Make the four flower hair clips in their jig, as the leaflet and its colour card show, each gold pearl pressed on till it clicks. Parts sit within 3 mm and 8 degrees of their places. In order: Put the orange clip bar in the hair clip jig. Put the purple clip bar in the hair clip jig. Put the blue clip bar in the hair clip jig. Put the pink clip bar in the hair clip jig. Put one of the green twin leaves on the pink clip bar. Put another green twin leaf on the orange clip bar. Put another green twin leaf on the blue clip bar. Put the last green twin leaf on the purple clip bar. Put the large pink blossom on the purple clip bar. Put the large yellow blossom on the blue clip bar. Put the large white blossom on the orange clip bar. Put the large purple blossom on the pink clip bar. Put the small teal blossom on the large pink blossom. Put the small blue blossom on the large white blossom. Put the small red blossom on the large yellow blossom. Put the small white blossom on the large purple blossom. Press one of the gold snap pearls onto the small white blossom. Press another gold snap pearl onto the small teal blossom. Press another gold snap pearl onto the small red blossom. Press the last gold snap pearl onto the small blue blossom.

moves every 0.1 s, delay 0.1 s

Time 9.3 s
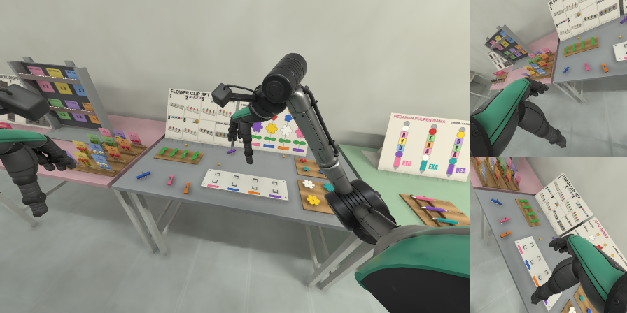C536 R507560348499600500459500591096t515488623i521606624m504606625r487607622l472604602e574573314 L420558307499600500541500409096t515512623i521394624m504394625r487393622l472396602e391567235 E476529

hold
B502501497
B506504488
B511508475
B517512463
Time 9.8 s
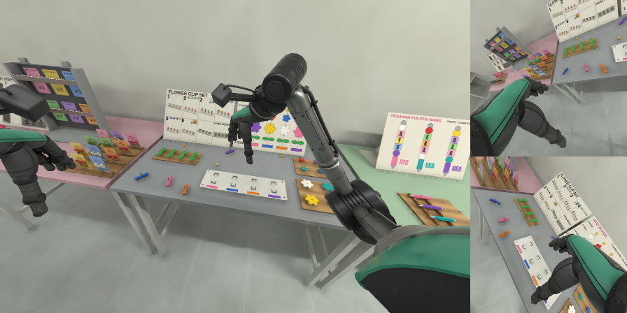C536 R507560348499600500459499591096t515488623i521606624m504606625r487607622l472604602e573573314 L420558307499600500541500409096t515512623i521394624m504394625r487393622l472396602e390567236 E476529

B523516451
B529519441
B533521431
B536522425
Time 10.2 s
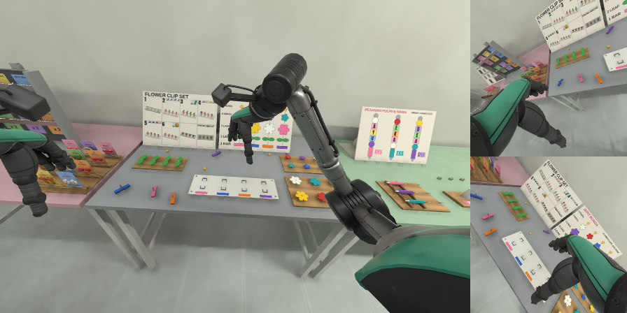C536 R507560348499600500459499591096t515488623i521606624m504606625r487607622l472604602e574573314 L420558307499600500541500409096t515512623i521394624m504394625r487393622l472396602e391567236 E476529

B538524419
B540525416
B541526415
B541525417
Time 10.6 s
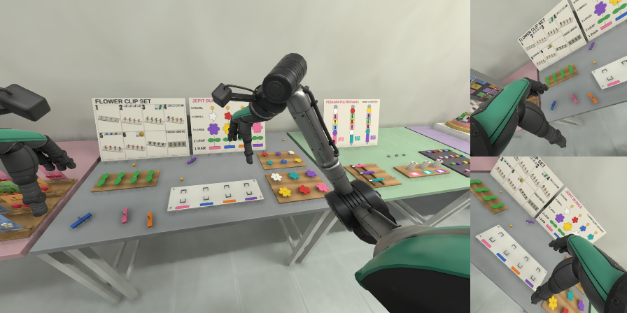C536 R507560348499600500459500591096t515488623i521606624m504606625r487607622l472604602e574573314 L420558307499600500541500409096t515512623i521394624m504394625r487393622l472396602e391567236 E476529

B539524420
B536523425
L502499500 B532521432
B528518441
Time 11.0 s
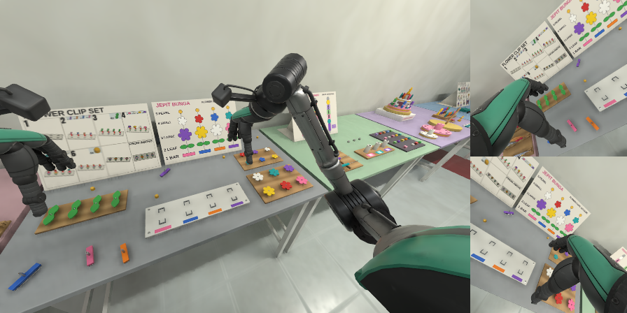C536 R507560348499600500459500591096t515488623i521606624m504606625r487607622l472604602e574573313 L420558307499600499541500409096t515512623i521394624m504394625r487393622l472396602e391567235 E476529

B523515452
B517512464
B511508477
hold
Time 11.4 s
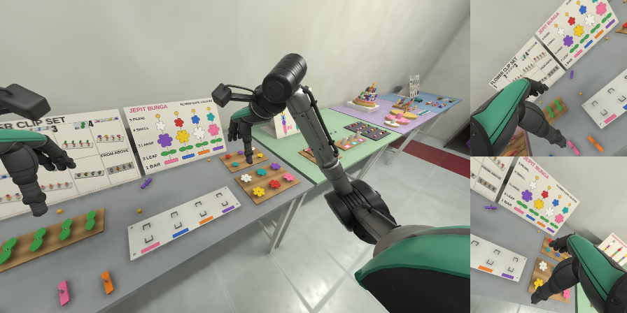C536 R507560348499600500459500591096t515488623i521606624m504606625r487607622l472604602e575573313 L420558307500600499541500409096t515512623i521394624m504394625r487393622l472396602e392567235 E476529

hold
hold
R501499499
hold
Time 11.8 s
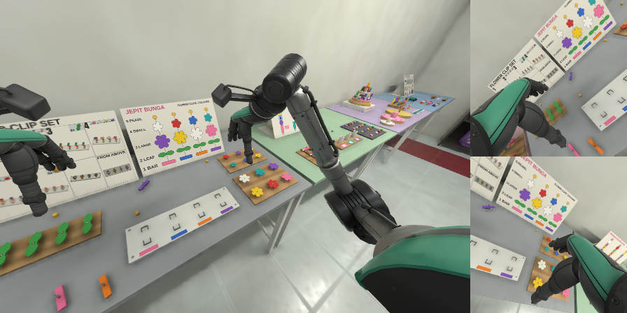C536 R507560348499600500459500591096t515488623i521606624m504606625r487607622l472604602e574573314 L420558307499600500541500409096t515512623i521394624m504394625r487393622l472396602e391567236 E476529

hold
hold
hold
E502500
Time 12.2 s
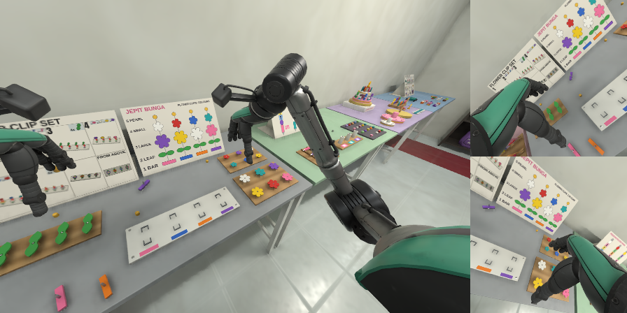C536 R507560348499600500459500591096t515488623i521606624m504606625r487607622l472604602e574573314 L420558307499600500541500409096t515512623i521394624m504394625r487393622l472396602e391567235 E476529

E519501
E547502
E575504
E587504
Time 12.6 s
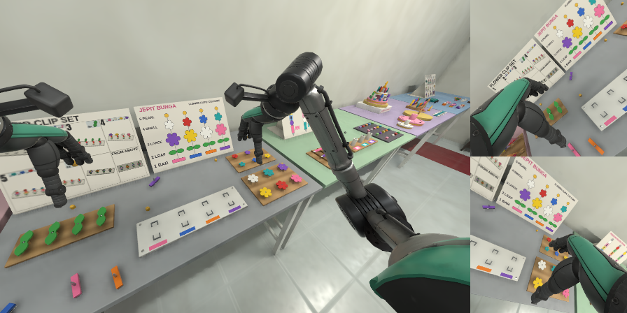C537 R522560347499600500472500596096t515488623i521606624m504606625r487607622l472604602e584573303 L431558317499600500529500404096t515512623i521394624m504394625r487393622l472396602e392567250 E484529

E575504
hold
hold
hold
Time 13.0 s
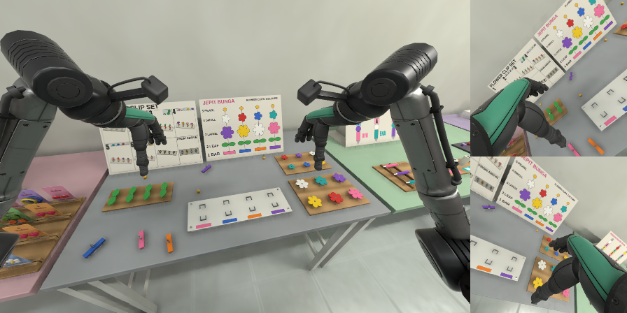C538 R550559338499600500497500600096t515488623i521606624m504606625r487607622l472604602e599573281 L454558332499600500504500400096t515512623i521394624m504394625r487393622l472396602e400567277 E499530

hold
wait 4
Li498500500m500512501r500507501l500501501
Li496500500m500543488r500533498l502518507
Li495500500m501559464r502562474l505549500
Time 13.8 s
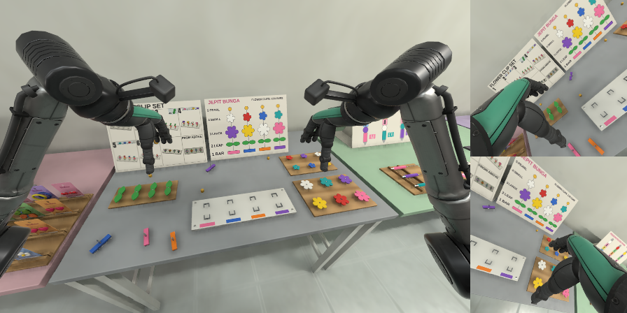C538 R551559338499600500498500600096t515488623i521606624m504606625r487607622l472604602e599573280 L455558332499600500503500400096t515512623i520394624m504400626r488397622l472397603e400567278 E499530

Lm502546454r502556453l507563474
Li498500500m502521464r503533451l505546452
Lm501505484r502508471l503518460
Lm501502493l500501480
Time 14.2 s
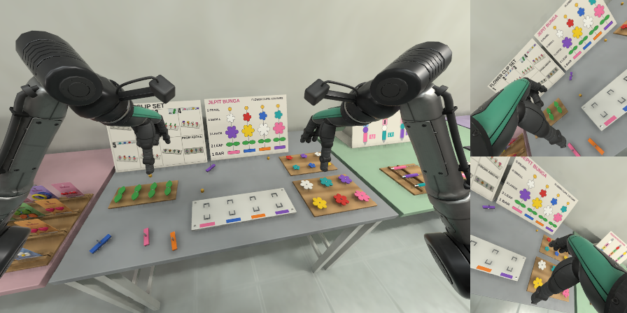C538 R551559338499600500498500600096t515488623i521606624m504606625r487607622l472604602e599573280 L455558332499600500503500400072t515512623i516396624m506455580r490460575l478463572e400567278 E499530

Lm500501495l501500496
Lr500499496l501499497
L503500501500503501500
L507501502499508503500r500500498e498493502
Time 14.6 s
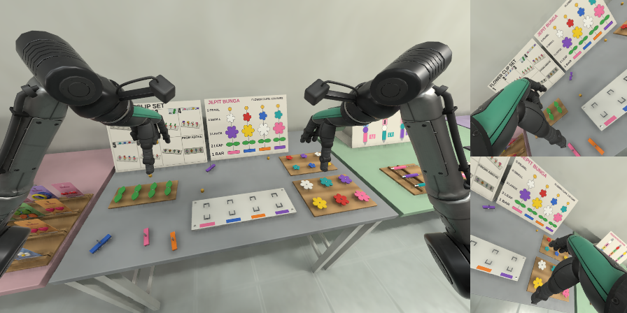C538 R551559338499600500498500600096t515488623i521606624m504606625r487607622l472604602e599573280 L455558332499600500503500400072t515512623i516395624m506457574r490460568l479462561e401567278 E499530

L513503503497514505500r500500499e496486504
L516505504496519507500e493480505
L518506506495524507500e492476505
L517508507495527507500e491472504
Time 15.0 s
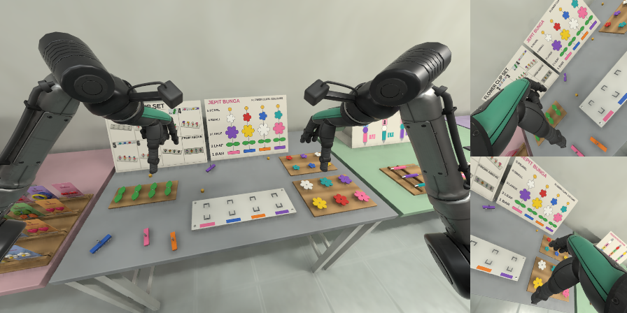C538 R551559338500600500498500600096t515488623i521606624m504606625r487607622l472604602e599573280 L459559334491600497483495402072t515512623i516395624m506457574r490460567l479461560e399560280 E499530

L515510507494528506500e490468502
L511511507493528505500e488465499
L505510509493526502500e488463496
L498509512494523499500e487464492
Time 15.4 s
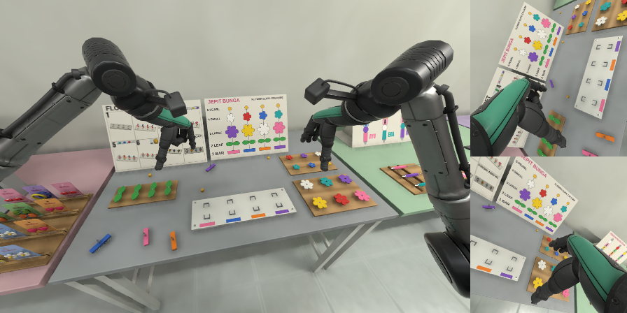C538 R551559337499600500498500600096t515488623i521606624m504606625r487607622l472604602e599572280 L465563337480598493448484416072t515512623i516394624m506457574r490460567l479461560e395546280 E499530

L491507514495518496500e486466489
L486503517497514494500e487468487
L481499519500510492500e488473486
L479494521502507490500e489475485
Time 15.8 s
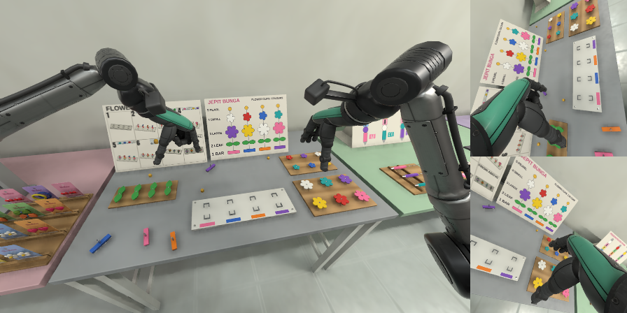C538 R551559337499600500498500600096t515488623i521606624m504606625r487607622l472604602e599572280 L461566343483598491429482432072t515512623i516394624m506457574r490460567l479461560e390533276 E499530

L476494520503504490500e489481484
L477491520505501491500e491482485
L479492517505500492500e493488488
L484493512504499494500e494492490
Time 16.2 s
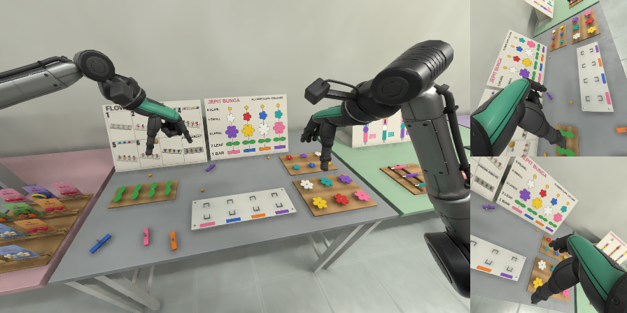C538 R551559338499600500498500600096t515488623i521606624m504606625r487607622l472604602e599572280 L453563351495600497424494435072t515512623i516394624m506457574r490460567l479461560e387526270 E499530

L490496507503499497500e497497495
L495497504e499497498
hold
hold
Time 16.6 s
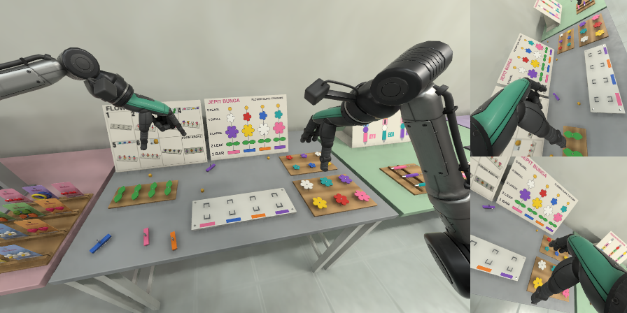C538 R551559337499600500498500600096t515488623i521606624m504606625r487607622l472604602e599572280 L449561354499600500425500434072t515512623i516394624m506457574r490460567l479461560e386525269 E499530

hold
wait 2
Ri498500500m500487500r500495501
Ri496500500m500461491r500472499l501485506
Ri495500500m501443468r501440477l505454502
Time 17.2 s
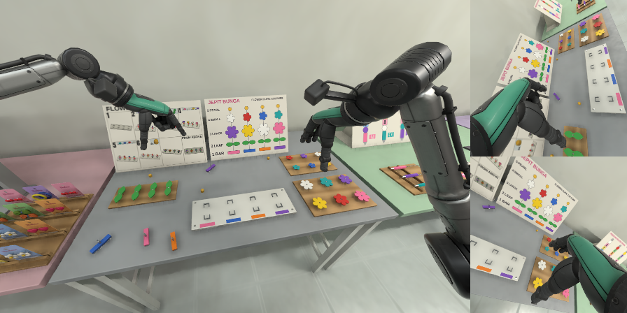C538 R551559338499600500498500600096t515488623i520606624m504599625r487604622l472604602e599573280 L449561354499600500425500434072t515512623i516394624m506457574r490460567l479461560e386525269 E499530

Rm502452453r502440452l507436478
Ri498500500m502476459r504464447l506451454
Rm501494478r502491466l504479458
Rl501499476
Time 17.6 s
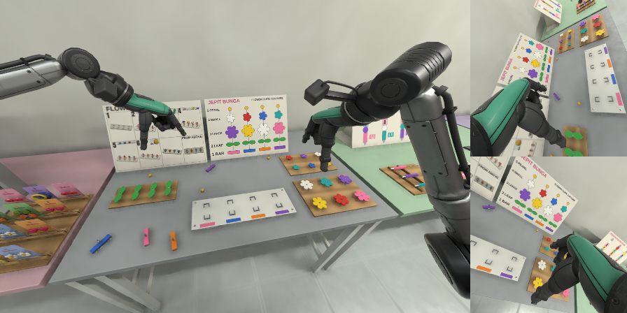C538 R551559338499600500498500600072t515488623i516604624m506544578r490539573l478537574e599573280 L449561354499600500425500434072t515512623i516394624m506457574r490460567l479461560e386525269 E499530

Rr500501497l501501495
R499500500m500500499l501500498
R493500501499496500500r500500499l500500498
R480501502498488500500l500500498e494497508
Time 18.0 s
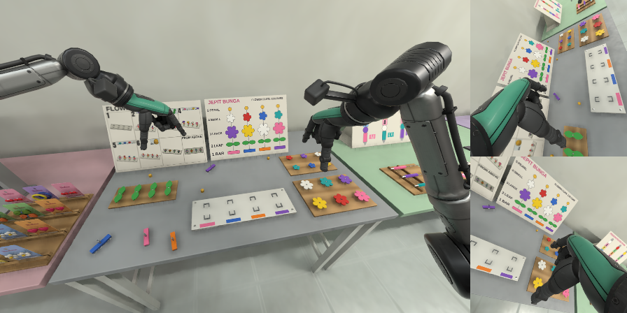C538 R551560338499600500497500600072t515488623i516605624m506544575r490540567l479538562e599573280 L449561354499600500425500434072t515512623i516394624m506457574r490460567l479461560e386525269 E499530

R462501502497477500500e489494513
R444501501497467499500l500501499e484490519
R429500497497458499500e478485524
R417499490497451500500e473481528
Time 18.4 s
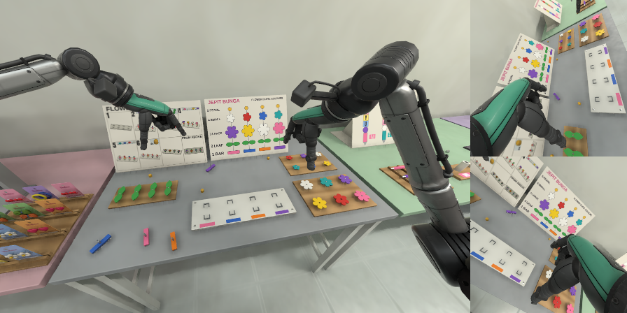C538 R534560338502600496463504593072t515488623i516605624m506544574r490540566l478539560e593569287 L449561354499600500425500434072t515512623i516394624m506457574r490460567l479461560e386525269 E499530

R410498482497446501500e469476529
R407497474498444502500e466470529
R409498467498445503500e464465526
R414499462498448504500e463461523
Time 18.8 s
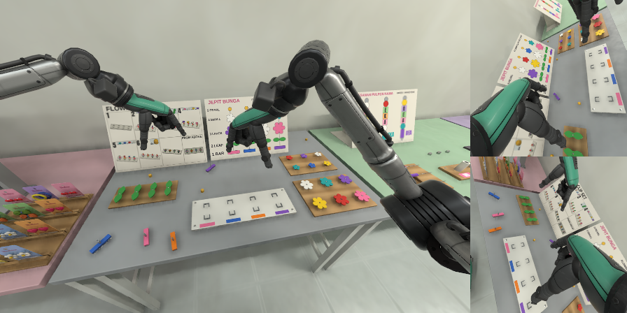C538 R499559330506600495411508544072t515488623i516605624m506544574r490540566l478539559e579557299 L449561354499600500425499434072t515512623i516394624m506457574r490460567l479461560e386525269 E499530

R423501462499454504500e464459518
R434504466499461505500e466460513
R444506472500468505500e468460508
R454507480500475505500e472463504
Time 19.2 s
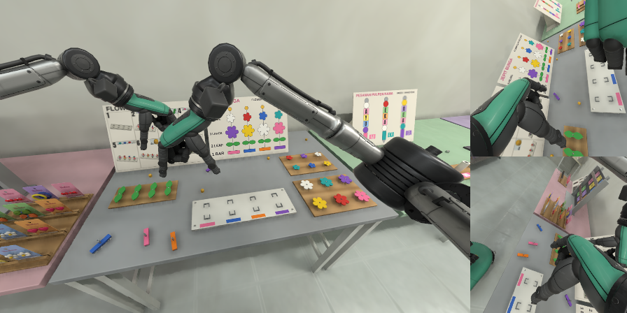C538 R469561315505600496401504485072t515488623i516605624m506544574r490540566l478539559e564540305 L449561354499600500425500434072t515512623i516394624m506457574r490460567l479461560e386525269 E499530

R463506487501482504500e476467501
R472506494502487504500e482474499
R481504497502492503500e486482499
R489502499501496502500e492489499
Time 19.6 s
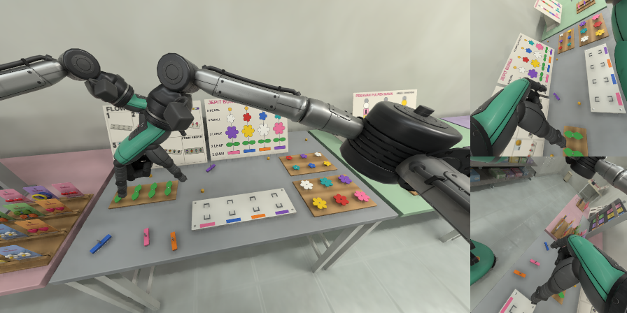C538 R455564311502600499408501462072t515488623i516605624m506544574r490540566l478539559e556529305 L449562354499600500425500434072t515512623i516394624m506457574r490460567l479461560e386525269 E499530

R495501500e498494499
hold
R500500500500500501500
hold
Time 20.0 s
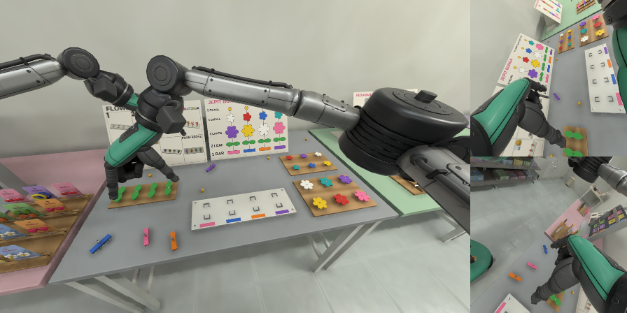C538 R453564311500600499408500460072t515488623i516605624m506544574r490540566l478539559e555527304 L449561354499600500425500434072t515512623i516394624m506457574r490460567l479461560e386525269 E499530

hold
R500501500e500506501 L500501500
R500507500e497524504 L500507500e499518503
R500515500e495543507 L500516500e498536507
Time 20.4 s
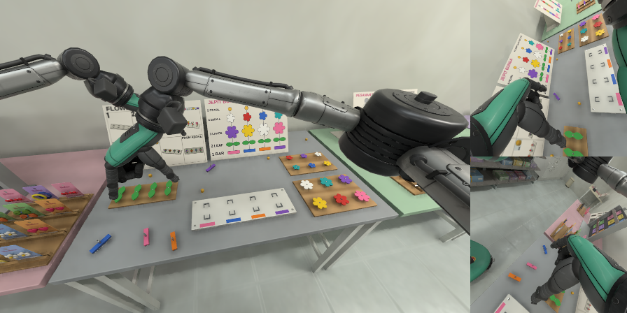C538 R453564311500600499408499460072t515488623i516605624m506544574r490540566l478539559e554530305 L449561354499600500425500434072t515512623i516394624m506457574r490460567l479461560e386527269 E499530

R500523501e494555508 L500525501499500499500e498549509
R500529502499499500500e493557508 L500530502e498550509
R500529502e493553507 L500529502e499547508
R500525500e494545507 L500526500e499542508
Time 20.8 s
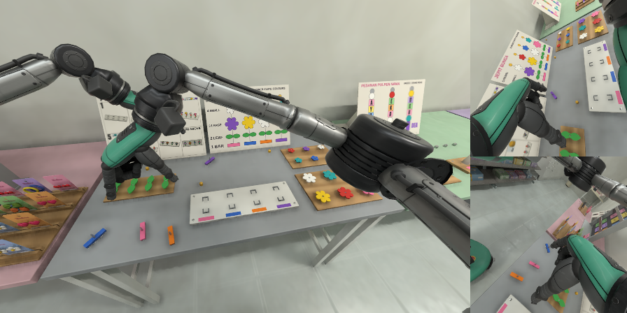C541 R453565307500600498409499459072t515488623i516605624m506544574r490540566l478539559e552543304 L449563350500600500424500434072t515512623i516394624m506457574r490460567l479461560e385537268 E499530

R500522499e494541507 L500523499e499539507
R501522499e495539507 L500522499e499537508
R500522500e495539507 L500522500499500500500e500537508
R500521499e494537507 L500521500e500537509
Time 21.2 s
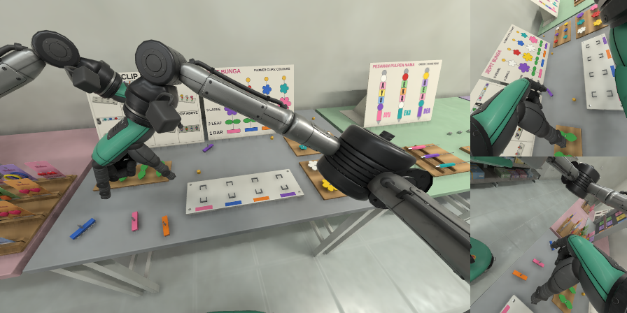C544 R454563302500600498409499459072t515488623i516605624m506544574r490540566l478539559e550548301 L449561345500600500425500434072t515512623i516394624m506457574r490460567l479461560e385541266 E499530

R500521499e493537507 L501520499e500538509
R500519499e492537507 L500518499e501539509
R500515499501501500500e491535507 L500514499501500501500e502538510
R500508498e490528506 L500507498e503533511
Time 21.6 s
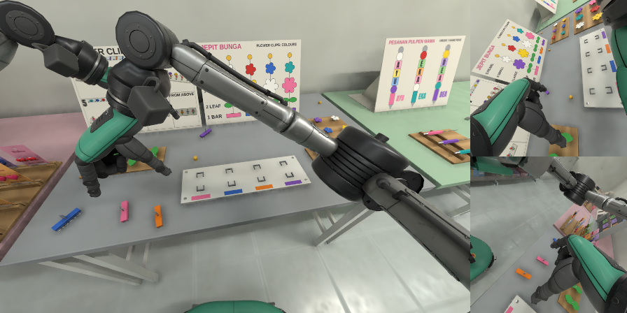C547 R454559296500600498409499459072t515488623i516605624m506544574r490540566l478539559e548551298 L449557339500600499425500434072t515512623i516394624m506457574r490460567l479461560e385544263 E499530

R500501498501500500500e492515503 L501500498501500500500e503520508
hold
hold
hold
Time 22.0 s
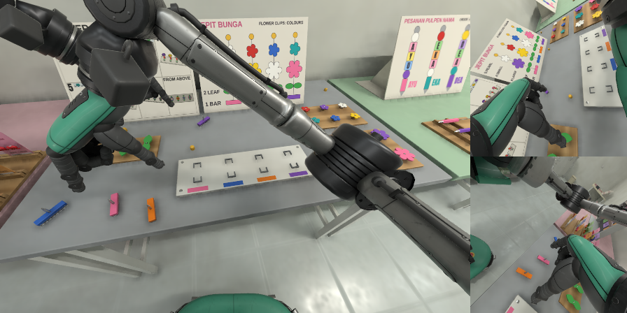C548 R454554292499600500409499459072t515488623i516605624m506544574r490540566l478539559e546549296 L450552335500600501425500434072t515512623i516394624m506457574r490460567l479461560e386544262 E499530

hold
R500506501t500502501i500498501 L496502499500501500500
R500510500t500507501i500493501e506500501 L491501497
R500518499t500512501i500489501e510499502 L484502493500502500500
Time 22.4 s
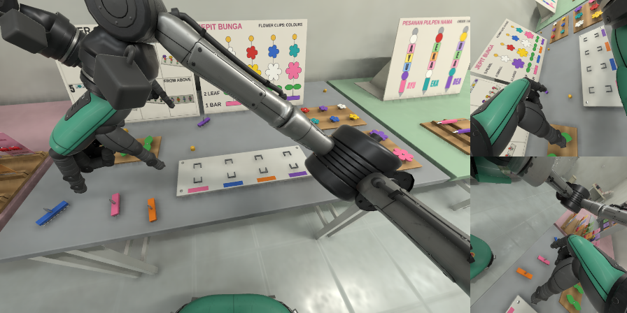C548 R454556293500600499409499459071t515488623i516604624m506544574r490540566l478539559e546550296 L449553335500600501424500435072t515512623i516394624m506457574r490460567l479461560e385544261 E499530

R500524499t500514501i500488501e510504500 L479503491500503500500
R500534500500500499500i499487500 L470505488500504500500
R500538500i499487500 L463505486499505500500
R500536501t500503498i500488500 L457508483499505500500
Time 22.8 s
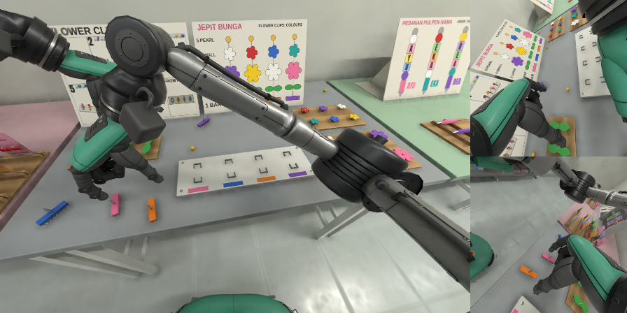C548 R454567293500600499409500459047t515504626i515588625m506544574r490540566l478539559e550554296 L439554331500600501421501438072t515512623i516394624m506457574r490460567l479461560e380543252 E499530

R500528501t500507499i500488500 L455508482499506500500
R500519501t500511500i500488500 L458508482500505500500
R500512501t500511500i500489500 L463507485500505500500
R501506501t500511500i500495500 L470506488500504501500
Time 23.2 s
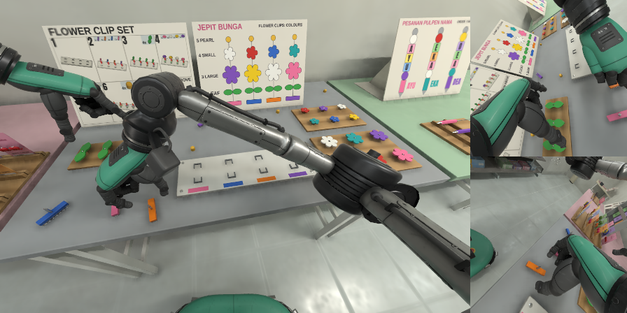C548 R454577293501600499409500459032t515512624i515573625m506544574r490540566l478539559e552559294 L422557324500600501417501444072t515512623i516394624m506457574r490460567l479461560e375538238 E499530

Rt500510500i500496500 L477504491499503501500
Rt500509500 L484503493499502500500
Rt500506499i501489498m500500499r500500499 L490501495
Rt500501500i500499500m500500501r500501500 L495501498
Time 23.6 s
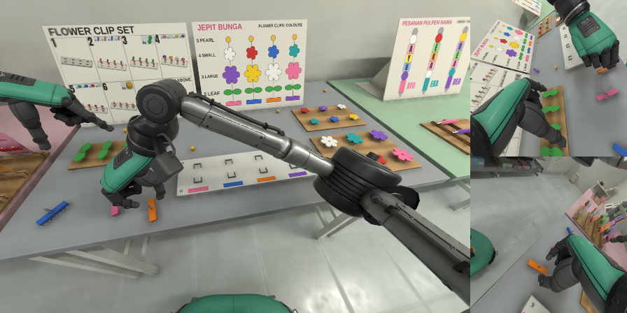C548 R454578293501600499409500459018t515523625i515569625m506544574r490540566l478539559e552559294 L414559321500600501415500448072t515512623i516394624m506457574r490460567l479461560e374535233 E499530

Rt500503499i500497499m500500501r500501500
Rt500501501i499504501m500500501r500500501
Rt500501500
hold
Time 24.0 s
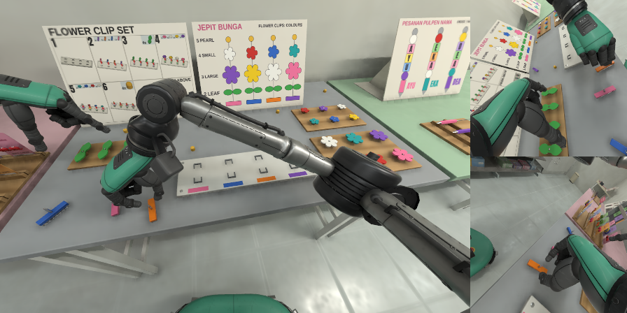C548 R454578293501600499409500459015t515526624i515567625m506544575r490540566l478539559e552559294 L413559320500600500415500447072t515512623i516394624m506457574r490460567l479461560e374535233 E499530

R499502499i500501500
R499506499
R499511499
R499516499500499501500
R499516499
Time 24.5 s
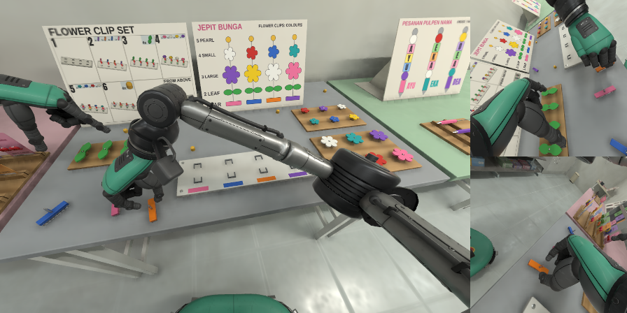C548 R453581293501600499409500459015t515526624i515567625m506544575r490540567l478539559e552561293 L413559320500600500415500447072t515512623i516394624m506457574r490460567l479461560e374535233 E499530

R499513499
R500509499
R500506499
R500503500
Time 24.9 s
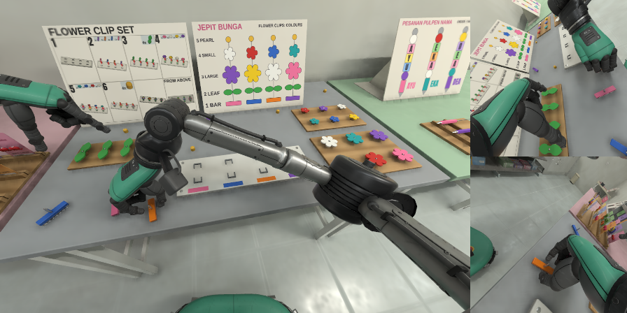C548 R453587293500600499409499458015t515526624i515567625m506544575r490540567l478539559e553563292 L413559320500600500415500447072t515512623i516394624m506457574r490460567l479461560e374535233 E499530

R500501500
hold
hold
Rt500504500i500496500
R500500499
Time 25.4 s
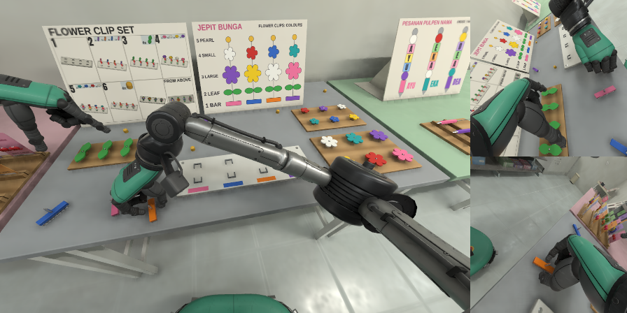C548 R453587293500600499409499458014t515526624i515567625m506544575r490540567l478539559e553563292 L413559320500600500415500447072t515512623i516394624m506457574r490460567l479461560e374535233 E499530

Rt500504500i500495500
R500500500500499500500t499504500i500495500
hold
R500500500500500500500t500503500
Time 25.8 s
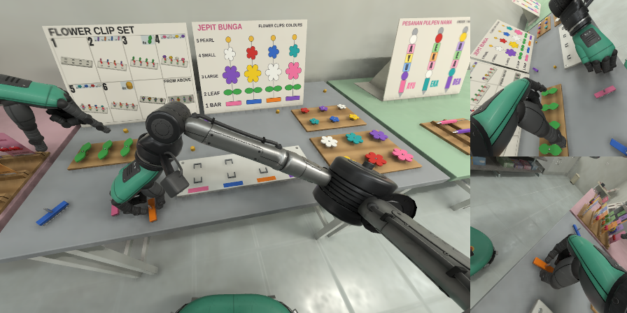C548 R453587293500600499409499458006t515531624i515561626m506544575r490540567l478539559e553563292 L413559320500600500415500447072t515512623i516394624m506457574r490460567l479461560e374535233 E499530

Rt501503499i501496499m500500499r500500499
R501500500500501500500t501507498i501491497m500500497r500500497l501500498
R501496500t501511497i502487496
R500491500m500500497r500500497l501501497
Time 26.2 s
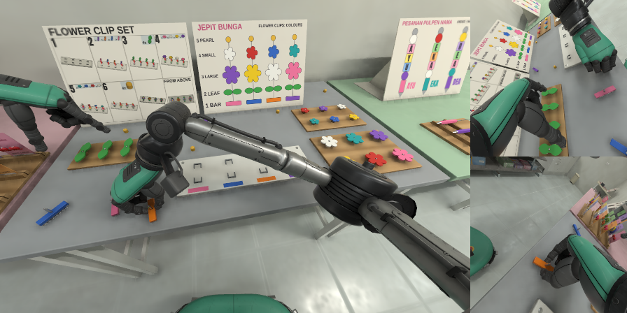C548 R453587293500600499409499459003t515533624i516558625m506544572r490540564l479539558e553563292 L413559320500600500415500447072t515512623i516394624m506457574r490460567l479461560e374535233 E499530

R499483500t501511497m500500497r500500497 L500499499
R501476501t501510497i502491497m500500497r500500497l501500498
R507469503500501499500t500508498i501493498m500500497r500500497l500500498
R516466507500503499500t501506498i501494498m500500497r500500497l500500498e510483507
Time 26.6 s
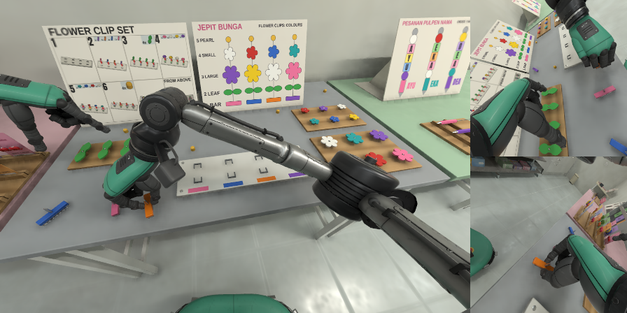C548 R454578293500600499409500459003t515533624i516558625m506544569r490540561l479540555e552560294 L413559320500600500415500447072t515512623i516394624m506457574r490460567l479461560e374535233 E499530

R530471514500504500500t500505499i500496499m500500497l500500498
R542480520500505500500t500503499i500497499m500500497r500501498l500501498
R549489524500505500500l500501499
R551494525499505500500t500502499i500498499m500500501r500502500l500500501
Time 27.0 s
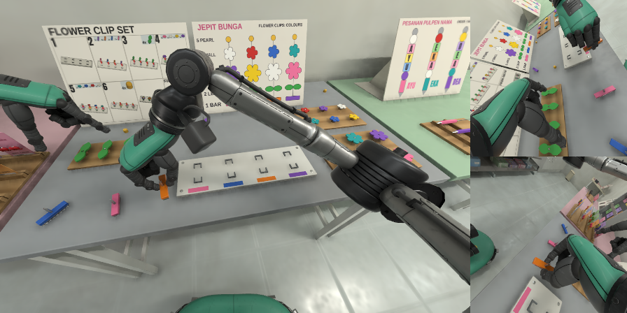C548 R469569300499600500406499465004t515533624i516558625m506544566r490541559l478541553e564556295 L413559320500600500415500447072t515512623i516394624m506457574r490460567l479461560e374535233 E499530

R551498524499505499500t501502500m500500502r500501502
R550499524500505499500t501503499m500500503l501499502
R549500524500505499500t501507498i501494498m500500501
R549501524500505500500t501508498m500500498r500500499l500501499
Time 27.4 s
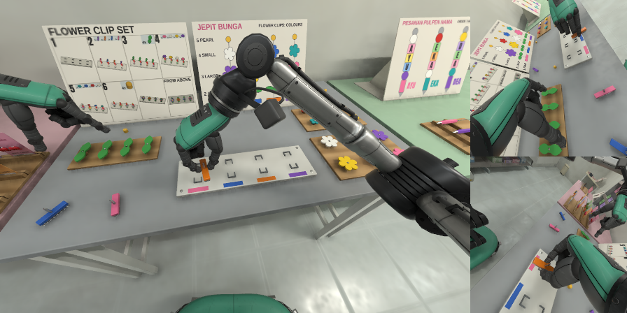C548 R488568310499600499404499472003t515533624i516559625m507544568r490542560l479540555e579558291 L413559320500600500415500447072t515512623i516394624m506457574r490460567l479461560e374535233 E499530

R550501525500505499500i501492498m500500497r500501497l500501498e534497487
R550501525500505499500t501509498i502491498m500500497e532495487
R548503524500504499500m500500497r499501497l500501498
R544509521500504500500t500507498i501492498m500501498
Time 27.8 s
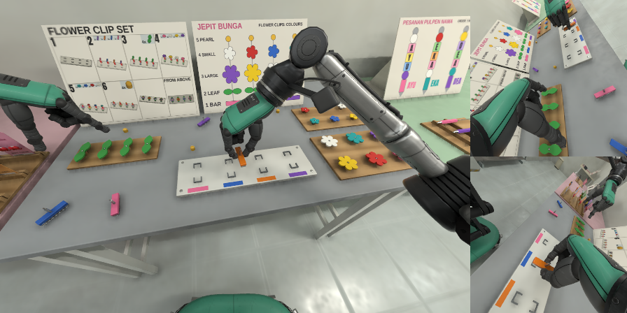C548 R508569320500600500402500478003t515534624i517558626m507544565r490543558l479541552e592557285 L413559320500600500415500447072t515512623i516394624m506457574r490460567l479461560e374535233 E499530

R535516517500503500500t500505499i500494498
R524521512t500503499i500496498m500500501r500500501l500499501
R511522506500501499500t500502500i500497499m500499503r500499502l501499502
R504520502i500498499m500499504r500499503l501499503
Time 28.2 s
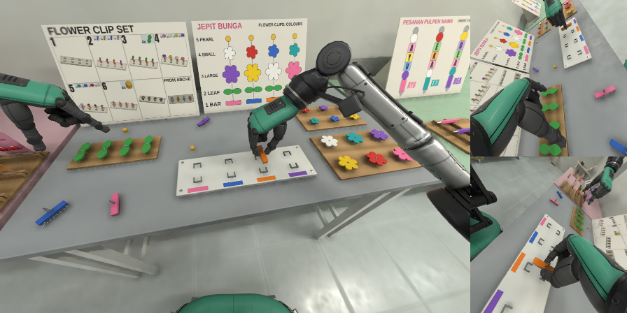C548 R519576326500600499402499481004t515533624i516558625m507544565r490542558l478541553e598559281 L413559320500600500415500447072t515512623i516394624m506457574r490460567l479461560e374535233 E499530

R500516500t501502500i500499500m500499504r500499503l501499503
R499511500t501501500m500500504r500499503
R499507500i500499500r500499503l500499502
R500504500m500500503r500499503l500499502 L500500500
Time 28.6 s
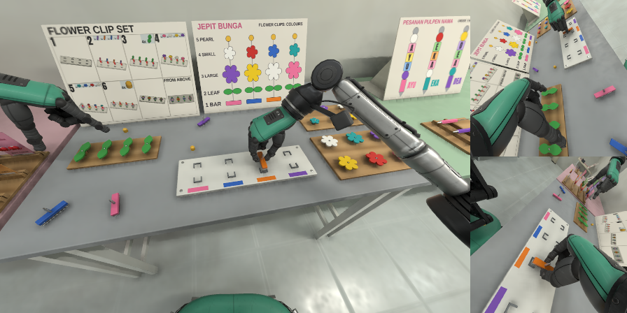C548 R519582326500600499402500482004t516532625i516559626m507544569r490541561l479540556e598561279 L413559320500600500415500447072t515512623i516394624m506457574r490460567l479461560e374535233 E499530

Rt500501499
R500500500l501500502
Rm499500501r500500501
hold
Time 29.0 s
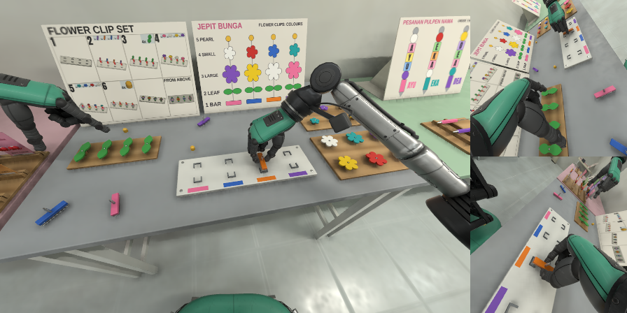C548 R519582326500600499402500482004t516532624i516559626m507543571r490540564l479539558e598561279 L413559320500600500415500447072t515512623i516394624m506457574r490460567l479461560e374535233 E499530

Rm500500501r500500501
Rt499502500
R499500500500499500500i500498499r500500499l500500499
Rm500500499
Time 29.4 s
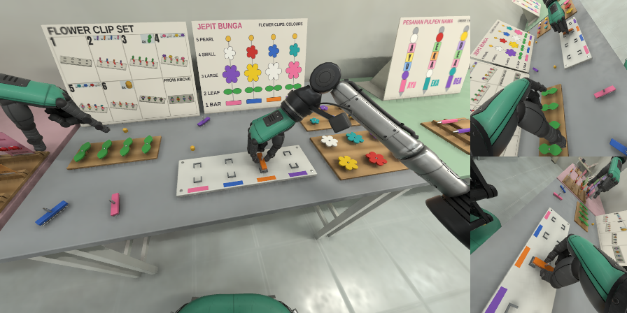C548 R518582326500600499402500481004t515532624i516559626m507543572r490540564l479539558e598561280 L413559320500600500415500447072t515512623i516394624m506457574r490460567l479461560e374535233 E499530

R499501500t500502500
R500501500
R500502500
Rt501502499i500499500r500500501
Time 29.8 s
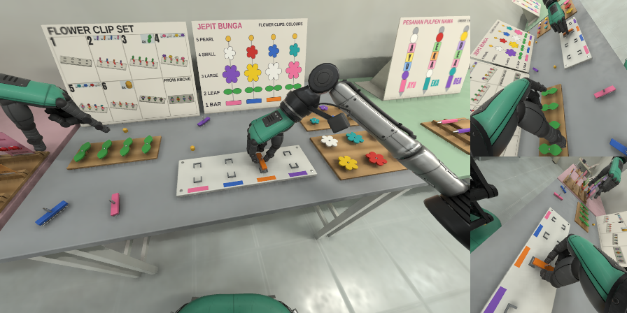C548 R518583326500600499402500481004t515532625i516559625m507543571r490540563l479539557e598561280 L413559320500600500415500447072t515512623i516394624m506457574r490460567l479461560e374535233 E499530

R500502500m500500501l500500501
hold
Rt500501500
hold
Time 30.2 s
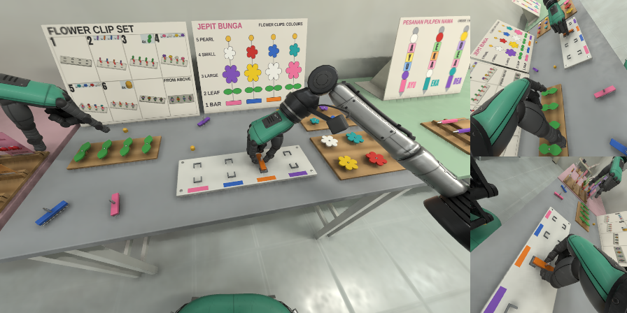C548 R518583326500600499402500481004t515533624i516559626m507543572r490540564l478539558e598562279 L413559320500600500415500447072t515512623i516394624m506457574r490460567l479461560e374535233 E499530

Rt500502500i500497500
Ri500498500
Rt500501500 L500500499500501500500t500497501i500502501
Ri500500499 L498501496500503500500t500492501i500508501
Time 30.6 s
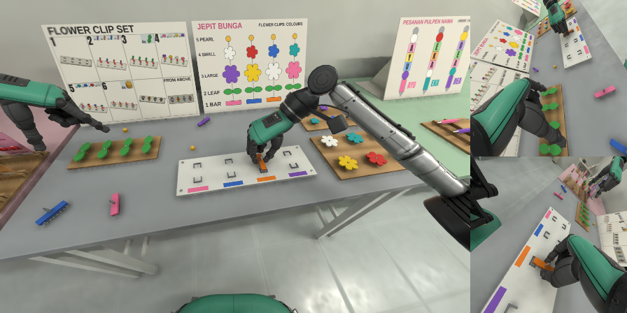C548 R518583326500600499402500481004t515532625i516559626m507543572r490540564l478539558e598562279 L413559320500600500415500448071t515512623i516395624m506457574r490460567l479461560e374535233 E499530

R500500499500499500500t500499500i500501500 L496503492500507500500t500489501i500511501
Rt500499500i500502500 L492504485500512500500t500489501i500512501
R499499500500500500500t500498500i500503500 L491505480500516500500t500488500i500513500
R500495500t500497500 L490506477500518500500t500488500i500513500
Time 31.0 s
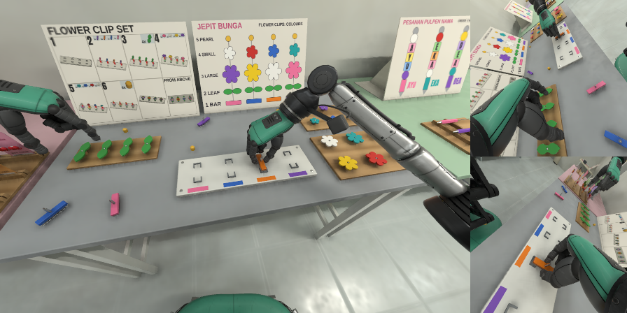C548 R518583326500600499402500480006t515531625i516561626m507544572r490540564l478539558e598562280 L410560315500600501408500461051t515499625i516409625m506457574r490460567l479461560e373532229 E499530

R500490500t500494500i499507500 L490506476500520500500t500489500i500512500
R500483500m500500501r500500501l500500501 L489506477500520500500t500489500i500512500
R499477502500501500500t500497500 L489506477499520500500t500489500i500512500
R494472508500504500500m500500502r500500501 L489508478499520500500t500490500i500511500
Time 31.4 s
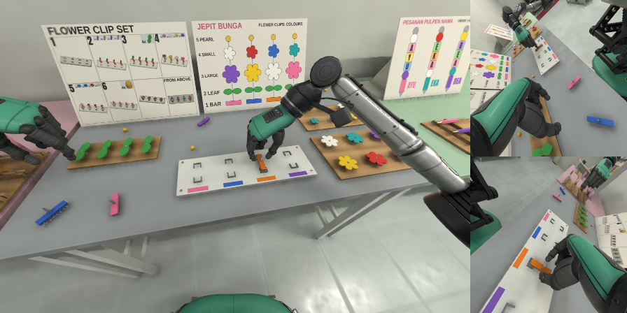C548 R518577326500600499402500481015t515526625i515567626m507544573r490540565l478539559e597560281 L406563306500600501401500487029t515485625i516425625m506457574r490460567l479461560e373529225 E499530

R487471515500508500500r500500501 L489509477499520500500t500491500i500505500
R476478525500513500500 L489511478499520500500t500499500i500501500
R467488534500516500500e472486520 L489512478499520500500t501492498i501511498m500500499r500500498l500500499
R462496539500517500500 L490515480500520500500t500499500i499502500m500499500r500500499
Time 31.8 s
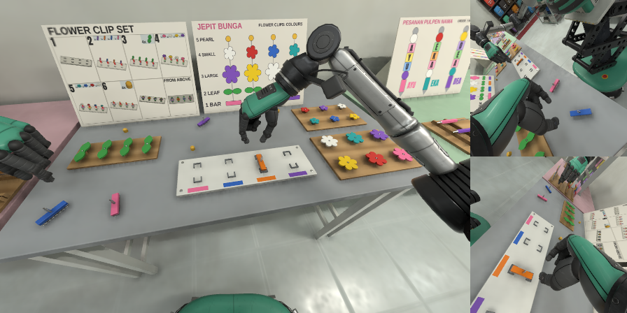C548 R510569336500600499400500496015t515526625i515567626m507543574r490540566l478539559e589555288 L402567297500600501401500515019t515478624i516432625m506457574r490460566l479461560e373527223 E499530

R462499540501518500500 L492517482500520500500t500494499i500504499
R463501540501519500500 L494519486499518500500t500485497i501511497m500500498r500499498l500500498
R464500541501519500500 L497519490499516500500t499500500i500499500m500500501r500500501l500500501
R463500541501518500500 L499516495500510500500t500503501i499495501l500500501
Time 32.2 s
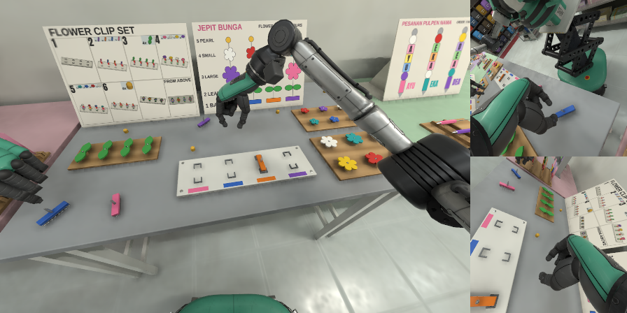C548 R495569352500600498402501521015t515526625i515567626m507544574r490540566l478539559e574550295 L399575291501600500408500539003t515466622i517441623m506457572r490459565l479461558e373527223 E499530

R462499540502518500500 L500511497
R462500539502518500500 L500505499t500503501
R464502537502517500500
R468508533502516500500 L500500500
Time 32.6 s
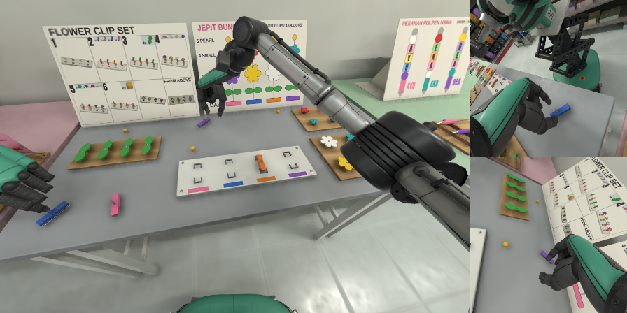C548 R480569367500600498410501543015t515526625i515567626m507544574r490540566l478539559e555543298 L399578290500600500410500543015t515474624i515432625m506456575r490460566l479461560e373527223 E499530

R474513528502514500500e462484499
R483517520501511500500e475488497
R491518513501508501500e487495499 L500499500
R496516506e497501499
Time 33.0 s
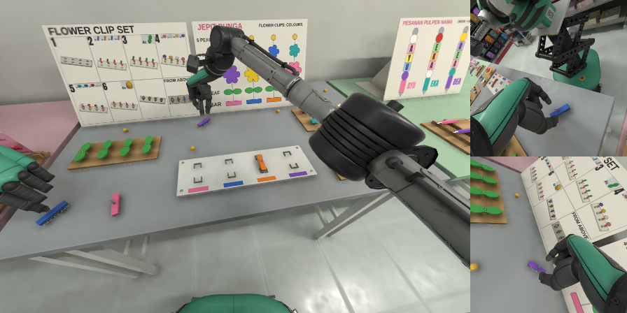C548 R472575375500600499418501557015t515526625i515568626m507544574r490540566l478539559e543537297 L399578290500600500410500543015t515474625i515432625m506456575r490460566l479461560e373527223 E499530

R499512502501502500500e502503500
Re503502500
R500502500
hold
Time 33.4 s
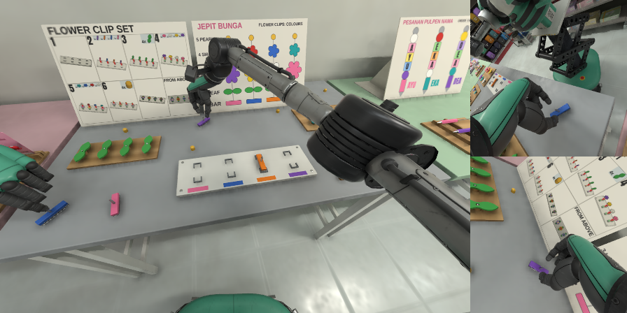C548 R471578376500600499419500558015t515526625i515568626m507544574r490540566l478539559e543538297 L399578290500600501410500543015t515474625i515432625m506456575r490460566l479461560e373527223 E499530

hold
hold
R500504501 L499503498
R500509502500499500500 L499508496500499501500
R500514502e498501498 L499513497
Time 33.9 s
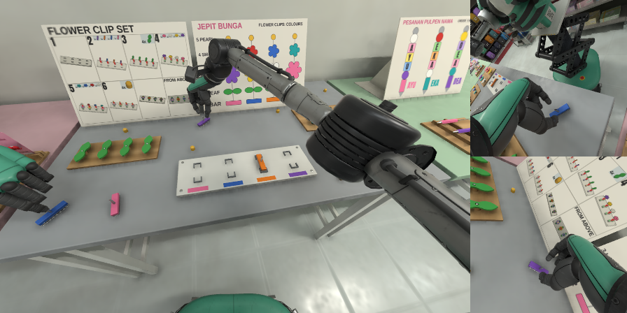C548 R471580376500600499419500558015t515526625i515568626m507544574r490540566l478539559e542538297 L399579290500600501409500542015t515474625i515432625m506456575r490460566l479461560e373526222 E499530

R500516501e500501499 L500516498
R501515501e502501500 L500516499
R501512500e502502500 L500513499
R501507500e502501500 L500509500
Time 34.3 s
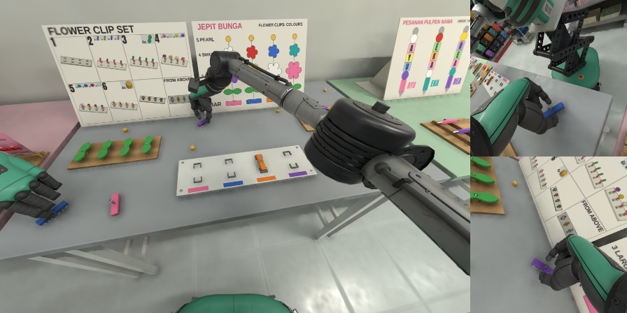C548 R471586377500600499418501558015t515526625i515568626m507544574r490540566l478539559e542539297 L399585289500600500409499542015t515474625i515432625m506456575r490460566l479461560e373526222 E499530

R500504500e500500499 L500505500
Re500500499
L500500500
hold
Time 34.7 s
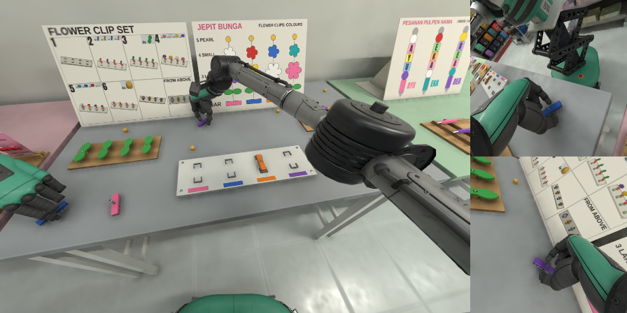C548 R471587377500600499418500558015t515526625i515567626m507544574r490540566l478539559e542539297 L399587289500600500409499542015t515474625i515432625m506456575r490460566l479461560e373527222 E499530

hold
R500500500500499500500t500506500i500494500
hold
R500501500t500506500i501493500e501497499
R501501500500499500500t500503499i501495499l501500500e502496500
R501501500500500500500t500507498i501491498m500500498r500500499l501500499e502497500
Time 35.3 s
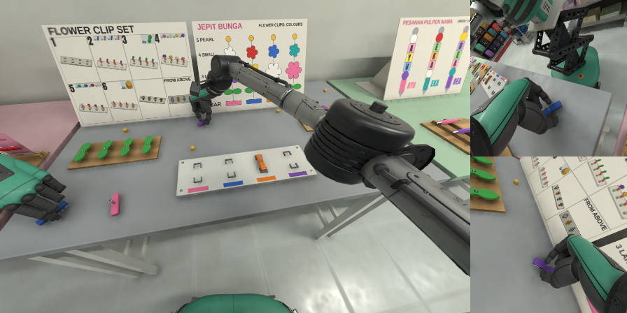C548 R471587377500600500418500557006t515532625i515562626m507544574r490540566l478539559e542538297 L399587289500600501409499542015t515474625i515432625m506456575r490460566l479461560e373527222 E499530

Rt500502500i500499500m499500500r500500501l501500500
Rt500499500i500499500
R501499500t501504499i501495498m500500499r500500499
R500496500t501506498i501494498m500500497r500500497l500500497
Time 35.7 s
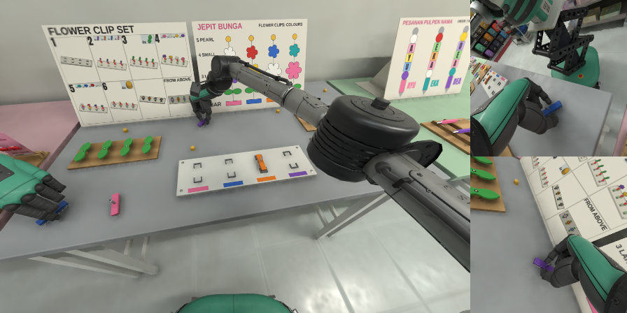C548 R471587377500600500418500557005t515532624i516559626m506543574r490540566l479539559e542538297 L399587289500600501409499542015t515474625i515432625m506456575r490460566l479461560e373527222 E499530

R500491500t501504499i501496499
R499482500t500505499m500500497r500500497
R500474499i500496499m500500497r500500497l500501498
R504468496500497500500t500504499m500500497
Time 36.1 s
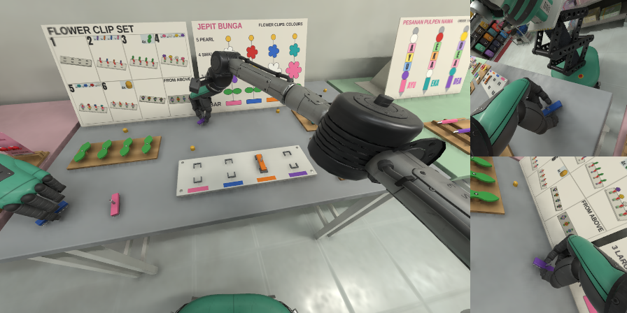C548 R471582377500600500418500557003t515533624i516559625m506544571r490540563l479539556e542535297 L399587289500600500409499542015t515474625i515432625m506456575r490460566l479461560e373527222 E499530

R512465492500493500500t501503499i500497499r500501498
R525470484500489500500t500502499i500498499
R537478476500487500500m500500501r500501501l500500501
R545489471499485500500t500501500i500499500
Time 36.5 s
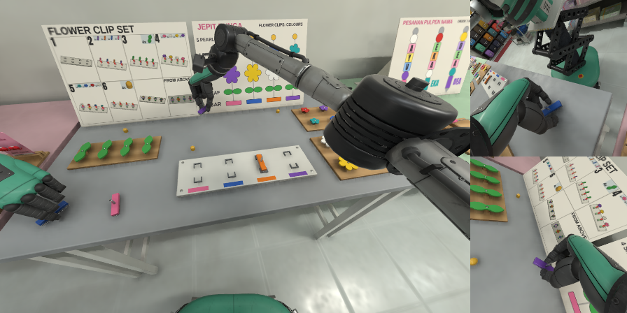C548 R478570373500600500412500548004t515533624i516559625m506544568r490541561l479540555e557532299 L399587289500600501409500542015t515474625i515432625m506456575r490460566l479461560e374527222 E499530

R548495469499485500500t501505499i501496499
R547499468499485500500t501508498i501493498m500500499r500500499l501500499
R547499467499485500500t501507498m500500497r500500497l500500498
R546499466499484500500t501505499i501495499e547507484
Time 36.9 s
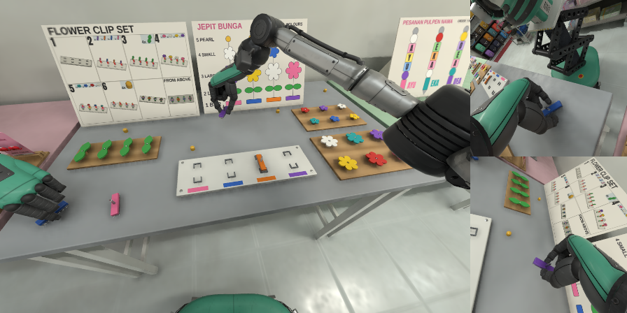C548 R496568361500600501405500530003t515533624i516559625m506544569r490541561l479540555e579537295 L399587289500600500409500542015t515474625i515432625m506456575r490460566l479461560e373527222 E499530

R547499465499484500500t501504499i501496499l500500499e544505481
R547500465498485500500t500503499e541506479
R548500466498485500500t500502499i500497499m500500501r500500501l501500501e538506477
R547502466498485500500t500502500i500498500m500500502r500500502e536506476
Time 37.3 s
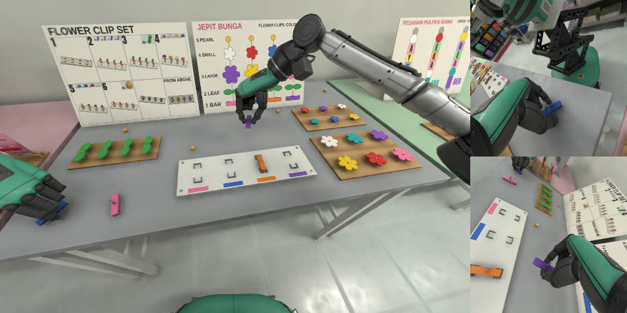C548 R515567347499600501400499510003t515533624i516558625m506544567r490541559l478540554e596539287 L399587289500600501409499542015t515474625i515432625m506456575r490460566l479461560e373527222 E499530

R546503467499485500500t500502500i499499500m500500503r500500503l500499502e533504474
R543506469499485499500
R540509472499487499500i500498499m500500502l500499502
R531517479499490500500t500501500m500500502r500500501
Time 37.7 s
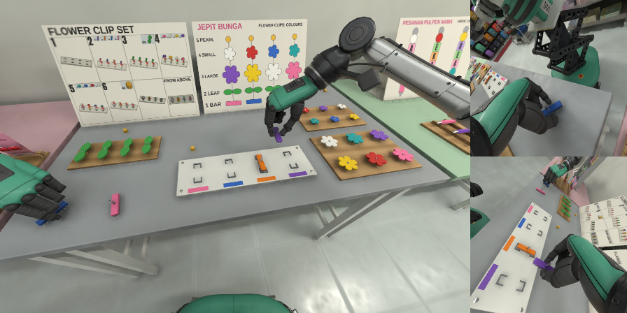C548 R532569335500600501401500489004t515533624i516559626m506544569r490541562l478539556e609541277 L399587289500600501409499542015t515474625i515432625m506456575r490460566l479461560e373527222 E499530

R522523487499493500500i500499499r500500502
R511524494
R504521498m500500501l500500501
R500516499
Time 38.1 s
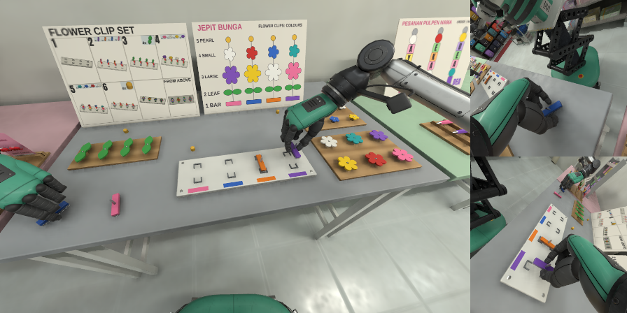C548 R540577330500600500402500481005t515532625i516559625m506544571r490541564l479539557e612544273 L399587289500600500409499542015t515474625i515432625m506456575r490460566l479461560e373527222 E499530

R499511500i500499500m500500501
R500507500r500499501
R500504500m500500501
R500502500l501500501
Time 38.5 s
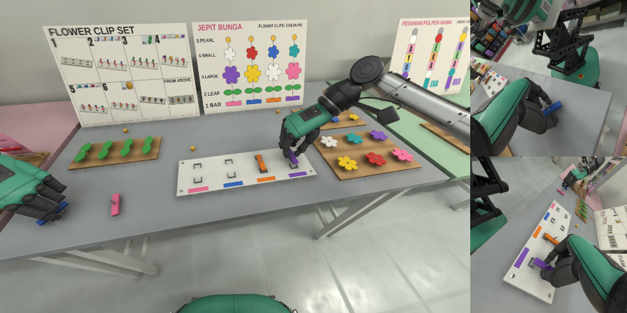C548 R540582330500600499402500481005t515532625i516560626m506544572r490540564l478539558e612545272 L399587289500600501409499542015t515474625i515432625m506456575r490460566l479461560e373527222 E499530

hold
hold
hold
R500501500500501500500
R500502500500502500500
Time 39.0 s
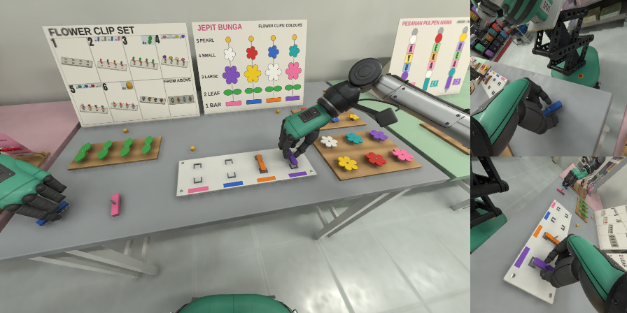C548 R540582330500600500402500482004t515532625i516559626m506544573r490540565l479539559e612545272 L399587289500600501409499542015t515474625i515432625m506456575r490460566l479461560e373527222 E499530

R500502500500502500500
R500502500
R500502500
R500502500
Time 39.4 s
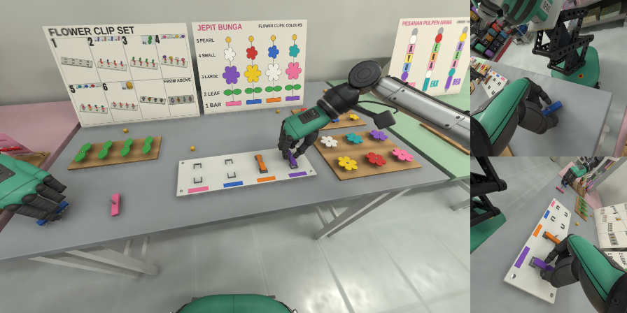C548 R540583331500600500401500483005t515532625i516559626m506544573r490540565l479539559e612546272 L399587289500600501409499542015t515474625i515432625m506456575r490460566l479461560e373527222 E499530

hold
hold
hold
R500500500t500501500i500499500 Lt500493500i500504500
Rt501500500i500500501 L501500500
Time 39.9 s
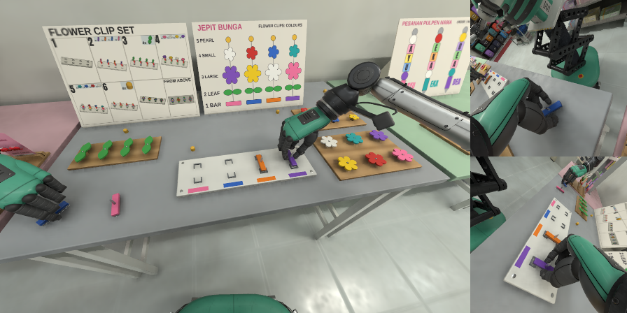C548 R540584331500600500401500483004t515532625i516559626m506544573r490540565l479539559e612546272 L399587289500600501409499542015t515474625i515432625m506456575r490460566l479461560e373527222 E499530

Rt500499500i500501500 L501500500500499500500i500504500
R500499500t500498500i500502500 Lt500497500i500504500
R500496500t500497500i500503499 Lt500499500i500501500
R500491500t500497500i500504500 Lt500494499i500505499m500500499r500500499l500500499
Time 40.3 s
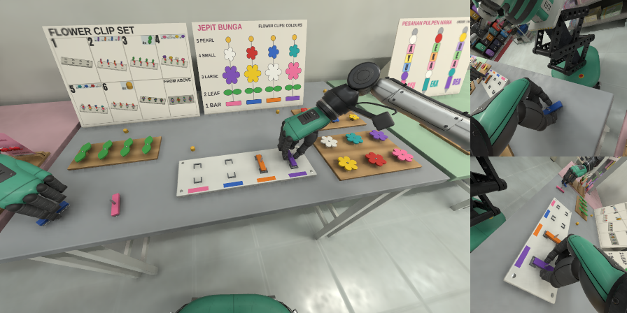C548 R540584331500600500401500483006t515531625i516561626m506544573r490540565l479539559e612546272 L399587289500600500409499541006t515467625i515437625m506456574r490460566l479461560e373527222 E499530

R500484500t500496500i499506500m500500501r500500501 L499500500500501500500t500489497i501510497m500500497r500500497l500500497
R501477500500501500500l500500501e501490502 L499499500t501487495i502512496l501500497
R509470499500505500500e506486496 L500495501t501489497i502510497m500500497r500500497
R519468497500509500500 L500489500t501491497m500500497r500500497l501499497
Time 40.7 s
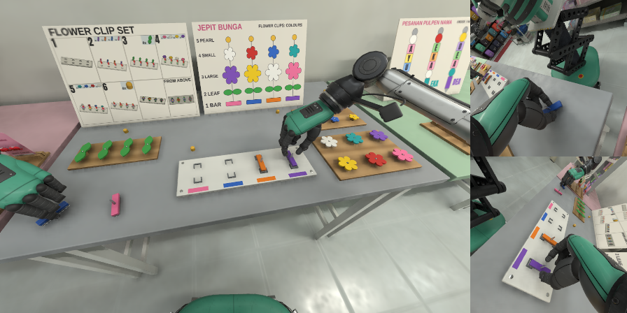C548 R540576331500600500401500484013t515527625i515566626m506544574r490540566l479539559e613542272 L399587289500600500409500542001t515464624i516440625m506456572r491460564l479461557e373527222 E499530

R532471494500514500500 L501480500t501490497i501510497m500500497
R542478492500517500500 L502473500m500500497r500500497
R549483492500519500500 L510467503500497500500t501492497i501508497m500500497r500500497l500500498
R550487493499520500500 L521464505500494500500t501493498i501508498m500500497l500500498
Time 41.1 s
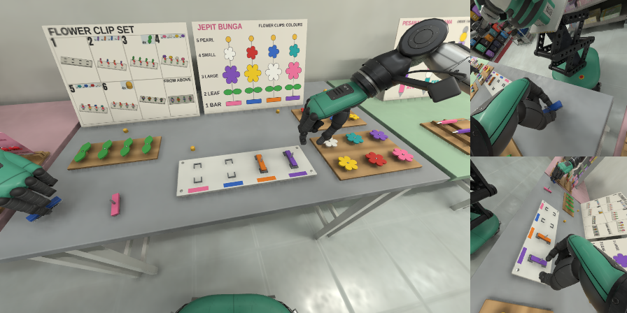C548 R554566329500600500400500504014t515527625i515567626m506544574r490540566l479539560e622538260 L399578290500600501409499542001t515464624i516439625m506456568r491460560l479460554e373526222 E499530

R549488493499520500500 L536470510500492500500i501507498m500500497r499499497l500500498
R548489493500519500500 L548480514500491499500t501492498m500500497l500499498
R544490493500517500500 L555492516499490499500m500500497
R538492493500515500500 L556499517500490499500t501493498i501506498m500499498r500499499l500499499
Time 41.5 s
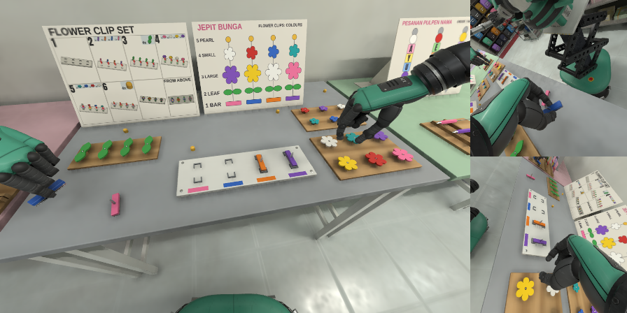C548 R573561326499600500405499531014t515527625i515567626m506544574r490540566l479539560e628534245 L415568294500600500405500531001t515464624i516439625m507456565r490459557l479459552e373532228 E499530

R531494494500512499500 L556502517500490500500t501494498r500498499e505524531
R524495496500509499500 L556501517501490500500t501495499i501505499r500498500
R516497498499506500500 L557500518501490500500t501496499i501504499m500500501l500500501
R510498499499504500500 L557500520500490499500t501495499i501505499r500500501
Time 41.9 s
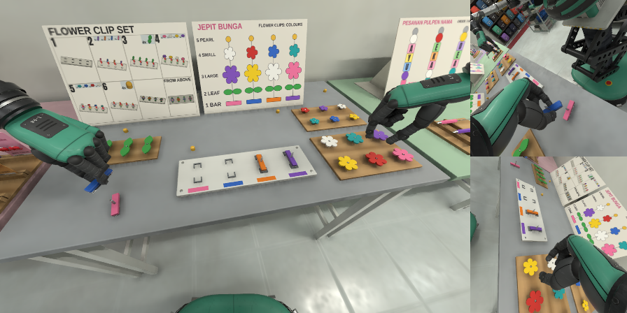C548 R585559324500600500411500546014t515527625i515567626m506544574r490540566l479539560e629532238 L437568301499600500402499518002t515464624i516439625m507455563r490458557l478459551e376542242 E499530

R505499500500502500500 L557500521500490499500t500496499m500501502
R502499500 L557500520501490499500i500504499r500501501
L557500518501490499500t500497499i500503499m500500502r500501502l501501501
L556500517501490500500t500498499i500502499m500500503l501501502
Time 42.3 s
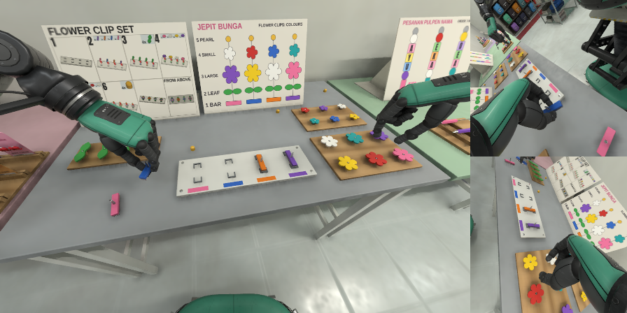C548 R587558324499600500412500548014t515527625i515567626m506544574r490540566l479539560e629532237 L459568309500600500400500504002t515464624i516439625m507456565r490458558l478459552e385550259 E499530

L556500517501490500500t500499499m500500503r500500503l501501503e528506537
L556501518501490500500m500500503r500500502
L554504519501490499500t501494499i501506499
L551507518501490499500t501490497i501510497m500500499r500500499l500500499
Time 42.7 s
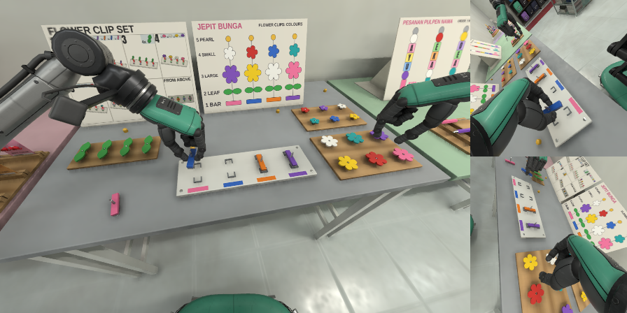C548 R587558324500600500412500548014t515527625i515567626m506544574r490540566l479539560e629532237 L481568316499600499400499491003t515465624i516439625m507456568r490459561l479460555e397552274 E499530

L543514514501492499500t501488497i501511497m500500497r500500497l500500498
L532521509501495500500t501490497
L517525505501497500500t501492498i501508498m500500497r500499497l500499498
L506524502t501494498i501507498m500500497l500499498
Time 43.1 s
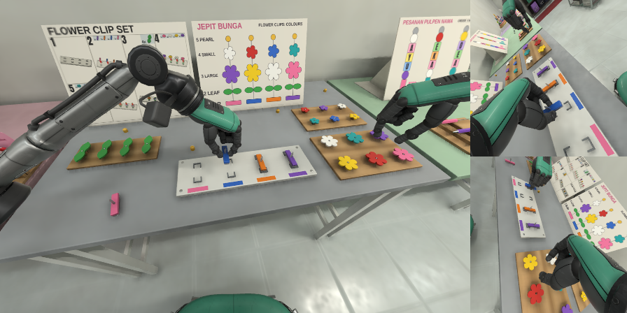C548 R587558324499600500412500548014t515527625i515567626m506544574r490540566l479539560e629532237 L497574322500600499402499482001t515464624i516440625m507456566r490459559l479460553e406556280 E499530

L500519500t501495499i501505499m500499498
L499513500t500497499i500503499m500500501l501500500
L500508500t500498499i500502499m500500503r500500502l501500502
L500505500i500502499m500501504r500501503l500501503
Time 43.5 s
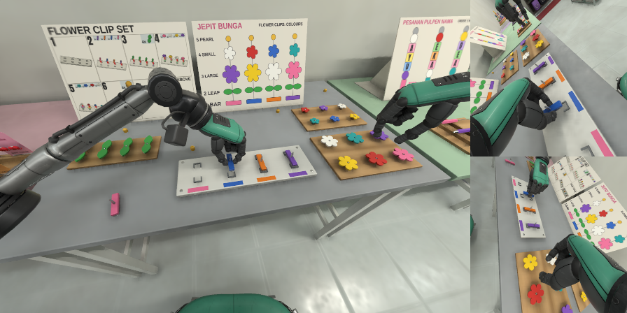C548 R587558324499600500412500548014t515527625i515567626m506544574r490540566l479539560e629532237 L498581322500600500402500481002t516465624i515439625m507456564r490458557l479459552e406558278 E499530

L500502500t500499500i500502500m499500504r500501504l500501503
Lt500496499i501504499
Lt500492498i501509498m499500500r499500500l501500500
Lt500493498i501507498m500500497r499499498l500499498
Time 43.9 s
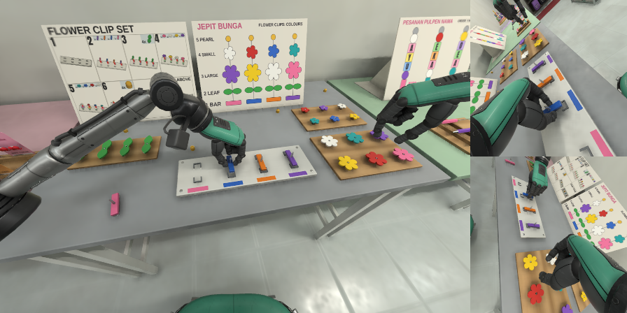C548 R587558324499600500412500548014t515527625i515567626m506544574r490540566l479539560e629532237 L498582322500600500402500481003t515465624i516439625m506456569r490459561l479460555e406558278 E499530

Lt501495499i501505499
Lt501497499i501503499m500500499
L499500499i500502499m500500501r500500501l501500501
L499501498t500498499m500500503r500501502l501501502
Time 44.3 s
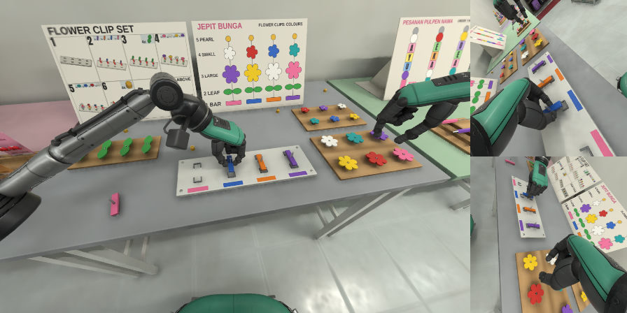C548 R587558324499600500412500548014t515527625i515567626m506544574r490540566l479539560e629532237 L498582322500600500402500481002t516465624i516439625m506456566r490458559l478459553e406558278 E499530

Lt500498500i500501500m500500503
L500502499t500496499i500504499r500501502l500501502
L500502500t500493498i501507498m500500499r500500499l501500500
L500503500t500494498i501506498m500500498l500499499
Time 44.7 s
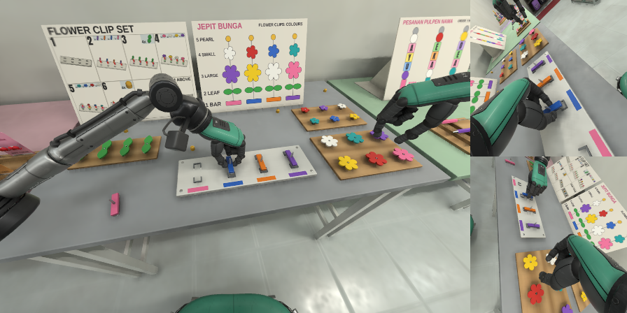C548 R587558324499600500412500548014t515527625i515567626m506544574r490540566l479539560e629532237 L497582322500600500402500481002t515465624i515439625m506456569r490459562l479460556e405559278 E499530

L500502500t500496499i501505499r500499498
L500502500i500504499
Li500505499
Li500504499
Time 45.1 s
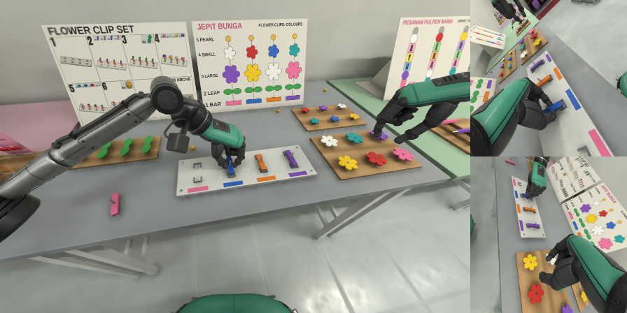C548 R587558324499600500412500548014t515527625i515567626m506544574r490540566l479539560e629532237 L497583322500600500402500481002t515465624i516439625m506456567r490458560l478459554e405559277 E499530

Lt500497499i500503499m500500501
Li500502499r500501501l501501501
Lt500498500i500501500
Lt500499500i500501500r500500501l500500501
Lt500501500i500500501m500500499r500499499l500499499
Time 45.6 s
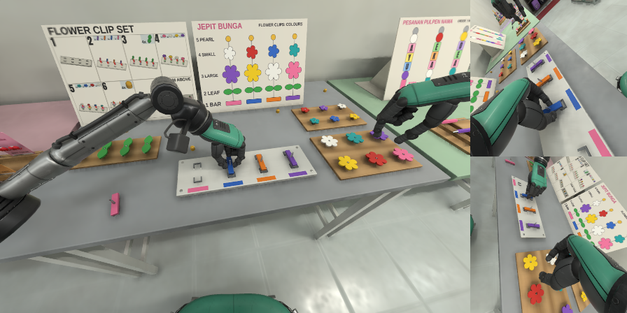C548 R587558324499600500412500548014t515527625i515567626m506544574r490540566l479539560e629532237 L497583322500600500402500481004t515466625i515438626m506456567r490458560l478459555e405559277 E499530

Lt500501500i500499500
L500499500t500502500i500498500
L500496500t500503500i500497499
L500490499t500507500i499494500m500500501r500501501l500500501
L500483499t500507500m500500502r500500502l500501503
L498476499m500499504r500500503l500501504e499488504
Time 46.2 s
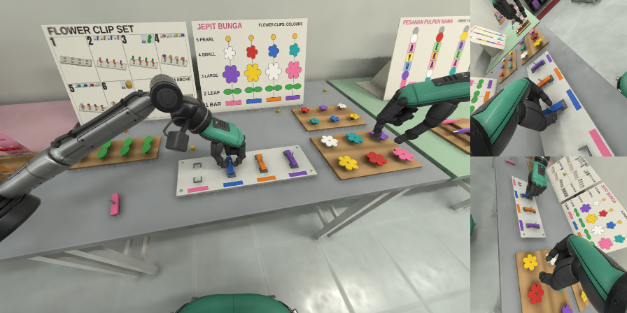C548 R587558324499600500412500548014t515527625i515567626m506544574r490540566l479539560e629532237 L497581322500600500402500481010t515470625i515434625m506456567r490458560l478459555e405558278 E499530

L490472496500499500500i500499500r500500503l501502503e492485500
L479471492500497500500m500500502l501501503
L464478487500496500500m500500502r500500502
L454487483500495500500m500500502r500500502
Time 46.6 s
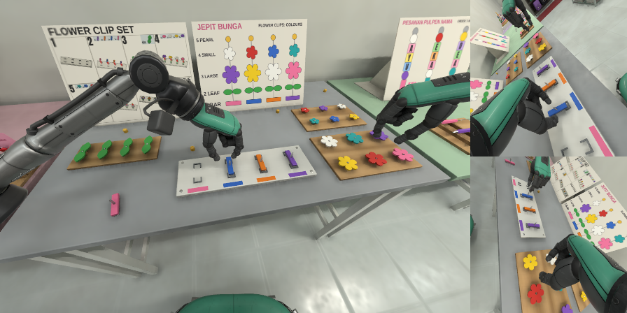C548 R587559324499600500412500548014t515527625i515567626m506544574r490540566l479539560e629532237 L492570320500600501402500478015t515474625i515432626m507456571r490459564l479461559e399553275 E499530

L448496480500495500500
L447500478499495500500m500500502r500501501
L447501479499495500500
L446500480499494501500
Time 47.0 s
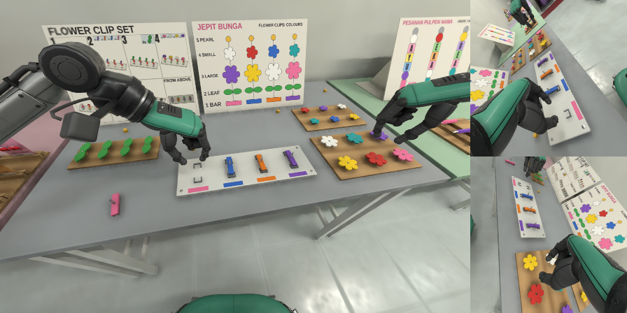C548 R587558324499600500412500548014t515527625i515567626m506544574r490540566l479539560e629532237 L472569311500600501404501471015t515474625i515432626m507456573r490459566l479461560e384549257 E499530

L447499479499494501500
L447498478499495500500
L448500479499495500500
L449502481500495500500
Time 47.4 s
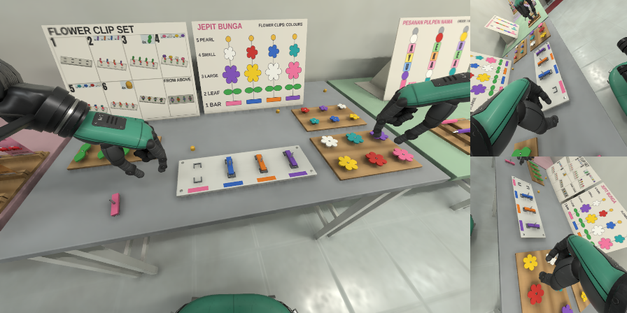C548 R587558324499600500412500548014t515527625i515567626m506544574r490540566l479539560e629532237 L451568303500600501407501464015t515474625i515432626m507456574r490459566l479461560e374534231 E499530

L455508484500495501500e501455446
L463513487500496500500
L475517491499497500500
L485519494499498500500
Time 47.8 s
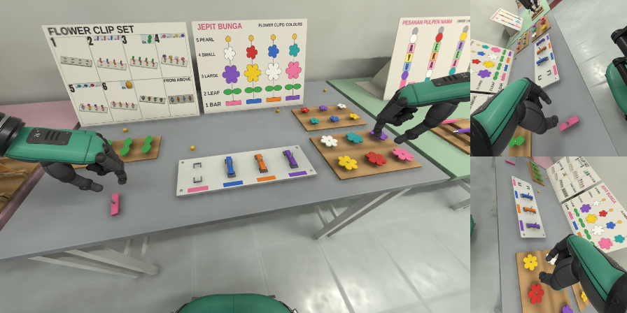C548 R587558324499600500412500548014t515527625i515567626m506544574r490540566l479539560e629532237 L434572297500600501409501458015t515474625i515432626m507456574r490459566l479461560e375520213 E499530

L494516497
L498512499
L500506500
hold
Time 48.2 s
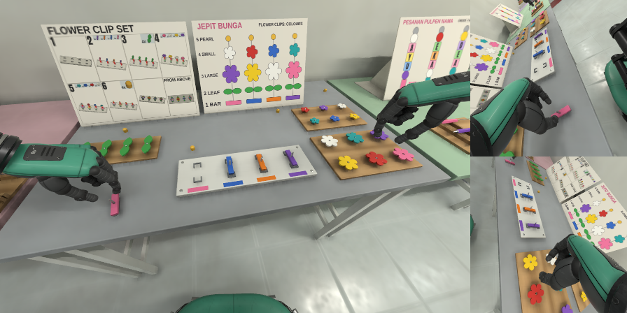C548 R587558324499600500412500548014t515527625i515567626m506544574r490540566l479539560e629532237 L432578296500600500410500457015t515474625i515432626m507456574r490459566l479461560e375519212 E499530

hold
hold
hold
L500504499500499500500
L500509499
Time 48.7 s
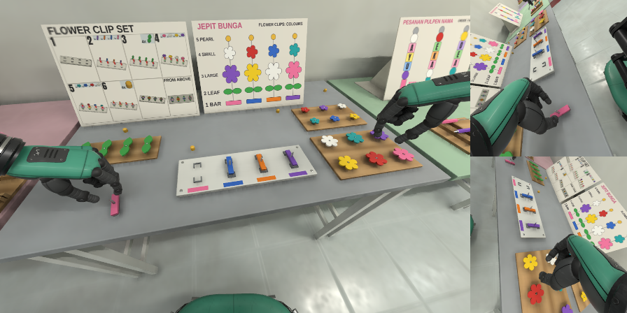C548 R587558324499600500412500548014t515527625i515567626m506544574r490540566l479539560e629532237 L432578296500600500410500457015t515474625i515432626m507456574r490459566l479461560e375519212 E499530

L499515499
L499517499
L500516499
L501512499
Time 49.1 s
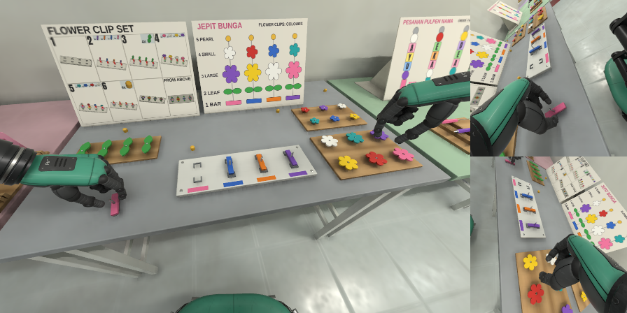C548 R587558324499600500412500548014t515527625i515567626m506544574r490540566l479539560e629532237 L432584295500600500410500456015t515474625i515432626m507456574r490459566l479461560e375519213 E499530

L501507499
L500504500
hold
hold
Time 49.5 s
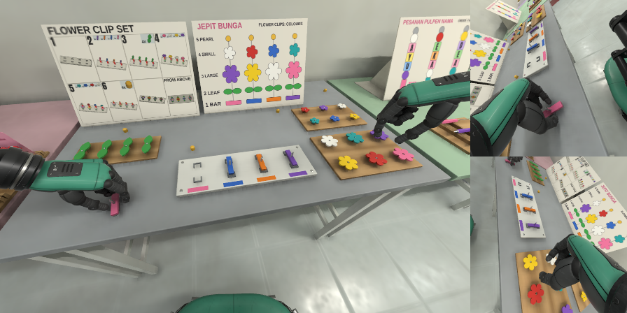C548 R587558324499600500412500548014t515527625i515567626m506544574r490540566l479539560e629532237 L432587295500600500410500456015t515474625i515432626m507456574r490459566l479461560e375520214 E499530

hold
Lt500494500i500506500
hold
L500500500500499500500i500506500
Lt500499499i500503499
Lt500494498i501507498m500501499r500500499l500500499
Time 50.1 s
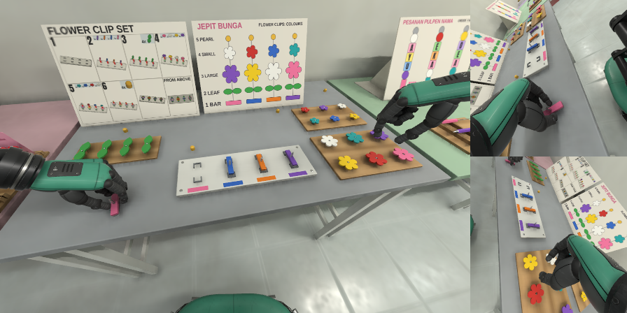C548 R587558324499600500412500548014t515527625i515567626m506544574r490540566l479539560e629532237 L432587295500600500410500456007t515469625i515437626m507456574r490459566l479461560e375519213 E499530

Lt501489497i502511497m500500497r500500497l500500497
Lt501488497i502512497l501500497
L499498500500501500500m500500497r500500497
L499495500t501490497i502511496m500500497r500500497l501499497
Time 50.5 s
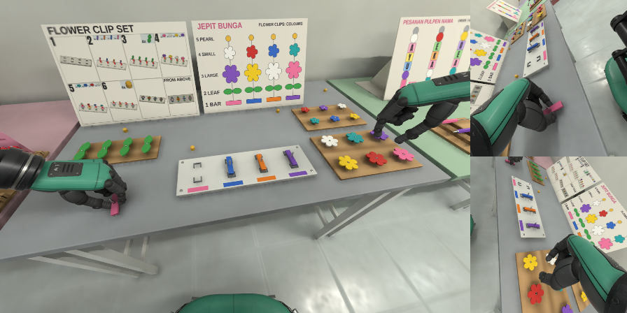C548 R587558324499600500412500548014t515527625i515567626m506544574r490540566l479539560e629532237 L432587295500600500410500456002t515466624i516441625m507456571r490459563l479461557e375519213 E499530

L500490501m500500497
L501483500t501491497i501509497m500500497r500500497
L501476500t501492498i501507498m500500497r500499497l500500498
L506469502500502500500m500500497l500500498
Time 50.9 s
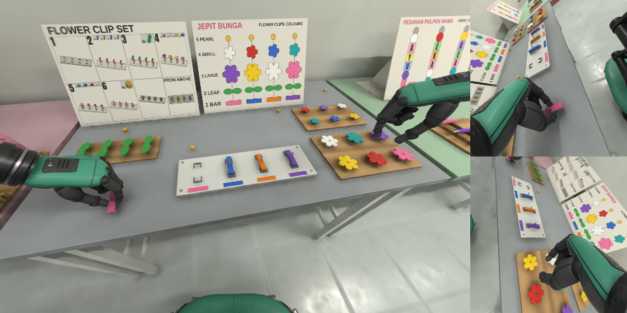C548 R587558324499600500412500548014t515527625i515567626m506544574r490540566l479539560e629532237 L432582295500600500410500456002t515466624i516442625m507456568r490459560l479460554e375519212 E499530

L514465506500504500500i501507498m500500497r500499497l500500498
L528470513500506500500t501493498m500500497l500499498
L540478519500507500500t500495499i500506498m500499498r499499499l500499499
L548489524500507500500t500496499i500505498m500499500l500499500
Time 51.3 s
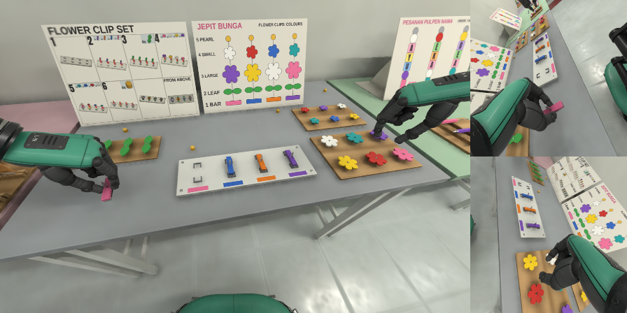C548 R587558324499600500412500548014t515527625i515567626m506544574r490540566l479539560e629532237 L439570299500600501408500462002t515466624i516441625m507456564r490458557l479460552e373528224 E499530

L550495525500507500500i500504499m500500501r500499501e513555572
L550499525500508500500t501496499i501503499m500501502r500500502l500500501
L550500523500508500500m500501502l500500502
L548504521501507500500t501497499m500500502
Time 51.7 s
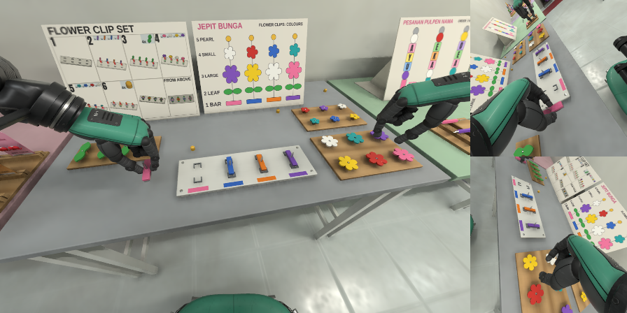C548 R587558324500600500412500548014t515527625i515567626m506544574r490540566l479539560e629532237 L459568309500600500404500472003t515466624i516441625m507456565r490458558l478459552e381548252 E499530

L544508520501507500500i500503499m500500502r500500501
L534515515501505500500t500496499i500504499
L522522511501503500500t500494498i500506498
L510524505t501493498i501507498m500500498r500500499l501500499
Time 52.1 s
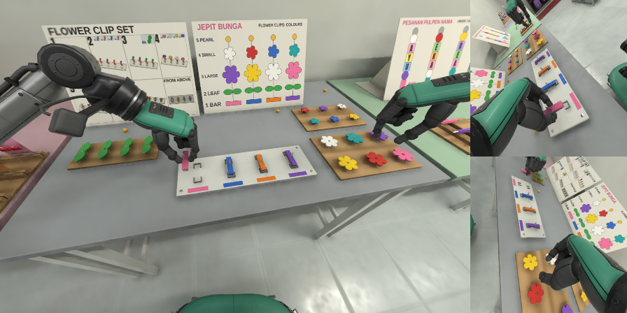C548 R587559324500600500412500548014t515527625i515567626m506544574r490540566l479539560e629532237 L474572316499600500402499480003t515466624i516441625m507456567r490458559l478459554e391554265 E499530

L503521502r500499498l501500498
L500516500t501493498i501508498m500500497r500499497l500499498
L499511500m499499498
L499508499i501507498l500499499
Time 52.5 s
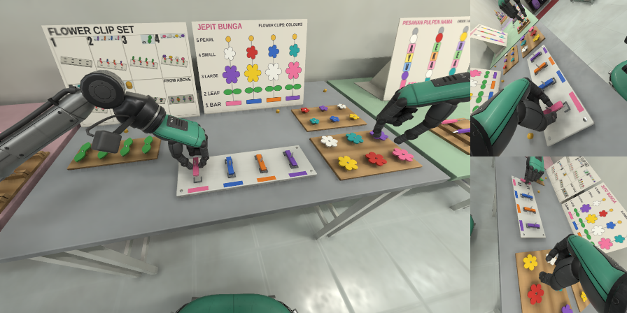C548 R587558324499600500412500548014t515527625i515567626m506544574r490540566l479539560e629532237 L476580318499600501402499480002t516466624i516441625m507456564r490457557l478458552e391557264 E499530

L500505500t500494499i501506498
Lt501495499i501505498l501500500
Lt500496499i500504499m500500501r500500501l501501501
Lt500497499i500503499m500501502r500501502l501501502
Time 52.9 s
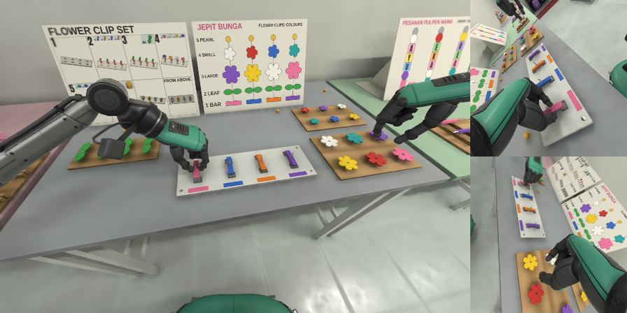C548 R587558324499600500412500548014t515527625i515567626m506544574r490540566l479539560e629532237 L476582318499600501402500480003t516466624i516441625m506455564r490457556l478458551e391558264 E499530

Li500502499m500501503r500501503l500501502
Lt500498499m500501503l500501502
L500500499m500500503r500501502l500501502
L500501499500501500500t501495499i501505499
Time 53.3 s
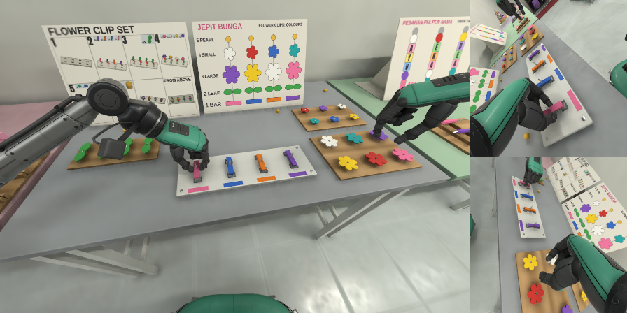C548 R587558324499600500412500548014t515527625i515567626m506544574r490540566l479539560e629532237 L476582318499600501402500480003t515467624i516441625m506456567r490458559l478459554e391558264 E499530

L500502499t501490497i501509497m500500499r500500499l500500499
L501502500t501488497i502511497m500500497r500499498
L500502500t501490497r500499497l501499498
L500502500i502510497m500500497l501499498
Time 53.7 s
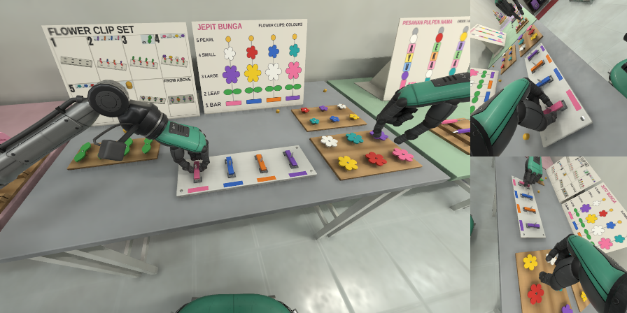C548 R587558324499600500412500548014t515527625i515567626m506544574r490540566l479539560e629532237 L476583318499600501402500481002t516465624i516441625m506456566r490458559l478460553e391558264 E499530

L499502500t501493498i501508497m500499498r499499498l500499498
L500501500t500494499i500506498
Lt500496499i500505498
Lt500496499i500504499m500500501r500500501l500500501
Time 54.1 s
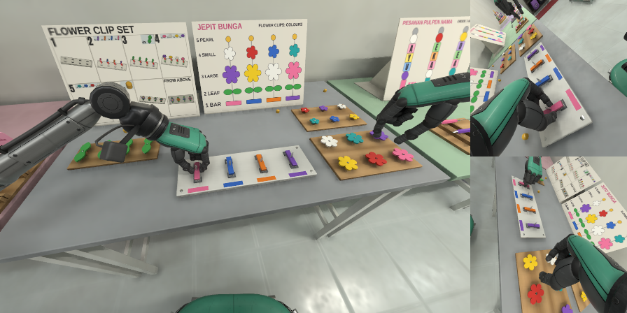C548 R587558324499600500412500548014t515527625i515567626m506544574r490540566l479539560e629532237 L476583318499600501402500481003t516466624i516441625m506455563r490457557l478459551e391558264 E499530

Lt500497499i500503499m500501502r500501502l501501502
Lt500498499i500502499m500500502
Lt500499500i500501500m500500499r500500499l500500499
Lt500501500i500500499
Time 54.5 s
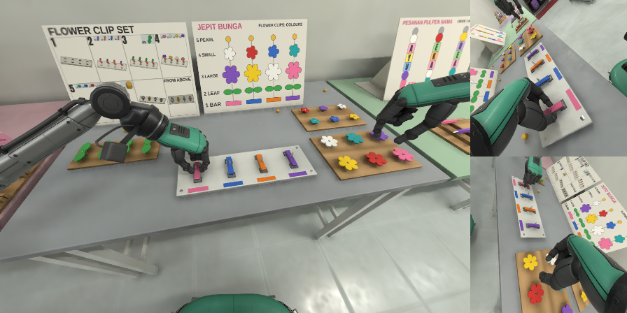C548 R587558324499600500412500548014t515527625i515567626m506544574r490540566l479539560e629532237 L476583318499600501402500481004t515467624i516441625m506456565r490458558l479459553e391558264 E499530

Lt500501500i500499500
L500499499t500502500i500498500
L500495499t500502500i499497500
L500490500t500506500i499494500m500500502r500500501l500500501
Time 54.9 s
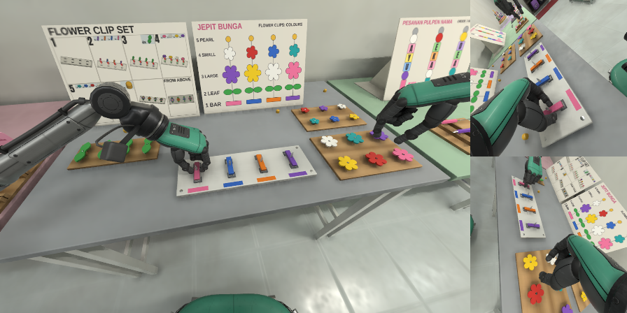C548 R587558324499600500412500548014t515527625i515567626m506544574r490540566l479539560e629532237 L476583317499600501402500481006t515469624i516439625m506455563r490458557l478459551e391558264 E499530

L500482500t500507500i499493500r500500503l501501504
L498476501m500501507r500501504l501501503e500490505
L488471503i500496500m500500505r500503504l501502505e496486502
L476472505m500500503r500502504l501501504
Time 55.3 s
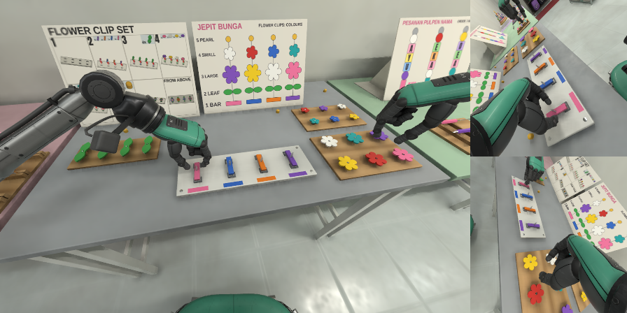C548 R587559324499600500412500548014t515527625i515567626m506544574r490540566l479539560e629532237 L476576318500600501402500481016t515475624i515432625m507456568r490458560l478460554e391554265 E499530

L462479508m500500502r500502504l501501504
R500499500 L452487511m500500502r500500502
L446495511r500500502l500500502
L445498509m500500502
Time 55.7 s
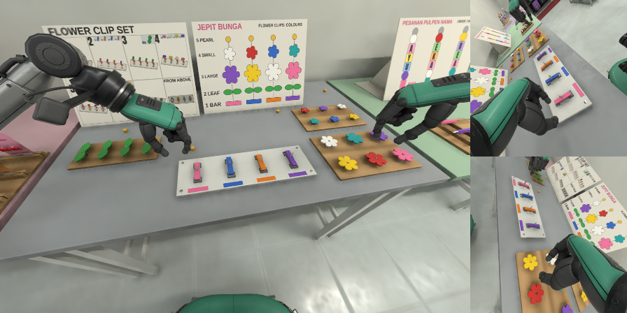C548 R587559324499600500412500548014t515527625i515567626m506544574r490540566l479539560e629532237 L460568321500600501402500481018t515476624i515430625m507456571r490460564l479461559e385550259 E499530

L444499509499500500500m500500502r500500502
L444499510m500500502
L445501510m500500502
L445502510e493491489
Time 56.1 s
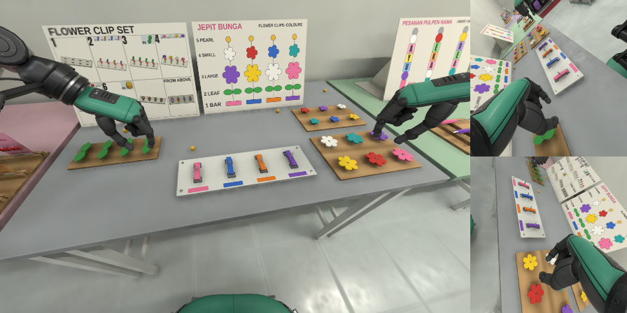C548 R587558324499600500412500548014t515527625i515567626m506544574r490540566l479539560e629532237 L438568325500600500402500481018t515476624i515430625m507456573r490460566l479461560e381548252 E499530

L444500511
L443498512
L443498512
L444501512
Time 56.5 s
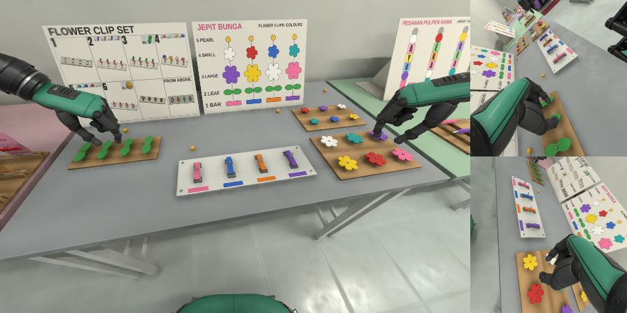C548 R587558324499600500412500548014t515527625i515567626m506544574r490540566l479539560e629532237 L415568329501600500402501481018t515476624i515430625m507457574r490460566l479461560e380545251 E499530

L447506512
L452512510
L463520507
L475526503
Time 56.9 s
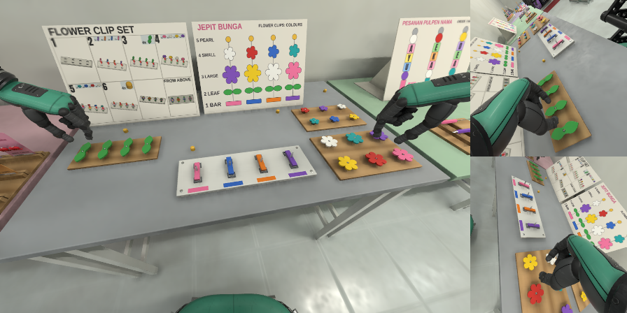C548 R587558324499600500412500548014t515527625i515567626m506544574r490540566l479539560e629532237 L394571333501600500402501481018t515476624i515430625m507457574r490460566l479461560e381546254 E499530

L487527501
L495523501
L499517501
L500512500
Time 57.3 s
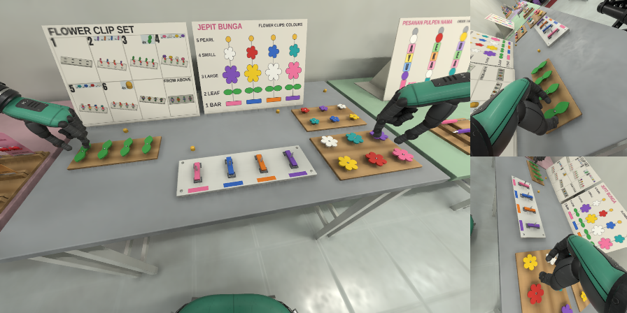C548 R587558324499600500412500548014t515527625i515567626m506544574r490540566l479539560e629532237 L389581334500600500402500481018t515476624i515430625m507457574r490460566l479461560e382548254 E499530

L500507500
L500504500
hold
hold
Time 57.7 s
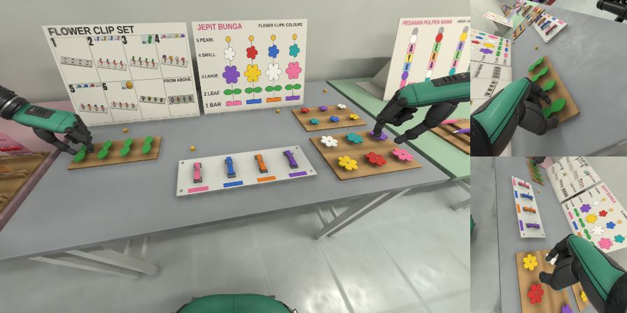C548 R587558324499600500412500548014t515527625i515567626m506544574r490540566l479539560e629532237 L389584334500600500402500481018t515476624i515430625m507457574r490460566l479461560e382549254 E499530

hold
L500499500500499500500t500495500i500504500
Li501510500
hold
Lt500496500i500504500
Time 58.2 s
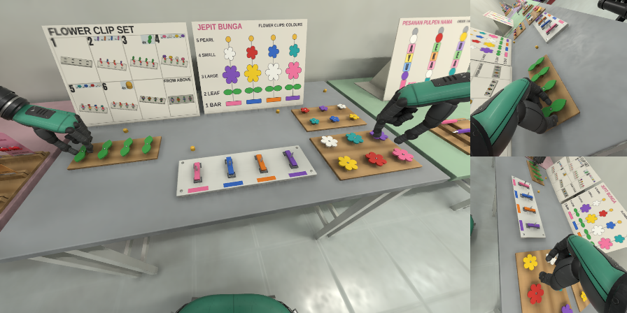C548 R587558324499600500412500548014t515527625i515567626m506544574r490540566l479539560e629532237 L389584334500600500402500480009t515471624i516438625m507457574r490460566l479461560e382549254 E499530

Lt500496500i500502500
hold
Lt500499500
L500499500t500494498i501508498m500500499r500499499l500500499
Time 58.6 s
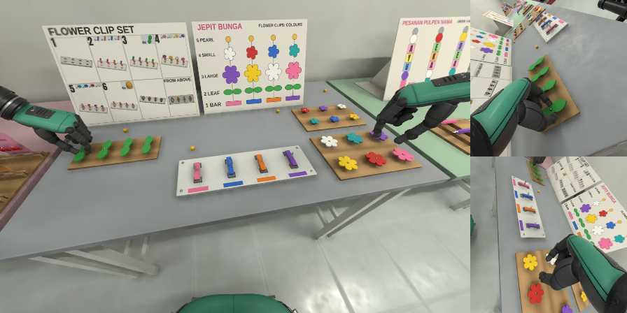C548 R587558324499600500412500548014t515527625i515567626m506544574r490540566l479539560e629532237 L389584334500600500402500480006t515468624i516439625m507456574r490460566l479461560e382549254 E499530

L500495500t501488496i502514496m500500497r500500497l501500497
L500490500t501485495i502515494e499494501
L501481500t501487496i502513495m500500497r500500497
L504473500m500500497r500500497l501500497
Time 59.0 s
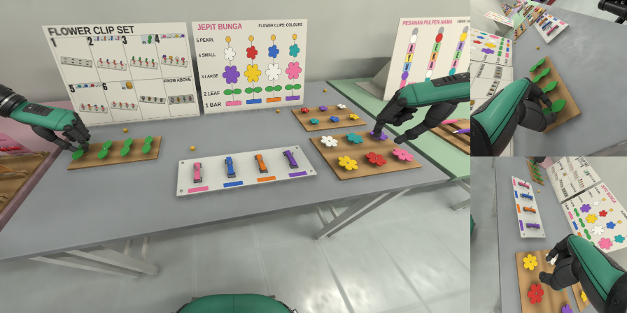C548 R587558324499600500412500548014t515527625i515567626m506544574r490540566l479539560e629532237 L389580334500600500402500480002t515466624i516442624m507456571r490460563l479461557e382547254 E499530

L516469498i502511496m500500497
L530470495500501500500t502488497i502511497m500500497r500500497
L544478491t502489497i502510497m500500497r500499497l500500498
L552487489m500500497l500500498
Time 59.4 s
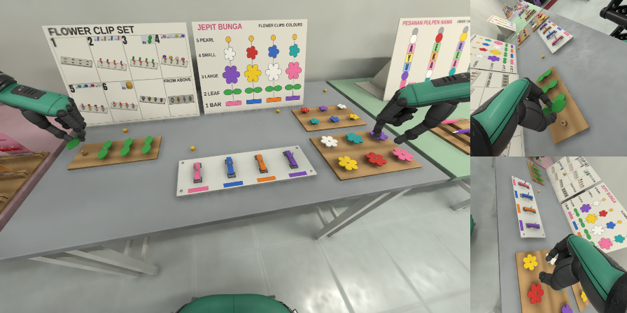C548 R587559324499600500412500548014t515527625i515567626m506544574r490540566l479539560e629532237 L400569332499600501402500481003t515466624i516442625m507456567r490460560l479461554e381545253 E499530

L557495488t501492497i501509497m500500497r500499497l500499498
L558498488t500494498i500506498m500500497e497501494
L559500488t500496499i500505499m500499498r500499499l500499499e499501498
L558501489i500504499m500499500r499498500l500499500e502503502
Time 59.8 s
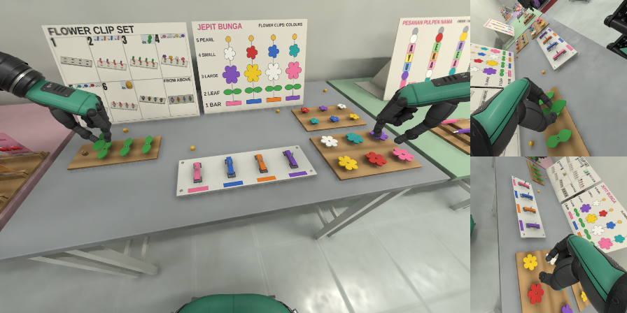C548 R587558324499600500412500548014t515527625i515567626m506544574r490540566l479539560e629532237 L423568328499600500402499481003t515467624i516441625m507456564r490459557l479460552e380546251 E499530

L558501488
L558502487t501496499i501504498m500500502r500499501l500500501
L558502486t501498499i501503499m499501503r500500502l500500502
L557501487i500502499m499501503r500501503
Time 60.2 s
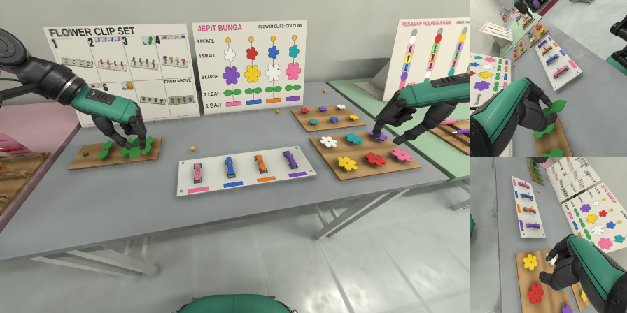C548 R587559324499600500412500548014t515527625i515567626m506544574r490540566l479539560e629532237 L446569323499600500402499481004t515467624i516441625m507456565r490458558l478459553e382549255 E499530

L555500488t500496499i500504499m500501503
L553501488t501491498i501508498m500499500r500500499l501500500
L548504490t501489497i502511496m500499498l501500498e514506519
L540508492m500500497r500499497l500499498
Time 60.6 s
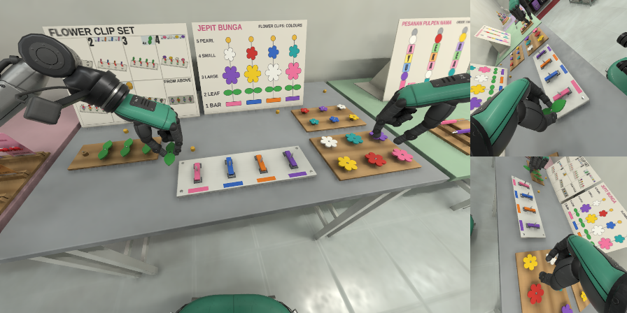C548 R587559324500600500412500548014t515527625i515567626m506544574r490540566l479539560e629532237 L467570319499600500402499481003t516466624i516441625m506456567r490458559l479459554e388552263 E499530

L528512495t500491498i501510497m500500497l500499498
L518514497t500492498i501508498r500499498
L509514498m500499498r500499498l500500499
L504511499t501493498i501507498
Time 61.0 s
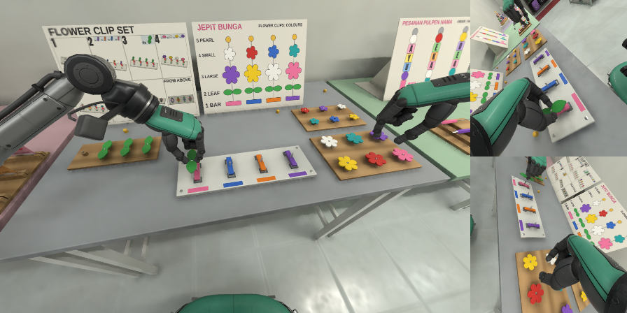C548 R587559324499600500412500548014t515527625i515567626m506544574r490540566l479539560e629532237 L476575318500600500402500481003t515467624i516442625m506455564r490457557l478458552e391555266 E499530

L500507499t501495499i501505499r499500500
L500504500t501497499i501504499m500501502r500501502l501501501
Lt500498499i500503499m500501503r500501503l501501502
L500500500t500498500i500502499m500501504r500501504l501501503
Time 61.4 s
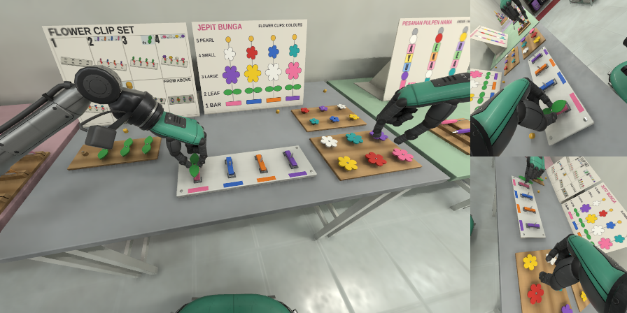C548 R587559324499600500412500548014t515527625i515567626m506544574r490540566l479539560e629532237 L476577318500600500402500481004t515468624i516441626m507456565r490458558l478459552e391556265 E499530

Lt500499500i500501499m500500504l501501503
Lm500500504r500501503l500501503
Lm500500503
L500500499t500497499i500503499r500501502
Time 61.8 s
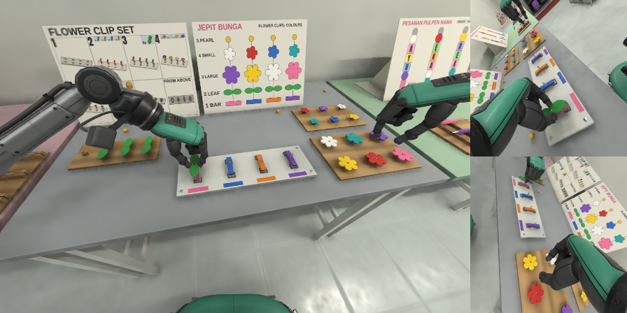C548 R587559324499600500412500548014t515527625i515567626m506544574r490540566l479539560e629532237 L476577318500600500402500481005t515468625i516441625m507456569r490459562l478461556e391556265 E499530

L501500499t501494499i501505499r500500501
L502501499500501500500t501493498i501506498m500500498r500499498l501499499
L501502500t501493498i501507498m500500497r500500497l501499498
L500502500t501494498i501506498r500500497
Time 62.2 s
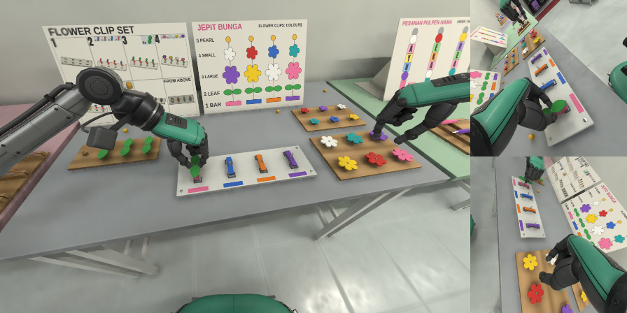C548 R587559324499600500412500548014t515527625i515567626m506544574r490540566l479539560e629532237 L476578317500600500402500482003t515467624i516441625m507456568r490459561l479460555e391556265 E499530

L500502500t500495499m500500497r500499498l500499498
L500502500
L500502500r500499499
L500502500t501494498i500505499
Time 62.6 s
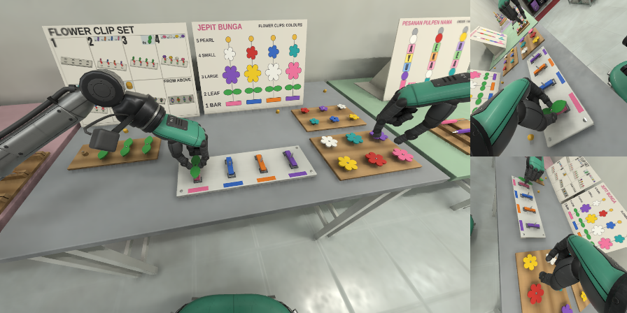C548 R587559324499600500412500548014t515527625i515567626m506544574r490540566l479539560e629532237 L476578317500600500402500482004t515467624i516441625m507456566r490458559l478459553e391556265 E499530

hold
Lt501496499i500504499m500500501
Lr500500501
Lt500498500i500504499m500500502r500501501l500501501
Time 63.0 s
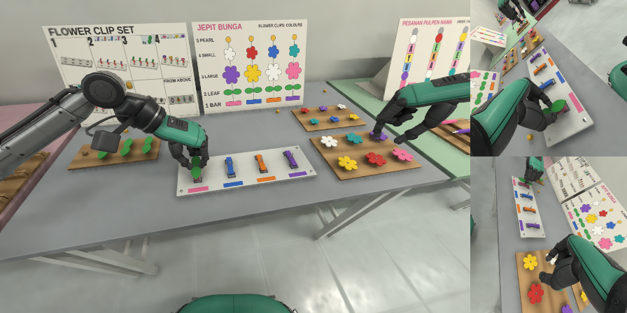C548 R587559324499600500412500548014t515527625i515567626m506544574r490540566l479539560e629532237 L476579317500600500402500482004t516467624i516441625m507456566r490458559l478459553e391556265 E499530

L500500500i500502499m500500502r500501502l500501502
L500501500t500498499m500500503
L500503500500501500500r500500502l501500502
L500505500i500501500m499500502r500500502
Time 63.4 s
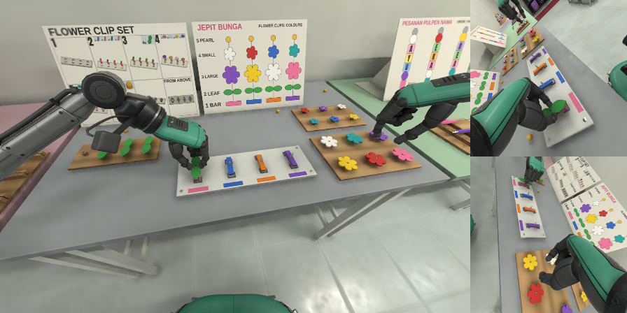C548 R587559324499600500412500548014t515527625i515567626m506544574r490540566l479539560e629532237 L476579317500600500402500482004t516468624i516441625m507456569r490459561l478460555e391557265 E499530

L500505499500501500500t501495499i501505499
L500504499t501491498i502509498m500500499r500500499l500500499
L500503500t501490497i502511496m500500497r500500497l500500498
L500502500t500491498i501509497
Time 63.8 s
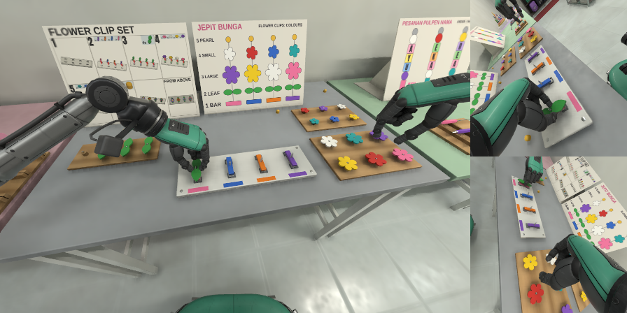C548 R587559324499600500412500548014t515527625i515567626m506544574r490540566l479539560e629532237 L476581317500600500401500483003t516467624i516441625m506456568r490459561l479460555e391557265 E499530

Lt500494498i500507498m500500497r500500497l500499498
Lt500494499i500505499m500500497r500499498l500499498
Lt501495499i501504499m500499498
Lt501496499i501503499m500499500r500499500l501500500
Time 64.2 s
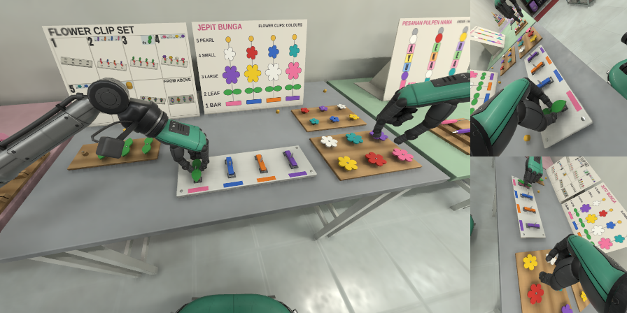C548 R587559324499600500412500548014t515527625i515567626m506544574r490540566l479539560e629532237 L476582317500600500401500483004t515467624i516441626m506456565r490458558l478459553e391557264 E499530

Lt500498499i500502499m500500501l500500501
Lt500500499i499500500r500501500
Lt500501500i499500500r500501500
Lt500502500i500499500
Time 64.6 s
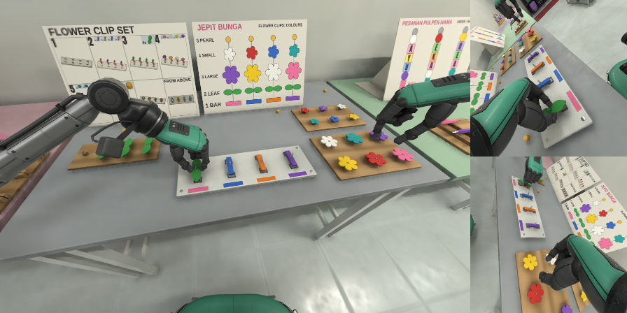C548 R587559324499600500412500548014t515527625i515567626m506544574r490540566l479539560e629532237 L476582317500600500401500483005t515468624i516440626m506456566r490459558l478459553e391557264 E499530

L500497500t500502500i500498500
L500493500t500503500i500497500
L500487500t500507500i499491500m500500502r500500502l500500501
L500480501t500506500r500501504l500500502
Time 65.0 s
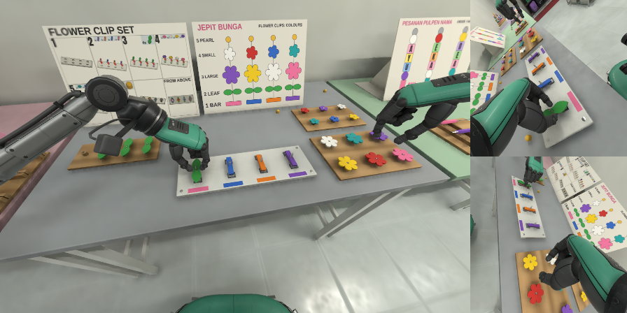C548 R587559324499600500412500548014t515527625i515567626m506544574r490540566l479539560e629532237 L476579317500600500401500483011t515472624i516437626m506456566r490459559l478459554e391557265 E499530

L493475503m500500502r500501504l501502503
L481474505m500500502r500501504l501502503
L466479508m500500502r500499503l501501503
L455487512m500500502r500500502l500501502
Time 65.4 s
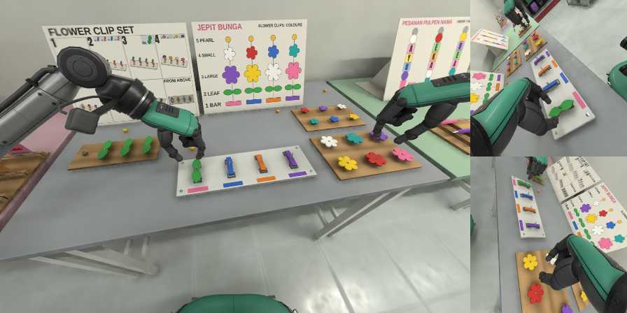C548 R587559324499600500412500548014t515527625i515567626m506544574r490540566l479539560e629532237 L470570319500600501401500483018t515476624i515431626m507456569r490460564l479461557e390553265 E499530

L448494515m500500502r500500502l500500502e483489481
L445498515500499500500m500500502
L445499515m500500502
L446500516m500500502
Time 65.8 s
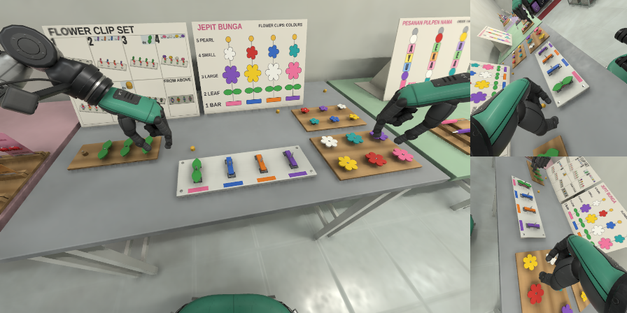C548 R587559324499600500412500548014t515527625i515567626m506544574r490540566l479539560e629532237 L448568325500600501402501482018t515476624i515431626m507456571r491460566l479461559e384549257 E499530

L446500517m500500502
L446500515m500500502
L446500514
L446501514m500500502
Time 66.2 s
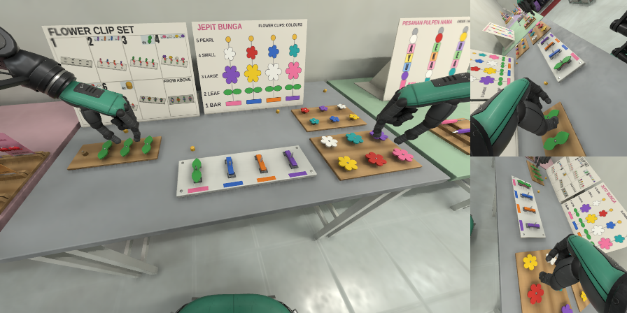C548 R587558324499600500412500548014t515527625i515567626m506544574r490540566l479539560e629532237 L427568331501600501402501482018t515476624i515431626m507456573r491460566l479461559e382548255 E499530

L449504514500499501500
L453510513
L462517510e501498503
L473524507
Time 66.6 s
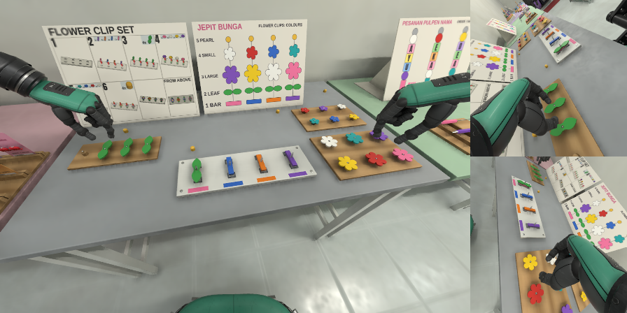C548 R587558324499600500412500548014t515527625i515567626m506544574r490540566l479539560e629532237 L408572336501600500402501481018t515476624i515431626m507456575r491460566l479461559e383547256 E499530

L485526504
L494524502
L499518501
L501513500
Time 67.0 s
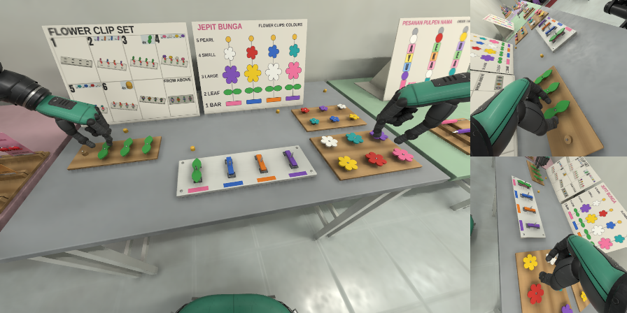C548 R587558324499600500412500548014t515527625i515567626m506544574r490540566l479539560e629532237 L404581337500600500402500481018t515476624i515431626m507456575r491460566l479461559e383549256 E499530

L501508500
L501505500
hold
hold
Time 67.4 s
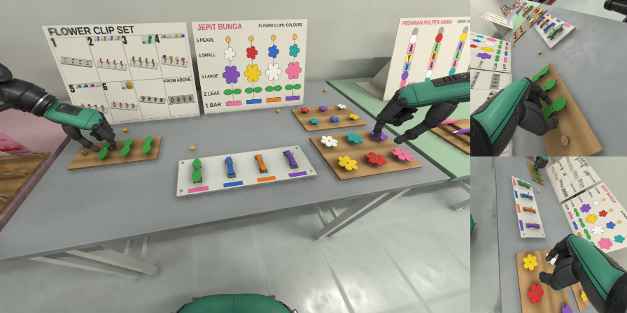C548 R587558324499600500412500548014t515527625i515567626m506544574r490540566l479539560e629532237 L404584337500600500402500481018t515476624i515431626m507456575r491460566l479461559e383550255 E499530

L500500499
hold
hold
Lt500498501i500504500
L501499500t500493501i500506500
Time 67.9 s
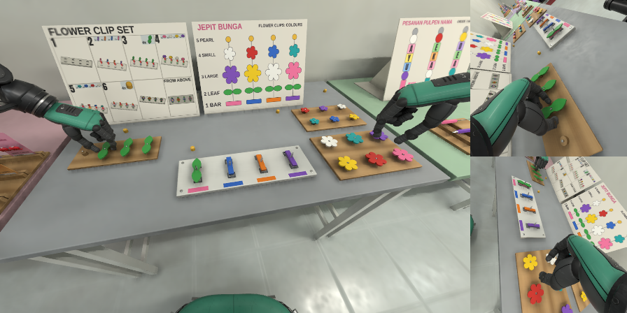C548 R587558324499600500412500548014t515527625i515567626m506544574r490540566l479539560e629532237 L404584337500600500402500481018t515476624i515431626m507456575r491460566l479461559e383550255 E499530

L501499500500499500500t500491500
Lt500494500i501506500
Lt500498499i501503499
Lt500494498i501508498m500500498r500500499l500500499
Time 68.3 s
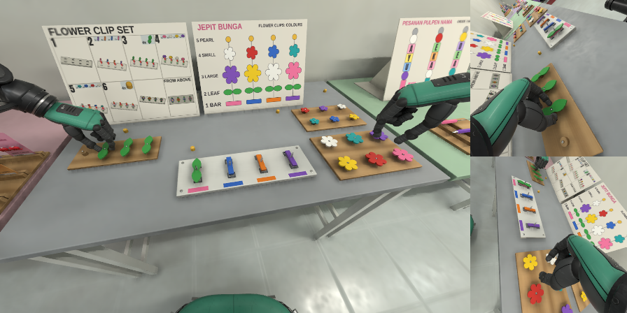C548 R587558324499600500412500548014t515527625i515567626m506544574r490540566l479539560e629532237 L404584337500600500402500480007t515468625i515437626m507456575r491460566l479461559e383550255 E499530

Lt500498499i500502499m499500500r499500500l500500501
L500499500500501500500t501493498i501507498m500500498r499500499l500500499
L500495500t501487496i502513496m500500497r500500497l501500497
L501490500t502484495i503516495l501500497
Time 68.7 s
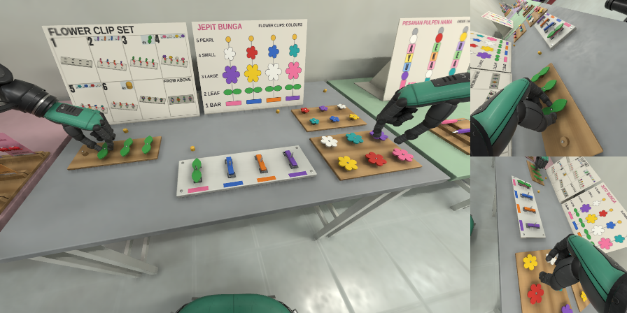C548 R587558324499600500412500548014t515527625i515567626m506544574r490540566l479539560e629532237 L404584337500600500402500481003t515467624i516440625m506456573r490460565l478461559e383550255 E499530

L501482500t501485495m500500497r500500497
L503475499i502514495m500500497r500500497l501499498
L512470497t501487496i501512495m500500497l501500498
L524471494t502489497i501511496m500500497r500500497l500500498
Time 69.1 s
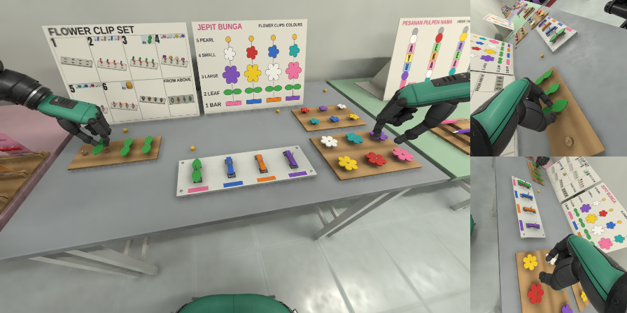C548 R587558324499600500412500548014t515527625i515567626m506544574r490540566l479539560e629532237 L405576337500600501402500481002t515466624i516442625m507456569r490460561l479460556e383548256 E499530

L539478492t502490497i502509497m500500497r500499497l500500498
L549487490t502491497m500500497l500500498e499499499
L556495490t501491498i501508498m500500497r500499498l500499498e500501500
L557498490t501492498i501507498m500500497r500499498
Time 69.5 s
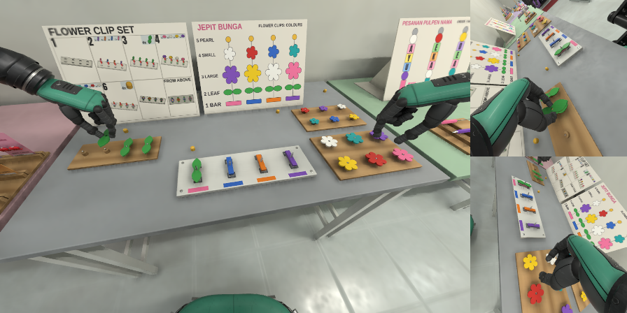C548 R587558324499600500412500548014t515527625i515567626m506544574r490540566l479539560e629532237 L421569334499600500402499481003t515466624i517441625m507456566r490459558l479460553e383547256 E499530

L558500490m500499498l500499499
L557501489t501494498i501506497m500499498r499499499l500499499
L558501488t500495499i500505498m500499500r499498499
L558500489t501496499i500504499m500500501r499499500
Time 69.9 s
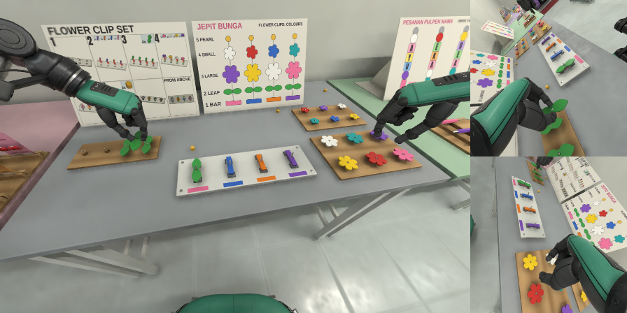C548 R587558324499600500412500548014t515527625i515567626m506544574r490540566l479539560e629532237 L444569330499600500402499481004t515466624i516441625m507455563r490458557l478459552e386550260 E499530

L559498490t501493498i501506498r500500501l500500501
L558498490t501490497i501510497r500500501e518504521
L558498490t501492497i501509497r500499500l501500500
L557499490t501491497m500500499r500499499l500500499
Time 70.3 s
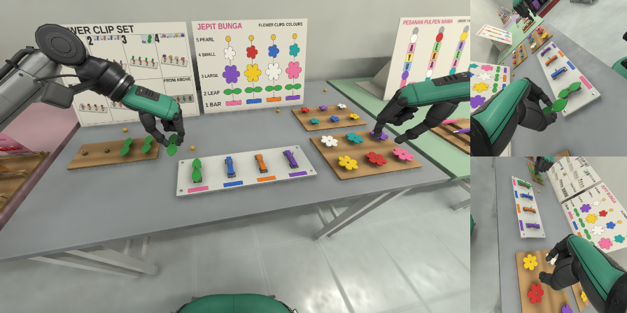C548 R587558324500600500412500548014t515527625i515567626m506544574r490540566l479539560e629532237 L468568326499600500402499481003t516466624i516441625m507455564r490458557l478459552e393552269 E499530

L554501491t501492498
L549502492t501490498i502510497
L542505493t501489497i502511496
L535509494l501499500
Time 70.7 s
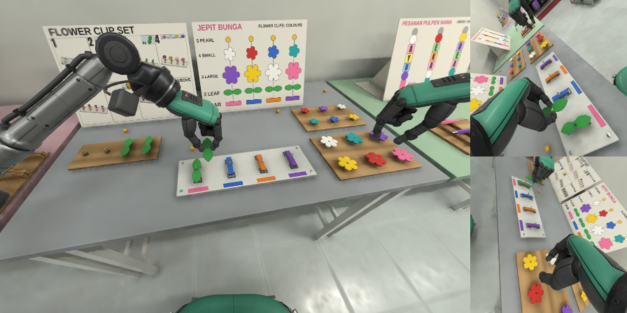C548 R587559324500600500412500548014t515527625i515567626m506544574r490540566l479539560e629532237 L489569323499600500402499481003t516466624i516441625m507455563r490457556l478459551e403554278 E499530

L525513495t501491497i501509497
L515514496t501493498i501507498
L507513498
L502510499t500493498
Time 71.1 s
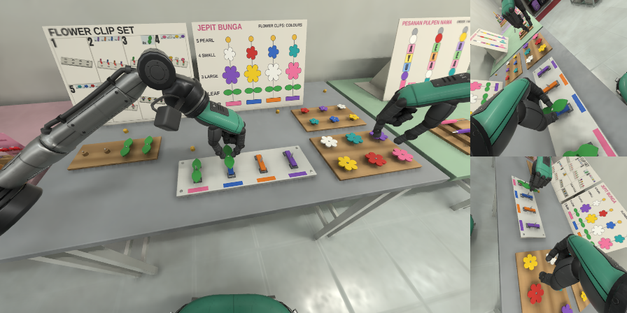C548 R587559324499600500412500548014t515527625i515567626m506544574r490540566l479539560e629532237 L498574321499600500402499481003t516466624i516441625m507455563r490457556l478458551e407557280 E499530

L500507500t500494498i501506498
L500505500m500500501l500501500
Lt501495499r500500501l500501501
Lt501494498
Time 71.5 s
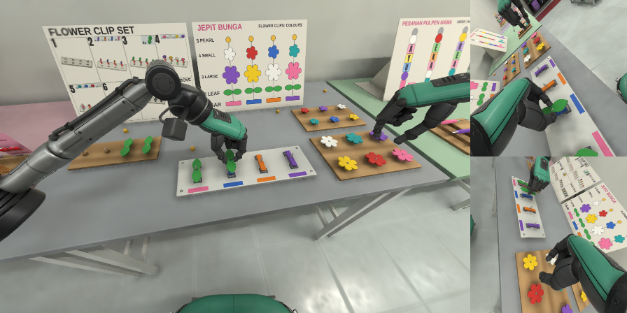C548 R587559324499600500412500548014t515527625i515567626m506544574r490540566l479539560e629532237 L498577322500600500402500481004t515466624i516441625m507455563r490457556l478458551e407558279 E499530

Lt501492498i501508498
Lr500500499
Lt501491498m500500499l500499499
L500498500t501492498
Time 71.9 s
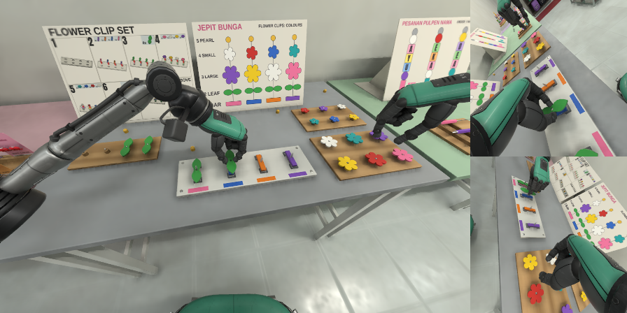C548 R587559324499600500412500548014t515527625i515567626m506544574r490540566l479539560e629532237 L498577322500600500402500481003t515466624i516441625m507455564r490457557l478459552e407558279 E499530

L500494500t501494498i501507498e498495502
L504491501t500496499i500505499m500500501r500500501l501500501
L512490502500499500500t500498499i500503499m500500502r500501502l501501502
L523491504m500501504r500501503l501501503
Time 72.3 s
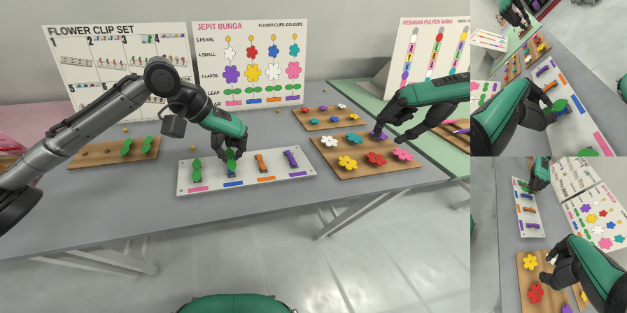C548 R587558324499600500412500548014t515527625i515567626m506544574r490540566l479539560e629532237 L499575322500600500402500481004t515466624i516441626m507455563r490457557l478458552e408556281 E499530

L532495506500498500500t500499500i500502499m499501504r500501503l501501503
L536498506m499501504r500501503l501501503
L535501506t501495499i501505499l500501501
L529502506501499500500t501494498i501506498m500499500r500500499
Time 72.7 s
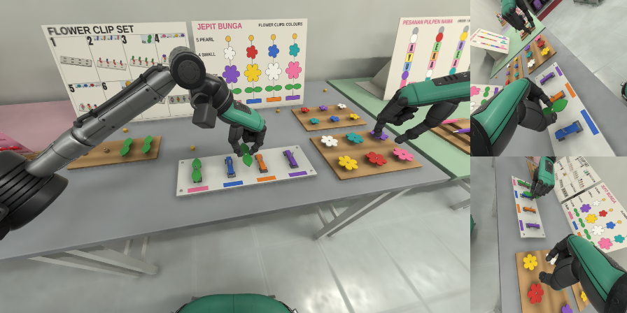C548 R587558324499600500412500548014t515527625i515567626m506544574r490540566l479539560e629532237 L512573324499600500402499479004t515468624i516440625m506457568r490459561l479460555e419555287 E499530

L521504505m500499498l500500498
L513505503501499499500t500495499i501505499
L506507501500499499500t500494499i501505499m500500499
L501507500t500491498i501508498m500500499r500499499l500499499
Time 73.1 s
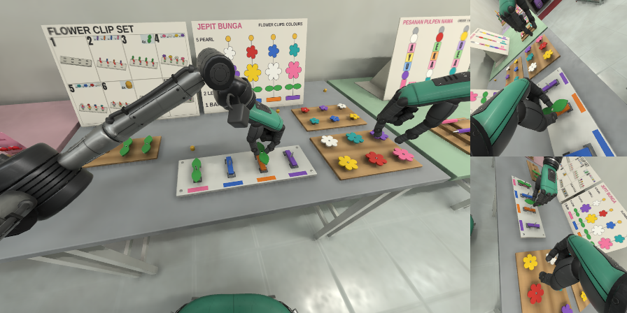C548 R587558324499600500412500548014t515527625i515567626m506544574r490540566l479539560e629532237 L519575326500600501402500478004t515467624i516441625m506456567r490458559l478460554e424555289 E499530

L499505500t501492498m500500498r500499498l500499499
L499503499t500495499i500506498
L500501499t500496499i500504499m501500500r499500500
Lt500497499i500503499m500500502r500501502l501501501
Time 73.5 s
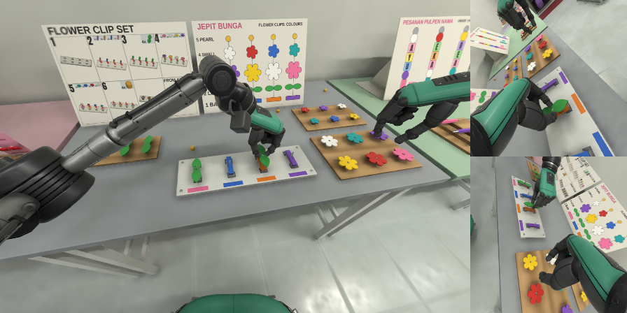C548 R587558324499600500412500548014t515527625i515567626m506544574r490540566l479539560e629532237 L519577326500600500402500478004t515467624i516441625m506456565r490458558l478459553e424556288 E499530

Lt500497499i500502499m500501503r500501503l501501502
Lt500498499m499501504r500501503l501501503
Li500502500r500501503
L500501500m500500503l500500502
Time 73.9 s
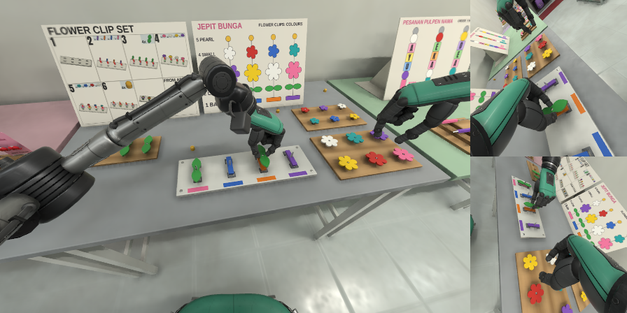C548 R587558324499600500412500548014t515527625i515567626m506544574r490540566l479539560e629532237 L519577326500600500402500478004t515467624i516440625m506457569r490459561l479460555e424556289 E499530

L499502500t501495499i501505499m500500501
L499503500500499500500t501496499r500500499
L499502500i501504499m500500499
L500502500t500497500i500503499
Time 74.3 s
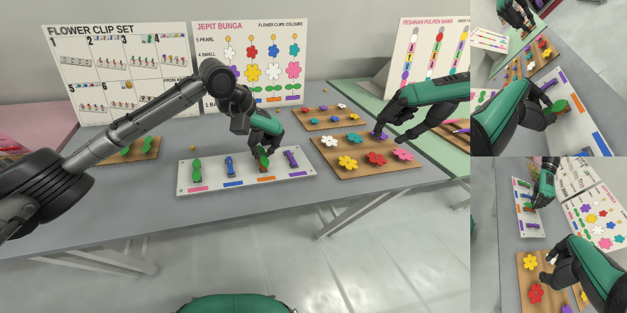C548 R587558324499600500412500548014t515527625i515567626m506544574r490540566l479539560e629532237 L519578326500600500403500477003t515467624i516441626m506457570r490459562l479460556e424557288 E499530

L500502500t500498500i500502499m500499500r500500501
Lm500500501
Lm500500502r500500502l500500501
Li500501500
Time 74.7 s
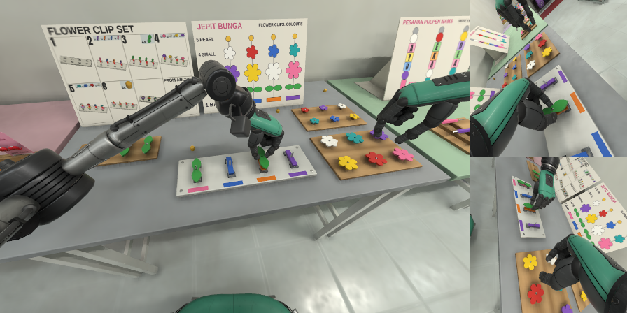C548 R587558324499600500412500548014t515527625i515567626m506544574r490540566l479539560e629532237 L519578326500600500403500477004t515468625i516441625m506456570r490459562l479460557e424557288 E499530

hold
Lm500500501r500500501l501501501
L500501500
L500502500500501500500m500500501r500500501
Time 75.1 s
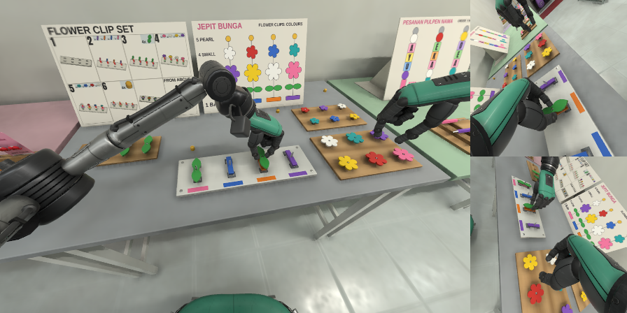C548 R587558324499600500412500548014t515527625i515567626m506544574r490540566l479539560e629532237 L519578326500600500403500477004t515467625i516440626m506457572r490460564l479461558e424557288 E499530

L500503500
L500504500
L500505500t500499500
L499504500
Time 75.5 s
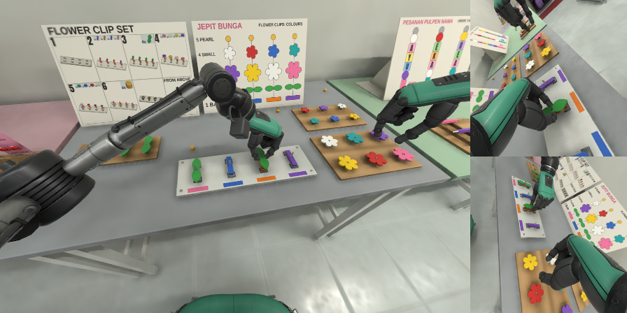C548 R587558324499600500412500548014t515527625i515567626m506544574r490540566l479539560e629532237 L519580326500600500402500478004t515467625i516440626m506457572r490460564l479461558e424558288 E499530

hold
hold
L500500500m500500501
hold
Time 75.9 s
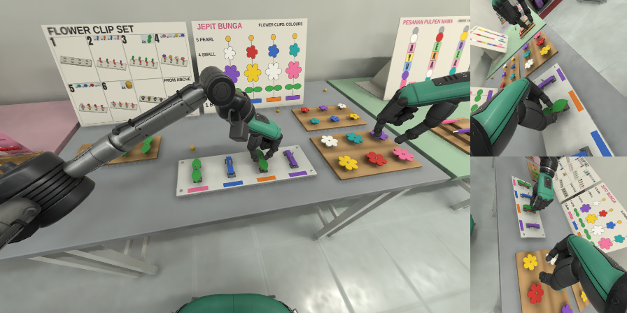C548 R587558324499600500412500548014t515527625i515567626m506544574r490540566l479539560e629532237 L519581326500600500402500478005t515468625i516440626m506457573r490460564l479461558e424558288 E499530

hold
Lt500499500i500501500
L500499499t500499500i500499500m500500499
Lt500501500
Lt500502500i500498500
L500495500t500503500i500498500
L500489500t500504500i499496500
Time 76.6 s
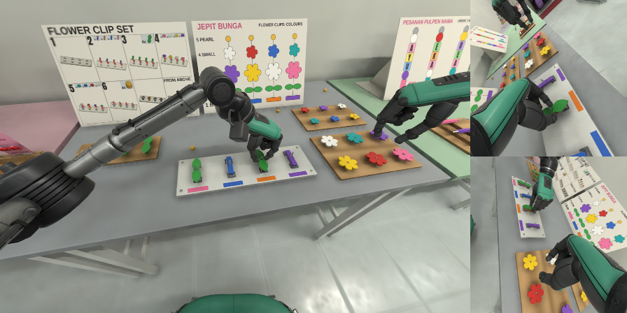C548 R587558324499600500412500548014t515527625i515567626m506544574r490540566l479539560e629532237 L519580326500600500402500478007t515469625i516438626m506457572r490460564l479461558e424558288 E499530

L499481500t500506500i499493500m500500501r500500501l500500501
L499478499500498500500t500504500e500487504
L499482499500491500500i500496500r500500501
L498489499500484500500t500500499m500500501r500500501
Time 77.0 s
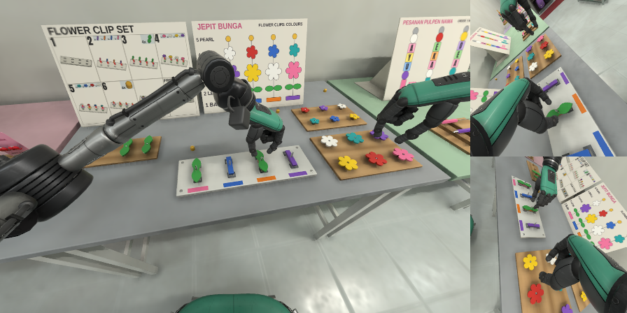C548 R587558324499600500412500548014t515527625i515567626m506544574r490540566l479539560e629532237 L519573326500600501404500473015t515474625i515432626m507456573r490460565l479461559e423554289 E499530

L498494499500480500500
L497494499500480500500
L497495499500480500500
L496496499500480500500
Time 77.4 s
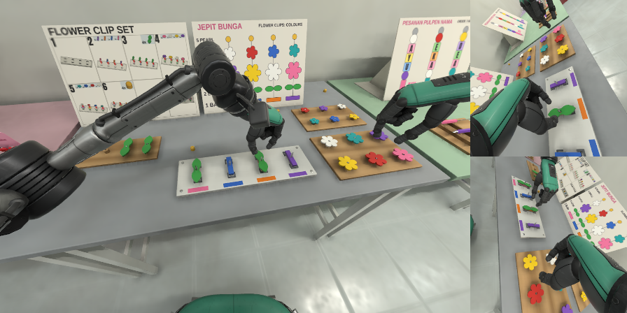C548 R587558324499600500412500548014t515527625i515567626m506544574r490540566l479539560e629532237 L518571326500600500414500448015t515474624i515432626m507456574r490460566l479461559e422553289 E499530

L496496499500480500500
L495496499500480501500
L495497499500480501500
L495497499500480500500
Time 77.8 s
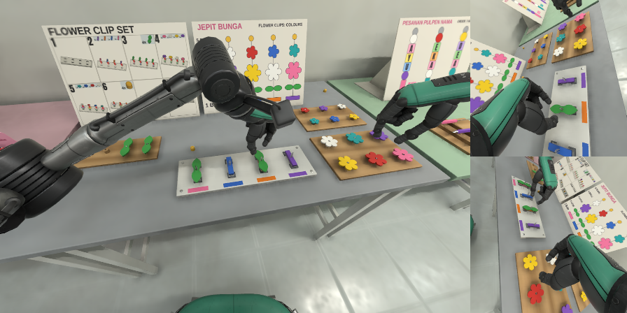C548 R587558324499600500412500548014t515527625i515567626m506544574r490540566l479539560e629532237 L516570326499600500432500426015t515474624i515432626m507456574r490460566l479461559e422552289 E499530

L495497499500480500500
L495497498500480500500
L494498499500480501500
L494499499500480500500e506494503
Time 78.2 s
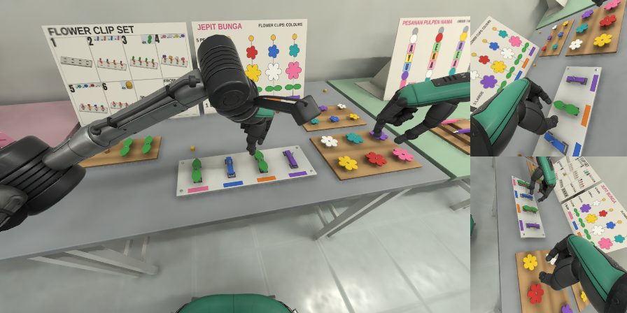C548 R587558324499600500412500548014t515527625i515567626m506544574r490540566l479539560e629532237 L514569326500600500455500411015t515474624i515432626m507456574r490460566l479461559e423551290 E499530

L494499499500480500500
L494498498500480501500
L494498498500480501500
L494499499500479501500
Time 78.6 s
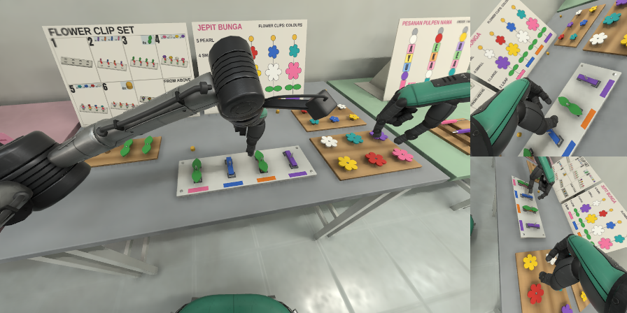C548 R587559324499600500412500548014t515527625i515567626m506544574r490540566l479539560e629532237 L511568325500600500482500402015t515474624i515432626m507456574r490460566l479461559e426550291 E499530

L494500499500480500500e507488505
L494500499500480500500e504478506
L494499499500480500500e503472506
L494499498500480501500e506472505
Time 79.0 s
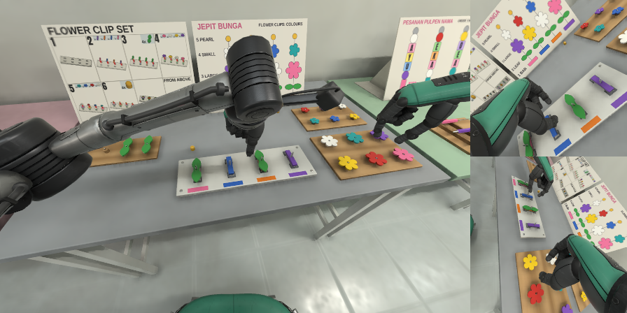C548 R587558324499600500412500548014t515527625i515567626m506544574r490540566l479539560e629532237 L509568325500600500510500401015t515474624i515432626m507456574r490460566l479461559e428543293 E499530

L494499498500480501500e507472504
L494500498500480500500e507473503
L494500499500480500500e508474502
L494500499499480500500e509474501
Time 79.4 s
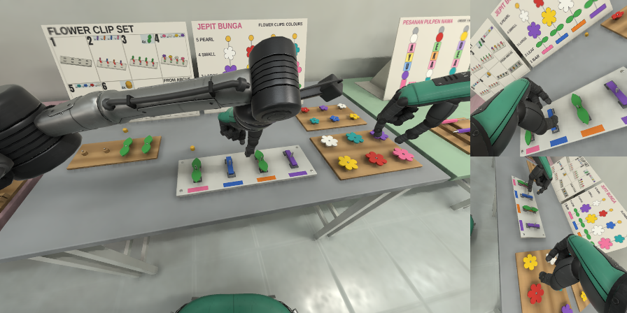C548 R587558324499600500412500548014t515527625i515567626m506544574r490540566l479539560e629532237 L506568324500600500537500407015t515474624i515432626m507456574r490460566l479461559e431532294 E499530

L495499499499480500500e510474500
L495500498500480500500e510474499
L494500498500480500500e511476499
L494500499500480500500e511477498
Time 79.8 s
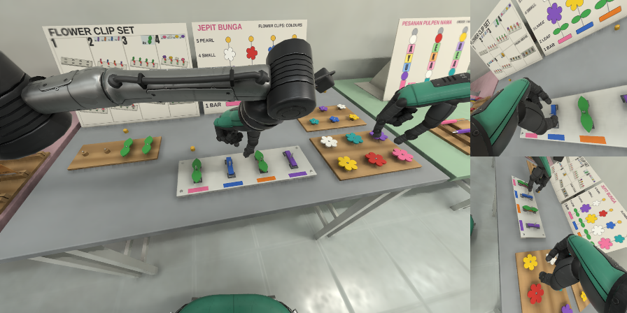C548 R587559324499600500412500548014t515527625i515567626m506544574r490540566l479539560e629532237 L504569324500600500561500421015t515474624i515432626m507456574r490460566l479461559e435522294 E499530

L493501499500480501500e511476497
L494500499500480501500e512476496
L494502498499479500500e512479496
L495501499499480500500e512479495
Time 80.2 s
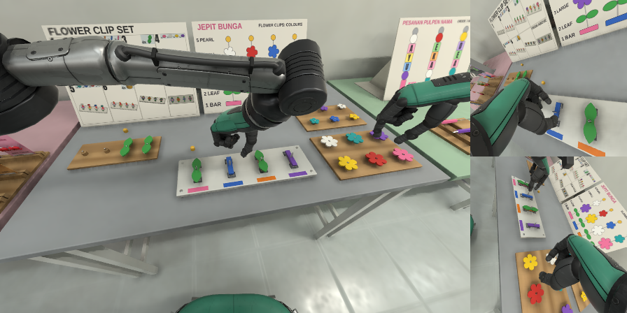C548 R587558324499600500412500548014t515527625i515567626m506544574r490540566l479539560e629532237 L501569323500600500581500442015t515474624i515432626m507456574r490460566l479461559e439513293 E499530

L495502500500480500500e513478494
Re501500500 L495502500500480500500e513481494
L495502499500480500500e514481493
L496503498500480500500e514483493
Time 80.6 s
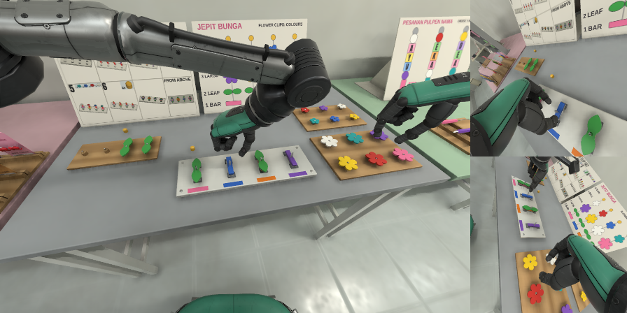C548 R587558324499600500412500548014t515527625i515567626m506544574r490540566l479539560e629532237 L499570323500600499594500466015t515474624i515432626m507456574r490460566l479461559e444505291 E499530

L496503498500480500500e516484493
L496504499500480500500e512490495
L496505499500480500500e514491495
L497506500500480500500e512496497
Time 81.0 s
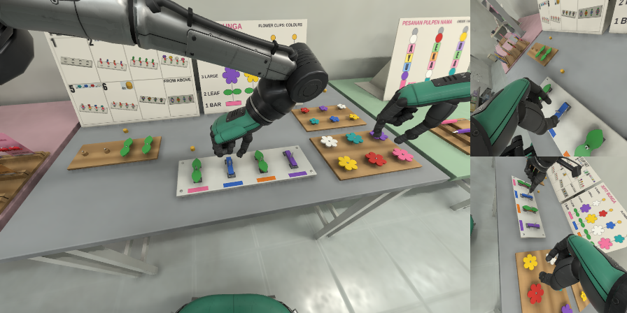C548 R587558324499600500412500548014t515527625i515567626m506544574r490540566l479539560e629532237 L498572322500600500600500494015t515474624i515432626m507456574r490460566l479461559e450500288 E499530

L498505500500480500500e508502500
L499505499499481500500e507507503
L499506499499487500500e504507503
L499507499
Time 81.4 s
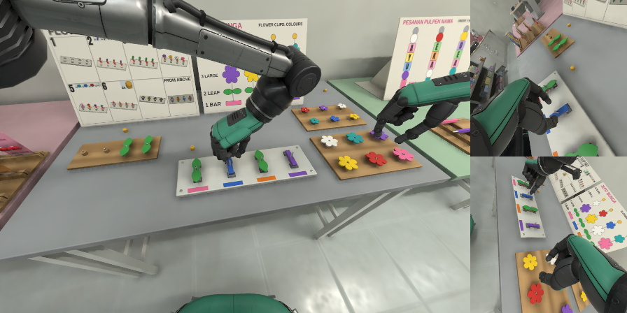C548 R587558324499600500412500548014t515527625i515567626m506544574r490540566l479539560e629532237 L497574322500600499598500519015t515474624i515432626m507456574r490460566l479461559e453502289 E499530

L499506500500499500500
L500502500
hold
hold
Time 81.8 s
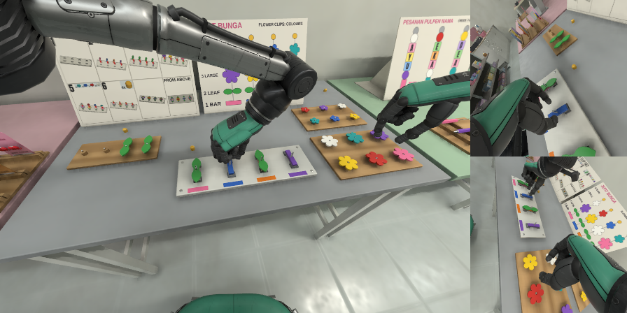C548 R587558324499600500412500548014t515527625i515567626m506544574r490540566l479539560e629532237 L497576322500600499598500520015t515474624i515432626m507456574r490460566l479461559e453502289 E499530

hold
L499504499502500497500
L499508499504500494500
L498511499505501493500e489492497
L499513499504501493500e496487494
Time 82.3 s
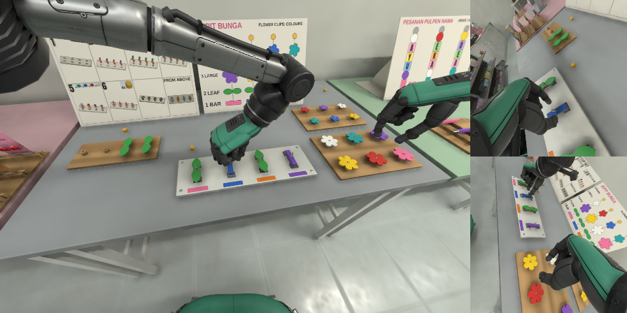C548 R587558324499600500412500548014t515527625i515567626m506544574r490540566l479539560e629532237 L497578322505600503598495519015t515474624i515432626m507456574r490460566l479461559e450501289 E499530

L499511499503500496500e501488494
L500509499e502495497
L500505499
L500504500
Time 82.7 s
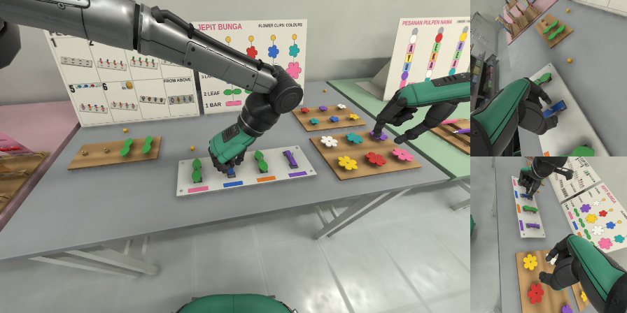C548 R587558324499600500412500548014t515527625i515567626m506544574r490540566l479539560e629532237 L497583322510599506598489519015t515474624i515432626m507456574r490460566l479461559e451499288 E499530

hold
hold
Li500500499
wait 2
Lt500496500i500503500
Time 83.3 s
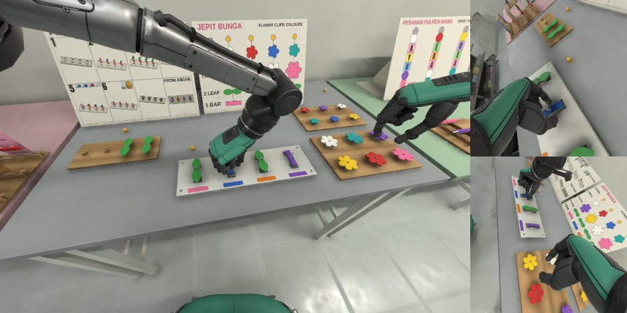C548 R587558324499600500412500548014t515527625i515567626m506544574r490540566l479539560e629532237 L497583322510599506598489519015t515474624i515432625m507456574r490460566l479461559e451499288 E499530

Li500506500
L499500500500499500500i500503500e501497498
Lt500497500i500503500e502495497
Lt500497500i500503500
L500499499t500497500
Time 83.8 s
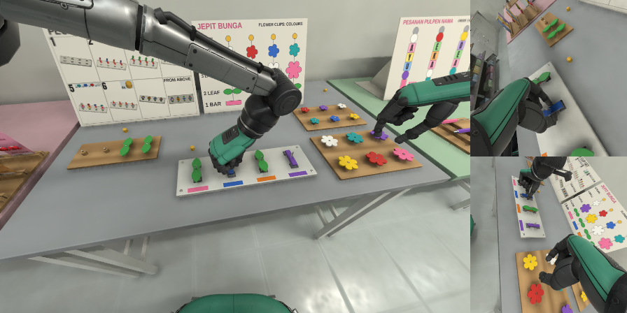C548 R587558324499600500412500548014t515527625i515567626m506544574r490540566l479539560e629532237 L497583322510599506598489519008t515469624i515437625m507456574r490460566l479461559e451498287 E499530

L500500499500501500500t500501500i499500500
Lt500496499i500504499m500500499r500500499
L500498500t500499500i500501500m499500500r500500501
L500496500t500497500i500502500r499500500
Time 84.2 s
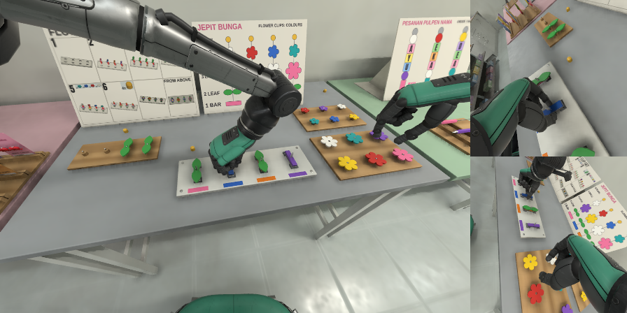C548 R587559324499600500412500548014t515527625i515567626m506544574r490540566l479539560e629532237 L497584322510599506598489519004t515467624i516439625m507456574r490460565l479461559e451498287 E499530

L500496500498500502500t501494498i501506498m500500498r500500498l500500498
L501498500496500505500t501489496i502511496m500500497r500500497e508509504
L502500500495500507500r500500497l501500497e510514506
L502500500496499507500t501490497i502510497m500500497r500500497
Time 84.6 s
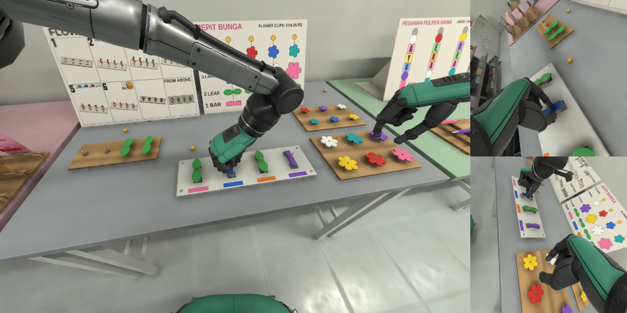C548 R587558324499600500412500548014t515527625i515567626m506544574r490540566l479539560e629532237 L497582322505600503598494519002t515465623i516441624m506456572r490460564l479461558e454501288 E499530

Lm500500497r500500497l501499497e505508503
L500500499499500502500i501510497m500500497r500500497
Lm500500497r500500497l500500498
Lm500500497r500499497l500500498
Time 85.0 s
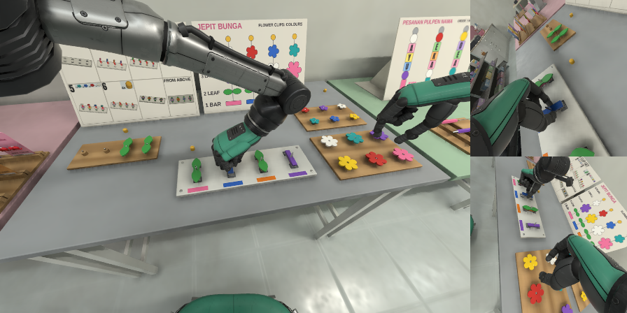C548 R587558324499600500412500548014t515527625i515567626m506544574r490540566l479539560e629532237 L497582321500600499598500520002t515465623i516441625m506456568r490460560l479460554e455503289 E499530

hold
Lm500500497r500499498l500499498
L500500499500499500500e497504502
L500501499e496506503
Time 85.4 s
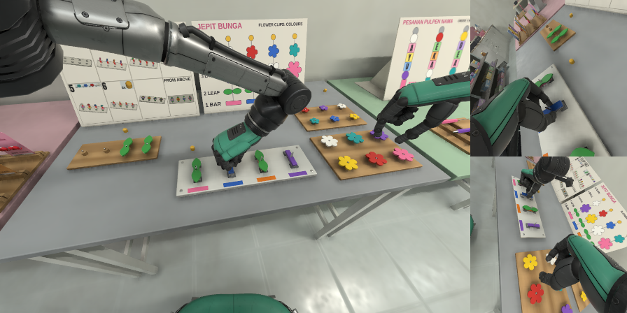C548 R587558324499600500412500548014t515527625i515567626m506544574r490540566l479539560e629532237 L497582321500600499598500519002t515465623i516441625m506456565r490459558l479460552e455503289 E499530

L500502500m500499498r499499499l500499499e496508504
L500502500e496508504
L500502499e496508504
Lr500499499
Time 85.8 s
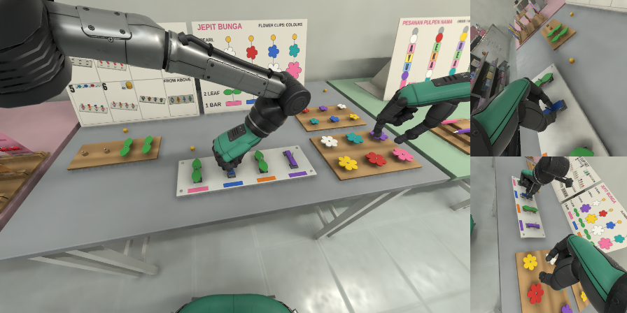C548 R587559324499600500412500548014t515527625i515567626m506544574r490540566l479539560e629532237 L497584321500600499598500520002t515465623i516441625m506455563r490458557l478459551e453507291 E499530

L500501500
hold
hold
hold
Lt501495499i501505499
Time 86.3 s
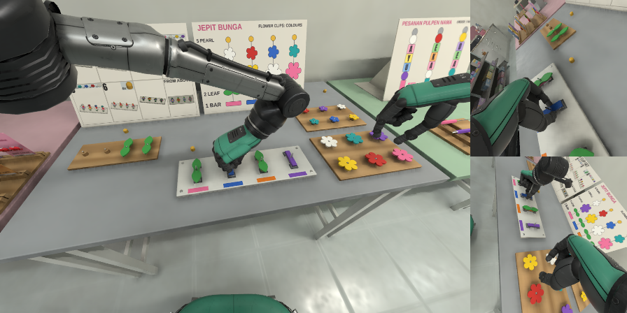C548 R587559324499600500412500548014t515527625i515567626m506544574r490540566l479539560e629532237 L497584321500600499598500520002t515465623i516441625m506455563r490458556l478459551e453507291 E499530

Lt501500500i500501500
Lt500501500i500499500
Lt500502500i500499500
L500495500t500502500i500498500
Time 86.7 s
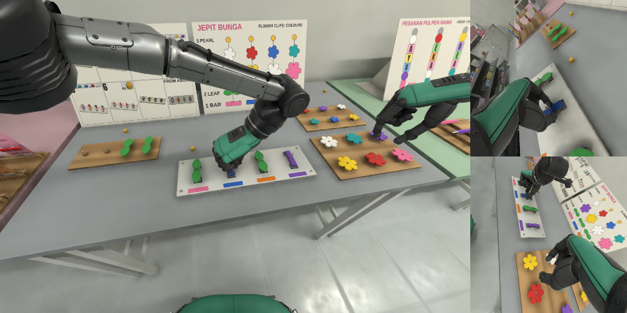C548 R587559324499600500412500548014t515527625i515567626m506544574r490540566l479539560e629532237 L497584321500600499598500520005t516467624i516439625m506455563r490458556l478459551e453507291 E499530

L499490500t500503500i500497500
L499481501t500506500i500493500m500501504r500500503l500500502
L499475501500501500500t499506500i499493500r500501504l500501503e500482492
L496473502500506500500t499505500m500501508r500502507l501502506e499476489
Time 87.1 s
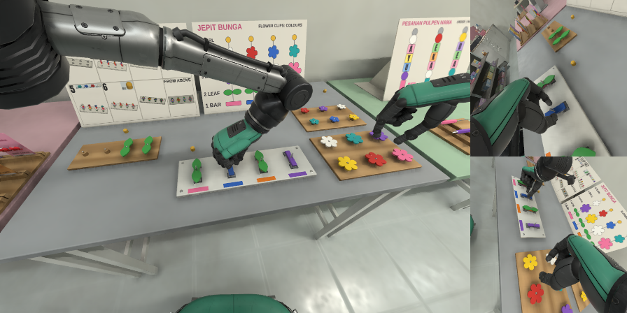C548 R587559324499600500412500548014t515527625i515567626m506544574r490540566l479539560e629532237 L497578322500600499598500520013t515472624i516433625m506456566r490458558l478459553e453504290 E499530

L493476501500511500500m500500505e493477489
L489482501500516500500t500502501i500499500m500499504r500500504l500500503e488481491
L486488502500519500500m500500502r500500502l500500502e482486493
L484492503500520500500m500500502r500500502l500500502e479489494
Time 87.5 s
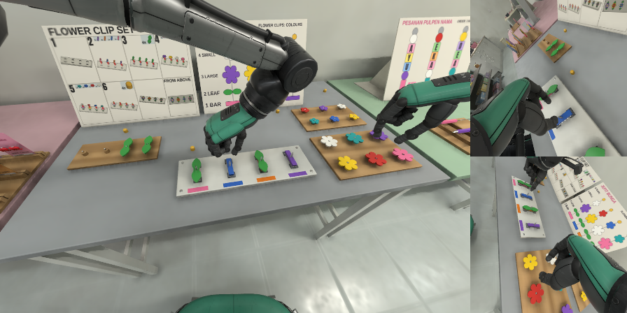C548 R587558324499600500412500548014t515527625i515567626m506544574r490540566l479539560e629532237 L493570322500600500600500500018t515476624i515431625m506456571r490459564l478460557e448495286 E499530

L483494503500520500500m500500502e477491494
L483496504500520500500m500500502r500500502e475494495
L483498504500521500500m500500502e473499497
L483499504500521500500
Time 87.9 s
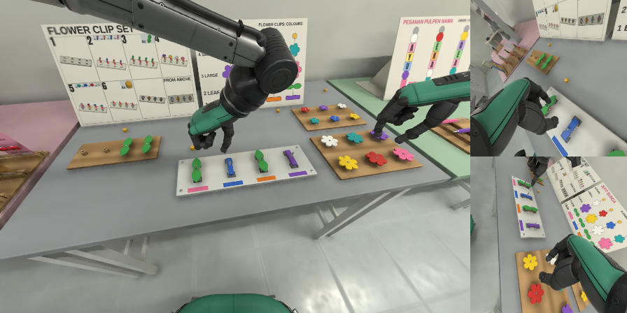C548 R587558324499600500412499548014t515527625i515567626m506544574r490540566l479539560e629532237 L486568324500600499596500472018t515476625i515431625m506456573r490459566l478461559e438493283 E499530

L482499504500520500500
L481499504500520501500
L481499505500520500500
L481499504500520500500
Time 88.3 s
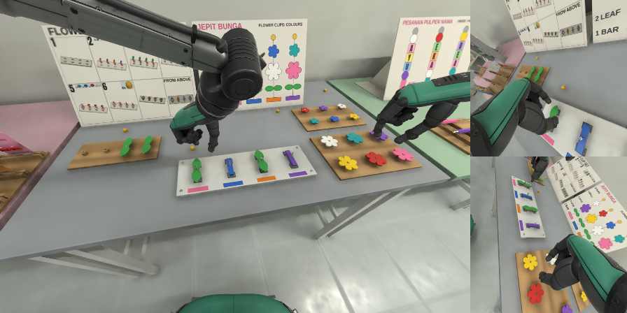C548 R587558324499600500412500548014t515527625i515567626m506544574r490540566l479539560e629532237 L479568326500600499584500446018t515476625i515431625m506456574r490459566l478461559e426492280 E499530

L482499504501520500500e471498487
L482499503501520500500e471500486
L483499504500520500500
L482500504500520500500
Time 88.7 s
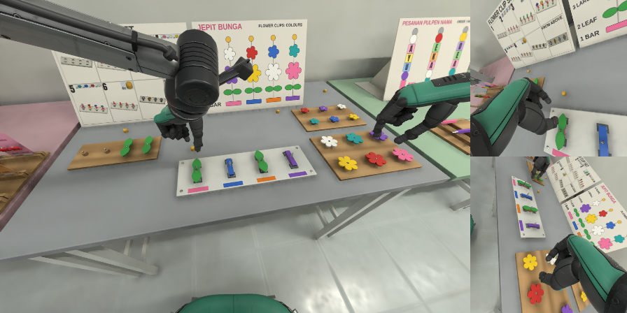C548 R587558324499600500412500548014t515527625i515567626m506544574r490540566l479539560e629532237 L472568327500600499566500425018t515476625i515431625m506456574r490459566l478461559e414493275 E499530

L482500505500520500500
L482500504500520500500e464517485
L482500504500520500500e463524485
L481500504500520500500e464526483
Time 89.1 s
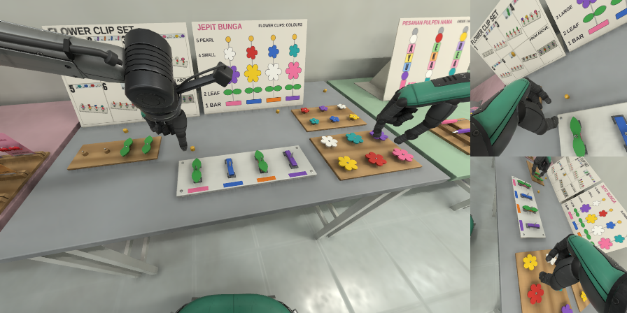C548 R587558324499600500412499548014t515527625i515567626m506544574r490540566l479539560e629532237 L465568329499600499542500409018t515476625i515431625m506456574r490459566l478461559e401499269 E499530

L481501504500520500500e468520479
L482500503501520500500e472516477
L482500503501520500500e475516477
L482499503500520500500e477516477
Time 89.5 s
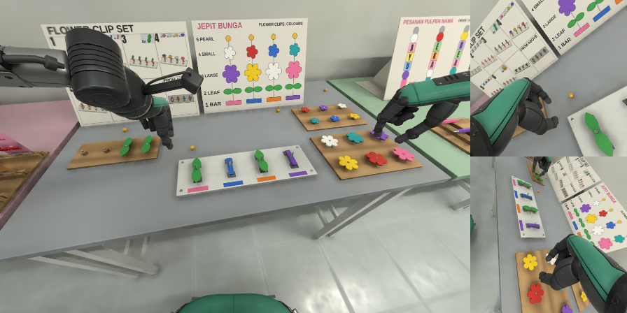C548 R587558324499600500412500548014t515527625i515567626m506544574r490540566l479539560e629532237 L458568331499600500516500401018t515476625i515431625m506456574r490459566l478461559e389506260 E499530

L482500504500521500500e478521478
L482499504500521499500e480525479
L481500504500520499500
L481500505500520500500
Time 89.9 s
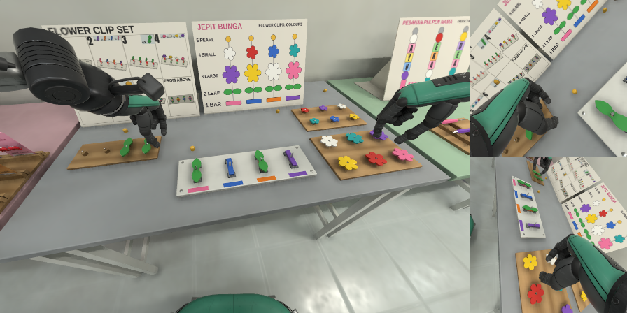C548 R587558324499600500412500548014t515527625i515567626m506544574r490540566l479539560e629532237 L451568332500600500487500401018t515476625i515431625m506456574r490459566l478461559e382515252 E499530

L482500505500520500500
L482500504500520500500
L482500504500521500500
L482500504500521500500
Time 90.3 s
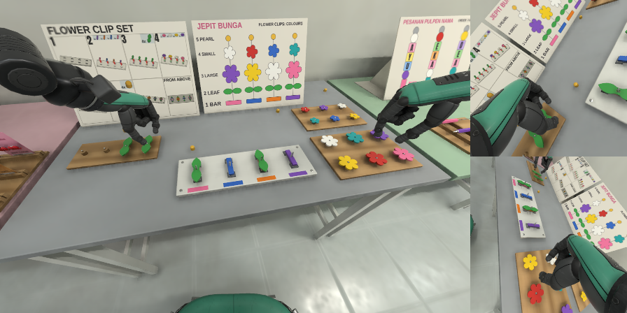C548 R587558324499600500412500548014t515527625i515567626m506544574r490540566l479539560e629532237 L443568334500600500460500408018t515476625i515431625m506456574r490459566l478461559e378520247 E499530

L482499504500521500500
L481499504501520500500
L481499505501520500500
L482500505500520500500
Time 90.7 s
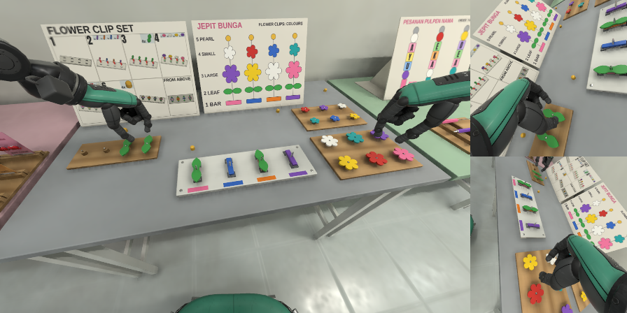C548 R587558324499600500412500548014t515527625i515567626m506544574r490540566l479539560e629532237 L436568335500600501436500423018t515476625i515431625m506456574r490459566l478461559e377522245 E499530

L482501504500521500500
L482502504500521500500e503499507
L482503503500521500500e503498509
L482504503500521500500e504497511
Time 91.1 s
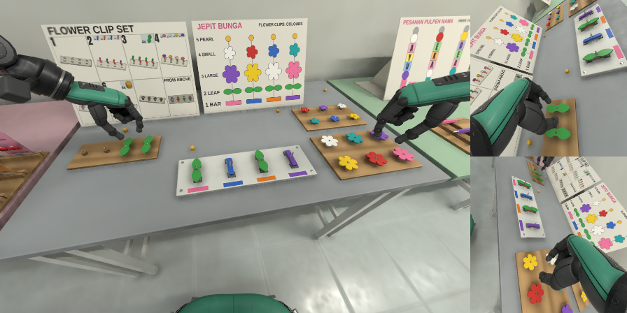C548 R587558324499600500412500548014t515527625i515567626m506544574r490540566l479539560e629532237 L429569337500600501417501444018t515476625i515431625m506456574r490459566l478461559e378523248 E499530

L482507504500520500500
L483508505500520501500
L485510504500520501500
L487514503500517500500
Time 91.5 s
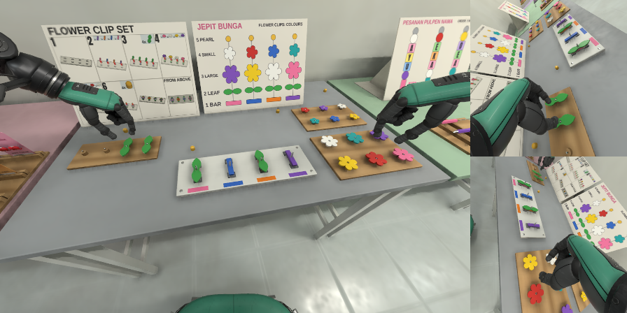C548 R587558324499600500412500548014t515527625i515567626m506544574r490540566l479539560e629532237 L422572339500600501405500469018t515476625i515431625m506456574r490459566l478461559e380523253 E499530

L489519502500513500500
L493521501500507500500
L498520501
L500517500
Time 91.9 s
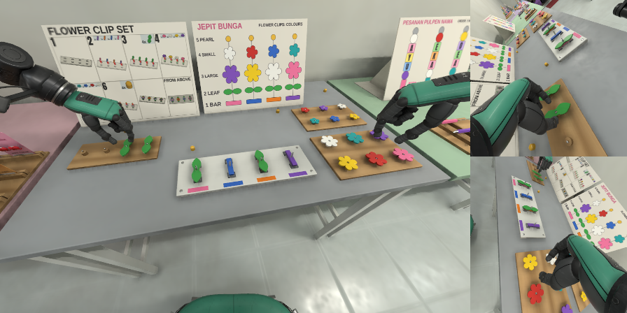C548 R587558324499600500412500548014t515527625i515567626m506544574r490540566l479539560e629532237 L419580339500600501402501481018t515476625i515431625m506456574r490459566l478461559e382525257 E499530

L500513500
L500508500
L500504500
L500502500
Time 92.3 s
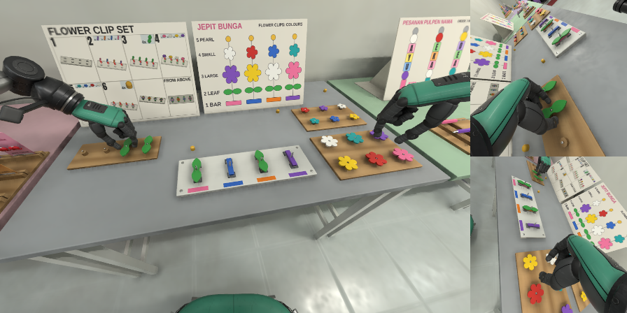C548 R587558324499600500412500548014t515527625i515567626m506544574r490540566l479539560e629532237 L419584339500600501402500481018t515476625i515431625m506456574r490459566l478461559e382527257 E499530

hold
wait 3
L499498500
hold
hold
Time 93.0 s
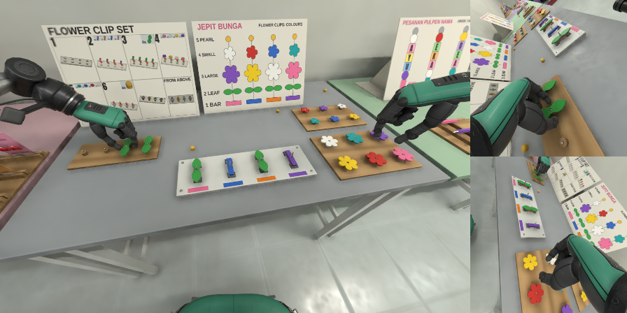C548 R587558324499600500412500548014t515527625i515567626m506544574r490540566l479539560e629532237 L419584340500600501402500481018t515476625i515431625m506456574r490459566l478461559e382527257 E499530

L500499499
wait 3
L500500500500499500500t500494500i500505500
Li500509500
Lt500494500i500504500
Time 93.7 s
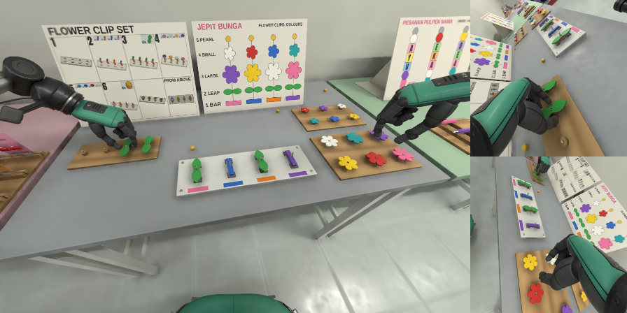C548 R587558324499600500412500548014t515527625i515567626m506544574r490540566l479539560e629532237 L419584339500600501402500480012t515472625i515434625m506456574r490459566l478461559e382527257 E499530

Lt500495500i500505500
Lt500497499i500503499
Lt501492498i501509498m500500498r500500498l501500499
L500499500t500499500i500501500m500500501r500501500l500500501
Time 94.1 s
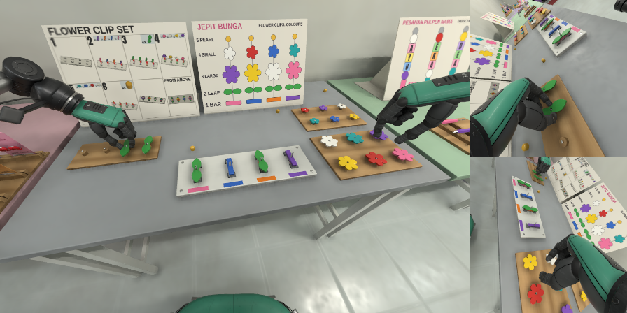C548 R587558324499600500412500548014t515527625i515567626m506544574r490540566l479539560e629532237 L419584339500600501402500480004t515467624i516440625m506456574r490459566l479461559e382527257 E499530

Lt501493498i501506498m500500499r500500499l501500500
L501495500t501487496i502511496m500500497r500500497l500500498
L501490500t501485495i502514495e501493501
L501482500i502512496m500500497l501500497
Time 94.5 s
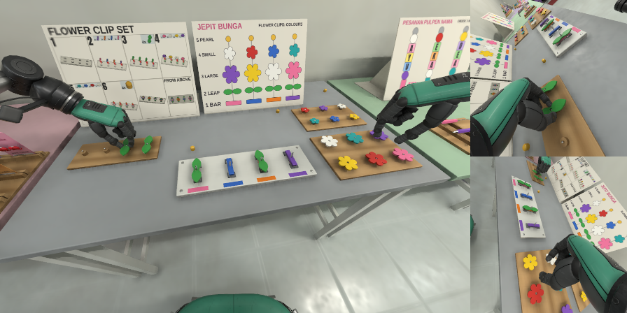C548 R587558324499600500412500548014t515527625i515567626m506544574r490540566l479539560e629532237 L419582340500600501402500480002t515465624i516441625m507456571r490460563l479460557e382526257 E499530

L503476500t500492498i501508498m500500497r500500497l501499498
L512471497t501496499i501504499m500500497l501499498
L523471494m500500497r500500497l500500498
L537477490t501496499i501504499m500500497r500499497l500500498
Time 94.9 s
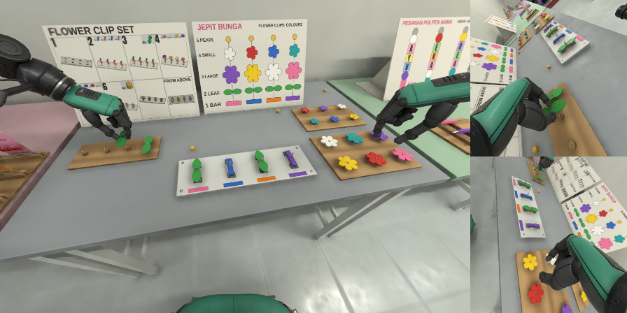C548 R587558324499600500412500548014t515527625i515567626m506544574r490540566l479539560e629532237 L424572339500600501402500480003t515466624i516440625m507456568r490460560l479460555e382523256 E499530

L548486488t500496499i500503499r500499498
L554493487500501500500t500497499m500500499e504491506
L555496487m500500501r500499500e506490508
L554497486t501496499e508491510
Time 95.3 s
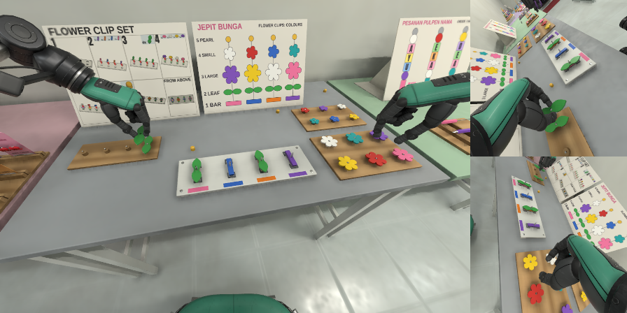C548 R587558324499600500412500548014t515527625i515567626m506544574r490540566l479539560e629532237 L444568334500600501402500481004t515466624i516440625m507456566r490459559l479460553e383519258 E499530

L554499486t501494498i501505498m499500500e509493512
L554499487t501492498i501507498m500500498r499499499l500499499e511492514
L554500487t501493498r499499498e514491517
L554500488t501491497i501509497m500499498l500499498e517490519
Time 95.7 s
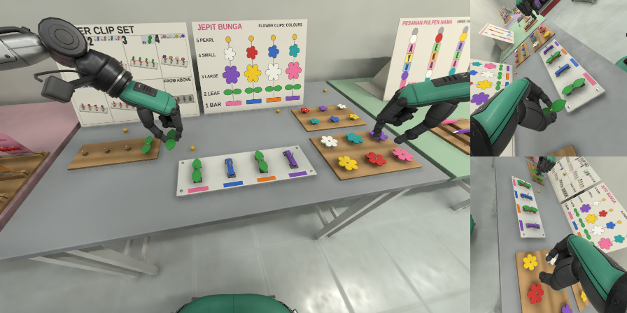C548 R587558324500600500412500548014t515527625i515567626m506544574r490540566l479539560e629532237 L465568329500600501402500481003t515466624i516440625m507456565r490458558l478459553e388516263 E499530

L554499489t501489497i502512496m500499498r500499498e521487521
L553501489t501488496e524487522
L551503489i502512496e524487520
L543508490m500500499
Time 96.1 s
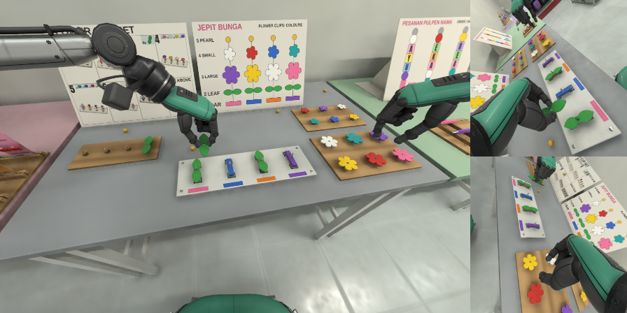C548 R587559324500600500412500548014t515527625i515567626m506544574r490540566l479539560e629532237 L487568325499600501402500481003t515465624i516441625m507455563r490457556l478458551e397511272 E499530

L535510492
L524513494
L515514495t501489497i502511497
L506513497
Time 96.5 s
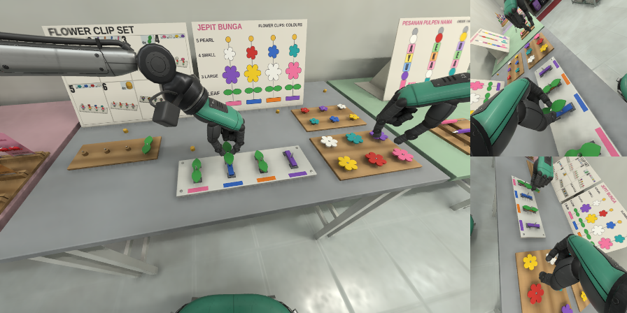C548 R587559324499600500412500548014t515527625i515567626m506544574r490540566l479539560e629532237 L498573322500600501402500481003t515465624i516441625m507455563r490457556l478458551e403510277 E499530

L501511498
L499507500t501491498i501509497
L500505500t501494498i501507497
L500502500t501496499i500505498
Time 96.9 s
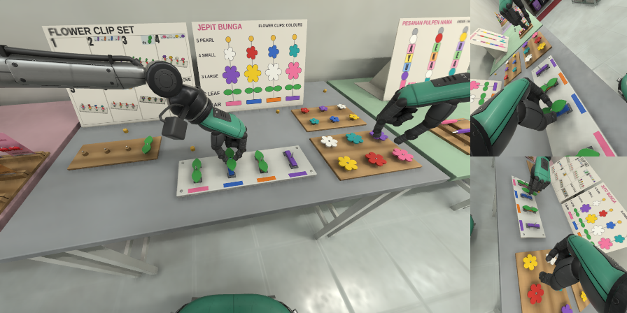C548 R587559324499600500412500548014t515527625i515567626m506544574r490540566l479539560e629532237 L498577322500600501402500481003t515466624i516441625m507455563r490457556l478458551e403512278 E499530

Lt501497499i500503499m500500502r500500501l500500501
Lt501495499i500504499r500501502
Lt501493498i501507498r500501501
Lt500493498m499500500r500500499
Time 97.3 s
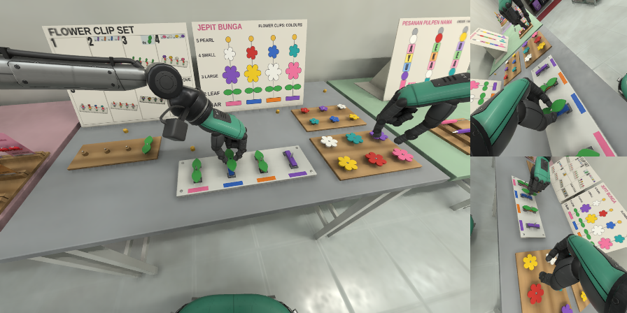C548 R587559324499600500412500548014t515527625i515567626m506544574r490540566l479539560e629532237 L498577322500600501402500481004t516466624i516440625m507455564r490458558l478458552e403512278 E499530

L500500499500501500500t500493498m500500499l500500499
L499500498500502500500
L499500498
L499501499500501500500
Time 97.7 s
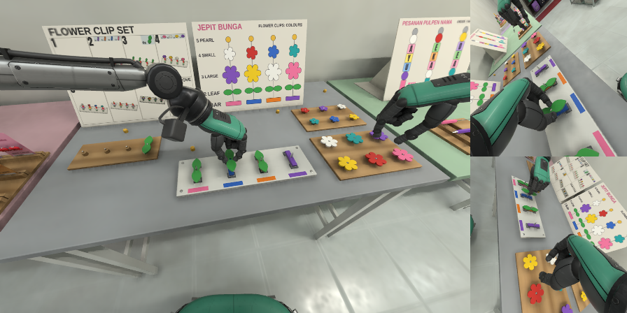C548 R587559324499600500412500548014t515527625i515567626m506544574r490540566l479539560e629532237 L498577322500600501402500482003t515466624i516440625m507455563r490457556l478458551e403512278 E499530

hold
L500502500
L500502500
L500503500
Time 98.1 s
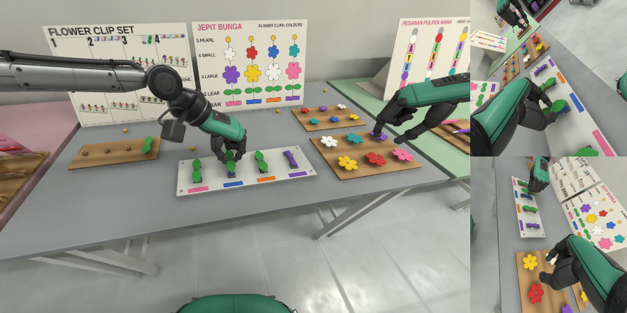C548 R587559324499600500412500548014t515527625i515567626m506544574r490540566l479539560e629532237 L498578322500600501402500483003t515466624i516440625m507455563r490457556l478458551e403513278 E499530

hold
hold
L500500499
hold
hold
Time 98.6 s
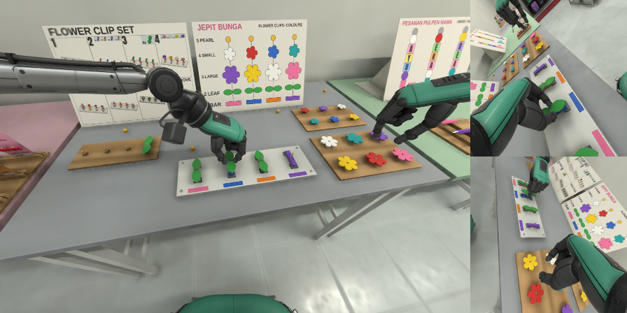C548 R587559324499600500412500548014t515527625i515567626m506544574r490540566l479539560e629532237 L498579322500600501402500483003t515466624i516440625m507455563r490457556l478458551e403513278 E499530

L499501500500499500500e501496500
L500503500500498500500
L500505499500498500500
L500505499
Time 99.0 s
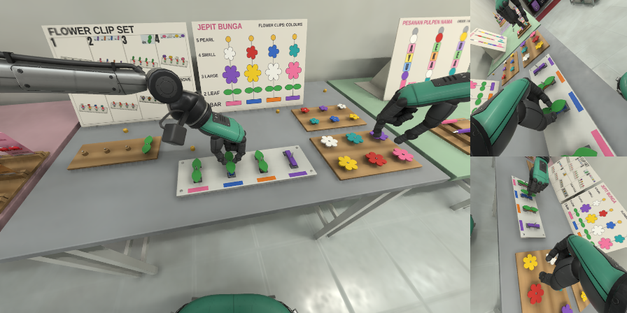C548 R587558324499600500412500548014t515527625i515567626m506544574r490540566l479539560e629532237 L498579322500600501402500481003t515466624i516440625m507455563r490457556l478458551e403512278 E499530

L500506499
L500506500
L500505500
Lt500498500i500501500l501500500
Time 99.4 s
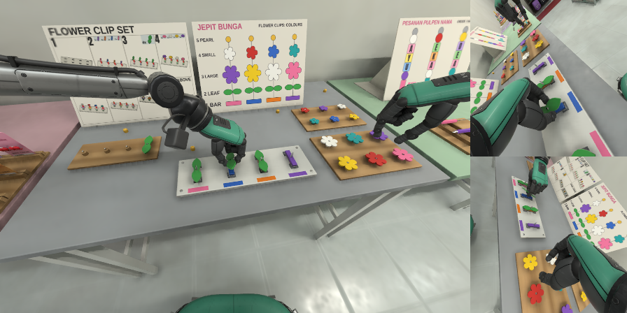C548 R587558324499600500412500548014t515527625i515567626m506544574r490540566l479539560e629532237 L498581321500600501402500480000t516462623i517445624m507455563r490457556l478458551e403512278 E499530

Lt499501501i499498501m500500502r500500502l501500501
Lt499501500m500501503r500501503l501501502
Lt499500500i500501500m500501504l501501503
L500497500t500503501i500498501m500501503r500501503
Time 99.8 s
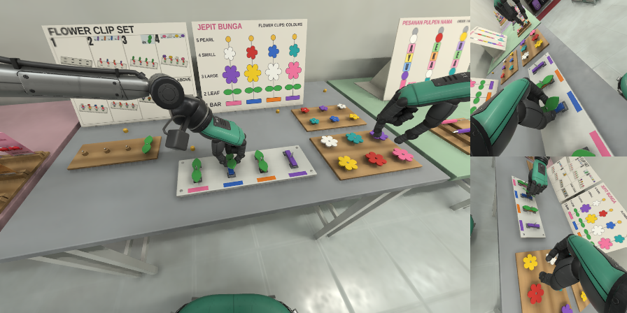C548 R587558324499600500412500548014t515527625i515567626m506544574r490540566l479539560e629532237 L498581322500600501402500480000t515462624i516443625m507456565r490458558l478459553e403512278 E499530

L499493499t500503501m500500504r500501504l500501503
L499485499m499500504r500501504l500501503
L500477500m499500504l500501503
L499474510r500500502
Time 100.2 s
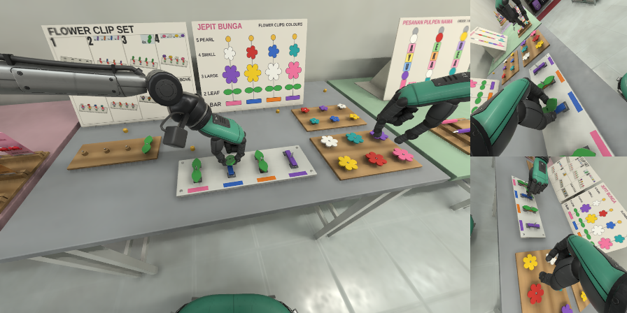C548 R587558324499600500412500548014t515527625i515567626m506544574r490540566l479539560e629532237 L498577321500600501402500480002t515465624i516441625m506456570r490459563l478460556e403511277 E499530

L496478526m500500502l500500502e507497504
L493486541t500501500i499499500m500500502r500500502e513502511
L491493552m500500502l500500502e517509515
L490501555m500500502r500500502e521515519
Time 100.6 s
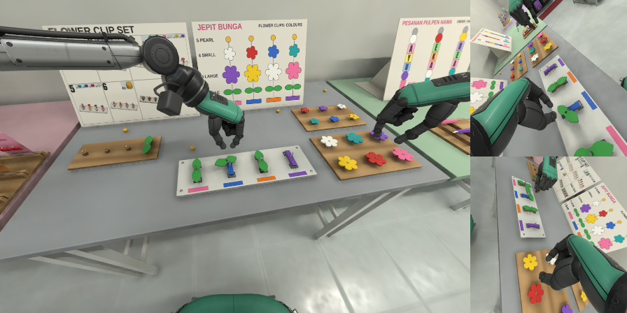C548 R587558324499600500412500548014t515527625i515567626m506544574r490540566l479539560e629532237 L496570333500600501402500480002t515466624i516441626m506457573r490459565l478461559e407512281 E499530

L491508554e523518519
L493516543e522517517
L496527528e516519513
L498531515e509516508
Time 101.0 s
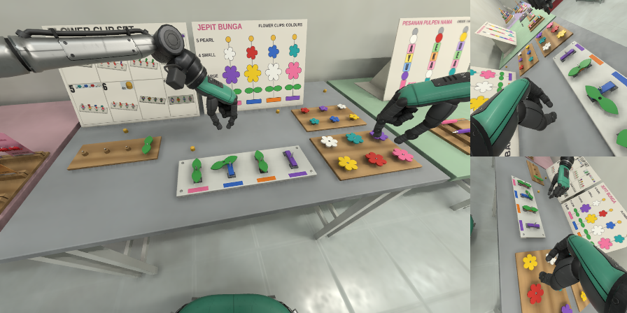C548 R587558324500600500412500548014t515527625i515567626m506544574r490540566l479539560e629532237 L492574352500600500402500481003t515466624i516440626m506457574r490459566l478461560e415519288 E499530

L499528506
L499521501
L499515499
L500510499
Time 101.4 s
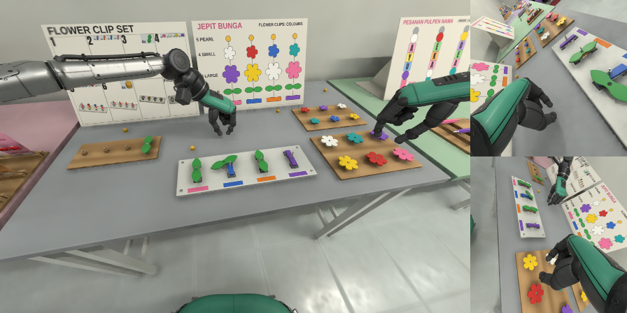C548 R587558324499600500412500548014t515527625i515567626m506544574r490540566l479539560e629532237 L492584355500600500402500480003t515466624i516440626m506457574r490459566l478461560e416523289 E499530

L500506500
L500504500
hold
hold
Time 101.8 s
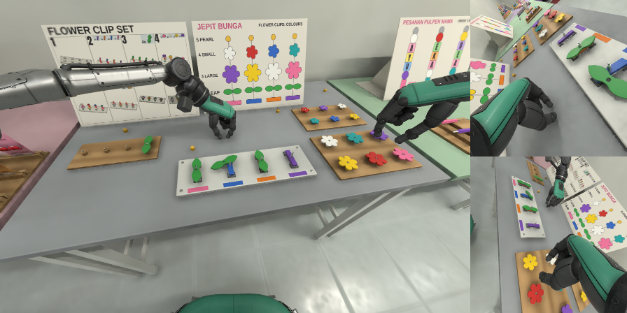C548 R587558324499600500412500548014t515527625i515567626m506544574r490540566l479539560e629532237 L492587355500600501402500480003t515466624i516440625m506457574r490459566l478461560e416524289 E499530

Lt500503500i500497500
L500500499500499500500t500508500i499490500
Lt500514500i499483499
Lt500521500i499476499
Lt500519499i500480498
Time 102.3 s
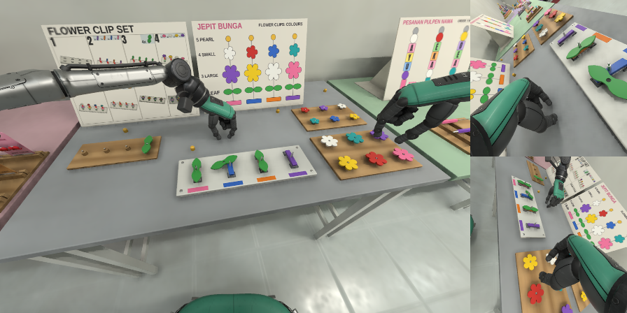C548 R587558324499600500412500548014t515527625i515567626m506544574r490540566l479539560e629532237 L492587355500600501402500480018t515475624i515429625m506456574r490459566l478461560e415524289 E499530

L499500500t500516499i500494500
Lt500504500i500503501
Lt500497500
L500496499t500494501
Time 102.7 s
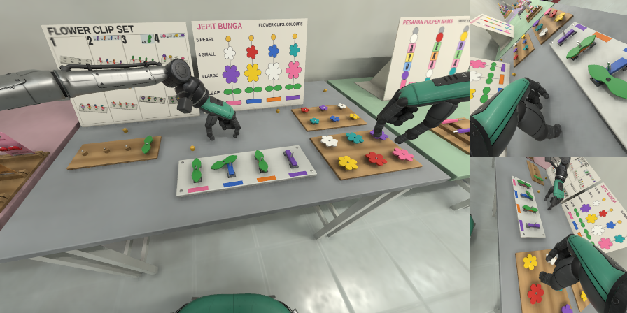C548 R587558324499600500412500548014t515527625i515567626m506544574r490540566l479539560e629532237 L492587355500600501402500480039t515492624i515418625m506456574r490459566l478461560e415524289 E499530

L500491499i500502500
L500485499
L501481500t500499500
L501479500500501500500e502489499
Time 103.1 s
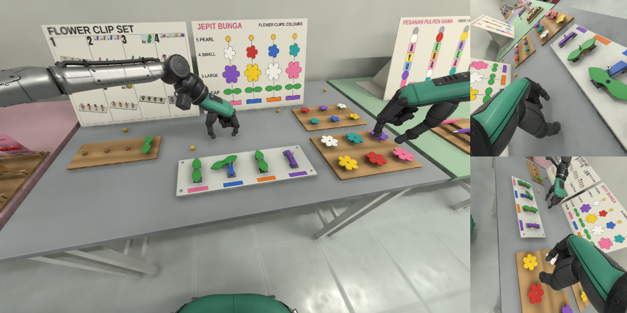C548 R587558324499600500412500548014t515527625i515567626m506544574r490540566l479539560e629532237 L492583354500600501402500480033t515486625i515421625m506456574r490459566l478461560e415522288 E499530

L501480500
L500485500
L500490500
hold
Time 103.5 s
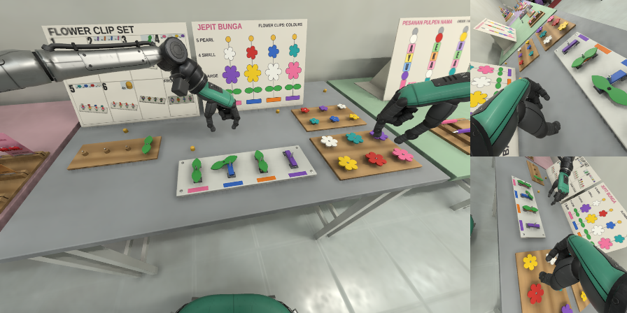C548 R587558324499600500412500548014t515527625i515567626m506544574r490540566l479539560e629532237 L492576355500600501402500480032t515486624i515421625m506456574r490459566l478461560e415520288 E499530

L500498500
hold
hold
L500496500t500495500i500506500
L500492499500498500500t500489500i500510500
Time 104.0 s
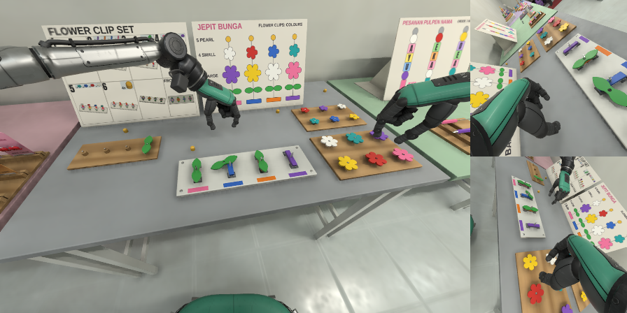C548 R587558324499600500412500548014t515527625i515567626m506544574r490540566l479539560e629532237 L492576355500600501402500480032t515486624i515421625m506456574r490459566l478461560e416519288 E499530

L500488496499492500500t501491499i501509499m500500499r500500499l501500499
L499488494498486499500t501500500i500501500m500499500r500501500l501500500
L499489491498482498500t500498500i500502500m500499500
L499491489498481498500t501492499i501508499m500500499r500500499e487480487
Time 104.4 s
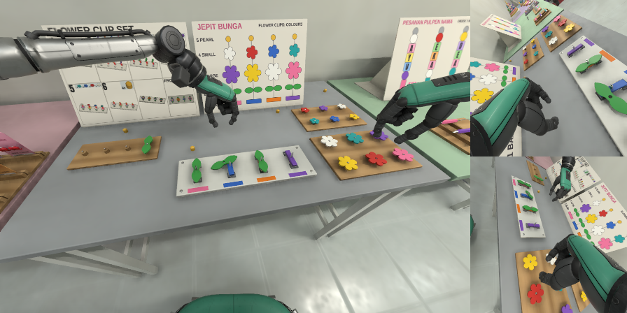C548 R587558324499600500412500548014t515527625i515567626m506544574r490540566l479539560e629532237 L492571353501600499405501468021t515478624i515428625m506456574r490460566l479461559e412515285 E499530

L499493487497481498500t502476494i503523494m500500497r500500497l500500498e489479487
L499494486497481498500t500499500i500501500m500500501r500499500l499500500e491478486
L498495485498481498500r500500501l500500501
L498498485498481498500m500500502l500500501
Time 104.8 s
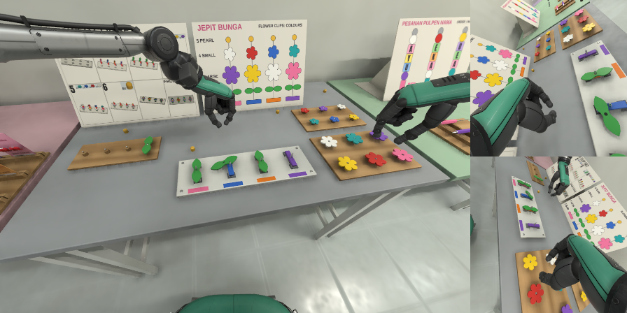C548 R587559324499600500412500548014t515527625i515567626m506544574r490540566l479539560e629532237 L492569348504600496417502444004t516466622i517440623m506456573r490460565l478461559e408507280 E499530

L498498486498481498500i499495501
L498499486498481498500
L499499485499481498500e498482487
L499499485499481498500e497487489
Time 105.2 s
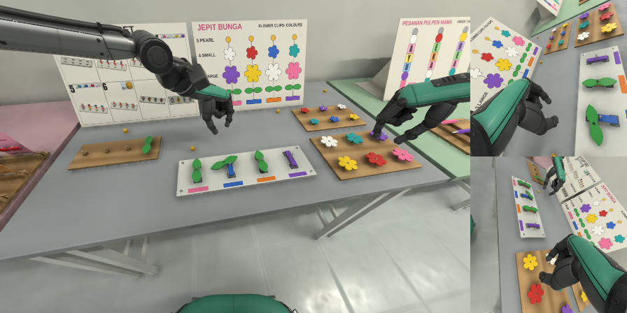C548 R587559324499600500412500548014t515527625i515567626m506544574r490540566l479539560e629532237 L491568342508600496435502424017t515475624i515431625m506456574r490460566l479461559e407498274 E499530

L499500485498481497500e496491490
L499499485499481497500e497491491
L499501484499480497500e497496494
L499500485499480497500e495500496
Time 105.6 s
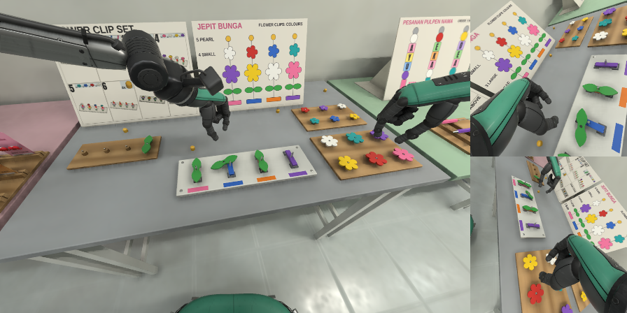C548 R587558324499600500412500548014t515527625i515567626m506544574r490540566l479539560e629532237 L491568336513599498456503410017t515475624i515431625m506456574r490460566l479461559e405495270 E499530

L499502485499481497500e495505499
L500502485499481498500e496507502
L500502486500481498500e498508504
L499502486500481497500
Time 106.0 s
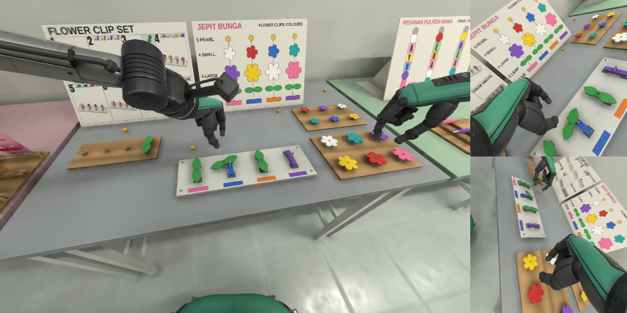C548 R587558324499600500412500548014t515527625i515567626m506544574r490540566l479539560e629532237 L491569331517599501482504402017t515475624i515431625m506456574r490460566l479461559e403497270 E499530

L499504486500481497500
L499506486500481497500
L499509487501481497500
L499510489501482498500
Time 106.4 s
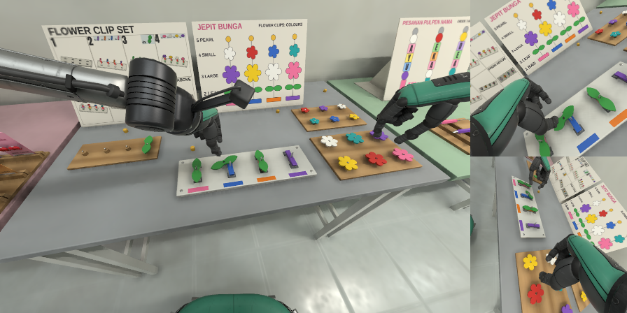C548 R587558324499600500412500548014t515527625i515567626m506544574r490540566l479539560e629532237 L490571325520598507509505400017t515475624i515431625m506456574r490460566l479461559e405497272 E499530

L500510493501485498500
L500508496500490499500e511497506
L500506498
L500502500500499500500
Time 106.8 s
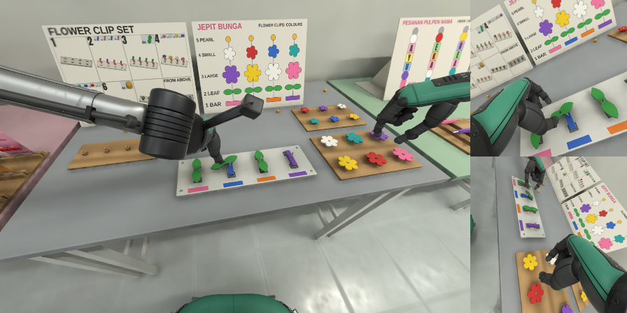C548 R587558324499600500412500548014t515527625i515567626m506544574r490540566l479539560e629532237 L490574323521597511527505404017t515475624i515431625m506456574r490460566l479461559e409496274 E499530

L500500500
hold
hold
L500504501497501499500
L500509503494501497500
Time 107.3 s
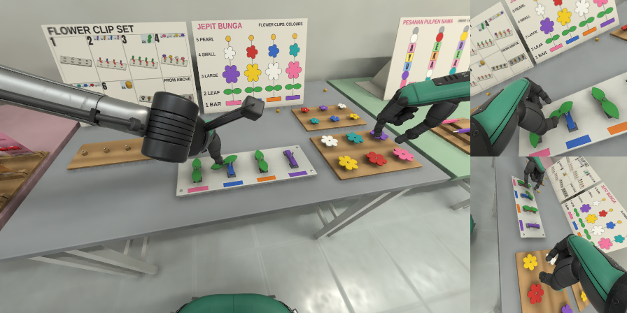C548 R587558324499600500412500548014t515527625i515567626m506544574r490540566l479539560e629532237 L490575323521597511527505404017t515475624i515431625m506456574r490460566l479461559e409497274 E499530

L502512503495501498500
L503513501498501499500
L504512500
L503511500
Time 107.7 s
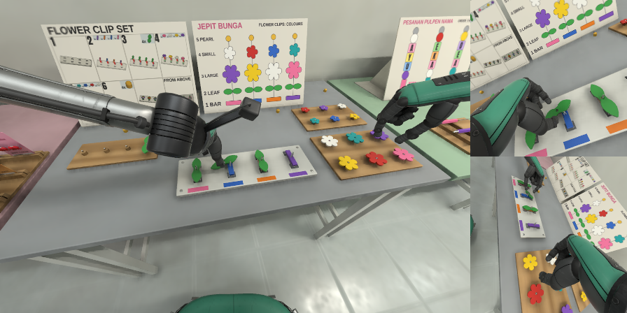C548 R587558324499600500412500548014t515527625i515567626m506544574r490540566l479539560e629532237 L491580324524597506525499403017t515475624i515431625m506456574r490460566l479461559e409500277 E499530

L502508500
L501506500
L501503500
hold
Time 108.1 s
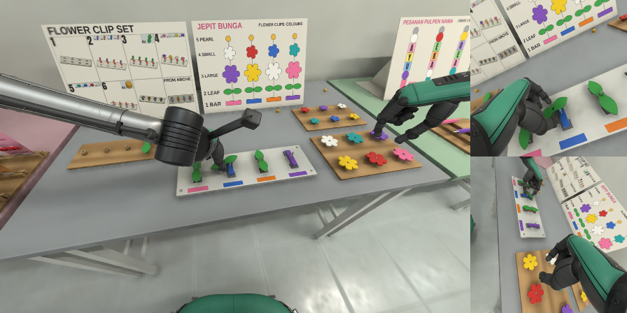C548 R587558324499600500412500548014t515527625i515567626m506544574r490540566l479539560e629532237 L492583324524597506525499403017t515475624i515431625m506456574r490460566l479461559e410501278 E499530

L500500500
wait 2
Lt500495500i500504500
L500500500500499500500
Lt500495500i500504500
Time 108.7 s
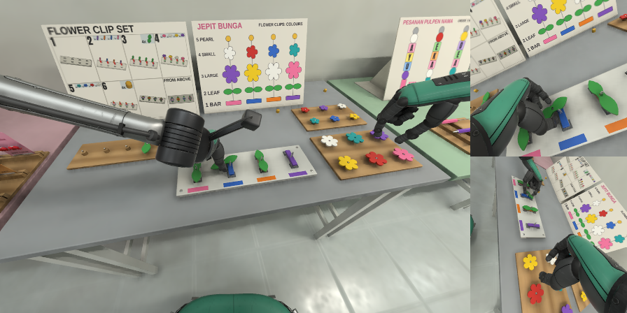C548 R587558324499600500412500548014t515527625i515567626m506544574r490540566l479539560e629532237 L492583324524597506525499403014t515473624i515433625m506456574r490460566l479461559e410501278 E499530

Lt500496500i500504500
L500499500t500496500i500504500
Li500504500
Lt500496499i500504499
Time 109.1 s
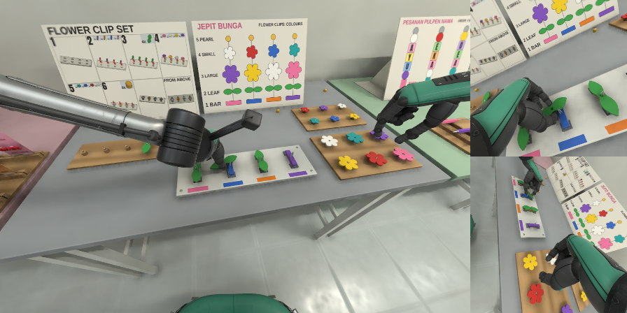C548 R587558324499600500412500548014t515527625i515567626m506544574r490540566l479539560e629532237 L492583324524597506526499403006t516468624i516438625m506456574r490460566l479461559e411501278 E499530

L500500500500501500500t500499500i500502500
L499498501t500496499i501505499e500496498
L498495501t501490497i502510497m500500497r500500497l500500498
L497491501t501485495i502515495l501500497
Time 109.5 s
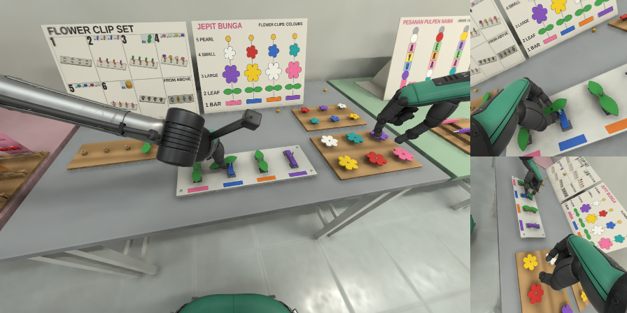C548 R587558324499600500412500548014t515527625i515567626m506544574r490540566l479539560e629532237 L492583324524597506525499403004t515467624i516440625m506456574r490460566l479461559e410500278 E499530

L497490501t501487496i502512496m500500497
L497488502t501489496m500500497r500500497l501499497
L497486502t501490497i502510497m500500497
L497486501t501491497i501509497m500500497r500500497l500500498
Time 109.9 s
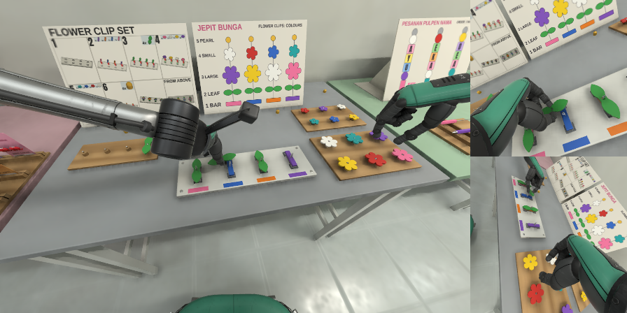C548 R587559324499600500412500548014t515527625i515567626m506544574r490540566l479539560e629532237 L491579325524597506525499403002t515466624i516441625m506456570r490460562l479460556e408499276 E499530

L498487500t501492498i501508497m500500497r500500497l500500498
L500488500500504501500m500500497l500500498
L501488500499509501500t501493498i501507497m500500497r500499497l500499498
L502491500499515502500t501492498i500507498m500500497l500499498e492498492
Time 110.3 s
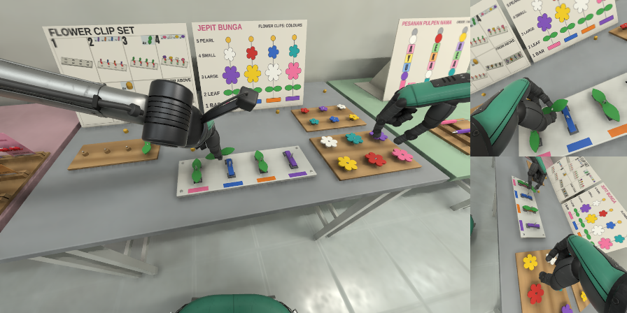C548 R587559324499600500412500548014t515527625i515567626m506544574r490540566l479539560e629532237 L490574325523597505522500402003t515466624i516441625m506456566r491460559l479460553e406498274 E499530

L502495500500518502500t502491498i501508498m500500497e491499492
L502498500500520503500t501489497i501510497m500499498r499499499l500499499
L503497500500521503500l500499499
L503498499500521503500t501492497i501508497r499499499
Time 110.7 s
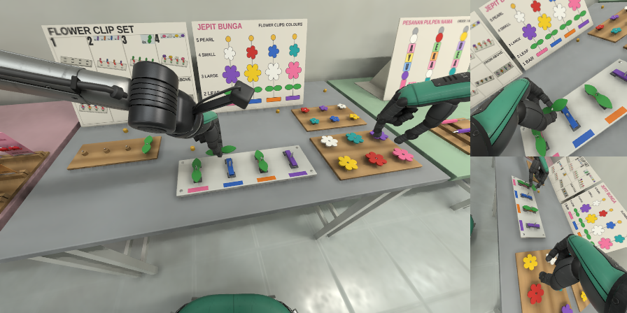C548 R587558324499600500412500548014t515527625i515567626m506544574r490540566l479539560e629532237 L491572325520598498497499400003t516466624i516441625m507455563r490459557l478459552e403499271 E499530

L504498499501521502500t501494498i501506498r500498499
L504499499501520502500t501495499i501505499r500499500
L504499499501520502500t501494498i501506498m500500501l500501501e497503499
L504499499501521503500t501492498i501508498
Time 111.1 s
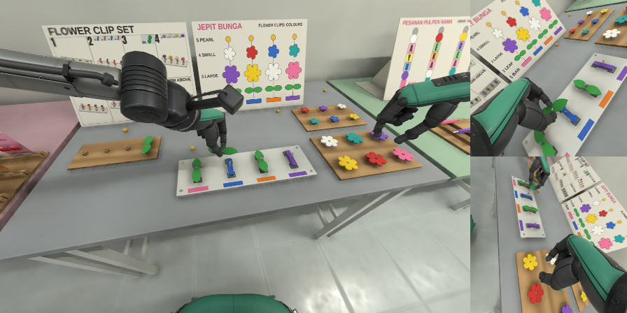C548 R587558324499600500412500548014t515527625i515567626m506544574r490540566l479539560e629532237 L492571325516599494469499405004t516466624i516440625m507455563r490457556l478458551e401501270 E499530

L504499499502521503500t501493498m500501500
L504499499502521502500i501507498l501500500
L503499498502520502500t500494499
L503499499502520502500t500495499i501506498m500500501
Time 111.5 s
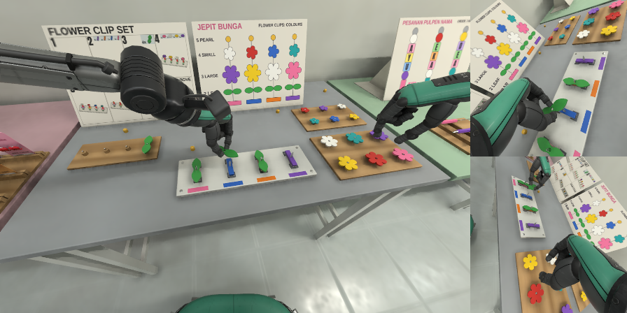C548 R587558324499600500412500548014t515527625i515567626m506544574r490540566l479539560e629532237 L494571324510599493443500418003t516466624i516440625m507456563r490457557l478459552e400503271 E499530

L504500498502521502500t500495499i500505499m500500502r500500501l500500501
L504501499502521502500t500496499i500503499r500501502e500508505
L504500499502521502500t500497499i500502499m500500503r500501503l500501502
L504500499502520501500t500498499m500500503r500501503l501501503
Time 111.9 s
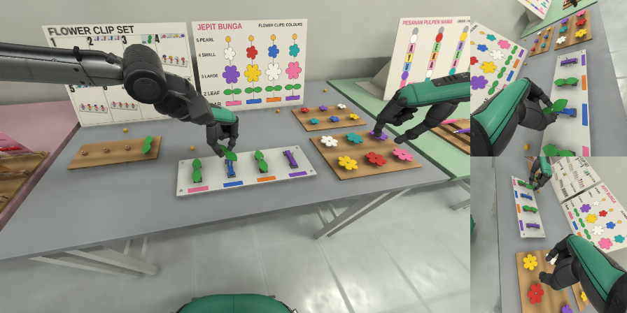C548 R587558324499600500412500548014t515527625i515567626m506544574r490540566l479539560e629532237 L495571324505600493422499437004t515466624i516440625m507456565r490458558l478459553e400507273 E499530

L503501498502520501500i500502500m500500504r500501503
L503501499503521501500t501496499i501504499
L503501498503521501500t501492498i501508498m499500500r500499500
L503501498503521501500m500500497r500499498l500499498
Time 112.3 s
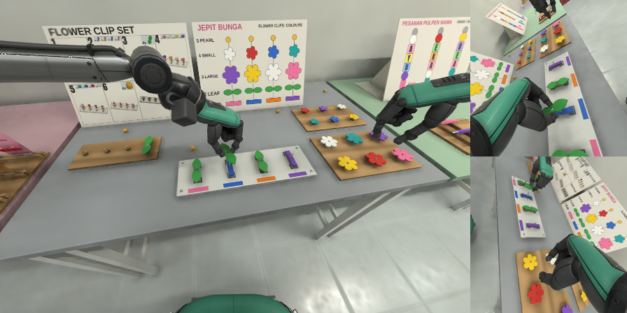C548 R587559324499600500412500548014t515527625i515567626m506544574r490540566l479539560e629532237 L497572323501600496408500461004t516466624i516440625m507456569r490459561l479460555e401513276 E499530

L503502498503520500500t501493498i501507498r500500497
L503503498503519500500t500494498i501506498m500500497r500499497e505509507
L502505498502516500500t500495499i501505499
L501508499501510500500t500496499m499500500r500499500
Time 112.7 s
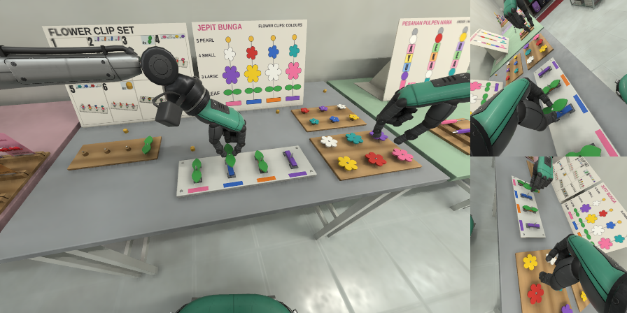C548 R587558324499600500412500548014t515527625i515567626m506544574r490540566l479539560e629532237 L498572322500600500401500487003t516466624i516440625m507456566r490458558l478459553e402517279 E499530

L500509500m500500501r500500501
L499507500i500504498r500501501
L499505500t501497500i500503499m500500502r500501502l500501501
Lt501498500i500502499m500500503l501501502
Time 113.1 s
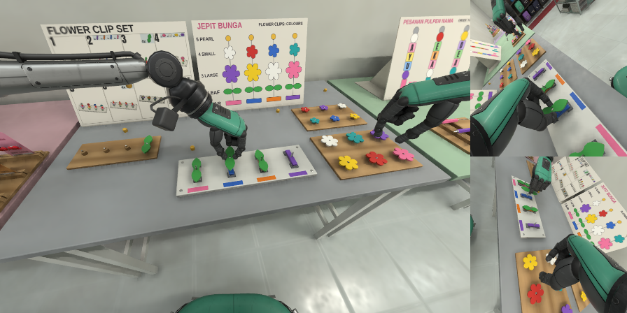C548 R587558324499600500412500548014t515527625i515567626m506544574r490540566l479539560e629532237 L498575322500600500400500493003t515466624i516440625m506456566r490458559l478459553e403519280 E499530

Lt500497499i500503499r500501502
Lt500497499
Lt500498499i500502499m500500501r500500501l500500501
Lt500496499i500504499
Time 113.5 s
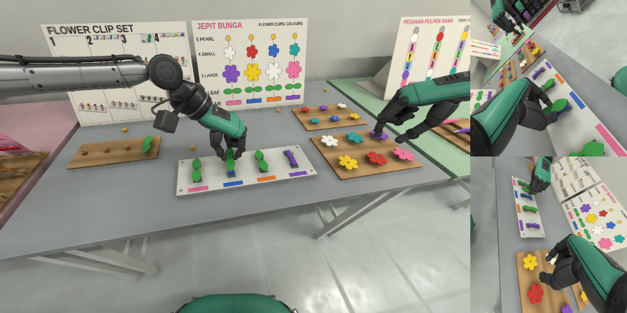C548 R587558324499600500412500548014t515527625i515567626m506544574r490540566l479539560e629532237 L498576322500600500400500493004t516467624i516440625m506456569r490459561l479460555e403519280 E499530

L500500499501498500500t501494499i501506499
L500501499501494500500t500491498i501508498m500500498r500499498l500499498
L500501499500491500500i501509498m500500497r500500497
L500500499500491500500t500494498i501506498
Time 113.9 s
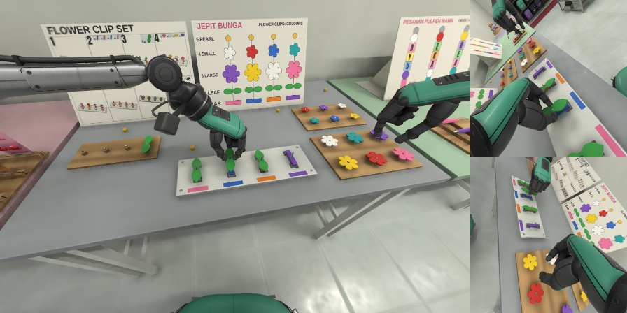C548 R587558324499600500412500548014t515527625i515567626m506544574r490540566l479539560e629532237 L498576322500600501401500488003t516466624i516440625m506456568r490458560l479459555e402518279 E499530

L500500499500494500500t501496499i501505499m500500498r499500498l500500499
L500500499t501497499i501503499r499500500
Lt501498499i500502499m500500501r500500501l500501501
Lm500500503r500500503l501501502
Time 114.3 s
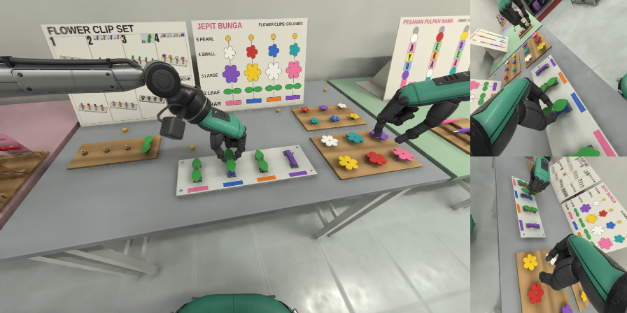C548 R587558324499600500412500548014t515527625i515567626m506544574r490540566l479539560e629532237 L498576322500600501402500481004t516466624i516440626m507456566r490459559l478459553e401517278 E499530

Lt500499499i500502499m500500504r500500503l501501503
Lt500496499i500503499
L500501500t500493498i501507498m500500501l501500500
L500502499t501489497i502510497m500500497r500499498l500499498
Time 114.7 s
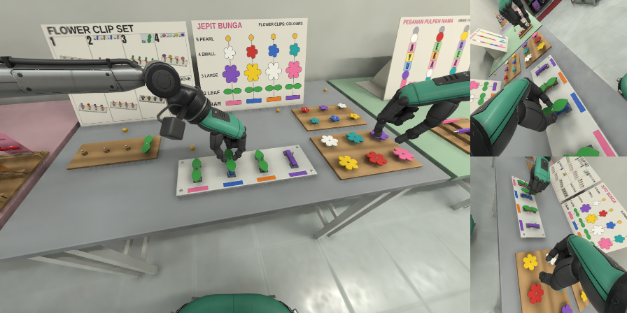C548 R587558324499600500412500548014t515527625i515567626m506544574r490540566l479539560e629532237 L498576322500600501402500481004t516467624i516440625m507456570r490459562l479460556e401517278 E499530

L500503499t501489497i502511497
L500503499m500500497r500499497l500500498
Lt501490497i501510497m500500497r500499497l500499498e502495500
L500502500t501492498i501508497m500500497l500499498
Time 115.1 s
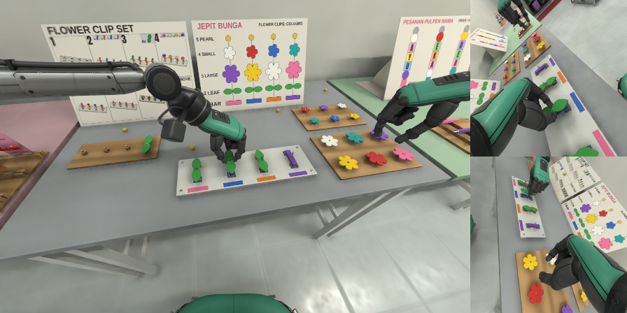C548 R587558324499600500412500548014t515527625i515567626m506544574r490540566l479539560e629532237 L498578322500600501402500481002t516466624i516441625m507456566r490458559l479460554e401517278 E499530

Lt501494499i501506498r500499498l500499498
Lt500495499i500505499r500500499
Lt500496499i500504499m500500501r500501501l501501501
Lt500497499i500503499m500500502r500501502
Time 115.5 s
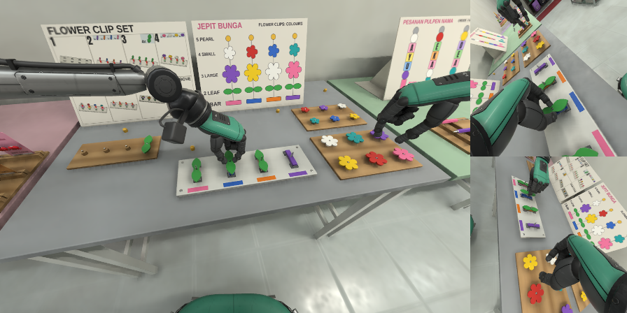C548 R587558324499600500412500548014t515527625i515567626m506544574r490540566l479539560e629532237 L498578322500600501402500481003t516466624i516440626m507456564r490457557l478459552e402516278 E499530

Lt500498499i500503499m500500504r500501503l501501503
L500501499500499501500i500502499m500500504r500501503
L500502500t500498500i500501500m500500504r500501503l500501503
L501504500t500497499i500503499
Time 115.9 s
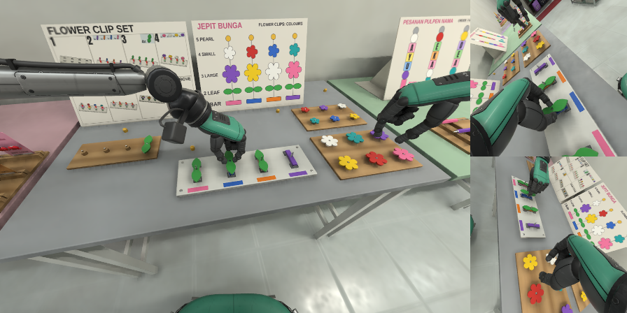C548 R587558324499600500412500548014t515527625i515567626m506544574r490540566l479539560e629532237 L498579322500600501402500480004t516467624i516440625m507456568r490459560l479460555e402516278 E499530

L501505500t501494499i501506499m499500501l500500501
L500505499t501495499m500500499r500499499l500499499
L500503499i501504499
L500502499t500497499m500500499
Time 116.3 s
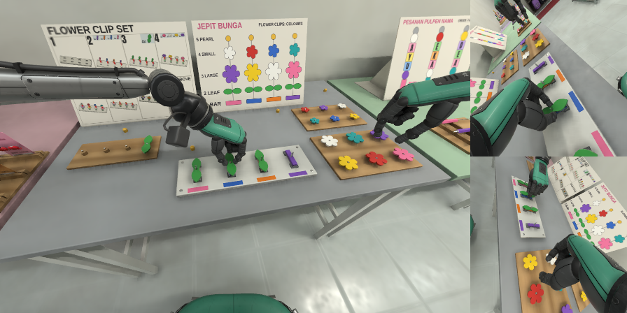C548 R587558324499600500412500548014t515527625i515567626m506544574r490540566l479539560e629532237 L498580322499600501402499480003t516466624i516440626m506456569r490459561l478460556e402516279 E499530

Lt500498499i500502499
Lm500500501r500501501l501501501
Lt500498500i500501500m500500502r500501502
Lt500497499i500502499l501501502
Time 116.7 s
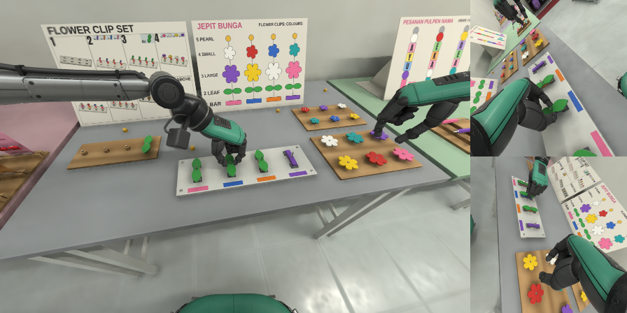C548 R587558324499600500412500548014t515527625i515567626m506544574r490540566l479539560e629532237 L498581322499600501402500480004t516467624i516440625m507456569r490459561l479460556e402517279 E499530

Rt500499500i500501500 Ll500500501
R504501501500501500500t500494500i500507500 Lt500499500i500501500m500500499r500500499l500499500
R509502502500502500500t500488500i500512500 Lt500501500i500499500
R516504504500504500500t500486500i500514500 Lt500502500i500499500l500500499
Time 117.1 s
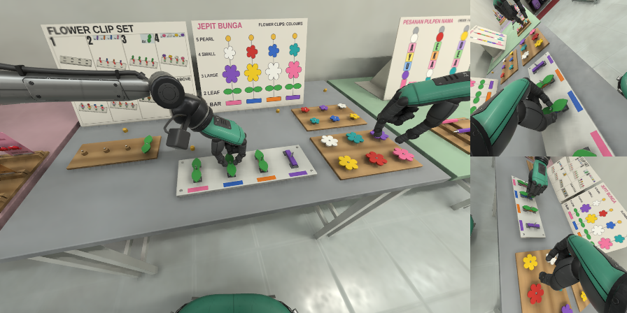C548 R588558324499600500413500549018t515524625i515570626m506544574r490540566l479539560e629532237 L498581322499600501402500480005t515467624i515439626m507456570r490459562l479460556e402517279 E499530

R523505506500505500500 L499499500t500503500i500498500
R531508509500507500500 L500495500t500503500i499497500
R539510512500509500500 L500490500t500506500i499494500m500500501r500500501l500500501
R545512514500510500500 L500482500t500506500i500493500m500500502r500500502l500500502
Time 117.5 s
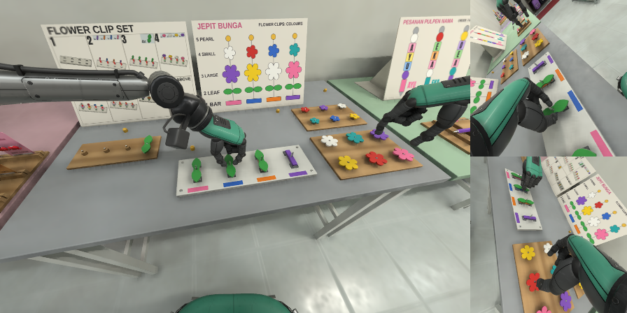C548 R598561327499600500417499555036t515512625i515582626m506544574r490540566l479539560e630532236 L498580322499600501402500480009t515470624i515437625m507456569r490459561l478460556e402516279 E499530

R549514514500511499500 L497476501
R546519512500511499500 L486473505i500497500m500500502r500500502l500500502
R539525510500510499500 L471476509m499500502r500500502
R527529508501508500500 L457484513e479504482
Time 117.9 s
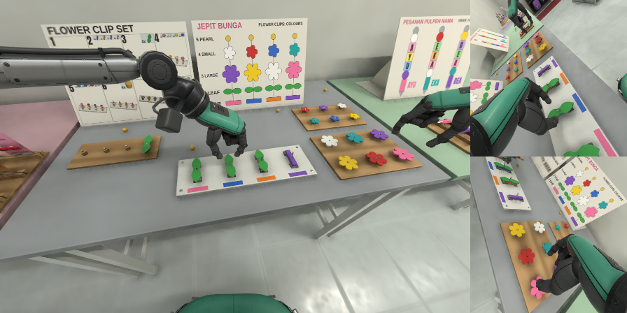C548 R616568333499600499426500567036t515512625i515582626m506544574r490540566l479539560e629533238 L494571323499600501402500480017t515475624i515431625m507456572r490459564l478460558e398515275 E499530

R517530505501505499500 L449492516m500500502r500500502l501500501e478506480
R509526502 L446497518
R504522500 L446498518
R501516500500500500500 L446499517
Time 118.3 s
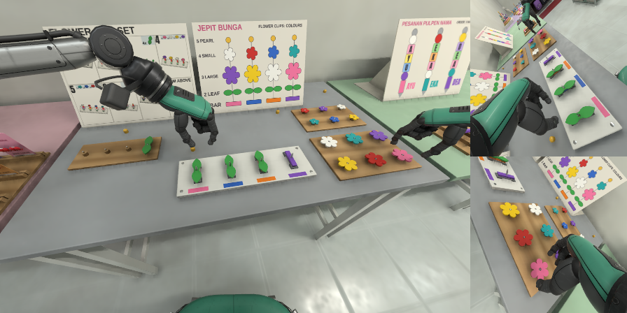C548 R623580335500600500430500571036t515512625i515582626m506544574r490540566l479539560e629534238 L474568330500600501402500480017t515476624i515431625m507456574r490459566l479460559e390519268 E499530

R500510500 L446499518l500501500e488508487
R499505500 L446501518e490506488
R499504499 L445503517e493506492
L447507516e494507493
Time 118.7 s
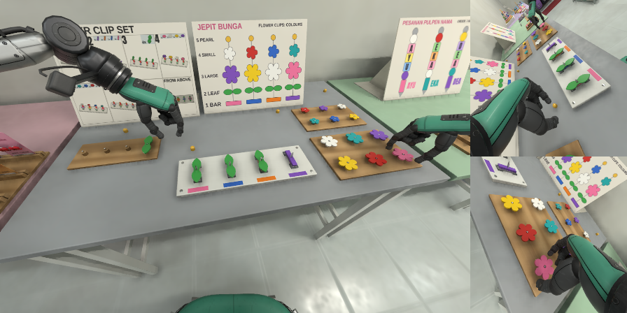C548 R623583335499600500430500571036t515512625i515582626m506544574r490540566l479539560e629534238 L453568336500600501402500480017t515476624i515431625m507456574r490459566l479461559e386522262 E499530

L452512515e496507495
L464521511e498506498
L477525508e500507502
L490525504
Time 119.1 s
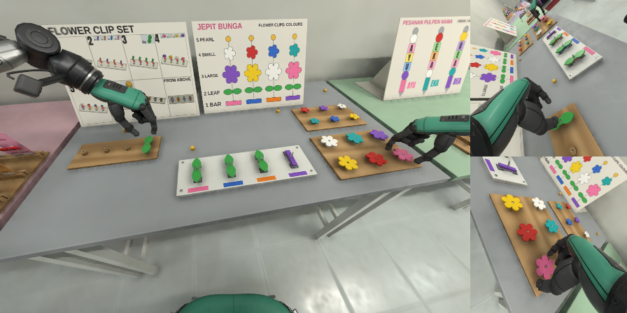C548 R623584335500600500430500571036t515512625i515582626m506544574r490540566l479539560e629534238 L435574341500600501402500480017t515476624i515431625m507456574r490459566l479461559e385525261 E499530

L496522501
L499516500
L500512500
L501507500
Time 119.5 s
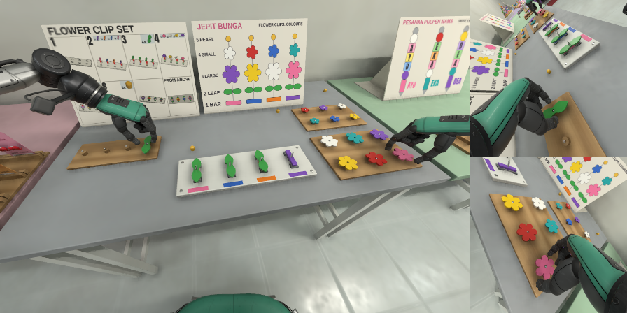C548 R623584335499600500430500571036t515512625i515582626m506544574r490540566l479539560e629534238 L433582342500600501402500480017t515476624i515431625m507456574r490459566l479461559e385527262 E499530

L501504500
hold
L500500500
hold
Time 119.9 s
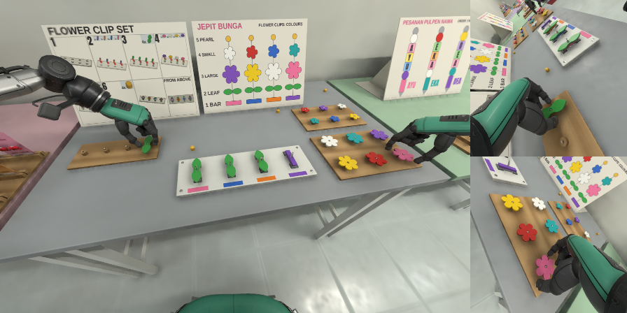C548 R623584335499600500430500571036t515512625i515582626m506544574r490540566l479539560e629534238 L434584342499600501402500480017t515476624i515431625m507456574r490459566l479461559e385528262 E499530

hold
Lt500495500i500505500
L500500500
L500500500500499500500i500505500
Lt499496500i500505500
Lt499496500i500505500
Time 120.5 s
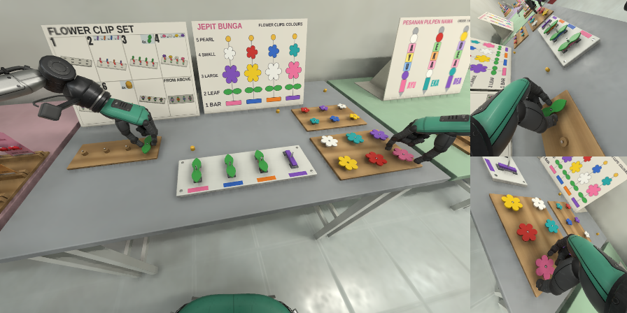C548 R623584335499600500430500571036t515512625i515582626m506544574r490540566l479539560e629534238 L434584342499600501402499479009t515471624i515436626m507456574r490459566l479461559e385528262 E499530

L500500500t500496500
Lt501497499i501504499
L500500500500501500500t501492498i501509497m500500498r500500498l500499498
L500496500t501490497i502511496m500500497r500500497l501500497
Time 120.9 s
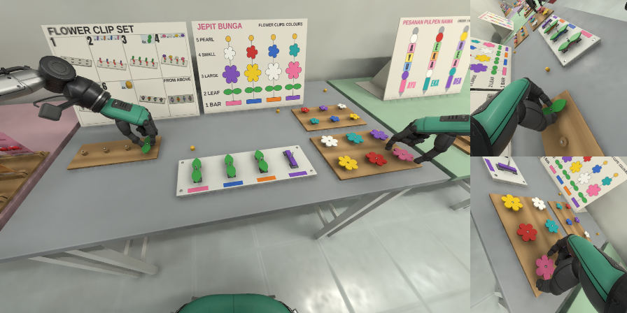C548 R623584335499600500430500571036t515512625i515582626m506544574r490540566l479539560e629534238 L434584342499600501402499480004t515467624i516440625m507456574r490459566l479461559e385528262 E499530

L501490500
L501481499t501490497i502510497m500500497r500500497l501500497
L503475498m500500497r499500497
L513470497m500500497l500500498e502488501
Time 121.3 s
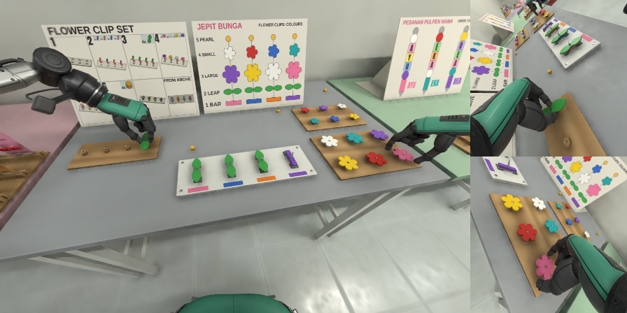C548 R623584335499600500430500571036t515512625i515582626m506544574r490540566l479539560e629534238 L434578342499600501402500480003t515466624i516441625m507456570r490460562l479461555e385526262 E499530

L527471496m500500497r500500497l500500498e505487505
L541477495t501492497i501508497m500500497l500500498e507487507
L549487493t500493498m500500497r500499497l500499498
L555493493i500507498m500500497l500499498
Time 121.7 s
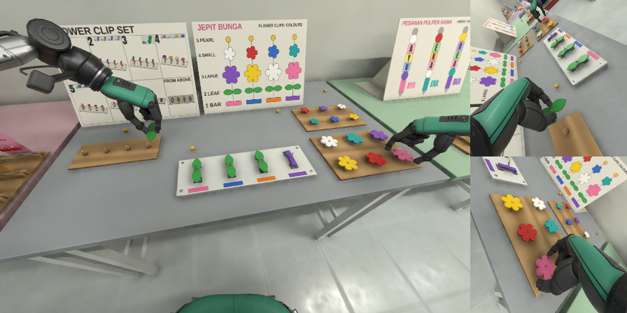C548 R623584335499600500430500571036t515512625i515582626m506544574r490540566l479539560e629534238 L448569341499600501402499480003t515467624i516441625m507456566r490460559l479461553e387522265 E499530

L558496492t501492498i501508498m500500497r500499498
L559498492t501490497i501509497m500499498r500499498l500499499e518491519
L558500492500500499500m500499498e521489520
L558499493t501492498i501508497r499499499l500499499e523489520
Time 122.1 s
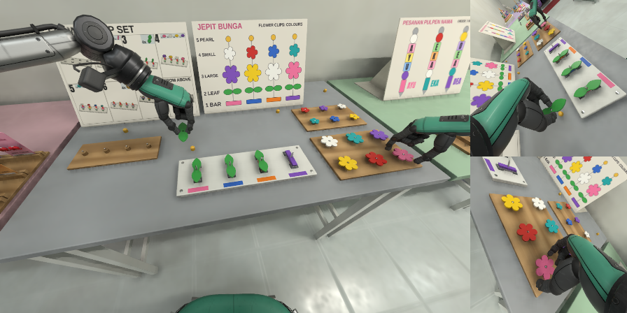C548 R623584335500600500430500571036t515512625i515582626m506544574r490540566l479539560e629534238 L472568338499600500402499480003t515467624i516442625m507455563r490458556l478459551e394518272 E499530

L558499492t501493498i501507498r499499499e526490521
R500500500 L558499493e529490521
L557500493
L556499494r500499500
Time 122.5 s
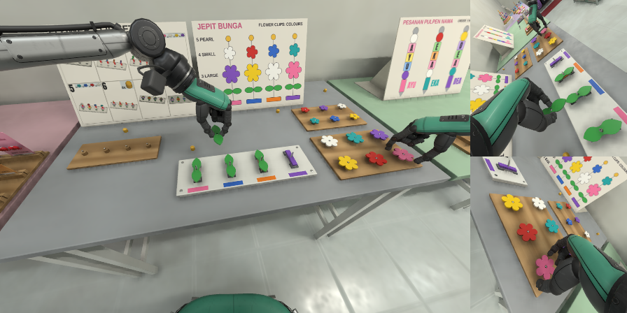C548 R623584335499600500430500571036t515512625i515582626m506544574r490540566l479539560e629534238 L495568335499600500402499480004t515467624i516441625m507455562r490458556l478459551e406514281 E499530

L556500493i501507498e536494519
L557500493t500494498m500500501l500500501e540491517
L558500493t500494499i501506498r500500501e542492515
L556500493e544493513
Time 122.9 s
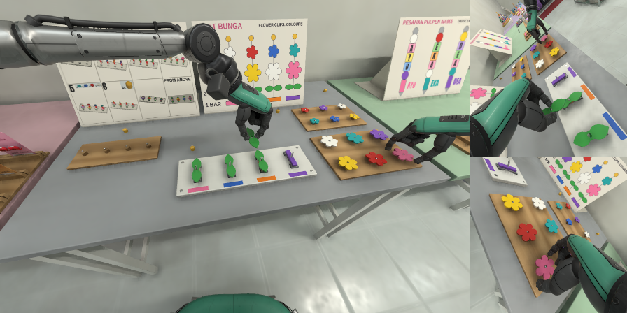C548 R623584335500600500430500571036t515512625i515582626m506544574r490540566l479539560e629534238 L518568333499600500402499480004t515467624i516441625m507455563r490457556l478459551e422512288 E499530

L552503494m500501501l501500501e543497511
L545506495t501494499i501505499
L537509495t501495499i501504499m500501502r500501501
L526513496t500496499r500501502l501501501
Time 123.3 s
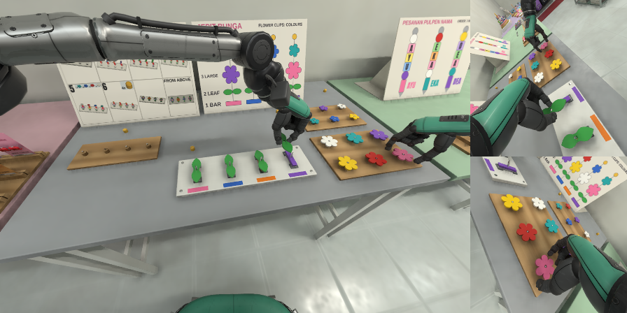C548 R623584335499600500430500571036t515512625i515582626m506544574r490540566l479539560e629534238 L537570331499600500402499480004t515467624i516440626m507456564r490457557l478459552e437511292 E499530

L517515497t500498499i500503499m499500503r500501502l500501502
L508514499t500499499m499500503r500501503l500501503
L502511499i500502499m500500504r500501503
L500507500l501501502
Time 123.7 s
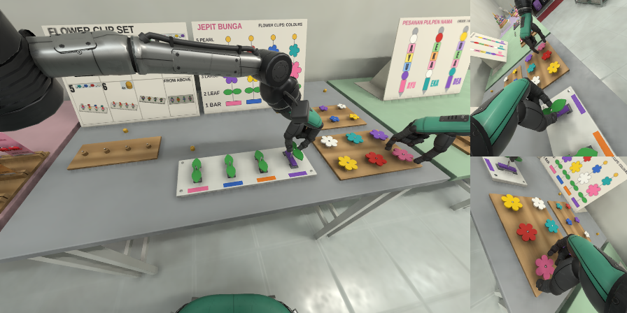C548 R623584335499600500430500571036t515512625i515582626m506544574r490540566l479539560e629534238 L541576330500600500402500480005t515468624i516441625m506456568r490459561l478460555e441514293 E499530

L500505499t501494499i501505499m500500502
Lt501490498i501509498m500500499r500499499l501500499
Lt501488496i502512496m500500497r500500497l500499498
Lt501490497i502510496
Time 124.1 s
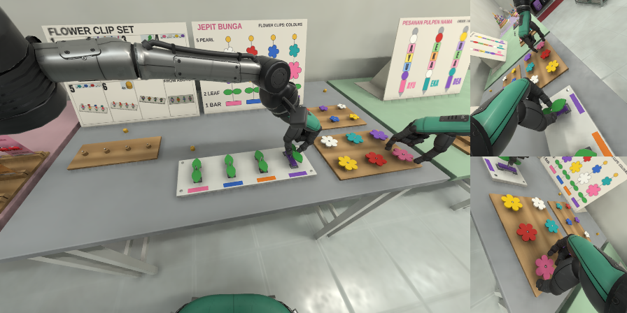C548 R623584335499600500430500571036t515512625i515582626m506544574r490540566l479539560e629534238 L541577330500600500402500480003t515466624i516441626m507456568r490459560l479460555e441515294 E499530

Lt500494498i501507497m500500497r500499497l500499498
Lt500495499i500505499m500500497l500499498
L499500500500503500500i500506499m500499498
L499500500500506500500t501492498i501508498r500499499
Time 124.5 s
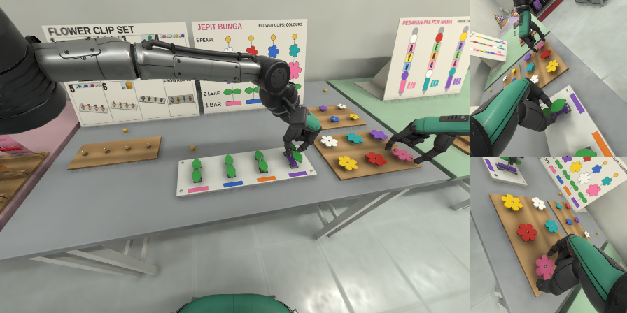C548 R623584335499600500430500571036t515512625i515582626m506544574r490540566l479539560e629534238 L541577330500600501402500482004t515467624i516441626m507456564r490458558l478459552e441515294 E499530

L499500500500507500500t501493498i501507498m500499499
L500501500t501495499i501505499m499500500e501501500
L500502499t501497499i501503499m500501502r500501501l501500501
L500502500t500498499i500502499m500501503r500501502l501501502
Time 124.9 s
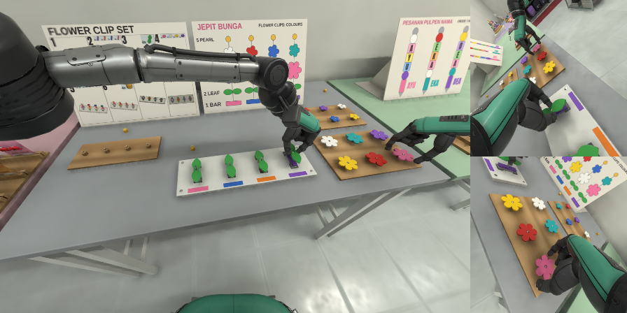C548 R623584335499600500430500571036t515512625i515582626m506544574r490540566l479539560e629534238 L541578330500600501401500488004t515467624i516441626m506455564r490457557l478459552e442516294 E499530

L500503499m500501504r500501503l501501503
L499503500t500499500i500502500m500500504r500501503l500501503
Lt501496499i501504499r500501503
Lt501493499i501507498m500499500r499500500l500500501
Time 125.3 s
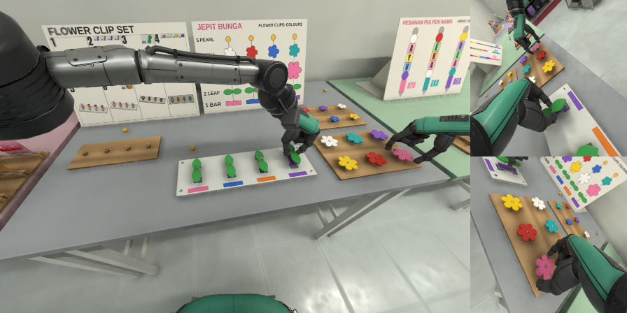C548 R623584335499600500430500571036t515512625i515582626m506544574r490540566l479539560e629534238 L541579330500600501401500488004t515468624i516440626m507456569r490459561l479460555e442517294 E499530

Lt501495499i501505498m500500498l500500499
Lt500496499r500499498
L500500500i500503499r500500499
Lt500497499i500502499m500500501r500500501l501500500
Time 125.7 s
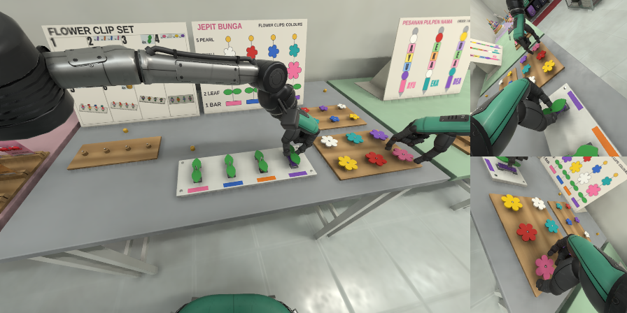C548 R623584335499600500430500571036t515512625i515582626m506544574r490540566l479539560e629534238 L541579330500600501401500488004t515467624i516441625m507456567r490458560l478460555e442517294 E499530

L500502500500501500500t500496499i500503499l501500501
L501503499t500495499
L501504499t500493499i501506499r500500499
L500504499t501493498i501507498m500500498r500500498l500500498
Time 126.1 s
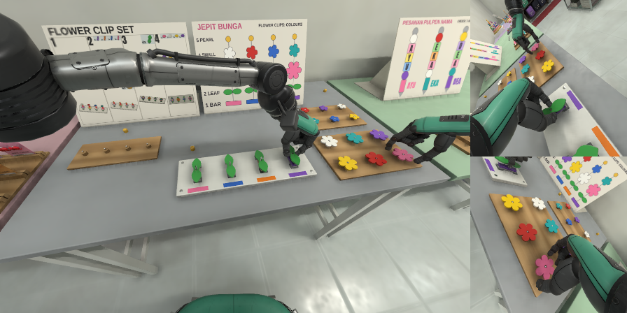C548 R623584335499600500430500571036t515512625i515582626m506544574r490540566l479539560e629534238 L541580330500600501401500489004t515467624i516440625m507456568r490459561l479460555e442518294 E499530

L499503500r500499497
L500502500t501496499i501506499l500499498
L500501500t500497499i500504499r500499500
Li500503499m500500501r500501502l501500501
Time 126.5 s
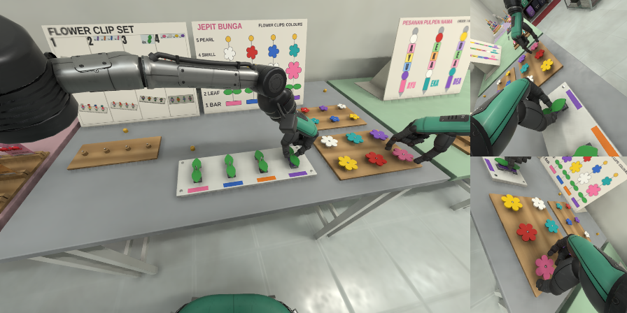C548 R623584335499600500430500571036t515512625i515582626m506544574r490540566l479539560e629534238 L541581330500600501401500488004t515467624i516441626m507456566r490458558l478459553e442518294 E499530

Lt500498499m500500502l501501502
Lt500498500i500502500m500500503r500501503l500501503
Lm500500503
Rt500506500i500496500 Lt500499500i500501500m500500501r500500501l500500501
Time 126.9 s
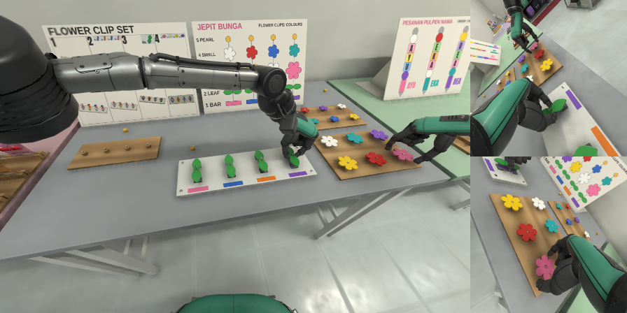C548 R623584335499600500430500571036t515512625i515582626m506544574r490540566l479539560e629534238 L541581330500600501401500488005t515468625i515440626m507456569r490459562l478460556e442518294 E499530

Lt500500499i500500499m500500498r500500498l500500498
Rt500506500i500495500 Lt500501499i500499499m500500498r500500498l500500498
R500500499500499500500t500504500i500495500 Lt500502500i500498500
Rt500502499 L500497500t500502500i500497500
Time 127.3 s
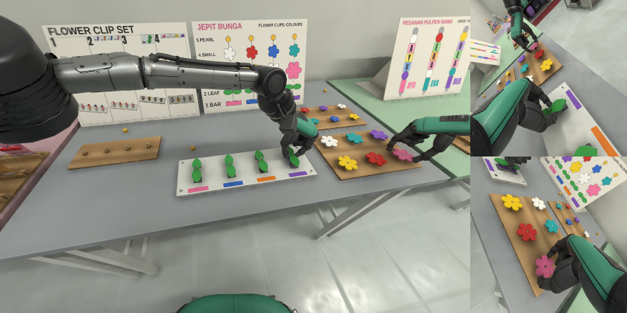C548 R623584335499600500430500571028t515518625i515577626m506544574r490540566l479539560e629534238 L541581330500600501401500488006t515469624i516440625m507456568r490459560l478460554e442518294 E499530

R500500499500500500500t501508499i501491499m500500499r500500499l500500499 L500493500t500503500i499497500
Rt500501500i500497500m500500501r499500500l501500500 L500485499t500505500i499494500m500500502r500500502l501500502
R500500500500501500500t500505500i500493499m500500499r500500499l500500499 L499478499t500504500r500500503
R500497500t500509498i501489498m500500497r500500497l500500497 L490474498500499500500i500496500r500499503
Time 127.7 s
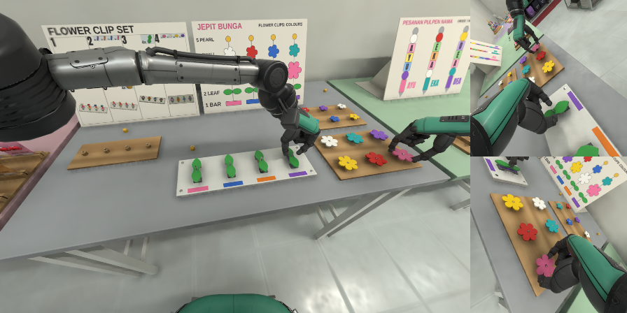C548 R623584335499600500430500571024t515519625i515573626m506544574r490540566l479539559e629534238 L541576330500600501401500488013t515473624i515434625m507456569r490459562l479460556e441516294 E499530

R500493500t500508498i501491498l500500497 L476474498500498500500m499500502r500500502l500500502e477482493
R500485499t500508499i501493499m500500497r500500497 L461478497500496500500m499500502r500500502
R499478499t500506499i500495499m500500497r500500497l501501498 L450485496500495500500l500500502
R492472499500498500500t500505500i500496500m500500497r500501498 L443492495500494500500m500500502r500500502l500500502
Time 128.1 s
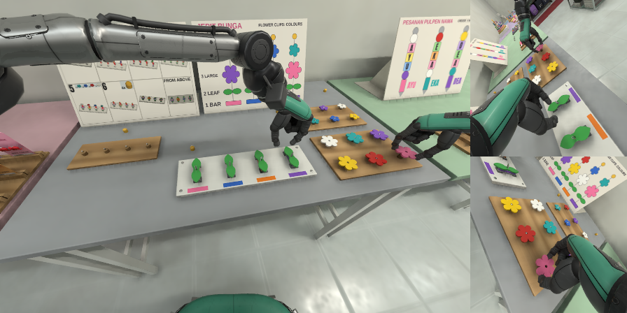C548 R623579335499600500430500572023t515520624i515572625m507544570r490540562l479539556e629534237 L528568329500600501401500484015t515474624i515432625m506456571r490459564l478460558e428510290 E499530

R481470500500496500500t500504500i500497500l500501499 L441495496499494500500m500500502e448496480
R468474500500493500500t500503500m500500501 L441497497499494500500r500501501e452498478
R456482498500492500500r500500501l500500501 L441497498499495501500m500500502r500501501l501501501e454501475
R447491497500491500500t500502499i500497499m500500503r500500502l500499502e500498501 L441497497500495501500e456504472
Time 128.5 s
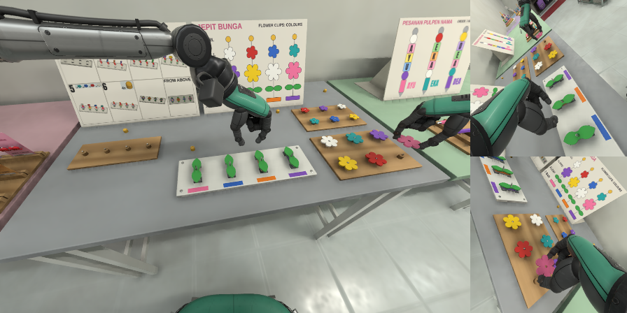C548 R612570335499600500425500566024t515520625i515573626m507544569r490541561l479540555e629533239 L504567327500600501403501476015t515474624i515432625m506456573r490460566l478461559e408510281 E499530

R443496496500491500500 L441496496500495501500e458506469
R442500496500491500500m500500502r500500502 L441497495499494501500e460509467
R442501497500492500500i500498500l500500501 L442495496499494501500e463510465
R443499497500492501500t501506500i501495500 L441494496499494501500e466511463
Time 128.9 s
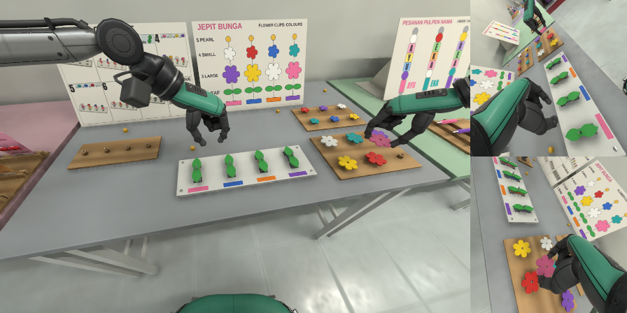C548 R589569333500600500417500556024t515519624i515573625m507544571r490540563l478539557e629534241 L481564325500600501405500468015t515474624i515432625m506456574r490460566l479461560e392513267 E499530

R442499497500491501500t501508499i501493499m500500499r499501499l501501499e495503520 L440494496500495500500e471513463
R442499497500491500500t501506500i501493499m500500497r500500498l501501498 L439494497500495500500e473515462
R442498497500491500500t500504499i500495499r500500497 L439494495499495501500e477514462
R445501497500491500500i500496500l500500499 L440496494499494501500e480516463
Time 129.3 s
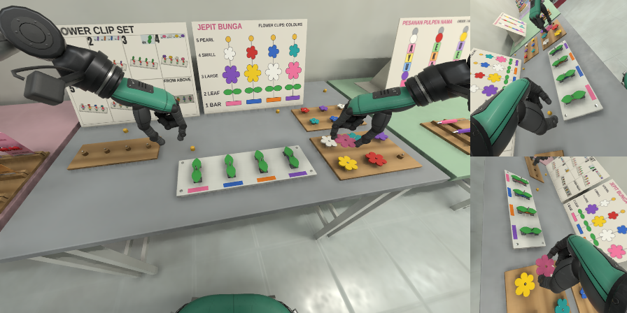C548 R566568331500600500411500546023t515520624i515572626m507544569r490541562l479540556e626536250 L457562323500600501408501461015t515474624i515432625m506456574r490460566l479461560e381519252 E499530

R447502499500492501500t500503500i500497500m500500501r499500500 L442495494499494501500e484516465
R451504499500493501500r500500501l500499501 L443495495500494501500e487515468
R458508498500494501500t500502500i501497499m500500502r500500502 L443495495499495501500
R469510498500495500500m500500502r500500502l500499502 L445495496500495501500
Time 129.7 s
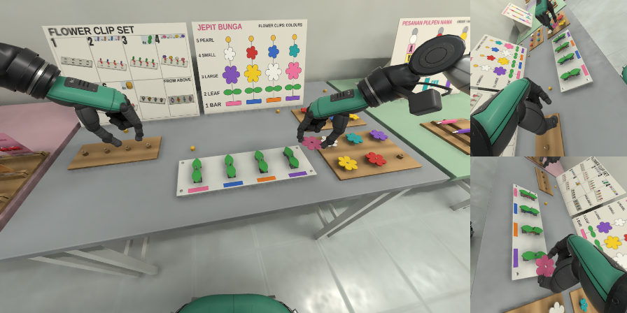C548 R546570331500600500407500536024t515519625i515573626m507544570r490540562l479540556e621539261 L435561321500600501411500454015t515474624i515432625m506456574r490460566l479461560e375526238 E499530

R479514499500497500500 L450496497499495500500
R488513500i500498500m500500502r500500501 L457496498499496500500
R496511500r500500501 L466497498499497501500
R500508500t500504500i500497500 L476498498500498501500
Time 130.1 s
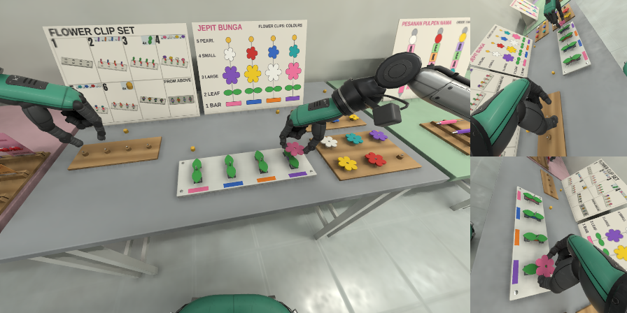C548 R540576330500600499406500534024t515519624i515573626m507544572r490540564l478539557e619541264 L417559320500600500414500449015t515474624i515432625m506456574r490460566l479461560e374529231 E499530

R501506500m500500499 L485498499
Rt500503500 L491499499
hold
Rt500502499i500497499 L499500500
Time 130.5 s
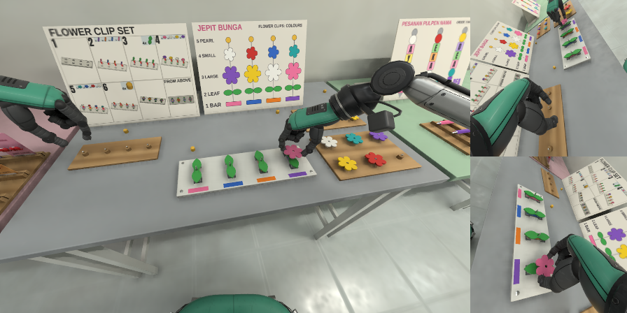C548 R540577330500600499406500534024t515520625i515573626m507544571r490540564l478539557e619541263 L413559319500600501415500448015t515474624i515432625m506456574r490460566l479461560e374530230 E499530

Rm500500501
Ri500498500
R500500500500499500500l501500501
R500501500t501507499i501494499r500500499l501500500
R500502500500498500500t501505500i501494499m500500498r500501498l501501499
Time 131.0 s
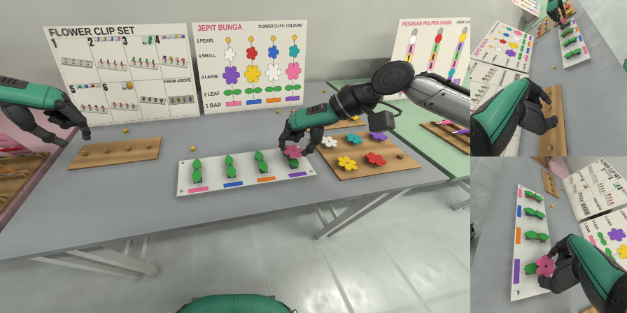C548 R540577331500600500406500533024t515520624i515573626m507544572r490540564l479539558e619541264 L413559319500600501415500448015t515474624i515432625m506456574r490460566l479461560e374530230 E499530

R500503499t500504500i500495499l500501498
R500504499t500503500i500497500
R500504499
R500503500i501498500m500500501r500500501l500500501
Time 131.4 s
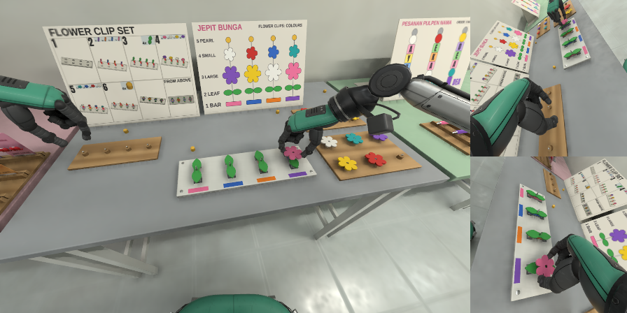C548 R540579330500600499405500532024t515519624i515573626m507544570r490541562l479540556e619542264 L413559319500600501415500448015t515474624i515432625m506456574r490460566l479461560e374530230 E499530

Rt500503500
Rt500502500r500499501
Rm500500501r500499501
Rl501499501
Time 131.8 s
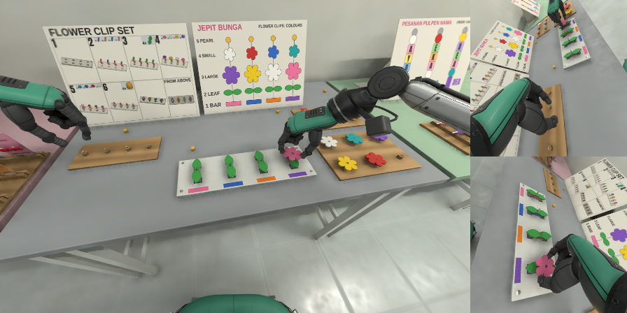C548 R540579330500600500405500532024t515519625i515573626m507543572r490540564l479539558e619542264 L413559319500600501415500448015t515474624i515432625m506456574r490460566l479461560e374530230 E499530

Rm500500501r500500501
Rt500501500i500499500
R500500499500499500500t500501500i500501500m500500499r500500499l500501499
Rt500499500m500500499r500500499
R500500500500500500500t500498500i500502500
R500497500t500497500i500502500
R500492500t500496500i500503500
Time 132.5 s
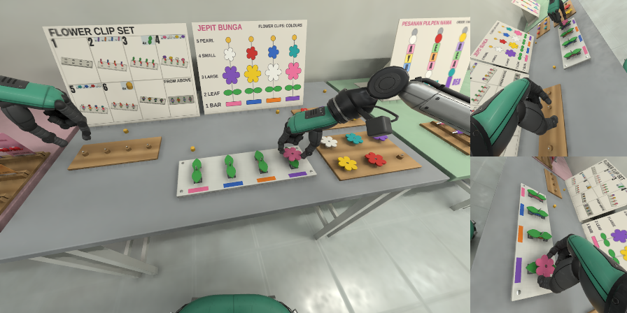C548 R540579330500600499405500531026t515518625i515575626m507543571r490540563l479540557e619542264 L413559319500600501415500448015t515474624i515432625m506456574r490460566l479461560e374530230 E499530

R502485500t500493500i500508500m500500502r500500501l500499501
R505479499t500495500i500506500r500500502
R516478498m500500503l500500502
R531481497500501500500r500500502l500500502
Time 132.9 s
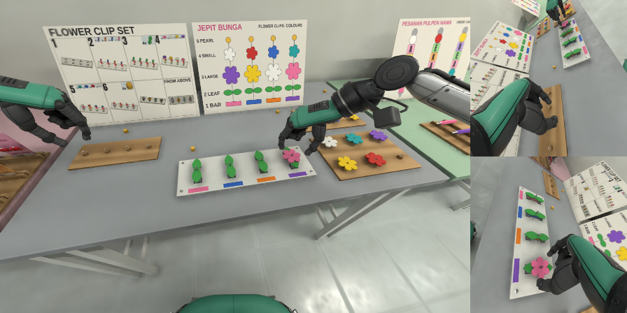C548 R542573330500600500405500531036t515512625i515582626m507543573r490540565l479539558e620540263 L413559319500600501415500448015t515474624i515432625m506456574r490460566l479461560e374530230 E499530

R546487495
R556493493
R558500493
R555506494500501500500
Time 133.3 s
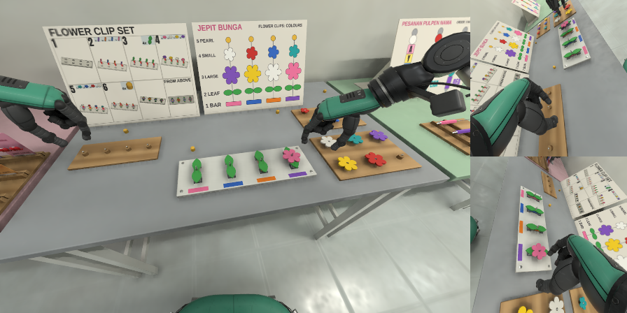C548 R560569328499600500405499532036t515511625i515582626m507543574r490540566l478539560e626537251 L413559319500600501415500448015t515474624i515432625m506456574r490460566l479461560e373530230 E499530

R546513496
R536522496
R522527497
R510526498
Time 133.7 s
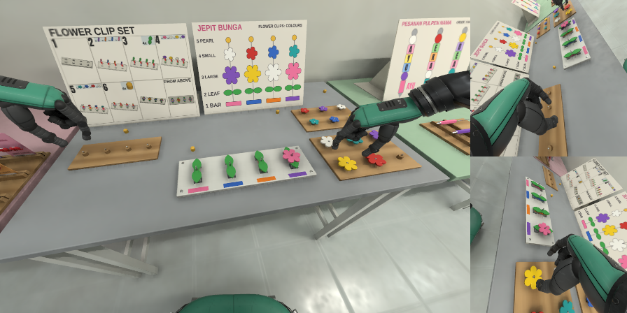C548 R577575327499600500406499533036t515511625i515582626m507543574r490540566l478539560e628536243 L413559319500600501415500448015t515474624i515432625m506456574r490460566l479461560e373530230 E499530

R502521499
R500515499
R500510499
R500506499
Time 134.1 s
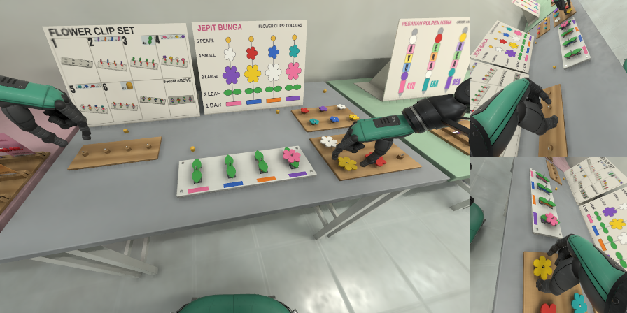C548 R579583326499600500406500533036t515511625i515582626m507543574r490540566l478539560e628537242 L413559319500600501415500448015t515474624i515432625m506456574r490460566l479461560e374530230 E499530

R500503500
hold
hold
hold
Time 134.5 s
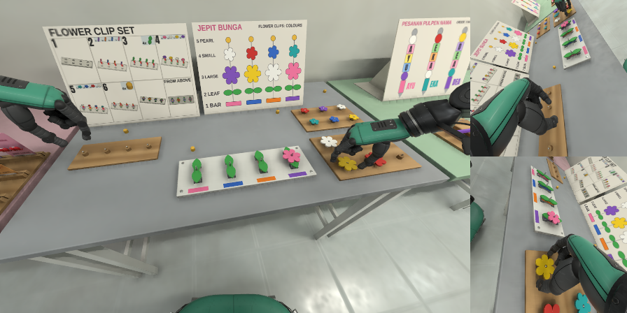C548 R579584326500600500406500533036t515511625i515582626m507543574r490540566l478539560e628537242 L413559319500600501415500448015t515474624i515432625m506456574r490460566l479461560e374530230 E499530

Rt500505500i500496500
hold
R500499500500499500500i500495500
Rt500504500i500495500
Rt500504500i500495500
Rt500504500
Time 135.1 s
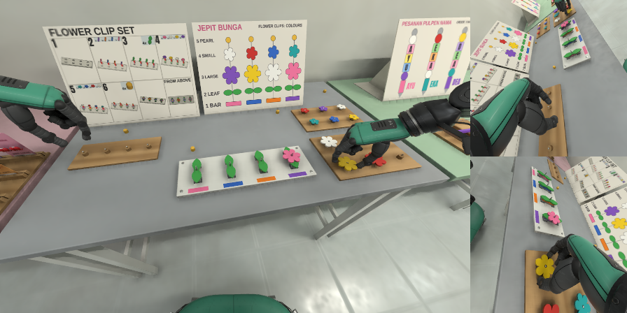C548 R579584327500600500405500532028t515517625i515576626m507543574r490540566l478539560e628537242 L413559319500600501415500448015t515474624i515432625m506456574r490460566l479461560e374530230 E499530

R500500500500501500500t500505499i500494499
R500499500t501509498i501489498m500500497r500500497l501500497
R500495499i501490498
R500490499t500506499i500493499m500500497
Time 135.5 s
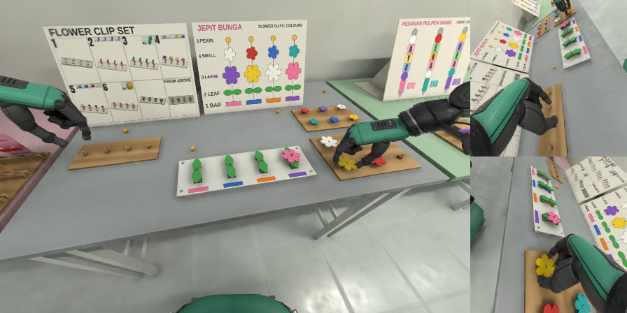C548 R579584327500600500406500533023t515520624i515572626m507544573r490540565l479539558e628537242 L413559319500600501415500448015t515474624i515432625m506456574r490460566l479461560e374530230 E499530

R499482499t500504499i500495499m500500497r500500497l500500498
R497476500t500503500i500496500m500500497
R488471500t500502500i501497500r499501498l500501499
R476471499m499500500r499501500
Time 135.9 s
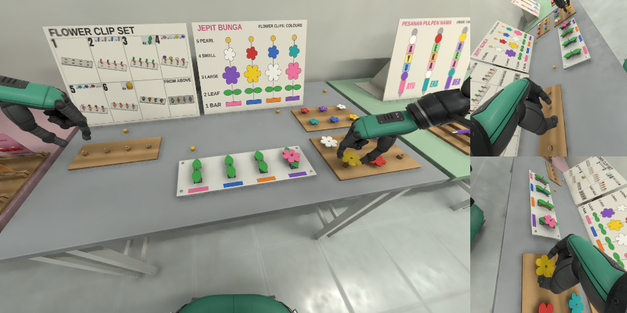C548 R578577326500600500406500533024t515519624i515572626m507544569r491540561l479539556e628536243 L413559319500600501415500448015t515474624i515432625m506456574r490460566l479461560e373530230 E499530

R461477499t500502500i501498499m500500502r500501501l500500501e496499516
R451485498i500498499r500500502e494500521
R445492497m500500502l500499502e492502524
R444496497t500504500e491505525
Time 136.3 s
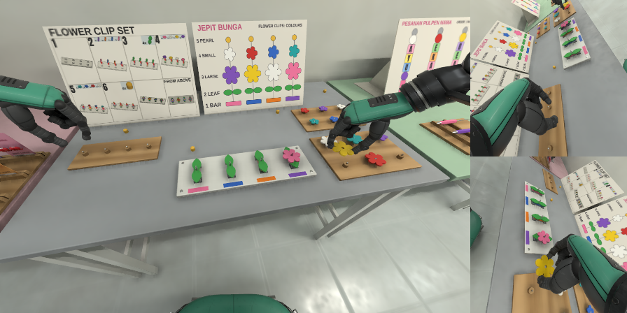C548 R562568326500600500406500533025t515518624i515572625m507543570r490541563l478540556e626536251 L413559319500600501415500448015t515474624i515432625m506456574r490460566l479461560e374530230 E499530

R444499497t500507499i500495499l501500500e487505530
R444501498i500494499m500500498r500500498l501501498e485506532
R443501498t500505499m500500497e482506533
R442500497i501495499r500501498e478504535
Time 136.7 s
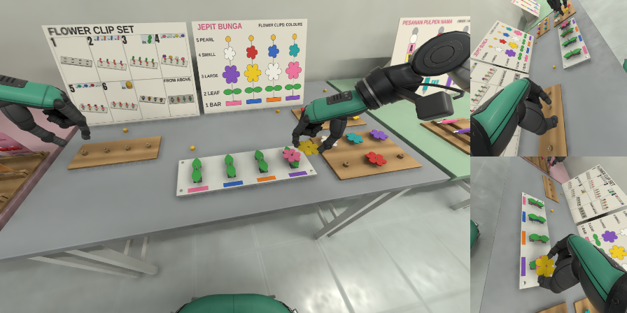C548 R540568324500600499406500533023t515520624i515572625m506543570r490541562l479540556e620538263 L413558319500600501415500448015t515474624i515432625m506456574r490460566l479461560e373530230 E499530

R441499496t500504500i501496500l500500499e475503536
R442499496t500503500e472502536
R445501497t500504500
R449504499m500500501
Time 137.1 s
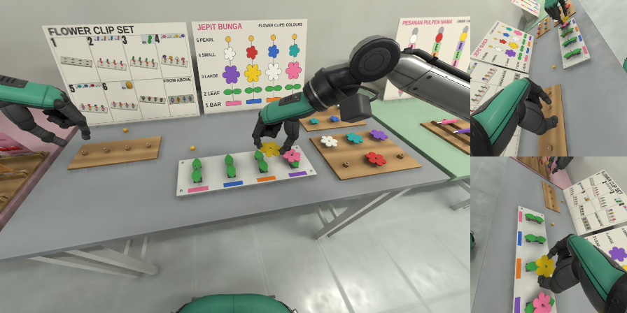C548 R516568323500600500406500533024t515519625i515572626m506543568r490541561l479540555e609539277 L413559319500600501415500448015t515474624i515432625m506456574r490460566l479461560e374530230 E499530

R456507499t500503499i500497499r500500501l500500501
R464510499m500500502
R475513499t500502500i500498500r500499502l500499502
R485514499m500500502
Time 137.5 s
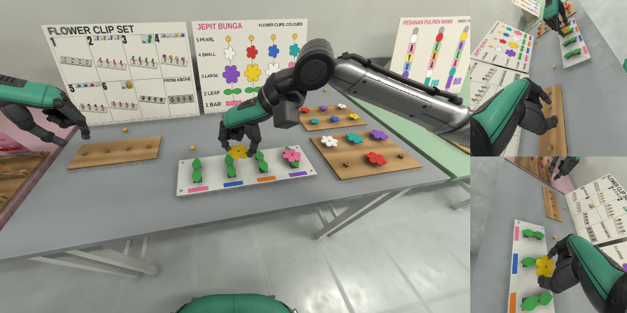C548 R500571322500600499406500533024t515519624i515572625m506543570r490541562l478540556e598541286 L413559319500600501415500448015t515474624i515432625m506456574r490460566l479461560e374530230 E499530

R494512499t500506499i500494499m500500501l501500500
R498510498t500505499i500495499m500500499r500501499
R500507499
R501504499t500504500r500500499
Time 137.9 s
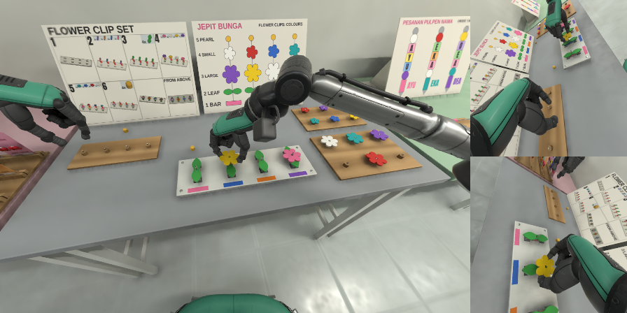C548 R497576322500600500406500533024t515519624i515572625m506543570r490541562l479540556e597543286 L413558319500600501415500448015t515474624i515432625m506456574r490460566l479461560e373530230 E499530

R501502500t500503500i500497500
Rm500500501r500499501l500500501
Rm500500502
R500499500t500502500i501497500r500500502
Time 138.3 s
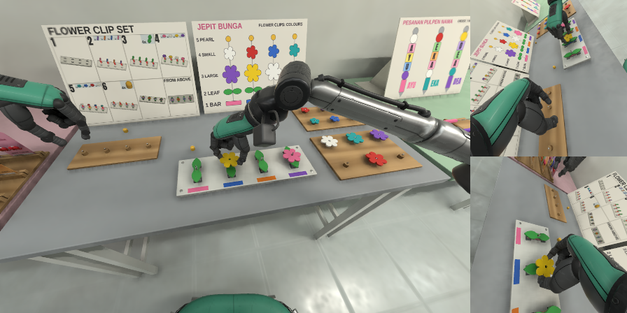C548 R497577322500600500406500533024t515519625i514572626m506543570r490540562l479540556e598543286 L413559319500600501415500448015t515474624i515432625m506456574r490460566l479461560e374530230 E499530

Rm500500502l500499501
hold
Ri500498499
R500501500r500500501l500500501
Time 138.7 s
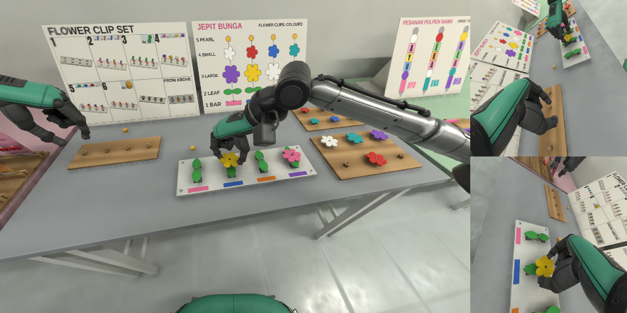C548 R497577322500600500406500533024t515518625i515572626m506543572r490541564l479539558e598543286 L413559319500600501415500448015t515474624i515432625m506456574r490460566l479461560e374530230 E499530

R500502500500499500500m500500501
R500503499
R500503499
R500503499e501497500
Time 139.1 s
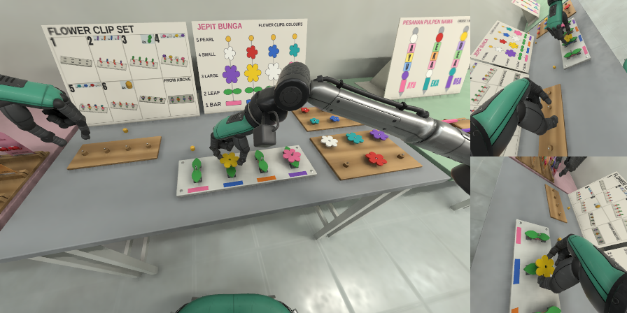C548 R497578322500600500405500532024t515518625i515572625m506543573r490541565l478539559e598544286 L413559319500600501415500448015t515474624i515432625m506456574r490460566l479461560e374530230 E499530

R500502500
hold
R500500500
hold
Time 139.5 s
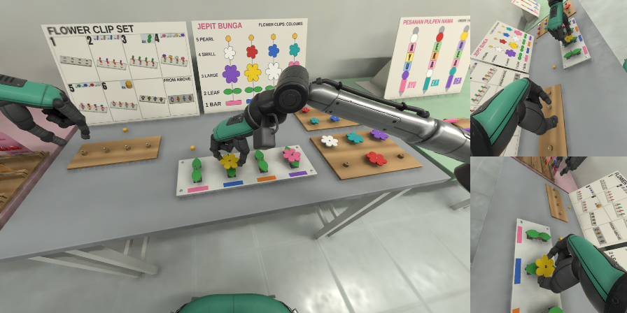C548 R497578322500600500405500532024t515518625i515572625m506543573r490541565l478539559e598543286 L413558319500600501415500448015t515474624i515432625m506456574r490460566l479461560e374530230 E499530

hold
Rt500501500i500499500
R501500500t499500500i500499500
Rt500499500i500501500
R501499500t500498500i500502500
R500494500t500497500i500503500
R501489500t500497500i500503500
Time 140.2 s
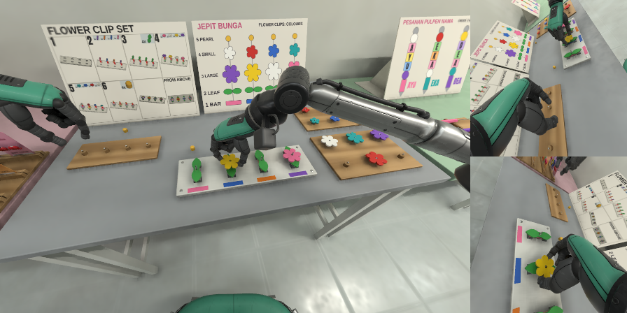C548 R497578322500600500405500532027t514517625i515574625m506543573r490541565l478539559e598543285 L413558319500600501415500448015t515474624i515432625m506456574r490460566l479461560e374530230 E499530

R503482500t500494500i500507500m500500501r500500501
R508479502500501500500t501496500l500500501
R520479507i500505500
R534483512500502500500
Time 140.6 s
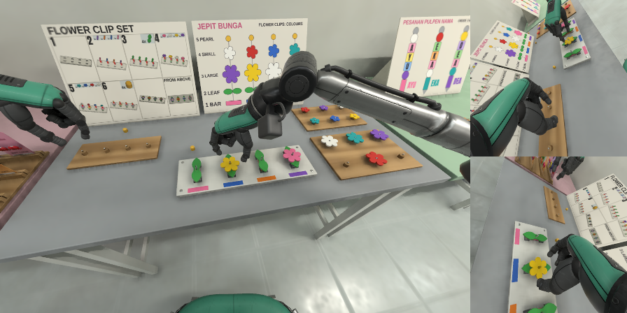C548 R499571322499600500406499533035t515512625i515580625m506543573r490540565l478539559e600540285 L413558319500600501415500448015t515474624i515432625m506456574r490460566l479461560e374530230 E499530

R547490515500503500500
R553495517499503500500l501500500
R555498518499503500500e525496475
R556499519500503499500
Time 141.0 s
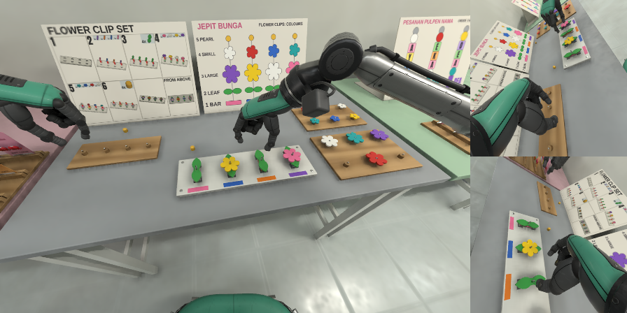C548 R518568329499600500407499536036t515512625i515582625m506543574r490541566l479539559e610540276 L413558319500600501415500448015t515474624i515432625m506456574r490460566l479461560e373530230 E499530

R555498518500503499500m500500501
R554499518500503500500
R555499518500503500500
R556499517500504500500
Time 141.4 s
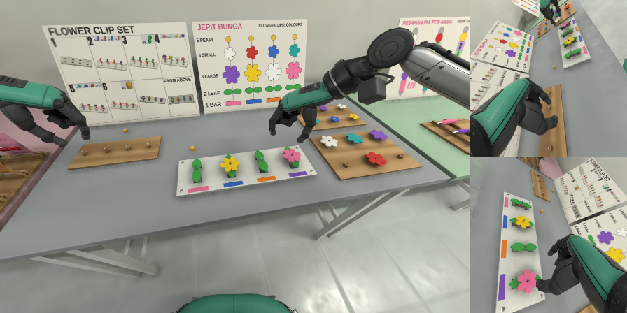C548 R539567337499600500408499540036t515511625i515582625m506543574r490541566l479539559e617539267 L413559319500600501415500448015t515474624i515432625m506456574r490460566l479461560e374530230 E499530

R555499517
R552500518500503499500e506496490
R549506517500503499500e504497494
R545512515500503499500e504499493
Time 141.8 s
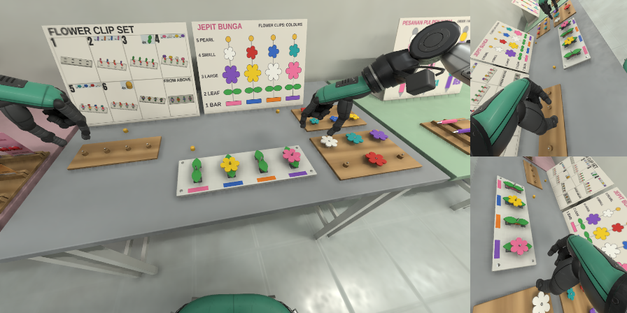C548 R561568344499600500410499544036t515511625i515582625m506543574r490541566l479539559e620538263 L413559319500600501415500448015t515474624i515432625m506456574r490460566l479461560e373530230 E499530

R536521511500502500500
R526526509500502500500
R514526504
R505522501
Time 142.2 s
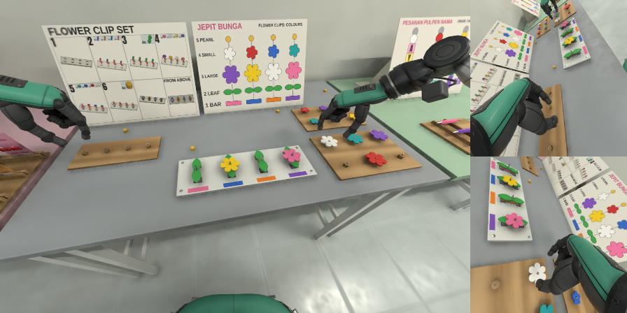C548 R574576349499600500412499547036t515511625i515582625m506543574r490541566l479539559e621540261 L413559319500600501415500448015t515474624i515432625m506456574r490460566l479461560e373530230 E499530

R500516499
R499513499
R500508499
R500505499
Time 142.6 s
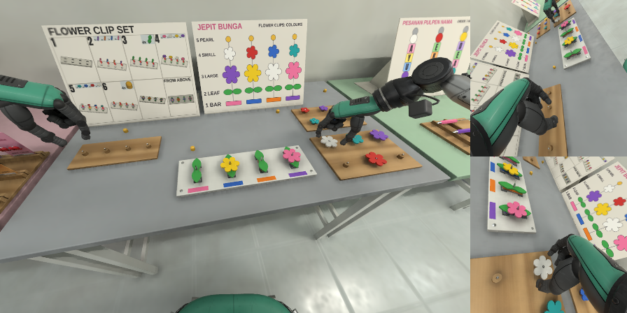C548 R575583348499600500412500547036t515511625i515582625m506543574r490541566l479539559e621542260 L413559319500600501415500448015t515474624i515432625m506456574r490460566l479461560e374530230 E499530

R500502500
hold
hold
hold
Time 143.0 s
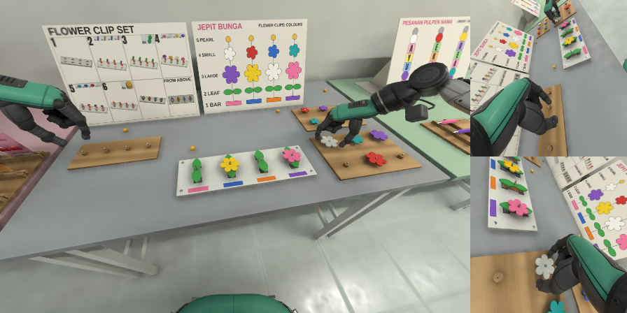C548 R575584348499600500412500547036t515512625i515582625m506543574r490541566l479539559e621542260 L413559319500600501415500448015t515474624i515432625m506456574r490460566l479461560e374530230 E499530

Rt500504500i500495500
R499500500500499500500
Ri500495500
R500500500t500504500i500495500
Rt500504500
Rt500504500
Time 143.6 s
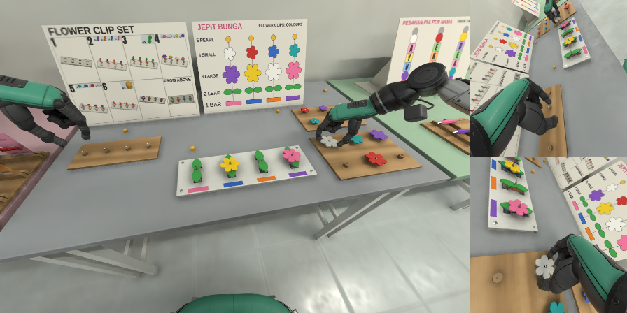C548 R575584348499600500411500546028t515516625i515575625m506543574r490541566l479539559e621542260 L413559319500600501415500448015t515474624i515432625m506456574r490460566l479461560e374530230 E499530

Rt500502499i500497499
R500499500500501500500t500509498i501490498m500500498r500500499l500500499
R500496500t501515497i502485497m500500497r500500497l500500497
R500491500t501516497i502485497m500500497
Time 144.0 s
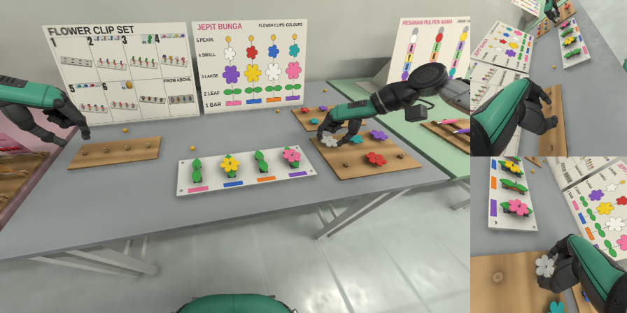C548 R575584349499600500412500547023t515519624i515572625m506543573r490541565l479539559e621542260 L413559319500600501415500448015t515474624i515432625m506456574r490460566l479461560e374530230 E499530

R499482500t501514498i501487498m500500497r500500497
R497476499t501512498i501489498m500500497r500500497l501501498
R488471494500498500500t501510498i501491498m500500497l501501498
R476471489500497500500t500507499i501493499m500500497r500500497l501501498
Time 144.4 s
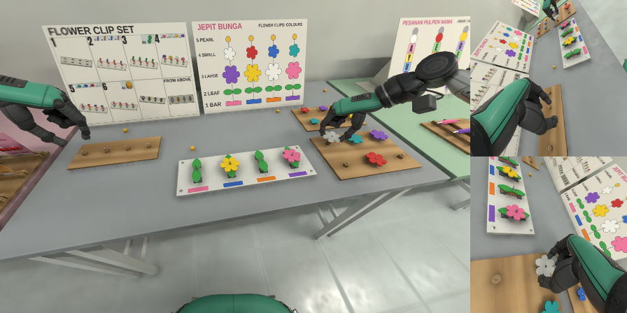C548 R574577348499600500412499547022t515520624i515571625m507543570r490540561l479540556e621540261 L413559319500600501415500448015t515474624i515432625m506456574r490460566l479461560e373530230 E499530

R463478485500496500500t500504499i500495499m500500497r500500497l500500498
R454487482500496500500t500503500i500497500r499501498e497496506
R448494480500496500500t500502500m500501499r499501500e496497507
R446496479500496500500t500502500i500498500m500501501r499501502l500500501e494498510
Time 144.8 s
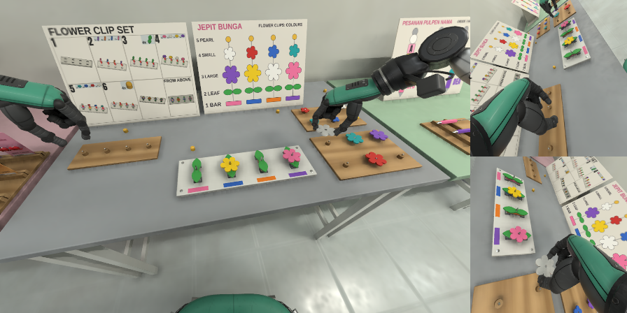C548 R559569342500600500409500542024t515519624i515572625m507543566r490541559l479540553e620539263 L413559319500600501415500448015t515474624i515432625m506456574r490460566l479461560e374530230 E499530

R446498479499496500500t500502500m500500503l500500502
R447500479499496500500t500501500i500499500r500500503l500500503
R449501480500497501500m500500503
R453501481500497501500m500500503r500499502
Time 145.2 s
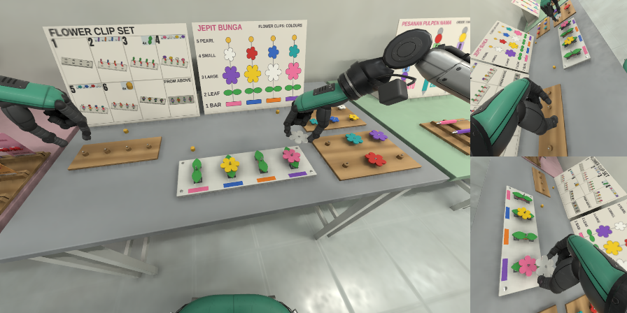C548 R537569334500600499407501537025t515518625i515572626m507543569r490541561l478540556e616540269 L413559319500600500415500448015t515474624i515432625m506456574r490460566l479461560e374530230 E499530

R459504484500497501500r500499502l501499501
R465508487500497500500t500501500l501499501e489501514
R475513491500498500500m500500501
R484514494i500499500r500500501l500500501
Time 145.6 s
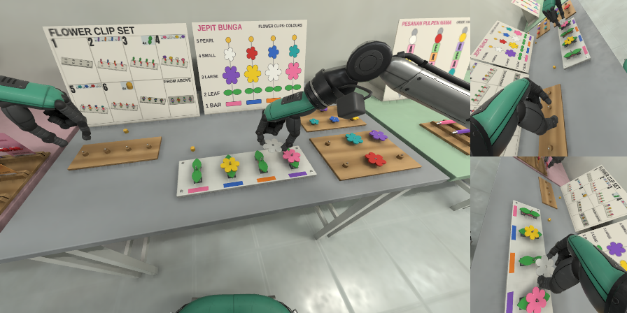C548 R522571327500600499406500534025t515518625i515573626m507543571r490540564l479539557e611540274 L413559319500600501415500448015t515474624i515432625m506456574r490460566l479461560e374530230 E499530

R493514497m500500501
R497511499
R500507500
R500504500
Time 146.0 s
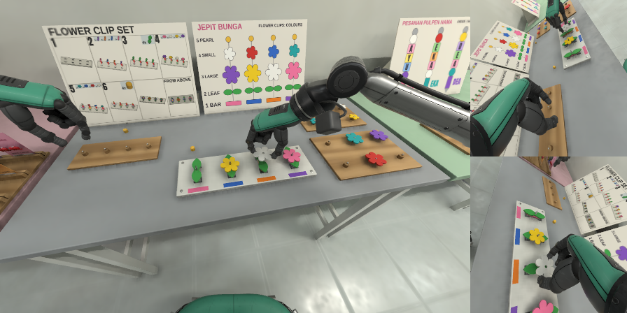C548 R519576326500600499406500533025t515518625i515573626m507543572r490540564l478539558e611542275 L413559319500600501415500448015t515474624i515432625m506456574r490460566l479461560e373530230 E499530

hold
hold
Rm500500501
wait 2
R500501499500499500500
R499502499
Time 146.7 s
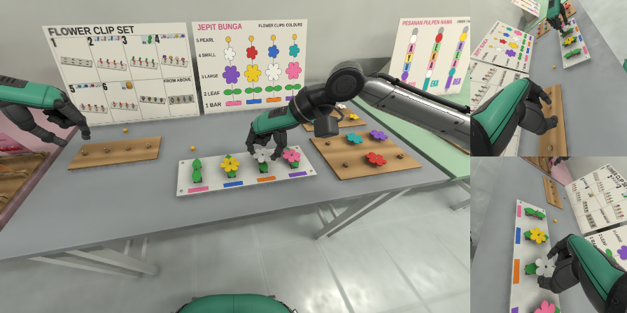C548 R519577326500600499406500533025t515518625i515573626m507543573r490540564l478539558e611543274 L413559319500600501415500448015t515474624i515432625m506456574r490460566l479461560e374530230 E499530

R499503499
R500503500
R500503500
R500503501
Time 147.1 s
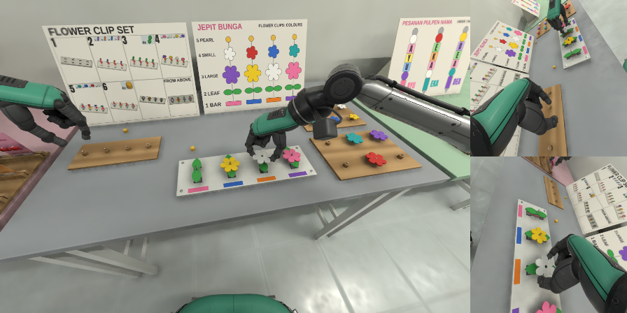C548 R519578326500600499405500532025t515518625i515573626m507543573r490540564l478539558e611543274 L413559319500600501415500448015t515474624i515432625m506456574r490460566l479461560e374530230 E499530

hold
hold
hold
R500499499501499500500i500499500
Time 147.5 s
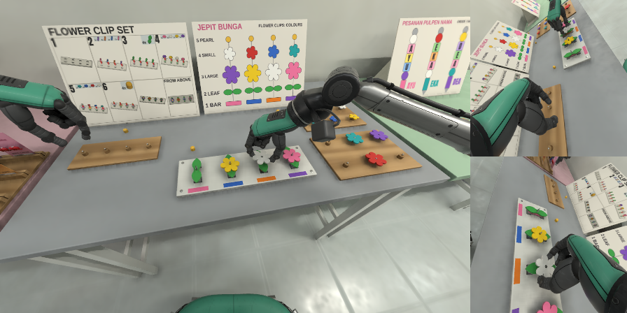C548 R518579326500600499405500532025t515518625i515573626m507543573r490540564l478539558e611543275 L413559319500600501415500448015t515474624i515432625m506456574r490460566l479461560e374530230 E499530

Rt500501500i500499500
R500500500t500499500i500501500
R500499500t500498500
R500496500t500497500i500502500
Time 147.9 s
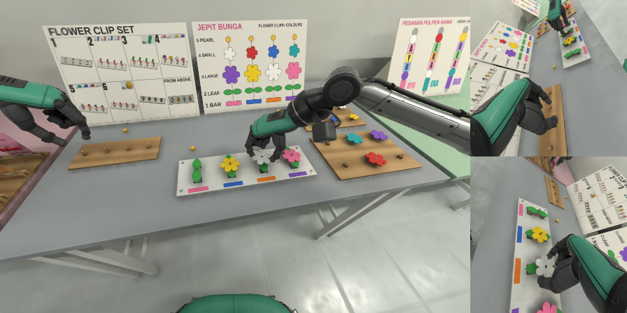C548 R518579326500600500405500532026t515518625i515574626m507543573r490540564l478539558e611543274 L413559319500600501415500448015t515474624i515432625m506456574r490460566l479461560e374530230 E499530

R500490499t500497500i500504500
R503483500500501500500t500493500i500509500r500500501l500500501
R509478502500502500500t500496500i500507500m500500501
R522478506500505500500r500500501
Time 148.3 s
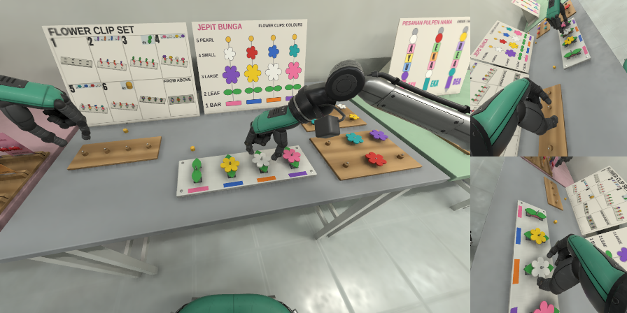C548 R519574326500600500405500532034t515513625i515580626m507543573r490540565l478539559e611542274 L413559319500600501415500448015t515474624i515432625m506456574r490460566l479461560e374530230 E499530

R535483510499507500500r500500501
R546490513499509500500
R552496515500509500500e518493475
R554499517500509500500
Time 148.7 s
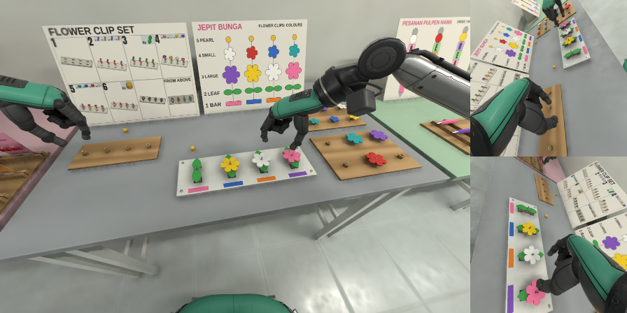C548 R534569331500600499409500542036t515512625i515582626m507543574r490540566l478539559e618539266 L413559319500600501415500448015t515474624i515432625m506456574r490460566l479461560e374530230 E499530

R554500518500509500500
R554500517500510500500
R555500516500510500500
R556500516500510499500
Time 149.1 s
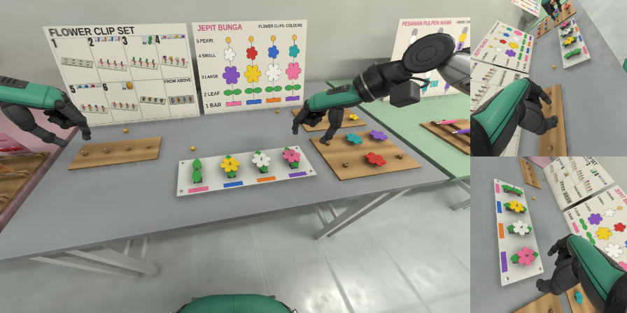C548 R555569338499600500415499553036t515512625i515582626m507543574r490540566l478539559e623538258 L413559319500600501415500448015t515474624i515432625m506456574r490460566l479461560e374530230 E499530

R556501517500510499500
R555501516500510500500
R555500515500509500500
R554499515500509499500
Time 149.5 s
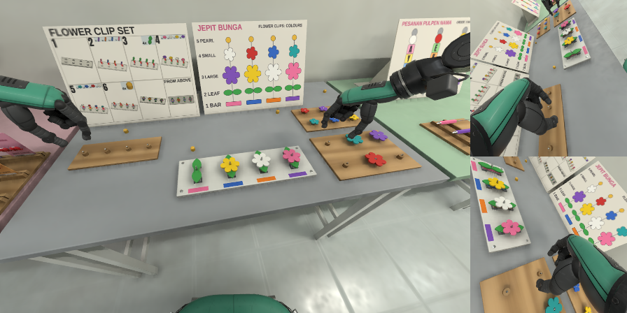C548 R577569345499600500423499564036t515512625i515582626m507543574r490540566l478539559e625537254 L413559319500600501415500448015t515474624i515432625m506456574r490460566l479461560e374530230 E499530

R554499515500510499500e501496498
R554500516500510500500e500496501
R555501516501510500500
R552506515500509499500
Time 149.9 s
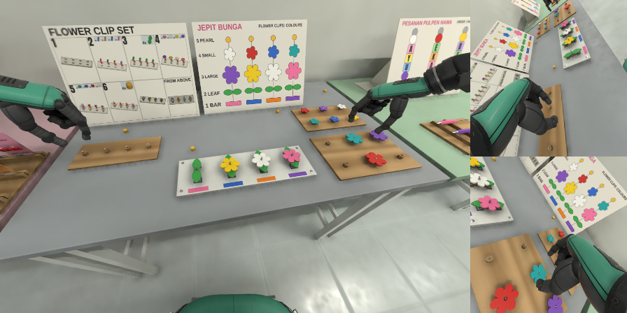C548 R599569351499600500433499574036t515512625i515582626m507543574r490540566l478539559e625536254 L413559319500600501415500448015t515474624i515432625m506456574r490460566l479461560e374530230 E499530

R548511514500508499500
R536519510500507499500
R525524507501505499500
R512525503
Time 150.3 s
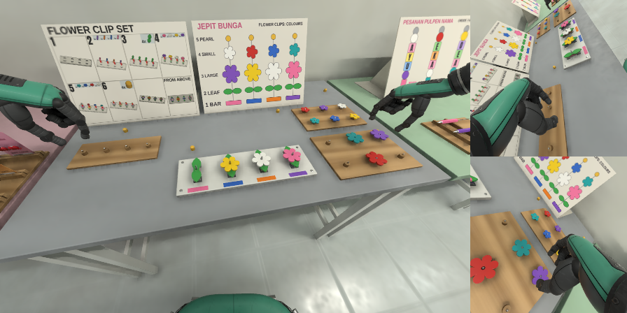C548 R617574356499600500441500581036t515512625i515582626m507543574r490540566l478539559e623538257 L413558319500600501415500448015t515474624i515432625m506456574r490460566l479461560e373530230 E499530

R504522501
R500517500
R499512500
R500507500
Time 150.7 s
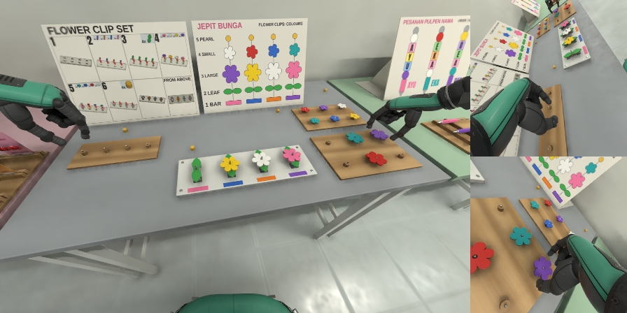C548 R619582357500600500442500581036t515512625i515582626m507543574r490540566l478539559e623540256 L413558319500600501415500448015t515474624i515432625m506456574r490460566l479461560e373530230 E499530

R500503500
hold
R500500499
R500500499
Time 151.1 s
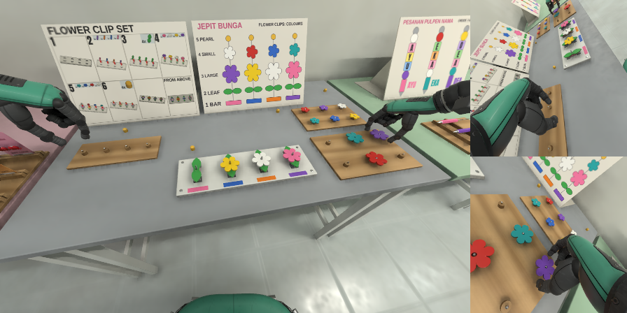C548 R619584357500600500442500581036t515512625i515582626m507543574r490540566l478539559e623540256 L413558319500600501415500448015t515474624i515432625m506456574r490460566l479461560e373530230 E499530

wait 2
Rt500505500i500496500
hold
R500499500500499500500i500495500
Rt500504500i500494500
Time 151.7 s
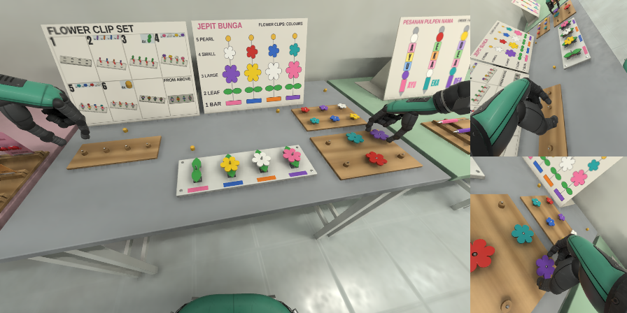C548 R619584357500600500441500581030t515516625i515578626m507543574r490540566l478539559e623540256 L413558319500600501415500448015t515474624i515432625m506456574r490460566l479461560e373530230 E499530

Rt500504500
Rt500500499i500498500
R500499500500501500500t500505499i500493499l501500500
Rt500502500i500499500
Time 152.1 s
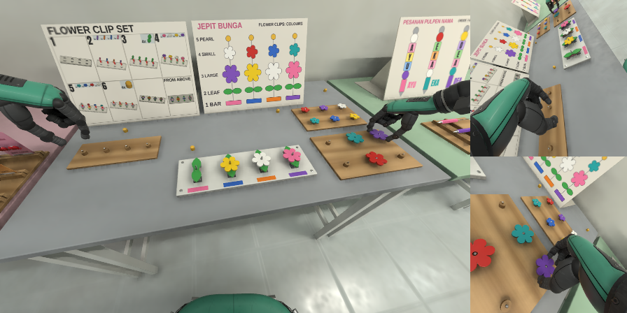C548 R619584357500600500441500581025t515518624i515574626m507543574r490540566l478539559e623540256 L413558319500600501415500448015t515474624i515432625m506456574r490460566l479461560e373530230 E499530

R500495500t500501500i500497499
R500490500t500505500i501494499m500500499r500500499
R499481500i501492498m500500497r500500497l500500497
R496474499i501493499
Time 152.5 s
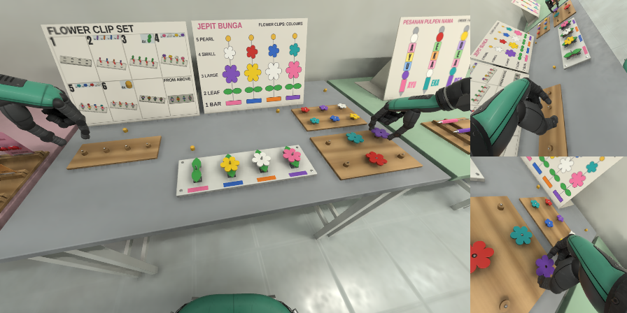C548 R619580357500600500442500581024t515519625i515572625m507543573r490540565l479539559e623539257 L413558319500600501415500448015t515474624i515432625m506456574r490460566l479461560e373530230 E499530

R485469496500498500500i500495499m500500497r500500497
R472470492500495500500t500504499i500497500m500500497r500500497l500501498
R457478489500494500500t501503499r500501498e504492492
R447488488499493500500i500498500r500501499
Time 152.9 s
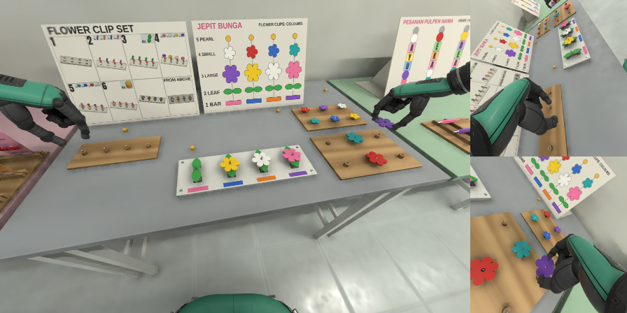C548 R609569354500600501438500578024t515519624i515572625m507543569r490540561l478540555e624536255 L413558319500600501415500448015t515474624i515432625m506456574r490460566l479461560e373530230 E499530

R443495485499493501500t500502500m500500501r500501501l501500501
R442498484500493501500t500502500r500500502
R443499484500493501500m500500502l500499502
R442499484500493500500
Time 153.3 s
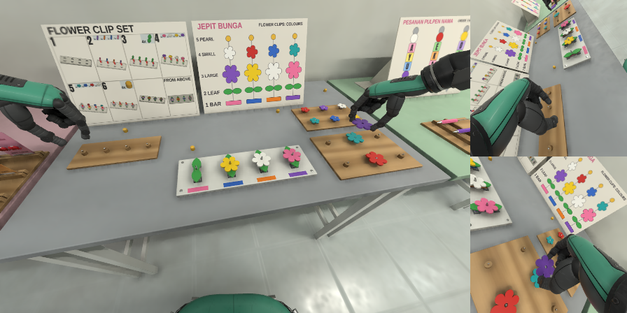C548 R586568348500600500430500572025t515518624i515572625m507543570r490541563l479540556e625536253 L413558319500600500415500448015t515474624i515432625m506456574r490460566l479461560e373530230 E499530

R442500485499493500500t500502500m500500502r500500501
R442499486500493501500e495500511
R442500485500493501500l501500501e494500513
R443500484500493501500r500500501e493501514
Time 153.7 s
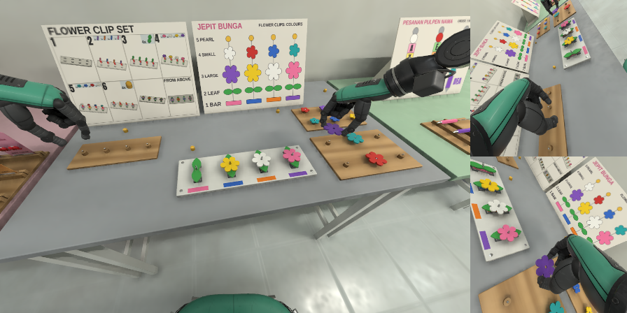C548 R563568342500600500424500565025t515518624i515572625m507543572r490541564l478539557e623537257 L413559319500600501415500448015t515474624i515432625m506456574r490460566l479461560e374530230 E499530

R442502483500493500500i501498500e491503518
R442500485500493500500t500501500
R441500485500493500500i500498500m499500501
R441498485500493501500
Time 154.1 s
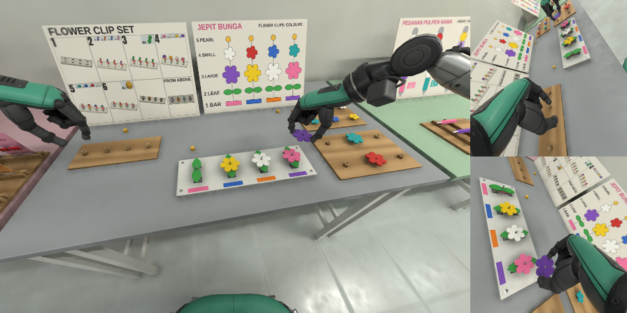C548 R539568336500600500418500557025t515518625i515572626m507543572r490541564l479539558e618538266 L413559319500600500415500448015t515474624i515432625m506456574r490460566l479461560e374530230 E499530

R442498484500493501500
R443498483500493501500e476500529
R443500484500493500500e474499529
R442501485500493500500e470499530
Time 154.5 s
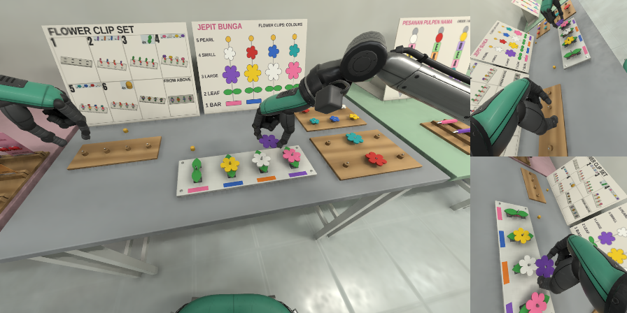C548 R516568329500600500413500549025t515517625i515572626m506543573r490541564l479539558e609539277 L413559319500600501415500448015t515474624i515432625m506456574r490460566l479461560e373530230 E499530

R442501485500493500500
R444500485500493501500l500500501
R446500485500493501500
R449502485500494501500
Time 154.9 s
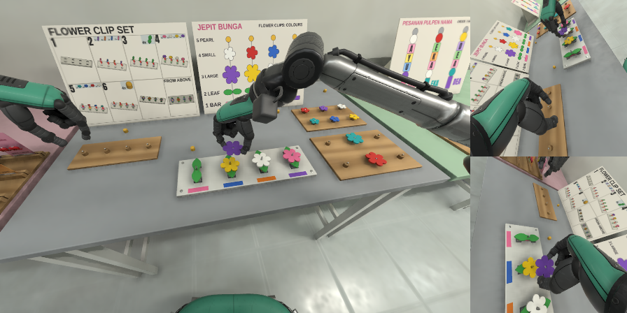C548 R494569323500600499408500540025t515517625i515572626m506543573r490541565l479539559e594539288 L413559319500600500415500448015t515474624i515432625m506456574r490460566l479461560e374530230 E499530

R454506487501494500500
R462509489501495500500e472500513
R473512492
R482514495500498501500
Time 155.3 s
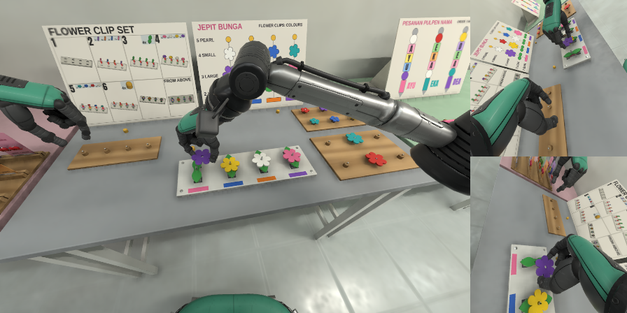C548 R478572318500600500406500534025t515517625i515572626m506543573r490541565l479539559e582540294 L413559319500600501415500448015t515474624i515432625m506456574r490460566l479461560e374530230 E499530

R491514497
R497511499
R500507500
R500505500
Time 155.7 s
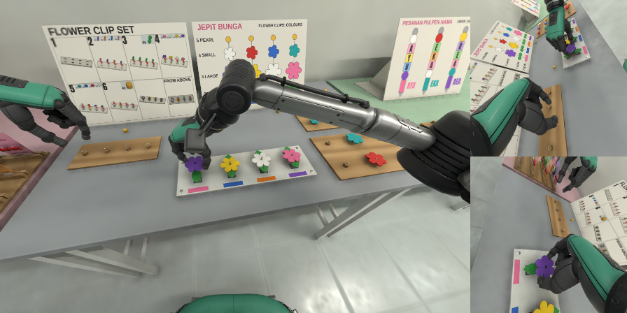C548 R475577318500600499406500533025t515517625i515572626m506543573r490541565l479539559e581542294 L413559319500600501415500448015t515474624i515432625m506456574r490460566l479461560e374530230 E499530

R500502500
hold
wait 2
R500501500
R499502501
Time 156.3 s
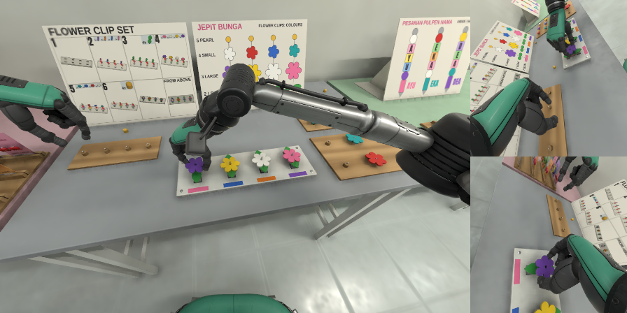C548 R475577318499600499406500533025t515517625i515572626m506543573r490541565l479539559e581543294 L413559319500600501415500448015t515474624i515432625m506456574r490460566l479461560e374530230 E499530

R499503501
R499502500
R500502500
R500501500
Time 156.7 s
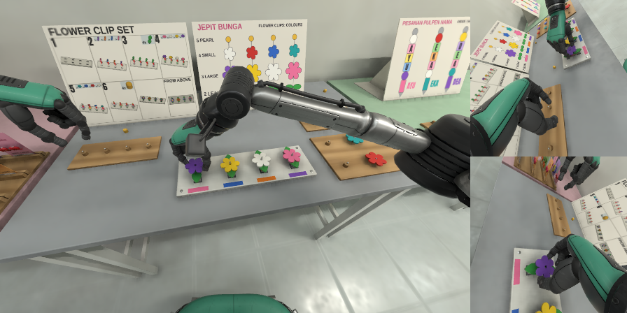C548 R475578318499600499406500533025t515517625i515572626m506543573r490541565l479539559e580543294 L413559319500600501415500448015t515474624i515432625m506456574r490460566l479461560e374530230 E499530

R500501500
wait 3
Rt500501500i500499500
Rt499500500i500499500
Rt500499500i500501500
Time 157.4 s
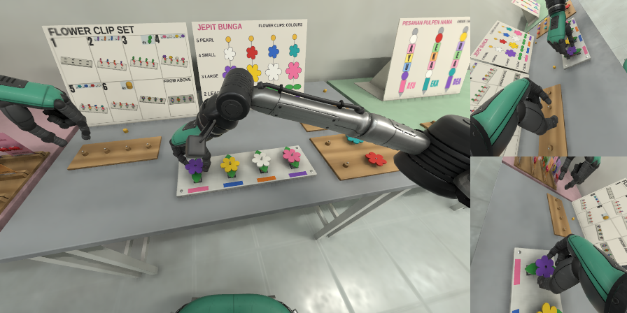C548 R475579318499600499406500533025t515517625i515572626m506543573r490541565l479539559e580543294 L413559319500600501415500448015t515474624i515432625m506456574r490460566l479461560e374530230 E499530

R500498500t500498500i500502500
R500495500t500497500i500503500
R501490500t500496500i500506500
R504484501i500506500m500500501r500500501
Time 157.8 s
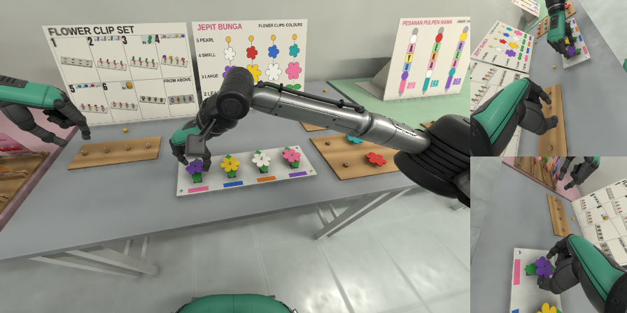C548 R475578318499600499406500533029t515515625i515574626m506543573r490541565l479539559e580543295 L413559319500600501415500448015t515474624i515432625m506456574r490460566l479461560e374530230 E499530

R508479504500501500500t500499500
R519479510500503500500t500501500l500500501
R530483517500504500500
R541489524500505500500e529494488
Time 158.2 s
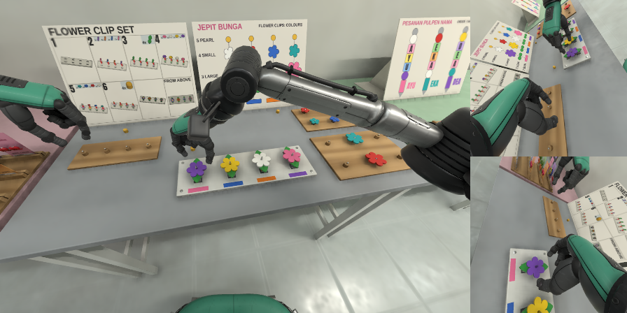C548 R480570321499600500406500535033t515514625i515580626m506543574r490541565l479539559e585540293 L413559319500600501415500448015t515474624i515432625m506456574r490460566l479461560e374530230 E499530

R546495527500506500500m500501501
R550498528500506500500
R550499527500506500500
R550500528500506499500
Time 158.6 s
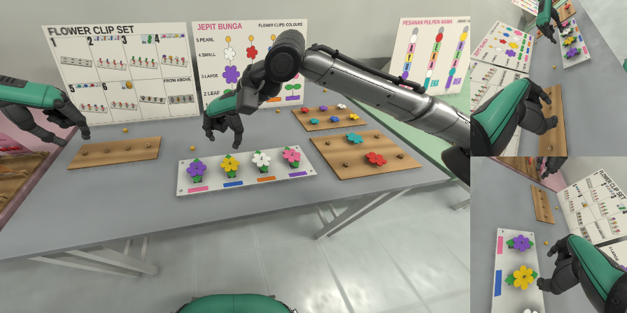C548 R498568332499600500409499542033t515514625i515580626m506544574r490541566l479539560e597540287 L413559319500600501415500448015t515474624i515432625m506456574r490460566l479461560e374530230 E499530

R548500529500506499500i500499500r500500501
R548500528500505500500e518498486
R549499528500506500500e516498487
R549498528500506500500e514497488
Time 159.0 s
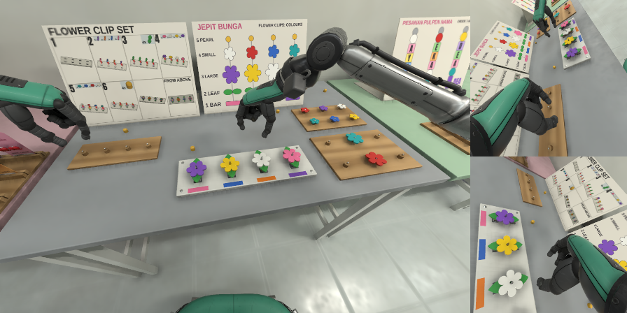C548 R518568343499600500413499549032t515514625i515579626m506544574r490541566l479539560e605539281 L413559319500600501415500448015t515474624i515432625m506456574r490460566l479461560e374530230 E499530

R549499527500506499500
R549499528500506499500
R549499528500506500500
R549499529500506500500
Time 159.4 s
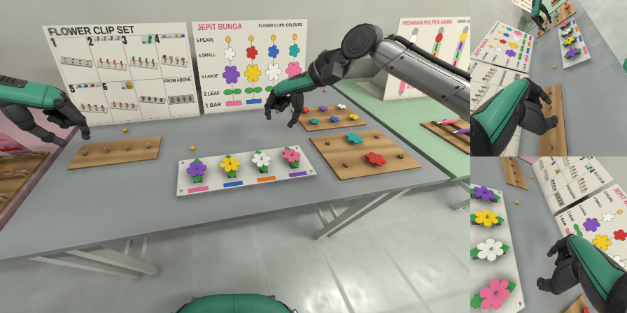C548 R537568355499600500418500557032t515514625i515579626m506544574r490541566l479539560e608539278 L413559319500600501415500448015t515474624i515432625m506456574r490460566l479461560e374530230 E499530

R549500529500506500500
R549501529500506499500
R548503529501506499500e497496503
R546508526501505499500e496497505
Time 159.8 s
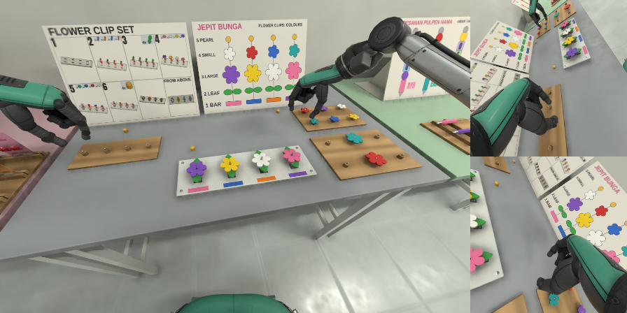C548 R557568367499600499422500563032t515514625i515579626m506544574r490541566l479539560e607539278 L413559319500600501415500448015t515474624i515432625m506456574r490460566l479461560e374530230 E499530

R542513523501505500500e496499505
R531520517500504500500
R520524512
R509525506500501499500
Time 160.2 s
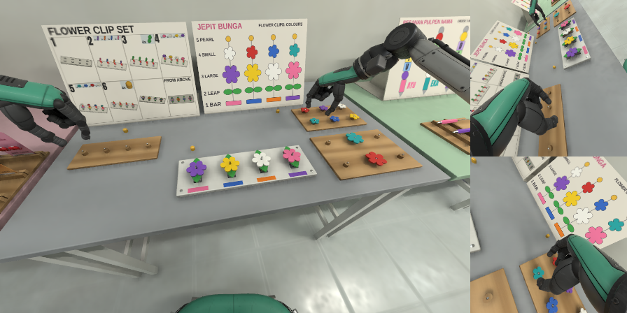C548 R572574375499600499426500568032t515514625i515579626m506544574r490541566l479539560e606540280 L413558319500600501415500448015t515474624i515432625m506456574r490460566l479461560e373530230 E499530

R503521502
R500516500
R499511500
R499507500
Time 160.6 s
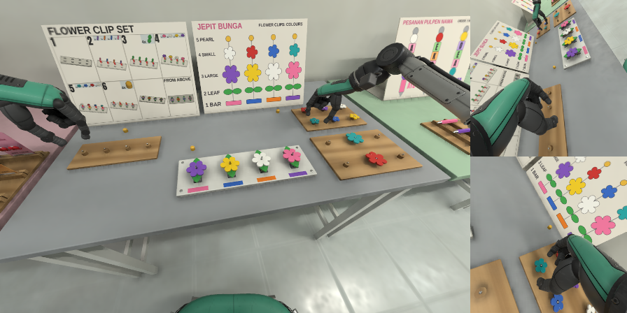C548 R573582376500600499427500568032t515514625i515579626m506544574r490541566l479539560e605543280 L413558319500600501415500448015t515474624i515432625m506456574r490460566l479461560e374530230 E499530

R499504500
hold
hold
hold
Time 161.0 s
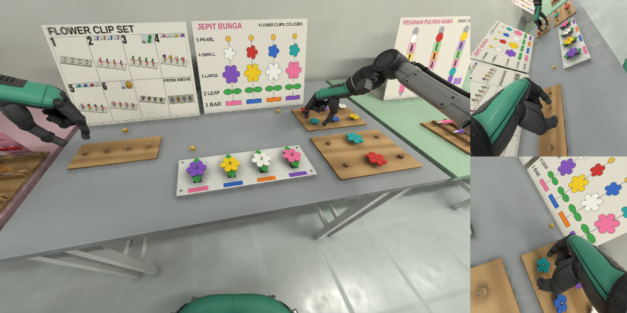C548 R573584376500600500427500568032t515514625i515579626m506544574r490541566l479539560e605543280 L413559319500600501415500448015t515474624i515432625m506456574r490460566l479461560e374530230 E499530

Rt500506500i500494500
Rt500511500i500488500
Rt500512500i500487500
R500499499500499500500t500511500i500493500
Rt500504500i500495500
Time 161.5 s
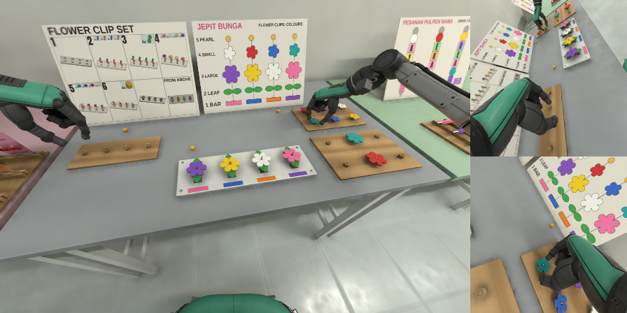C548 R573584376500600500426500568014t515526625i515567626m506544574r490541566l479539560e605543280 L413559319500600501415500448015t515474624i515432625m506456574r490460566l479461560e374530230 E499530

Rt500500499i500497499
Rt501505498i501490497m500500499r500500499l500500499
Rt501512497i502485496m500500497r500500497l501500497
Rt501516496i502485496
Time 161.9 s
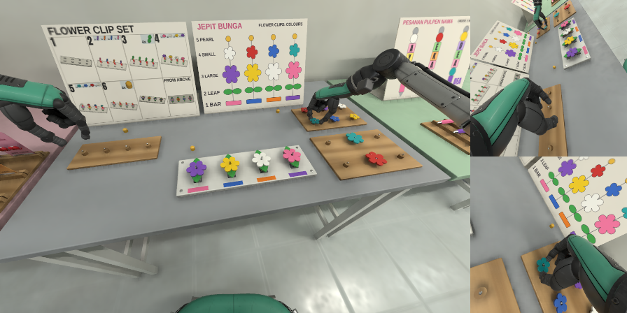C548 R573584376500600500426500567011t515527624i516563625m506544573r490541565l479539559e605543280 L413559319500600501415500448015t515474624i515432625m506456574r490460566l479461560e374530230 E499530

R500499500500501500500t501517495i502484495m500500497r500500497
R500496500t502514496i502485495m500500497r500500497l501500497
R500491500t502511497i502488496m500500497
R500483499t501509498i501490497m500500497r500500497
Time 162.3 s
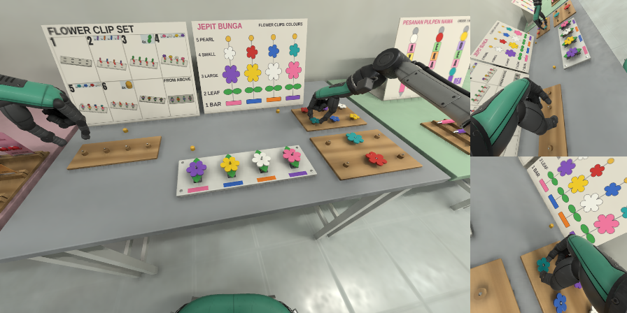C548 R573582376500600499427500568011t515528624i516563625m506544570r490540561l479539555e605542280 L413558319500600501415500448015t515474624i515432625m506456574r490460566l479461560e373530230 E499530

R499477498t501508498i501492498m500500497r500500497l500500498
R494471492t500507498m500500497l500500498
R488470483t500507499i501494499m500500497r500501497
R480475471t500506499m500500497l500501499
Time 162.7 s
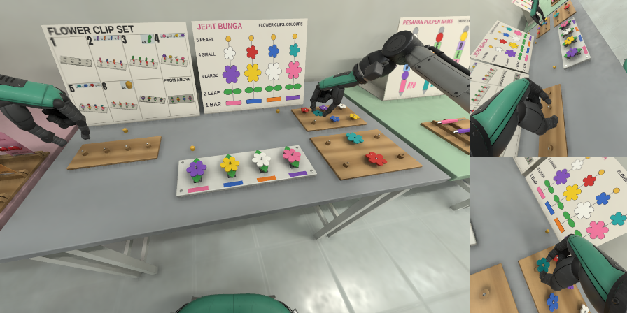C548 R571572373500600500427500568011t515527624i515563625m506544566r491540559l479539553e607539279 L413559319500600500415500448015t515474624i515432625m506456574r490460566l479461560e374530230 E499530

R474484462i501494499r499501499e522495476
R469493457t501504499i501495499m501500500r499501500e522496474
R468497456t500503499i500497499m500500502r499501501l500500501
R468500456t500502500m500500503r500500502l500500502
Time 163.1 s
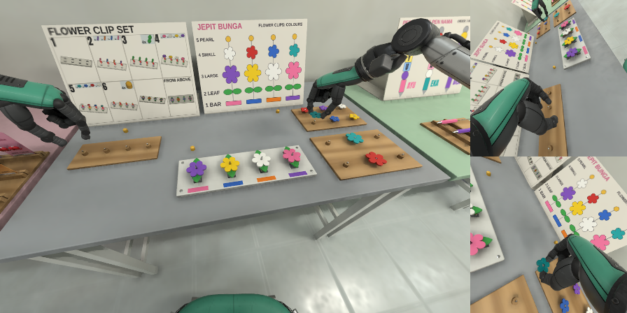C548 R560568357500600500427500568012t515527624i516563626m507544565r490542558l479540553e616538270 L413559319500600501415500448015t515474624i515432625m506456574r490460566l479461560e373530230 E499530

R469501456i500498499m500500504r500500503l500500503
R470502458t500502500m500500504r500499503
R471503461l501499502
R475506467r500499502
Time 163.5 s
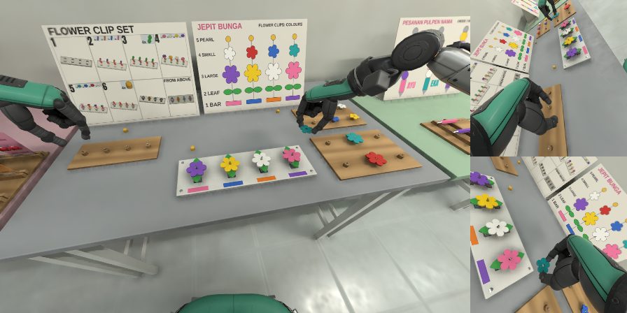C548 R548568341500600500427500568013t515527625i515564625m507544569r490541561l478540556e620538263 L413559319500600500415500448015t515474624i515432625m506456574r490460566l479461560e373530230 E499530

R480511473t500504499i500497499r500500501
R486514481t500505499i500496499
R492515488500501501500t501505499
R496513494t501507499i501494499m500500499r500501499l500501499
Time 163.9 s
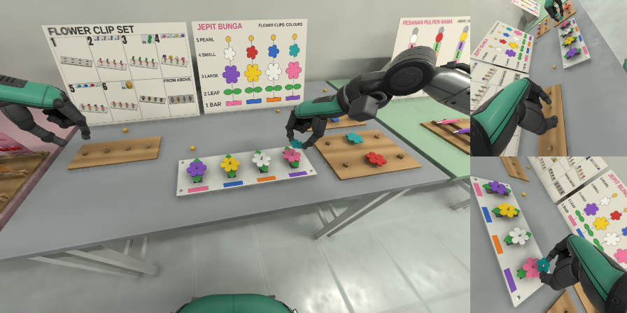C548 R542573332500600500427500569012t515527624i515564625m507544570r490541562l479539556e621539260 L413559319500600501415500448015t515474624i515432625m506456574r490460566l479461560e374530230 E499530

R499510498i501493499m500500498r500501498l500501498
R500507499m500500497r500501497
R501505500t500504499i501494499
Rt500503499i501496499r500500499
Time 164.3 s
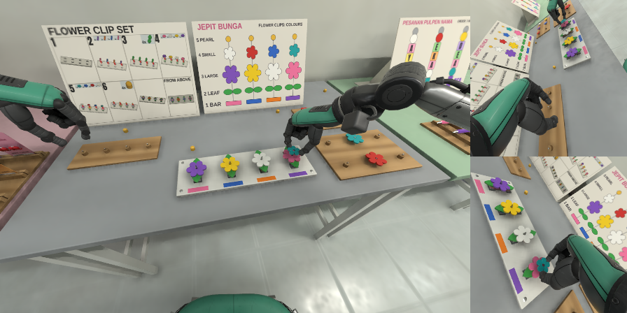C548 R541577331499600500427499569011t515528625i515564626m507544567r490542560l479540554e622540259 L413559319500600501415500448015t515474624i515432625m506456574r490460566l479461560e374530230 E499530

Rt500502499m500500501r500500501l500500501
Ri500497499m500500502r500499502
Ri500498499m500500503r500499503l500499502
Rt500502500m500500503
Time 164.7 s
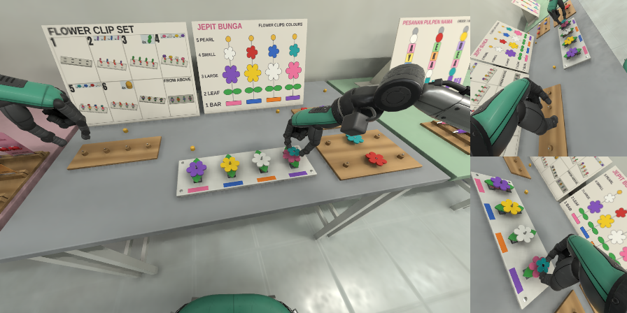C548 R542577332499600500427499569012t515527624i515564626m507544569r490541561l478540556e622540259 L413559319500600501415500448015t515474624i515432625m506456574r490460566l479461560e374530230 E499530

Rt500503500r500500502l501499502
R500501500t501507499i501494499r500500501l501500500
R500502501t501509498i501493499m500500498r500501498l501501498
R500503501t501507498m500500497r500500497
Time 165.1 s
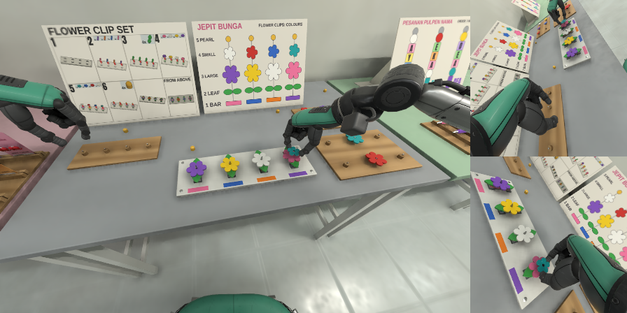C548 R542577332499600500427499569011t515528624i516564626m507544570r490541563l479539556e622540259 L413559319500600501415500448015t515474624i515432625m506456574r490460566l479461560e374530230 E499530

R500503500t500505499i500495499
R499503500t500503499r500500499
R500502500t500502500i500496499m500500501
R500501500i500497499r500500501l500500501
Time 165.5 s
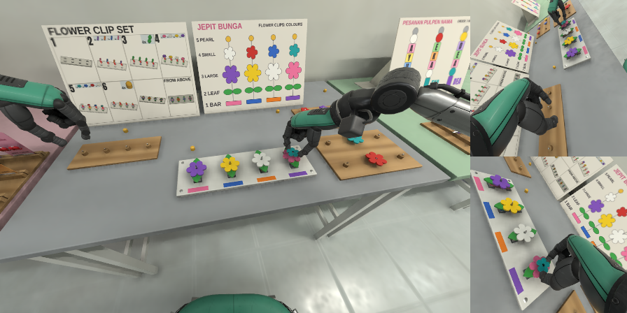C548 R541578332499600500427499569012t515527624i515564626m507544568r490541560l479540555e622540259 L413559319500600501415500448015t515474624i515432625m506456574r490460566l479461560e374530230 E499530

Rm499500503r500500502l500500502
Rt500502499l500499502
Ri500498500m500500503r500500502l500499502
Rm500500502r500499502l500499502
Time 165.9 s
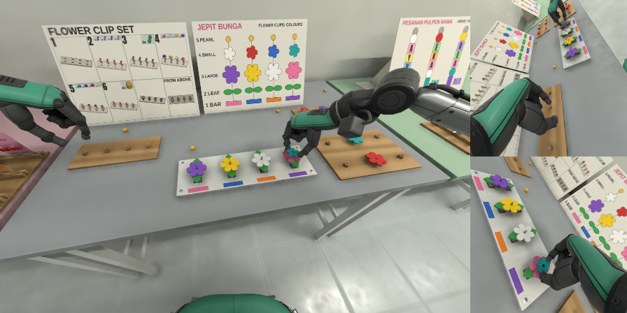C548 R541579332499600500427499569012t515526624i515564626m506544571r490541562l479539557e622540259 L413559319500600501415500448015t515474624i515432625m506456574r490460566l479461560e374530230 E499530

Rt500502500m500500502
Rt500503500
Rt500502500
Rt500501500i500499500m500500499
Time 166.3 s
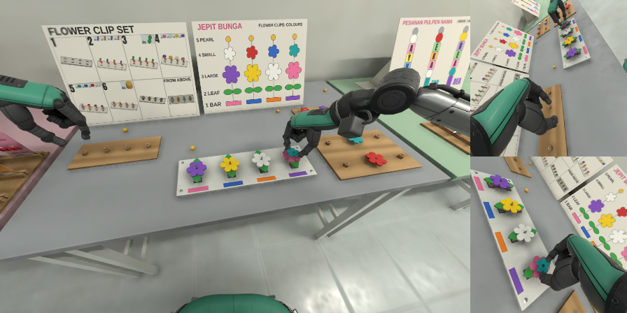C548 R541578332499600500427499569012t515526625i515564626m506544572r490540564l479539558e622540259 L413559319500600501415500448015t515474624i515432625m506456574r490460566l479461560e374530230 E499530

Rt500499500i500501500
Rt500498500i500502500l500500499
R500498499t500497500i500503500
R500494499t500497500i499504500
R501488500t500494500i499510500m500500501l500500501
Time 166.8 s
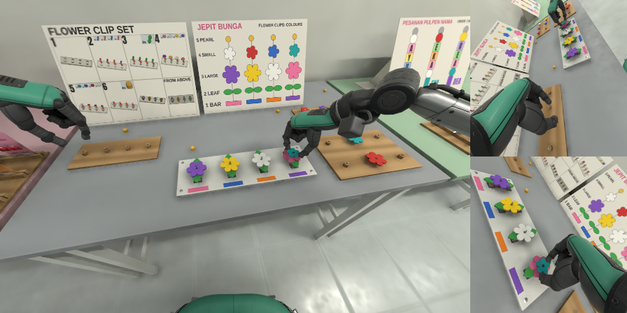C548 R541578332499600500427499569016t515524625i515565626m506544571r490540564l478539557e622540259 L413559319500600501415500448015t515474624i515432625m506456574r490460566l479461560e374530230 E499530

R503482502m500500502r500500501e499492502
R507478507500502500500t500497500r500500502l501500502
R517480516500504500500t501500500i501501500m500500502
R527485524500505500500
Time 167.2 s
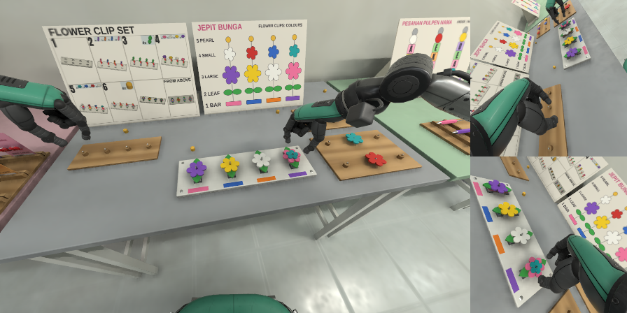C548 R543572334499600500429499570025t514519625i514574626m506544573r490540565l479539559e622538260 L413559319500600501415500448015t515474624i515432625m506456574r490460566l479461560e374530231 E499530

R535491532500506500500
R538495536500507499500i500500499
R541497538500508499500
R542498538500508500500
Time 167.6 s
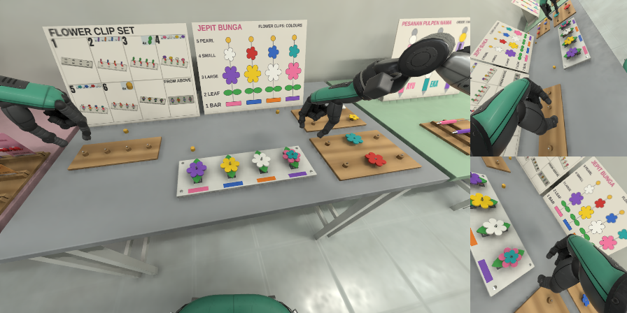C548 R557568347499600500435500576024t515520625i515573626m506544574r490540566l479539559e620538262 L413559319500600501415500448015t515474624i515432625m506456574r490460566l479461560e373530230 E499530

R542499538501508500500
R542500538501508500500
R541501538501508499500e490497516
R540503537501507499500
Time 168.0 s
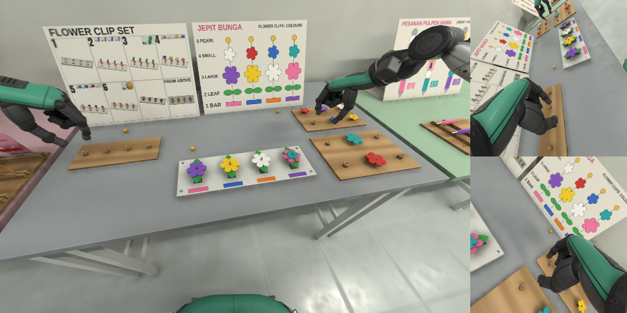C548 R574568362499600499444500583024t515520625i515574625m506544574r490540566l479539559e617538268 L413559319500600501415500448015t515474624i515432625m506456574r490460566l479461560e373530230 E499530

R538508535501507499500
R533514532500507499500
R524521524500505499500
R515525516501503499500
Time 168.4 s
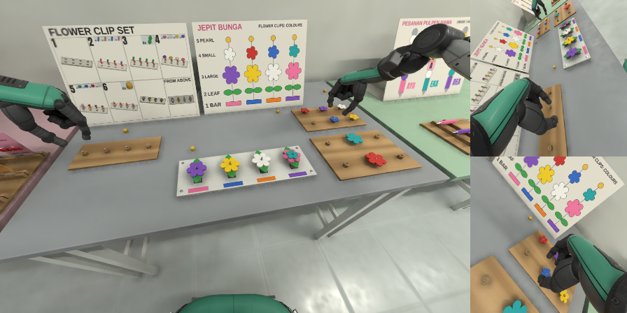C548 R588572376499600499452500588024t515520625i515574625m506544574r490540566l479539559e611539275 L413559319500600501415500448015t515474624i515432625m506456574r490460566l479461560e373530230 E499530

R507525507
R502520502
R500514500
R500510499
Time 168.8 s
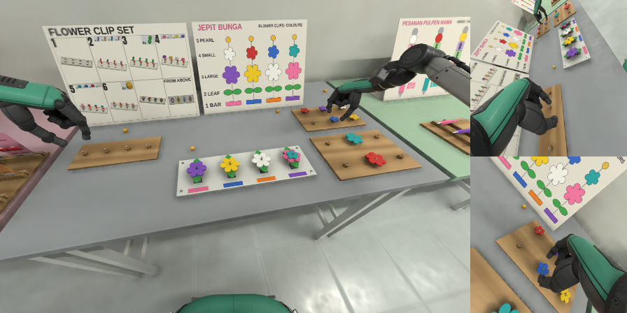C548 R591581379500600500453500588024t515520625i515574625m506544574r490540566l479539559e610542276 L413559319500600501415500448015t515474624i515432625m506456574r490460566l479461560e373530230 E499530

R500506499
R500504499
hold
hold
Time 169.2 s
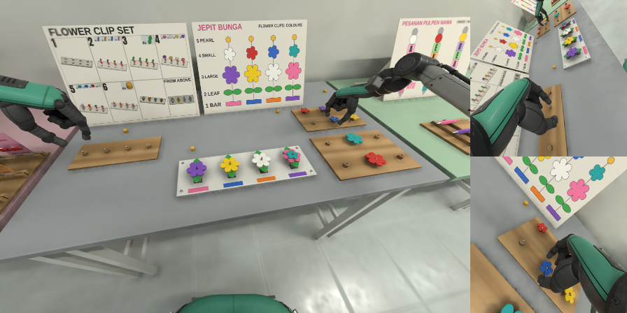C548 R591584379500600500453500588024t515520625i515574625m506544574r490540566l479539559e610543275 L413559319500600501415500448015t515474624i515432625m506456574r490460566l479461560e374530230 E499530

R500500500
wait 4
R500500500
hold
hold
R500500499
hold
hold
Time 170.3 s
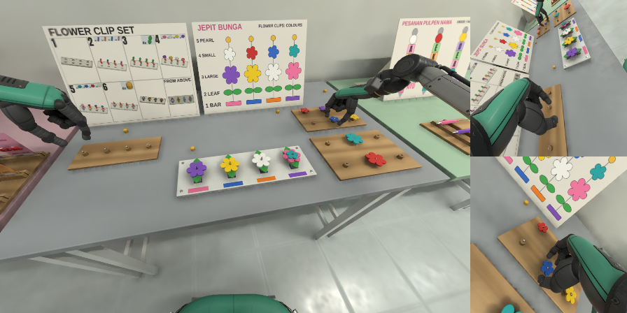C548 R591584378500600500453500588024t515520625i515574625m506544574r490540566l479539559e610543275 L413559319500600501415500448015t515474624i515432625m506456574r490460566l479461560e374530230 E499530

hold
Rt500505500i500497500
Rt500506500i500491500
Ri500491500
R500499500500499500500t500505500i500496500
Rt500501500
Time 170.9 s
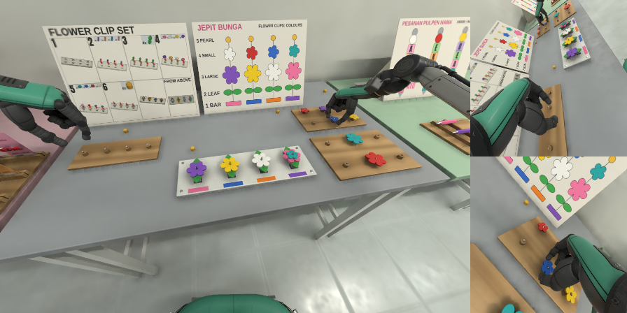C548 R591584378500600500453500588015t515525625i515566625m506544574r490540566l479539559e610543275 L413559319500600501415500448015t515474624i515432625m506456574r490460566l479461560e374530230 E499530

R500500500500500501500t500506499i500495499m500500499r500500499
Rt500502500i500498500m499500500r499500500
R500500500500501500500t500505499i500497499
R501496500t500510497i501491497m500500498r500501498l500501498
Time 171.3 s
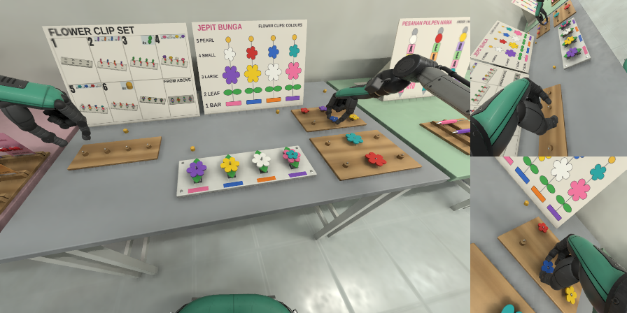C548 R590584379499600500453499588012t515528625i515566625m506544574r490540566l479539559e610543275 L413559319500600501415500448015t515474624i515432625m506456574r490460566l479461560e374530230 E499530

R501491500t501516495i502485495m501500497r500500497l500500497
R501482499l501500497
R499476498t501516496i502485496m500500497r500500497l501500497
R490471494500502500500m500500497r500500497e505488497
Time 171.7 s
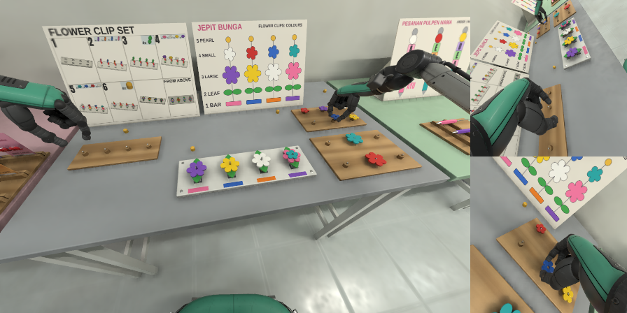C548 R591579378499600500453500588009t515530624i515564625m507544571r490540563l479539557e610541275 L413559319500600501415500448015t515474624i515432625m506456574r490460566l479461560e373530230 E499530

R480470488500503500500m500500497l500500498e509487491
R469476479500504500500t501514496i502486496m500500497r500500497l500500498
R462484473500505500500t501511497i502489497m500500497l500500498
R456494469499505500500t501509497i502491497m500500497r500501497l500501498
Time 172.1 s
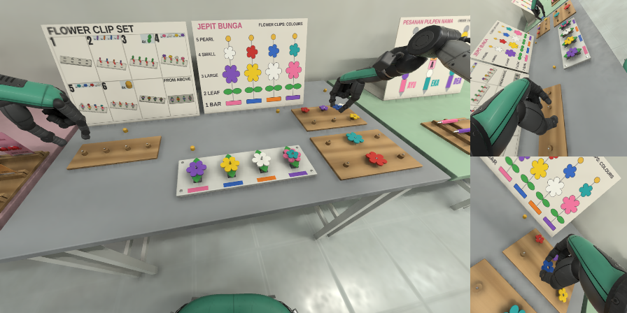C548 R582569372500600501457499590009t515530624i515565625m507544567r490540560l479539554e615537270 L413558319500600501415500448015t515474624i515432625m506456574r490460566l479461560e374530230 E499530

R454499468499505500500t500508498i501492498m500500497l500501498
R454502468499505500500t500507498i501493498m500500497
R454502468500505501500t501509498i501491498m500501498r500501499l500501499
R455500468500505501500t501510497l500501499
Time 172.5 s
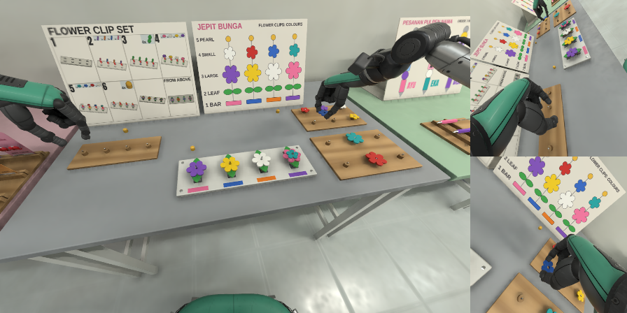C548 R564569360500600500464500593010t515529624i515565625m507544564r490541557l478540552e618537267 L413559319500600500415500448015t515474624i515432625m506456574r490460566l479461560e374530230 E499530

R455500468499505501500r500501499
R455499468499505500500r499501499e496496506
R454498467499505500500t501508498
R454497468500505500500
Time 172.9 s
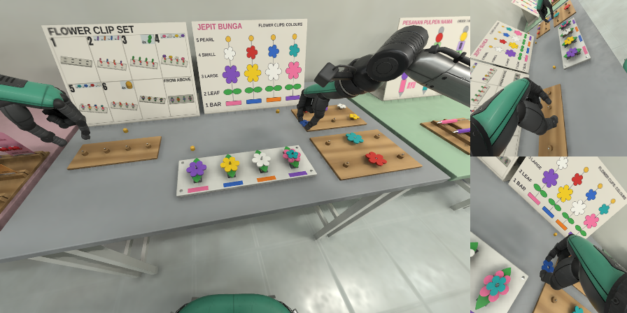C548 R546569347500600501471499596010t515530624i515565625m507545563r490542556l478541551e616536268 L413559319500600500415500448015t515474624i515432625m506456574r490460566l479461560e373530230 E499530

R454500468499505500500
R456501471500505500500
R459502473500504500500
R465505477500504500500e483500519
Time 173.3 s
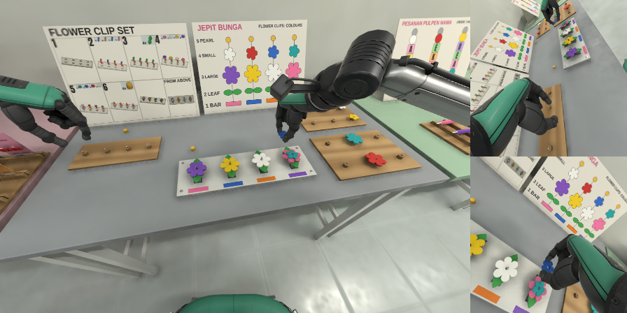C548 R528569334500600501478499597010t516530624i515565625m507545563r490542556l478541551e610538276 L413559319500600500415500448015t515474624i515432625m506456574r490460566l479461560e374530230 E499530

R472509481499503500500
R481512487
R488515491
R495513495
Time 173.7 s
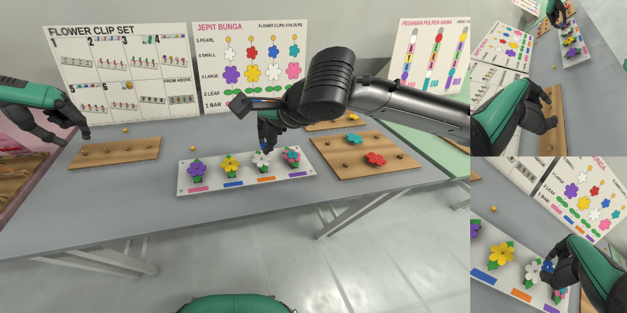C548 R518573327500600500481500598010t516530624i515565625m507545563r490542556l478541551e605539281 L413559319500600501415500448015t515474624i515432625m506456574r490460566l479461560e374530230 E499530

R499510497
R500506499500501500500
R500504499
hold
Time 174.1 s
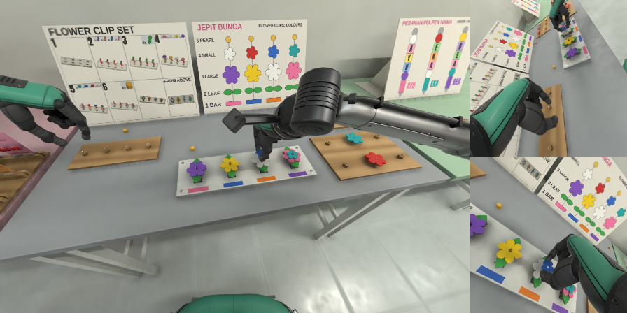C548 R517576326500600500482500598010t516530624i515565625m507545563r490542556l478541551e605540281 L413559319500600501415500448015t515474624i515432625m506456574r490460566l479461560e373530230 E499530

hold
R500500500
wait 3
R501500499
R501501498500501500500
hold
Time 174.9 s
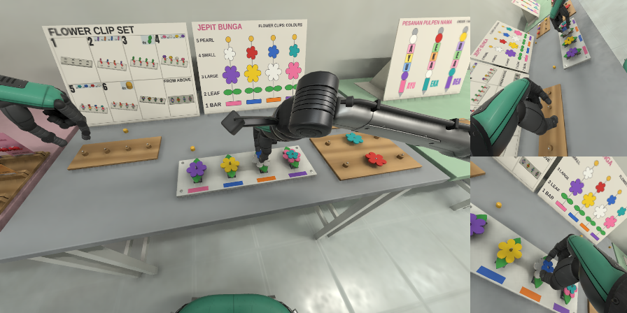C548 R518577326500600500482500598010t516530624i515565625m507545563r490542556l478541551e605540281 L413559319500600501415500448015t515474624i515432625m506456574r490460566l479461560e374530230 E499530

R500503499
R500504500
R500504500
R500502500
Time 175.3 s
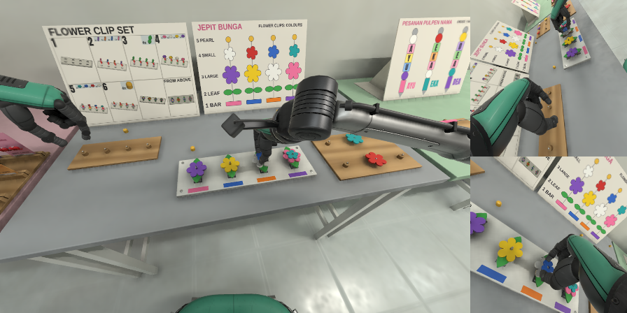C548 R518578326500600500482500598010t516530624i515565625m507545563r490542556l478541551e605541281 L413559319500600501415500448015t515474624i515432625m506456574r490460566l479461560e374530230 E499530

hold
hold
hold
Rt500504499i501495499
R500500500500499500500t500499500i500499500
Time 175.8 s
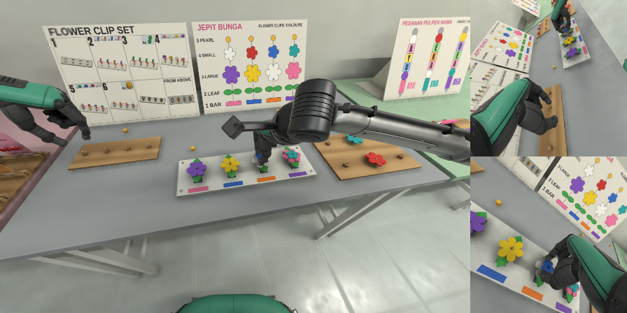C548 R518579326500600500482500598011t515530624i515565625m507545563r490542556l478541551e605541281 L413559319500600501415500448015t515474624i515432625m506456574r490460566l479461560e374530230 E499530

R500499500i500501500
R500498500500500500500t500499500i500502500
R500494500t500498500i500503500
R500490500t500497500i500503500
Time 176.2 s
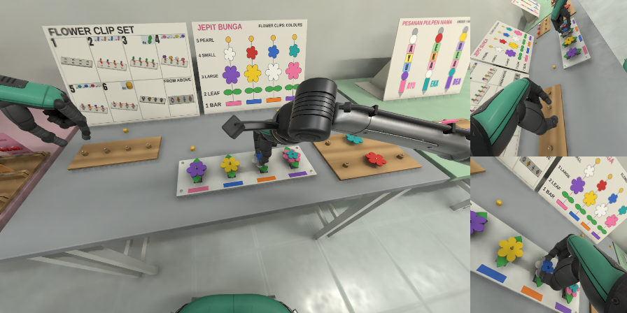C548 R518578326500600500482500598014t515528624i515567625m507545563r490542556l478541551e605541281 L413559319500600501415500448015t515474624i515432625m506456574r490460566l479461560e374530230 E499530

R503482502t500493500i500506500m500499504r500500503l500500502
R507478507500499500500m500498507r500499504l500499503
R516479519500497500500m500498508r501497505l501498506e508489494
R524485531500496500500t500498500m499500506r500499506e512492490
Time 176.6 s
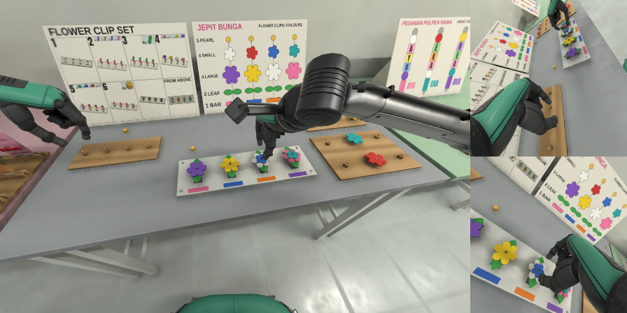C548 R520570329500600500480500598022t515521624i515573625m507543569r490541560l478540554e606538280 L413559319500600501415500448015t515474624i515432625m506456574r490460566l479461560e374530230 E499530

R532492539500496500500m499501504l500500503e513496488
R535497543500495501500r500501503l500500502
R536499545500495501500m500500502r500500502l500500502
R535499547501495500500r500500502l501499502
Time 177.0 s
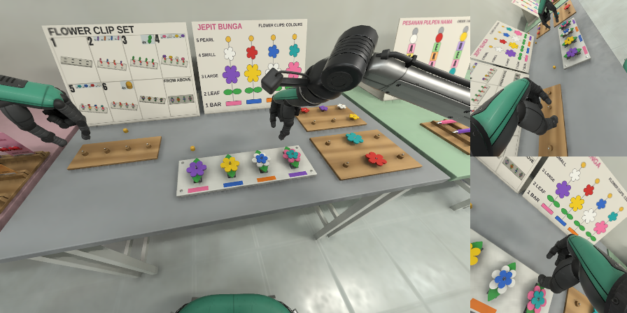C548 R533568346499600499474500597023t515521624i515574625m506543573r490541565l478540558e610537276 L413559319500600501415500448015t515474624i515432625m506456574r490460566l479461560e373530230 E499530

R536499547501495500500
R536499547501495500500r500500501
R538499547501495500500
R538500547501495500500e490497510
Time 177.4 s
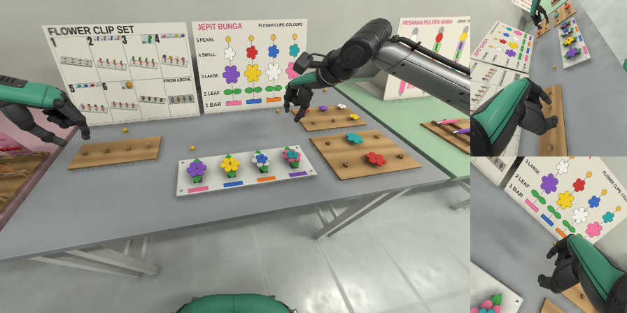C548 R548568365499600500467500594023t515520624i515574625m506543574r490540566l479539559e608538278 L413559319500600501415500448015t515474624i515432625m506456574r490460566l479461560e373530230 E499530

R538501547501495500500
R537501547501495500500
R535505544501495500500
R531509541501495499500
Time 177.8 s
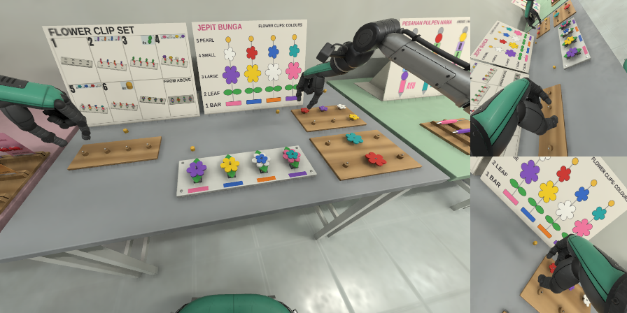C548 R562569384499600499460500592023t515520624i515574625m506543574r490540566l479539559e601537284 L413559319500600501415500448015t515474624i515432625m506456574r490460566l479461560e373530230 E499530

R524517532501496499500
R517524523
R509526513501499500500
R503523505
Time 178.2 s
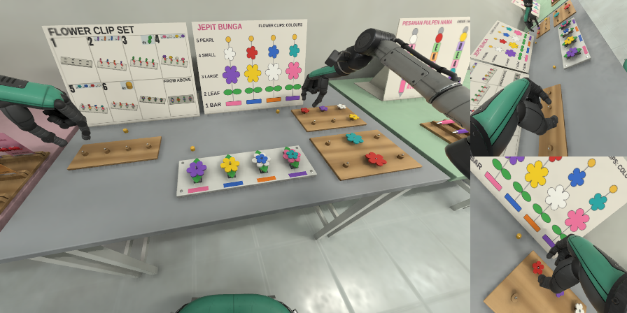C548 R570577394499600500457500590023t515520624i515574625m506543574r490540566l479539559e591538290 L413559319500600501415500448015t515474624i515432625m506456574r490460566l479461560e374530230 E499530

R500518501
R500512500
R499508500
R499505500
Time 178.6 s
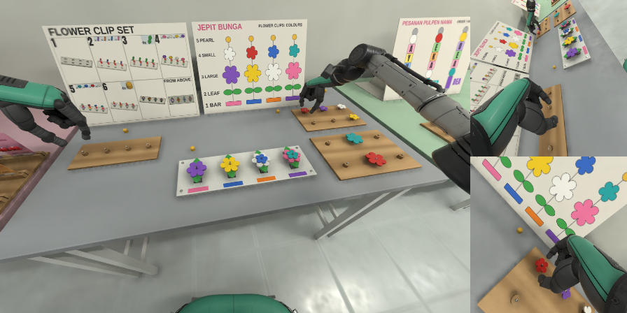C548 R570583394499600500456499590023t515520624i515574625m506543574r490540566l479539559e591541290 L413559319500600501415500448015t515474624i515432625m506456574r490460566l479461560e374530230 E499530

hold
hold
R500500499
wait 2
Rt500504500i500495500
hold
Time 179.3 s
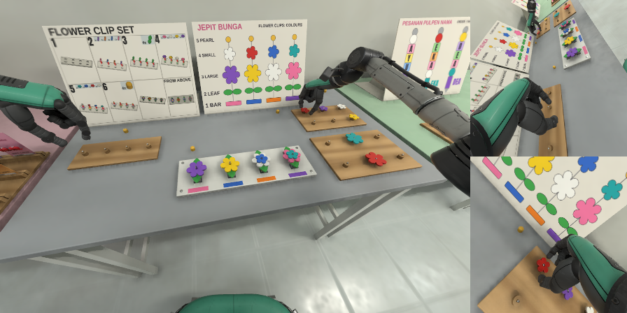C548 R570584394499600500456499590023t515520624i515574625m506543574r490540566l479539559e591542290 L413559319500600501415500448015t515474624i515432625m506456574r490460566l479461560e374530230 E499530

R500500500500499500500t500504500i500495500
Rt500503500i500495500
Rt500503500i500495500
Rt500503500
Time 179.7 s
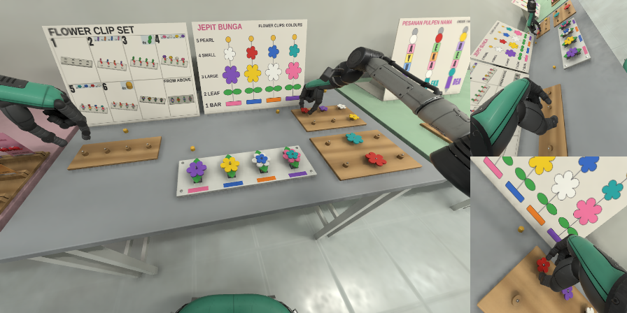C548 R570584394499600500456499590015t515525624i516567626m506543574r490540566l479539559e591542290 L413559319500600501415500448015t515474624i515432625m506456574r490460566l479461560e374530230 E499530

R500499499500501500500t500503500
Ri500496499
R500495499t500508498i501490497m500500498r500500498l500501498
R499490499m500500497r500500497l501500497
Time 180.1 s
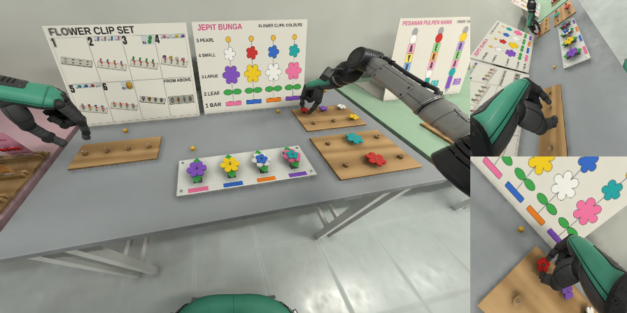C548 R570584394499600500456499590012t515527624i516565625m506543574r490540566l479539559e591541290 L413559319500600501415500448015t515474624i515432625m506456574r490460566l479461560e374530230 E499530

R499480499i501492498m500500497
R497474497t501508498i501492498m500500497r500500497l501500497
R489469489500498500500t501509498i501491498m500500497r500500497e510487496
R479470479500496500500m500500497l500500498
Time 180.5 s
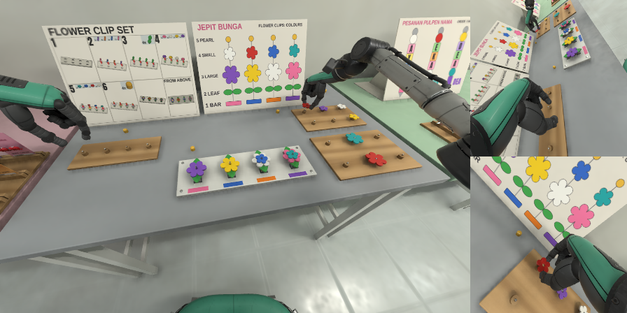C548 R569576393499600500456499590011t515528624i516563625m506543570r490540562l479539556e593538289 L413559319500600501415500448015t515474624i515432625m506456574r490460566l479461560e374530230 E499530

R470477469500494500500m500500497r500500497l500500498
R464488463499494500500t501510497m500500497l500500498
R460497460499494500500i501490497m500500497r500501497l500501498
R457501459499494500500t501510498m500500497l500501498
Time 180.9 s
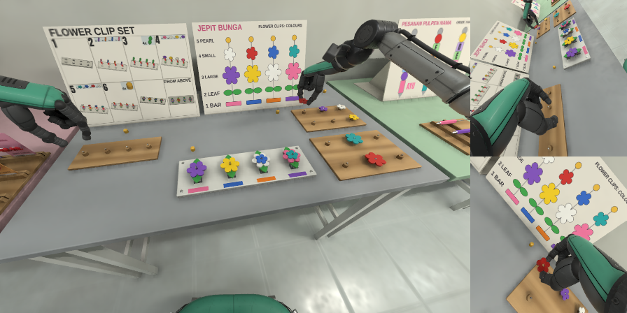C548 R557569381500600501450499587011t515528624i515563625m506543567r490540559l479539553e602538284 L413559319500600500415500448015t515474624i515432625m506456574r490460566l479461560e373530230 E499530

R456502458499494501500r500501498e514502489
R456501457499493501500
R455500457499493500500t501509498i502491498m500501498r500501499l500501499
R453498457499494500500t500508498i501492498
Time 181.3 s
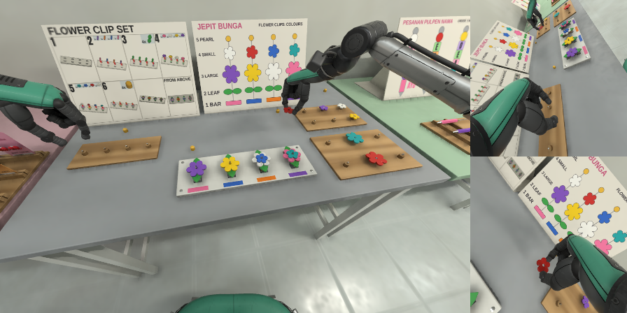C548 R540568364500600500443499582011t515528624i515563625m506543564r490541557l479540552e606538280 L413558319500600500415500448015t515474624i515432625m506456574r490460566l479461560e374530230 E499530

R454498457499494501500t501507498i501493498r499501499
R456499457500494501500t500505499i500494498m500501500r499501500
R457499458500493500500i501495499m500500502l500500501e495498504
R457500458499493500500r500500501
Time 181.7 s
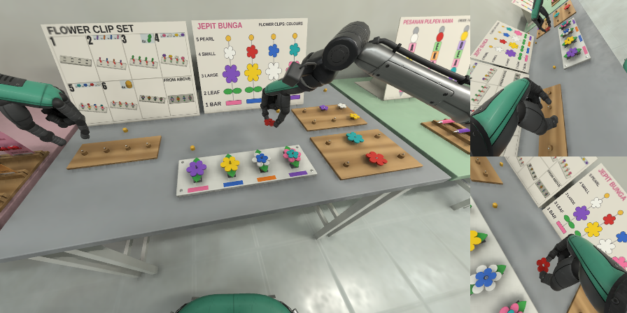C548 R522568347499600501436499577012t515527624i515563625m506545563r490542557l478541551e605539280 L413558319500600501415500448015t515474624i515432625m506456574r490460566l479461560e374530230 E499530

R458499460499494500500t501508498i501494498
R461501462499495500500t501507499
R466504466500495500500t501505499
R472508471500495501500t501507498i501493498
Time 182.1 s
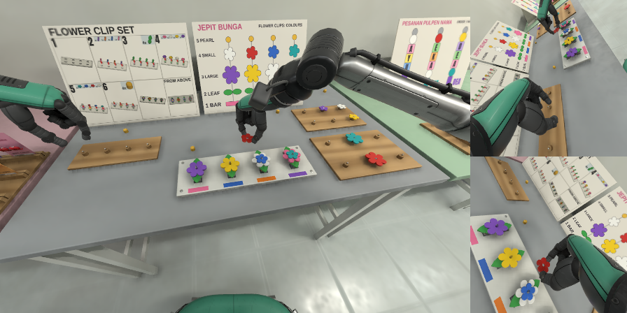C548 R506569331500600500430500572011t515528624i515563625m506544564r490542557l478541552e600539285 L413559319500600500415500448015t515474624i515432625m506456574r490460566l479461560e374530230 E499530

R480513478t500510498i501491498r500501499
R488516486499498500500t500511497i501490497m500500499
R494515493t501512497i502488497l501500499e499503501
R498511498t501511497i502489497m500501499
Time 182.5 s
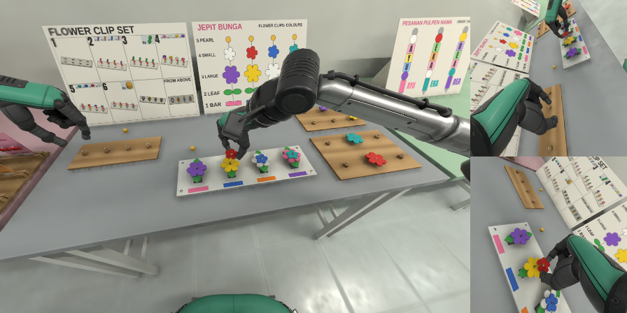C548 R499574323500600500427500569011t515528624i515563625m506544564r490543557l478541552e598541286 L413559319500600501415500448015t515474624i515432625m506456574r490460566l479461560e374530230 E499530

R500507500t501509497i502490497m500501499r500500499
R501505500t501508498i501491497
Ri501492498
Rt501510498i501491498
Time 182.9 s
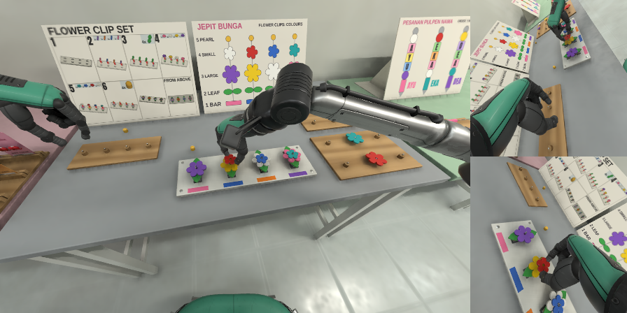C548 R499577323500600499427500569012t515528624i516563625m506545563r490543556l479541551e598542285 L413558319500600501415500448015t515474624i515432625m506456574r490460566l479461560e374530230 E499530

Rt501512497i501489497
hold
Rt501509498i502489497
R500500499t501507498i502491497
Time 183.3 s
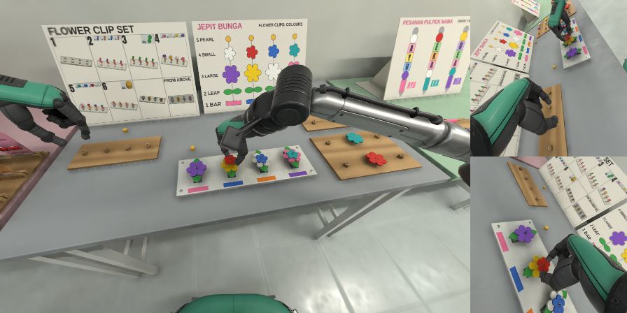C548 R499577323500600499427500568011t515528624i515563625m506545563r490543556l479541551e598542285 L413559319500600501415500448015t515474624i515432625m506456574r490460566l479461560e374530230 E499530

R499501500501501500500i501492498
R499503500t501506499i501493498
R499504500500501500500t501509498i501492498
R500504500t501510497i501490497
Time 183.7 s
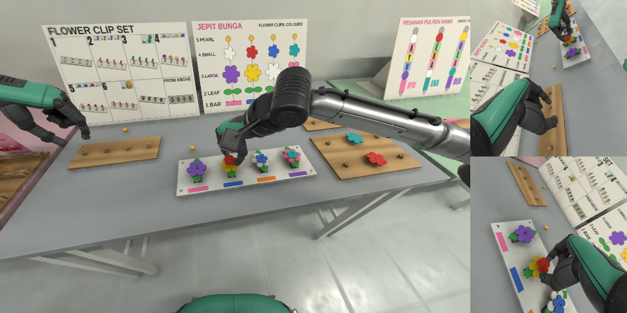C548 R498578323500600500428500569012t515527624i515563625m506545563r490543556l479541551e598542286 L413559319500600501415500448015t515474624i515432625m506456574r490460566l479461560e374530230 E499530

R500503500t501511497
hold
hold
Rt500505499i501495499
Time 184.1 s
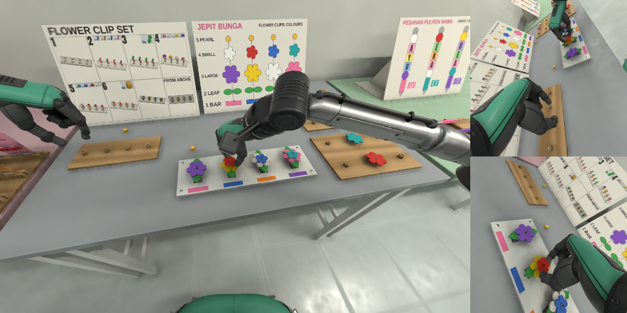C548 R498579323500600500428500569011t515528624i515563625m506545563r490543556l479541551e598543286 L413559319500600501415500448015t515474624i515432625m506456574r490460566l479461560e374530230 E499530

Rt500499500i500499500
Ri500501500
R500499500t500499500i500502500
R500495500t500499500i500503500
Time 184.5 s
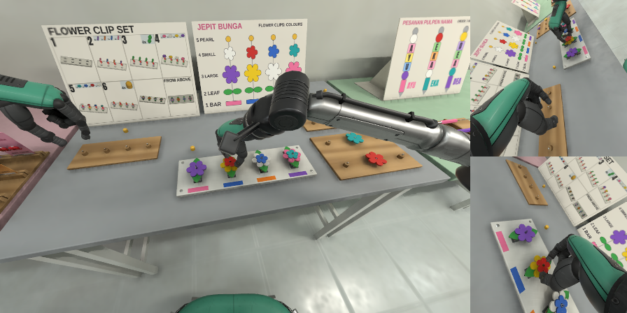C548 R498579323499600500428500569014t515526624i515564625m506545563r490543556l479541551e598543286 L413559319500600501415500448015t515474624i515432625m506456574r490460566l479461560e374530230 E499530

R501490500t500498500i500503500
R503482500t500493500i500508500m500498503r500500503l500500502
R509477501t500495500m500499506r500499504l500499503
R523477503500501500500m500500507r500498507l500498506
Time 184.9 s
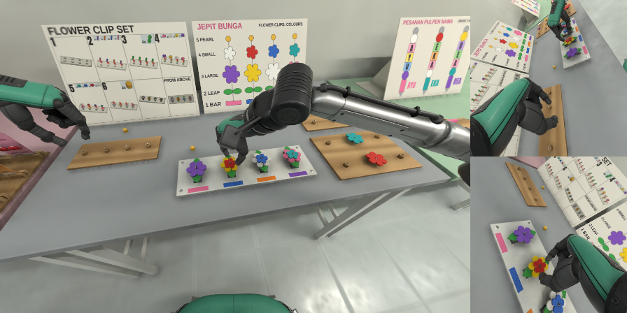C548 R499574323500600500428500569020t515522624i515570625m507544564r490542557l478541552e599540285 L413559319500600501415500448015t515474624i515432625m506456574r490460566l479461560e374530230 E499530

R537483504m500500506
R550489505500501500500m500500505r500500503l500500503
R556494505500501500500m500499504r500500502l500500502e537494463
R559496505r500500502
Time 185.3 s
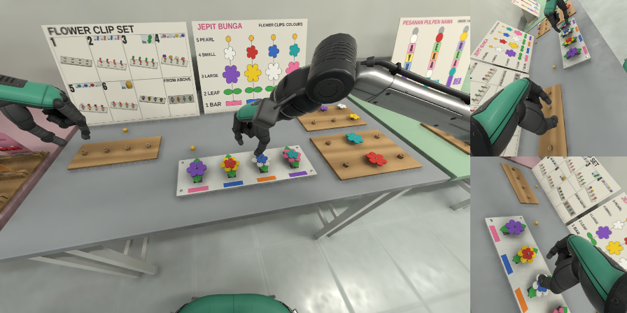C548 R515568325499600500429499570023t515520624i515573625m507544572r490541563l478540557e611538275 L413559319500600501415500448015t515474624i515432625m506456574r490460566l479461560e374530230 E499530

R559496506500501500500l501499502
R558498507499502500500r500500502l501500501
R558500507l501500501
R558500506
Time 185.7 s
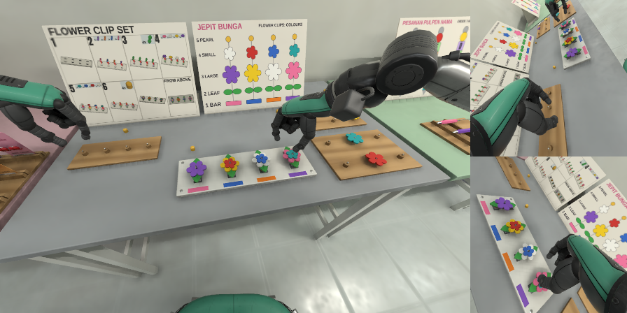C548 R538567328499600500430499572023t515520624i515573625m507543574r490541566l479539559e622537259 L413559319500600501415500448015t515474624i515432625m506456574r490460566l479461560e373530230 E499530

R558499505500501500500
R558499506500502500500
R558499507
R559498507
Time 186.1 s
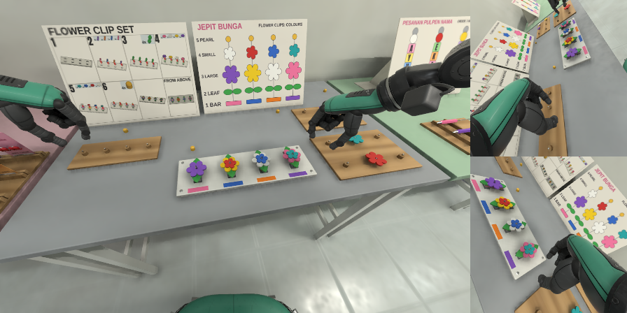C548 R561567330499600500432499573023t515520624i515573625m507543574r490541566l479539559e628535245 L413559319500600501415500448015t515474624i515432625m506456574r490460566l479461560e373530230 E499530

R559497507500501499500r500499500
R558497507500502499500
R558498507
R558498506
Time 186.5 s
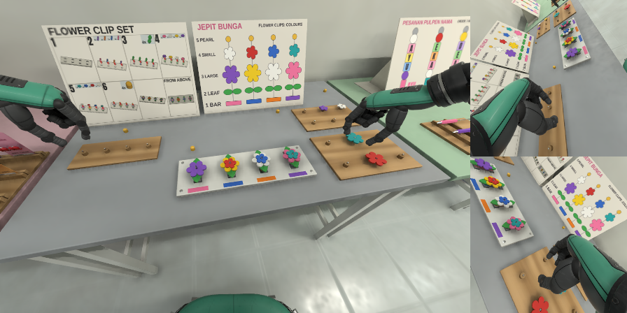C548 R585566333499600500433499574023t515520624i515573625m507543574r490540566l479539559e629533239 L413559319500600501415500448015t515474624i515432625m506456574r490460566l479461560e374530230 E499530

R558498506500501500500
R558499505500502500500
R556500504
R551500503
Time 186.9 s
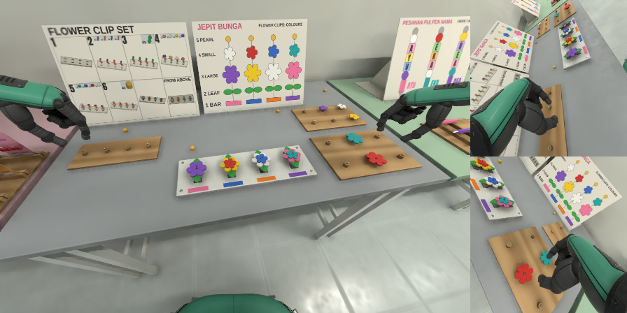C548 R608565336499600500434499575023t515520624i515573625m507543574r490540566l479539559e629533238 L413559319500600501415500448015t515474624i515432625m506456574r490460566l479461560e374530230 E499530

R544499503500501499500
R535499503
R526498503500501499500
R517499502
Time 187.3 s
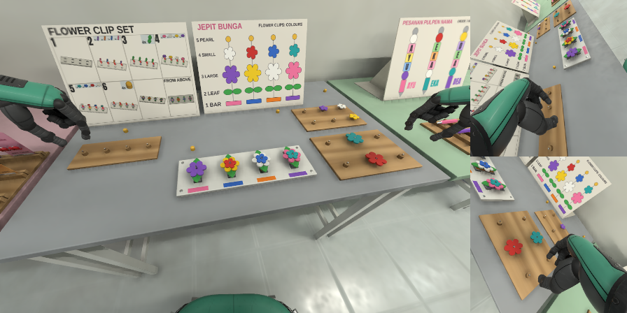C548 R624565337499600500435499576023t515520624i515573625m507543574r490540566l479539559e629534241 L413559319500600501415500448015t515474624i515432625m506456574r490460566l479461560e373530230 E499530

R511499501
R505500501
hold
hold
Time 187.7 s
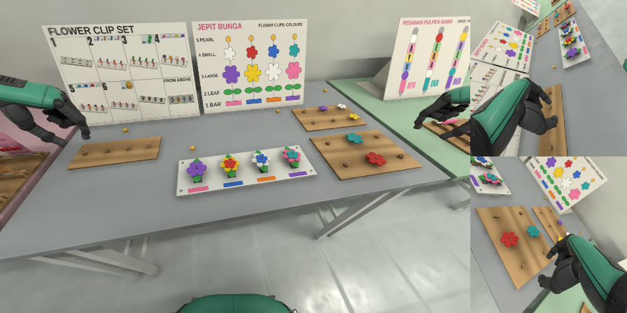C548 R629565338499600500435499576023t515520624i515573625m507543574r490540566l479539559e628534242 L413559319500600501415500448015t515474624i515432625m506456574r490460566l479461560e373530230 E499530

hold
B502497504
B507488514
B515476530
B524463546
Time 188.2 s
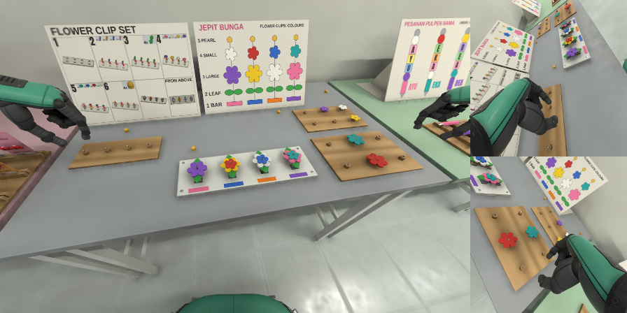C548 R629564338500600501435499576023t515520624i515573625m507543574r490540566l479539559e630534246 L413559319500600501415501448015t515474624i515432625m506456574r490460566l479461560e376530230 E499530

B530454558
R502502502 B534449564
B535448566
B534450564
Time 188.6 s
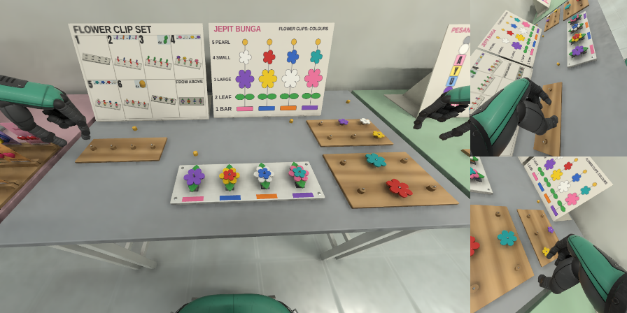C548 R628565338499600500435499576023t515520624i515573625m507543574r490540566l479539559e630534247 L413558319500600501415500448015t515474624i515432625m506456574r490460566l479461560e375530229 E499530

B529456556
B522466544
B514478528
hold
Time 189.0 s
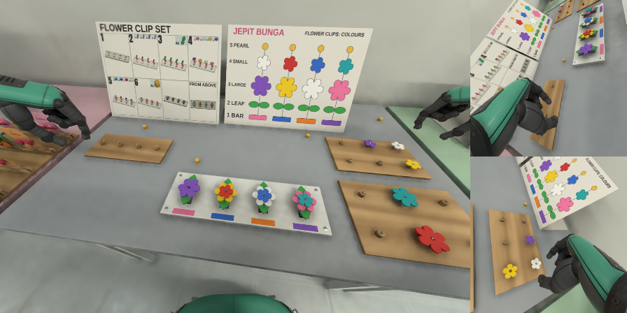C549 R628566338499600500435500576023t515520624i515573625m507543574r490540566l479539559e628534243 L412558319499600500415500448015t515474624i515432625m506456574r490460566l479461560e373530229 E499530

hold
hold
hold
hold
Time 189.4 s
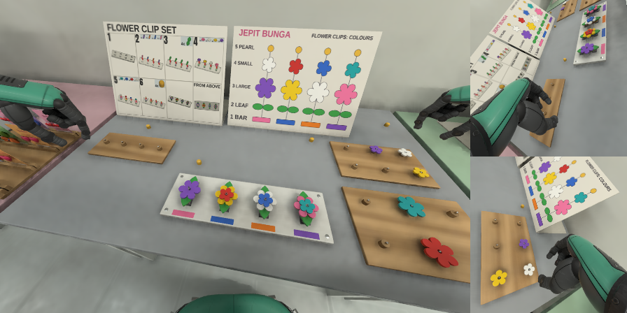C548 R629565338500600500435500576023t515520624i515573625m507543574r490540566l479539559e629534243 L413559319500600501415500448015t515474624i515432625m506456574r490460566l479461560e374530231 E499530

hold
hold
hold
hold
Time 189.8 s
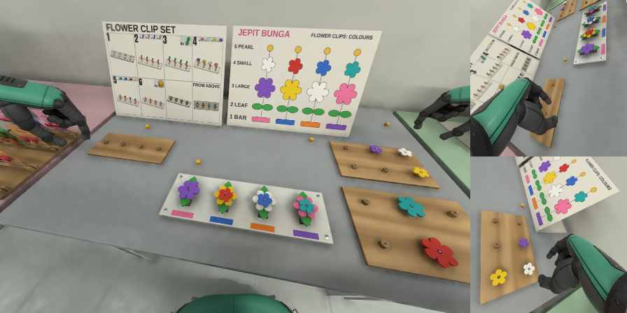C548 R629565338500600500435500576023t515520624i515573625m507543574r490540566l479539559e628534242 L413559319500600501415500448015t515474624i515432625m506456574r490460566l479461560e374530230 E499530

hold
R500504500 L501500504i500501500
R499508500 L502501508500501500500
R499516500 L504503515
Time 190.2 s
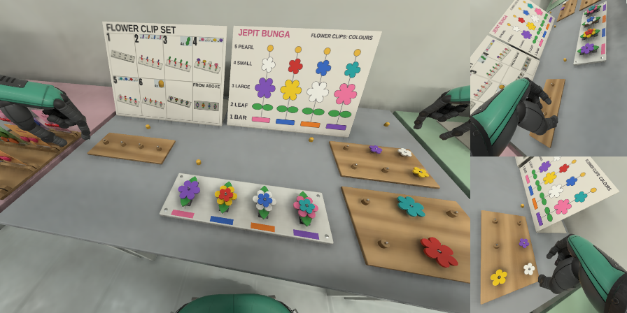C548 R628566338500600500435500576023t515520624i515573625m507543574r490540566l479539559e628534242 L413559320500600501415500448015t515474624i515432625m506456574r490460566l479461560e374529232 E499530

R498521500 L505505521500502500500
R499527500 L507506530500503500500
R499529501 L508507537500503500500
R500527501 L509509544500504500500
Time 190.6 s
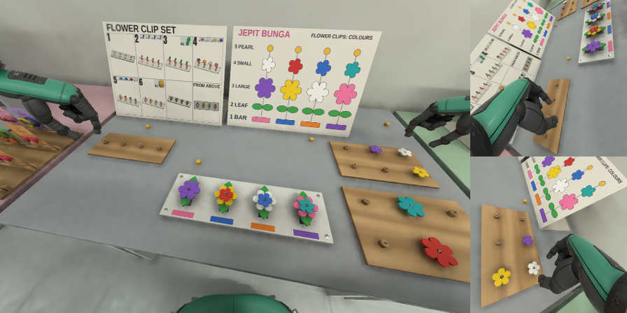C548 R628575338500600500435500576023t515520624i515573625m507543574r490540566l479539559e629535241 L415561330500600500413500451015t515474624i515433625m506456574r490460566l479461560e376525243 E499530

R500521500 L510511548501504500500e519488545
R500513499 L511510551501504500500
R500509499 L511510552501504500500
R500506500 L511512549501505500500
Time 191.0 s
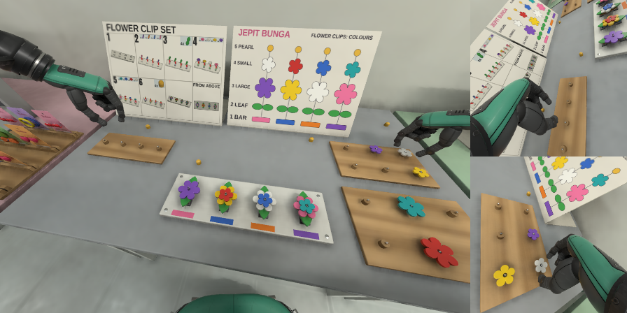C548 R628583338500600500435500576023t515520624i515573625m507543574r490540566l479539559e629536240 L419565349500600500410500456015t515474624i515433625m506456574r490460566l479461560e386522262 E499530

R499504500 L510516545501504501500
L507521536501503501500
L505524527501503500500
L502523516501503500500
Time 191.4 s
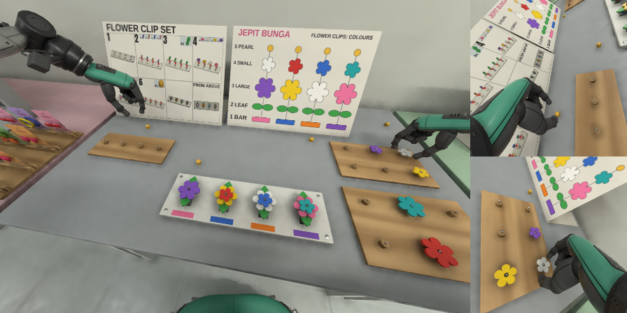C548 R628584338500600500435500576023t515520624i515573625m507543574r490540566l479539559e629536240 L422572366500600500408500461015t515474624i515433625m506456574r490460566l479461560e399526278 E499530

R500499500 L502520509e512506510
L500514503
L500509500
hold
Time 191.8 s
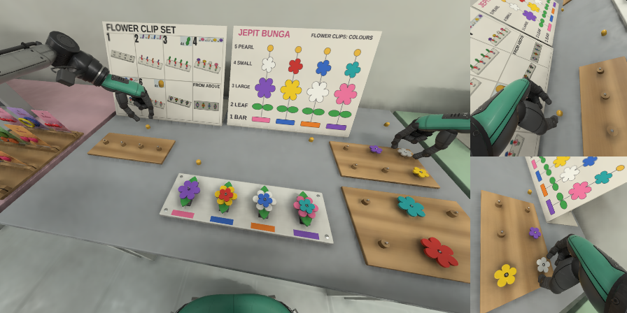C548 R628584338500600500435500576023t515520624i515573625m507543574r490540566l479539559e629536240 L423579369500600500407500463015t515474624i515433625m506456574r490460566l479461560e402528281 E499530

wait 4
L500499500
hold
hold
Rt500502500i500498500 L500503500
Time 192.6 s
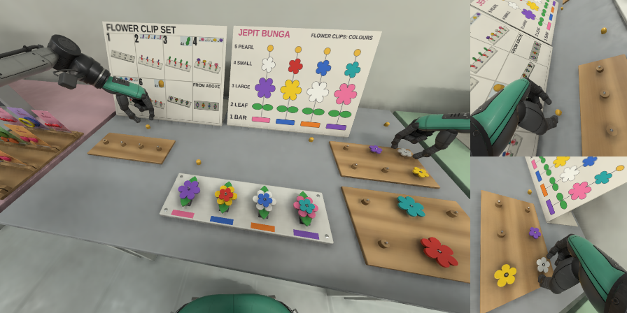C548 R628584338500600500435500576023t515520624i515573625m507543574r490540566l479539559e629536240 L423580369500600501407500463015t515474624i515433625m506456574r490460566l479461560e402528281 E499530

Rt500507500i500495500 L500507500
R500500499500499500500t500509500 L500512500
Rt500503501i500495500 L499513500
Rt500502500i500495500 L499512500
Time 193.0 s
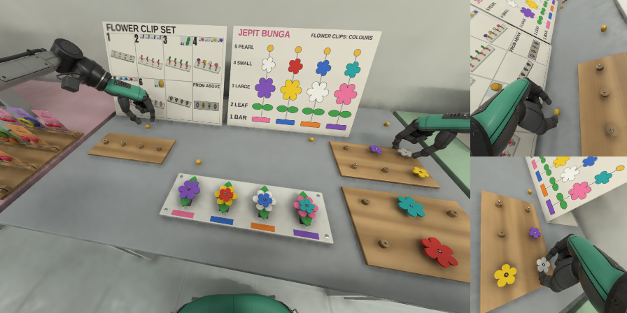C548 R628584338500600500435500576014t515527624i515569625m507543574r490540566l479539559e629536240 L423583369500600501407500463015t515474624i515433625m506456574r490460566l479461560e402530281 E499530

Rt500498500i500499500 L500508500
R499499500500501500500t500505499i500495499r500500499 L500505500
R499498500t501512497i501489497m500500497r500500497l500500498 L500504499
R500495499t501518495i502484495l500500497
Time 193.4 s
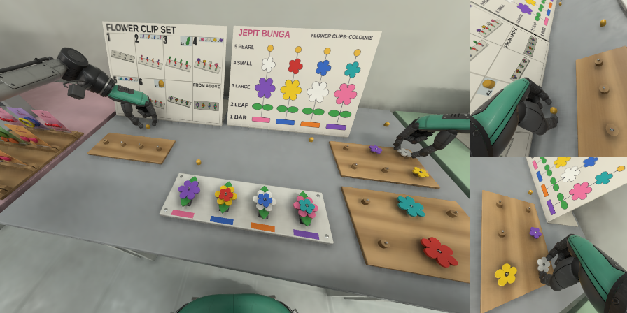C548 R627584338500600500435500576012t515528624i515566625m507543574r490540566l479539559e629536240 L423587369500600500407500463015t515474624i515433625m506456574r490460566l479461560e402531281 E499530

R500489499m500500497r500500497
R500481499i502485495m500500497r500500497l501501497 L499500500
R497474499500499500500m500500497r500500497
R487470496500496500500t502515496m500500497r500500497l501501498
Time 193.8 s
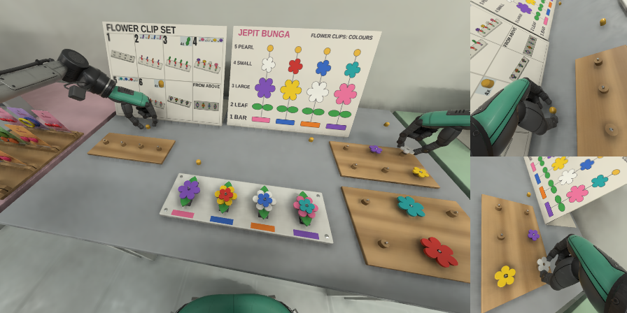C548 R627579338500600500435500576009t515530624i515564625m507543570r490540562l479540556e629535240 L422587369500600501407500463015t515474624i515433625m506456574r490460566l479461560e402531281 E499530

R473470493499493500500m500500497r500500497l500500498 Li499500500
R458477491500491500500
R448486490500490500500m500500497r500501497l500500498
R443495489500489501500
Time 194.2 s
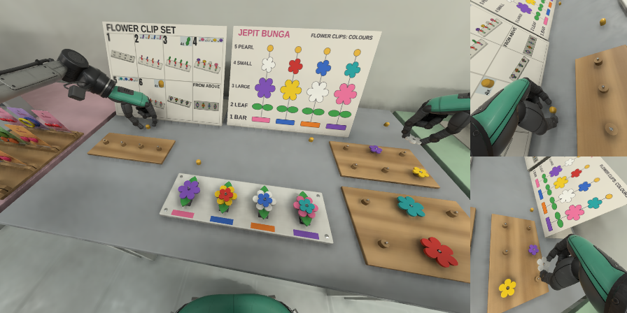C548 R615569335500600500428500570009t515530624i515564625m507544566r490540559l479540553e629533238 L422587369500600501407500463015t515474624i515433625m506456574r490460566l479461560e402531281 E499530

R442499488499489501500t501514496i502487496m500501497l500501498
R442501488499489501500t501513496r499501499
R442501488500489501500
R442500488500489501500m500501499r499502499l500501499
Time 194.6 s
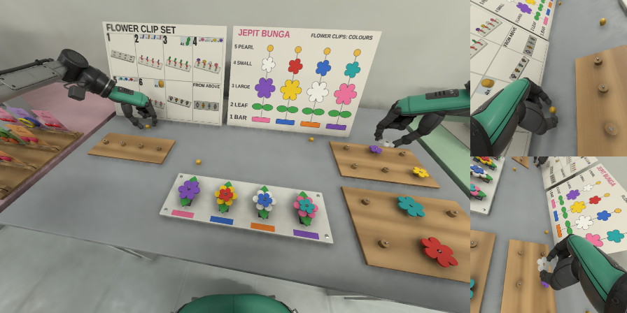C548 R592568330500600500418500558010t515530624i515564625m507544563r490541557l478541551e629533238 L422587369500600500407500463015t515474624i515433625m506456574r490460566l479461560e402531281 E499530

R443500487500489500500
R442499488500489500500
R442499488500489501500e495504521
R442498488500489501500e493505524
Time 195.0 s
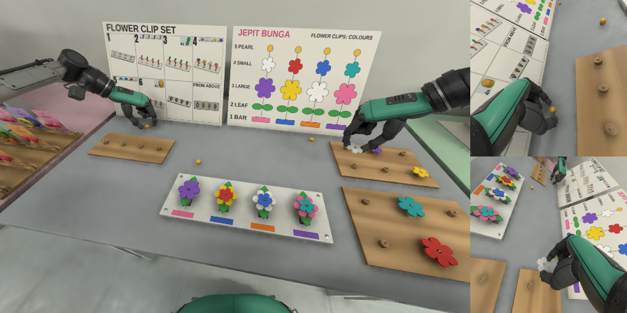C548 R569568325500600500411500545010t515530624i515564625m507545562r490542556l478542551e628536244 L422587369500600501407500463015t515474624i515433625m506456574r490460566l479461560e402531281 E499530

R442498489500489501500e491507528 Li500500499
R442500488500489501500
R442501487500489500500 Li501500500
R442500487500489500500
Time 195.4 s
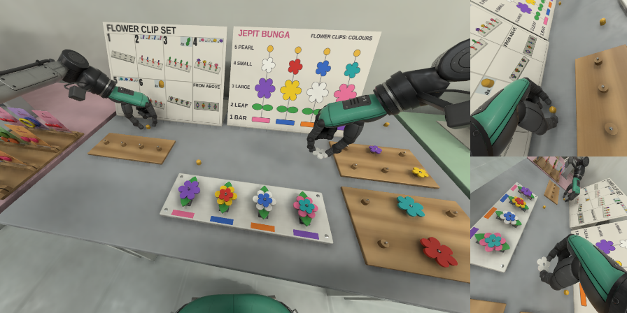C548 R546568320499600500405500531010t515530624i515564625m507545562r490542556l478542551e623539256 L422587369500600500407500463015t515474624i515433625m506456574r490460566l479461560e402531281 E499530

R442500488500489500500 Lt501494499i501505499m500500499r500500499l500499499
R443500488500489501500 Lt501488498i501510498m500500497r500500497l500500497
R443501487500489501500e472506537 Lt501487497i501512497l501500497
R443500487500490501500e468504537 Lt500504501i499495501m500500501r500500501l500500501
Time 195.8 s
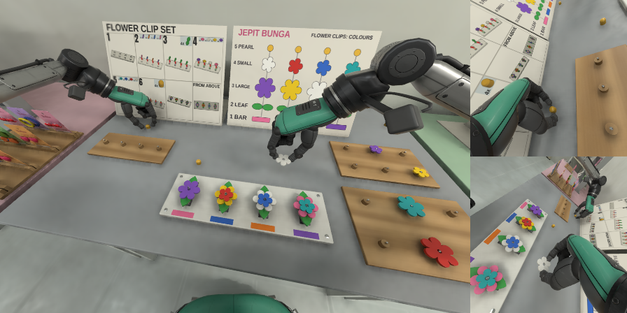C548 R523568315500600499401500516010t515530624i515564625m507545562r490542556l478542551e613543272 L422587369500600500407500463005t516467623i516439624m506456573r490460564l479461558e402531281 E499530

R443499488500490501500e464503537 Lt499509502m500500502l500500502
R443499488500489501500e460503535 Lt499510502i498491502r500500502
R444500487501489500500 Lt499504501i499496501
R445500488501490500500 Lt500502500i500499500
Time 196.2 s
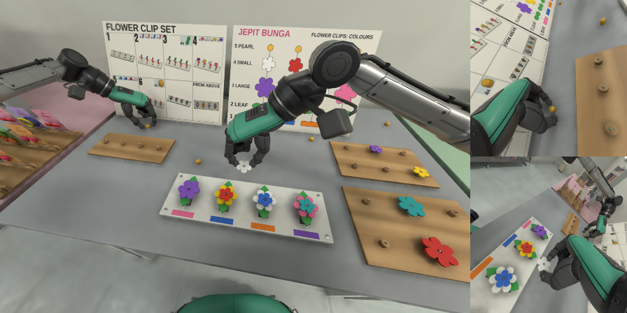C548 R500568310500600499400500501010t515530624i515564625m507545562r490542556l478542551e597544286 L422587369500600501407500463015t515474625i515432625m506456574r490460566l479461559e402531281 E499530

R448501489500491501500 Lt500499500
R454504491500491501500 Li500501500
R462507493500492501500
R473512495501495501500 Lt501499500
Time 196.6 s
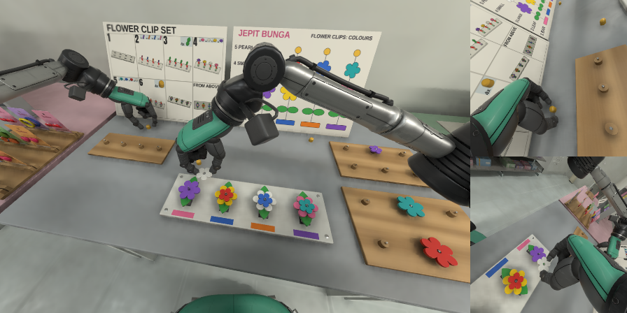C548 R480570305500600499401500488010t515530624i515564625m507545562r490542556l478542551e581545294 L422587369500600500407500463015t515475625i515432625m506456574r490460566l479461560e402531281 E499530

R482514496501497501500
R491514498e495503501
R497511499
R500507500
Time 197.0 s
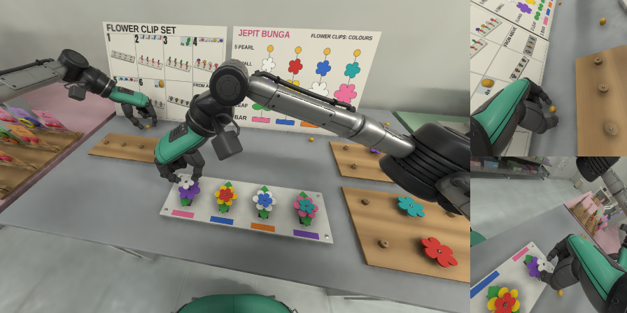C548 R473575304500600499401500483010t515530624i515564625m507545562r490542556l478542551e577547295 L422587369500600501407500463015t515474625i515433625m506456574r490460566l479461560e402531281 E499530

R500505500 Lt500499499
hold
hold
hold
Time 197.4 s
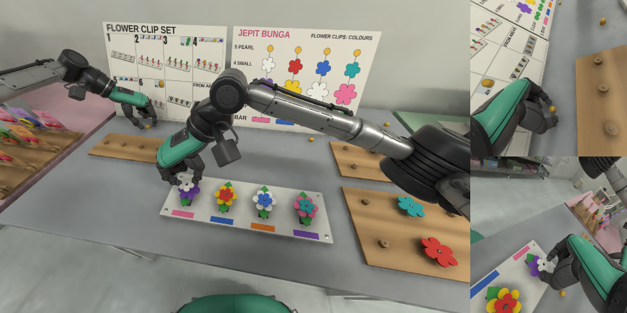C548 R473577304499600499401499484010t515530624i515564625m507545562r490542556l478542551e577548295 L422587369500600501407500463014t515474625i515433625m506456574r490460566l479461560e402531281 E499530

Lt500501501
hold
hold
L500501500
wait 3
R501500499500501500500 Li500499500
R501501499
R500502499 Lt500500499
R499502500t500513496r500501500
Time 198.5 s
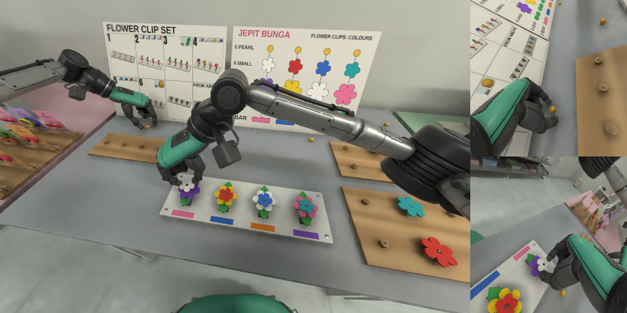C548 R474577304499600500401499484010t515530624i515564625m507545562r490542556l478542551e578548295 L422587369500600501407500463015t515474625i515433625m506456574r490460566l479461560e402531281 E499530

R500503500
R500503500
R500503500
R500502500
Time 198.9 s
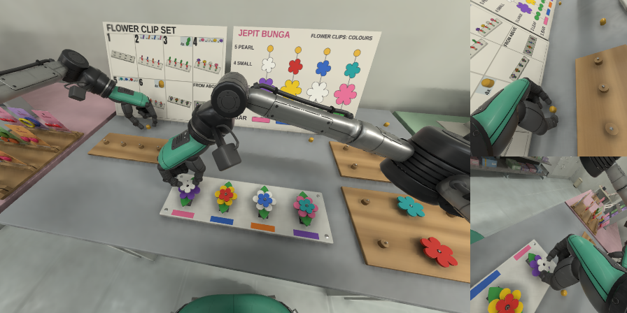C548 R474578304499600499401499484010t514530624i515564625m507545562r490543556l478542550e578548294 L422587369500600501407500463014t515474624i515433625m506456574r490460566l479461560e402531281 E499530

R500502500 Lt500500501
Li499499500
hold
hold
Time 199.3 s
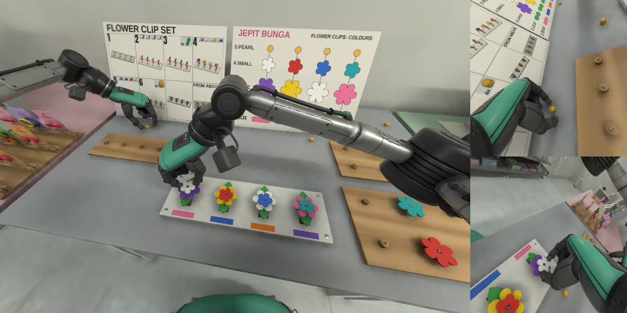C548 R474579304499600499401499484010t514530624i515564625m507545562r490543556l478542550e578549294 L422587369500600501407500463015t515474625i515432625m506456574r490460566l479461560e402531281 E499530

hold
Rt501507498i501494498 L500501499t500494500i501505500
Rt500501500i500499500
R500499500t500499500i500501500
R500498500t500498500i500501500 L501501500500499500500t500495499i500505500
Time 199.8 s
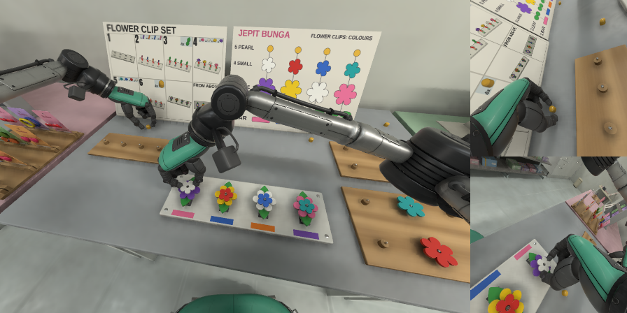C548 R474579304499600500401499484012t514529624i515566625m507545562r490543556l478542550e578549294 L422587369500600501407500463009t515470625i516437625m506456574r490460566l479461560e402531281 E499530

R500495500t500498500i500502500 Lt500494498i500504499
R501490500t500497500i500503500 L501501500500500500500t501490497i501508497m500500497r500500498l500500498
R503482502t500497500i500503500 L500501500500501500500t501488496i502511496r500500497l501500497
R508477505t500496500m500499504r500498503l500499503 L500500500t501490497m500500497
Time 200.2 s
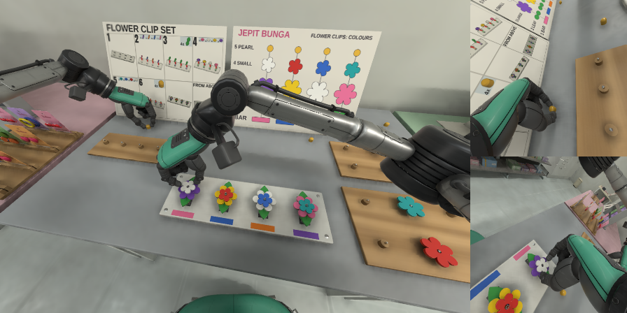C548 R474575304499600500401499484017t514526624i515569625m507545562r490543556l478542550e578547295 L422587369500600500407500462002t515465623i516441624m506456572r490460564l479461558e402531281 E499530

R521478512499501499500t501497500i500502500m500498507r500499503 L500496500t501492498i501507498m500500497r500500497l501499497
R535483519m500499508r500498507l501498506 L500490500t500496499i500503499m500500497r500500497
R546491525500501500500m499499507r500500504l500499503 L500481500t500497500i500502500m500500497l500500498
R550497527500501500500i500501500m499500505r500499503l501498504e534499485 L502474498m500500497r500499498l500500498
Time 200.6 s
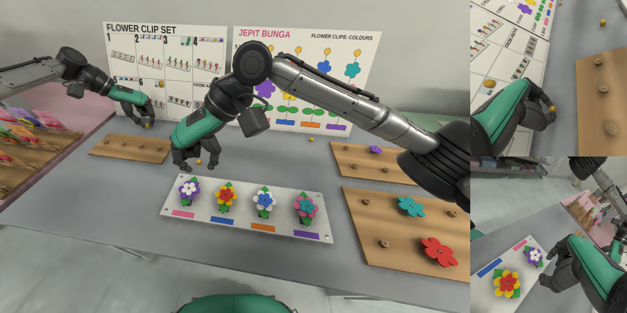C548 R486568311500600499401499486019t515523624i515571625m507543571r490541562l478540556e585545292 L422584369500600501407500463002t515465624i516440625m507456569r490460561l479460555e402530281 E499530

R552500528500502500500m500500502r500500502l501499503e532498484 L507467492500502500500l500499498
R553500529m500500502r500500502e529498483 L513464484500503500500t501496499i501504499l500499499
R553500528r500500502 L521470471500504500500r499499499
R552499527500501499500r500500502l500500501 L528480461499505500500t501497499i500503499r499499500l500500501e474486473
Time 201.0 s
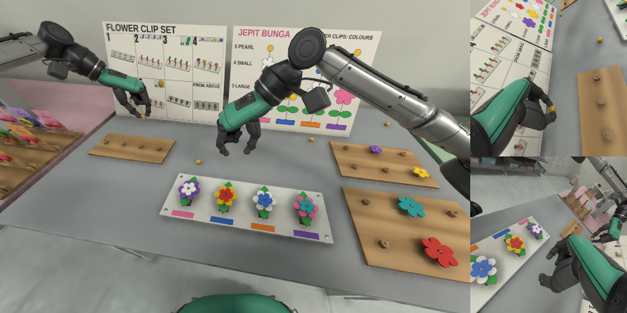C548 R507568323499600499401499487020t515523624i515572625m506543574r490541564l479539559e598545285 L427571363499600501406500466002t515465624i516440625m507456567r490459560l479460553e396524276 E499530

R551500527l500500501 L533492454499505500500m500500501e473491469
R551500528500502499500r500499501 L535497453499505499500t500496499i500504499e477495472
R551500528 L536499453499505499500t500495499i500505499e480499473
R551499528 L536498454500505499500t501494498i501506498m500500499r500500499l500500499e485500479
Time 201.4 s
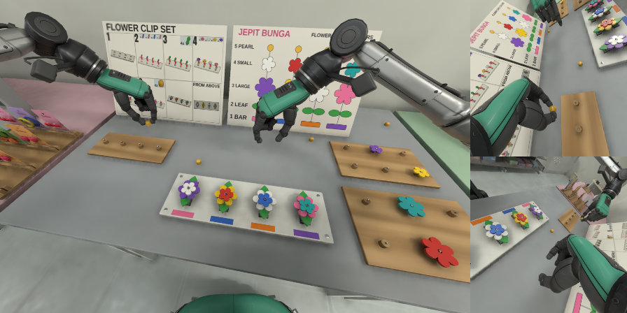C548 R527568334499600499401499490020t515523624i515572625m506543574r490540566l479539559e604544281 L441569345499600501404499472002t515465624i516440625m507456567r490458560l479460554e387521264 E499530

R551499528500501500500 L536498453500505500500t501493498i501507498m500500498r500499498e487499480
R551500529500502500500 L535499454499505500500t501494498i501506498l500499498e491499485
R550502528 L535499454499505499500e492500486
R548505527500501499500 L535500454499505499500m500500499e494500489
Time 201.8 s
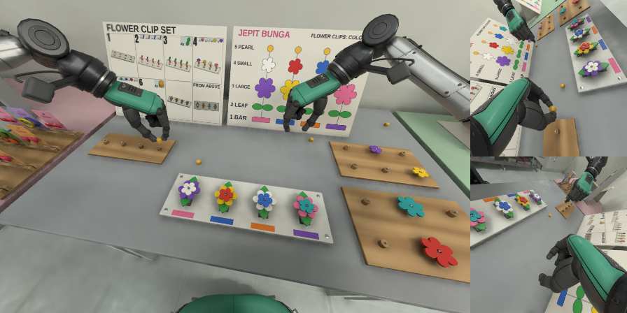C548 R548568346499600499400499491020t515523624i515572625m506543574r490540566l479539559e606543279 L455568327499600501402499479002t515465624i516440625m507456566r490458558l478459552e383521257 E499530

R543512523500501499500 L535501454499505499500e495500491
R535518518 L533502457499505500500t500493498r500500499e498499495
R523523512500501499500 L530504462499504500500i501506498m500500499e498498498
R512522507 L525506468500504499500
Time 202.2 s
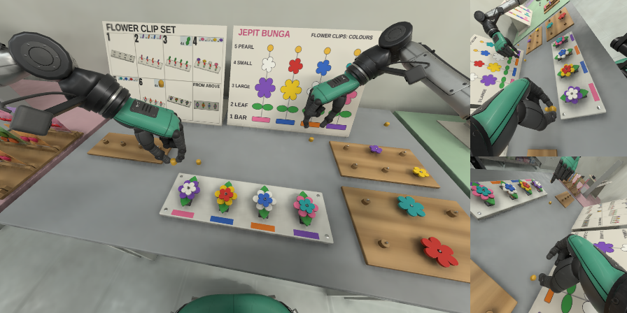C548 R562574353499600498400499493020t515523624i515572625m506543574r490540566l479539559e605543280 L469569310499600500401499485002t515465624i516440625m507456565r490458557l478459552e382520254 E499530

R504518503 L519509476500503499500t501493498
R501512501 L512512483t501495499i501504499
R500506500 L507512491t501497499i500503499m500500501r500500501l501501501
R500502500 L503510496m500500502r500501502l501501502
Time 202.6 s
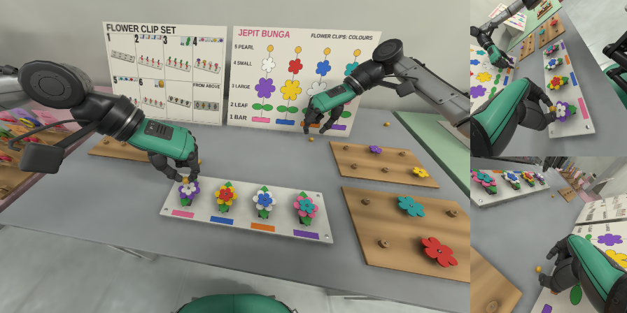C548 R563580354499600499400499493020t515523624i515572625m506543574r490540566l479539559e604545280 L475573303499600501401500488002t515465624i516440625m507456564r490458557l478459552e382521255 E499530

L501507498m500500503
L499505499r500501502
hold
Lt500495499i500504499
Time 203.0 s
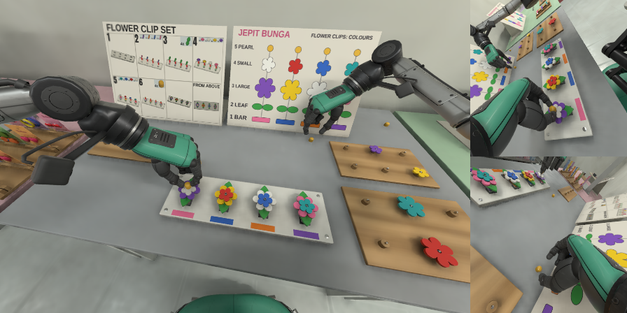C548 R563580354500600499400499493020t515523624i515572625m506543574r490540566l479539559e604545280 L475576302500600500401500488003t515465624i516440625m507456567r490459560l479460554e381522255 E499530

Li501505499
Lr500499499
hold
R500501499t500504500i500496500 Lt500496499i500504499
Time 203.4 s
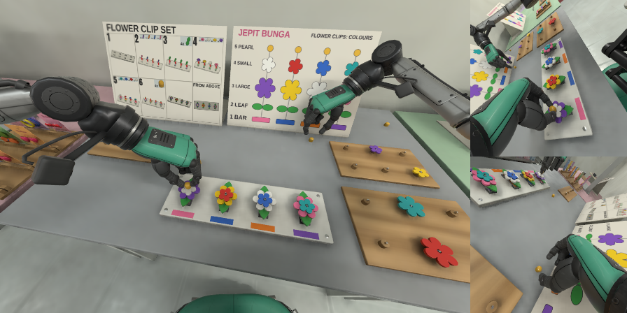C548 R563580354500600499400499493020t515523624i515572625m506543574r490540566l479539559e604545280 L475576302500600500401500488002t515465624i516440625m507456567r490458560l479460554e381522255 E499530

R501505499 L499500500t500497499
R502509499 L499501499r500501501
R501512500t500502500i500497500 L499502499l500500501
R500512500501500500500t500500501i500499500 L499502499
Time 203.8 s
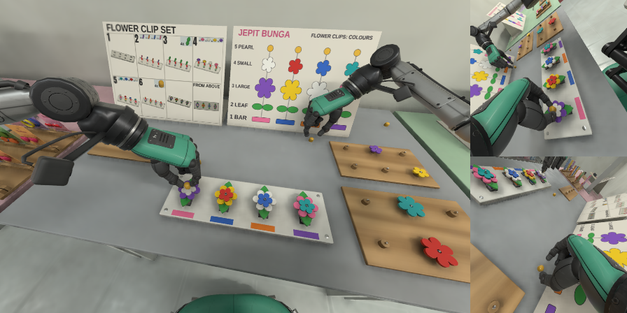C548 R564583354500600499400499493014t515527624i515568625m506543574r490540566l479539559e605546280 L474576302500600500401500488003t515465624i516440625m507456567r490459560l479460554e381522255 E499530

R500511500t500501500i500498500 L499503500
R501507500t501507499i501493499m500501498r500500498l500501498 L500503500
R500504500t500499500i499500500m500501500r500500501l500501500 L500504500
R500502500t500498500i500501500r500500501l500500501
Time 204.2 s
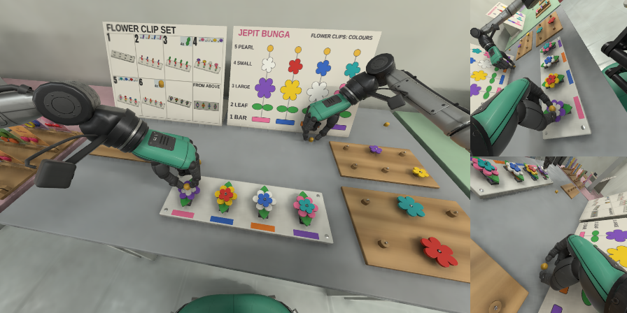C548 R564587354500600500400500493009t516530624i516564625m506544573r490540565l478540558e605547279 L474577302500600500401500488002t515465624i516440625m507456567r490459561l478460555e381522255 E499530

Rl500500501
Rm500500501
hold
hold
Lt500498500i500502500
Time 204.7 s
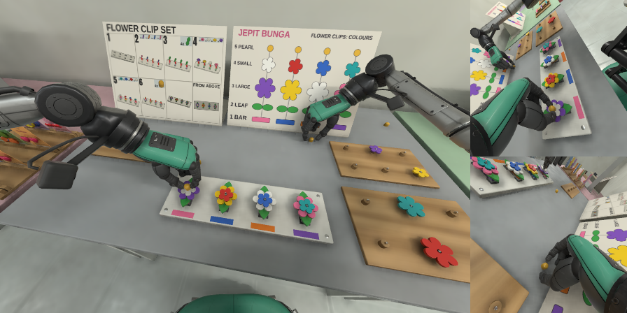C548 R564587354500600500400499493014t515526624i516567625m506544574r490540566l478539559e605548279 L474577302500600500401500488002t515465624i516440625m507456567r490459561l478460555e381523255 E499530

Lt500501500i500501500
Ri499501501 L501499499i500499500
L502497499t500502500i500498500
L500493499t501502500i500497500
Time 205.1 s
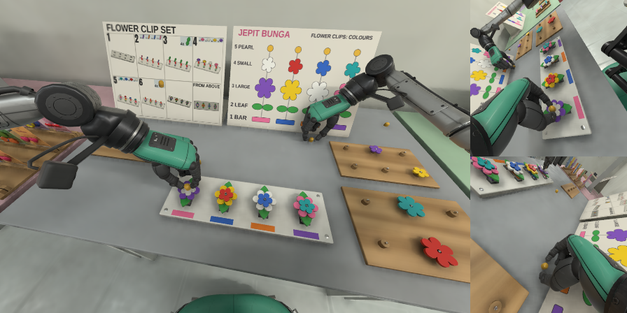C548 R564587354500600500400499493014t515526624i515566625m506544574r490540566l478539559e605548279 L474577302500600500401500488004t514466624i515439625m507456567r490459561l478460555e381522255 E499530

Ri499502500 L497490499t500503500
L492490499t500506500i499496500m500500502r500500502l500500502
L489493499t500505500i499496500
L488496499m499499503r500500503
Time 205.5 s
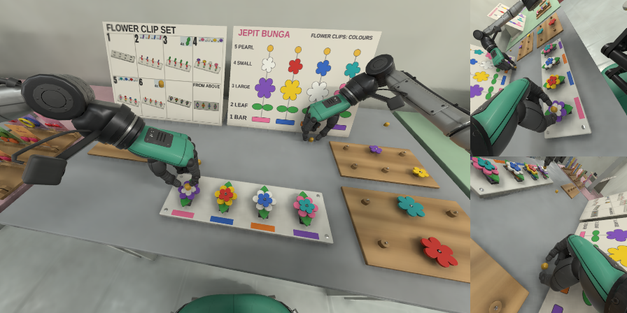C548 R564587354499600500400499493015t515526624i515567625m506544574r490540566l478539559e605548279 L472574302500600501401500488010t514471624i515435626m507456568r490459562l478460556e380523252 E499530

L491499499t501502500i500498500m499500502l500500502
L495503500m500500502r500500502
Ri500501500 L498506500m500500502r500500502
L500506500m500500502
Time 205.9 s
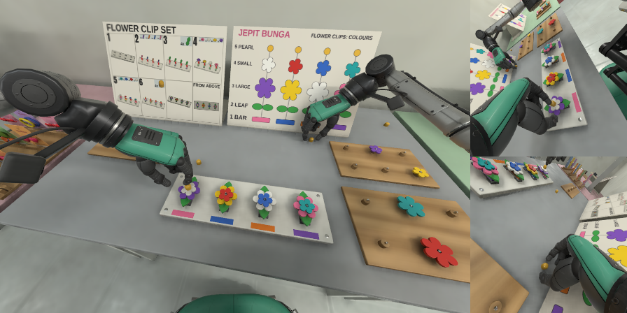C548 R564587354499600500400499493015t515526624i515567625m506544574r490540566l478539559e605548279 L469574302500600501401500488014t515473624i515433625m506456571r490459564l478460558e379524250 E499530

L500507500l501501501
Lm500500502r500501501
hold
Ri500499500 L499503500m500501501
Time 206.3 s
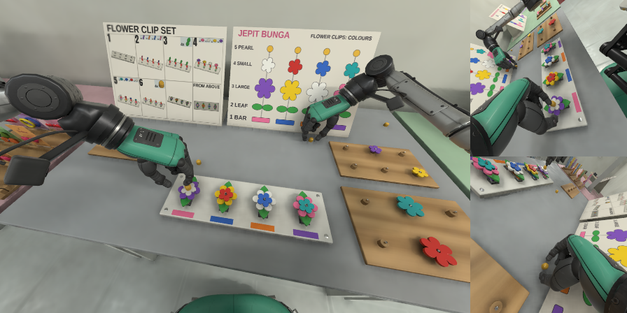C548 R564587354499600500400499493015t515526624i515568625m506544574r490540566l478539559e605548280 L470574302501600501401501488014t515473624i515434625m506456573r490460566l479461559e379524250 E499530

L499500499i500498501m500501501
L499497500
R500500500 L500494500i500498500e501494501
L502494500
L503496500i499500500
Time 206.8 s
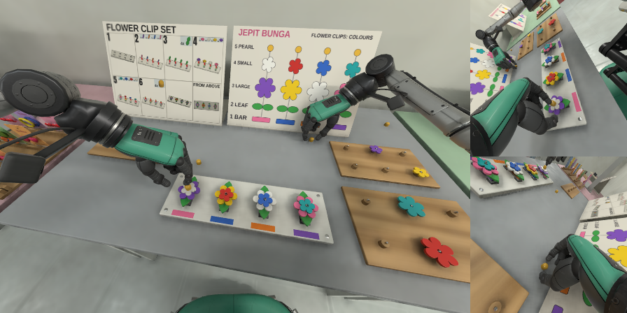C548 R564587354499600499400499493014t515526624i515567625m506544574r490540566l478539559e605547279 L470573302500600500401500488014t515473624i515432626m506457574r490460566l479461559e379523250 E499530

L507500500i500501500
L511502501i500501500
L512506501
Ri500501500 L509508501
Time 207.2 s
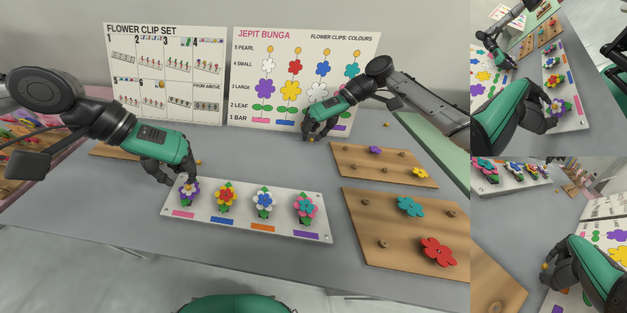C548 R564587354500600500400499493014t515526624i515567625m506544574r490540566l478539559e605548279 L473573302500600500401500488014t515473624i515432625m506457574r490460566l479461559e381522254 E499530

L505510500
L502509500
L500507499
L500504500
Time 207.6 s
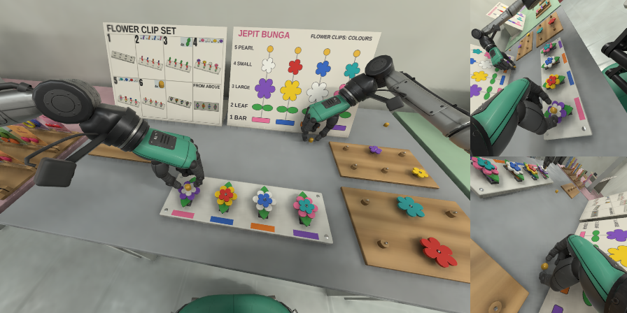C548 R564587354500600500400499493014t515526624i515567625m506544574r490540566l478539559e605548279 L475577302500600500401500488014t515473624i515432625m506457574r490460566l479461559e381523255 E499530

hold
L500500500
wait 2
Lt500496500i500505500
hold
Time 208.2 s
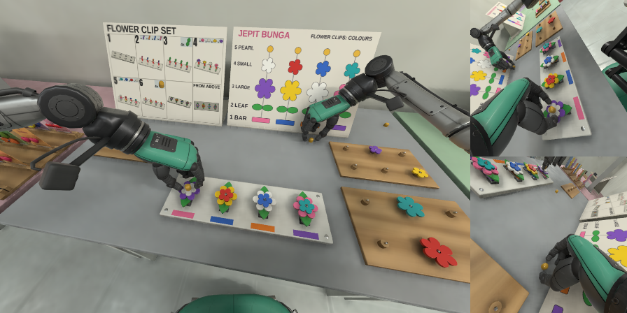C548 R564587354500600500400499493015t515526624i515567625m506544574r490540566l478539559e605548279 L474578302500600500401500488014t515473624i515432625m506457574r490460566l479461559e381523255 E499530

Li500505500
Lt500497500i500504500
Lt500497500i500503500
Lt500499501i500501500
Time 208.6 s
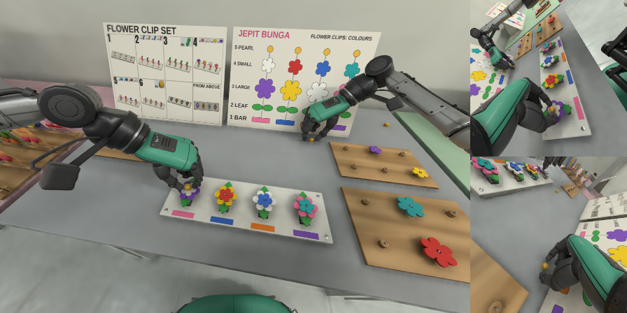C548 R564587354500600500400499493015t515526624i515567625m506544574r490540566l478539559e605548279 L474578302500600500401500488007t515469624i515438626m506457574r490460566l479461559e381523255 E499530

Lt500497499i501505498m500500499r500500499
L501499500t500492498i501510497m500500497r500500497l500500498
L501498500t500499500i500501500m499500500r500499500l500500501
L500498499t500498500i500501500m500500501r500500501l500500501
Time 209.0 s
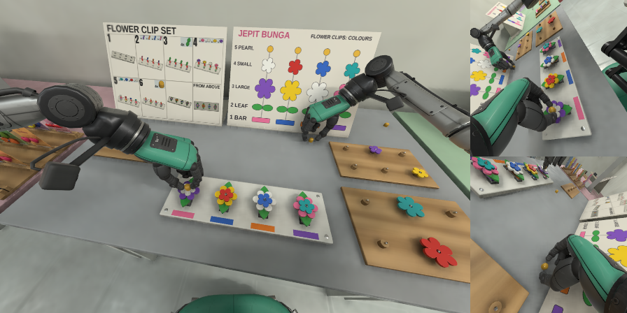C548 R564587354500600500400499493015t515526624i515567625m506544574r490540566l478539559e605548279 L475578302500600500401500488003t515467624i516442625m506457573r490460564l479461558e381523255 E499530

Lt501493498i501505498m500500499r500499500l500500499
Lt501490497i501508497m500500497r500500497
Ri499501500 Lt501493498i501506498l501500497
Lt500493498m500500497r500500497l501499497
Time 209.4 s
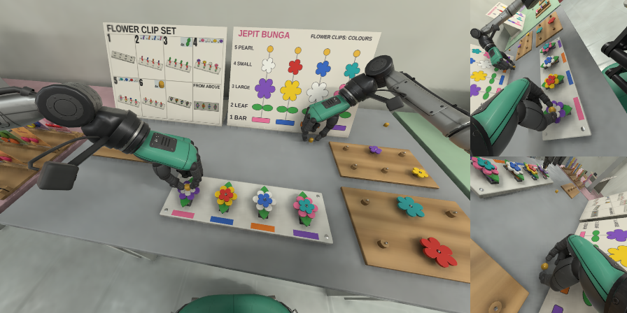C548 R564587354500600500400499493015t515526624i515567625m506544574r490540566l478539559e605548279 L475577302500600500401500488002t515466624i516441625m506456571r490459564l479461558e381523255 E499530

Li501507498m500500497r500500497
Rt500504500i500496500 Lt500496499i500503499m500500499r500500499l500500499
L500500500t501500500i500501500m500500502r500500502l500501502
Ri501495500 Lt500501500i500499500m500500502r500500502
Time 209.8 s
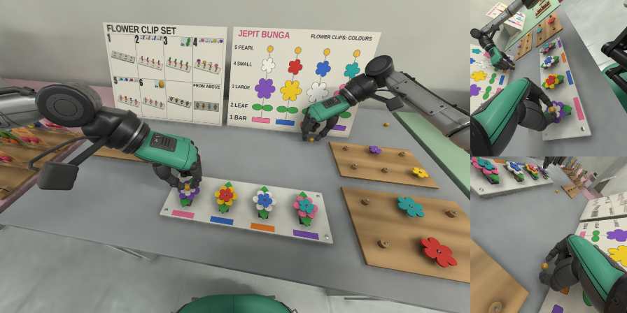C548 R564587354499600500400499493011t515529624i515565625m506544574r490540566l478539559e605548279 L475577302500600500401500488003t515466624i516441625m506456570r490460562l479460556e381523255 E499530

R500501500t500503500i501495500 L500501500t500502500i500498500
Rt500503500 L500498500t500502500i500498500
Ri500497500 L500494500t500503500i500497500
Rt500501500i500497499 L501487501500501500500t500505500i499495500m500500501r500500501l500500501
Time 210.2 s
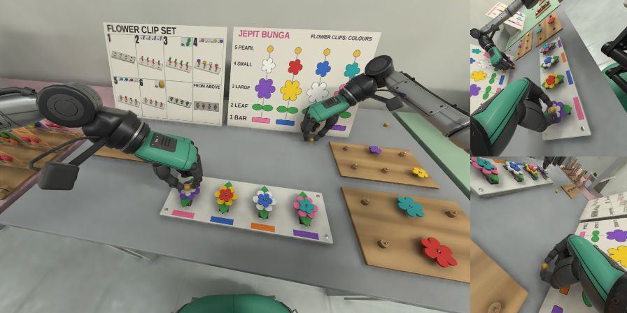C548 R564587354499600500400499493006t515532624i516562626m506544574r490540566l478539559e605548279 L475577302500600501401500488006t515469624i516439625m506456571r490460563l479461557e381523255 E499530

Rt500505499i501492498m500500498r500500498l501500499 L500482503500502500500i499495500m500500502r500500502l500500502
R501499500t501509497i502488496m500500497r500500497l501500497 L500481513500504500500e506491509
R500494500t501511497i502489497m500500497 L501484528500507500500i500497500m500500502r500500502e513490519
R500487501m500500497r500500497 L502492541500509500500t500501500e519493529
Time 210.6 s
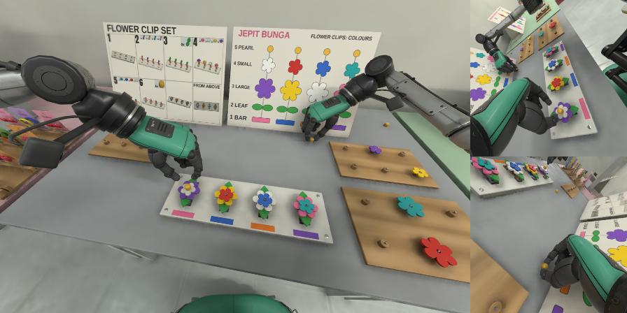C548 R564586354500600499400500493003t515533624i516558625m506544572r490540564l479540557e605547280 L475570307500600501400500493013t515473624i515434625m506456573r490460565l479461559e384520258 E499530

R500479501m500500497r500500497l501500498 L502499547500511500500e523497533
R499473497m500500497l501500498 L500509544500511500500
R496465490500498500500t501508498i501492498m500500497r500500497l500500498 L500516537500510500500
R491467478500496500500t501506498i501494498m500500497r500500497l500500498e510489493 L500522525500508500500
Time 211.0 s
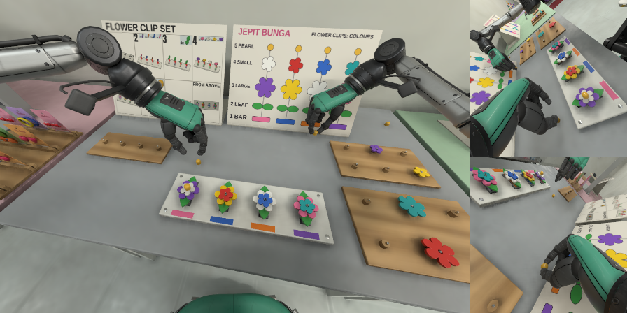C548 R563576353500600500400500492002t515534624i516558625m506544568r490540561l479540555e605544279 L475572324500600500400500508014t515473624i515433625m506456574r490460566l479461559e392520270 E499530

R486474465500494500500t501505498i500495498m500500497l500500498e517492484 L500522514501507500500
R482484455499493500500t501503499i500497499m500500497r500501498l500501498 L500517506
R480493449499493500500t501502499i500498499m500500499r500502500l500501500 L500512502
R479498447499493500500t501506499i501495499 L500507500500500500500
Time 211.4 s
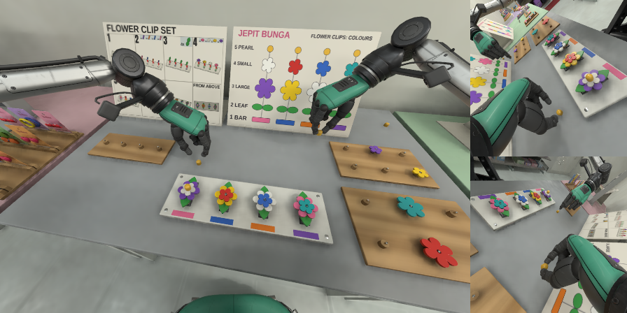C548 R557569337500600500401500483004t516533624i516558625m507544565r490541558l479540553e613543272 L475580329500600500401500514014t515473624i515433625m506456574r490460566l479461559e395523275 E499530

R478499446499493501500i501494498r499502500l500501500 L500503500
R477499447499493501500t501509498i501492498m500500499r499501498l500501499
R477500448499493501500t501507498i501493497m500501498l500501498e514496479
R478501450499493501500t500506498i500494498r500501498e512495481
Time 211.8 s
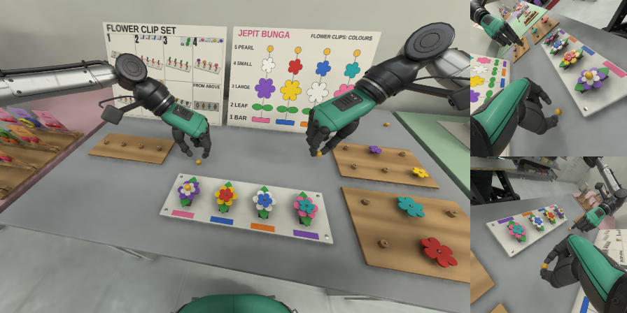C548 R548569316500600500403500474003t516533624i516558625m507544564r490542557l478542552e620543263 L475580329500600500401500514014t515473624i515433625m506456574r490460566l479461559e395524275 E499530

R479501452499493501500t500504499i500495499m499500500r500501500e510495483
R481503457499494500500m500499502r500500501l501499501
R484505462499495500500t501505499
R488508471499496501500t501504499i501496498r500499501
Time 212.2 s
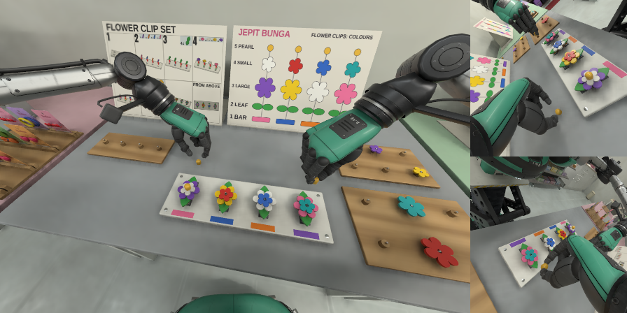C548 R541570298501600500406500466003t515533624i516558626m506544565r490542558l479541552e623541257 L475580328500600500401500514014t515473624i515433625m506456574r490460566l479461559e395524275 E499530

R492511479t500503500i500497499m500500502r500499501l500500502
R496512488t500502500i500498499m500500502r500499502l500499502
R498511494500499500500m500500503r500499503l500499503
R499508498t500501499i500499499m500500503
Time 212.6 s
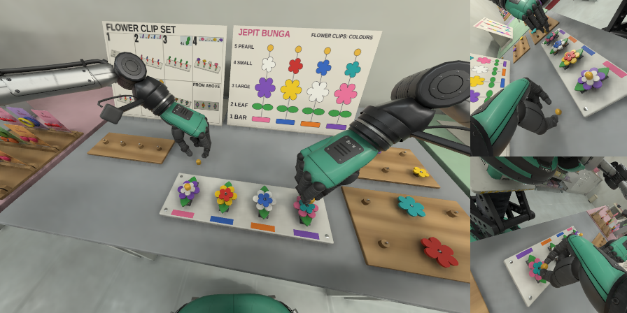C548 R539574292500600499407500464004t515532625i516559625m507544567r490541560l478540554e624541254 L475580328500600500401500514014t515473624i515433625m506456574r490460566l479461559e395524275 E499530

R500505500i500499500m500500503r500500503l501500502
R500502500m500500503r500500502l501500502
R500501500t500504499i500497499
Rt500506499i501493498m500500499r500500499l500500499
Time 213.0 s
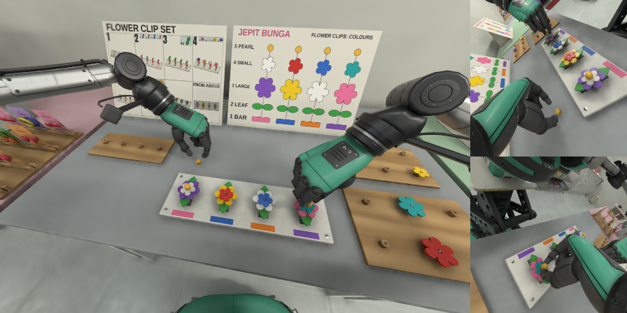C548 R539575292500600499407500463004t515532624i516559626m507544571r490541563l479540557e624542254 L475580328500600500401500514014t515473624i515433625m506456574r490460566l479461559e395524275 E499530

Ri501494498m500500497r500500498
Rr500500497l500500498
Rt501504499i501496499m500500497l500501498 L500500500
R500500500i500497499r500501499 L500503499
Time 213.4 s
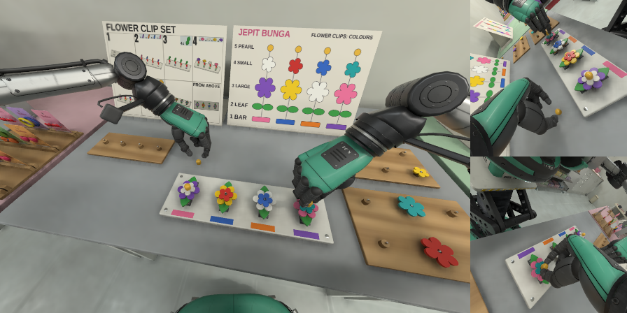C548 R539576292500600499407500463003t515533624i516558625m507544568r490541560l478540555e624542254 L475580328500600500401500514014t515473624i515433625m506456574r490460566l479461559e395524275 E499530

R501501500t500502499i500498499m499500500l501500500 L500507499
R501502500t500502500i500499500m500500502r500500501 L500511499
R501502500t500501500m500500503r500499502l501499502 L500513499
R500502500t500504499i500497499 L500512499
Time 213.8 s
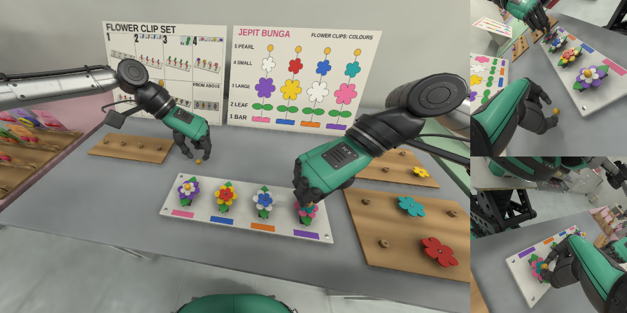C548 R539576292500600499407500463004t515532624i516559626m507544569r490541561l479540555e624542253 L475584328500600500401500514014t515473624i515433625m506456574r490460566l479461559e395525275 E499530

R500502500t500503499 L500508499e500501500
L500505499e501499501
R500501499i500498500 L500503499e500499500
Rt501504499i501497499
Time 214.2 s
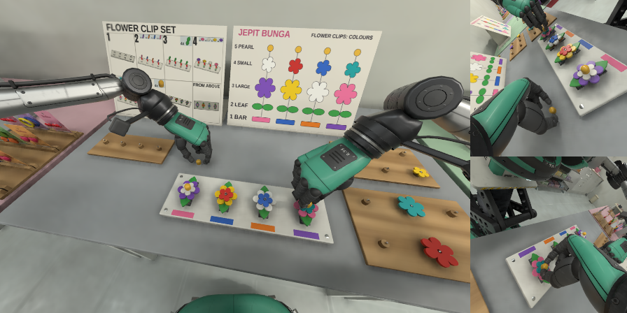C548 R539577292500600499407500463004t515533624i516559625m507544570r490541562l479539556e624542253 L475587328500600500401500514014t515474624i515433625m506456574r490460566l479461559e395526275 E499530

Rt501505499i501496499 Lt500499500
Rt501503500m500500499 Lt500495499i500504499m500500499r500500499
Lt501491498i501508498m500500497r500500497l500500497
Ri500497499 Ll501500497
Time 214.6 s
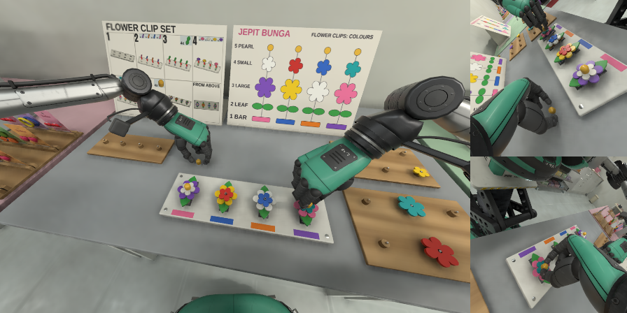C548 R539577292500600499407500463004t515533625i516558625m507544569r490541562l479539556e624542253 L475587328500600500401500514008t515470623i516436624m506456573r491460565l479461559e395526275 E499530

Rt500502500i500499500m500500501 L500500500t499504501i499497501m500500502r500500501l500500501
Rt500500499i500501500m500500501 Li499494502m500500502l500500502
R500499500t500499500i500501500 Lt499508502i499494502
Rt500498500i500502500 Li499496501m500500501l500500501
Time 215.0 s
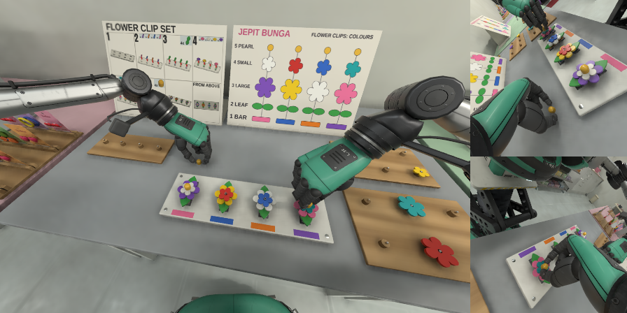C548 R539577292500600499407500463005t515532624i516559625m507544570r490541562l479539556e624542253 L475587328500600500401500514012t515472624i515434625m507456573r491460566l479461559e395526275 E499530

R500496500t500498500i500502500 Lt500504501
R502492500t500497500i500503500 Li499497500
R505489502t500496500i499506500m500500501r500500502l500500501
R509490504t500496500i499506500m500500502l500500502 Lt500502500i500498500
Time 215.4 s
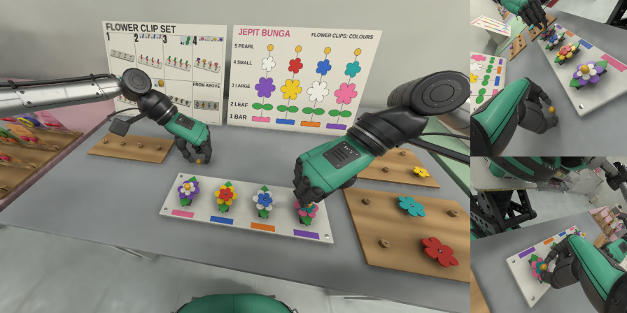C548 R540574293500600499407500463010t515529625i516563625m507544570r490541562l479539556e624541253 L475587328500600500401500514015t515474625i515432625m507456574r491460566l478461560e395526275 E499530

R511494504m500499503r500500502 Li500501500
R510498504m499500502r500500502l500500502
R507501503m499500502
R503504501r500500502 Lt500501500i500502500
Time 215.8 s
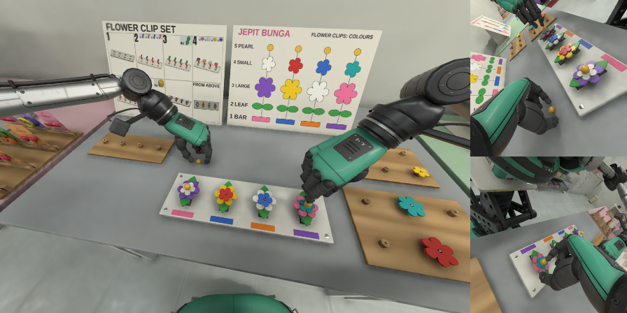C548 R544573294500600499407499463014t515526624i515567625m506544573r490541565l479539559e625540252 L475587328500600500401500514016t515475625i515432625m507456574r491460566l479461560e395526275 E499530

R501506500m500500501
R500507499 Lt501500500
R500506499l500500501 Lt500499500
R500506500
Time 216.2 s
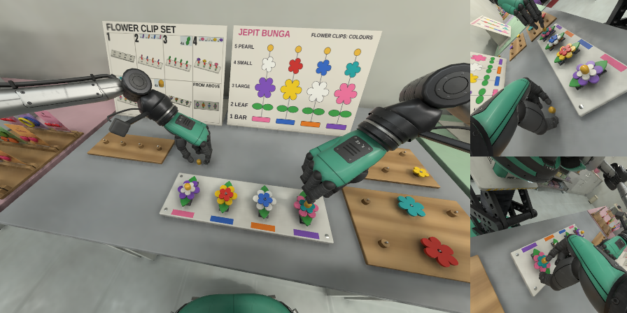C548 R544574294499600499407499463014t515526624i515566625m506544574r490541566l478539559e626540251 L475587328500600500401500514016t515475625i515432626m507456574r491460566l478461560e395526275 E499530

R500504500i500502501 Lt500498500
R501501500
R501498500i499503501
R500494500i499503501 Li501502500
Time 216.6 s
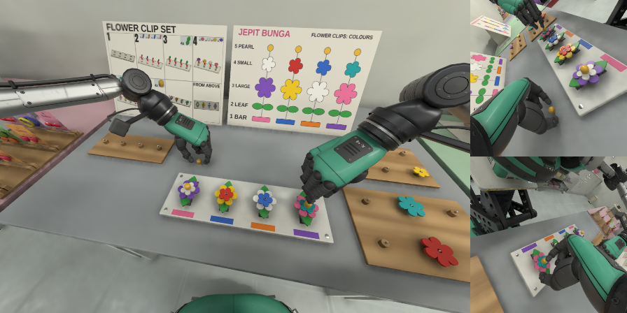C548 R544574294499600499407499463014t515526624i515567626m506544574r490541566l478539560e625540251 L475587328500600500401500514015t515474625i515433626m507456574r491460566l478461560e395526275 E499530

R498493500
R497494500i500499500
R495498498 Lt500499499
R491501496
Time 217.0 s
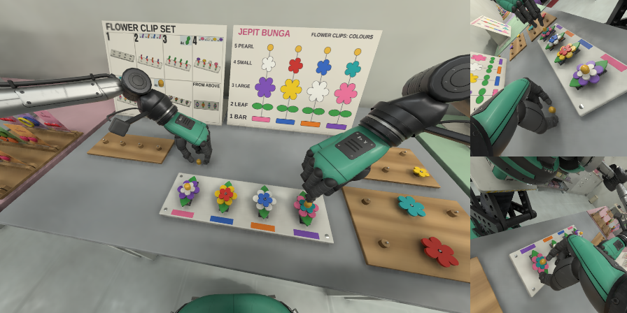C548 R543572294500600499407500463015t515526624i515568626m506544574r490541566l478539560e625540252 L475587328500600500401500514014t515473624i516433626m507456574r491460566l478461560e395526275 E499530

R488504495
R489507496 Lt500501500i500501499
R493509498
R498510499 Li499500500
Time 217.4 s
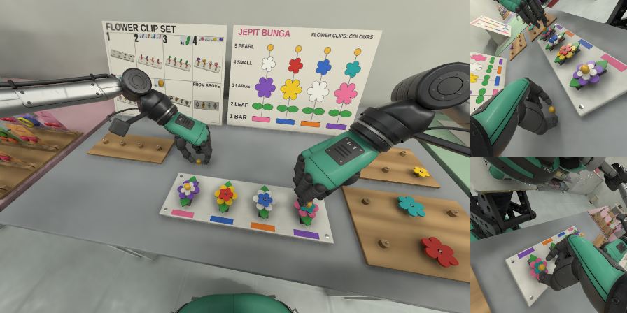C548 R539574292500600499407500463015t515526624i515568626m506544574r490541566l478539560e624542254 L475587328500600500401500514013t515473624i516434625m507456574r491460566l479461560e395526275 E499530

R500508500 Li499500500
R501505500 Li499499500
R500503500
hold
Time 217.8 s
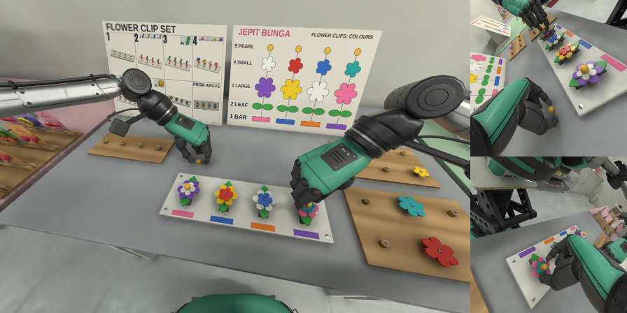C548 R539577292500600499407500463015t515526624i515568626m506544574r490541566l478539560e624542253 L475587328500600500401500514014t515474624i515434625m507456574r491460566l479461560e395526275 E499530

hold
Lt500500501i500498501
hold
Rt500503500i500495500
Rt500505500i501493500 Lt499501500i499498500
Rt500505500 Lt499501500
Rt500505500
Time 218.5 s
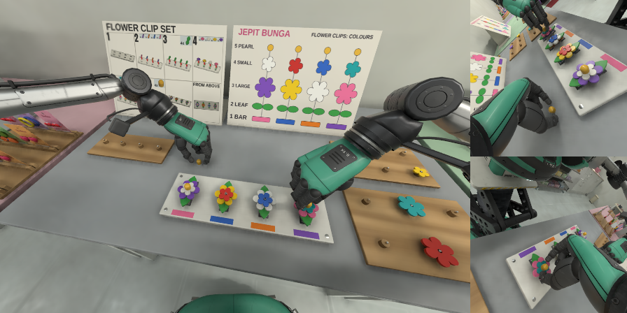C548 R539577292500600499407500463009t515529625i515563626m506544574r490541566l478539560e624542253 L475587328500600500401500514014t515473625i515433625m507456574r491460566l479461560e395526275 E499530

R500500500500499500500t500503499i500495498r500500499l501500499
Rt501507498i501491497m500500498r500500498l501500498
R500500500500500500500t500501500i499500500m500499500r500499500l501500500 Lt499501500
R501499500500501500500t500503500i500499500
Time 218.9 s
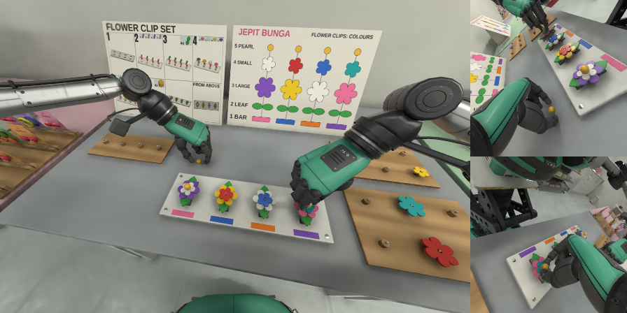C548 R539577292500600499407500463003t515533624i516558625m506544573r490541565l479539559e624542253 L475587328500600500401500514014t515473624i515432625m507456574r491460566l479461560e395525275 E499530

Rt500507498i501495498m500500499r500500499l500500499 Li500500501
R500498500t501510497i502490497m500500497r500500497l500500497
Rt500506498i501493498 Lt499501500
Rm500500497r500500497l500500497
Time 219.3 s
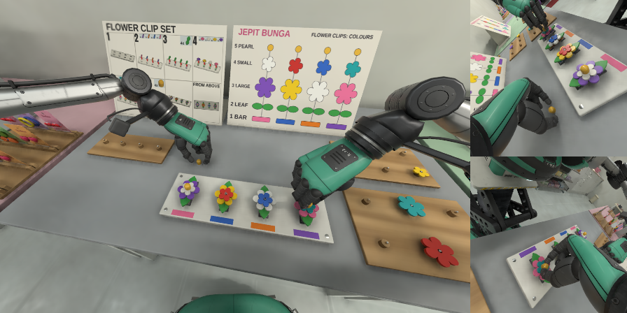C548 R539577292500600499407500463002t515534624i516558625m506543572r490540564l479539557e624542253 L475587328500600500401500514014t515474624i515433626m507456574r491460566l479461560e395525275 E499530

Ri500495499m500500497r500500497 Lt501500500i500499500
Rt501504499i501496499m500500497l500500498
Rm500500497r500501498l500501498
Rt501503499i501497499l500501499 Lt500499500
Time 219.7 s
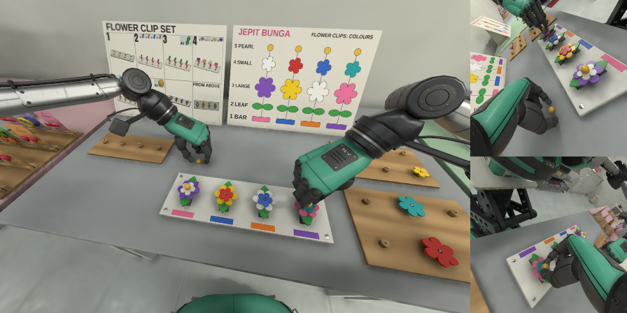C548 R539577292500600499407500463003t515533624i516559625m506544569r490540561l479539555e624542253 L475587328500600500401500514015t515474624i515433626m507456574r491460566l478461560e395526275 E499530

Rt500501500i500499500m500501500r500501500 Lt500495500i501506500
R499500500t499500500i499500500m500500501r500499501l500499501 L500501500
Rt499499500i499501500 Lt500495500i501507500
Rt500499500i500501500 Li500503499
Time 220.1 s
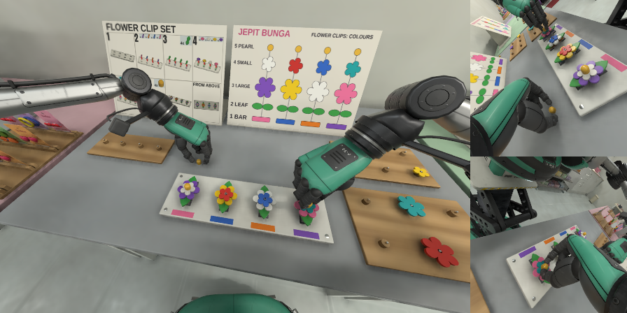C548 R539577292500600499407500463004t515532624i516559626m506544568r490540561l478540554e624542254 L475586328500600500401500514009t515470625i516436626m507456574r491460566l478461560e395526275 E499530

R500498500t500498500i500502500m500500501 Lt500496499i501507498m500500499l500500499
R500493500t500497500i499503500 L500501501t500491498i501511497m500500497r500500497l501500498
R502487502500502500500t500495500i499507500m500500502r500500502l500500502 Lt501488496i502513496l501500497
R505481504500504500500m500500502r500501503e502491498 L500500500m500500497
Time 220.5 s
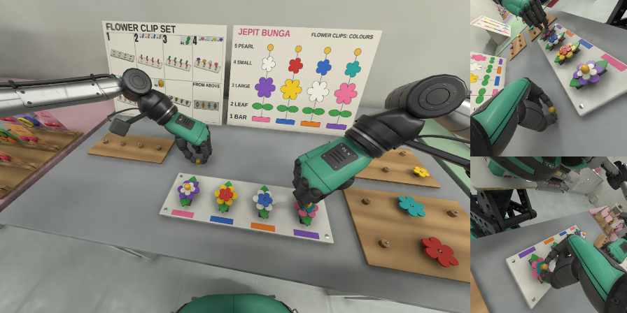C548 R539575292500600499407500463008t515530624i515562626m506544569r490540561l478539555e624542254 L475587328500600500401500514003t516467624i516442625m507456573r491460564l479461558e396526275 E499530

R514480511500508500500m500500502r500501504l501499502 L500498500t500492498i501508498m500500497r499500497l501500497
R525484520500513500500m500500502l501500502 L500493500t500497499i500504499m500500497
R534491527500518500500m500500502 L500485500t500498499i500503499m500500497r500500497l500500498
R537495530500520500500m500500502r500500501l500500502 L500477500t500497499m500500497r500499498l500499499
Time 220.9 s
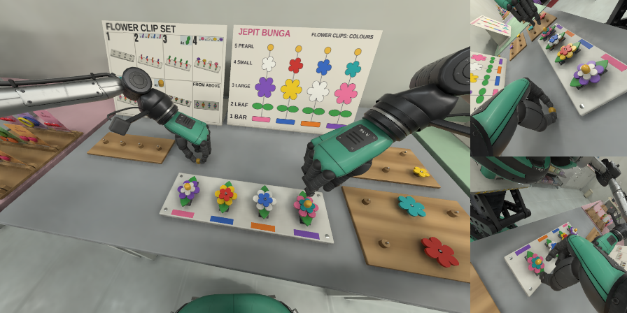C548 R546568298500600499403499476014t515527624i515567626m507544572r490540565l479539558e626538249 L475585328500600500401500514003t515467624i516442625m507456569r490460561l479461555e396525275 E499530

R538498530500520500500m500500502 L503470497m500500499
R539499530500520500500l500500501 L508465490i500502499r500499500l500499500e500483496
R541500531500520499500 L516466478
R541500531500520499500 L524473465
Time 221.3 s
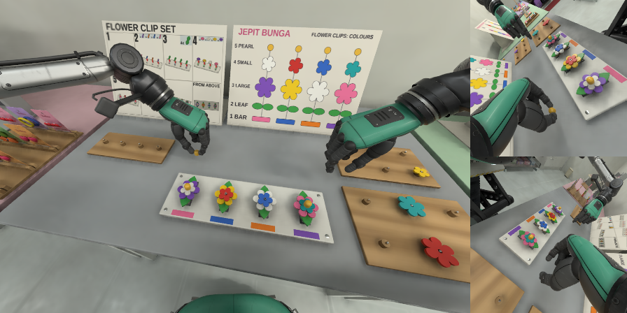C548 R561568311499600499400499504014t515527624i515567626m507544574r490540566l479539559e628535243 L477574326500600500401500514004t515468624i516442625m507456568r490459560l479460554e395520273 E499530

R541502532501520499500 L529486457
R540501532501521500500 L530496456t501496499i501504499e500490497
R540500532501521499500 L528502459t501495499i501506499m500500499
R539500531500520499500 L524506464t501493498i501507498m500500498r499499498l500499499
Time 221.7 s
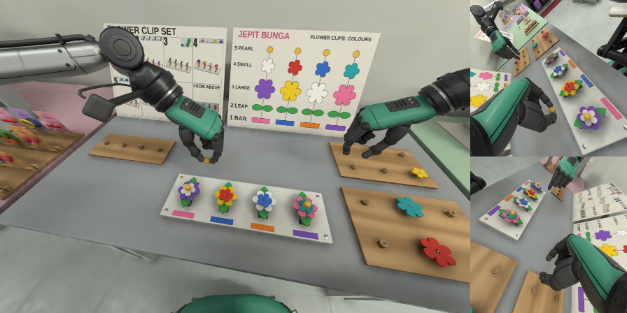C548 R577569324499600499405499532014t515527624i515567626m507544574r490540566l479539559e628535242 L488569310500600501401500514003t515467624i516442625m507456568r490459560l479460554e395516272 E499530

R538499532501520499500 L519507471t500496499i500504499
R538500532501521500500 L514511479r500500499l500500499
R538500533501521500500 L509512488t500497499i500503499m500500501r500500501l501501500
R539500533500520499500 L504511494l501501501
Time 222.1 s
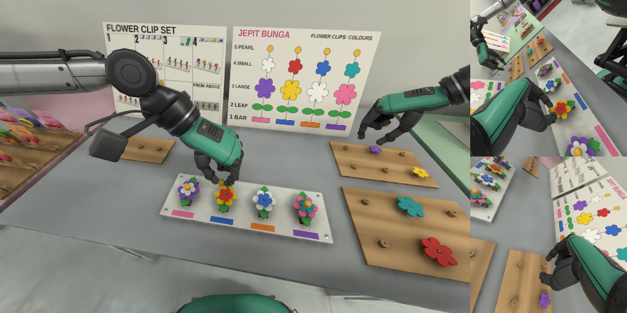C548 R593568337499600499418499558014t515527624i515567626m507544574r490540566l479539559e627537245 L496572299500600500401500514003t515467624i516442625m507456566r490458559l478459553e396516273 E499530

R539500533500520499500 L500508498r500500501
R538500531500520499500 L499506499m500500501
R538500531501521499500e494500517 L499503500
R538499531501521499500
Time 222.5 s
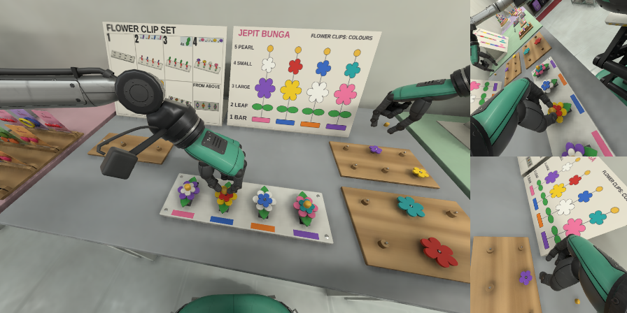C548 R609569349499600499437500578014t515527624i515567626m507544574r490540566l479539559e625538252 L496575298500600500401500514004t515467624i516442625m507456567r490459560l479460554e396517273 E499530

R539499532501520499500
R539500533501520499500
R539500533501520499500
R539502533500521499500
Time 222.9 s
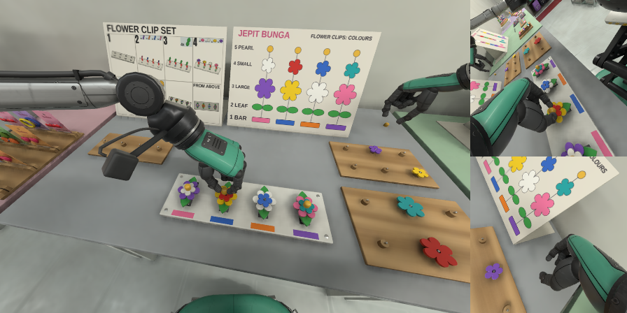C548 R625569362498600500462500592014t515527624i515567626m507544574r490540566l479539559e620538263 L496575298500600500401500514004t515467624i516442625m507456568r490459560l479460554e396517273 E499530

R537507530500520499500
R532514528501519499500
R524519521501516498500
R514522514501513498500
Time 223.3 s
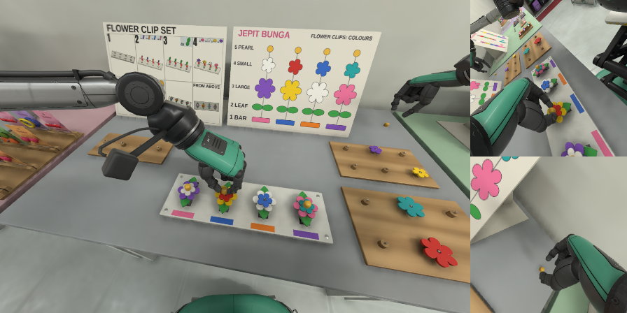C548 R639573374498600500488500599014t515527624i515567626m507544574r490540566l479539559e610536276 L496575299500600500401500514004t515467624i516442625m507456568r490459560l479460554e396517273 E499530

R506519507500508498500
R502515503500504499500
R500508502
hold
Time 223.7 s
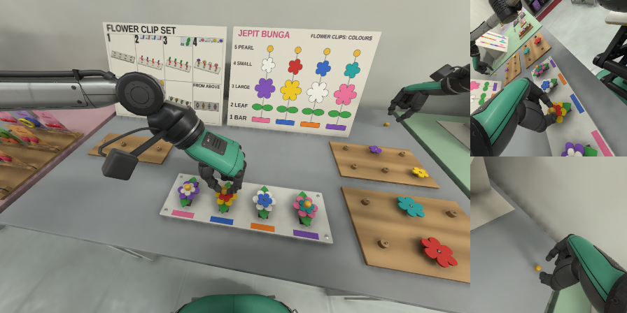C548 R641580376499600500498500600014t515527624i515567626m507544574r490540566l479539559e609538277 L496575299500600500401500514004t515467624i516442625m507456568r490459560l479460554e396517273 E499530

R499500500
hold
hold
R500503500 L501500499
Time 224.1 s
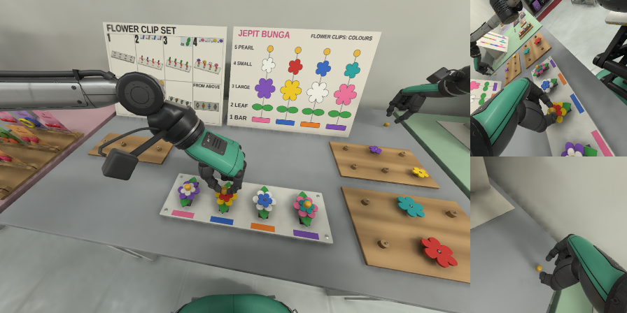C548 R641580376499600500498500600014t515527624i515567626m507544574r490540566l479539559e609538277 L496575299500600500401500514004t515467624i516442625m507456568r490459560l479460554e396517273 E499530

R499507500 L502501499
R499512500
R499513500 L500502500
R499512500 L500503500
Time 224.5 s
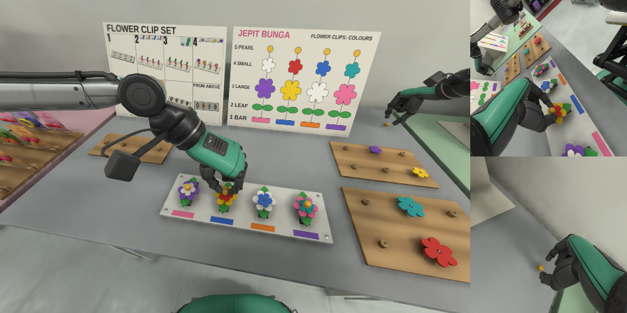C548 R641584377499600500498500600014t515527624i515567626m507544574r490540566l479539559e609540277 L496576298500600500401500514004t515467624i516442625m507456568r490459560l479460554e396517274 E499530

R499508501 L500504500
R499505501 L500503500
R500503500 L499503500
hold
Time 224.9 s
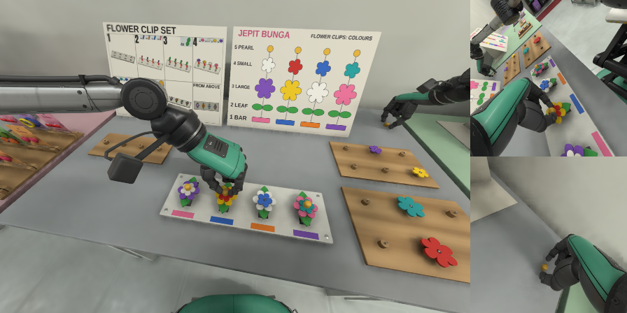C548 R641587377499600500498500600014t515527624i515567626m507544574r490540566l479539559e609541277 L496577299500600500401500514004t515467624i516442625m507456568r490459560l479460554e396518274 E499530

L500501499
hold
hold
hold
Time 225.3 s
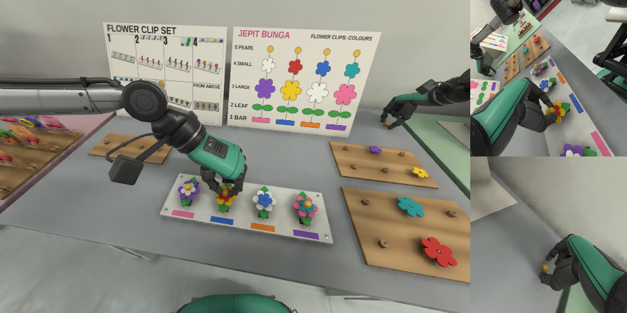C548 R641587377499600500498500600014t515527624i515567626m507544574r490540566l479539559e609541277 L496578298500600500401500514004t515467624i516442625m507456568r490459560l479460554e396518274 E499530

Lt500499500i500502500
L500499500t501500500i500500501
Ri500500499 L500499501t500501500i500499500e500494499
L499497502t500502500i500498499e501494499
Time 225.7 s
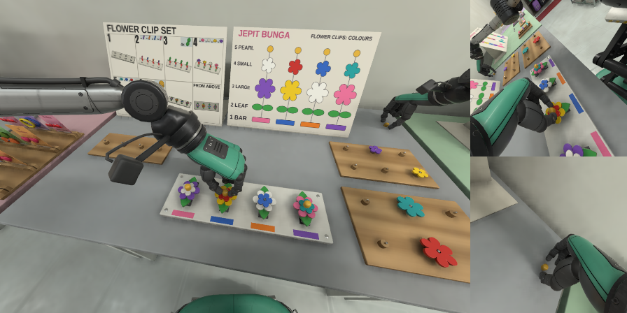C548 R641587377499600500498500600014t515527624i515568625m507544574r490540566l479539559e609541277 L496577298500600500401500514005t515468624i516441626m507456568r490459560l479460554e396517274 E499530

L498494502t500503500i500498499e499497498
L496490501t500503500i500497500
Rt500503500i500499500 L493490500t500504500i499493500m500500502r500500502l500500502
Rt501507498i501495499m500500498r500500498l500501499 L490491501
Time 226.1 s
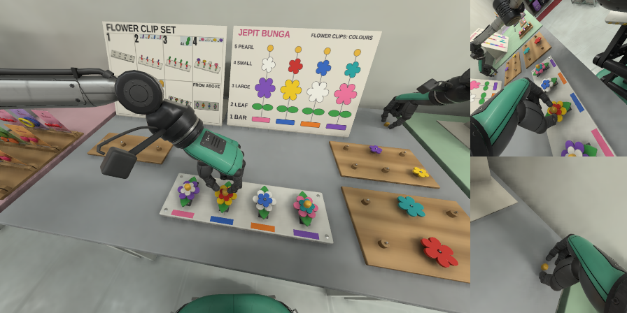C548 R641587377499600500498500600014t515527624i515567625m507544574r490540566l479539559e609541277 L495574299500600500401500514010t515472624i516438625m507456568r490459560l479460555e395516272 E499530

Rt501511497i501491498m500500497r500500497l501500497 L490495502i499495500r500500503
Rt500497500i500501501m500500501r500500501l500500501 L492499502m499500502l500500502
L495503501m499500502r500500502
Rt499491502i499507502m500500502l500500502 L498505500r500500502l500500502
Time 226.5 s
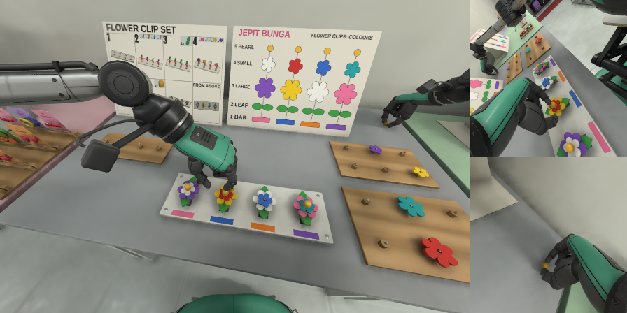C548 R641587377499600500498500600010t515529623i516564625m507544574r491540565l479539559e609541277 L491573299500600500401500514014t515473624i515433625m506456571r490459563l478460557e393517270 E499530

Rt500497501i499505501 L499507500m500500502
Ri499504501 L500507500m500500502
Lm500500502r500501501l500501501
L499505500500500501500i500499501m500500502
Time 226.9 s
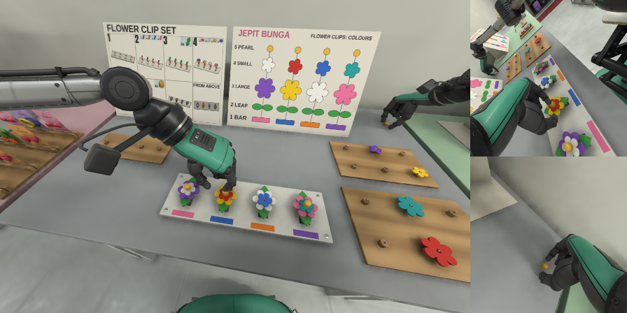C548 R641587377499600500498500600015t515526624i515568626m507544574r491540566l479539560e609541277 L492575300501600501401501514014t515474624i515434625m506456573r490459565l478460559e393518271 E499530

L499503500r500501501
L499500500
L500497500l501500500
L501494500
Ri500502500 L503493500
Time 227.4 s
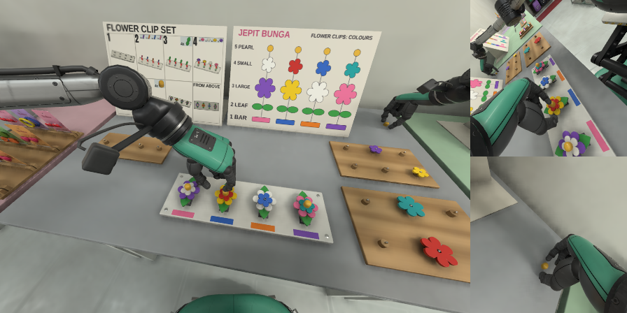C548 R641587377499600500498500600014t515526624i515567626m507544574r491540566l479539560e609541277 L491574299500600500401500514015t515474624i515432626m506456574r490460566l479461559e393517270 E499530

L504495499
L507499498
Ri499502500 L510502498
L511506498e508496507
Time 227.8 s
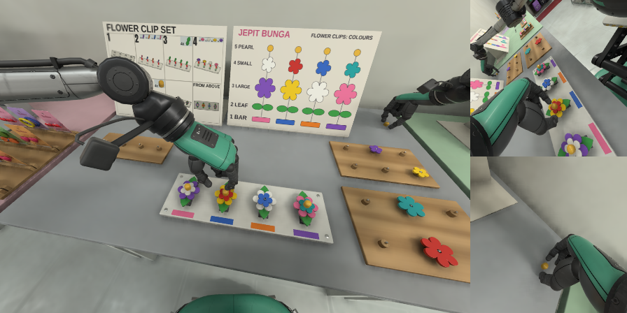C548 R641587377499600500498500600015t515526624i515568626m507544574r491540566l479539560e609541277 L493572299500600501401500514015t515474624i515432626m506456574r490460566l479461559e394516272 E499530

L509508499
L505510499
L502510500
Ri500501500 L500508500
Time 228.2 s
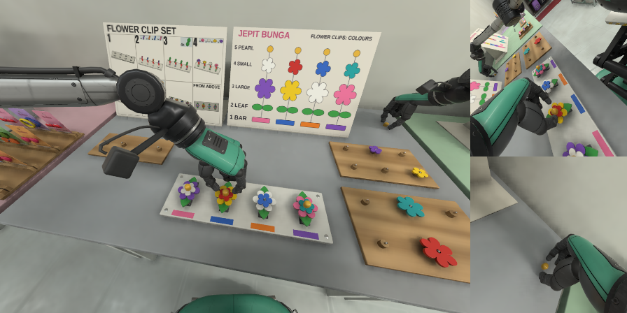C548 R641587377499600500498500600015t515526624i515568625m507544574r491540566l479539560e609541277 L496576299500600500401500514015t515474624i515432626m506456574r490460566l479461559e396516274 E499530

L500505500
hold
hold
hold
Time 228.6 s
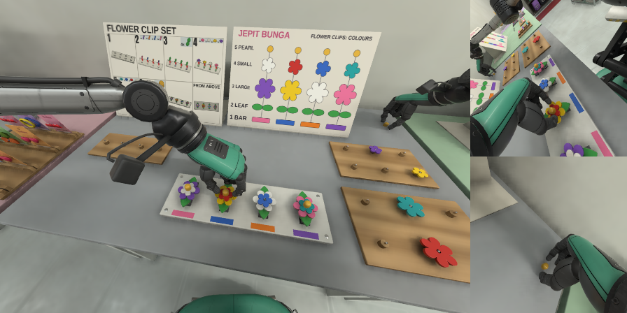C548 R641587377499600500498500600015t515526624i515568625m507544574r491540566l479539560e609541277 L496578299500600500401500514015t515474624i515432626m506456574r490460566l479461559e396517274 E499530

Lt500496501i500506500
Ri500501500
Ri501500500 L500500500500499500500i500507499
Ri500499500 Lt500497500i500503500
Lt500495498i501506498m500500499
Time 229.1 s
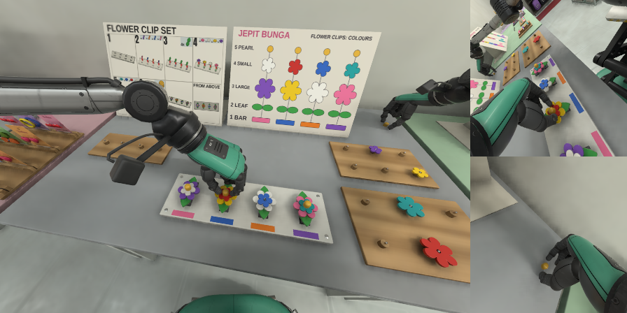C548 R641587377499600500498500600015t515526624i515568625m507544574r491540566l479539560e609541277 L496578299500600500401500513007t515470625i515439625m506456574r490460566l479461559e396517274 E499530

Lt500497500i500501500m500500501
L500499500500501500500t500496499i500504499m500501500
Lt501493498i501506498m500500498r500500498l500500499
L500498500t501491497i502509497m500500497r500500497l500500497
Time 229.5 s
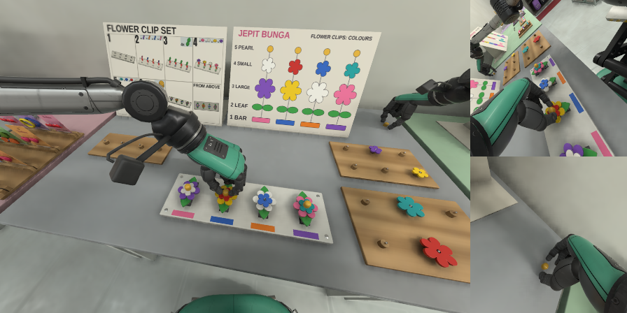C548 R641587377499600500498500600015t515526624i515568625m507544574r491540566l479539560e609541277 L496578299500600501401500514003t515466624i516441625m506457574r490460566l479461559e396517274 E499530

Lt500493498i501508498m500500497l501500497
Lt500492498i501508498m500500497r500500497
Lt500491497i501510497m500500497r500500497l501499498
Lt500494498i501506498m500500497l500500498
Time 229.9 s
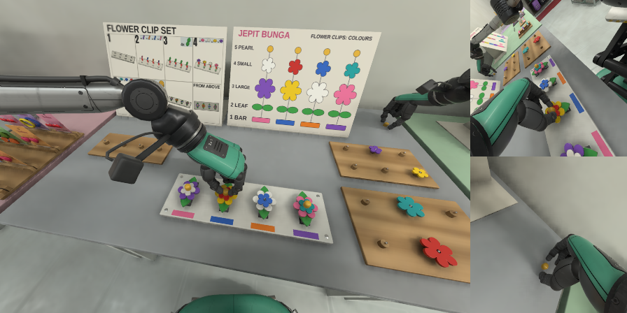C548 R641587377499600500498500600015t515526624i515568625m507544574r491540566l479539560e609541277 L496577299500600500401500514002t515466624i516442625m506456570r490460562l479461556e396517274 E499530

Lt501495499i501504499m500500497r500500497l500500498
Lt500497499m500500497r500499498l500499498
Rt499505500i500495500 Lt500498500i500502500m500500499r500500499l500499500
L500500500t500499500i500501500m500500502r500500501l500500501
R500501499500499500500t500505500 L500501500t500501500i500499500m500500502
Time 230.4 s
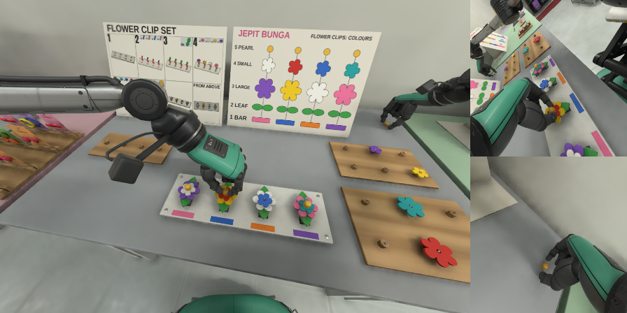C548 R641587377499600500498500600012t515528624i515566625m507544574r491540566l479539560e609541277 L496577299500600500401500514003t515467624i516441626m507456567r490460559l479460554e396517274 E499530

Ri500497500 Li500499499
Rt501504499i501495499r500500499l500500499 L501498500t500502499i500498499
R501501500t501509497i502490497m500500497r500500497l500500498 L501494500t500503500i499497500
Rt501512496i502487496l501500497 L499488500t500506500i499494500m500500502r500500502l500500502
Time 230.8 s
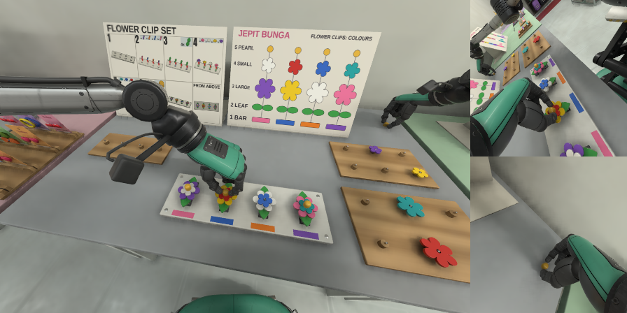C548 R641587377499600500497500600005t515533624i515562625m507544574r491540566l479539559e609541277 L496577299500600500401500514006t515468624i516440625m507456569r491460561l479460555e396517274 E499530

R500500500500501500500m500500497r500500497 L497481501500499500500t500504500i499494500m500501503
R500497500m500500497r499500497l501501497 L489479503500497500500t500503500m500501503e490493489
R500493499t501508498m500500497 L476481506500493500500m500500502r500500502l500500502e483496481
R500485500m500500497r500500497l500500498 L463486510500491500500m500500502e475503471
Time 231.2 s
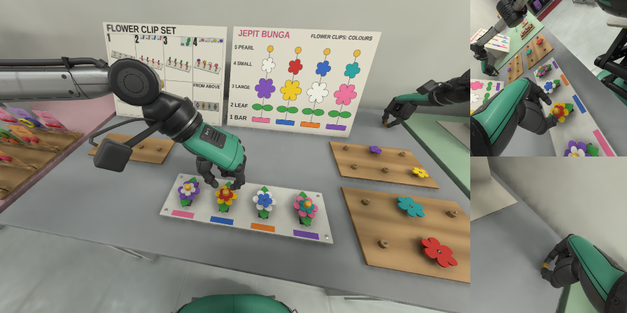C548 R641587377499600500498500600002t515535623i516559624m507544570r490540562l479540556e609541277 L493570299500600501401500512013t515473624i515433625m507457572r491460562l478460557e393515269 E499530

R499475500m500500497r500500497l500500498 L454488513500489500500r500500502l500500502e473507467
R495468497500497500500 L450492514500488500500m499500502r500500502e474509464
R487463493500492500500t501510497m500500497r500501497l500501498 L448493514500488500500
R475467484500486500500e519494478 L447494513500488501500l501501501
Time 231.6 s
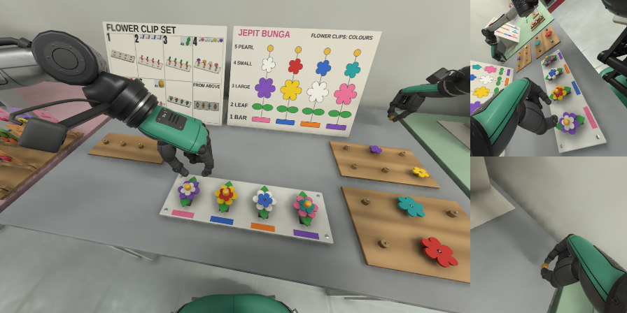C548 R640577376499600500495500600002t515535624i516559624m507544567r490540559l479540553e611537275 L475566304501600501400501496014t515473624i515433625m506457574r491460565l478460559e382518255 E499530

R462476475500483500500m500500497l500501498 L445493513500488501500
R453487468500481500500 L445492514500487501500
R449496465499481501500m500501498r499501499l500501499 L445493514500487501500
R449500464499481501500 L446494514500488501500
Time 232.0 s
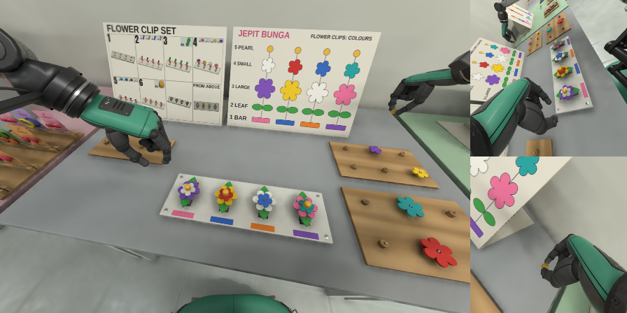C548 R625568366500600501472499596002t515535624i516559624m507544564r490541557l478541552e621539261 L454563310500600501402501479014t515473624i515433625m506457574r491460566l479461560e376525242 E499530

R449501466499481501500 L446495515500488501500
R449500467499480501500r500502499 L447494514500488501500
R449501469499480501500 L448494513500488501500
R449501468499480501500 L453494512500489501500
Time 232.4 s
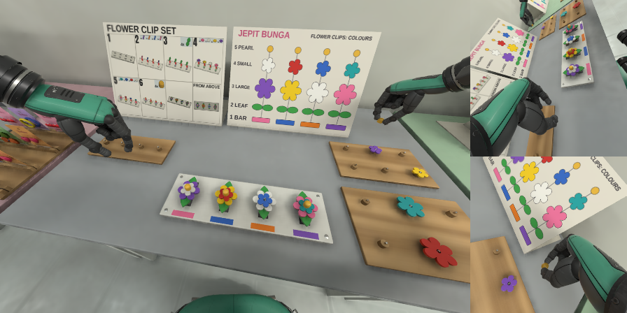C548 R605569353501600500448500586002t515535624i516559624m507545563r490543556l478542551e626538251 L432561315500600501407501463014t515473624i515433625m506457574r491460566l479461560e374529234 E499530

R449501468499481502500 L458495511499490500500
R449501467499481502500 L466495509500492500500
R448502467499481501500 L474496507500494501500
R448501468500480501500 L482497505500495501500
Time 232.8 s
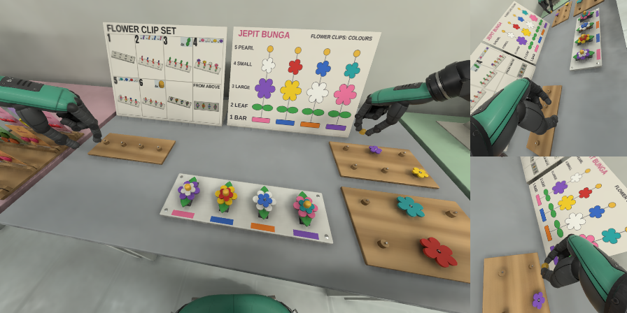C548 R585569340500600500428500570002t515535624i516559624m507545563r490543556l478542551e627537246 L416559319500600501413501451014t515473624i515433625m506457574r491460566l479461560e374530231 E499530

R449501468500480501500e501497498 L488498504
R449500468499481501500 L493499502
R448498468499481501500 L497499501
R448499468499481501500 L499499500
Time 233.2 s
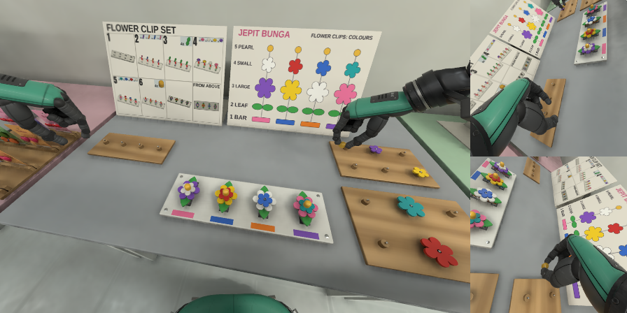C548 R565569326500600500412500548002t515535624i516559624m507545563r490543556l478542551e627537246 L412558320500600500415500448014t515473624i515433625m506457574r491460566l479461560e374530231 E499530

R449500468500481501500
R450501468500481501500 L500500499500499500500
R450500467500481501500
R450499467499481500500 L500500500
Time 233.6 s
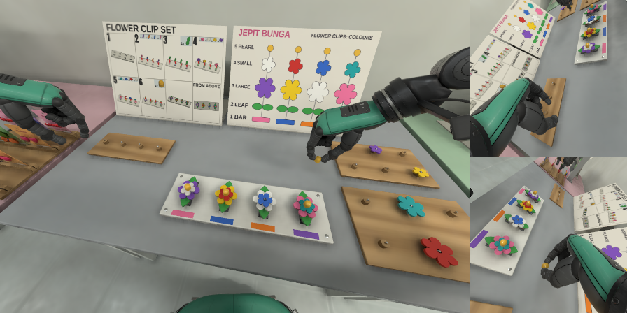C548 R545569313500600500403500524002t515535624i516559624m507545563r490543556l478542551e625540253 L412558320500600500415500447014t515473624i515433625m506457574r491460566l479461560e374530231 E499530

R452499468499482500500e487507528
R456502471500483500500
R461504475500485501500
R468507480499488501500
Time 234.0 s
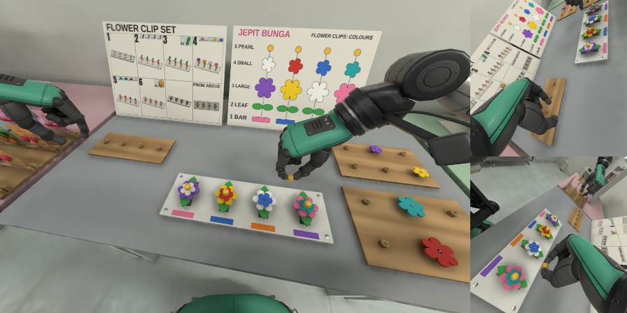C548 R526569301500600500400500499002t515535624i516559624m507545563r490543556l478542551e619543264 L412558320500600500415500447014t515473624i515433625m506457574r491460566l479461560e374530231 E499530

R477510487499492501500
R486511492500495500500t502510497
R493511496
R498508498
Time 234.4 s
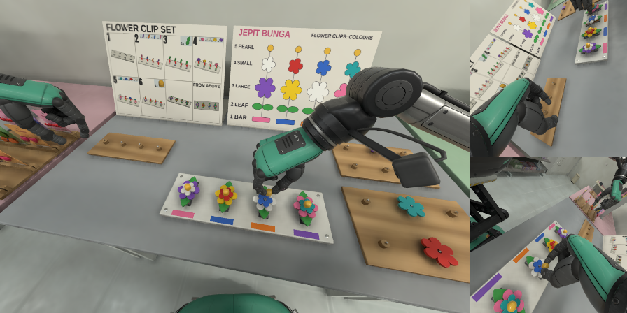C548 R518573296500600499401500488002t515535624i516559624m507545563r490543556l478542551e615546269 L412558320500600500415500447014t515473624i515433625m506457574r491460566l479461560e374530231 E499530

R500505499
R501503500
hold
R500500500
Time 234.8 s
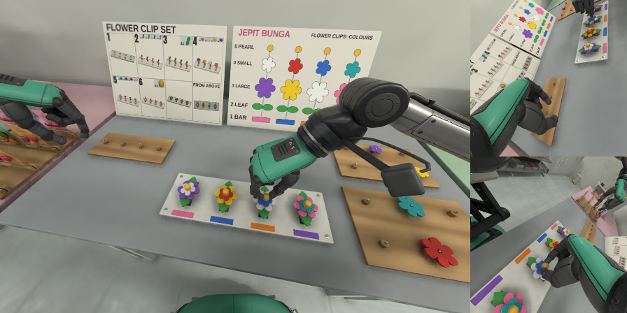C548 R517576296500600499401500488002t516535624i516559624m507545563r490543556l478542551e615547268 L412558320500600500415500447014t515473624i515433625m506457574r491460566l479461560e374530231 E499530

hold
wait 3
R501500501
R500501501
R500502501
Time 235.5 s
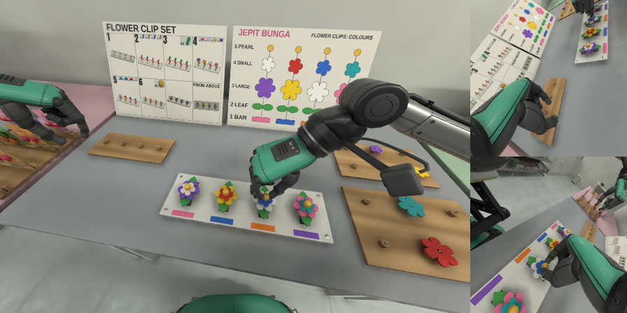C548 R517576296500600499401500489002t516535624i516559624m507545563r490543556l478542551e615547268 L412558320500600500415500447014t515473624i515433625m506457574r491460566l479461560e374530231 E499530

R500503500
R500503500
R500503500
R500502500
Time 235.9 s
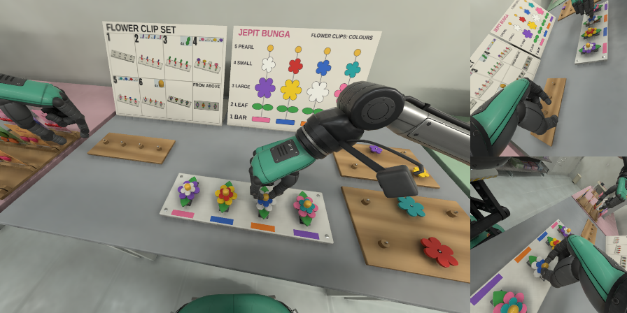C548 R517577296500600499401500489002t516535624i516559624m507545563r490543556l478542551e615547268 L412558320500600500415500447014t515473624i515433625m506457574r491460566l479461560e374530231 E499530

hold
hold
Rt501508498i501494498
Rt500503499i500498499
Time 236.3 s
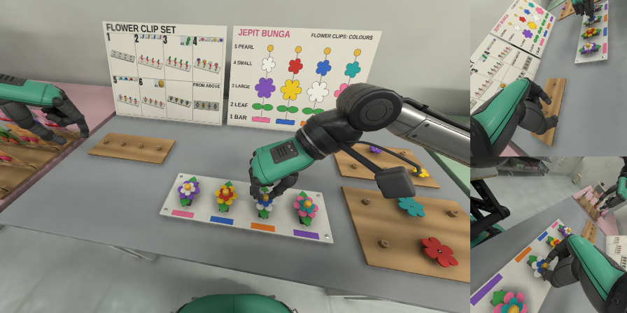C548 R517577296500600499401500489002t516535624i516559624m507545563r490543556l478542551e615547268 L412558320500600500415500447014t515473624i515433625m506457574r491460566l479461560e374530231 E499530

R500499499t500499500i500501500
R499497499t500498500i500501500
R501493500t500498500i500501500
R503490500t500498500i500502500
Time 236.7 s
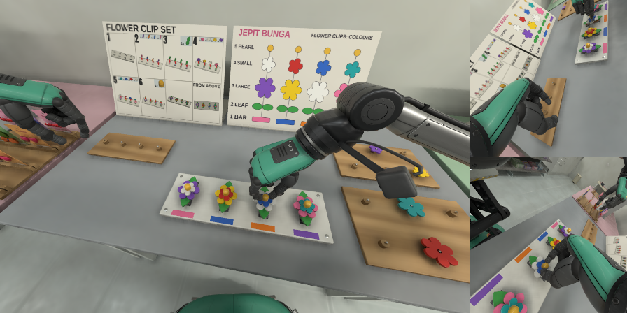C548 R517576296500600499401500488005t515533624i516561625m507545563r490543556l478542551e615547268 L412558320500600500415500447014t515473624i515433625m506457574r491460566l479461560e374530231 E499530

R508490501t500497500i500503500
R511492501t500496500i500503500m500500502r500499502l500499501
R511496501t500496500i499503500m500499505r500498504l501498503
R509500500t500496501i499503501m499499506r500496505l501498506
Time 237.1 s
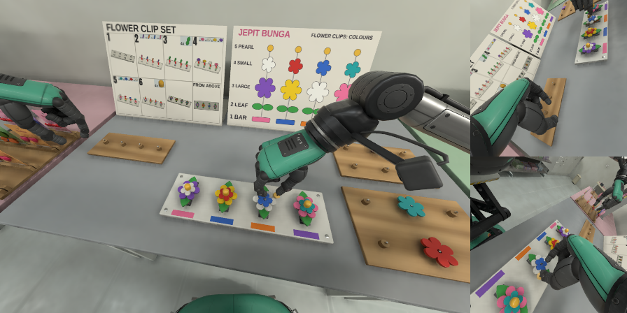C548 R521573296500600499401500489011t515529624i516564625m507545565r490542558l478541552e617545266 L412558320500600500415500447014t515473624i515433625m506457574r491460566l479461560e374530231 E499530

R505503499m499500505r500498506l500500504
R502505499m499501504r500500504l500500503
R500506500m500501503r500501503l500500502
R500506500m500500502r500500502
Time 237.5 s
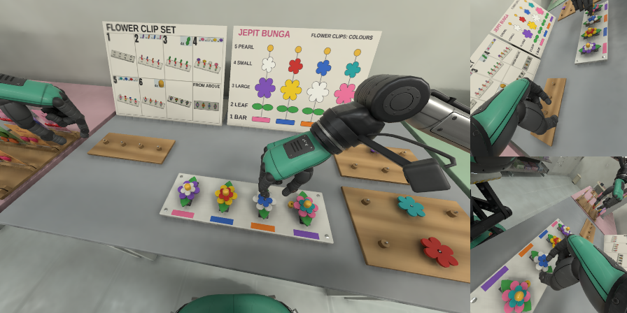C548 R522575296500600499401500489015t515526625i515567626m506545570r490541563l478540557e618546264 L412558320500600500415500447014t515473624i515433625m506457574r491460566l479461560e374530231 E499530

R500504500m500500502r500500502l500500502
Rm500500502r500500502
R499497500m500500502
R499494499l501499501
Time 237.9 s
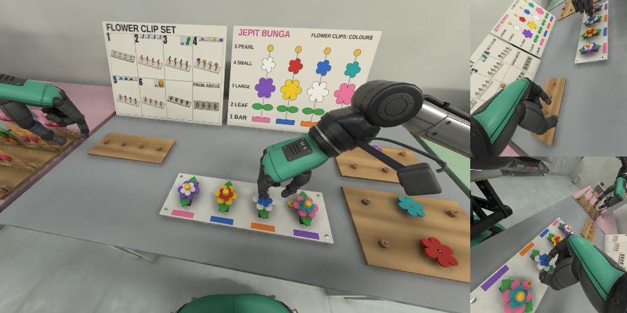C548 R522576296500600499401500489015t515526625i515567626m506544572r490540566l478540559e618546264 L412558320500600500415500447014t515473624i515433625m506457574r491460566l479461560e374530231 E499530

R500491500m500500501
R500491500m500499501
R499492500
R496495500
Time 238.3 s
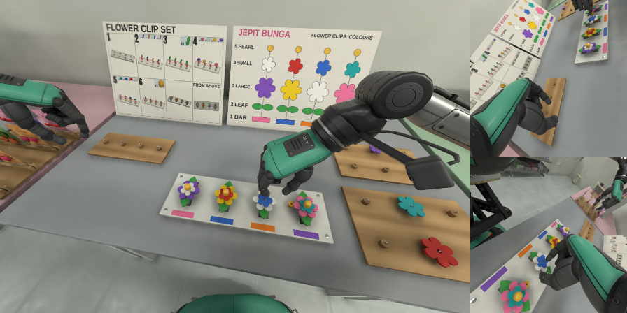C548 R522572296500600499401500489014t515526625i515567626m506543574r490540566l479539560e617545265 L412558320500600500415500447014t515473624i515433625m506457574r491460566l479461560e374530231 E499530

R492499499e497498506
R489502499
R489506499
R492508499500500501500
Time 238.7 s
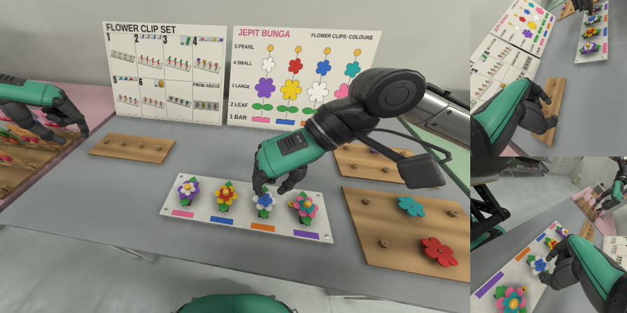C548 R518573296500600499401500488014t515526625i515567626m506543574r490540566l479539560e615545268 L412558320500600500415500447014t515473624i515433625m506457574r491460566l479461560e374530231 E499530

R496510499
R499509500
R500507500
R500504500
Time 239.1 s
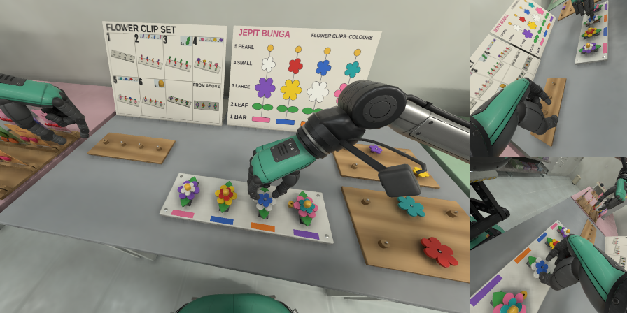C548 R517577296499600499401499489014t515526625i515567626m506543574r490540566l479539560e615547268 L412558320500600500415500447014t515473624i515433625m506457574r491460566l479461560e374530231 E499530

hold
hold
R500500500
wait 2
R500495499 L504500499i500499500
R501490499 L510501498499499500500t500496499i500504499m500500499l500500499
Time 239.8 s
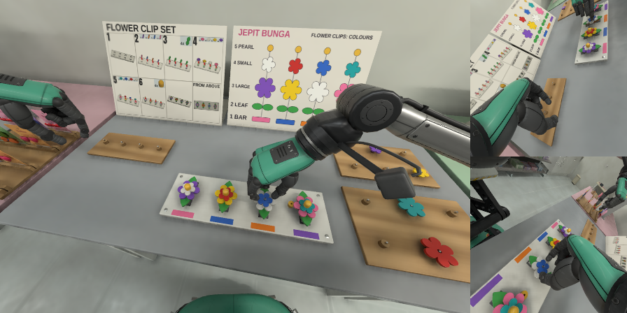C548 R517577296499600499401499489014t515526625i515567626m506543574r490540566l479539560e615547268 L412558320500600500415500447014t515473624i515433625m506457574r491460566l479461560e374530231 E499530

R504482500500502500500 L518501496499497499500t500499500i500501500m500499500l500499500
R510478503500503500500 L525501495498495499500t500499500
R523479508500506500500 L534501493497494498500t501496499i501504499m500500499r499500499l500500499
R536484514500510500500 L542502491496493497500t501490498i501509498m500500497r500500497l500500497
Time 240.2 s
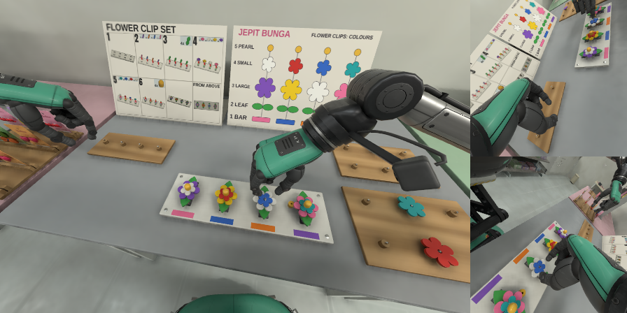C548 R520570297499600499400499491014t515526625i515567626m506543574r490540566l479539560e617544266 L420559319501600498418500443012t515472624i515434625m506456574r491460566l479461559e374530231 E499530

R547488519500513500500 L548504489496491496500t500502501i500498501m500500501r500500501l500501500
R552490521500513500500 L551505488496490496500t500500501i500500501m500500501r500500501l500500501e501495507
R555492522500513499500 L553505488496490496500t499506502i499496502m500500503r500500502l500500502e502492511
R557493523500514499500 L555503488496490496500m500500501
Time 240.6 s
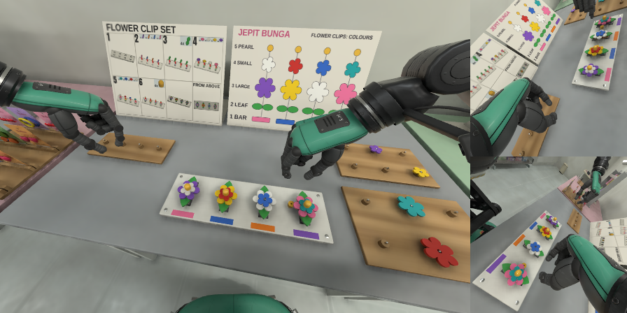C548 R538566305499600500400499508014t515526625i515567626m506543574r490540566l479539560e625538252 L439561315506600493425500434009t515470624i516435625m506457573r490460565l479461559e374528234 E499530

R556493524499514499500e507492479 L555505488496490495500i499499500e505489518
R555492524500514500500e507493477 L555505488496490495500
R553493523500513500500e505492482 L555505489496490495500
R552493521501513499500 L556504488496490495500
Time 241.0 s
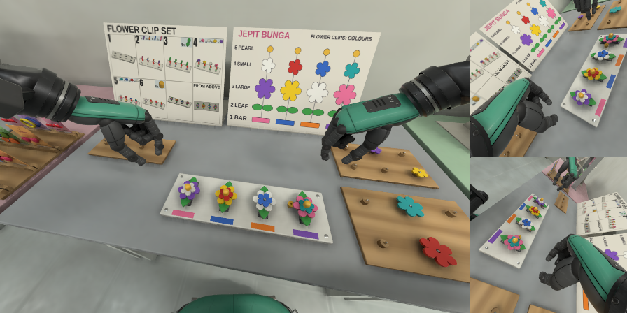C548 R560563314499600499404499527014t515526625i515567626m506543574r490540566l479539560e629534241 L461563310513598488435500424011t515472625i515435625m506457574r490460566l479461559e377522242 E499530

R547494518500512499500 L556504487496490495500
R542495516500511499500 L557504486497489494500
R534495514500509500500 L557504487497489494500
R527496511500507500500 L557505488497490494500e531478540
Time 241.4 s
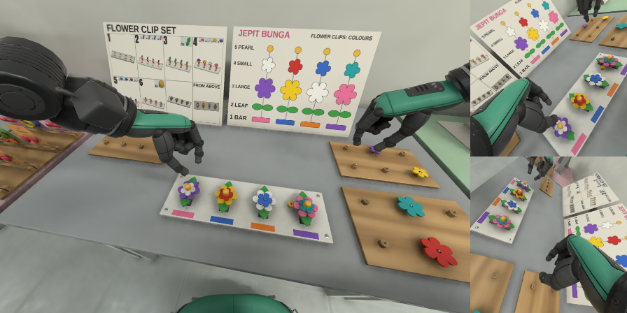C548 R579561322499600500409499542014t515526625i515567626m506543574r490540566l479539560e629533238 L484565305521597486446500416011t515472625i515435625m506457574r490460566l479461559e384515257 E499530

R518497507500505500500 L556505488497490494500e537476540
R512498504500503499500 L556505486498489494500
R506498502 L555504486498489494500
L552506487498490494500
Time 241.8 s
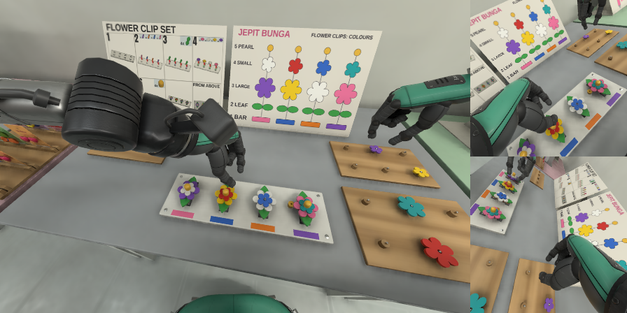C548 R586560325499600499412500548014t515526625i515567626m506543574r490540566l479539560e629533238 L507567300530594486458500409011t515472625i515435625m506457574r490460566l479461559e400507274 E499530

L547507490498491495500e547494531
L540508492498492495500e543496524
L530510494499494496500e532501518
L520512496500495497500
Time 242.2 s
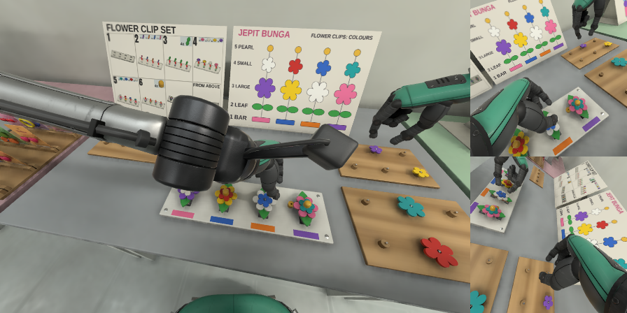C548 R586560325500600499412500548014t515526625i515567626m506543574r490540566l479539560e629533238 L525570297538592487469499405011t515472625i515435625m506457574r490460566l479461559e417506284 E499530

L509513498
L502509500
L499505500
hold
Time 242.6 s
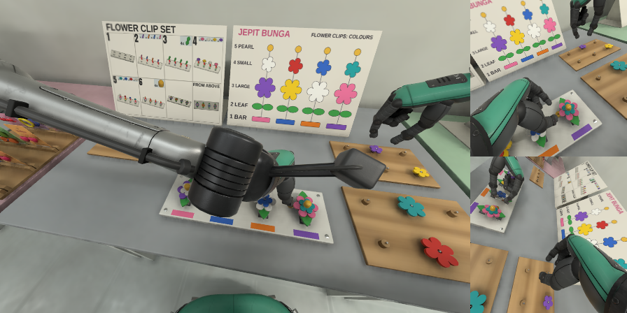C548 R586559325500600500412500548014t515526625i515567626m506543574r490540566l479539560e629532238 L529574296540591488472500404011t515472625i515435625m506457574r490460566l479461559e420508286 E499530

hold
L500504500499500498500
L500509500498500495500
L500514499498500495500
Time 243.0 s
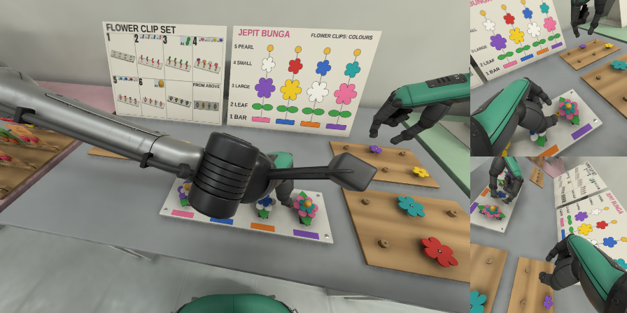C548 R586559325499600500412500548014t515526625i515567626m506543574r490540566l479539560e629532238 L529576296542590487472500404011t515472625i515435625m506457574r490460566l479461559e419510287 E499530

L501515499499500496500
L503514499
L505512499
L505509499500500499500e507503503
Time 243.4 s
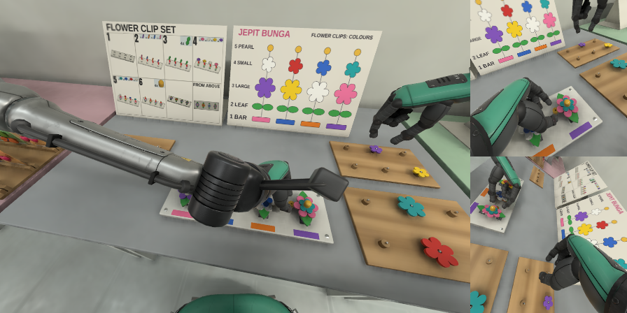C548 R586559325500600500412500548014t515526625i515567626m506543574r490540566l479539560e629532238 L531581296545588486472500404011t515472625i515435625m506457574r490460566l479461559e419516289 E499530

L504507499e505504503
L503505499e504502502
L502505499e504503502
R500498500 Le502499500
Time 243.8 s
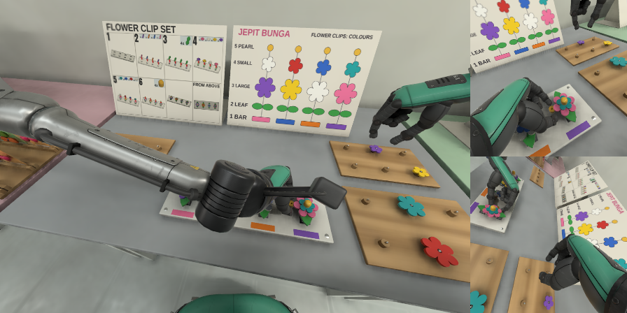C548 R586559325499600500412500548014t515526625i515567626m506543574r490540566l479539560e629533238 L532584295546588486472500404011t515472625i515435625m506457574r490460566l479461559e421517290 E499530

hold
hold
hold
L501500500t500496500i500502500
Lt500495500i500505500
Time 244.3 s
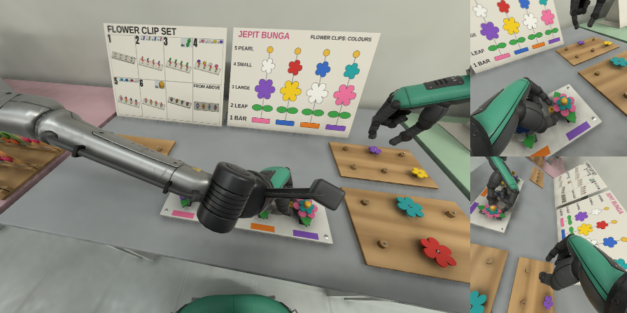C548 R586560325500600499412500548014t515526625i515567626m506543574r490540566l479539560e629533238 L532584296546588486472500404011t515471625i515435625m506457574r490460566l479461559e421518290 E499530

L501500500500499500500
Lt500496499i500503499
Lt500491498i501507498m500500498r500499498l500500498
Lt499499500i500501500m500499500r500499500l501500500
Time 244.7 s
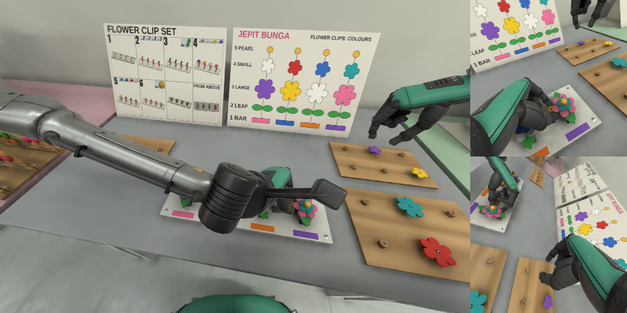C548 R586560325500600500412500548014t515526625i515567626m506543574r490540566l479539560e629533238 L532584296546588487473500404003t515466624i516440625m506457574r490460565l479461559e422518290 E499530

L500500500500501500500t500498500i500502500
Lt500495498i501506498m500500499r500500499l500500499
L499500500t500494498i501507498m500500497r500500497l500500497
L497499500t500497499i501503499
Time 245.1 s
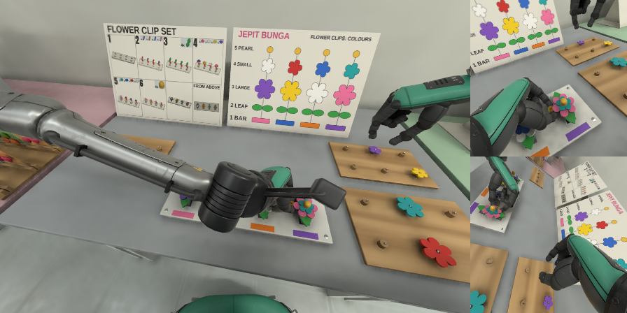C548 R586560325500600500412500548014t515526625i515567626m506543574r490540566l479539560e629533238 L532584296546588486472500404002t516465624i516441625m506456573r491459564l479461558e422518290 E499530

L496498501m500500497r500500497l500500498
L494496501m500500497l500499498
L495493502i500502499r499499498
L496490502
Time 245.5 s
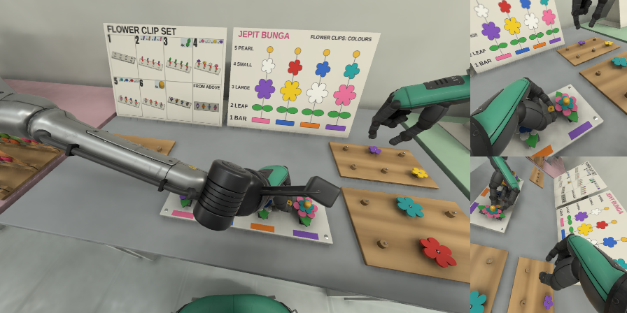C548 R586560325499600500412500548014t515526625i515567626m506543574r490540566l479539560e629533238 L530583296546588486472500404003t516466624i516440625m506456569r490459561l479460555e419517289 E499530

L498486502
L498484501
L499485501t500496499i500504499m500500499
L500486501t500495499i500505499m500500498r500500499
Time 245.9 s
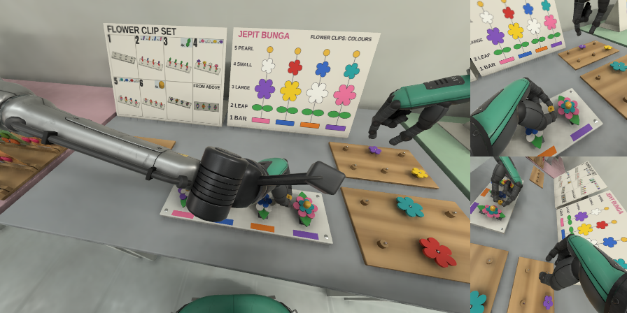C548 R586560325500600500412500548014t515526625i515567626m506543574r490540566l479539560e629533238 L530578297546588486472500404003t516465624i516440625m506456569r490459560l478460555e417514287 E499530

L501484506l500500499
L502483511500500501500m500500498r500499498e501486496
L505485518502502505500
L507489520504503510500t500497499i500503499r500499500
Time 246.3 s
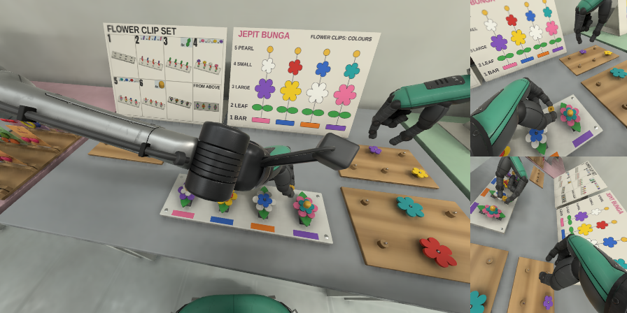C548 R586560325500600499412500548014t515526625i515567626m506543574r490540566l479539560e629533238 L530571301544589487471500404002t515465624i516441625m506456566r490458559l478460554e418509286 E499530

L508492520505505515500m500500501r500500501
L508495518506505517500i500502499l501500501
L507496517507505518500t500498499i500501500m500501502r500501502
L507497516508505518500m500501502l501500502e531482499
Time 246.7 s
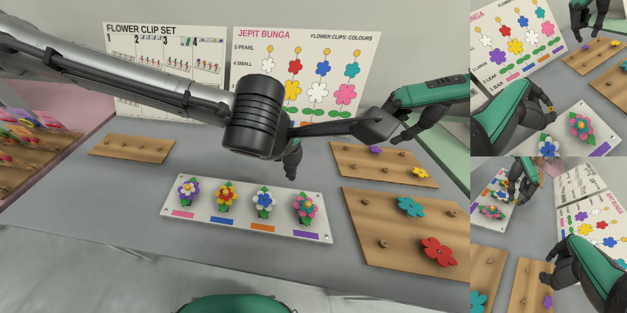C548 R586560325500600500412500548014t515526625i515567626m506543574r490540566l479539560e629533238 L532569309522597491465500406003t515465624i516440625m506456567r490458560l479460554e429502287 E499530

L507498516508506518500t500497499i500503499e533484498
L507499517508506518500i501504499
L506499517508505518500r500500499l500500499
L506499516509505517500t501495499i501505499m500499499
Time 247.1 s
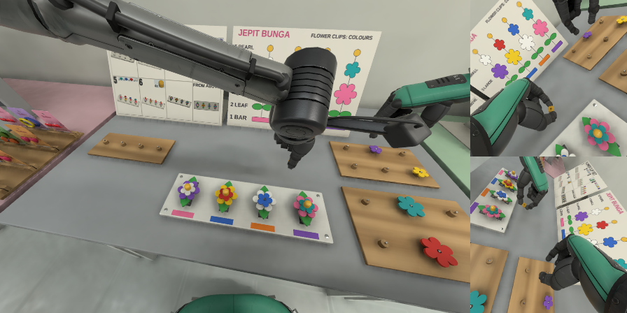C548 R586559325500600499412500548014t515526625i515567626m506543574r490540566l479539560e629533238 L534569316497600501458499409002t515465624i516440625m506457569r490459561l479460556e442496286 E499530

L506501516509505517500t501494498i501506498m500499498r500499498l500500498
L506502516510506517500m500500497r500499498l500499498
L507504515510506517500t500496499i500504499m500500498
L507505514510506516500e527508501
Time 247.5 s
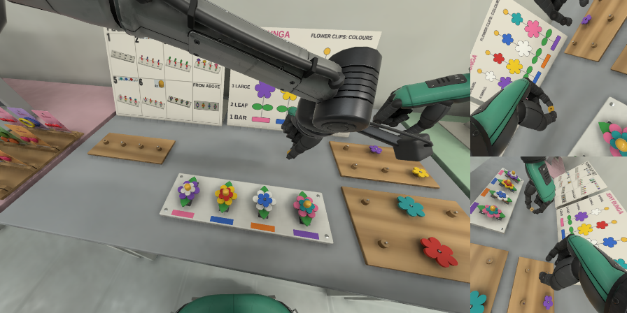C548 R586559325500600500412500548014t515526625i515567626m506543574r490540566l479539560e629533238 L536569323474596514451500413002t516465624i516441625m507456566r490458559l478459553e454495285 E499530

L507507514511505516500t500494498i500506498e525517505
L507508513511505516500i501506498m500500499r500500499e523519505
L506511512511505516500t501495499i501504499e525519503
L505514510512506515500t500496499m500500501e522518502
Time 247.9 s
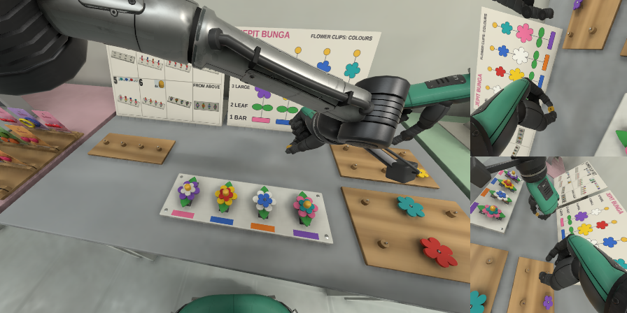C548 R586560325500600500412500548014t515526625i515567626m506543574r490540566l479539560e629533238 L538572329455584529445500417002t516465624i516441625m507456565r490458558l478459553e464502287 E499530

L504518507512506515500t501495499i501505499m500500501e523521502
L503518505512506515500i500505499e521520502
L502520502509504511500t500497500i500504499r500500501l501500501e516522502
L501520501506503507500t500498500i500503499m500500501l501501501e508524505
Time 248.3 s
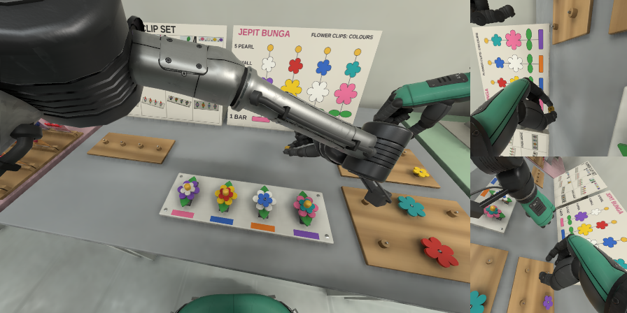C548 R586559324500600499412500548014t515526625i515567626m506543574r490540566l479539560e629532238 L538579332443569544439500421002t516465624i516441625m507456566r490458558l478459553e472510288 E499530

L500515500i500502499m500500502r500501502l501501502e502519505
L499512499t500498499i500501499m500500503r500501503l500501502e499516505
Lm500500503l500501502
Lt499499500i500501500m500500503r500500503l500500502
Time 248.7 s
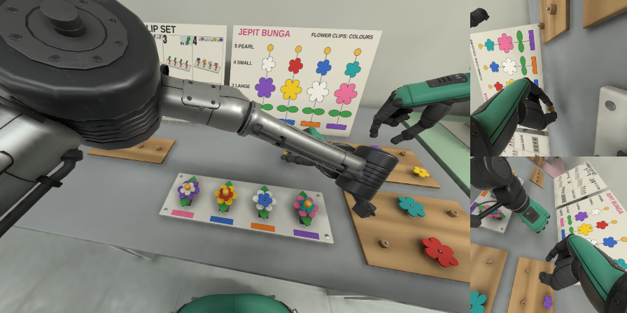C548 R586559324500600499412500548014t515526625i515567626m506543574r490540566l479539560e629532238 L538584332442566547438500422003t516466624i516440625m507456569r490459561l479460555e472517289 E499530

L500500499t499498500i500502500
Lt500494499i501506499m499500500r499500500
Lt501495499i501505499m500500498r500500498l500500499
L500502500t501496499i501504499
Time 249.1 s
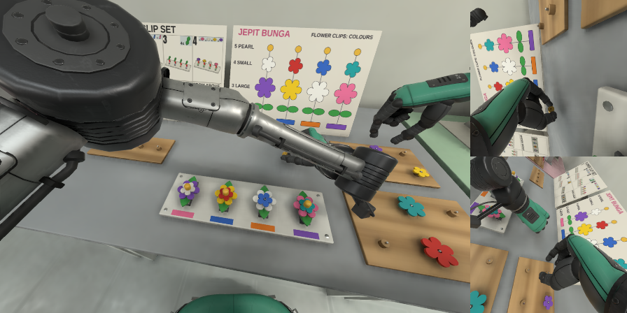C548 R586559325500600500412500548014t515526625i515567626m506543574r490540566l479539560e629532238 L538584332442566547438500422002t515465625i516441625m506456570r490459562l479460556e472517289 E499530

L499505501t500497499i500503499m500500499r500500499e499507502
L500507501t500498499i500502499m500500501r500500501l501500501e498511503
L500507501e498512503
L500506500i500501500m500500502r500500502e499512503
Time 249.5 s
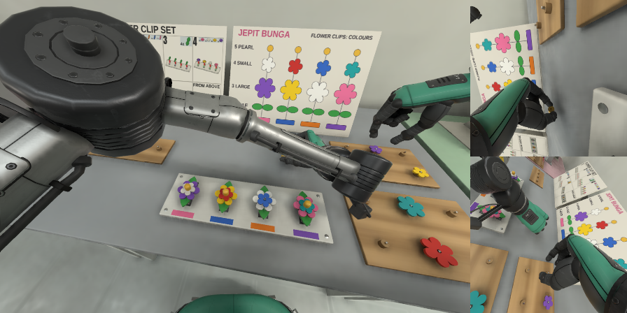C548 R586559325500600500412500548014t515526625i515567626m506543574r490540566l479539560e629533238 L538587332442566547438500422003t516466624i516441625m507456570r490459562l479460556e472520290 E499530

L500504500t500498500l500500501e498511503
Lm500500502e498508502
L500501499t500499500r500501501l500500501
hold
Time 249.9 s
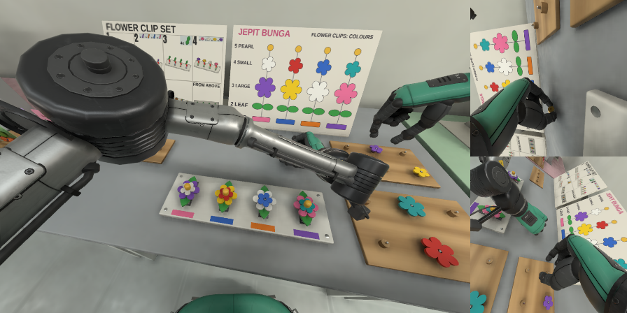C548 R586559325500600500412500548014t515526625i515567626m506543574r490540566l479539560e629532238 L538587332442566547438500422003t515465625i515440626m507456572r490459563l479460557e471523291 E499530

L500501500
Lr500500501
Lm500500501l500501501
hold
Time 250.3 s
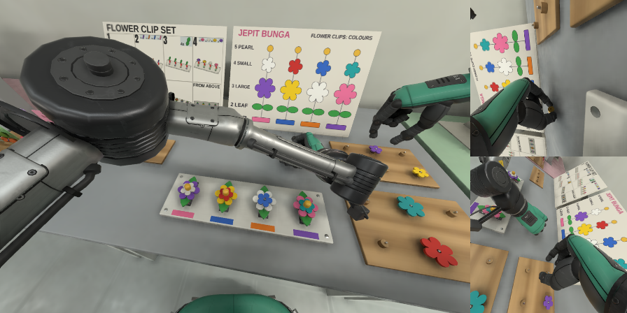C548 R586559325500600500412500548014t515526625i515567626m506543574r490540566l479539560e629533238 L538588332442566547438501422003t515466625i516440626m507456573r490460565l479461558e471523291 E499530

Li500501500
L500500499t500499500l500499500
Lt500501500i500499500m500500499l500499499e497507502
L500499500t500502500i500499500
L500499501499500499500t500503500i500498500e495510503
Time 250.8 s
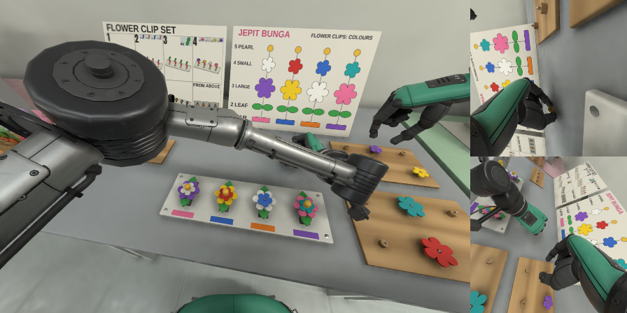C548 R586559325500600499412500548014t515526625i515567626m506543574r490540566l479539560e629532238 L539587332442566547438500422004t515467625i515440626m507456572r490460565l478460558e470525292 E499530

L499497501495500494500t500503500i499497500e484515506
L497496502490500488500t500505500i499494500m500500501l500500501e472524510
L496495503487500484500t500506500i499494500r500500501e467529509
L496497503487500484500i500495500m500500502e468532507
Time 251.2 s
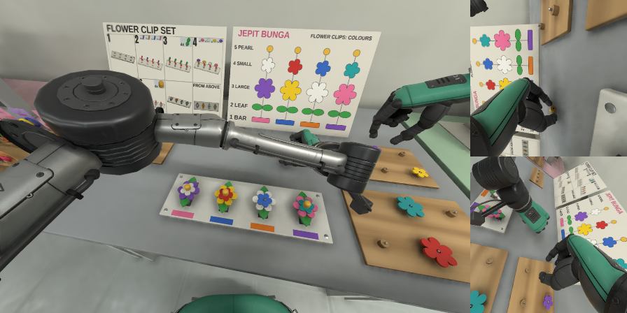C548 R586559325499600500412500548014t515526625i515567626m506543574r490540566l479539560e629533238 L538587332451578539438500422012t515472625i515435626m507456573r490460565l478460558e461533295 E499530

L497496503487500484500e472524504
L497498502487500484500l501501501
L497497502487500484500
L496499502487500484500
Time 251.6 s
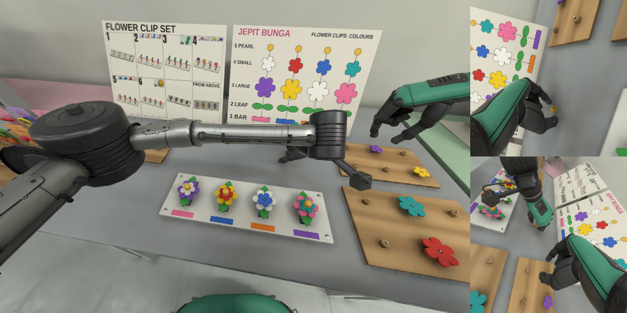C548 R586559324499600500412500548014t515526625i515567626m506543574r490540566l479539560e629532238 L538586333471593523438500422016t515474625i515432626m507456574r490460566l479461559e451541295 E499530

L496499502487500484500
L497499502487500484500
L497499502487500484500
L497499502487500484500
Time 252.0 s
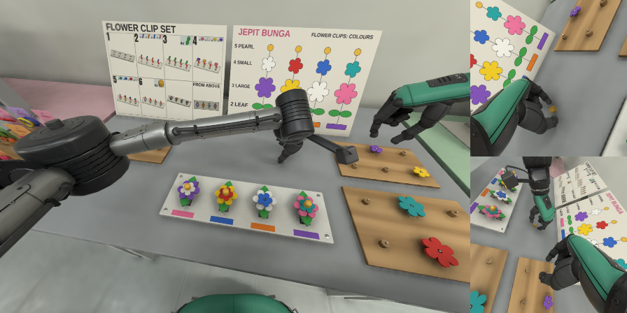C548 R586559324499600500412500548014t515526625i515567626m506543574r490540566l479539560e629532238 L537586333492600506438500422016t515475625i515432626m507456574r490460566l479461560e442547294 E499530

L496500502487500484500
L496500502487500484500
L496501502487499484500
L497501502487500484500
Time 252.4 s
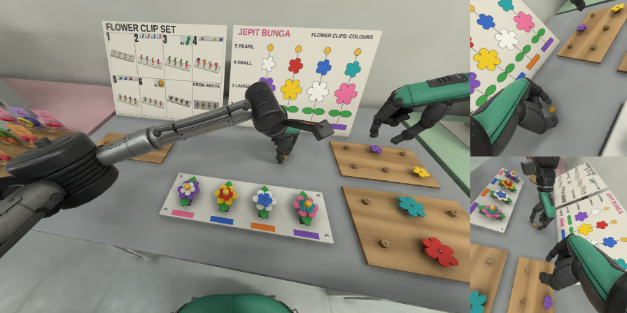C548 R586559324499600500412500548014t515526625i515567626m506543574r490540566l479539560e629532238 L537586333514598489438500422016t515475625i515432626m507456574r490460566l479461560e434554292 E499530

L498501502486500483500
L498500503487500484500e489513492
L498500502492500490500
hold
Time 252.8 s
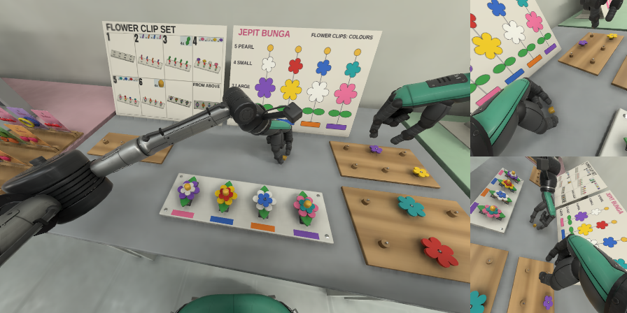C548 R586559325500600500412500548014t515526625i515567626m506543574r490540566l479539560e629533238 L537586333533590473438500422016t515475625i515432626m507456574r490460566l479461560e430559289 E499530

hold
L500500500
hold
L500501500
L501502499
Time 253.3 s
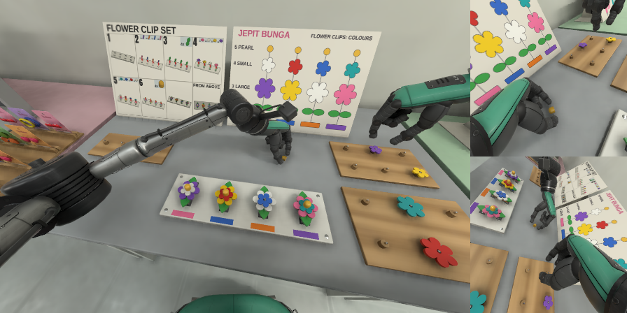C548 R586560325500600499412500548014t515526625i515567626m506543574r490540566l479539560e629533238 L537587334534590473438500422016t515475625i515432626m507456574r490460566l479461560e430559289 E499530

L501503499
hold
L500502500
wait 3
L501502499500499500500t500494500i500506500
hold
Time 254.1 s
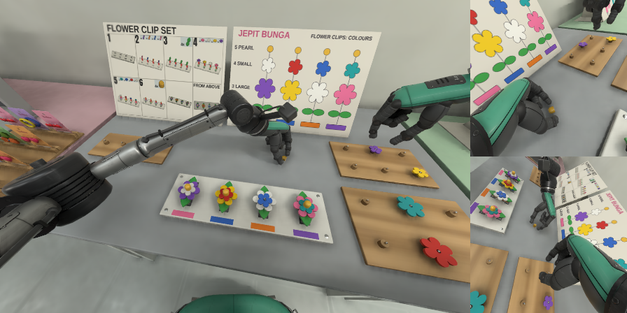C548 R586560325500600500412500548014t515526625i515567626m506543574r490540566l479539560e629533238 L537587334534590473438500422016t515475625i515432626m507456574r490460566l479461560e430560289 E499530

Lt500493500i500507500
L501502500t499497499i500503499
Lt499493498i501508498m500501499r500500499l500500499
Lt500488497i502511497m500500497r500500497l500500497
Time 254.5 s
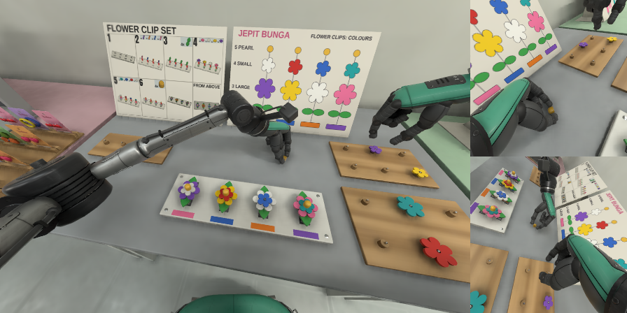C548 R586560325500600500412500548014t515526625i515567626m506543574r490540566l479539560e629533238 L537587334534590473438500421007t516469625i515439625m507456574r490460566l479461560e431560289 E499530

Lt500487497i502511497l501500497
Lt500489497i502510497m500500497r500500497
L500499500t500491497i501509497m500500497r500500497l501499497
L500498499501501501500t499494498i500506498m500500497
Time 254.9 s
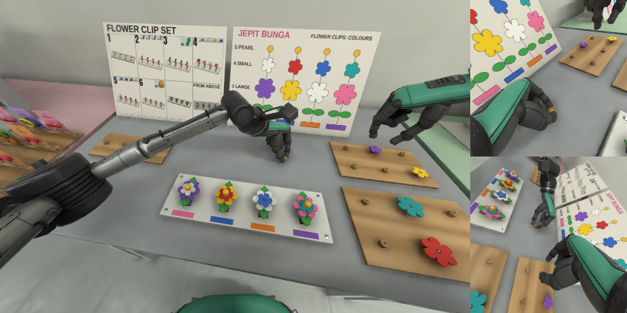C548 R586559325500600500412500548014t515526625i515567626m506543574r490540566l479539560e629533238 L537587334534590473439500421002t516466624i516443625m507456571r490460563l479461557e431560289 E499530

L501495498505501506500t499496499i500504499m500500497r500500497
L503494497509500511500t500499499i501502499m500500497r500499498l500499499
L504494497512500514500t500499500i500502500m500500498
L503496498512500515500t501500500i500501500m500500501r499499501l500500501
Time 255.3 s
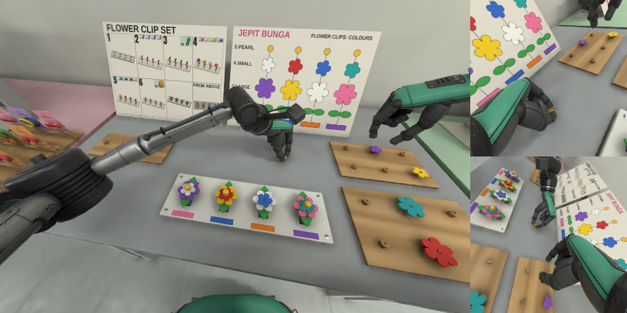C548 R586559325500600500412500548014t515526625i515567626m506543574r490540566l479539560e629533238 L538586333525595480438500421002t515466624i516443625m507456567r490459560l479460554e433555291 E499530

L502497498512500516500t501499500
L502498498513500516500m499500503r500500502l500501502
L503499497513500515500t500498500r500500502
L503499497513500515500t500499500m500500502l500500502
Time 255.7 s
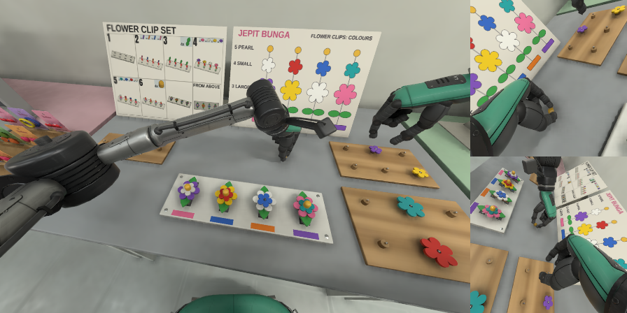C548 R586560325500600500412500548014t515526625i515567626m506543574r490540566l479539560e629533238 L538585333503600497438500421003t516467624i516442625m506456569r490459561l479460555e439549294 E499530

L503499498512500515500r500500502
L503499497512500515500m500500502
L503501497512500515500i500501500l501501501
L503501497513500516500r500500501e522484502
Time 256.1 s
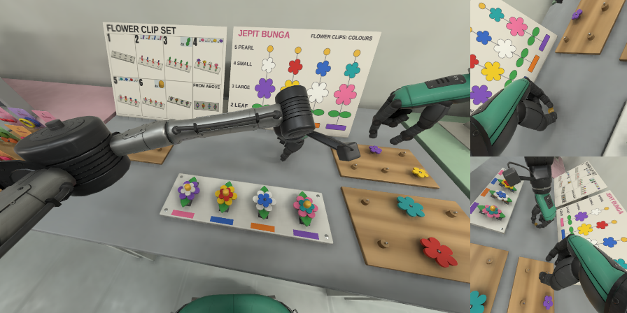C548 R586560325500600499412500548014t515526625i515567626m506543574r490540566l479539560e629533238 L538585333483598514438500421003t516467624i516442625m506456571r490459563l478460557e447544295 E499530

L503501498513500516500m500500501
L503502498513500515500l500500501
L503503497512500515500r500500501
L502503497512500515500e524497496
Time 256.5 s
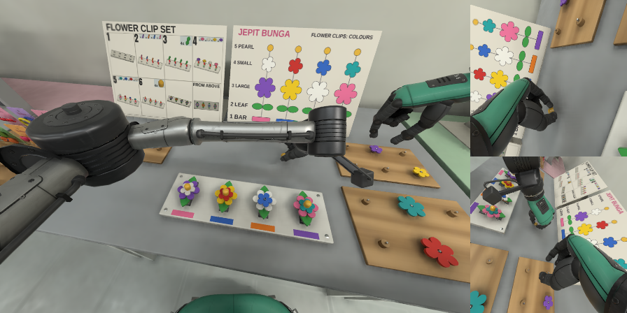C548 R586559325500600499412500548014t515526625i515567626m506543574r490540566l479539560e629532238 L538585332463588530438501421003t516467624i516442626m506456572r490459564l479461558e456538295 E499530

L502503498512500516500e524504495
L502504498512500514500t499500500e521510494
L502505498508500509500m500500501e514512496
L501503499e505510497
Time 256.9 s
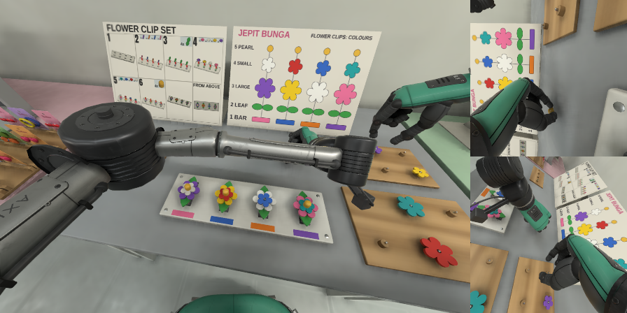C548 R586559325500600499412500548014t515526625i515567626m506543574r490540566l479539560e629533238 L538586332446573543438501421003t516467624i516442626m506456572r490459565l479461558e464541293 E499530

L499503500t500499500e500510499
L499501500e499509499
hold
L500500500500500501500
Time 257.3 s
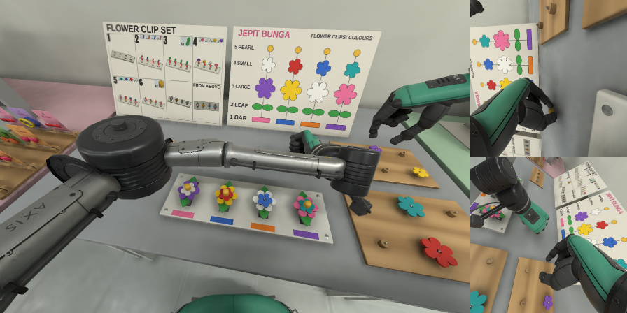C548 R586559325500600499412500548014t515526625i515567626m506543574r490540566l479539560e629533238 L539587332446572543438501421003t515467624i516442626m506456573r490459565l479461558e464545293 E499530

hold
hold
Li500500499
L500500500i500500499
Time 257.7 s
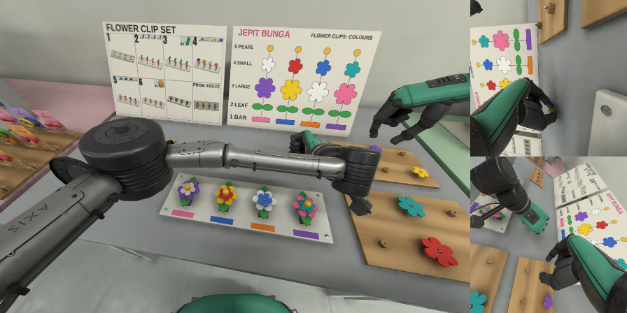C548 R586559325500600500412500548014t515526625i515567626m506543574r490540566l479539560e629532238 L538587332445571544438500421003t515467625i516442626m506456573r490459565l479461558e464544293 E499530

Lt500501500i500499500
L500500500500499500500t500502500i500498501
Lt500503500i500497501
L500499500499501499500t500503500i499497500
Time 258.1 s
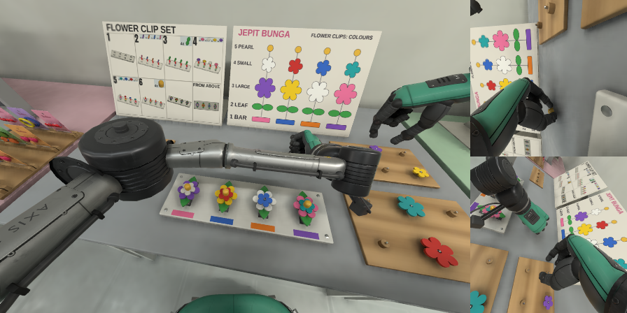C548 R586559325500600500412500548014t515526625i515567626m506543574r490540566l479539560e629532238 L538587332445571543439500421004t515468624i516442625m506456573r490459565l479461558e465545293 E499530

L498498500496504495500t500506500i499492500
L496496499492507491500t500506500i499490500r500500501l500500501
L495495499490509488500t500504500i499493500m500500501
L496494500489510488500i500497500
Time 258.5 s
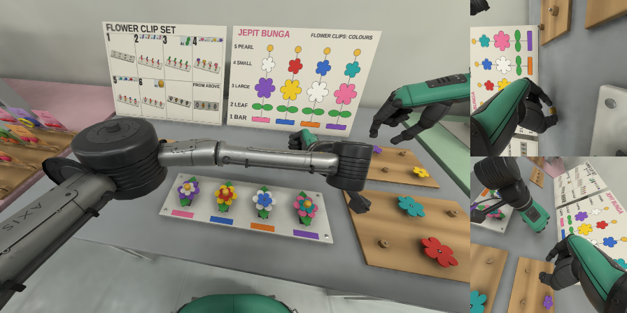C548 R586559325499600499412500548014t515526625i515567626m506543574r490540566l479539560e629532238 L538587332453578541434500425014t515474625i515433626m506456573r490459565l479461559e457546294 E499530

L497495501489509489500
L498496502488509490500
L498496502488509490500
L498497502487509490500
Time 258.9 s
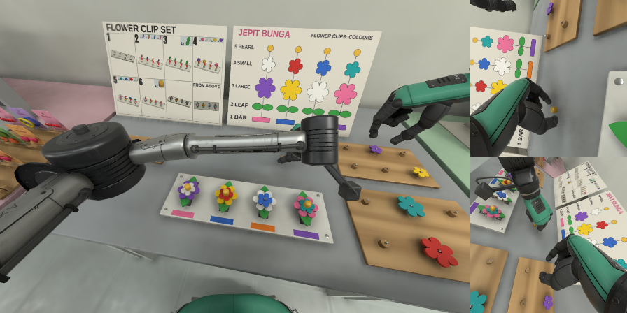C548 R586559325499600500412500548014t515526625i515567626m506543574r490540566l479539560e629532238 L538585332471590533425500434016t515475624i515432626m506456574r490459566l478461559e447548294 E499530

L498498502487509490500
L497499502487508490500
L497499502487508491500
L498499502487509491500
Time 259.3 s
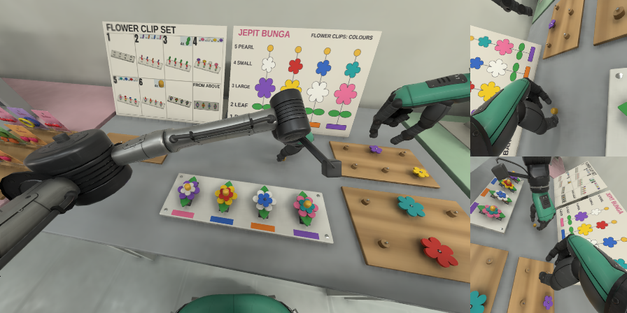C548 R586559325499600500412500548014t515526625i515567626m506543574r490540566l479539560e629532238 L538585332487597519417500444016t515475624i515432626m506456574r490459566l478461559e440552293 E499530

L498499503486509492500
L498499502487508493500
L499499501491505495500
hold
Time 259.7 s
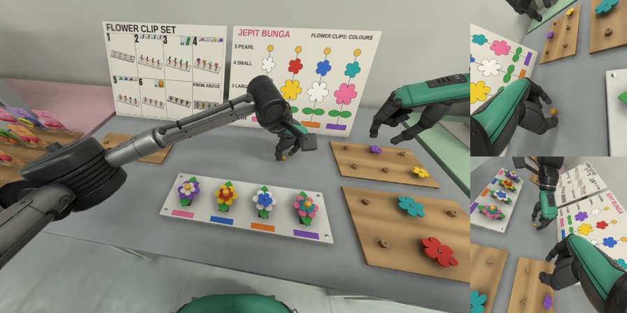C548 R586559325500600500412500548014t515526625i515567626m506543574r490540566l479539560e629532238 L537585332499600502411500454016t515475624i515432626m506456574r490459566l478461559e438555292 E499530

L500500500
hold
hold
L499502502500504500500
L499503503500508500500e500498501
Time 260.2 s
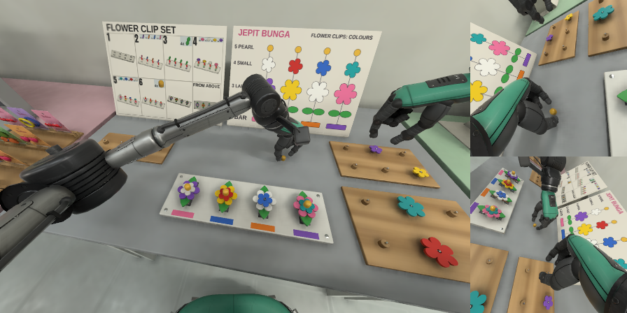C548 R586559325500600500412500548014t515526625i515567626m506543574r490540566l479539560e629532238 L537585332500600501411500455016t515475624i515432626m506456574r490459566l478461559e438555292 E499530

L499504503500507500500
L499504501500504500500
L500504500500502500500
hold
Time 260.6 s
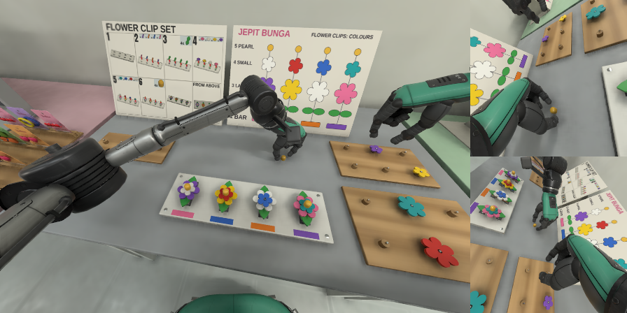C548 R586559324499600499412500548014t515526625i515567626m506543574r490540566l479539560e629532238 L537587333500600500407500463016t515475624i515432626m506456574r490459566l478461559e438555292 E499530

hold
hold
Lt500494500i500505500
L500501499500499500500
Lt500494500i500505500
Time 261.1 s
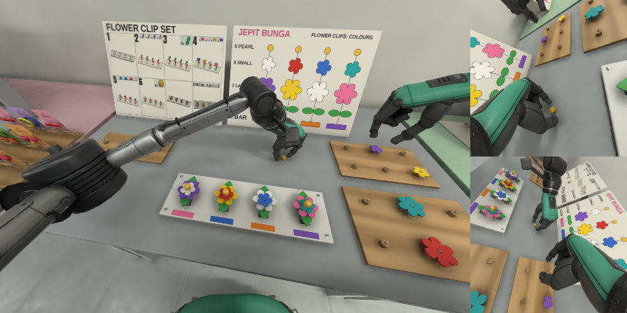C548 R586559325500600500412500548014t515526625i515567626m506543574r490540566l479539560e629532238 L537587333500600501407500463011t515471625i515435626m506456574r490459566l478461559e439555292 E499530

Lt500499499
Lt501494498i501507498m500501499r500500499l501500499
Lt501489497i502511497m500500497r500500497l501500497
Lt501488497i502512496
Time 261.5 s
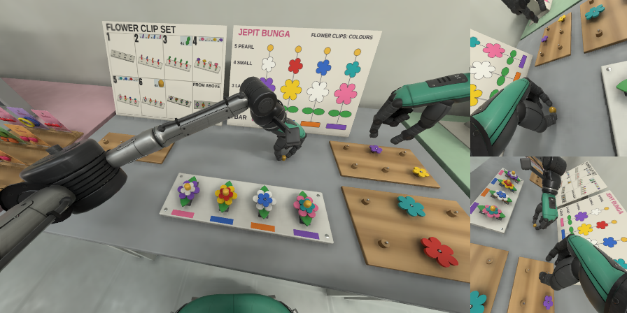C548 R586559325500600499412500548014t515526625i515567626m506543574r490540566l479539560e629532238 L537587333500600501407500462003t515466623i516440625m506456573r490459565l479461558e438555292 E499530

L499499500500501500500m500500497r500500497
L499496500m500500497r500500497l501500498
L500492500m500500497l501500498
L501484500m500500497r500500497l500500498
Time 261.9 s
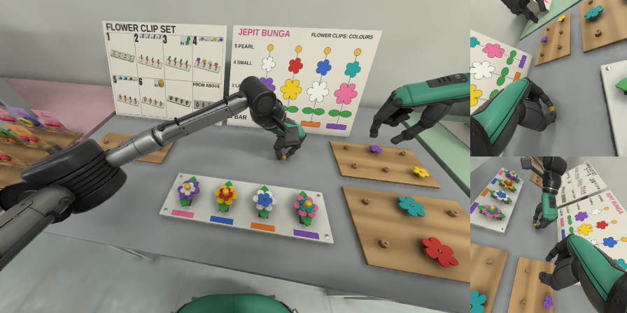C548 R586559324500600499412500548014t515526625i515567626m506543574r490540566l479539560e629532238 L537586333500600500407500463002t515465623i516441624m507456569r490460561l479461555e438554292 E499530

L500477499m500500497r500500497l500500498
L497468495
L493465487m500500497r500499497l500499498
L485469475
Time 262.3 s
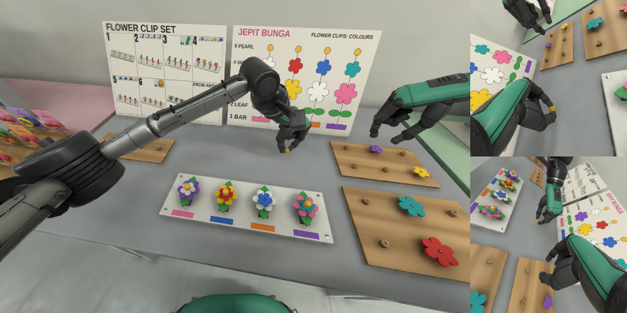C548 R586559324499600500412500548014t515526625i515567626m506543574r490540566l479539560e629532238 L536574331500600501407500463002t515465623i516441624m507456566r491459558l479461553e438550293 E499530

L479479464m500500497e474494497
L475490457
L474497454m500499498r499499499l500499499
L476502454499500501500
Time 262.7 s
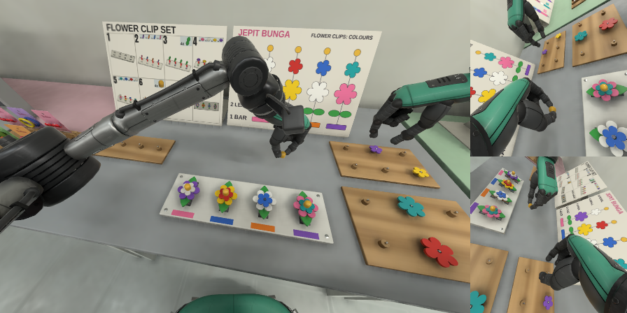C548 R586559325499600500412500548014t515526625i515567626m506543574r490540566l479539560e629533238 L527569316500600501407501463002t515465623i516441624m507456563r490459557l479460552e426550291 E499530

L479503456
L482505463
L485507469
L489509478
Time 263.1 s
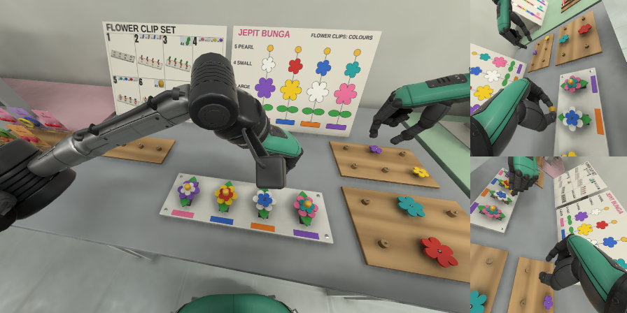C548 R586559325499600500412500548014t515526625i515567626m506543574r490540566l479539560e629533238 L520571300500600501407500463002t515465623i516441624m507455563r490458556l478459551e417552287 E499530

L493511484
L496511492
L499509496
L500506499
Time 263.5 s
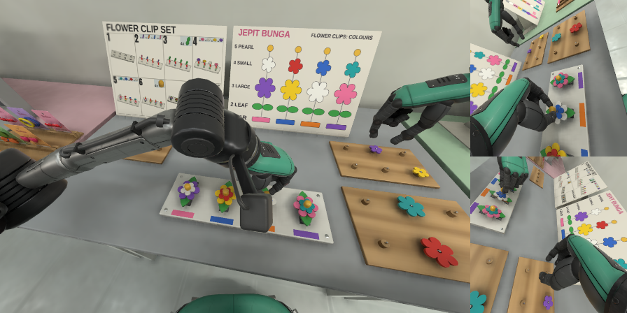C548 R586559325499600500412500548014t515526625i515567626m506543574r490540566l479539560e629532238 L518575296500600501407500463002t515465623i516441624m507455563r490458556l478459551e415555285 E499530

L500504499
hold
hold
Lt502490497i501508498r500499499l500499500
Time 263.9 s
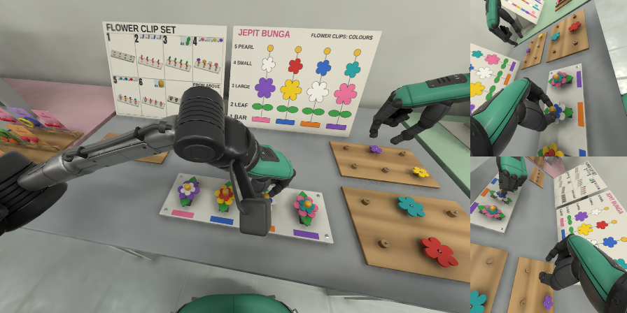C548 R586559325500600500412500548014t515526625i515567626m506543574r490540566l479539560e629533238 L518576296500600500407500463002t515465623i516441624m507455563r490458556l478459551e415555285 E499530

hold
hold
L499501500i501510497
L499502499
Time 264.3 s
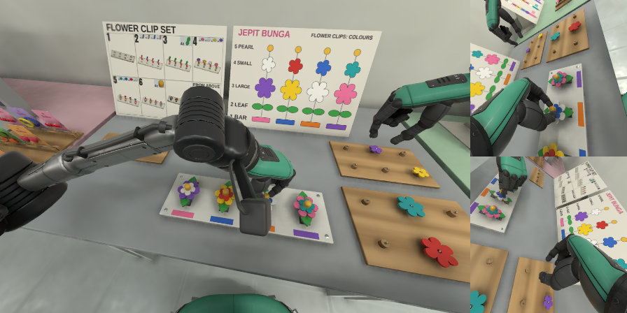C548 R586559325500600500412500548014t515526625i515567626m506543574r490540566l479539560e629533238 L518576296500600500407500463002t516465623i516441625m507455563r490457556l478458551e415555285 E499530

hold
L500502499
L500502500t501492497i502509497
L500502500i501508498
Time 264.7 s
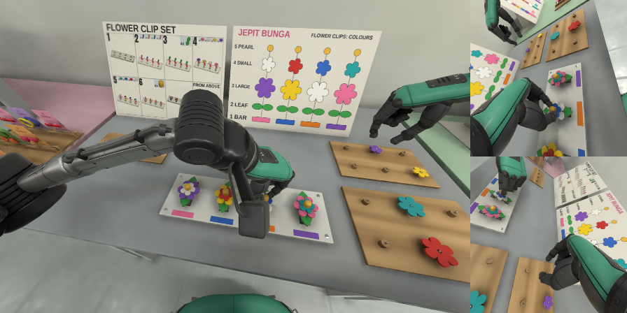C548 R586559325500600500412500548014t515526625i515567626m506543574r490540566l479539560e629533238 L518577296500600501407500463002t516465623i516441625m507455563r490457556l478458551e414556285 E499530

Lt500492498
Li501509497
hold
Lt501493498i501508497
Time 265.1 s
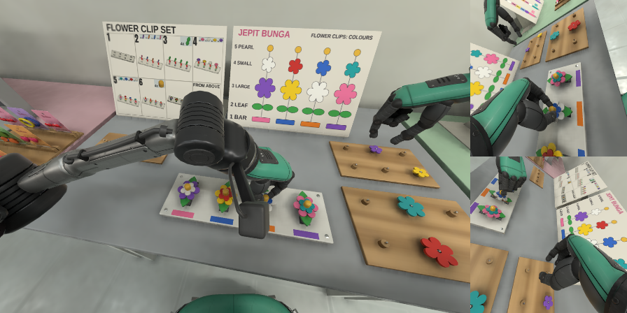C548 R586559325500600500412500548014t515526625i515567626m506543574r490540566l479539560e629533238 L518577296500600500407500463002t516465624i516441625m507455563r490457556l478458551e414556285 E499530

Lt501493498i501506498
Lt500497499i500503499
Lt499500500i500501500
Lt500501500i500499500
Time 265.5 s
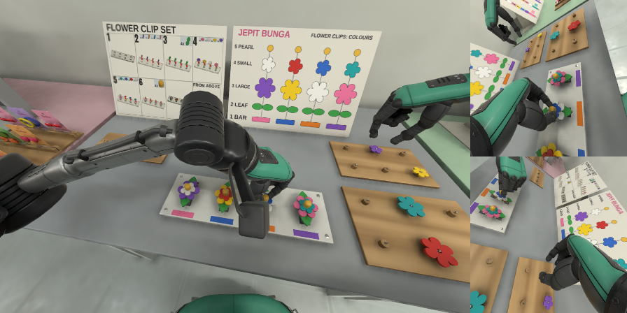C548 R586559325500600500412500548014t515526625i515567626m506543574r490540566l479539560e629533238 L518577296500600500407500463003t515466624i516440625m507455563r490457556l478458551e414556285 E499530

L500499500t500502500i500499500
L499496499t500502500i500498500
L498491499t500503500i499497500
L495490498t500505500i499495500m500501504r500501504l501502502
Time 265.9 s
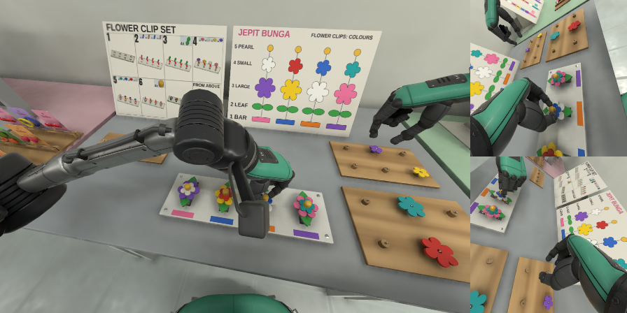C548 R586559325500600499412500548014t515526625i515567626m506543574r490540566l479539560e629532238 L517576295500600500407500463007t515468624i516438625m507455563r490457556l478458551e414555285 E499530

L491491497t500505500i500495500r500501503l500501503
L490494496m500501508r500502507l501502505
L491497496i500498500m500500505r500501504l500501503
L494501497
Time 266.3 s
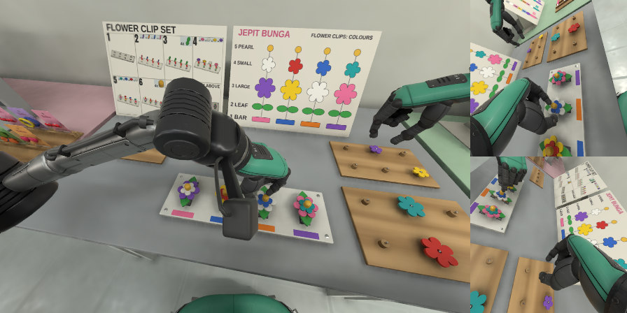C548 R586559325499600500412500548014t515526625i515567626m506543574r490540566l479539560e629532238 L514573294500600501407500463013t515473624i515433625m507456570r490459562l478460556e411554284 E499530

L497504498m499500502r500500502l500500502
L500505499m499500502r500500502e497499499
L500507500r500500502
L500507500m500500502r500500502l501500502
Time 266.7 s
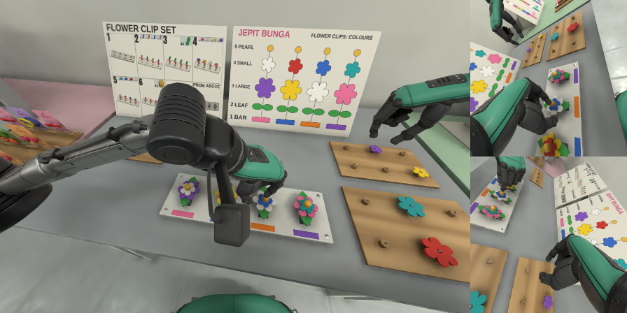C548 R586559325500600500412500548014t515526625i515567626m506543574r490540566l479539560e629533238 L513574294500600501407501463013t515473624i515433625m506456572r490459564l478460557e410554283 E499530

Li500499501m500500502r500500502
L499505500m500500502
L499502500l500501501
L499499500
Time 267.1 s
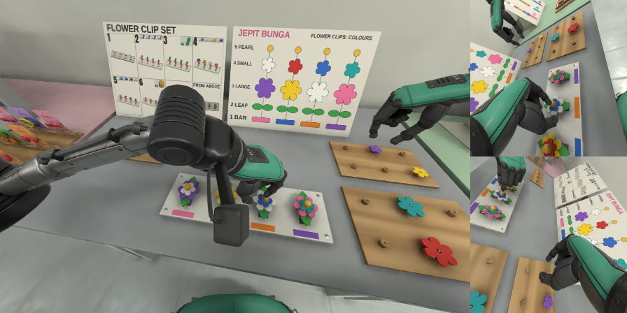C548 R586559325500600500412500548014t515526625i515567626m506543574r490540566l479539560e629533238 L513574294501600501407501463013t515473624i515434625m506457574r490459566l479460559e410554283 E499530

L500496500i499498501
L501494500
L502494500
L505497501i500501499
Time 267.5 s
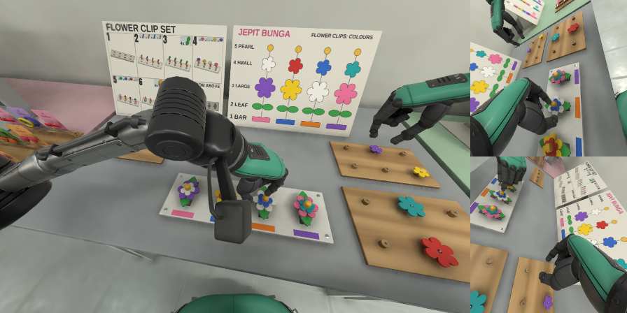C548 R586559325500600500412500548014t515526625i515567626m506543574r490540566l479539560e629532238 L514572294500600500407500463014t515473624i515431626m506457574r490459566l478461560e411553284 E499530

L510500503
L511504504
L509508504
L506510503
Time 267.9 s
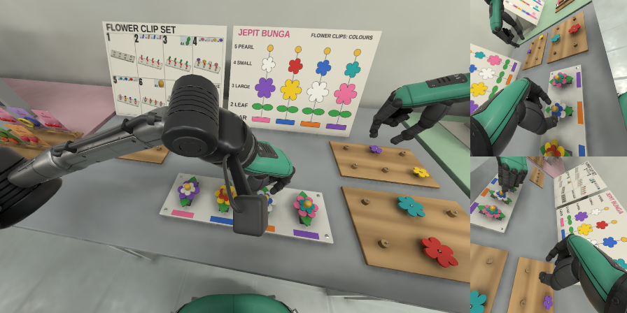C548 R586559325500600500412500548014t515526625i515567626m506543574r490540566l479539560e629532238 L517574295499600500407499463014t515473624i515432625m506456574r490459566l478461560e414554285 E499530

L503510501
L501508499
L500505499
L499503500
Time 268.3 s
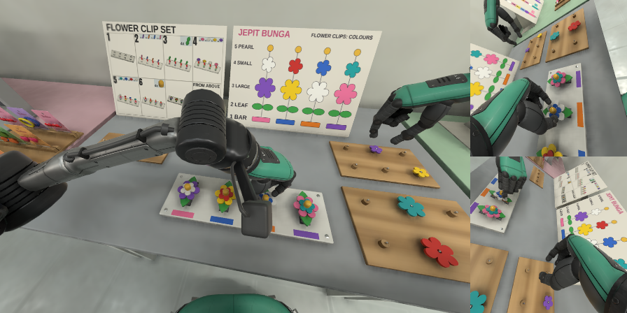C548 R586559325500600500412500548014t515526625i515567626m506543574r490540566l479539560e629532238 L518577296499600500407500463014t515473624i515432625m506456574r490459566l478461560e415555285 E499530

hold
L500500500
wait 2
Lt500499500i500502500
Lt500497500i500504500
L499500500500499500500
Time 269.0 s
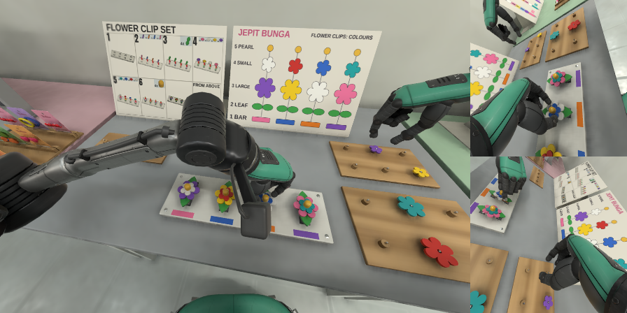C548 R586559325500600500412500548014t515526625i515567626m506543574r490540566l479539560e629532238 L518578296500600500407500463013t515473624i515433625m506456574r490459566l478461560e415556285 E499530

Lt500497500i500504500
Lt500497500i500504500
Li500504500
L500499500500501500500t500497500
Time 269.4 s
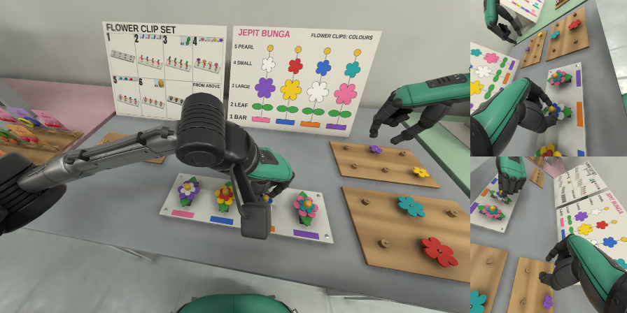C548 R586559325500600500412500548014t515526625i515567626m506543574r490540566l479539560e629532238 L518578296500600500407500462007t515469624i515438625m506456574r490459566l478461560e414556285 E499530

L501498499t500499500i500503499
Lt500494499i501507498m500500498r500500498l501499498
L500498499t500501500i500501500m500500501r500501500l501500500
Lt500496499i500503499m500500499
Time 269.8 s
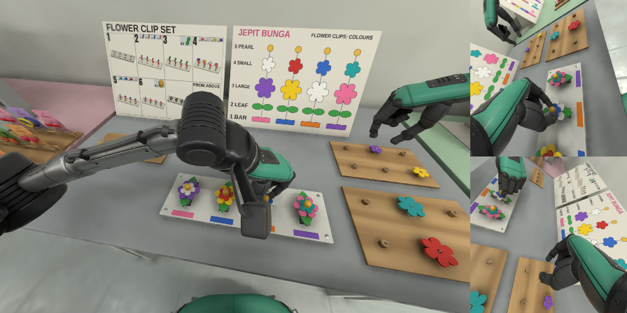C548 R586559325500600500412500548014t515526625i515567626m506543574r490540566l479539560e629532238 L518577296499600500407500463003t515467624i516441625m506456573r490459565l479461559e415555285 E499530

Lt501492498i501507498m500500498r500500498l500500498
L500499500t501489497i502511497r500500497
Lm500500497l501500497
Lt501490497m500500497r500500497l501499498
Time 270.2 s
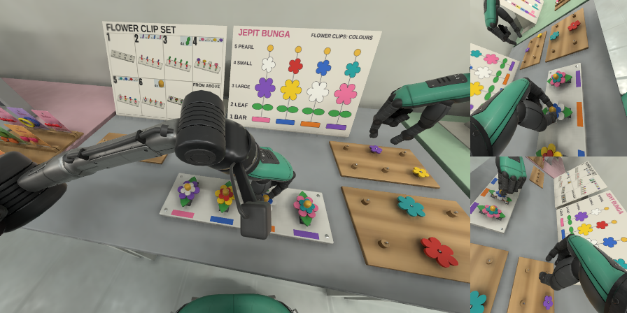C548 R586559325500600500412500548014t515526625i515567626m506543574r490540566l479539560e629532238 L518577296500600500407500463002t515466624i516442625m506456571r490460563l479461557e415555285 E499530

Lt500492498i501508497m500500497r500500497l501499498
Lt500494498i500505498r500500498l500500498
L500501500t500498499i500502499m500500501r500500501l500501500
Lt500501500i500499500m500500502l500501501
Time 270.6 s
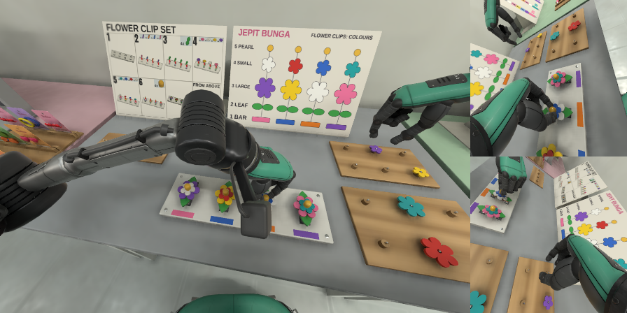C548 R586559325500600500412500548014t515526625i515567626m506543574r490540566l479539560e629532238 L518577296500600500407500463003t515467624i516442625m506456568r490460560l479460555e415555285 E499530

L499501500i500499500r500500502l500500502
Lt500502500i500498500
L499496500t500502500i500498500
L499490500t500506500i500493500m500500501r500500501
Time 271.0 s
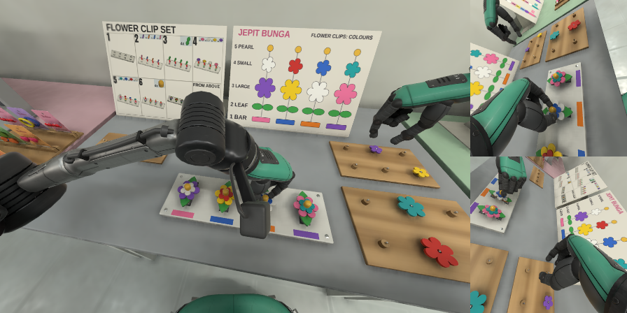C548 R586559325500600500412500548014t515526625i515567626m506543574r490540566l479539560e629532238 L518577296500600500407500463006t515469624i516440625m506456570r490460563l479461556e414555285 E499530

L496483501t500504500i499493500m500500502r500500502l500500502
L491479503
L477479506500499500500t500501500m500500502r500500502
L462483509500498500500m500500502r500500502l500500501
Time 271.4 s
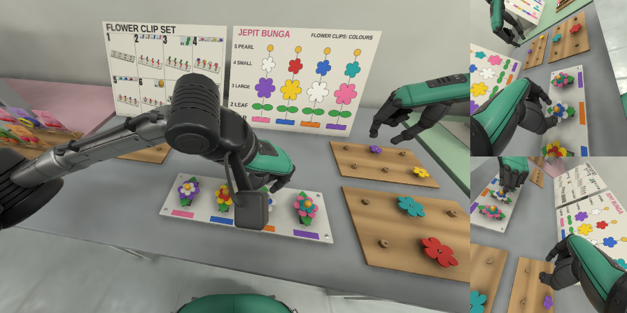C548 R586559325499600500412500548014t515526625i515567626m506543574r490540566l479539560e629532238 L515571297500600501407500463013t515473624i515433625m506456572r490460564l479461558e412552285 E499530

L450488511500497500500
L445491512500497500500l500500501e455492468
L444493513e456491463
L444495512499498501500e459490460
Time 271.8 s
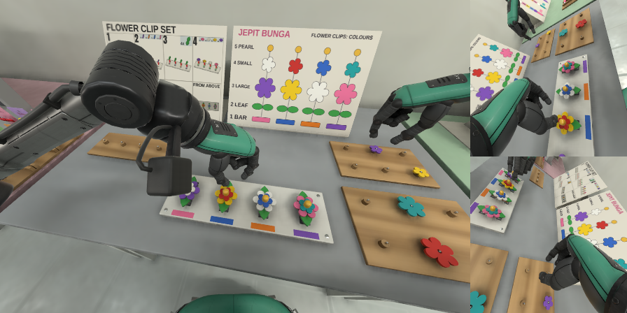C548 R586559325499600499412500548014t515526625i515567626m506543574r490540566l479539560e629532238 L496566301500600501409501459014t515473624i515433625m506456574r490460566l478461559e395549272 E499530

L443495513499497501500
L441495513
L441495514500497500500
L441495513500497500500
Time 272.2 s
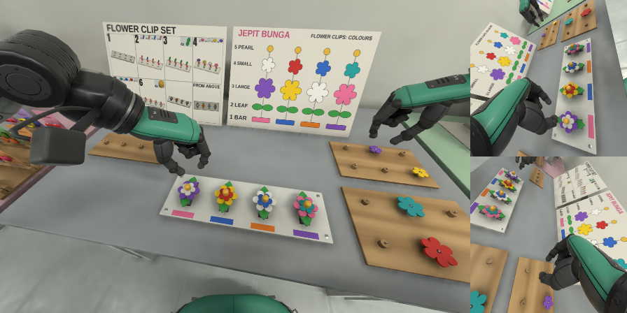C548 R586560325499600500412500548014t515526625i515567626m506543574r490540566l479539560e629533238 L473564306500600501410500456014t515473624i515433625m506456574r490460566l478461559e381545254 E499530

L443495514500497500500
L443495514500498501500
L444496514499497501500
L443496514
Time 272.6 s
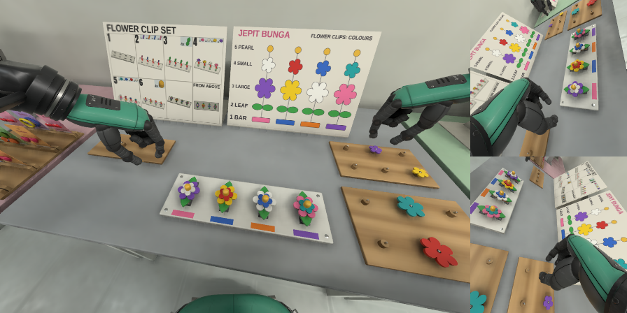C548 R586559325499600500412500548014t515526625i515567626m506543574r490540566l479539560e629533238 L450562311500600501412500453014t515473624i515433625m506456574r490460566l478461559e375539240 E499530

L443495514500497500500
L444494514
L449494513500497501500
L456495511
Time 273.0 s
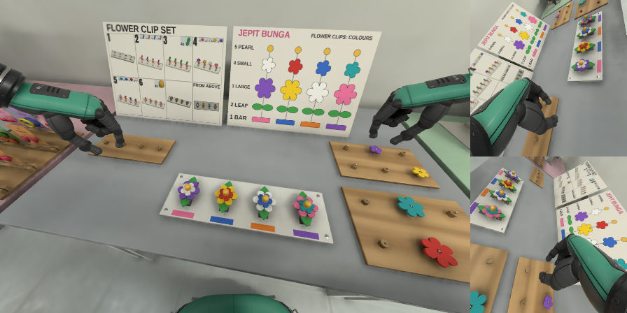C548 R586559325499600500412500548014t515526625i515567626m506543574r490540566l479539560e629533238 L427560317500600501413501450014t515473624i515433625m506456574r490460566l478461559e374534233 E499530

L465496509500498501500
L473497506
L481498504500499500500
L487498503
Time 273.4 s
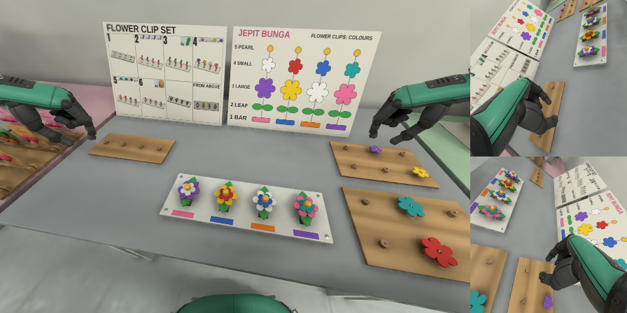C548 R586559325500600500412500548014t515526625i515567626m506543574r490540566l479539560e629533238 L414559320500600501415500448014t515473624i515433625m506456574r490460566l478461559e374534232 E499530

hold
hold
hold
hold
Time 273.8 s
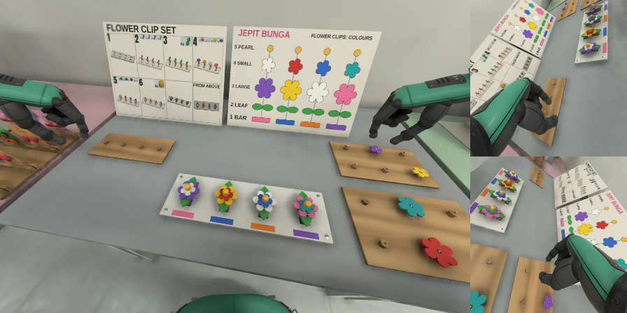C548 R586559325500600500412500548014t515526625i515567626m506543574r490540566l479539560e629533238 L411558320500600501415500448014t515473624i515433625m506456574r490460566l478461559e374534232 E499530

hold
hold
hold
hold
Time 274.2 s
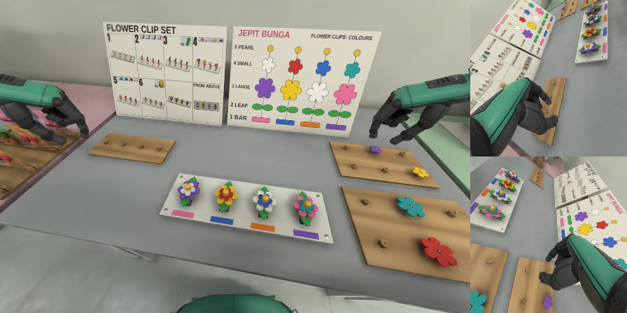C548 R586559325500600500412500548014t515526625i515567626m506543574r490540566l479539560e629533238 L411558320500600501415500448014t515473624i515433625m506456574r490460566l478461559e374534232 E499530

hold
hold
hold
hold
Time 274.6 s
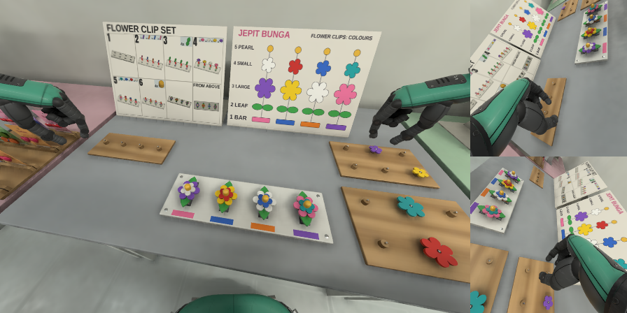C548 R586559325500600500412500548014t515526625i515567626m506543574r490540566l479539560e629533238 L411558320500600501415500448014t515473624i515433625m506456574r490460566l478461559e374534232 E499530

done
